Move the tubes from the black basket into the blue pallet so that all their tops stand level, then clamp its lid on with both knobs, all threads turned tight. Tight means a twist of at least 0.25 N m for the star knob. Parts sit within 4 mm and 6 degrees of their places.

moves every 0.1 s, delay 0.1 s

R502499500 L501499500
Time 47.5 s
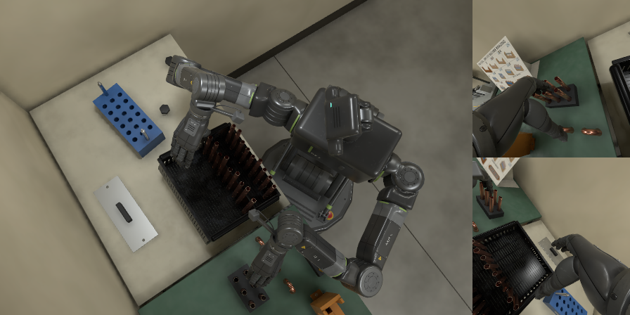C574 R473775338498600502451501413096t515488623i521606624m504606625r487607622l472604602e460784404 L520814259505600501555496583096t515512623i521394624m504394625r487393622l472396602e595804248

R502497501 L502497501
R502492501e501495502 L502492501e500494503
R502485502e502489503 L502485501e501489505
R503480502499500501500e503482504 L502479501499500501500e501484508
R503476502e502480501 L502476502e501483509
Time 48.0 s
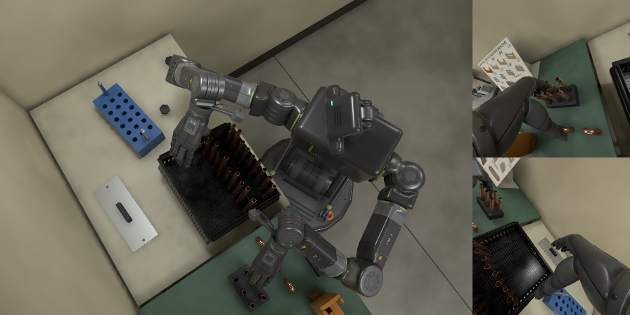C574 R473773338498600502451501413096t515488623i521606624m504606625r487607622l472604602e460782404 L520812259505600501555496583096t515512623i521394624m504394625r487393622l472396602e595802249

R503471501e502477497 L502471501e500479510
R502471500e502476498 L501471500e499478510
R501474500e502477500 L501474500e500479509
R501477500e502479502 L501478500e501481508
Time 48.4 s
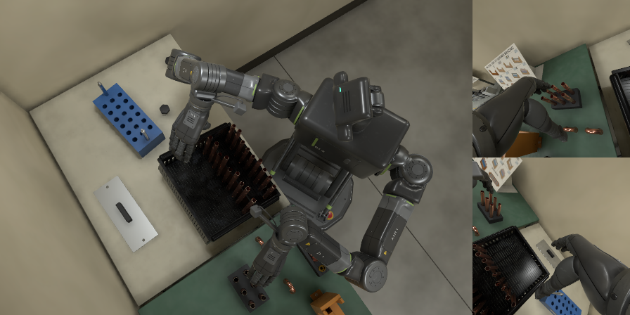C574 R474763339498600501451500413096t515488623i521606624m504606625r487607622l472604602e461773403 L520801259504600501555497583096t515512623i521394624m504394625r487393622l472396602e596794252

R501478500e502480501 L502479500e502481508
R502476500e502478501 L502476500e501479508
R502476500e502478501 L501475500e501478508
R502475500e502477502 L501476500e501478507
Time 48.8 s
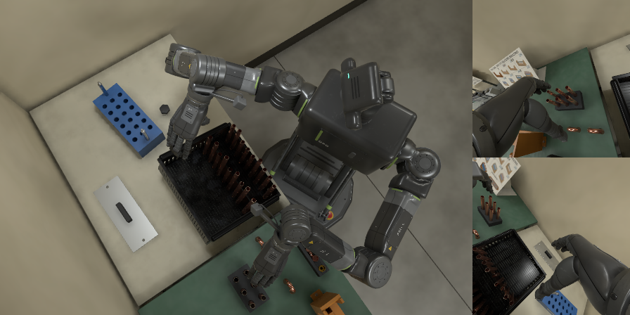C574 R474754339498600502451500413096t515488623i521606624m504606625r487607622l472604602e462765403 L520793259504600501555497583096t515512623i521394624m504394625r487393622l472396602e596786255

R501475500e502477501 L501476500e500478507
R501476500e502478501 L501477500e500479507
R501477499e502478501 L501477500e500479507
R501476499e502477501 L502477500e500479506
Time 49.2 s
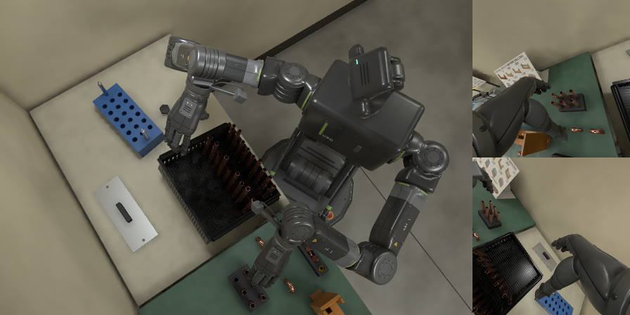C574 R474745339498600502451500413096t515488623i521606624m504606625r487607622l472604602e463756403 L520784259504600501555497583096t515512623i521394624m504394625r487393622l472396602e597778258

R502476499e502477501 L502476500e499479506
R502476500e501478501 L502477500e499480506
R501475500e501476501 L501475500e498478506
R501474500e501475501 L501475499e498478506
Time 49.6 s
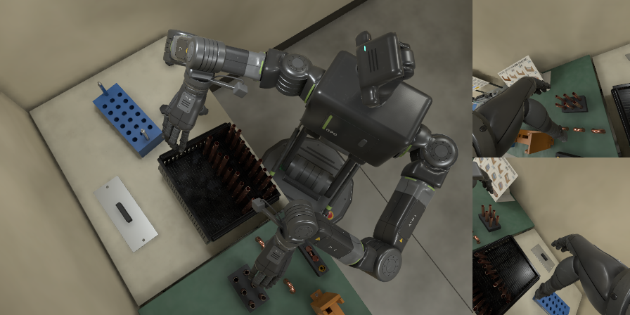C574 R474736338498600502451500413096t515488623i521606624m504606625r487607622l472604602e463747403 L520775259504600501555497583096t515512623i521394624m504394625r487393622l472396602e597770260

R501474500501500500500e501475501 L501474500501500500500e497479506
R501474500e501475500 L501475500e496480506
R501478499e501478502 L501478500e496483506
R502482500e501481505 L502483500e498487505
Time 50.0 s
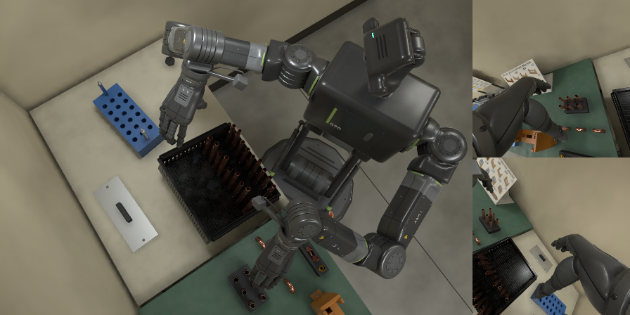C574 R473727338498600503451501413096t515488623i521606624m504606625r487607622l472604602e464737403 L520766259504600502555496583096t515512623i521394624m504394625r487393622l472396602e596762262

R502488500e501487506 L502488500e497493505
Le497499504
hold
hold
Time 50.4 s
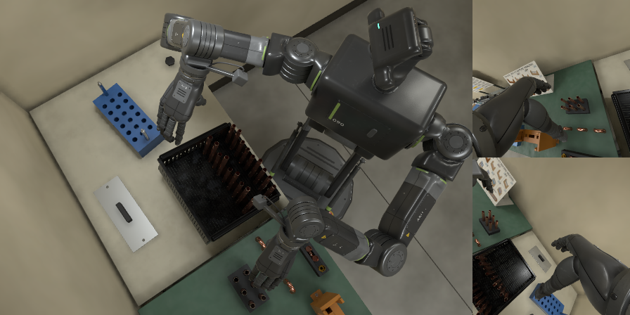C574 R473722338498600503451501413096t515488623i521606624m504606625r487607622l472604602e464731405 L520761259504600502555496583096t515512623i521394624m504394625r487393622l472396602e596759264

hold
hold
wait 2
Ri501500500r500492501l500499501
Ri502500500m501500500r500462496l502480507
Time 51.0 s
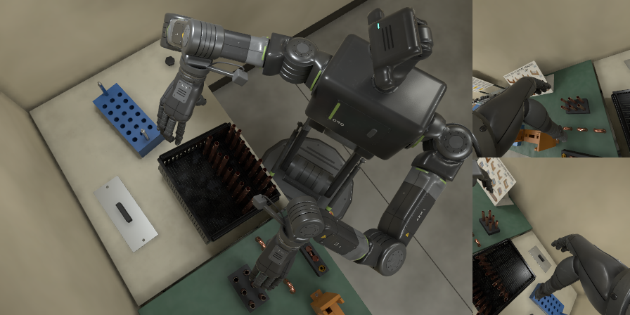C574 R473722338498600503451501413096t515488623i521606624m504606625r487606622l472604602e464731405 L520761259504600502555496583096t515512623i521394624m504394625r487393622l472396602e595759264

Rm502500500r502438470l505448498
Rr503449450l507439471
Ri501500500r503477453l505462452
Rl502489465
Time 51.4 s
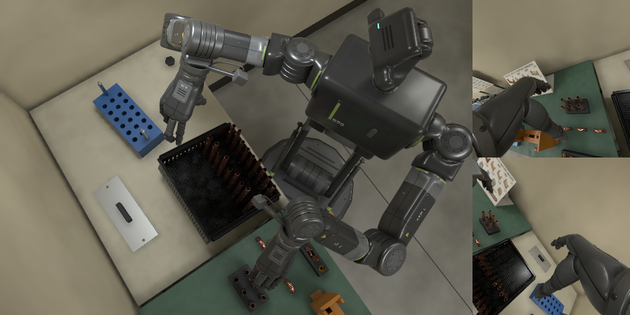C574 R473722338498600503451501413096t515488623i523606624m506606625r490541581l478541587e464731405 L520761259504600502555496583096t515512623i521394624m504394625r487393622l472396602e595759264

Rr500500492l500501484
hold
B498499501
Rl500500499 B493496504
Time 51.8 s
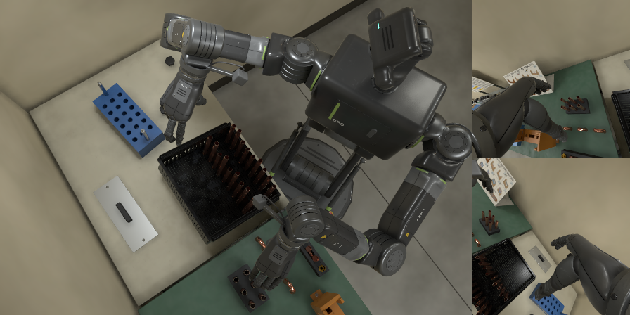C574 R473722338498600503451501413096t515488623i524605624m506606625r490540567l479539561e464731405 L520761259504600502555496583096t515512623i521394624m504394625r487393622l472396602e595759264

B484492509
B475488514
B467484519
R503497505499500500500 B460480523
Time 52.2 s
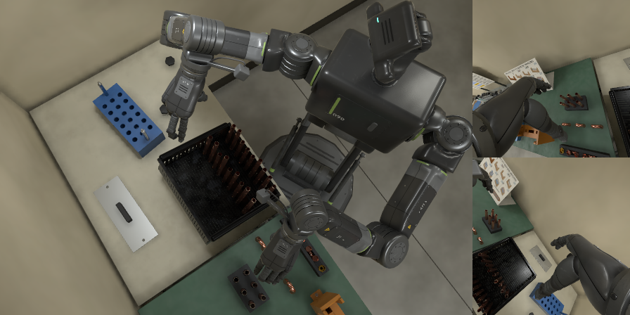C574 R475722342498600503453502412096t515488623i524605624m506606625r490540567l478539560e464731409 L524761264504600502553496585096t515512623i521394624m504394625r487393622l472396602e598759270

B453476527
B447473530
B442470534
B439469536
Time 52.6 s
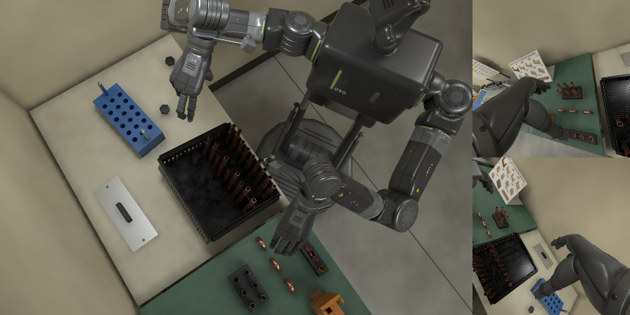C574 R479722355498600502461501408096t515488623i524605624m506606625r490540567l478539560e462731420 L533761282504600502546496589096t515512623i521394624m504394625r487393622l472396602e606759292

B437467537
B435466537
B434466538
B434466538
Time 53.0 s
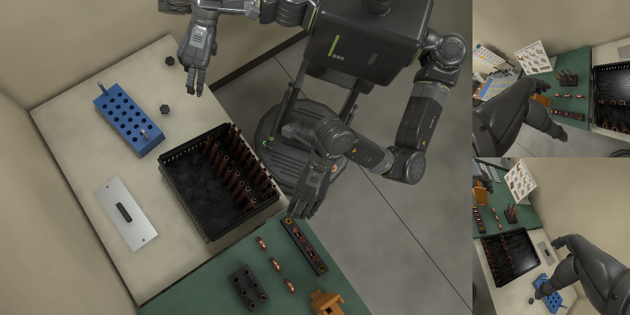C574 R482722373498600502471501404096t515488623i524605624m506606625r490540567l478539560e459731434 L544761305504600502536496593096t515512623i521394624m504394625r487393622l472396602e615759322

B437468536
B440469535
B444471533
R502499499 B449474529
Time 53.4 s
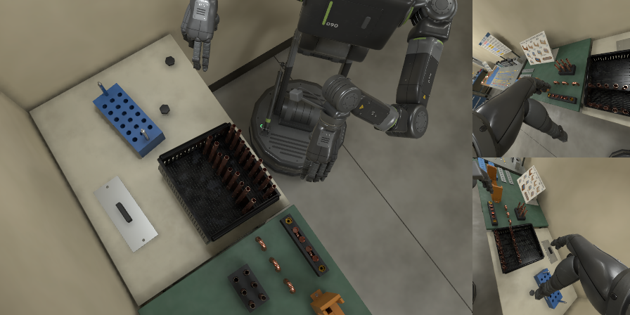C574 R483722390498600501481501402096t515488623i524605624m506606625r490540567l478539560e454731449 L552761330504600503526497596096t515512623i521394624m504394625r487393622l472396602e622759354

B455478525
B462481522
B470485518
B479489513
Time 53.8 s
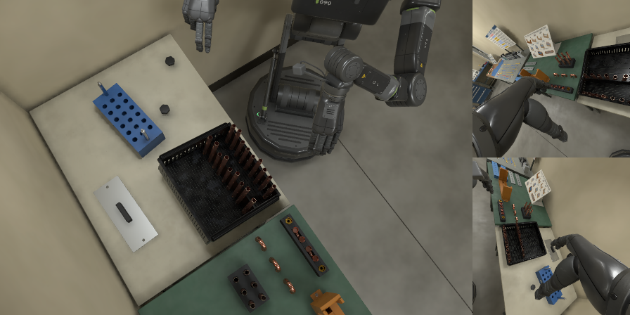C574 R483722403498600501487501401096t515488623i524605624m506606625r490540567l478539560e450731459 L556761347503600503519497598096t515512623i521394624m504394625r487393622l472396602e624759377

B487494507
hold
hold
hold
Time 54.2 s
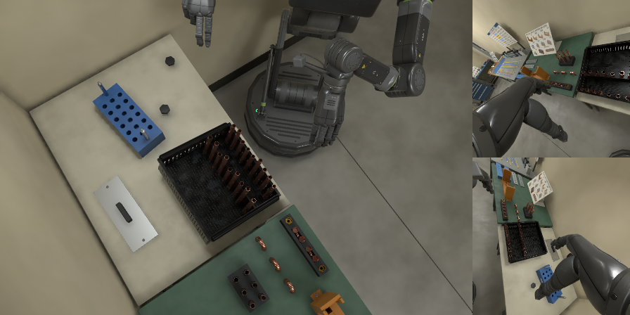C574 R483722405498600501489501401096t515488623i524605624m506606625r490540567l478539560e448731462 L557761351503600503518497598096t515512623i521394624m504394625r487393622l472396602e625759385

hold
hold
hold
hold
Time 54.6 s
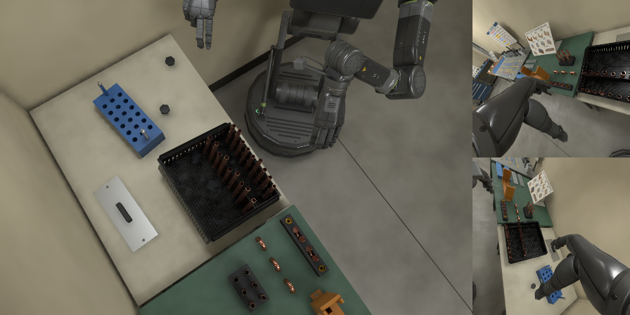C574 R483722404498600501489501401096t515488623i524605624m506606625r490540567l478539560e448731462 L557761350503600503518496598096t515512623i521394624m504394625r487393622l472396602e624759385

hold
hold
hold
hold
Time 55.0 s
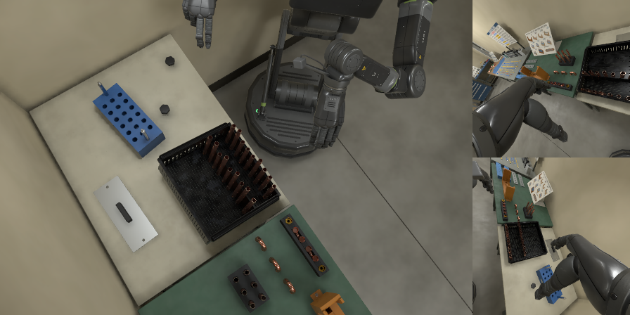C574 R483722404498600501489501401096t515488623i524605624m506606625r490540567l478539560e448731462 L557761350503600503518496598096t515512623i521394624m504394625r487393622l472396602e624759385

R502513495499503501500t500504501i500493501m500496500e497503512
R502529487498505502500t500509501i500487501m500491500e496506518
R502545480497508503500t500511501i500486500m500488500e495514519
R501551477497509503500t500513500i500489500m500488500e496516515
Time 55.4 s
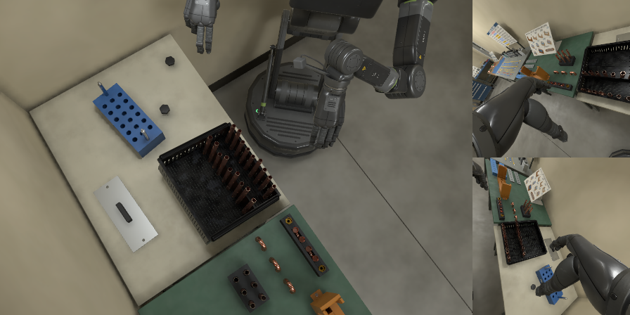C574 R483729401496600500485499401087t515495624i524594626m506599625r490540567l478539560e447732465 L557761350503600503518496598096t515512623i521394624m504394625r487393622l472396602e624759385

R502554475496510503500t500512500i500488500m500488500
R503553475496510503500t500512500i500487500m500488500
R503553475496510503500t500513500i500488500m501488500
R503552475496509503500t500511500i500488500m501488500
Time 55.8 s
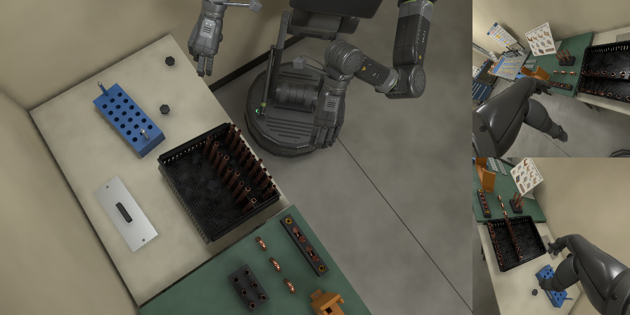C574 R483750391492600496472494404056t515510624i524578625m506583625r490540567l478539560e446738469 L557761350503600503518496598096t515512623i521394624m504394625r487393622l472396602e624759385

R503551474496509503500t500510500i500495500m500488500
R502550475496510504500t500509500i500495500m500495500
R502551475496510504500t500503500m500495500
R502552476496510504500t500503500
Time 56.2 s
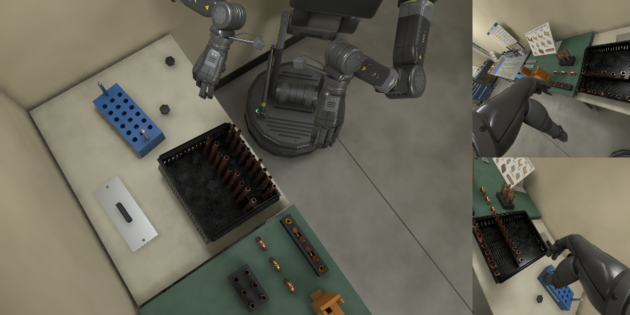C574 R484770381487599493461489409033t515523624i524569625m506572625r490540567l478539560e447744464 L557761350503600503518496598096t515512623i521394624m504394625r487393622l472396602e624759385

R503554476496510503500t500502499i500498499m500497499r500500499
R502556476496510503500t500509498i499495499m500495498r500500497l501501498
R501555476496509503500t500501500i500499500m500499500r500500499l501500500
R500553477496509504500t500504500i500499500m500498500l500500499
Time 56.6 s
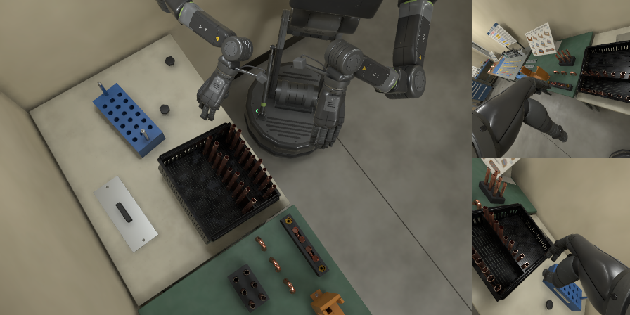C574 R484791371482598491450483415023t515528623i523565625m507566624r490540565l479539559e450753456 L557761350503600503518496598096t515512623i521394624m504394625r487393622l472396602e624759385

R498548481497507503500t500497501i501503501m500502501r500500501l500500501
R497541486498505502500e509517489
R497529493
R499516497i500501500
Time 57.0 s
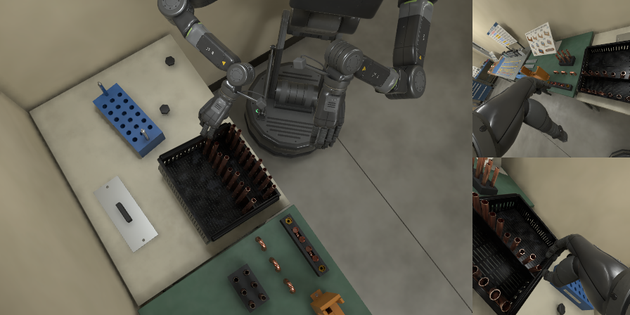C574 R483810364478597489443479420027t515526624i524568626m507568625r490540566l479539560e455763450 L557761350503600503518496598096t515512623i521394624m504394625r487393622l472396602e624759385

R500507500
R501501500
hold
hold
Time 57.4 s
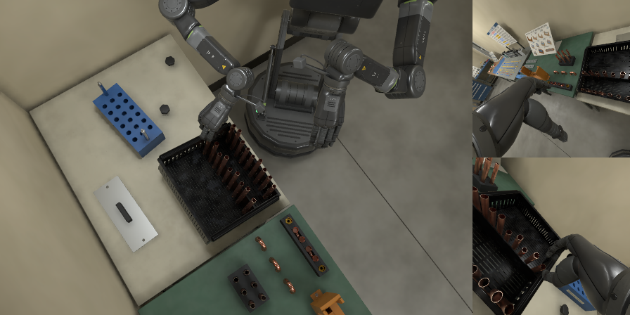C574 R482813363478597489443478421028t515526624i524568626m507568625r490540566l479539560e456764449 L557761350503600503518496598096t515512623i521394624m504394625r487393622l472396602e624759385

hold
hold
R502497502
hold
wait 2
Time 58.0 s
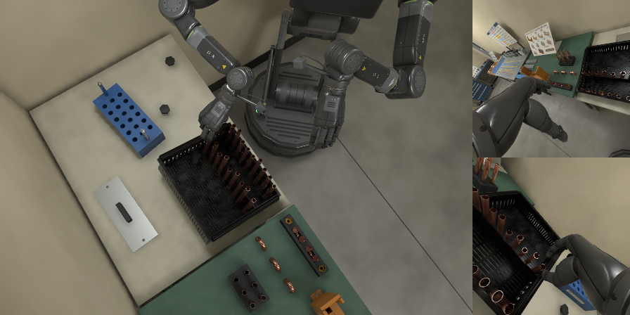C574 R483813363478597489443478421028t515526624i524568626m507568625r490540566l479539560e456764449 L557761350503600503518496598096t515512623i521394624m504394625r487393622l472396602e624759385

R501498500
Re502509502
Re505520505
Re508529508
Re510532509
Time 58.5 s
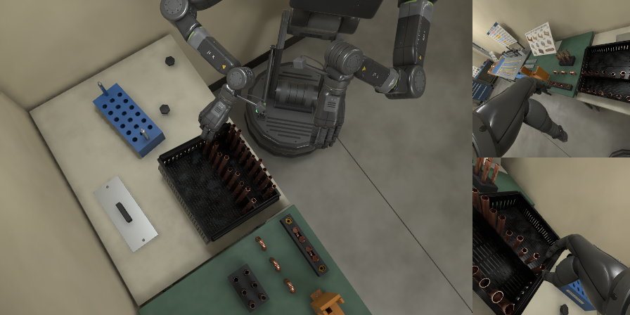C574 R483812363478597489443478421028t515526624i524568626m507568625r490540566l479539560e456767450 L557761350503600503518496598096t515512623i521394624m504394625r487393622l472396602e624759385

Re513533508
Re515534507
Re518534507
Re521535506
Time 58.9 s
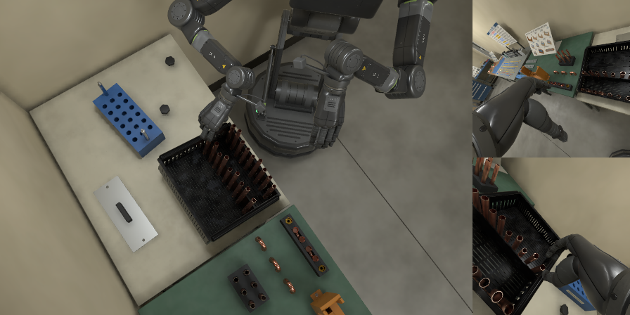C574 R483812363479597489443478421028t515526624i524568626m507568625r490540566l479539560e461780453 L557761350503600503518496598096t515512623i521394624m504394625r487393622l472396602e624759385

Re525536506
Re528536505
Re531535503
Re535534502
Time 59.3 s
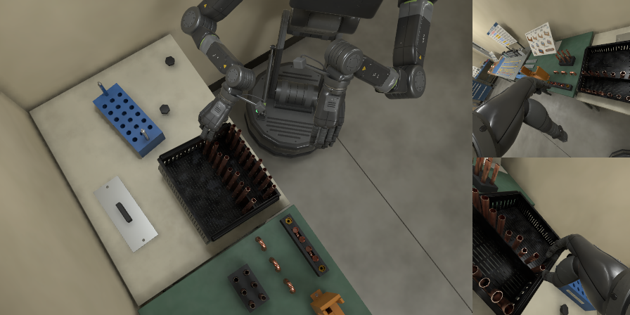C574 R482812363479597489443479420028t515526624i524568626m507568625r490540566l479539560e470793455 L557761350503600503518496598096t515512623i521394624m504394625r487393622l472396602e624759385

Re538532501
Re541530499
Re544528497
Re547525496
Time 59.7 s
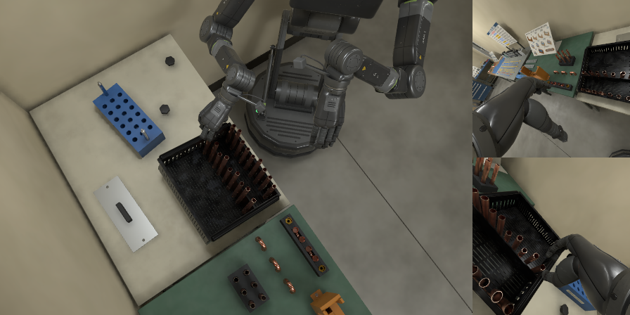C574 R482812363479597489443479421028t515526624i524568626m507568625r490540566l479539560e484806456 L557761350503600503518496598096t515512623i521394624m504394625r487393622l472396602e624759385

Re542518495
hold
hold
hold
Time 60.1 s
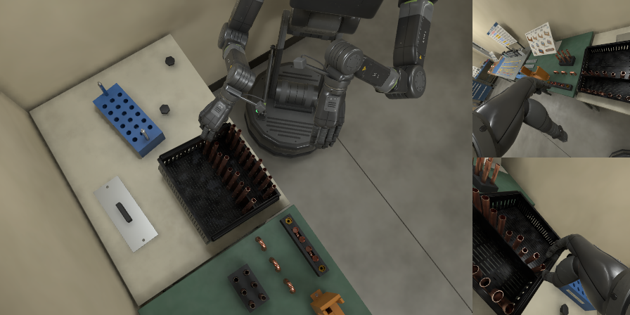C574 R483812363478597489443479420028t515526624i524568626m507568625r490540566l479539560e499813455 L557761350503600503518496598096t515512623i521394624m504394625r487393622l472396602e624759385

R498510500
R495521499
R494528499
R495524499
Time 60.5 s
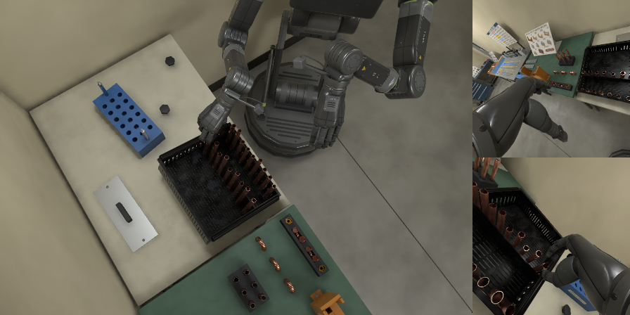C574 R481818363478597489443478421028t515526624i524568626m507568625r490540566l479539560e499814456 L557761350503600503518496598096t515512623i521394624m504394625r487393622l472396602e624759385

R498514499
R500505500
R502499500
hold
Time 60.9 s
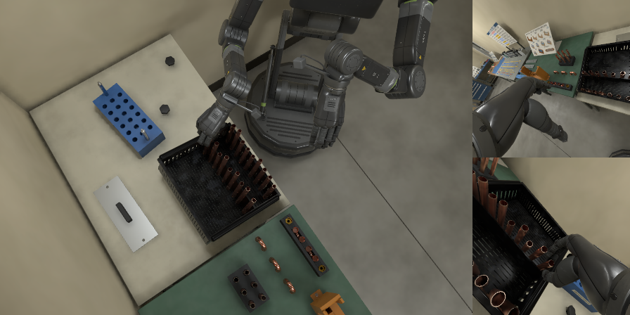C574 R480823362478597489443478421028t515526624i524568626m507568625r490540566l479539560e499815459 L557761350503600503518496598096t515512623i521394624m504394625r487393622l472396602e624759385

hold
R501499501
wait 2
Rt500503500i500496500m500497500
Rt500508500i500491500m500492500
Rt500504500i500496500m500497500
Rt500506499i499497499m500497499r500500499l500500499
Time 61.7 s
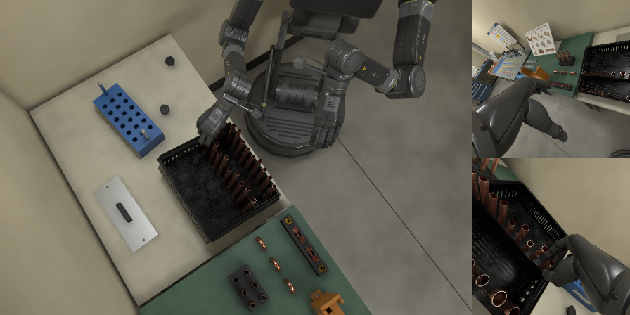C574 R480823362478597489443478421021t515529624i524564626m507565625r490540566l479539560e500815459 L557761350503600503518496598096t515512623i521394624m504394625r487393622l472396602e624759385

Rt500501500i500497500m500498500r500500501l500499500
Rt500503500i500495500m500496500r500500501
Rt500503500m500496500
Rt500502500m500496500
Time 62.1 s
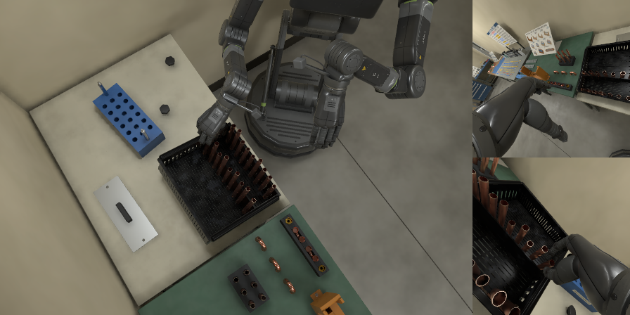C574 R480823362478597489443478421012t515533624i524559626m507561625r490540566l479539560e500815459 L557761350503600503518496598096t515512623i521394624m504394625r487393622l472396602e624759385

Rt500506498i499497499m500498499r500500499l500501499
Rt501513495i499493497m499495497r500500497l501501498
R501496501t502518493i498491496m499493496l501501497
R502481502i498492497r500500497
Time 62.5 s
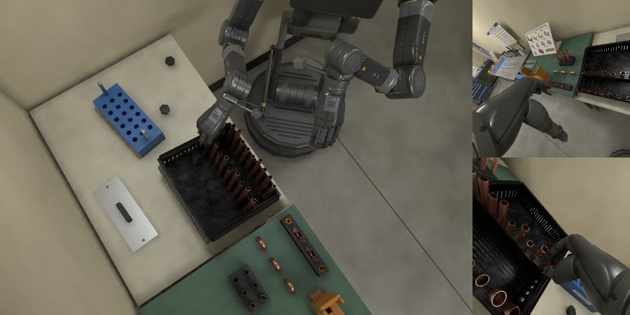C574 R480823362478597489443478421008t515535623i524557625m506559625r490540564l479539558e500815459 L557761350503600503518496598096t515512623i521394624m504394625r487393622l472396602e624759385

R503463502t501516495i498492497m500493497r500500497l500500498
R501446501t501515495r500500497l500500498
R499439500r500500497l500500498
R496436498
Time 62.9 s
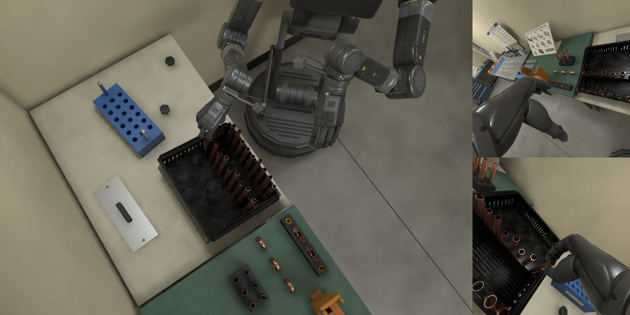C574 R480809362478597489443478421007t515536623i524557625m506559625r490540561l479540555e498813454 L557761350503600503518496598096t515512623i521394624m504394625r487393622l472396602e624759385

R493438497i498491497m500492497r500501497l500501498
R482451505
R469467516
R458487528501501499500r499501498l500501498
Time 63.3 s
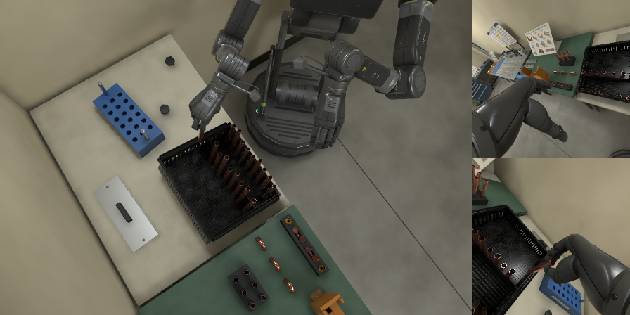C574 R475788362478597489443478421007t515536623i523557625m506559625r490541558l479541553e494804441 L557761350503600503518496598096t515512623i521394624m504394625r487393622l472396602e624759385

R453502532501501498500
R451512533502502497500
R448515532502503496500m499492496r500502499
R447515530503504495500
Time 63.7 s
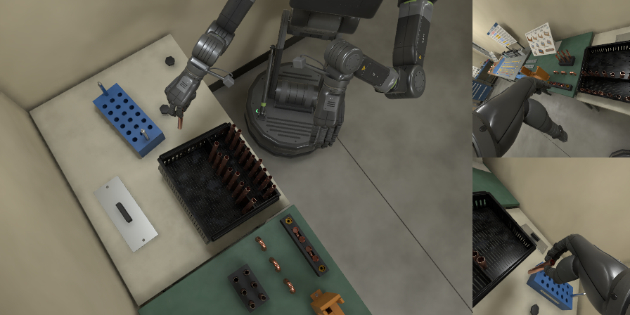C574 R457790374481598491441482421007t515536623i523557625m506559625r490541556l478542551e486804449 L557761350503600503518496598096t515512623i521394624m504394625r487393622l472396602e624759385

R446514530503504495500
R448513530503503496500
R449512530502503496500
R449512531503503495500
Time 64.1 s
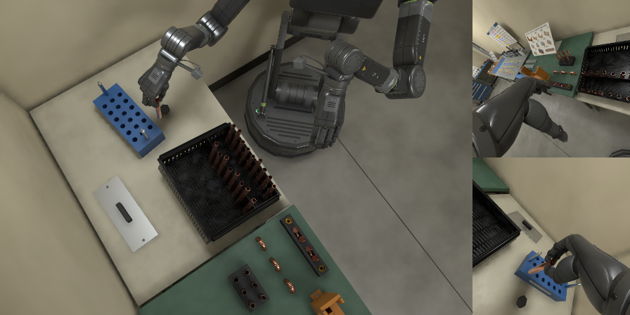C574 R436796385488599496437489423007t515536623i523557625m505558625r490543556l478542551e480803458 L557761350503600503518496598096t515512623i521394624m504394625r487393622l472396602e624759385

R448511531503504495500
R447512532503504496500
R448512531502504496500
R452513530502503496500
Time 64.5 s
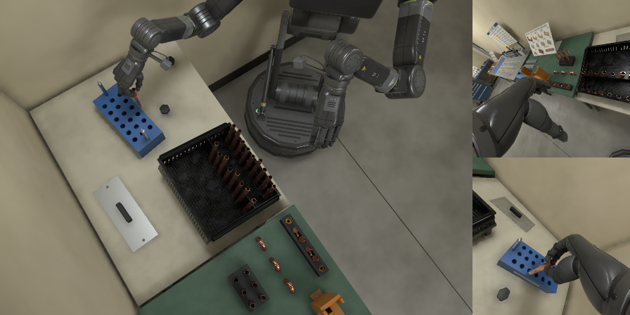C574 R415801397494600500433496426007t515536623i523557625m505558625r490543556l478542551e473800464 L557761350503600503518496598096t515512623i521394624m504394625r487393622l472396602e624759385

R454514530502502497500
R459515530
R463515528501501500500
R474513520
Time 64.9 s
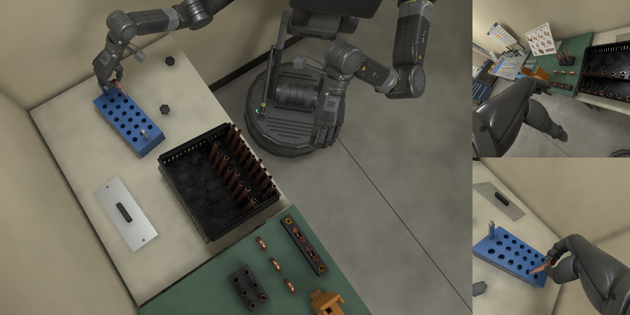C574 R397807408499600502431501428007t515536623i523557625m505558625r490543556l478542551e467795468 L557761350503600503518496598096t515512623i521394624m504394625r487393622l472396602e625759385

R484510512
R494505505
hold
hold
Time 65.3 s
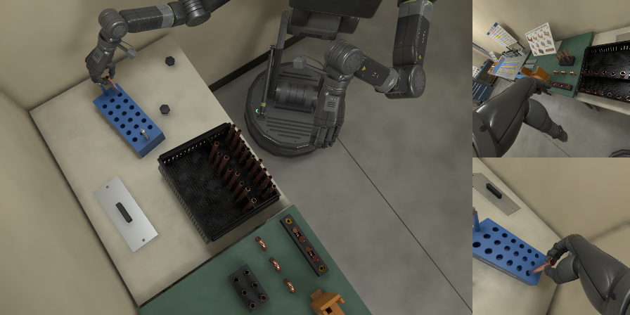C574 R391811412499600503431501428007t515536623i523557625m505558625r490543556l478542551e466793471 L557761350503600503518496598096t515512623i521394624m504394625r487393622l472396602e625759385

R502498501
Rt500515495
hold
hold
R503503501
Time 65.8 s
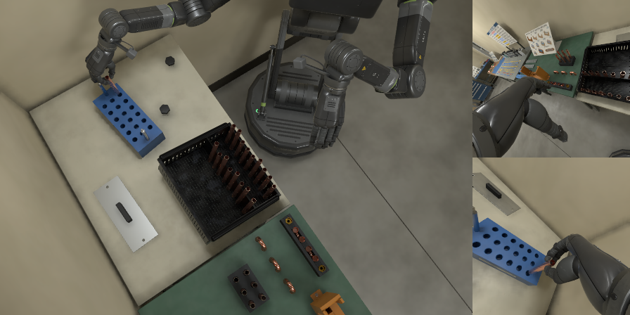C574 R391811412498600503431501428007t514536624i523557625m505558625r490543556l478542551e466794471 L557761350503600503518496598096t515512623i521394624m504394625r487393622l472396602e625759385

R504509501
R503513501
R502513501
R501509501
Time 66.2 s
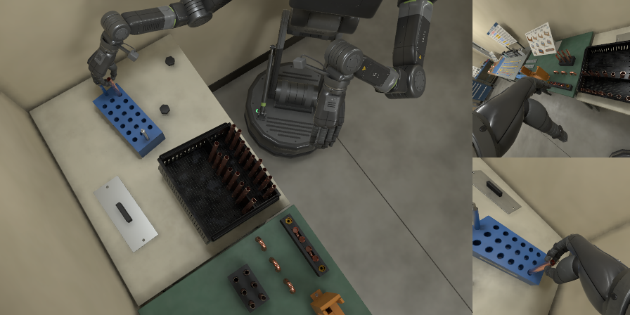C574 R392815412498600503431501428007t514536624i523557625m505558625r490543556l478542551e467795471 L557761350503600503518496598096t515512623i521394624m504394625r487393622l472396602e625759385

R501504500
hold
hold
R502498501
hold
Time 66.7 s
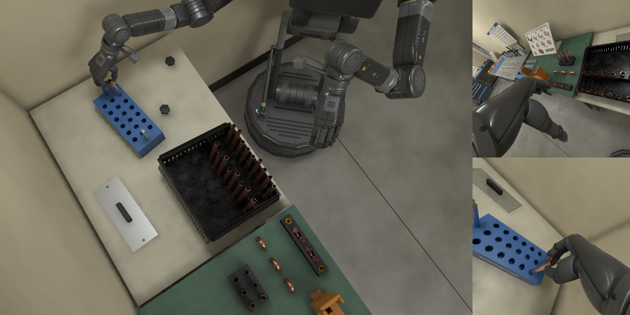C574 R392818412498600503431501428007t514536624i523557625m505558625r490543556l478542551e468796471 L557761350503600503518496598096t515512623i521394624m504394625r487393622l472396602e625759385

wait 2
R502507504
R503516506
R503523505
R502521503
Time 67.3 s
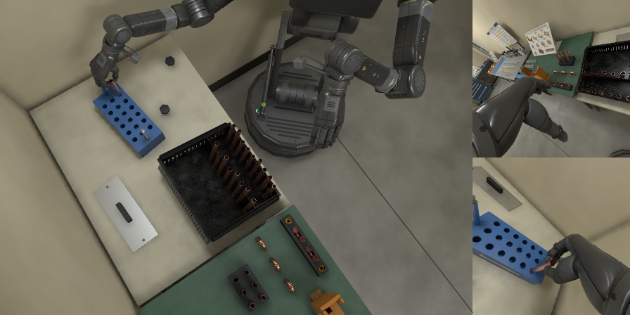C574 R392821413498600503431501428007t514536624i523557625m505558625r490543556l478542551e469797472 L557761350503600503518496598096t515512623i521394624m504394625r487393622l472396602e625759385

R501514502
R501505501
hold
hold
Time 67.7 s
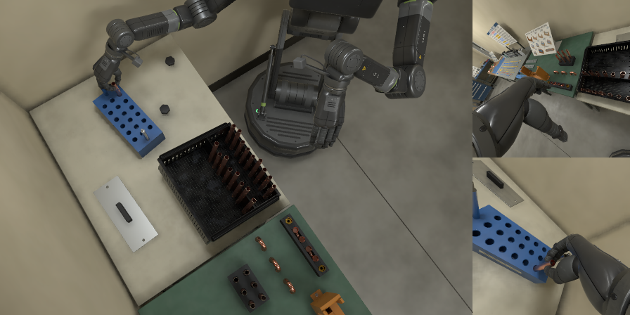C574 R392826413498600503431501428007t514535624i523557625m505558625r490543556l478542551e470799473 L557761350503600503518496598096t515512623i521394624m504394625r487393622l472396602e625759385

hold
Rt500508498i499496499m500496499
Rt501500500i500500501m500499500
Rt500499500i500501500m500501500
R501500501t500499500i500501500m500502500
R501499501t500498500i500502499m500503500
R501494500t500498500i500503500m500503500
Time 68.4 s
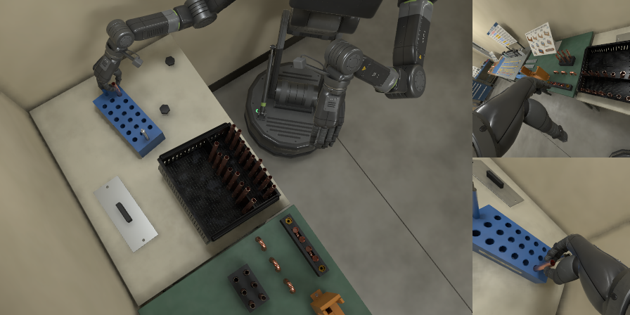C574 R392827413498600503431501428011t514533624i523559626m505560625r490543556l478542551e470799473 L557761350503600503518496598096t515512623i521394624m504394625r487393622l472396602e624759385

R501480500t500493500i500510500m500507500r500499504l500499501
R503464500i500508500l501498505
R511453497m501504500r500498507l500499504
R522453492499499501500l500499503
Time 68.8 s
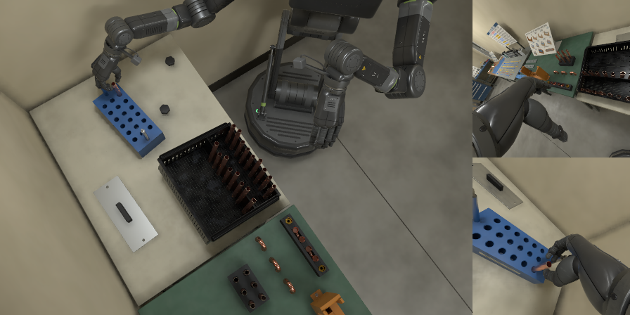C574 R392821413498600503431501428024t514527624i523567625m505567625r490542559l478540553e469798473 L557761350503600503518496598096t515512623i521394624m504394625r487393622l472396602e625759385

R537468484498498502500t501499500r500501503l500500502
R549485479498498503500m500501500r500500502
R557498476498498503500r500500502l501500502
R559500475498497503500
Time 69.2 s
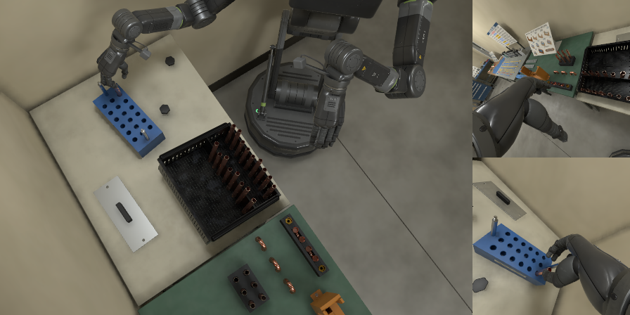C574 R404808408495600501432498427027t515526624i523568625m506568625r490541564l478540557e471800472 L557761350503600503518496598096t515512623i521394624m504394625r487393622l472396602e625759385

R560500475498497503500r500499501l500500502
R560499476498497503500r500499501
R559498476498498503500
R558497475498498503500
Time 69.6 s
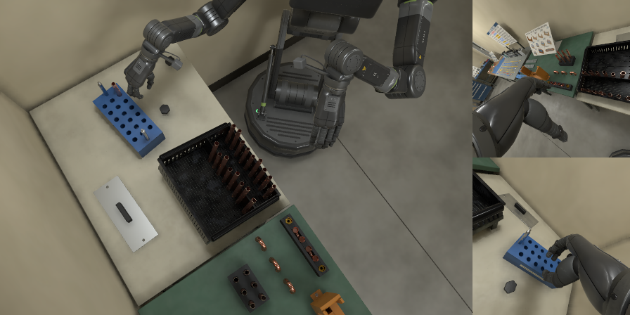C574 R426809398491600498435492425028t515526624i523568625m506569625r490540566l478540559e481808471 L557761350503600503518496598096t515512623i521394624m504394625r487393622l472396602e624759385

R558498474498498503500l501499501
R558499474498497503500
R559499474498497504500
R559499473498497504500
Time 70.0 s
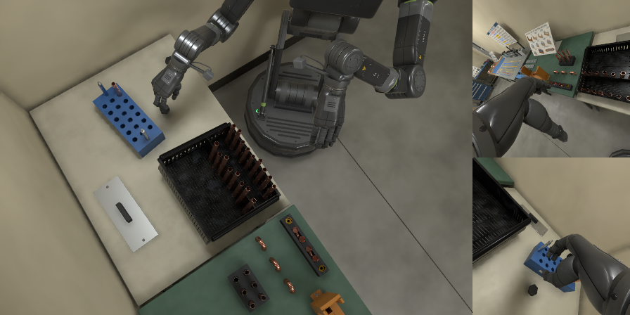C574 R448808389486599495437487423028t515526624i523568625m506569625r490540566l479539560e491813467 L557761350503600503518496598096t515512623i521394624m504394625r487393622l472396602e624759385

R558499474498498503500
R557499475498498503500
R556498476498498503500
R556499476498497503500
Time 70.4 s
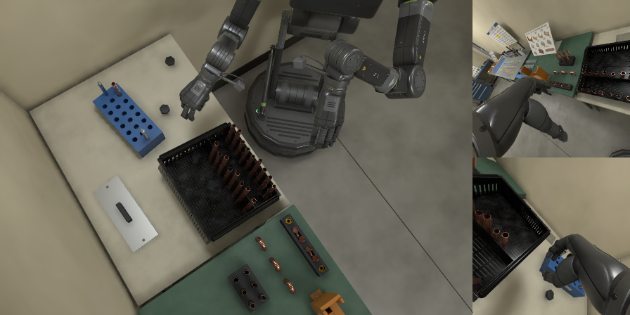C574 R470808378482598492440482422028t515526624i523568625m506569625r490540566l479539560e500816462 L557761350503600503518496598096t515512623i521394624m504394625r487393622l472396602e624759385

R556500475e513499483
R556501475499499502500e502495481
R556502475e499492478
R557505475e503492475
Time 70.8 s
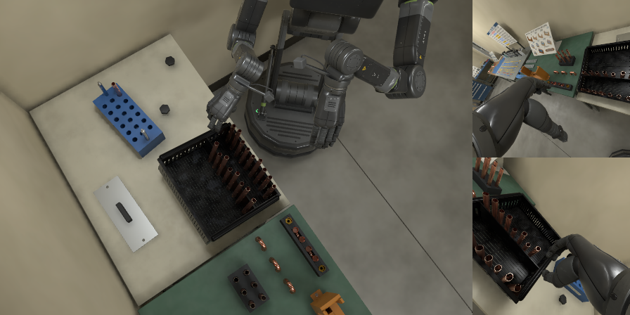C574 R492808369479597489443479421028t515526624i523568625m506569625r490540566l479539560e506815455 L557761350503600503518496598096t515512623i521394624m504394625r487393622l472396602e624759385

R556509474e513493475
R550515475500499500500
R532526481e514500493
R512535488e494501504
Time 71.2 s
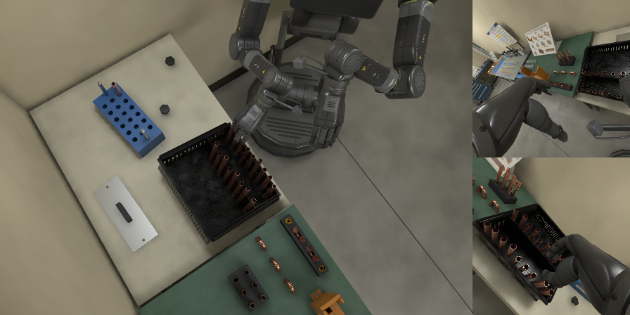C574 R512812359478597489443478421028t515526624i524568625m506569625r490540566l479539560e511813446 L557761350503600503518496598096t515512623i521394624m504394625r487393622l472396602e624759385

R498532496e483500508
R496521500e485499506
R499509501e492499503
hold
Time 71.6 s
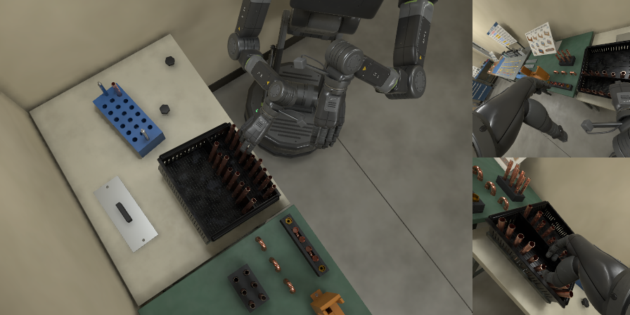C574 R515824356478597489443478421028t515526624i523568625m506569625r490540566l479539560e508813447 L557761350503600503518496598096t515512623i521394624m504394625r487393622l472396602e624759385

hold
R501498501
hold
R499503501
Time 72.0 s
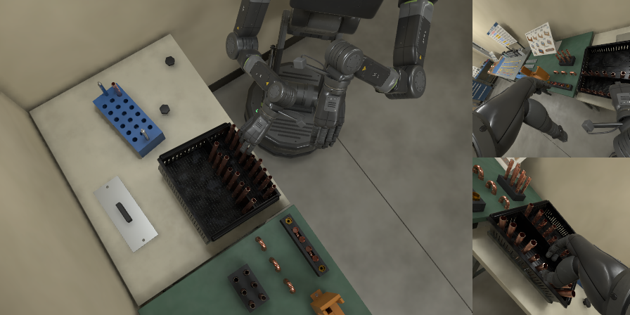C574 R515825356478597489443478420028t515526624i524568625m506569625r490540566l479539560e507813447 L557761350503600503518496598096t515512623i521394624m504394625r487393622l472396602e624759385

R498512499
R497518499
R497519498
R498513499
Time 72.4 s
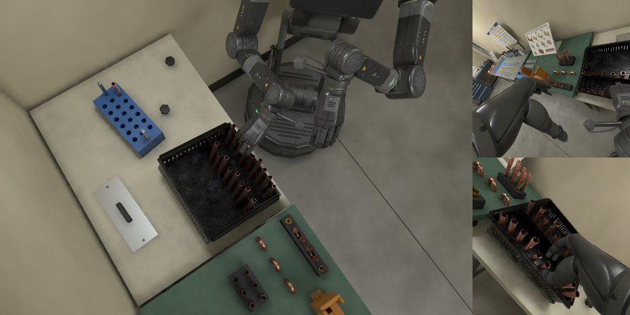C574 R514829355478597489443478420028t515526624i524568625m506569625r490540566l479539560e507813449 L557761350503600503518496598096t515512623i521394624m504394625r487393622l472396602e624759385

R500507500
hold
R501499501
hold
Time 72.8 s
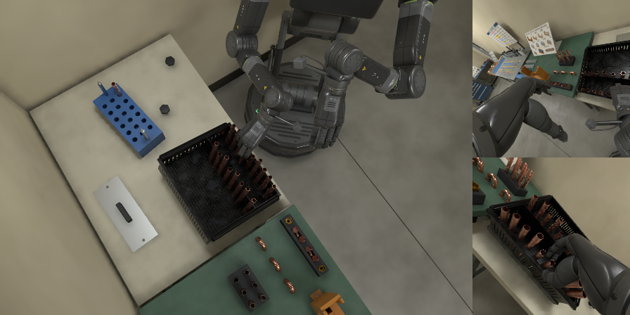C574 R514833355478597489443478421028t515526624i523568625m506569625r490540566l479539560e507814450 L557761350503600503518496598096t515512623i521394624m504394625r487393622l472396602e624759385

hold
Rt500505500i500495500m500495500
Rt500510500i500489500m500489500
Rt500504500i500496500m500497500
Rt500505499i500498499m500498499r500500499l500500499
Rt501510497i499497498m500496498r500500497l500500497
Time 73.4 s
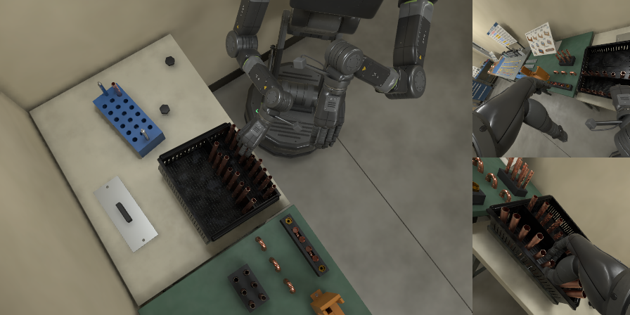C574 R513832355478597489443478420014t515533624i524560625m506562625r490540566l479539560e507814450 L557761350503600503518496598096t515512623i521394624m504394625r487393622l472396602e624759385

Rt501517494i499491497m500491497l501500497
Rr500500497
Rm499492497r500500497l501501497
R502490502t500507498i499498500m499494498r500500497
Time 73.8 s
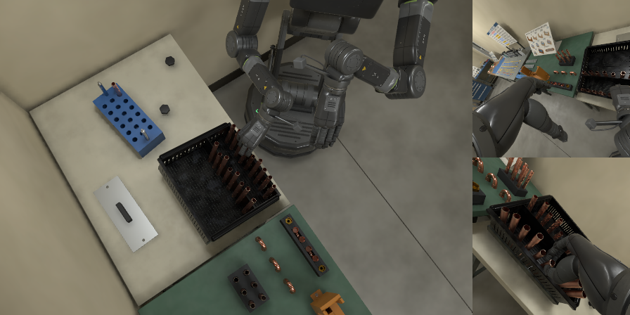C574 R514833355478597489443478420008t516537623i523557624m507561625r490540563l479539557e507814450 L557761350503600503518496598096t515512623i521394624m504394625r487393622l472396602e624759385

R504473503499500500500i499499500r500500497l500500498
R504455503496500502500t500508498i499498500m500493498r500500497l500500498
R503443504492499506500l500500498e494492488
R496441509491499508500e487492491
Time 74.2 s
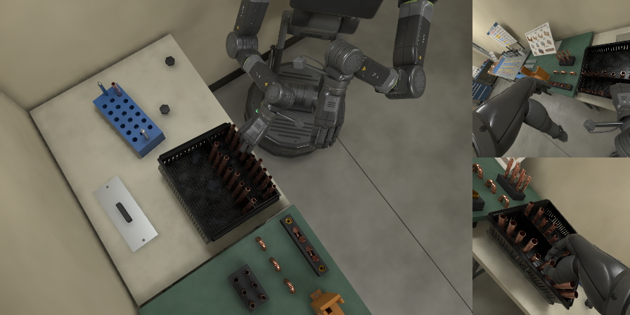C574 R514824355477597487444476421008t516537623i523558624m506561625r490540559l479539554e507813448 L557761350503600503518496598096t515512623i521394624m504394625r487393622l472396602e624759385

R485445516493499507500t500509497i500496499m500493497r500501498l500501499
R471460524499500501500t500511496i499496498m500492496l500501499
R459477531507501494500t500513495i499495498m500491496
R452491535513502490500t500514495r499502499l500501499
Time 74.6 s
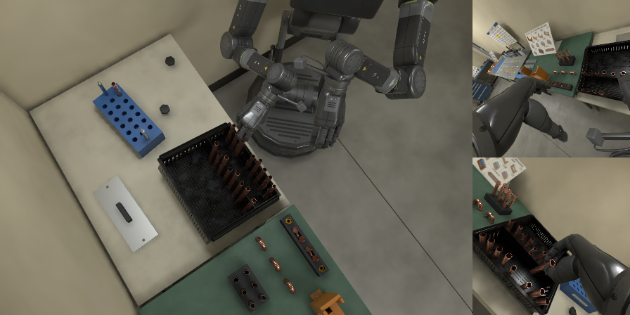C574 R509804360471593479447465423007t516537623i523557624m506561625r491540557l479540552e501810446 L557761350503600503518496598096t515512623i521394624m504394625r487393622l472396602e624759385

R449496536515502488500t500514495i499494498m500490496
R447496535513502489500l500501499e471491516
R446498533511502491500
R443500530508502493500
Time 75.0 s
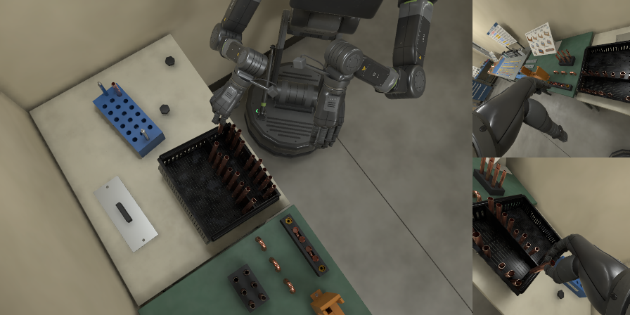C574 R490802374484599496442487420006t516537623i523556624m506561625r490542556l478542551e491808452 L557761350503600503518496598096t515512623i521394624m504394625r487393622l472396602e624759385

R441502525505503495500
R440502522502503497500
R439503520501503498500
R439504520500503498500
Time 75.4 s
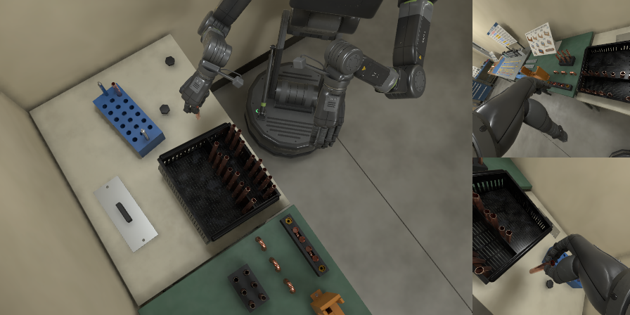C574 R467803384492600504438498421006t516537623i523556624m506561625r490542556l478542551e481806461 L557761350503600503518496598096t515512623i521394624m504394625r487393622l472396602e624759385

R439504520499503499500
R439504520499503499500
R439504518499503499500
R438505517499503499500t499514495i499496499m500490495r500501500
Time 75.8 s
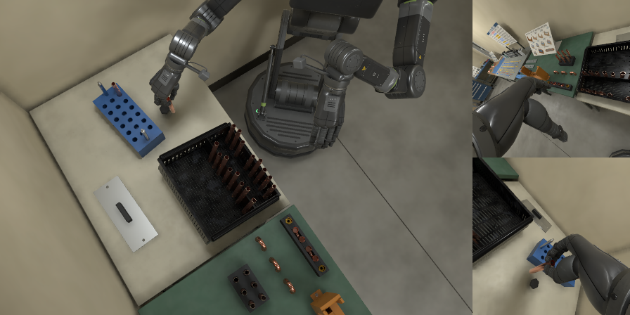C574 R443805391495600504436500423006t516537623i523556624m506561625r490542556l478542551e475803470 L557761350503600503518496598096t515512623i521394624m504394625r487393622l472396602e624759385

R440506517499503500500
R441506518499503500500
R441506518499503499500
R442506518499503499500
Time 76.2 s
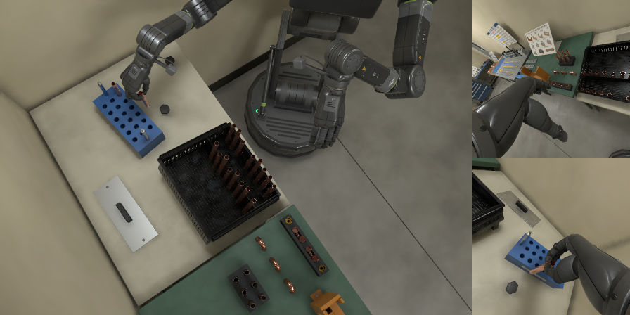C574 R419808397497600503433501426007t516537623i523556625m506561625r490543556l478542551e469798473 L557761350503600503518496598096t515512623i521394624m504394625r487393622l472396602e624759385

R444507518
R448509517
R452510515500501501500
R461510512
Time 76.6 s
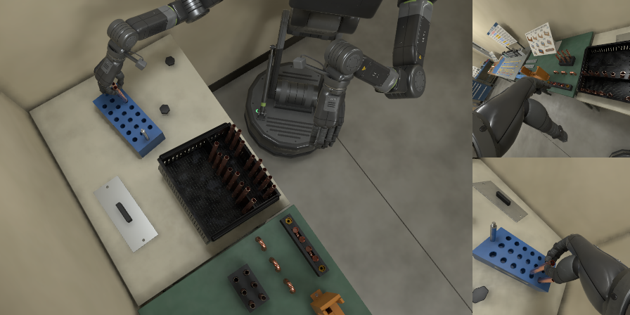C574 R397812403499600503431501428006t516537623i523556625m506561625r490543556l478542551e463791473 L557761350503600503518496598096t515512623i521394624m504394625r487393622l472396602e625759385

R474509508
R487507505
hold
Rt498508497i500498499m500492496
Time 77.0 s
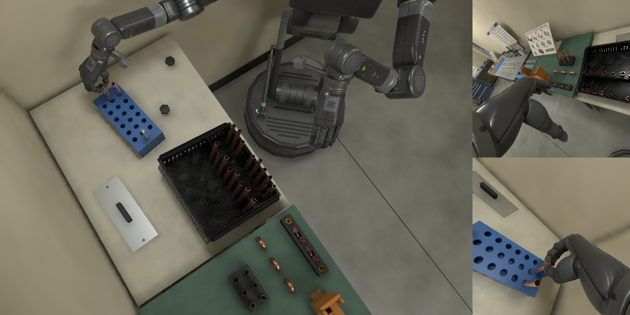C574 R385816406499600503431501428006t516537623i523556625m506561625r490543556l478542551e460786471 L557761350503600503518496598096t515512623i521394624m504394625r487393622l472396602e625759385

hold
hold
hold
R501501500
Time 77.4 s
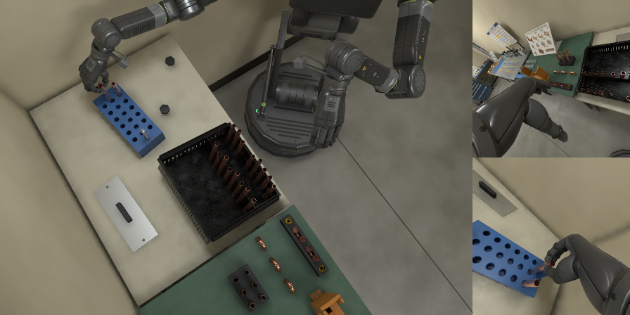C574 R385816406498600503430501428007t515536623i523556624m506561625r490543556l478542551e460787471 L557761350503600503518496598096t515512623i521394624m504394625r487393622l472396602e625759385

R502503499
R502508499
R502510500
R501508500
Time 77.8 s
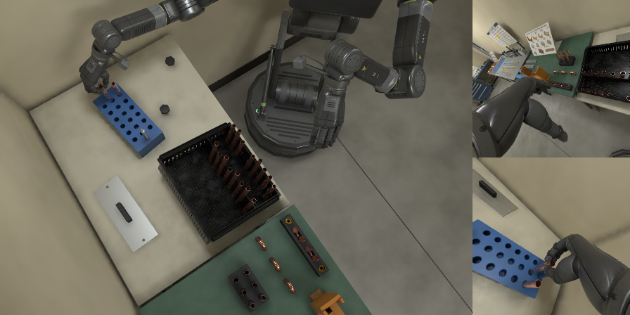C574 R385818406498600503430501428007t515536623i523556624m506561625r490543556l478542551e461787471 L557761350503600503518496598096t515512623i521394624m504394625r487393622l472396602e625759385

R502506501t499511497
R501503500t499512496i499497499m500492497
Rt499513496i499497499m500491497
Rt499514495i499497499m499490496
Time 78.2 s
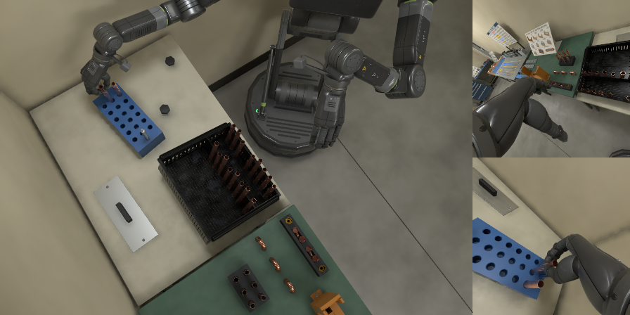C574 R385820405498600503430501428006t515537623i523554623m506561624r490543556l478542551e461788471 L557761350503600503518496598096t515512623i521394624m504394625r487393622l472396602e624759385

hold
Rm499489495
R502497501
R502492501
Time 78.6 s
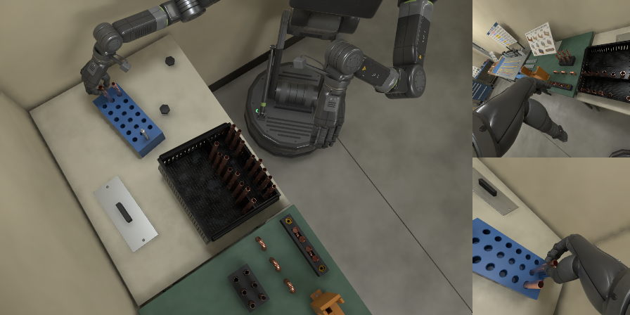C574 R385820405498600503430500428005t515537623i522553623m505561625r490543556l478542551e461788471 L557761350503600503518496598096t515512623i521394624m504394625r487393622l472396602e624759385

R502489501
R501489501
R501492501
hold
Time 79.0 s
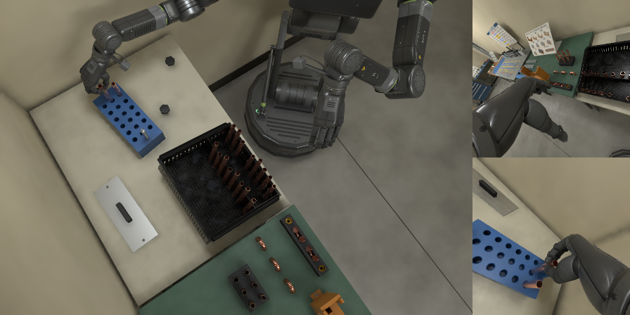C574 R385818405498600503430501428005t515537623i522553623m505561625r490543556l478542551e461787471 L557761350503600503518496598096t515512623i521394624m504394625r487393622l472396602e625759385

hold
hold
R503500501
R504502502
R505507503
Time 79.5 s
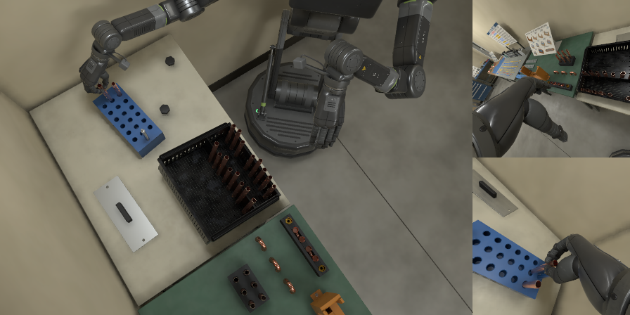C574 R385817405498600503430501428005t515537623i522553623m505561625r490543556l478542551e460787471 L557761350503600503518496598096t515512623i521394624m504394625r487393622l472396602e625759385

R503510502
R502509501
hold
hold
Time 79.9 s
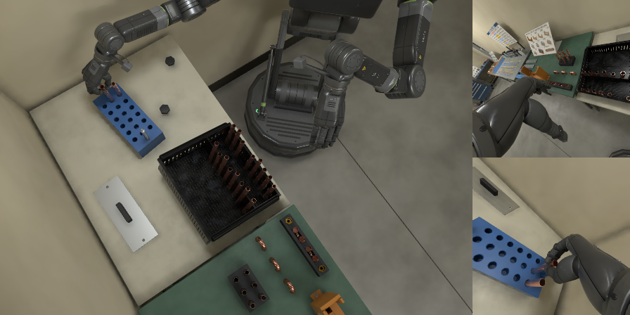C574 R386821406498600503430501428005t515537623i522553623m505561625r490543556l478542551e462789471 L557761350503600503518496598096t515512623i521394624m504394625r487393622l472396602e625759385

R501498501
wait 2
R503503501
R505509502
R506513502
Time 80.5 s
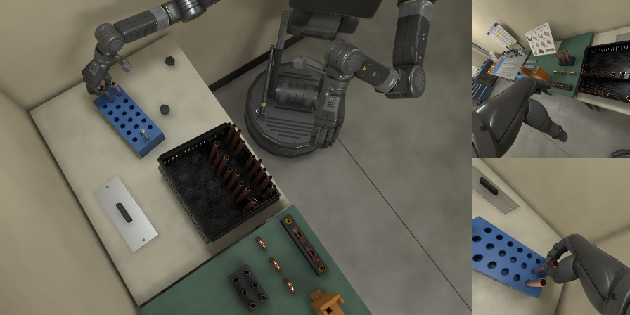C574 R386822406498600503430501428005t515537623i522553623m505561625r490543556l478542551e462789471 L557761350503600503518496598096t515512623i521394624m504394625r487393622l472396602e625759385

R504512501
R503508500
hold
hold
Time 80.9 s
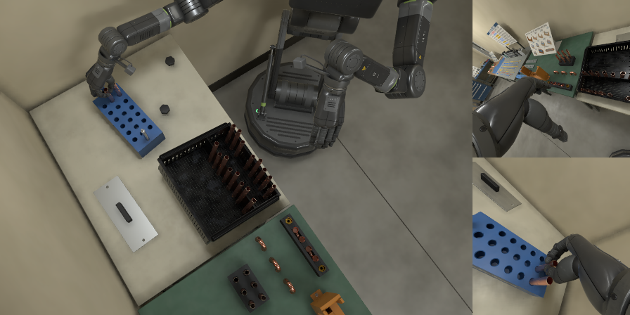C574 R387827406498600503430501428005t515537623i522553623m505561624r490543556l478542551e463791472 L557761350503600503518496598096t515512623i521394624m504394625r487393622l472396602e625759385

hold
Rt499510497i500499500m500491497
R501497501t500504499m500497499
Rt500499500i500501500m500501500
R500497502t500499500i500502500m500501500
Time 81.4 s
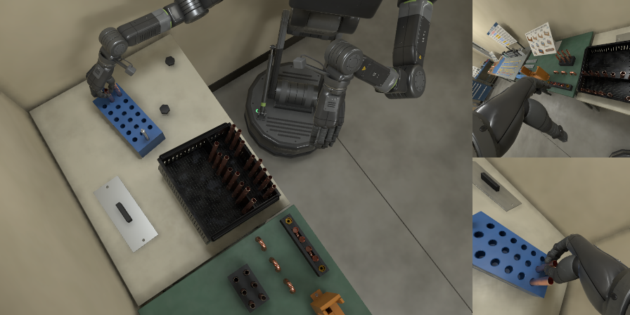C574 R387827406498600503430501428006t515536624i522553623m505561625r490543556l478542551e463791472 L557761350503600503518496598096t515512623i521394624m504394625r487393622l472396602e625759385

R498497503t500499500i500503500m500502500
R496493503t500498500i500503500m500502500
R496480503t500497499i500503500m500502499
R499465501t500497500i500503501m500501500r500500501l500500501
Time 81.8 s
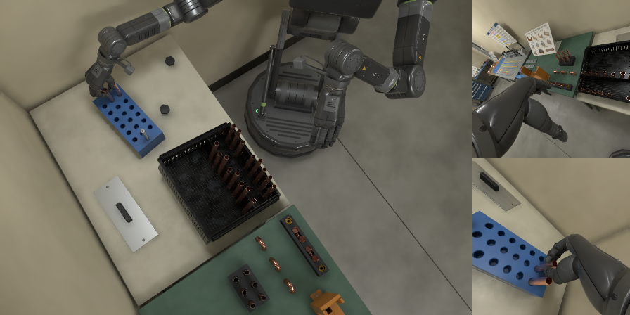C574 R386826406498600503430501428011t515534624i522556623m505564625r490543556l478542551e463790472 L557761350503600503518496598096t515512623i521394624m504394625r487393622l472396602e625759385

R507454498t500497500i501505501r500498503l500498504
R518454493499499501500t500497501i501505502m501500501r500497504l501497504
R534467485498498502500i501505501r500497504l500499504
R547484478498497504500r500499505l500500503
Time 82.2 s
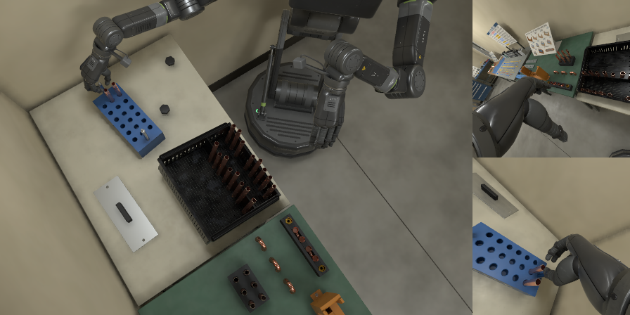C574 R388812405498600502431500428018t515531624i523561625m506565625r490541559l478540554e460787472 L557761350503600503518496598096t515512623i521394624m504394625r487393622l472396602e625759385

R556496474498497504500r500500504l500500503
R557499474498497504500i500501500r500501503
R556498475497497504500r500500502l501500502
R555498475497497504500r500500502
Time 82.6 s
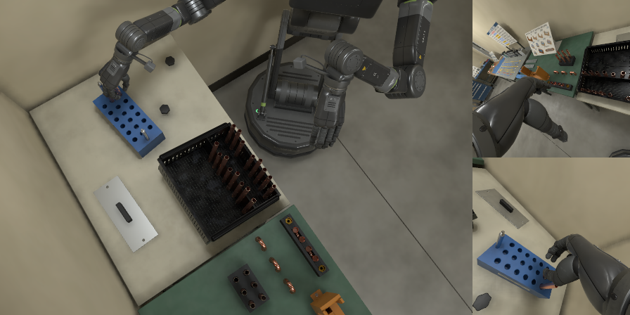C574 R407808396492600499433494426020t515529624i524564625m506565625r490540564l478539558e467795473 L557761350503600503518496598096t515512623i521394624m504394625r487393622l472396602e625759385

R555498475497497504500
R556498475498497504500l500500501
R556498476498497504500
R556497475498497504500
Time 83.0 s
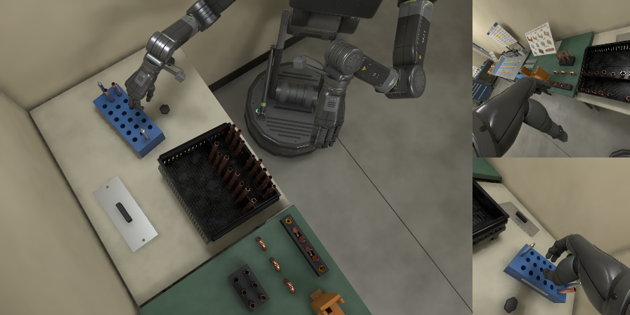C574 R427808387486599495437488423021t515529624i524565625m506565625r490540566l479539559e474802471 L557761350503600503518496598096t515512623i521394624m504394625r487393622l472396602e624759385

R556496474497497504500
R556495474497497504500
R556496475498497503500
R556496475499498503500
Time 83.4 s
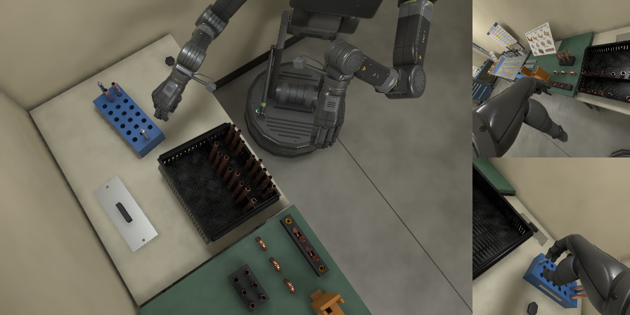C574 R448807377481598491441481422021t515529624i524565625m506565625r490540566l478539560e481807466 L557761350503600503518496598096t515512623i521394624m504394625r487393622l472396602e624759385

R555497474499498502500
R554498473
R553498473
R552499474
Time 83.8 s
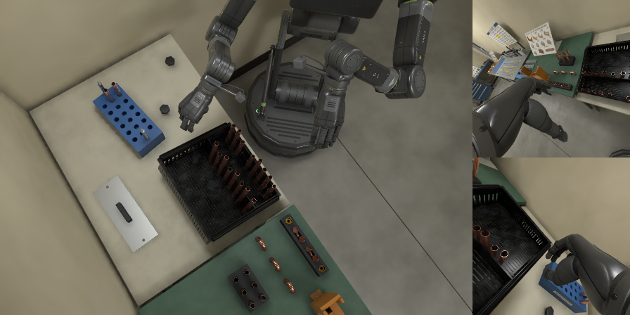C574 R469806367478597489443478421021t515529624i524565625m506565625r490540566l478539560e490809456 L557761350503600503518496598096t515512623i521394624m504394625r487393622l472396602e624759385

R544505477
R533512482
R518513490
R507510496
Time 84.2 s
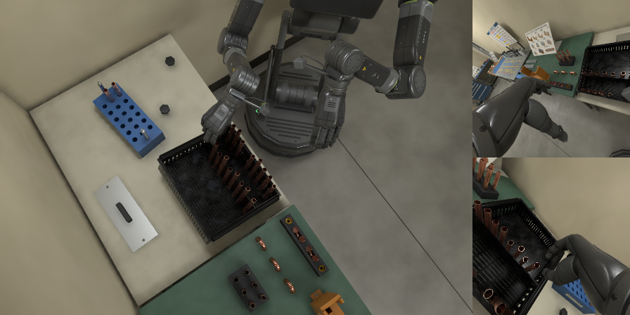C574 R486808358478597489443479420021t515529624i524565625m506565625r490540566l478539560e500810447 L557761350503600503518496598096t515512623i521394624m504394625r487393622l472396602e624759385

R501506500
hold
R501499501
hold
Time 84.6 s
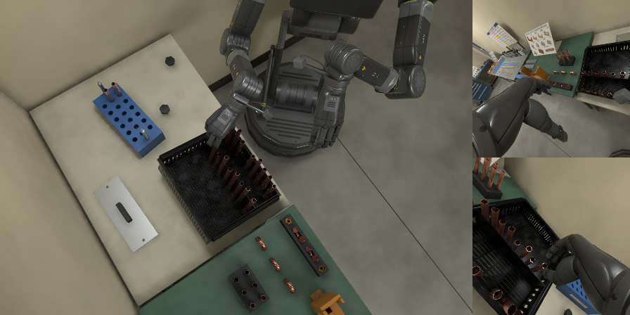C574 R488811356478597489443479420021t515529624i524565625m506565625r490540566l478539560e501811448 L557761350503600503518496598096t515512623i521394624m504394625r487393622l472396602e624759385

hold
R499507500t500496500i500504500m500504500
R497516500
R495521499
R496517498
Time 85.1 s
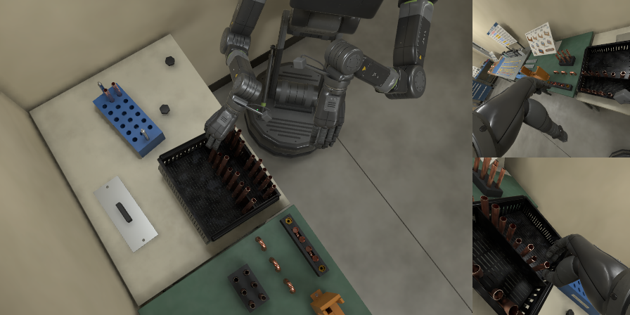C574 R487815356478597489443479420027t515526624i524568625m506568625r490540566l478539560e501812449 L557761350503600503518496598096t515512623i521394624m504394625r487393622l472396602e624759385

R498510498
hold
hold
R502498501
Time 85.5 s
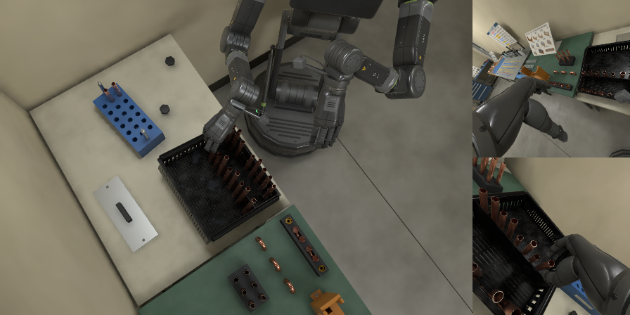C574 R486819355478597489443479420028t515525624i524569625m506569625r490540566l478539560e501812451 L557761350503600503518496598096t515512623i521394624m504394625r487393622l472396602e624759385

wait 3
Rt500506500i500495500m500494500
Rt500511500i500489500m500488500
Rt500504500i500496500m500497500
Rt501507498i500498499m500497498r500500499l501500499
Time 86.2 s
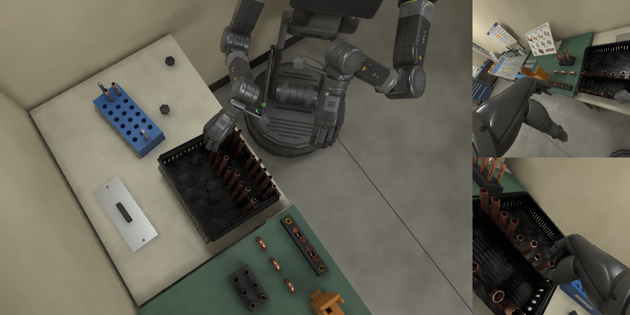C574 R486819355478597489443479420014t515533624i524561625m506561626r490540566l478539560e501812451 L557761350503600503518496598096t515512623i521394624m504394625r487393622l472396602e624759385

Rt501513496i499495498m500494497r500500497l501500497
Rt502517495i499492498m500491497
Ri499492498r500500497l500500497
Rt501514495m499493497r500500497
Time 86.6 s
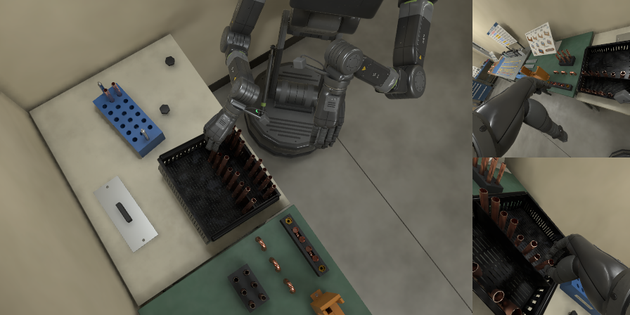C574 R486819355478597489443479420008t515537623i524560625m507559625r490540563l479539557e501812451 L557761350503600503518496598096t515512623i521394624m504394625r487393622l472396602e624759385

R502490501r500500497l501500498
R503475501t501515495r500500497l501501498e495494490
R502457500i498492498m500492497r500500497l500501498
R499446499l500500498
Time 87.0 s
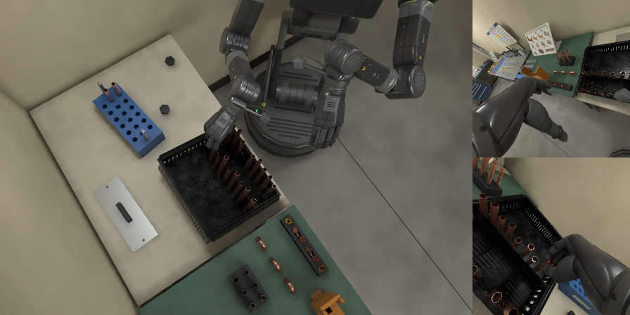C574 R486814355478597489443478420007t515537623i524560625m506559625r490540560l479540554e501812450 L557761350503600503518496598096t515512623i521394624m504394625r487393622l472396602e624759385

R494439497i498491497r500501498l500500498
R489437496l500501498
R478445502
R464464514t501515494i499492497r500501499l500501499
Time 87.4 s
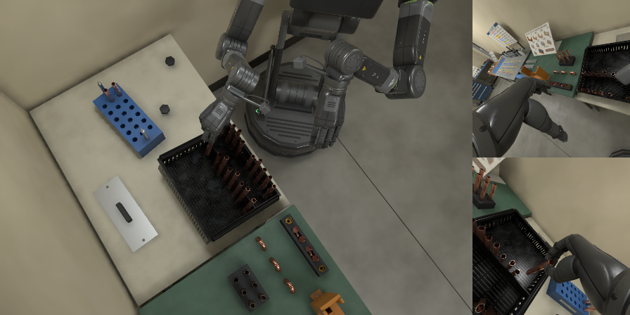C574 R483791354478597489443478420007t515537624i523560625m506559625r490541557l478541552e498804438 L557761350503600503518496598096t515512623i521394624m504394625r487393622l472396602e624759385

R453483525
R448497531500501499500
R446503533r499501499
R446506531501502498500
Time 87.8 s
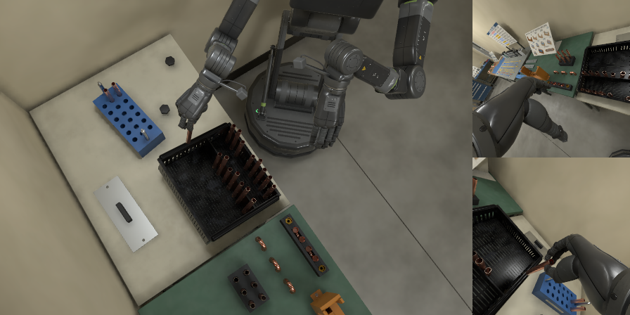C574 R465786363479597489443479421007t515537623i524559625m506559625r490541557l478542551e489800440 L557761350503600503518496598096t515512623i521394624m504394625r487393622l472396602e624759385

R446507529502503497500e476498527
R447510527503503496500
R447512527503503496500
R448513526503503496500
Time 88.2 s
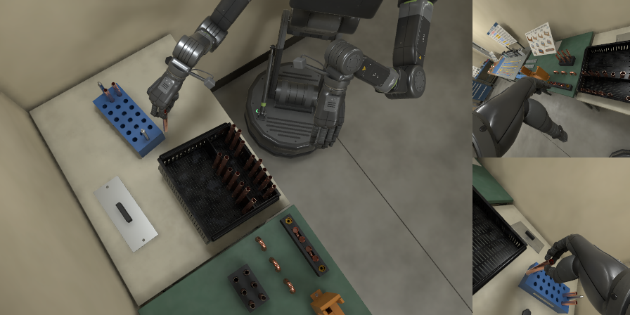C574 R444790373483598493440484422007t515537623i524559625m506559625r490542556l478542551e480800450 L557761350503600503518496598096t515512623i521394624m504394625r487393622l472396602e624759385

R448513526503504495500
R448512526503504495500
R448512526502503495500
R448512526502503496500
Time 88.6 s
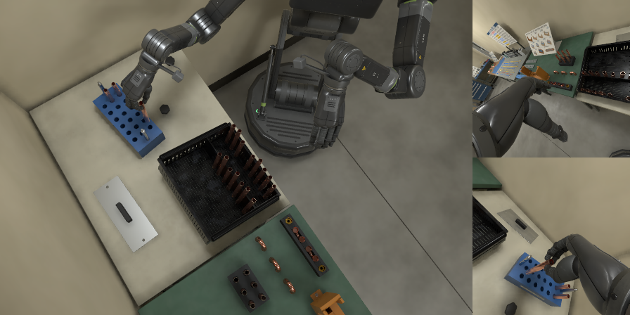C574 R423795383490599498435492424007t515537623i524559625m506559625r490542556l478542551e473797457 L557761350503600503518496598096t515512623i521394624m504394625r487393622l472396602e624759385

R447513525503503496500
R446513525503504496500
R447512523502503497500
R450511521501502498500
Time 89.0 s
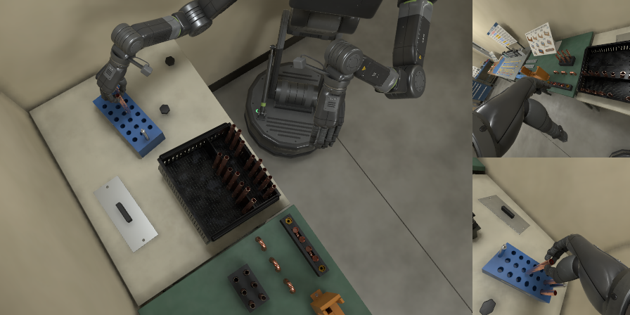C574 R402801392497600502432499427007t515537623i524559625m506559625r490542556l478542551e467792460 L557761350503600503518496598096t515512623i521394624m504394625r487393622l472396602e624759385

R452511518501501499500
R453511516
R461511512
R474509508
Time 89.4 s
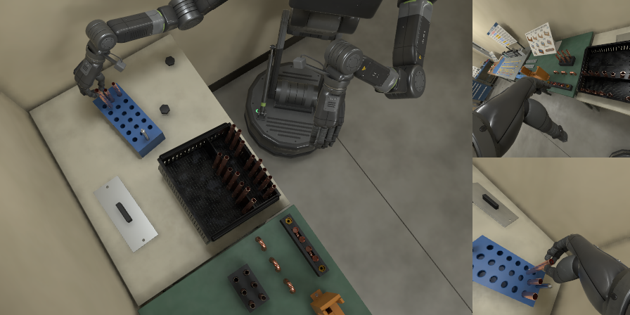C574 R383806398499600503431502428007t515537623i524559625m506559625r490542556l478542551e460783460 L557761350503600503518496598096t515512623i521394624m504394625r487393622l472396602e625759385

R488506504
hold
hold
R502498501
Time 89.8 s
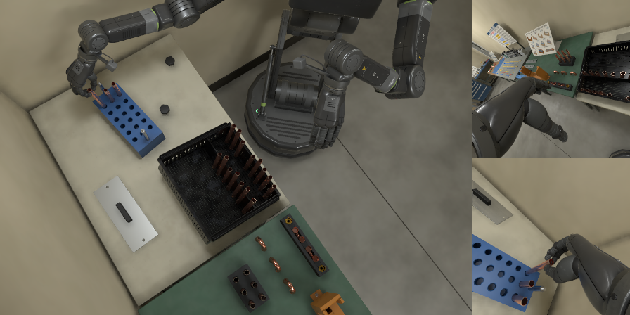C574 R378809400499600503431501428007t515537623i524559625m506559625r490542556l478542551e458778459 L557761350503600503518496598096t515512623i521394624m504394625r487393622l472396602e625759385

hold
hold
R501499501
R501500502t500514495m500492496r500501500
R501505502
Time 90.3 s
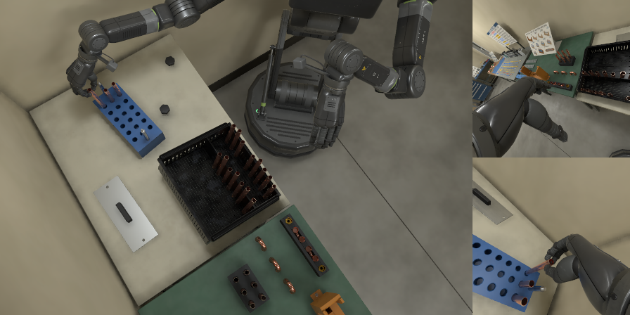C574 R378809400498600503431501428007t515537623i524559625m506559625r490542556l478542551e458778459 L557761350503600503518496598096t515512623i521394624m504394625r487393622l472396602e625759385

R502509501
R502508501
hold
hold
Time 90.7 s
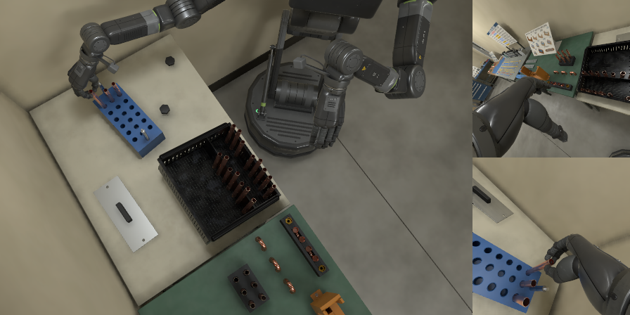C574 R378812400498600503431501428007t515537623i524559625m506559625r490543556l478542551e458779459 L557761350503600503518496598096t515512623i521394624m504394625r487393622l472396602e625759385

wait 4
R502498501
hold
hold
R504505504
R506513506
R507522505
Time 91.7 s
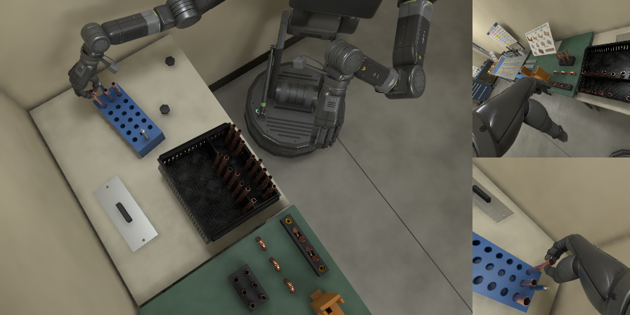C574 R378814401498600503431501428007t515537624i524559625m506559625r490543556l478542551e459780460 L557761350503600503518496598096t515512623i521394624m504394625r487393622l472396602e625759385

R504526503
R502524502
R502519501
R502510501
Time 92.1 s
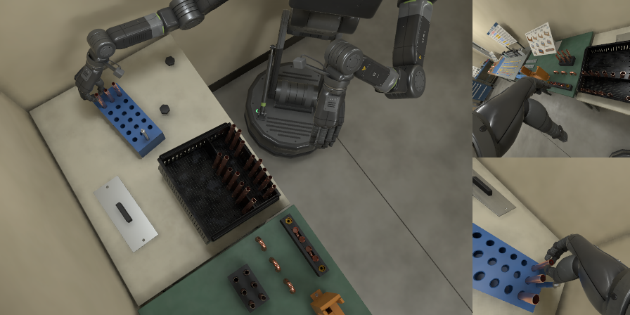C574 R379824401498600503431501428007t515537624i524559625m506559625r490543556l478542551e461784461 L557761350503600503518496598096t515512623i521394624m504394625r487393622l472396602e625759385

hold
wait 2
Rt500507498i499496499m500496498
R501497501t499500500i500499500m500499500
Rt500499500i500501500m500501500
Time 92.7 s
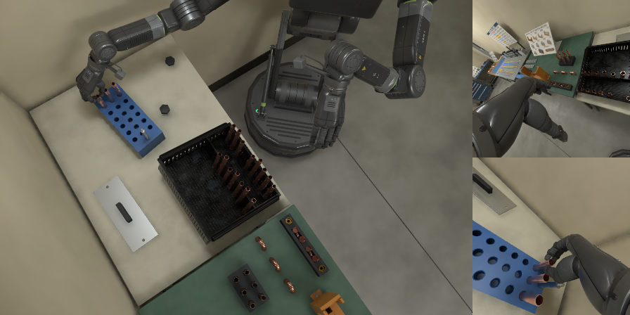C574 R379826401498600503431501428008t515536624i524559625m506559625r490543556l478542551e461785461 L557761350503600503518496598096t515512623i521394624m504394625r487393622l472396602e625759385

Rt500499500i500502500m500502500
R501497500t500498500i500502500m500502500
R501494499t500498500i500503500m500503500
R501481498t500497500m500503500
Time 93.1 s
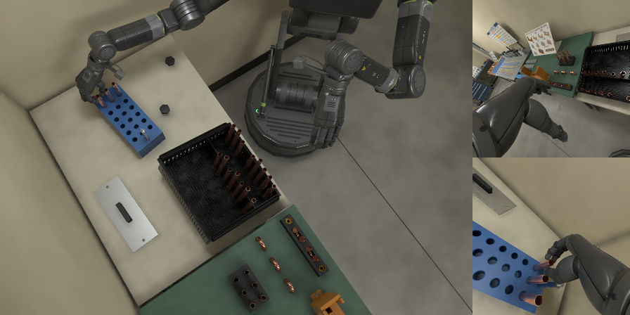C574 R379825401498600503431501428013t515534624i525562625m506562625r490543556l478542551e461785461 L557761350503600503518496598096t515512623i521394624m504394625r487393622l472396602e625759385

R503466499t500497500r500498502l500499501
R512456498t500497500i499501500r500499504l501498505
R525458496499501501500r500499503l500499504
R542472492t500498500r500499506l500499503
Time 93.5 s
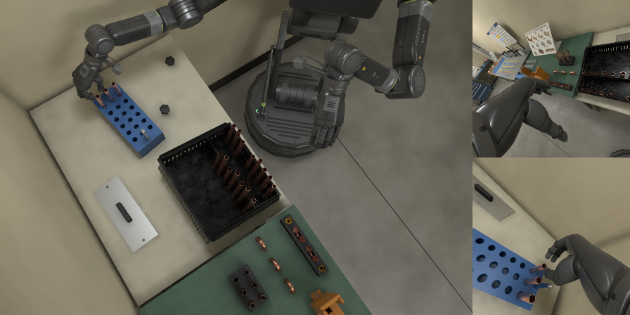C574 R381813400498600503431500428019t515530624i524564625m506564625r490541559l479540554e460783461 L557761350503600503518496598096t515512623i521394624m504394625r487393622l472396602e625759385

R554486490498501502500r500499505l500500502
R561497490498501502500r500500504
R562499491498501502500r500500502l501500502e529534506
R562499490499501502500r500500502
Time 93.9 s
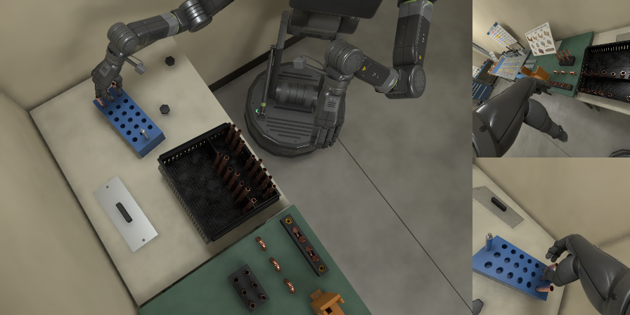C574 R401808397494600500430496429020t515529624i524564625m506564625r490540565l478540557e467793465 L557761350503600503518496598096t515512623i521394624m504394625r487393622l472396602e625759385

R561498489499501502500l500500502
R560499488499501502500
R561501488498501501500
R562501489498501501500
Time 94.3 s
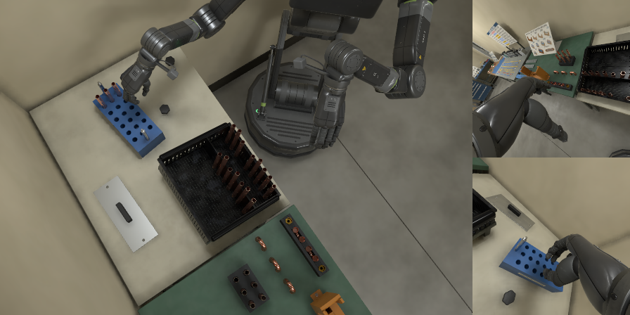C574 R424808392491600498429492430020t515529624i524564625m506564625r490540566l478540559e477804466 L557761350503600503518496598096t515512623i521394624m504394625r487393622l472396602e624759385

R563500490498501502500
R562499490499501502500l501499501
R560499490499501502500
R560499490499500502500
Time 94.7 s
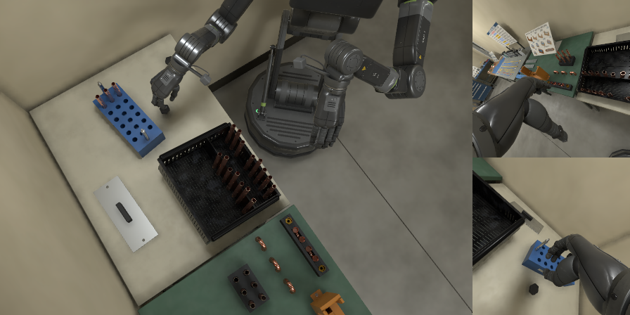C574 R447808389488599496428489432020t515529624i524564625m506564625r490540566l479539559e488811466 L557761350503600503518496598096t515512623i521394624m504394625r487393622l472396602e624759385

R561500489498500503500
R562501489499498503500
R562503489499497503500
R562505489499495503500
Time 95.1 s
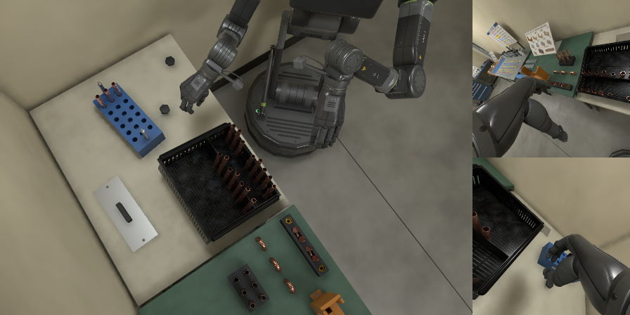C574 R470808384484599494429484431020t515529624i524564625m506564625r490540566l479539560e499816464 L557761350503600503518496598096t515512623i521394624m504394625r487393622l472396602e624759385

R561506488499493503500e522507498
R560506488499491504500e517505499
R558507489500490504500e504501499
R547514491500491503500e501501504
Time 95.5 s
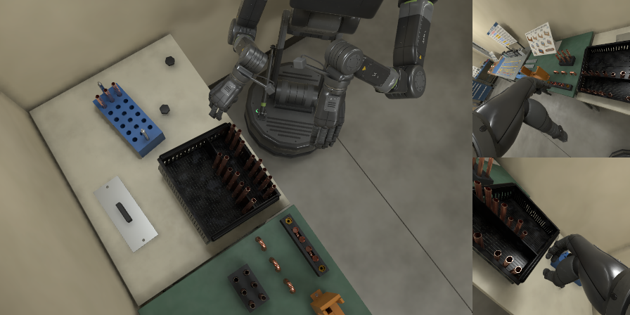C574 R493811380480597491437480425020t515529624i524564625m506564625r490540566l479539560e507818463 L557761350503600503518496598096t515512623i521394624m504394625r487393622l472396602e624759385

R530520493500493502500e500502508
R513520495
R504512497
R500505499
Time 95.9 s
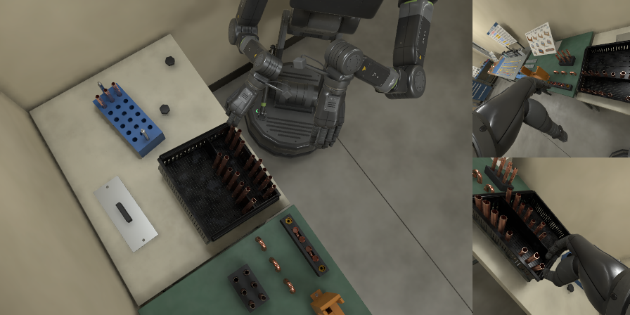C574 R503818377478597489443478421020t515529624i524564625m506564625r490540566l479539560e508819465 L557761350503600503518496598096t515512623i521394624m504394625r487393622l472396602e624759385

hold
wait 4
R500499501
hold
hold
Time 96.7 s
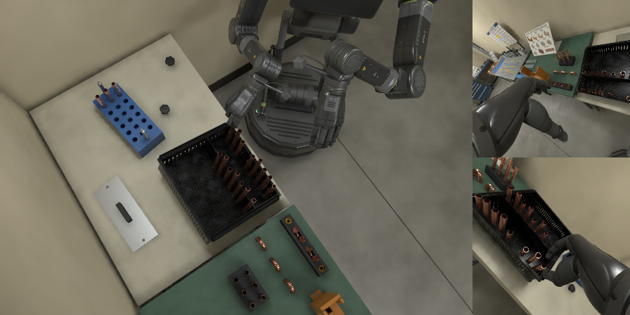C574 R503819377478597489443478421020t515529624i524564625m506564625r490540566l479539560e508819466 L557761350503600503518496598096t515512623i521394624m504394625r487393622l472396602e624759385

hold
R498510498t500496500i500504500m500504500
R495520496
R494525496
R495520497
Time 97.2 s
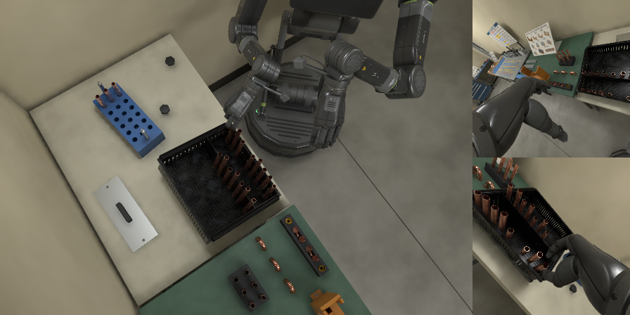C574 R502823376478597489443479421026t515526624i524567625m506567625r490540566l479539560e508819468 L557761350503600503518496598096t515512623i521394624m504394625r487393622l472396602e624759385

R497512499
hold
hold
R501499501
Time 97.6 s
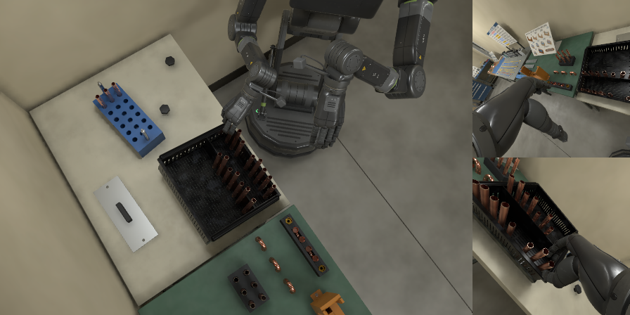C574 R500829375478597489443478421028t514525624i524568625m506568625r490540566l479539560e508820470 L557761350503600503518496598096t515512623i521394624m504394625r487393622l472396602e624759385

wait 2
Rt501505500i500495500m500495500
Rt501510500i500489500m500489500
Rt500504500i500496500m500497500
Rt500505499i500498499m500498499r500500499l500500499
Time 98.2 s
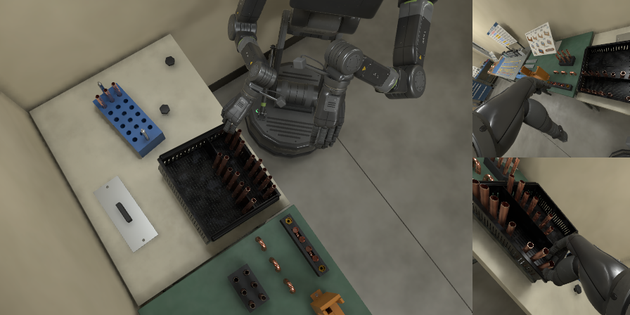C574 R500829375478597489443478421015t515532624i524561625m506561625r490540566l479539560e508820470 L557761350503600503518496598096t515512623i521394624m504394625r487393622l472396602e624759385

Rt501512497i499495499m499495498r500500497l500500498
Rt502518494i499491497m499491496l501500497
Rm500492497r500500497
Rt501514495m500492497r500500497l501501497
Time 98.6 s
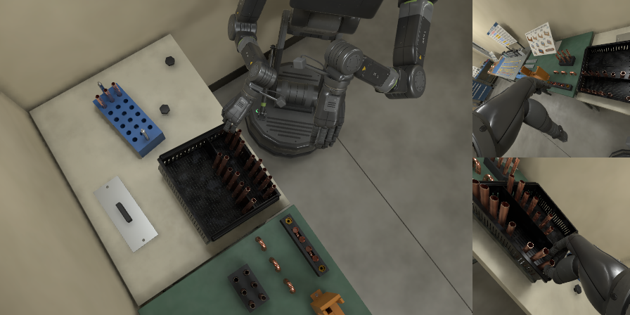C574 R500829375478597489443478421008t516537623i524559625m506560624r490540564l479539557e508820470 L557761350503600503518496598096t515512623i521394624m504394625r487393622l472396602e624759385

R502489501r500500497
R504473501r500500497l500500498
R503455501r500500497l500500498e496494476
R500443500
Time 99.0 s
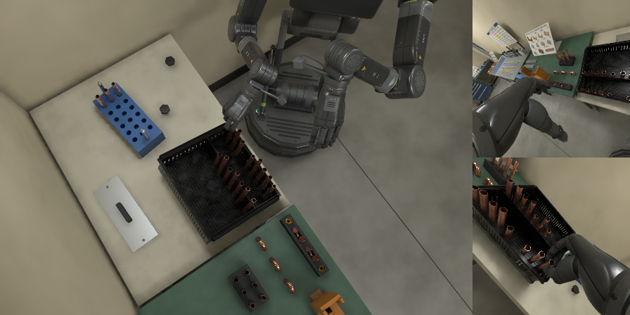C574 R501823375478597489443478421007t516537623i524558624m506560625r490540560l479539554e508819468 L557761350503600503518496598096t515512623i521394624m504394625r487393622l472396602e624759385

R496436499r500501497l500501498
R494436498
R484445501
R468462509t500514495r499501499l500501499
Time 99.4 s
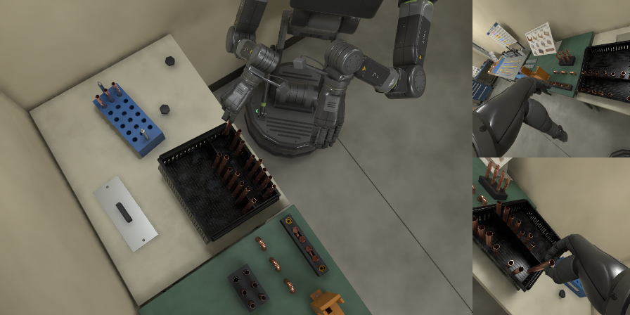C574 R499800374478597489443478421007t516537623i524558624m506560625r490541557l479540552e506815454 L557761350503600503518496598096t515512623i521394624m504394625r487393622l472396602e624759385

R453480516
R445495521501501499500
R442504522501502497500r500502499e473499526
R442508522502503497500
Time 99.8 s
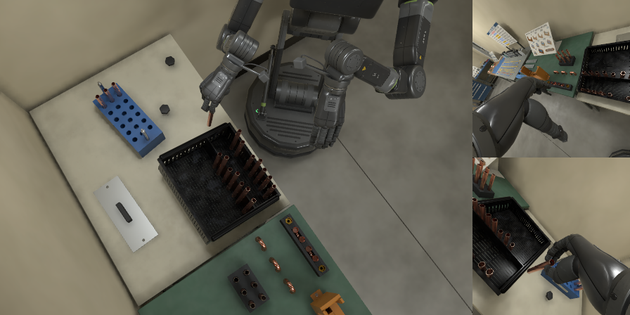C574 R481793380479597490443480421007t516537623i524558624m506560625r490542556l478541551e498811452 L557761350503600503518496598096t515512623i521394624m504394625r487393622l472396602e624759385

R442508522502503496500
R443508521502503496500
R442509521502503496500
R441510522503503496500
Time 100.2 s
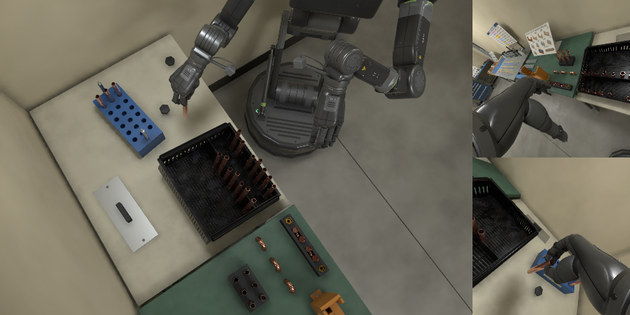C574 R458797387485599493439485422007t515537623i524558624m506560625r490543556l478541551e489811461 L557761350503600503518496598096t515512623i521394624m504394625r487393622l472396602e624759385

R440510522503503496500
R440510522503504495500
R440509520502504496500
R441508520502504496500
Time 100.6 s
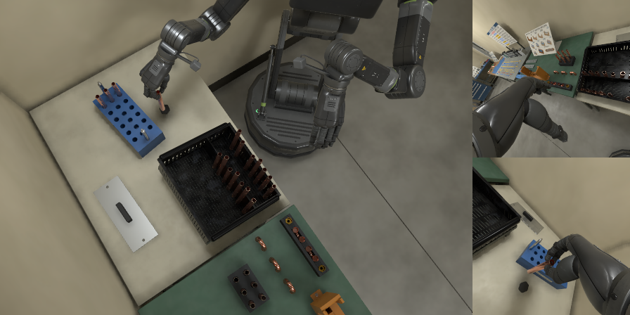C574 R435802395491600498435493425007t515537623i524558624m506560625r490543556l478541551e482807467 L557761350503600503518496598096t515512623i521394624m504394625r487393622l472396602e624759385

R443508519502503496500
R444509519503503496500
R446510518502502497500
R450513517501502499500
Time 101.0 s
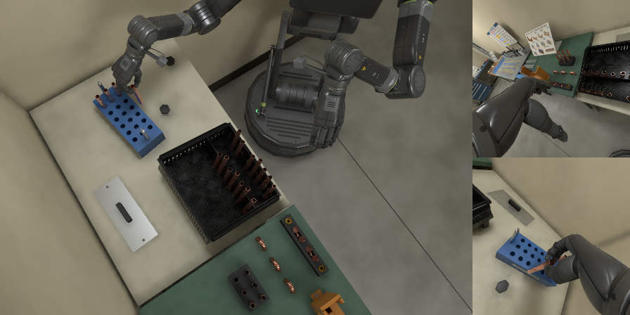C574 R412806402498600502432500427007t515537623i524558624m506560625r490543556l478541551e474801468 L557761350503600503518496598096t515512623i521394624m504394625r487393622l472396602e624759385

R461513513500501500500
R474513509
R487508504
hold
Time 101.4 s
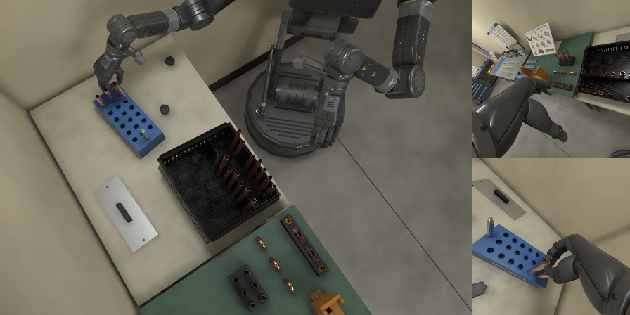C574 R398811406499600502431501428007t515537623i524558624m506560625r490543556l478541551e468796469 L557761350503600503518496598096t515512623i521394624m504394625r487393622l472396602e624759385

hold
hold
hold
R500502502
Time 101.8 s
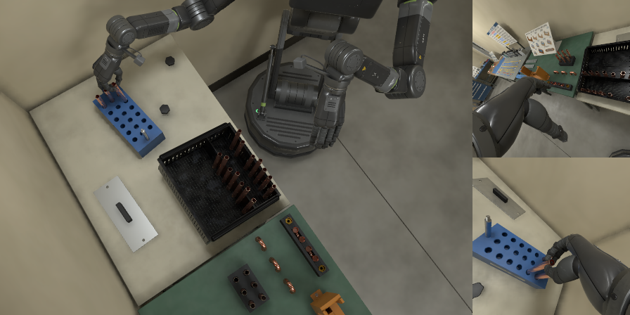C574 R397812406498600502431501428007t515537623i524558624m506560625r490543556l478541551e468796469 L557761350503600503518496598096t515512623i521394624m504394625r487393622l472396602e625759385

R500505503
R500509503
R501511501
R502508500
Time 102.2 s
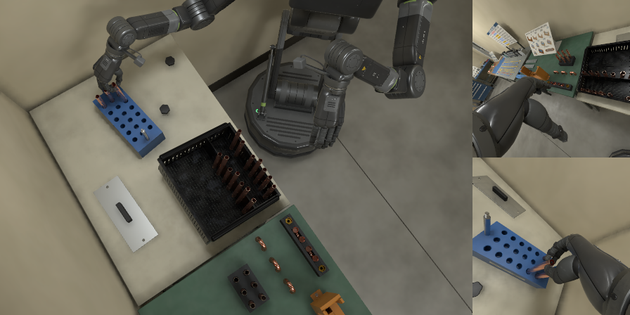C574 R397815407498600503431501428007t515537623i524558624m506560625r490543556l478541551e469797470 L557761350503600503518496598096t515512623i521394624m504394625r487393622l472396602e624759385

R502504500
hold
hold
hold
R503506501
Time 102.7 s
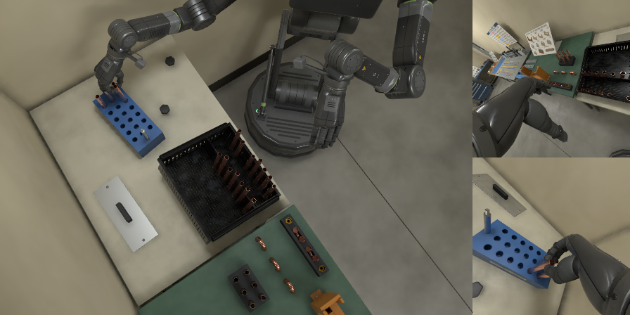C574 R397817407498600502431501428007t515537623i524558624m506560625r490543556l478541551e469798470 L557761350503600503518496598096t515512623i521394624m504394625r487393622l472396602e624759385

R505515501t500513495m500491496
R506522501
R504521501
R502513501
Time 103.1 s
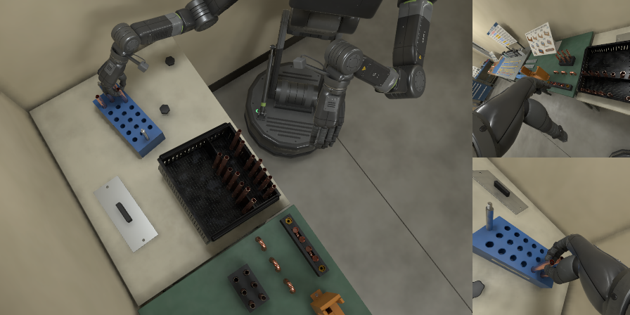C574 R398823407498600502431501428007t515537623i524558624m506560625r490543556l478541551e471800471 L557761350503600503518496598096t515512623i521394624m504394625r487393622l472396602e624759385

hold
R502499501
hold
hold
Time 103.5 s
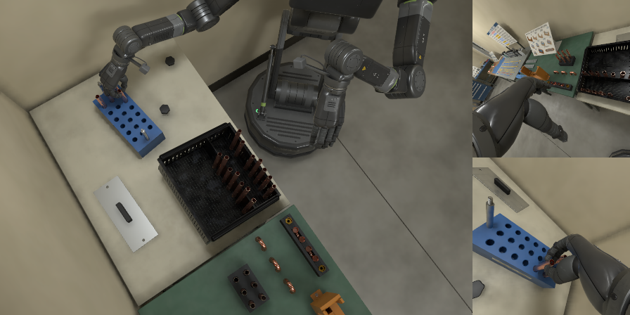C574 R398826407498600502431500428007t515537623i524558624m506560625r490543556l478541551e473801471 L557761350503600503518496598096t515512623i521394624m504394625r487393622l472396602e624759385

Rt500507498i499497499m500496498
R501498501t500501500i500500501m500499500
Rt500499500i500501500m500501500
Rt500499500i500502500m500502500
R500497500t500498500m500502500
R500493500t500498500i500503500m500503500
R500479500t500493500i500506500m500506500r500498504l500500502
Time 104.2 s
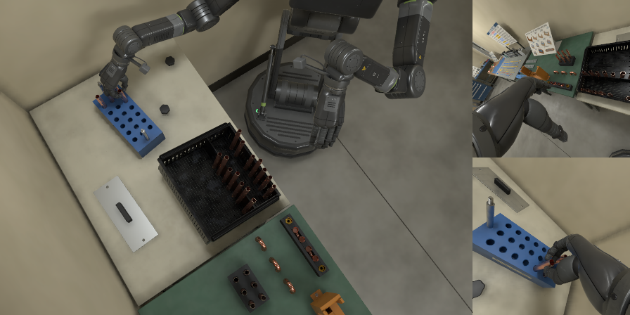C574 R398826407498600502431501428012t515534624i524561625m506562625r490543556l478541551e473801471 L557761350503600503518496598096t515512623i521394624m504394625r487393622l472396602e624759385

R503464499t500493500l500499503
R511455494500499501500t500494501i500504501r500498507l501498506
R523458487500499501500
R537472479499498502500i500501500r500500503l500500503
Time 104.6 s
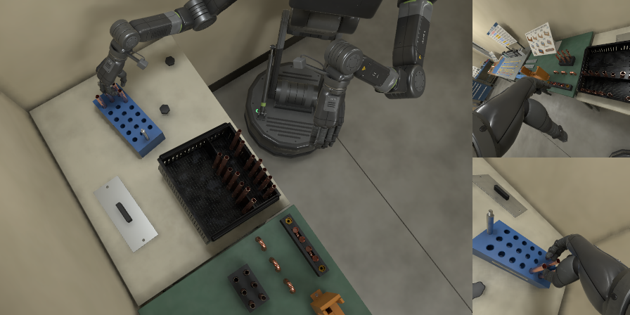C574 R399815406498600502431500428025t515527624i524567625m506568625r490541561l478540555e470798470 L557761350503600503518496598096t515512623i521394624m504394625r487393622l472396602e624759385

R547486473498497503500r500500502l500500502
R554496469499496503500r500500502
R556497468499497504500
R557497468499497504500r500500501l501500501
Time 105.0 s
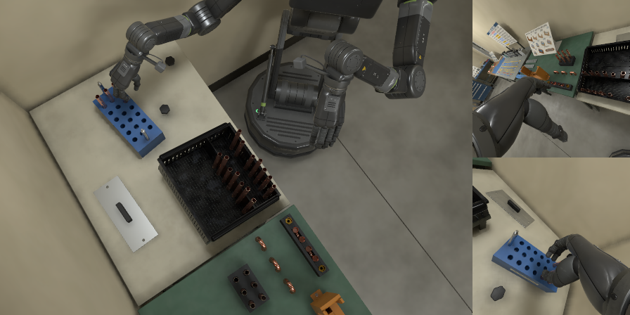C574 R415808396494600501433497425027t515526625i524568625m506568625r490540565l478539558e474802467 L557761350503600503518496598096t515512623i521394624m504394625r487393622l472396602e624759385

R558498468498497504500
R558497468498497503500l500500501
R557496468498497503500
R556496468498496503500
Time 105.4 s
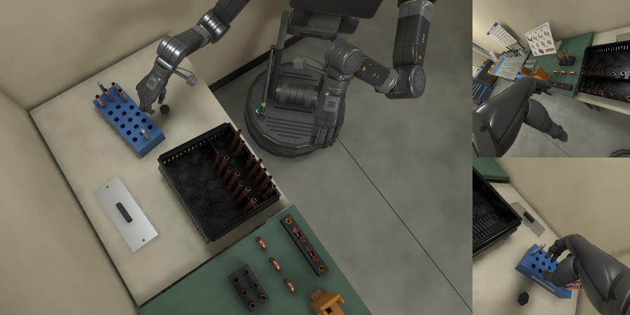C574 R437808384489599499437492423027t515526625i524568625m506568625r490541566l479539559e483807462 L557761350503600503518496598096t515512623i521394624m504394625r487393622l472396602e624759385

R556497468498496504500
R555498468498497503500
R554498468498498503500
R553498469498498503500
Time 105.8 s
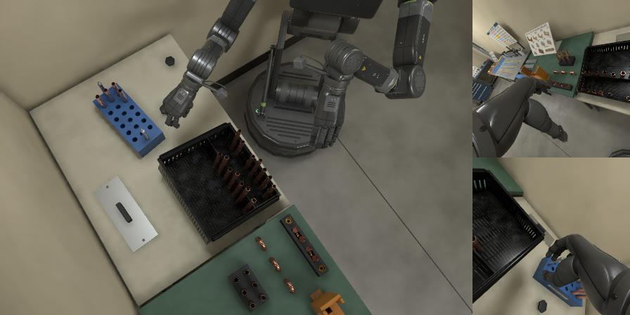C574 R458807371484599495441487421027t515526625i524568625m506568625r490540566l478539560e491810455 L557761350503600503518496598096t515512623i521394624m504394625r487393622l472396602e624759385

R553498469498498503500
R555498469497499503500
R554500470497500503500e523499480
R546508474497500502500e513498488
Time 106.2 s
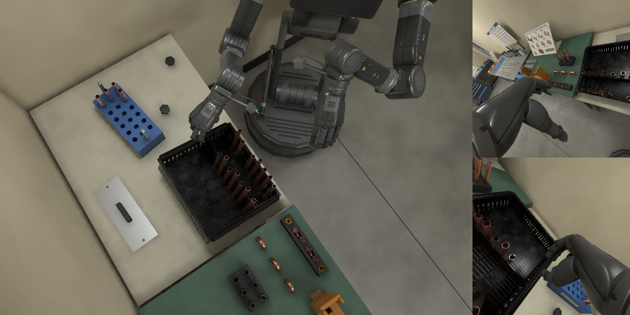C574 R479806359480598492443482420027t515526625i524568625m506568625r490540566l478539560e502810446 L557761350503600503518496598096t515512623i521394624m504394625r487393622l472396602e624759385

R534515479497500501500e502498495
R517517488e498500501
R505513496
R499506500500499500500
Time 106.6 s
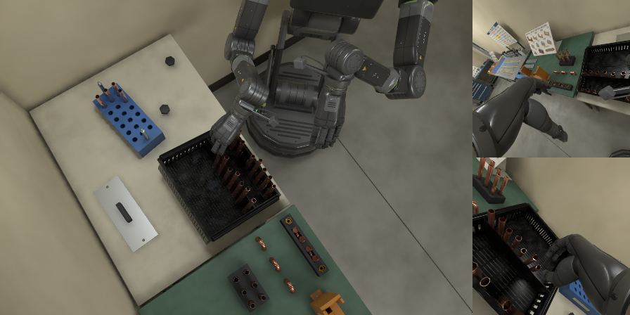C574 R492811350478597489443478421027t515526625i524568625m506568625r490540566l478539560e505810443 L557761350503600503518496598096t515512623i521394624m504394625r487393622l472396602e624759385

R500502501
hold
hold
R499507499
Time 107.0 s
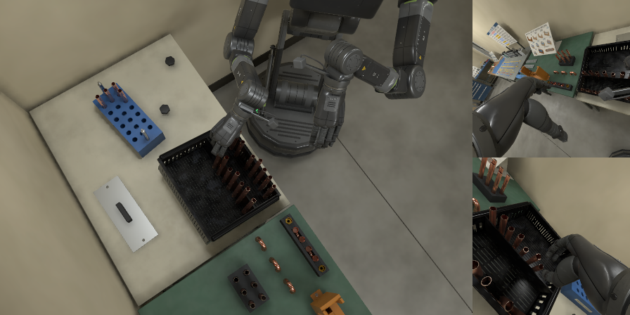C574 R492813350478597489444478420027t515526625i524568625m506568625r490540566l478539560e504810443 L557761350503600503518496598096t515512623i521394624m504394625r487393622l472396602e624759385

R496516498
R494525497
R494526497
R496523498
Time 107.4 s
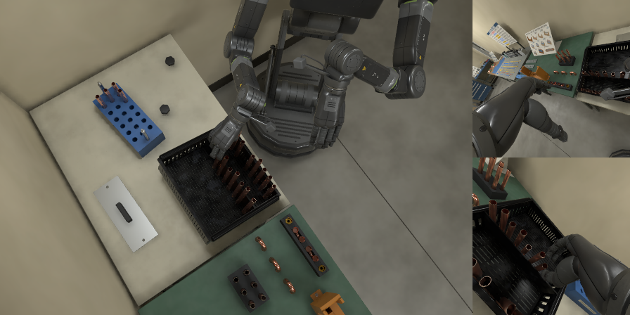C574 R490820349478597489444479420027t515526625i524568625m506568625r490540566l478539560e504811445 L557761350503600503518496598096t515512623i521394624m504394625r487393622l472396602e624759385

R497517499
R499508500
hold
hold
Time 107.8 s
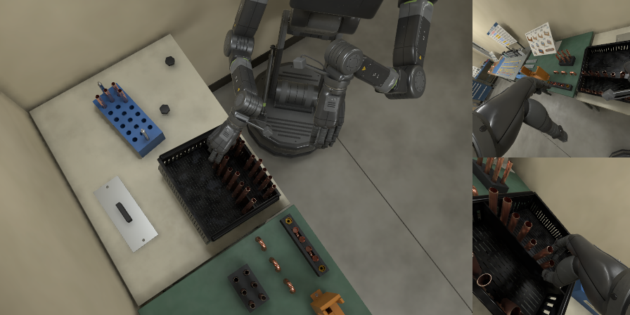C574 R489826348478597489444478420027t515526625i524568625m506568625r490540566l478539560e504812448 L557761350503600503518496598096t515512623i521394624m504394625r487393622l472396602e624759385

R502499501
R503501500
hold
hold
R502498501
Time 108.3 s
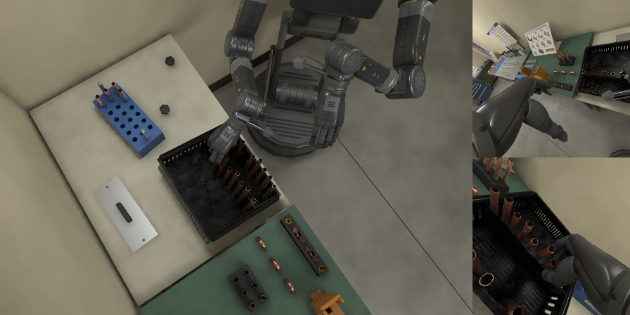C574 R489827348478597489444478420027t515526625i524568625m506568625r490540566l478539560e505812448 L557761350503600503518496598096t515512623i521394624m504394625r487393622l472396602e624759385

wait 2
Rt500506500i500496501m500496501
Rt500511500i500490501m500490501
Rt500504499i499499500m500499500
Rt501509497i499496498m500496498r500500499l501500498
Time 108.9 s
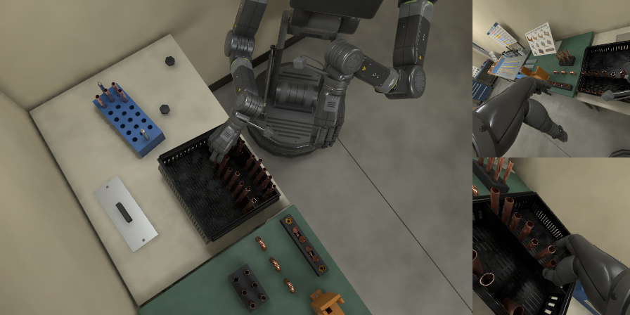C574 R490827348478597489444478420018t515531625i524564626m506564626r490540566l478539560e505812448 L557761350503600503518496598096t515512623i521394624m504394625r487393622l472396602e624759385

Rt501513495i499495497m500494496r500500497l501500497
Rt501516495i499492498m500491497
Rm500491497r500500497l501500497
Rt500511496r500500497
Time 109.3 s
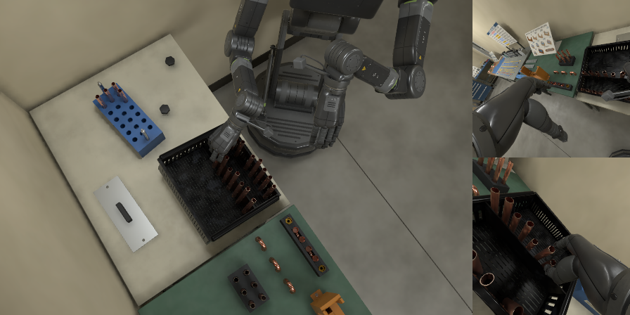C574 R490827348478597489444478420007t516539622i523558624m506563625r490540563l479539557e505812448 L557761350503600503518496598096t515512623i521394624m504394625r487393622l472396602e624759385

R502489501t500509497l500500498
R503473502t499507498i500499500m499492497r500500497l500500498
R502455500l500500498
R497445498r500501497l500501498
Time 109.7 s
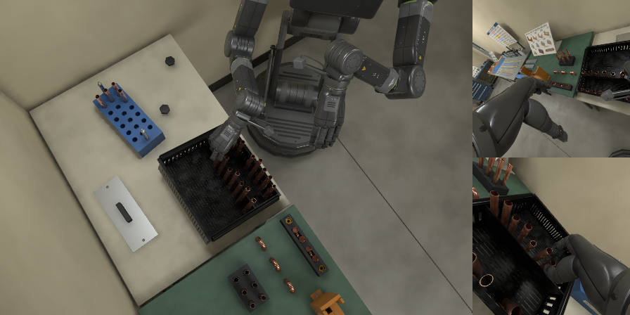C574 R490823348478597489444478420007t516538623i523557624m506563625r490540560l479539554e505812446 L557761350503600503518496598096t515512623i521394624m504394625r487393622l472396602e624759385

R489441496t500509497i499498499m500491497l500501498e488479472
R481443499e483477475
R470453508t499509497r500501499l500501499
R460470521t499508498
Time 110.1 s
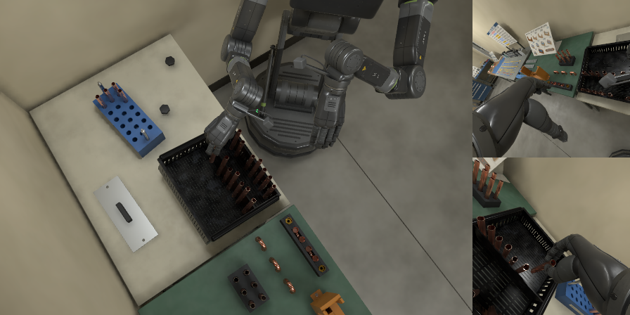C574 R486802347478597489444478420007t516538623i523557624m506562626r490541557l479540552e501805437 L557761350503600503518496598096t515512623i521394624m504394625r487393622l472396602e624759385

R452486532500501500500
R449495537t499509497r499501499l500501499
R448500538501501499500t499510496i500498499
R448503536502501498500
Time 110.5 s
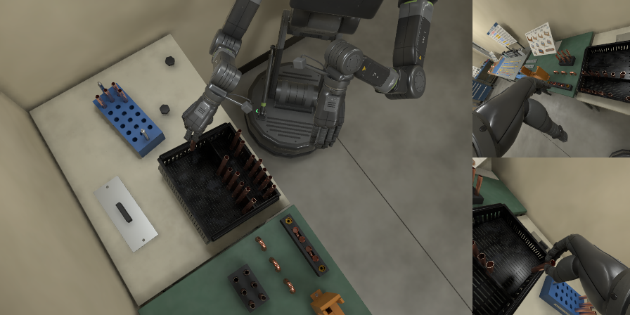C574 R469795357478597489443478421007t516538624i523557624m506562626r490542556l478541551e491803442 L557761350503600503518496598096t515512623i521394624m504394625r487393622l472396602e624759385

R447507534502502497500t499512496i500497499m500490496r500501500
R446509531502503496500t499513495i499496499m500489495
R446511529503504495500t499514495
R447512527503504495500m499488495
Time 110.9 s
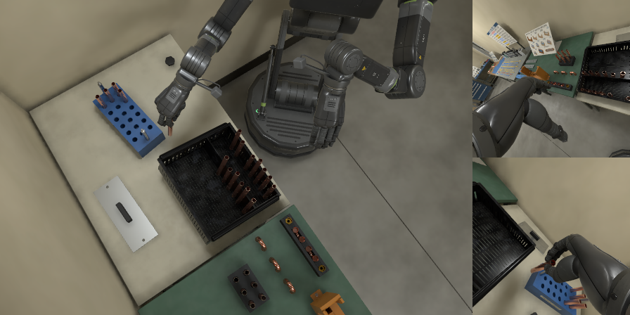C574 R448798369482598492441483421006t516539623i523557624m506562626r490543556l478542551e482803453 L557761350503600503518496598096t515512623i521394624m504394625r487393622l472396602e624759385

R447513527503504495500
R447514528503504495500
R447513529503504494500
R447513529504504494500
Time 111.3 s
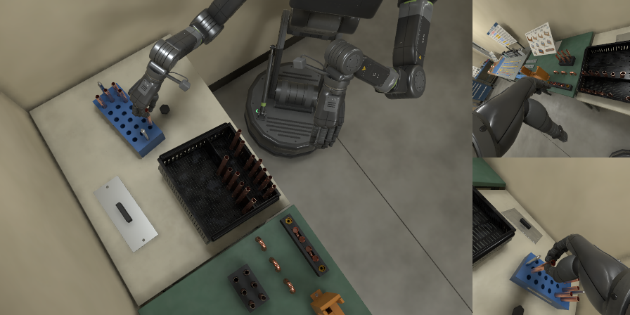C574 R427803379489599497436491424005t516539623i523556624m505562626r490543556l478542551e475800459 L557761350503600503518496598096t515512623i521394624m504394625r487393622l472396602e624759385

R448512528503504495500
R450512528503504496500
R454513528
R457513528501501499500
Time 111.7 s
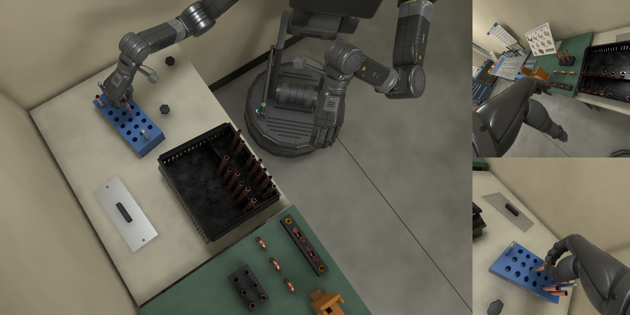C574 R407809390497600502431500427005t516539623i523556624m505562626r490543556l478542551e468794462 L557761350503600503518496598096t515512623i521394624m504394625r487393622l472396602e624759385

R465513525
R477511517
R488508510
R496503504
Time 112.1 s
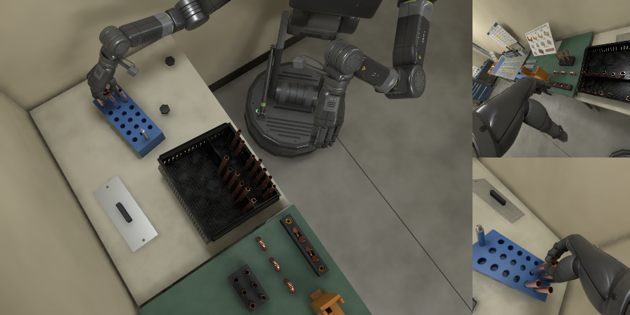C574 R392815399499600503431501428005t516539623i523556624m505562626r490543556l478542551e464790465 L557761350503600503518496598096t515512623i521394624m504394625r487393622l472396602e625759385

Rt497508497i501500500m501490496
hold
hold
R504502500
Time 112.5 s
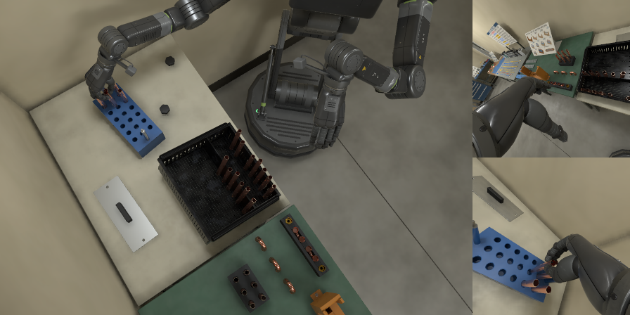C574 R391816400498600503431501428006t515538623i524556624m507562626r490543556l478542551e464790466 L557761350503600503518496598096t515512623i521394624m504394625r487393622l472396602e625759385

R506505499
R505506500
R503504500
R502505501t499510496i499499500m499489495
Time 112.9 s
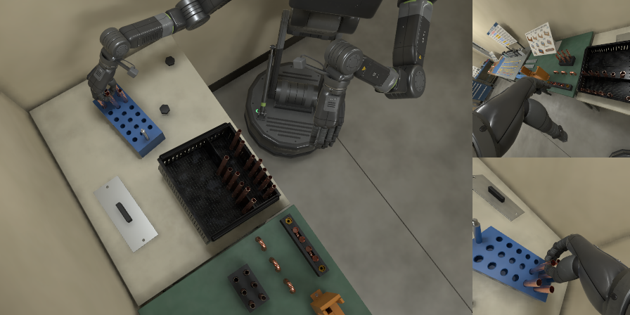C574 R392818399498600503431501428007t515538623i524556624m507562626r490543556l478542551e465791466 L557761350503600503518496598096t515512623i521394624m504394625r487393622l472396602e625759385

R502507500t499511496
R501506501
R501503501
hold
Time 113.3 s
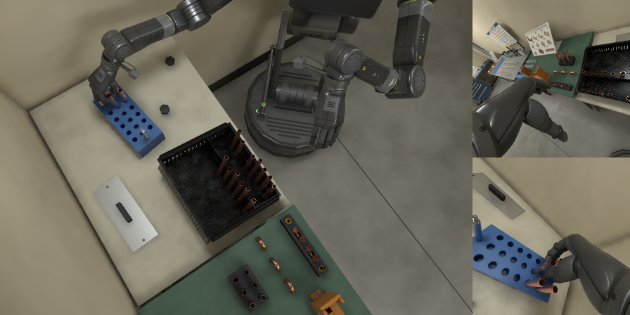C574 R392821399498600503431501428006t515538623i523556624m506562626r490543556l478542551e466792466 L557761350503600503518496598096t515512623i521394624m504394625r487393622l472396602e625759385

hold
hold
R501503502
R502508503
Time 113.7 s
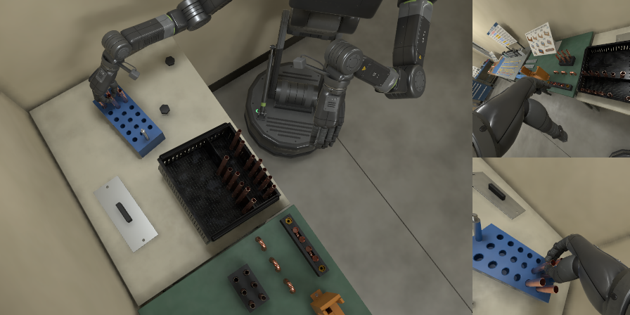C574 R392821399498600503431501428006t515538623i523556624m506562626r490543556l478542551e466793466 L557761350503600503518496598096t515512623i521394624m504394625r487393622l472396602e625759385

R503512503
R502510502
R502506502
hold
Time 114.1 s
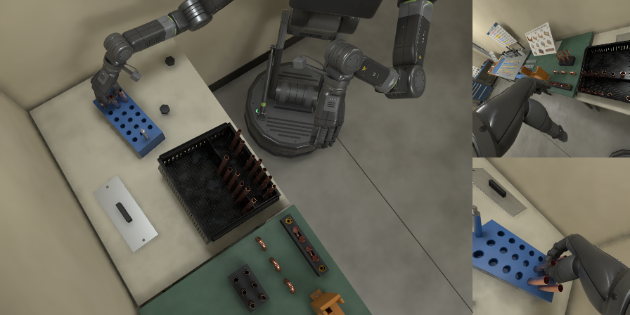C574 R392826400498600503431501428006t515538623i523556624m506562626r490543556l478542551e467794467 L557761350503600503518496598096t515512623i521394624m504394625r487393622l472396602e625759385

R502500501t500512496m499488495
Rt500514495i500498499m499487494
hold
Rt500507498i500499500m500494498
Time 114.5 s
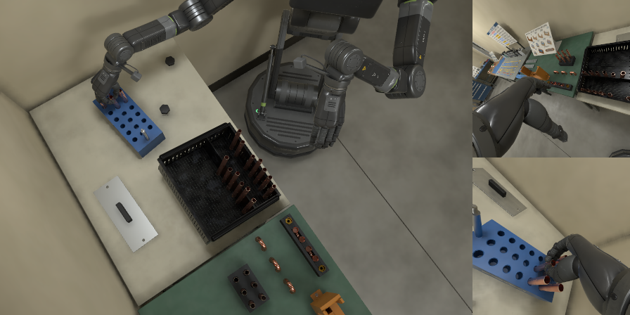C574 R392826400498600503431501428006t515538623i523556624m506562626r490543556l478542551e467794467 L557761350503600503518496598096t515512623i521394624m504394625r487393622l472396602e624759385

Rt500499500i500501500m501500500
R502499501m500501500
Rt500498500i500502500m500501500
R500498501t500498500i500503501m500502500
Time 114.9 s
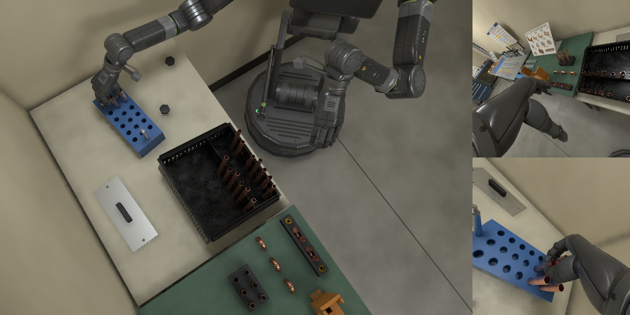C574 R392826400498600503431501428009t516536624i523557624m506564626r490543556l478542551e467794467 L557761350503600503518496598096t515512623i521394624m504394625r487393622l472396602e624759385

R498497501t500497500i500504501m500503500
R497486501i500503500
R498471501t500497500i500502500m500500499r500499501l500500501
R505457499t500497500i500503500r500498503l500498504
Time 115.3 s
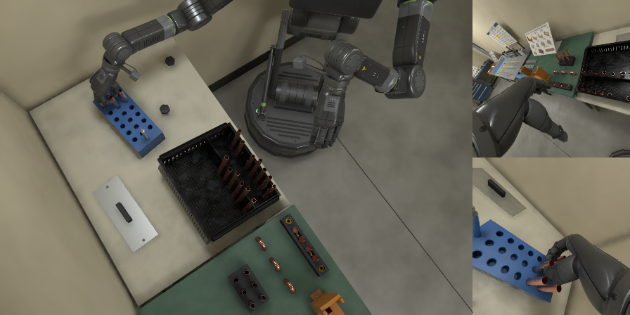C574 R391824400498600503431501428015t515533624i523561624m506566626r490543556l478542551e466793467 L557761350503600503518496598096t515512623i521394624m504394625r487393622l472396602e624759385

R517454496499499501500t500497501i500503501r500497504l500499503
R534464492499499502500t500497501r500499506l500499504
R549481489499498502500l500500503
R559494487499497502500i500501500r500499503l500500503
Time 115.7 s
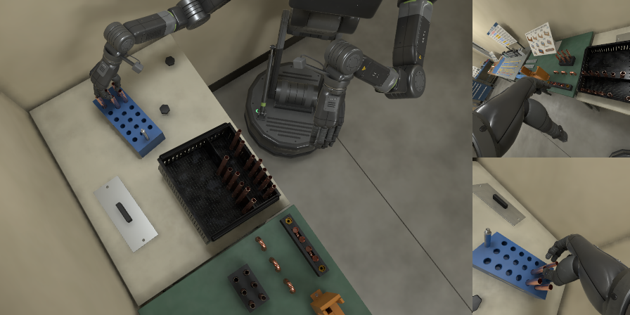C574 R399809398496600502431499427020t515530624i523564625m506565625r490540562l478540555e465792467 L557761350503600503518496598096t515512623i521394624m504394625r487393622l472396602e625759385

R562499486499497503500r500500502l501500502
R562499485499497503500r500500502
R563499484499497503500r500500502l501500501
R563499484499497503500l500499501
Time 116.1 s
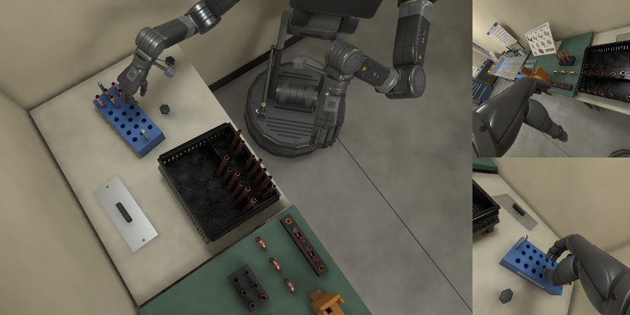C574 R422808392492600500434495425021t515529624i523565625m506565625r490540565l478540558e474801469 L557761350503600503518496598096t515512623i521394624m504394625r487393622l472396602e624759385

R563499485499497503500
R563499485499497502500l500499501
R561499485499497502500
R560499485499497503500
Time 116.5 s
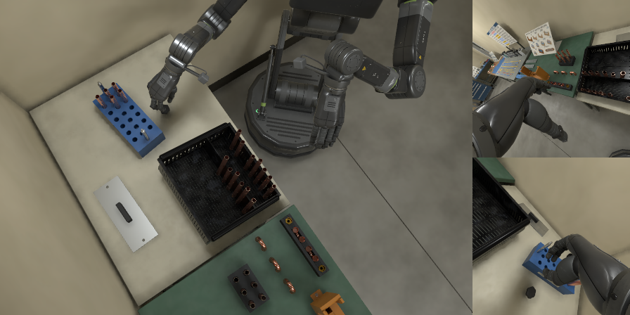C574 R446808387488599498438491422021t515529624i523565625m506565625r490540566l478539559e482808468 L557761350503600503518496598096t515512623i521394624m504394625r487393622l472396602e624759385

R561499485499497503500
R562499485498498503500
R562499485498498503500
R562501486498498503500
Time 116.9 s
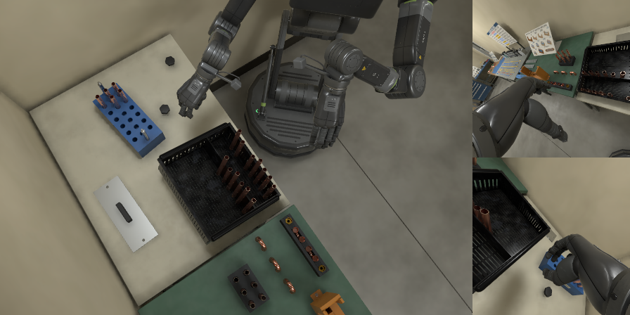C574 R469808381484599495440486421021t515529624i523565625m506565625r490540566l478539559e491812465 L557761350503600503518496598096t515512623i521394624m504394625r487393622l472396602e624759385

R562503486498498502500
R563505486497499502500
R560505486497499502500
R554508487497500502500e519503491
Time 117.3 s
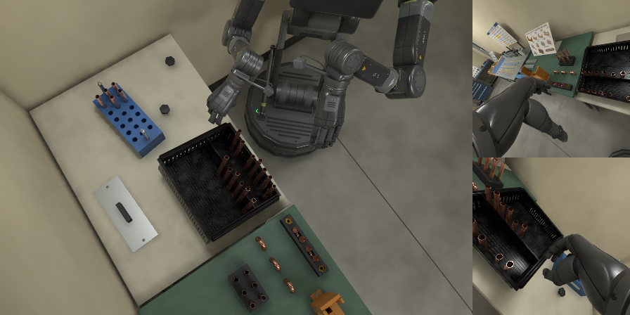C574 R492810375480598492442482420021t515529624i523565625m506565625r490540566l478539559e502816460 L557761350503600503518496598096t515512623i521394624m504394625r487393622l472396602e624759385

R545515488498500502500e506500495
R529518491
R513516494
R503510497499499500500
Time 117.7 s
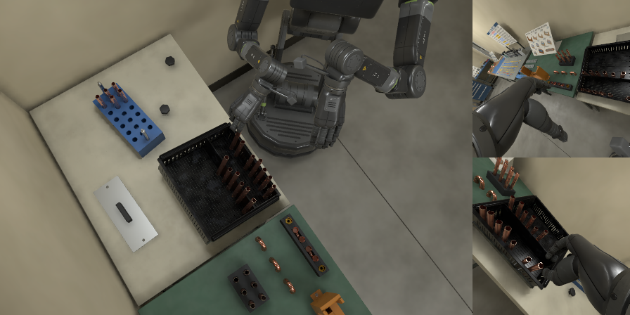C574 R507816371478597490443479421021t515529624i523565625m506565625r490540566l478539559e507817458 L557761350503600503518496598096t515512623i521394624m504394625r487393622l472396602e624759385

hold
hold
hold
R500508499t500497500i500503500m500502500
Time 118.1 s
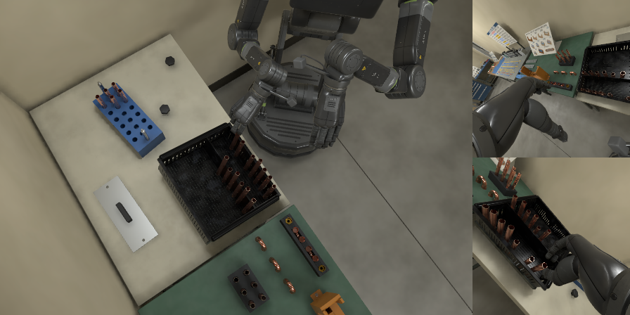C574 R507818370478597489444478421021t515529624i523565625m506565625r490540566l478539559e508817459 L557761350503600503518496598096t515512623i521394624m504394625r487393622l472396602e624759385

R499516497t500496500m500503500
R498520497
R498516498
R499510499i500501500
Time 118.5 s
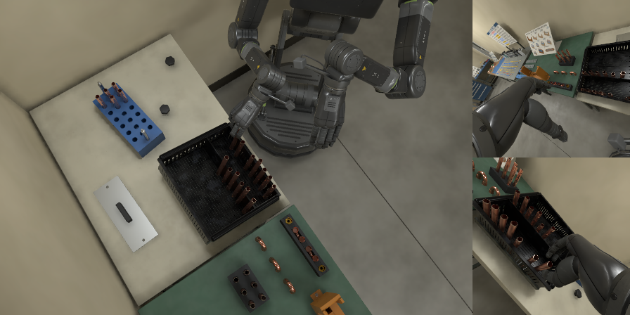C574 R507823369478597489444478420028t515525625i523568625m506568625r490540566l478539559e508818461 L557761350503600503518496598096t515512623i521394624m504394625r487393622l472396602e624759385

hold
hold
hold
Rt500506500i500494500m500495500
Rt500512500i500489500m500489500
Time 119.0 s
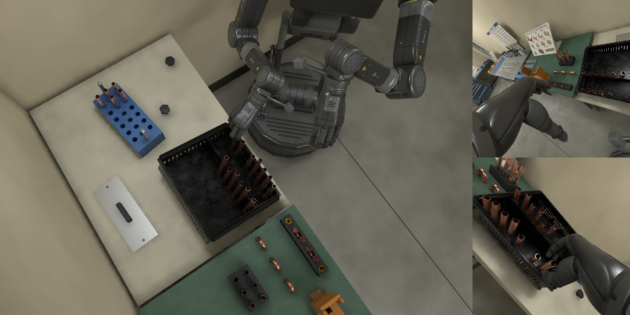C574 R506826369478597489444478420028t515525624i523568625m506568625r490540566l478539559e508818462 L557761350503600503518496598096t515512623i521394624m504394625r487393622l472396602e624759385

Rt500504500i500499500m500499500
Rt501509498i500496499m500496499r500501498l501500499
Rt501515495i499493498m500493497r500500497l501500497
Rt502518494i499490497m500490497r500500497
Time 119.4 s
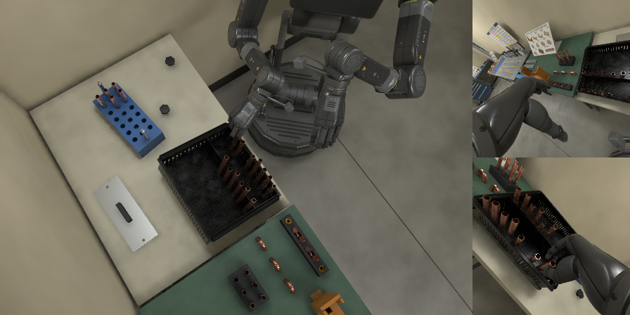C574 R506825369478597489444478420011t516536624i524561625m506562625r490540565l479539558e508818462 L557761350503600503518496598096t515512623i521394624m504394625r487393622l472396602e624759385

Rt501515495r500500497l501500497
Rm500489496r500500497
R502489501t499508497i500499500m500492497r500500497l500501498
R502473501r500500497l500500498e498496485
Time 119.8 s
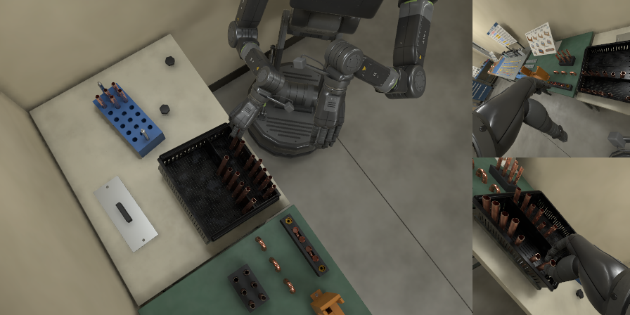C574 R506825369478597489444478420006t516538624i523556624m507562625r490540561l479539555e508818462 L557761350503600503518496598096t515512623i521394624m504394625r487393622l472396602e624759385

R501455500t499509497l500500498e497492474
R498445499r500501498l500501498e496488466
R493439498t500511496m499491496r500501498e495484460
R487438498t500513495i499497499m499490495l500501499e492479458
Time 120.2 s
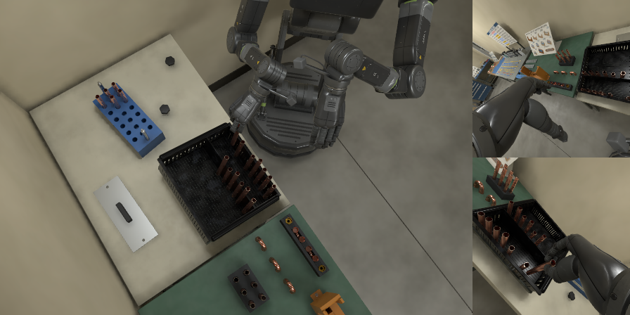C574 R506809368478597488443478421007t516538624i524556624m507562625r490541558l479540552e507816454 L557761350503600503518496598096t515512623i521394624m504394625r487393622l472396602e624759385

R476448502t500514495m499489495r499501499l500501499e485480470
R460464510
R447482516i499496499m500489495r500501499
R440492518501501499500t499514495r500502499
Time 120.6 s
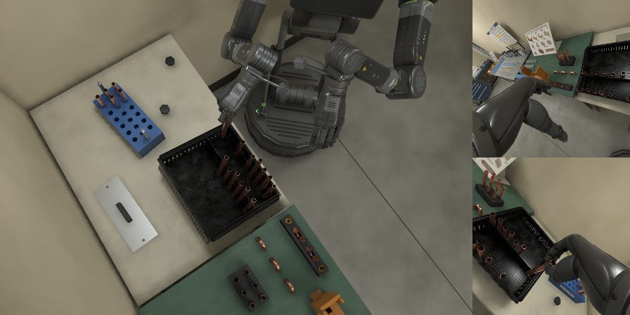C574 R494792369478597489444478420006t517538623i523556624m506562625r490541557l478542551e502809443 L557761350503600503518496598096t515512623i521394624m504394625r487393622l472396602e624759385

R438496518
R439499518501502498500
R440503518501502497500
R440506516502503496500
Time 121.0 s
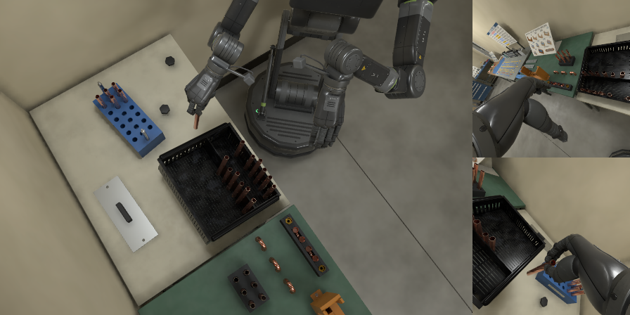C574 R470791376480598491442481421006t516538623i523556624m506562625r490543556l478542551e491807450 L557761350503600503518496598096t515512623i521394624m504394625r487393622l472396602e624759385

R439509514503503496500
R440509513503504496500
R439510513503504496500
R438510513502504496500
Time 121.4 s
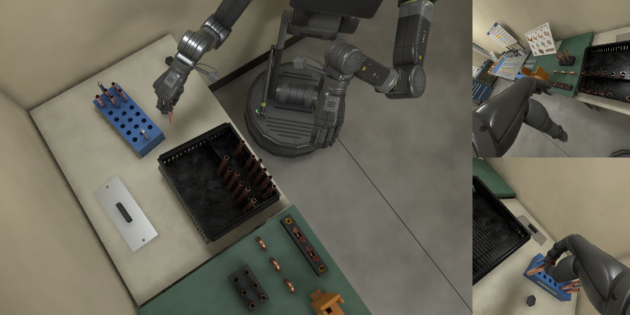C574 R447795381486599495438488423006t516538623i523556624m506562625r490543556l478542551e483805456 L557761350503600503518496598096t515512623i521394624m504394625r487393622l472396602e624759385

R437510513502503495500
R438509513502503495500
R439509513503503496500
R440509512503504496500
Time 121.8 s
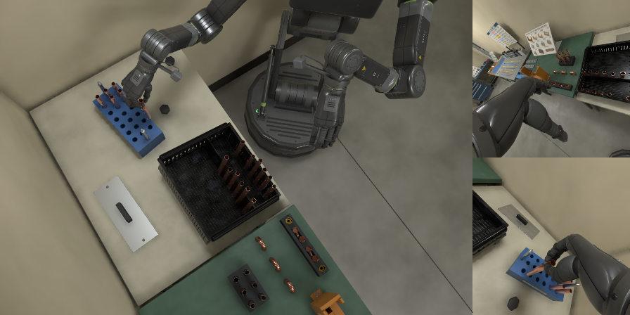C574 R423799385493600499434495425006t516538623i523556624m506562625r490543556l478542551e475799458 L557761350503600503518496598096t515512623i521394624m504394625r487393622l472396602e624759385

R441509512502503497500
R443509512501503498500
R447510513501502499500
R450511513
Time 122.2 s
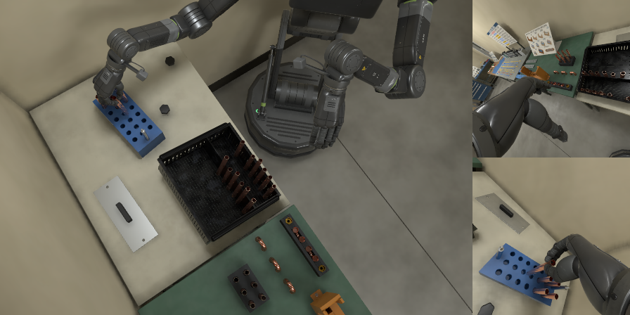C574 R400804389498600502431501428006t516538623i523556624m506562625r490543556l478542551e467790457 L557761350503600503518496598096t515512623i521394624m504394625r487393622l472396602e624759385

R460511511t498514495i500497499m499488495
R472509508
R486506504
hold
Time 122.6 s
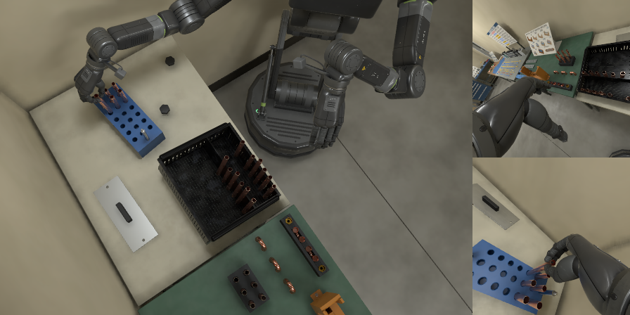C574 R385808393499600503430501428005t516538623i524555624m505562625r490543556l478542551e461782456 L557761350503600503518496598096t515512623i521394624m504394625r487393622l472396602e625759385

hold
R502498501
hold
R501498501
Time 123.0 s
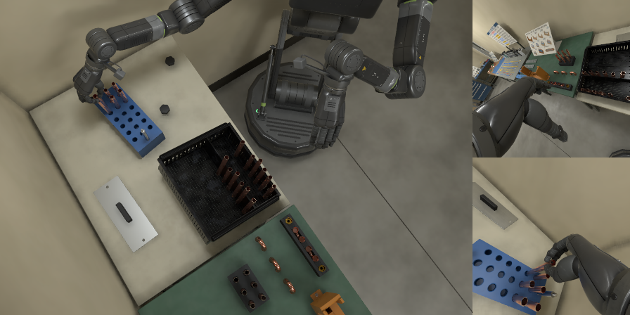C574 R384809393498600503430501428005t516538623i524555624m505562625r490543556l478542551e461781456 L557761350503600503518496598096t515512623i521394624m504394625r487393622l472396602e625759385

hold
Ri499498499m500487494
R502500500
R502503500
R503508500
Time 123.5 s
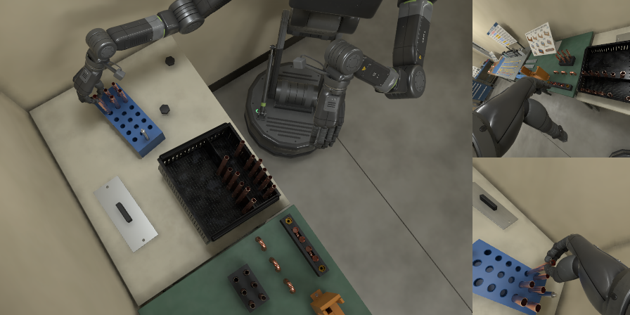C574 R384809393498600503430501428005t516538623i523555624m505562625r490543556l478542551e461781456 L557761350503600503518496598096t515512623i521394624m504394625r487393622l472396602e625759385

R502510502
R502508502
R502504502
R502501501
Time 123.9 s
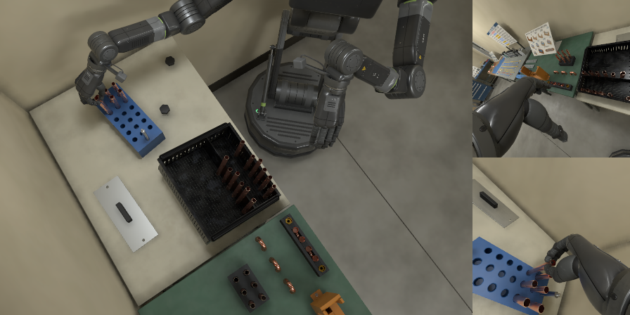C574 R384813393498600503430501428005t516538623i523555624m505562625r490543556l478542551e462783456 L557761350503600503518496598096t515512623i521394624m504394625r487393622l472396602e625759385

hold
hold
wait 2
R504505502
R506513504
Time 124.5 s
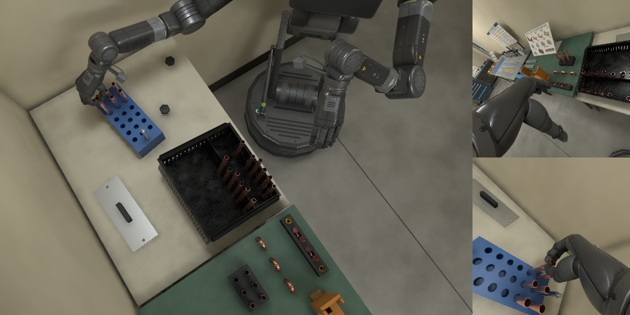C574 R384814393498600503430501428005t516538623i523555624m505562625r490543556l478542551e462783456 L557761350503600503518496598096t515512623i521394624m504394625r487393622l472396602e625759385

R506522503
R503524502
R502523501
R501518501
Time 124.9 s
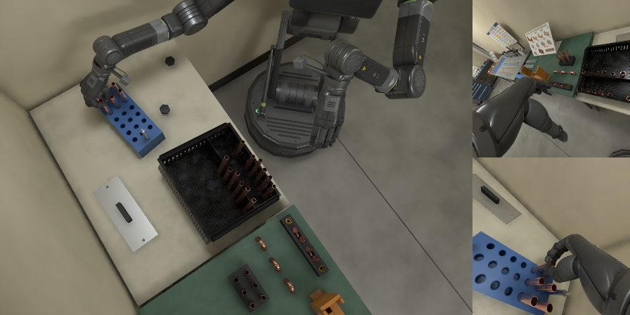C574 R386821394498600503430501428005t516538624i523555624m505562625r490543556l478542551e464786458 L557761350503600503518496598096t515512623i521394624m504394625r487393622l472396602e625759385

R502510501
Rt498513495i500499500
hold
R501500501
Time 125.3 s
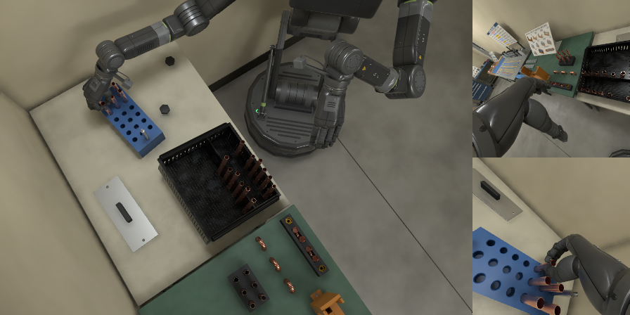C574 R386826394498600503430501428005t516538624i523555624m505561625r490543556l478542551e464788458 L557761350503600503518496598096t515512623i521394624m504394625r487393622l472396602e625759385

hold
Rt499507498m500493497
R501499501t500499500i500500499m500499500
Ri500501500m500501500
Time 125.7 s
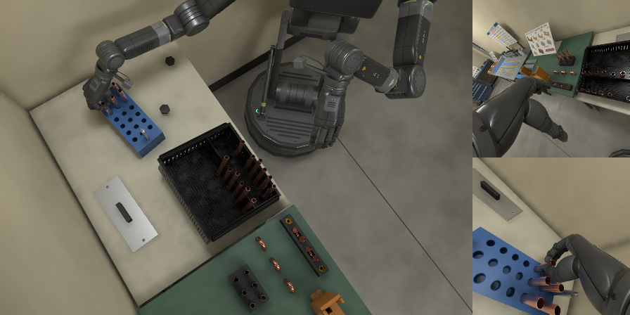C574 R386826394498600503430500428005t516538624i524555624m505562625r490543556l478542551e464788458 L557761350503600503518496598096t515512623i521394624m504394625r487393622l472396602e624759385

Rt500499500i500502500m500502500
R500498501t500499500i500503501m500502500
R498497501t500498500i500503501m500503500
R498487501t500497500i500504500m500503500
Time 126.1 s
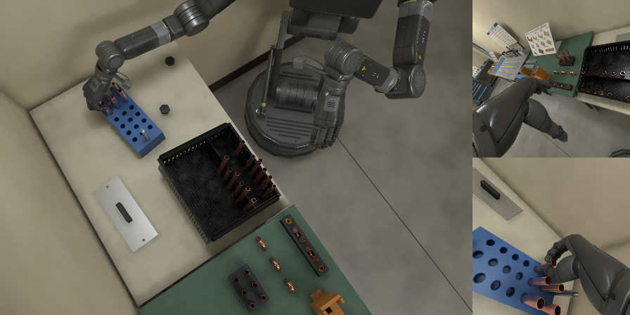C574 R386826394498600503430501428010t516536624i524557624m505564625r490543556l478542551e464787457 L557761350503600503518496598096t515512623i521394624m504394625r487393622l472396602e624759385

R500471501t500496500i500504500m500502500r500499501l500500501
R507458498m500499500
R517453493499499501500m500498500r500499502l500499502
R531463485499498501500t500498500i500502500m501498500r500499504l501498503
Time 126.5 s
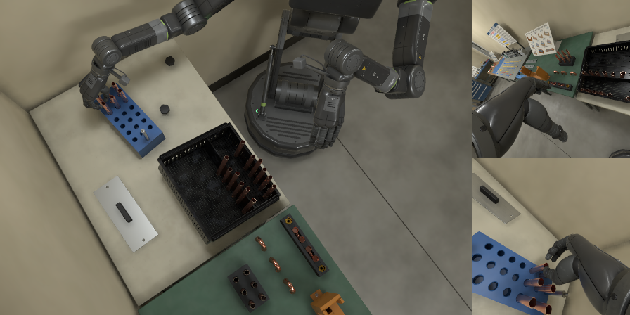C574 R385818393498600503430501428017t516532624i524562625m505566625r490542557l478542552e463785457 L557761350503600503518496598096t515512623i521394624m504394625r487393622l472396602e625759385

R543480476499498502500l500499502
R552493470498498503500i500502501m501500500r500497504l501498503
R556497468498498503500t500499501r500498504l501498503
R555495469498498503500
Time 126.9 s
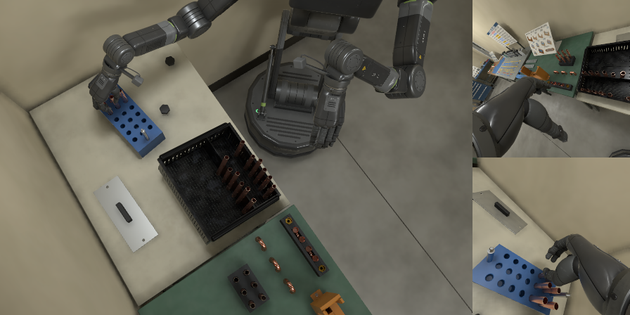C574 R400809385495600501432497427019t516530624i524564625m506564625r490540561l478540555e467791456 L557761350503600503518496598096t515512623i521394624m504394625r487393622l472396602e625759385

R556496469498498503500l500500502
R556497471498497503500r500501502
R556499471498497503500
R556499471498497503500l500501501
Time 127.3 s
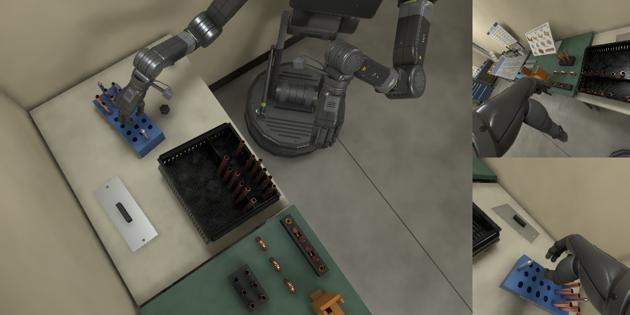C574 R421808373490600498434492425021t515529625i524565626m506565625r490539564l479538558e476798453 L557761350503600503518496598096t515512623i521394624m504394625r487393622l472396602e624759385

R555498471498498503500
R555496470498498503500l500500501
R555497470498498503500
R556498470498497503500
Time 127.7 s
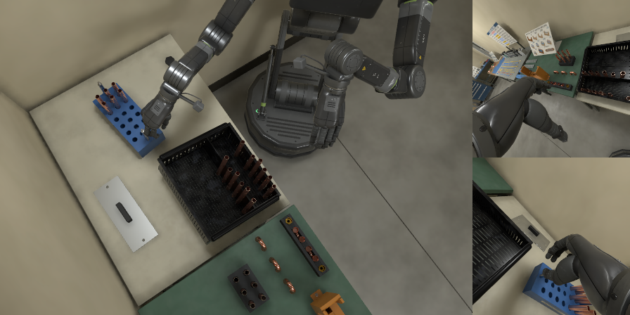C574 R442807362486599495437487423021t515529625i524565626m506565625r490540566l478539559e485803448 L557761350503600503518496598096t515512623i521394624m504394625r487393622l472396602e624759385

R557498470498497504500
R557496470498498504500
R557495471498498503500
R558495472499498503500
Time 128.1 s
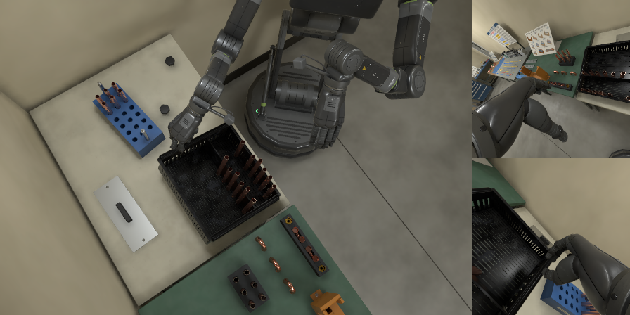C574 R463807350482598492440482422021t515529625i524565626m506565625r490540566l478539559e496805440 L557761350503600503518496598096t515512623i521394624m504394625r487393622l472396602e624759385

R558496472499498503500e517494480
R557498471499499502500e508489480
R554499470499499501500e501483478
R554500469499499500500e501479475
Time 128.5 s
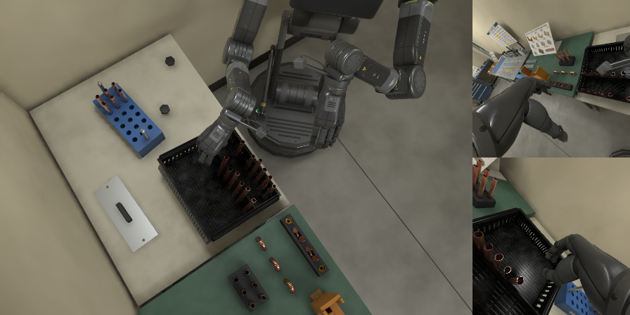C574 R485806339478597490443479421021t515529625i524565626m506565625r490540566l478539559e503803433 L557761350503600503518496598096t515512623i521394624m504394625r487393622l472396602e624759385

R555500469e503475472
R550504473e509478474
R538510478e515486481
R523516485e514495490
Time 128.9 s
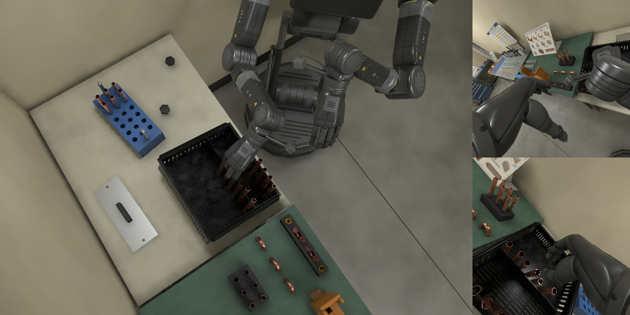C574 R505807327478597489443478421021t515529625i524565626m506565625r490540566l478539559e505794423 L557761350503600503518496598096t515512623i521394624m504394625r487393622l472396602e624759385

R509515492
R501510498
hold
R499500501
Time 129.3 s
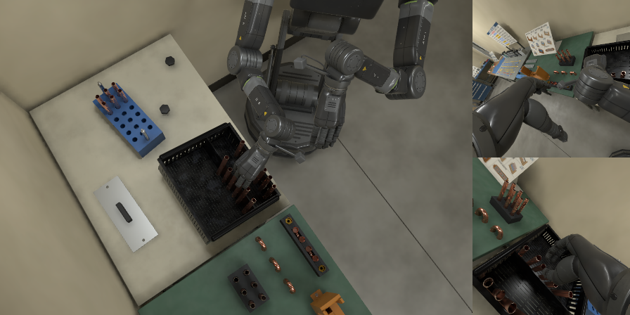C574 R511812323478597489443478420021t515529625i524565626m506565625r490540566l478539559e509793420 L557761350503600503518496598096t515512623i521394624m504394625r487393622l472396602e624759385

hold
hold
R498510499t500498500i500502500m500502500
R495521498t500496500i500504500m500504500
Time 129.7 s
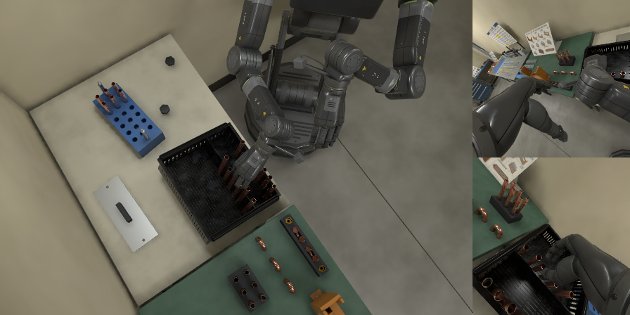C574 R510813323478597489443478420021t515529625i524565626m506565625r490540566l478539559e509793421 L557761350503600503518496598096t515512623i521394624m504394625r487393622l472396602e624759385

R494527498m500503500
R495521498
R497513499
hold
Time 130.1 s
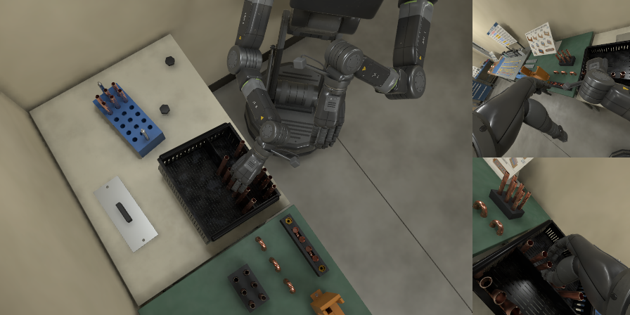C574 R508821322478597489443478420028t515525625i524568626m507568625r490540566l478539559e509795422 L557761350503600503518496598096t515512623i521394624m504394625r487393622l472396602e624759385

hold
R501499502
hold
hold
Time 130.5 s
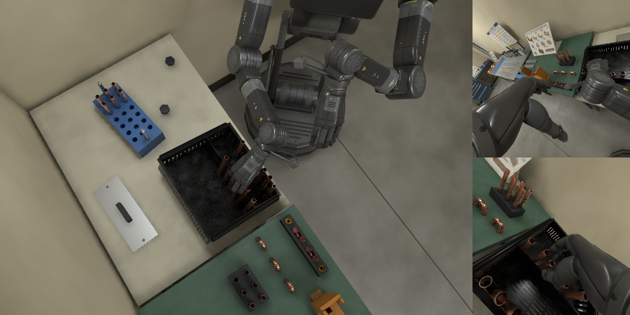C574 R508823322478597489443478420028t515525625i524569626m507568625r490540566l478539559e509795422 L557761350503600503518496598096t515512623i521394624m504394625r487393622l472396602e624759385

hold
Rt500508500i500493500m500494500
Ri500488500m500489500
Rt500507500i500494500m500495500
Rt500506499i500495499m500497499
Rt500506498i500497499m500498499
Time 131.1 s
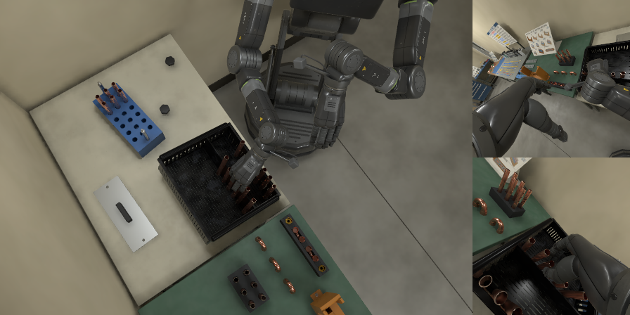C574 R508823322478597489443478420013t515532625i524559626m507560626r490540566l478539559e509795422 L557761350503600503518496598096t515512623i521394624m504394625r487393622l472396602e624759385

Rt500509497i499495498m499494498r500500497l501501498
R501490501t500510496i499495498m499493497l501501497
R503474503t501512496i499494498m500493497r500500497
R504457505497500503500m500493497r500500497l501500498
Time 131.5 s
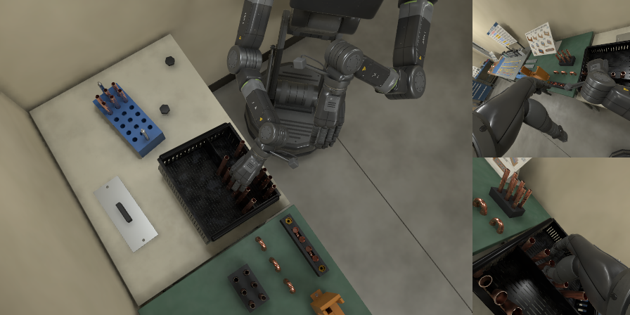C574 R508823322478597489443478420009t515535624i524557625m506560625r490540563l479539557e509795422 L557761350503600503518496598096t515512623i521394624m504394625r487393622l472396602e624759385

R503446507493499506500r500500497l501500498
R497444510491499508500r500500497l500500498e486494501
R489446514491499508500t501514495i498494498m500492497r500500497l500500498e480495504
R475458520495500504500t501516494m500491496l500500498e475496507
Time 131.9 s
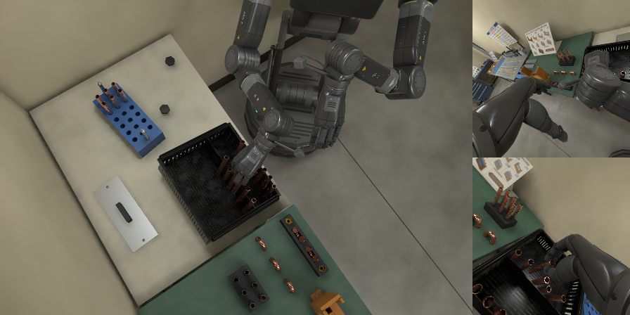C574 R508804324473594482446469422008t516535624i524557625m506560625r490540560l479540555e506794422 L557761350503600503518496598096t515512623i521394624m504394625r487393622l472396602e624759385

R462475525502501498500i498493497r500501498l500501498e472497511
R451487528508501493500
R448492529511501491500l500501499
R447493529512501491500r499501499l500501499
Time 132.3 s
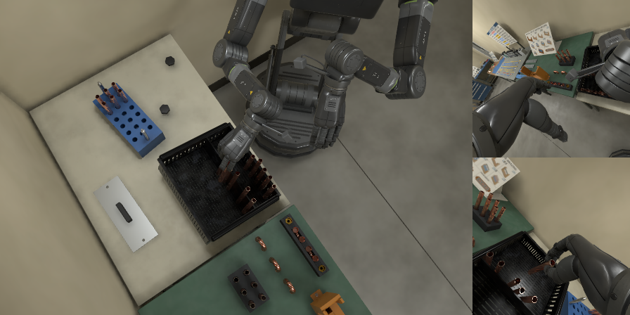C574 R495793332473594482445469422008t516536624i523557625m507560625r490541557l479540552e495792426 L557761350503600503518496598096t515512623i521394624m504394625r487393622l472396602e624759385

R447493530512501491500
R448493530511501491500
R449494531511501491500r500502499
R449496533510502491500
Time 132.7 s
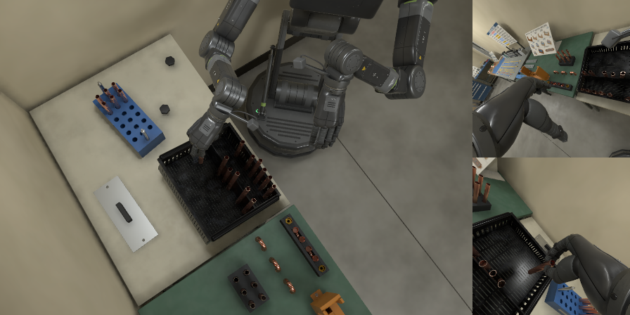C574 R474791343484599497442488419007t516536624i523557625m507560625r490541557l478541551e484789430 L557761350503600503518496598096t515512623i521394624m504394625r487393622l472396602e624759385

R449498535509502492500
R450501536507502494500
R451504537504503496500e474495528
R454509538501503497500
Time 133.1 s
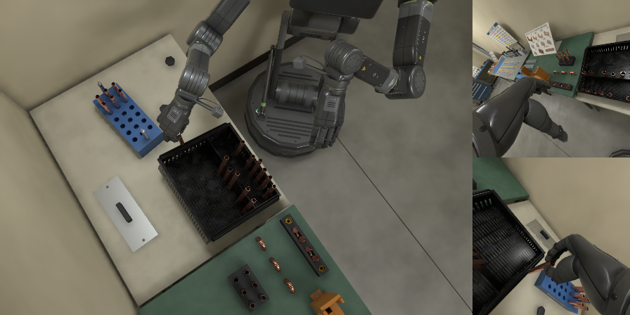C574 R455791356495599509440504420007t516536624i523557625m507560625r490543556l478541551e475786437 L557761350503600503518496598096t515512623i521394624m504394625r487393622l472396602e624759385

R457513539499504499500
R459516540498504500500
R459518540497504501500
R459518540497504501500
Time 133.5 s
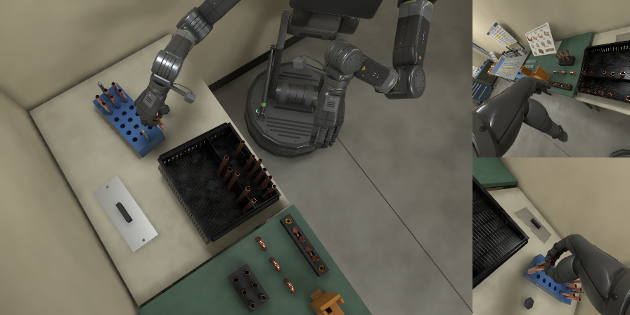C574 R437796371498600509436506423007t516536624i523557625m507560625r490543556l478541551e467787451 L557761350503600503518496598096t515512623i521394624m504394625r487393622l472396602e624759385

R460518541496504500500
R461517541497504500500
R462516539497503501500
R463515535498502501500t500515495i499493498m499490495
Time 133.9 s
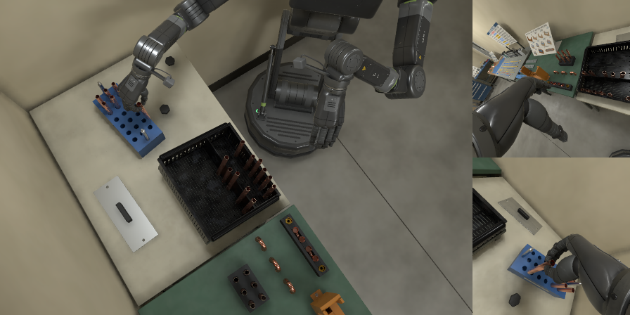C574 R421804385499600505432503426007t516536624i523557625m507560625r490543556l478541551e464790467 L557761350503600503518496598096t515512623i521394624m504394625r487393622l472396602e624759385

R464514532
R470513525500501500500
R480512516
R490508509
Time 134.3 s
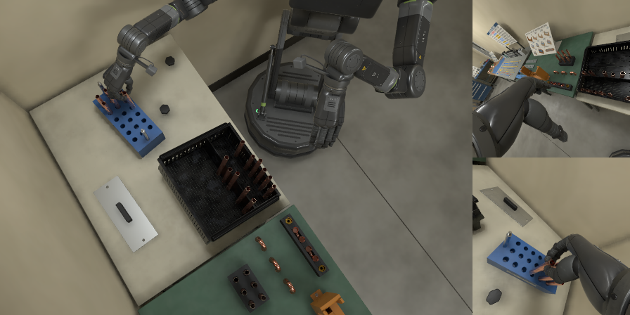C574 R407810397499600503431501428007t516536624i523557625m506559625r490543556l478541551e462790476 L557761350503600503518496598096t515512623i521394624m504394625r487393622l472396602e625759385

R497503504
hold
hold
hold
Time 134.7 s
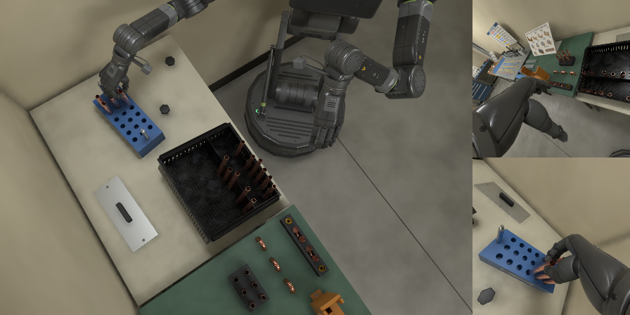C574 R404812399499600503431501428007t516536624i523557625m506559625r490543556l478541551e462791477 L557761350503600503518496598096t515512623i521394624m504394625r487393622l472396602e625759385

R501498501
R502500500
R504503499
R505505499
R504503499
R502503500
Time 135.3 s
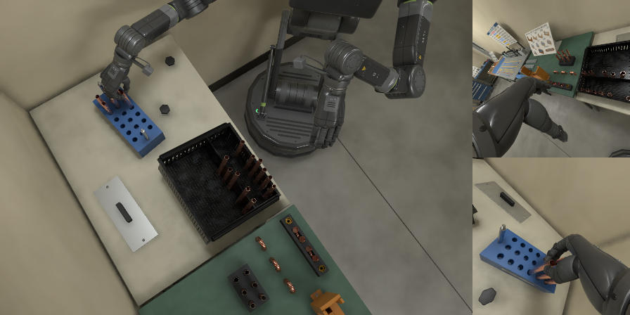C574 R404814399498600503431501428007t516536624i523557625m506559625r490543556l478541551e463791477 L557761350503600503518496598096t515512623i521394624m504394625r487393622l472396602e625759385

R501506500
R501508501
R501506501
hold
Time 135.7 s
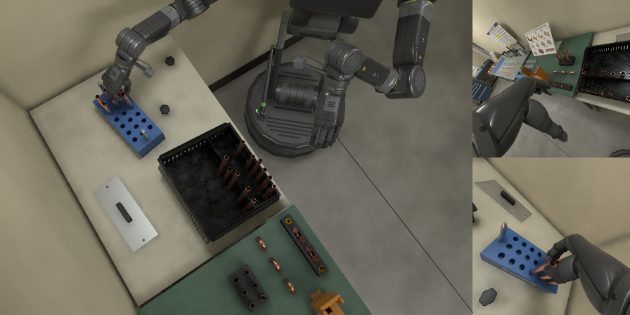C574 R404817398498600503431501428007t516536624i523557625m506559625r490543556l478541551e464792477 L557761350503600503518496598096t515512623i521394624m504394625r487393622l472396602e625759385

hold
hold
R502507503
R502516505t499515495
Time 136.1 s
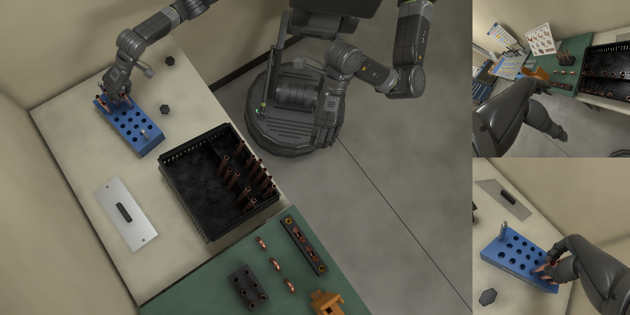C574 R404817399498600503431501428007t516536624i523557625m506559625r490543556l478541551e464793477 L557761350503600503518496598096t515512623i521394624m504394625r487393622l472396602e624759385

R502523505
R501520503
R501512501
R501504501
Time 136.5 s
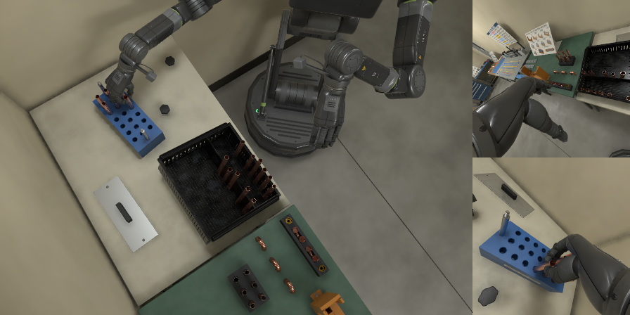C574 R405826400499600503431501428007t515535624i523556625m506559625r490543556l478541551e466795478 L557761350503600503518496598096t515512623i521394624m504394625r487393622l472396602e624759385

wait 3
Rt500508498i499497499m500495498
R501499501t501500500i500501500m500499500
Rt500499500m500501500
Rt500499500i500502500m500502500
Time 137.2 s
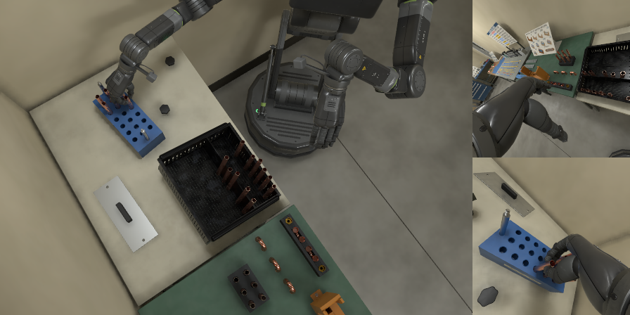C574 R405826400498600503431501428010t515534624i523557625m506560625r490543556l478541551e467796478 L557761350503600503518496598096t515512623i521394624m504394625r487393622l472396602e624759385

R501498501t500499500i500502500m500502500
R501494501t500498500i500503500m500503500
R501479502t500493500i500509500m500507500r500498503l500499502
R503463501t500493500r500497504l501498505
R512453497499499501500r500498506l500499504
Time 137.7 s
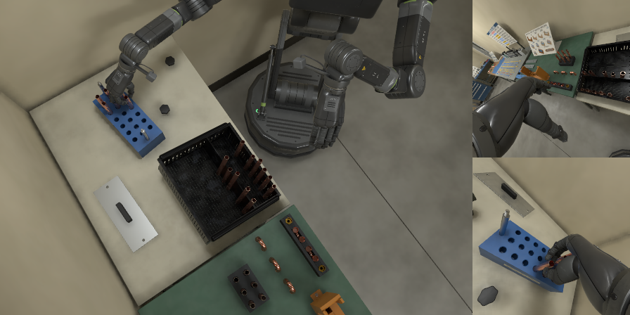C574 R405824400499600503431501428018t515530624i523562625m506564625r490542557l478541552e466795478 L557761350503600503518496598096t515512623i521394624m504394625r487393622l472396602e624759385

R525456492499499502500
R541471487498498503500l500500502
R553487484498498504500r500500502
R560498481497497504500r500500502
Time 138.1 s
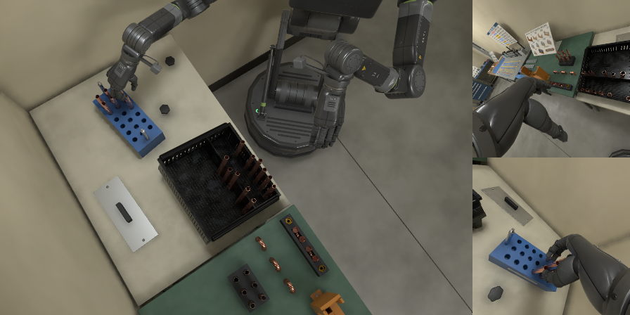C574 R412809397496600502432498427027t515526624i523568625m506568625r490540562l478540556e464793478 L557761350503600503518496598096t515512623i521394624m504394625r487393622l472396602e625759385

R560499480497497504500i500501500r500500502l500500502
R559499480497497504500r500500502
R560498480498497504500
R561498481498497504500r500500501l501500501
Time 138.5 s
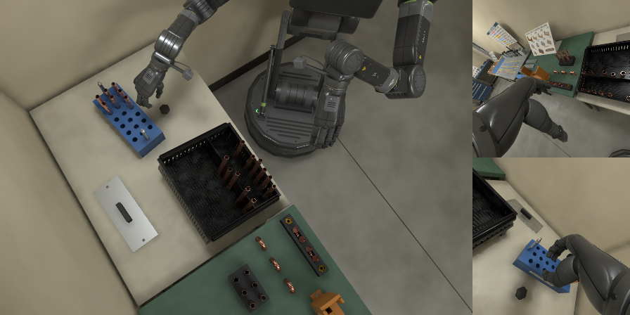C574 R435808390490599498435492425028t515525624i523568625m506568625r490540565l478540559e471800477 L557761350503600503518496598096t515512623i521394624m504394625r487393622l472396602e624759385

R562497482498496504500
R563498482497496505500l501499501
R562498482497497505500
R561499481497497504500
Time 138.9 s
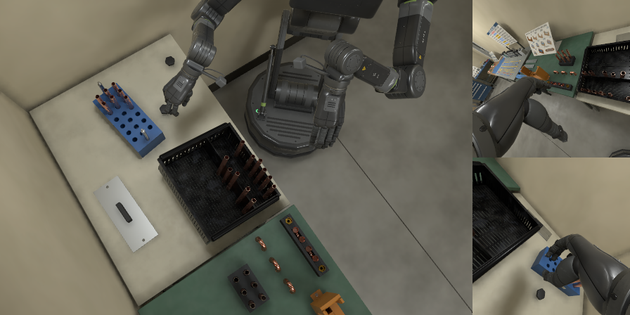C574 R458808383484599494439485422028t515525624i523569625m506568625r490540566l479539560e478805472 L557761350503600503518496598096t515512623i521394624m504394625r487393622l472396602e624759385

R559499480498497503500
R559502479498498503500
R559505479499498502500
R560506479
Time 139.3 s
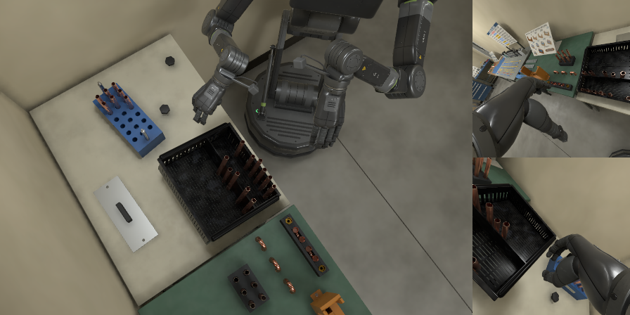C574 R480808375479597490442479421028t515525624i523569625m506568625r490540566l479539560e487810463 L557761350503600503518496598096t515512623i521394624m504394625r487393622l472396602e624759385

R560506479
R558509480e533505474
R552514481e530504480
R533526486e519505495
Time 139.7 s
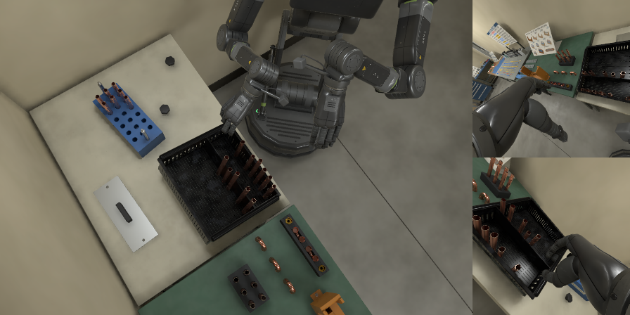C574 R503811367478597489443479420028t515525624i523569625m506568625r490540566l479539560e500813453 L557761350503600503518496598096t515512623i521394624m504394625r487393622l472396602e624759385

R512535491499500500500e508506509
R498532497
R496520499
R498508500
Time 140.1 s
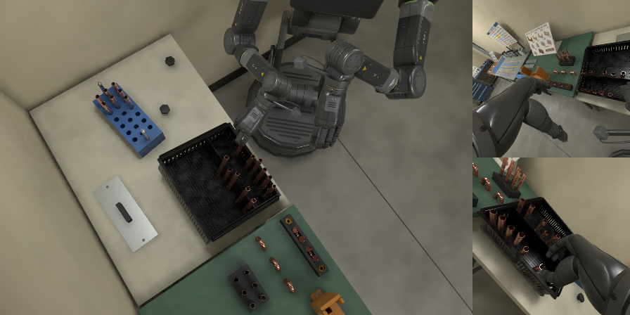C574 R511823363478597489443478421028t515525624i523569625m506568625r490540566l479539560e505814453 L557761350503600503518496598096t515512623i521394624m504394625r487393622l472396602e624759385

R500502501
hold
hold
hold
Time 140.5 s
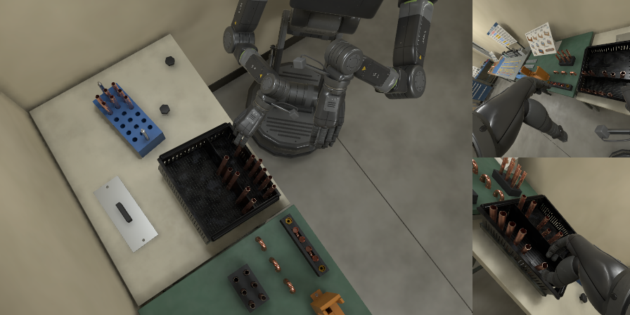C574 R510825362478597489443478421028t515525624i523569625m506568625r490540566l479539560e504815455 L557761350503600503518496598096t515512623i521394624m504394625r487393622l472396602e624759385

R500507500
R499516499
R499520498
R499517499
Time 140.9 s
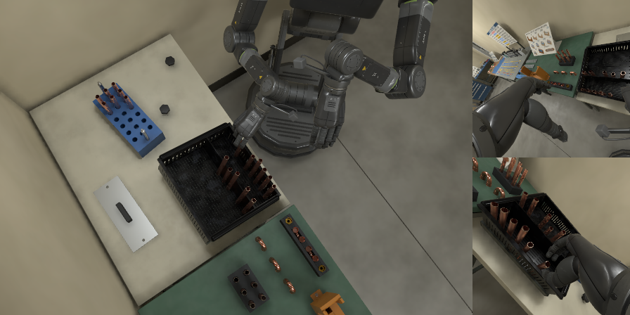C574 R510829362479597489443478421028t515525624i523569625m506568625r490540566l479539560e505815456 L557761350503600503518496598096t515512623i521394624m504394625r487393622l472396602e624759385

R500510499
hold
hold
hold
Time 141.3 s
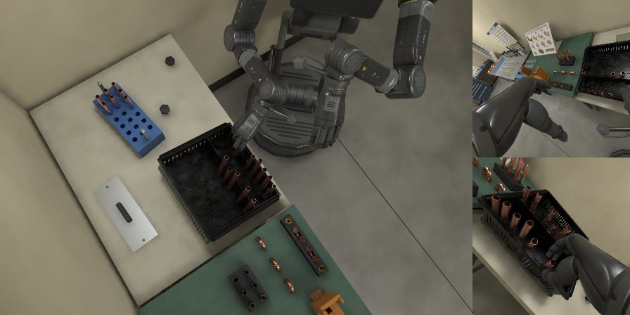C574 R509833362478597489443478421028t515525624i523569625m506568625r490540566l479539560e505816457 L557761350503600503518496598096t515512623i521394624m504394625r487393622l472396602e624759385

Rt500506500i500496500m500495500
Rt500511500i500490500m500489500
Rt500510500i500489500m500490500
Rt500503499i500500499m500499499l500500499
Rt501506497i499501499m500498497r500500498l500500498
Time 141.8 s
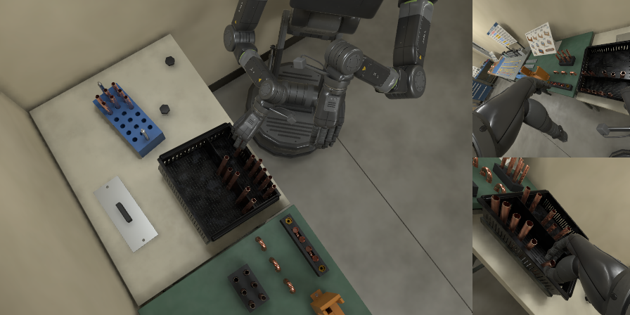C574 R509833361478597489443478421011t515535625i524559625m506562626r490540566l479539560e505816457 L557761350503600503518496598096t515512623i521394624m504394625r487393622l472396602e624759385

Rt501512495i499499498m499495496r500500497l501500497
R502490502t501513495i499496499m499494497r500500497
R503473503500500501500t500506498m500494498r500500497l501500497
R503456503497500503500i500498500r500500497e496494487
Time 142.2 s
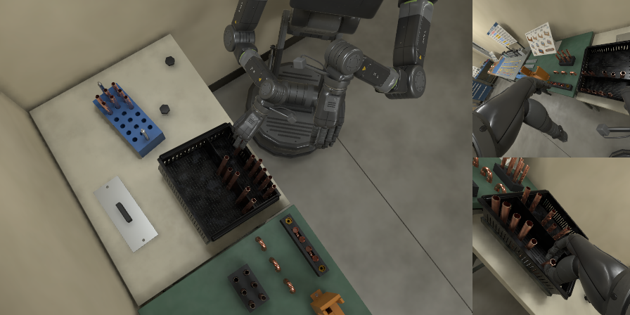C574 R509831362478597489443478421008t516538622i523560624m506562624r490540563l479539557e505816457 L557761350503600503518496598096t515512623i521394624m504394625r487393622l472396602e624759385

R502445504493499506500r500500497l500500498
R495442505491499508500i500498499m500494498r500500497l500500498
R485444507492499507500t499507498i500497499m500493498l500501498
R471456506497500502500t499509497i500496499m500492497r500501497l500501498
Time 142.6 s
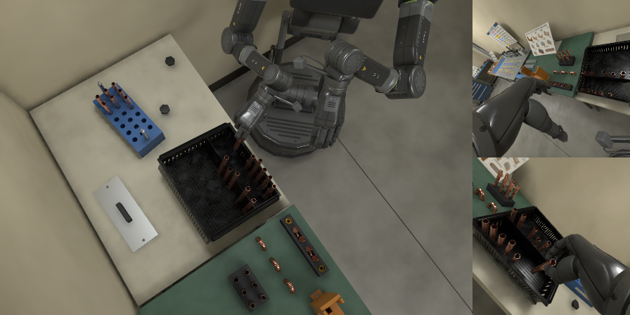C574 R508811363471594480446467422009t516537623i523560624m506562625r490540559l479539554e503814453 L557761350503600503518496598096t515512623i521394624m504394625r487393622l472396602e624759385

R457471504505501495500t499507498i500498500m500494498e476486489
R447483503512502490500l500501499
R442489502516502488500r499501499l500501499
R443491503516501487500t499509497i499498499m499493497
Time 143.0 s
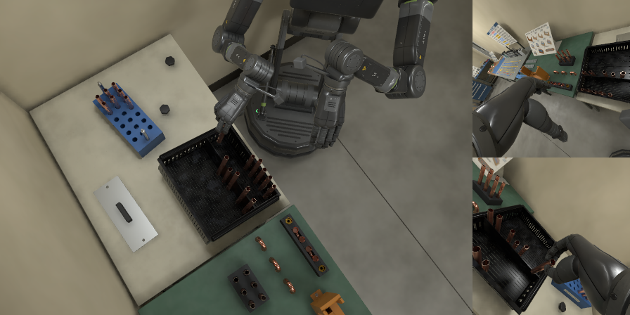C574 R492801364478597488443478421009t516537623i524559624m507562625r490541557l479541552e495809449 L557761350503600503518496598096t515512623i521394624m504394625r487393622l472396602e624759385

R443492505514501488500t499510497i499497499m499492497r500502499l500501499
R442493508512502489500t500512495i499496498m499491496
R442497511509503492500t500512496
R443501514505503494500t500513496i499495499m500490496
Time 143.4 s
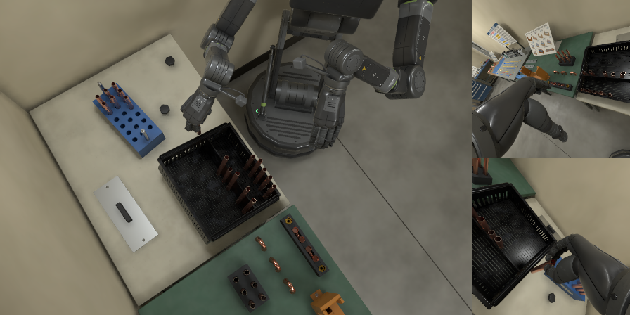C574 R470799367493600507440502420007t516538623i523559624m505562625r490543556l478542551e486801444 L557761350503600503518496598096t515512623i521394624m504394625r487393622l472396602e624759385

R445505519502503497500t499512496
R447508523500503499500
R449509525498503500500
R448510526497504500500
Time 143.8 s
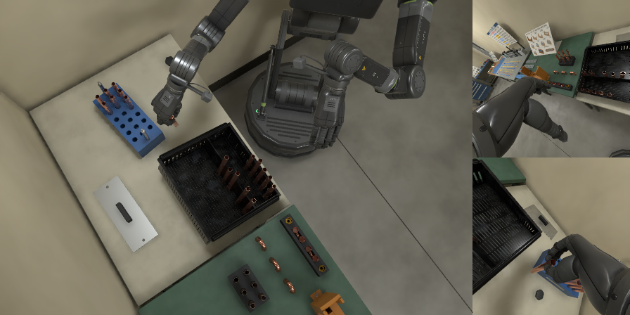C574 R448802374498599511437507422007t516538623i523558624m506562625r490543556l478542551e478797449 L557761350503600503518496598096t515512623i521394624m504394625r487393622l472396602e624759385

R447510525496504501500
R446510525497504501500
R446511524497503501500
R446510524497503501500
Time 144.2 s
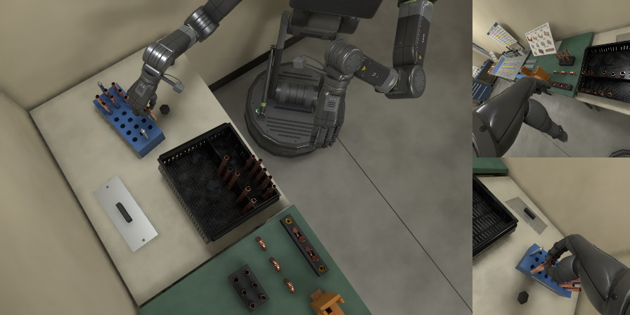C574 R427806382499600507434504425007t516538623i523558624m506562625r490543556l478542551e472797458 L557761350503600503518496598096t515512623i521394624m504394625r487393622l472396602e624759385

R447511523497503501500i499495498m500489496
R451511520
R454513517498502501500
R463513513
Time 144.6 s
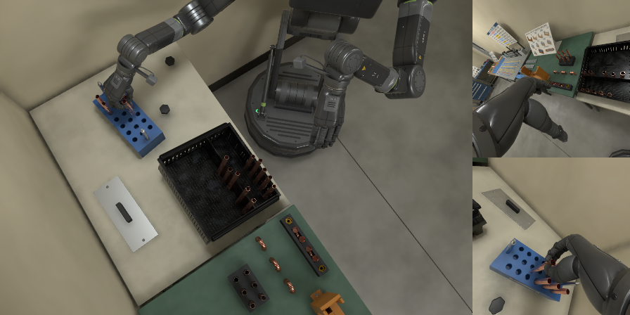C574 R406811390499600504431502427007t516538623i523558624m506561625r490543556l478542551e467794463 L557761350503600503518496598096t515512623i521394624m504394625r487393622l472396602e624759385

R477513509
R490509505
hold
Rt498507497i500498499m500492496
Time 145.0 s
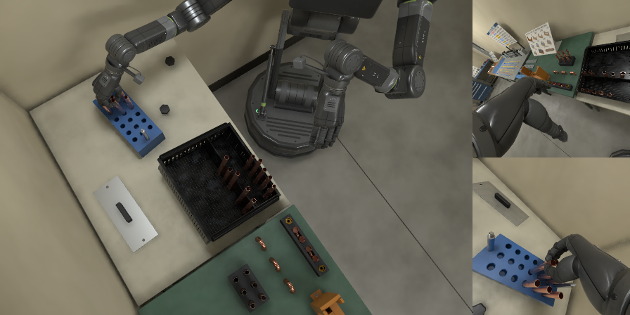C574 R397816393499600503431501428007t516538623i523558624m506561626r490543556l478542551e465791464 L557761350503600503518496598096t515512623i521394624m504394625r487393622l472396602e625759385

hold
Rm500492497
Rt498509497m500493497
hold
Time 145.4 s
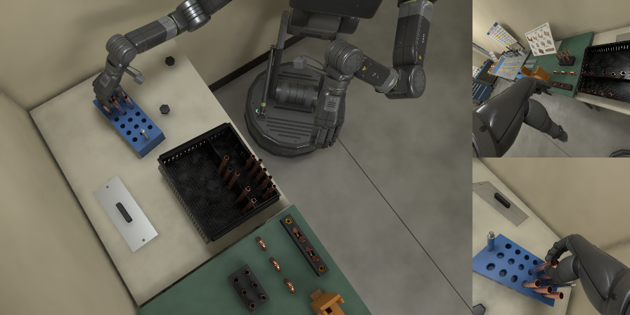C574 R397816393498600503431501428008t515536623i523557624m506561625r490543556l478542551e465792464 L557761350503600503518496598096t515512623i521394624m504394625r487393622l472396602e625759385

hold
R502501502
R503504503
R502508502
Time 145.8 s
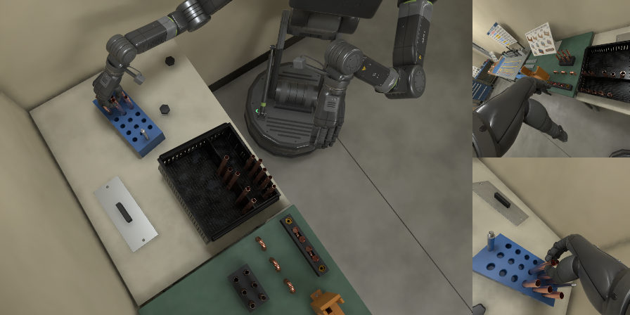C574 R397817393498600503431501428008t515537623i523557624m506561625r490543556l478542551e465792464 L557761350503600503518496598096t515512623i521394624m504394625r487393622l472396602e625759385

R501510501
R501508501
R501504501
hold
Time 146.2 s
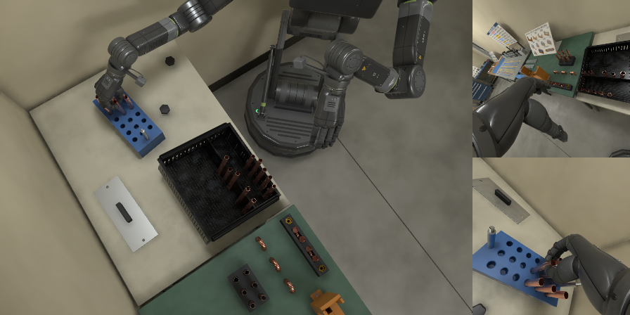C574 R398821393498600503431501428008t515537623i523557624m506561625r490543556l478542551e466793465 L557761350503600503518496598096t515512623i521394624m504394625r487393622l472396602e624759385

hold
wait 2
R503504501
R505510502t500508498
R505514502
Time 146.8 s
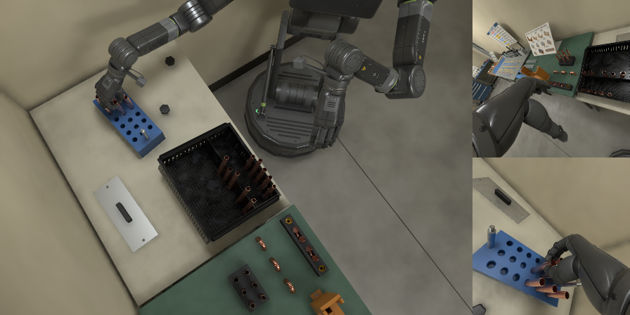C574 R398822393498600503431501428008t515537623i523557624m506561625r490543556l478542551e467793465 L557761350503600503518496598096t515512623i521394624m504394625r487393622l472396602e624759385

R503511501
R501506501
R501502501
Rt500510497m500492497
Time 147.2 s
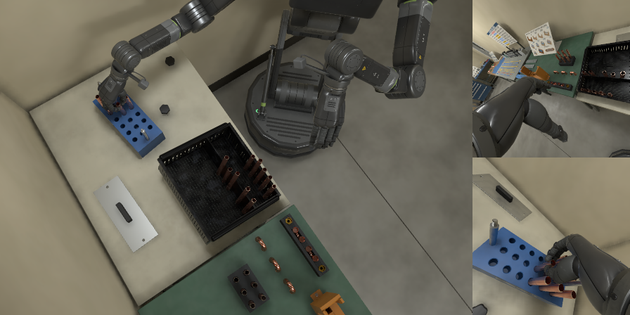C574 R398826393498600502431500428008t515536624i523557624m506561625r490543556l478542551e468795466 L557761350503600503518496598096t515512623i521394624m504394625r487393622l472396602e624759385

Rt500512496i499497499m500491496
Rt500514496i499496499m500490496
Rt500507498i500498500m500495498
R501500501t500499500i500501500m499500500
R501499501t500499500m500501500
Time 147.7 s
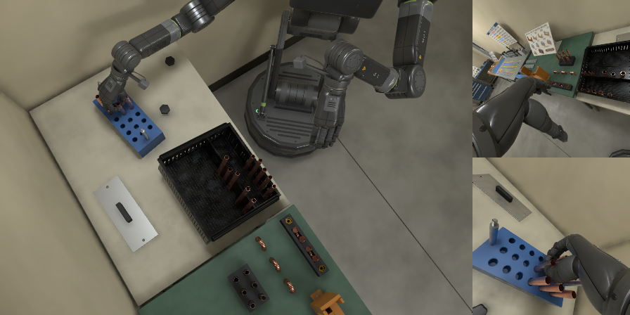C574 R398826393498600502431500428008t515536624i523557624m507561625r490543556l478542551e468795466 L557761350503600503518496598096t515512623i521394624m504394625r487393622l472396602e624759385

Rt500498500i500502500m500502500
R500498501t500498500i500503500m500502500
R499497501m500502500
R499488501t500498500i500501500
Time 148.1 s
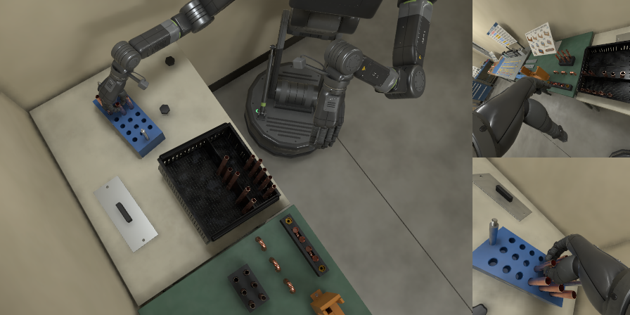C574 R398826393498600503431501428013t515534624i523559624m506563625r490543556l478542551e468795466 L557761350503600503518496598096t515512623i521394624m504394625r487393622l472396602e624759385

R500472500i500499500
R506458497t500497500i500501501r500498503l500499501
R518453492500499501500i500503501r500498506l501498505
R533462485499498502500t500498500i500504501r500498506l500499504
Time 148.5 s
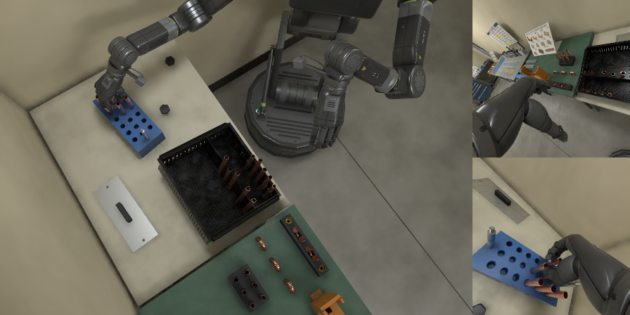C574 R398818393498600502431501428016t515532624i523560624m506565625r490542557l478541551e466793465 L557761350503600503518496598096t515512623i521394624m504394625r487393622l472396602e624759385

R546478479498497504500r500500502l500499503
R555493475497497504500r500500502l500500502
R559498473497497505500t500499500r500500502
R559496472497497505500l500500502
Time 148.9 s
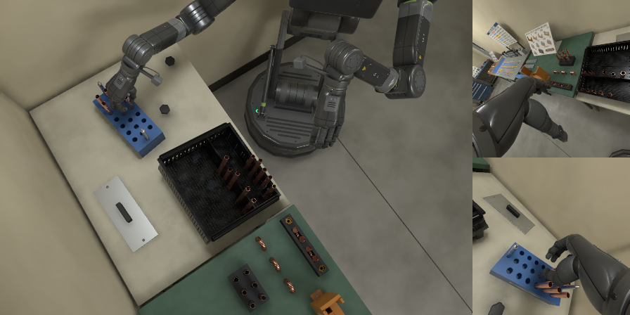C574 R413809386494600500433496426020t515530624i523564625m506565625r490540562l478540556e469796464 L557761350503600503518496598096t515512623i521394624m504394625r487393622l472396602e625759385

R558496472498497505500r500500502
R557496472497496504500r500500502l500500502
R558497472497496504500
R558497473497497504500l501499502
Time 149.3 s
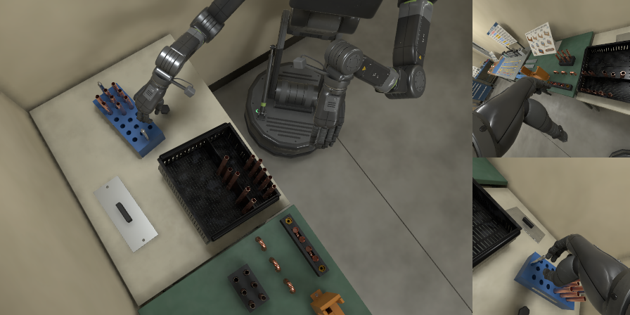C574 R435808375487599496436488424020t515529624i523564625m506565625r490540565l478540558e478803460 L557761350503600503518496598096t515512623i521394624m504394625r487393622l472396602e624759385

R559496473498497505500
R558496473498497505500
R557497473498497504500
R556497474498498503500
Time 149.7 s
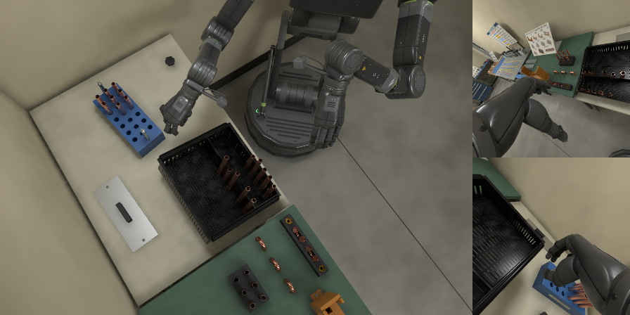C574 R457807364481598492441482422020t515529624i523564625m506565625r490540566l479539560e487806454 L557761350503600503518496598096t515512623i521394624m504394625r487393622l472396602e624759385

R557498473498498502500
R558498472e526500474
R558499472
R552501474
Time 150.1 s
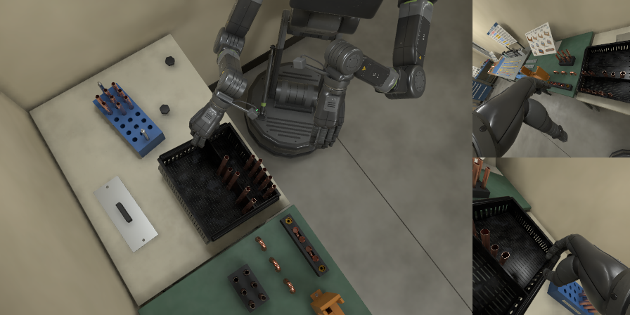C574 R479806354478597489443478421020t515529624i523564625m506565625r490540566l479539560e497808445 L557761350503600503518496598096t515512623i521394624m504394625r487393622l472396602e624759385

R545507477e518495481
R530512483e505495490
R514513492e498497498
R503509498
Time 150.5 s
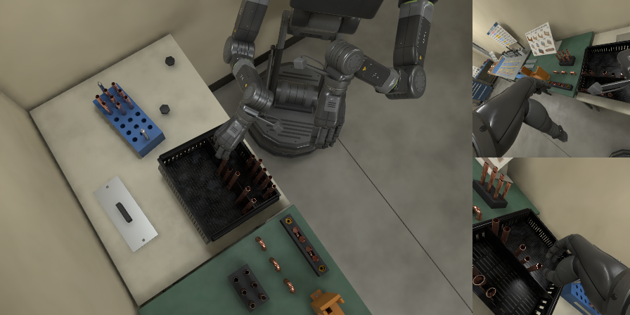C574 R496809345478597489443478421020t515529624i523564625m506565625r490540566l479539560e504806437 L557761350503600503518496598096t515512623i521394624m504394625r487393622l472396602e624759385

hold
R500500501
hold
hold
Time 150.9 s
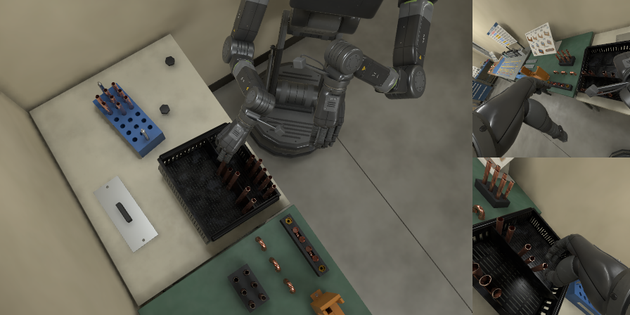C574 R497812344478597489443478421020t515529624i523564625m506565625r490540566l479539560e504806438 L557761350503600503518496598096t515512623i521394624m504394625r487393622l472396602e624759385

R499508500t500496500i500504500m500504500
R497516500
R496521500
R497517500
R499510500
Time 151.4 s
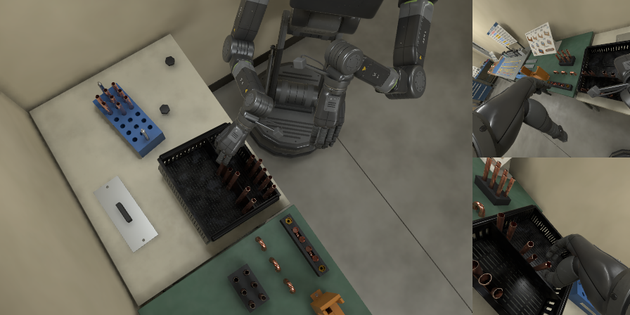C574 R496817343478597489443479421028t515525624i523568625m506568625r490540566l479539560e504807439 L557761350503600503518496598096t515512623i521394624m504394625r487393622l472396602e624759385

R500504501
hold
hold
hold
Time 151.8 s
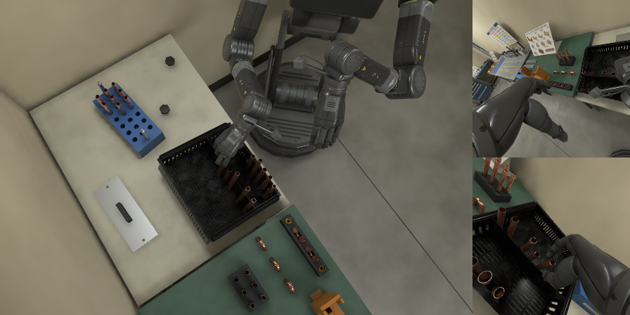C574 R495820343478597489443478421028t515525624i523568625m506569625r490540566l479539560e504808441 L557761350503600503518496598096t515512623i521394624m504394625r487393622l472396602e624759385

Rt500504501i500496501m500494500
Rt500510501i500490501m500489500
Rt500507500i500494500m500495500
Rt501506498i500497498m500497498l500500499
Rt501513496i499493497m499493497r500500497l500500498
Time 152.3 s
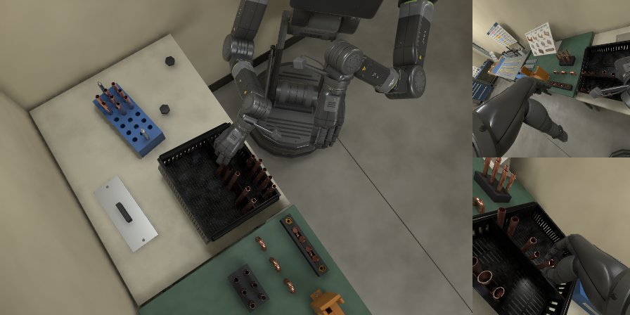C574 R495820343478597489443478421013t515533625i523560626m506561625r490540566l479539560e504808441 L557761350503600503518496598096t515512623i521394624m504394625r487393622l472396602e624759385

Rt502516495i499491498m499491497l501500497
R502489501i499492498r500500497
R503473502499500501500m500492497r500500497l501501497
R504454504496500503500t501514495i499493497
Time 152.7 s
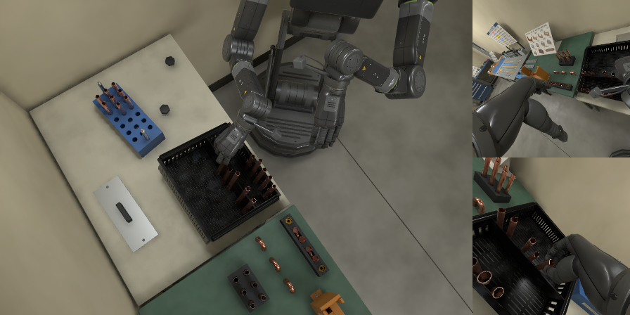C574 R495818343478597489443478421008t515536624i524559625m506559625r491540562l479539557e504808441 L557761350503600503518496598096t515512623i521394624m504394625r487393622l472396602e624759385

R504443506492499507500r500500497l500500498
R498442512491499508500t501515494i498492497r499500497l500500498e487493496
R487448519492499507500m500492496l500500498
R473460527498500502500r500501498l500501498
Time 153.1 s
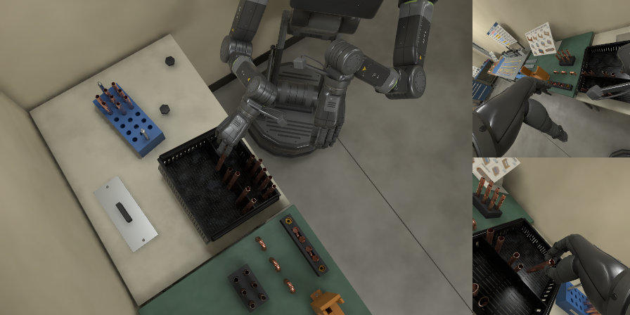C574 R495798346471593480446466423007t515536623i524559625m506559625r490540559l479539554e502805438 L557761350503600503518496598096t515512623i521394624m504394625r487393622l472396602e624759385

R461476534505500496500t501515495
R453488537510501492500
R449495537511502491500r499501499l500501499
R446498534510502491500
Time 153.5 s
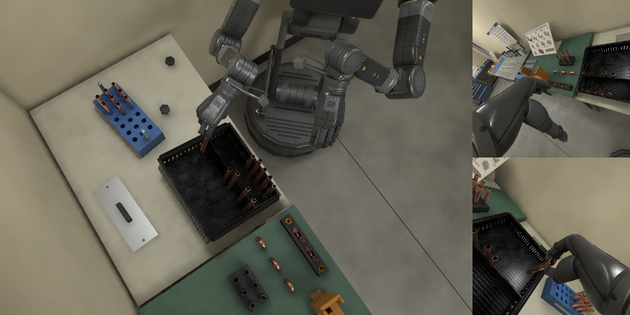C574 R479789359476596486444474421007t515536623i523559625m506559625r490541557l479540552e492803441 L557761350503600503518496598096t515512623i521394624m504394625r487393622l472396602e624759385

R445502530509502492500
R443505527507503493500r500502499l500501499
R443508525505504494500
R443510522503504495500e478493521
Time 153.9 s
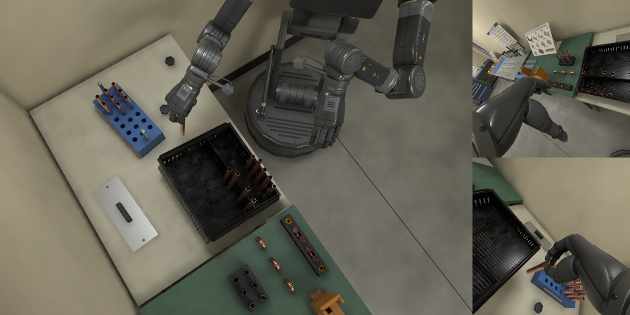C574 R457791370486599497440489421007t515536623i523559625m506559625r490543556l478542551e483800447 L557761350503600503518496598096t515512623i521394624m504394625r487393622l472396602e624759385

R442511519502504496500
R440512517501504496500
R440512515501504496500
R440513515501504496500
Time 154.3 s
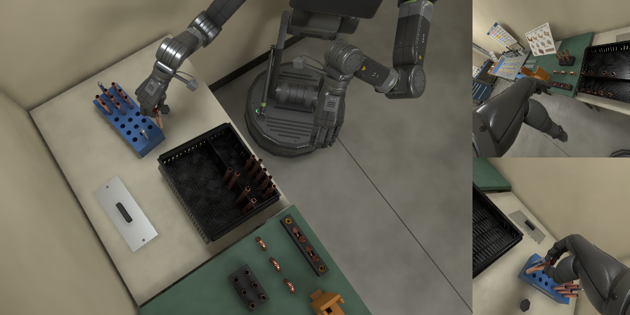C574 R434796377493600501435496424007t515536623i523559625m506559625r490543556l478542551e475797453 L557761350503600503518496598096t515512623i521394624m504394625r487393622l472396602e624759385

R442514515501504497500
R442514515501504498500t500515495m500491496
R444513515500503498500
R447511514500502499500
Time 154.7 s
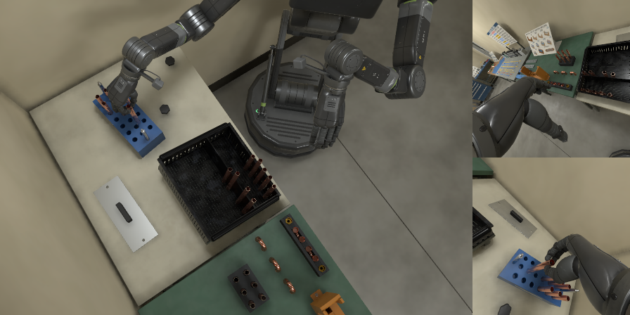C574 R412802382498600503432501427007t515536624i523559625m506559625r490543556l478542551e468792456 L557761350503600503518496598096t515512623i521394624m504394625r487393622l472396602e624759385

R450510513
R460509511
R473509508
R487507505
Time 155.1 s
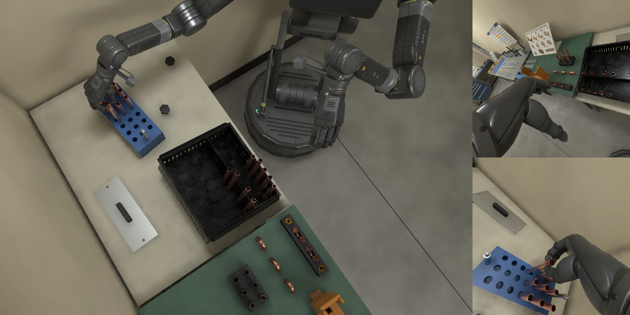C574 R393807386500600503431502428007t515536624i523559625m506559625r490543556l478542551e463784455 L557761350503600503518496598096t515512623i521394624m504394625r487393622l472396602e625759385

hold
R501500501
hold
hold
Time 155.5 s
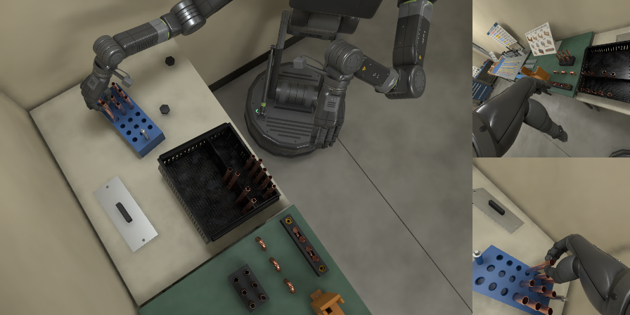C574 R391809387499600503431501428007t515536624i523559625m506559625r490543556l478542551e462783455 L557761350503600503518496598096t515512623i521394624m504394625r487393622l472396602e625759385

R501498501
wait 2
R501500504
R500501506
R500502506
R500502504
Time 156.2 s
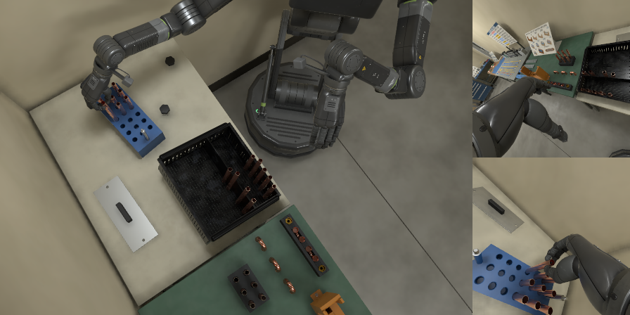C574 R391810388498600503431501428007t515536624i523559625m506559625r490543556l478542551e462783456 L557761350503600503518496598096t515512623i521394624m504394625r487393622l472396602e625759385

R501505502
R502508501
R502506501
R502503501
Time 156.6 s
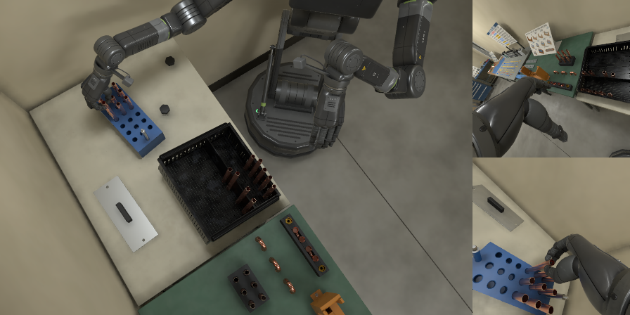C574 R390812388498600503431501428007t515536624i523559625m506559625r490543556l478542551e462784457 L557761350503600503518496598096t515512623i521394624m504394625r487393622l472396602e625759385

hold
hold
hold
R503505500
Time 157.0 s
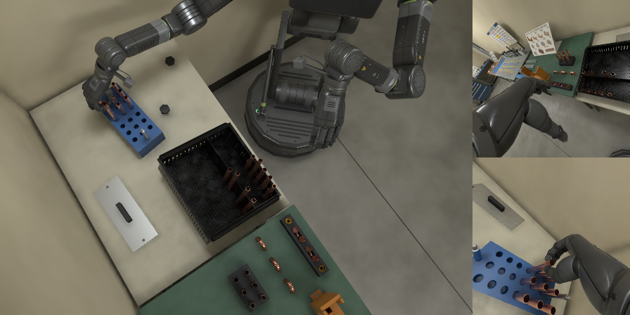C574 R391813388499600503431501428007t515536624i523559625m506559625r490543556l478542551e463785457 L557761350503600503518496598096t515512623i521394624m504394625r487393622l472396602e625759385

R505513499t499514495
R505522499
R503524499
R502523500
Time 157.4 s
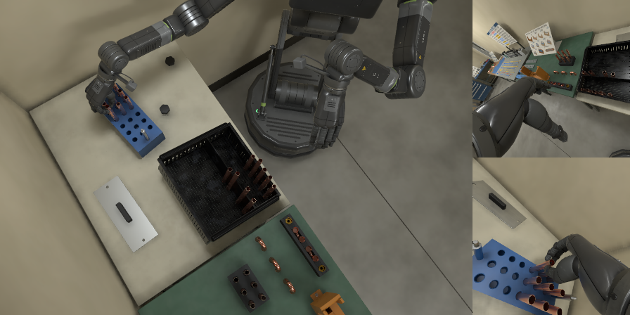C574 R391819388498600503431501428008t515536624i523558625m506559625r490543556l478542551e464787457 L557761350503600503518496598096t515512623i521394624m504394625r487393622l472396602e625759385

R502518501
R502509501
hold
hold
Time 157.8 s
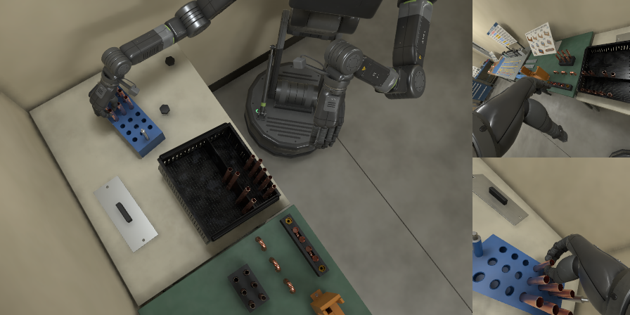C574 R392826388498600503431501428008t514536624i523558625m506559625r490543556l478542551e465789457 L557761350503600503518496598096t515512623i521394624m504394625r487393622l472396602e625759385

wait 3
R502498501
Rt500514495m499490495
hold
hold
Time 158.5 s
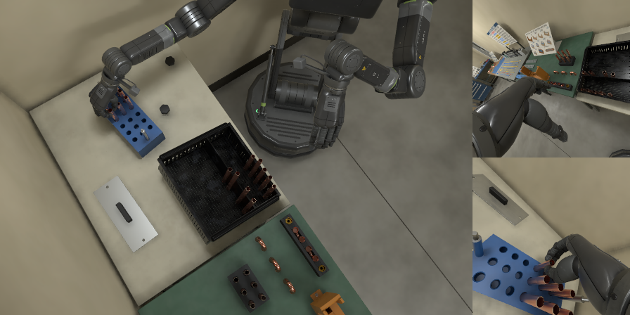C574 R392826388498600503431501428007t514536624i523558625m506559625r490543556l478542551e465789457 L557761350503600503518496598096t515512623i521394624m504394625r487393622l472396602e625759385

R502497501t500507498i499496499m500495498
Rt501500500i501500500m501500500
R501497501t500499500i500501500m500501500
Rt500499500i500502500m500502500
R500497500t500498500i499502500m500502500
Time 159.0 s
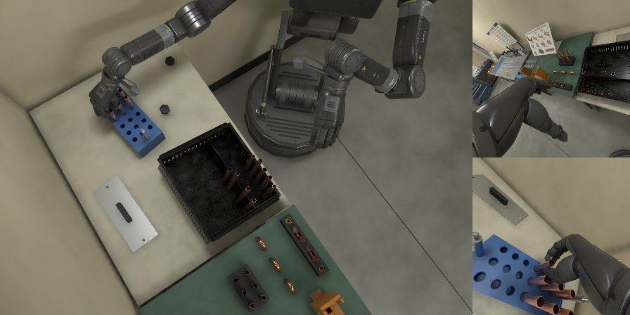C574 R392826388498600503431501428010t515534624i524559625m506560625r490543556l478542551e465789457 L557761350503600503518496598096t515512623i521394624m504394625r487393622l472396602e625759385

R500494500t500498500i500503500m500503500
R500479500t500497500m500503500
R503463500m500503500r500498502l500499502
R513454496499500501500t500498500i500501500r500499504l500499503
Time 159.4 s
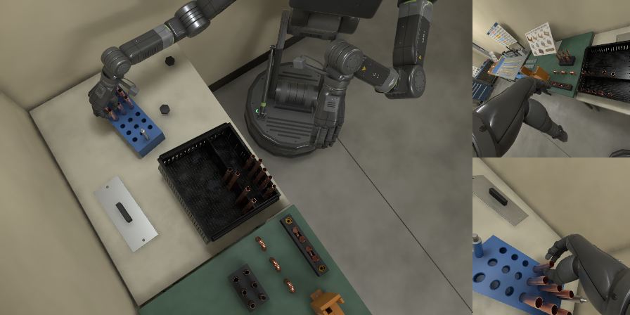C574 R392824387499600503431501428016t515532624i524563625m506563625r490543556l478542551e465788457 L557761350503600503518496598096t515512623i521394624m504394625r487393622l472396602e625759385

R527458491499499501500t500498500i500501500r500497504l501498506
R544474485499498502500i500501500r500499505l501499503
R556487481499498503500r500500504
R562498478498498503500i500501500r500500504l500500502
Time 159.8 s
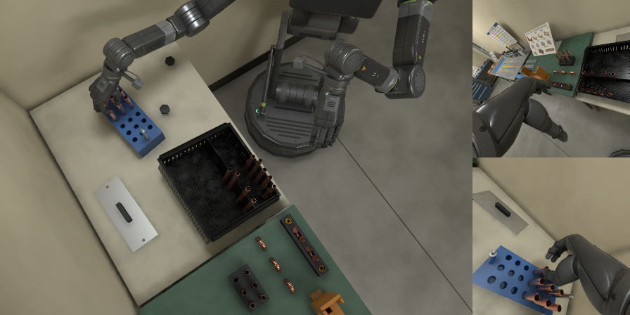C574 R400809384497600502431499427020t514529624i524564625m506565625r490540561l478540556e465789457 L557761350503600503518496598096t515512623i521394624m504394625r487393622l472396602e625759385

R562500477498498503500r500500502
R562501478498497503500r500500502
R563500480498497503500r500500502l500500501
R563498481498498503500
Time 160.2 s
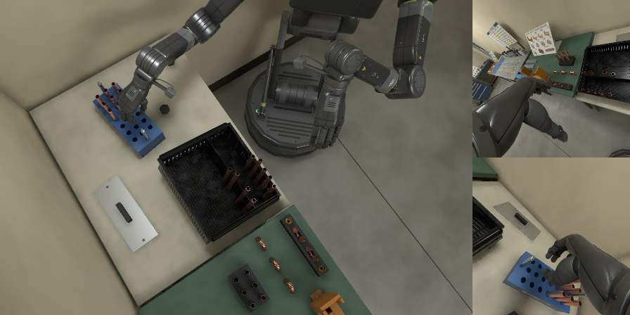C574 R423809376492600499434494426021t514529624i524565625m506565625r490541565l478540558e474798457 L557761350503600503518496598096t515512623i521394624m504394625r487393622l472396602e624759385

R563498481498498502500t501500500l501500501
R562498480499498503500
R562499479499497503500
R561498479498497503500l500499501
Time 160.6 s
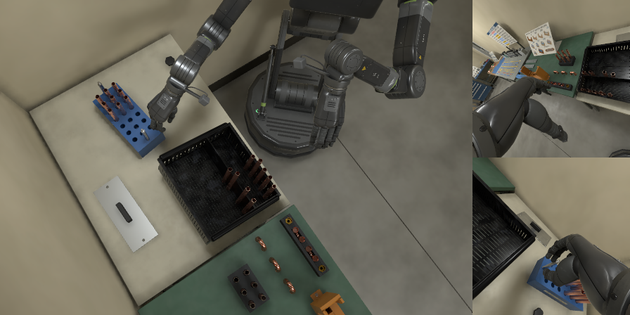C574 R447808368488599496436489424021t515529624i524565625m506565625r490540566l479540559e484805454 L557761350503600503518496598096t515512623i521394624m504394625r487393622l472396602e624759385

R560498480498498503500
R559497480498498503500
R560497478498498503500
R560498477498497503500
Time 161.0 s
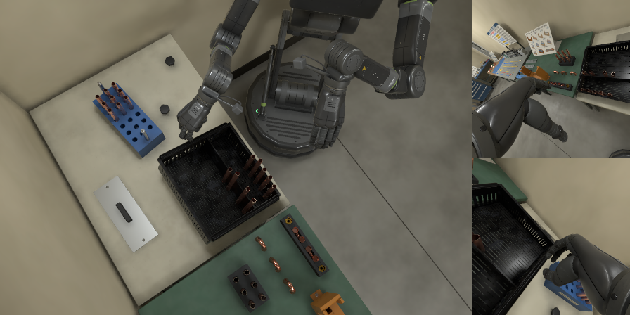C574 R469808360483598493439484422021t515529624i524565625m506565625r490540566l479539560e494808448 L557761350503600503518496598096t515512623i521394624m504394625r487393622l472396602e624759385

R559499476498498503500
R559499477498498503500e522497480
R560500478499498502500e509491479
R561502478499498502500e501485476
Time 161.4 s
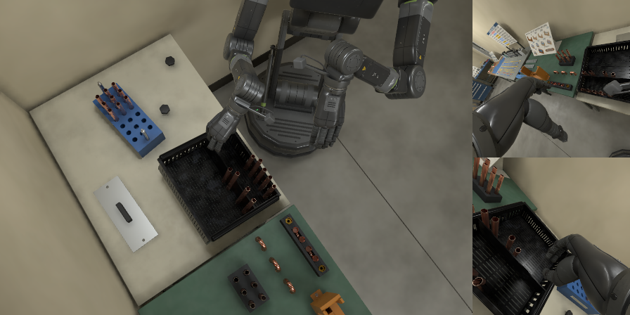C574 R492808351480597490442480421021t515529624i524565625m506565625r490540566l479539560e505809441 L557761350503600503518496598096t515512623i521394624m504394625r487393622l472396602e624759385

R560505478e508485474
R560507478e523488475
R560508479e534492477
R551514481
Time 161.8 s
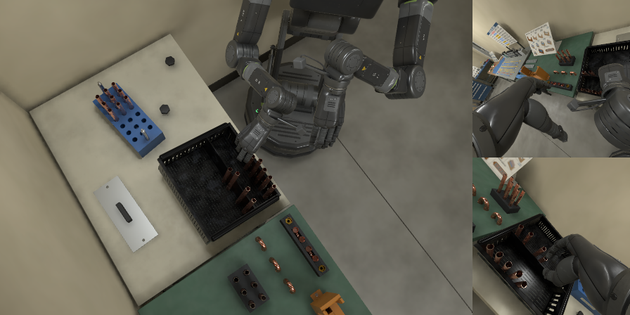C574 R515810343478597489443478421021t515529624i524565625m506565625r490540566l479539560e509804432 L557761350503600503518496598096t515512623i521394624m504394625r487393622l472396602e624759385

R537521485
R518521492
R506515497
R499507500
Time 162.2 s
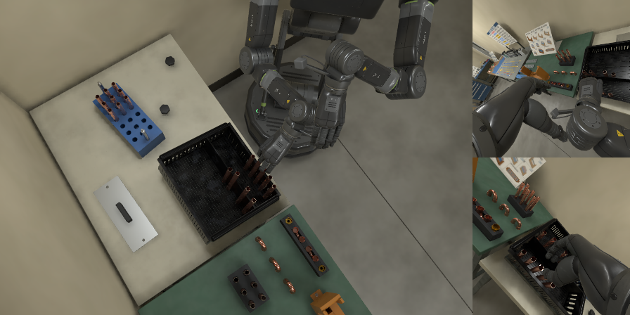C574 R531817336478597489443478420021t515529624i524565625m506565625r490540566l479539560e519803428 L558761350503600503518496598096t515512623i521394624m504394625r487393622l472396602e624759385

R499502501
hold
R500499501
hold
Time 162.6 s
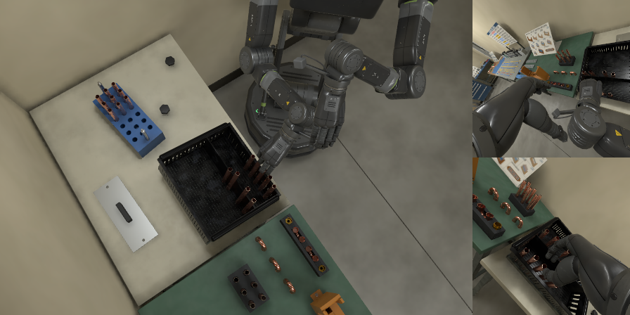C574 R530819336478597489443478420021t515529624i524565625m506565625r490540566l479539560e519803428 L557761350503600503518496598096t515512623i521394624m504394625r487393622l472396602e624759385

hold
hold
R499499501
hold
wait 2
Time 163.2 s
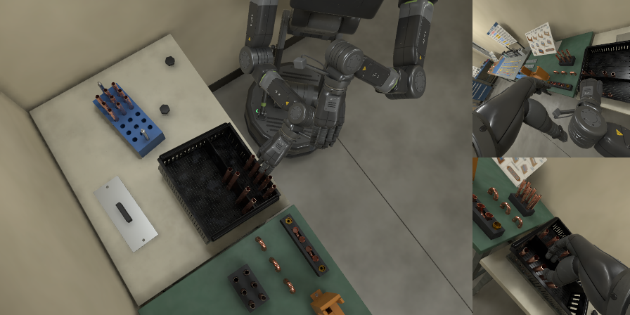C574 R530819336478597489443478420021t515529624i524565625m506565625r490540566l479539560e519803428 L557761350503600503518496598096t515512623i521394624m504394625r487393622l472396602e624759385

R497509501t500496500i500503500m500504500
R495519500
R494525500
R495520499
R497512500i500501500
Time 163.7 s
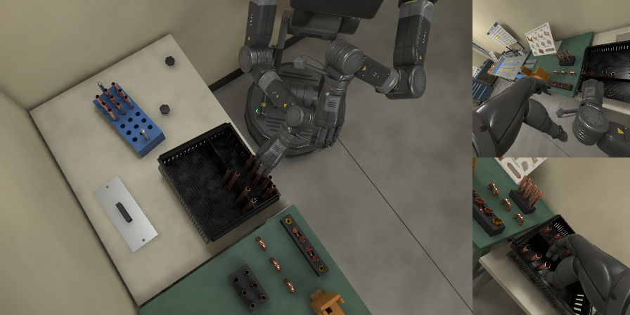C574 R528825336478597489443478420028t515525624i524568625m506568625r490540566l479539560e518805430 L557761350503600503518496598096t515512623i521394624m504394625r487393622l472396602e624759385

R499505501
R500500501
hold
hold
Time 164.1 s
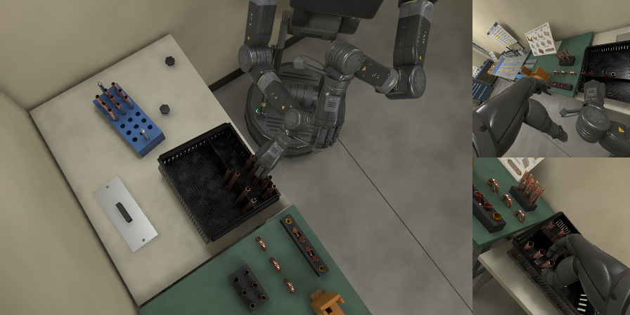C574 R527829336478597489443478420028t515525624i524568625m506569625r490540566l479539560e518806431 L557761350503600503518496598096t515512623i521394624m504394625r487393622l472396602e624759385

hold
Rt500502500i500498500m500497500
Rt500508500i500493500m500492500
Rt500511500i500489500m500489500
Rt500502500i500499500m500499500
Rt501508498i499497499m500496498r500500498l500500498
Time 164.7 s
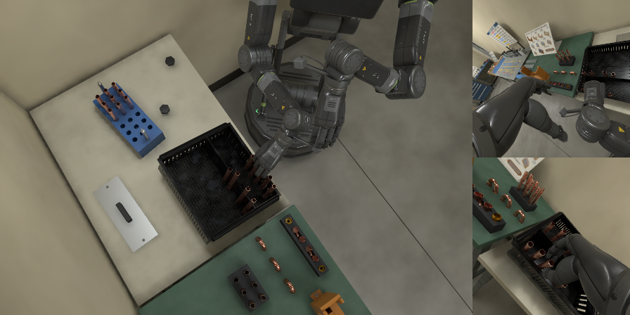C574 R527829336478597489443478420015t515532624i524562625m506561625r490540566l479539560e518806431 L557761350503600503518496598096t515512623i521394624m504394625r487393622l472396602e624759385

Rt501513496i499495498m500494497r500500497l501500497
Rt501516495i499491498m500491497r500500497
Rr500500497l501501497
R501496501t501514495r500500497
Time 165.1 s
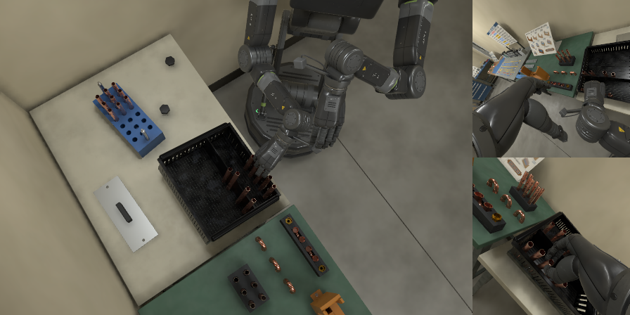C574 R527829336478597489443478420008t516536623i524560625m506559624r490540564l479539557e518806431 L557761350503600503518496598096t515512623i521394624m504394625r487393622l472396602e624759385

R502481502t501515494i498492497m499492497r500500497l500500498
R504464503498500501500r500500497l500500498e498492491
R504448505494500505500t501515495l500501498e495492491
R502444509491499508500r500501497l500501498e492494494
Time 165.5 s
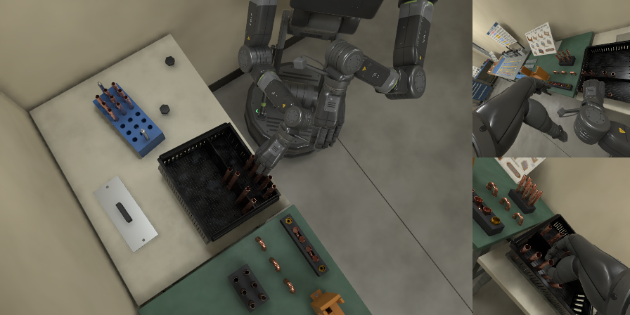C574 R528823336478597488443477421007t516537623i523559625m505558625r490540560l479540554e518804430 L557761350503600503518496598096t515512623i521394624m504394625r487393622l472396602e624759385

R494446517490499509500e487498500
R484454525492499507500e479501507
R470471535498500502500r499501499l500501499e472505516
R460486541503501498500
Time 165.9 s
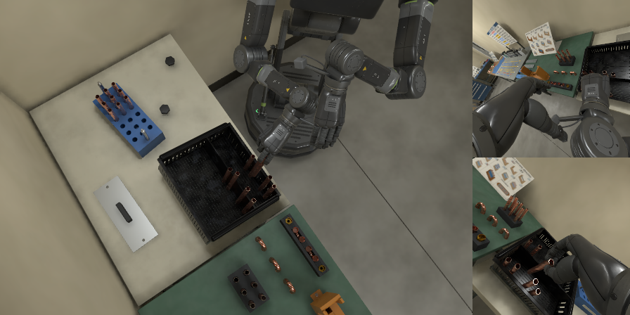C574 R526803341469592477447463424007t516537623i523559625m505558625r490541557l479541552e513803430 L558761350503600503518496598096t515512623i521394624m504394625r487393622l472396602e624759385

R455495546507501495500
R456495547508501494500r500501499
R457495547508501494500
R456496545508501494500e469501528
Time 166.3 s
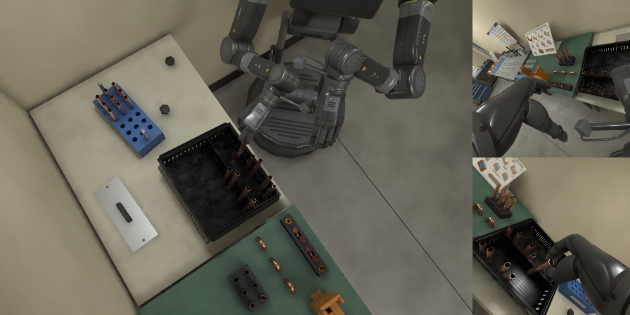C574 R510799357473595482445470422007t516537623i523560625m505558625r490542557l478542551e501806439 L557761350503600503518496598096t515512623i521394624m504394625r487393622l472396602e624759385

R454497544508501494500
R452497542507501494500
R450500537506502494500
R446503531506503494500
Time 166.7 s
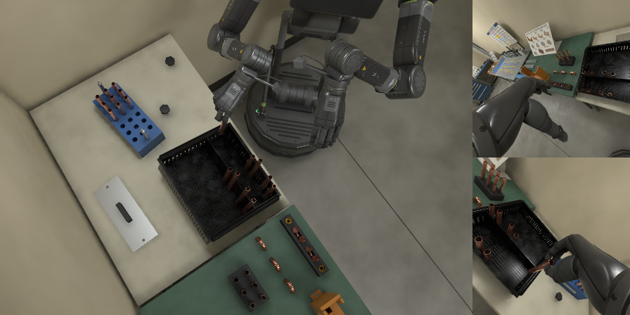C574 R492798374481598491443482420007t516537623i523560625m505558625r490542556l478542551e489807451 L557761350503600503518496598096t515512623i521394624m504394625r487393622l472396602e624759385

R443506522505504495500
R441507516503504496500t500514494
R440508511502504496500
R440508509501504496500
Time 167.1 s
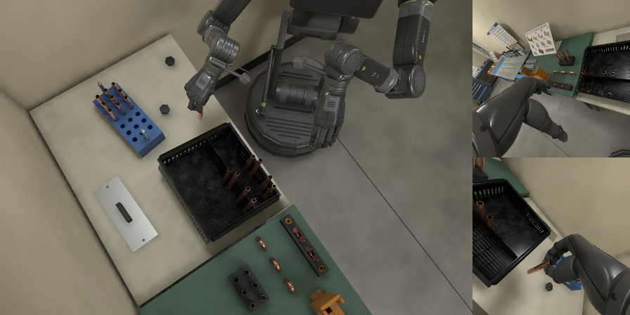C574 R470800383488599499438491422007t516537623i523560625m505558625r490542556l478542551e481806462 L557761350503600503518496598096t515512623i521394624m504394625r487393622l472396602e624759385

R440508509501504496500
R439508510501504496500
R439508511501504497500
R441508511501504497500
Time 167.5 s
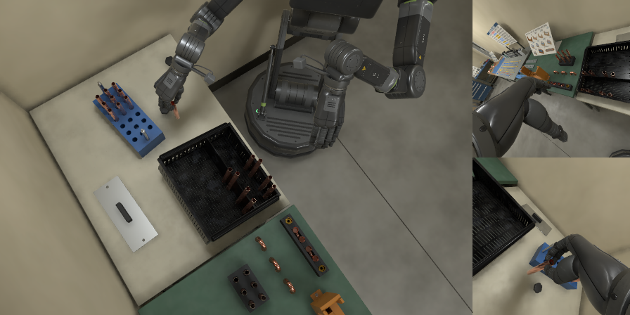C574 R447804386494600501434497425007t515537623i523559625m505558625r490542556l478542551e475802467 L557761350503600503518496598096t515512623i521394624m504394625r487393622l472396602e624759385

R444508511501503498500
R447509511500502498500
R451510511500502500500t499514495
R455509512
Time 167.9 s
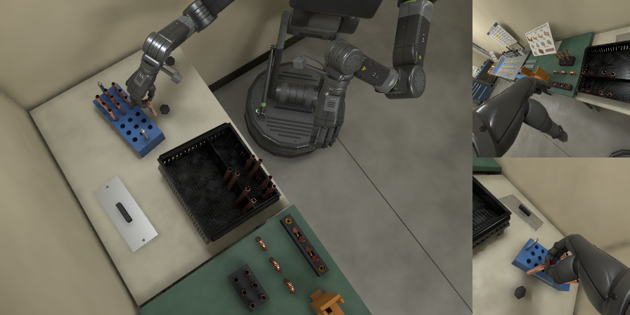C574 R425808390499600503431501427007t515537623i523559625m505558625r490542556l478542551e470798469 L557761350503600503518496598096t515512623i521394624m504394625r487393622l472396602e624759385

R468508509500500501500
R480507506
R493505502
hold
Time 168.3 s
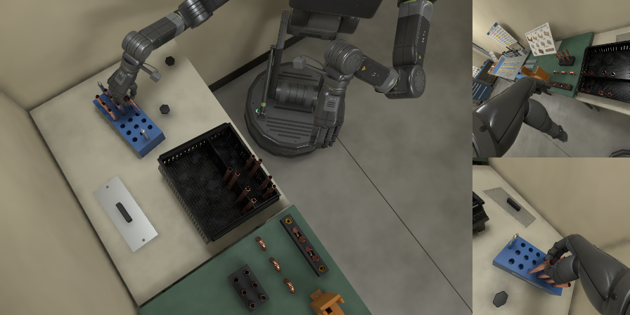C574 R410812393499600503431501428007t515537623i523559625m505558625r490542556l478542551e467795470 L557761350503600503518496598096t515512623i521394624m504394625r487393622l472396602e624759385

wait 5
R502498501
hold
R502498501
hold
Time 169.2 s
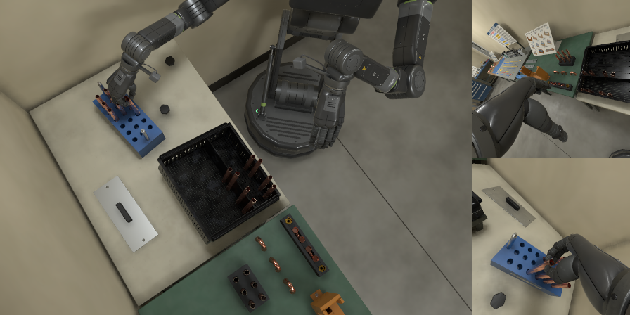C574 R410813393498600503431501428007t515537623i523559625m505558625r490542556l478542551e467795470 L557761350503600503518496598096t515512623i521394624m504394625r487393622l472396602e624759385

hold
R500499500
R499501499
R499506499
R500509500
R501508501
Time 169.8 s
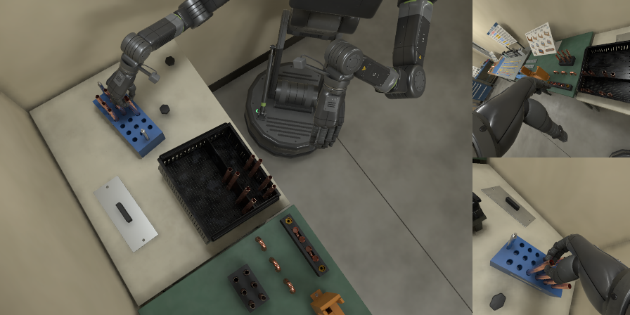C574 R409814392498600503431501428007t515537623i523559625m505558625r490542556l478542551e467795470 L557761350503600503518496598096t515512623i521394624m504394625r487393622l472396602e624759385

R501504501
hold
R501499501t501513496i499492497m501492496
hold
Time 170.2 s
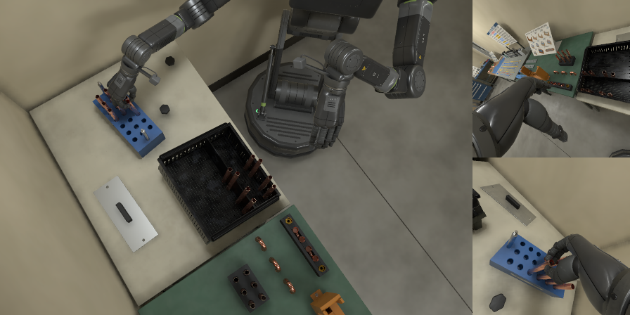C574 R409817392499600503431501428007t515537623i523559625m505558625r490542556l478542551e468796470 L557761350503600503518496598096t515512623i521394624m504394625r487393622l472396602e624759385

hold
R504507503
R507516505
R507524505
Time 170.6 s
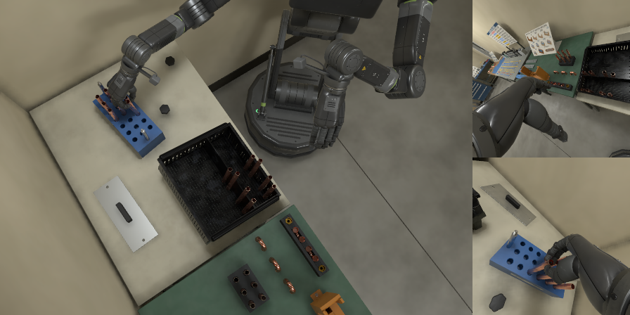C574 R409817393498600503431501428007t515536623i524559625m507558625r490542556l478542551e468796470 L557761350503600503518496598096t515512623i521394624m504394625r487393622l472396602e624759385

R503522503
R501515501
hold
Rt500515495
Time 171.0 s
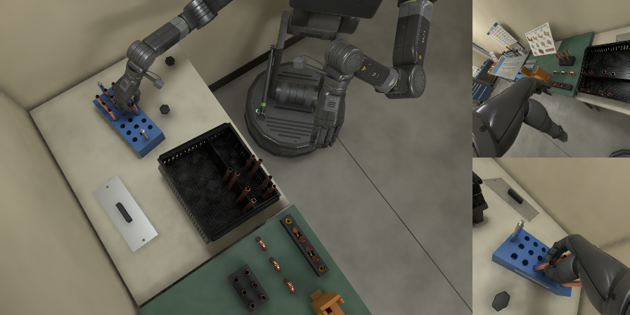C574 R410826394498600503431501428008t515536624i524558624m507558624r490542556l478542551e471799472 L557761350503600503518496598096t515512623i521394624m504394625r487393622l472396602e624759385

hold
hold
Rt500508498i499497499m500496498
R502500501t501500500i500499500m500499500
Rt500499500i500501500m500501500
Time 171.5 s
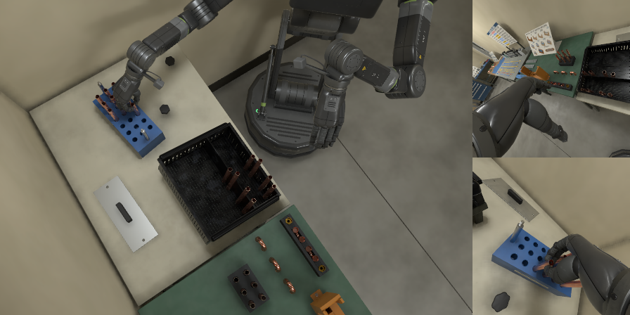C574 R410826394498600502431500428008t515536624i524558624m507558624r490542556l478542551e471799472 L557761350503600503518496598096t515512623i521394624m504394625r487393622l472396602e624759385

Rt500499500i500502500m500502500
Rt500499500i500502500m500503500
R502494501t500498500i500503500m500503500
R502479501t500493500i500507500m500508500r500499502l500499501
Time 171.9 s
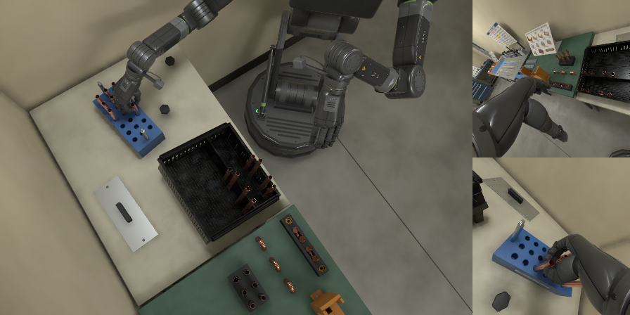C574 R411826394499600503431501428012t515533624i524561625m506560624r490542556l478542551e471799472 L557761350503600503518496598096t515512623i521394624m504394625r487393622l472396602e624759385

R504463500t500493500r500498506l501498505
R511454494499500501500i500504501m500505501l500499504
R522457487499499502500l500499502
R535471479498498503500r500500502l500500502
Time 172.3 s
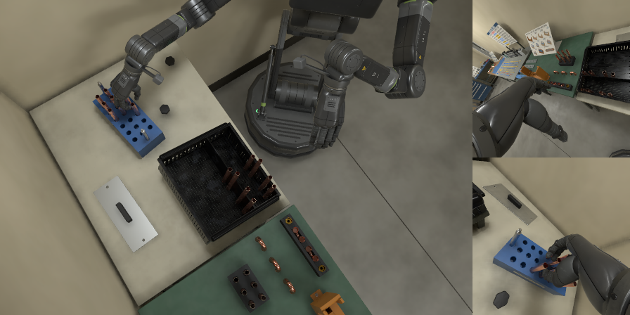C574 R412816393498600502431500428026t515526624i524568625m507568625r490541561l478540555e469797471 L557761350503600503518496598096t515512623i521394624m504394625r487393622l472396602e624759385

R546485473498497504500r500500502
R553496469497497505500r500500502
R555498467497496505500r500500502l500500502
R554498467497496505500r500500502
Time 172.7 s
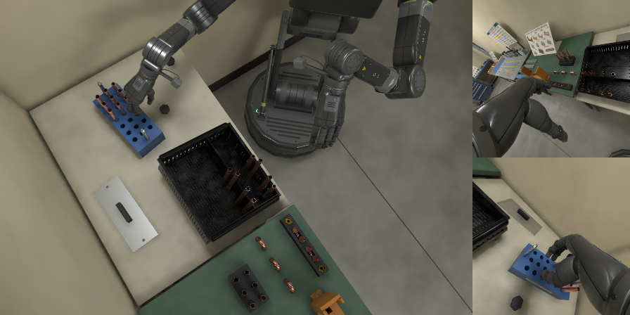C574 R428808383493600499433495426027t515526624i524568626m507569625r490540564l478540557e472799467 L557761350503600503518496598096t515512623i521394624m504394625r487393622l472396602e624759385

R554497467497496505500r500500502
R554496468497497505500l501500501
R554495468497497505500e517506477
R554496467497497504500
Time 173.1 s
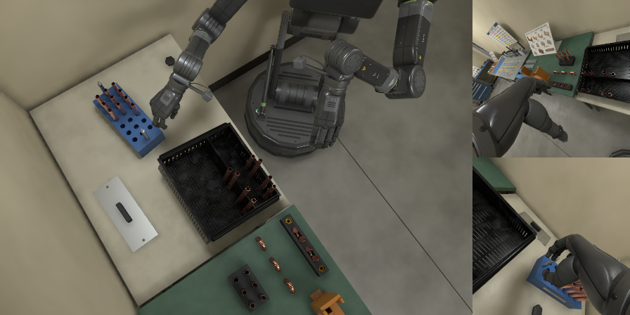C574 R448808370486599495437487423027t515526624i524568626m507569625r490540566l478540559e479803459 L557761350503600503518496598096t515512623i521394624m504394625r487393622l472396602e624759385

R553497467497497504500
R554498467498497504500l500499500
R553498468498497504500
R554497468
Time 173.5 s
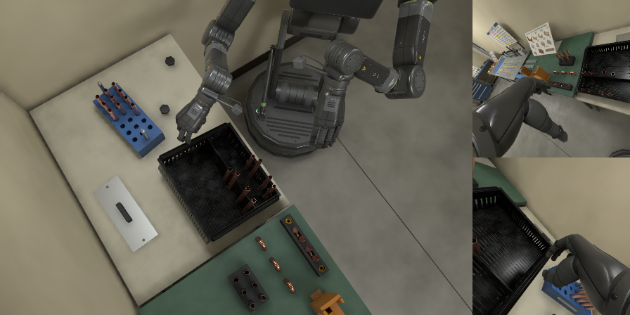C574 R468807358480598491441481421027t515526624i524568626m507569625r490540566l479539559e487805449 L557761350503600503518496598096t515512623i521394624m504394625r487393622l472396602e624759385

R554497469499499501500
R555497468
R552499469e529492470
R543507473e516490478
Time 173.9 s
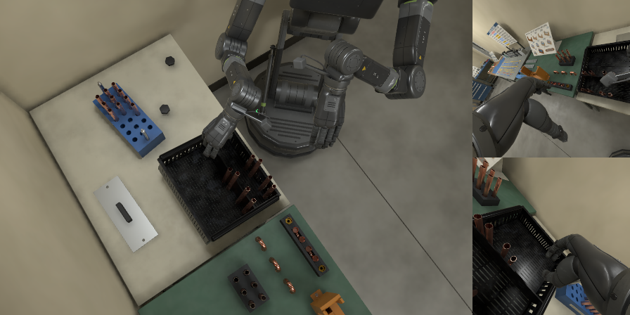C574 R489806345478597489443479421027t515526624i524568626m507569625r490540566l479539559e499804437 L557761350503600503518496598096t515512623i521394624m504394625r487393622l472396602e624759385

R529515480e506493488
R514518489e501498497
R504513496499500500500
R499506500
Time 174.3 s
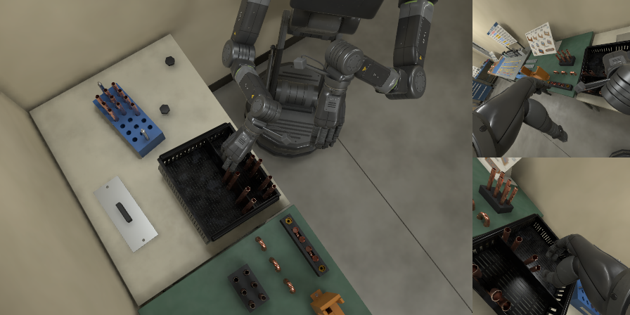C574 R501811337478597490443479421027t515526624i524568626m507569625r490540566l479539559e504802431 L557761350503600503518496598096t515512623i521394624m504394625r487393622l472396602e624759385

hold
hold
hold
R499507499
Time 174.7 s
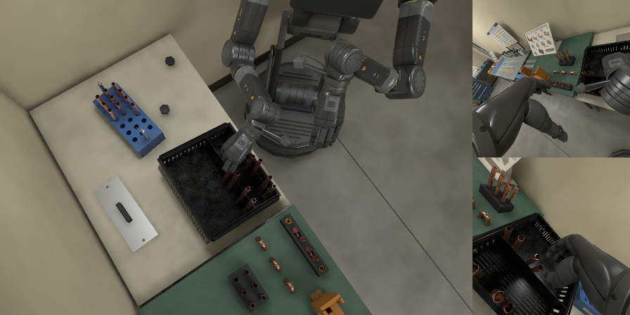C574 R501813336478597489443478421027t515526624i524568626m507569625r490540566l479539559e504802432 L557761350503600503518496598096t515512623i521394624m504394625r487393622l472396602e624759385

R497517498
R495525498
R495526498
R495524498
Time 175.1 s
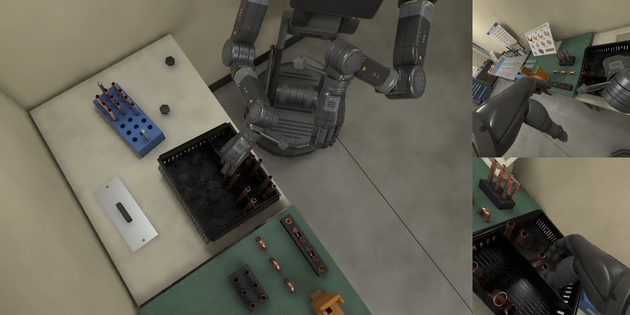C574 R499820335478597489443478421027t515526624i524568626m507569625r490540566l479539559e504803433 L557761350503600503518496598096t515512623i521394624m504394625r487393622l472396602e624759385

R496519498
R498511499
hold
hold
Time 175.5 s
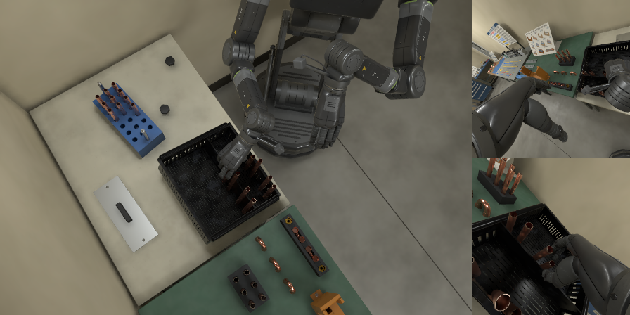C574 R498827334478597489443478421027t515526624i524568626m507569625r490540566l479539559e504805435 L557761350503600503518496598096t515512623i521394624m504394625r487393622l472396602e624759385

hold
Rt500502500i500496500m500497500
Rt500508500i500491500m500491500
Rt500511500i500494500m500489500
Rt500504500i499493499m500494499
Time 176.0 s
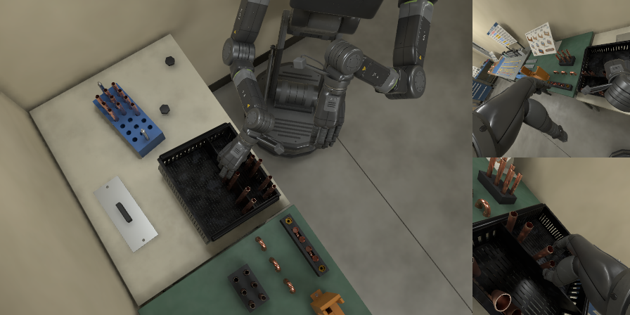C574 R498827334478597489443478421017t515531624i524562626m507563626r490540566l479539559e504805435 L557761350503600503518496598096t515512623i521394624m504394625r487393622l472396602e624759385

Rt500501500m500499499
Rt500505498m499496498r500500499
Rt501512496i499495498m499493497r500500497l501501498
Rt501514495i499494498m499492497
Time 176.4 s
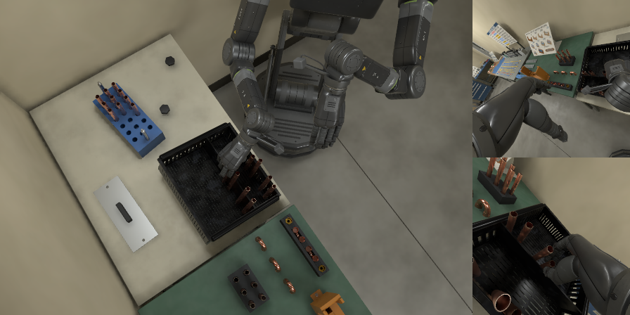C574 R498827334478597489443478421010t515534624i523557625m506560625r490540566l479539559e504805435 L557761350503600503518496598096t515512623i521394624m504394625r487393622l472396602e624759385

R502496502t501510497i499496499m500493498r500500497l501501497
R503482502r500500497
R503464502t500510497m500493497r500500497l500500498
R500448499i499496498r500500497l500500498
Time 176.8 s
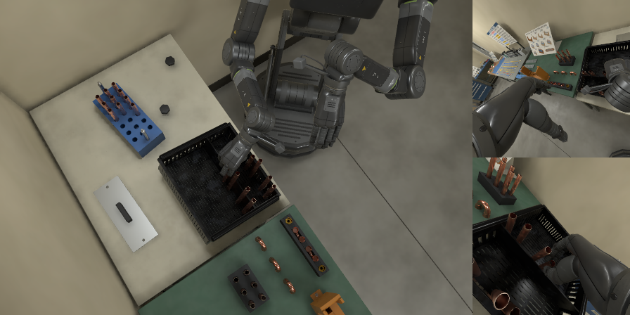C574 R498823335478597489443478421008t516535624i523556625m506559626r490540562l479540556e504805435 L557761350503600503518496598096t515512623i521394624m504394625r487393622l472396602e624759385

R494442497e492479479
R486441498r500501497l500501498
R478445503
R468462516t499510497r500501498l500501498
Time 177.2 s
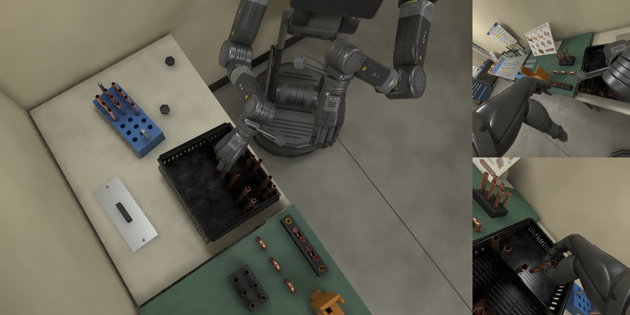C574 R495802334478597489443478421008t516535624i523556624m506559625r490541559l479541553e501798428 L557761350503600503518496598096t515512623i521394624m504394625r487393622l472396602e624759385

R459478529
R453490539r500501498l500501498
R453494541
R452496540
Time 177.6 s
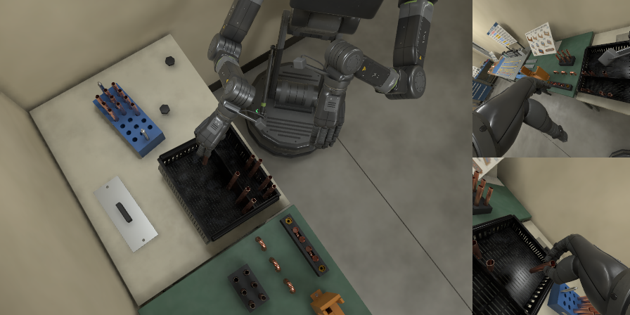C574 R479794344478597489443478421008t515535624i523556624m506559625r490542556l478542551e492796432 L557761350503600503518496598096t515512623i521394624m504394625r487393622l472396602e624759385

R451497538e468501535
R450499537501501499500
R450503536502502497500t499510497i500497499r499501500
R450507534503503496500t499511496i500496499
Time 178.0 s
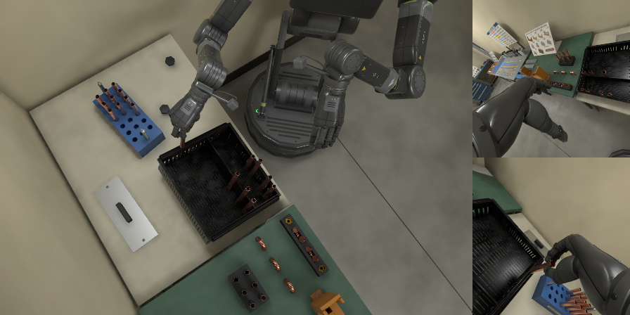C574 R459794358479597490443479421008t515535624i523556624m506559625r490542556l478542551e480798446 L557761350503600503518496598096t515512623i521394624m504394625r487393622l472396602e624759385

R449511533503503495500t499510497i500497499
R450515531504504494500t499512496i499496499m500493497
R450518529504505493500t499513495i499496498m500491496
R450520529504505493500t499515495i499495498m500490496
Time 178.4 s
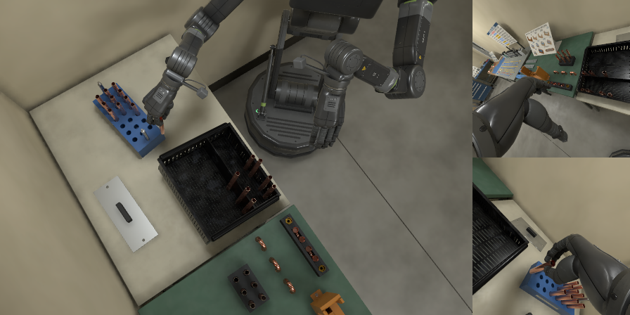C574 R439799370486599495438487423007t515535624i524555624m506559625r490543556l478542551e472797457 L557761350503600503518496598096t515512623i521394624m504394625r487393622l472396602e624759385

R449520529504505493500
R449521528504505494500
R452520526504504495500m499490495
R454519522502503496500
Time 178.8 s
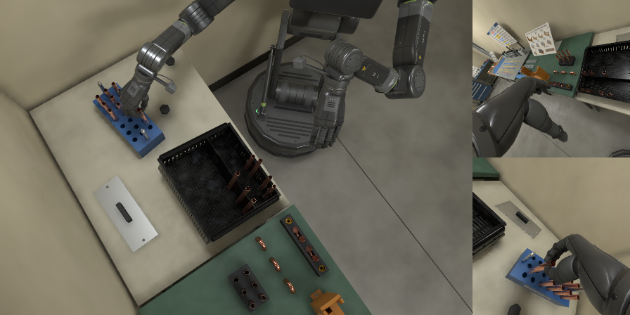C574 R420808381495600501432498427007t515536623i524555624m506560626r490543556l478542551e468794463 L557761350503600503518496598096t515512623i521394624m504394625r487393622l472396602e624759385

R458517518501502498500
R469514511
R483512505
R493506502
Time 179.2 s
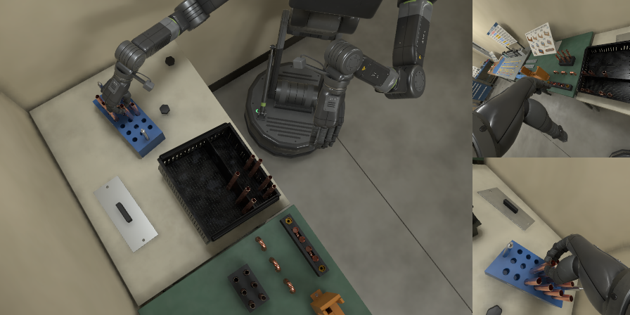C574 R405815386499600503431501428006t515536623i524555624m506560626r490543556l478542551e464791465 L557761350503600503518496598096t515512623i521394624m504394625r487393622l472396602e624759385

Rt499508497i499499500m500492496
hold
hold
R500502500
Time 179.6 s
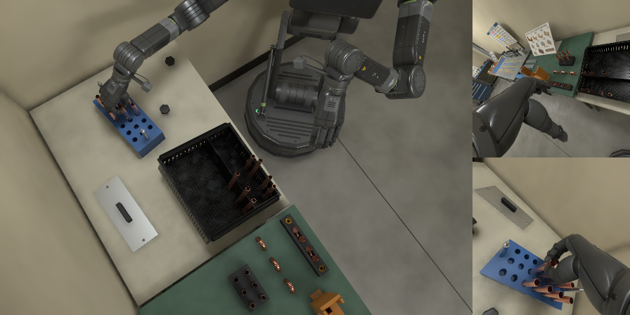C574 R403816387498600503431501428007t515535623i523555624m506560625r490543556l478542551e464791465 L557761350503600503518496598096t515512623i521394624m504394625r487393622l472396602e625759385

R498505499
R498509499
R499510500
R501508501
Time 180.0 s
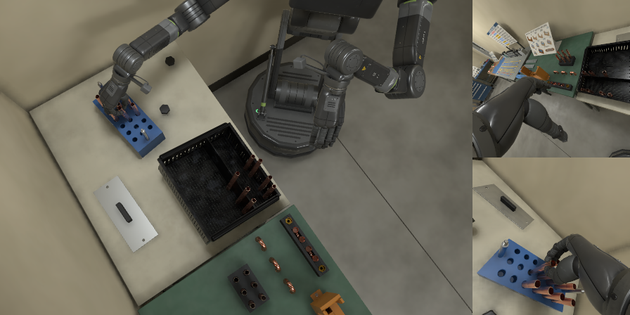C574 R402819386498600502431500428007t515535623i523555624m506559625r490543556l478542551e465791464 L557761350503600503518496598096t515512623i521394624m504394625r487393622l472396602e624759385

R502507501t500511497i499497499m500492497
Rt501513496i499496498m500492497
Rt501515495i499495498m500491497
hold
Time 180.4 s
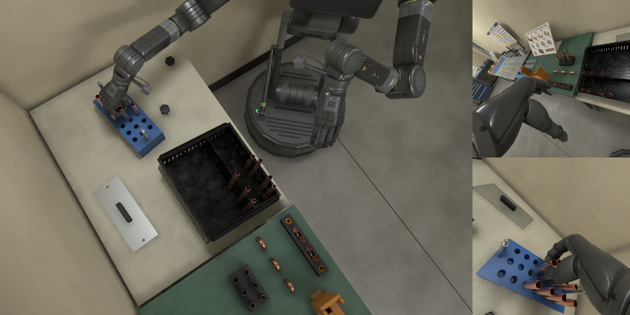C574 R402820386498600502431500428007t514535623i523555624m506559625r490543556l478542551e465791464 L557761350503600503518496598096t515512623i521394624m504394625r487393622l472396602e624759385

Rm500491496
hold
R502499501
R502494501
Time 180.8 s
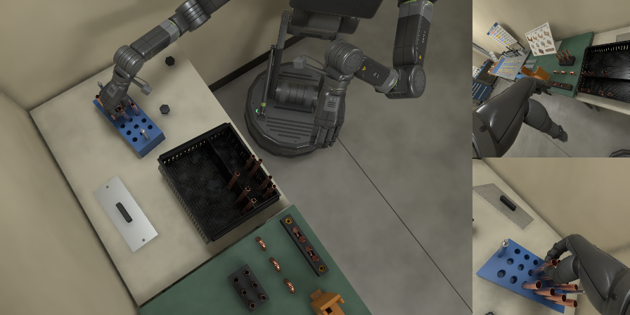C574 R402820386498600502431500428007t514535623i523555624m507559625r490543556l478542551e465791464 L557761350503600503518496598096t515512623i521394624m504394625r487393622l472396602e624759385

R502491501
R502490501t501512496i499496498m499492496
Rt501509497i499497499m499493497
hold
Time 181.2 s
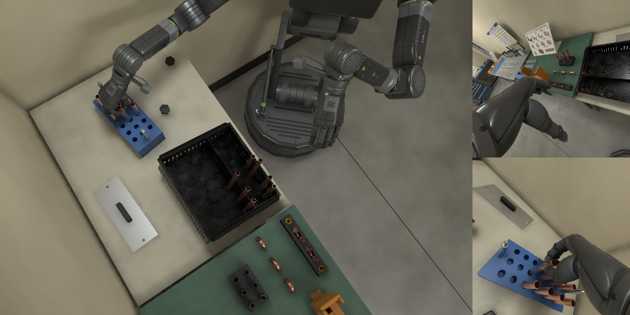C574 R402818386498600503431501428007t514535623i523555624m506559625r490543556l478542551e464791464 L557761350503600503518496598096t515512623i521394624m504394625r487393622l472396602e624759385

hold
hold
R502498502
R503500502
R504505502
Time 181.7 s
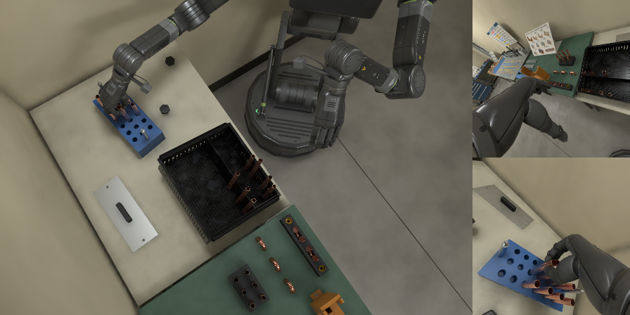C574 R403818386498600503431501428008t515535623i523556624m506559625r490543556l478542551e464791464 L557761350503600503518496598096t515512623i521394624m504394625r487393622l472396602e624759385

R503509502
R502508501
R501504501
Rt500510497
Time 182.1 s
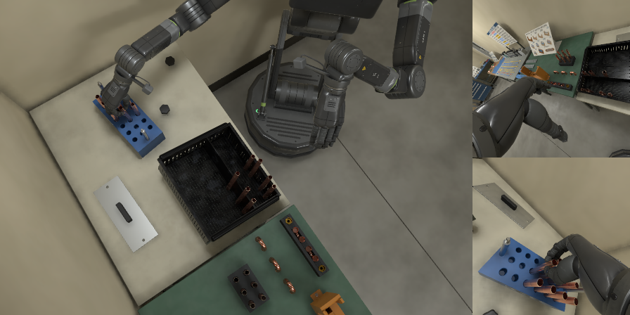C574 R403821386498600503430500428008t515535623i523556624m506559625r490543556l478542551e465792465 L557761350503600503518496598096t515512623i521394624m504394625r487393622l472396602e624759385

Rt500512496i499495498m500492497
Rt501514496i499494498m500491497
Rt501515495m500491496
hold
R502498501
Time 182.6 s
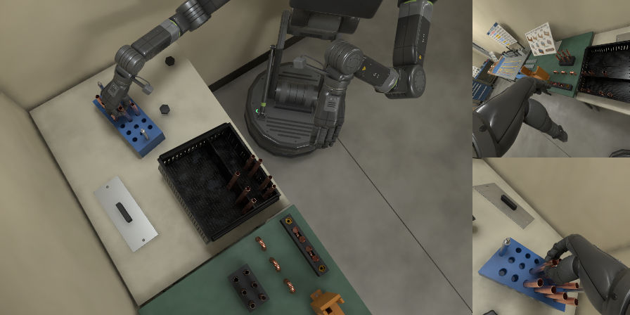C574 R403821386498600502430500428007t515535623i523556624m506559625r490543556l478542551e465792465 L557761350503600503518496598096t515512623i521394624m504394625r487393622l472396602e624759385

R502492501
R502489501
R501489501t500509497i499497498m499493497
hold
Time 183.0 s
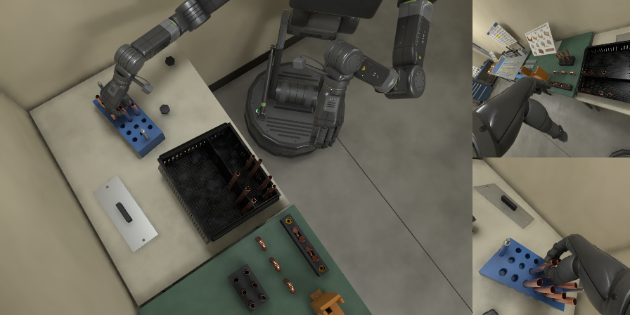C574 R403819386498600503431501428007t515535623i523555625m507559625r490543556l478542551e465791465 L557761350503600503518496598096t515512623i521394624m504394625r487393622l472396602e624759385

R501496501i499497499
hold
hold
hold
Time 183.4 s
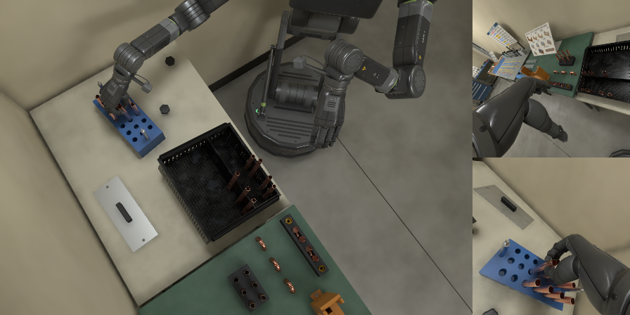C574 R403818387498600503431501428008t514535623i523556624m506559625r490543556l478542551e465791465 L557761350503600503518496598096t515512623i521394624m504394625r487393622l472396602e624759385

R501499501
R500500502
R501505502
R501509502
R502509501
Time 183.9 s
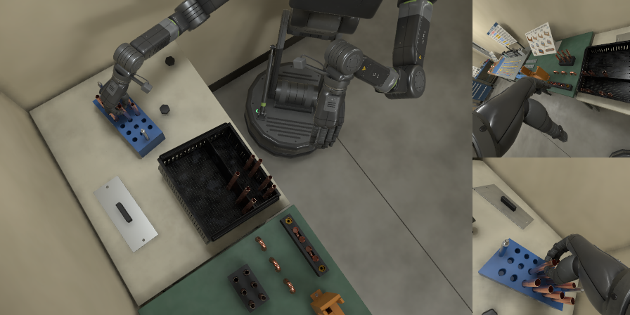C574 R403819387498600503431501428008t514535623i523556625m506559625r490543556l478542551e465791465 L557761350503600503518496598096t515512623i521394624m504394625r487393622l472396602e624759385

R501504500
Rt500510497i499496498
R502502501t501512496i499495498m500492497
Rt501514496i499494498m500491497
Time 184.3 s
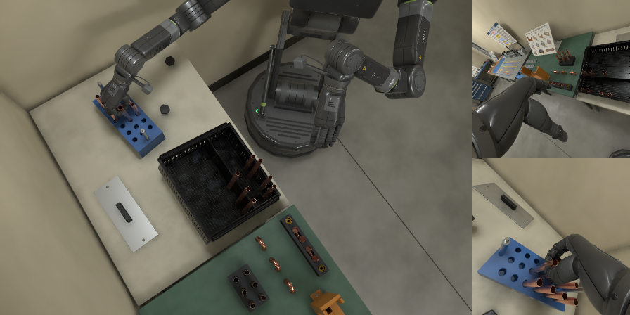C574 R403821387498600502430500428007t514535623i523556624m506559625r490543556l478542551e465792465 L557761350503600503518496598096t515512623i521394624m504394625r487393622l472396602e624759385

Rt501514495m500491496
hold
R502499501
R502493501
R502490501
R501490500t500512496i499495498m500492497
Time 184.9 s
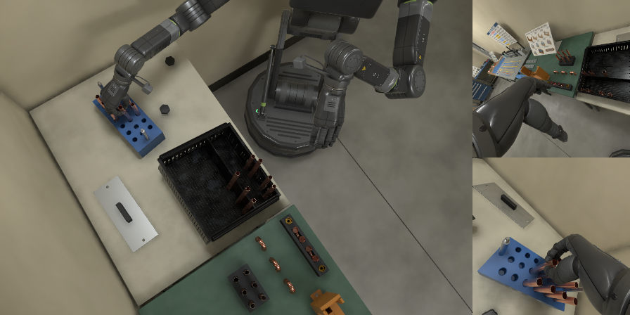C574 R403820387498600503431501428007t515535623i523555624m506559625r490543556l478542551e465792465 L557761350503600503518496598096t515512623i521394624m504394625r487393622l472396602e624759385

Rt500509497i499496498m500493497
hold
hold
Ri499497499
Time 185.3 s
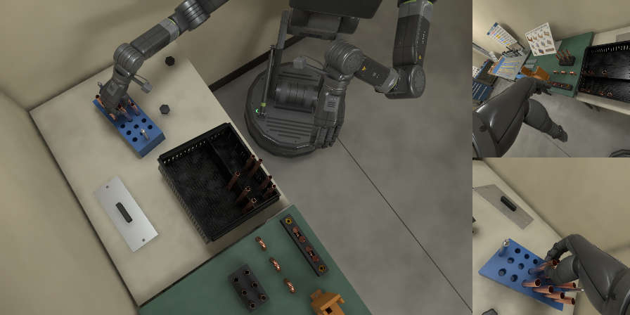C574 R403818387498600503431501428008t514535623i523555624m506559625r490543556l478542551e465791465 L557761350503600503518496598096t515512623i521394624m504394625r487393622l472396602e624759385

hold
hold
hold
R501498502
R500503502
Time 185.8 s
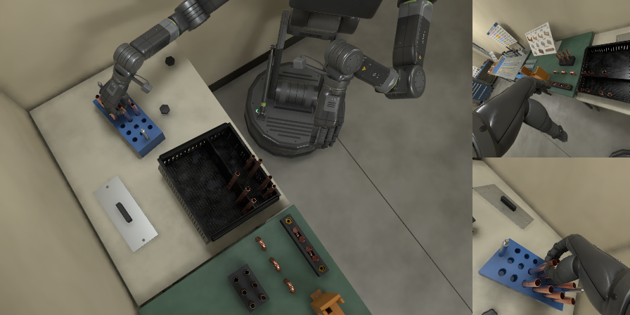C574 R403818387498600503431501428008t514535623i523556624m506559625r490543556l478542551e465791465 L557761350503600503518496598096t515512623i521394624m504394625r487393622l472396602e624759385

R500508501
R501508501
R502504500
hold
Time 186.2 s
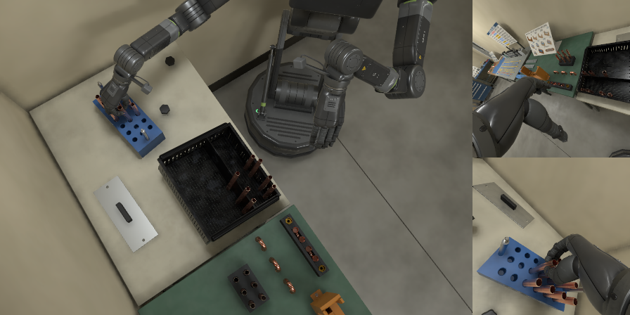C574 R403821387498600503431501428008t514535623i523556624m506559625r490543556l478542551e465792465 L557761350503600503518496598096t515512623i521394624m504394625r487393622l472396602e624759385

hold
hold
R505503500
R509509500
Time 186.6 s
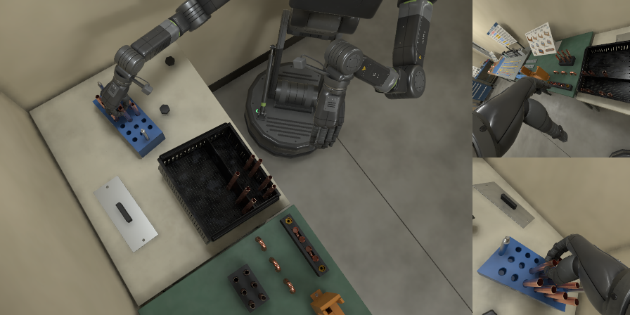C574 R403822387498600503431501428008t514535623i523556624m506559625r490543556l478542551e465792465 L557761350503600503518496598096t515512623i521394624m504394625r487393622l472396602e624759385

R509513500
R506513500
R503508501
R502503501
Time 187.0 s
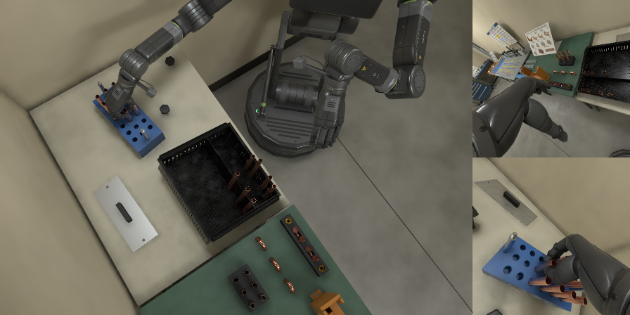C574 R405827386498600503431501428008t514535623i523556624m506559625r490543556l478542551e467794466 L557761350503600503518496598096t515512623i521394624m504394625r487393622l472396602e624759385

R501499501
hold
hold
R502498501t500505499i500498500m500497499
Rt499500500i500499500m500499500
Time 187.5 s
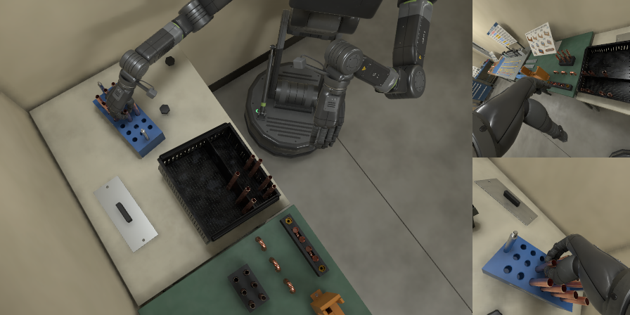C574 R405827386498600503431501428008t514535623i523556624m506559625r490543556l478542551e467795466 L557761350503600503518496598096t515512623i521394624m504394625r487393622l472396602e624759385

R501498501t500499500i500501500m500501500
Rt500499500i500502500m500502500
R499497501t500498500i500503500m500502500
R498493502t500497500i500503500m500502500
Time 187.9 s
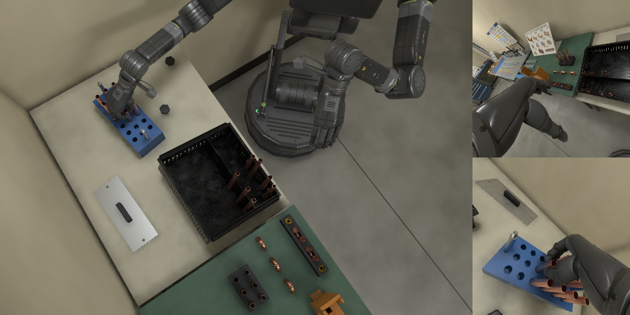C574 R405827386498600503431501428011t514533624i523557625m506561625r490543556l478542551e467795466 L557761350503600503518496598096t515512623i521394624m504394625r487393622l472396602e624759385

R498479503t500497500m500502500
R501465502i500503500m500502500r500499502l500499501
R508453496i500504500m500502500r500497503l501498503
R519453490499499501500r500498506l501498505
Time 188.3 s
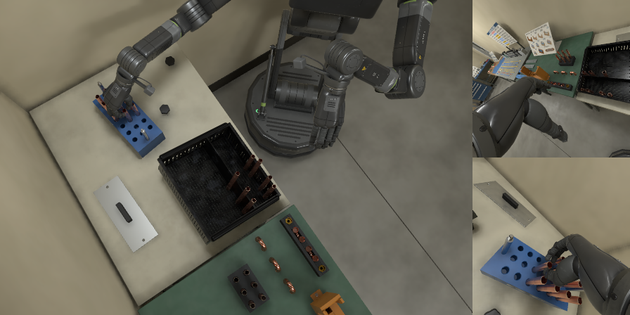C574 R404821387498600503430501428017t514530624i523560625m506563625r490542556l478542551e466793466 L557761350503600503518496598096t515512623i521394624m504394625r487393622l472396602e624759385

R534468481499498502500i501503501l500499503
R547485475498497504500t501499501l500499505
R554497472498497504500r500500502
R555497472497497504500r500500502l501500503
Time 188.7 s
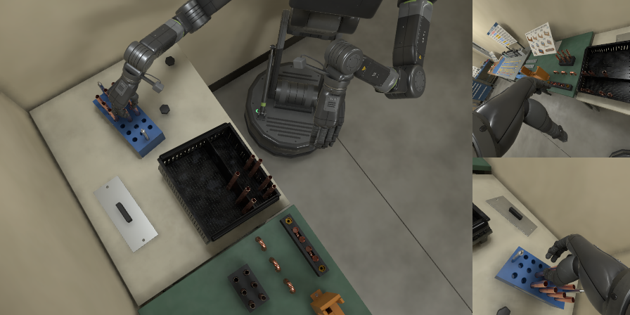C574 R415809380495600501432498427020t514529624i524565625m506565625r490540562l478539556e466792463 L557761350503600503518496598096t515512623i521394624m504394625r487393622l472396602e625759385

R555497472498497504500r500500502l501500502
R555496472497497504500r500500502
R555497472497497504500r500500502
R554498471497497504500
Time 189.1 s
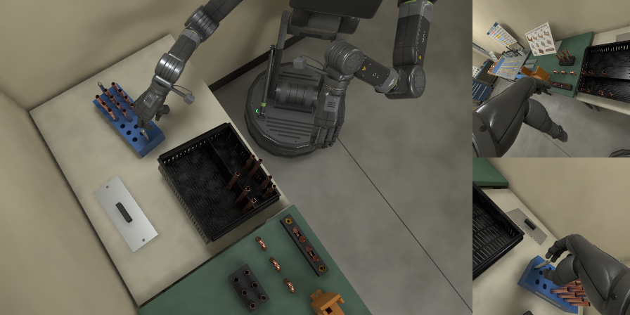C574 R436808370489599497435491424021t515529625i524565626m506565625r490540565l479539559e473798458 L557761350503600503518496598096t515512623i521394624m504394625r487393622l472396602e624759385

R554498471498497505500
R553497471498497505500
R552496472498497504500
R552495472497497504500
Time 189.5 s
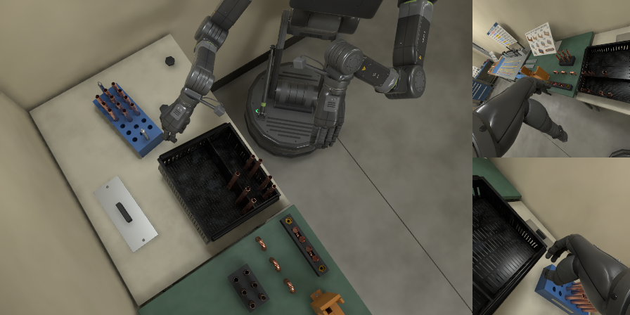C574 R456807358483598494439485422021t515529625i524565626m506565625r490540566l479539560e482801450 L557761350503600503518496598096t515512623i521394624m504394625r487393622l472396602e624759385

R553496471497497503500
R553497471498498503500e525499474
R554498470499499502500e527496471
R554498470499499502500
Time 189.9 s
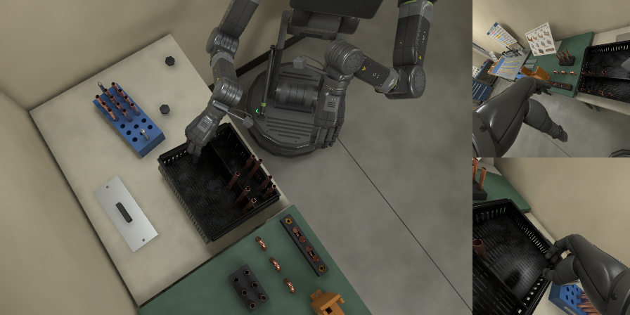C574 R476806347479597490442480421021t515529625i524565626m506565625r490540566l479539560e491803441 L557761350503600503518496598096t515512623i521394624m504394625r487393622l472396602e624759385

R555498470
R554500471e527489471
R546506474e514486476
R534512480e503486483
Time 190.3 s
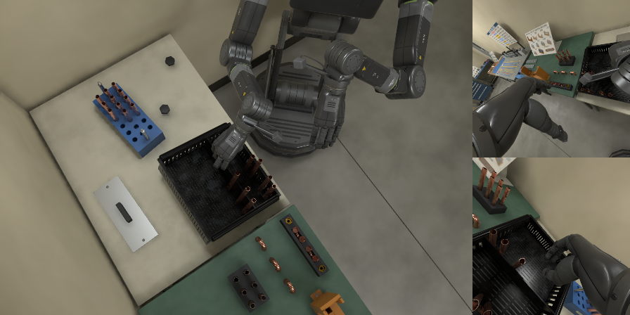C574 R497806335478597489443478420021t515529625i524565626m506565625r490540566l479539560e503800430 L557761350503600503518496598096t515512623i521394624m504394625r487393622l472396602e624759385

R519514488e500492491
R507511496
R500506500
R500502501
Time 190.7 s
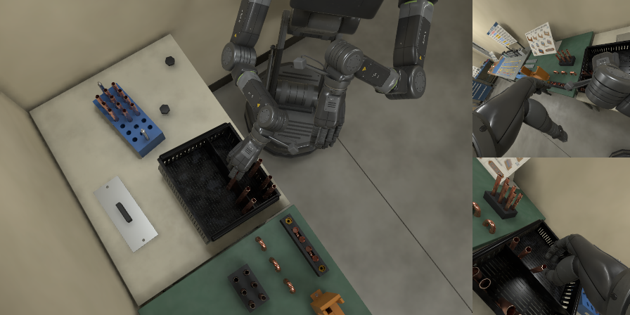C574 R506811330478597489443478421021t515529625i524565626m506565625r490540566l479539560e504796425 L557761350503600503518496598096t515512623i521394624m504394625r487393622l472396602e624759385

hold
hold
R501507502t500498500i500502500m500502500
R501514503t500496500i500503500m500504500
R499518503i500503500
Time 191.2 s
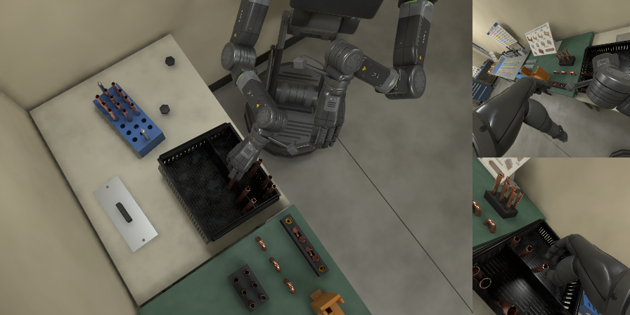C574 R505813330478597489443478421022t515529625i524565626m506565625r490540566l479539560e504797426 L557761350503600503518496598096t515512623i521394624m504394625r487393622l472396602e624759385

R498515501
R498509500
R500503500
hold
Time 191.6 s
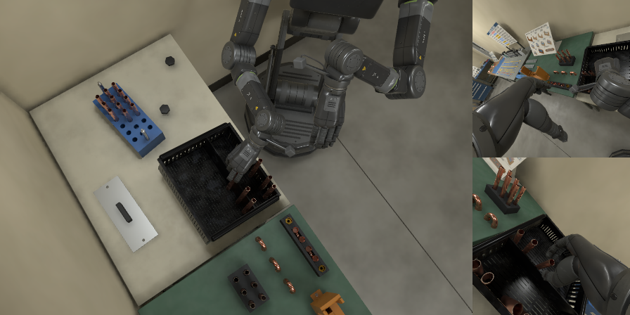C574 R505819330478597489443478421028t515525625i524568626m506568625r490540566l479539560e504799428 L557761350503600503518496598096t515512623i521394624m504394625r487393622l472396602e624759385

hold
Rt500508500i500494500m500494500
Ri500489500m500489500
Rt500507500i500494500m500492500
Rt500506500i499494500m500501500
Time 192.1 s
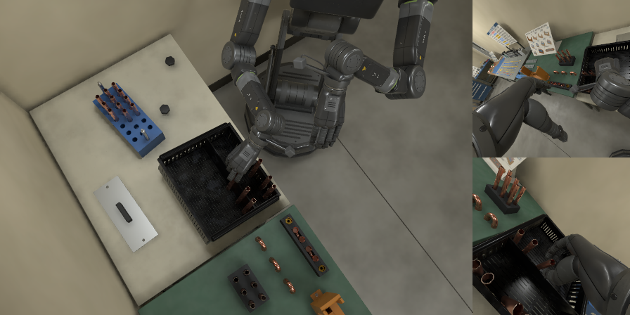C574 R505819330478597489443478421017t515531625i524562626m506563626r490540566l479539560e504799428 L557761350503600503518496598096t515512623i521394624m504394625r487393622l472396602e624759385

Rt500506498i499497499m500498499
Rt501510496i499495498m500494497r500500497l500500498
Rt501511496i499495498m500491497l501500497
Ri499495498m500493497r500500497
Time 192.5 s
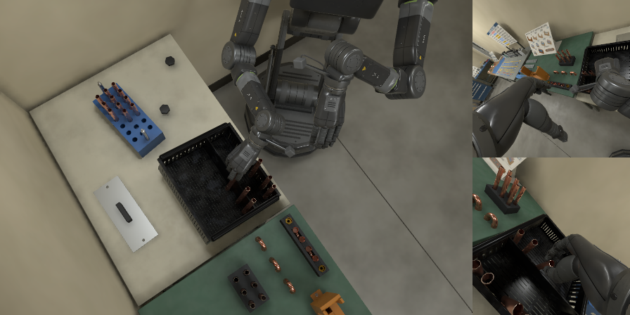C574 R505819330478597489443478421009t515535624i523558625m506561625r490540565l479539559e504799428 L557761350503600503518496598096t515512623i521394624m504394625r487393622l472396602e624759385

R502489502t501511497i499495498m500493497r500500497l501501497
R504474503
R504457503497500502500r500500497l500500498
R503446505493499506500t500511496m499493497r500501497l500500498
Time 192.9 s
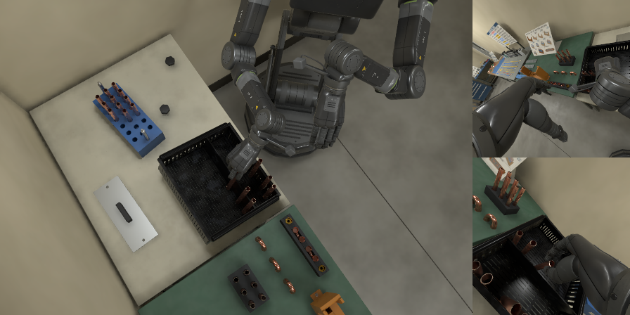C574 R505816330478597489443478421008t516535624i523557625m507560625r490540561l479540555e504798427 L557761350503600503518496598096t515512623i521394624m504394625r487393622l472396602e624759385

R496445510490499509500e486492499
R487448517491499508500t500513496i499494498m499492497r500501497l500501498
R474461526496500504500t500514495i499493498m500491496l500501498
R462476534503501497500t501516495m500490496r500501498
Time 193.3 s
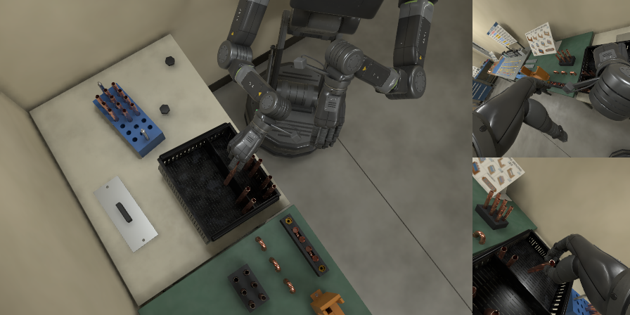C574 R503796333470593478447465423008t516536624i523557625m506560625r490541558l479540553e499795427 L557761350503600503518496598096t515512623i521394624m504394625r487393622l472396602e624759385

R454488539509501493500l500501499
R453494539511501491500r500501499l500501499
R453495538511501491500t500514494r500501499e469494519
R454495538511501491500t500513495
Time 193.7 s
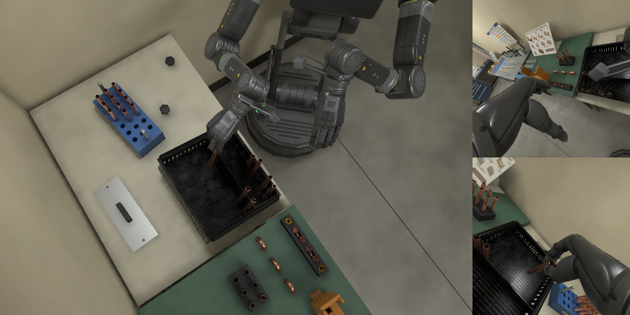C574 R487790346476596486444474421007t516537624i524557625m506560626r490542556l478541551e488795433 L557761350503600503518496598096t515512623i521394624m504394625r487393622l472396602e624759385

R452495537510502492500
R449498536509502492500i499495498
R447501532507502493500
R446505528505503495500
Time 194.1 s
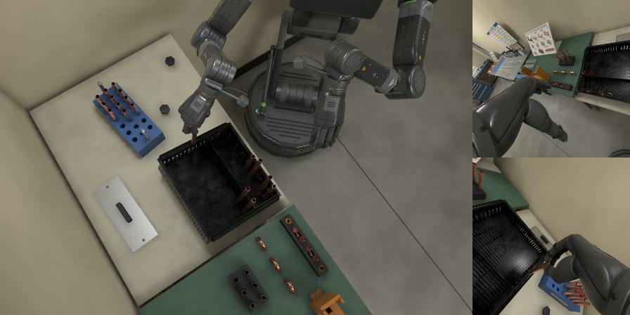C574 R468789361487599499441491420007t516536624i524556625m506560625r490543556l478542551e477792441 L557761350503600503518496598096t515512623i521394624m504394625r487393622l472396602e624759385

R445508524503504496500t499514495i498494498
R444511521501504497500m499490495
R443513519499504498500
R443515517499504499500
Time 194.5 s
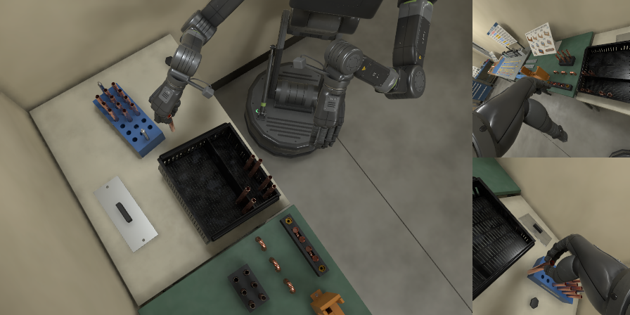C574 R447792370494600504437499422007t515536624i524556625m506560625r490543556l478542551e470791450 L557761350503600503518496598096t515512623i521394624m504394625r487393622l472396602e624759385

R443514516499504499500
R443513516499504498500
R444513516499504498500
R446513515499503499500
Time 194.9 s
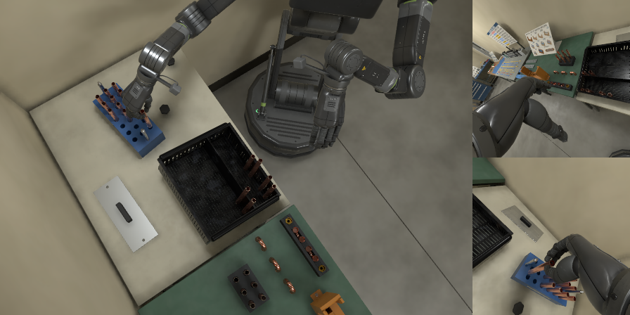C574 R424799376497600504433501425006t515536624i523556625m505559625r490543556l478542551e465788457 L557761350503600503518496598096t515512623i521394624m504394625r487393622l472396602e624759385

R449513512499502500500
R452513508
R461513504
R474512501500501501500
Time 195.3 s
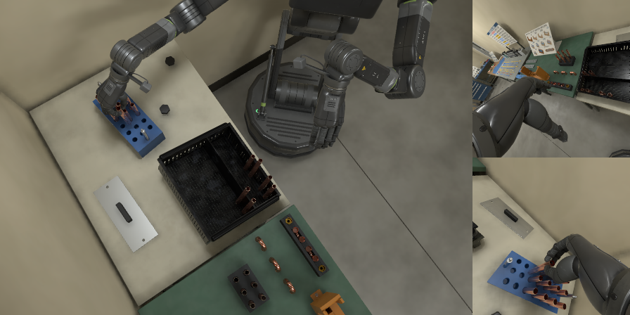C574 R404804380499600503431501428006t515536624i523556625m505559625r490543556l478542551e461784458 L557761350503600503518496598096t515512623i521394624m504394625r487393622l472396602e624759385

R488508499
R497503499
Rt498512496i499496498
R502498501t498509497i499497499m501492496
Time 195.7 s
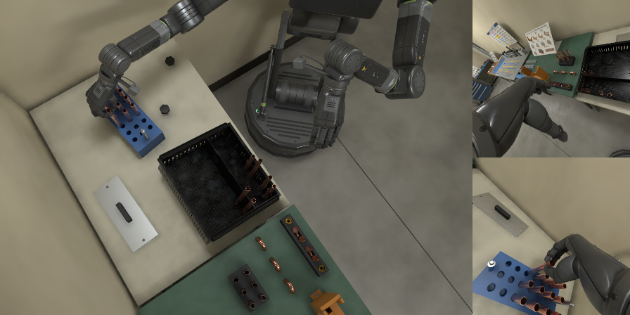C574 R396808380499600503430501428006t515536624i523556625m505559625r490543556l478542551e461781455 L557761350503600503518496598096t515512623i521394624m504394625r487393622l472396602e625759385

hold
hold
hold
R499500501
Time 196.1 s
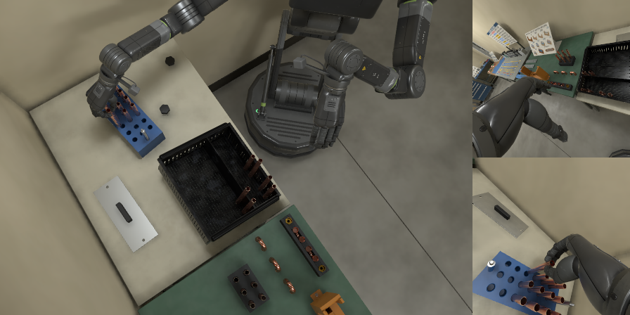C574 R396808380498600503430501428007t515536624i523556625m506560625r490543556l478542551e461781456 L557761350503600503518496598096t515512623i521394624m504394625r487393622l472396602e624759385

R497502501
R497503501
R499503501
R501506501
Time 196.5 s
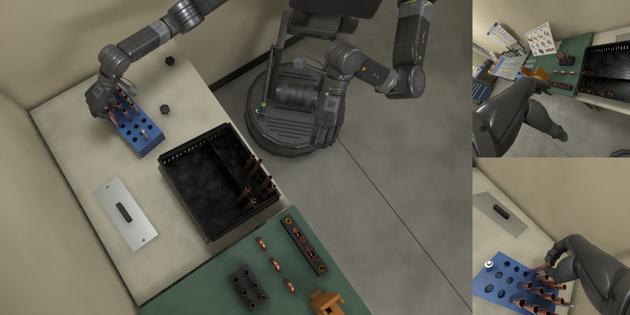C574 R395810380498600503430501428007t515536624i523556625m506560625r490543556l478542551e461781455 L557761350503600503518496598096t515512623i521394624m504394625r487393622l472396602e624759385

R502509501
R502507501
R502507501t500512496m499491496
Rt501515495i500496498
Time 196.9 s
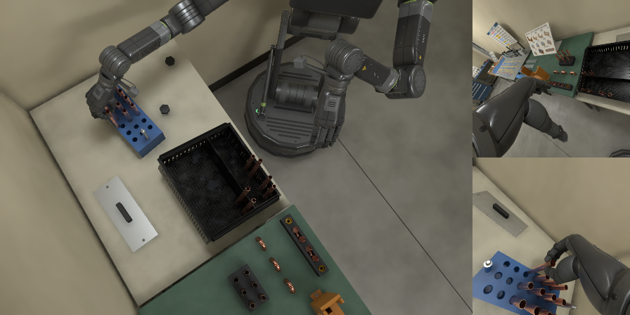C574 R395812380498600503430500428008t514535624i523556625m506559624r490543556l478542551e461782455 L557761350503600503518496598096t515512623i521394624m504394625r487393622l472396602e624759385

Rt501517495i499495498m499490496
hold
Rt502516495i499496499
hold
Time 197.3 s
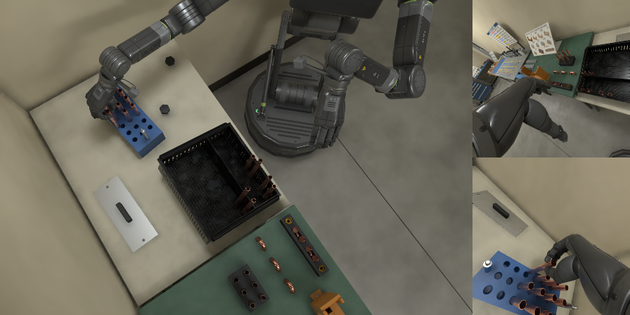C574 R395812380498600503430500428007t513536624i523555624m505559624r490543556l478542551e461782455 L557761350503600503518496598096t515512623i521394624m504394625r487393622l472396602e624759385

R502500501
R503495501
R503492501
R502491501t501511496i499497499m501491496
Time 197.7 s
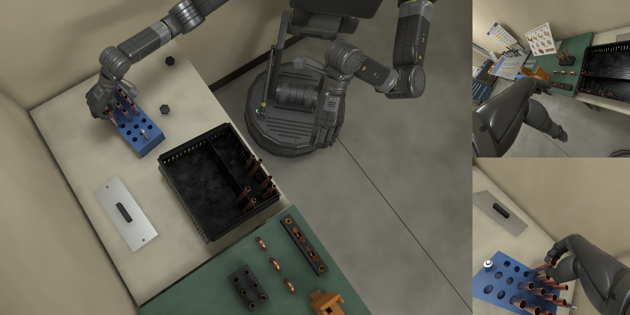C574 R395812380498600503431501428007t514536624i523556625m505559625r490543556l478542551e461782455 L557761350503600503518496598096t515512623i521394624m504394625r487393622l472396602e624759385

Rt500508497i500499499m501493497
R502495501
hold
Rt500512496i499497499m499492496
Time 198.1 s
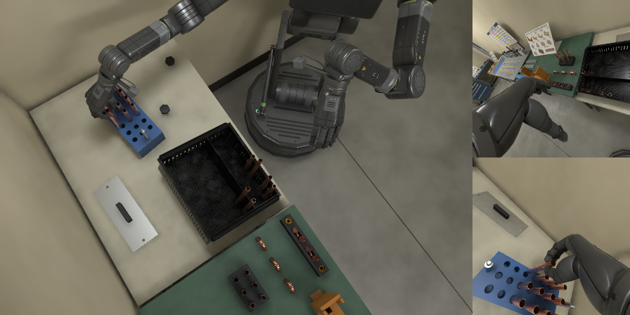C574 R395810380498600503430501428008t514535624i524556625m507559625r490543556l478542551e461781455 L557761350503600503518496598096t515512623i521394624m504394625r487393622l472396602e625759385

Rt501515495i499496499m499491496
Rt501516494i499495498m499490495
hold
hold
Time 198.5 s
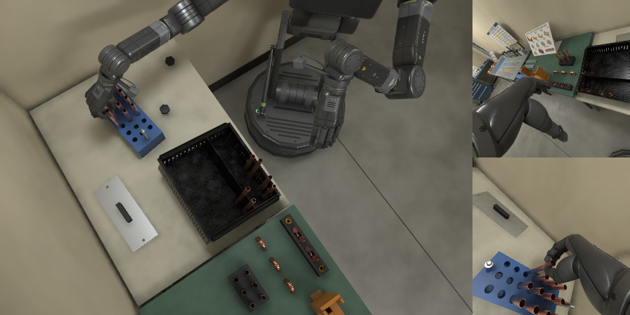C574 R395810380498600503430501428007t515536624i524556625m506559625r490543556l478542551e461781455 L557761350503600503518496598096t515512623i521394624m504394625r487393622l472396602e624759385

R505498504
R509499506
R508500505
R504501503
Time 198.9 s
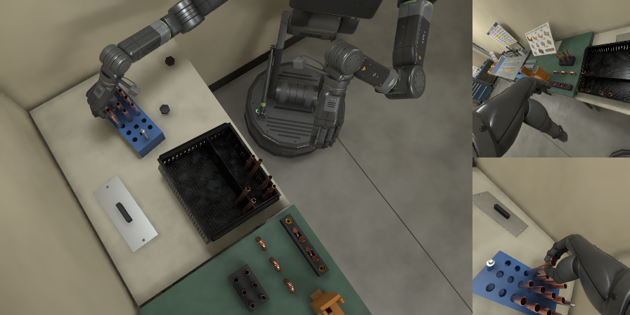C574 R396810381498600503430501428006t515536624i524556624m505559624r490543556l478542551e461782457 L557761350503600503518496598096t515512623i521394624m504394625r487393622l472396602e624759385

R501504501
R501508501
R502507501
hold
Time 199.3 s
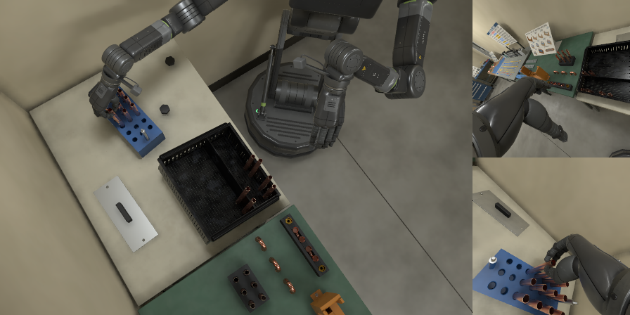C574 R397812381498600503430501428006t515536624i524556624m505559624r490543556l478542551e461783457 L557761350503600503518496598096t515512623i521394624m504394625r487393622l472396602e624759385

hold
R501498501
hold
hold
R504505500
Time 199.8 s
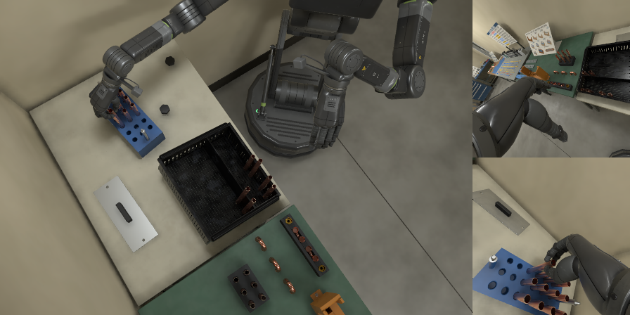C574 R397813381498600503430501428006t515536624i524556624m505559624r490543556l478542551e462784458 L557761350503600503518496598096t515512623i521394624m504394625r487393622l472396602e624759385

R506512499
R507522499
R504525500
R503525501
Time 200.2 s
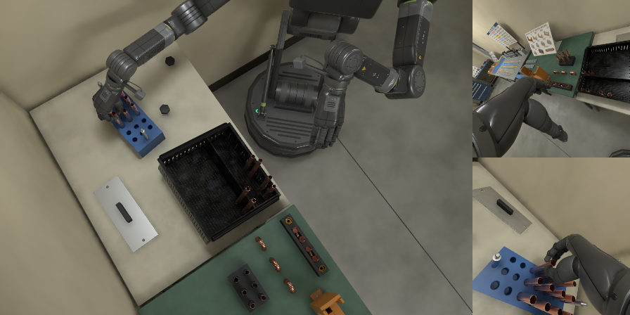C574 R398819380498600503430501428007t515536624i524556624m505559624r490543556l478542551e463786458 L557761350503600503518496598096t515512623i521394624m504394625r487393622l472396602e624759385

R502519501
R502510501t499510497i499498500m500492497
hold
hold
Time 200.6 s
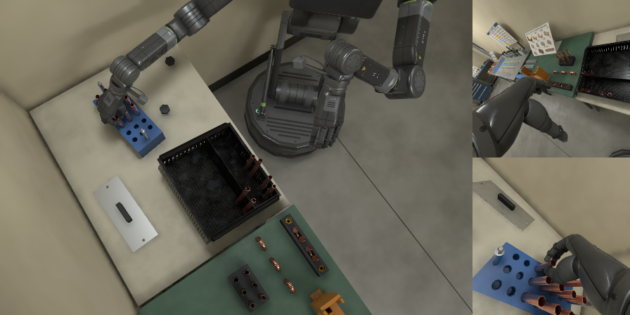C574 R399826381498600503430501428007t515536624i524556625m505559624r490543556l478542551e465788458 L557761350503600503518496598096t515512623i521394624m504394625r487393622l472396602e624759385

hold
Rt500505498i500499499m500496498
R501498501t501500500i501500500m500499500
Rt500499500i500501500m500501500
R500497501t500499500i500502500m500502500
R498497501t500498500i500503500m500502500
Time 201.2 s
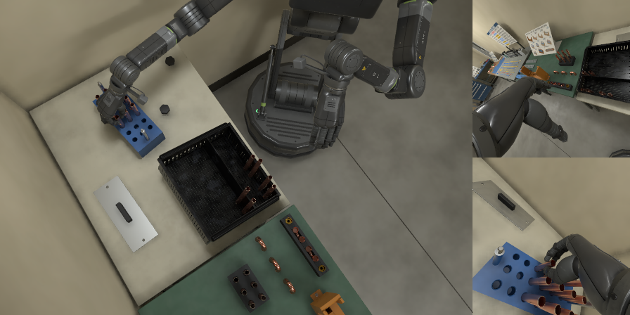C574 R399826381498600503430501428010t515534624i524557625m505560625r490543556l478542551e464788458 L557761350503600503518496598096t515512623i521394624m504394625r487393622l472396602e624759385

R496493501t500498500i500503500m500503500
R497478502t500497500i500503500m500503500
R501461501t500497500i500505500r500498503l500499501
R513452497499499501500m501501500r500498506l501498505
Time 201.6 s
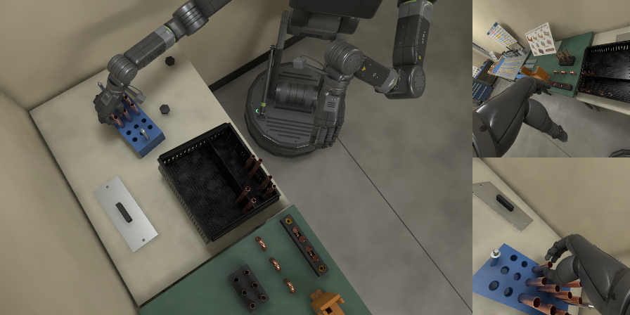C574 R397822381498600503430501428017t515531624i524561625m505564625r490543556l478542551e464787458 L557761350503600503518496598096t515512623i521394624m504394625r487393622l472396602e624759385

R527457491499499501500r500499505l500499504
R543472485499498502500r500500503l501498503
R554487480499498503500r500500502l501499504
R561498478498498503500r500500502
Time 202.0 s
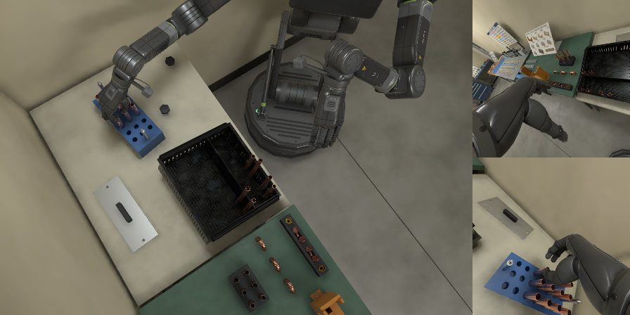C574 R408808377496600502432498427020t515529624i524564625m506564625r490541561l479539556e463786458 L557761350503600503518496598096t515512623i521394624m504394625r487393622l472396602e624759385

R561499477498498503500r500500502
R561500478498498503500r500500502l500500501
R562500479498497503500r500500502l500500501
R562500479498497503500
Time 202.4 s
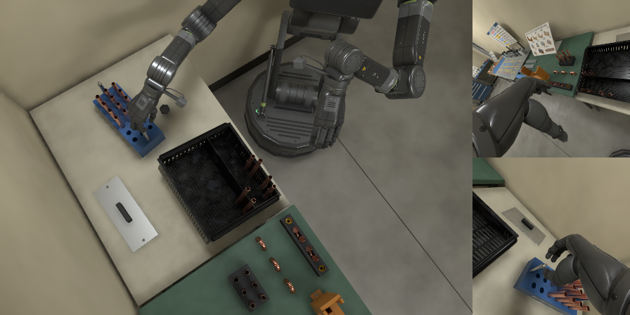C574 R431808368491600499434493425020t515529624i524564625m506564625r490541564l479539559e470794456 L557761350503600503518496598096t515512623i521394624m504394625r487393622l472396602e624759385

R561498479498498503500r500500502
R562497478498498503500e520509484
R563498479498498503500
R563499479498497503500
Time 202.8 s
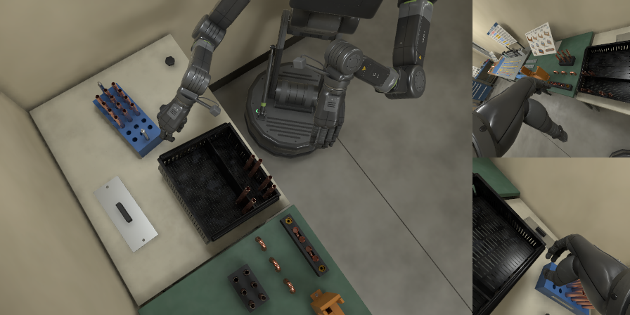C574 R455808360487599496437488424020t515529624i524564625m506564625r490541566l479539559e478800452 L557761350503600503518496598096t515512623i521394624m504394625r487393622l472396602e624759385

R563499478498498503500
R563498478498498503500
R562499479498498504500
R561500480499497504500
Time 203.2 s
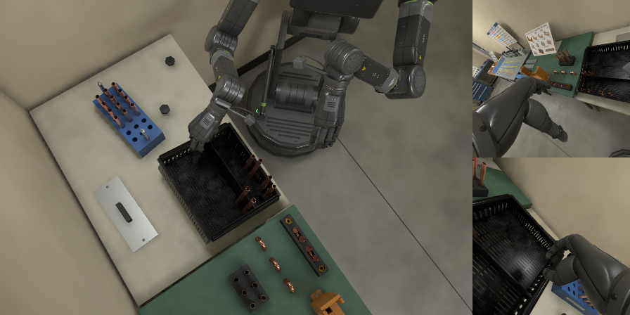C574 R479808351483598492439483422020t515529624i524564625m506564625r490541566l479539559e489803444 L557761350503600503518496598096t515512623i521394624m504394625r487393622l472396602e624759385

R560500481499497503500
R561500480499498502500e531499477
R562502479498499502500e526494476
R562503478e524490475
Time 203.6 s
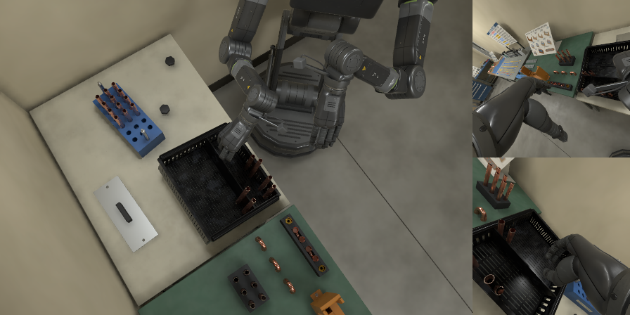C574 R501809344479597490442480421020t515529624i524564625m506564625r490541566l479539559e501804436 L557761350503600503518496598096t515512623i521394624m504394625r487393622l472396602e624759385

R560504479499499501500e528490476
R560505479e536491477
R549505483
R530503491
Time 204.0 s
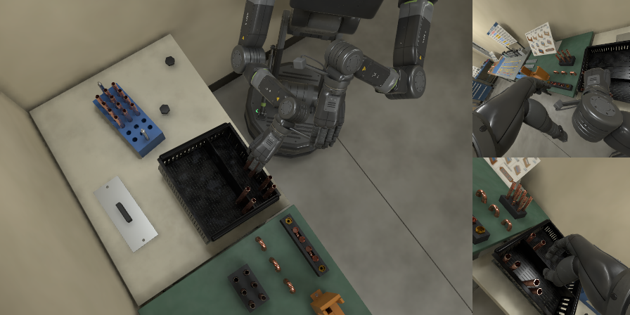C574 R524811335478597489443478421020t515529624i524564625m506564625r490541566l479539559e512800426 L557761350503600503518496598096t515512623i521394624m504394625r487393622l472396602e624759385

hold
hold
hold
hold
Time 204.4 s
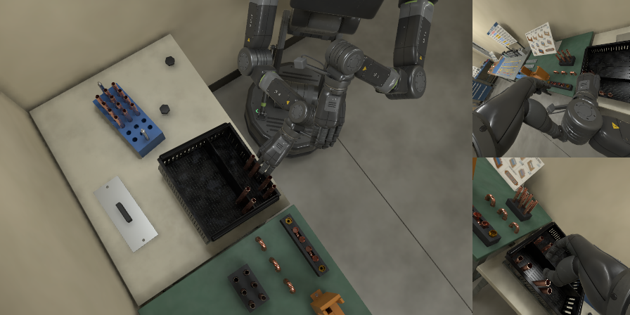C574 R529811334478597489443478421020t515529624i524564625m506564625r490541566l479539559e518799424 L557761350503600503518496598096t515512623i521394624m504394625r487393622l472396602e624759385

hold
hold
R500499501
hold
hold
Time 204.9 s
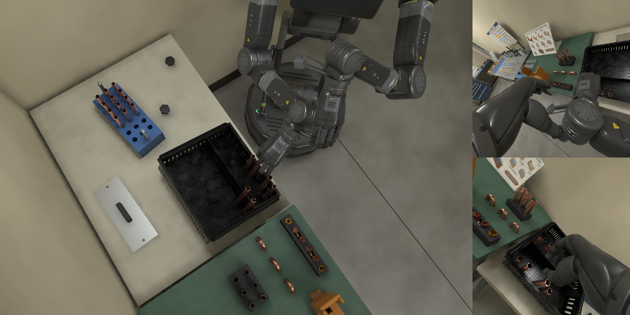C574 R529812334478597489443478421020t515529624i524564625m506564625r490541566l479539559e517799424 L557761350503600503518496598096t515512623i521394624m504394625r487393622l472396602e624759385

Rt500496500i500504500m500504500 L515499501e518495496
L531499500e538491493
L548498499e557487493
R503500500 L555498499e565484497
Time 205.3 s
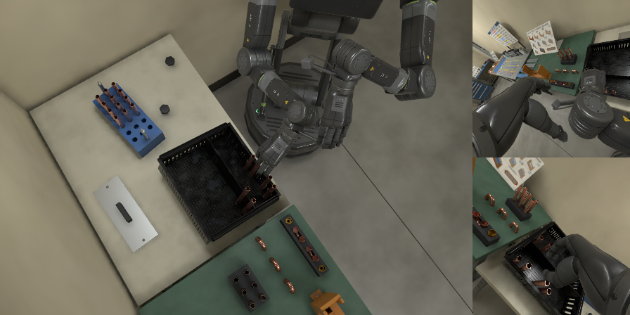C574 R529812334478597489443478421027t515526624i524568625m506568625r490541566l479539559e517799424 L564761350503600503518497598096t515512623i521394624m504394625r487393622l472396602e631758384

R510505495 L558498499e570480502
R516513490 L556499499e568476507
R515519489 L555500498e567476513
R508522491 L555500498e562480518
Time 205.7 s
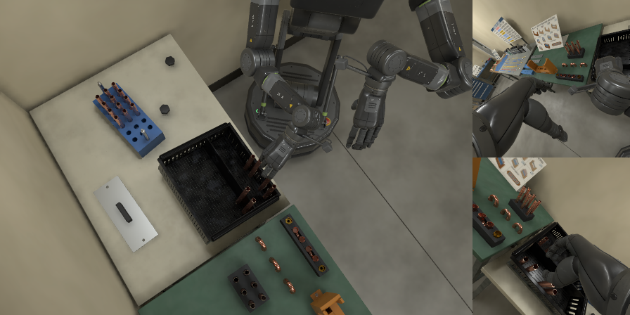C574 R533815331478597489443478421028t514525624i524568625m506568625r490541566l479539559e520798423 L586761350503600503518497598096t515512623i521394624m504394625r487393622l472396602e656750384

R501517495 L556499499e556491522
R498511498 L553498501e547500523
L543499500e536503520
L530498500e524500515
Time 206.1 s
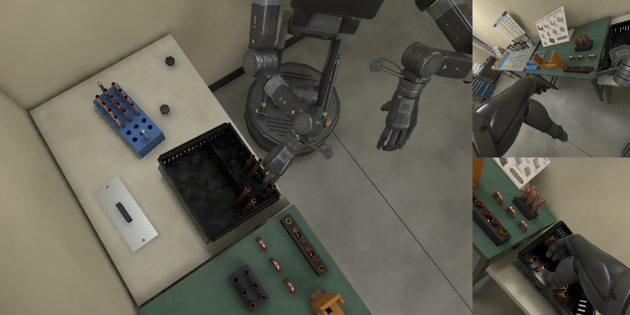C574 R534821329478597489443478421028t514525624i524568625m506568625r490541566l479539559e522799423 L607761349503600503518497598096t515512623i521394624m504394625r487393622l472396602e678746392

L515498500
L505498501
hold
hold
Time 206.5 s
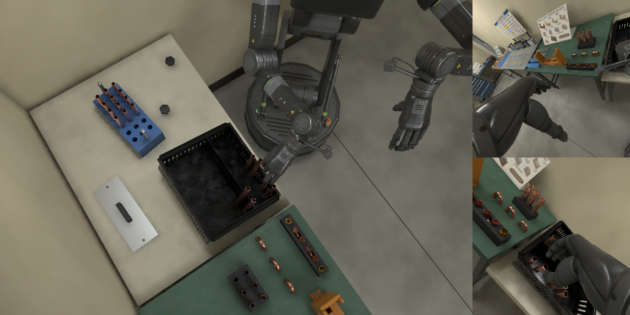C574 R534821329478597489443478421028t514525624i524568625m506568625r490541566l479539559e522799423 L613761349503600503518496598096t515512623i521394624m504394625r487393622l472396602e685746397

hold
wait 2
L498498502
L498497502
hold
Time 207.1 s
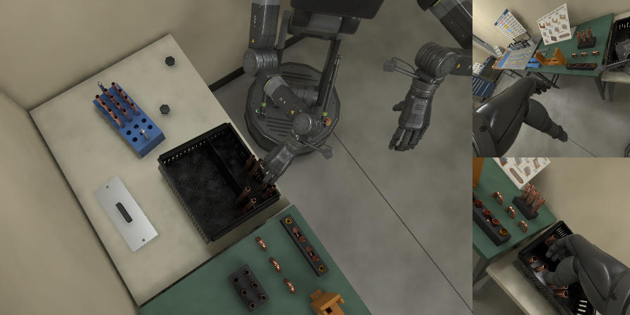C574 R534821329478597489443478421028t514525624i524568625m506568625r490541566l479539559e522799423 L613761349503600503518496598096t515512623i521394624m504394625r487393622l472396602e685746397

L499498502
R499499502
hold
R498503501
R497510501
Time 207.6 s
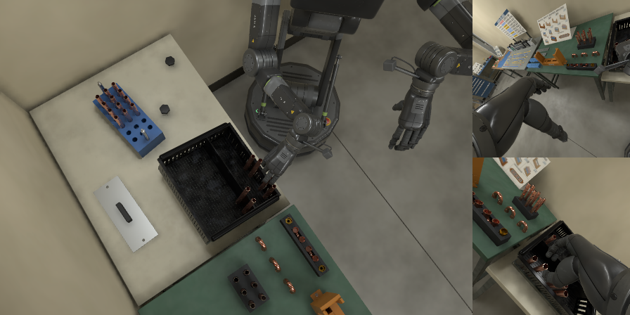C574 R534821329478597489443478421028t514525624i524568625m506568625r490541566l479539559e522799423 L613761349503600503518496598096t515512623i521394624m504394625r487393622l472396602e685746397

R496517500
R496518500
R497513500
R498507501
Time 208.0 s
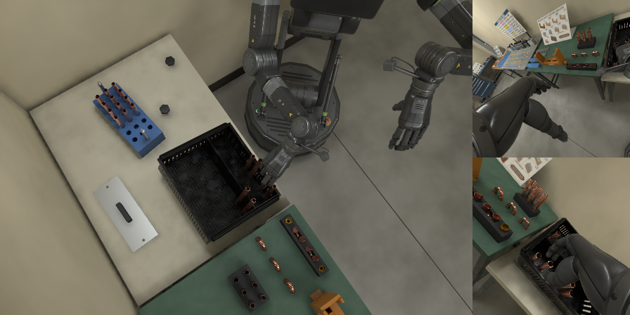C574 R532828329478597489443478420028t515525624i524568625m506568625r490541566l479539559e522800425 L613761349503600503518496598096t515512623i521394624m504394625r487393622l472396602e685746397

hold
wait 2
R499499501t500505500i500497500m500496500
Rt501510500i500491500m500490500
Rt500510500i500490500m500489500
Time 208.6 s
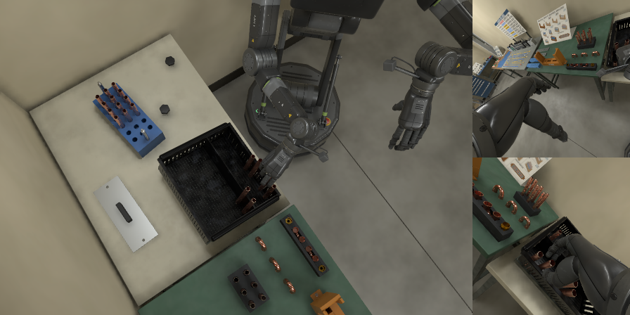C574 R532829329478597489443478421026t515526624i524567625m506567625r490541566l479539559e522801425 L613761349503600503518496598096t515512623i521394624m504394625r487393622l472396602e685746397

Rt500502500i499500500m500500499r500500499
Rt501505498i499501500m500500499r500500498l500500499
Rt501512495i499498498m500497497r500500497l501500497
Rt502515495i499494498m499494498r500500497
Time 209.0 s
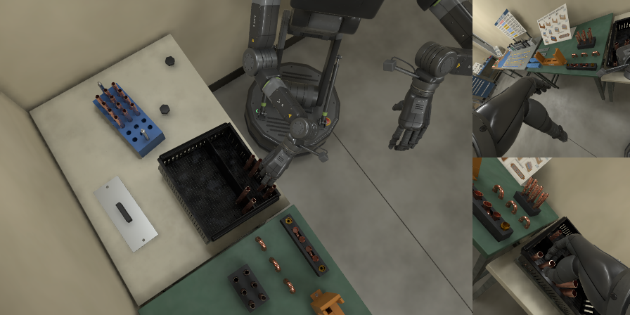C574 R532829329478597489443478421013t515534624i523562625m506562624r490541565l479539559e522801425 L613761349503600503518496598096t515512623i521394624m504394625r487393622l472396602e685746397

Rt501511496m499493497r500500497l501501497
R500491502t500511496i499495499m500491497r500500497
R501475503t499505498i500497499m500494498r499500497l500500498
R502457504497500502500r499500497l500500498
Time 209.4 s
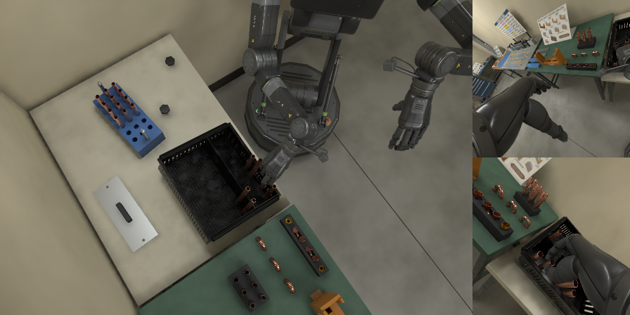C574 R532829329478597489443478421008t517538623i523560624m506561624r491541562l479540555e522801425 L613761349503600503518496598096t515512623i521394624m504394625r487393622l472396602e685746397

R500445505493500506500l500500498
R494443508490499508500t499507498r500501497l500501498e487494496
R484446511490499508500t499509498m500494498l500501498e479495498
R471457515t499511496i499497499m500493497
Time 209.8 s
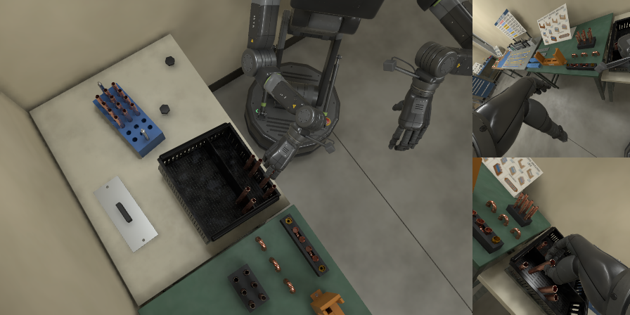C574 R532810330472594481445469422008t516537623i523559624m506561624r490541558l479540553e520799423 L613761349503600503518496598096t515512623i521394624m504394625r487393622l472396602e685746397

R457472519501500500500t499512496i499496499m500492497r500501499l500501499
R446485522506501495500m500491496
R442491524509501493500t498509497m500492497r500501499
R442492524509501492500t498511496m500491496r500501499
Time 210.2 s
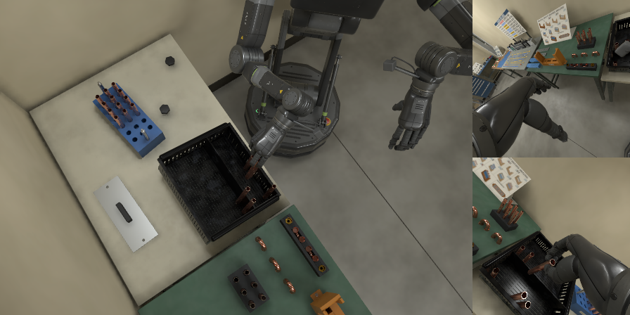C574 R518798336471594480446466423007t516538623i523559624m506561625r490542557l478541551e508798426 L613761349503600503518496598096t515512623i521394624m504394625r487393622l472396602e685746397

R442492524509501492500e466494512
R443493524509501492500e466492512
R443492525510501493500
R444493525510501493500
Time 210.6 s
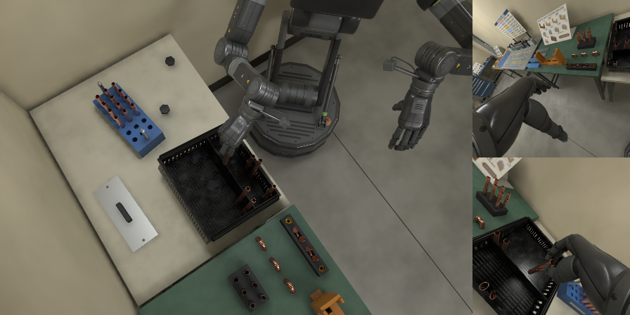C574 R496796345481598492442482420007t516538623i523559624m506561625r490543556l478541551e495797430 L613761349503600503518496598096t515512623i521394624m504394625r487393622l472396602e685746397

R444492525509501493500
R443493525508501492500
R444495526507502493500
R445499528506503494500
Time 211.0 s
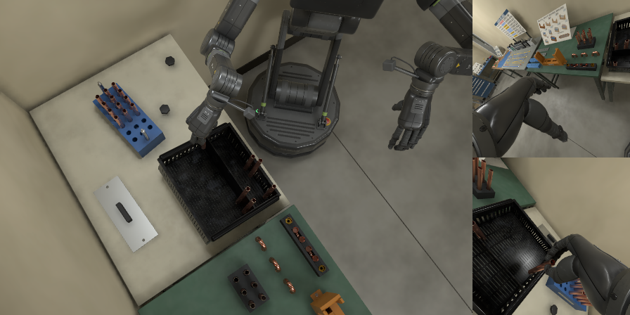C574 R474793355491599504441498420007t516538623i523559624m506561625r490543556l478541551e484793435 L613761349503600503518496598096t515512623i521394624m504394625r487393622l472396602e685746397

R448506531504504496500
R450512533501504497500
R452518535498505499500
R454520535496505500500
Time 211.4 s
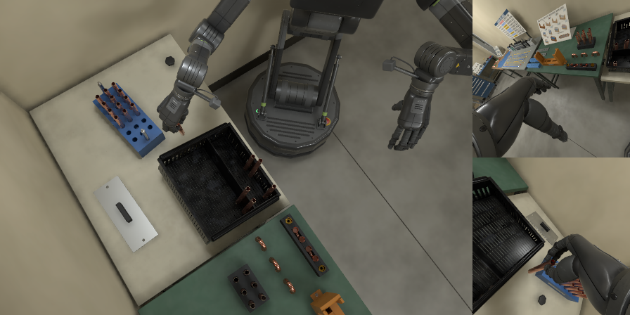C574 R454796366498599510437507422007t516538623i523559624m506561625r490543556l478541551e476792443 L612761349503600503518496598096t515512623i521394624m504394625r487393622l472396602e685746397

R457522535495506501500
R457522532496505501500
R457519528497504501500
R456516522
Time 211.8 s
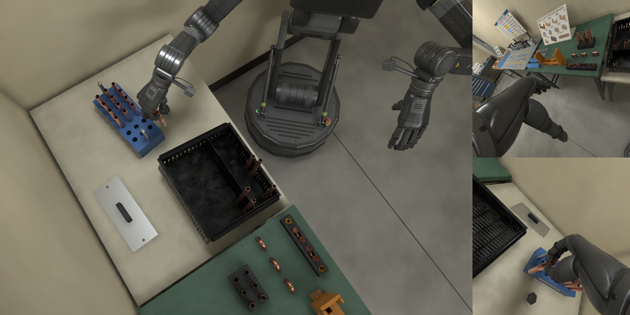C574 R436804378499600505432502427007t516538623i523559624m506561625r490543556l478541551e472796459 L612761349503600503518496598096t515512623i521394624m504394625r487393622l472396602e685746397

R456513517499501501500
R462511512499501500500
R473510509t498511496m500490495
R485508505
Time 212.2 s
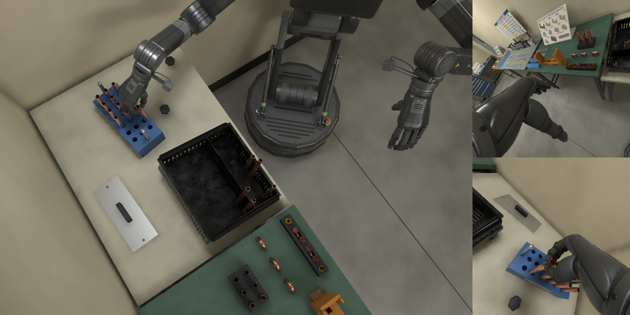C574 R419810385499600503431501428007t516538623i523559624m506561625r490543556l478541551e468795465 L612761349503600503518496598096t515512623i521394624m504394625r487393622l472396602e685746397

R495504503500500501500
hold
hold
hold
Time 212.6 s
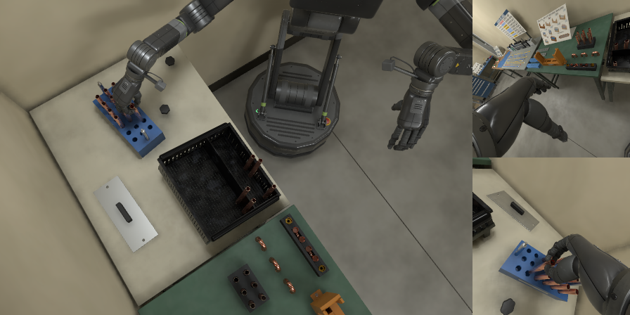C574 R415813386499600503430501428007t516538623i523558624m506561624r490543556l478541551e468795465 L612761349503600503518496598096t515512623i521394624m504394625r487393622l472396602e685746397

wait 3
R502498500
hold
Rt497511496
R502498501
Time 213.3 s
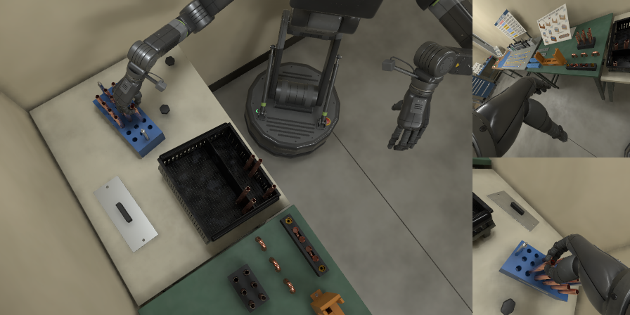C574 R415813386499600503430501428007t515538623i523558624m506561624r490543556l478541551e468795465 L612761349503600503518496598096t515512623i521394624m504394625r487393622l472396602e685746397

hold
hold
R504499501
R506500502
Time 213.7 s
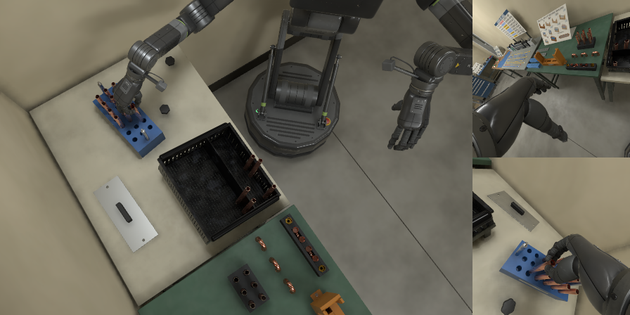C574 R415813386498600503430501428007t515537623i523558624m506561624r490543556l478541551e468795465 L612761349503600503518496598096t515512623i521394624m504394625r487393622l472396602e685746397

R506501502
R503502502
R502505501
R501508501
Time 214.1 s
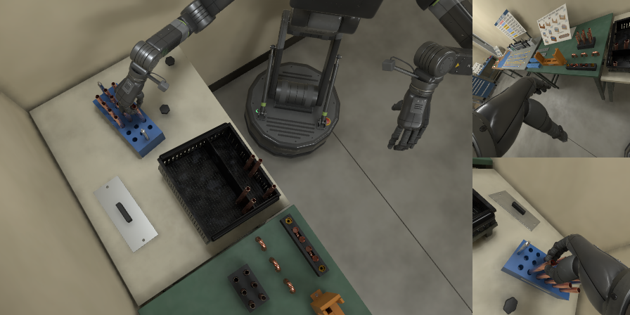C574 R417814386498600503430501428007t515537623i523558624m506561624r490543556l478541551e469796466 L612761349503600503518496598096t515512623i521394624m504394625r487393622l472396602e685746397

R501507501
R501504501
hold
hold
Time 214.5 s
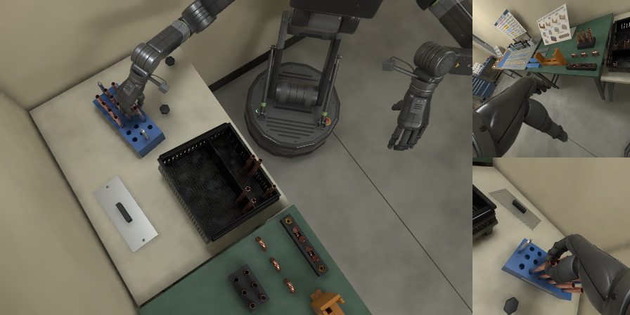C574 R417817386499600503430501428007t515537623i523558624m506561624r490543556l478541551e469797467 L612761349503600503518496598096t515512623i521394624m504394625r487393622l472396602e685746397

hold
R502507501
R503516502
R504523502
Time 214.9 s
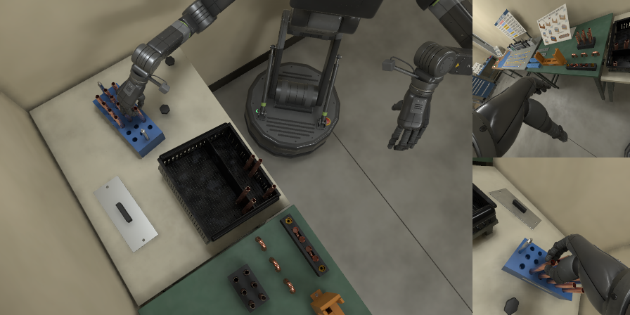C574 R417819386499600503430501428007t515537623i523558624m506561624r490543556l478541551e470797467 L612761349503600503518496598096t515512623i521394624m504394625r487393622l472396602e685746397

R503521501
R502514501
Rt499512496m500489495
hold
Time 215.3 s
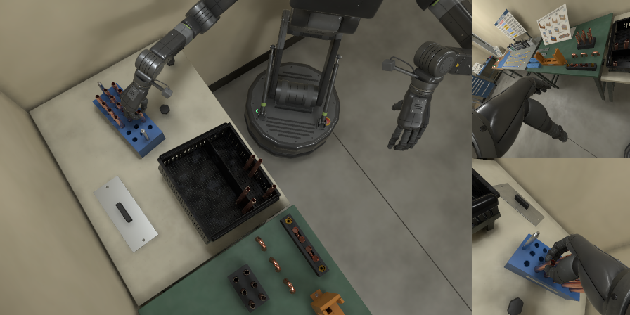C574 R418826386498600503430501428007t514537623i523558624m506561624r490543556l478541551e472800468 L612761349503600503518496598096t515512623i521394624m504394625r487393622l472396602e685746397

hold
hold
Rt499506498i500498500m500494498
Rt500501500i500501500m500499500
Rt500499500m500501500
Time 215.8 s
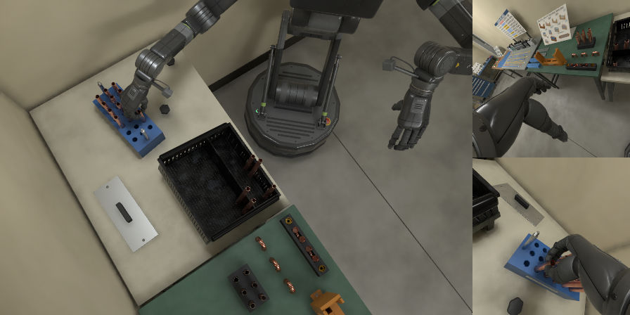C574 R418826386498600503430501428008t514536623i523558624m506561624r490543556l478541551e472800468 L612761349503600503518496598096t515512623i521394624m504394625r487393622l472396602e685746397

R500499501t500499500i500502500m500502500
Rt500498500i500502500m500502500
R499494501t500498500i500503500m500503500
R499479501t500493500i500506501m500505500r500500503l500500502
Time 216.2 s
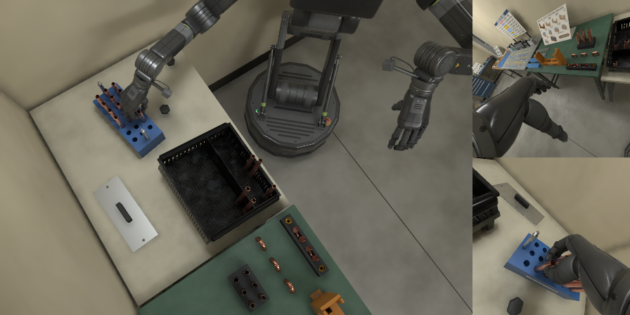C574 R417826386499600503430501428013t514534624i523560624m506564625r490543556l478541551e472800468 L612761349503600503518496598096t515512623i521394624m504394625r487393622l472396602e685746397

R501463499t500493500i500506501r500499504l500499503
R512455495499499501500t501494501i500505501r500498507l501498506
R526458491499498502500m500501501
R543472486498497503500r500501503l500500503
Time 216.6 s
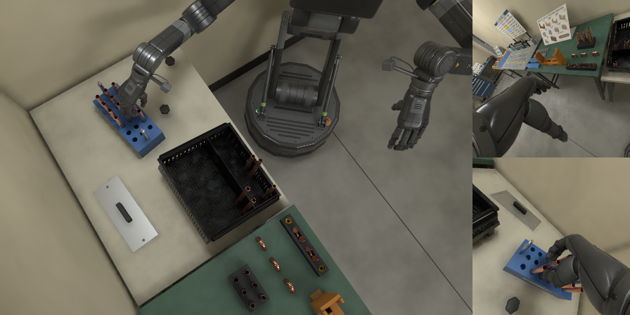C574 R419814385498600502431500428026t515526624i523567625m506568625r490541562l479540556e470797467 L612761349503600503518496598096t515512623i521394624m504394625r487393622l472396602e685746397

R555487482498497504500r500500502l500500502
R562497480497497505500r500500502
R562499480497497505500i500501500
R562499479497497505500r500499501l500500501
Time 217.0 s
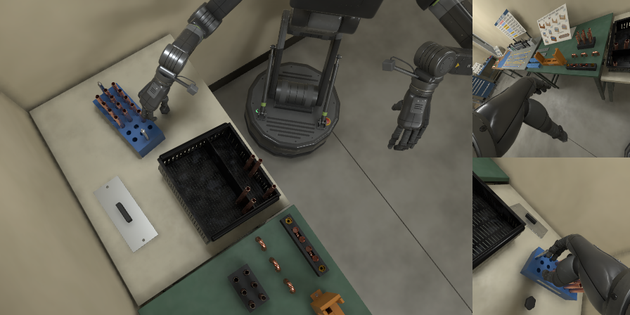C574 R440809378491600498434493425027t515526625i523567625m506568626r490541565l479539559e474801464 L612761349503600503518496598096t515512623i521394624m504394625r487393622l472396602e685746397

R562499479498497504500e519511487
R562499479497497504500
R561499481497497505500
R560499481497496505500
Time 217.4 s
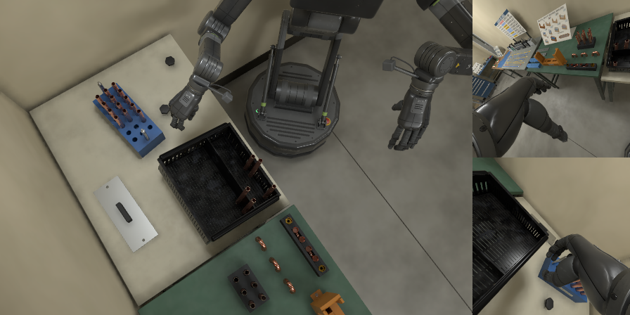C574 R463809370486599494437486423028t515526625i523568625m506568626r490540566l478539559e482806460 L612761349503600503518496598096t515512623i521394624m504394625r487393622l472396602e685746397

R560500480498496504500
R561500479498497504500
R561500479498498503500
R561502480498498502500
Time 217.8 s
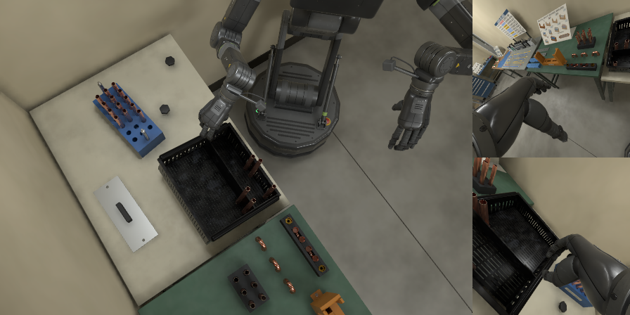C574 R486809362480597491442480421028t515526625i523568625m506568626r490540566l478539559e492809452 L613761349503600503518496598096t515512623i521394624m504394625r487393622l472396602e685746397

R560503479499499501500e532502475
R559506480e533500475
R557508479e534498477
R546515482
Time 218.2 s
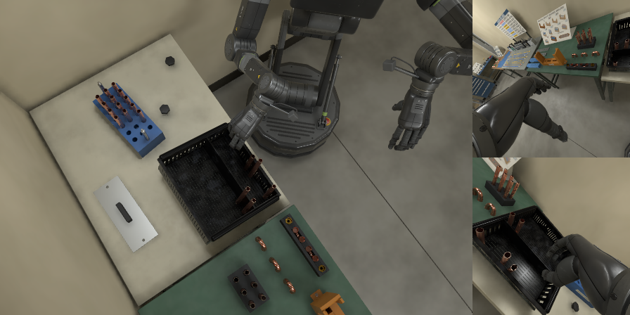C574 R509811354478597489443478421028t515526625i523568625m506568626r490540566l478539559e505810443 L613761349503600503518496598096t515512623i521394624m504394625r487393622l472396602e685746397

R533520485
R516520492
R504514497
R499507500
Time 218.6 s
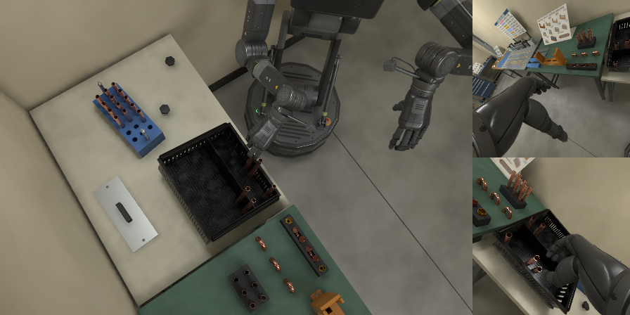C574 R521818349478597489443478421028t515526625i523568625m506568626r490540566l478539559e515810439 L613761349503600503518496598096t515512623i521394624m504394625r487393622l472396602e685746397

R498503501
hold
hold
hold
hold
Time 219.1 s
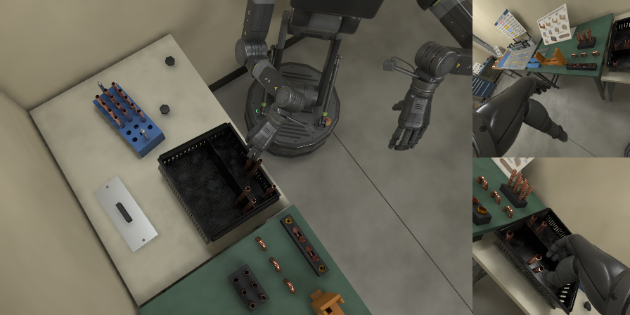C574 R521819349478597489443478421028t515526625i523568625m506568626r490540566l478539559e515811440 L613761349503600503518496598096t515512623i521394624m504394625r487393622l472396602e685746397

hold
R498499501
R497499501
hold
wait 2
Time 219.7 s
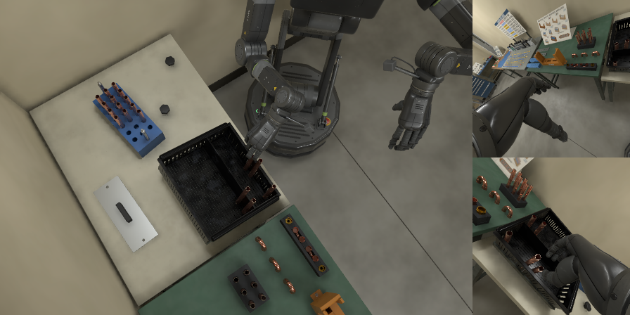C574 R520819349478597489443478421028t515526625i523568625m506568626r490540566l478539559e515811440 L613761349503600503518496598096t515512623i521394624m504394625r487393622l472396602e685746397

R499507502e491500502
R497517502e483499504
R494525500e479498505
R493526498e481497504
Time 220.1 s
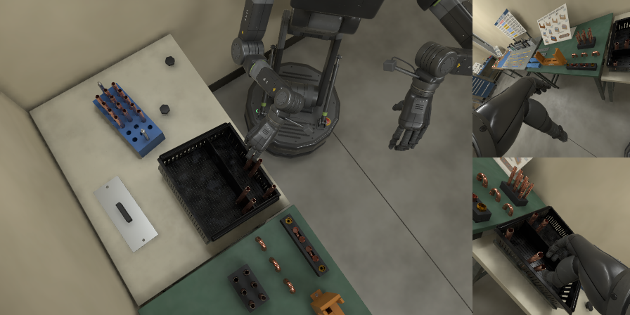C574 R520824349478597489443478421028t515526625i523568625m506568626r490540566l478539559e512811441 L613761349503600503518496598096t515512623i521394624m504394625r487393622l472396602e685746397

R494523498e488498503
R496517499
R498510500
hold
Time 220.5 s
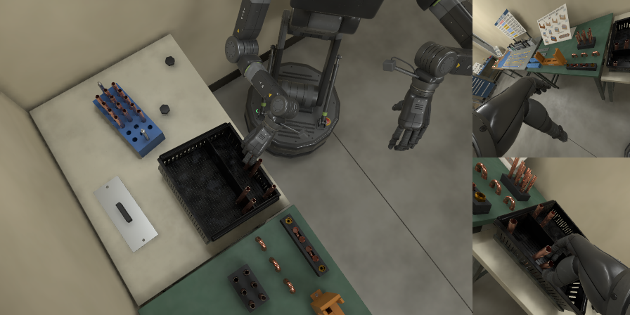C574 R518832348478597489443479421028t515526625i523568625m506568626r490540566l478539559e507810442 L613761349503600503518496598096t515512623i521394624m504394625r487393622l472396602e685746397

hold
hold
Rt500506500i500495500m500494500
Ri500490500m500488500
Rt500506500i500490500m500494500
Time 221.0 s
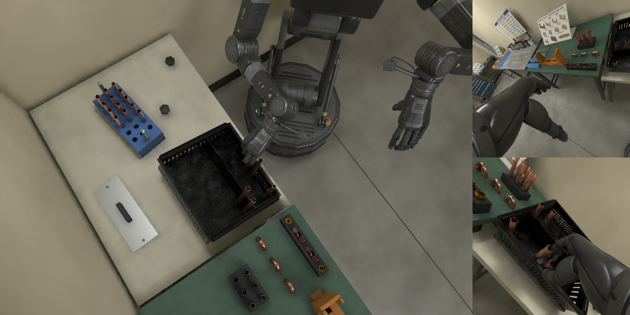C574 R518833348478597489443478421022t515529625i523565625m506565626r490540566l478539559e507810442 L613761349503600503518496598096t515512623i521394624m504394625r487393622l472396602e685746397

Rt500505500i500495500m500494500
Rt500505500i500497500m500499499
Rt500504498i500499499m500496498
Rt501509496i499496498m500494497r500501498l501500498
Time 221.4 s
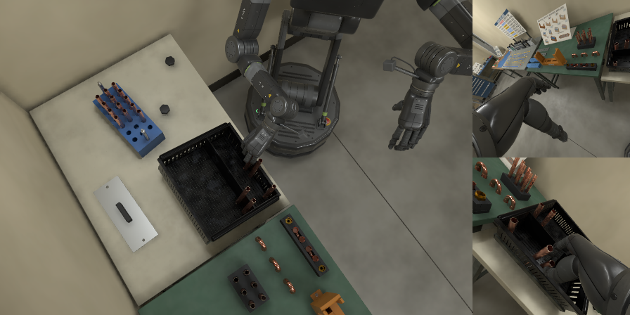C574 R518833348478597489443478421011t515534625i524558626m506560626r490540566l478539559e507810442 L613761349503600503518496598096t515512623i521394624m504394625r487393622l472396602e685746397

Rt501510496i499495498m500493497r500500497
R500489502t500510497r500500497l501500497
R502472503499499501500t500510497r500500497
R502454504496499503500r500500497l500500498
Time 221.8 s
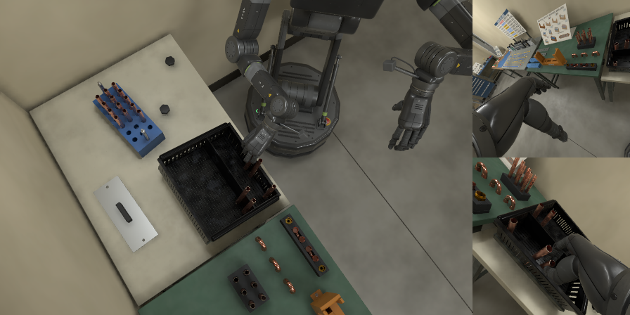C574 R518831348478597489443478421009t516535624i523557625m506559625r490540563l479540557e507810442 L613761349503600503518496598096t515512623i521394624m504394625r487393622l472396602e685746397

R499443505492499507500r500500497l500500498
R490442506491500508500r500500497l500500498e487491492
R479447506492500507500t501512496i499495498m499492497l500501498e480489494
R464458508497500502500t501514495i499494498m499492496r499501498l500501498e473488498
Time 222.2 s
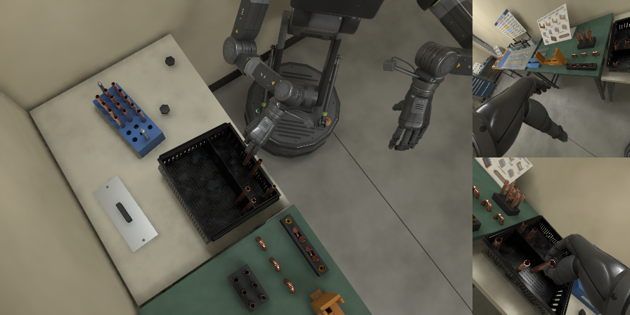C574 R516810349471593480446466423008t515535624i523557625m506559625r491540559l479540554e505808439 L613761349503600503518496598096t515512623i521394624m504394625r487393622l472396602e685746397

R449472510504500496500t501510497i499496499m500494497r499501498l500501498
R439482511510501492500l500501498
R435488512513501490500t500510497r500501499
R436489513513501489500t500512496i499495498m500492497l500501499
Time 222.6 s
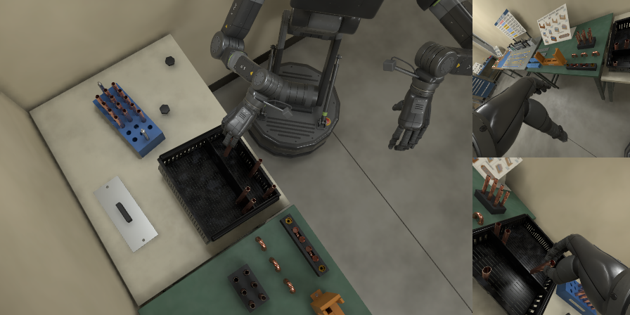C574 R497800353475596486444474421008t516535624i523557625m506559625r490541557l478541552e494803439 L613761349503600503518496598096t515512623i521394624m504394625r487393622l472396602e685746397

R437489514512501489500t501514496i499494498r500502499
R438490515512502490500t501515495m499491496e471480503
R437493516511502491500e471479505
R438498517509502492500i499494497m499490495
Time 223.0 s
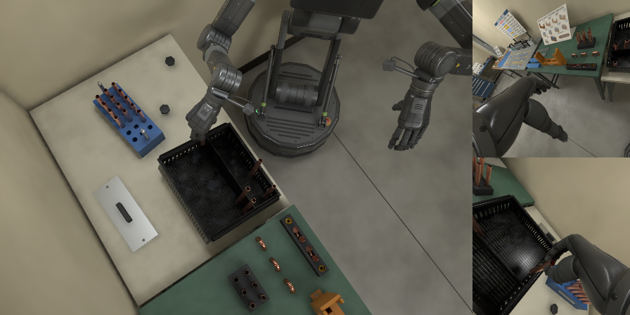C574 R473797358489599503440496420007t516536624i523557625m506559626r490543556l478542551e483796440 L613761349503600503518496598096t515512623i521394624m504394625r487393622l472396602e685746397

R439502518506503493500
R440507520503504496500
R442513522500504498500
R445517523497504500500
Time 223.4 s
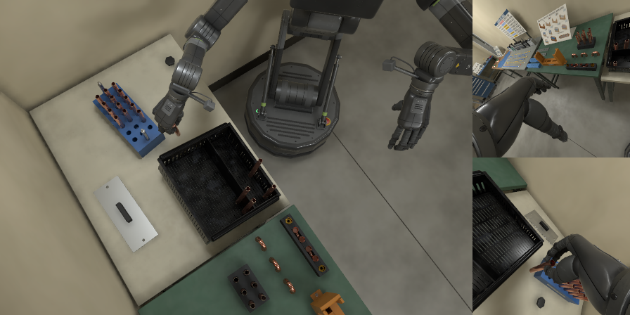C574 R450799365498599511438507422007t516536624i524556624m505559625r490543556l478542551e473791444 L612761349503600503518496598096t515512623i521394624m504394625r487393622l472396602e685746397

R446518524495505500500
R447518524495505501500
R448518523496505501500
R449519521497504501500
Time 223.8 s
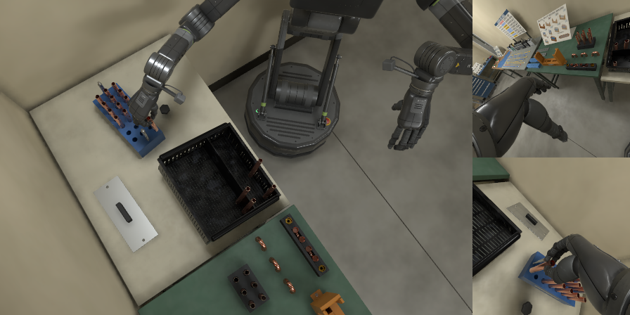C574 R428806373499600505433503426007t516536624i524556624m505559625r490543556l478542551e468791455 L612761349503600503518496598096t515512623i521394624m504394625r487393622l472396602e685746397

R452520519
R461519516498501501500
R474515511499501501500
R488509505
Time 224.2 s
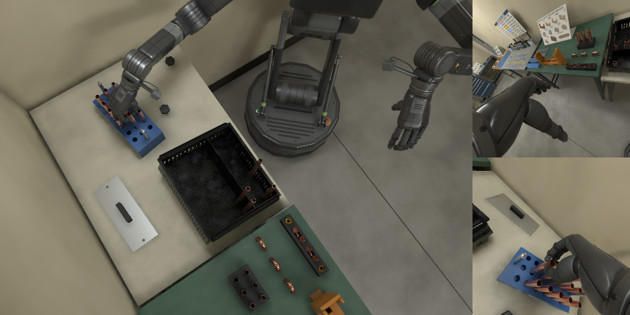C574 R411814379499600503431501428007t516536624i524556624m505559625r490543556l478542551e465790461 L612761349503600503518496598096t515512623i521394624m504394625r487393622l472396602e685746397

R496503502
Rt500509497i499497499m500494497
hold
hold
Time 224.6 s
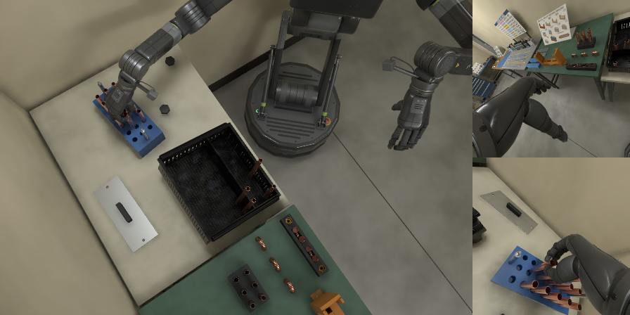C574 R408816380498600503430501428008t515535624i524557624m505559625r490543556l478542551e465790461 L612761349503600503518496598096t515512623i521394624m504394625r487393622l472396602e685746397

hold
hold
R503498501
R504498500
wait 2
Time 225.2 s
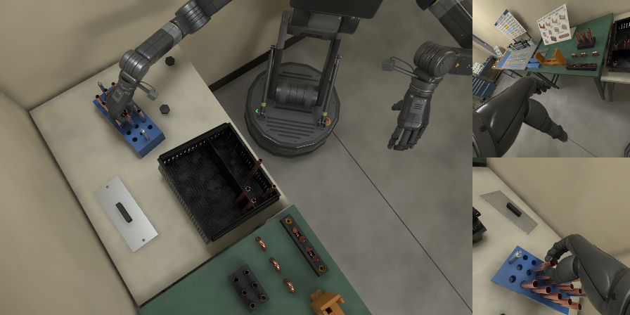C574 R409816380498600503430501428008t515535624i523557624m505559625r490543556l478542551e465790461 L612761349503600503518496598096t515512623i521394624m504394625r487393622l472396602e685746397

hold
R503501502
R505505503
R505510503
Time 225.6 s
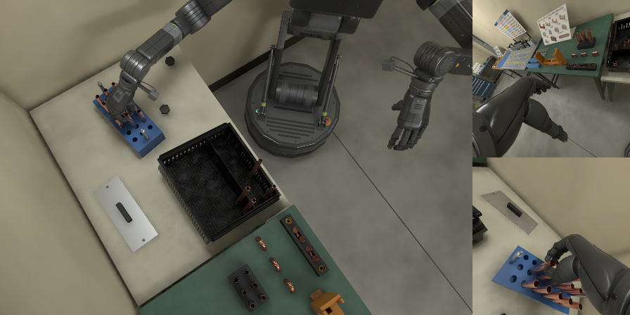C574 R409817380498600503430501428008t515535624i523557624m505559625r490543556l478542551e465790461 L612761349503600503518496598096t515512623i521394624m504394625r487393622l472396602e685746397

R503511501
R501508501
R501503500
hold
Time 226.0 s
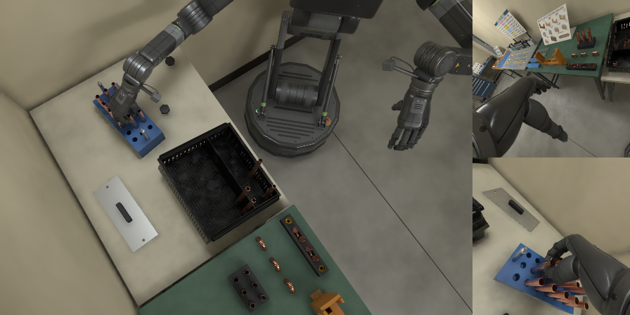C574 R410821380498600503430501428008t515535624i523557624m505559625r490543556l478542551e466792462 L612761349503600503518496598096t515512623i521394624m504394625r487393622l472396602e685746397

hold
R501498501
hold
Rt499510497
R501501501
R502507502
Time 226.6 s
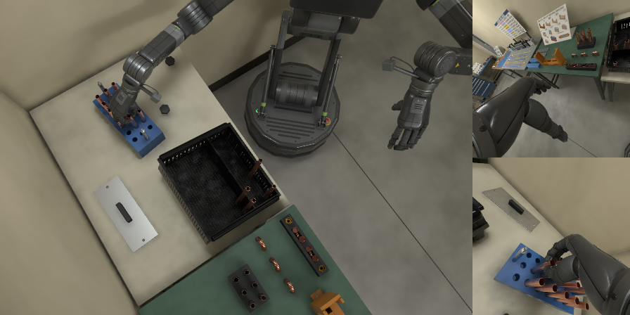C574 R410821380498600503430501428008t515535624i523557624m505559625r490543556l478542551e466792462 L612761349503600503518496598096t515512623i521394624m504394625r487393622l472396602e685746397

R502511502
R502512502
R501508501
hold
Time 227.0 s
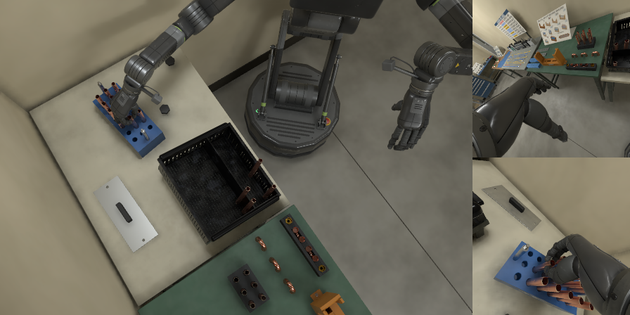C574 R410825380498600503430501428008t515535624i523557624m505559625r490543556l478542551e467793463 L612761349503600503518496598096t515512623i521394624m504394625r487393622l472396602e685746397

R501500501
Rt500511496i499496499m500492497
Rt500510497m501493497
Rt500508497i499497499m500495498
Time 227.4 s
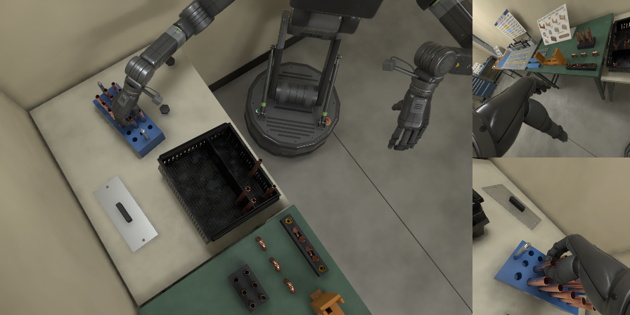C574 R410826380498600503430501428008t515535624i523557624m505559625r490543556l478542551e467794463 L612761349503600503518496598096t515512623i521394624m504394625r487393622l472396602e685746397

Rt500503499i500499499m500498499
R501499501t500499500i500501500m499500500
Rt500499500i500502500m500501500
Rt500498500i500502500m500502500
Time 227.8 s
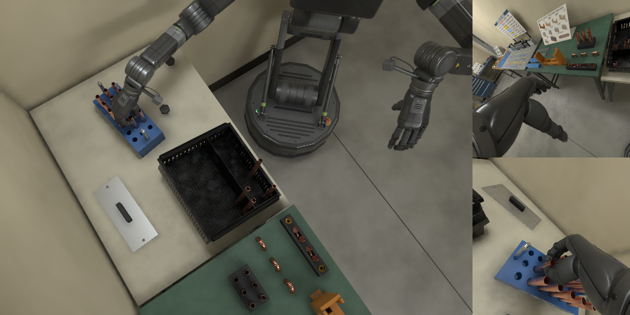C574 R410826380498600503430501428010t515534624i523557624m505560625r490543556l478542551e467794463 L612761349503600503518496598096t515512623i521394624m504394625r487393622l472396602e685746397

R500498501t500498500i500503500m500503500
R500494501t500497500i500503500m500503500
R501479501
R503463500
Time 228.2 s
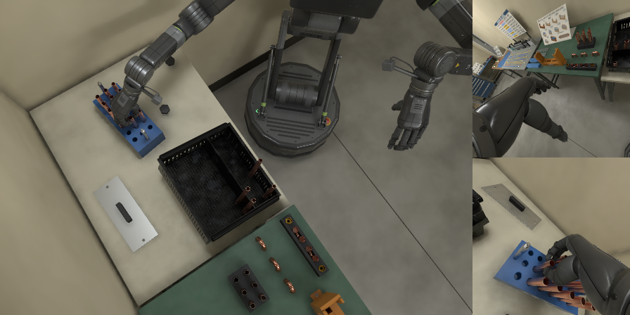C574 R410826381498600503430501428016t515531624i523561624m506563625r490543556l478542551e467794463 L612761349503600503518496598096t515512623i521394624m504394625r487393622l472396602e685746397

R513454497499499501500i500502501m500501500r500500503l500500502
R526457494499499502500i500502501r500499504l501498505
R543472489498498503500t500499501i500502501m501501500r500498507l501498506
R554487485498498503500i500502500l500499503
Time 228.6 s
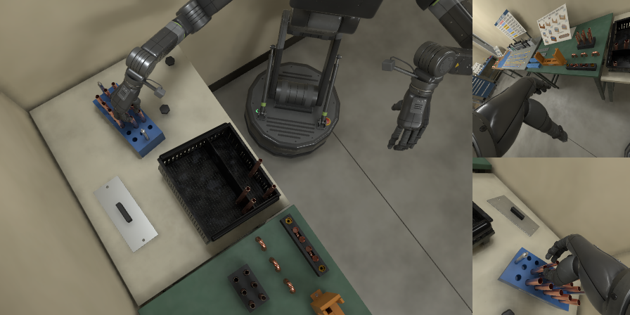C574 R416810379496600502431499428019t515530624i523563625m506564625r490542560l478541554e465791462 L612761349503600503518496598096t515512623i521394624m504394625r487393622l472396602e685746397

R561498482498497503500r500500503l500500502
R562498481498497504500r500500502l500500502
R562498482498497504500r500500502
R562498482498497504500
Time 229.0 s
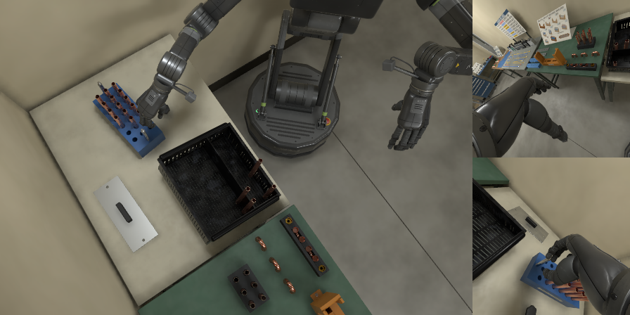C574 R438809372491600498434493425021t514529625i523565625m507565625r490541564l478540558e471797461 L612761349503600503518496598096t515512623i521394624m504394625r487393622l472396602e685746397

R562498481498497504500r500499501
R561498480497497504500l501499501
R560499480497497504500
R560500480498497504500e522508481
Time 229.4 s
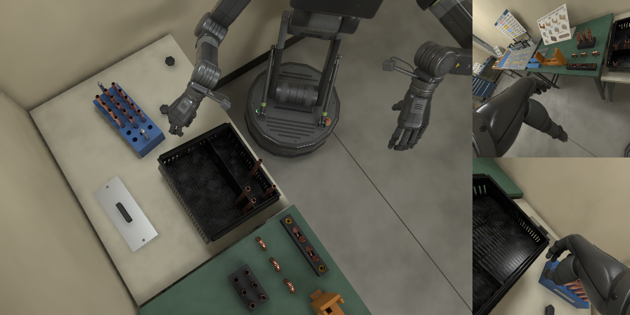C574 R462808364486599494437487423021t514529625i523565625m507565625r490540566l479539559e480802456 L612761349503600503518496598096t515512623i521394624m504394625r487393622l472396602e685746397

R560500480498497504500
R560499480498497504500
R560500480498498503500
R559500480498498503500
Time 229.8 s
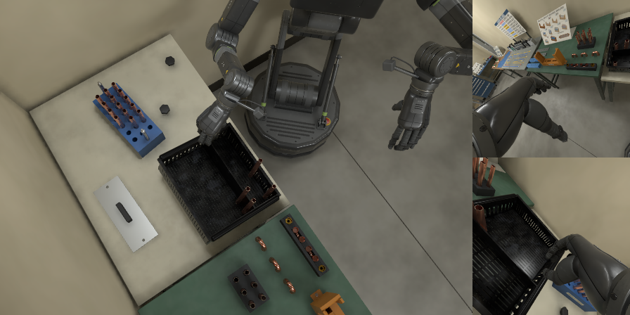C574 R485809357481598491441481421021t514529625i523565625m507565625r490540566l479539559e489806448 L612761349503600503518496598096t515512623i521394624m504394625r487393622l472396602e685746397

R559502481
R560503482499499501500
R560505482e535499477
R558507483e534497479
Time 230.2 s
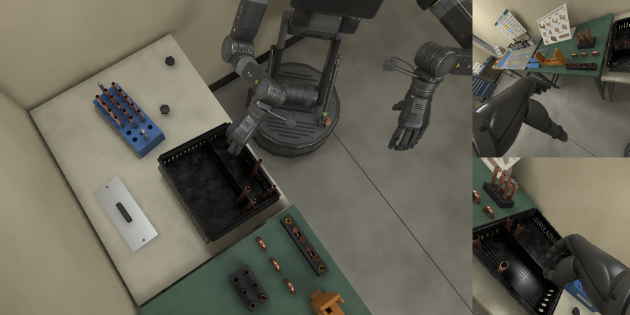C574 R508810349478597489443478421021t514529625i523565625m507565625r490540566l479539559e503807439 L613761349503600503518496598096t515512623i521394624m504394625r487393622l472396602e685746397

R549512484
R536517487
R518517492
R505513496
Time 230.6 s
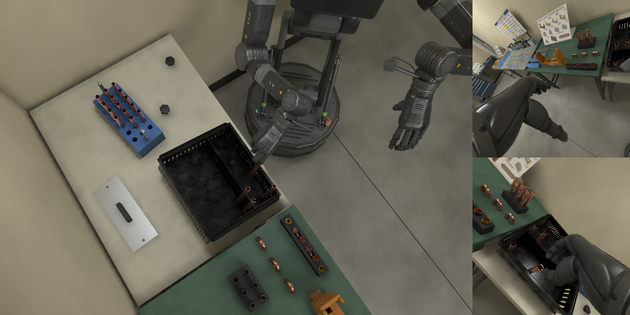C574 R525815343478597489443478421021t514529625i523565625m507565625r490540566l479539559e515806433 L613761349503600503518496598096t515512623i521394624m504394625r487393622l472396602e685746397

R498507500
hold
hold
hold
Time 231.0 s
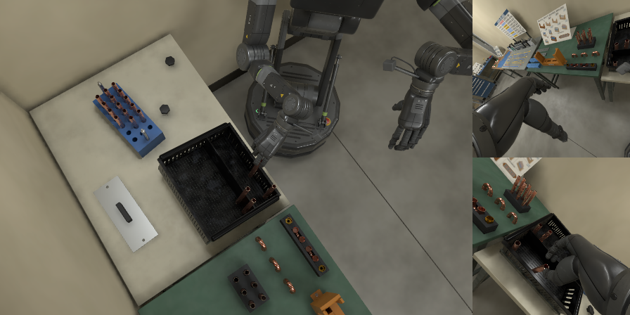C574 R526818343478597489443478421021t514529625i523565625m507565625r490540566l479539559e516807433 L613761349503600503518496598096t515512623i521394624m504394625r487393622l472396602e685746397

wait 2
R498499501
hold
R498499501
hold
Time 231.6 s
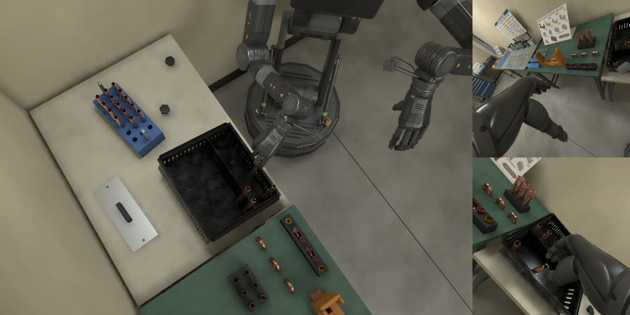C574 R525818342478597489443478421021t514529625i523565625m507565625r490540566l479539559e516807433 L613761349503600503518496598096t515512623i521394624m504394625r487393622l472396602e685746397

hold
R497508502t501496500i500503500m500503500
R496516502
R495521502m500503500e490503507
R496516501e486499503
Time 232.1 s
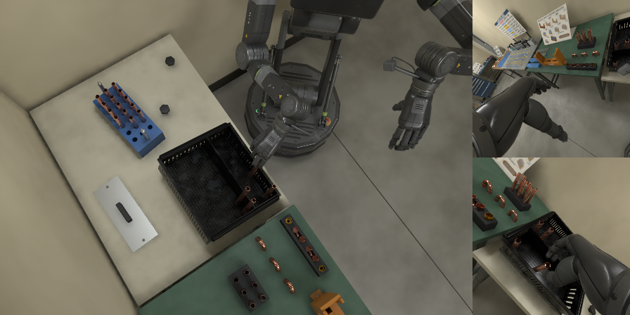C574 R524822343478597489443478421027t515526625i523567625m507568625r490540566l479539559e516807435 L613761349503600503518496598096t515512623i521394624m504394625r487393622l472396602e685746397

R497510501i500501500e487497500
Re495499500
R499500501
hold
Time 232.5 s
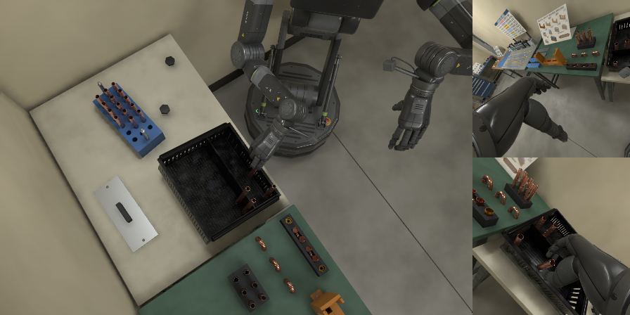C574 R524826343478597489443478421028t515525625i523568625m507569625r490540566l479539559e512807435 L613761349503600503518496598096t515512623i521394624m504394625r487393622l472396602e685746397

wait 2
Rt500507500i500495500m500494500
Rt500511500i500490500m500489500
Rt500506500i500489500m500490500
Rt500506500i500495500
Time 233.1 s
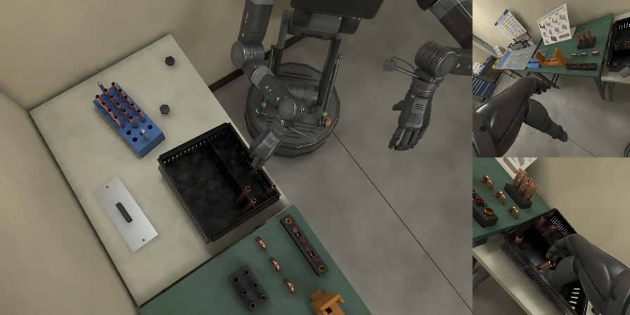C574 R524826343478597489443478421017t515531625i524564625m507563626r490540566l479539559e512807435 L613761349503600503518496598096t515512623i521394624m504394625r487393622l472396602e685746397

Rt500503499i500500499m500499499
Rt500509497i499499499m499497498r500500498l500500499
Rt501513495i499496498m499495497r500500497l500500497
Rm499493497r500500497l501500497
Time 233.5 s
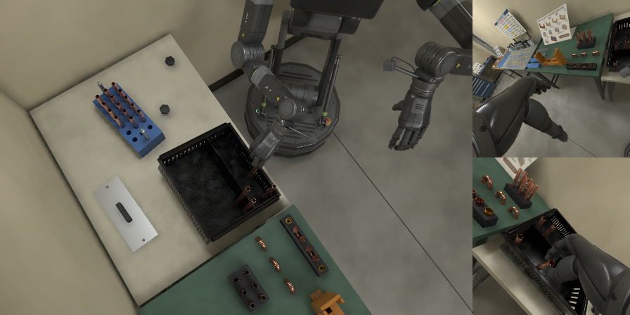C574 R524826343478597489443478421010t515535625i524560625m506560626r490540565l479539559e512807435 L613761349503600503518496598096t515512623i521394624m504394625r487393622l472396602e685746397

R500490501t500512496i499494498m500493497r500500497
R501474501r500500497l501501498
R499456500t500510497i499495499r500500497l500500498
R495446498r500500497l500500498
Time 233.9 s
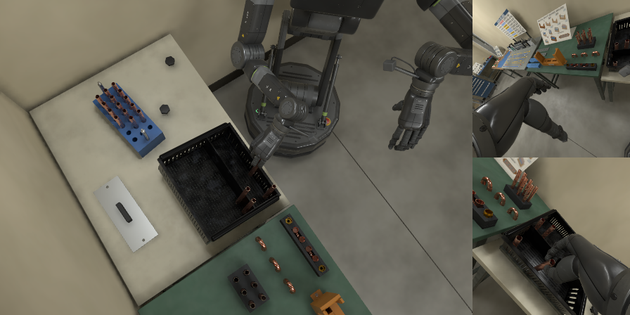C574 R524822343478597489443478421008t516536624i523559625m506559625r490540562l479539556e512806434 L613761349503600503518496598096t515512623i521394624m504394625r487393622l472396602e685746397

R488442497r500501497l500500498
R482442496t500513496i499495498m500493497l500501498e489476477
R470451503t500515495i499494498m500492497r500501498l500501498
R457465514t501516494i499493497m500491496
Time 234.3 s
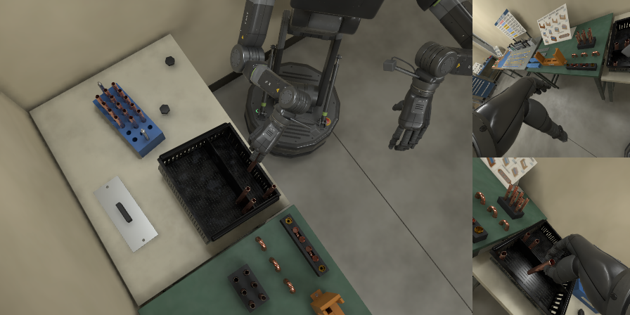C574 R520802341479597489443478421008t516536624i523559625m506559625r490541558l479540553e510800426 L613761349503600503518496598096t515512623i521394624m504394625r487393622l472396602e685746397

R447480523r499501499l500501499
R442488526
R441490526r500501499l500501499
R443490525
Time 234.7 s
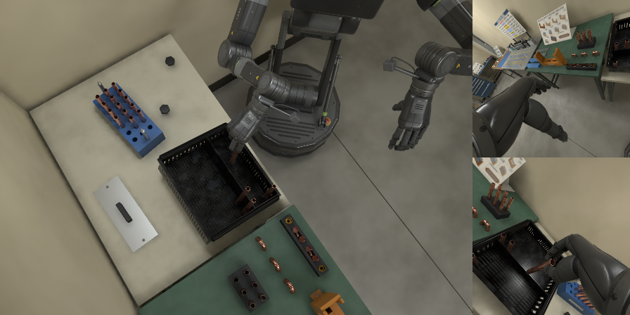C574 R502791347479597489443478421007t516537624i524559625m507559625r490541557l478541551e498798429 L613761349503600503518496598096t515512623i521394624m504394625r487393622l472396602e685746397

R445489525e465497526
R446490525500500501500r499501500e465495527
R443492525
R442495523500500500500
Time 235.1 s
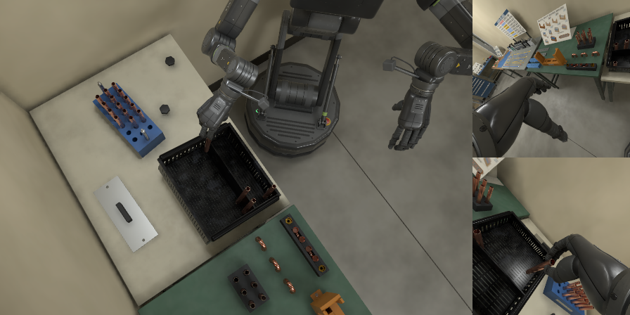C574 R480788356478597489443478421007t516537624i524559625m507559625r490542556l478542551e485797439 L613761349503600503518496598096t515512623i521394624m504394625r487393622l472396602e685746397

R441498518501501498500
R440503513502503497500
R441507506503504495500
R441513501503504494500
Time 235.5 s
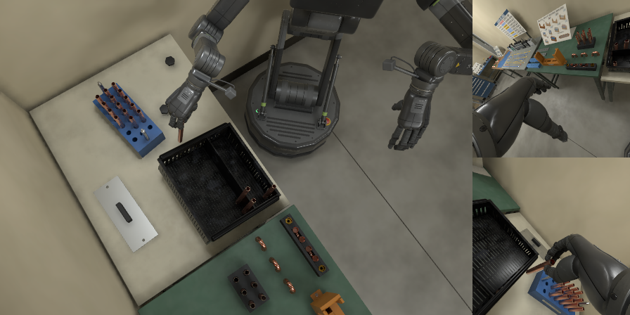C574 R457788363480598490442480421007t516537624i524559625m507559625r489543556l478542551e475795448 L612761349503600503518496598096t515512623i521394624m504394625r487393622l472396602e685746397

R442516497503504494500
R443518496504505494500
R443518495504505493500
R443518496503505493500
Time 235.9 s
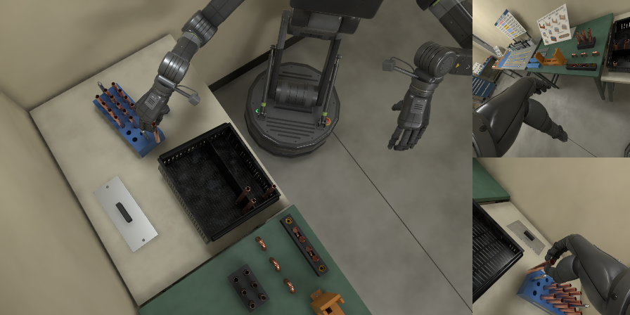C574 R435794362488599497436490424007t516537624i524559625m507559625r489543556l478542551e470790448 L612761349503600503518496598096t515512623i521394624m504394625r487393622l472396602e685746397

R445518501503504494500t500515495
R450517511502504496500
R457516522502503498500
R466515531
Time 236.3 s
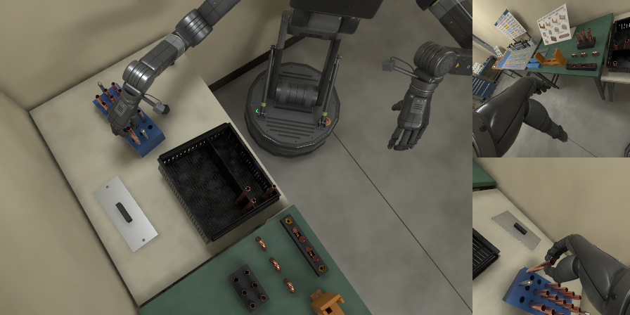C574 R414802362498600502431500427007t516537624i524559624m507559625r489543556l478542551e467782444 L612761349503600503518496598096t515512623i521394624m504394625r487393622l472396602e685746397

R476513531500500500500
R486511523t499510497i499496499m499493497r500501499
R494507512
hold
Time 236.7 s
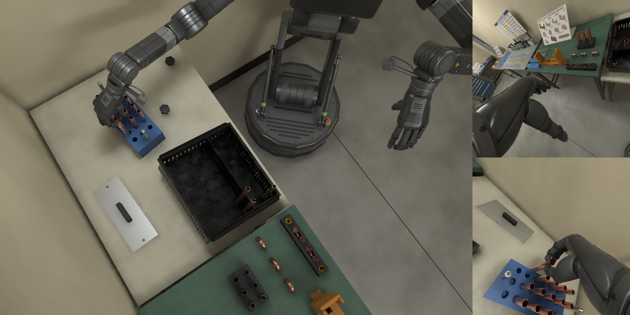C574 R403808373499600502431501428008t515536624i524559625m506559625r489543556l478542551e463782451 L612760350503600503518496598096t515512623i521394624m504394625r487393622l472396602e685746397

hold
Rt500512496i499495498m500492496
Rt500514495i499494498m500491496
Rt500515494i498493497m500490495
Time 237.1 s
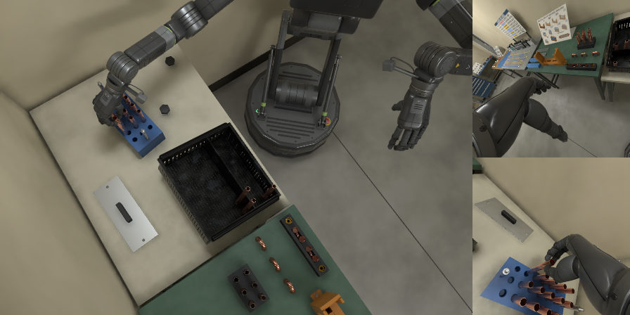C574 R402809373499600503431501428008t515536624i524559625m506559625r490543556l478542551e463782452 L612761349503600503518496598096t515512623i521394624m504394625r487393622l472396602e685746397

hold
hold
Ri499493498
R503498501
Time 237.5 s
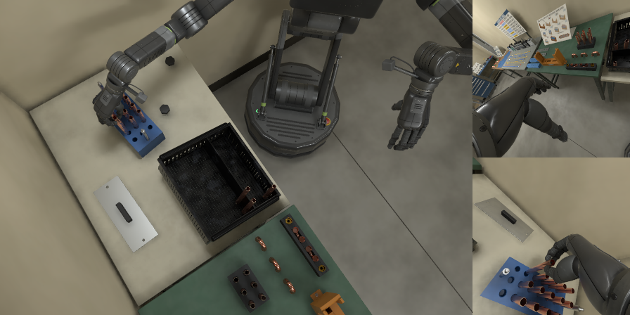C574 R402809374499600503431501428008t515536624i523558624m506559625r490543556l478542551e463782452 L612761349503600503518496598096t515512623i521394624m504394625r487393622l472396602e685746397

R504498501
hold
hold
hold
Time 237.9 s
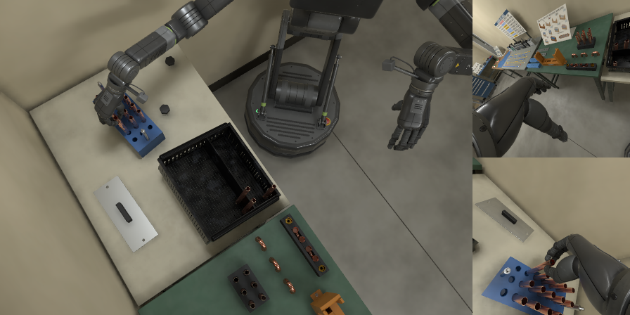C574 R403809374499600503431501428007t515536624i524558625m506559625r490543556l478542551e463783452 L612761349503600503518496598096t515512623i521394624m504394625r487393622l472396602e685746397

R502500501
R503503501
R503508501
R502511501
R502509501
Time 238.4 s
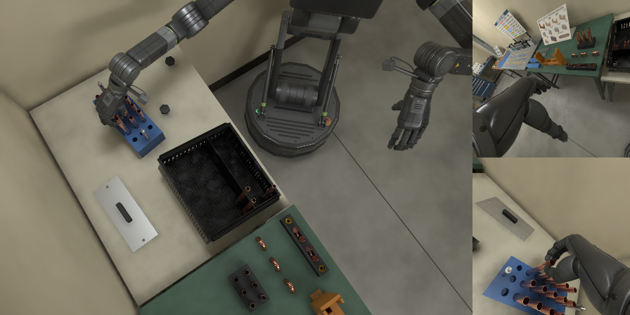C574 R403811374499600503431501428007t515536624i524558625m506559625r490543556l478542551e464784452 L612761349503600503518496598096t515512623i521394624m504394625r487393622l472396602e685746397

R502504501
R501500501
hold
hold
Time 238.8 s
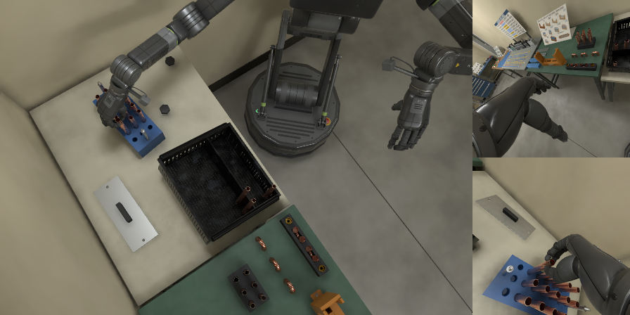C574 R403814374499600503431501428007t515536624i524558625m506559625r490543556l478542551e464785453 L612761349503600503518496598096t515512623i521394624m504394625r487393622l472396602e685746397

hold
R502504503
R503512505
R503521505
R502524504
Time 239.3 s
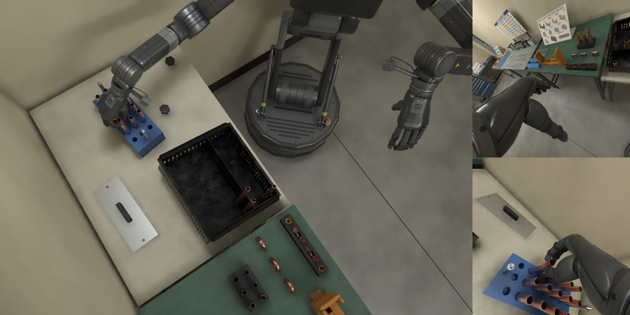C574 R404817375499600503431501428007t515536624i524558625m506559625r490543556l478542551e465786454 L612761349503600503518496598096t515512623i521394624m504394625r487393622l472396602e685746397

R502523502
R502518501
R502510500t500513496i499495498m499492496
Rt500510497i499496499m500493497
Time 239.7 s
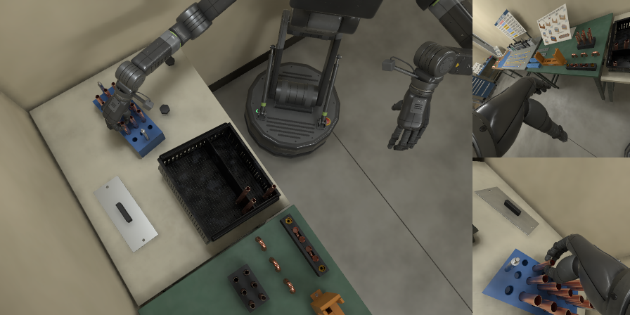C574 R404825375499600502431501428008t515536624i524558625m506559625r490543556l478542551e466789455 L612761349503600503518496598096t515512623i521394624m504394625r487393622l472396602e685746397

Rm500493497
hold
hold
Rt500505498i499498499m500497498
R501497501t500501500i500500499m500499500
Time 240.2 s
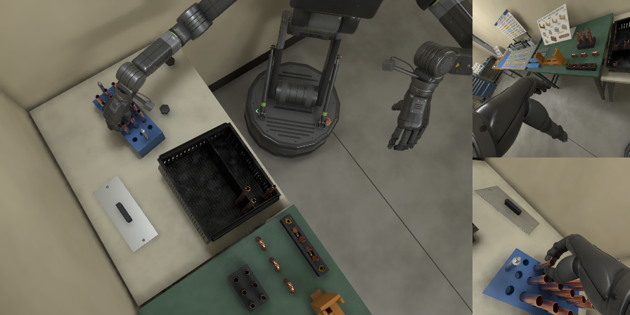C574 R404826375499600502431501428008t515536624i524558625m506559625r490543556l478542551e467789455 L612761349503600503518496598096t515512623i521394624m504394625r487393622l472396602e685746397

Rt500499500i500501500m500501500
R500497501t500499500i500502500m500502500
R499497500t500498500i500502501m500502500
R499494499t500498500i500503500m500503500
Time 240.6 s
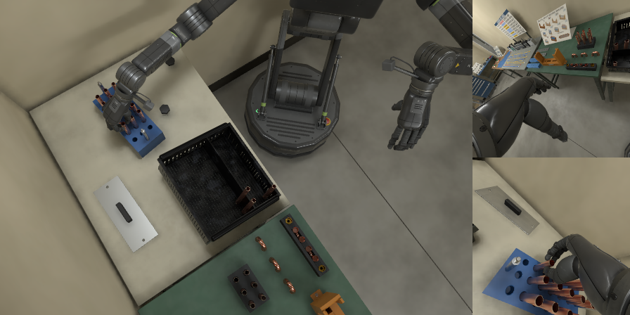C574 R404826375499600503431501428012t515534624i524560625m506561625r490543556l478542551e466789455 L612761349503600503518496598096t515512623i521394624m504394625r487393622l472396602e685746397

R499480500t500497500i500503500m500503500
R502465500t500497500r500499502l500499501
R512455494499500501500r500498506l501498505
R526459486499499502500i500501500m500501500r500498504l500499504
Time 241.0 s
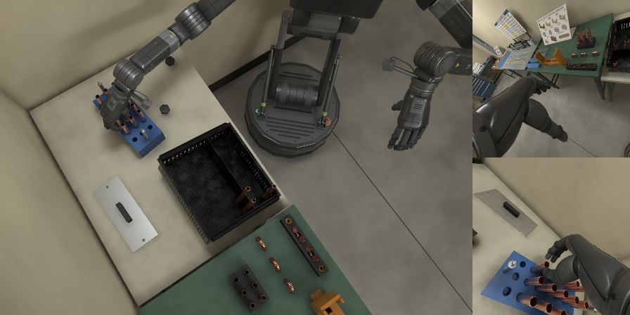C574 R403819375498600502430501428018t515531624i524563625m506564625r490543556l478542551e465787454 L612761349503600503518496598096t515512623i521394624m504394625r487393622l472396602e685746397

R541473478499498503500t500499500r500497504l501499506
R551487473499498503500r500498504
R556497471498497503500l501499504
R556497470498497503500
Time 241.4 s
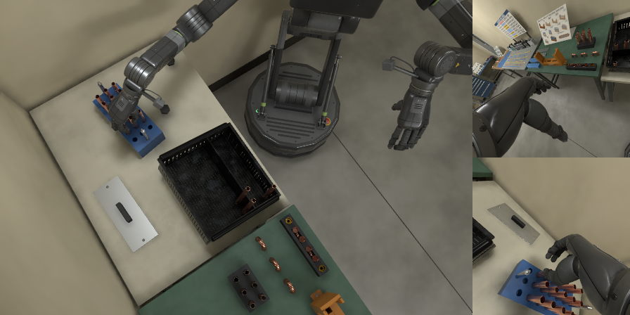C574 R416809367495600501432497427020t515529624i524564625m506565625r490539563l479539558e468788451 L612761349503600503518496598096t515512623i521394624m504394625r487393622l472396602e685746397

R556497470498497504500r500501502
R556497469498498504500
R556497470497498504500
R555497471497498503500
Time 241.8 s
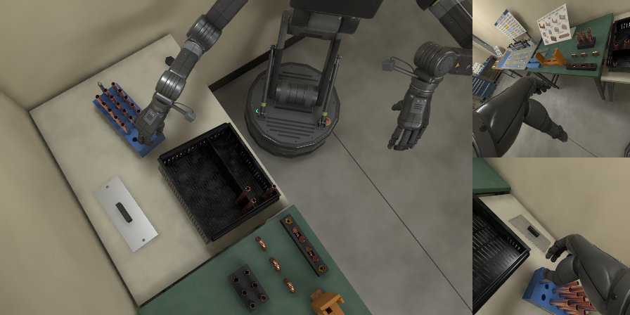C574 R438808356490599498435492425021t515529624i524564625m506565625r490540565l479539560e476794446 L612761349503600503518496598096t515512623i521394624m504394625r487393622l472396602e685746397

R556497470498497503500
R556498469498497503500
R555498469498497504500e524500477
R554498469498498504500
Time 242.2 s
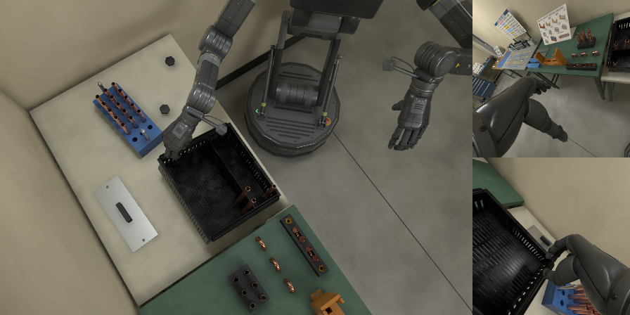C574 R459807344486599494438487423021t515529624i524564625m506565625r490540566l479539560e485796438 L612761349503600503518496598096t515512623i521394624m504394625r487393622l472396602e685746397

R554496469498498504500
R555496469498498503500
R557496468498497503500
R558497468498498503500e528488473
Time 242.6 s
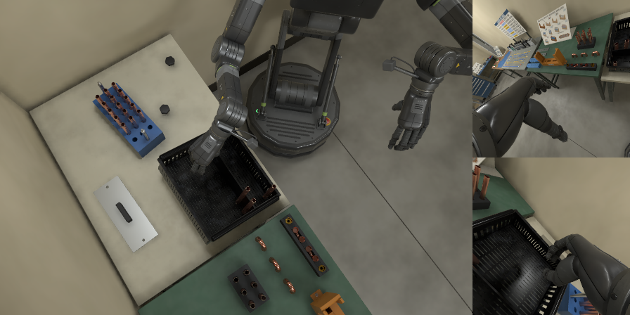C574 R480807332481598491441482422021t515529624i524564625m506565625r490540566l479539560e496795428 L613761349503600503518496598096t515512623i521394624m504394625r487393622l472396602e685746397

R557498469e525483474
R556499471499499501500e528481474
R554500472
R554501472
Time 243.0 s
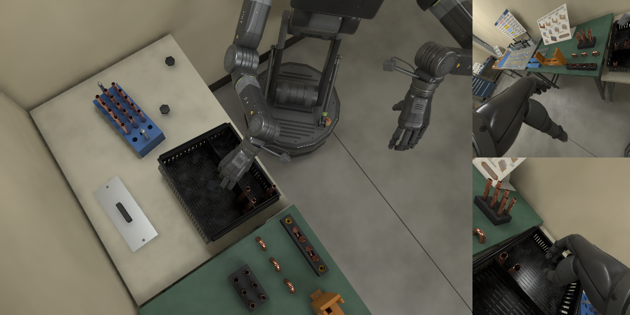C574 R502806319478597490443479421021t515529624i524564625m506565625r490540566l479539560e507789418 L613761349503600503518496598096t515512623i521394624m504394625r487393622l472396602e685746397

R544507475499500500500
R531514480e524482485
R514517489e510489492
R501512496e500494496
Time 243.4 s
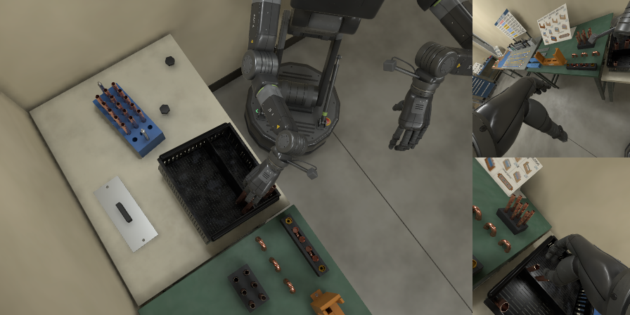C574 R520809309478597489443478421021t515529624i524564625m506565625r490540566l479539560e521782410 L613761349503600503518496598096t515512623i521394624m504394625r487393622l472396602e685746397

R497507500
hold
hold
hold
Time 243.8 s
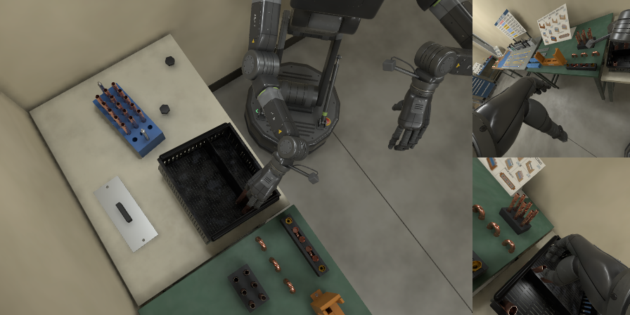C574 R520813308478597489443478421021t515529624i524564625m506565625r490540566l479539560e521781409 L612761349503600503518496598096t515512623i521394624m504394625r487393622l472396602e685746397

hold
hold
hold
R497499502
R496499502
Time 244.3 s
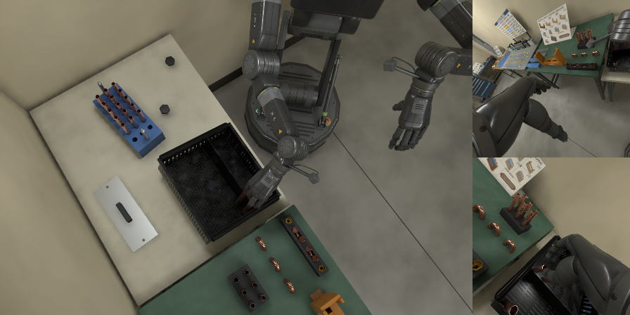C574 R520813308478597489443478421021t515529624i524564625m506565625r490540566l479539560e521781409 L613761349503600503518496598096t515512623i521394624m504394625r487393622l472396602e685746397

hold
hold
hold
R497510502t500496500i500504500m500503500
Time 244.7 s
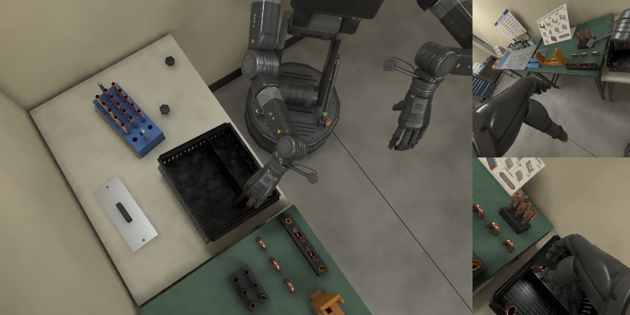C574 R520813308478597489443478421021t515529624i524564625m506565625r490540566l479539560e520781410 L613761349503600503518496598096t515512623i521394624m504394625r487393622l472396602e685746397

R495521502
R493527501
R494520498m500501500
R496512499
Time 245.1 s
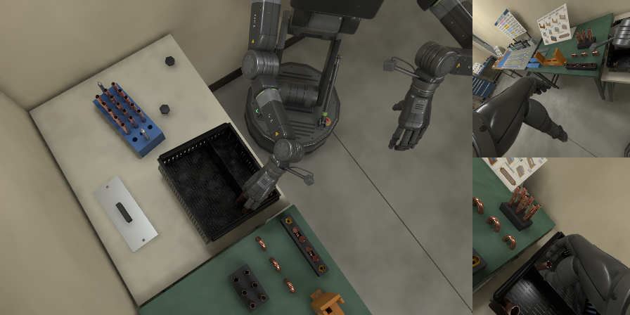C574 R518821308478597489443478421028t514525624i524568625m506568625r490540566l479539560e521783411 L613761349503600503518496598096t515512623i521394624m504394625r487393622l472396602e685746397

hold
hold
R499499502
hold
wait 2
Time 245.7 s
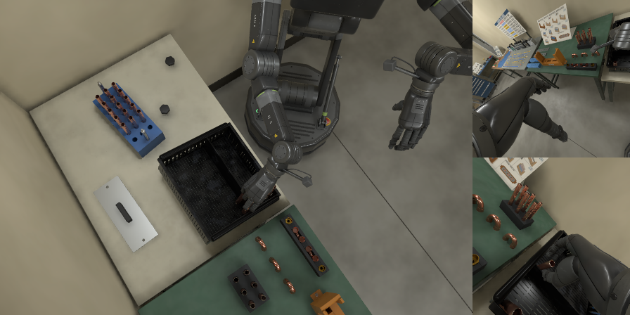C574 R517823307478597489443478421028t514525624i524568625m506568625r490540566l479539560e521783411 L613761349503600503518496598096t515512623i521394624m504394625r487393622l472396602e685746397

Rt501506500i500496500m500494500
Rt501511500i500490500m500489500
Ri500489500m500493500
Rt500505499i499498500m500498499
Rt500509497i499499499m499496498r500500498l500500498
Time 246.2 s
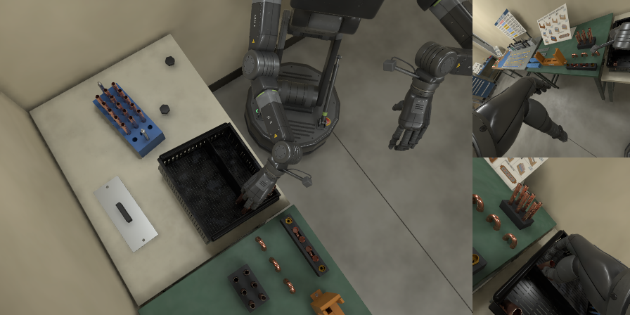C574 R517823307478597489443478421011t515534625i524559625m507561626r490540566l479539560e521783411 L613761349503600503518496598096t515512623i521394624m504394625r487393622l472396602e685746397

Rt501515494i499497498m499492496r500500497
R500490502i499495498m499491496r500500497l501500497
R502473503t500514495i499493498m500489496r500500497
R502455504497500503500t499510497i499495499m500491497r500500497l501501497
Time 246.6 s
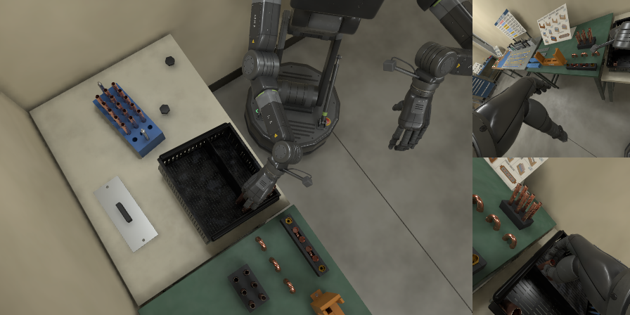C574 R518821308478597489443478421007t517537623i523559624m505560625r490540563l479539557e521783411 L613761349503600503518496598096t515512623i521394624m504394625r487393622l472396602e685746397

R501444506493499506500t499507498i500497499m500493497r500500497
R494443511490499508500r500501497l500500498
R485448517490499508500t499511497i499497499m500492497r500501497l500500498e474507509
R471462524t499513495i499496498m500492496l500500498e467507512
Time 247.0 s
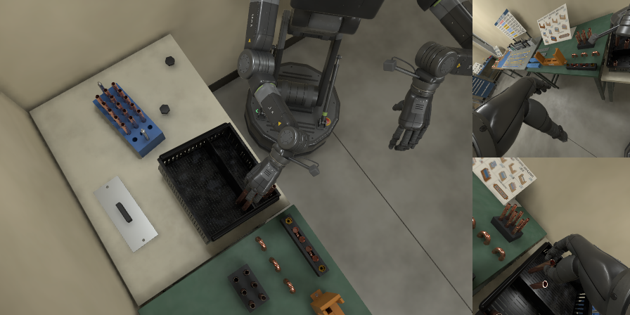C574 R517801310471594479446466423008t516536624i523558624m506560625r490540559l479540554e517783411 L613761349503600503518496598096t515512623i521394624m504394625r487393622l472396602e685746397

R459477529502500499500t499514495i499495498m500491496r500501498l500501498e464506514
R450488533507501494500e463505516
R446493535509501492500m500490495r500501499l500501499
R445493537509501492500r499501499l500501499
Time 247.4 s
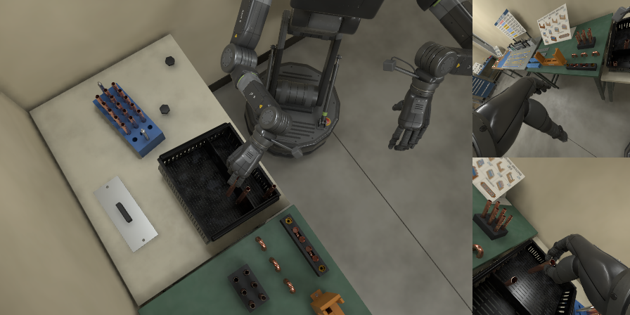C574 R501793320473594481445469422007t516537623i523558624m506560625r490541557l478541552e504786417 L613761349503600503518496598096t515512623i521394624m504394625r487393622l472396602e685746397

R446494538510501492500
R447494538510501493500
R448495536510501493500
R448495535509501492500
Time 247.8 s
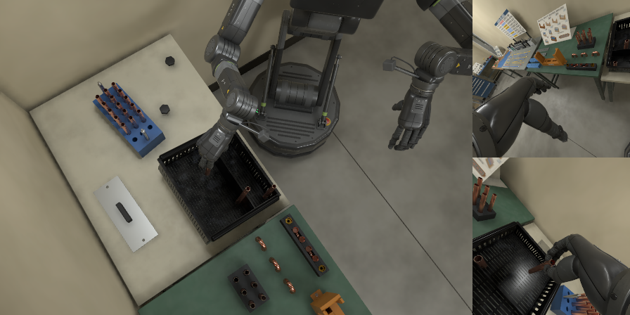C574 R481791335482598494442484420007t516537623i523558624m506560625r490542556l478542551e490787424 L613761349503600503518496598096t515512623i521394624m504394625r487393622l472396602e685746397

R450494534509501492500
R451496536509501493500t498513495r500501500
R450499539508502493500e471491522
R451505540506503494500t497507498i499498500m500493497
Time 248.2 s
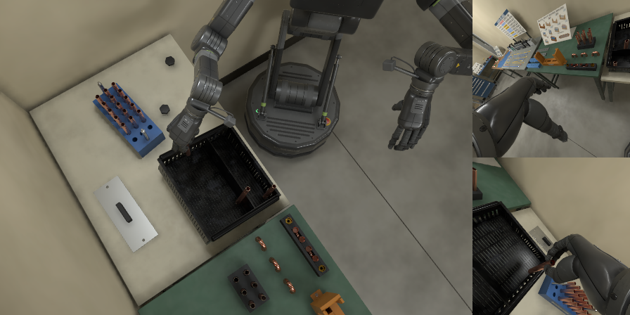C574 R462790348492599506440500420007t516537623i523558624m506560625r490543556l478542551e479784431 L612761349503600503518496598096t515512623i521394624m504394625r487393622l472396602e685746397

R453510539503504496500
R458519539500504497500t497508497
R462524539497505499500i500498499
R465528540496506500500
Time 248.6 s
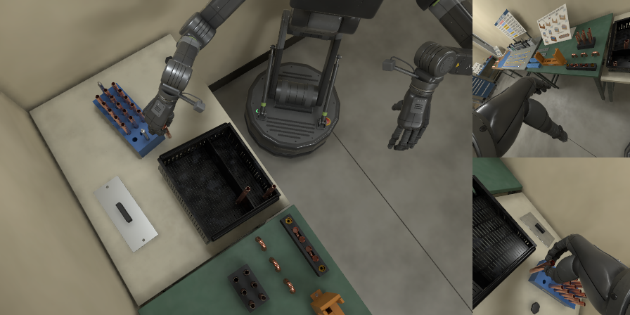C574 R444795363498600509437506423008t515536624i523558625m506560625r490543556l478542551e470785443 L612761349503600503518496598096t515512623i521394624m504394625r487393622l472396602e685746397

R466529539495506501500
R465528534496505500500
R463525527497504500500
R467520518t499510497
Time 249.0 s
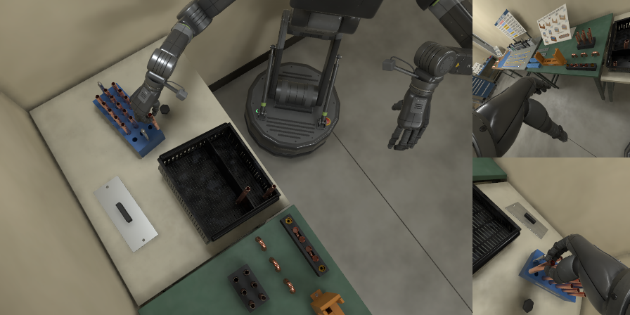C574 R430807376499600503431502427008t515536624i523558624m506560625r490543556l478542551e466791460 L612760350503600503518496598096t515512623i521394624m504394625r487393622l472396602e685746397

R477516510t499512496i499497499m500491496
R489509505500500501500t499514495i499496499
Rm500490496
hold
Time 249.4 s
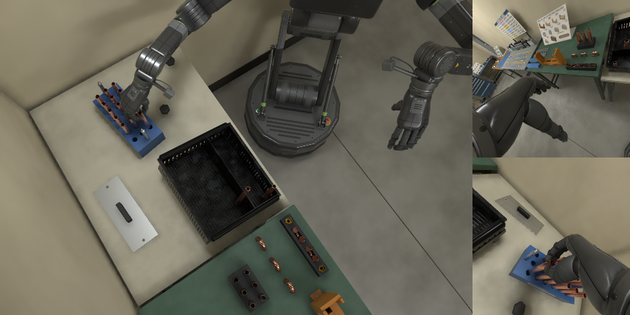C574 R421813380499600503430501428008t515536624i523558624m506560625r490543556l478542551e465792465 L612761349503600503518496598096t515512623i521394624m504394625r487393622l472396602e685746397

Rt500514495m499490495
hold
hold
hold
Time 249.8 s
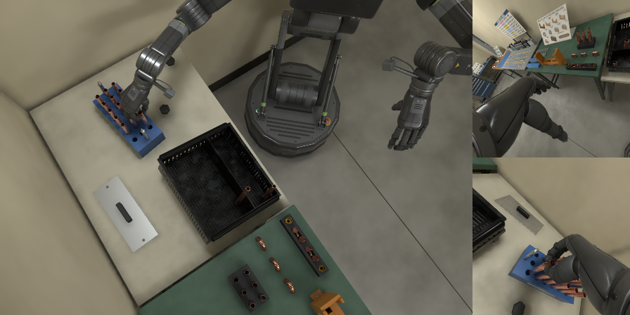C574 R422813380498600503430501428008t515536623i523558624m506560625r490543556l478542551e465792465 L612761349503600503518496598096t515512623i521394624m504394625r487393622l472396602e685746397

hold
R503498500
hold
R503498500
hold
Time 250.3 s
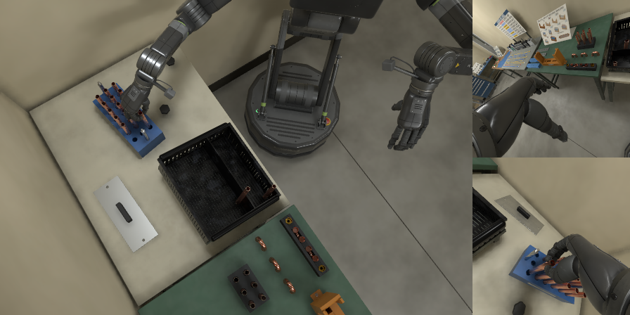C574 R422813380498600503430501428008t515536623i523558624m506560625r490543556l478542551e465792465 L612761349503600503518496598096t515512623i521394624m504394625r487393622l472396602e685746397

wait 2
R503499500
R505501499
R505502500
R503502501
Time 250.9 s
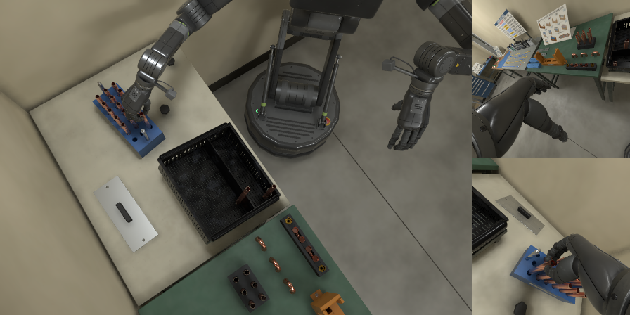C574 R423813379499600503430501428008t515536623i523558624m506560625r490543556l478542551e466792465 L612761349503600503518496598096t515512623i521394624m504394625r487393622l472396602e685746397

R501504501
R501507501
R501507501
R501504501
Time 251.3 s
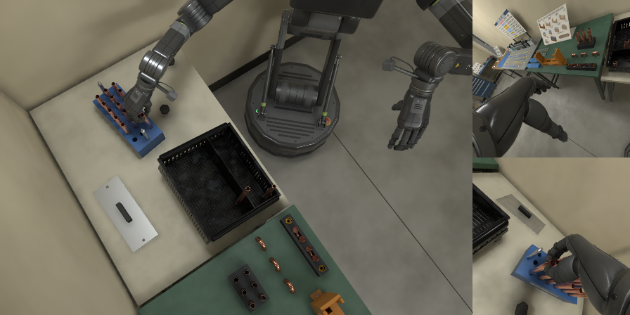C574 R423816379498600503430501428008t515536623i523558624m506560625r490543556l478542551e466793465 L612761349503600503518496598096t515512623i521394624m504394625r487393622l472396602e685746397

hold
hold
hold
R501508504
R501518506
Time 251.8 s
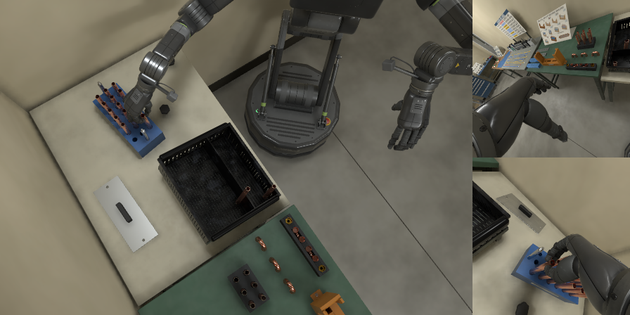C574 R423817379498600503430501428008t515536623i523558624m506560625r490543556l478542551e467794466 L612761349503600503518496598096t515512623i521394624m504394625r487393622l472396602e685746397

R501524505
R501522503
R502514501
Rt499508498i500498499m500493497
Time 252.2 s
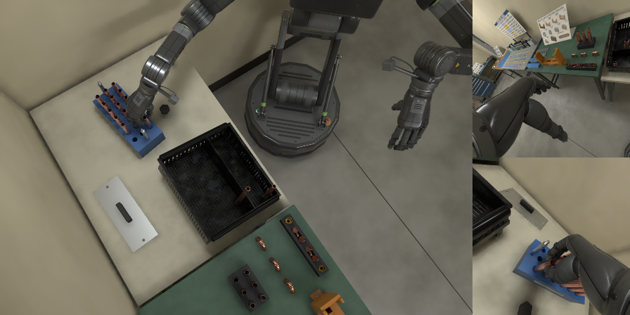C574 R423826380499600503430501428008t515536623i523558624m506560625r490543556l478542551e469796468 L612761349503600503518496598096t515512623i521394624m504394625r487393622l472396602e685746397

Rt500509497m500492497
Rt500511496i499497498
Rt500514495i499496499m500491496
Rt500507498i500498500m500495498
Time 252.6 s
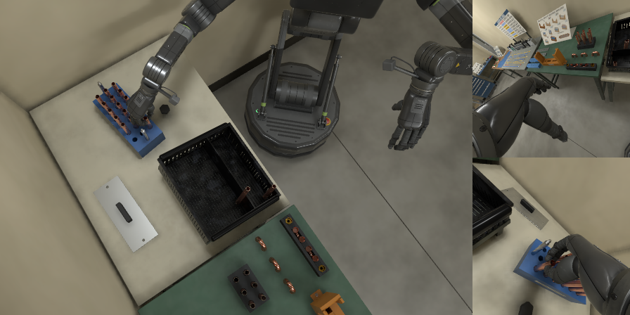C574 R423826380498600503430501428008t515536623i523558624m506560625r490543556l478542551e469797468 L612761349503600503518496598096t515512623i521394624m504394625r487393622l472396602e685746397

R500499500t500499500i501500500m500499500
Rt500499500i500501500m500501500
Rt500498500i500502500m500502500
Rt500498500i500503500m500502500
R501497502t500498500i500503500m500503500
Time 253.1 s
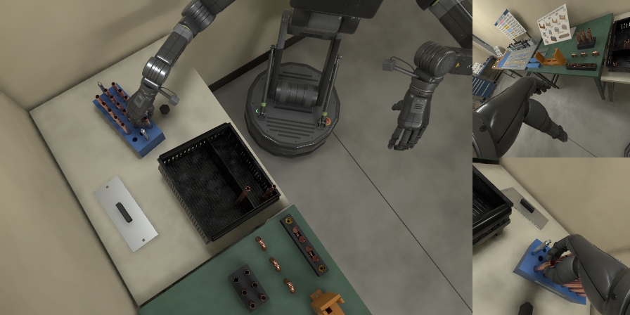C574 R423826380498600503430501428012t515534624i524559624m506561625r490543556l478542551e469797468 L612761349503600503518496598096t515512623i521394624m504394625r487393622l472396602e685746397

R501487502t500494500i500506500m500506500r500499504l500499503
R500471502t500494500i500506501
R506458498i500505501r501497504l501498506
R518454493499499501500t500497501i500503501r500499505
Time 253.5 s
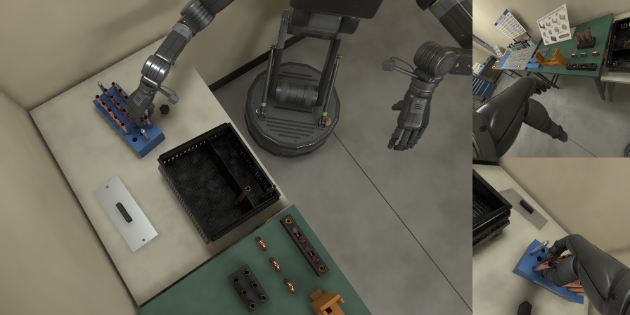C574 R423822380498600503430501428023t515528624i524565624m506567625r490542559l478541553e468796468 L612761349503600503518496598096t515512623i521394624m504394625r487393622l472396602e685746397

R534463485499498502500r500499505l500500503
R546479478498498503500r500501503l500500502
R555493474498497503500r500500502
R558498472498497504500
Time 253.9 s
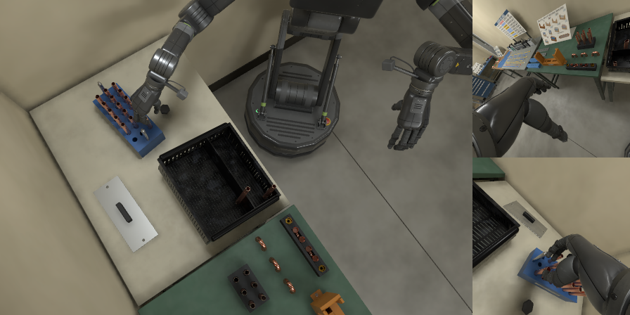C574 R433809375496600501432498427028t515525625i524568625m506568625r490540564l478540558e468794463 L612761349503600503518496598096t515512623i521394624m504394625r487393622l472396602e685746397

R558498472498497504500l501500501
R558498473497498504500r500500501
R558498474497498504500
R560498475498497504500
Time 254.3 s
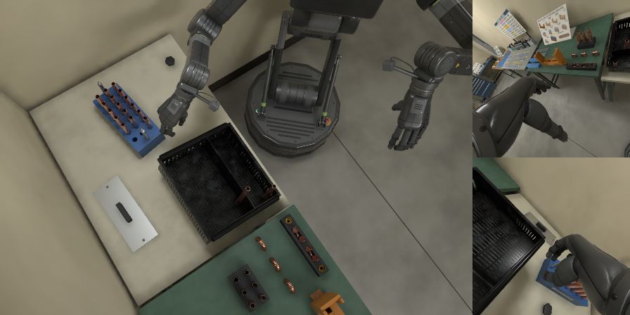C574 R455809365491600498434492425028t515525625i524568625m506568625r490540566l479539559e476799455 L612761349503600503518496598096t515512623i521394624m504394625r487393622l472396602e685746397

R559498474498497504500
R558498472498497504500
R557498471497497504500
R558497471497497503500e529499470
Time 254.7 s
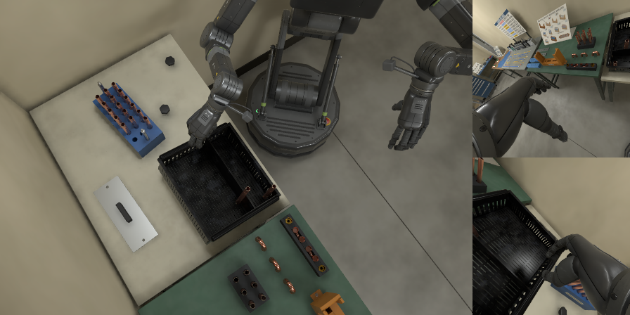C574 R478808354485599495438486423028t515525625i524568625m506568625r490540566l479539560e486802445 L612761349503600503518496598096t515512623i521394624m504394625r487393622l472396602e685746397

R557498473498498503500
R557499474498498504500
R557501474498498503500
R558502473498498502500
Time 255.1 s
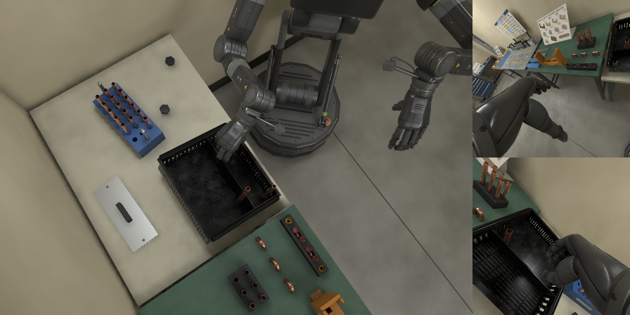C574 R500808343481598491441481422028t515525625i524568625m506568625r490540566l479539560e498801434 L613761349503600503518496598096t515512623i521394624m504394625r487393622l472396602e685746397

R556503473499498501500
R557505473499499501500
R556509473e539486476
R556512473e535480475
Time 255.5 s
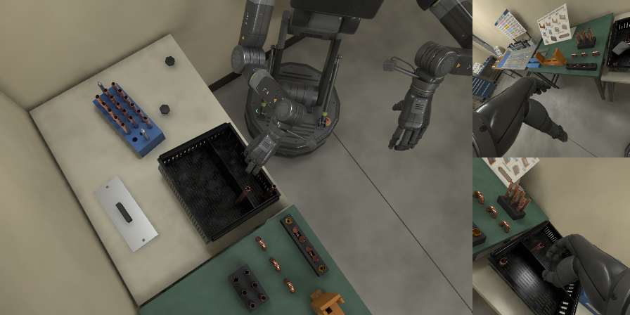C574 R522809333478597489443479421028t515525625i524568625m506568625r490540566l479539560e514798424 L613761349503600503518496598096t515512623i521394624m504394625r487393622l472396602e685746397

R542520477e519479479
R521532484e506486489
R502536491e499497498
R495527497
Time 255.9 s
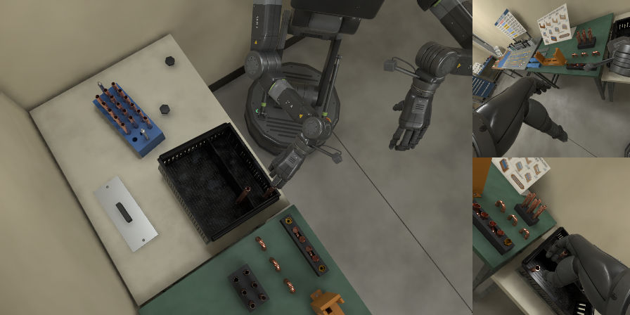C574 R539817323478597489443478421028t515525625i524568625m506568625r490540566l479539560e523791416 L613761349503600503518496598096t515512623i521394624m504394625r487393622l472396602e685746397

R496514499
hold
R499501501
hold
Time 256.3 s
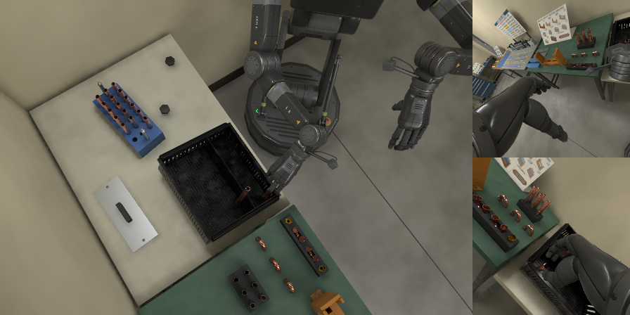C574 R538825322478597489443478421028t515525625i524568625m506568625r490540566l479539560e523792417 L613761349503600503518496598096t515512623i521394624m504394625r487393622l472396602e685746397

hold
hold
hold
R498499502
R497499502
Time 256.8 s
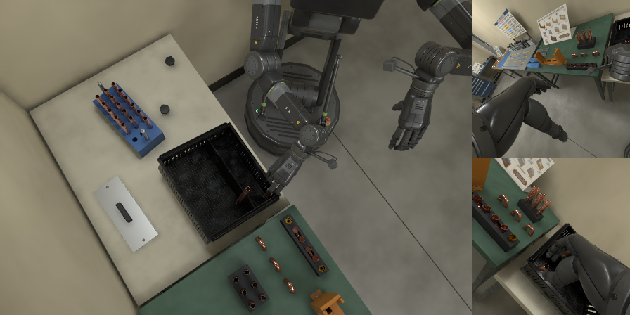C574 R538825322478597489443478421028t515525625i524568625m506568625r490540566l479539560e523792417 L613761349503600503518496598096t515512623i521394624m504394625r487393622l472396602e685746397

hold
hold
hold
R496507500
R493515499
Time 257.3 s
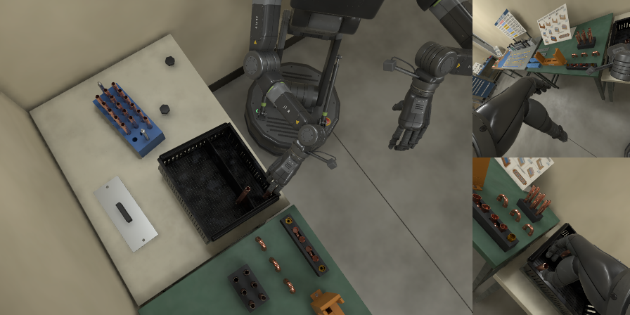C574 R537825322478597489443478421028t515525625i524568625m506568625r490540566l479539560e523792417 L613761349503600503518496598096t515512623i521394624m504394625r487393622l472396602e685746397

R492520499
R493516499
R496509500
R498503500
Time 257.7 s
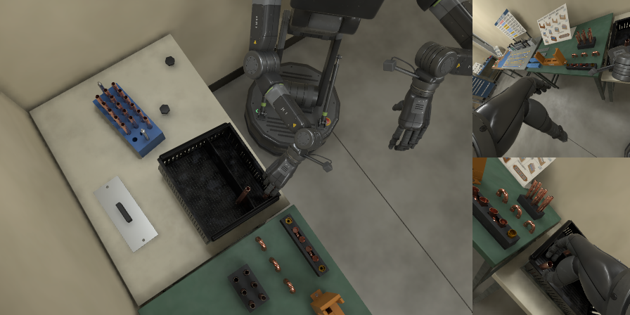C574 R535832321478597489443478421028t515525625i524568625m506568625r490540566l479539560e523793418 L613761349503600503518496598096t515512623i521394624m504394625r487393622l472396602e685746397

R499500501
hold
hold
Rt500507500i500494500m500495500
Ri500489500m500489500
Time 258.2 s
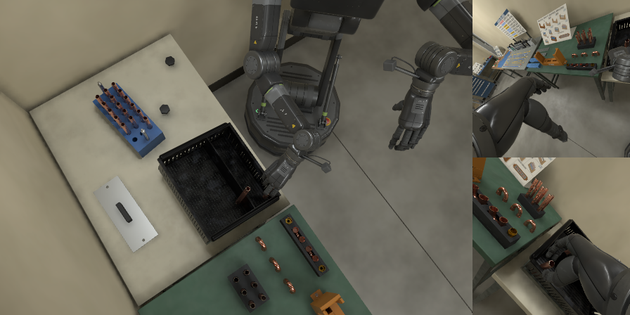C574 R535833321478597489443478421028t515525625i524568625m506568625r490540566l479539560e523794418 L613761349503600503518496598096t515512623i521394624m504394625r487393622l472396602e685746397

Rt500506500i500494500
Rt500506500i500495500m500495500
Rt500503499i500498499
Rt501509497i499495498m500497498r500500498l500500499
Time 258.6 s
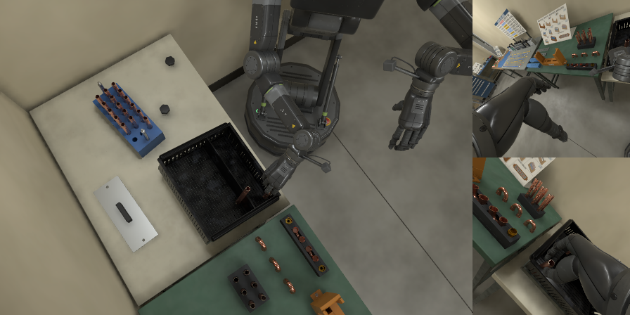C574 R535833321478597489443478421012t515532625i524559626m506558625r490540566l479539560e523794418 L613761349503600503518496598096t515512623i521394624m504394625r487393622l472396602e685746397

Rt501514495i499493498m500494497r500500497l500500497
Rt501511496i499494498m500495497r500500497
R500489501t501511497r500500497l501500497
R502473502i498494498r500500497
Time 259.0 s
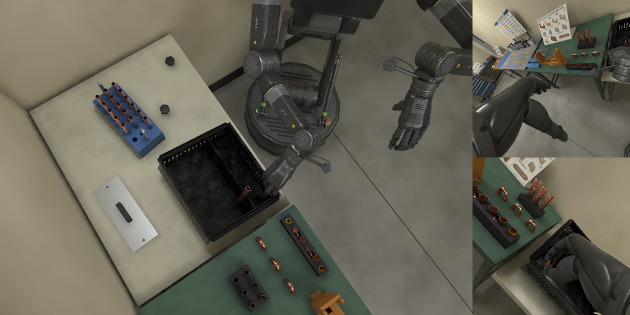C574 R535833321478597489443478421008t515535624i524558625m506558625r490540563l479539557e523794418 L613761349503600503518496598096t515512623i521394624m504394625r487393622l472396602e685746397

R502455503497499503500r500500497l501501498
R501444505492499507500t501511496r500500497l500500498
R495442510490499509500e483496500
R488448519491499507500t501513495i499492497m499494497r500501497l500500498e476499504
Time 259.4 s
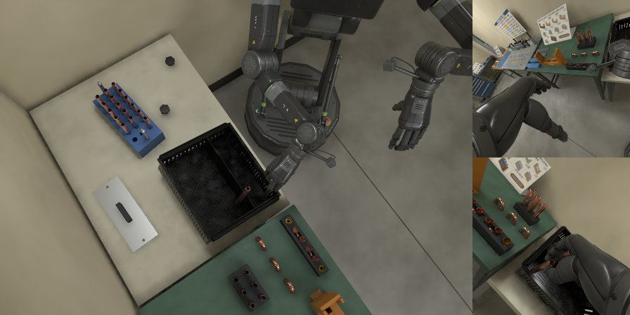C574 R535819322475595484445472421008t515535624i523558625m506558624r490540560l479540554e521792417 L613761349503600503518496598096t515512623i521394624m504394625r487393622l472396602e685746397

R475462529496500503500t501515495i499491497m499493497l500501498
R463480538503501498500t502516495
R454492544508501494500i498491497m500492497r499501499l500501499
R451497546511501492500l500501499
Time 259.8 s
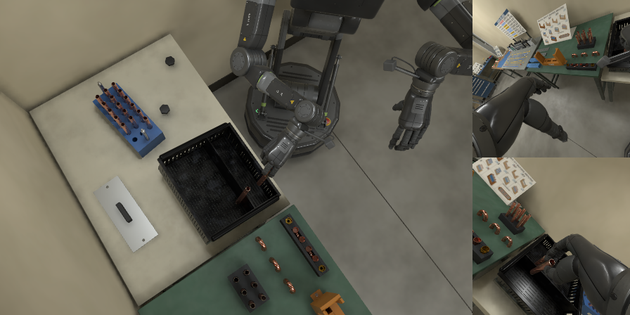C574 R527803331470593478446465423007t515535624i524557625m506557624r490541557l479540552e510794421 L613761349503600503518496598096t515512623i521394624m504394625r487393622l472396602e685746397

R452497546511501491500r500501499e461507526
R452497546511501491500e462504527
R453497546511501491500t501514495r500501499e464502528
R454497545511501491500i498492497m500493497e467500528
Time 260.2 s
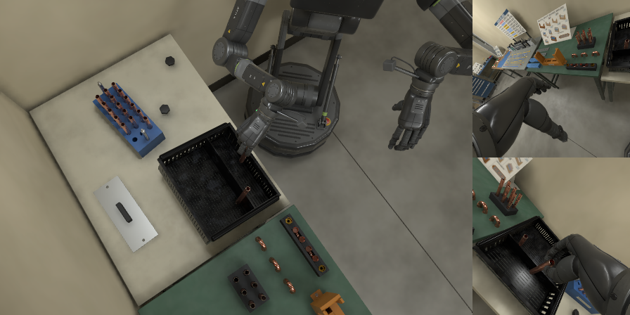C574 R509802348480598491443481420007t515535624i524557625m506557625r490542556l478541551e494797431 L613761349503600503518496598096t515512623i521394624m504394625r487393622l472396602e685746397

R453497544510502492500
R450498543510502492500t501513496
R446500540509502493500
R443501533507502494500
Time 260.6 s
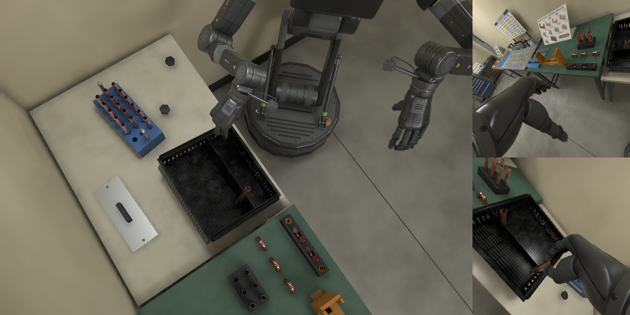C574 R491802365491600504440498420007t515535624i524557625m506557625r490543556l478541551e482797443 L613761349503600503518496598096t515512623i521394624m504394625r487393622l472396602e685746397

R440503525504503495500
R439505514500503497500
R439508507498504499500t501513496i498493497m500494497
R439508502497504500500
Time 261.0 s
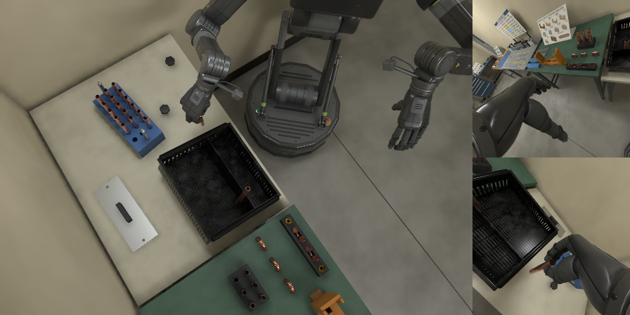C574 R469803375498599510438507422007t515535624i524557625m506557625r490543556l478541551e472795455 L612761349503600503518496598096t515512623i521394624m504394625r487393622l472396602e685746397

R440509500497505501500t501512496
R440510499496505501500t501513496
R440511499496504501500t501514495i499492497
R441511498496503501500m499493497
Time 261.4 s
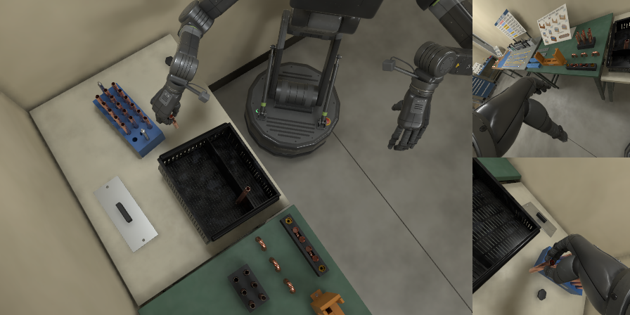C574 R446807374499600507433505426008t515535624i524557625m506557625r490543556l478541551e467792461 L612761349503600503518496598096t515512623i521394624m504394625r487393622l472396602e685746397

R444511499497503501500
R449512500t501514495
R459513502
R473511501
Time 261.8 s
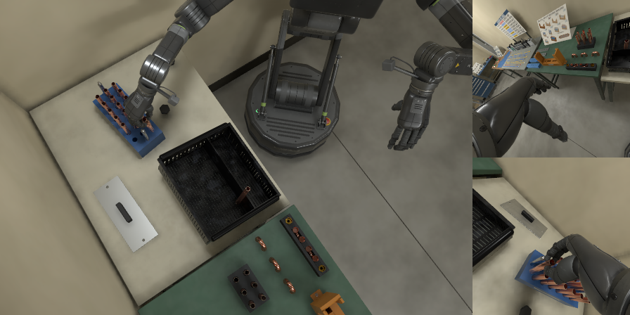C574 R423812373500600504431502428007t515535624i524557625m505557625r490543556l478541551e464789461 L612761349503600503518496598096t515512623i521394624m504394625r487393622l472396602e685746397

R487508501
R496503500499500501500
Rt500509497i498494498m501495497
hold
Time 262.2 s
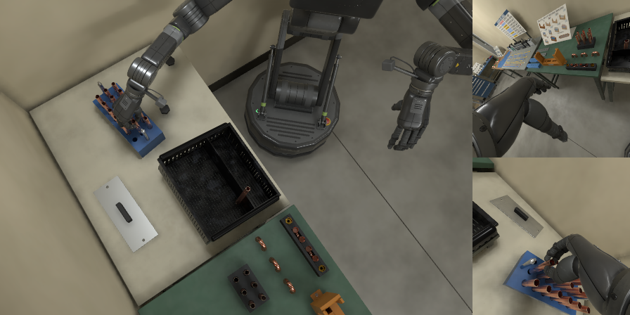C574 R415816373499600503431502428007t515535624i524557625m505557625r490543556l478541551e464788460 L612761349503600503518496598096t515512623i521394624m504394625r487393622l472396602e685746397

Rm500495498
Rt500511497
hold
hold
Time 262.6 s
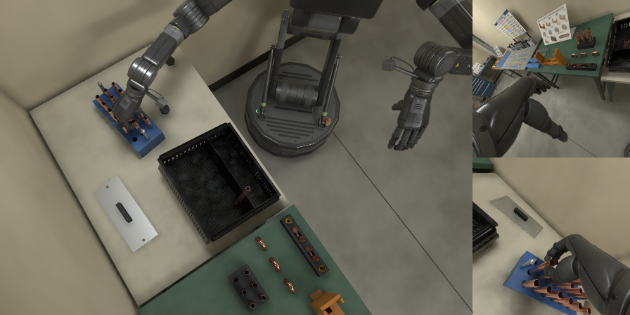C574 R415816373499600503431501428008t515535624i524557625m506557625r490543556l478541551e464788460 L612761349503600503518496598096t515512623i521394624m504394625r487393622l472396602e685746397

hold
R503498501
R504498501
Rt501509497
hold
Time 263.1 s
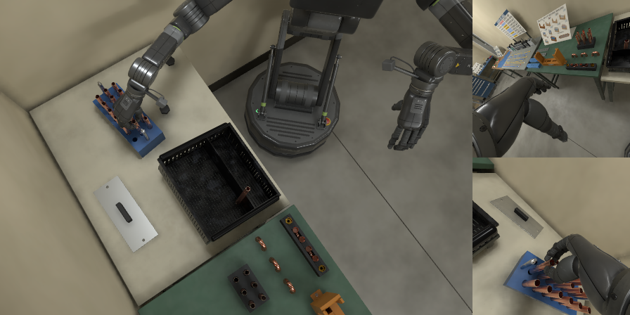C574 R416816373499600503431501428008t515535624i524557625m506557625r490543556l478541551e464788460 L612761349503600503518496598096t515512623i521394624m504394625r487393622l472396602e685746397

hold
R500501501
R499505501
R499510502
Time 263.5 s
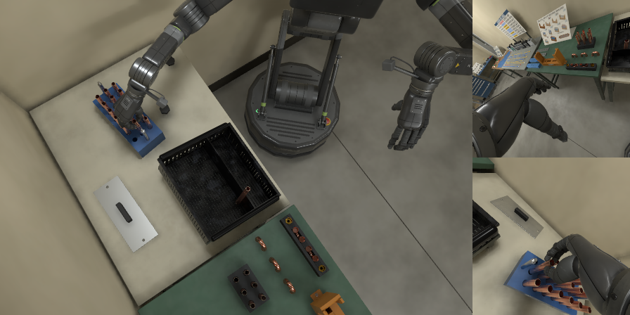C574 R416816373499600503431501428008t515534624i524557625m506557625r490543556l478541551e464788460 L612761349503600503518496598096t515512623i521394624m504394625r487393622l472396602e685746397

R500512502t501511497
R501508501
R501503500
R501499500
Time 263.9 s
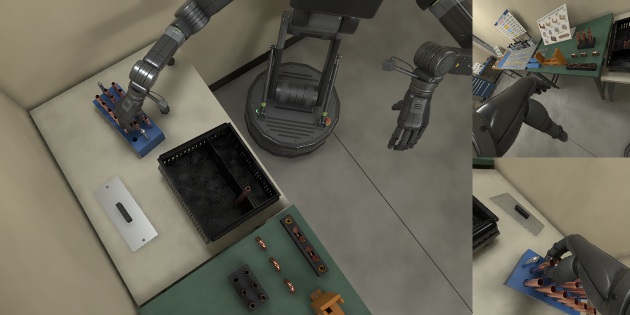C574 R416821374499600503431501428008t515535624i524557625m506557625r490543556l478541551e465790461 L612761349503600503518496598096t515512623i521394624m504394625r487393622l472396602e685746397

hold
Rt500510497
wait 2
R502504502
R503510503
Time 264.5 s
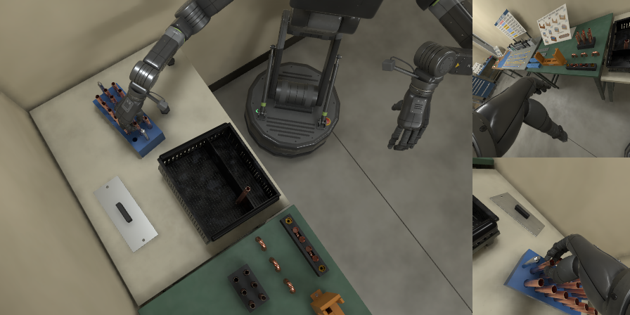C574 R416821373499600503431501428008t515535624i524557625m506557625r490543556l478541551e465790461 L612761349503600503518496598096t515512623i521394624m504394625r487393622l472396602e685746397

R503513503
R502511502
hold
R502502501
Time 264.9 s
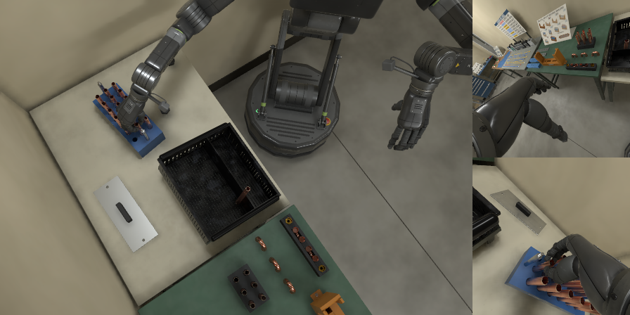C574 R416826374499600503431501428008t515535624i524557625m506557625r490543556l478541551e466791462 L612761349503600503518496598096t515512623i521394624m504394625r487393622l472396602e685746397

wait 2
R501499501t500507498i499496499m500497498
R501498501t500502499i500499499m500499499
Rt500499500i500501500m500501500
Rt500499500i500501500m500501500
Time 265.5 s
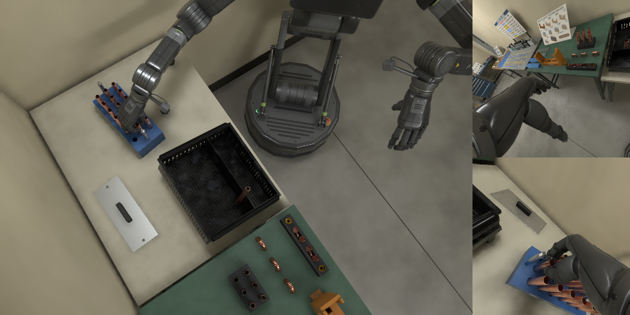C574 R416826374499600503431501428009t515534624i524558625m506557625r490543556l478541551e466791462 L612761349503600503518496598096t515512623i521394624m504394625r487393622l472396602e685746397

R501497501t500498500i500502500m500502500
R501493500t500498500i500502500m500502500
R501479500t500496500i500505500m500506500r500499501l500499501
R503463499r500497503l501498503
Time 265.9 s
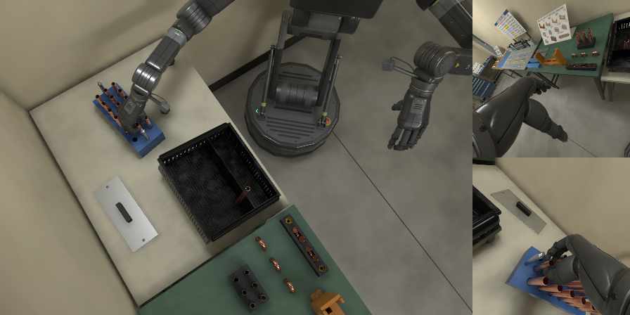C574 R416825374499600503431501428014t515531624i524560625m506560625r490543556l478541551e466791462 L612761349503600503518496598096t515512623i521394624m504394625r487393622l472396602e685746397

R513455494499500501500r500498506l501498505e492488495
R526458487499499502500r500499504
R541473478498498504500r500500503
R551488472498497504500r500501504l500500502
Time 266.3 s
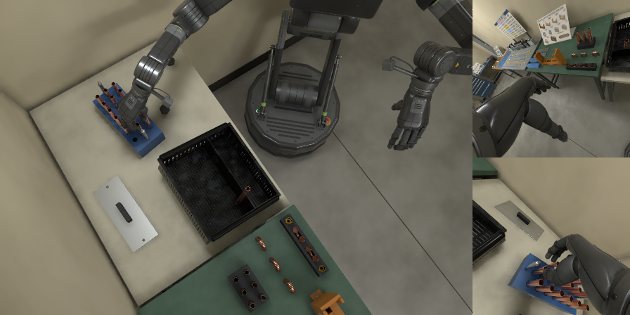C574 R422810371497600501431499428021t514529624i524564625m506565625r490540561l479539556e463788460 L612761349503600503518496598096t515512623i521394624m504394625r487393622l472396602e685746397

R557497469498496505500i499501500
R558497469497497505500r500500502l500500502
R558496469497497505500r500500502l500500502
R558496469497497504500
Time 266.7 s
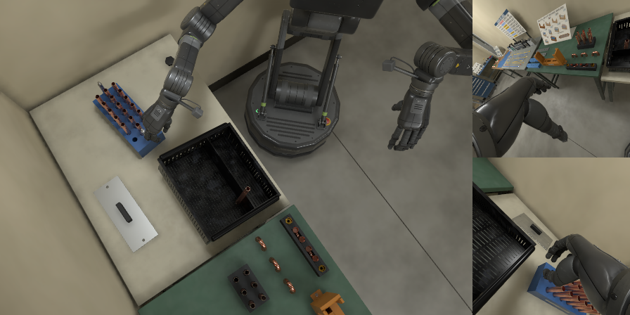C574 R443809359490600498434492425021t515529624i523565625m506565625r490541565l479539558e469792453 L612761349503600503518496598096t515512623i521394624m504394625r487393622l472396602e685746397

R557495469497496504500r500500501
R557495469497496505500
R557495469497497505500
R557495468498497505500
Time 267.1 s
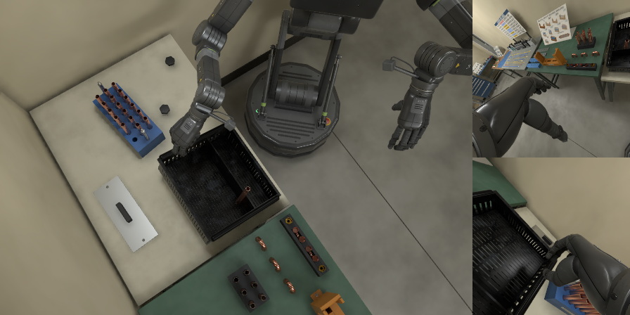C574 R465807347484599493439485422021t515528624i523565625m506565625r490541566l478539559e479795443 L612761349503600503518496598096t515512623i521394624m504394625r487393622l472396602e685746397

R556496468498497504500
R555497468498498504500e530496470
R556497468498498503500
R556497468
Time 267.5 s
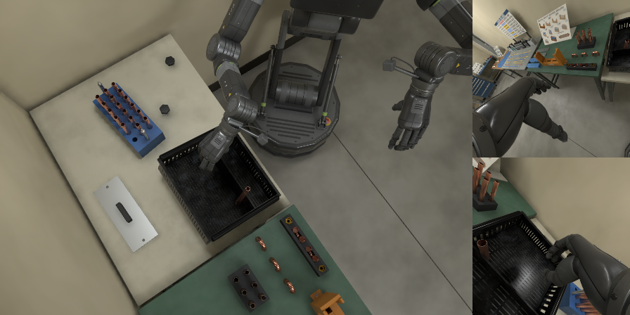C574 R486806334479597490442480421022t515528624i523565625m506565625r490541566l478539559e491795431 L613761349503600503518496598096t515512623i521394624m504394625r487393622l472396602e685746397

R555497469
R553498470
R545504473
R536510476499500500500
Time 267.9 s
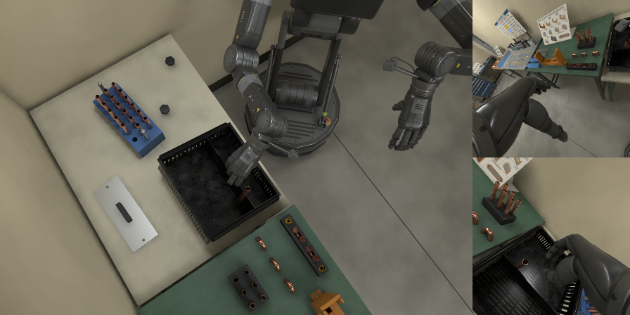C574 R507806322478597490443479421022t515528624i523565625m506565625r490541566l478539559e506791420 L613761349503600503518496598096t515512623i521394624m504394625r487393622l472396602e685746397

R520514485
R507512494
R499508500
hold
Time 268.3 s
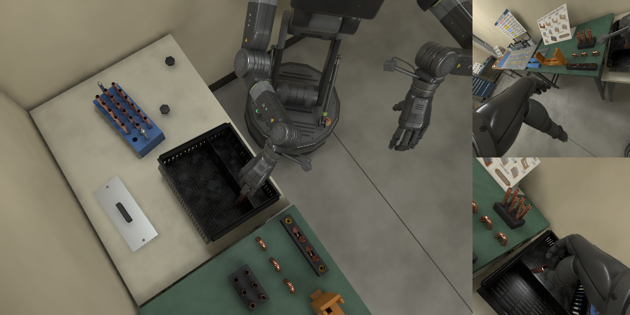C574 R515811317478597489443478421022t515528624i523565625m506565625r490541566l478539559e514788415 L613761349503600503518496598096t515512623i521394624m504394625r487393622l472396602e685746397

hold
hold
hold
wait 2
R497499502
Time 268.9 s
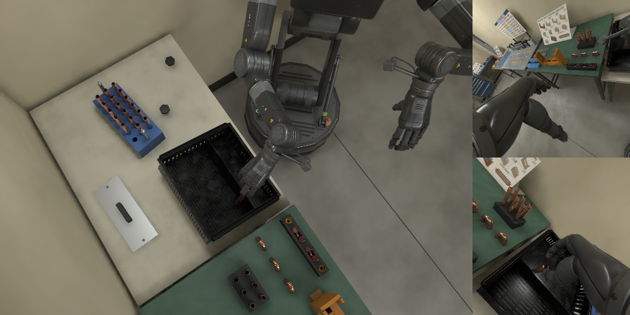C574 R515811316478597489443478421022t515528624i523565625m506565625r490541566l478539559e514789416 L613761349503600503518496598096t515512623i521394624m504394625r487393622l472396602e685746397

hold
hold
R499499501
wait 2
R498509502t500497500i500503500m500504500
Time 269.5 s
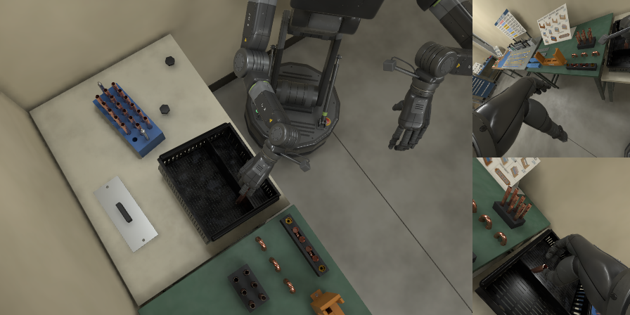C574 R514811317478597489443478421022t515528624i523565625m506565625r490541566l478539559e514789416 L613761349503600503518496598096t515512623i521394624m504394625r487393622l472396602e685746397

R497518502
R496523502
R496518500
R497511500
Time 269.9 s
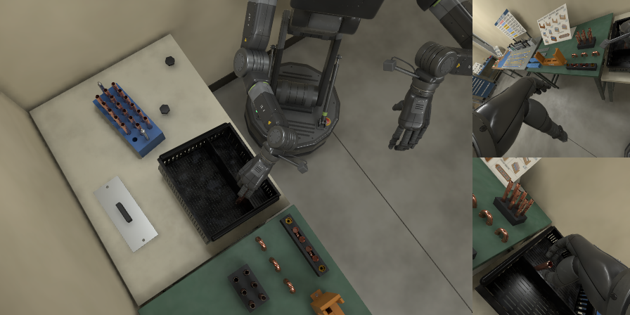C574 R513818317478597489443478421028t514526624i523568625m506569625r490541566l478539559e514791417 L613761349503600503518496598096t515512623i521394624m504394625r487393622l472396602e685746397

hold
R499500501
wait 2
Rt501506500i500495500m500496500
Rt501511500i500490500m500490500
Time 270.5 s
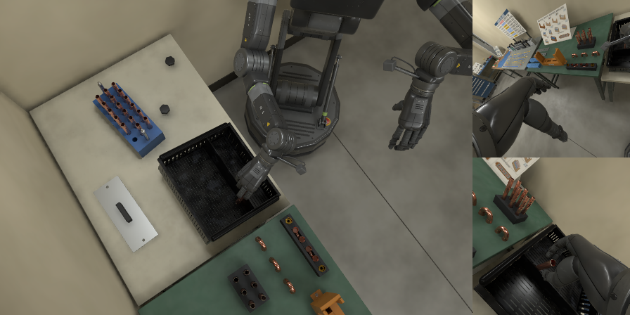C574 R513820316478597489443478421028t514526624i523568625m506569625r490541566l478539559e514791417 L613761349503600503518496598096t515512623i521394624m504394625r487393622l472396602e685746397

Rt500508500i500490500m500489500
Rt500504500i500495500m500496500
Rt500502499i500500499
Rt501509497i499497499m500497498r500500498l501500499
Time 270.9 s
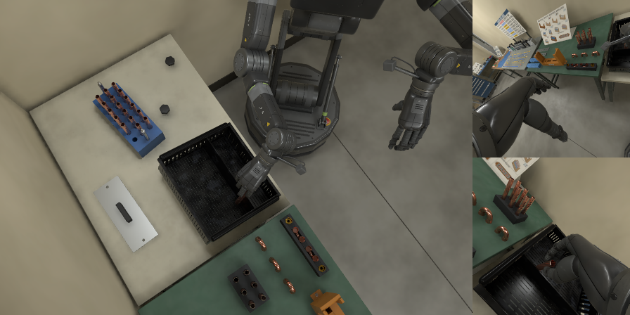C574 R513820316478597489443478421011t515533625i523558625m506560626r490541566l478539559e514791417 L613761349503600503518496598096t515512623i521394624m504394625r487393622l472396602e685746397

Rt501515495i499494498m500493497r500500497l501500497
Rt501511496i499495498m500494497r500500497
R501489502i499495498m500493497r500500497l501500497
R502472502r500500497e496491495
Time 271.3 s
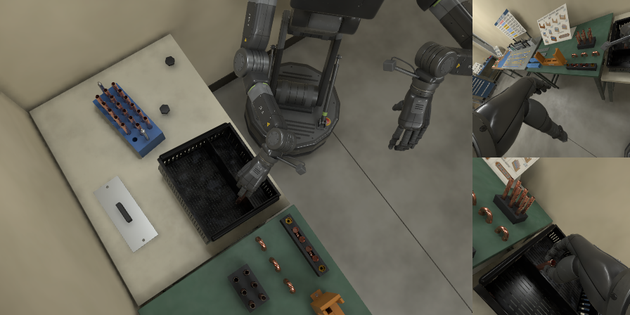C574 R513820316478597489443478421008t516536624i523557625m506561625r490540563l479539557e514791418 L613761349503600503518496598096t515512623i521394624m504394625r487393622l472396602e685746397

R500454500r500500497l500500498
R494444498t500510497r500500497l500500498
R488442497
R482441499t500512496m500493497r500501497l500501498
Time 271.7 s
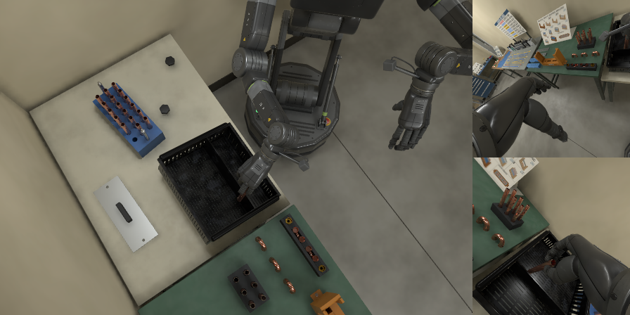C574 R513806316478597489443478421008t516536623i523557624m506561625r490540560l479539554e512787414 L613761349503600503518496598096t515512623i521394624m504394625r487393622l472396602e685746397

R472452508t501514495i499494498m500492496
R460467523t501516495i499493498m499491496
R450484535r499501499l500501499e460510521
R448492539t501515495
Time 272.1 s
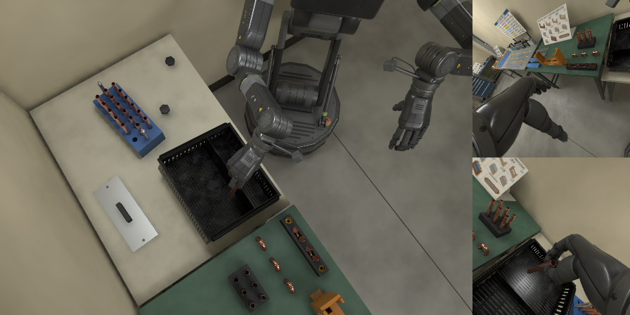C574 R503788318478597489443478421007t515536623i523557625m506560625r491541557l479540552e506781412 L613761349503600503518496598096t515512623i521394624m504394625r487393622l472396602e685746397

R449495539r499501499l500501499
R451496538
R451496538
R451496537
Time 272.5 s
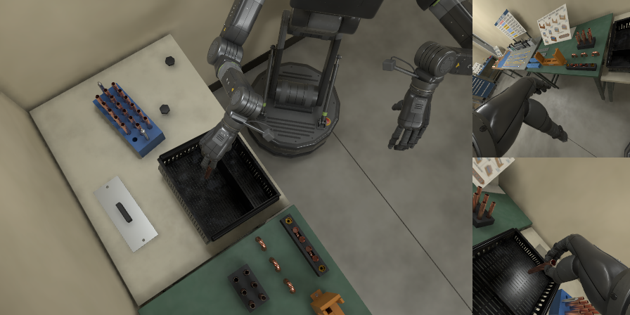C574 R483786333478597489443478421007t515537624i523556625m505561625r490542556l478541551e491786423 L612761349503600503518496598096t515512623i521394624m504394625r487393622l472396602e685746397

R449495538
R448495537
R447494537501501499500e469497533
R446495534502502498500
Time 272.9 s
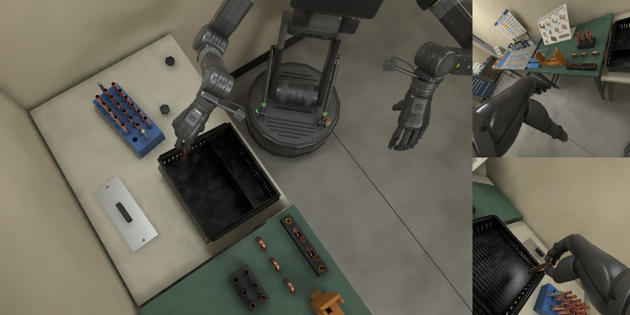C574 R463784346478597489443478421007t515537624i523556625m505561625r490542556l478541551e479789436 L613761349503600503518496598096t515512623i521394624m504394625r487393622l472396602e685746397

R444494530503503496500
R441495526504504494500
R439496522504505492500
R438498518505506490500
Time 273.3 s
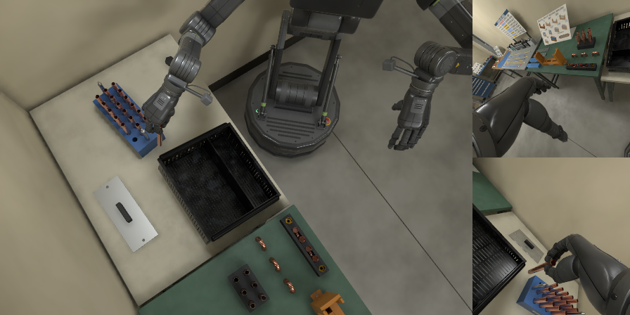C574 R442783358483598493439484422007t515537624i523556625m505561625r490542556l478541551e469785445 L612761349503600503518496598096t515512623i521394624m504394625r487393622l472396602e685746397

R439501515505507490500
R441506515505506491500
R452517514504505494500
R466532512
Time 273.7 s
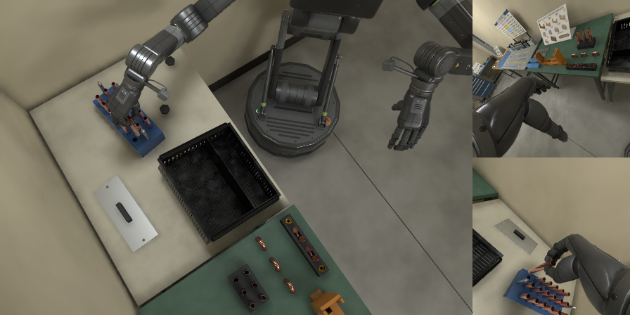C574 R418784364496600501432498427007t515537624i523556625m505561625r490542556l478541551e463776444 L612761349503600503518496598096t515512623i521394624m504394625r487393622l472396602e685746397

R482543508
R494548505
R501542502
R502532501t500509497i499496498m501492497r500501499
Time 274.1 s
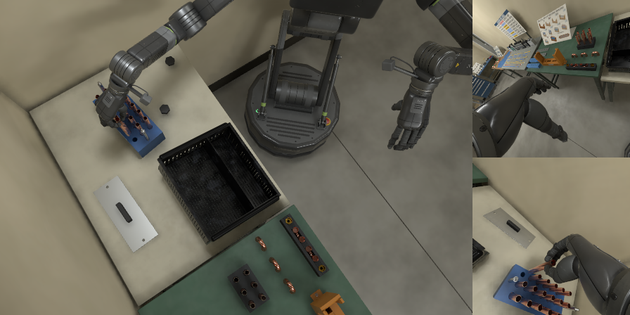C574 R408799367499600503430501428007t515537624i523556625m505560625r490542556l478541551e463778447 L612761349503600503518496598096t515512623i521394624m504394625r487393622l472396602e685746397

R502518501
hold
Ri499496499
R501498501
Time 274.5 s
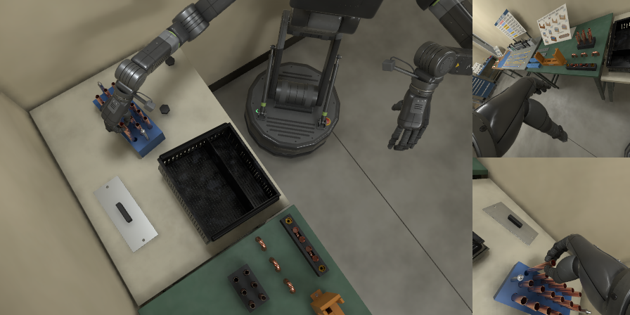C574 R409809367499600503430501428007t515536624i523556624m506561625r490543556l478541551e464782449 L612761349503600503518496598096t515512623i521394624m504394625r487393622l472396602e685746397

hold
hold
hold
hold
R503498501
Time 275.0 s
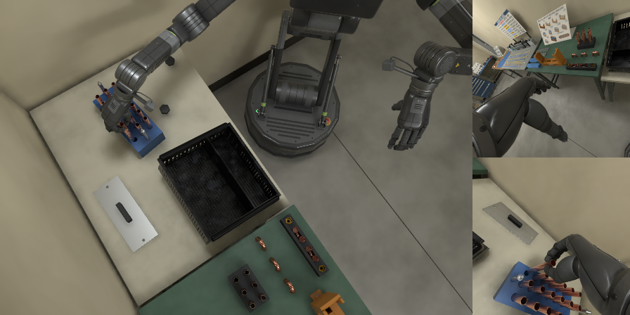C574 R409809367498600503430501428007t515536624i523556625m506561625r490543556l478541551e464782449 L612761349503600503518496598096t515512623i521394624m504394625r487393622l472396602e685746397

hold
R503498500
hold
hold
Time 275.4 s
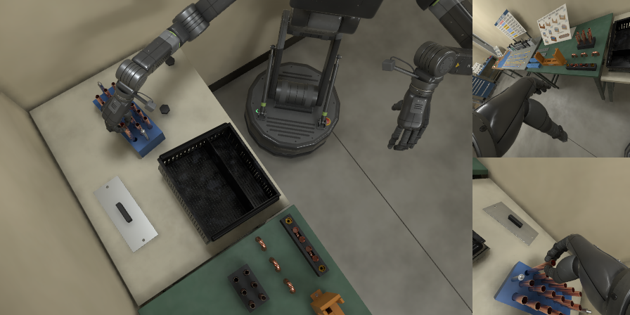C574 R409809367498600503430501428007t515536624i523556625m507561625r490543556l478541551e464782449 L612761349503600503518496598096t515512623i521394624m504394625r487393622l472396602e685746397

hold
R503501502
R504505503
R504510503
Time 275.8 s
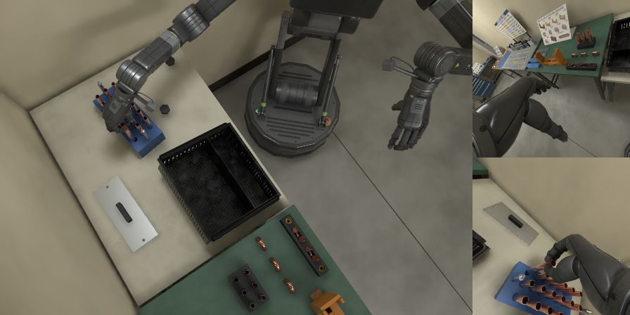C574 R410809367498600503430501428007t515536624i523556625m506561625r490543556l478541551e464783449 L612761349503600503518496598096t515512623i521394624m504394625r487393622l472396602e685746397

R502511502t500511497
R502509501t501513496i499495498m499491496
R501503501t501515495i499494498m499490496
Rm499489495
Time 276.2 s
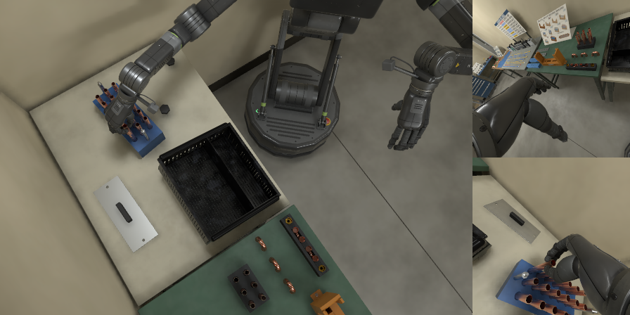C574 R410814368498600503430501428007t515536624i523556625m506561625r490543556l478541551e465785451 L612761349503600503518496598096t515512623i521394624m504394625r487393622l472396602e685746397

R501498501
hold
hold
R501492501
R502487501
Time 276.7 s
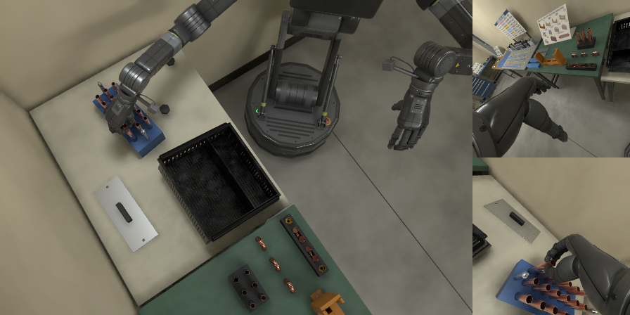C574 R410814368498600503430501428006t515536624i524556625m505560625r490543556l478541551e465785451 L612761349503600503518496598096t515512623i521394624m504394625r487393622l472396602e685746397

R502486501
hold
hold
R501498501
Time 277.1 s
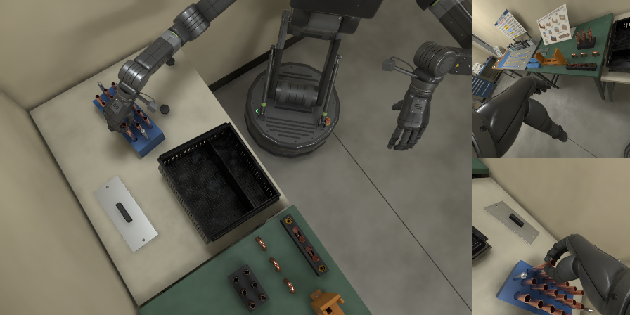C574 R410810368498600503430501428006t515536624i524556625m505560625r490543556l478541551e465784450 L612761349503600503518496598096t515512623i521394624m504394625r487393622l472396602e685746397

hold
hold
R501499501
R501500501
R501505501
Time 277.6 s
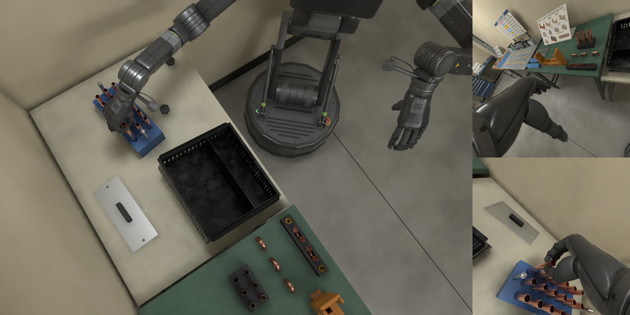C574 R410810368498600503430501428006t515536624i524556625m505560625r490543556l478541551e465784450 L612761349503600503518496598096t515512623i521394624m504394625r487393622l472396602e685746397

R502510501
R502509501
R501504501
hold
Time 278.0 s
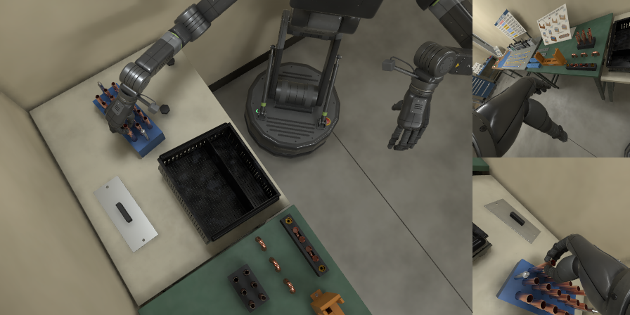C574 R410814368498600503430501428006t515536624i524556625m505560625r490543556l478541551e465785451 L612761349503600503518496598096t515512623i521394624m504394625r487393622l472396602e685746397

hold
hold
R502492501
R502487501
R501487501
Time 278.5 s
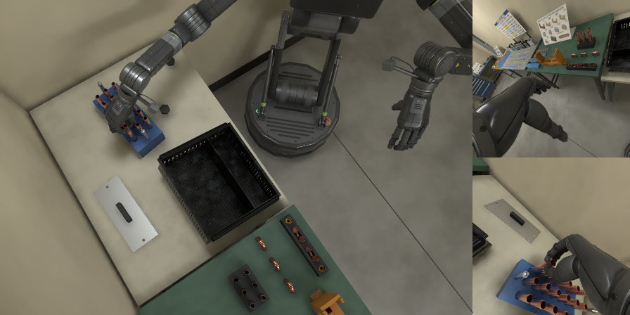C574 R410813368498600503430501428006t515536624i524556625m505560625r490543556l478541551e465785451 L612761349503600503518496598096t515512623i521394624m504394625r487393622l472396602e685746397

R501492501
hold
hold
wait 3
R501503501
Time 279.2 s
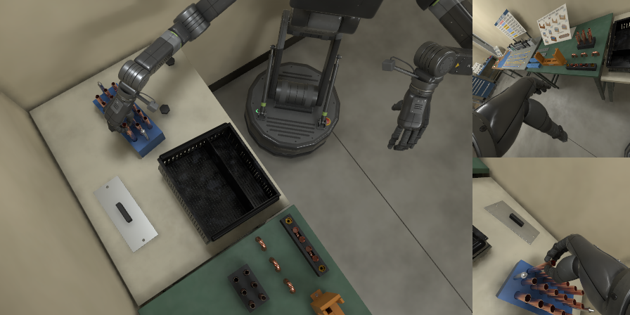C574 R410811368498600503430501428006t515536624i524556625m505560625r490543556l478541551e465784451 L612761349503600503518496598096t515512623i521394624m504394625r487393622l472396602e685746397

R501507501
R501507501
R501502500
hold
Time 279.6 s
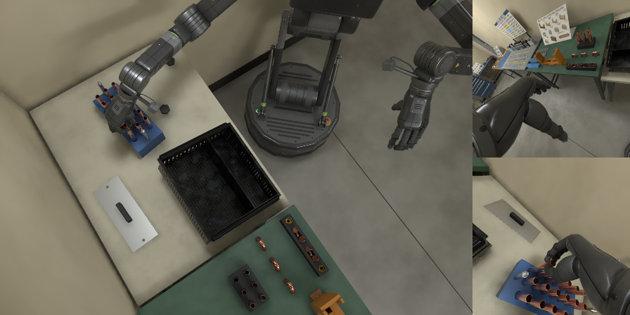C574 R410813368499600503430501428006t515536624i524556625m505560625r490543556l478541551e465785451 L612761349503600503518496598096t515512623i521394624m504394625r487393622l472396602e685746397

Ri498493497
R501498501
hold
hold
R501493501
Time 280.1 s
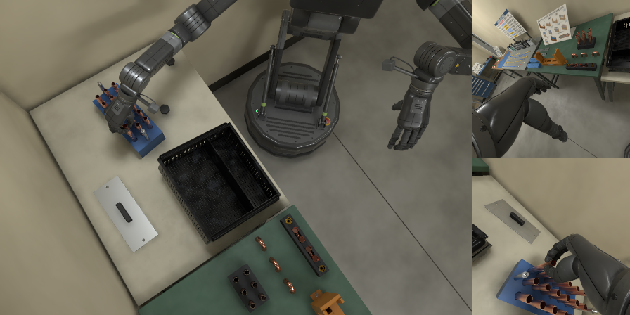C574 R410813368498600503430501428006t515536624i523555624m505560625r490543556l478541551e465785451 L612761349503600503518496598096t515512623i521394624m504394625r487393622l472396602e685746397

R501488501
R501487500
R502492501
R502496501
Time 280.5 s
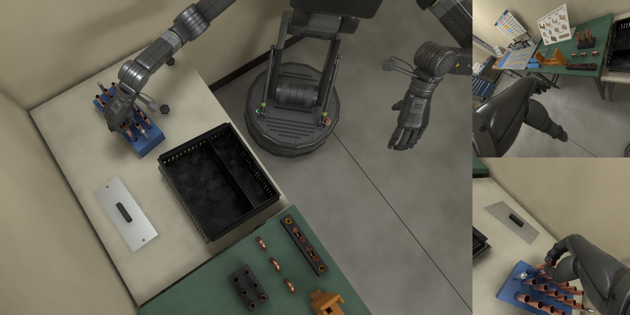C574 R410810368498600503430501428006t515536624i523555624m505560625r490543556l478541551e465784450 L612761349503600503518496598096t515512623i521394624m504394625r487393622l472396602e685746397

hold
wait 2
R501499502
R501501502
R501506502
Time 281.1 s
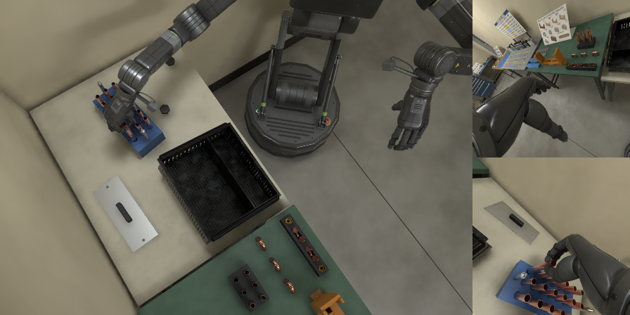C574 R410810368498600503430501428006t515536624i523555624m505560625r490543556l478541551e465784450 L612761349503600503518496598096t515512623i521394624m504394625r487393622l472396602e685746397

R502509501
R502508501
hold
hold
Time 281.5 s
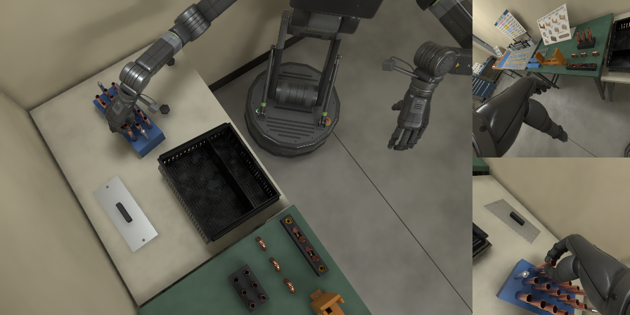C574 R410813368498600503430501428006t515536624i523555624m505560625r490543556l478541551e465785451 L612761349503600503518496598096t515512623i521394624m504394625r487393622l472396602e685746397

hold
R501493501
R501488501
R501487501
R501491501
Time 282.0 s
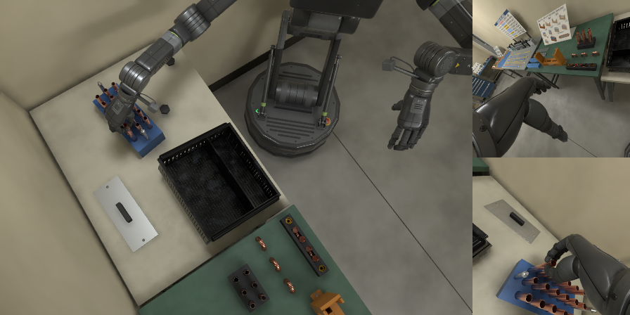C574 R410812368498600503430501428006t515536624i523555624m505560625r490543556l478541551e465785451 L612761349503600503518496598096t515512623i521394624m504394625r487393622l472396602e685746397

R501495501
hold
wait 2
R501499500
R501504500
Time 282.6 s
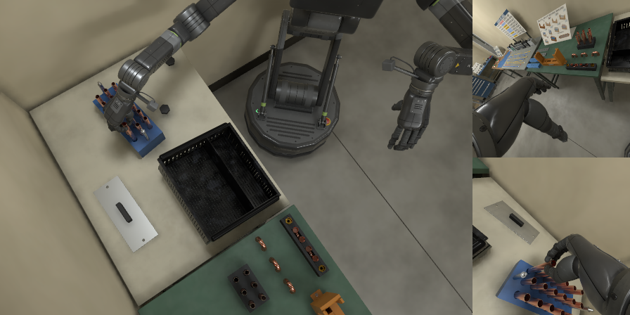C574 R410810368498600503430501428006t515536624i523555624m505560625r490543556l478541551e465784451 L612761349503600503518496598096t515512623i521394624m504394625r487393622l472396602e685746397

R502509501
R502508501
R501503501
hold
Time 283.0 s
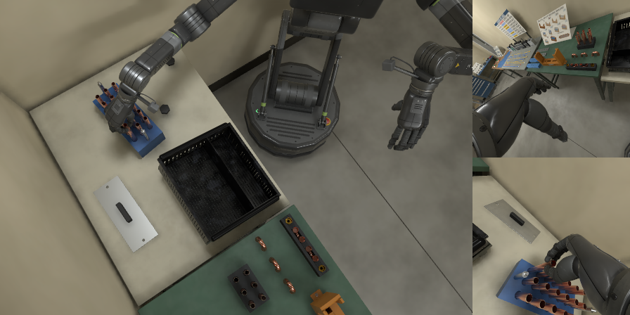C574 R410813368499600503430501428006t515536624i523555624m505560625r490543556l478541551e465785451 L612761349503600503518496598096t515512623i521394624m504394625r487393622l472396602e685746397

R501499501
hold
hold
R501492501
R501487501
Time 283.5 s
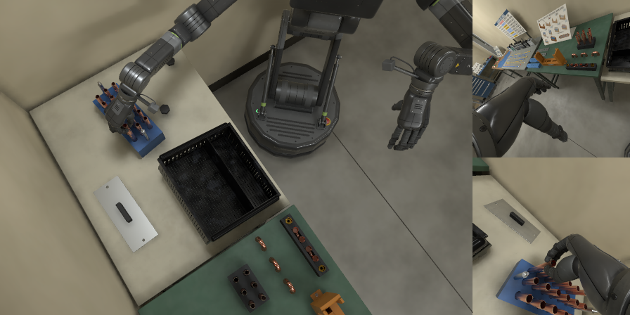C574 R410813368498600503430501428006t515536624i523555624m505560625r490543556l478541551e465785451 L612761349503600503518496598096t515512623i521394624m504394625r487393622l472396602e685746397

R501486501
R501492501
Rt500515495i499494498
hold
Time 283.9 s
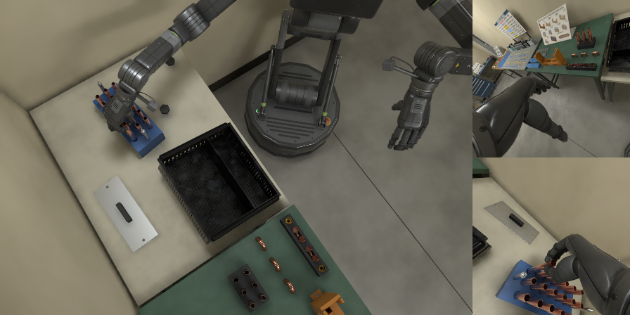C574 R410810368498600503430501428006t515536624i523555624m505560625r490543556l478541551e465784451 L612761349503600503518496598096t515512623i521394624m504394625r487393622l472396602e685746397

hold
R502498501
R502500501
R502504501
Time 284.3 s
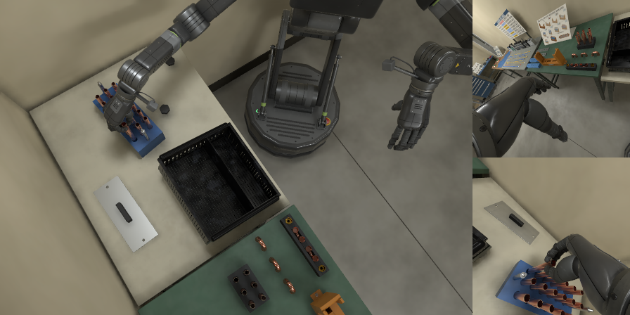C574 R410810368498600503430501428006t514536624i523555624m505560625r490543556l478541551e465784450 L612761349503600503518496598096t515512623i521394624m504394625r487393622l472396602e685746397

R502509501t501514495i499495498
R502508501
R501504501
hold
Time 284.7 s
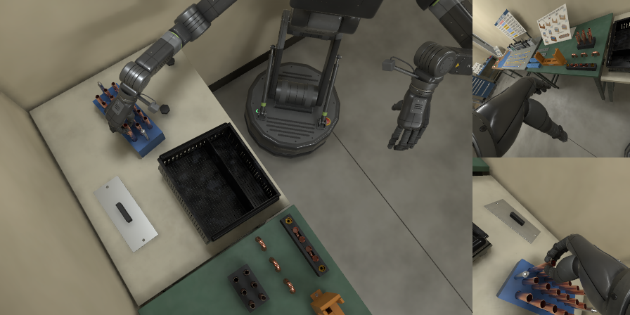C574 R411813368498600503430501428006t514536624i523555624m505560625r490543556l478541551e465785451 L612761349503600503518496598096t515512623i521394624m504394625r487393622l472396602e685746397

hold
hold
R502492501
R502488502
R501487502
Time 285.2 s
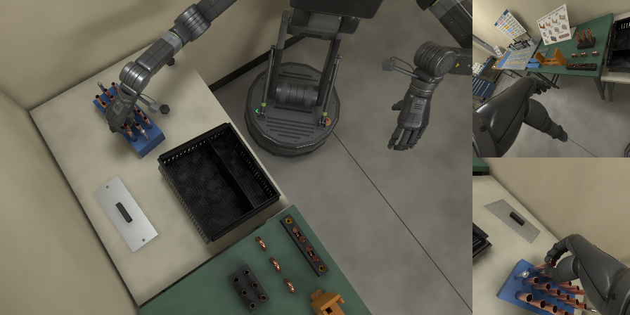C574 R411812368498600503430501428006t514536624i523555624m505560625r490543556l478541551e465785451 L612761349503600503518496598096t515512623i521394624m504394625r487393622l472396602e685746397

R501492502
R501495501
hold
hold
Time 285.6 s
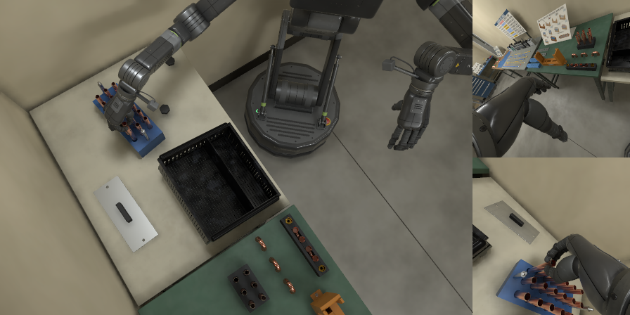C574 R411810368499600503430501428006t514536624i523555624m505560625r490543556l478541551e465784451 L612761349503600503518496598096t515512623i521394624m504394625r487393622l472396602e685746397

hold
R501499500
R501501499
R501505499
R501509500
R502509501
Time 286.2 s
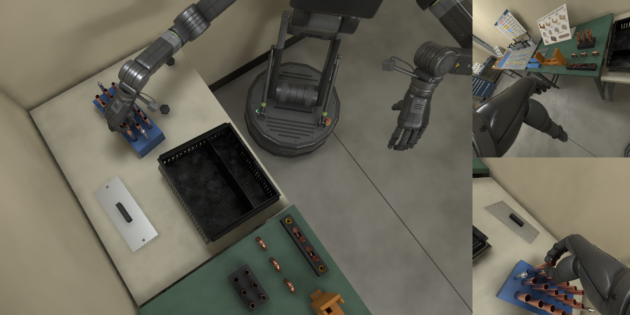C574 R410811368498600503430501428006t514536624i523555624m505560625r490543556l478541551e465784450 L612761349503600503518496598096t515512623i521394624m504394625r487393622l472396602e685746397

R502505501
hold
hold
R501511501
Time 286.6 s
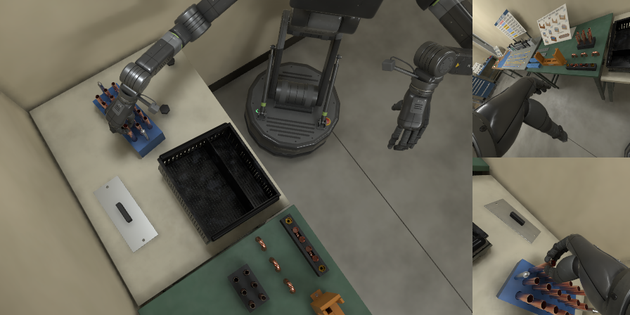C574 R411814368498600503430501428006t514536624i523555624m505560625r490543556l478541551e466785451 L612761349503600503518496598096t515512623i521394624m504394625r487393622l472396602e685746397

R500523500
R500532501
R500528501
R501518502
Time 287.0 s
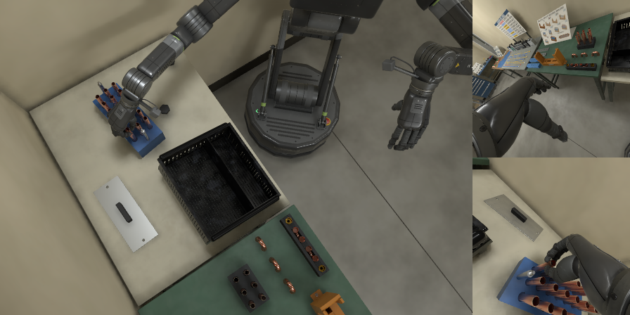C574 R410823368499600503430501428006t514536624i523555624m505560625r490543556l478541551e467787451 L612761349503600503518496598096t515512623i521394624m504394625r487393622l472396602e685746397

Rt501508498i499497499m501492497
hold
Rm500492496
R501498500t501509497m500493496
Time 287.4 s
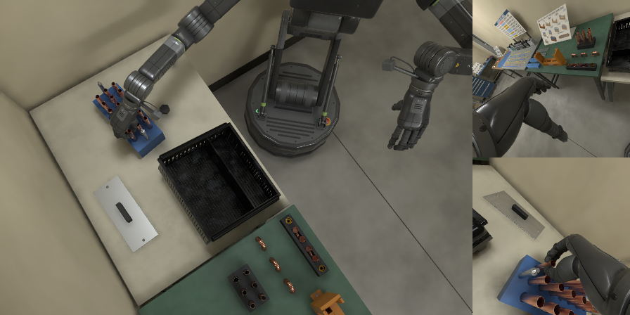C574 R410826368498600503430501428008t515535624i523555625m506560625r490543556l478541551e468789452 L612761349503600503518496598096t515512623i521394624m504394625r487393622l472396602e685746397

hold
hold
R501497501t500504499i500499500m500496499
Rt500500501i500499500m499500500
R501497501t500499500i500501500m499501500
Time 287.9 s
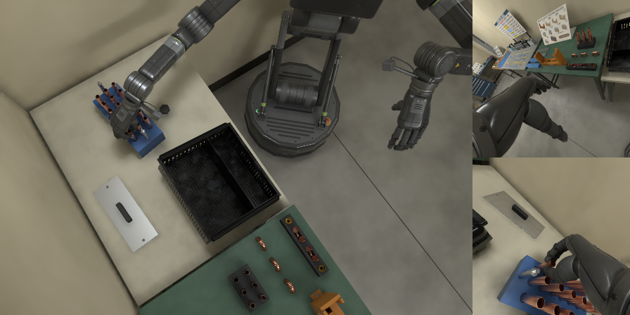C574 R410826368499600503430501428008t515535624i523555625m507560625r490543556l478541551e468789451 L612761349503600503518496598096t515512623i521394624m504394625r487393622l472396602e685746397

Rt500499500i500502500m500501500
R500497501t500498500i500503500m500502500
R499494503t500497500i500503500m500503500
R495483510500501500500t500496500i500506500m500504500r500499504l500500502
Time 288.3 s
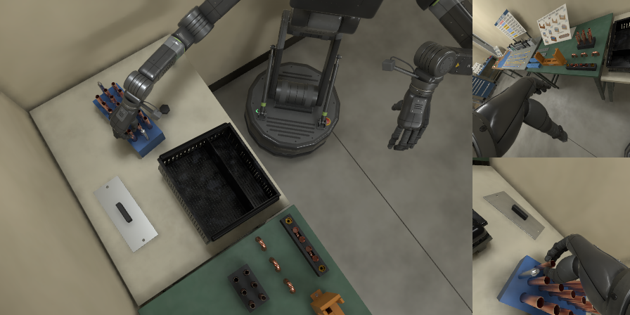C574 R410826368498600503430501428012t515533625i523558625m506562625r490543556l478541551e468789451 L612761349503600503518496598096t515512623i521394624m504394625r487393622l472396602e685746397

R491472519500503500500m500502500r500499503l500499503
R482468533500506500500i500504500r500498506l501498506
R475474545500509500500r500499504l500499503
R468478552500511500500r500500504l500500502
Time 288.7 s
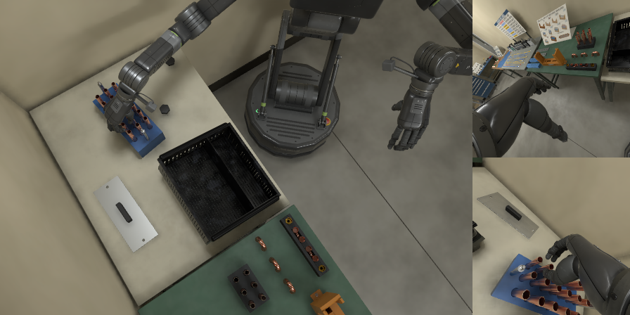C574 R406818374498600503428501431020t514529625i523563625m506565625r490541560l478540554e465787456 L612761349503600503518496598096t515512623i521394624m504394625r487393622l472396602e685746397

R466478552500511500500r500501503l500500502
R466477551500510500500r500500502
R468478552500510500500r500500502e486486528
R469478553500511500500r500499501l501500501
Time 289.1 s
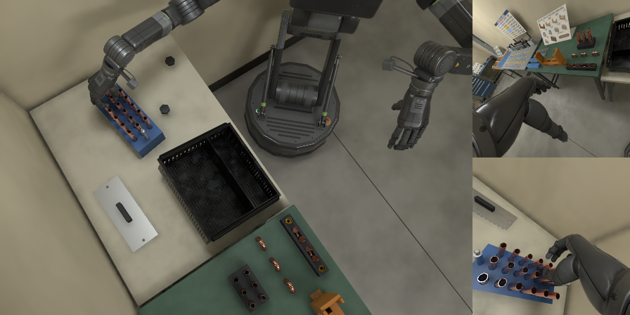C574 R393810393499600503419501442021t515529625i523564625m506565625r490541564l478540558e459784467 L612760349503600503518496598096t515512623i521394624m504394625r487393622l472396602e685746397

R470479551500511500500r500499501l501500501
R473482545500509500500r500499501
R479486535501507500500l500500501
R488491521
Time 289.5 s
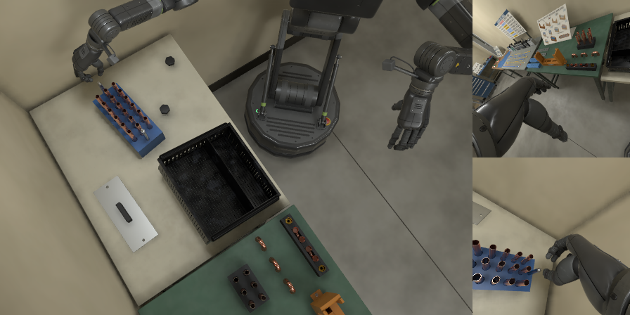C574 R381803412500600502412501453021t515529625i523564625m506565625r490540566l479540559e455779476 L612760349503600503518496598096t515512623i521394624m504394625r487393622l472396602e685746397

hold
R500499501
hold
hold
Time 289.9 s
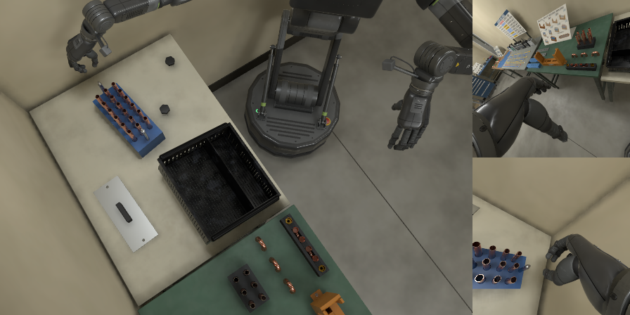C574 R377801417500600503410501456021t515529625i523564625m506565625r490540566l478540559e454777478 L612761349503600503518496598096t515512623i521394624m504394625r487393622l472396602e685746397

B502500501
B510501505
B521502511
B532504518
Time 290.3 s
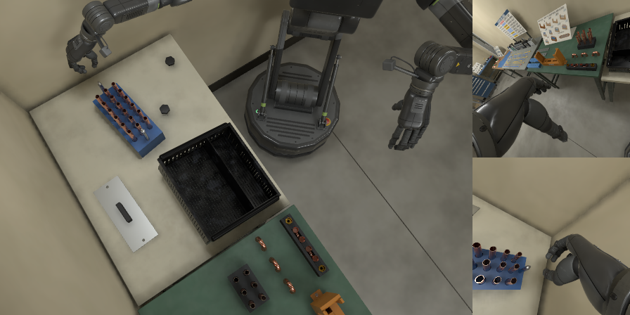C574 R377801416500600503410501456021t515529625i523564625m506565625r490540566l478540559e454777476 L613760349503600503517497598096t515512623i521394624m504394625r487393622l472396602e685746396

B542505523
B550506528
B556506531
B560507533
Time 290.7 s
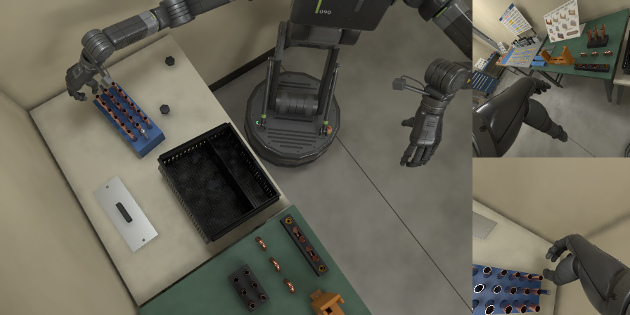C574 R381801387499600503413501450021t515529625i523564625m506565625r490540566l478540559e454777451 L620760334503600503511497599096t515512623i521394624m504394625r487393622l472396602e689746386

B562508534
B562508534
B559507533
R502498501 B554506530
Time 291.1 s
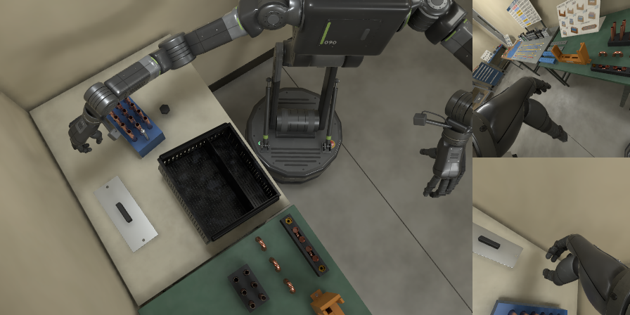C574 R390801343499600503418501442021t515529625i523564625m506565625r490540566l478540559e456777415 L633760313503600504502496600096t515512623i521394624m504394625r487393622l472396602e697746372

B547505526
B539504521
B528503516
B517502510
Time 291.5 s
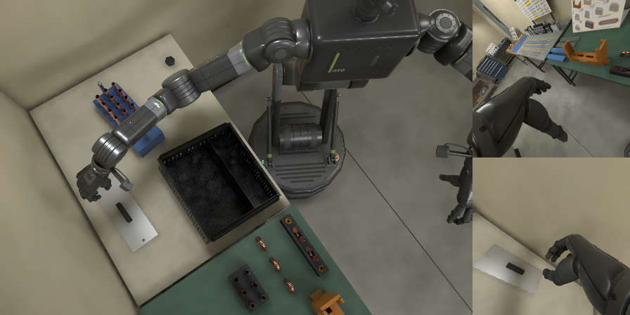C574 R400801307499600503423501436021t515529625i523564625m506565625r490540566l478540559e460777385 L644761297502600504494496600096t515512623i521394624m504394625r487393622l472396602e704746361

hold
hold
hold
hold
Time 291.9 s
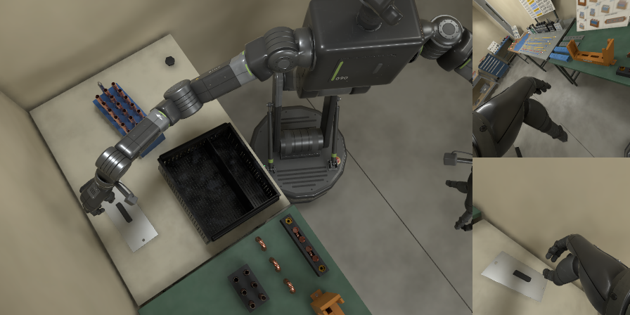C574 R403801300499600503424501435021t515529625i523564625m506565625r490540566l478540559e462777379 L647760295502600504492496600096t515512623i521394624m504394625r487393622l472396602e706746359

hold
hold
hold
hold
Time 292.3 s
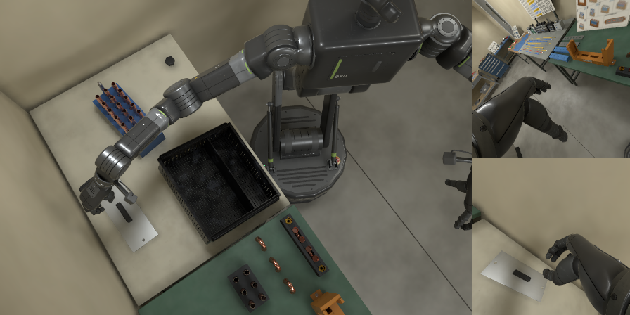C574 R402801300499600503424501435021t515529625i523564625m506565625r490540566l478540559e462777378 L647761294502600504492496600096t515512623i521394624m504394625r487393622l472396602e706746359

hold
R501508502t500496499i500504500m500503500
R500520501t500491499i500510500m500509500
R500537502t501490500i500510501m500510500
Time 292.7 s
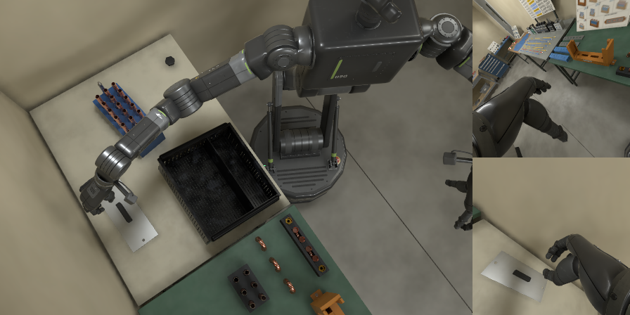C574 R402801301499600503424501435023t514528625i523565625m506566625r490540566l478540559e462777379 L647760294502600504492496600096t515512623i521394624m504394625r487393622l472396602e706746359

R499548502
R500555503t500497500i500502500m500502500
R501557503
R502558502
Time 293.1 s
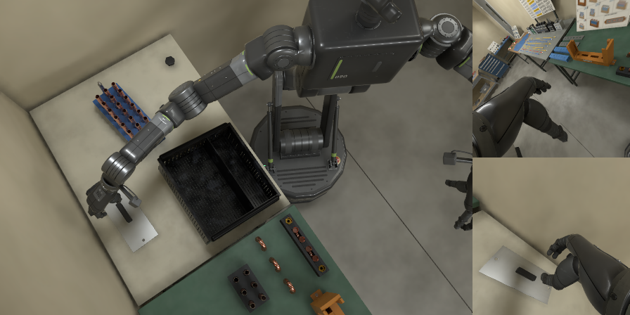C574 R402819301499600503424501435042t515518624i523575626m506575625r490540566l478540559e465784380 L647761294502600504492496600096t515512623i521394624m504394625r487393622l472396602e706746359

R502557501
R502552501
R502541501
R501527502
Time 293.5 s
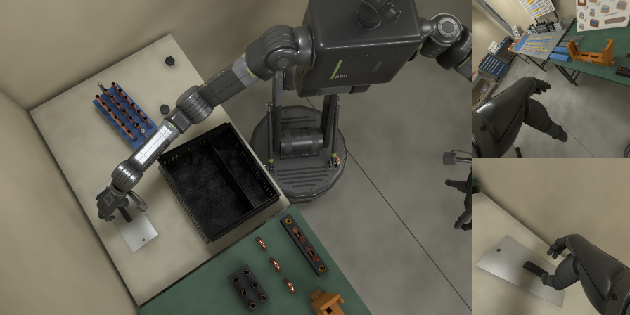C574 R402841301499600503424501435042t515518624i523575625m506575625r490540566l478540559e470790378 L647761294502600504492496600096t515512623i521394624m504394625r487393622l472396602e706746359

R500516502
R500506501
hold
hold
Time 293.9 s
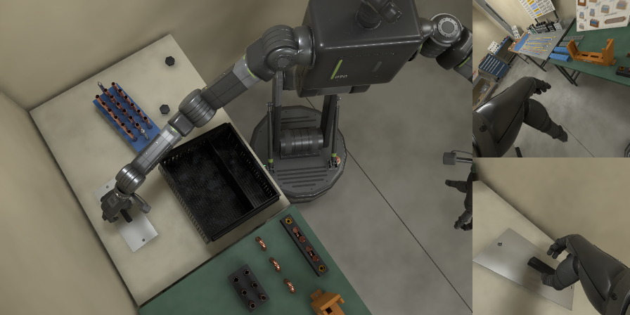C574 R402850302499600503424501435042t515518624i523575625m506575625r490540566l478540559e472791376 L647761294502600504492496600096t515512623i521394624m504394625r487393622l472396602e706746359

hold
R499508503500501500500
R498518505
R499525504
R501522501
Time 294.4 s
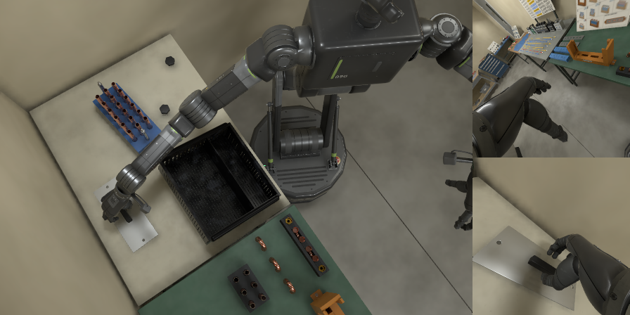C574 R402853302499600503424501436042t515518624i523575625m506575625r490540566l478540559e472791375 L647761294502600504492496600096t515512623i521394624m504394625r487393622l472396602e706746359

R501513500
hold
R501499501
hold
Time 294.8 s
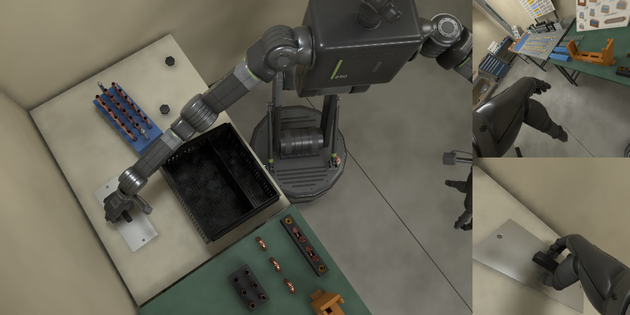C574 R402859302499600503424501436042t515518624i523575625m506575625r490540566l478540559e473791372 L647761294502600504492496600096t515512623i521394624m504394625r487393622l472396602e706746359

hold
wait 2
R500499500
hold
hold
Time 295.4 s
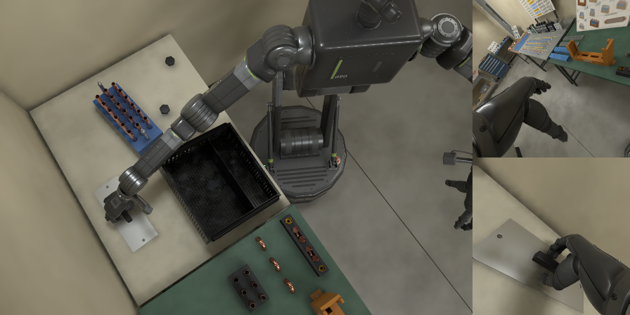C574 R402860303499600503424501436042t515518624i523575625m506575625r490540566l478540559e473791372 L647761294502600504492496600096t515512623i521394624m504394625r487393622l472396602e706746359

hold
Rt500503500i500498500m500497500
Rt500509500i500492500m500492500
Rt500512500i500489500m500488500
Rt500511500i500488500m500488500
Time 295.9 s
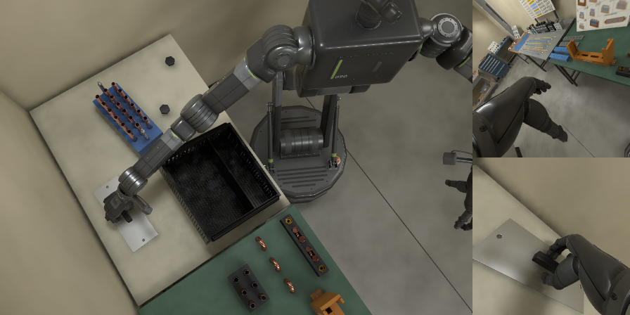C574 R401860302499600503424501436035t515522624i523572625m506572625r490540566l478540559e473790372 L647761294502600504492496600096t515512623i521394624m504394625r487393622l472396602e706746359

Rt500510500m500495500
Rt500500501i500495500m500495500
Rt500503499i500498499m500498499
Rt501513495i499494498m500493497r500501498l501500498
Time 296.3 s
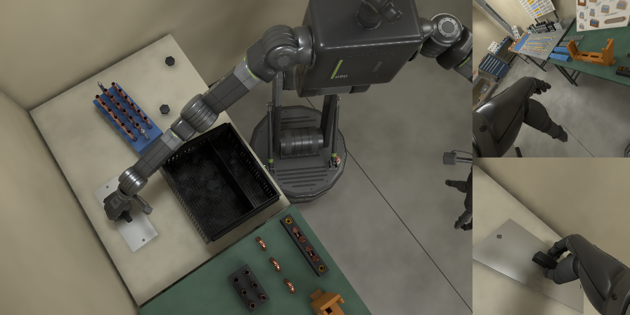C574 R401859302499600503424501436016t515530625i524561626m506561626r490540566l478540559e473790372 L647761294502600504492496600096t515512623i521394624m504394625r487393622l472396602e706746359

Rt502522491i498490496m500490495r500500497
Rt503524491i498489496m499489495r500500497l501500497
Rt503524491i498488496m499488495r500500497
Rr500500497l500500498
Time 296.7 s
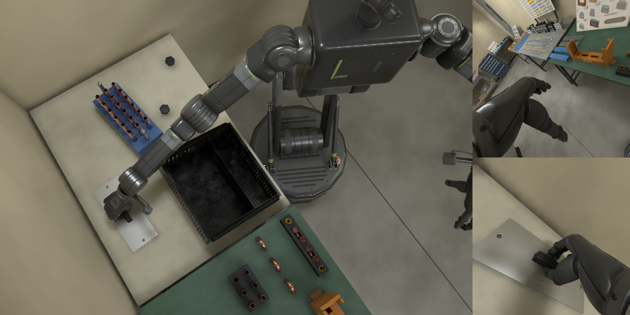C574 R401860302499600503424501436013t515532624i523560625m506560625r490540563l479540557e473790372 L647761294502600504492496600096t515512623i521394624m504394625r487393622l472396602e706746359

Rr500500497l500500498
R501496501r500500497l500500498
R501492501
R500483503r500501497l500501498
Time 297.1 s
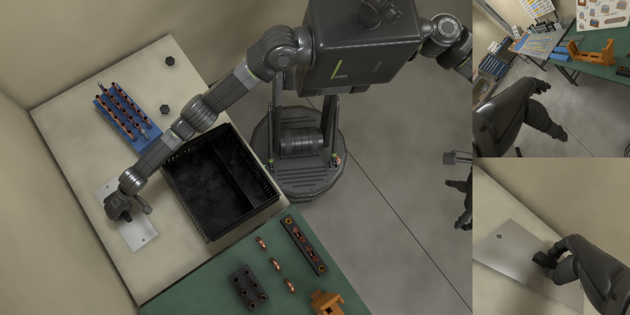C574 R402860302499600503424501436013t515532624i523560625m506560625r490540559l479540554e473791372 L647761294502600504492496600096t515512623i521394624m504394625r487393622l472396602e706746359

R499472507
R500462518499500500500
R501455529499499500500r500501499l500501499
R501451536500498500500
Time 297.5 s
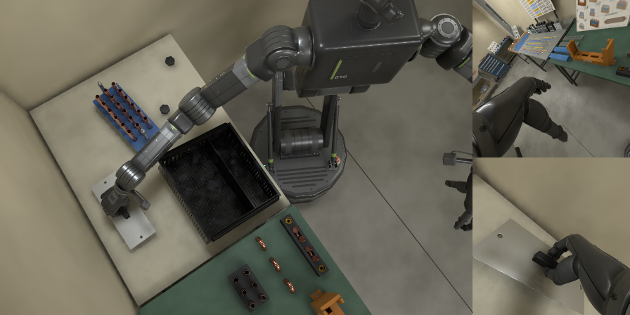C574 R401850306499600503424501436013t515532624i523560625m506560625r490541557l478541552e472792379 L647761294502600504492496600096t515512623i521394624m504394625r487393622l472396602e706746359

R501449538
R501448539500498499500t502523491m499489495r499501499
R501448540500498499500
R501448539
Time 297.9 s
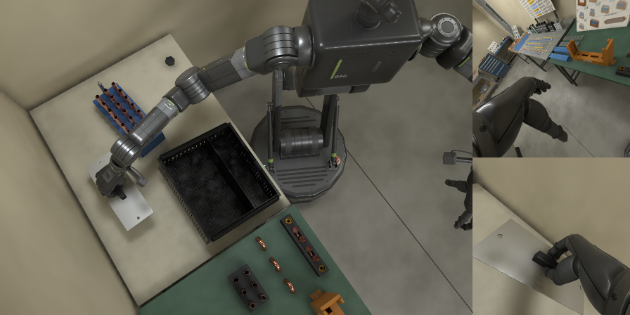C574 R401832321499600502425501434013t515532624i523560625m506560625r490542556l478542551e468792397 L647760295502600504492496600096t515512623i521394624m504394625r487393622l472396602e706746359

R502451540501498500500
R502457545500498500500
R501464552500498500500
R501475557500498499500
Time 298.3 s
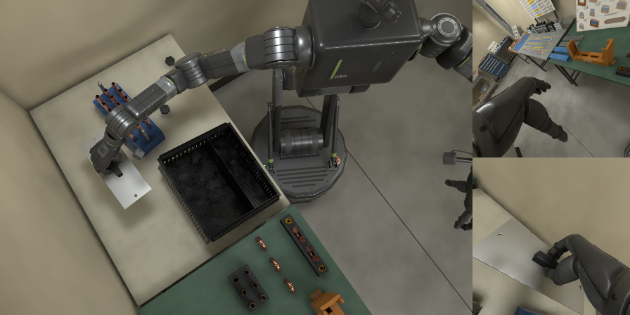C574 R401815337498600502427500432013t515532624i523560625m506560625r490542556l478542551e467789409 L647760294502600504492496600096t515512623i521394624m504394625r487393622l472396602e706746359

R500482559501498499500
R500491561501498499500
R500495561501498500500
R500498561500498500500
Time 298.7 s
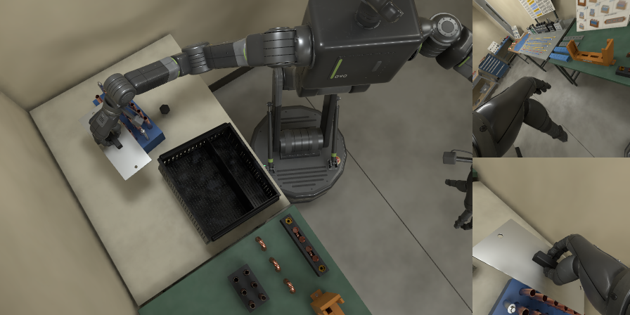C574 R401809359499600502429501430013t515532624i523560625m506560625r490542556l478542551e471791421 L647760295502600504492496600096t515512623i521394624m504394625r487393622l472396602e706746359

R500498559500498500500
R501498556
R501498550501499500500
R501501538501499500500
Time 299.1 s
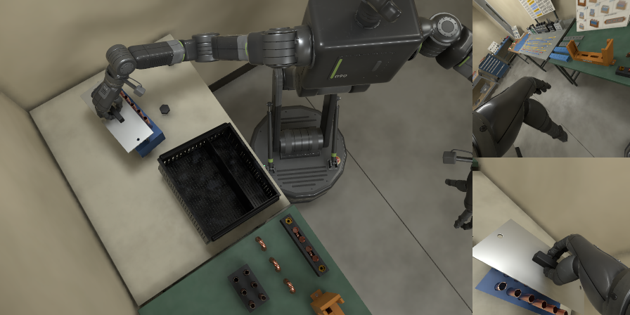C574 R400809382499600502430500428013t515532624i523560625m506560625r490542556l478542551e478793432 L647760295502600504492496600096t515512623i521394624m504394625r487393622l472396602e706746359

R500504526
R500507513
R501507504
hold
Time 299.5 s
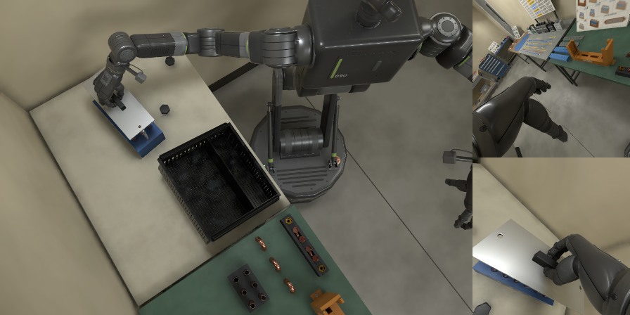C574 R400812392499600502431501428013t515532624i523560625m506560625r490542556l478542551e481793437 L647760295503600504492497600096t515512623i521394624m504394625r487393622l472396602e706746359

hold
hold
hold
R501498499
hold
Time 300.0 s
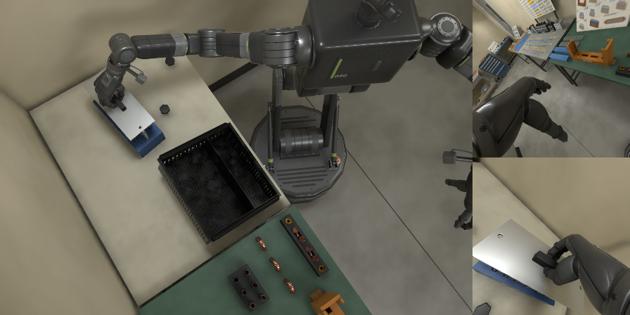C574 R400813391499600503431501428013t515532624i523560625m506560625r490542556l478542551e481793437 L647760295503600504492497600096t515512623i521394624m504394625r487393622l472396602e706746359

hold
Rt501522492r500501500l500500499
hold
hold
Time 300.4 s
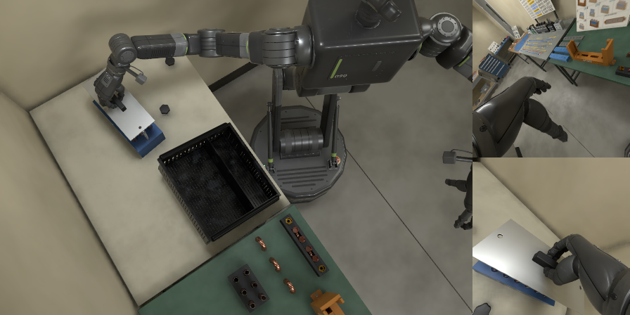C574 R400813391499600503431501428013t515532624i523560625m506560625r490543556l478542551e481793437 L647760295503600504492497600096t515512623i521394624m504394625r487393622l472396602e706746359

hold
R502497498
hold
R502497498
hold
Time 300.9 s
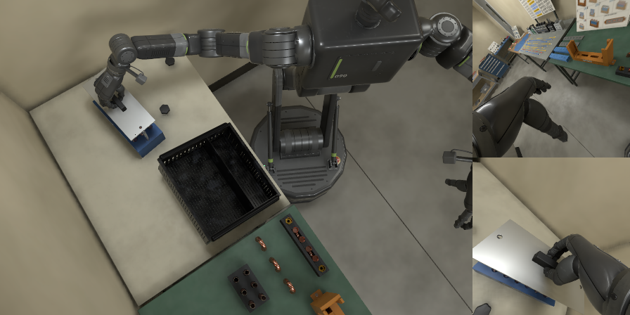C574 R400813391499600503431501428013t515532624i523560625m506560625r490543556l478542551e481793437 L647760295503600504492497600096t515512623i521394624m504394625r487393622l472396602e706746359

hold
R502498498499499500500
R502499498498499501500
R503499497
R503499497498500501500
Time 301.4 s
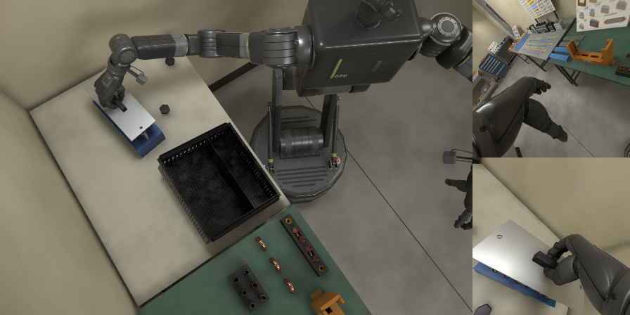C574 R400813390499600501431500427013t515532624i523560625m506560625r490543556l478542551e482794437 L647760295503600504492497600096t515512623i521394624m504394625r487393622l472396602e706746359

R503498498499500501500
R502498499
hold
hold
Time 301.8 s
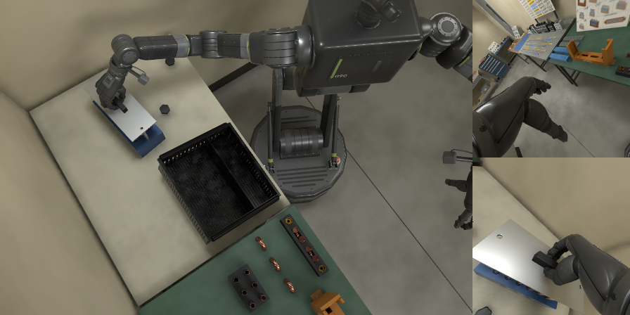C574 R401814390497600500431498427013t515532624i523560625m506560625r490543556l478542551e483795437 L647760295503600504492497600096t515512623i521394624m504394625r487393622l472396602e706746359

hold
R500498499
R499499500
R499501500501500500500
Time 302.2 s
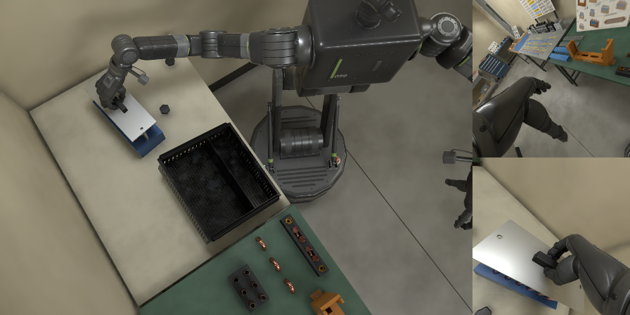C574 R401814390497600500431498427013t515532624i523560625m506560625r490543556l478542551e483795437 L647760295503600504492497600096t515512623i521394624m504394625r487393622l472396602e706746359

R500501500
R501501499
R501501499500500501500
R502502499
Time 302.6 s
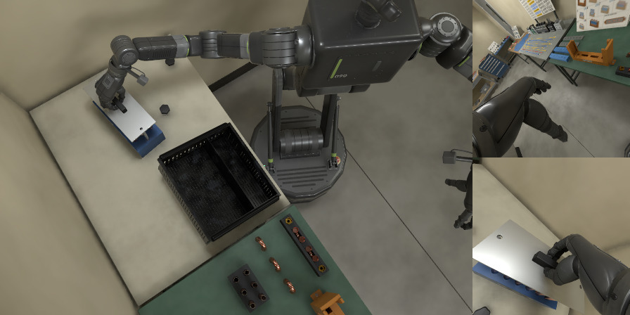C574 R400815390497600501431499427013t515532624i523560625m506560625r490543556l478542551e483795437 L647760295503600504492497600096t515512623i521394624m504394625r487393622l472396602e706746359

R502503499
hold
hold
hold
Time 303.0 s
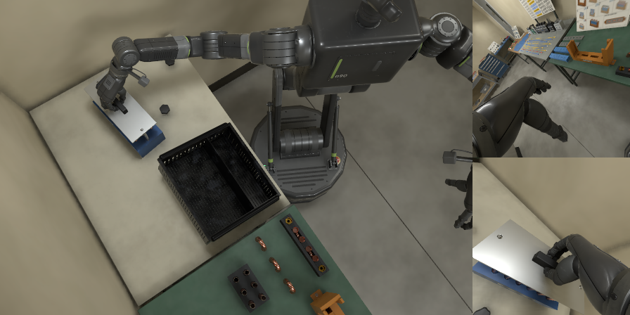C574 R400817390497600500431498427013t515532624i523560625m506560625r490543556l478542551e484796436 L647760295503600504492497600096t515512623i521394624m504394625r487393622l472396602e705746358

hold
R501501499
R501505499
R501505499
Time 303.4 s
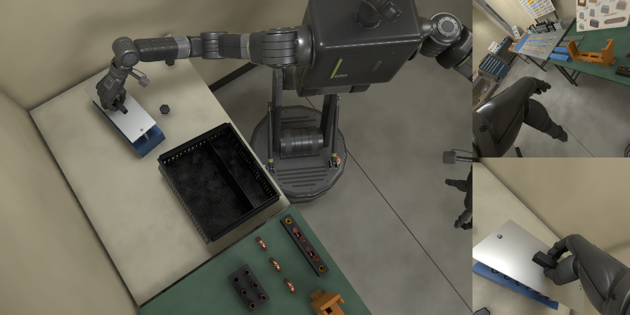C574 R400817390497600500431498427013t515532624i523560625m506560625r490543556l478542551e484796437 L647760295502600504492497600096t515512623i521394624m504394625r487393622l472396602e706746359

R501501499
hold
hold
R501498499t501516495i499492497m500492496
Rt500506499i500497499m500497499
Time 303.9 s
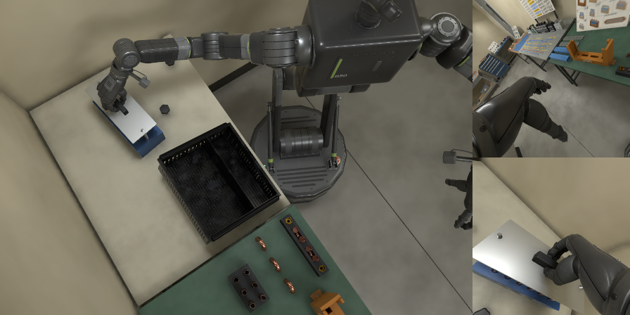C574 R400819390497600500431498427013t515532624i523560625m506560625r490543556l478542551e484796436 L647760295503600504492497600096t515512623i521394624m504394625r487393622l472396602e706746359

Rt500499500i500501500m500501500
hold
Rt500499500i500502500m500502500
R501495499500501500500t500499500i500503500m500503500
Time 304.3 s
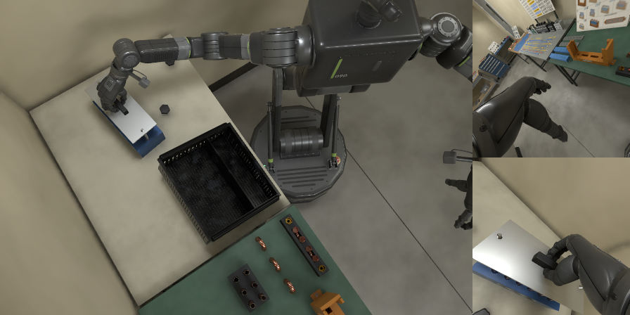C574 R400819390497600500431498427017t514529624i523561625m506561625r490543556l478542551e484796436 L647760295502600504492497600096t515512623i521394624m504394625r487393622l472396602e706746359

R501482499500504500500t500495500i500506500m500507500r500499501l500499501
R501468500500507500500t501490500i500511500m500511500r500500503l501497503
R503466503500513500500t501486500i500515500m500515500r500499504l500499504
R505474507500518499500t500487500i500514500m500514500l501499503
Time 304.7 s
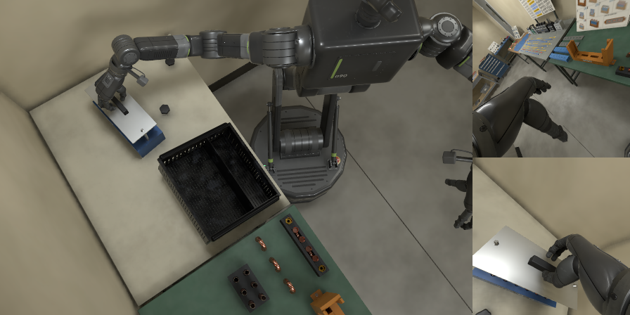C574 R400811390497600500427498432034t515522625i523570625m506571625r490542558l478539553e483795437 L647760295503600504492497600096t515512623i521394624m504394625r487393622l472396602e705746358

R509485513500521499500t500492500r500497504l501500505
R511490517500522500500r500498504
R513495521500522500500l500500503
R514496522500521499500r500500502l500500502
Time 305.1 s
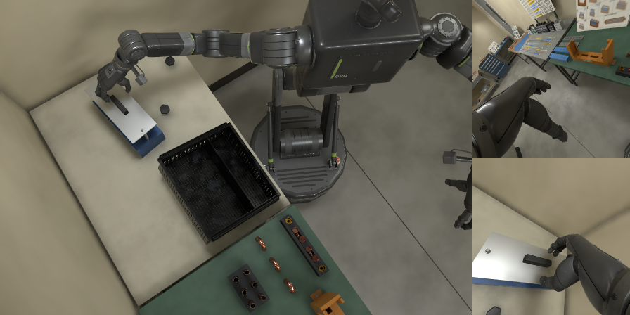C574 R403806396497600501411498455055t515512625i523582625m506582625r490540563l479539558e485796438 L647760295503600504492497600096t515512623i521394624m504394625r487393622l472396602e705746358

R515497524500521499500r500500502
R515497524501521500500
R515499525501521500500
R515500524500521499500
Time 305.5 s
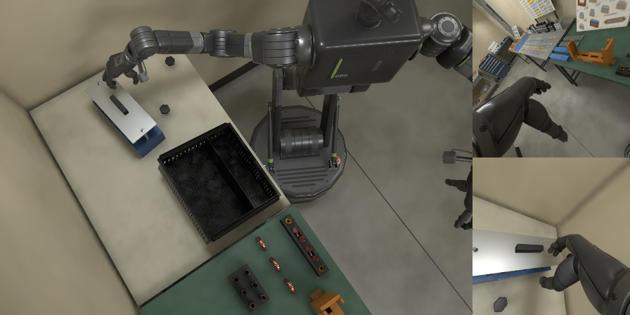C574 R408805405498600501402498481056t515511625i523582625m506582625r490540565l478539559e490799440 L647760295503600504492497600096t515512623i521394624m504394625r487393622l472396602e705746358

R515500525500522499500
R515500524500522499500
R514500523501521500500
R514502523500521500500
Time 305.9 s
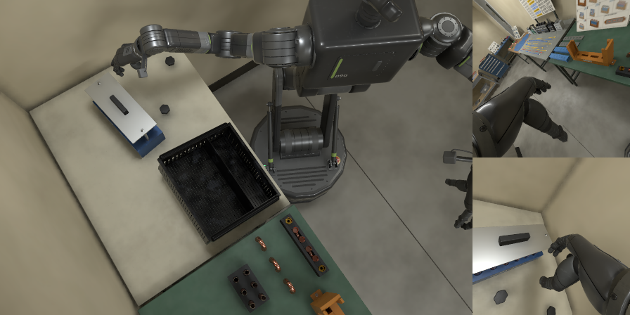C574 R413805415499600501401499511056t515511625i523582625m506582625r490540566l478539560e496802441 L647760295502600504492497600096t515512623i521394624m504394625r487393622l472396602e705746358

R513503523500521499500e509504502
R513505523500522499500e509503502
R512506522501522499500
R512507520501521499500
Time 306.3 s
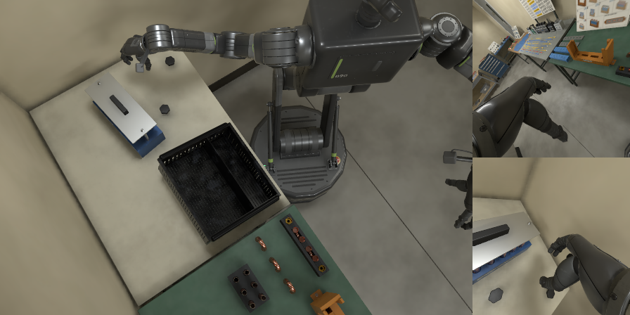C574 R418807425500600501408500538056t515511625i523582625m506582625r490540566l478539560e499804441 L647760295502600504492497600096t515512623i521394624m504394625r487393622l472396602e705746358

R512509519500521499500
R512511518500521500500
R511514518500522500500
R510516517501521499500
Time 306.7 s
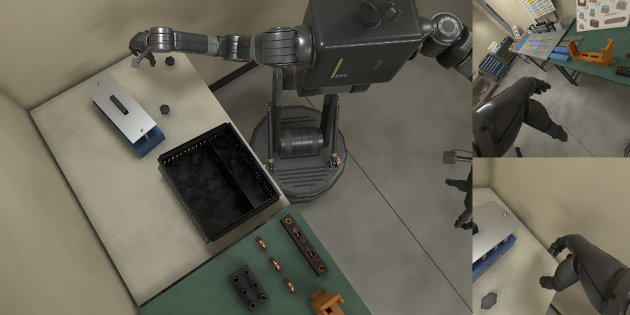C574 R422811432501600500422500563056t515511625i523582625m506582625r490540566l478539560e503806440 L647760295502600504492497600096t515512623i521394624m504394625r487393622l472396602e705746358

R509518516501521499500
R509519514500521499500
R509520514500522500500
R509521514500522500500
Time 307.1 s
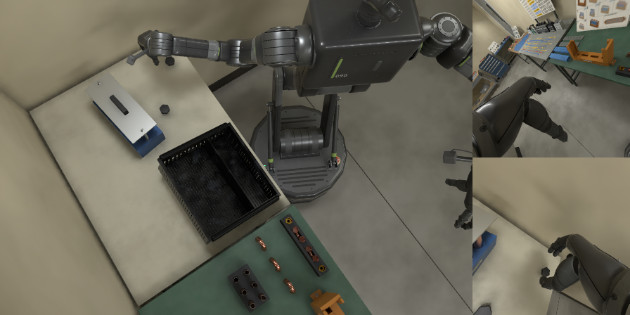C574 R425819439502600500443501582056t515511625i523582625m506582625r490540566l478539560e505809437 L647760295502600504492497600096t515512623i521394624m504394625r487393622l472396602e705746358

R510523515501522500500
R510523515500521499500e504505492
R510523515500521499500e502505493
R509522514500521500500e500504491
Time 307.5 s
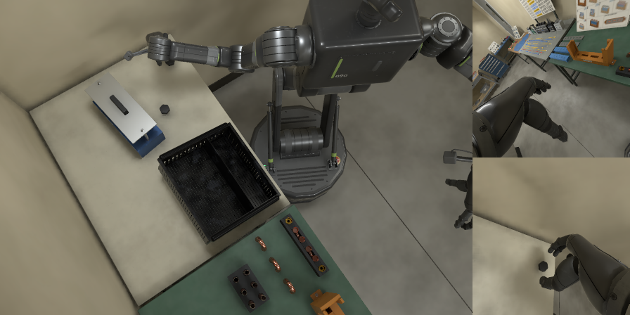C574 R429828445502600499469501595056t515511625i523582625m506582625r490540566l478539560e507812432 L647760295502600504492497600096t515512623i521394624m504394625r487393622l472396602e705746358

R508523514501522500500
R508522514501521500500
R508523514500521499500
R509523515500521500500
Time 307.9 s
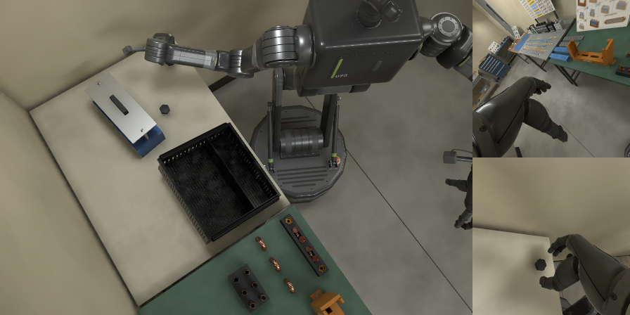C574 R432837451502600499497501600056t515511625i523582625m506582625r490540566l478539560e507813428 L647760295502600504492497600096t515512623i521394624m504394625r487393622l472396602e705746358

R508524513500519500500
R507525511500516500500
R504521506500510500500
R501514502
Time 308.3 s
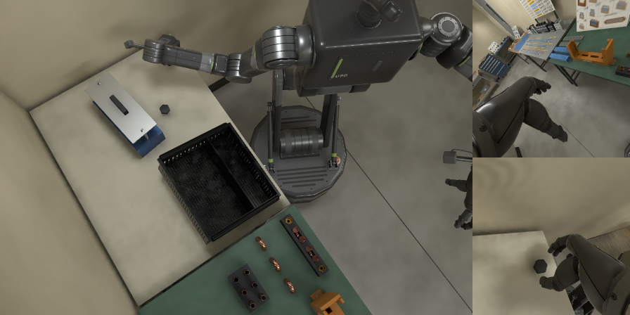C574 R434847456502600497521502598056t515511625i523582625m506582625r490540566l478539560e505814425 L647760295502600504492497600096t515512623i521394624m504394625r487393622l472396602e705746358

R500506499
hold
hold
hold
hold
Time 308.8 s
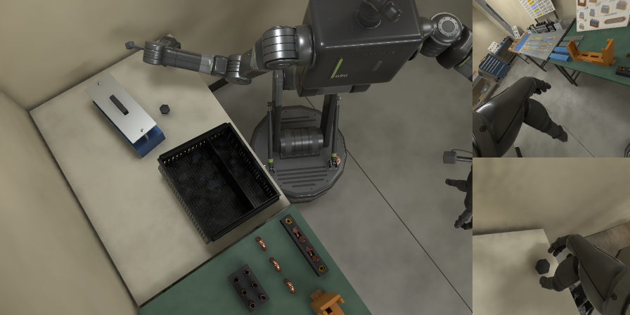C574 R434850457502600498522502597056t515511625i523582625m506582625r490540566l478539560e505814423 L647760295502600504492497600096t515512623i521394624m504394625r487393622l472396602e705746358

hold
R500499499
hold
hold
R500499500
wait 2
R501507499
R502516499
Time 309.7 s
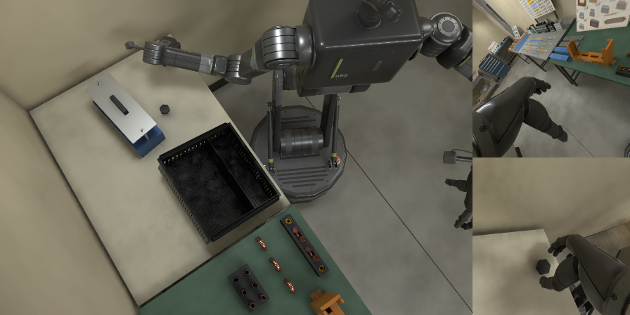C574 R434850457502600498522502597056t515511625i523582625m506582625r490540566l478539560e505814423 L647760295502600504492497600096t515512623i521394624m504394625r487393622l472396602e705746358

R503521499
R502518499
R501511499
hold
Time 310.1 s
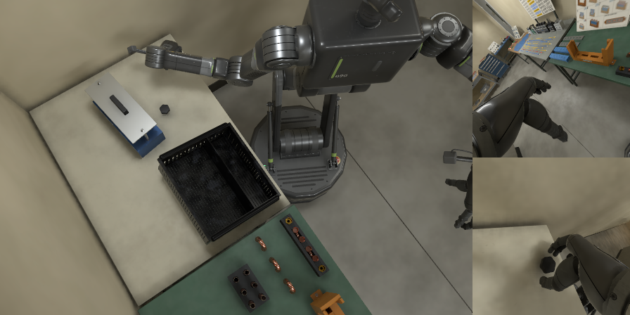C574 R435857457502600498522502597056t515511625i523582625m506582625r490540566l478539560e506815422 L647760295502600504492497600096t515512623i521394624m504394625r487393622l472396602e705746358

hold
hold
Rt500506500i500495500m500494500
Rt500511500i500489500m500489500
Rt500512500i500488500m500488500
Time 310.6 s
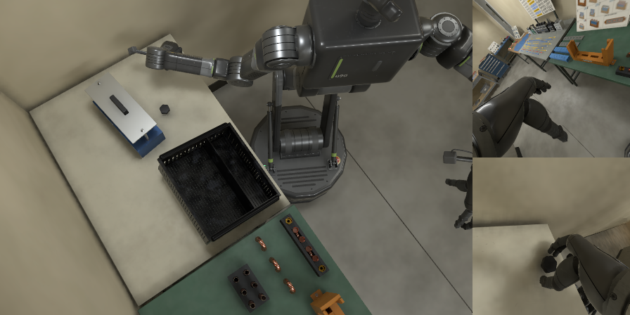C574 R435858457502600498522502597049t515515625i523579625m506579626r490540566l478539560e507815422 L647760295502600504492497600096t515512623i521394624m504394625r487393622l472396602e705746358

Rt500507500i500493500m500496500
Rt500504499i500499500m500498499
Rt501510498i500497499m500496498r500501498l501500498
Rt501516496i499493498m500492497r500500497
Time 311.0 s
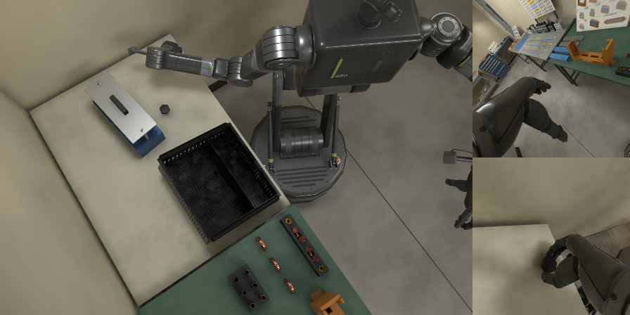C574 R435858457502600498522502597035t515522625i524572626m506572625r490540566l478539559e507815422 L647760295502600504492497600096t515512623i521394624m504394625r487393622l472396602e705746358

Ri499492498r500500497l501500497
R500498500t501516496i499491498m500491498r500500497
R500497500r500500497l501500498
R499489499500498500500i499491498r500500497l500500498
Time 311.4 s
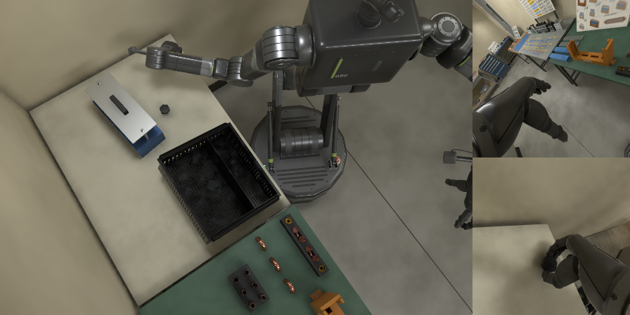C574 R434858457502600498522502597032t515524624i524571625m506571625r490540562l479539556e507815422 L647760295502600504492497600096t515512623i521394624m504394625r487393622l472396602e705746358

R497475497500494500500r500501497l500500498e500497509
R493465494500489500500e500496513
R490464492500483500500r500501498l500501498
R487467489500480500500
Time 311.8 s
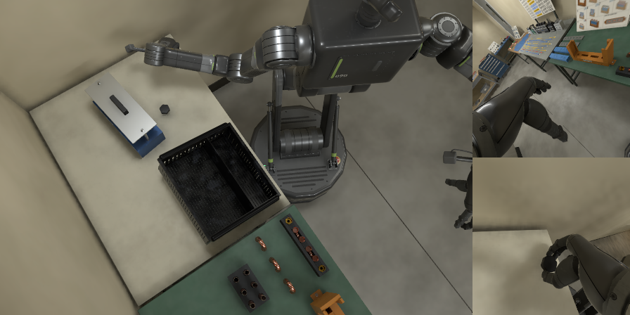C574 R433849456502600498513502599032t515524624i524570625m506570625r490541559l479539554e507814425 L647760295502600504492497600096t515512623i521394624m504394625r487393622l472396602e705746358

R486468488500478500500
R485468487500478500500r500501499l500501498
R485469487500478500500
R485469487500478500500
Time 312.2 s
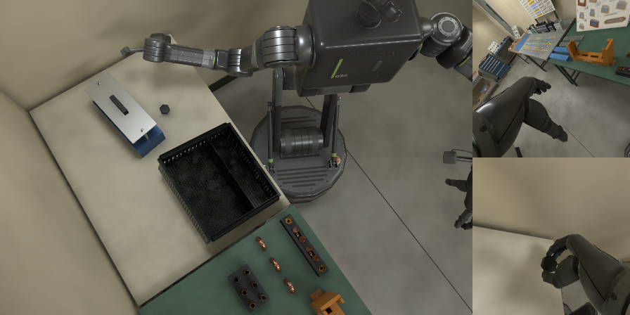C574 R427837451503600499484502599032t515524624i524570625m506570625r490541557l478541552e506813429 L647760295502600504492497600096t515512623i521394624m504394625r487393622l472396602e705746358

R485469487500478500500r499501499l500501500
R485468488500478501500
R485469488500478501500
R485469489500479500500
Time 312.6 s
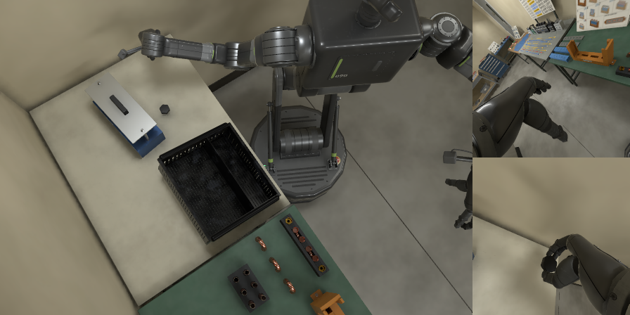C574 R421826447503600500456501590032t515524624i524570625m506570625r490542556l478542551e503809434 L647760295502600504492497600096t515512623i521394624m504394625r487393622l472396602e705746358

R484469488500478500500e488486515
R483471487500478500500
R483475486500478501500
R482478484500478500500
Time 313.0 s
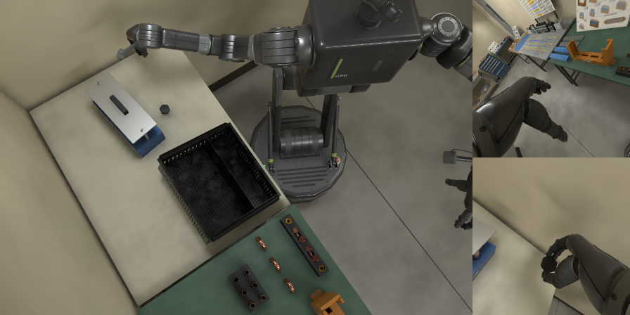C574 R415815442503600501432501573032t515524624i524570625m506570625r489543556l478542551e499805439 L647760295502600504492497600096t515512623i521394624m504394625r487393622l472396602e705746358

R482481484500478500500
R480484483500479500500
R479487482499479501500
R477490480499478501500
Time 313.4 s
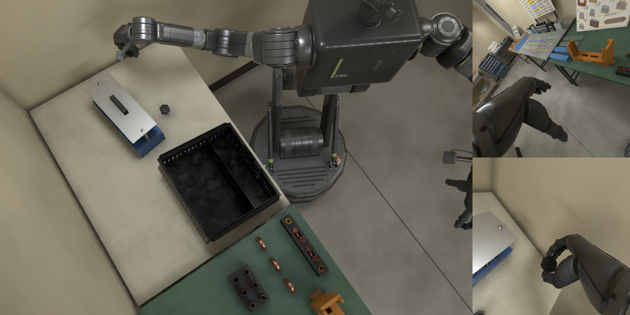C574 R407808436503600502414502551032t515524624i524570625m506570625r489543556l478542551e494800441 L647760295502600504492497600096t515512623i521394624m504394625r487393622l472396602e705746358

R475493480500478501500
R474496479500479500500
R473497478500479500500
R473499478500479501500
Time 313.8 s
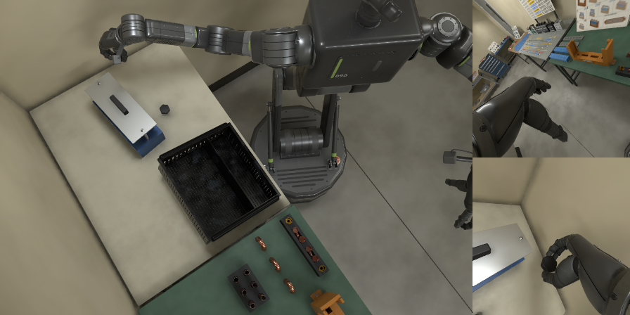C574 R397806428503600502403502524032t515524624i524570625m506570625r489543556l478542551e487796441 L647760295502600504492497600096t515512623i521394624m504394625r487393622l472396602e705746358

R472498478500478501500
R472498478500478501500
R471497478500478501500
R473499480500480501500
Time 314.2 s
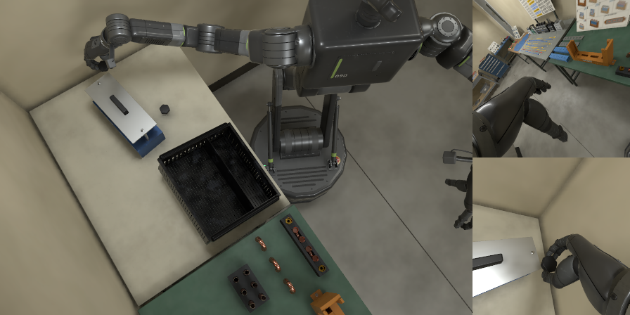C574 R386806420501600503400502495032t515524624i524570625m506570625r489543556l478542551e480790439 L647760295502600504492497600096t515512623i521394624m504394625r487393622l472396602e705746358

R477502482500482501500
R484505487500486501500
R492508492
R499507497
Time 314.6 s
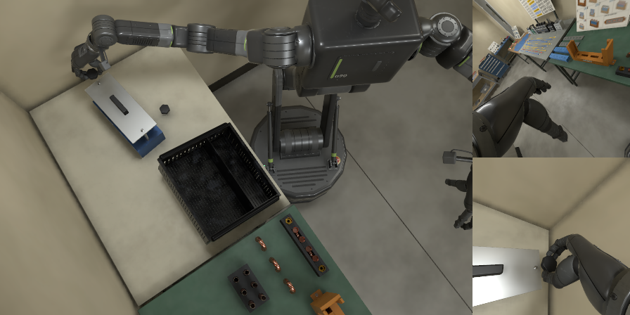C574 R378808414500600503404501473032t515524624i524570625m506570625r489543556l478542551e473785436 L647760295503600504492497600096t515512623i521394624m504394625r487393622l472396602e706746359

R502504499500500500500
hold
R501498499
hold
R501499499
R505502497
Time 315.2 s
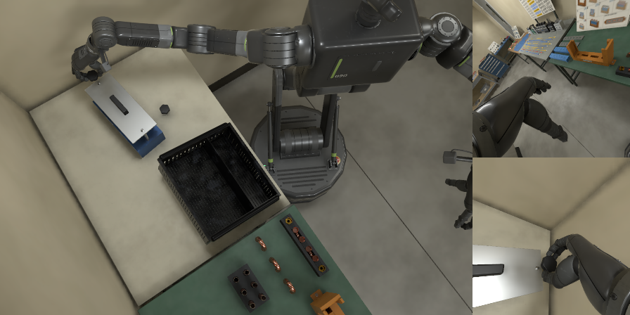C574 R378809414500600503404501472032t515524624i524570625m506570625r489543556l478542551e473785435 L647760295502600504492497600096t515512623i521394624m504394625r487393622l472396602e706746359

R508506495
R507508495
R504508497
R502506498
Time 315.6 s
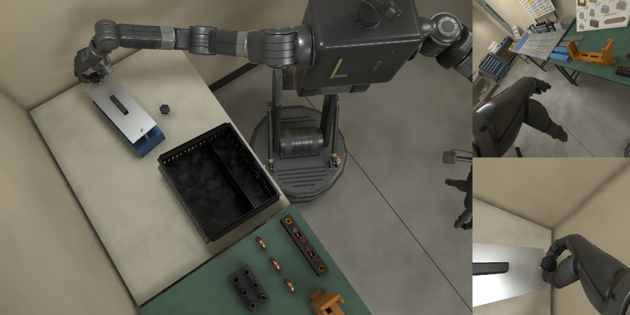C574 R379812413500600503404501472032t515524624i524570625m506570625r489543556l478542551e475787435 L647760295502600504492497600096t515512623i521394624m504394625r487393622l472396602e706746359

R502505499
R501503499
R501503499
hold
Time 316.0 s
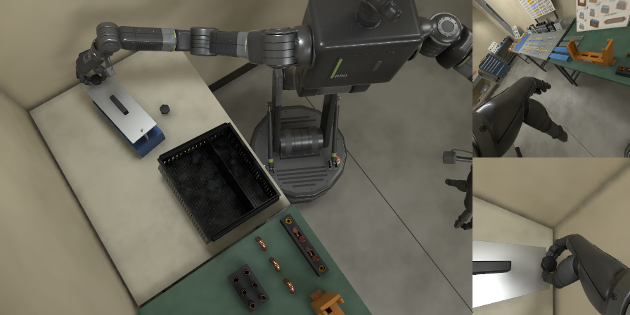C574 R380814412500600503404501472032t515524624i524570625m506570625r489543556l478542551e475788435 L647760295503600504492497600096t515512623i521394624m504394625r487393622l472396602e706746359

R502501499
hold
R501499499
hold
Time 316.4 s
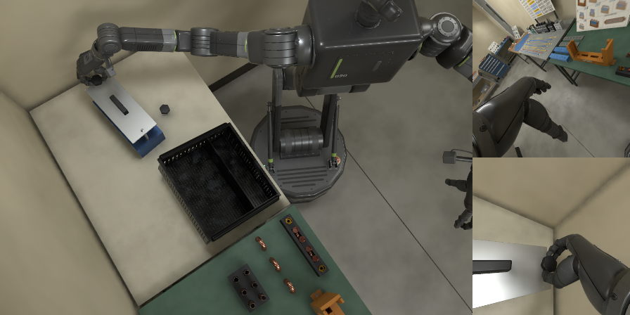C574 R380815412500600503404501472032t515523624i524570625m506570625r489543556l478542551e476789435 L647760295502600504492497600096t515512623i521394624m504394625r487393622l472396602e706746359

hold
R501500499
R501500499500503500500
R501501499500519500500
R501501499500538500500
R501500499500550500500
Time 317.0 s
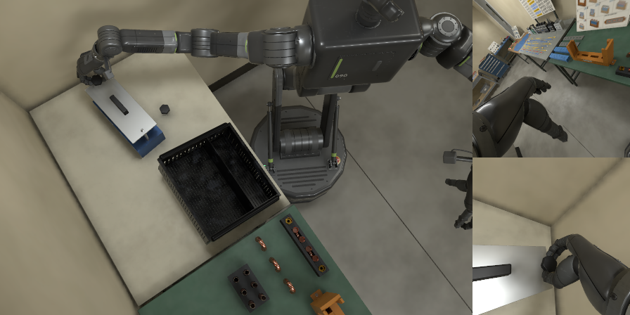C574 R380815412501600503401501486032t515523624i524570625m506570625r489543556l478542551e476789434 L647760295502600504492497600096t515512623i521394624m504394625r487393622l472396602e705746358

R501500499500553500500
R501500499500553499500
R502500499500554499500
R502501499501553499500e476485465
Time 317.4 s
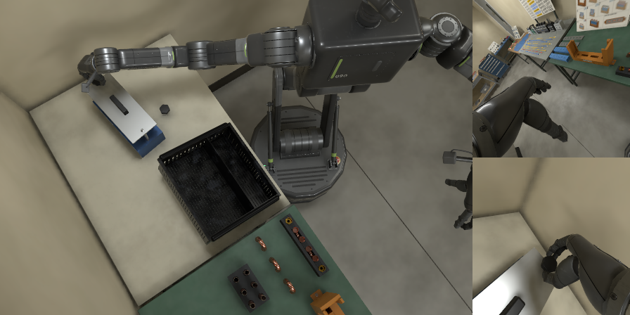C574 R379815412502600501415502552032t515524624i524570625m506570625r489543556l478542551e473792424 L647760295503600504492497600096t515512623i521394624m504394625r487393622l472396602e705746358

R501501499501553500500
R501501499501553499500
R502500499500551499500
R503497499500534499500
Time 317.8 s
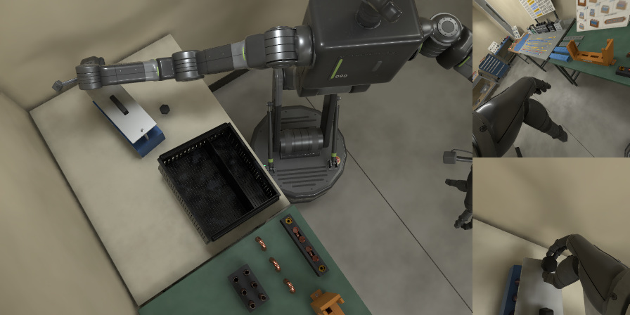C574 R379815412503600499468501595032t514524624i524570625m506570625r489543556l478542551e463784410 L647760295502600504492497600096t515512623i521394624m504394625r487393622l472396602e705746358

R503495499
R503494500
hold
hold
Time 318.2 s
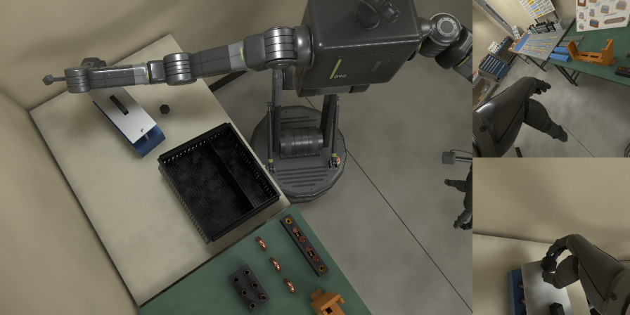C574 R379815412503600499489502599032t515523624i524570625m506570625r489543556l478542551e459777403 L647760295503600504492497600096t515512623i521394624m504394625r487393622l472396602e706746359

R502495499
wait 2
R502496499t501512498i499493499m500494498
Rt500504499i499498499m500498499
R502497499t500499500i500501500m500501500
R502498499t500499500i500501500m500501500
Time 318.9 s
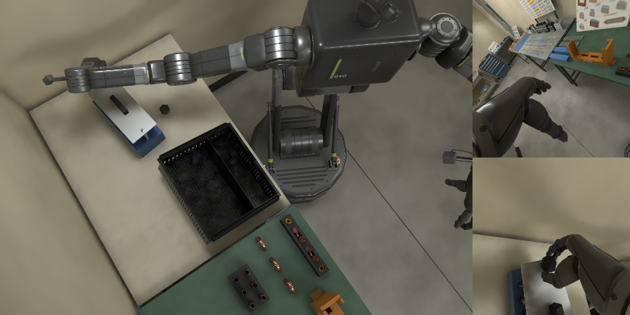C574 R379815412503600499489502599034t516523624i524571625m506571625r489543556l478542551e459777403 L647760295503600504492497600096t515512623i521394624m504394625r487393622l472396602e706746359

R501499499t500498500i500501500m500502500
R501500499500497500500t500498500i500502500m500502500
R500500499500481500500t500495500i500505500m500506500r500499501l500499501
R501500500500463500500t500490500i500511500m500511500r500499504l500500503
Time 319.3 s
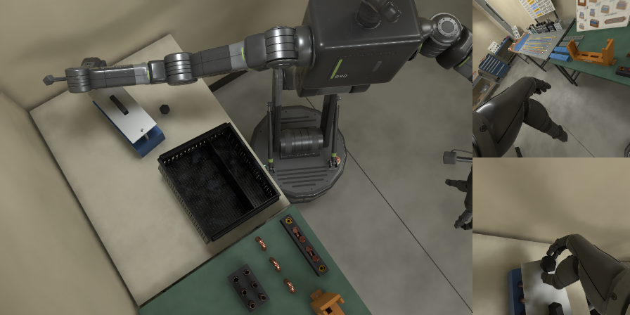C574 R379815412503600499486502599039t516520624i524574625m506574626r489542556l478542551e459777403 L647760295502600504492496600096t515512623i521394624m504394625r487393622l472396602e706746359

R501499501500451501500t500485500i500515500m500514500l500499504e527533539
R502499501500448501500t499485500i500514500m500514500r500499507l502497504
R501498500500447501500l501498504
R501499499500447500500r500499504l501499504
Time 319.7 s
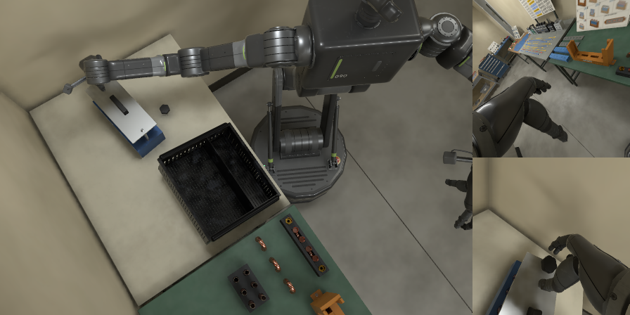C574 R379815412503600501430501572072t515504625i524591626m506590626r490541563l478539556e467788415 L647760295502600504492497600096t515512623i521394624m504394625r487393622l472396602e706746359

R501498499500447500500l500500502e519506535
R501499499499447500500r500500501l500500502
R501499500499448501500
R502498497499451501500
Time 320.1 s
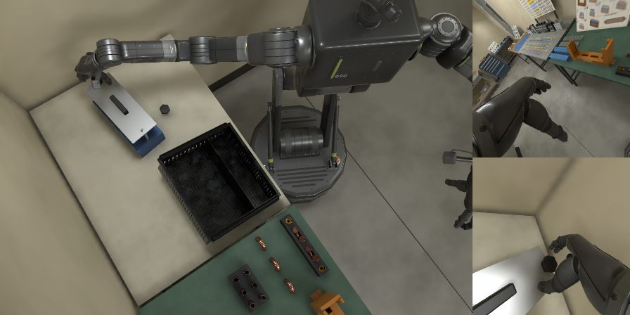C574 R380815412502600503400502509076t515501624i524593625m506592626r490540565l478539559e475792429 L647760295502600504492496600096t515512623i521394624m504394625r487393622l472396602e706746359

R512498486499467501500
R522497476
R527498482
R523498499
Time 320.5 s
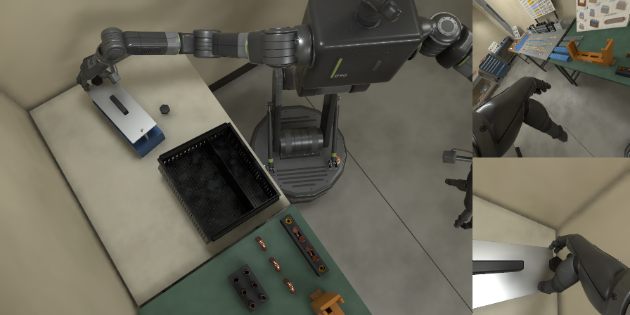C574 R385815407500600503404501472076t515501624i524593625m506592626r490540566l478539560e478791435 L647760295503600504492497600096t515512623i521394624m504394625r487393622l472396602e706746359

R510500518
R498500528
R493500535
R499500537m497492500
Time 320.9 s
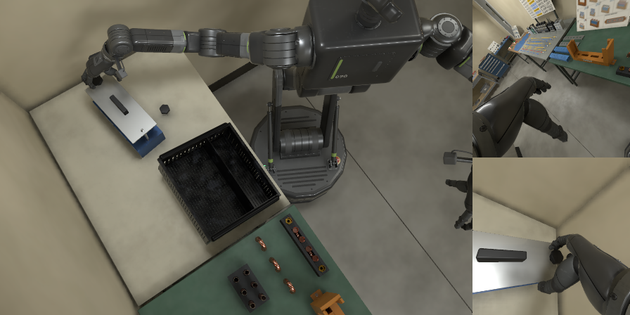C574 R387815412500600502404500471081t515501624i525593625m509600625r490540566l478539560e481793437 L647761295502600504492496600096t515512623i521394624m504394625r487393622l472396602e706746359

R513500530i498496501m498490500
R527500518i496490502m499493500
R538499497i498484503m500499500
R539499475i501483502m500502500
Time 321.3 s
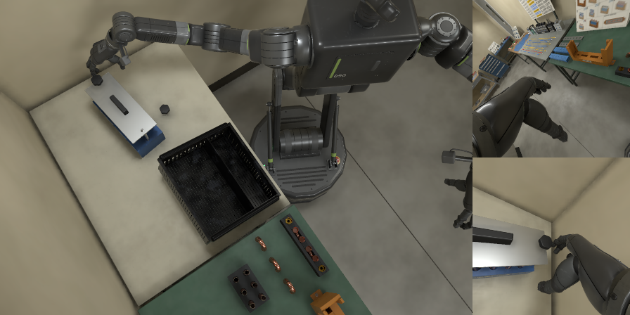C574 R392815423500600502404501473078t514501624i521599625m506590625r490540566l478539560e485793442 L647760295503600504492497600096t515512623i521394624m504394625r487393622l472396602e706746359

R518498455i502492500
R492498451i501502500
R472498467i501505500
R468500494i501505500
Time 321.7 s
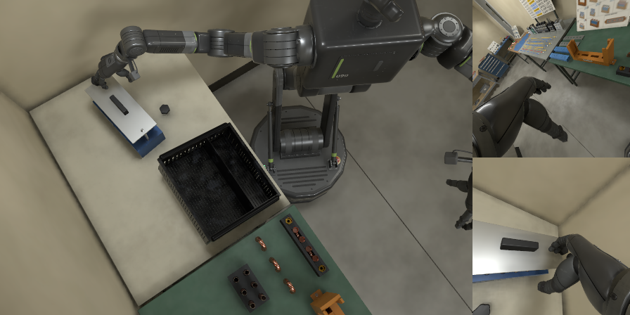C574 R397814407500600503404500472074t515501624i523589626m506592625r490540566l478539560e488798439 L648761295502600504492496600096t515512623i521394624m504394625r487393622l472396602e705746358

R473499517
R483498528
R493498536
R501498537
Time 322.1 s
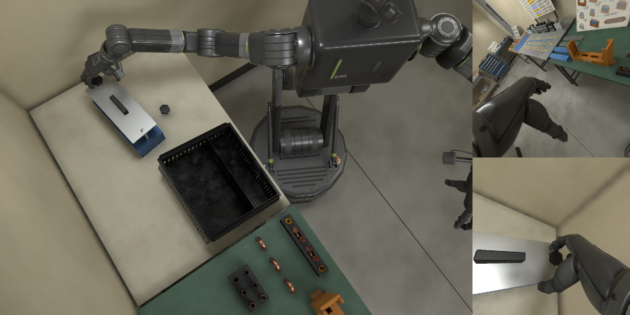C574 R386815412500600502404501471079t515501624i524592626m508598625r490540566l478539560e481793437 L647760295503600504492496600096t515512623i521394624m504394625r487393622l472396602e706746359

R515499529m498493500
R528499516i497491501m500497500
R538499497i498486502
R539499477i501485502m501501500
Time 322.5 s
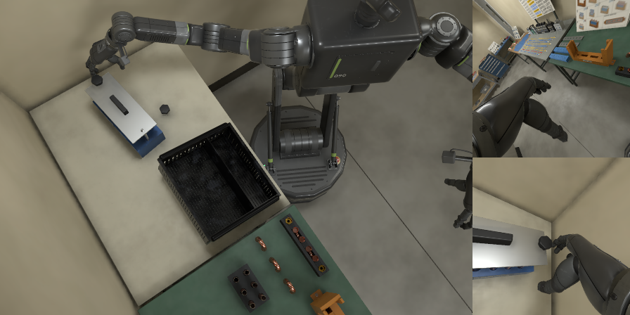C574 R391815423500600503404501473079t515501624i521599624m506591625r490540566l478539560e485793442 L647760295503600504492497600096t515512623i521394624m504394625r487393622l472396602e706746359

R520499458i502491501
R495499453i501501500
R475500468i501504500
R469500493i501505500
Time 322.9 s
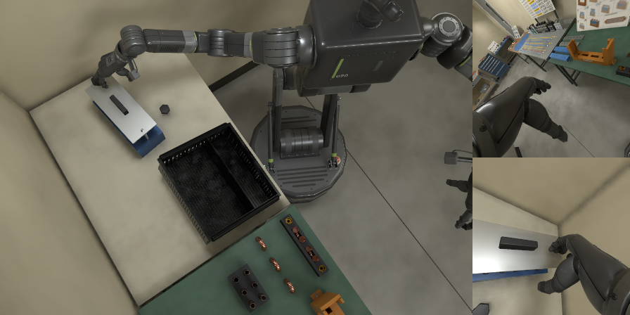C574 R397815408500600503404501472074t515501624i523589626m507592625r490540566l478539560e488798439 L648761295502600504492496600096t515512623i521394624m504394625r487393622l472396602e705746358

R474500517
R482497528
R492498536
R501498535m497494500
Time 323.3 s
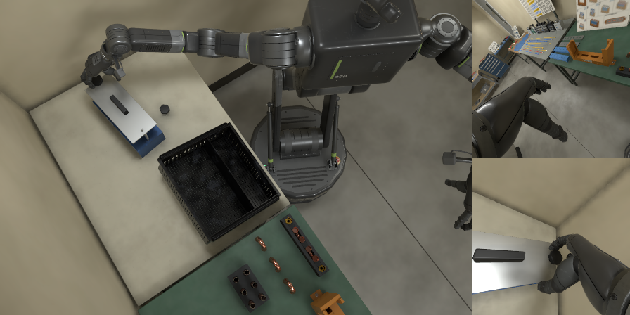C574 R386815413500600502404501471080t515501624i524593626m509598625r490540566l478539560e481793437 L647760295503600504492496600096t515512623i521394624m504394625r487393622l472396602e706746359

R515499528m497493500
R528499516i498491501m499497500
R539499496i499487502m500500501
R540498475i501485502m501501500
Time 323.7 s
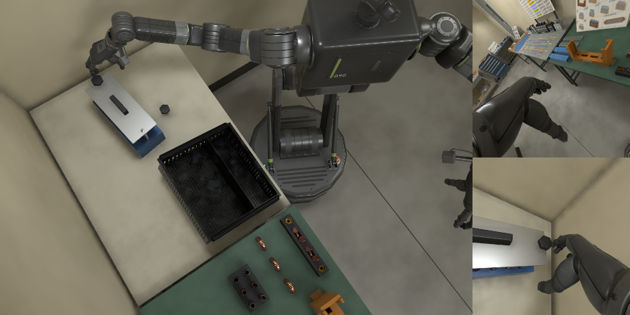C574 R391815423500600503404501473079t515501624i521599624m506591625r490540566l478539560e485793442 L647760295503600504492497600096t515512623i521394624m504394625r487393622l472396602e706746359

R520498454i502492501
R494499450i501501500
R475500467i501504500
R470500494i501504499
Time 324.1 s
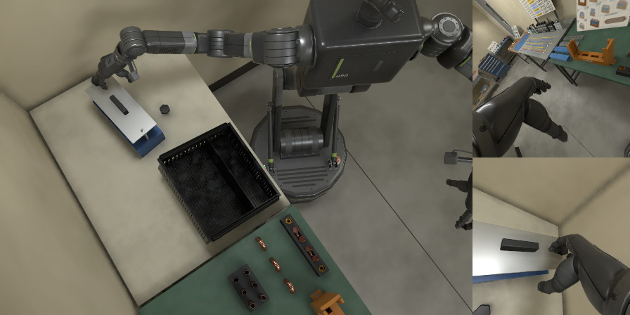C574 R397815407500600503404501472075t515501624i523589626m506592625r490540566l478539560e488798439 L648761295502600504492496600096t515512623i521394624m504394625r487393622l472396602e705746358

R475500518
R484498529i500501500
R493497536
R501497537m497495500
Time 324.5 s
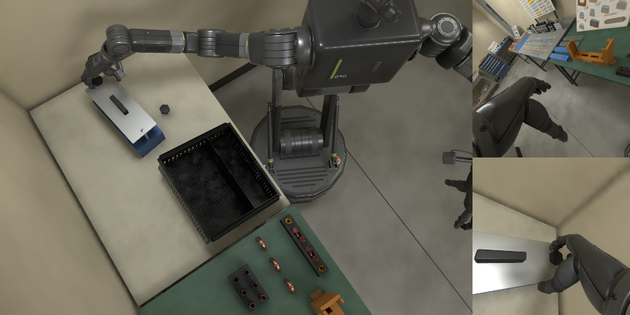C574 R387815412501600502404501471079t515501624i524592625m509599625r490540566l478539560e481793437 L647760295503600504492496600096t515512623i521394624m504394625r487393622l472396602e706746359

R514498529m497492500
R527498518i497491501m499495500
R539498497i498486502m500499500
R541498477i501484502m501501500
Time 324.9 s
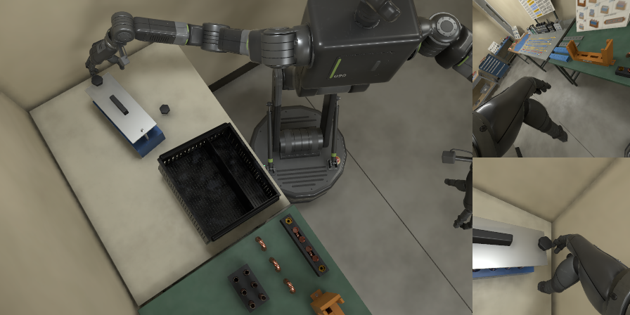C574 R391815423500600503404501473079t515501624i521599624m505591625r490540566l478539560e485793442 L647760295503600504492497600096t515512623i521394624m504394625r487393622l472396602e706746359

R521499456i502491501
R494500451i502501500
R474500466i501504500
R469500492i501505500
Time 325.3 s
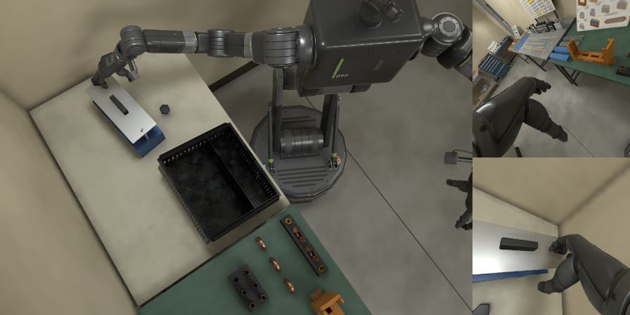C574 R397815408500600503404501472074t515501624i523589625m506592625r490540566l478539560e488798439 L648761295502600504492496600096t515512623i521394624m504394625r487393622l472396602e705746358

R474499517
R483498528
R493498536
R501498537m497495500
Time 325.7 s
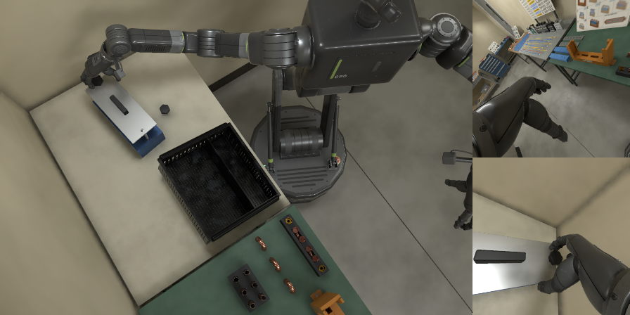C574 R386815412501600502404501471079t515501624i524593626m508598625r490540566l478539560e481793437 L647760295503600504492496600096t515512623i521394624m504394625r487393622l472396602e706746359

R515498529i499497500m498493500
R528497517i498491501
R539498497i499487502m500500501
R540498477i501485502m500501500
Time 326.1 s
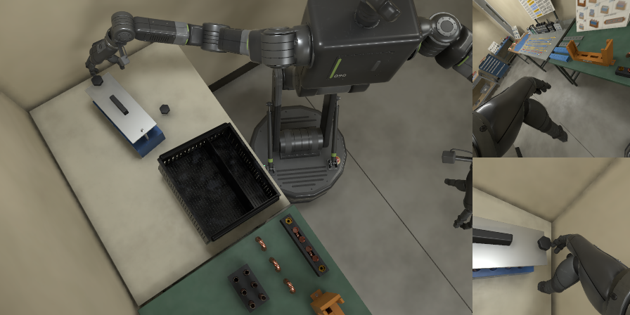C574 R391815423500600503404501473079t515501624i521599624m506591625r490540566l478539560e485793442 L647760295503600504492497600096t515512623i521394624m504394625r487393622l472396602e706746359

R521500457i502491501
R495501452i501501500
R474502467i501504500
R468501490i501505500
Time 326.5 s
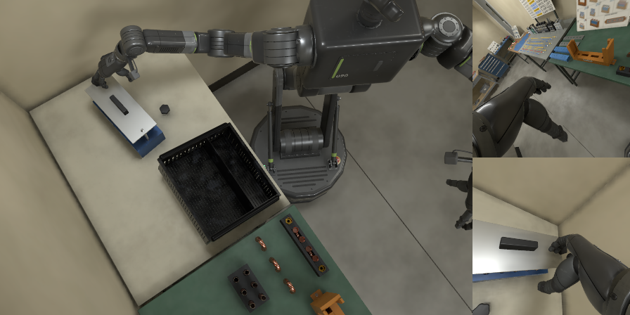C574 R397815408500600503404501472074t515501624i523589626m506592625r490540566l478539560e488798439 L648761295502600504492496600096t515512623i521394624m504394625r487393622l472396602e705746358

R478500504
hold
R501497502
hold
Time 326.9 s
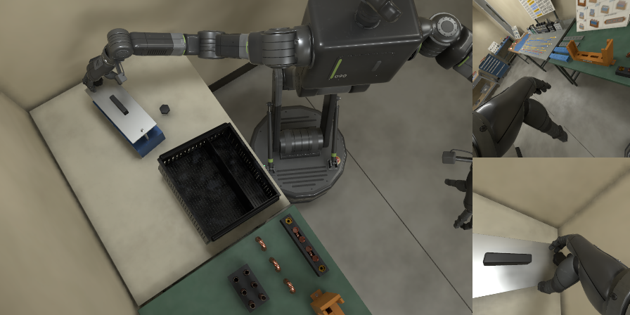C574 R389815408501600502404501472077t515501624i524592626m507593625r490540566l478539560e481794436 L647760295503600504492497600096t515512623i521394624m504394625r487393622l472396602e706746359

hold
R496499507m500497501
R492499516
R492499522
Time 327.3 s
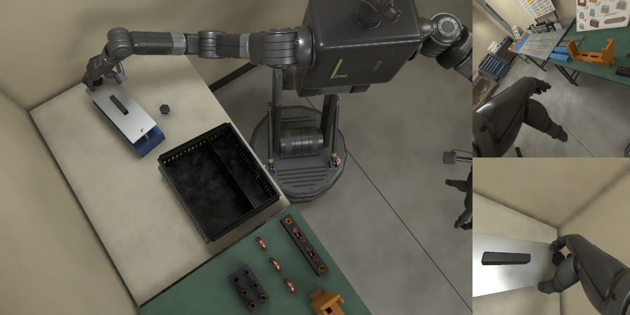C574 R388815409500600502404501472077t515501624i524592626m508595626r490540566l478539560e481794436 L647760295502600504492496600096t515512623i521394624m504394625r487393622l472396602e706746359

R496499524m498495500
R501499524m497494500
R507498523i499498500m498494499
R514498520
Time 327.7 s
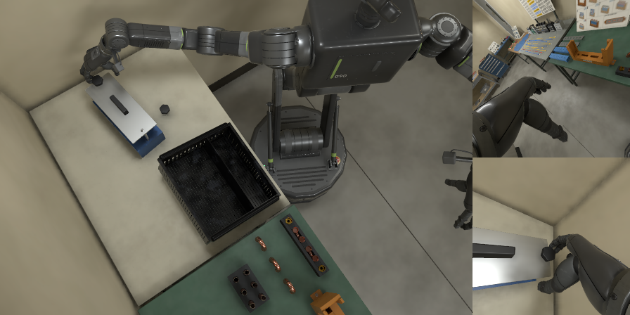C574 R385815417500600502404501472079t515501624i525598625m506591626r490540566l478539560e481792438 L647760295503600504492497600096t515512623i521394624m504394625r487393622l472396602e706746359

R521498516i498491501m501501500
R528498505i499488501m501503500
R532498493i500488501e521515503
R528497477i501494501
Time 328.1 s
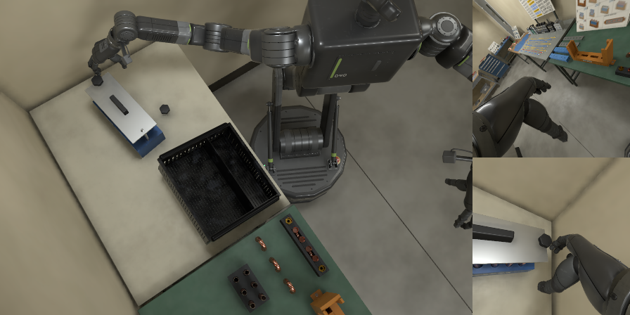C574 R393815423500600502404501473075t515501624i522590625m506592625r490540566l478539560e486794442 L647760295502600504492497600096t515512623i521394624m504394625r487393622l472396602e706746359

R518498466i501501500
R502498460i501504500
R489499464
R476499478i500503500
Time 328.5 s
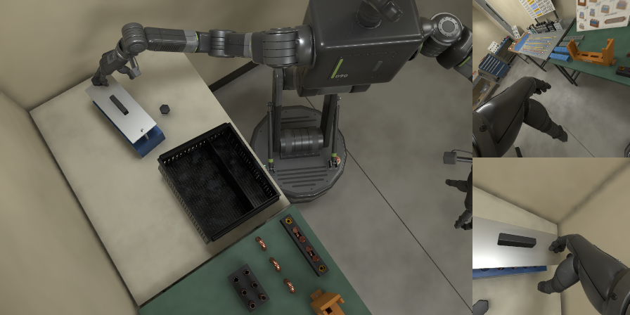C574 R398814410500600502404501472075t515501624i524590625m506593625r490540566l478539560e489798439 L647760295502600504492496600096t515512623i521394624m504394625r487393622l472396602e705746358

R471499496
R474499510
R483499518
R490499523
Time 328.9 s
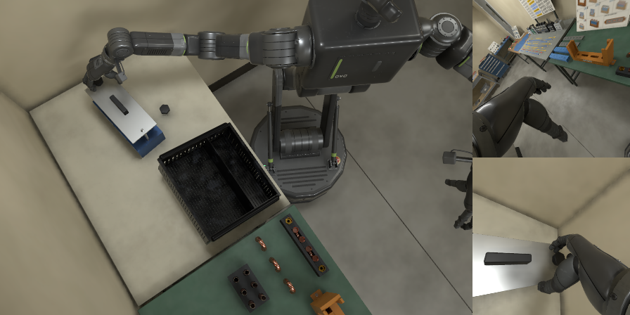C574 R388815408501600502404501472077t515501624i524592625m508593625r490540566l478539560e481794435 L647760295503600504492496600096t515512623i521394624m504394625r487393622l472396602e705746358

R495499525m498498500
R501499525m498495500
R504499524m498495500
R495499513i499495501m499498501
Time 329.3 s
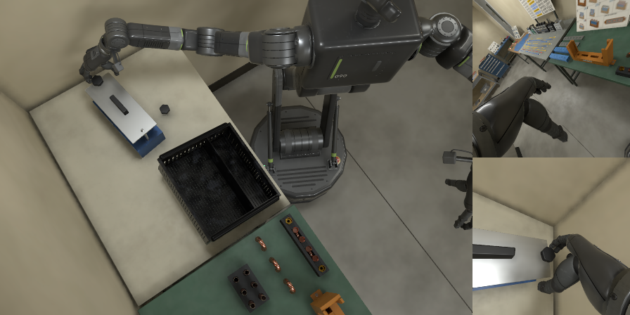C574 R385815417500600502404501472079t515501624i525598625m506592625r490540566l478539560e480792437 L647760295503600504492497600096t515512623i521394624m504394625r487393622l472396602e706746359

R484499500i499492501m500501500
R482500482i499492501m501501500
R488502474i500499500
R496501479i500501500
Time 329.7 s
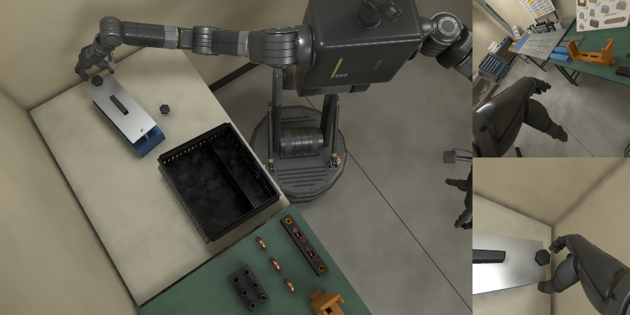C574 R380815416501600502404501472075t515501624i523590626m506592625r490540566l478539560e477789436 L647760295502600504492497600096t515512623i521394624m504394625r487393622l472396602e706746359

R500499490
Ri500501500
hold
hold
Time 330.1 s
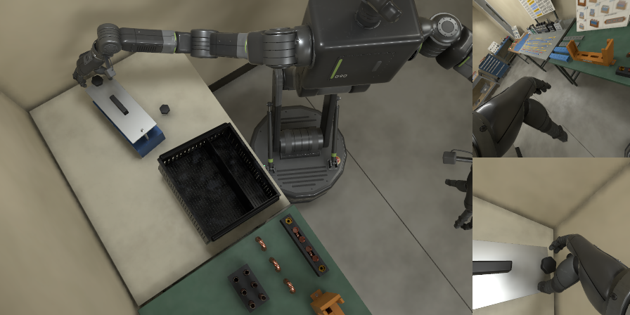C574 R380816412500600502404501472076t515501624i524592626m506592625r490540566l478539560e476790434 L647760295502600504492497600096t515512623i521394624m504394625r487393622l472396602e706746359

hold
hold
R501501499t500505500i500495500m500494500
R501503500t500511500i500490500m500489500
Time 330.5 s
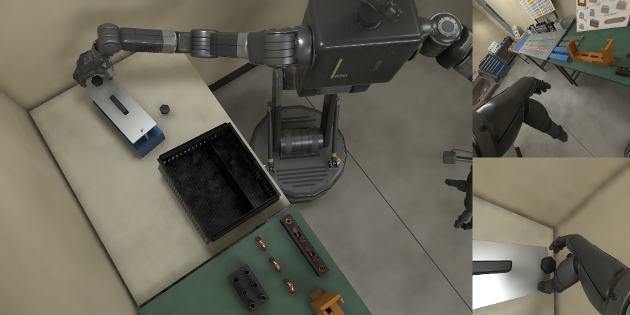C574 R380816412500600502404501472076t515501624i524592626m506592625r490540566l478539560e476790434 L647760295503600504492497600096t515512623i521394624m504394625r487393622l472396602e706746359

Rt500512500i500489500m500488500
R501501500t500511500i500489500m500488500
Rt500510500i500488500m500488500
R501499499t500509500i500488500m500488500
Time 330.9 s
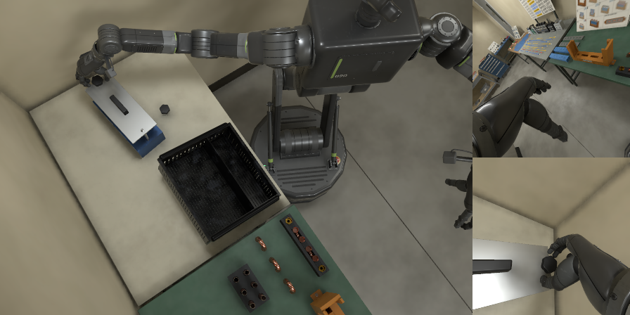C574 R380817412500600502404501472047t515515624i524577626m506576625r490540566l478539560e476790434 L647760295502600504492497600096t515512623i521394624m504394625r487393622l472396602e706746359

Rt500510500i500487500m500488500
Rt500510500i500488500m500497500
Rt501505499i499497499m500497498l501500499
Rt502518495i498493497m500492496r500500498l501500498
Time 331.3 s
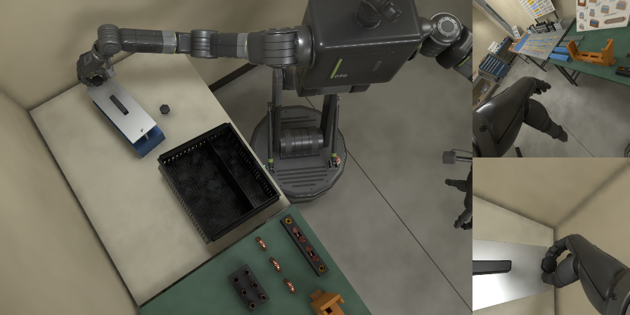C574 R379817412500600502404501472033t514520625i525568627m506569626r490540566l478539560e476790434 L647760295503600504492497600096t515512623i521394624m504394625r487393622l472396602e706746359

Rt503528491i498486495m500486494r500500497l501500497
R501498499500503500500t503530490i498484495m499485494
R501499499500522500500t503531489i498482494m499482493r500500497l501500497
R501499499500543500500t504531490r500500497
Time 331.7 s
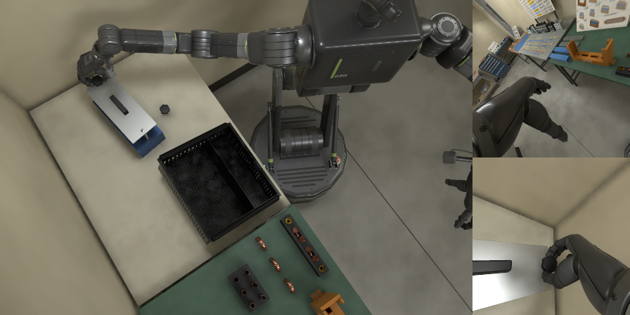C574 R380817412501600502403501475031t514523624i524569626m506569625r490540563l479539557e476790433 L647760295502600504492497600096t515512623i521394624m504394625r487393622l472396602e706746359

R501499499501557500500l501501498
R501498499501557500500r500501497l500500498
R502498499501539500500
R502498499500518500500r500501497l500500498
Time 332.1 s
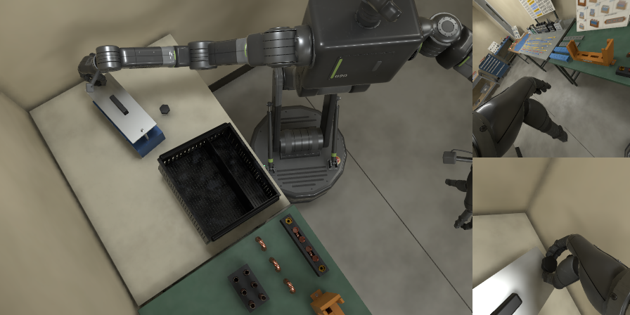C574 R379817412502600502410501543031t514522624i524568625m506568625r490541559l479539554e474793425 L647760295503600504492497600096t515512623i521394624m504394625r487393622l472396602e706746359

hold
hold
Rr500501499l500501499
hold
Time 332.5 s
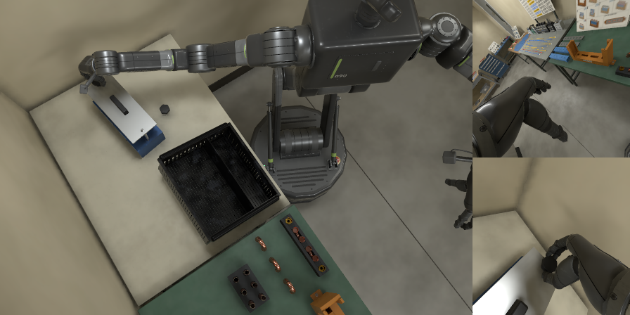C574 R379817413502600501413501550031t515522624i524568625m506568625r490541557l479540552e473793422 L647760295503600504492497600096t515512623i521394624m504394625r487393622l472396602e706746359

hold
R501499499500521499500r500501499l500501499
R501499499500543499500
R501499498500558500500
R502498498501556500500
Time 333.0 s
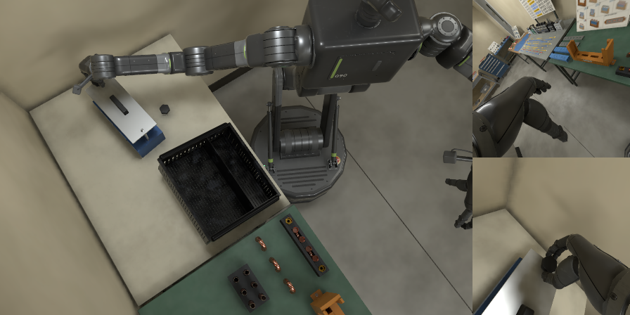C574 R379817413503600500428502570031t515522624i524568625m506568625r490543556l478541551e469791416 L647760295502600504492497600096t515512623i521394624m504394625r487393622l472396602e706746359

R502498499501537500500
R502498499501517499500
hold
hold
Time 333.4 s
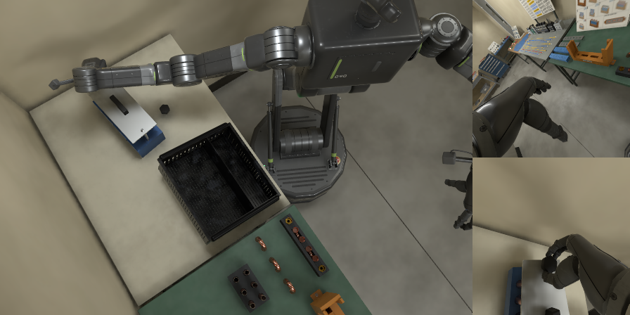C574 R379817413503600500473501596031t514522624i524568625m506568625r490543556l478541551e462783405 L647760295503600504492496600096t515512623i521394624m504394625r487393622l472396602e706746359

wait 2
Rt504524493i498486496m500487496
R502497498t501508499i499495499m500496499
R501497498t500499500i500501500m500501500
Ri500501500
R501498499t500498500i500501500m500501500
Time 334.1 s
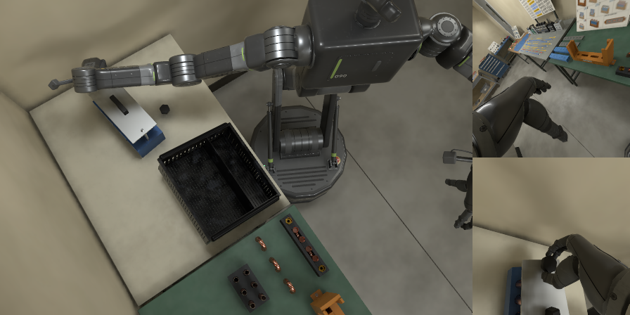C574 R379817413503600500474501596034t515521625i525570626m506570626r490543556l478541551e462783405 L647760295503600504492497600096t515512623i521394624m504394625r487393622l472396602e706746359

R501499499499496501500t500498500i500501500m500501500
R501499499499478501500t500495499i499505499m500505499r500499501l500499501
R501499500500457500500t500491500i499512499m500511499r500497503l501498503e523526533
R502499500500444500500t500493500m500511499r500498506l501499505
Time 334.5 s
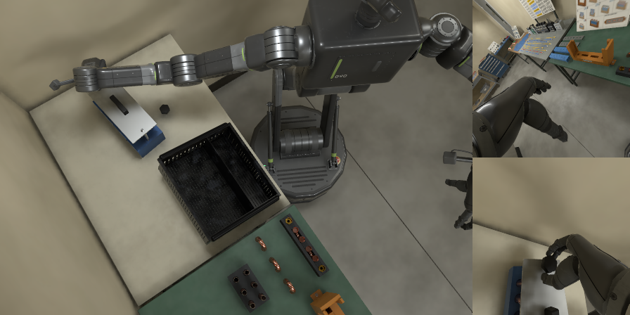C574 R379817412503600499464502593040t515518624i525573626m506573626r490542556l478541551e463785406 L647760295502600504492496600096t515512623i521394624m504394625r487393622l472396602e706746359

R502498501500441500500t500497500i500505500m500506500l500499503
R501499500500440500500m500501500r500500503l500500502e524512541
R501499500500441501500m500499500r500500502l500500502
R501499500499441501500r500500502
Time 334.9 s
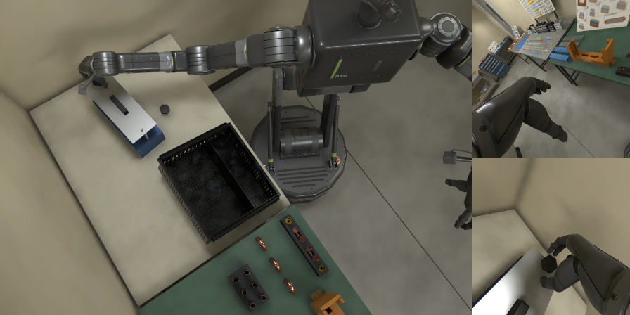C574 R380817412503600502410502543055t515512624i524582625m506583625r490540562l478539555e473793422 L647760295502600504492496600096t515512623i521394624m504394625r487393622l472396602e706746359

R501499500499444501500m500499500r500500502l500500502
R500498500499462501500r500500502
R500498499499483501500r500500502l500500502
hold
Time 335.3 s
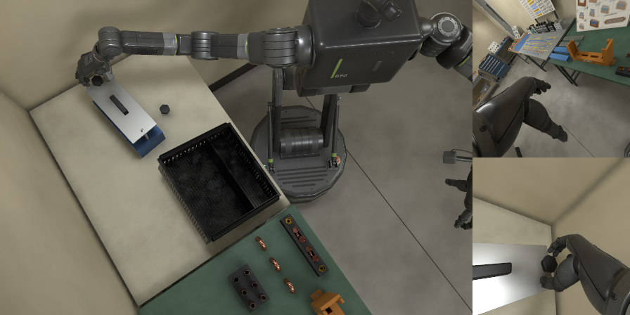C574 R380817413501600503403501475055t515512624i524582625m506582625r490540564l478539558e476790433 L647760295502600504492497600096t515512623i521394624m504394625r487393622l472396602e706746359

Rl501500501
hold
hold
hold
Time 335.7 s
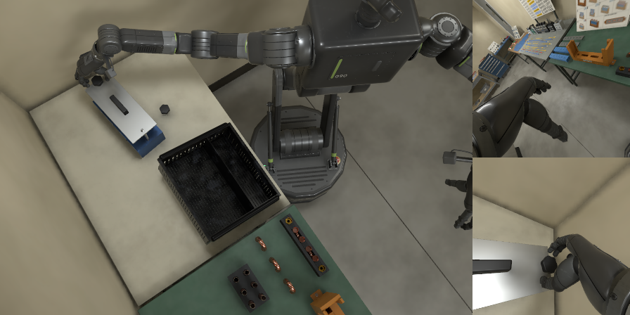C574 R379817412500600502404501472055t515512624i524582625m506581625r490540566l479539559e476790433 L647760295502600504492497600096t515512623i521394624m504394625r487393622l472396602e706746359

hold
R502499499
hold
R502499499
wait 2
Rt500506500i499494500m500495500
Rt500512500i499489500m500489500
Rt500512500i500488500m500488500
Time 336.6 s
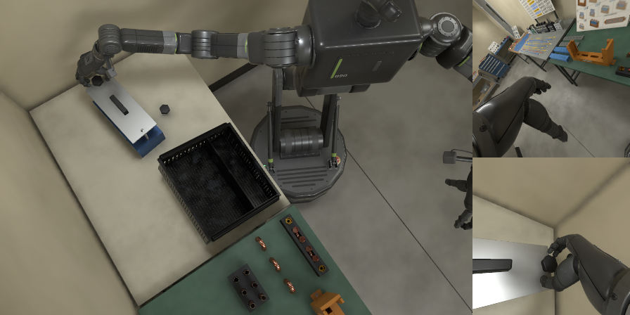C574 R380817412500600502404501472048t515515624i524578625m506578625r490540566l479539559e476790433 L647760295502600504492497600096t515512623i521394624m504394625r487393622l472396602e706746359

Rt500510500i500488500m500488500
Rt500497500i500491500m500495500
Rt501509498i499496499m500496498r500500499l500500499
Rt503523494i498492497m500492496r500500497l500500497
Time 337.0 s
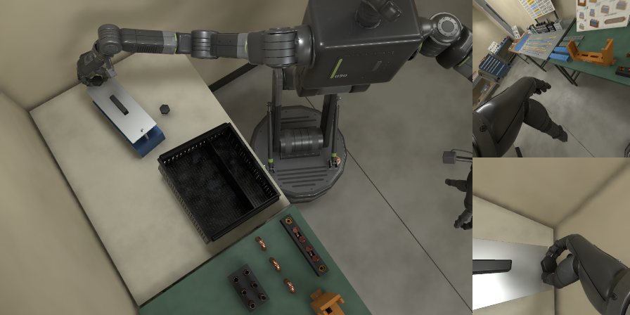C574 R379817412500600502404500472034t514520625i524569626m506570626r490540566l479539559e476790433 L647760295503600504492497600096t515512623i521394624m504394625r487393622l472396602e706746359

Rt504532490i498488496m499488495
Rm499487495r500500497l501500498
R502497498t503530490i498483495m499484494r500500497l501501498
R502497498500512500500l501501498
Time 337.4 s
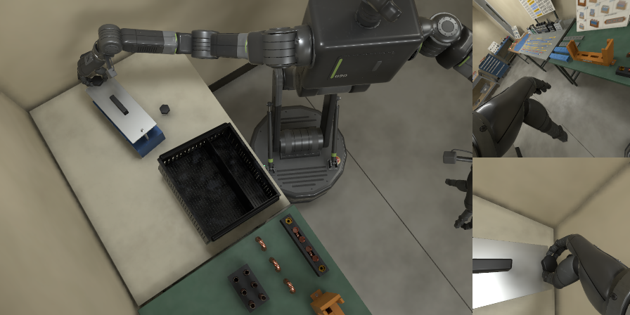C574 R380817413500600502404501472031t515524624i524570625m506570625r490540562l479540556e476791433 L647760295502600504492497600096t515512623i521394624m504394625r487393622l472396602e706746359

R501497498500533499500t504530490r500500497l500500498
R501497499500552499500l500500498
R502497499501560500500r500501497l500500498
R502496499501550501500
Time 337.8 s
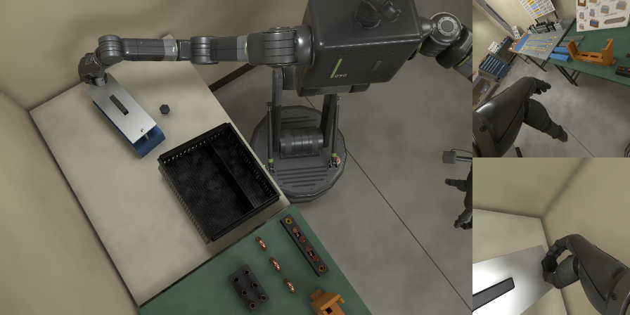C574 R380817412502600501401502517031t513524624i524570625m505570625r491540559l479540553e476793429 L647760295503600504492497600096t515512623i521394624m504394625r487393622l472396602e706746359

R502496499501529501500m500484494l500501498
Rt508530490m500483494r499501499
hold
hold
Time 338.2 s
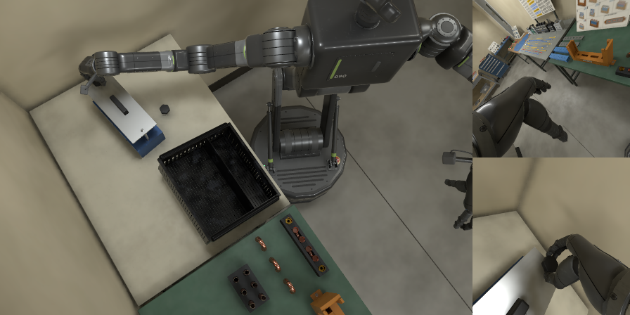C574 R379817412502600501413501550031t511524624i524569625m507571625r490541557l479541551e473793422 L647760295503600504492496600096t515512623i521394624m504394625r487393622l472396602e706746359

Rt510530490r500501499l500501500
hold
R502497500500503499500
R502497500500518499500
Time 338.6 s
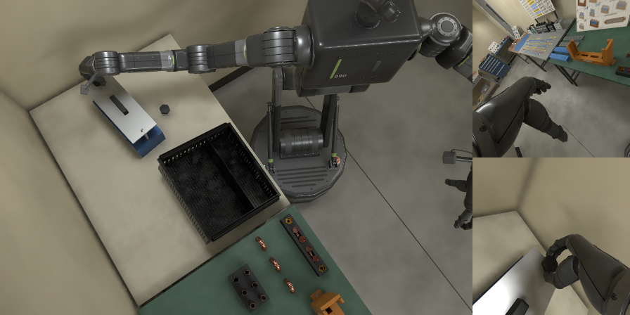C574 R379817412502600501413501549031t512524624i524569625m507571625r490542556l478542551e473793422 L647760295503600504492497600096t515512623i521394624m504394625r487393622l472396602e706746359

R502497499500535499500
R502497499500547500500t510530489r500501499
R503497500501546500500
R504497501501532499500t510529490m498480493
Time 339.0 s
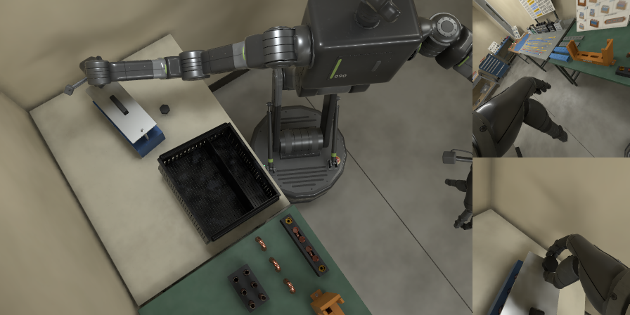C574 R379817412502600500442502581030t512525624i524568625m507572626r490543556l478542551e468790414 L647760295503600504492497600096t515512623i521394624m504394625r487393622l472396602e706746359

hold
Rt513529490
R504497501500502500500
hold
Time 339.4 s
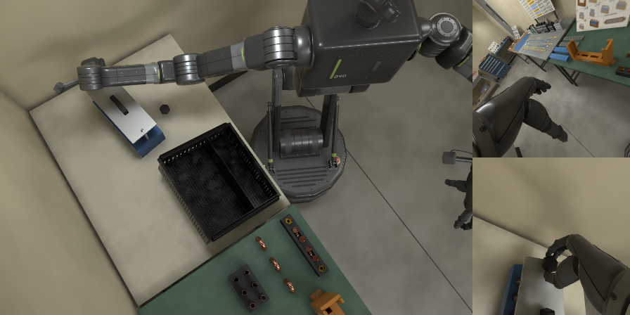C574 R379817412503600500458501591030t511525624i525568625m505571626r490543556l478542551e464786408 L647760295503600504492497600096t515512623i521394624m504394625r487393622l472396602e706746359

hold
R503498500500519499500
R503498500500533499500t514530489i496484495m500482492
R503498500501530499500
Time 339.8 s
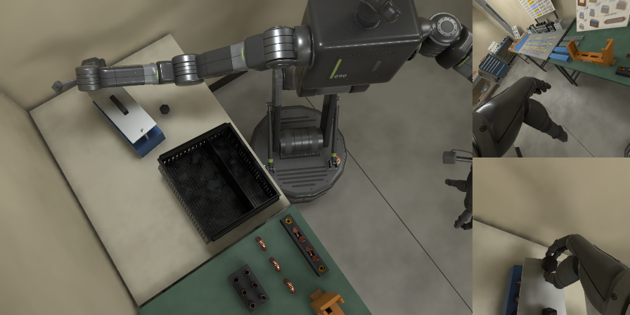C574 R379817412503600499470502595029t511525624i526568625m505570626r490543556l478542551e464785407 L647760295502600504492497600096t515512623i521394624m504394625r487393622l472396602e706746359

hold
R504498500
Rt517530489i495484495
hold
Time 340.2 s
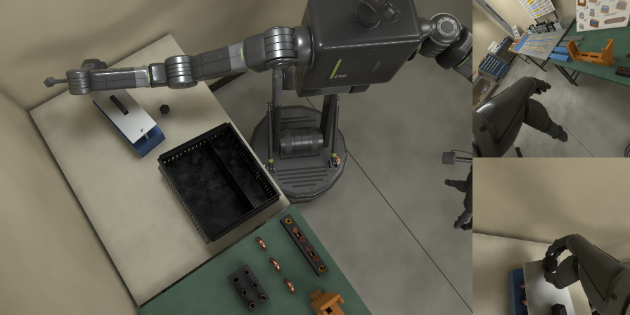C574 R379817412503600500487501599029t510525624i526568625m506571626r490543556l478542551e459779401 L647760295503600504492496600096t515512623i521394624m504394625r487393622l472396602e706746359

Rt518530489
hold
Rt510516496i497492498m500490497
R504497500t499500500i500499500m500499500
R504497500499503500500t500499500i500501500m500501500
Rt499499500i500501500m500502500
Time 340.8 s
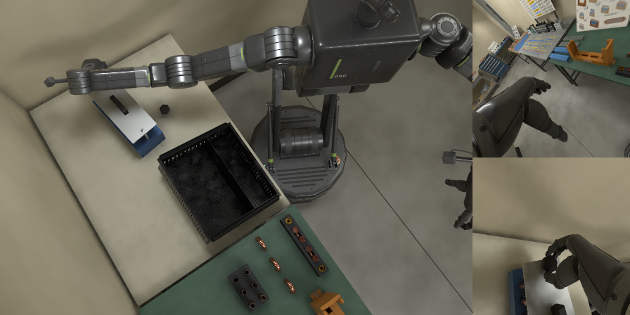C574 R379817412503600500487501599032t511524624i526570625m506571626r490543556l478542551e459779401 L647760295503600504492497600096t515512623i521394624m504394625r487393622l472396602e706746359

Rt500499500i500501500m500503500
R501498499t500498500i500502500m500503500
R505492499t502492500i499508500m500507500r500498504l501498502
R514481498501498500500t503489500i498512499m500510499l500499503e506510510
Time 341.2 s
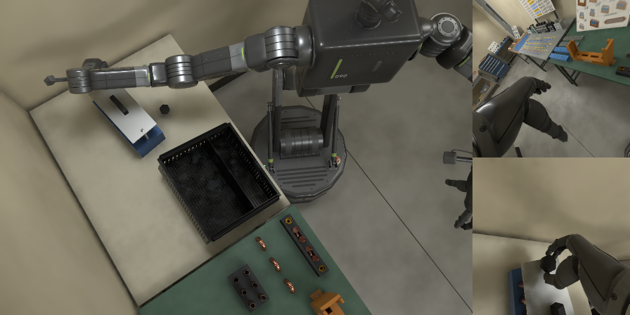C574 R380817412503600499489502599036t510522624i526572626m506574626r490543556l478542551e459778401 L647760295502600504492496600096t515512623i521394624m504394625r487393622l472396602e706746359

R527478496501496500500t504491500i498508499m500506499r500498507l501498505e514523513
R540485493500493500500t503496500i499503500l500499504e526541494
R550496491500493500500r500500504e537551468
R558505489500492499500r500500502l500500502e546553457
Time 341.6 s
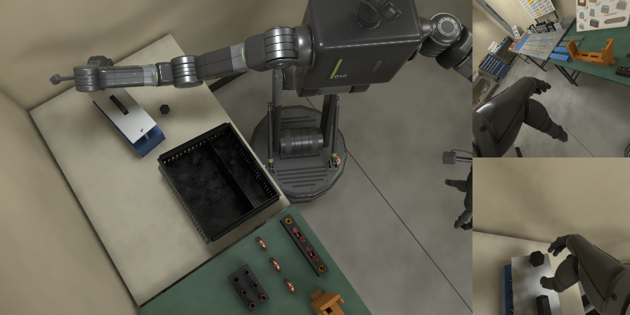C574 R388810411502600499484501599056t514511624i524582625m506582625r490540563l479540556e464787404 L647760295503600504492497600096t515512623i521394624m504394625r487393622l472396602e706746359

R560513488500491499500i499500500r500500502e550547462
R557523489500490499500r500500502l500500502e555542466
R550532491501490499500e557535465
R543541493501491499500e558527462
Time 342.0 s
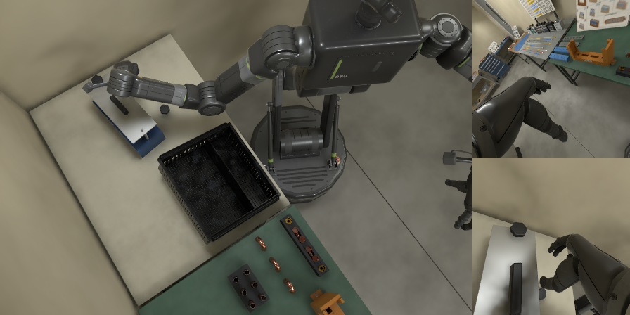C574 R409815407502600499473502596056t515511624i524582625m506582625r490540565l478540558e483806389 L647761295503600504492496600096t515512623i521394624m504394625r487393622l472396602e706746359

R538547494500491499500l501499501e558520462
R534550494500491500500e557516473
R531550494501492500500
R525546494501493500500
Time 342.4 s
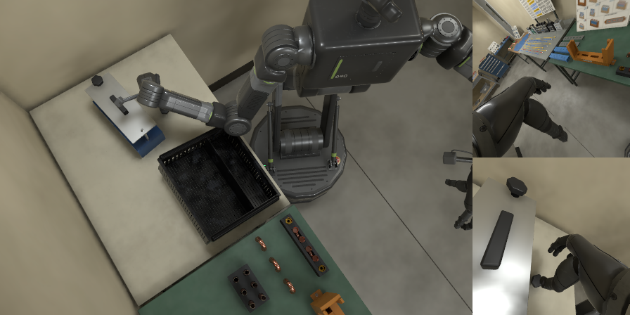C574 R424832405503600499461502592056t515511624i523582625m506582625r490541566l479539560e506815376 L647760295503600504492496600096t515512623i521394624m504394625r487393622l472396602e705746358

R518539496500495500500
R509527498
R504516500
hold
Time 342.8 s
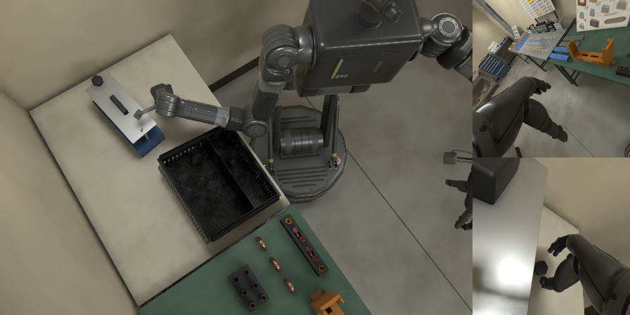C574 R432848403503600500455501589056t515511624i523582625m506582625r490541566l479539560e519818377 L647760295502600504492496600096t515512623i521394624m504394625r487393622l472396602e705746358

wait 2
R500499500
hold
R499499500
R499499501
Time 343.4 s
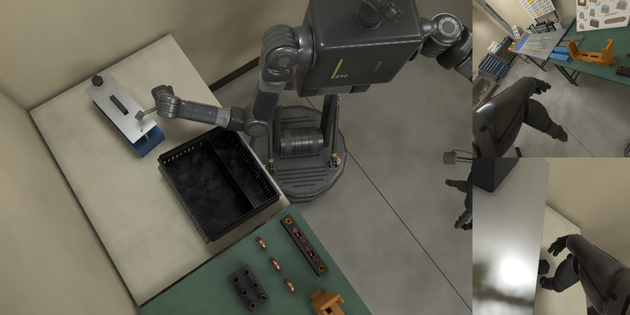C574 R432849403503600500455502589056t515511624i523582625m506582625r490541566l479539560e520818377 L647760295502600504492496600096t515512623i521394624m504394625r487393622l472396602e705746358

hold
hold
hold
R501508500
R501517501
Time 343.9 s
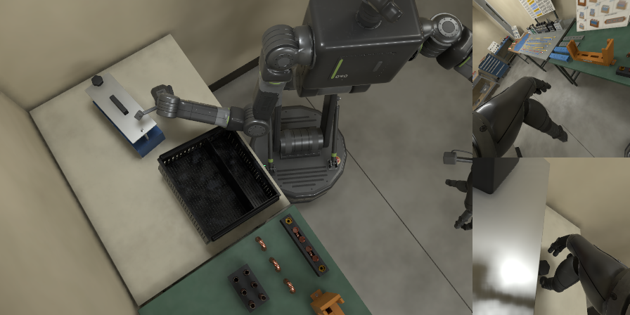C574 R432849404503600500455502589056t515511624i523582625m506582625r490541566l479539560e520818378 L647760295502600504492496600096t515512623i521394624m504394625r487393622l472396602e705746358

R502524501
R501521501
R501513500
R501505500
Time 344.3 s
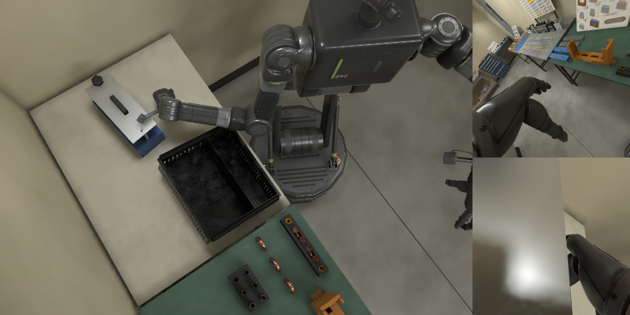C574 R432858404503600500455502589056t515511624i523582625m506582625r490541566l479539560e521819379 L647760295502600504492496600096t515512623i521394624m504394625r487393622l472396602e705746358

hold
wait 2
Rt500506500i500494500m500495500
Rt500512500i500489500m500489500
Rt500512500i500488500m500488500
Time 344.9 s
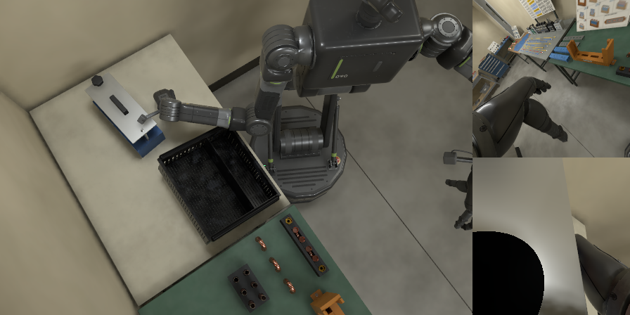C574 R432858404503600500455502589053t515513624i523581625m506581625r490541566l479539560e522819379 L647760295502600504492496600096t515512623i521394624m504394625r487393622l472396602e705746358

Rt500507500i500493500m500493500
Ri500499500m500499500r500500499l500500499
Rt501509498i500497499m500497499r500500497l500500498
Rt501516496i499494498m500494497l501500497
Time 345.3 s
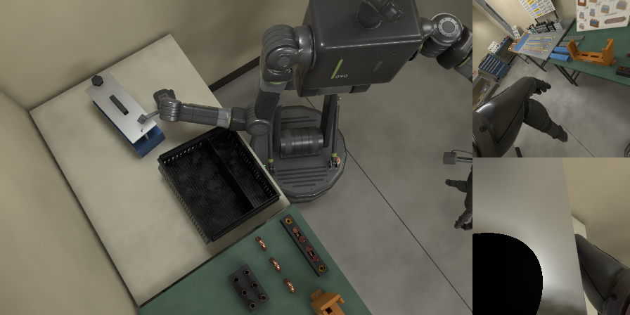C574 R432858404503600500455502589035t515522624i524571625m506572625r490540566l479539559e522819379 L647760295502600504492496600096t515512623i521394624m504394625r487393622l472396602e705746358

Rt501514497r500500497
Rt501515497i499491499m500491498r500500497l501500497
R501498501t501510498i500494499m500493499r500500497
R501490500500498500500m500494499r500500497l500500498
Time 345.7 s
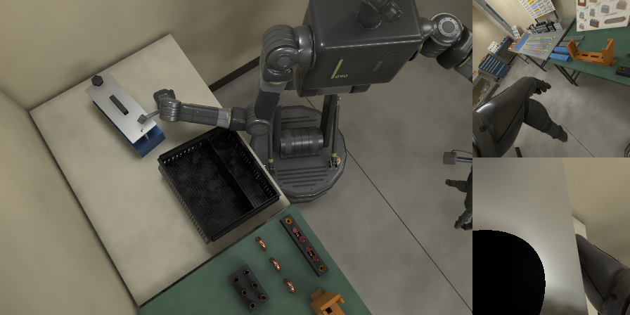C574 R432858404503600500455502589032t515524624i524570625m506571625r490540562l480539556e522819379 L647760295502600504492496600096t515512623i521394624m504394625r487393622l472396602e705746358

R500476498500493500500r500500497l500500498
R500468496500488500500l500501498
R500468495500483500500r499501498l500501498
R499472495500479500500
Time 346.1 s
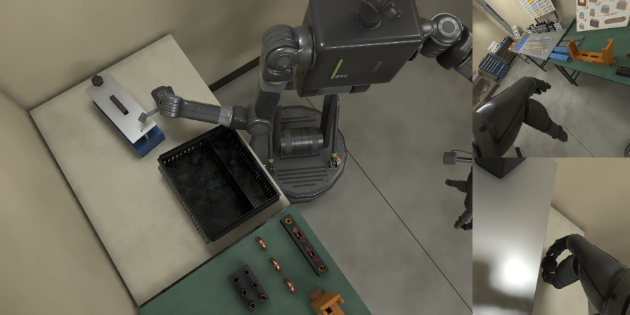C574 R432850403503600500446501584032t515523624i524570625m506571625r491540558l479540553e522819379 L647760295502600504492496600096t515512623i521394624m504394625r487393622l472396602e705746358

R497474495500478500500e502504518
R497476495500478500500r500501499l500501499
R497476495500478500500
R498476495500478500500
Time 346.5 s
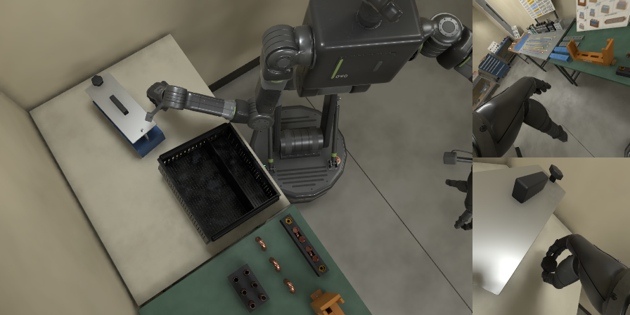C574 R431840401503600501424501565032t515523624i524570625m506571625r490541557l479541552e523821385 L647760295502600504492496600096t515512623i521394624m504394625r487393622l472396602e705746358

R497474495500478500500r500501499l500501499
R497474494500478500500
R497474494500478500500
R498474494499478500500
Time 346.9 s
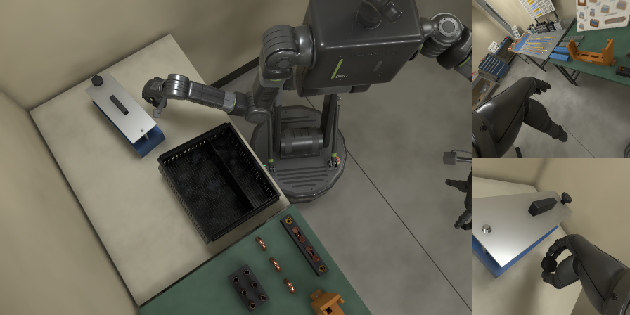C574 R430831399502600502408501540032t515523624i524570625m506571625r490542556l478542551e520821391 L647760295502600504492496600096t515512623i521394624m504394625r487393622l472396602e705746358

R498474494499478500500
R498474494499478500500t500511498i499494499m500494498r500501500
R498475493500478500500i499495499
R497476493500478500500
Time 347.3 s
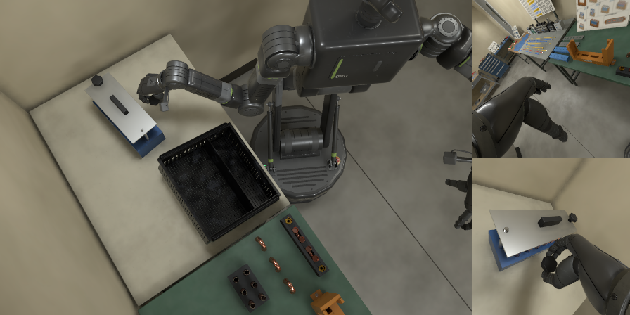C574 R430821396502600502401501511032t515523624i524570625m507571625r490543556l478542551e515821397 L647760295502600504492496600096t515512623i521394624m504394625r487393622l472396602e705746358

R497477493500478500500
R498479492500478500500
R498480491499478500500
R498482490499479500500
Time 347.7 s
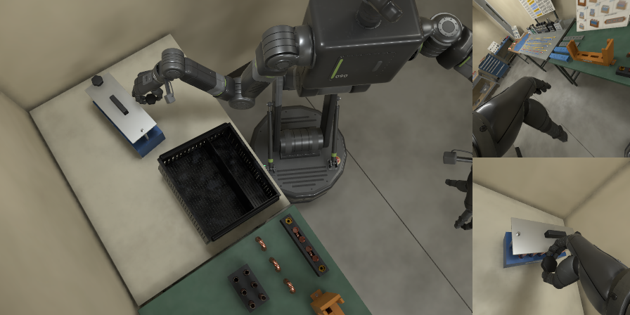C574 R429813393501600503402501482032t515523624i524570625m507571625r490543556l478542551e507819402 L647760295502600504492496600096t515512623i521394624m504394625r487393622l472396602e705746358

R497484488499478500500i499494499
R497488485500478500500
R495490483500478500500
R493493481500478500500t501511498i499495499
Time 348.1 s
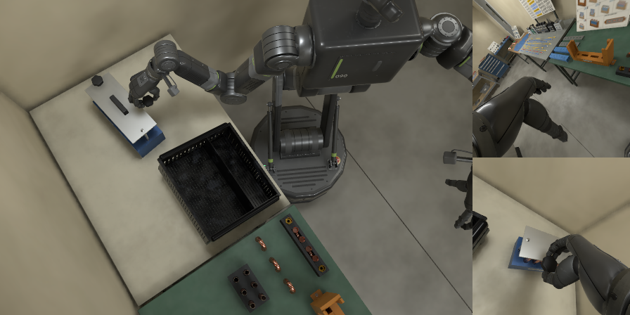C574 R427808389500600503411501454032t515523624i524570625m507571625r490543556l478542551e500816406 L647760295502600504492496600096t515512623i521394624m504394625r487393622l472396602e705746358

R492496479500478500500e484491514
R491498477500479501500e485489525
R491498476499479501500t501512497e484486532
R491498476499478500500t501514497i499494499m500493498e482483530
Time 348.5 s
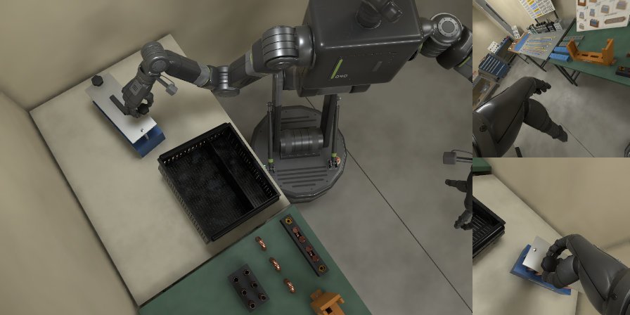C574 R424806381499600503428501430032t515523624i524570625m507571625r490543556l478542551e493812411 L647760295502600504492496600096t515512623i521394624m504394625r487393622l472396602e705746358

R492498475499478500500t502516497i499493499e480483519
R492500476500479500500t502516496i499492498m500492497
R494503478499482500500
R496506484499487500500t501516496
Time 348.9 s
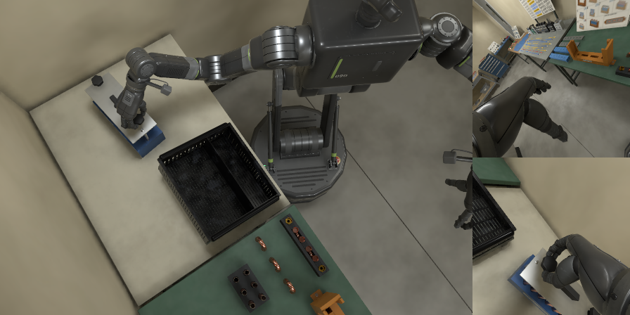C574 R421807371498600503451502413032t515524624i524570625m507571625r490543556l478542551e486806418 L647760295502600504492497600096t515512623i521394624m504394625r487393622l472396602e705746358

R499508491499493500500
R500507497500497501500t501513497i499494499m500493499
R501504500t500511498i499495499m500495499
hold
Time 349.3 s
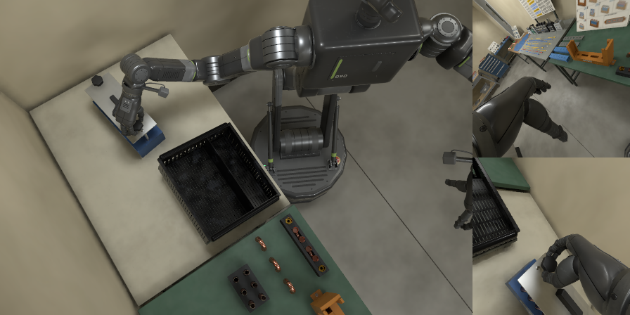C574 R420810368498600502460501408032t515523624i524570625m507571625r490543556l478542551e484805417 L647760295502600504492496600096t515512623i521394624m504394625r487393622l472396602e705746358

hold
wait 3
R502498499
hold
hold
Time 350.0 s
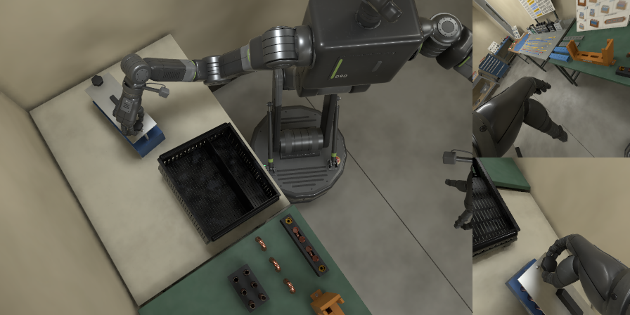C574 R420810368498600502460501408032t515523624i524570625m507571625r490543556l478542551e485805417 L647760295502600504492496600096t515512623i521394624m504394625r487393622l472396602e705746358

hold
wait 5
R505502500
R508505500
R507507500
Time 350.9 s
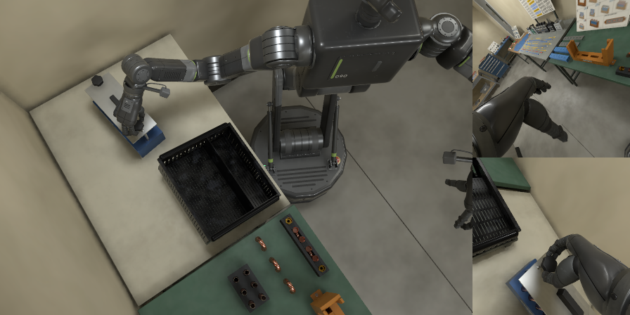C574 R421811368498600502460501408032t515523624i524570625m507571625r490543556l478542551e485805418 L647760295503600504492496600096t515512623i521394624m504394625r487393622l472396602e705746358

R504506499
R502506499
R501505499
R500504500
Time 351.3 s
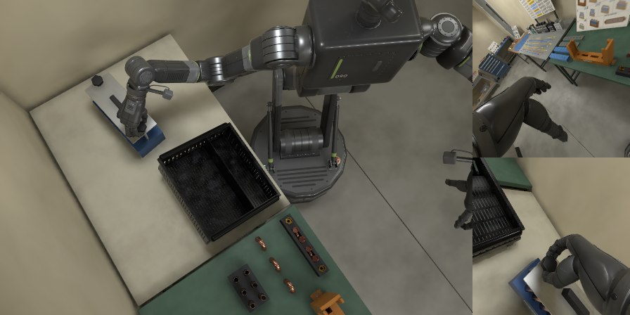C574 R422813368498600502460501408032t515523624i524570625m507571625r490543556l478542551e487807418 L647760295502600504492496600096t515512623i521394624m504394625r487393622l472396602e705746358

R500503500
R501502500
R501501499
hold
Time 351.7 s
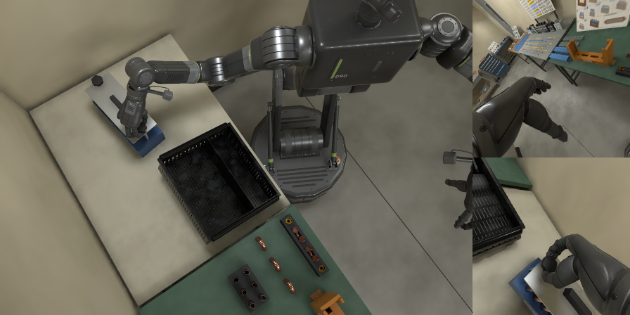C574 R422815368498600502460501408032t515523624i524570625m507571625r490543556l478542551e488807418 L647760295502600504492496600096t515512623i521394624m504394625r487393622l472396602e705746358

Rt502511498
hold
hold
R501500500
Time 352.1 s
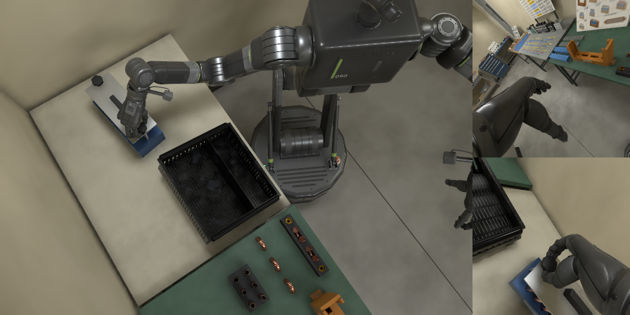C574 R422815368498600502460501408032t516523624i524570625m507571625r490543556l478542551e488808418 L647760295502600504492496600096t515512623i521394624m504394625r487393622l472396602e705746358

R501501499500503500500
R502501499500520500500
R502500499500538500500
R502499499500550500500t501513497i499494499m500493498
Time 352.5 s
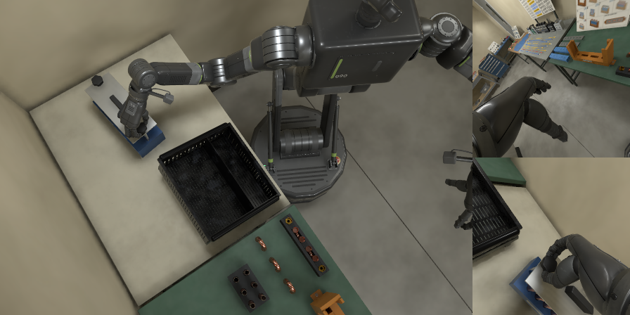C574 R422815368498600502446501416032t515523624i524570625m507571625r490543556l478542551e490809418 L647760295502600504492497600096t515512623i521394624m504394625r487393622l472396602e705746358

R501499499500552500500t502515497i499493499e519515471
R501499499500553500500t502516496i499492498m499491497
R501499499500553500500
R501500499500554500500
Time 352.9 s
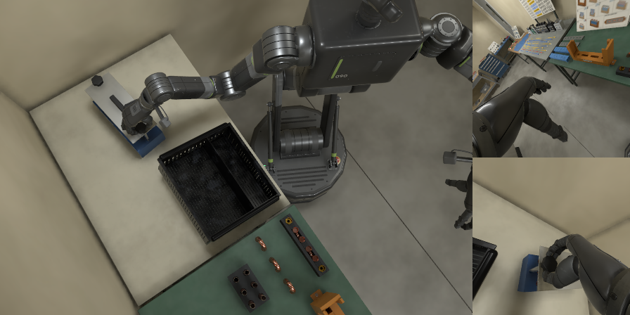C574 R422815368500600502405501468032t515524624i524570625m506571625r490543556l478542551e497814408 L647760295503600504492497600096t515512623i521394624m504394625r487393622l472396602e705746358

R501499499500553500500
R501499499501553500500
R501498499501550500500e500493443
R501495499501534500500e502492450
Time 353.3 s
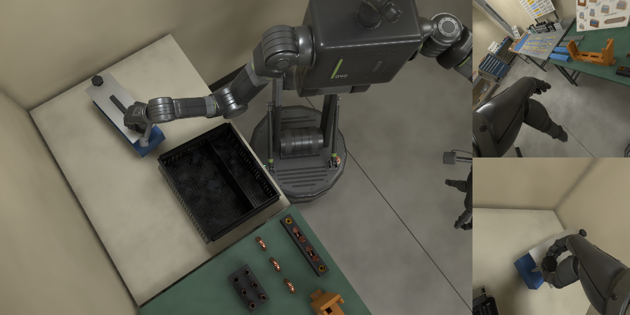C574 R421815368502600502407501536032t515524624i524570625m506571625r490543556l478542551e498815393 L647760295503600504492496600096t515512623i521394624m504394625r487393622l472396602e705746358

R502493499500516499500e502494466
R502492500e500496488
hold
hold
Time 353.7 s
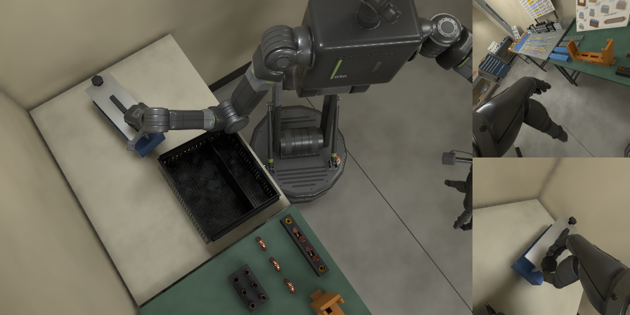C574 R421815368503600501417502556032t515524624i524570625m506571625r490543556l478542551e499813379 L647760294503600504492496600096t515512623i521394624m504394625r487393622l472396602e705746358

hold
hold
hold
R501495500t501507498i499495499m500495498e500499495
R501496500t500499500i500499500m500499500e502499492
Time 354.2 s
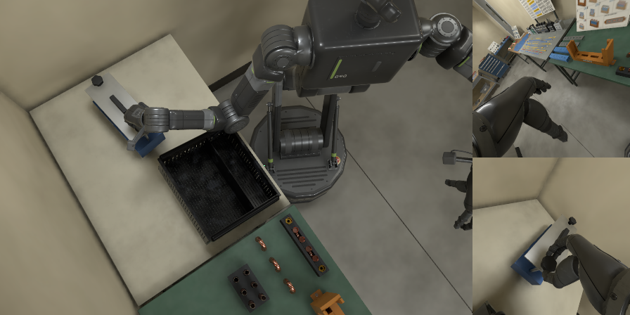C574 R422815368503600501417502555032t515525624i524571625m506572625r490543556l478542551e499813379 L647760295503600504492496600096t515512623i521394624m504394625r487393622l472396602e706746359

Ri500501500m500501500e504499490
R501498500t500499500i500502500m500502500e504499490
R501501500t500498500i500502500m500502500e505499490
R501502500500497500500t500497500i500502500m500502500e507500491
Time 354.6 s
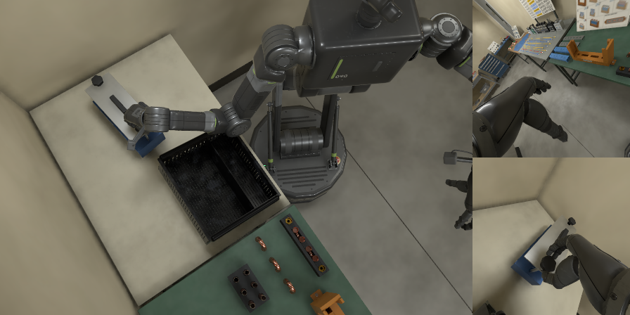C574 R422814368503600501417502555036t515523624i525573626m506574626r490543556l478542551e501812376 L647761295502600504492496600096t515512623i521394624m504394625r487393622l472396602e706746359

R501500500500481500500t500491500i500508500m500508500r500498503l500499503e510504501
R501499501500463500500t500486501i499512500m500512500r500499503
R501500502500451501500t500483500i499516499m501516499r500498506l501498506
R502499499500451501500i499511500m501510500r500499504l500499504
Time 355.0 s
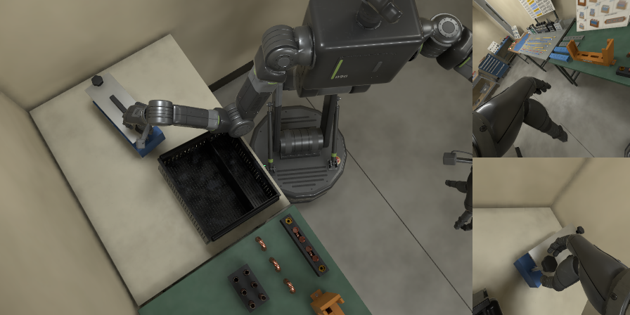C574 R422815367503600502404502527058t515511625i524583626m506584626r490542559l478541553e503813376 L647761294502600504492496600096t515512623i521394624m504394625r487393622l472396602e705746358

R509499486500467501500t500493500i500506500r500500504l500500503
R517498474500485500500m500501500r500500502l500500502
R523499479r500500502
R521499495r500500502
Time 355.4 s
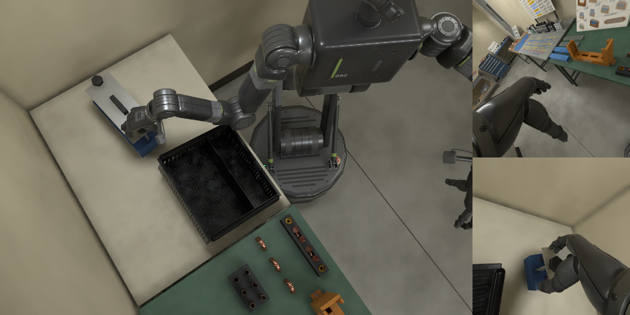C574 R426815362501600503401501489076t515501625i524592626m506592626r490541564l478540558e505816383 L647760295503600504492497600096t515512623i521394624m504394625r487393622l472396602e706746359

R511500516r500500502l501500501
R500500528r500499501
R498500536
R504500538m497493500
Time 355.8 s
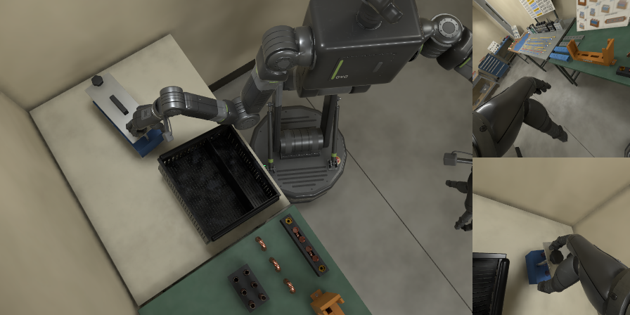C574 R429815366501600503401501488080t515501625i524592626m509599625r490540566l479540559e509817384 L647761294502600504492496600096t515512623i521394624m504394625r487393622l472396602e706746359

R517499529m497491500
R528498514500501500500i497491501
R536498490i498487502m500500501
R535498469i501486502m501502500
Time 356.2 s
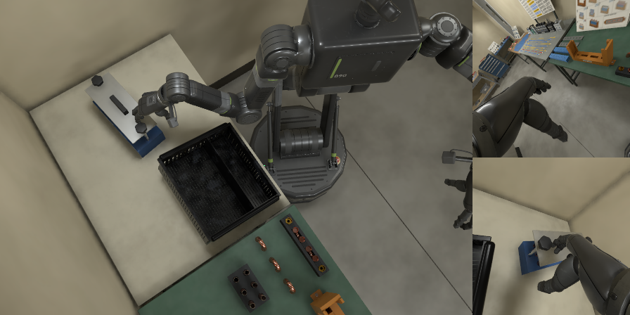C574 R434815376501600503400501490078t515501625i521598624m505590625r490540566l479540559e512819389 L647760295503600504492497600096t515512623i521394624m504394625r487393622l472396602e706746359

R512498452i503491501e504498482
R485498452i502501500
R468499473i501504500
R468500501i500505500
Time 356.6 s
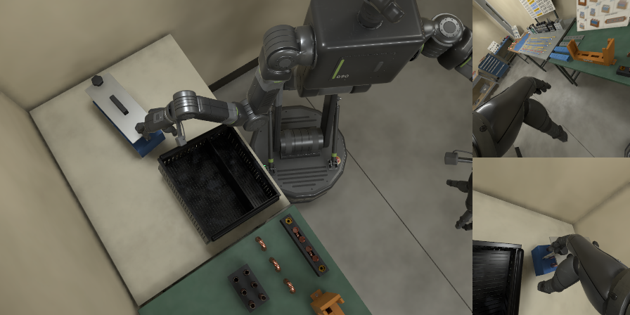C574 R437814360501600503401501490075t515501625i524589626m506592625r490540566l479540559e515819383 L648761294502600504492496600096t515512623i521394624m504394625r487393622l472396602e706746359

R477500523
R487499533i500501500
R497499538
R506500538m497494501
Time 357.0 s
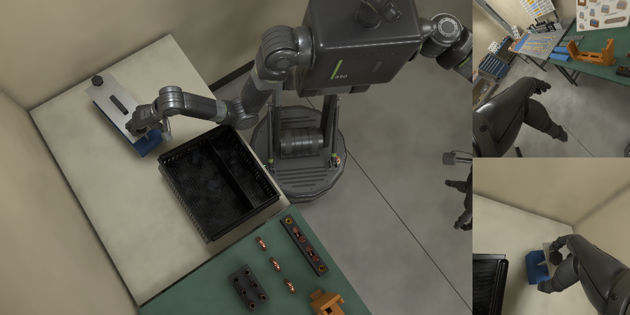C574 R428815367501600503401501489079t515501625i524592626m509598625r490540566l479540559e508817384 L647761294503600504492496600096t515512623i521394624m504394625r487393622l472396602e706746359

R519500528i499497500m498493501
R530499513i498491501m499497500
R538498491i499488502m500500499
R536498471i501487502m500501500
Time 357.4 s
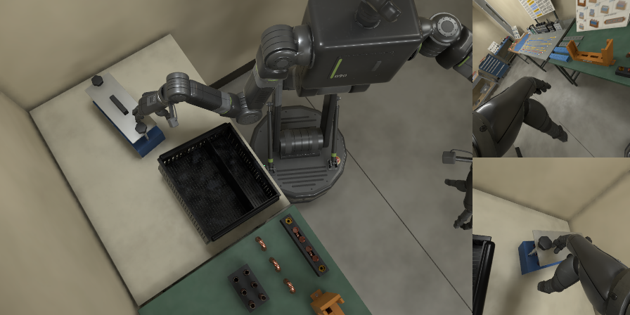C574 R434815376501600503400501490078t515501625i521598624m506591625r490540566l479540559e512819389 L647760295503600504492497600096t515512623i521394624m504394625r487393622l472396602e705746358

R514498454i502492501
R487498454i501500500
R470499474i501504500
R468501500
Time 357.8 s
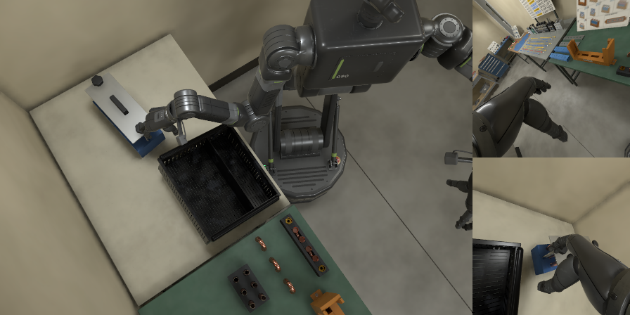C574 R438814361501600503401501490074t515501625i523589626m506592626r490540566l479540559e516819382 L648761294502600504492496600096t515512623i521394624m504394625r487393622l472396602e706746359

R476501523
R486499533
R497499538
R506500537m497493500
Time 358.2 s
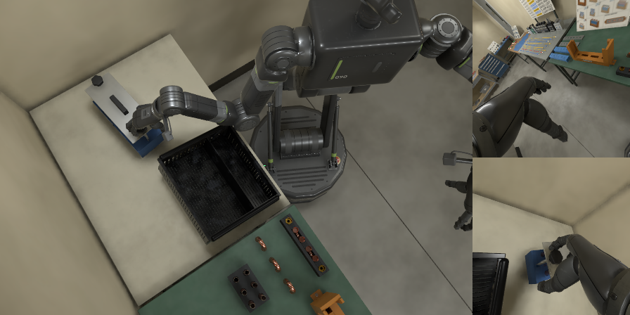C574 R429815367501600503401501488080t515501625i524593626m509599625r490540566l479540559e509817383 L647761294503600504492496600096t515512623i521394624m504394625r487393622l472396602e706746359

R520500527i498496500m498492500
R531499514i497490501
R538499492i499487502m500499500
R535500472i501486502m501501500
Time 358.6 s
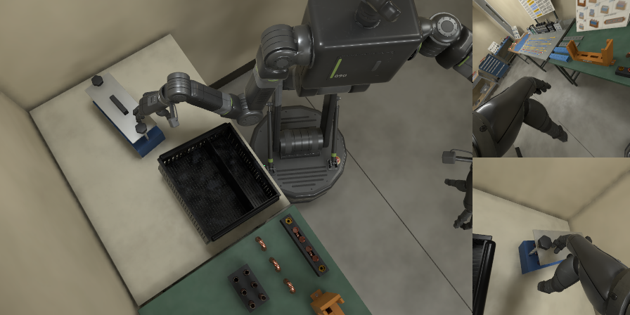C574 R435815376501600502400501490078t515501625i521597624m506591625r490540566l479540559e513819388 L647760295503600504492497600096t515512623i521394624m504394625r487393622l472396602e706746359

R512500456i502493501
R485500455i501501500e486493480
R468500474i501504500e473492488
R467501499i501504500
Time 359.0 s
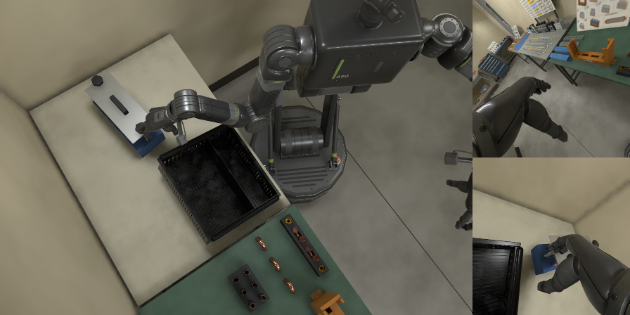C574 R438815361501600503401501490074t515501625i523589626m507592625r490540566l479540559e517819382 L648761294502600504492496600096t515512623i521394624m504394625r487393622l472396602e706746359

R476500521
R487498532
R497498538
R506498537
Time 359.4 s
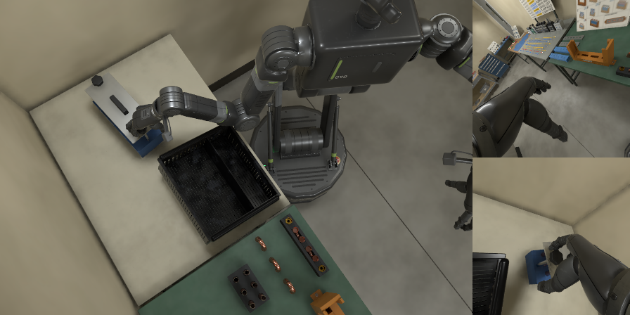C574 R428815367501600503401501489079t515501625i524592626m509599625r490540566l479540559e509817383 L647761294503600504492496600096t515512623i521394624m504394625r487393622l472396602e706746359

R519498527i498497500m497492500
R530498513i497491501m499497500
R538498491i498487502
R536498471i501486502m501501500
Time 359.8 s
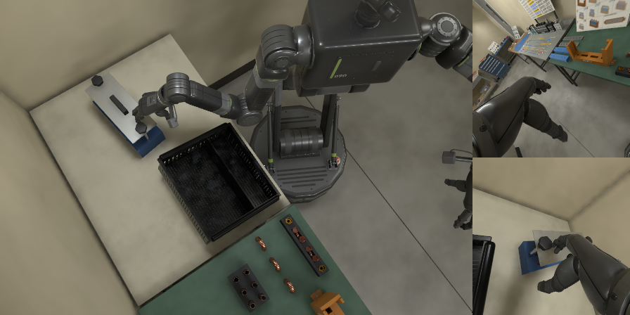C574 R434815376501600503400501491079t515501625i521599624m506591625r490540566l479540559e513819387 L647760295503600504492497600096t515512623i521394624m504394625r487393622l472396602e705746358

R515499455i503491501
R488500455i502500500
R470500474i501504500
R467500500
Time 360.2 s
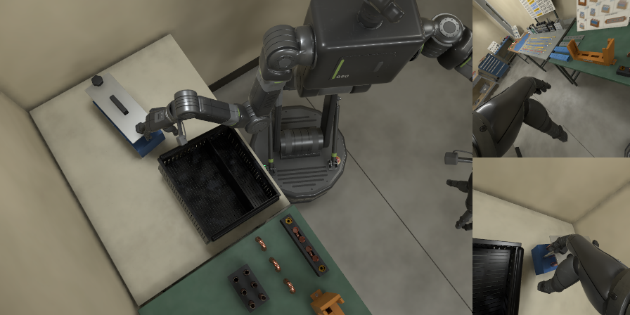C574 R438815360501600503401501490074t515501625i523588626m507592625r490540566l479540559e517819381 L648761294502600504492496600096t515512623i521394624m504394625r487393622l472396602e706746359

R476499523i500503500
R487498533
R498499538
R506499538m497493500
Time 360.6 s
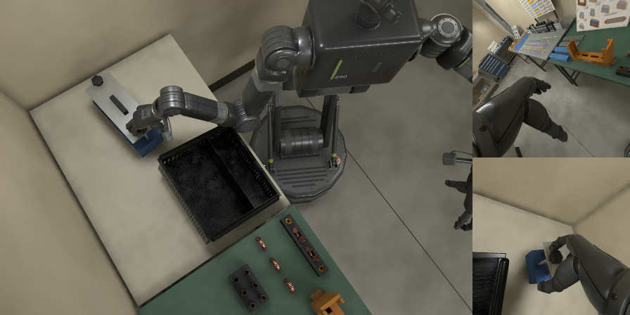C574 R429815367501600502401501488080t515501625i524593626m510600625r490540566l479540559e510817382 L647761294503600504492496600096t515512623i521394624m504394625r487393622l472396602e706746359

R519500528m497491500
R529499514i498489501
R537499490i499487501m499500500
R536499469i501487501
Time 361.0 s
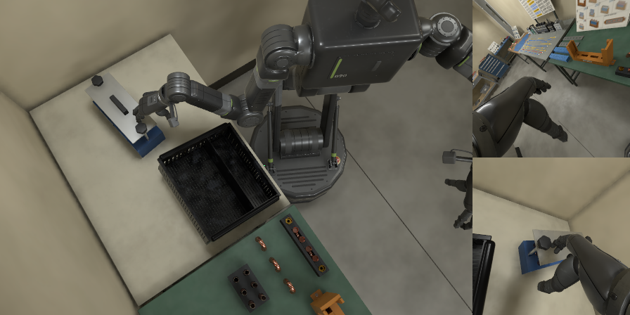C574 R435815376501600502400501490078t515501625i522597625m506591625r490540566l479540559e513819386 L647760295502600504492497600096t515512623i521394624m504394625r487393622l472396602e706746359

R514499453m501502500
R486499454i501501500
R467498474i501504500
R465499499i501504500
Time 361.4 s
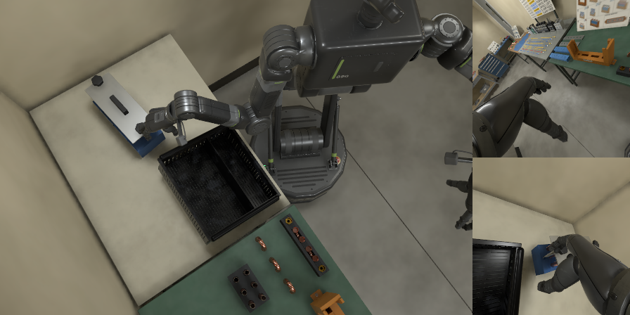C574 R438815360501600503401501490075t515501625i523589625m506592625r490540566l479540559e518819380 L648761294502600504492496600096t515512623i521394624m504394625r487393622l472396602e706746359

R475499517e480497509
R486498523i500501500
R495498526
R499498526m498497500
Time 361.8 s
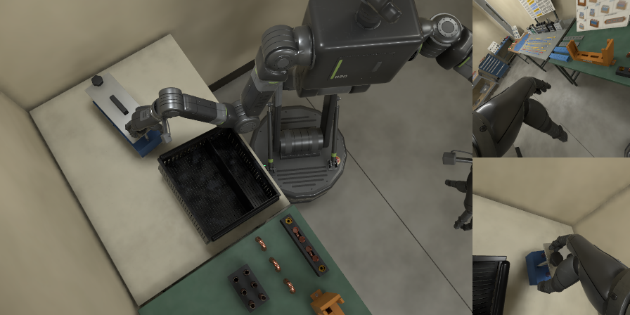C574 R428815365501600503401501489078t515501625i524592625m508596625r490540566l479540559e509817380 L647760294502600504492496600096t515512623i521394624m504394625r487393622l472396602e705746358

R504499526m497495500
R508499524m498494500
R508499517i498495501m500498501
Ri498492501m501500500
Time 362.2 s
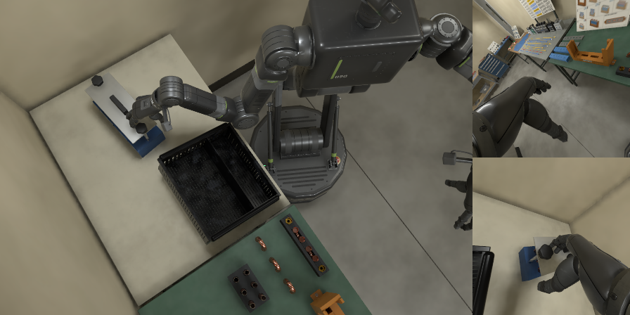C574 R428815374501600502401501489079t515501625i525598624m505591625r490540566l479540559e509818384 L647760294503600504492496600096t515512623i521394624m504394625r487393622l472396602e705746358

Ri498491502m501501500
Ri499491501
hold
R505499500i500492501
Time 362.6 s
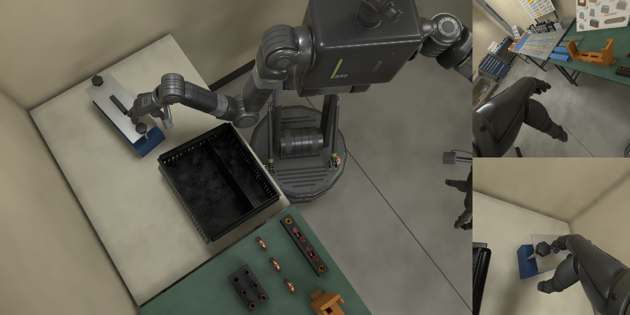C574 R429815375501600503401501490077t515501625i523594625m506592625r490540566l479540559e509818385 L647760295502600504492496600096t515512623i521394624m504394625r487393622l472396602e705746358

R513500503i501492501
R521500504
R529499498
R531499486i502492501
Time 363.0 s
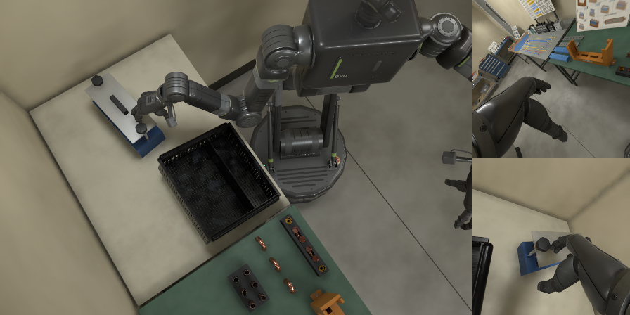C574 R433815377501600503400501490076t515501625i522591626m506592625r490540566l479540559e512819386 L647760295503600504492497600096t515512623i521394624m504394625r487393622l472396602e705746358

R523499472i502497500
R510500464i501504500
R494500462i500506499
R482501469
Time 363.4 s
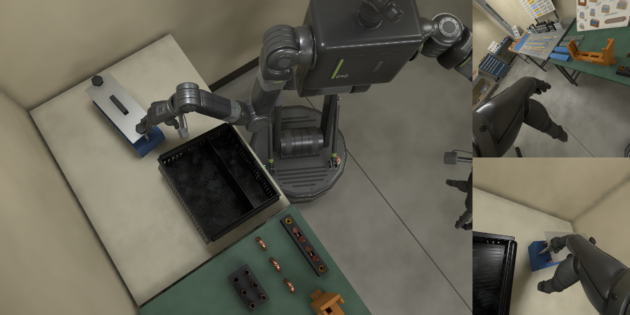C574 R440815366501600503401501490074t515501625i524589626m506592625r490540566l479540559e519819382 L648761295502600504492496600096t515512623i521394624m504394625r487393622l472396602e706746359

R472499487
R470499505i500501500
R477498519
R487499524
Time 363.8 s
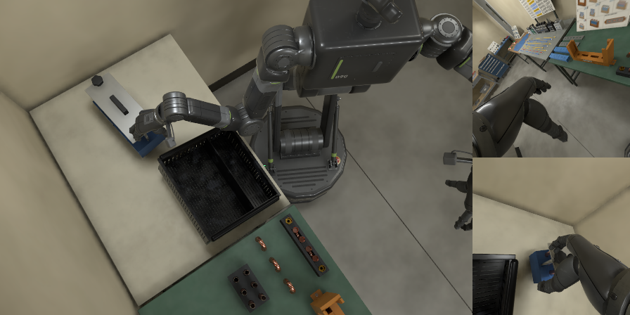C574 R430815361501600503401501489076t515501625i524592625m507592625r490540566l479540559e512817378 L647761294502600504492496600096t515512623i521394624m504394625r487393622l472396602e706746358

R495499527
R501499527m497497500
R506498525
R506498521m499496500
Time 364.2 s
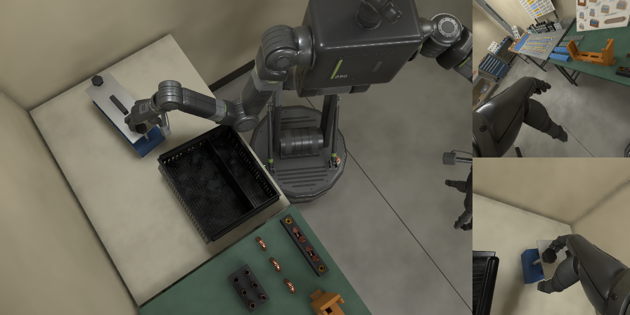C574 R428815370501600502401501489079t515501625i525596625m506593625r490540566l479540559e509817382 L647760294502600504492496600096t515512623i521394624m504394625r487393622l472396602e705746358

R494499512i498494501m500499500
R483499500i498492501m501500500
R480500485m501501500
R485502478500494500500i501500500
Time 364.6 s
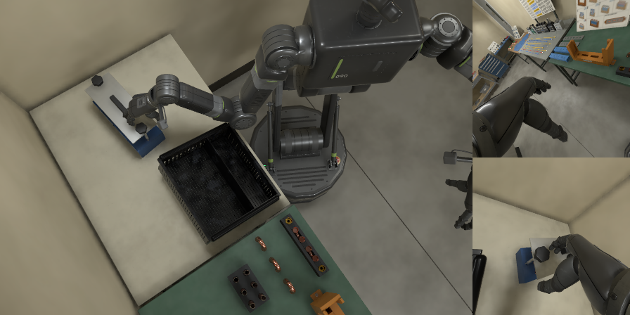C574 R424815373501600502401501489075t515501625i523591626m506592625r490540566l479540559e507817384 L647760295502600504492496600096t515512623i521394624m504394625r487393622l472396602e705746358

R492502483500477500500i501502500
R498501493500459501500
R501499501500450501500
R502499503499448500500
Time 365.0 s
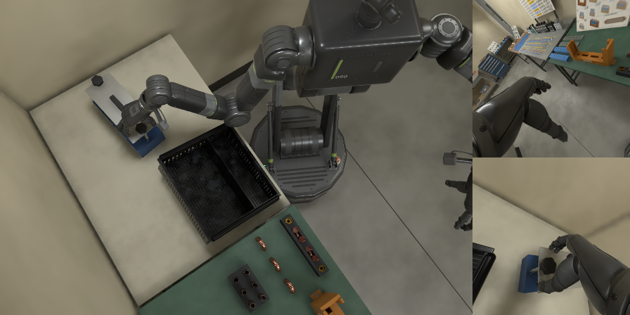C574 R421816368500600503410501456076t515501625i524592626m506592625r490540566l479540559e502815386 L647761294502600504492496600096t515512623i521394624m504394625r487393622l472396602e705746358

R501499502499447500500
R500499501499452500500e473488533
R500498500499469501500
hold
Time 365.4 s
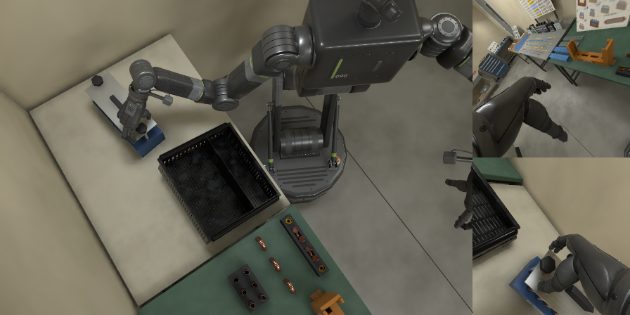C574 R421816368498600502455501411076t515501625i524592626m506592625r490540566l479540559e492812398 L647760295502600504492496600096t515512623i521394624m504394625r487393622l472396602e706746359

hold
hold
R502499500
hold
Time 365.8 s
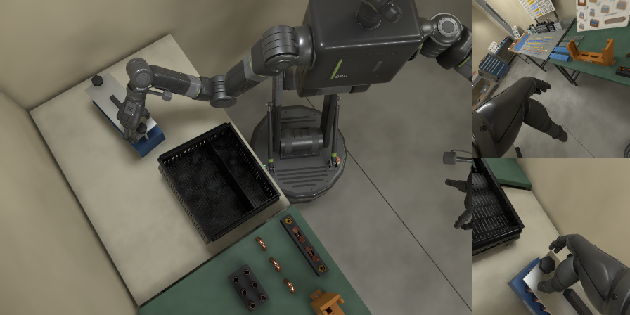C574 R421816368498600502459500409076t515501625i524592626m506592625r490540566l479540559e490811401 L647760295502600504492496600096t515512623i521394624m504394625r487393622l472396602e705746358

hold
R501500500
hold
hold
hold
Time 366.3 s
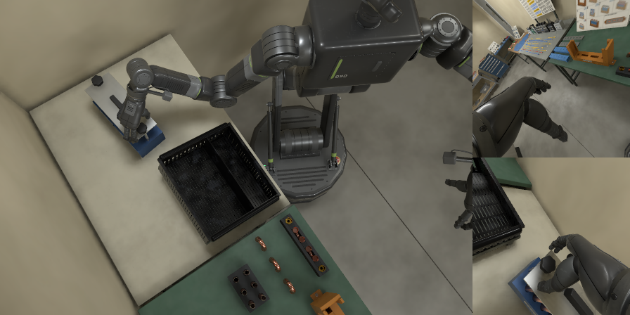C574 R421816368498600502459500409076t515501625i524592626m506592625r490540566l479540559e491811401 L647760295502600504492496600096t515512623i521394624m504394625r487393622l472396602e705746358

R502500500t500502500i500497500m500496500
R503502500t500508500i500491500m500490500
R503502500t500510500i500489500m500488500
Rt500510500i500489500m500488500
Rt500509500i500488500m500488500
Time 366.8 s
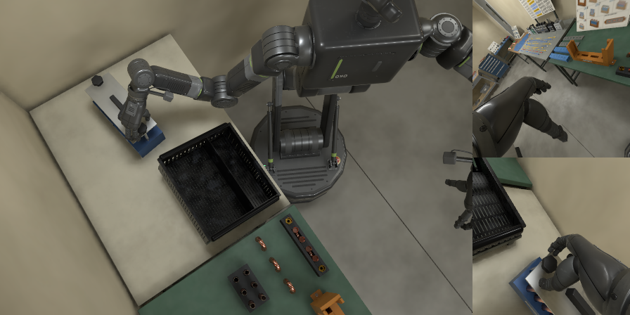C574 R422817368498600502459500409057t515509625i524582626m506581625r490540566l479540559e491812401 L647760295502600504492496600096t515512623i521394624m504394625r487393622l472396602e705746358

Rt500509500i500488500m500488500
Rt500509500i500487500m500488500
Rt500510500i500487500m500500499
Rt500511499i499500499m500502499
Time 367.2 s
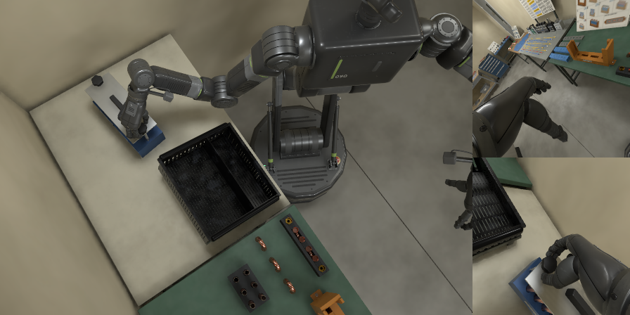C574 R422817368497600501459500409034t515520625i525569626m506570626r490540566l479540559e491812401 L647760295502600504492496600096t515512623i521394624m504394625r487393622l472396602e705746358

Rt501506498i499495498m500494498
Rt502517495i498488496m500487497r500501498l500500498
R501499500500504500500t503525492i497481495m499483495r500500497
R501499500501522499500t503528491i497481494m499483494r500500497l500500497
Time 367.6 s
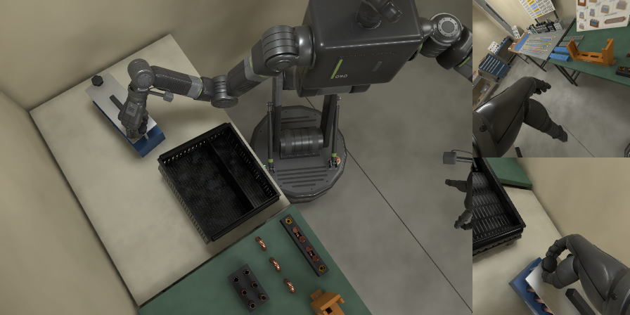C574 R422817368498600501459500409032t515522624i525568626m507570625r490541565l479540558e492812401 L647760295502600504492496600096t515512623i521394624m504394625r487393622l472396602e705746358

R501499501501543499500t503530490m499483494r500500497
R502499501500557500500r500500497l501501498
R502499501500557501500r500500497l501501498
R502498501500539500500r500500497l500501498
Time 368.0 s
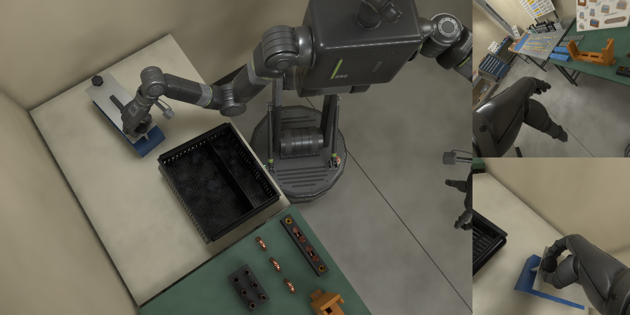C574 R422817368499600502417501444030t515523624i524568626m506569625r491540561l479540555e498815395 L647760295503600504492496600096t515512623i521394624m504394625r487393622l472396602e705746358

hold
Rr499501498l500500498
hold
hold
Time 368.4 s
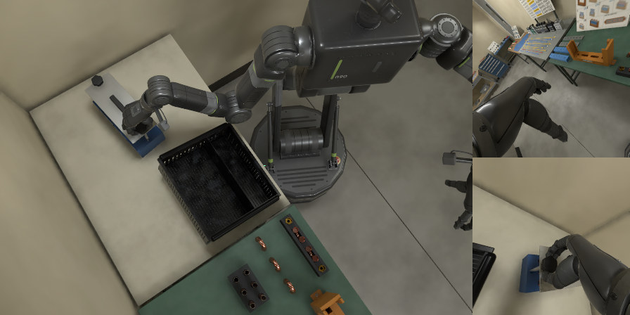C574 R422817368500600502406501466031t515523624i524568626m506569626r490541558l479541553e503816389 L647760294503600504492496600096t515512623i521394624m504394625r487393622l472396602e705746358

Rr500501499l500501499
hold
R502499501500512500500
R502499502500532500500r500501499l500500499
R502499501500549499500
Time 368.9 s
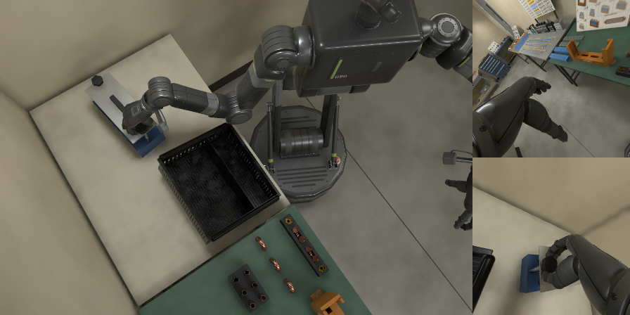C574 R421817368500600502403501474031t515523624i524568626m506569626r490542557l478542551e503817388 L647760295503600504492496600096t515512623i521394624m504394625r487393622l472396602e706746359

R502499501501557499500
R503498501501548499500
R503498501501527500500
hold
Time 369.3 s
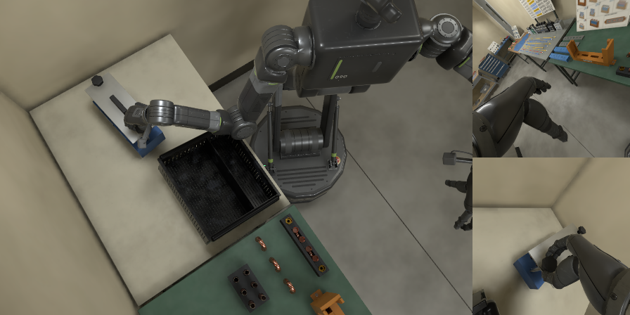C574 R421817368502600502407501538030t515523624i525568626m506569626r490542556l478542551e506814374 L647761294503600504492496600096t515512623i521394624m504394625r487393622l472396602e706746359

hold
hold
Rt501515497i498491498m500491497
R503498501t499500500i500499500m500499500
Rt500499500i500501500m500501500
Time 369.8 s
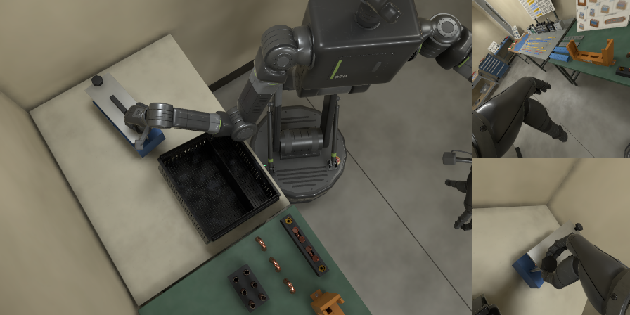C574 R421817368501600502409501541032t516523624i525569626m506570626r490542556l478542551e506813373 L647760294503600504492496600096t515512623i521394624m504394625r487393622l472396602e706746359

Rt500499500i500501500m500501500
Rt500498500i499501500m500501500
R501500500500496500500t500497499i499501499m500501499
R501500500500478499500t499493500i499507499m500507499r500500503l500499503
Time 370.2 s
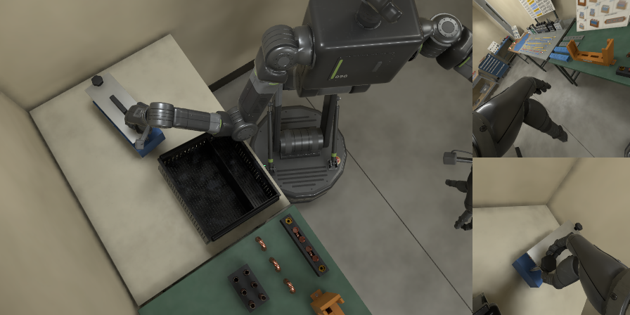C574 R422817368502600502409501541037t516521624i525572626m507573626r490542556l478542551e506813373 L647761295502600504492496600096t515512623i521394624m504394625r487393622l472396602e706746359

R501500500500457499500t499491500i499512499m500511499r500499504
R500499501500444500500t500494501i499509500m500507500r500497504l501498506
R500498501499440501500t500497500i500503500r500499505l500500503e488505544
R500498501499440501500i500499500r500499504l500500503
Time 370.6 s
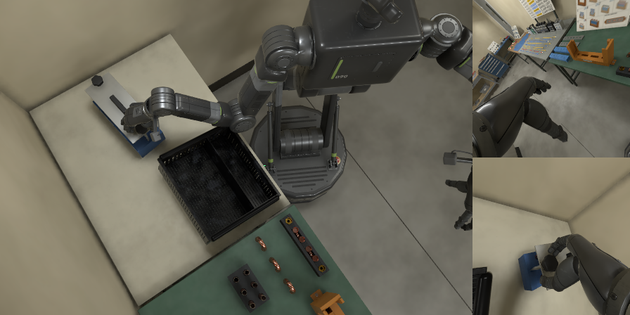C574 R422817368501600503401502487055t515512625i523583625m507582625r490540561l478540556e506816381 L647761294502600504492496600096t515512623i521394624m504394625r487393622l472396602e705746358

R501498501499440500500m500499500r500501503
R501499500499440500500r500500502l500500502
R501498500499443500500r500500502
R500498500499462500500l501500501
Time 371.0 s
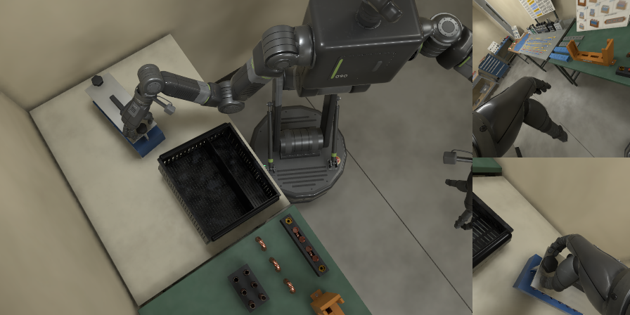C574 R422817368499600503439502421054t515512624i524582625m507581625r490540565l478540558e497815397 L647760295502600504492496600096t515512623i521394624m504394625r487393622l472396602e705746358

R500498500499483500500l501499501
hold
hold
hold
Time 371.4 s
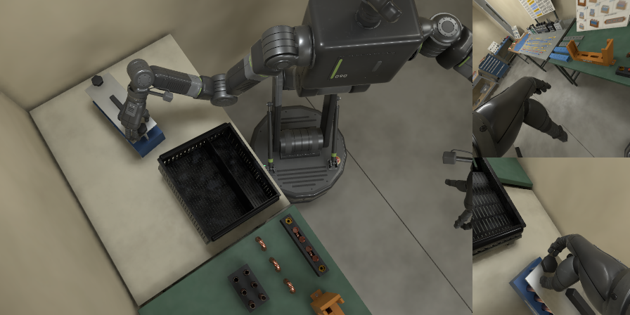C574 R422817368498600502460501409054t515512624i524582625m507581625r490540566l479539559e491812402 L647760295502600504492496600096t515512623i521394624m504394625r487393622l472396602e705746358

hold
R501499500t500506500i500494500m500494500
Rt500511500i500489500m500489500
Rt500512500i500488500m500488500
Rt500511500i500488500m500488500
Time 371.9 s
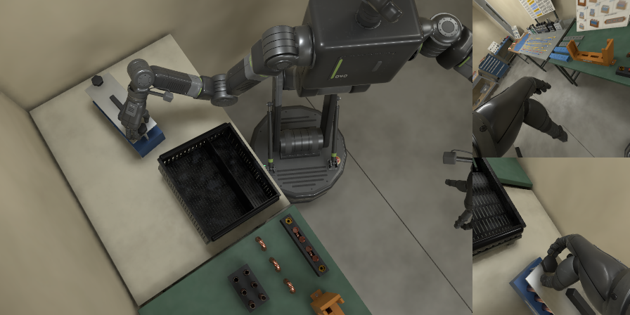C574 R422817368498600502459501409043t515517624i524576625m507575625r490540566l479539559e491812402 L647760295502600504492496600096t515512623i521394624m504394625r487393622l472396602e705746358

Rt500503500i500488500m500500499
Rt501509498i499496499m499495498r500500499
Rt502522494i498492497m499489496r500500497l500500497
Rt503531489i498488495m499485494l501500497
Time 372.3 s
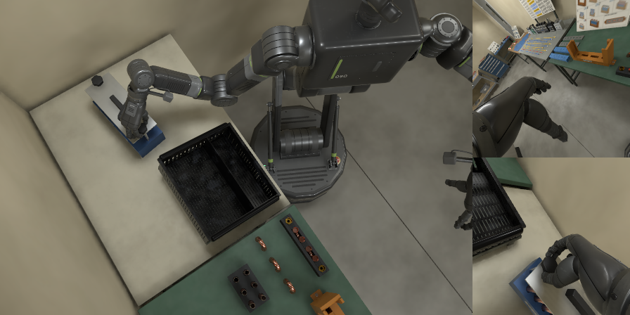C574 R422817368498600502459501409033t515521625i524568626m506571625r490540566l479539559e491812402 L647760295502600504492496600096t515512623i521394624m504394625r487393622l472396602e705746358

Rt502522493i499490497m500489496r500500497
R501498500t502519494i499491497r500500497l501501498
R501498500500512500500l500500498
R501498500500533500500t501519495r500500497l500500498e519510482
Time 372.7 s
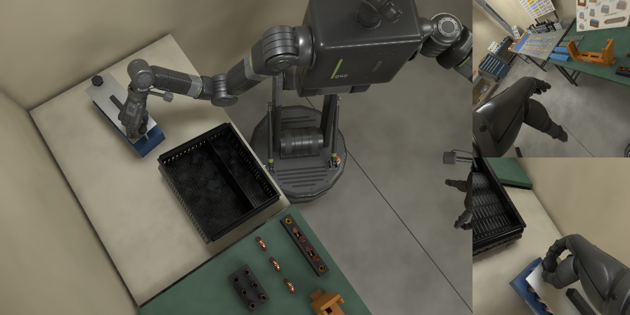C574 R422817368498600502459501409031t515523624i524569625m506570625r490540562l479540556e491812402 L647760295502600504492496600096t515512623i521394624m504394625r487393622l472396602e705746358

R501498500500551500500l500500498
R501498500500559500500m500490497r500501497l500501498
R501497500501548500500t502521494m500488496l500501498
R501497501501528501500t504524493i498489497m499487495
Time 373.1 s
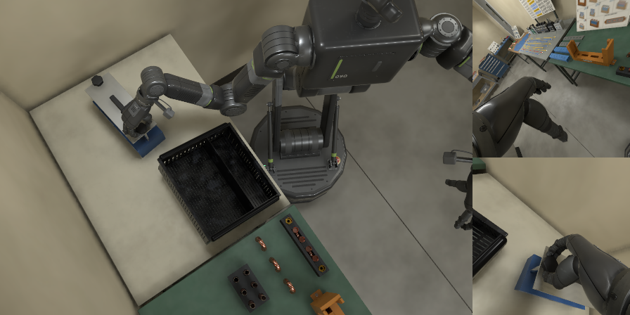C574 R422817368500600502417501444031t514523624i524569625m507571625r490540559l479540553e500816393 L647760295503600504492496600096t515512623i521394624m504394625r487393622l472396602e706746359

Rt506525493i498488497m499485495r499501499l500501499
Rt507528491i498487496m499484494l500501499
Rr500501499
Rr500501499
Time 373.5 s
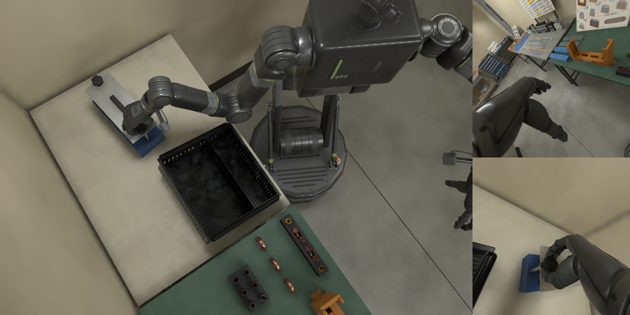C574 R422817368500600503406501466031t513524624i524568625m507571625r490541557l478541551e503817389 L647761294503600504492496600096t515512623i521394624m504394625r487393622l472396602e705746358

Rt507528491
R501498502500503500500
R501498501500520499500
R501498501500539499500
R501498501500551500500
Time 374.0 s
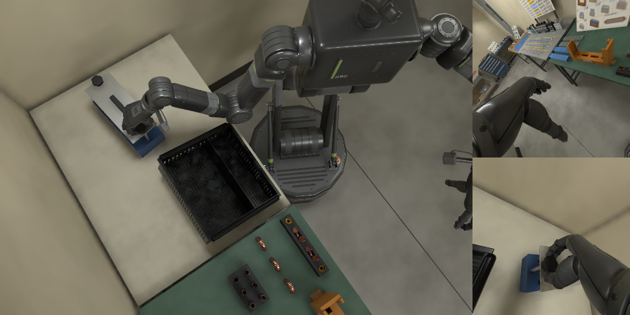C574 R422817368500600502404501473031t513524624i525568625m507571625r490542556l478542551e504817388 L647760294503600504492496600096t515512623i521394624m504394625r487393622l472396602e705746358

R501498501500550500500t509528490m498483494r500501500
R502497502501534500500
R502497503501517500500
Rt513527491
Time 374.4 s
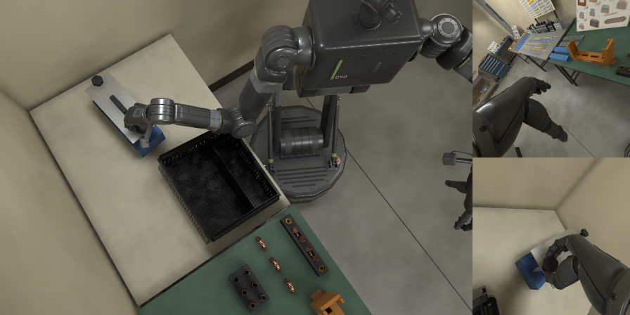C574 R421817367502600501405501531030t510525623i525568624m506572625r490543556l478542551e506814375 L647761294503600504492496600096t515512623i521394624m504394625r487393622l472396602e705746358

L502499502
Rt515527491
hold
Ri496487496
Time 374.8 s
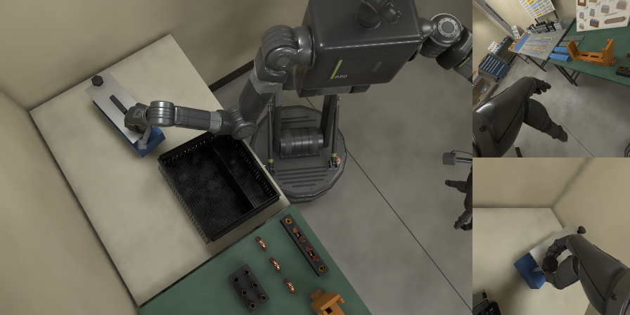C574 R421817367501600502406501534030t510525623i526568625m506571625r490543556l478542551e506814374 L647761294503600504492496600096t515512623i521394624m504394625r487393622l472396602e706746359

Rt508514497i497493499m500491498
Rt499500500i500499500m500499500
R501497503t499499500i500501500m500501500
Rt499499500m500501500
R501499502500500499500t500499499i500501499m500502499
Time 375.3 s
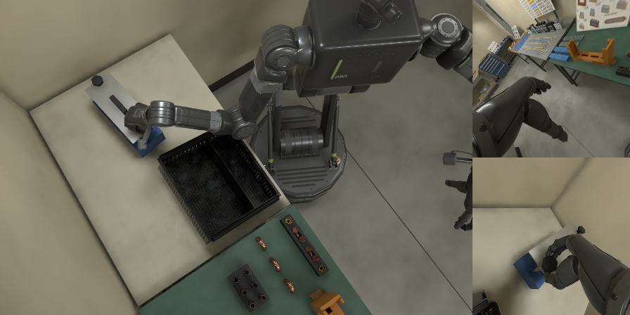C574 R422817368501600502406500535033t510523624i526570625m506573626r490543556l478542551e506814374 L647761294502600504492496600096t515512623i521394624m504394625r487393622l472396602e706746359

Rt500498500i500501500m500503500
R501500501500489500500t502491500i499508500m500508500r500498503l501498502
R501500500500469500500t503490501i498512500m500508500r500497504l501497503
R501499500500451500500t504493501i498509500m500505500r500498506l500499505
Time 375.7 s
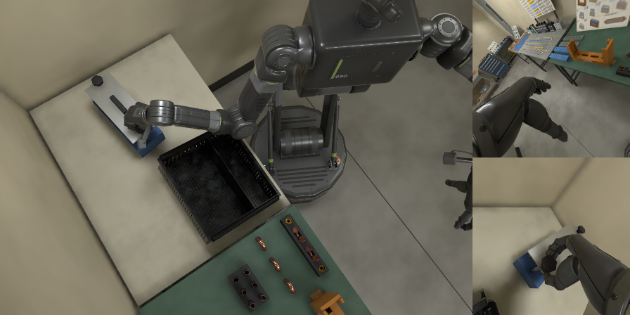C574 R422817368502600502405501532041t510519623i526574625m506577626r490542557l478541552e506814375 L647761294502600504492496600096t515512623i521394624m504394625r487393622l472396602e705746358

R501498501500444500500i499503501m500501500l500499504
R501498501499443500500i499499500r500500504
R501499501499442500500t501500500l500500502
R501499500499442500500r500500502
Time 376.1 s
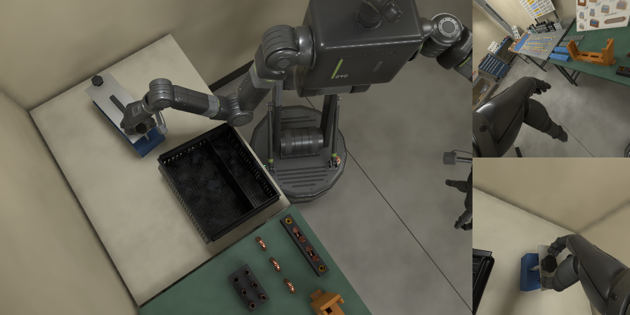C574 R422817368501600503406502465054t514512624i524582626m506582626r490540563l479539557e503816388 L647760295502600504492496600096t515512623i521394624m504394625r487393622l472396602e705746358

R500498500499442500500r500500502l501500502
R500498500499454500500l501500502e473487532
R500498500499474500500
R501499500499491500500
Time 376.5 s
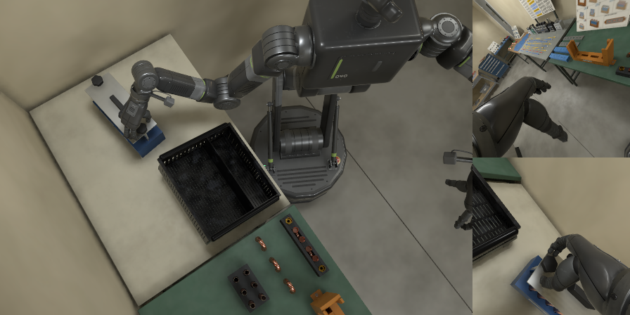C574 R422817368498600503452502412054t515512624i524581625m506581626r490540566l479539559e492812401 L647760295502600504492496600096t515512623i521394624m504394625r487393622l472396602e705746358

R502498499
hold
hold
hold
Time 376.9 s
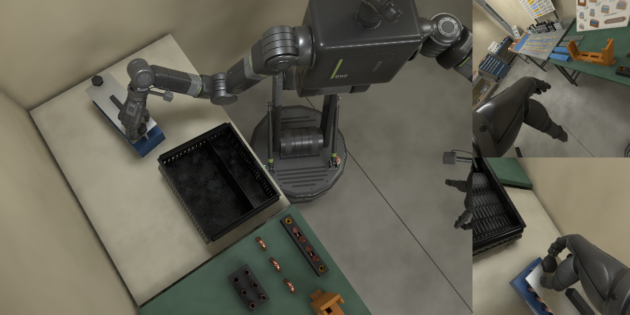C574 R422817368498600502460501409054t515512624i524581625m506581626r490540566l479539560e491812403 L647760295502600504492496600096t515512623i521394624m504394625r487393622l472396602e705746358

hold
hold
hold
R500499500
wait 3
Rt500503500i500497501m500497500
Rt500508500i500492501m500491500
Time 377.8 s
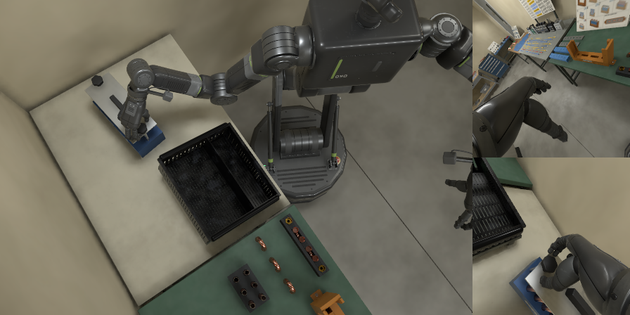C574 R422817368498600502459501409054t515513624i524581625m506581626r490540566l479539560e491812403 L647760295502600504492496600096t515512623i521394624m504394625r487393622l472396602e705746358

Rt500512500i500488500m500488500
Rt500511500i500487500m500487500
Rt500510500i500486500m500487500
Rt501504499i499497499m500497498
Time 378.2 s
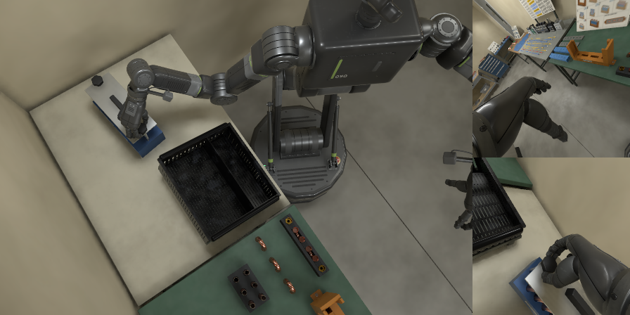C574 R422817368498600502459501409033t515521625i524570626m506570627r490540566l479539560e491812403 L647760295502600504492496600096t515512623i521394624m504394625r487393622l472396602e705746358

Rt502517495i498493497m500493496r500500497l500500498
Rt503530490i498488495m499488493
Rt503531489i498486495m499486494r500500497l501500497
R500498500t502528492i498484496m500485495r500500497
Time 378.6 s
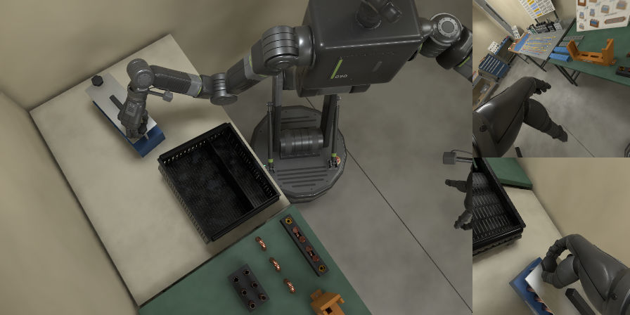C574 R422817368498600502459501409031t516523624i524569625m506570625r490540564l479539558e491812403 L647760295502600504492496600096t515512623i521394624m504394625r487393622l472396602e705746358

R499499499500504500500t501521494i499487497m500487496r500500497l501500497
R499499499500522500500r500500497
R499499499500543500500t501524493r500500497l500500498
R500499500501557501500t503528491i498487496m499486495r500501497l500500498
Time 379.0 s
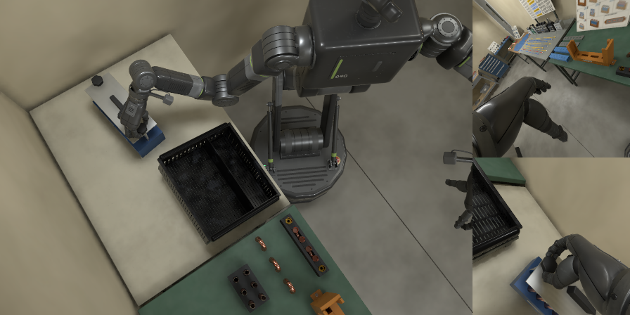C574 R422817368499600502445501416031t513522624i525567625m506569625r491540560l480539555e492812402 L647760295502600504492496600096t515512623i521394624m504394625r487393622l472396602e705746358

R500499500501557501500t508531490i497486496m500484494l500501498
R500498500500540501500t513531490i496485496m500484494
Rt516530490i496485495r499501499l500501499
Rt518530490i496484495r499501499l500501499
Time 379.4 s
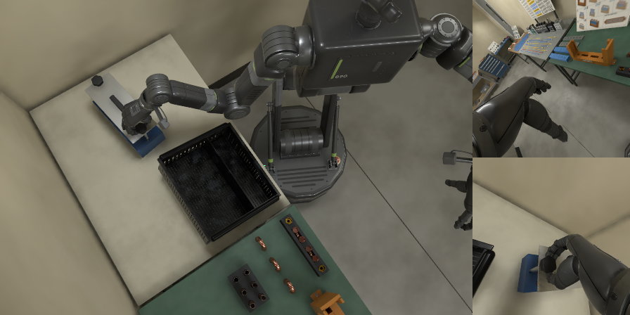C574 R421817369500600502407501464027t505525623i525567626m507567625r491541558l479540552e501816393 L647760294503600504492496600096t515512623i521394624m504394625r487393622l472396602e705746358

hold
Rt520530490r500501499l500501499
hold
Rt522531489i496483494r500501499
Rt512516497i498491498m499493498
R502497497t499500500i500499500m500500501r500499500
Rt500499500i500501500m500501500
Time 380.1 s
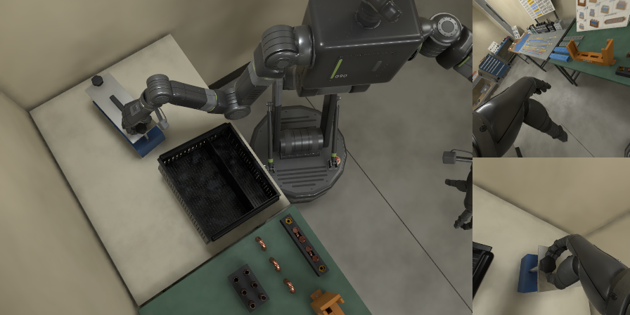C574 R421817369500600502406501465028t505525623i526568626m506567625r490542556l478542551e502816392 L647760295503600504492497600096t515512623i521394624m504394625r487393622l472396602e705746358

Rt501499500i500502500m500501500
R502499498t501499500i500502500m500502499
Rt501498500i500503500m500502499
R502500499500494500500t506493500i499507499m501508499r500500503l500500502
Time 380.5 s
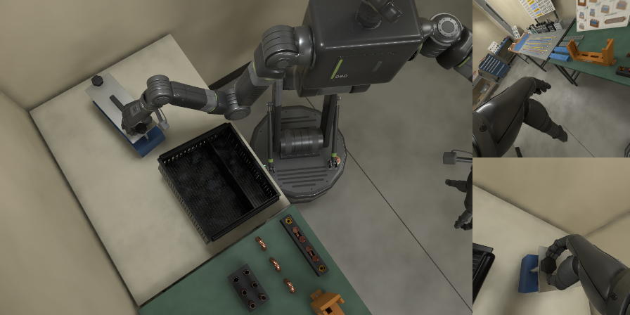C574 R421817368500600502406501465033t504522623i526570626m506570625r490541556l478542551e502816392 L647760295502600504492496600096t515512623i521394624m504394625r487393622l472396602e705746358

R501499500500483500500t510489501i499509500m500512500r500499503l500499504
R501499501500480500500t509493501i499507500m500509500r500499507l501498506
R500499501500487500500t505498501i499503500m500503500
R501499500500495500500m500499500r500499503l500500503
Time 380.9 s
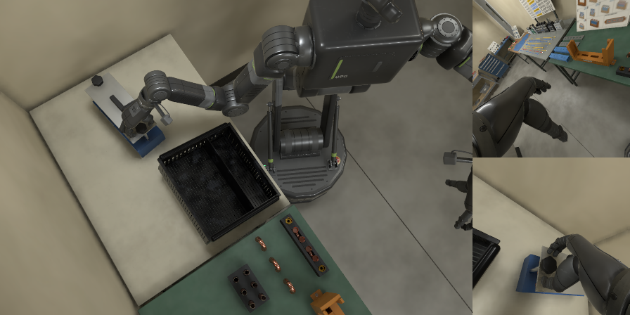C574 R421817368499600502414501448053t514513624i525579626m506581625r490540562l479540556e500816395 L647760295502600504492496600096t515512623i521394624m504394625r487393622l472396602e705746358

Rr500500502l500500502
Rt500501500r500500502
R501499500
Rr500500501l500499501
Rt500503500i500497500m500498500
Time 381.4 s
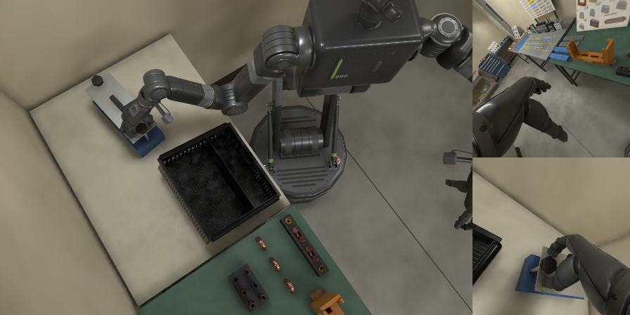C574 R421817368499600503415501447051t515514624i524579625m506580625r490540565l479540559e499816396 L647760295502600504492496600096t515512623i521394624m504394625r487393622l472396602e705746358

R501499501t500508500i500492500m500492500
R501500501t500512500i500488500m500488500
Rt500511500i500488500m500488500
Rt500504500i500488500m500488500
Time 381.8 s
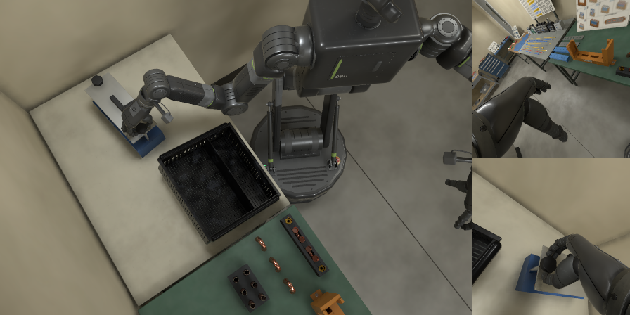C574 R422817368499600502415501447034t515521625i524570626m506571625r490540566l478539560e500816396 L647760295502600504492496600096t515512623i521394624m504394625r487393622l472396602e705746358

Rt501511497i499495498m500496498r500501499l501500499
R502500500500502499500t502525492i498490496m499491495r500500497l501500497
R502500501500510499500t504536487i497486494m499487493
R501499500500519500500t503533488r500500497l501500497e508502485
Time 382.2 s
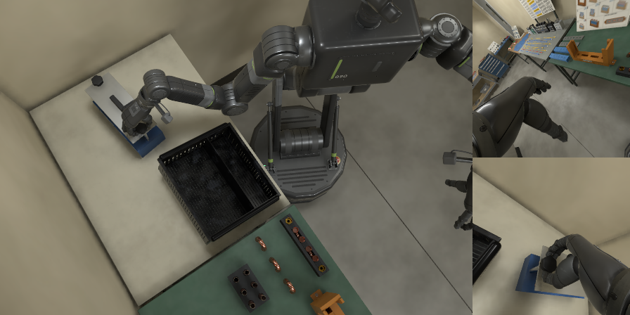C574 R422817368500600502414501448031t515523624i524569625m506570625r490540564l479539558e500816396 L647760295502600504492496600096t515512623i521394624m504394625r487393622l472396602e705746358

R501499500500525501500t504533488i497482495m499483494r500500497l501500497
R501499501501524500500t507533488i497483495m499482493r500500497
R500499501500517500500r500500497l500500498
Rt513532489m500481493r500501497l500500498
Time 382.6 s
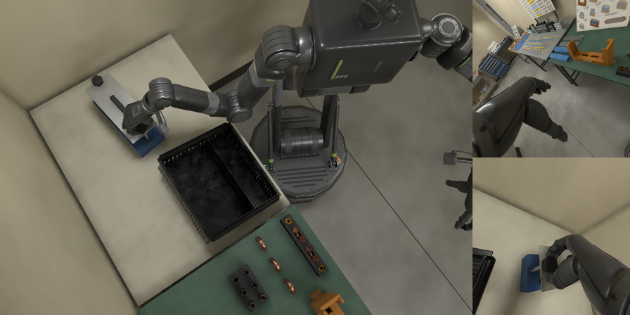C574 R422817368500600502403501475029t508525623i525568625m506571625r491540560l480539554e503817390 L647761294502600504492496600096t515512623i521394624m504394625r487393622l472396602e705746358

hold
Rt516533488l500501499
Rt516533488r499501499l500501499
hold
Rt517533488i496484495r499501499l500501499
R500498502501505500500
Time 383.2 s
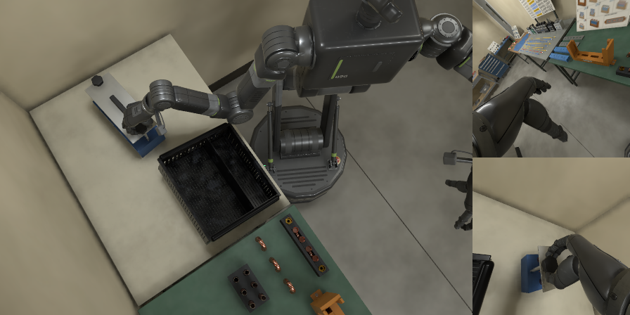C574 R422817368500600502402501478029t508525623i525567625m507570625r490541557l479540552e504817389 L647761294502600504492496600096t515512623i521394624m504394625r487393622l472396602e705746358

R500498502501513500500t518533488r500501499l500501499
R501498502500519500500
R501498502500522500500t519534487r500502499l500501499
R501498502500519500500
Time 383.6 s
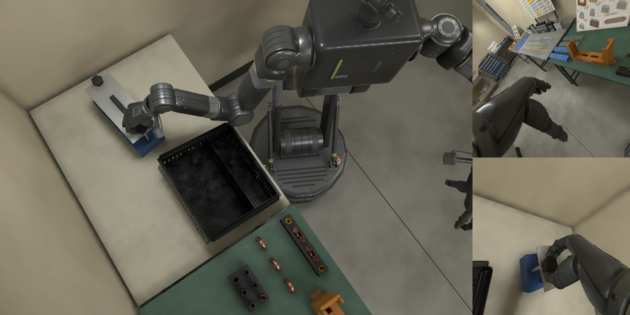C574 R422817368500600502401501490030t509524624i525567625m507570625r490542556l478541551e504817386 L647761294502600504492496600096t515512623i521394624m504394625r487393622l472396602e705746358

hold
hold
hold
R501499503500511500500t519534487i496483495m498480492
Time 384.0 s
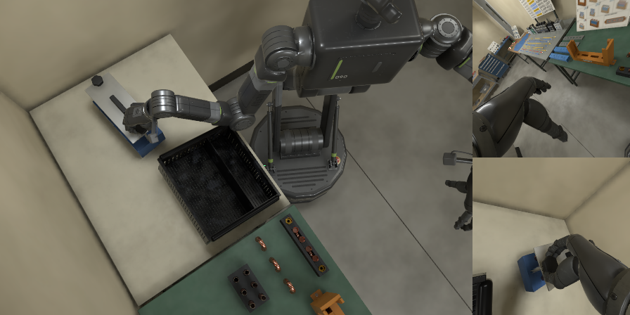C574 R422817367501600502400501505030t510524624i525567625m507571625r490543555l478542550e505816383 L647761294502600504492496600096t515512623i521394624m504394625r487393622l472396602e705746358

R501499503500520499500
R501499502500525499500
R501499502501524499500t519534486i495483494
R502499504501518500500t511532487
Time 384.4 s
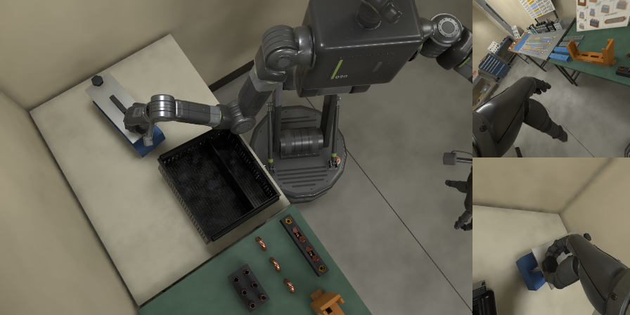C574 R421817367501600501403501522028t518526624i526566625m506571625r490543555l478542550e505815378 L647761294502600504492496600096t515512623i521394624m504394625r487393622l472396602e705746358

Rt490519492i498488496m500483494
Rt488502500i499493497m500488495
Rt489502501i499489497m500485495
Rt489502501m500484494
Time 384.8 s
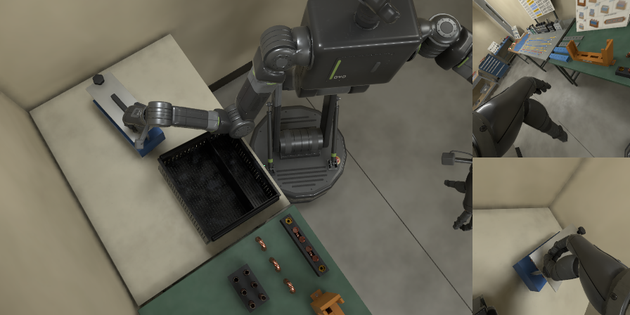C574 R420817368501600502407500537000t530554613i523559623m505564624r490543555l478542550e505814376 L647760294503600504492496600096t515512623i521394624m504394625r487393622l472396602e706746359

Rt489503500i499487496
R505501500t489505499i498486495m500483493
R505499500t491501501i498489496m500486494r500499501l500500501
R504495500t489486507i500501500m500497498r500498504l501498502
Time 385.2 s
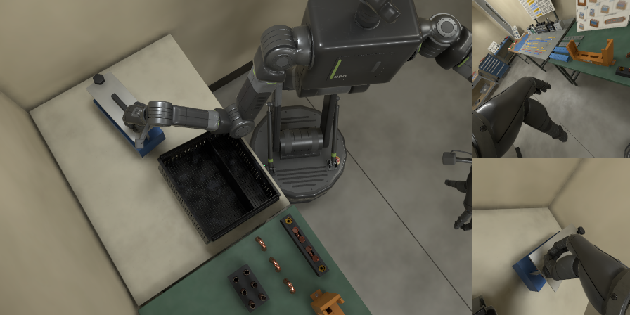C574 R420816368501600502407500538000t530554615i523558624m506563625r490543555l478542550e505814376 L647760294503600504492496600096t515512623i521394624m504394625r487393622l472396602e706746359

R504488500t487471509i501514501m499510500r500498507l501497505
R505480500t490466509i501518501m500514500r500498508l501498507
R510474498500497499500t485461508m500514501l500499506e494491483
R515471492500493500500t490476502i500507500m500506500r500499503e502489471
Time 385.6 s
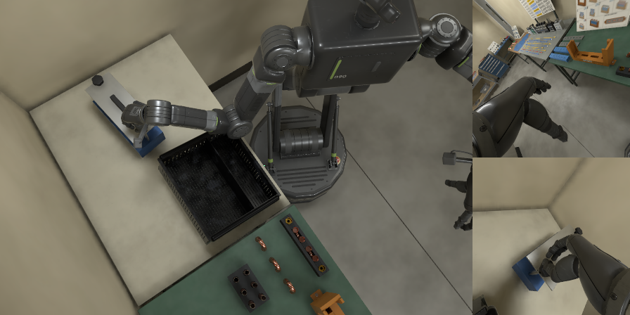C574 R420813368502600502407501538021t523535622i524570625m506572625r490541563l479539556e502813374 L647761294502600504492496600096t515512623i521394624m504394625r487393622l472396602e706746359

R523471482500488499500t495493500r500500502e513487460
R534473473500483499500t500501500r500500501e525486455
R542474468500480500500t501503500e535483452
R546474467500478500500e535485459
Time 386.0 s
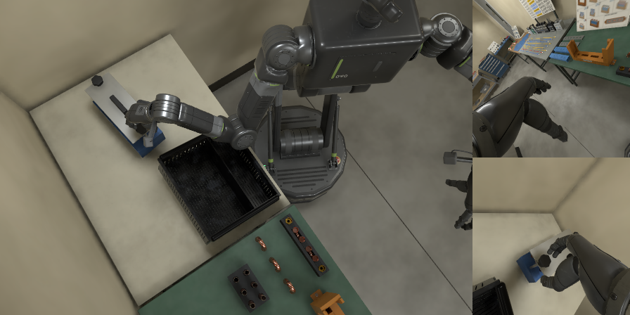C574 R429802362502600502403501525048t514515624i524577625m506578625r490540566l478539559e507808361 L647760295503600504492496600096t515512623i521394624m504394625r487393622l472396602e706746358

R547473466500478500500e528488472
R546474467500478500500e525488477
R542476470500480500500e530482472
R535481475500483499500e531478470
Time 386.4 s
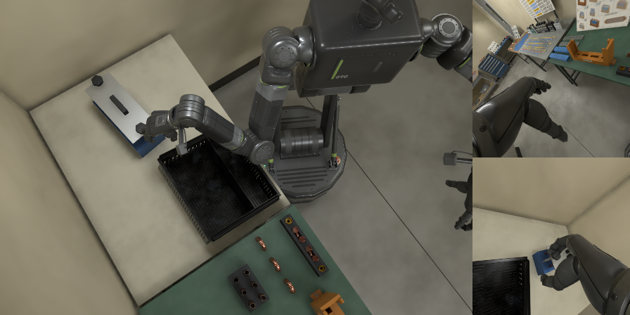C574 R447792349500600503400500496046t515516624i524577625m506578625r490540566l478539559e519803349 L648761294502600504492496600096t515512623i521394624m504394625r487393622l472396602e705746358

R524486482500489499500e522483480
R512493491500494499500e510492492
Re502498498
hold
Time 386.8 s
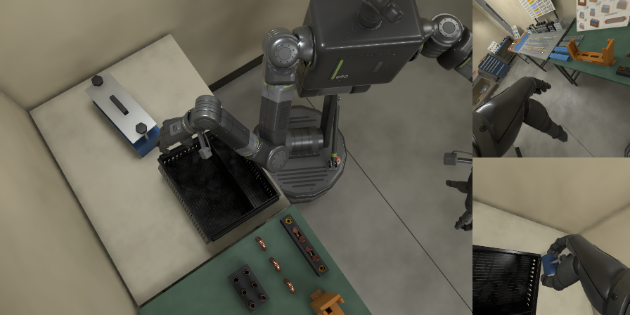C574 R457787342500600503402501479046t515516624i524577625m506578625r490540566l478539559e528797341 L648761294502600504492496600096t515512623i521394624m504394625r487393622l472396602e705746358

hold
R500499501
hold
hold
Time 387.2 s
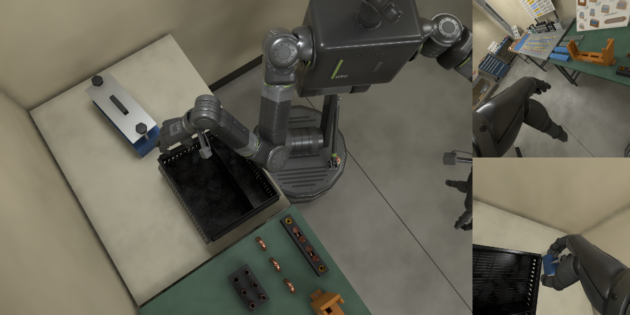C574 R457787342501600503402501479046t515516624i524577625m506578625r490540566l478539559e528797340 L647761294502600504492496600096t515512623i521394624m504394625r487393622l472396602e705746358

hold
hold
hold
hold
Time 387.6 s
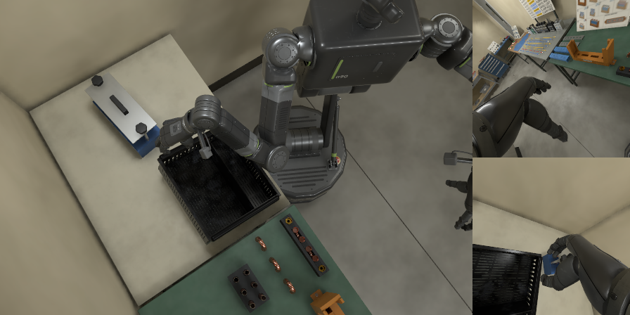C574 R457787342501600503402501479046t515516624i524577625m506578625r490540566l478539559e528797340 L648761294502600504492496600096t515512623i521394624m504394625r487393622l472396602e705746358

hold
hold
hold
hold
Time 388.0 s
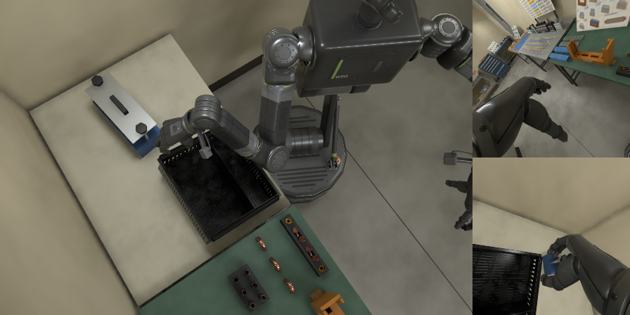C574 R457787342501600503402501479046t515516624i524577625m506578625r490540566l478539559e528797340 L647761294502600504492496600096t515512623i521394624m504394625r487393622l472396602e705746358

done
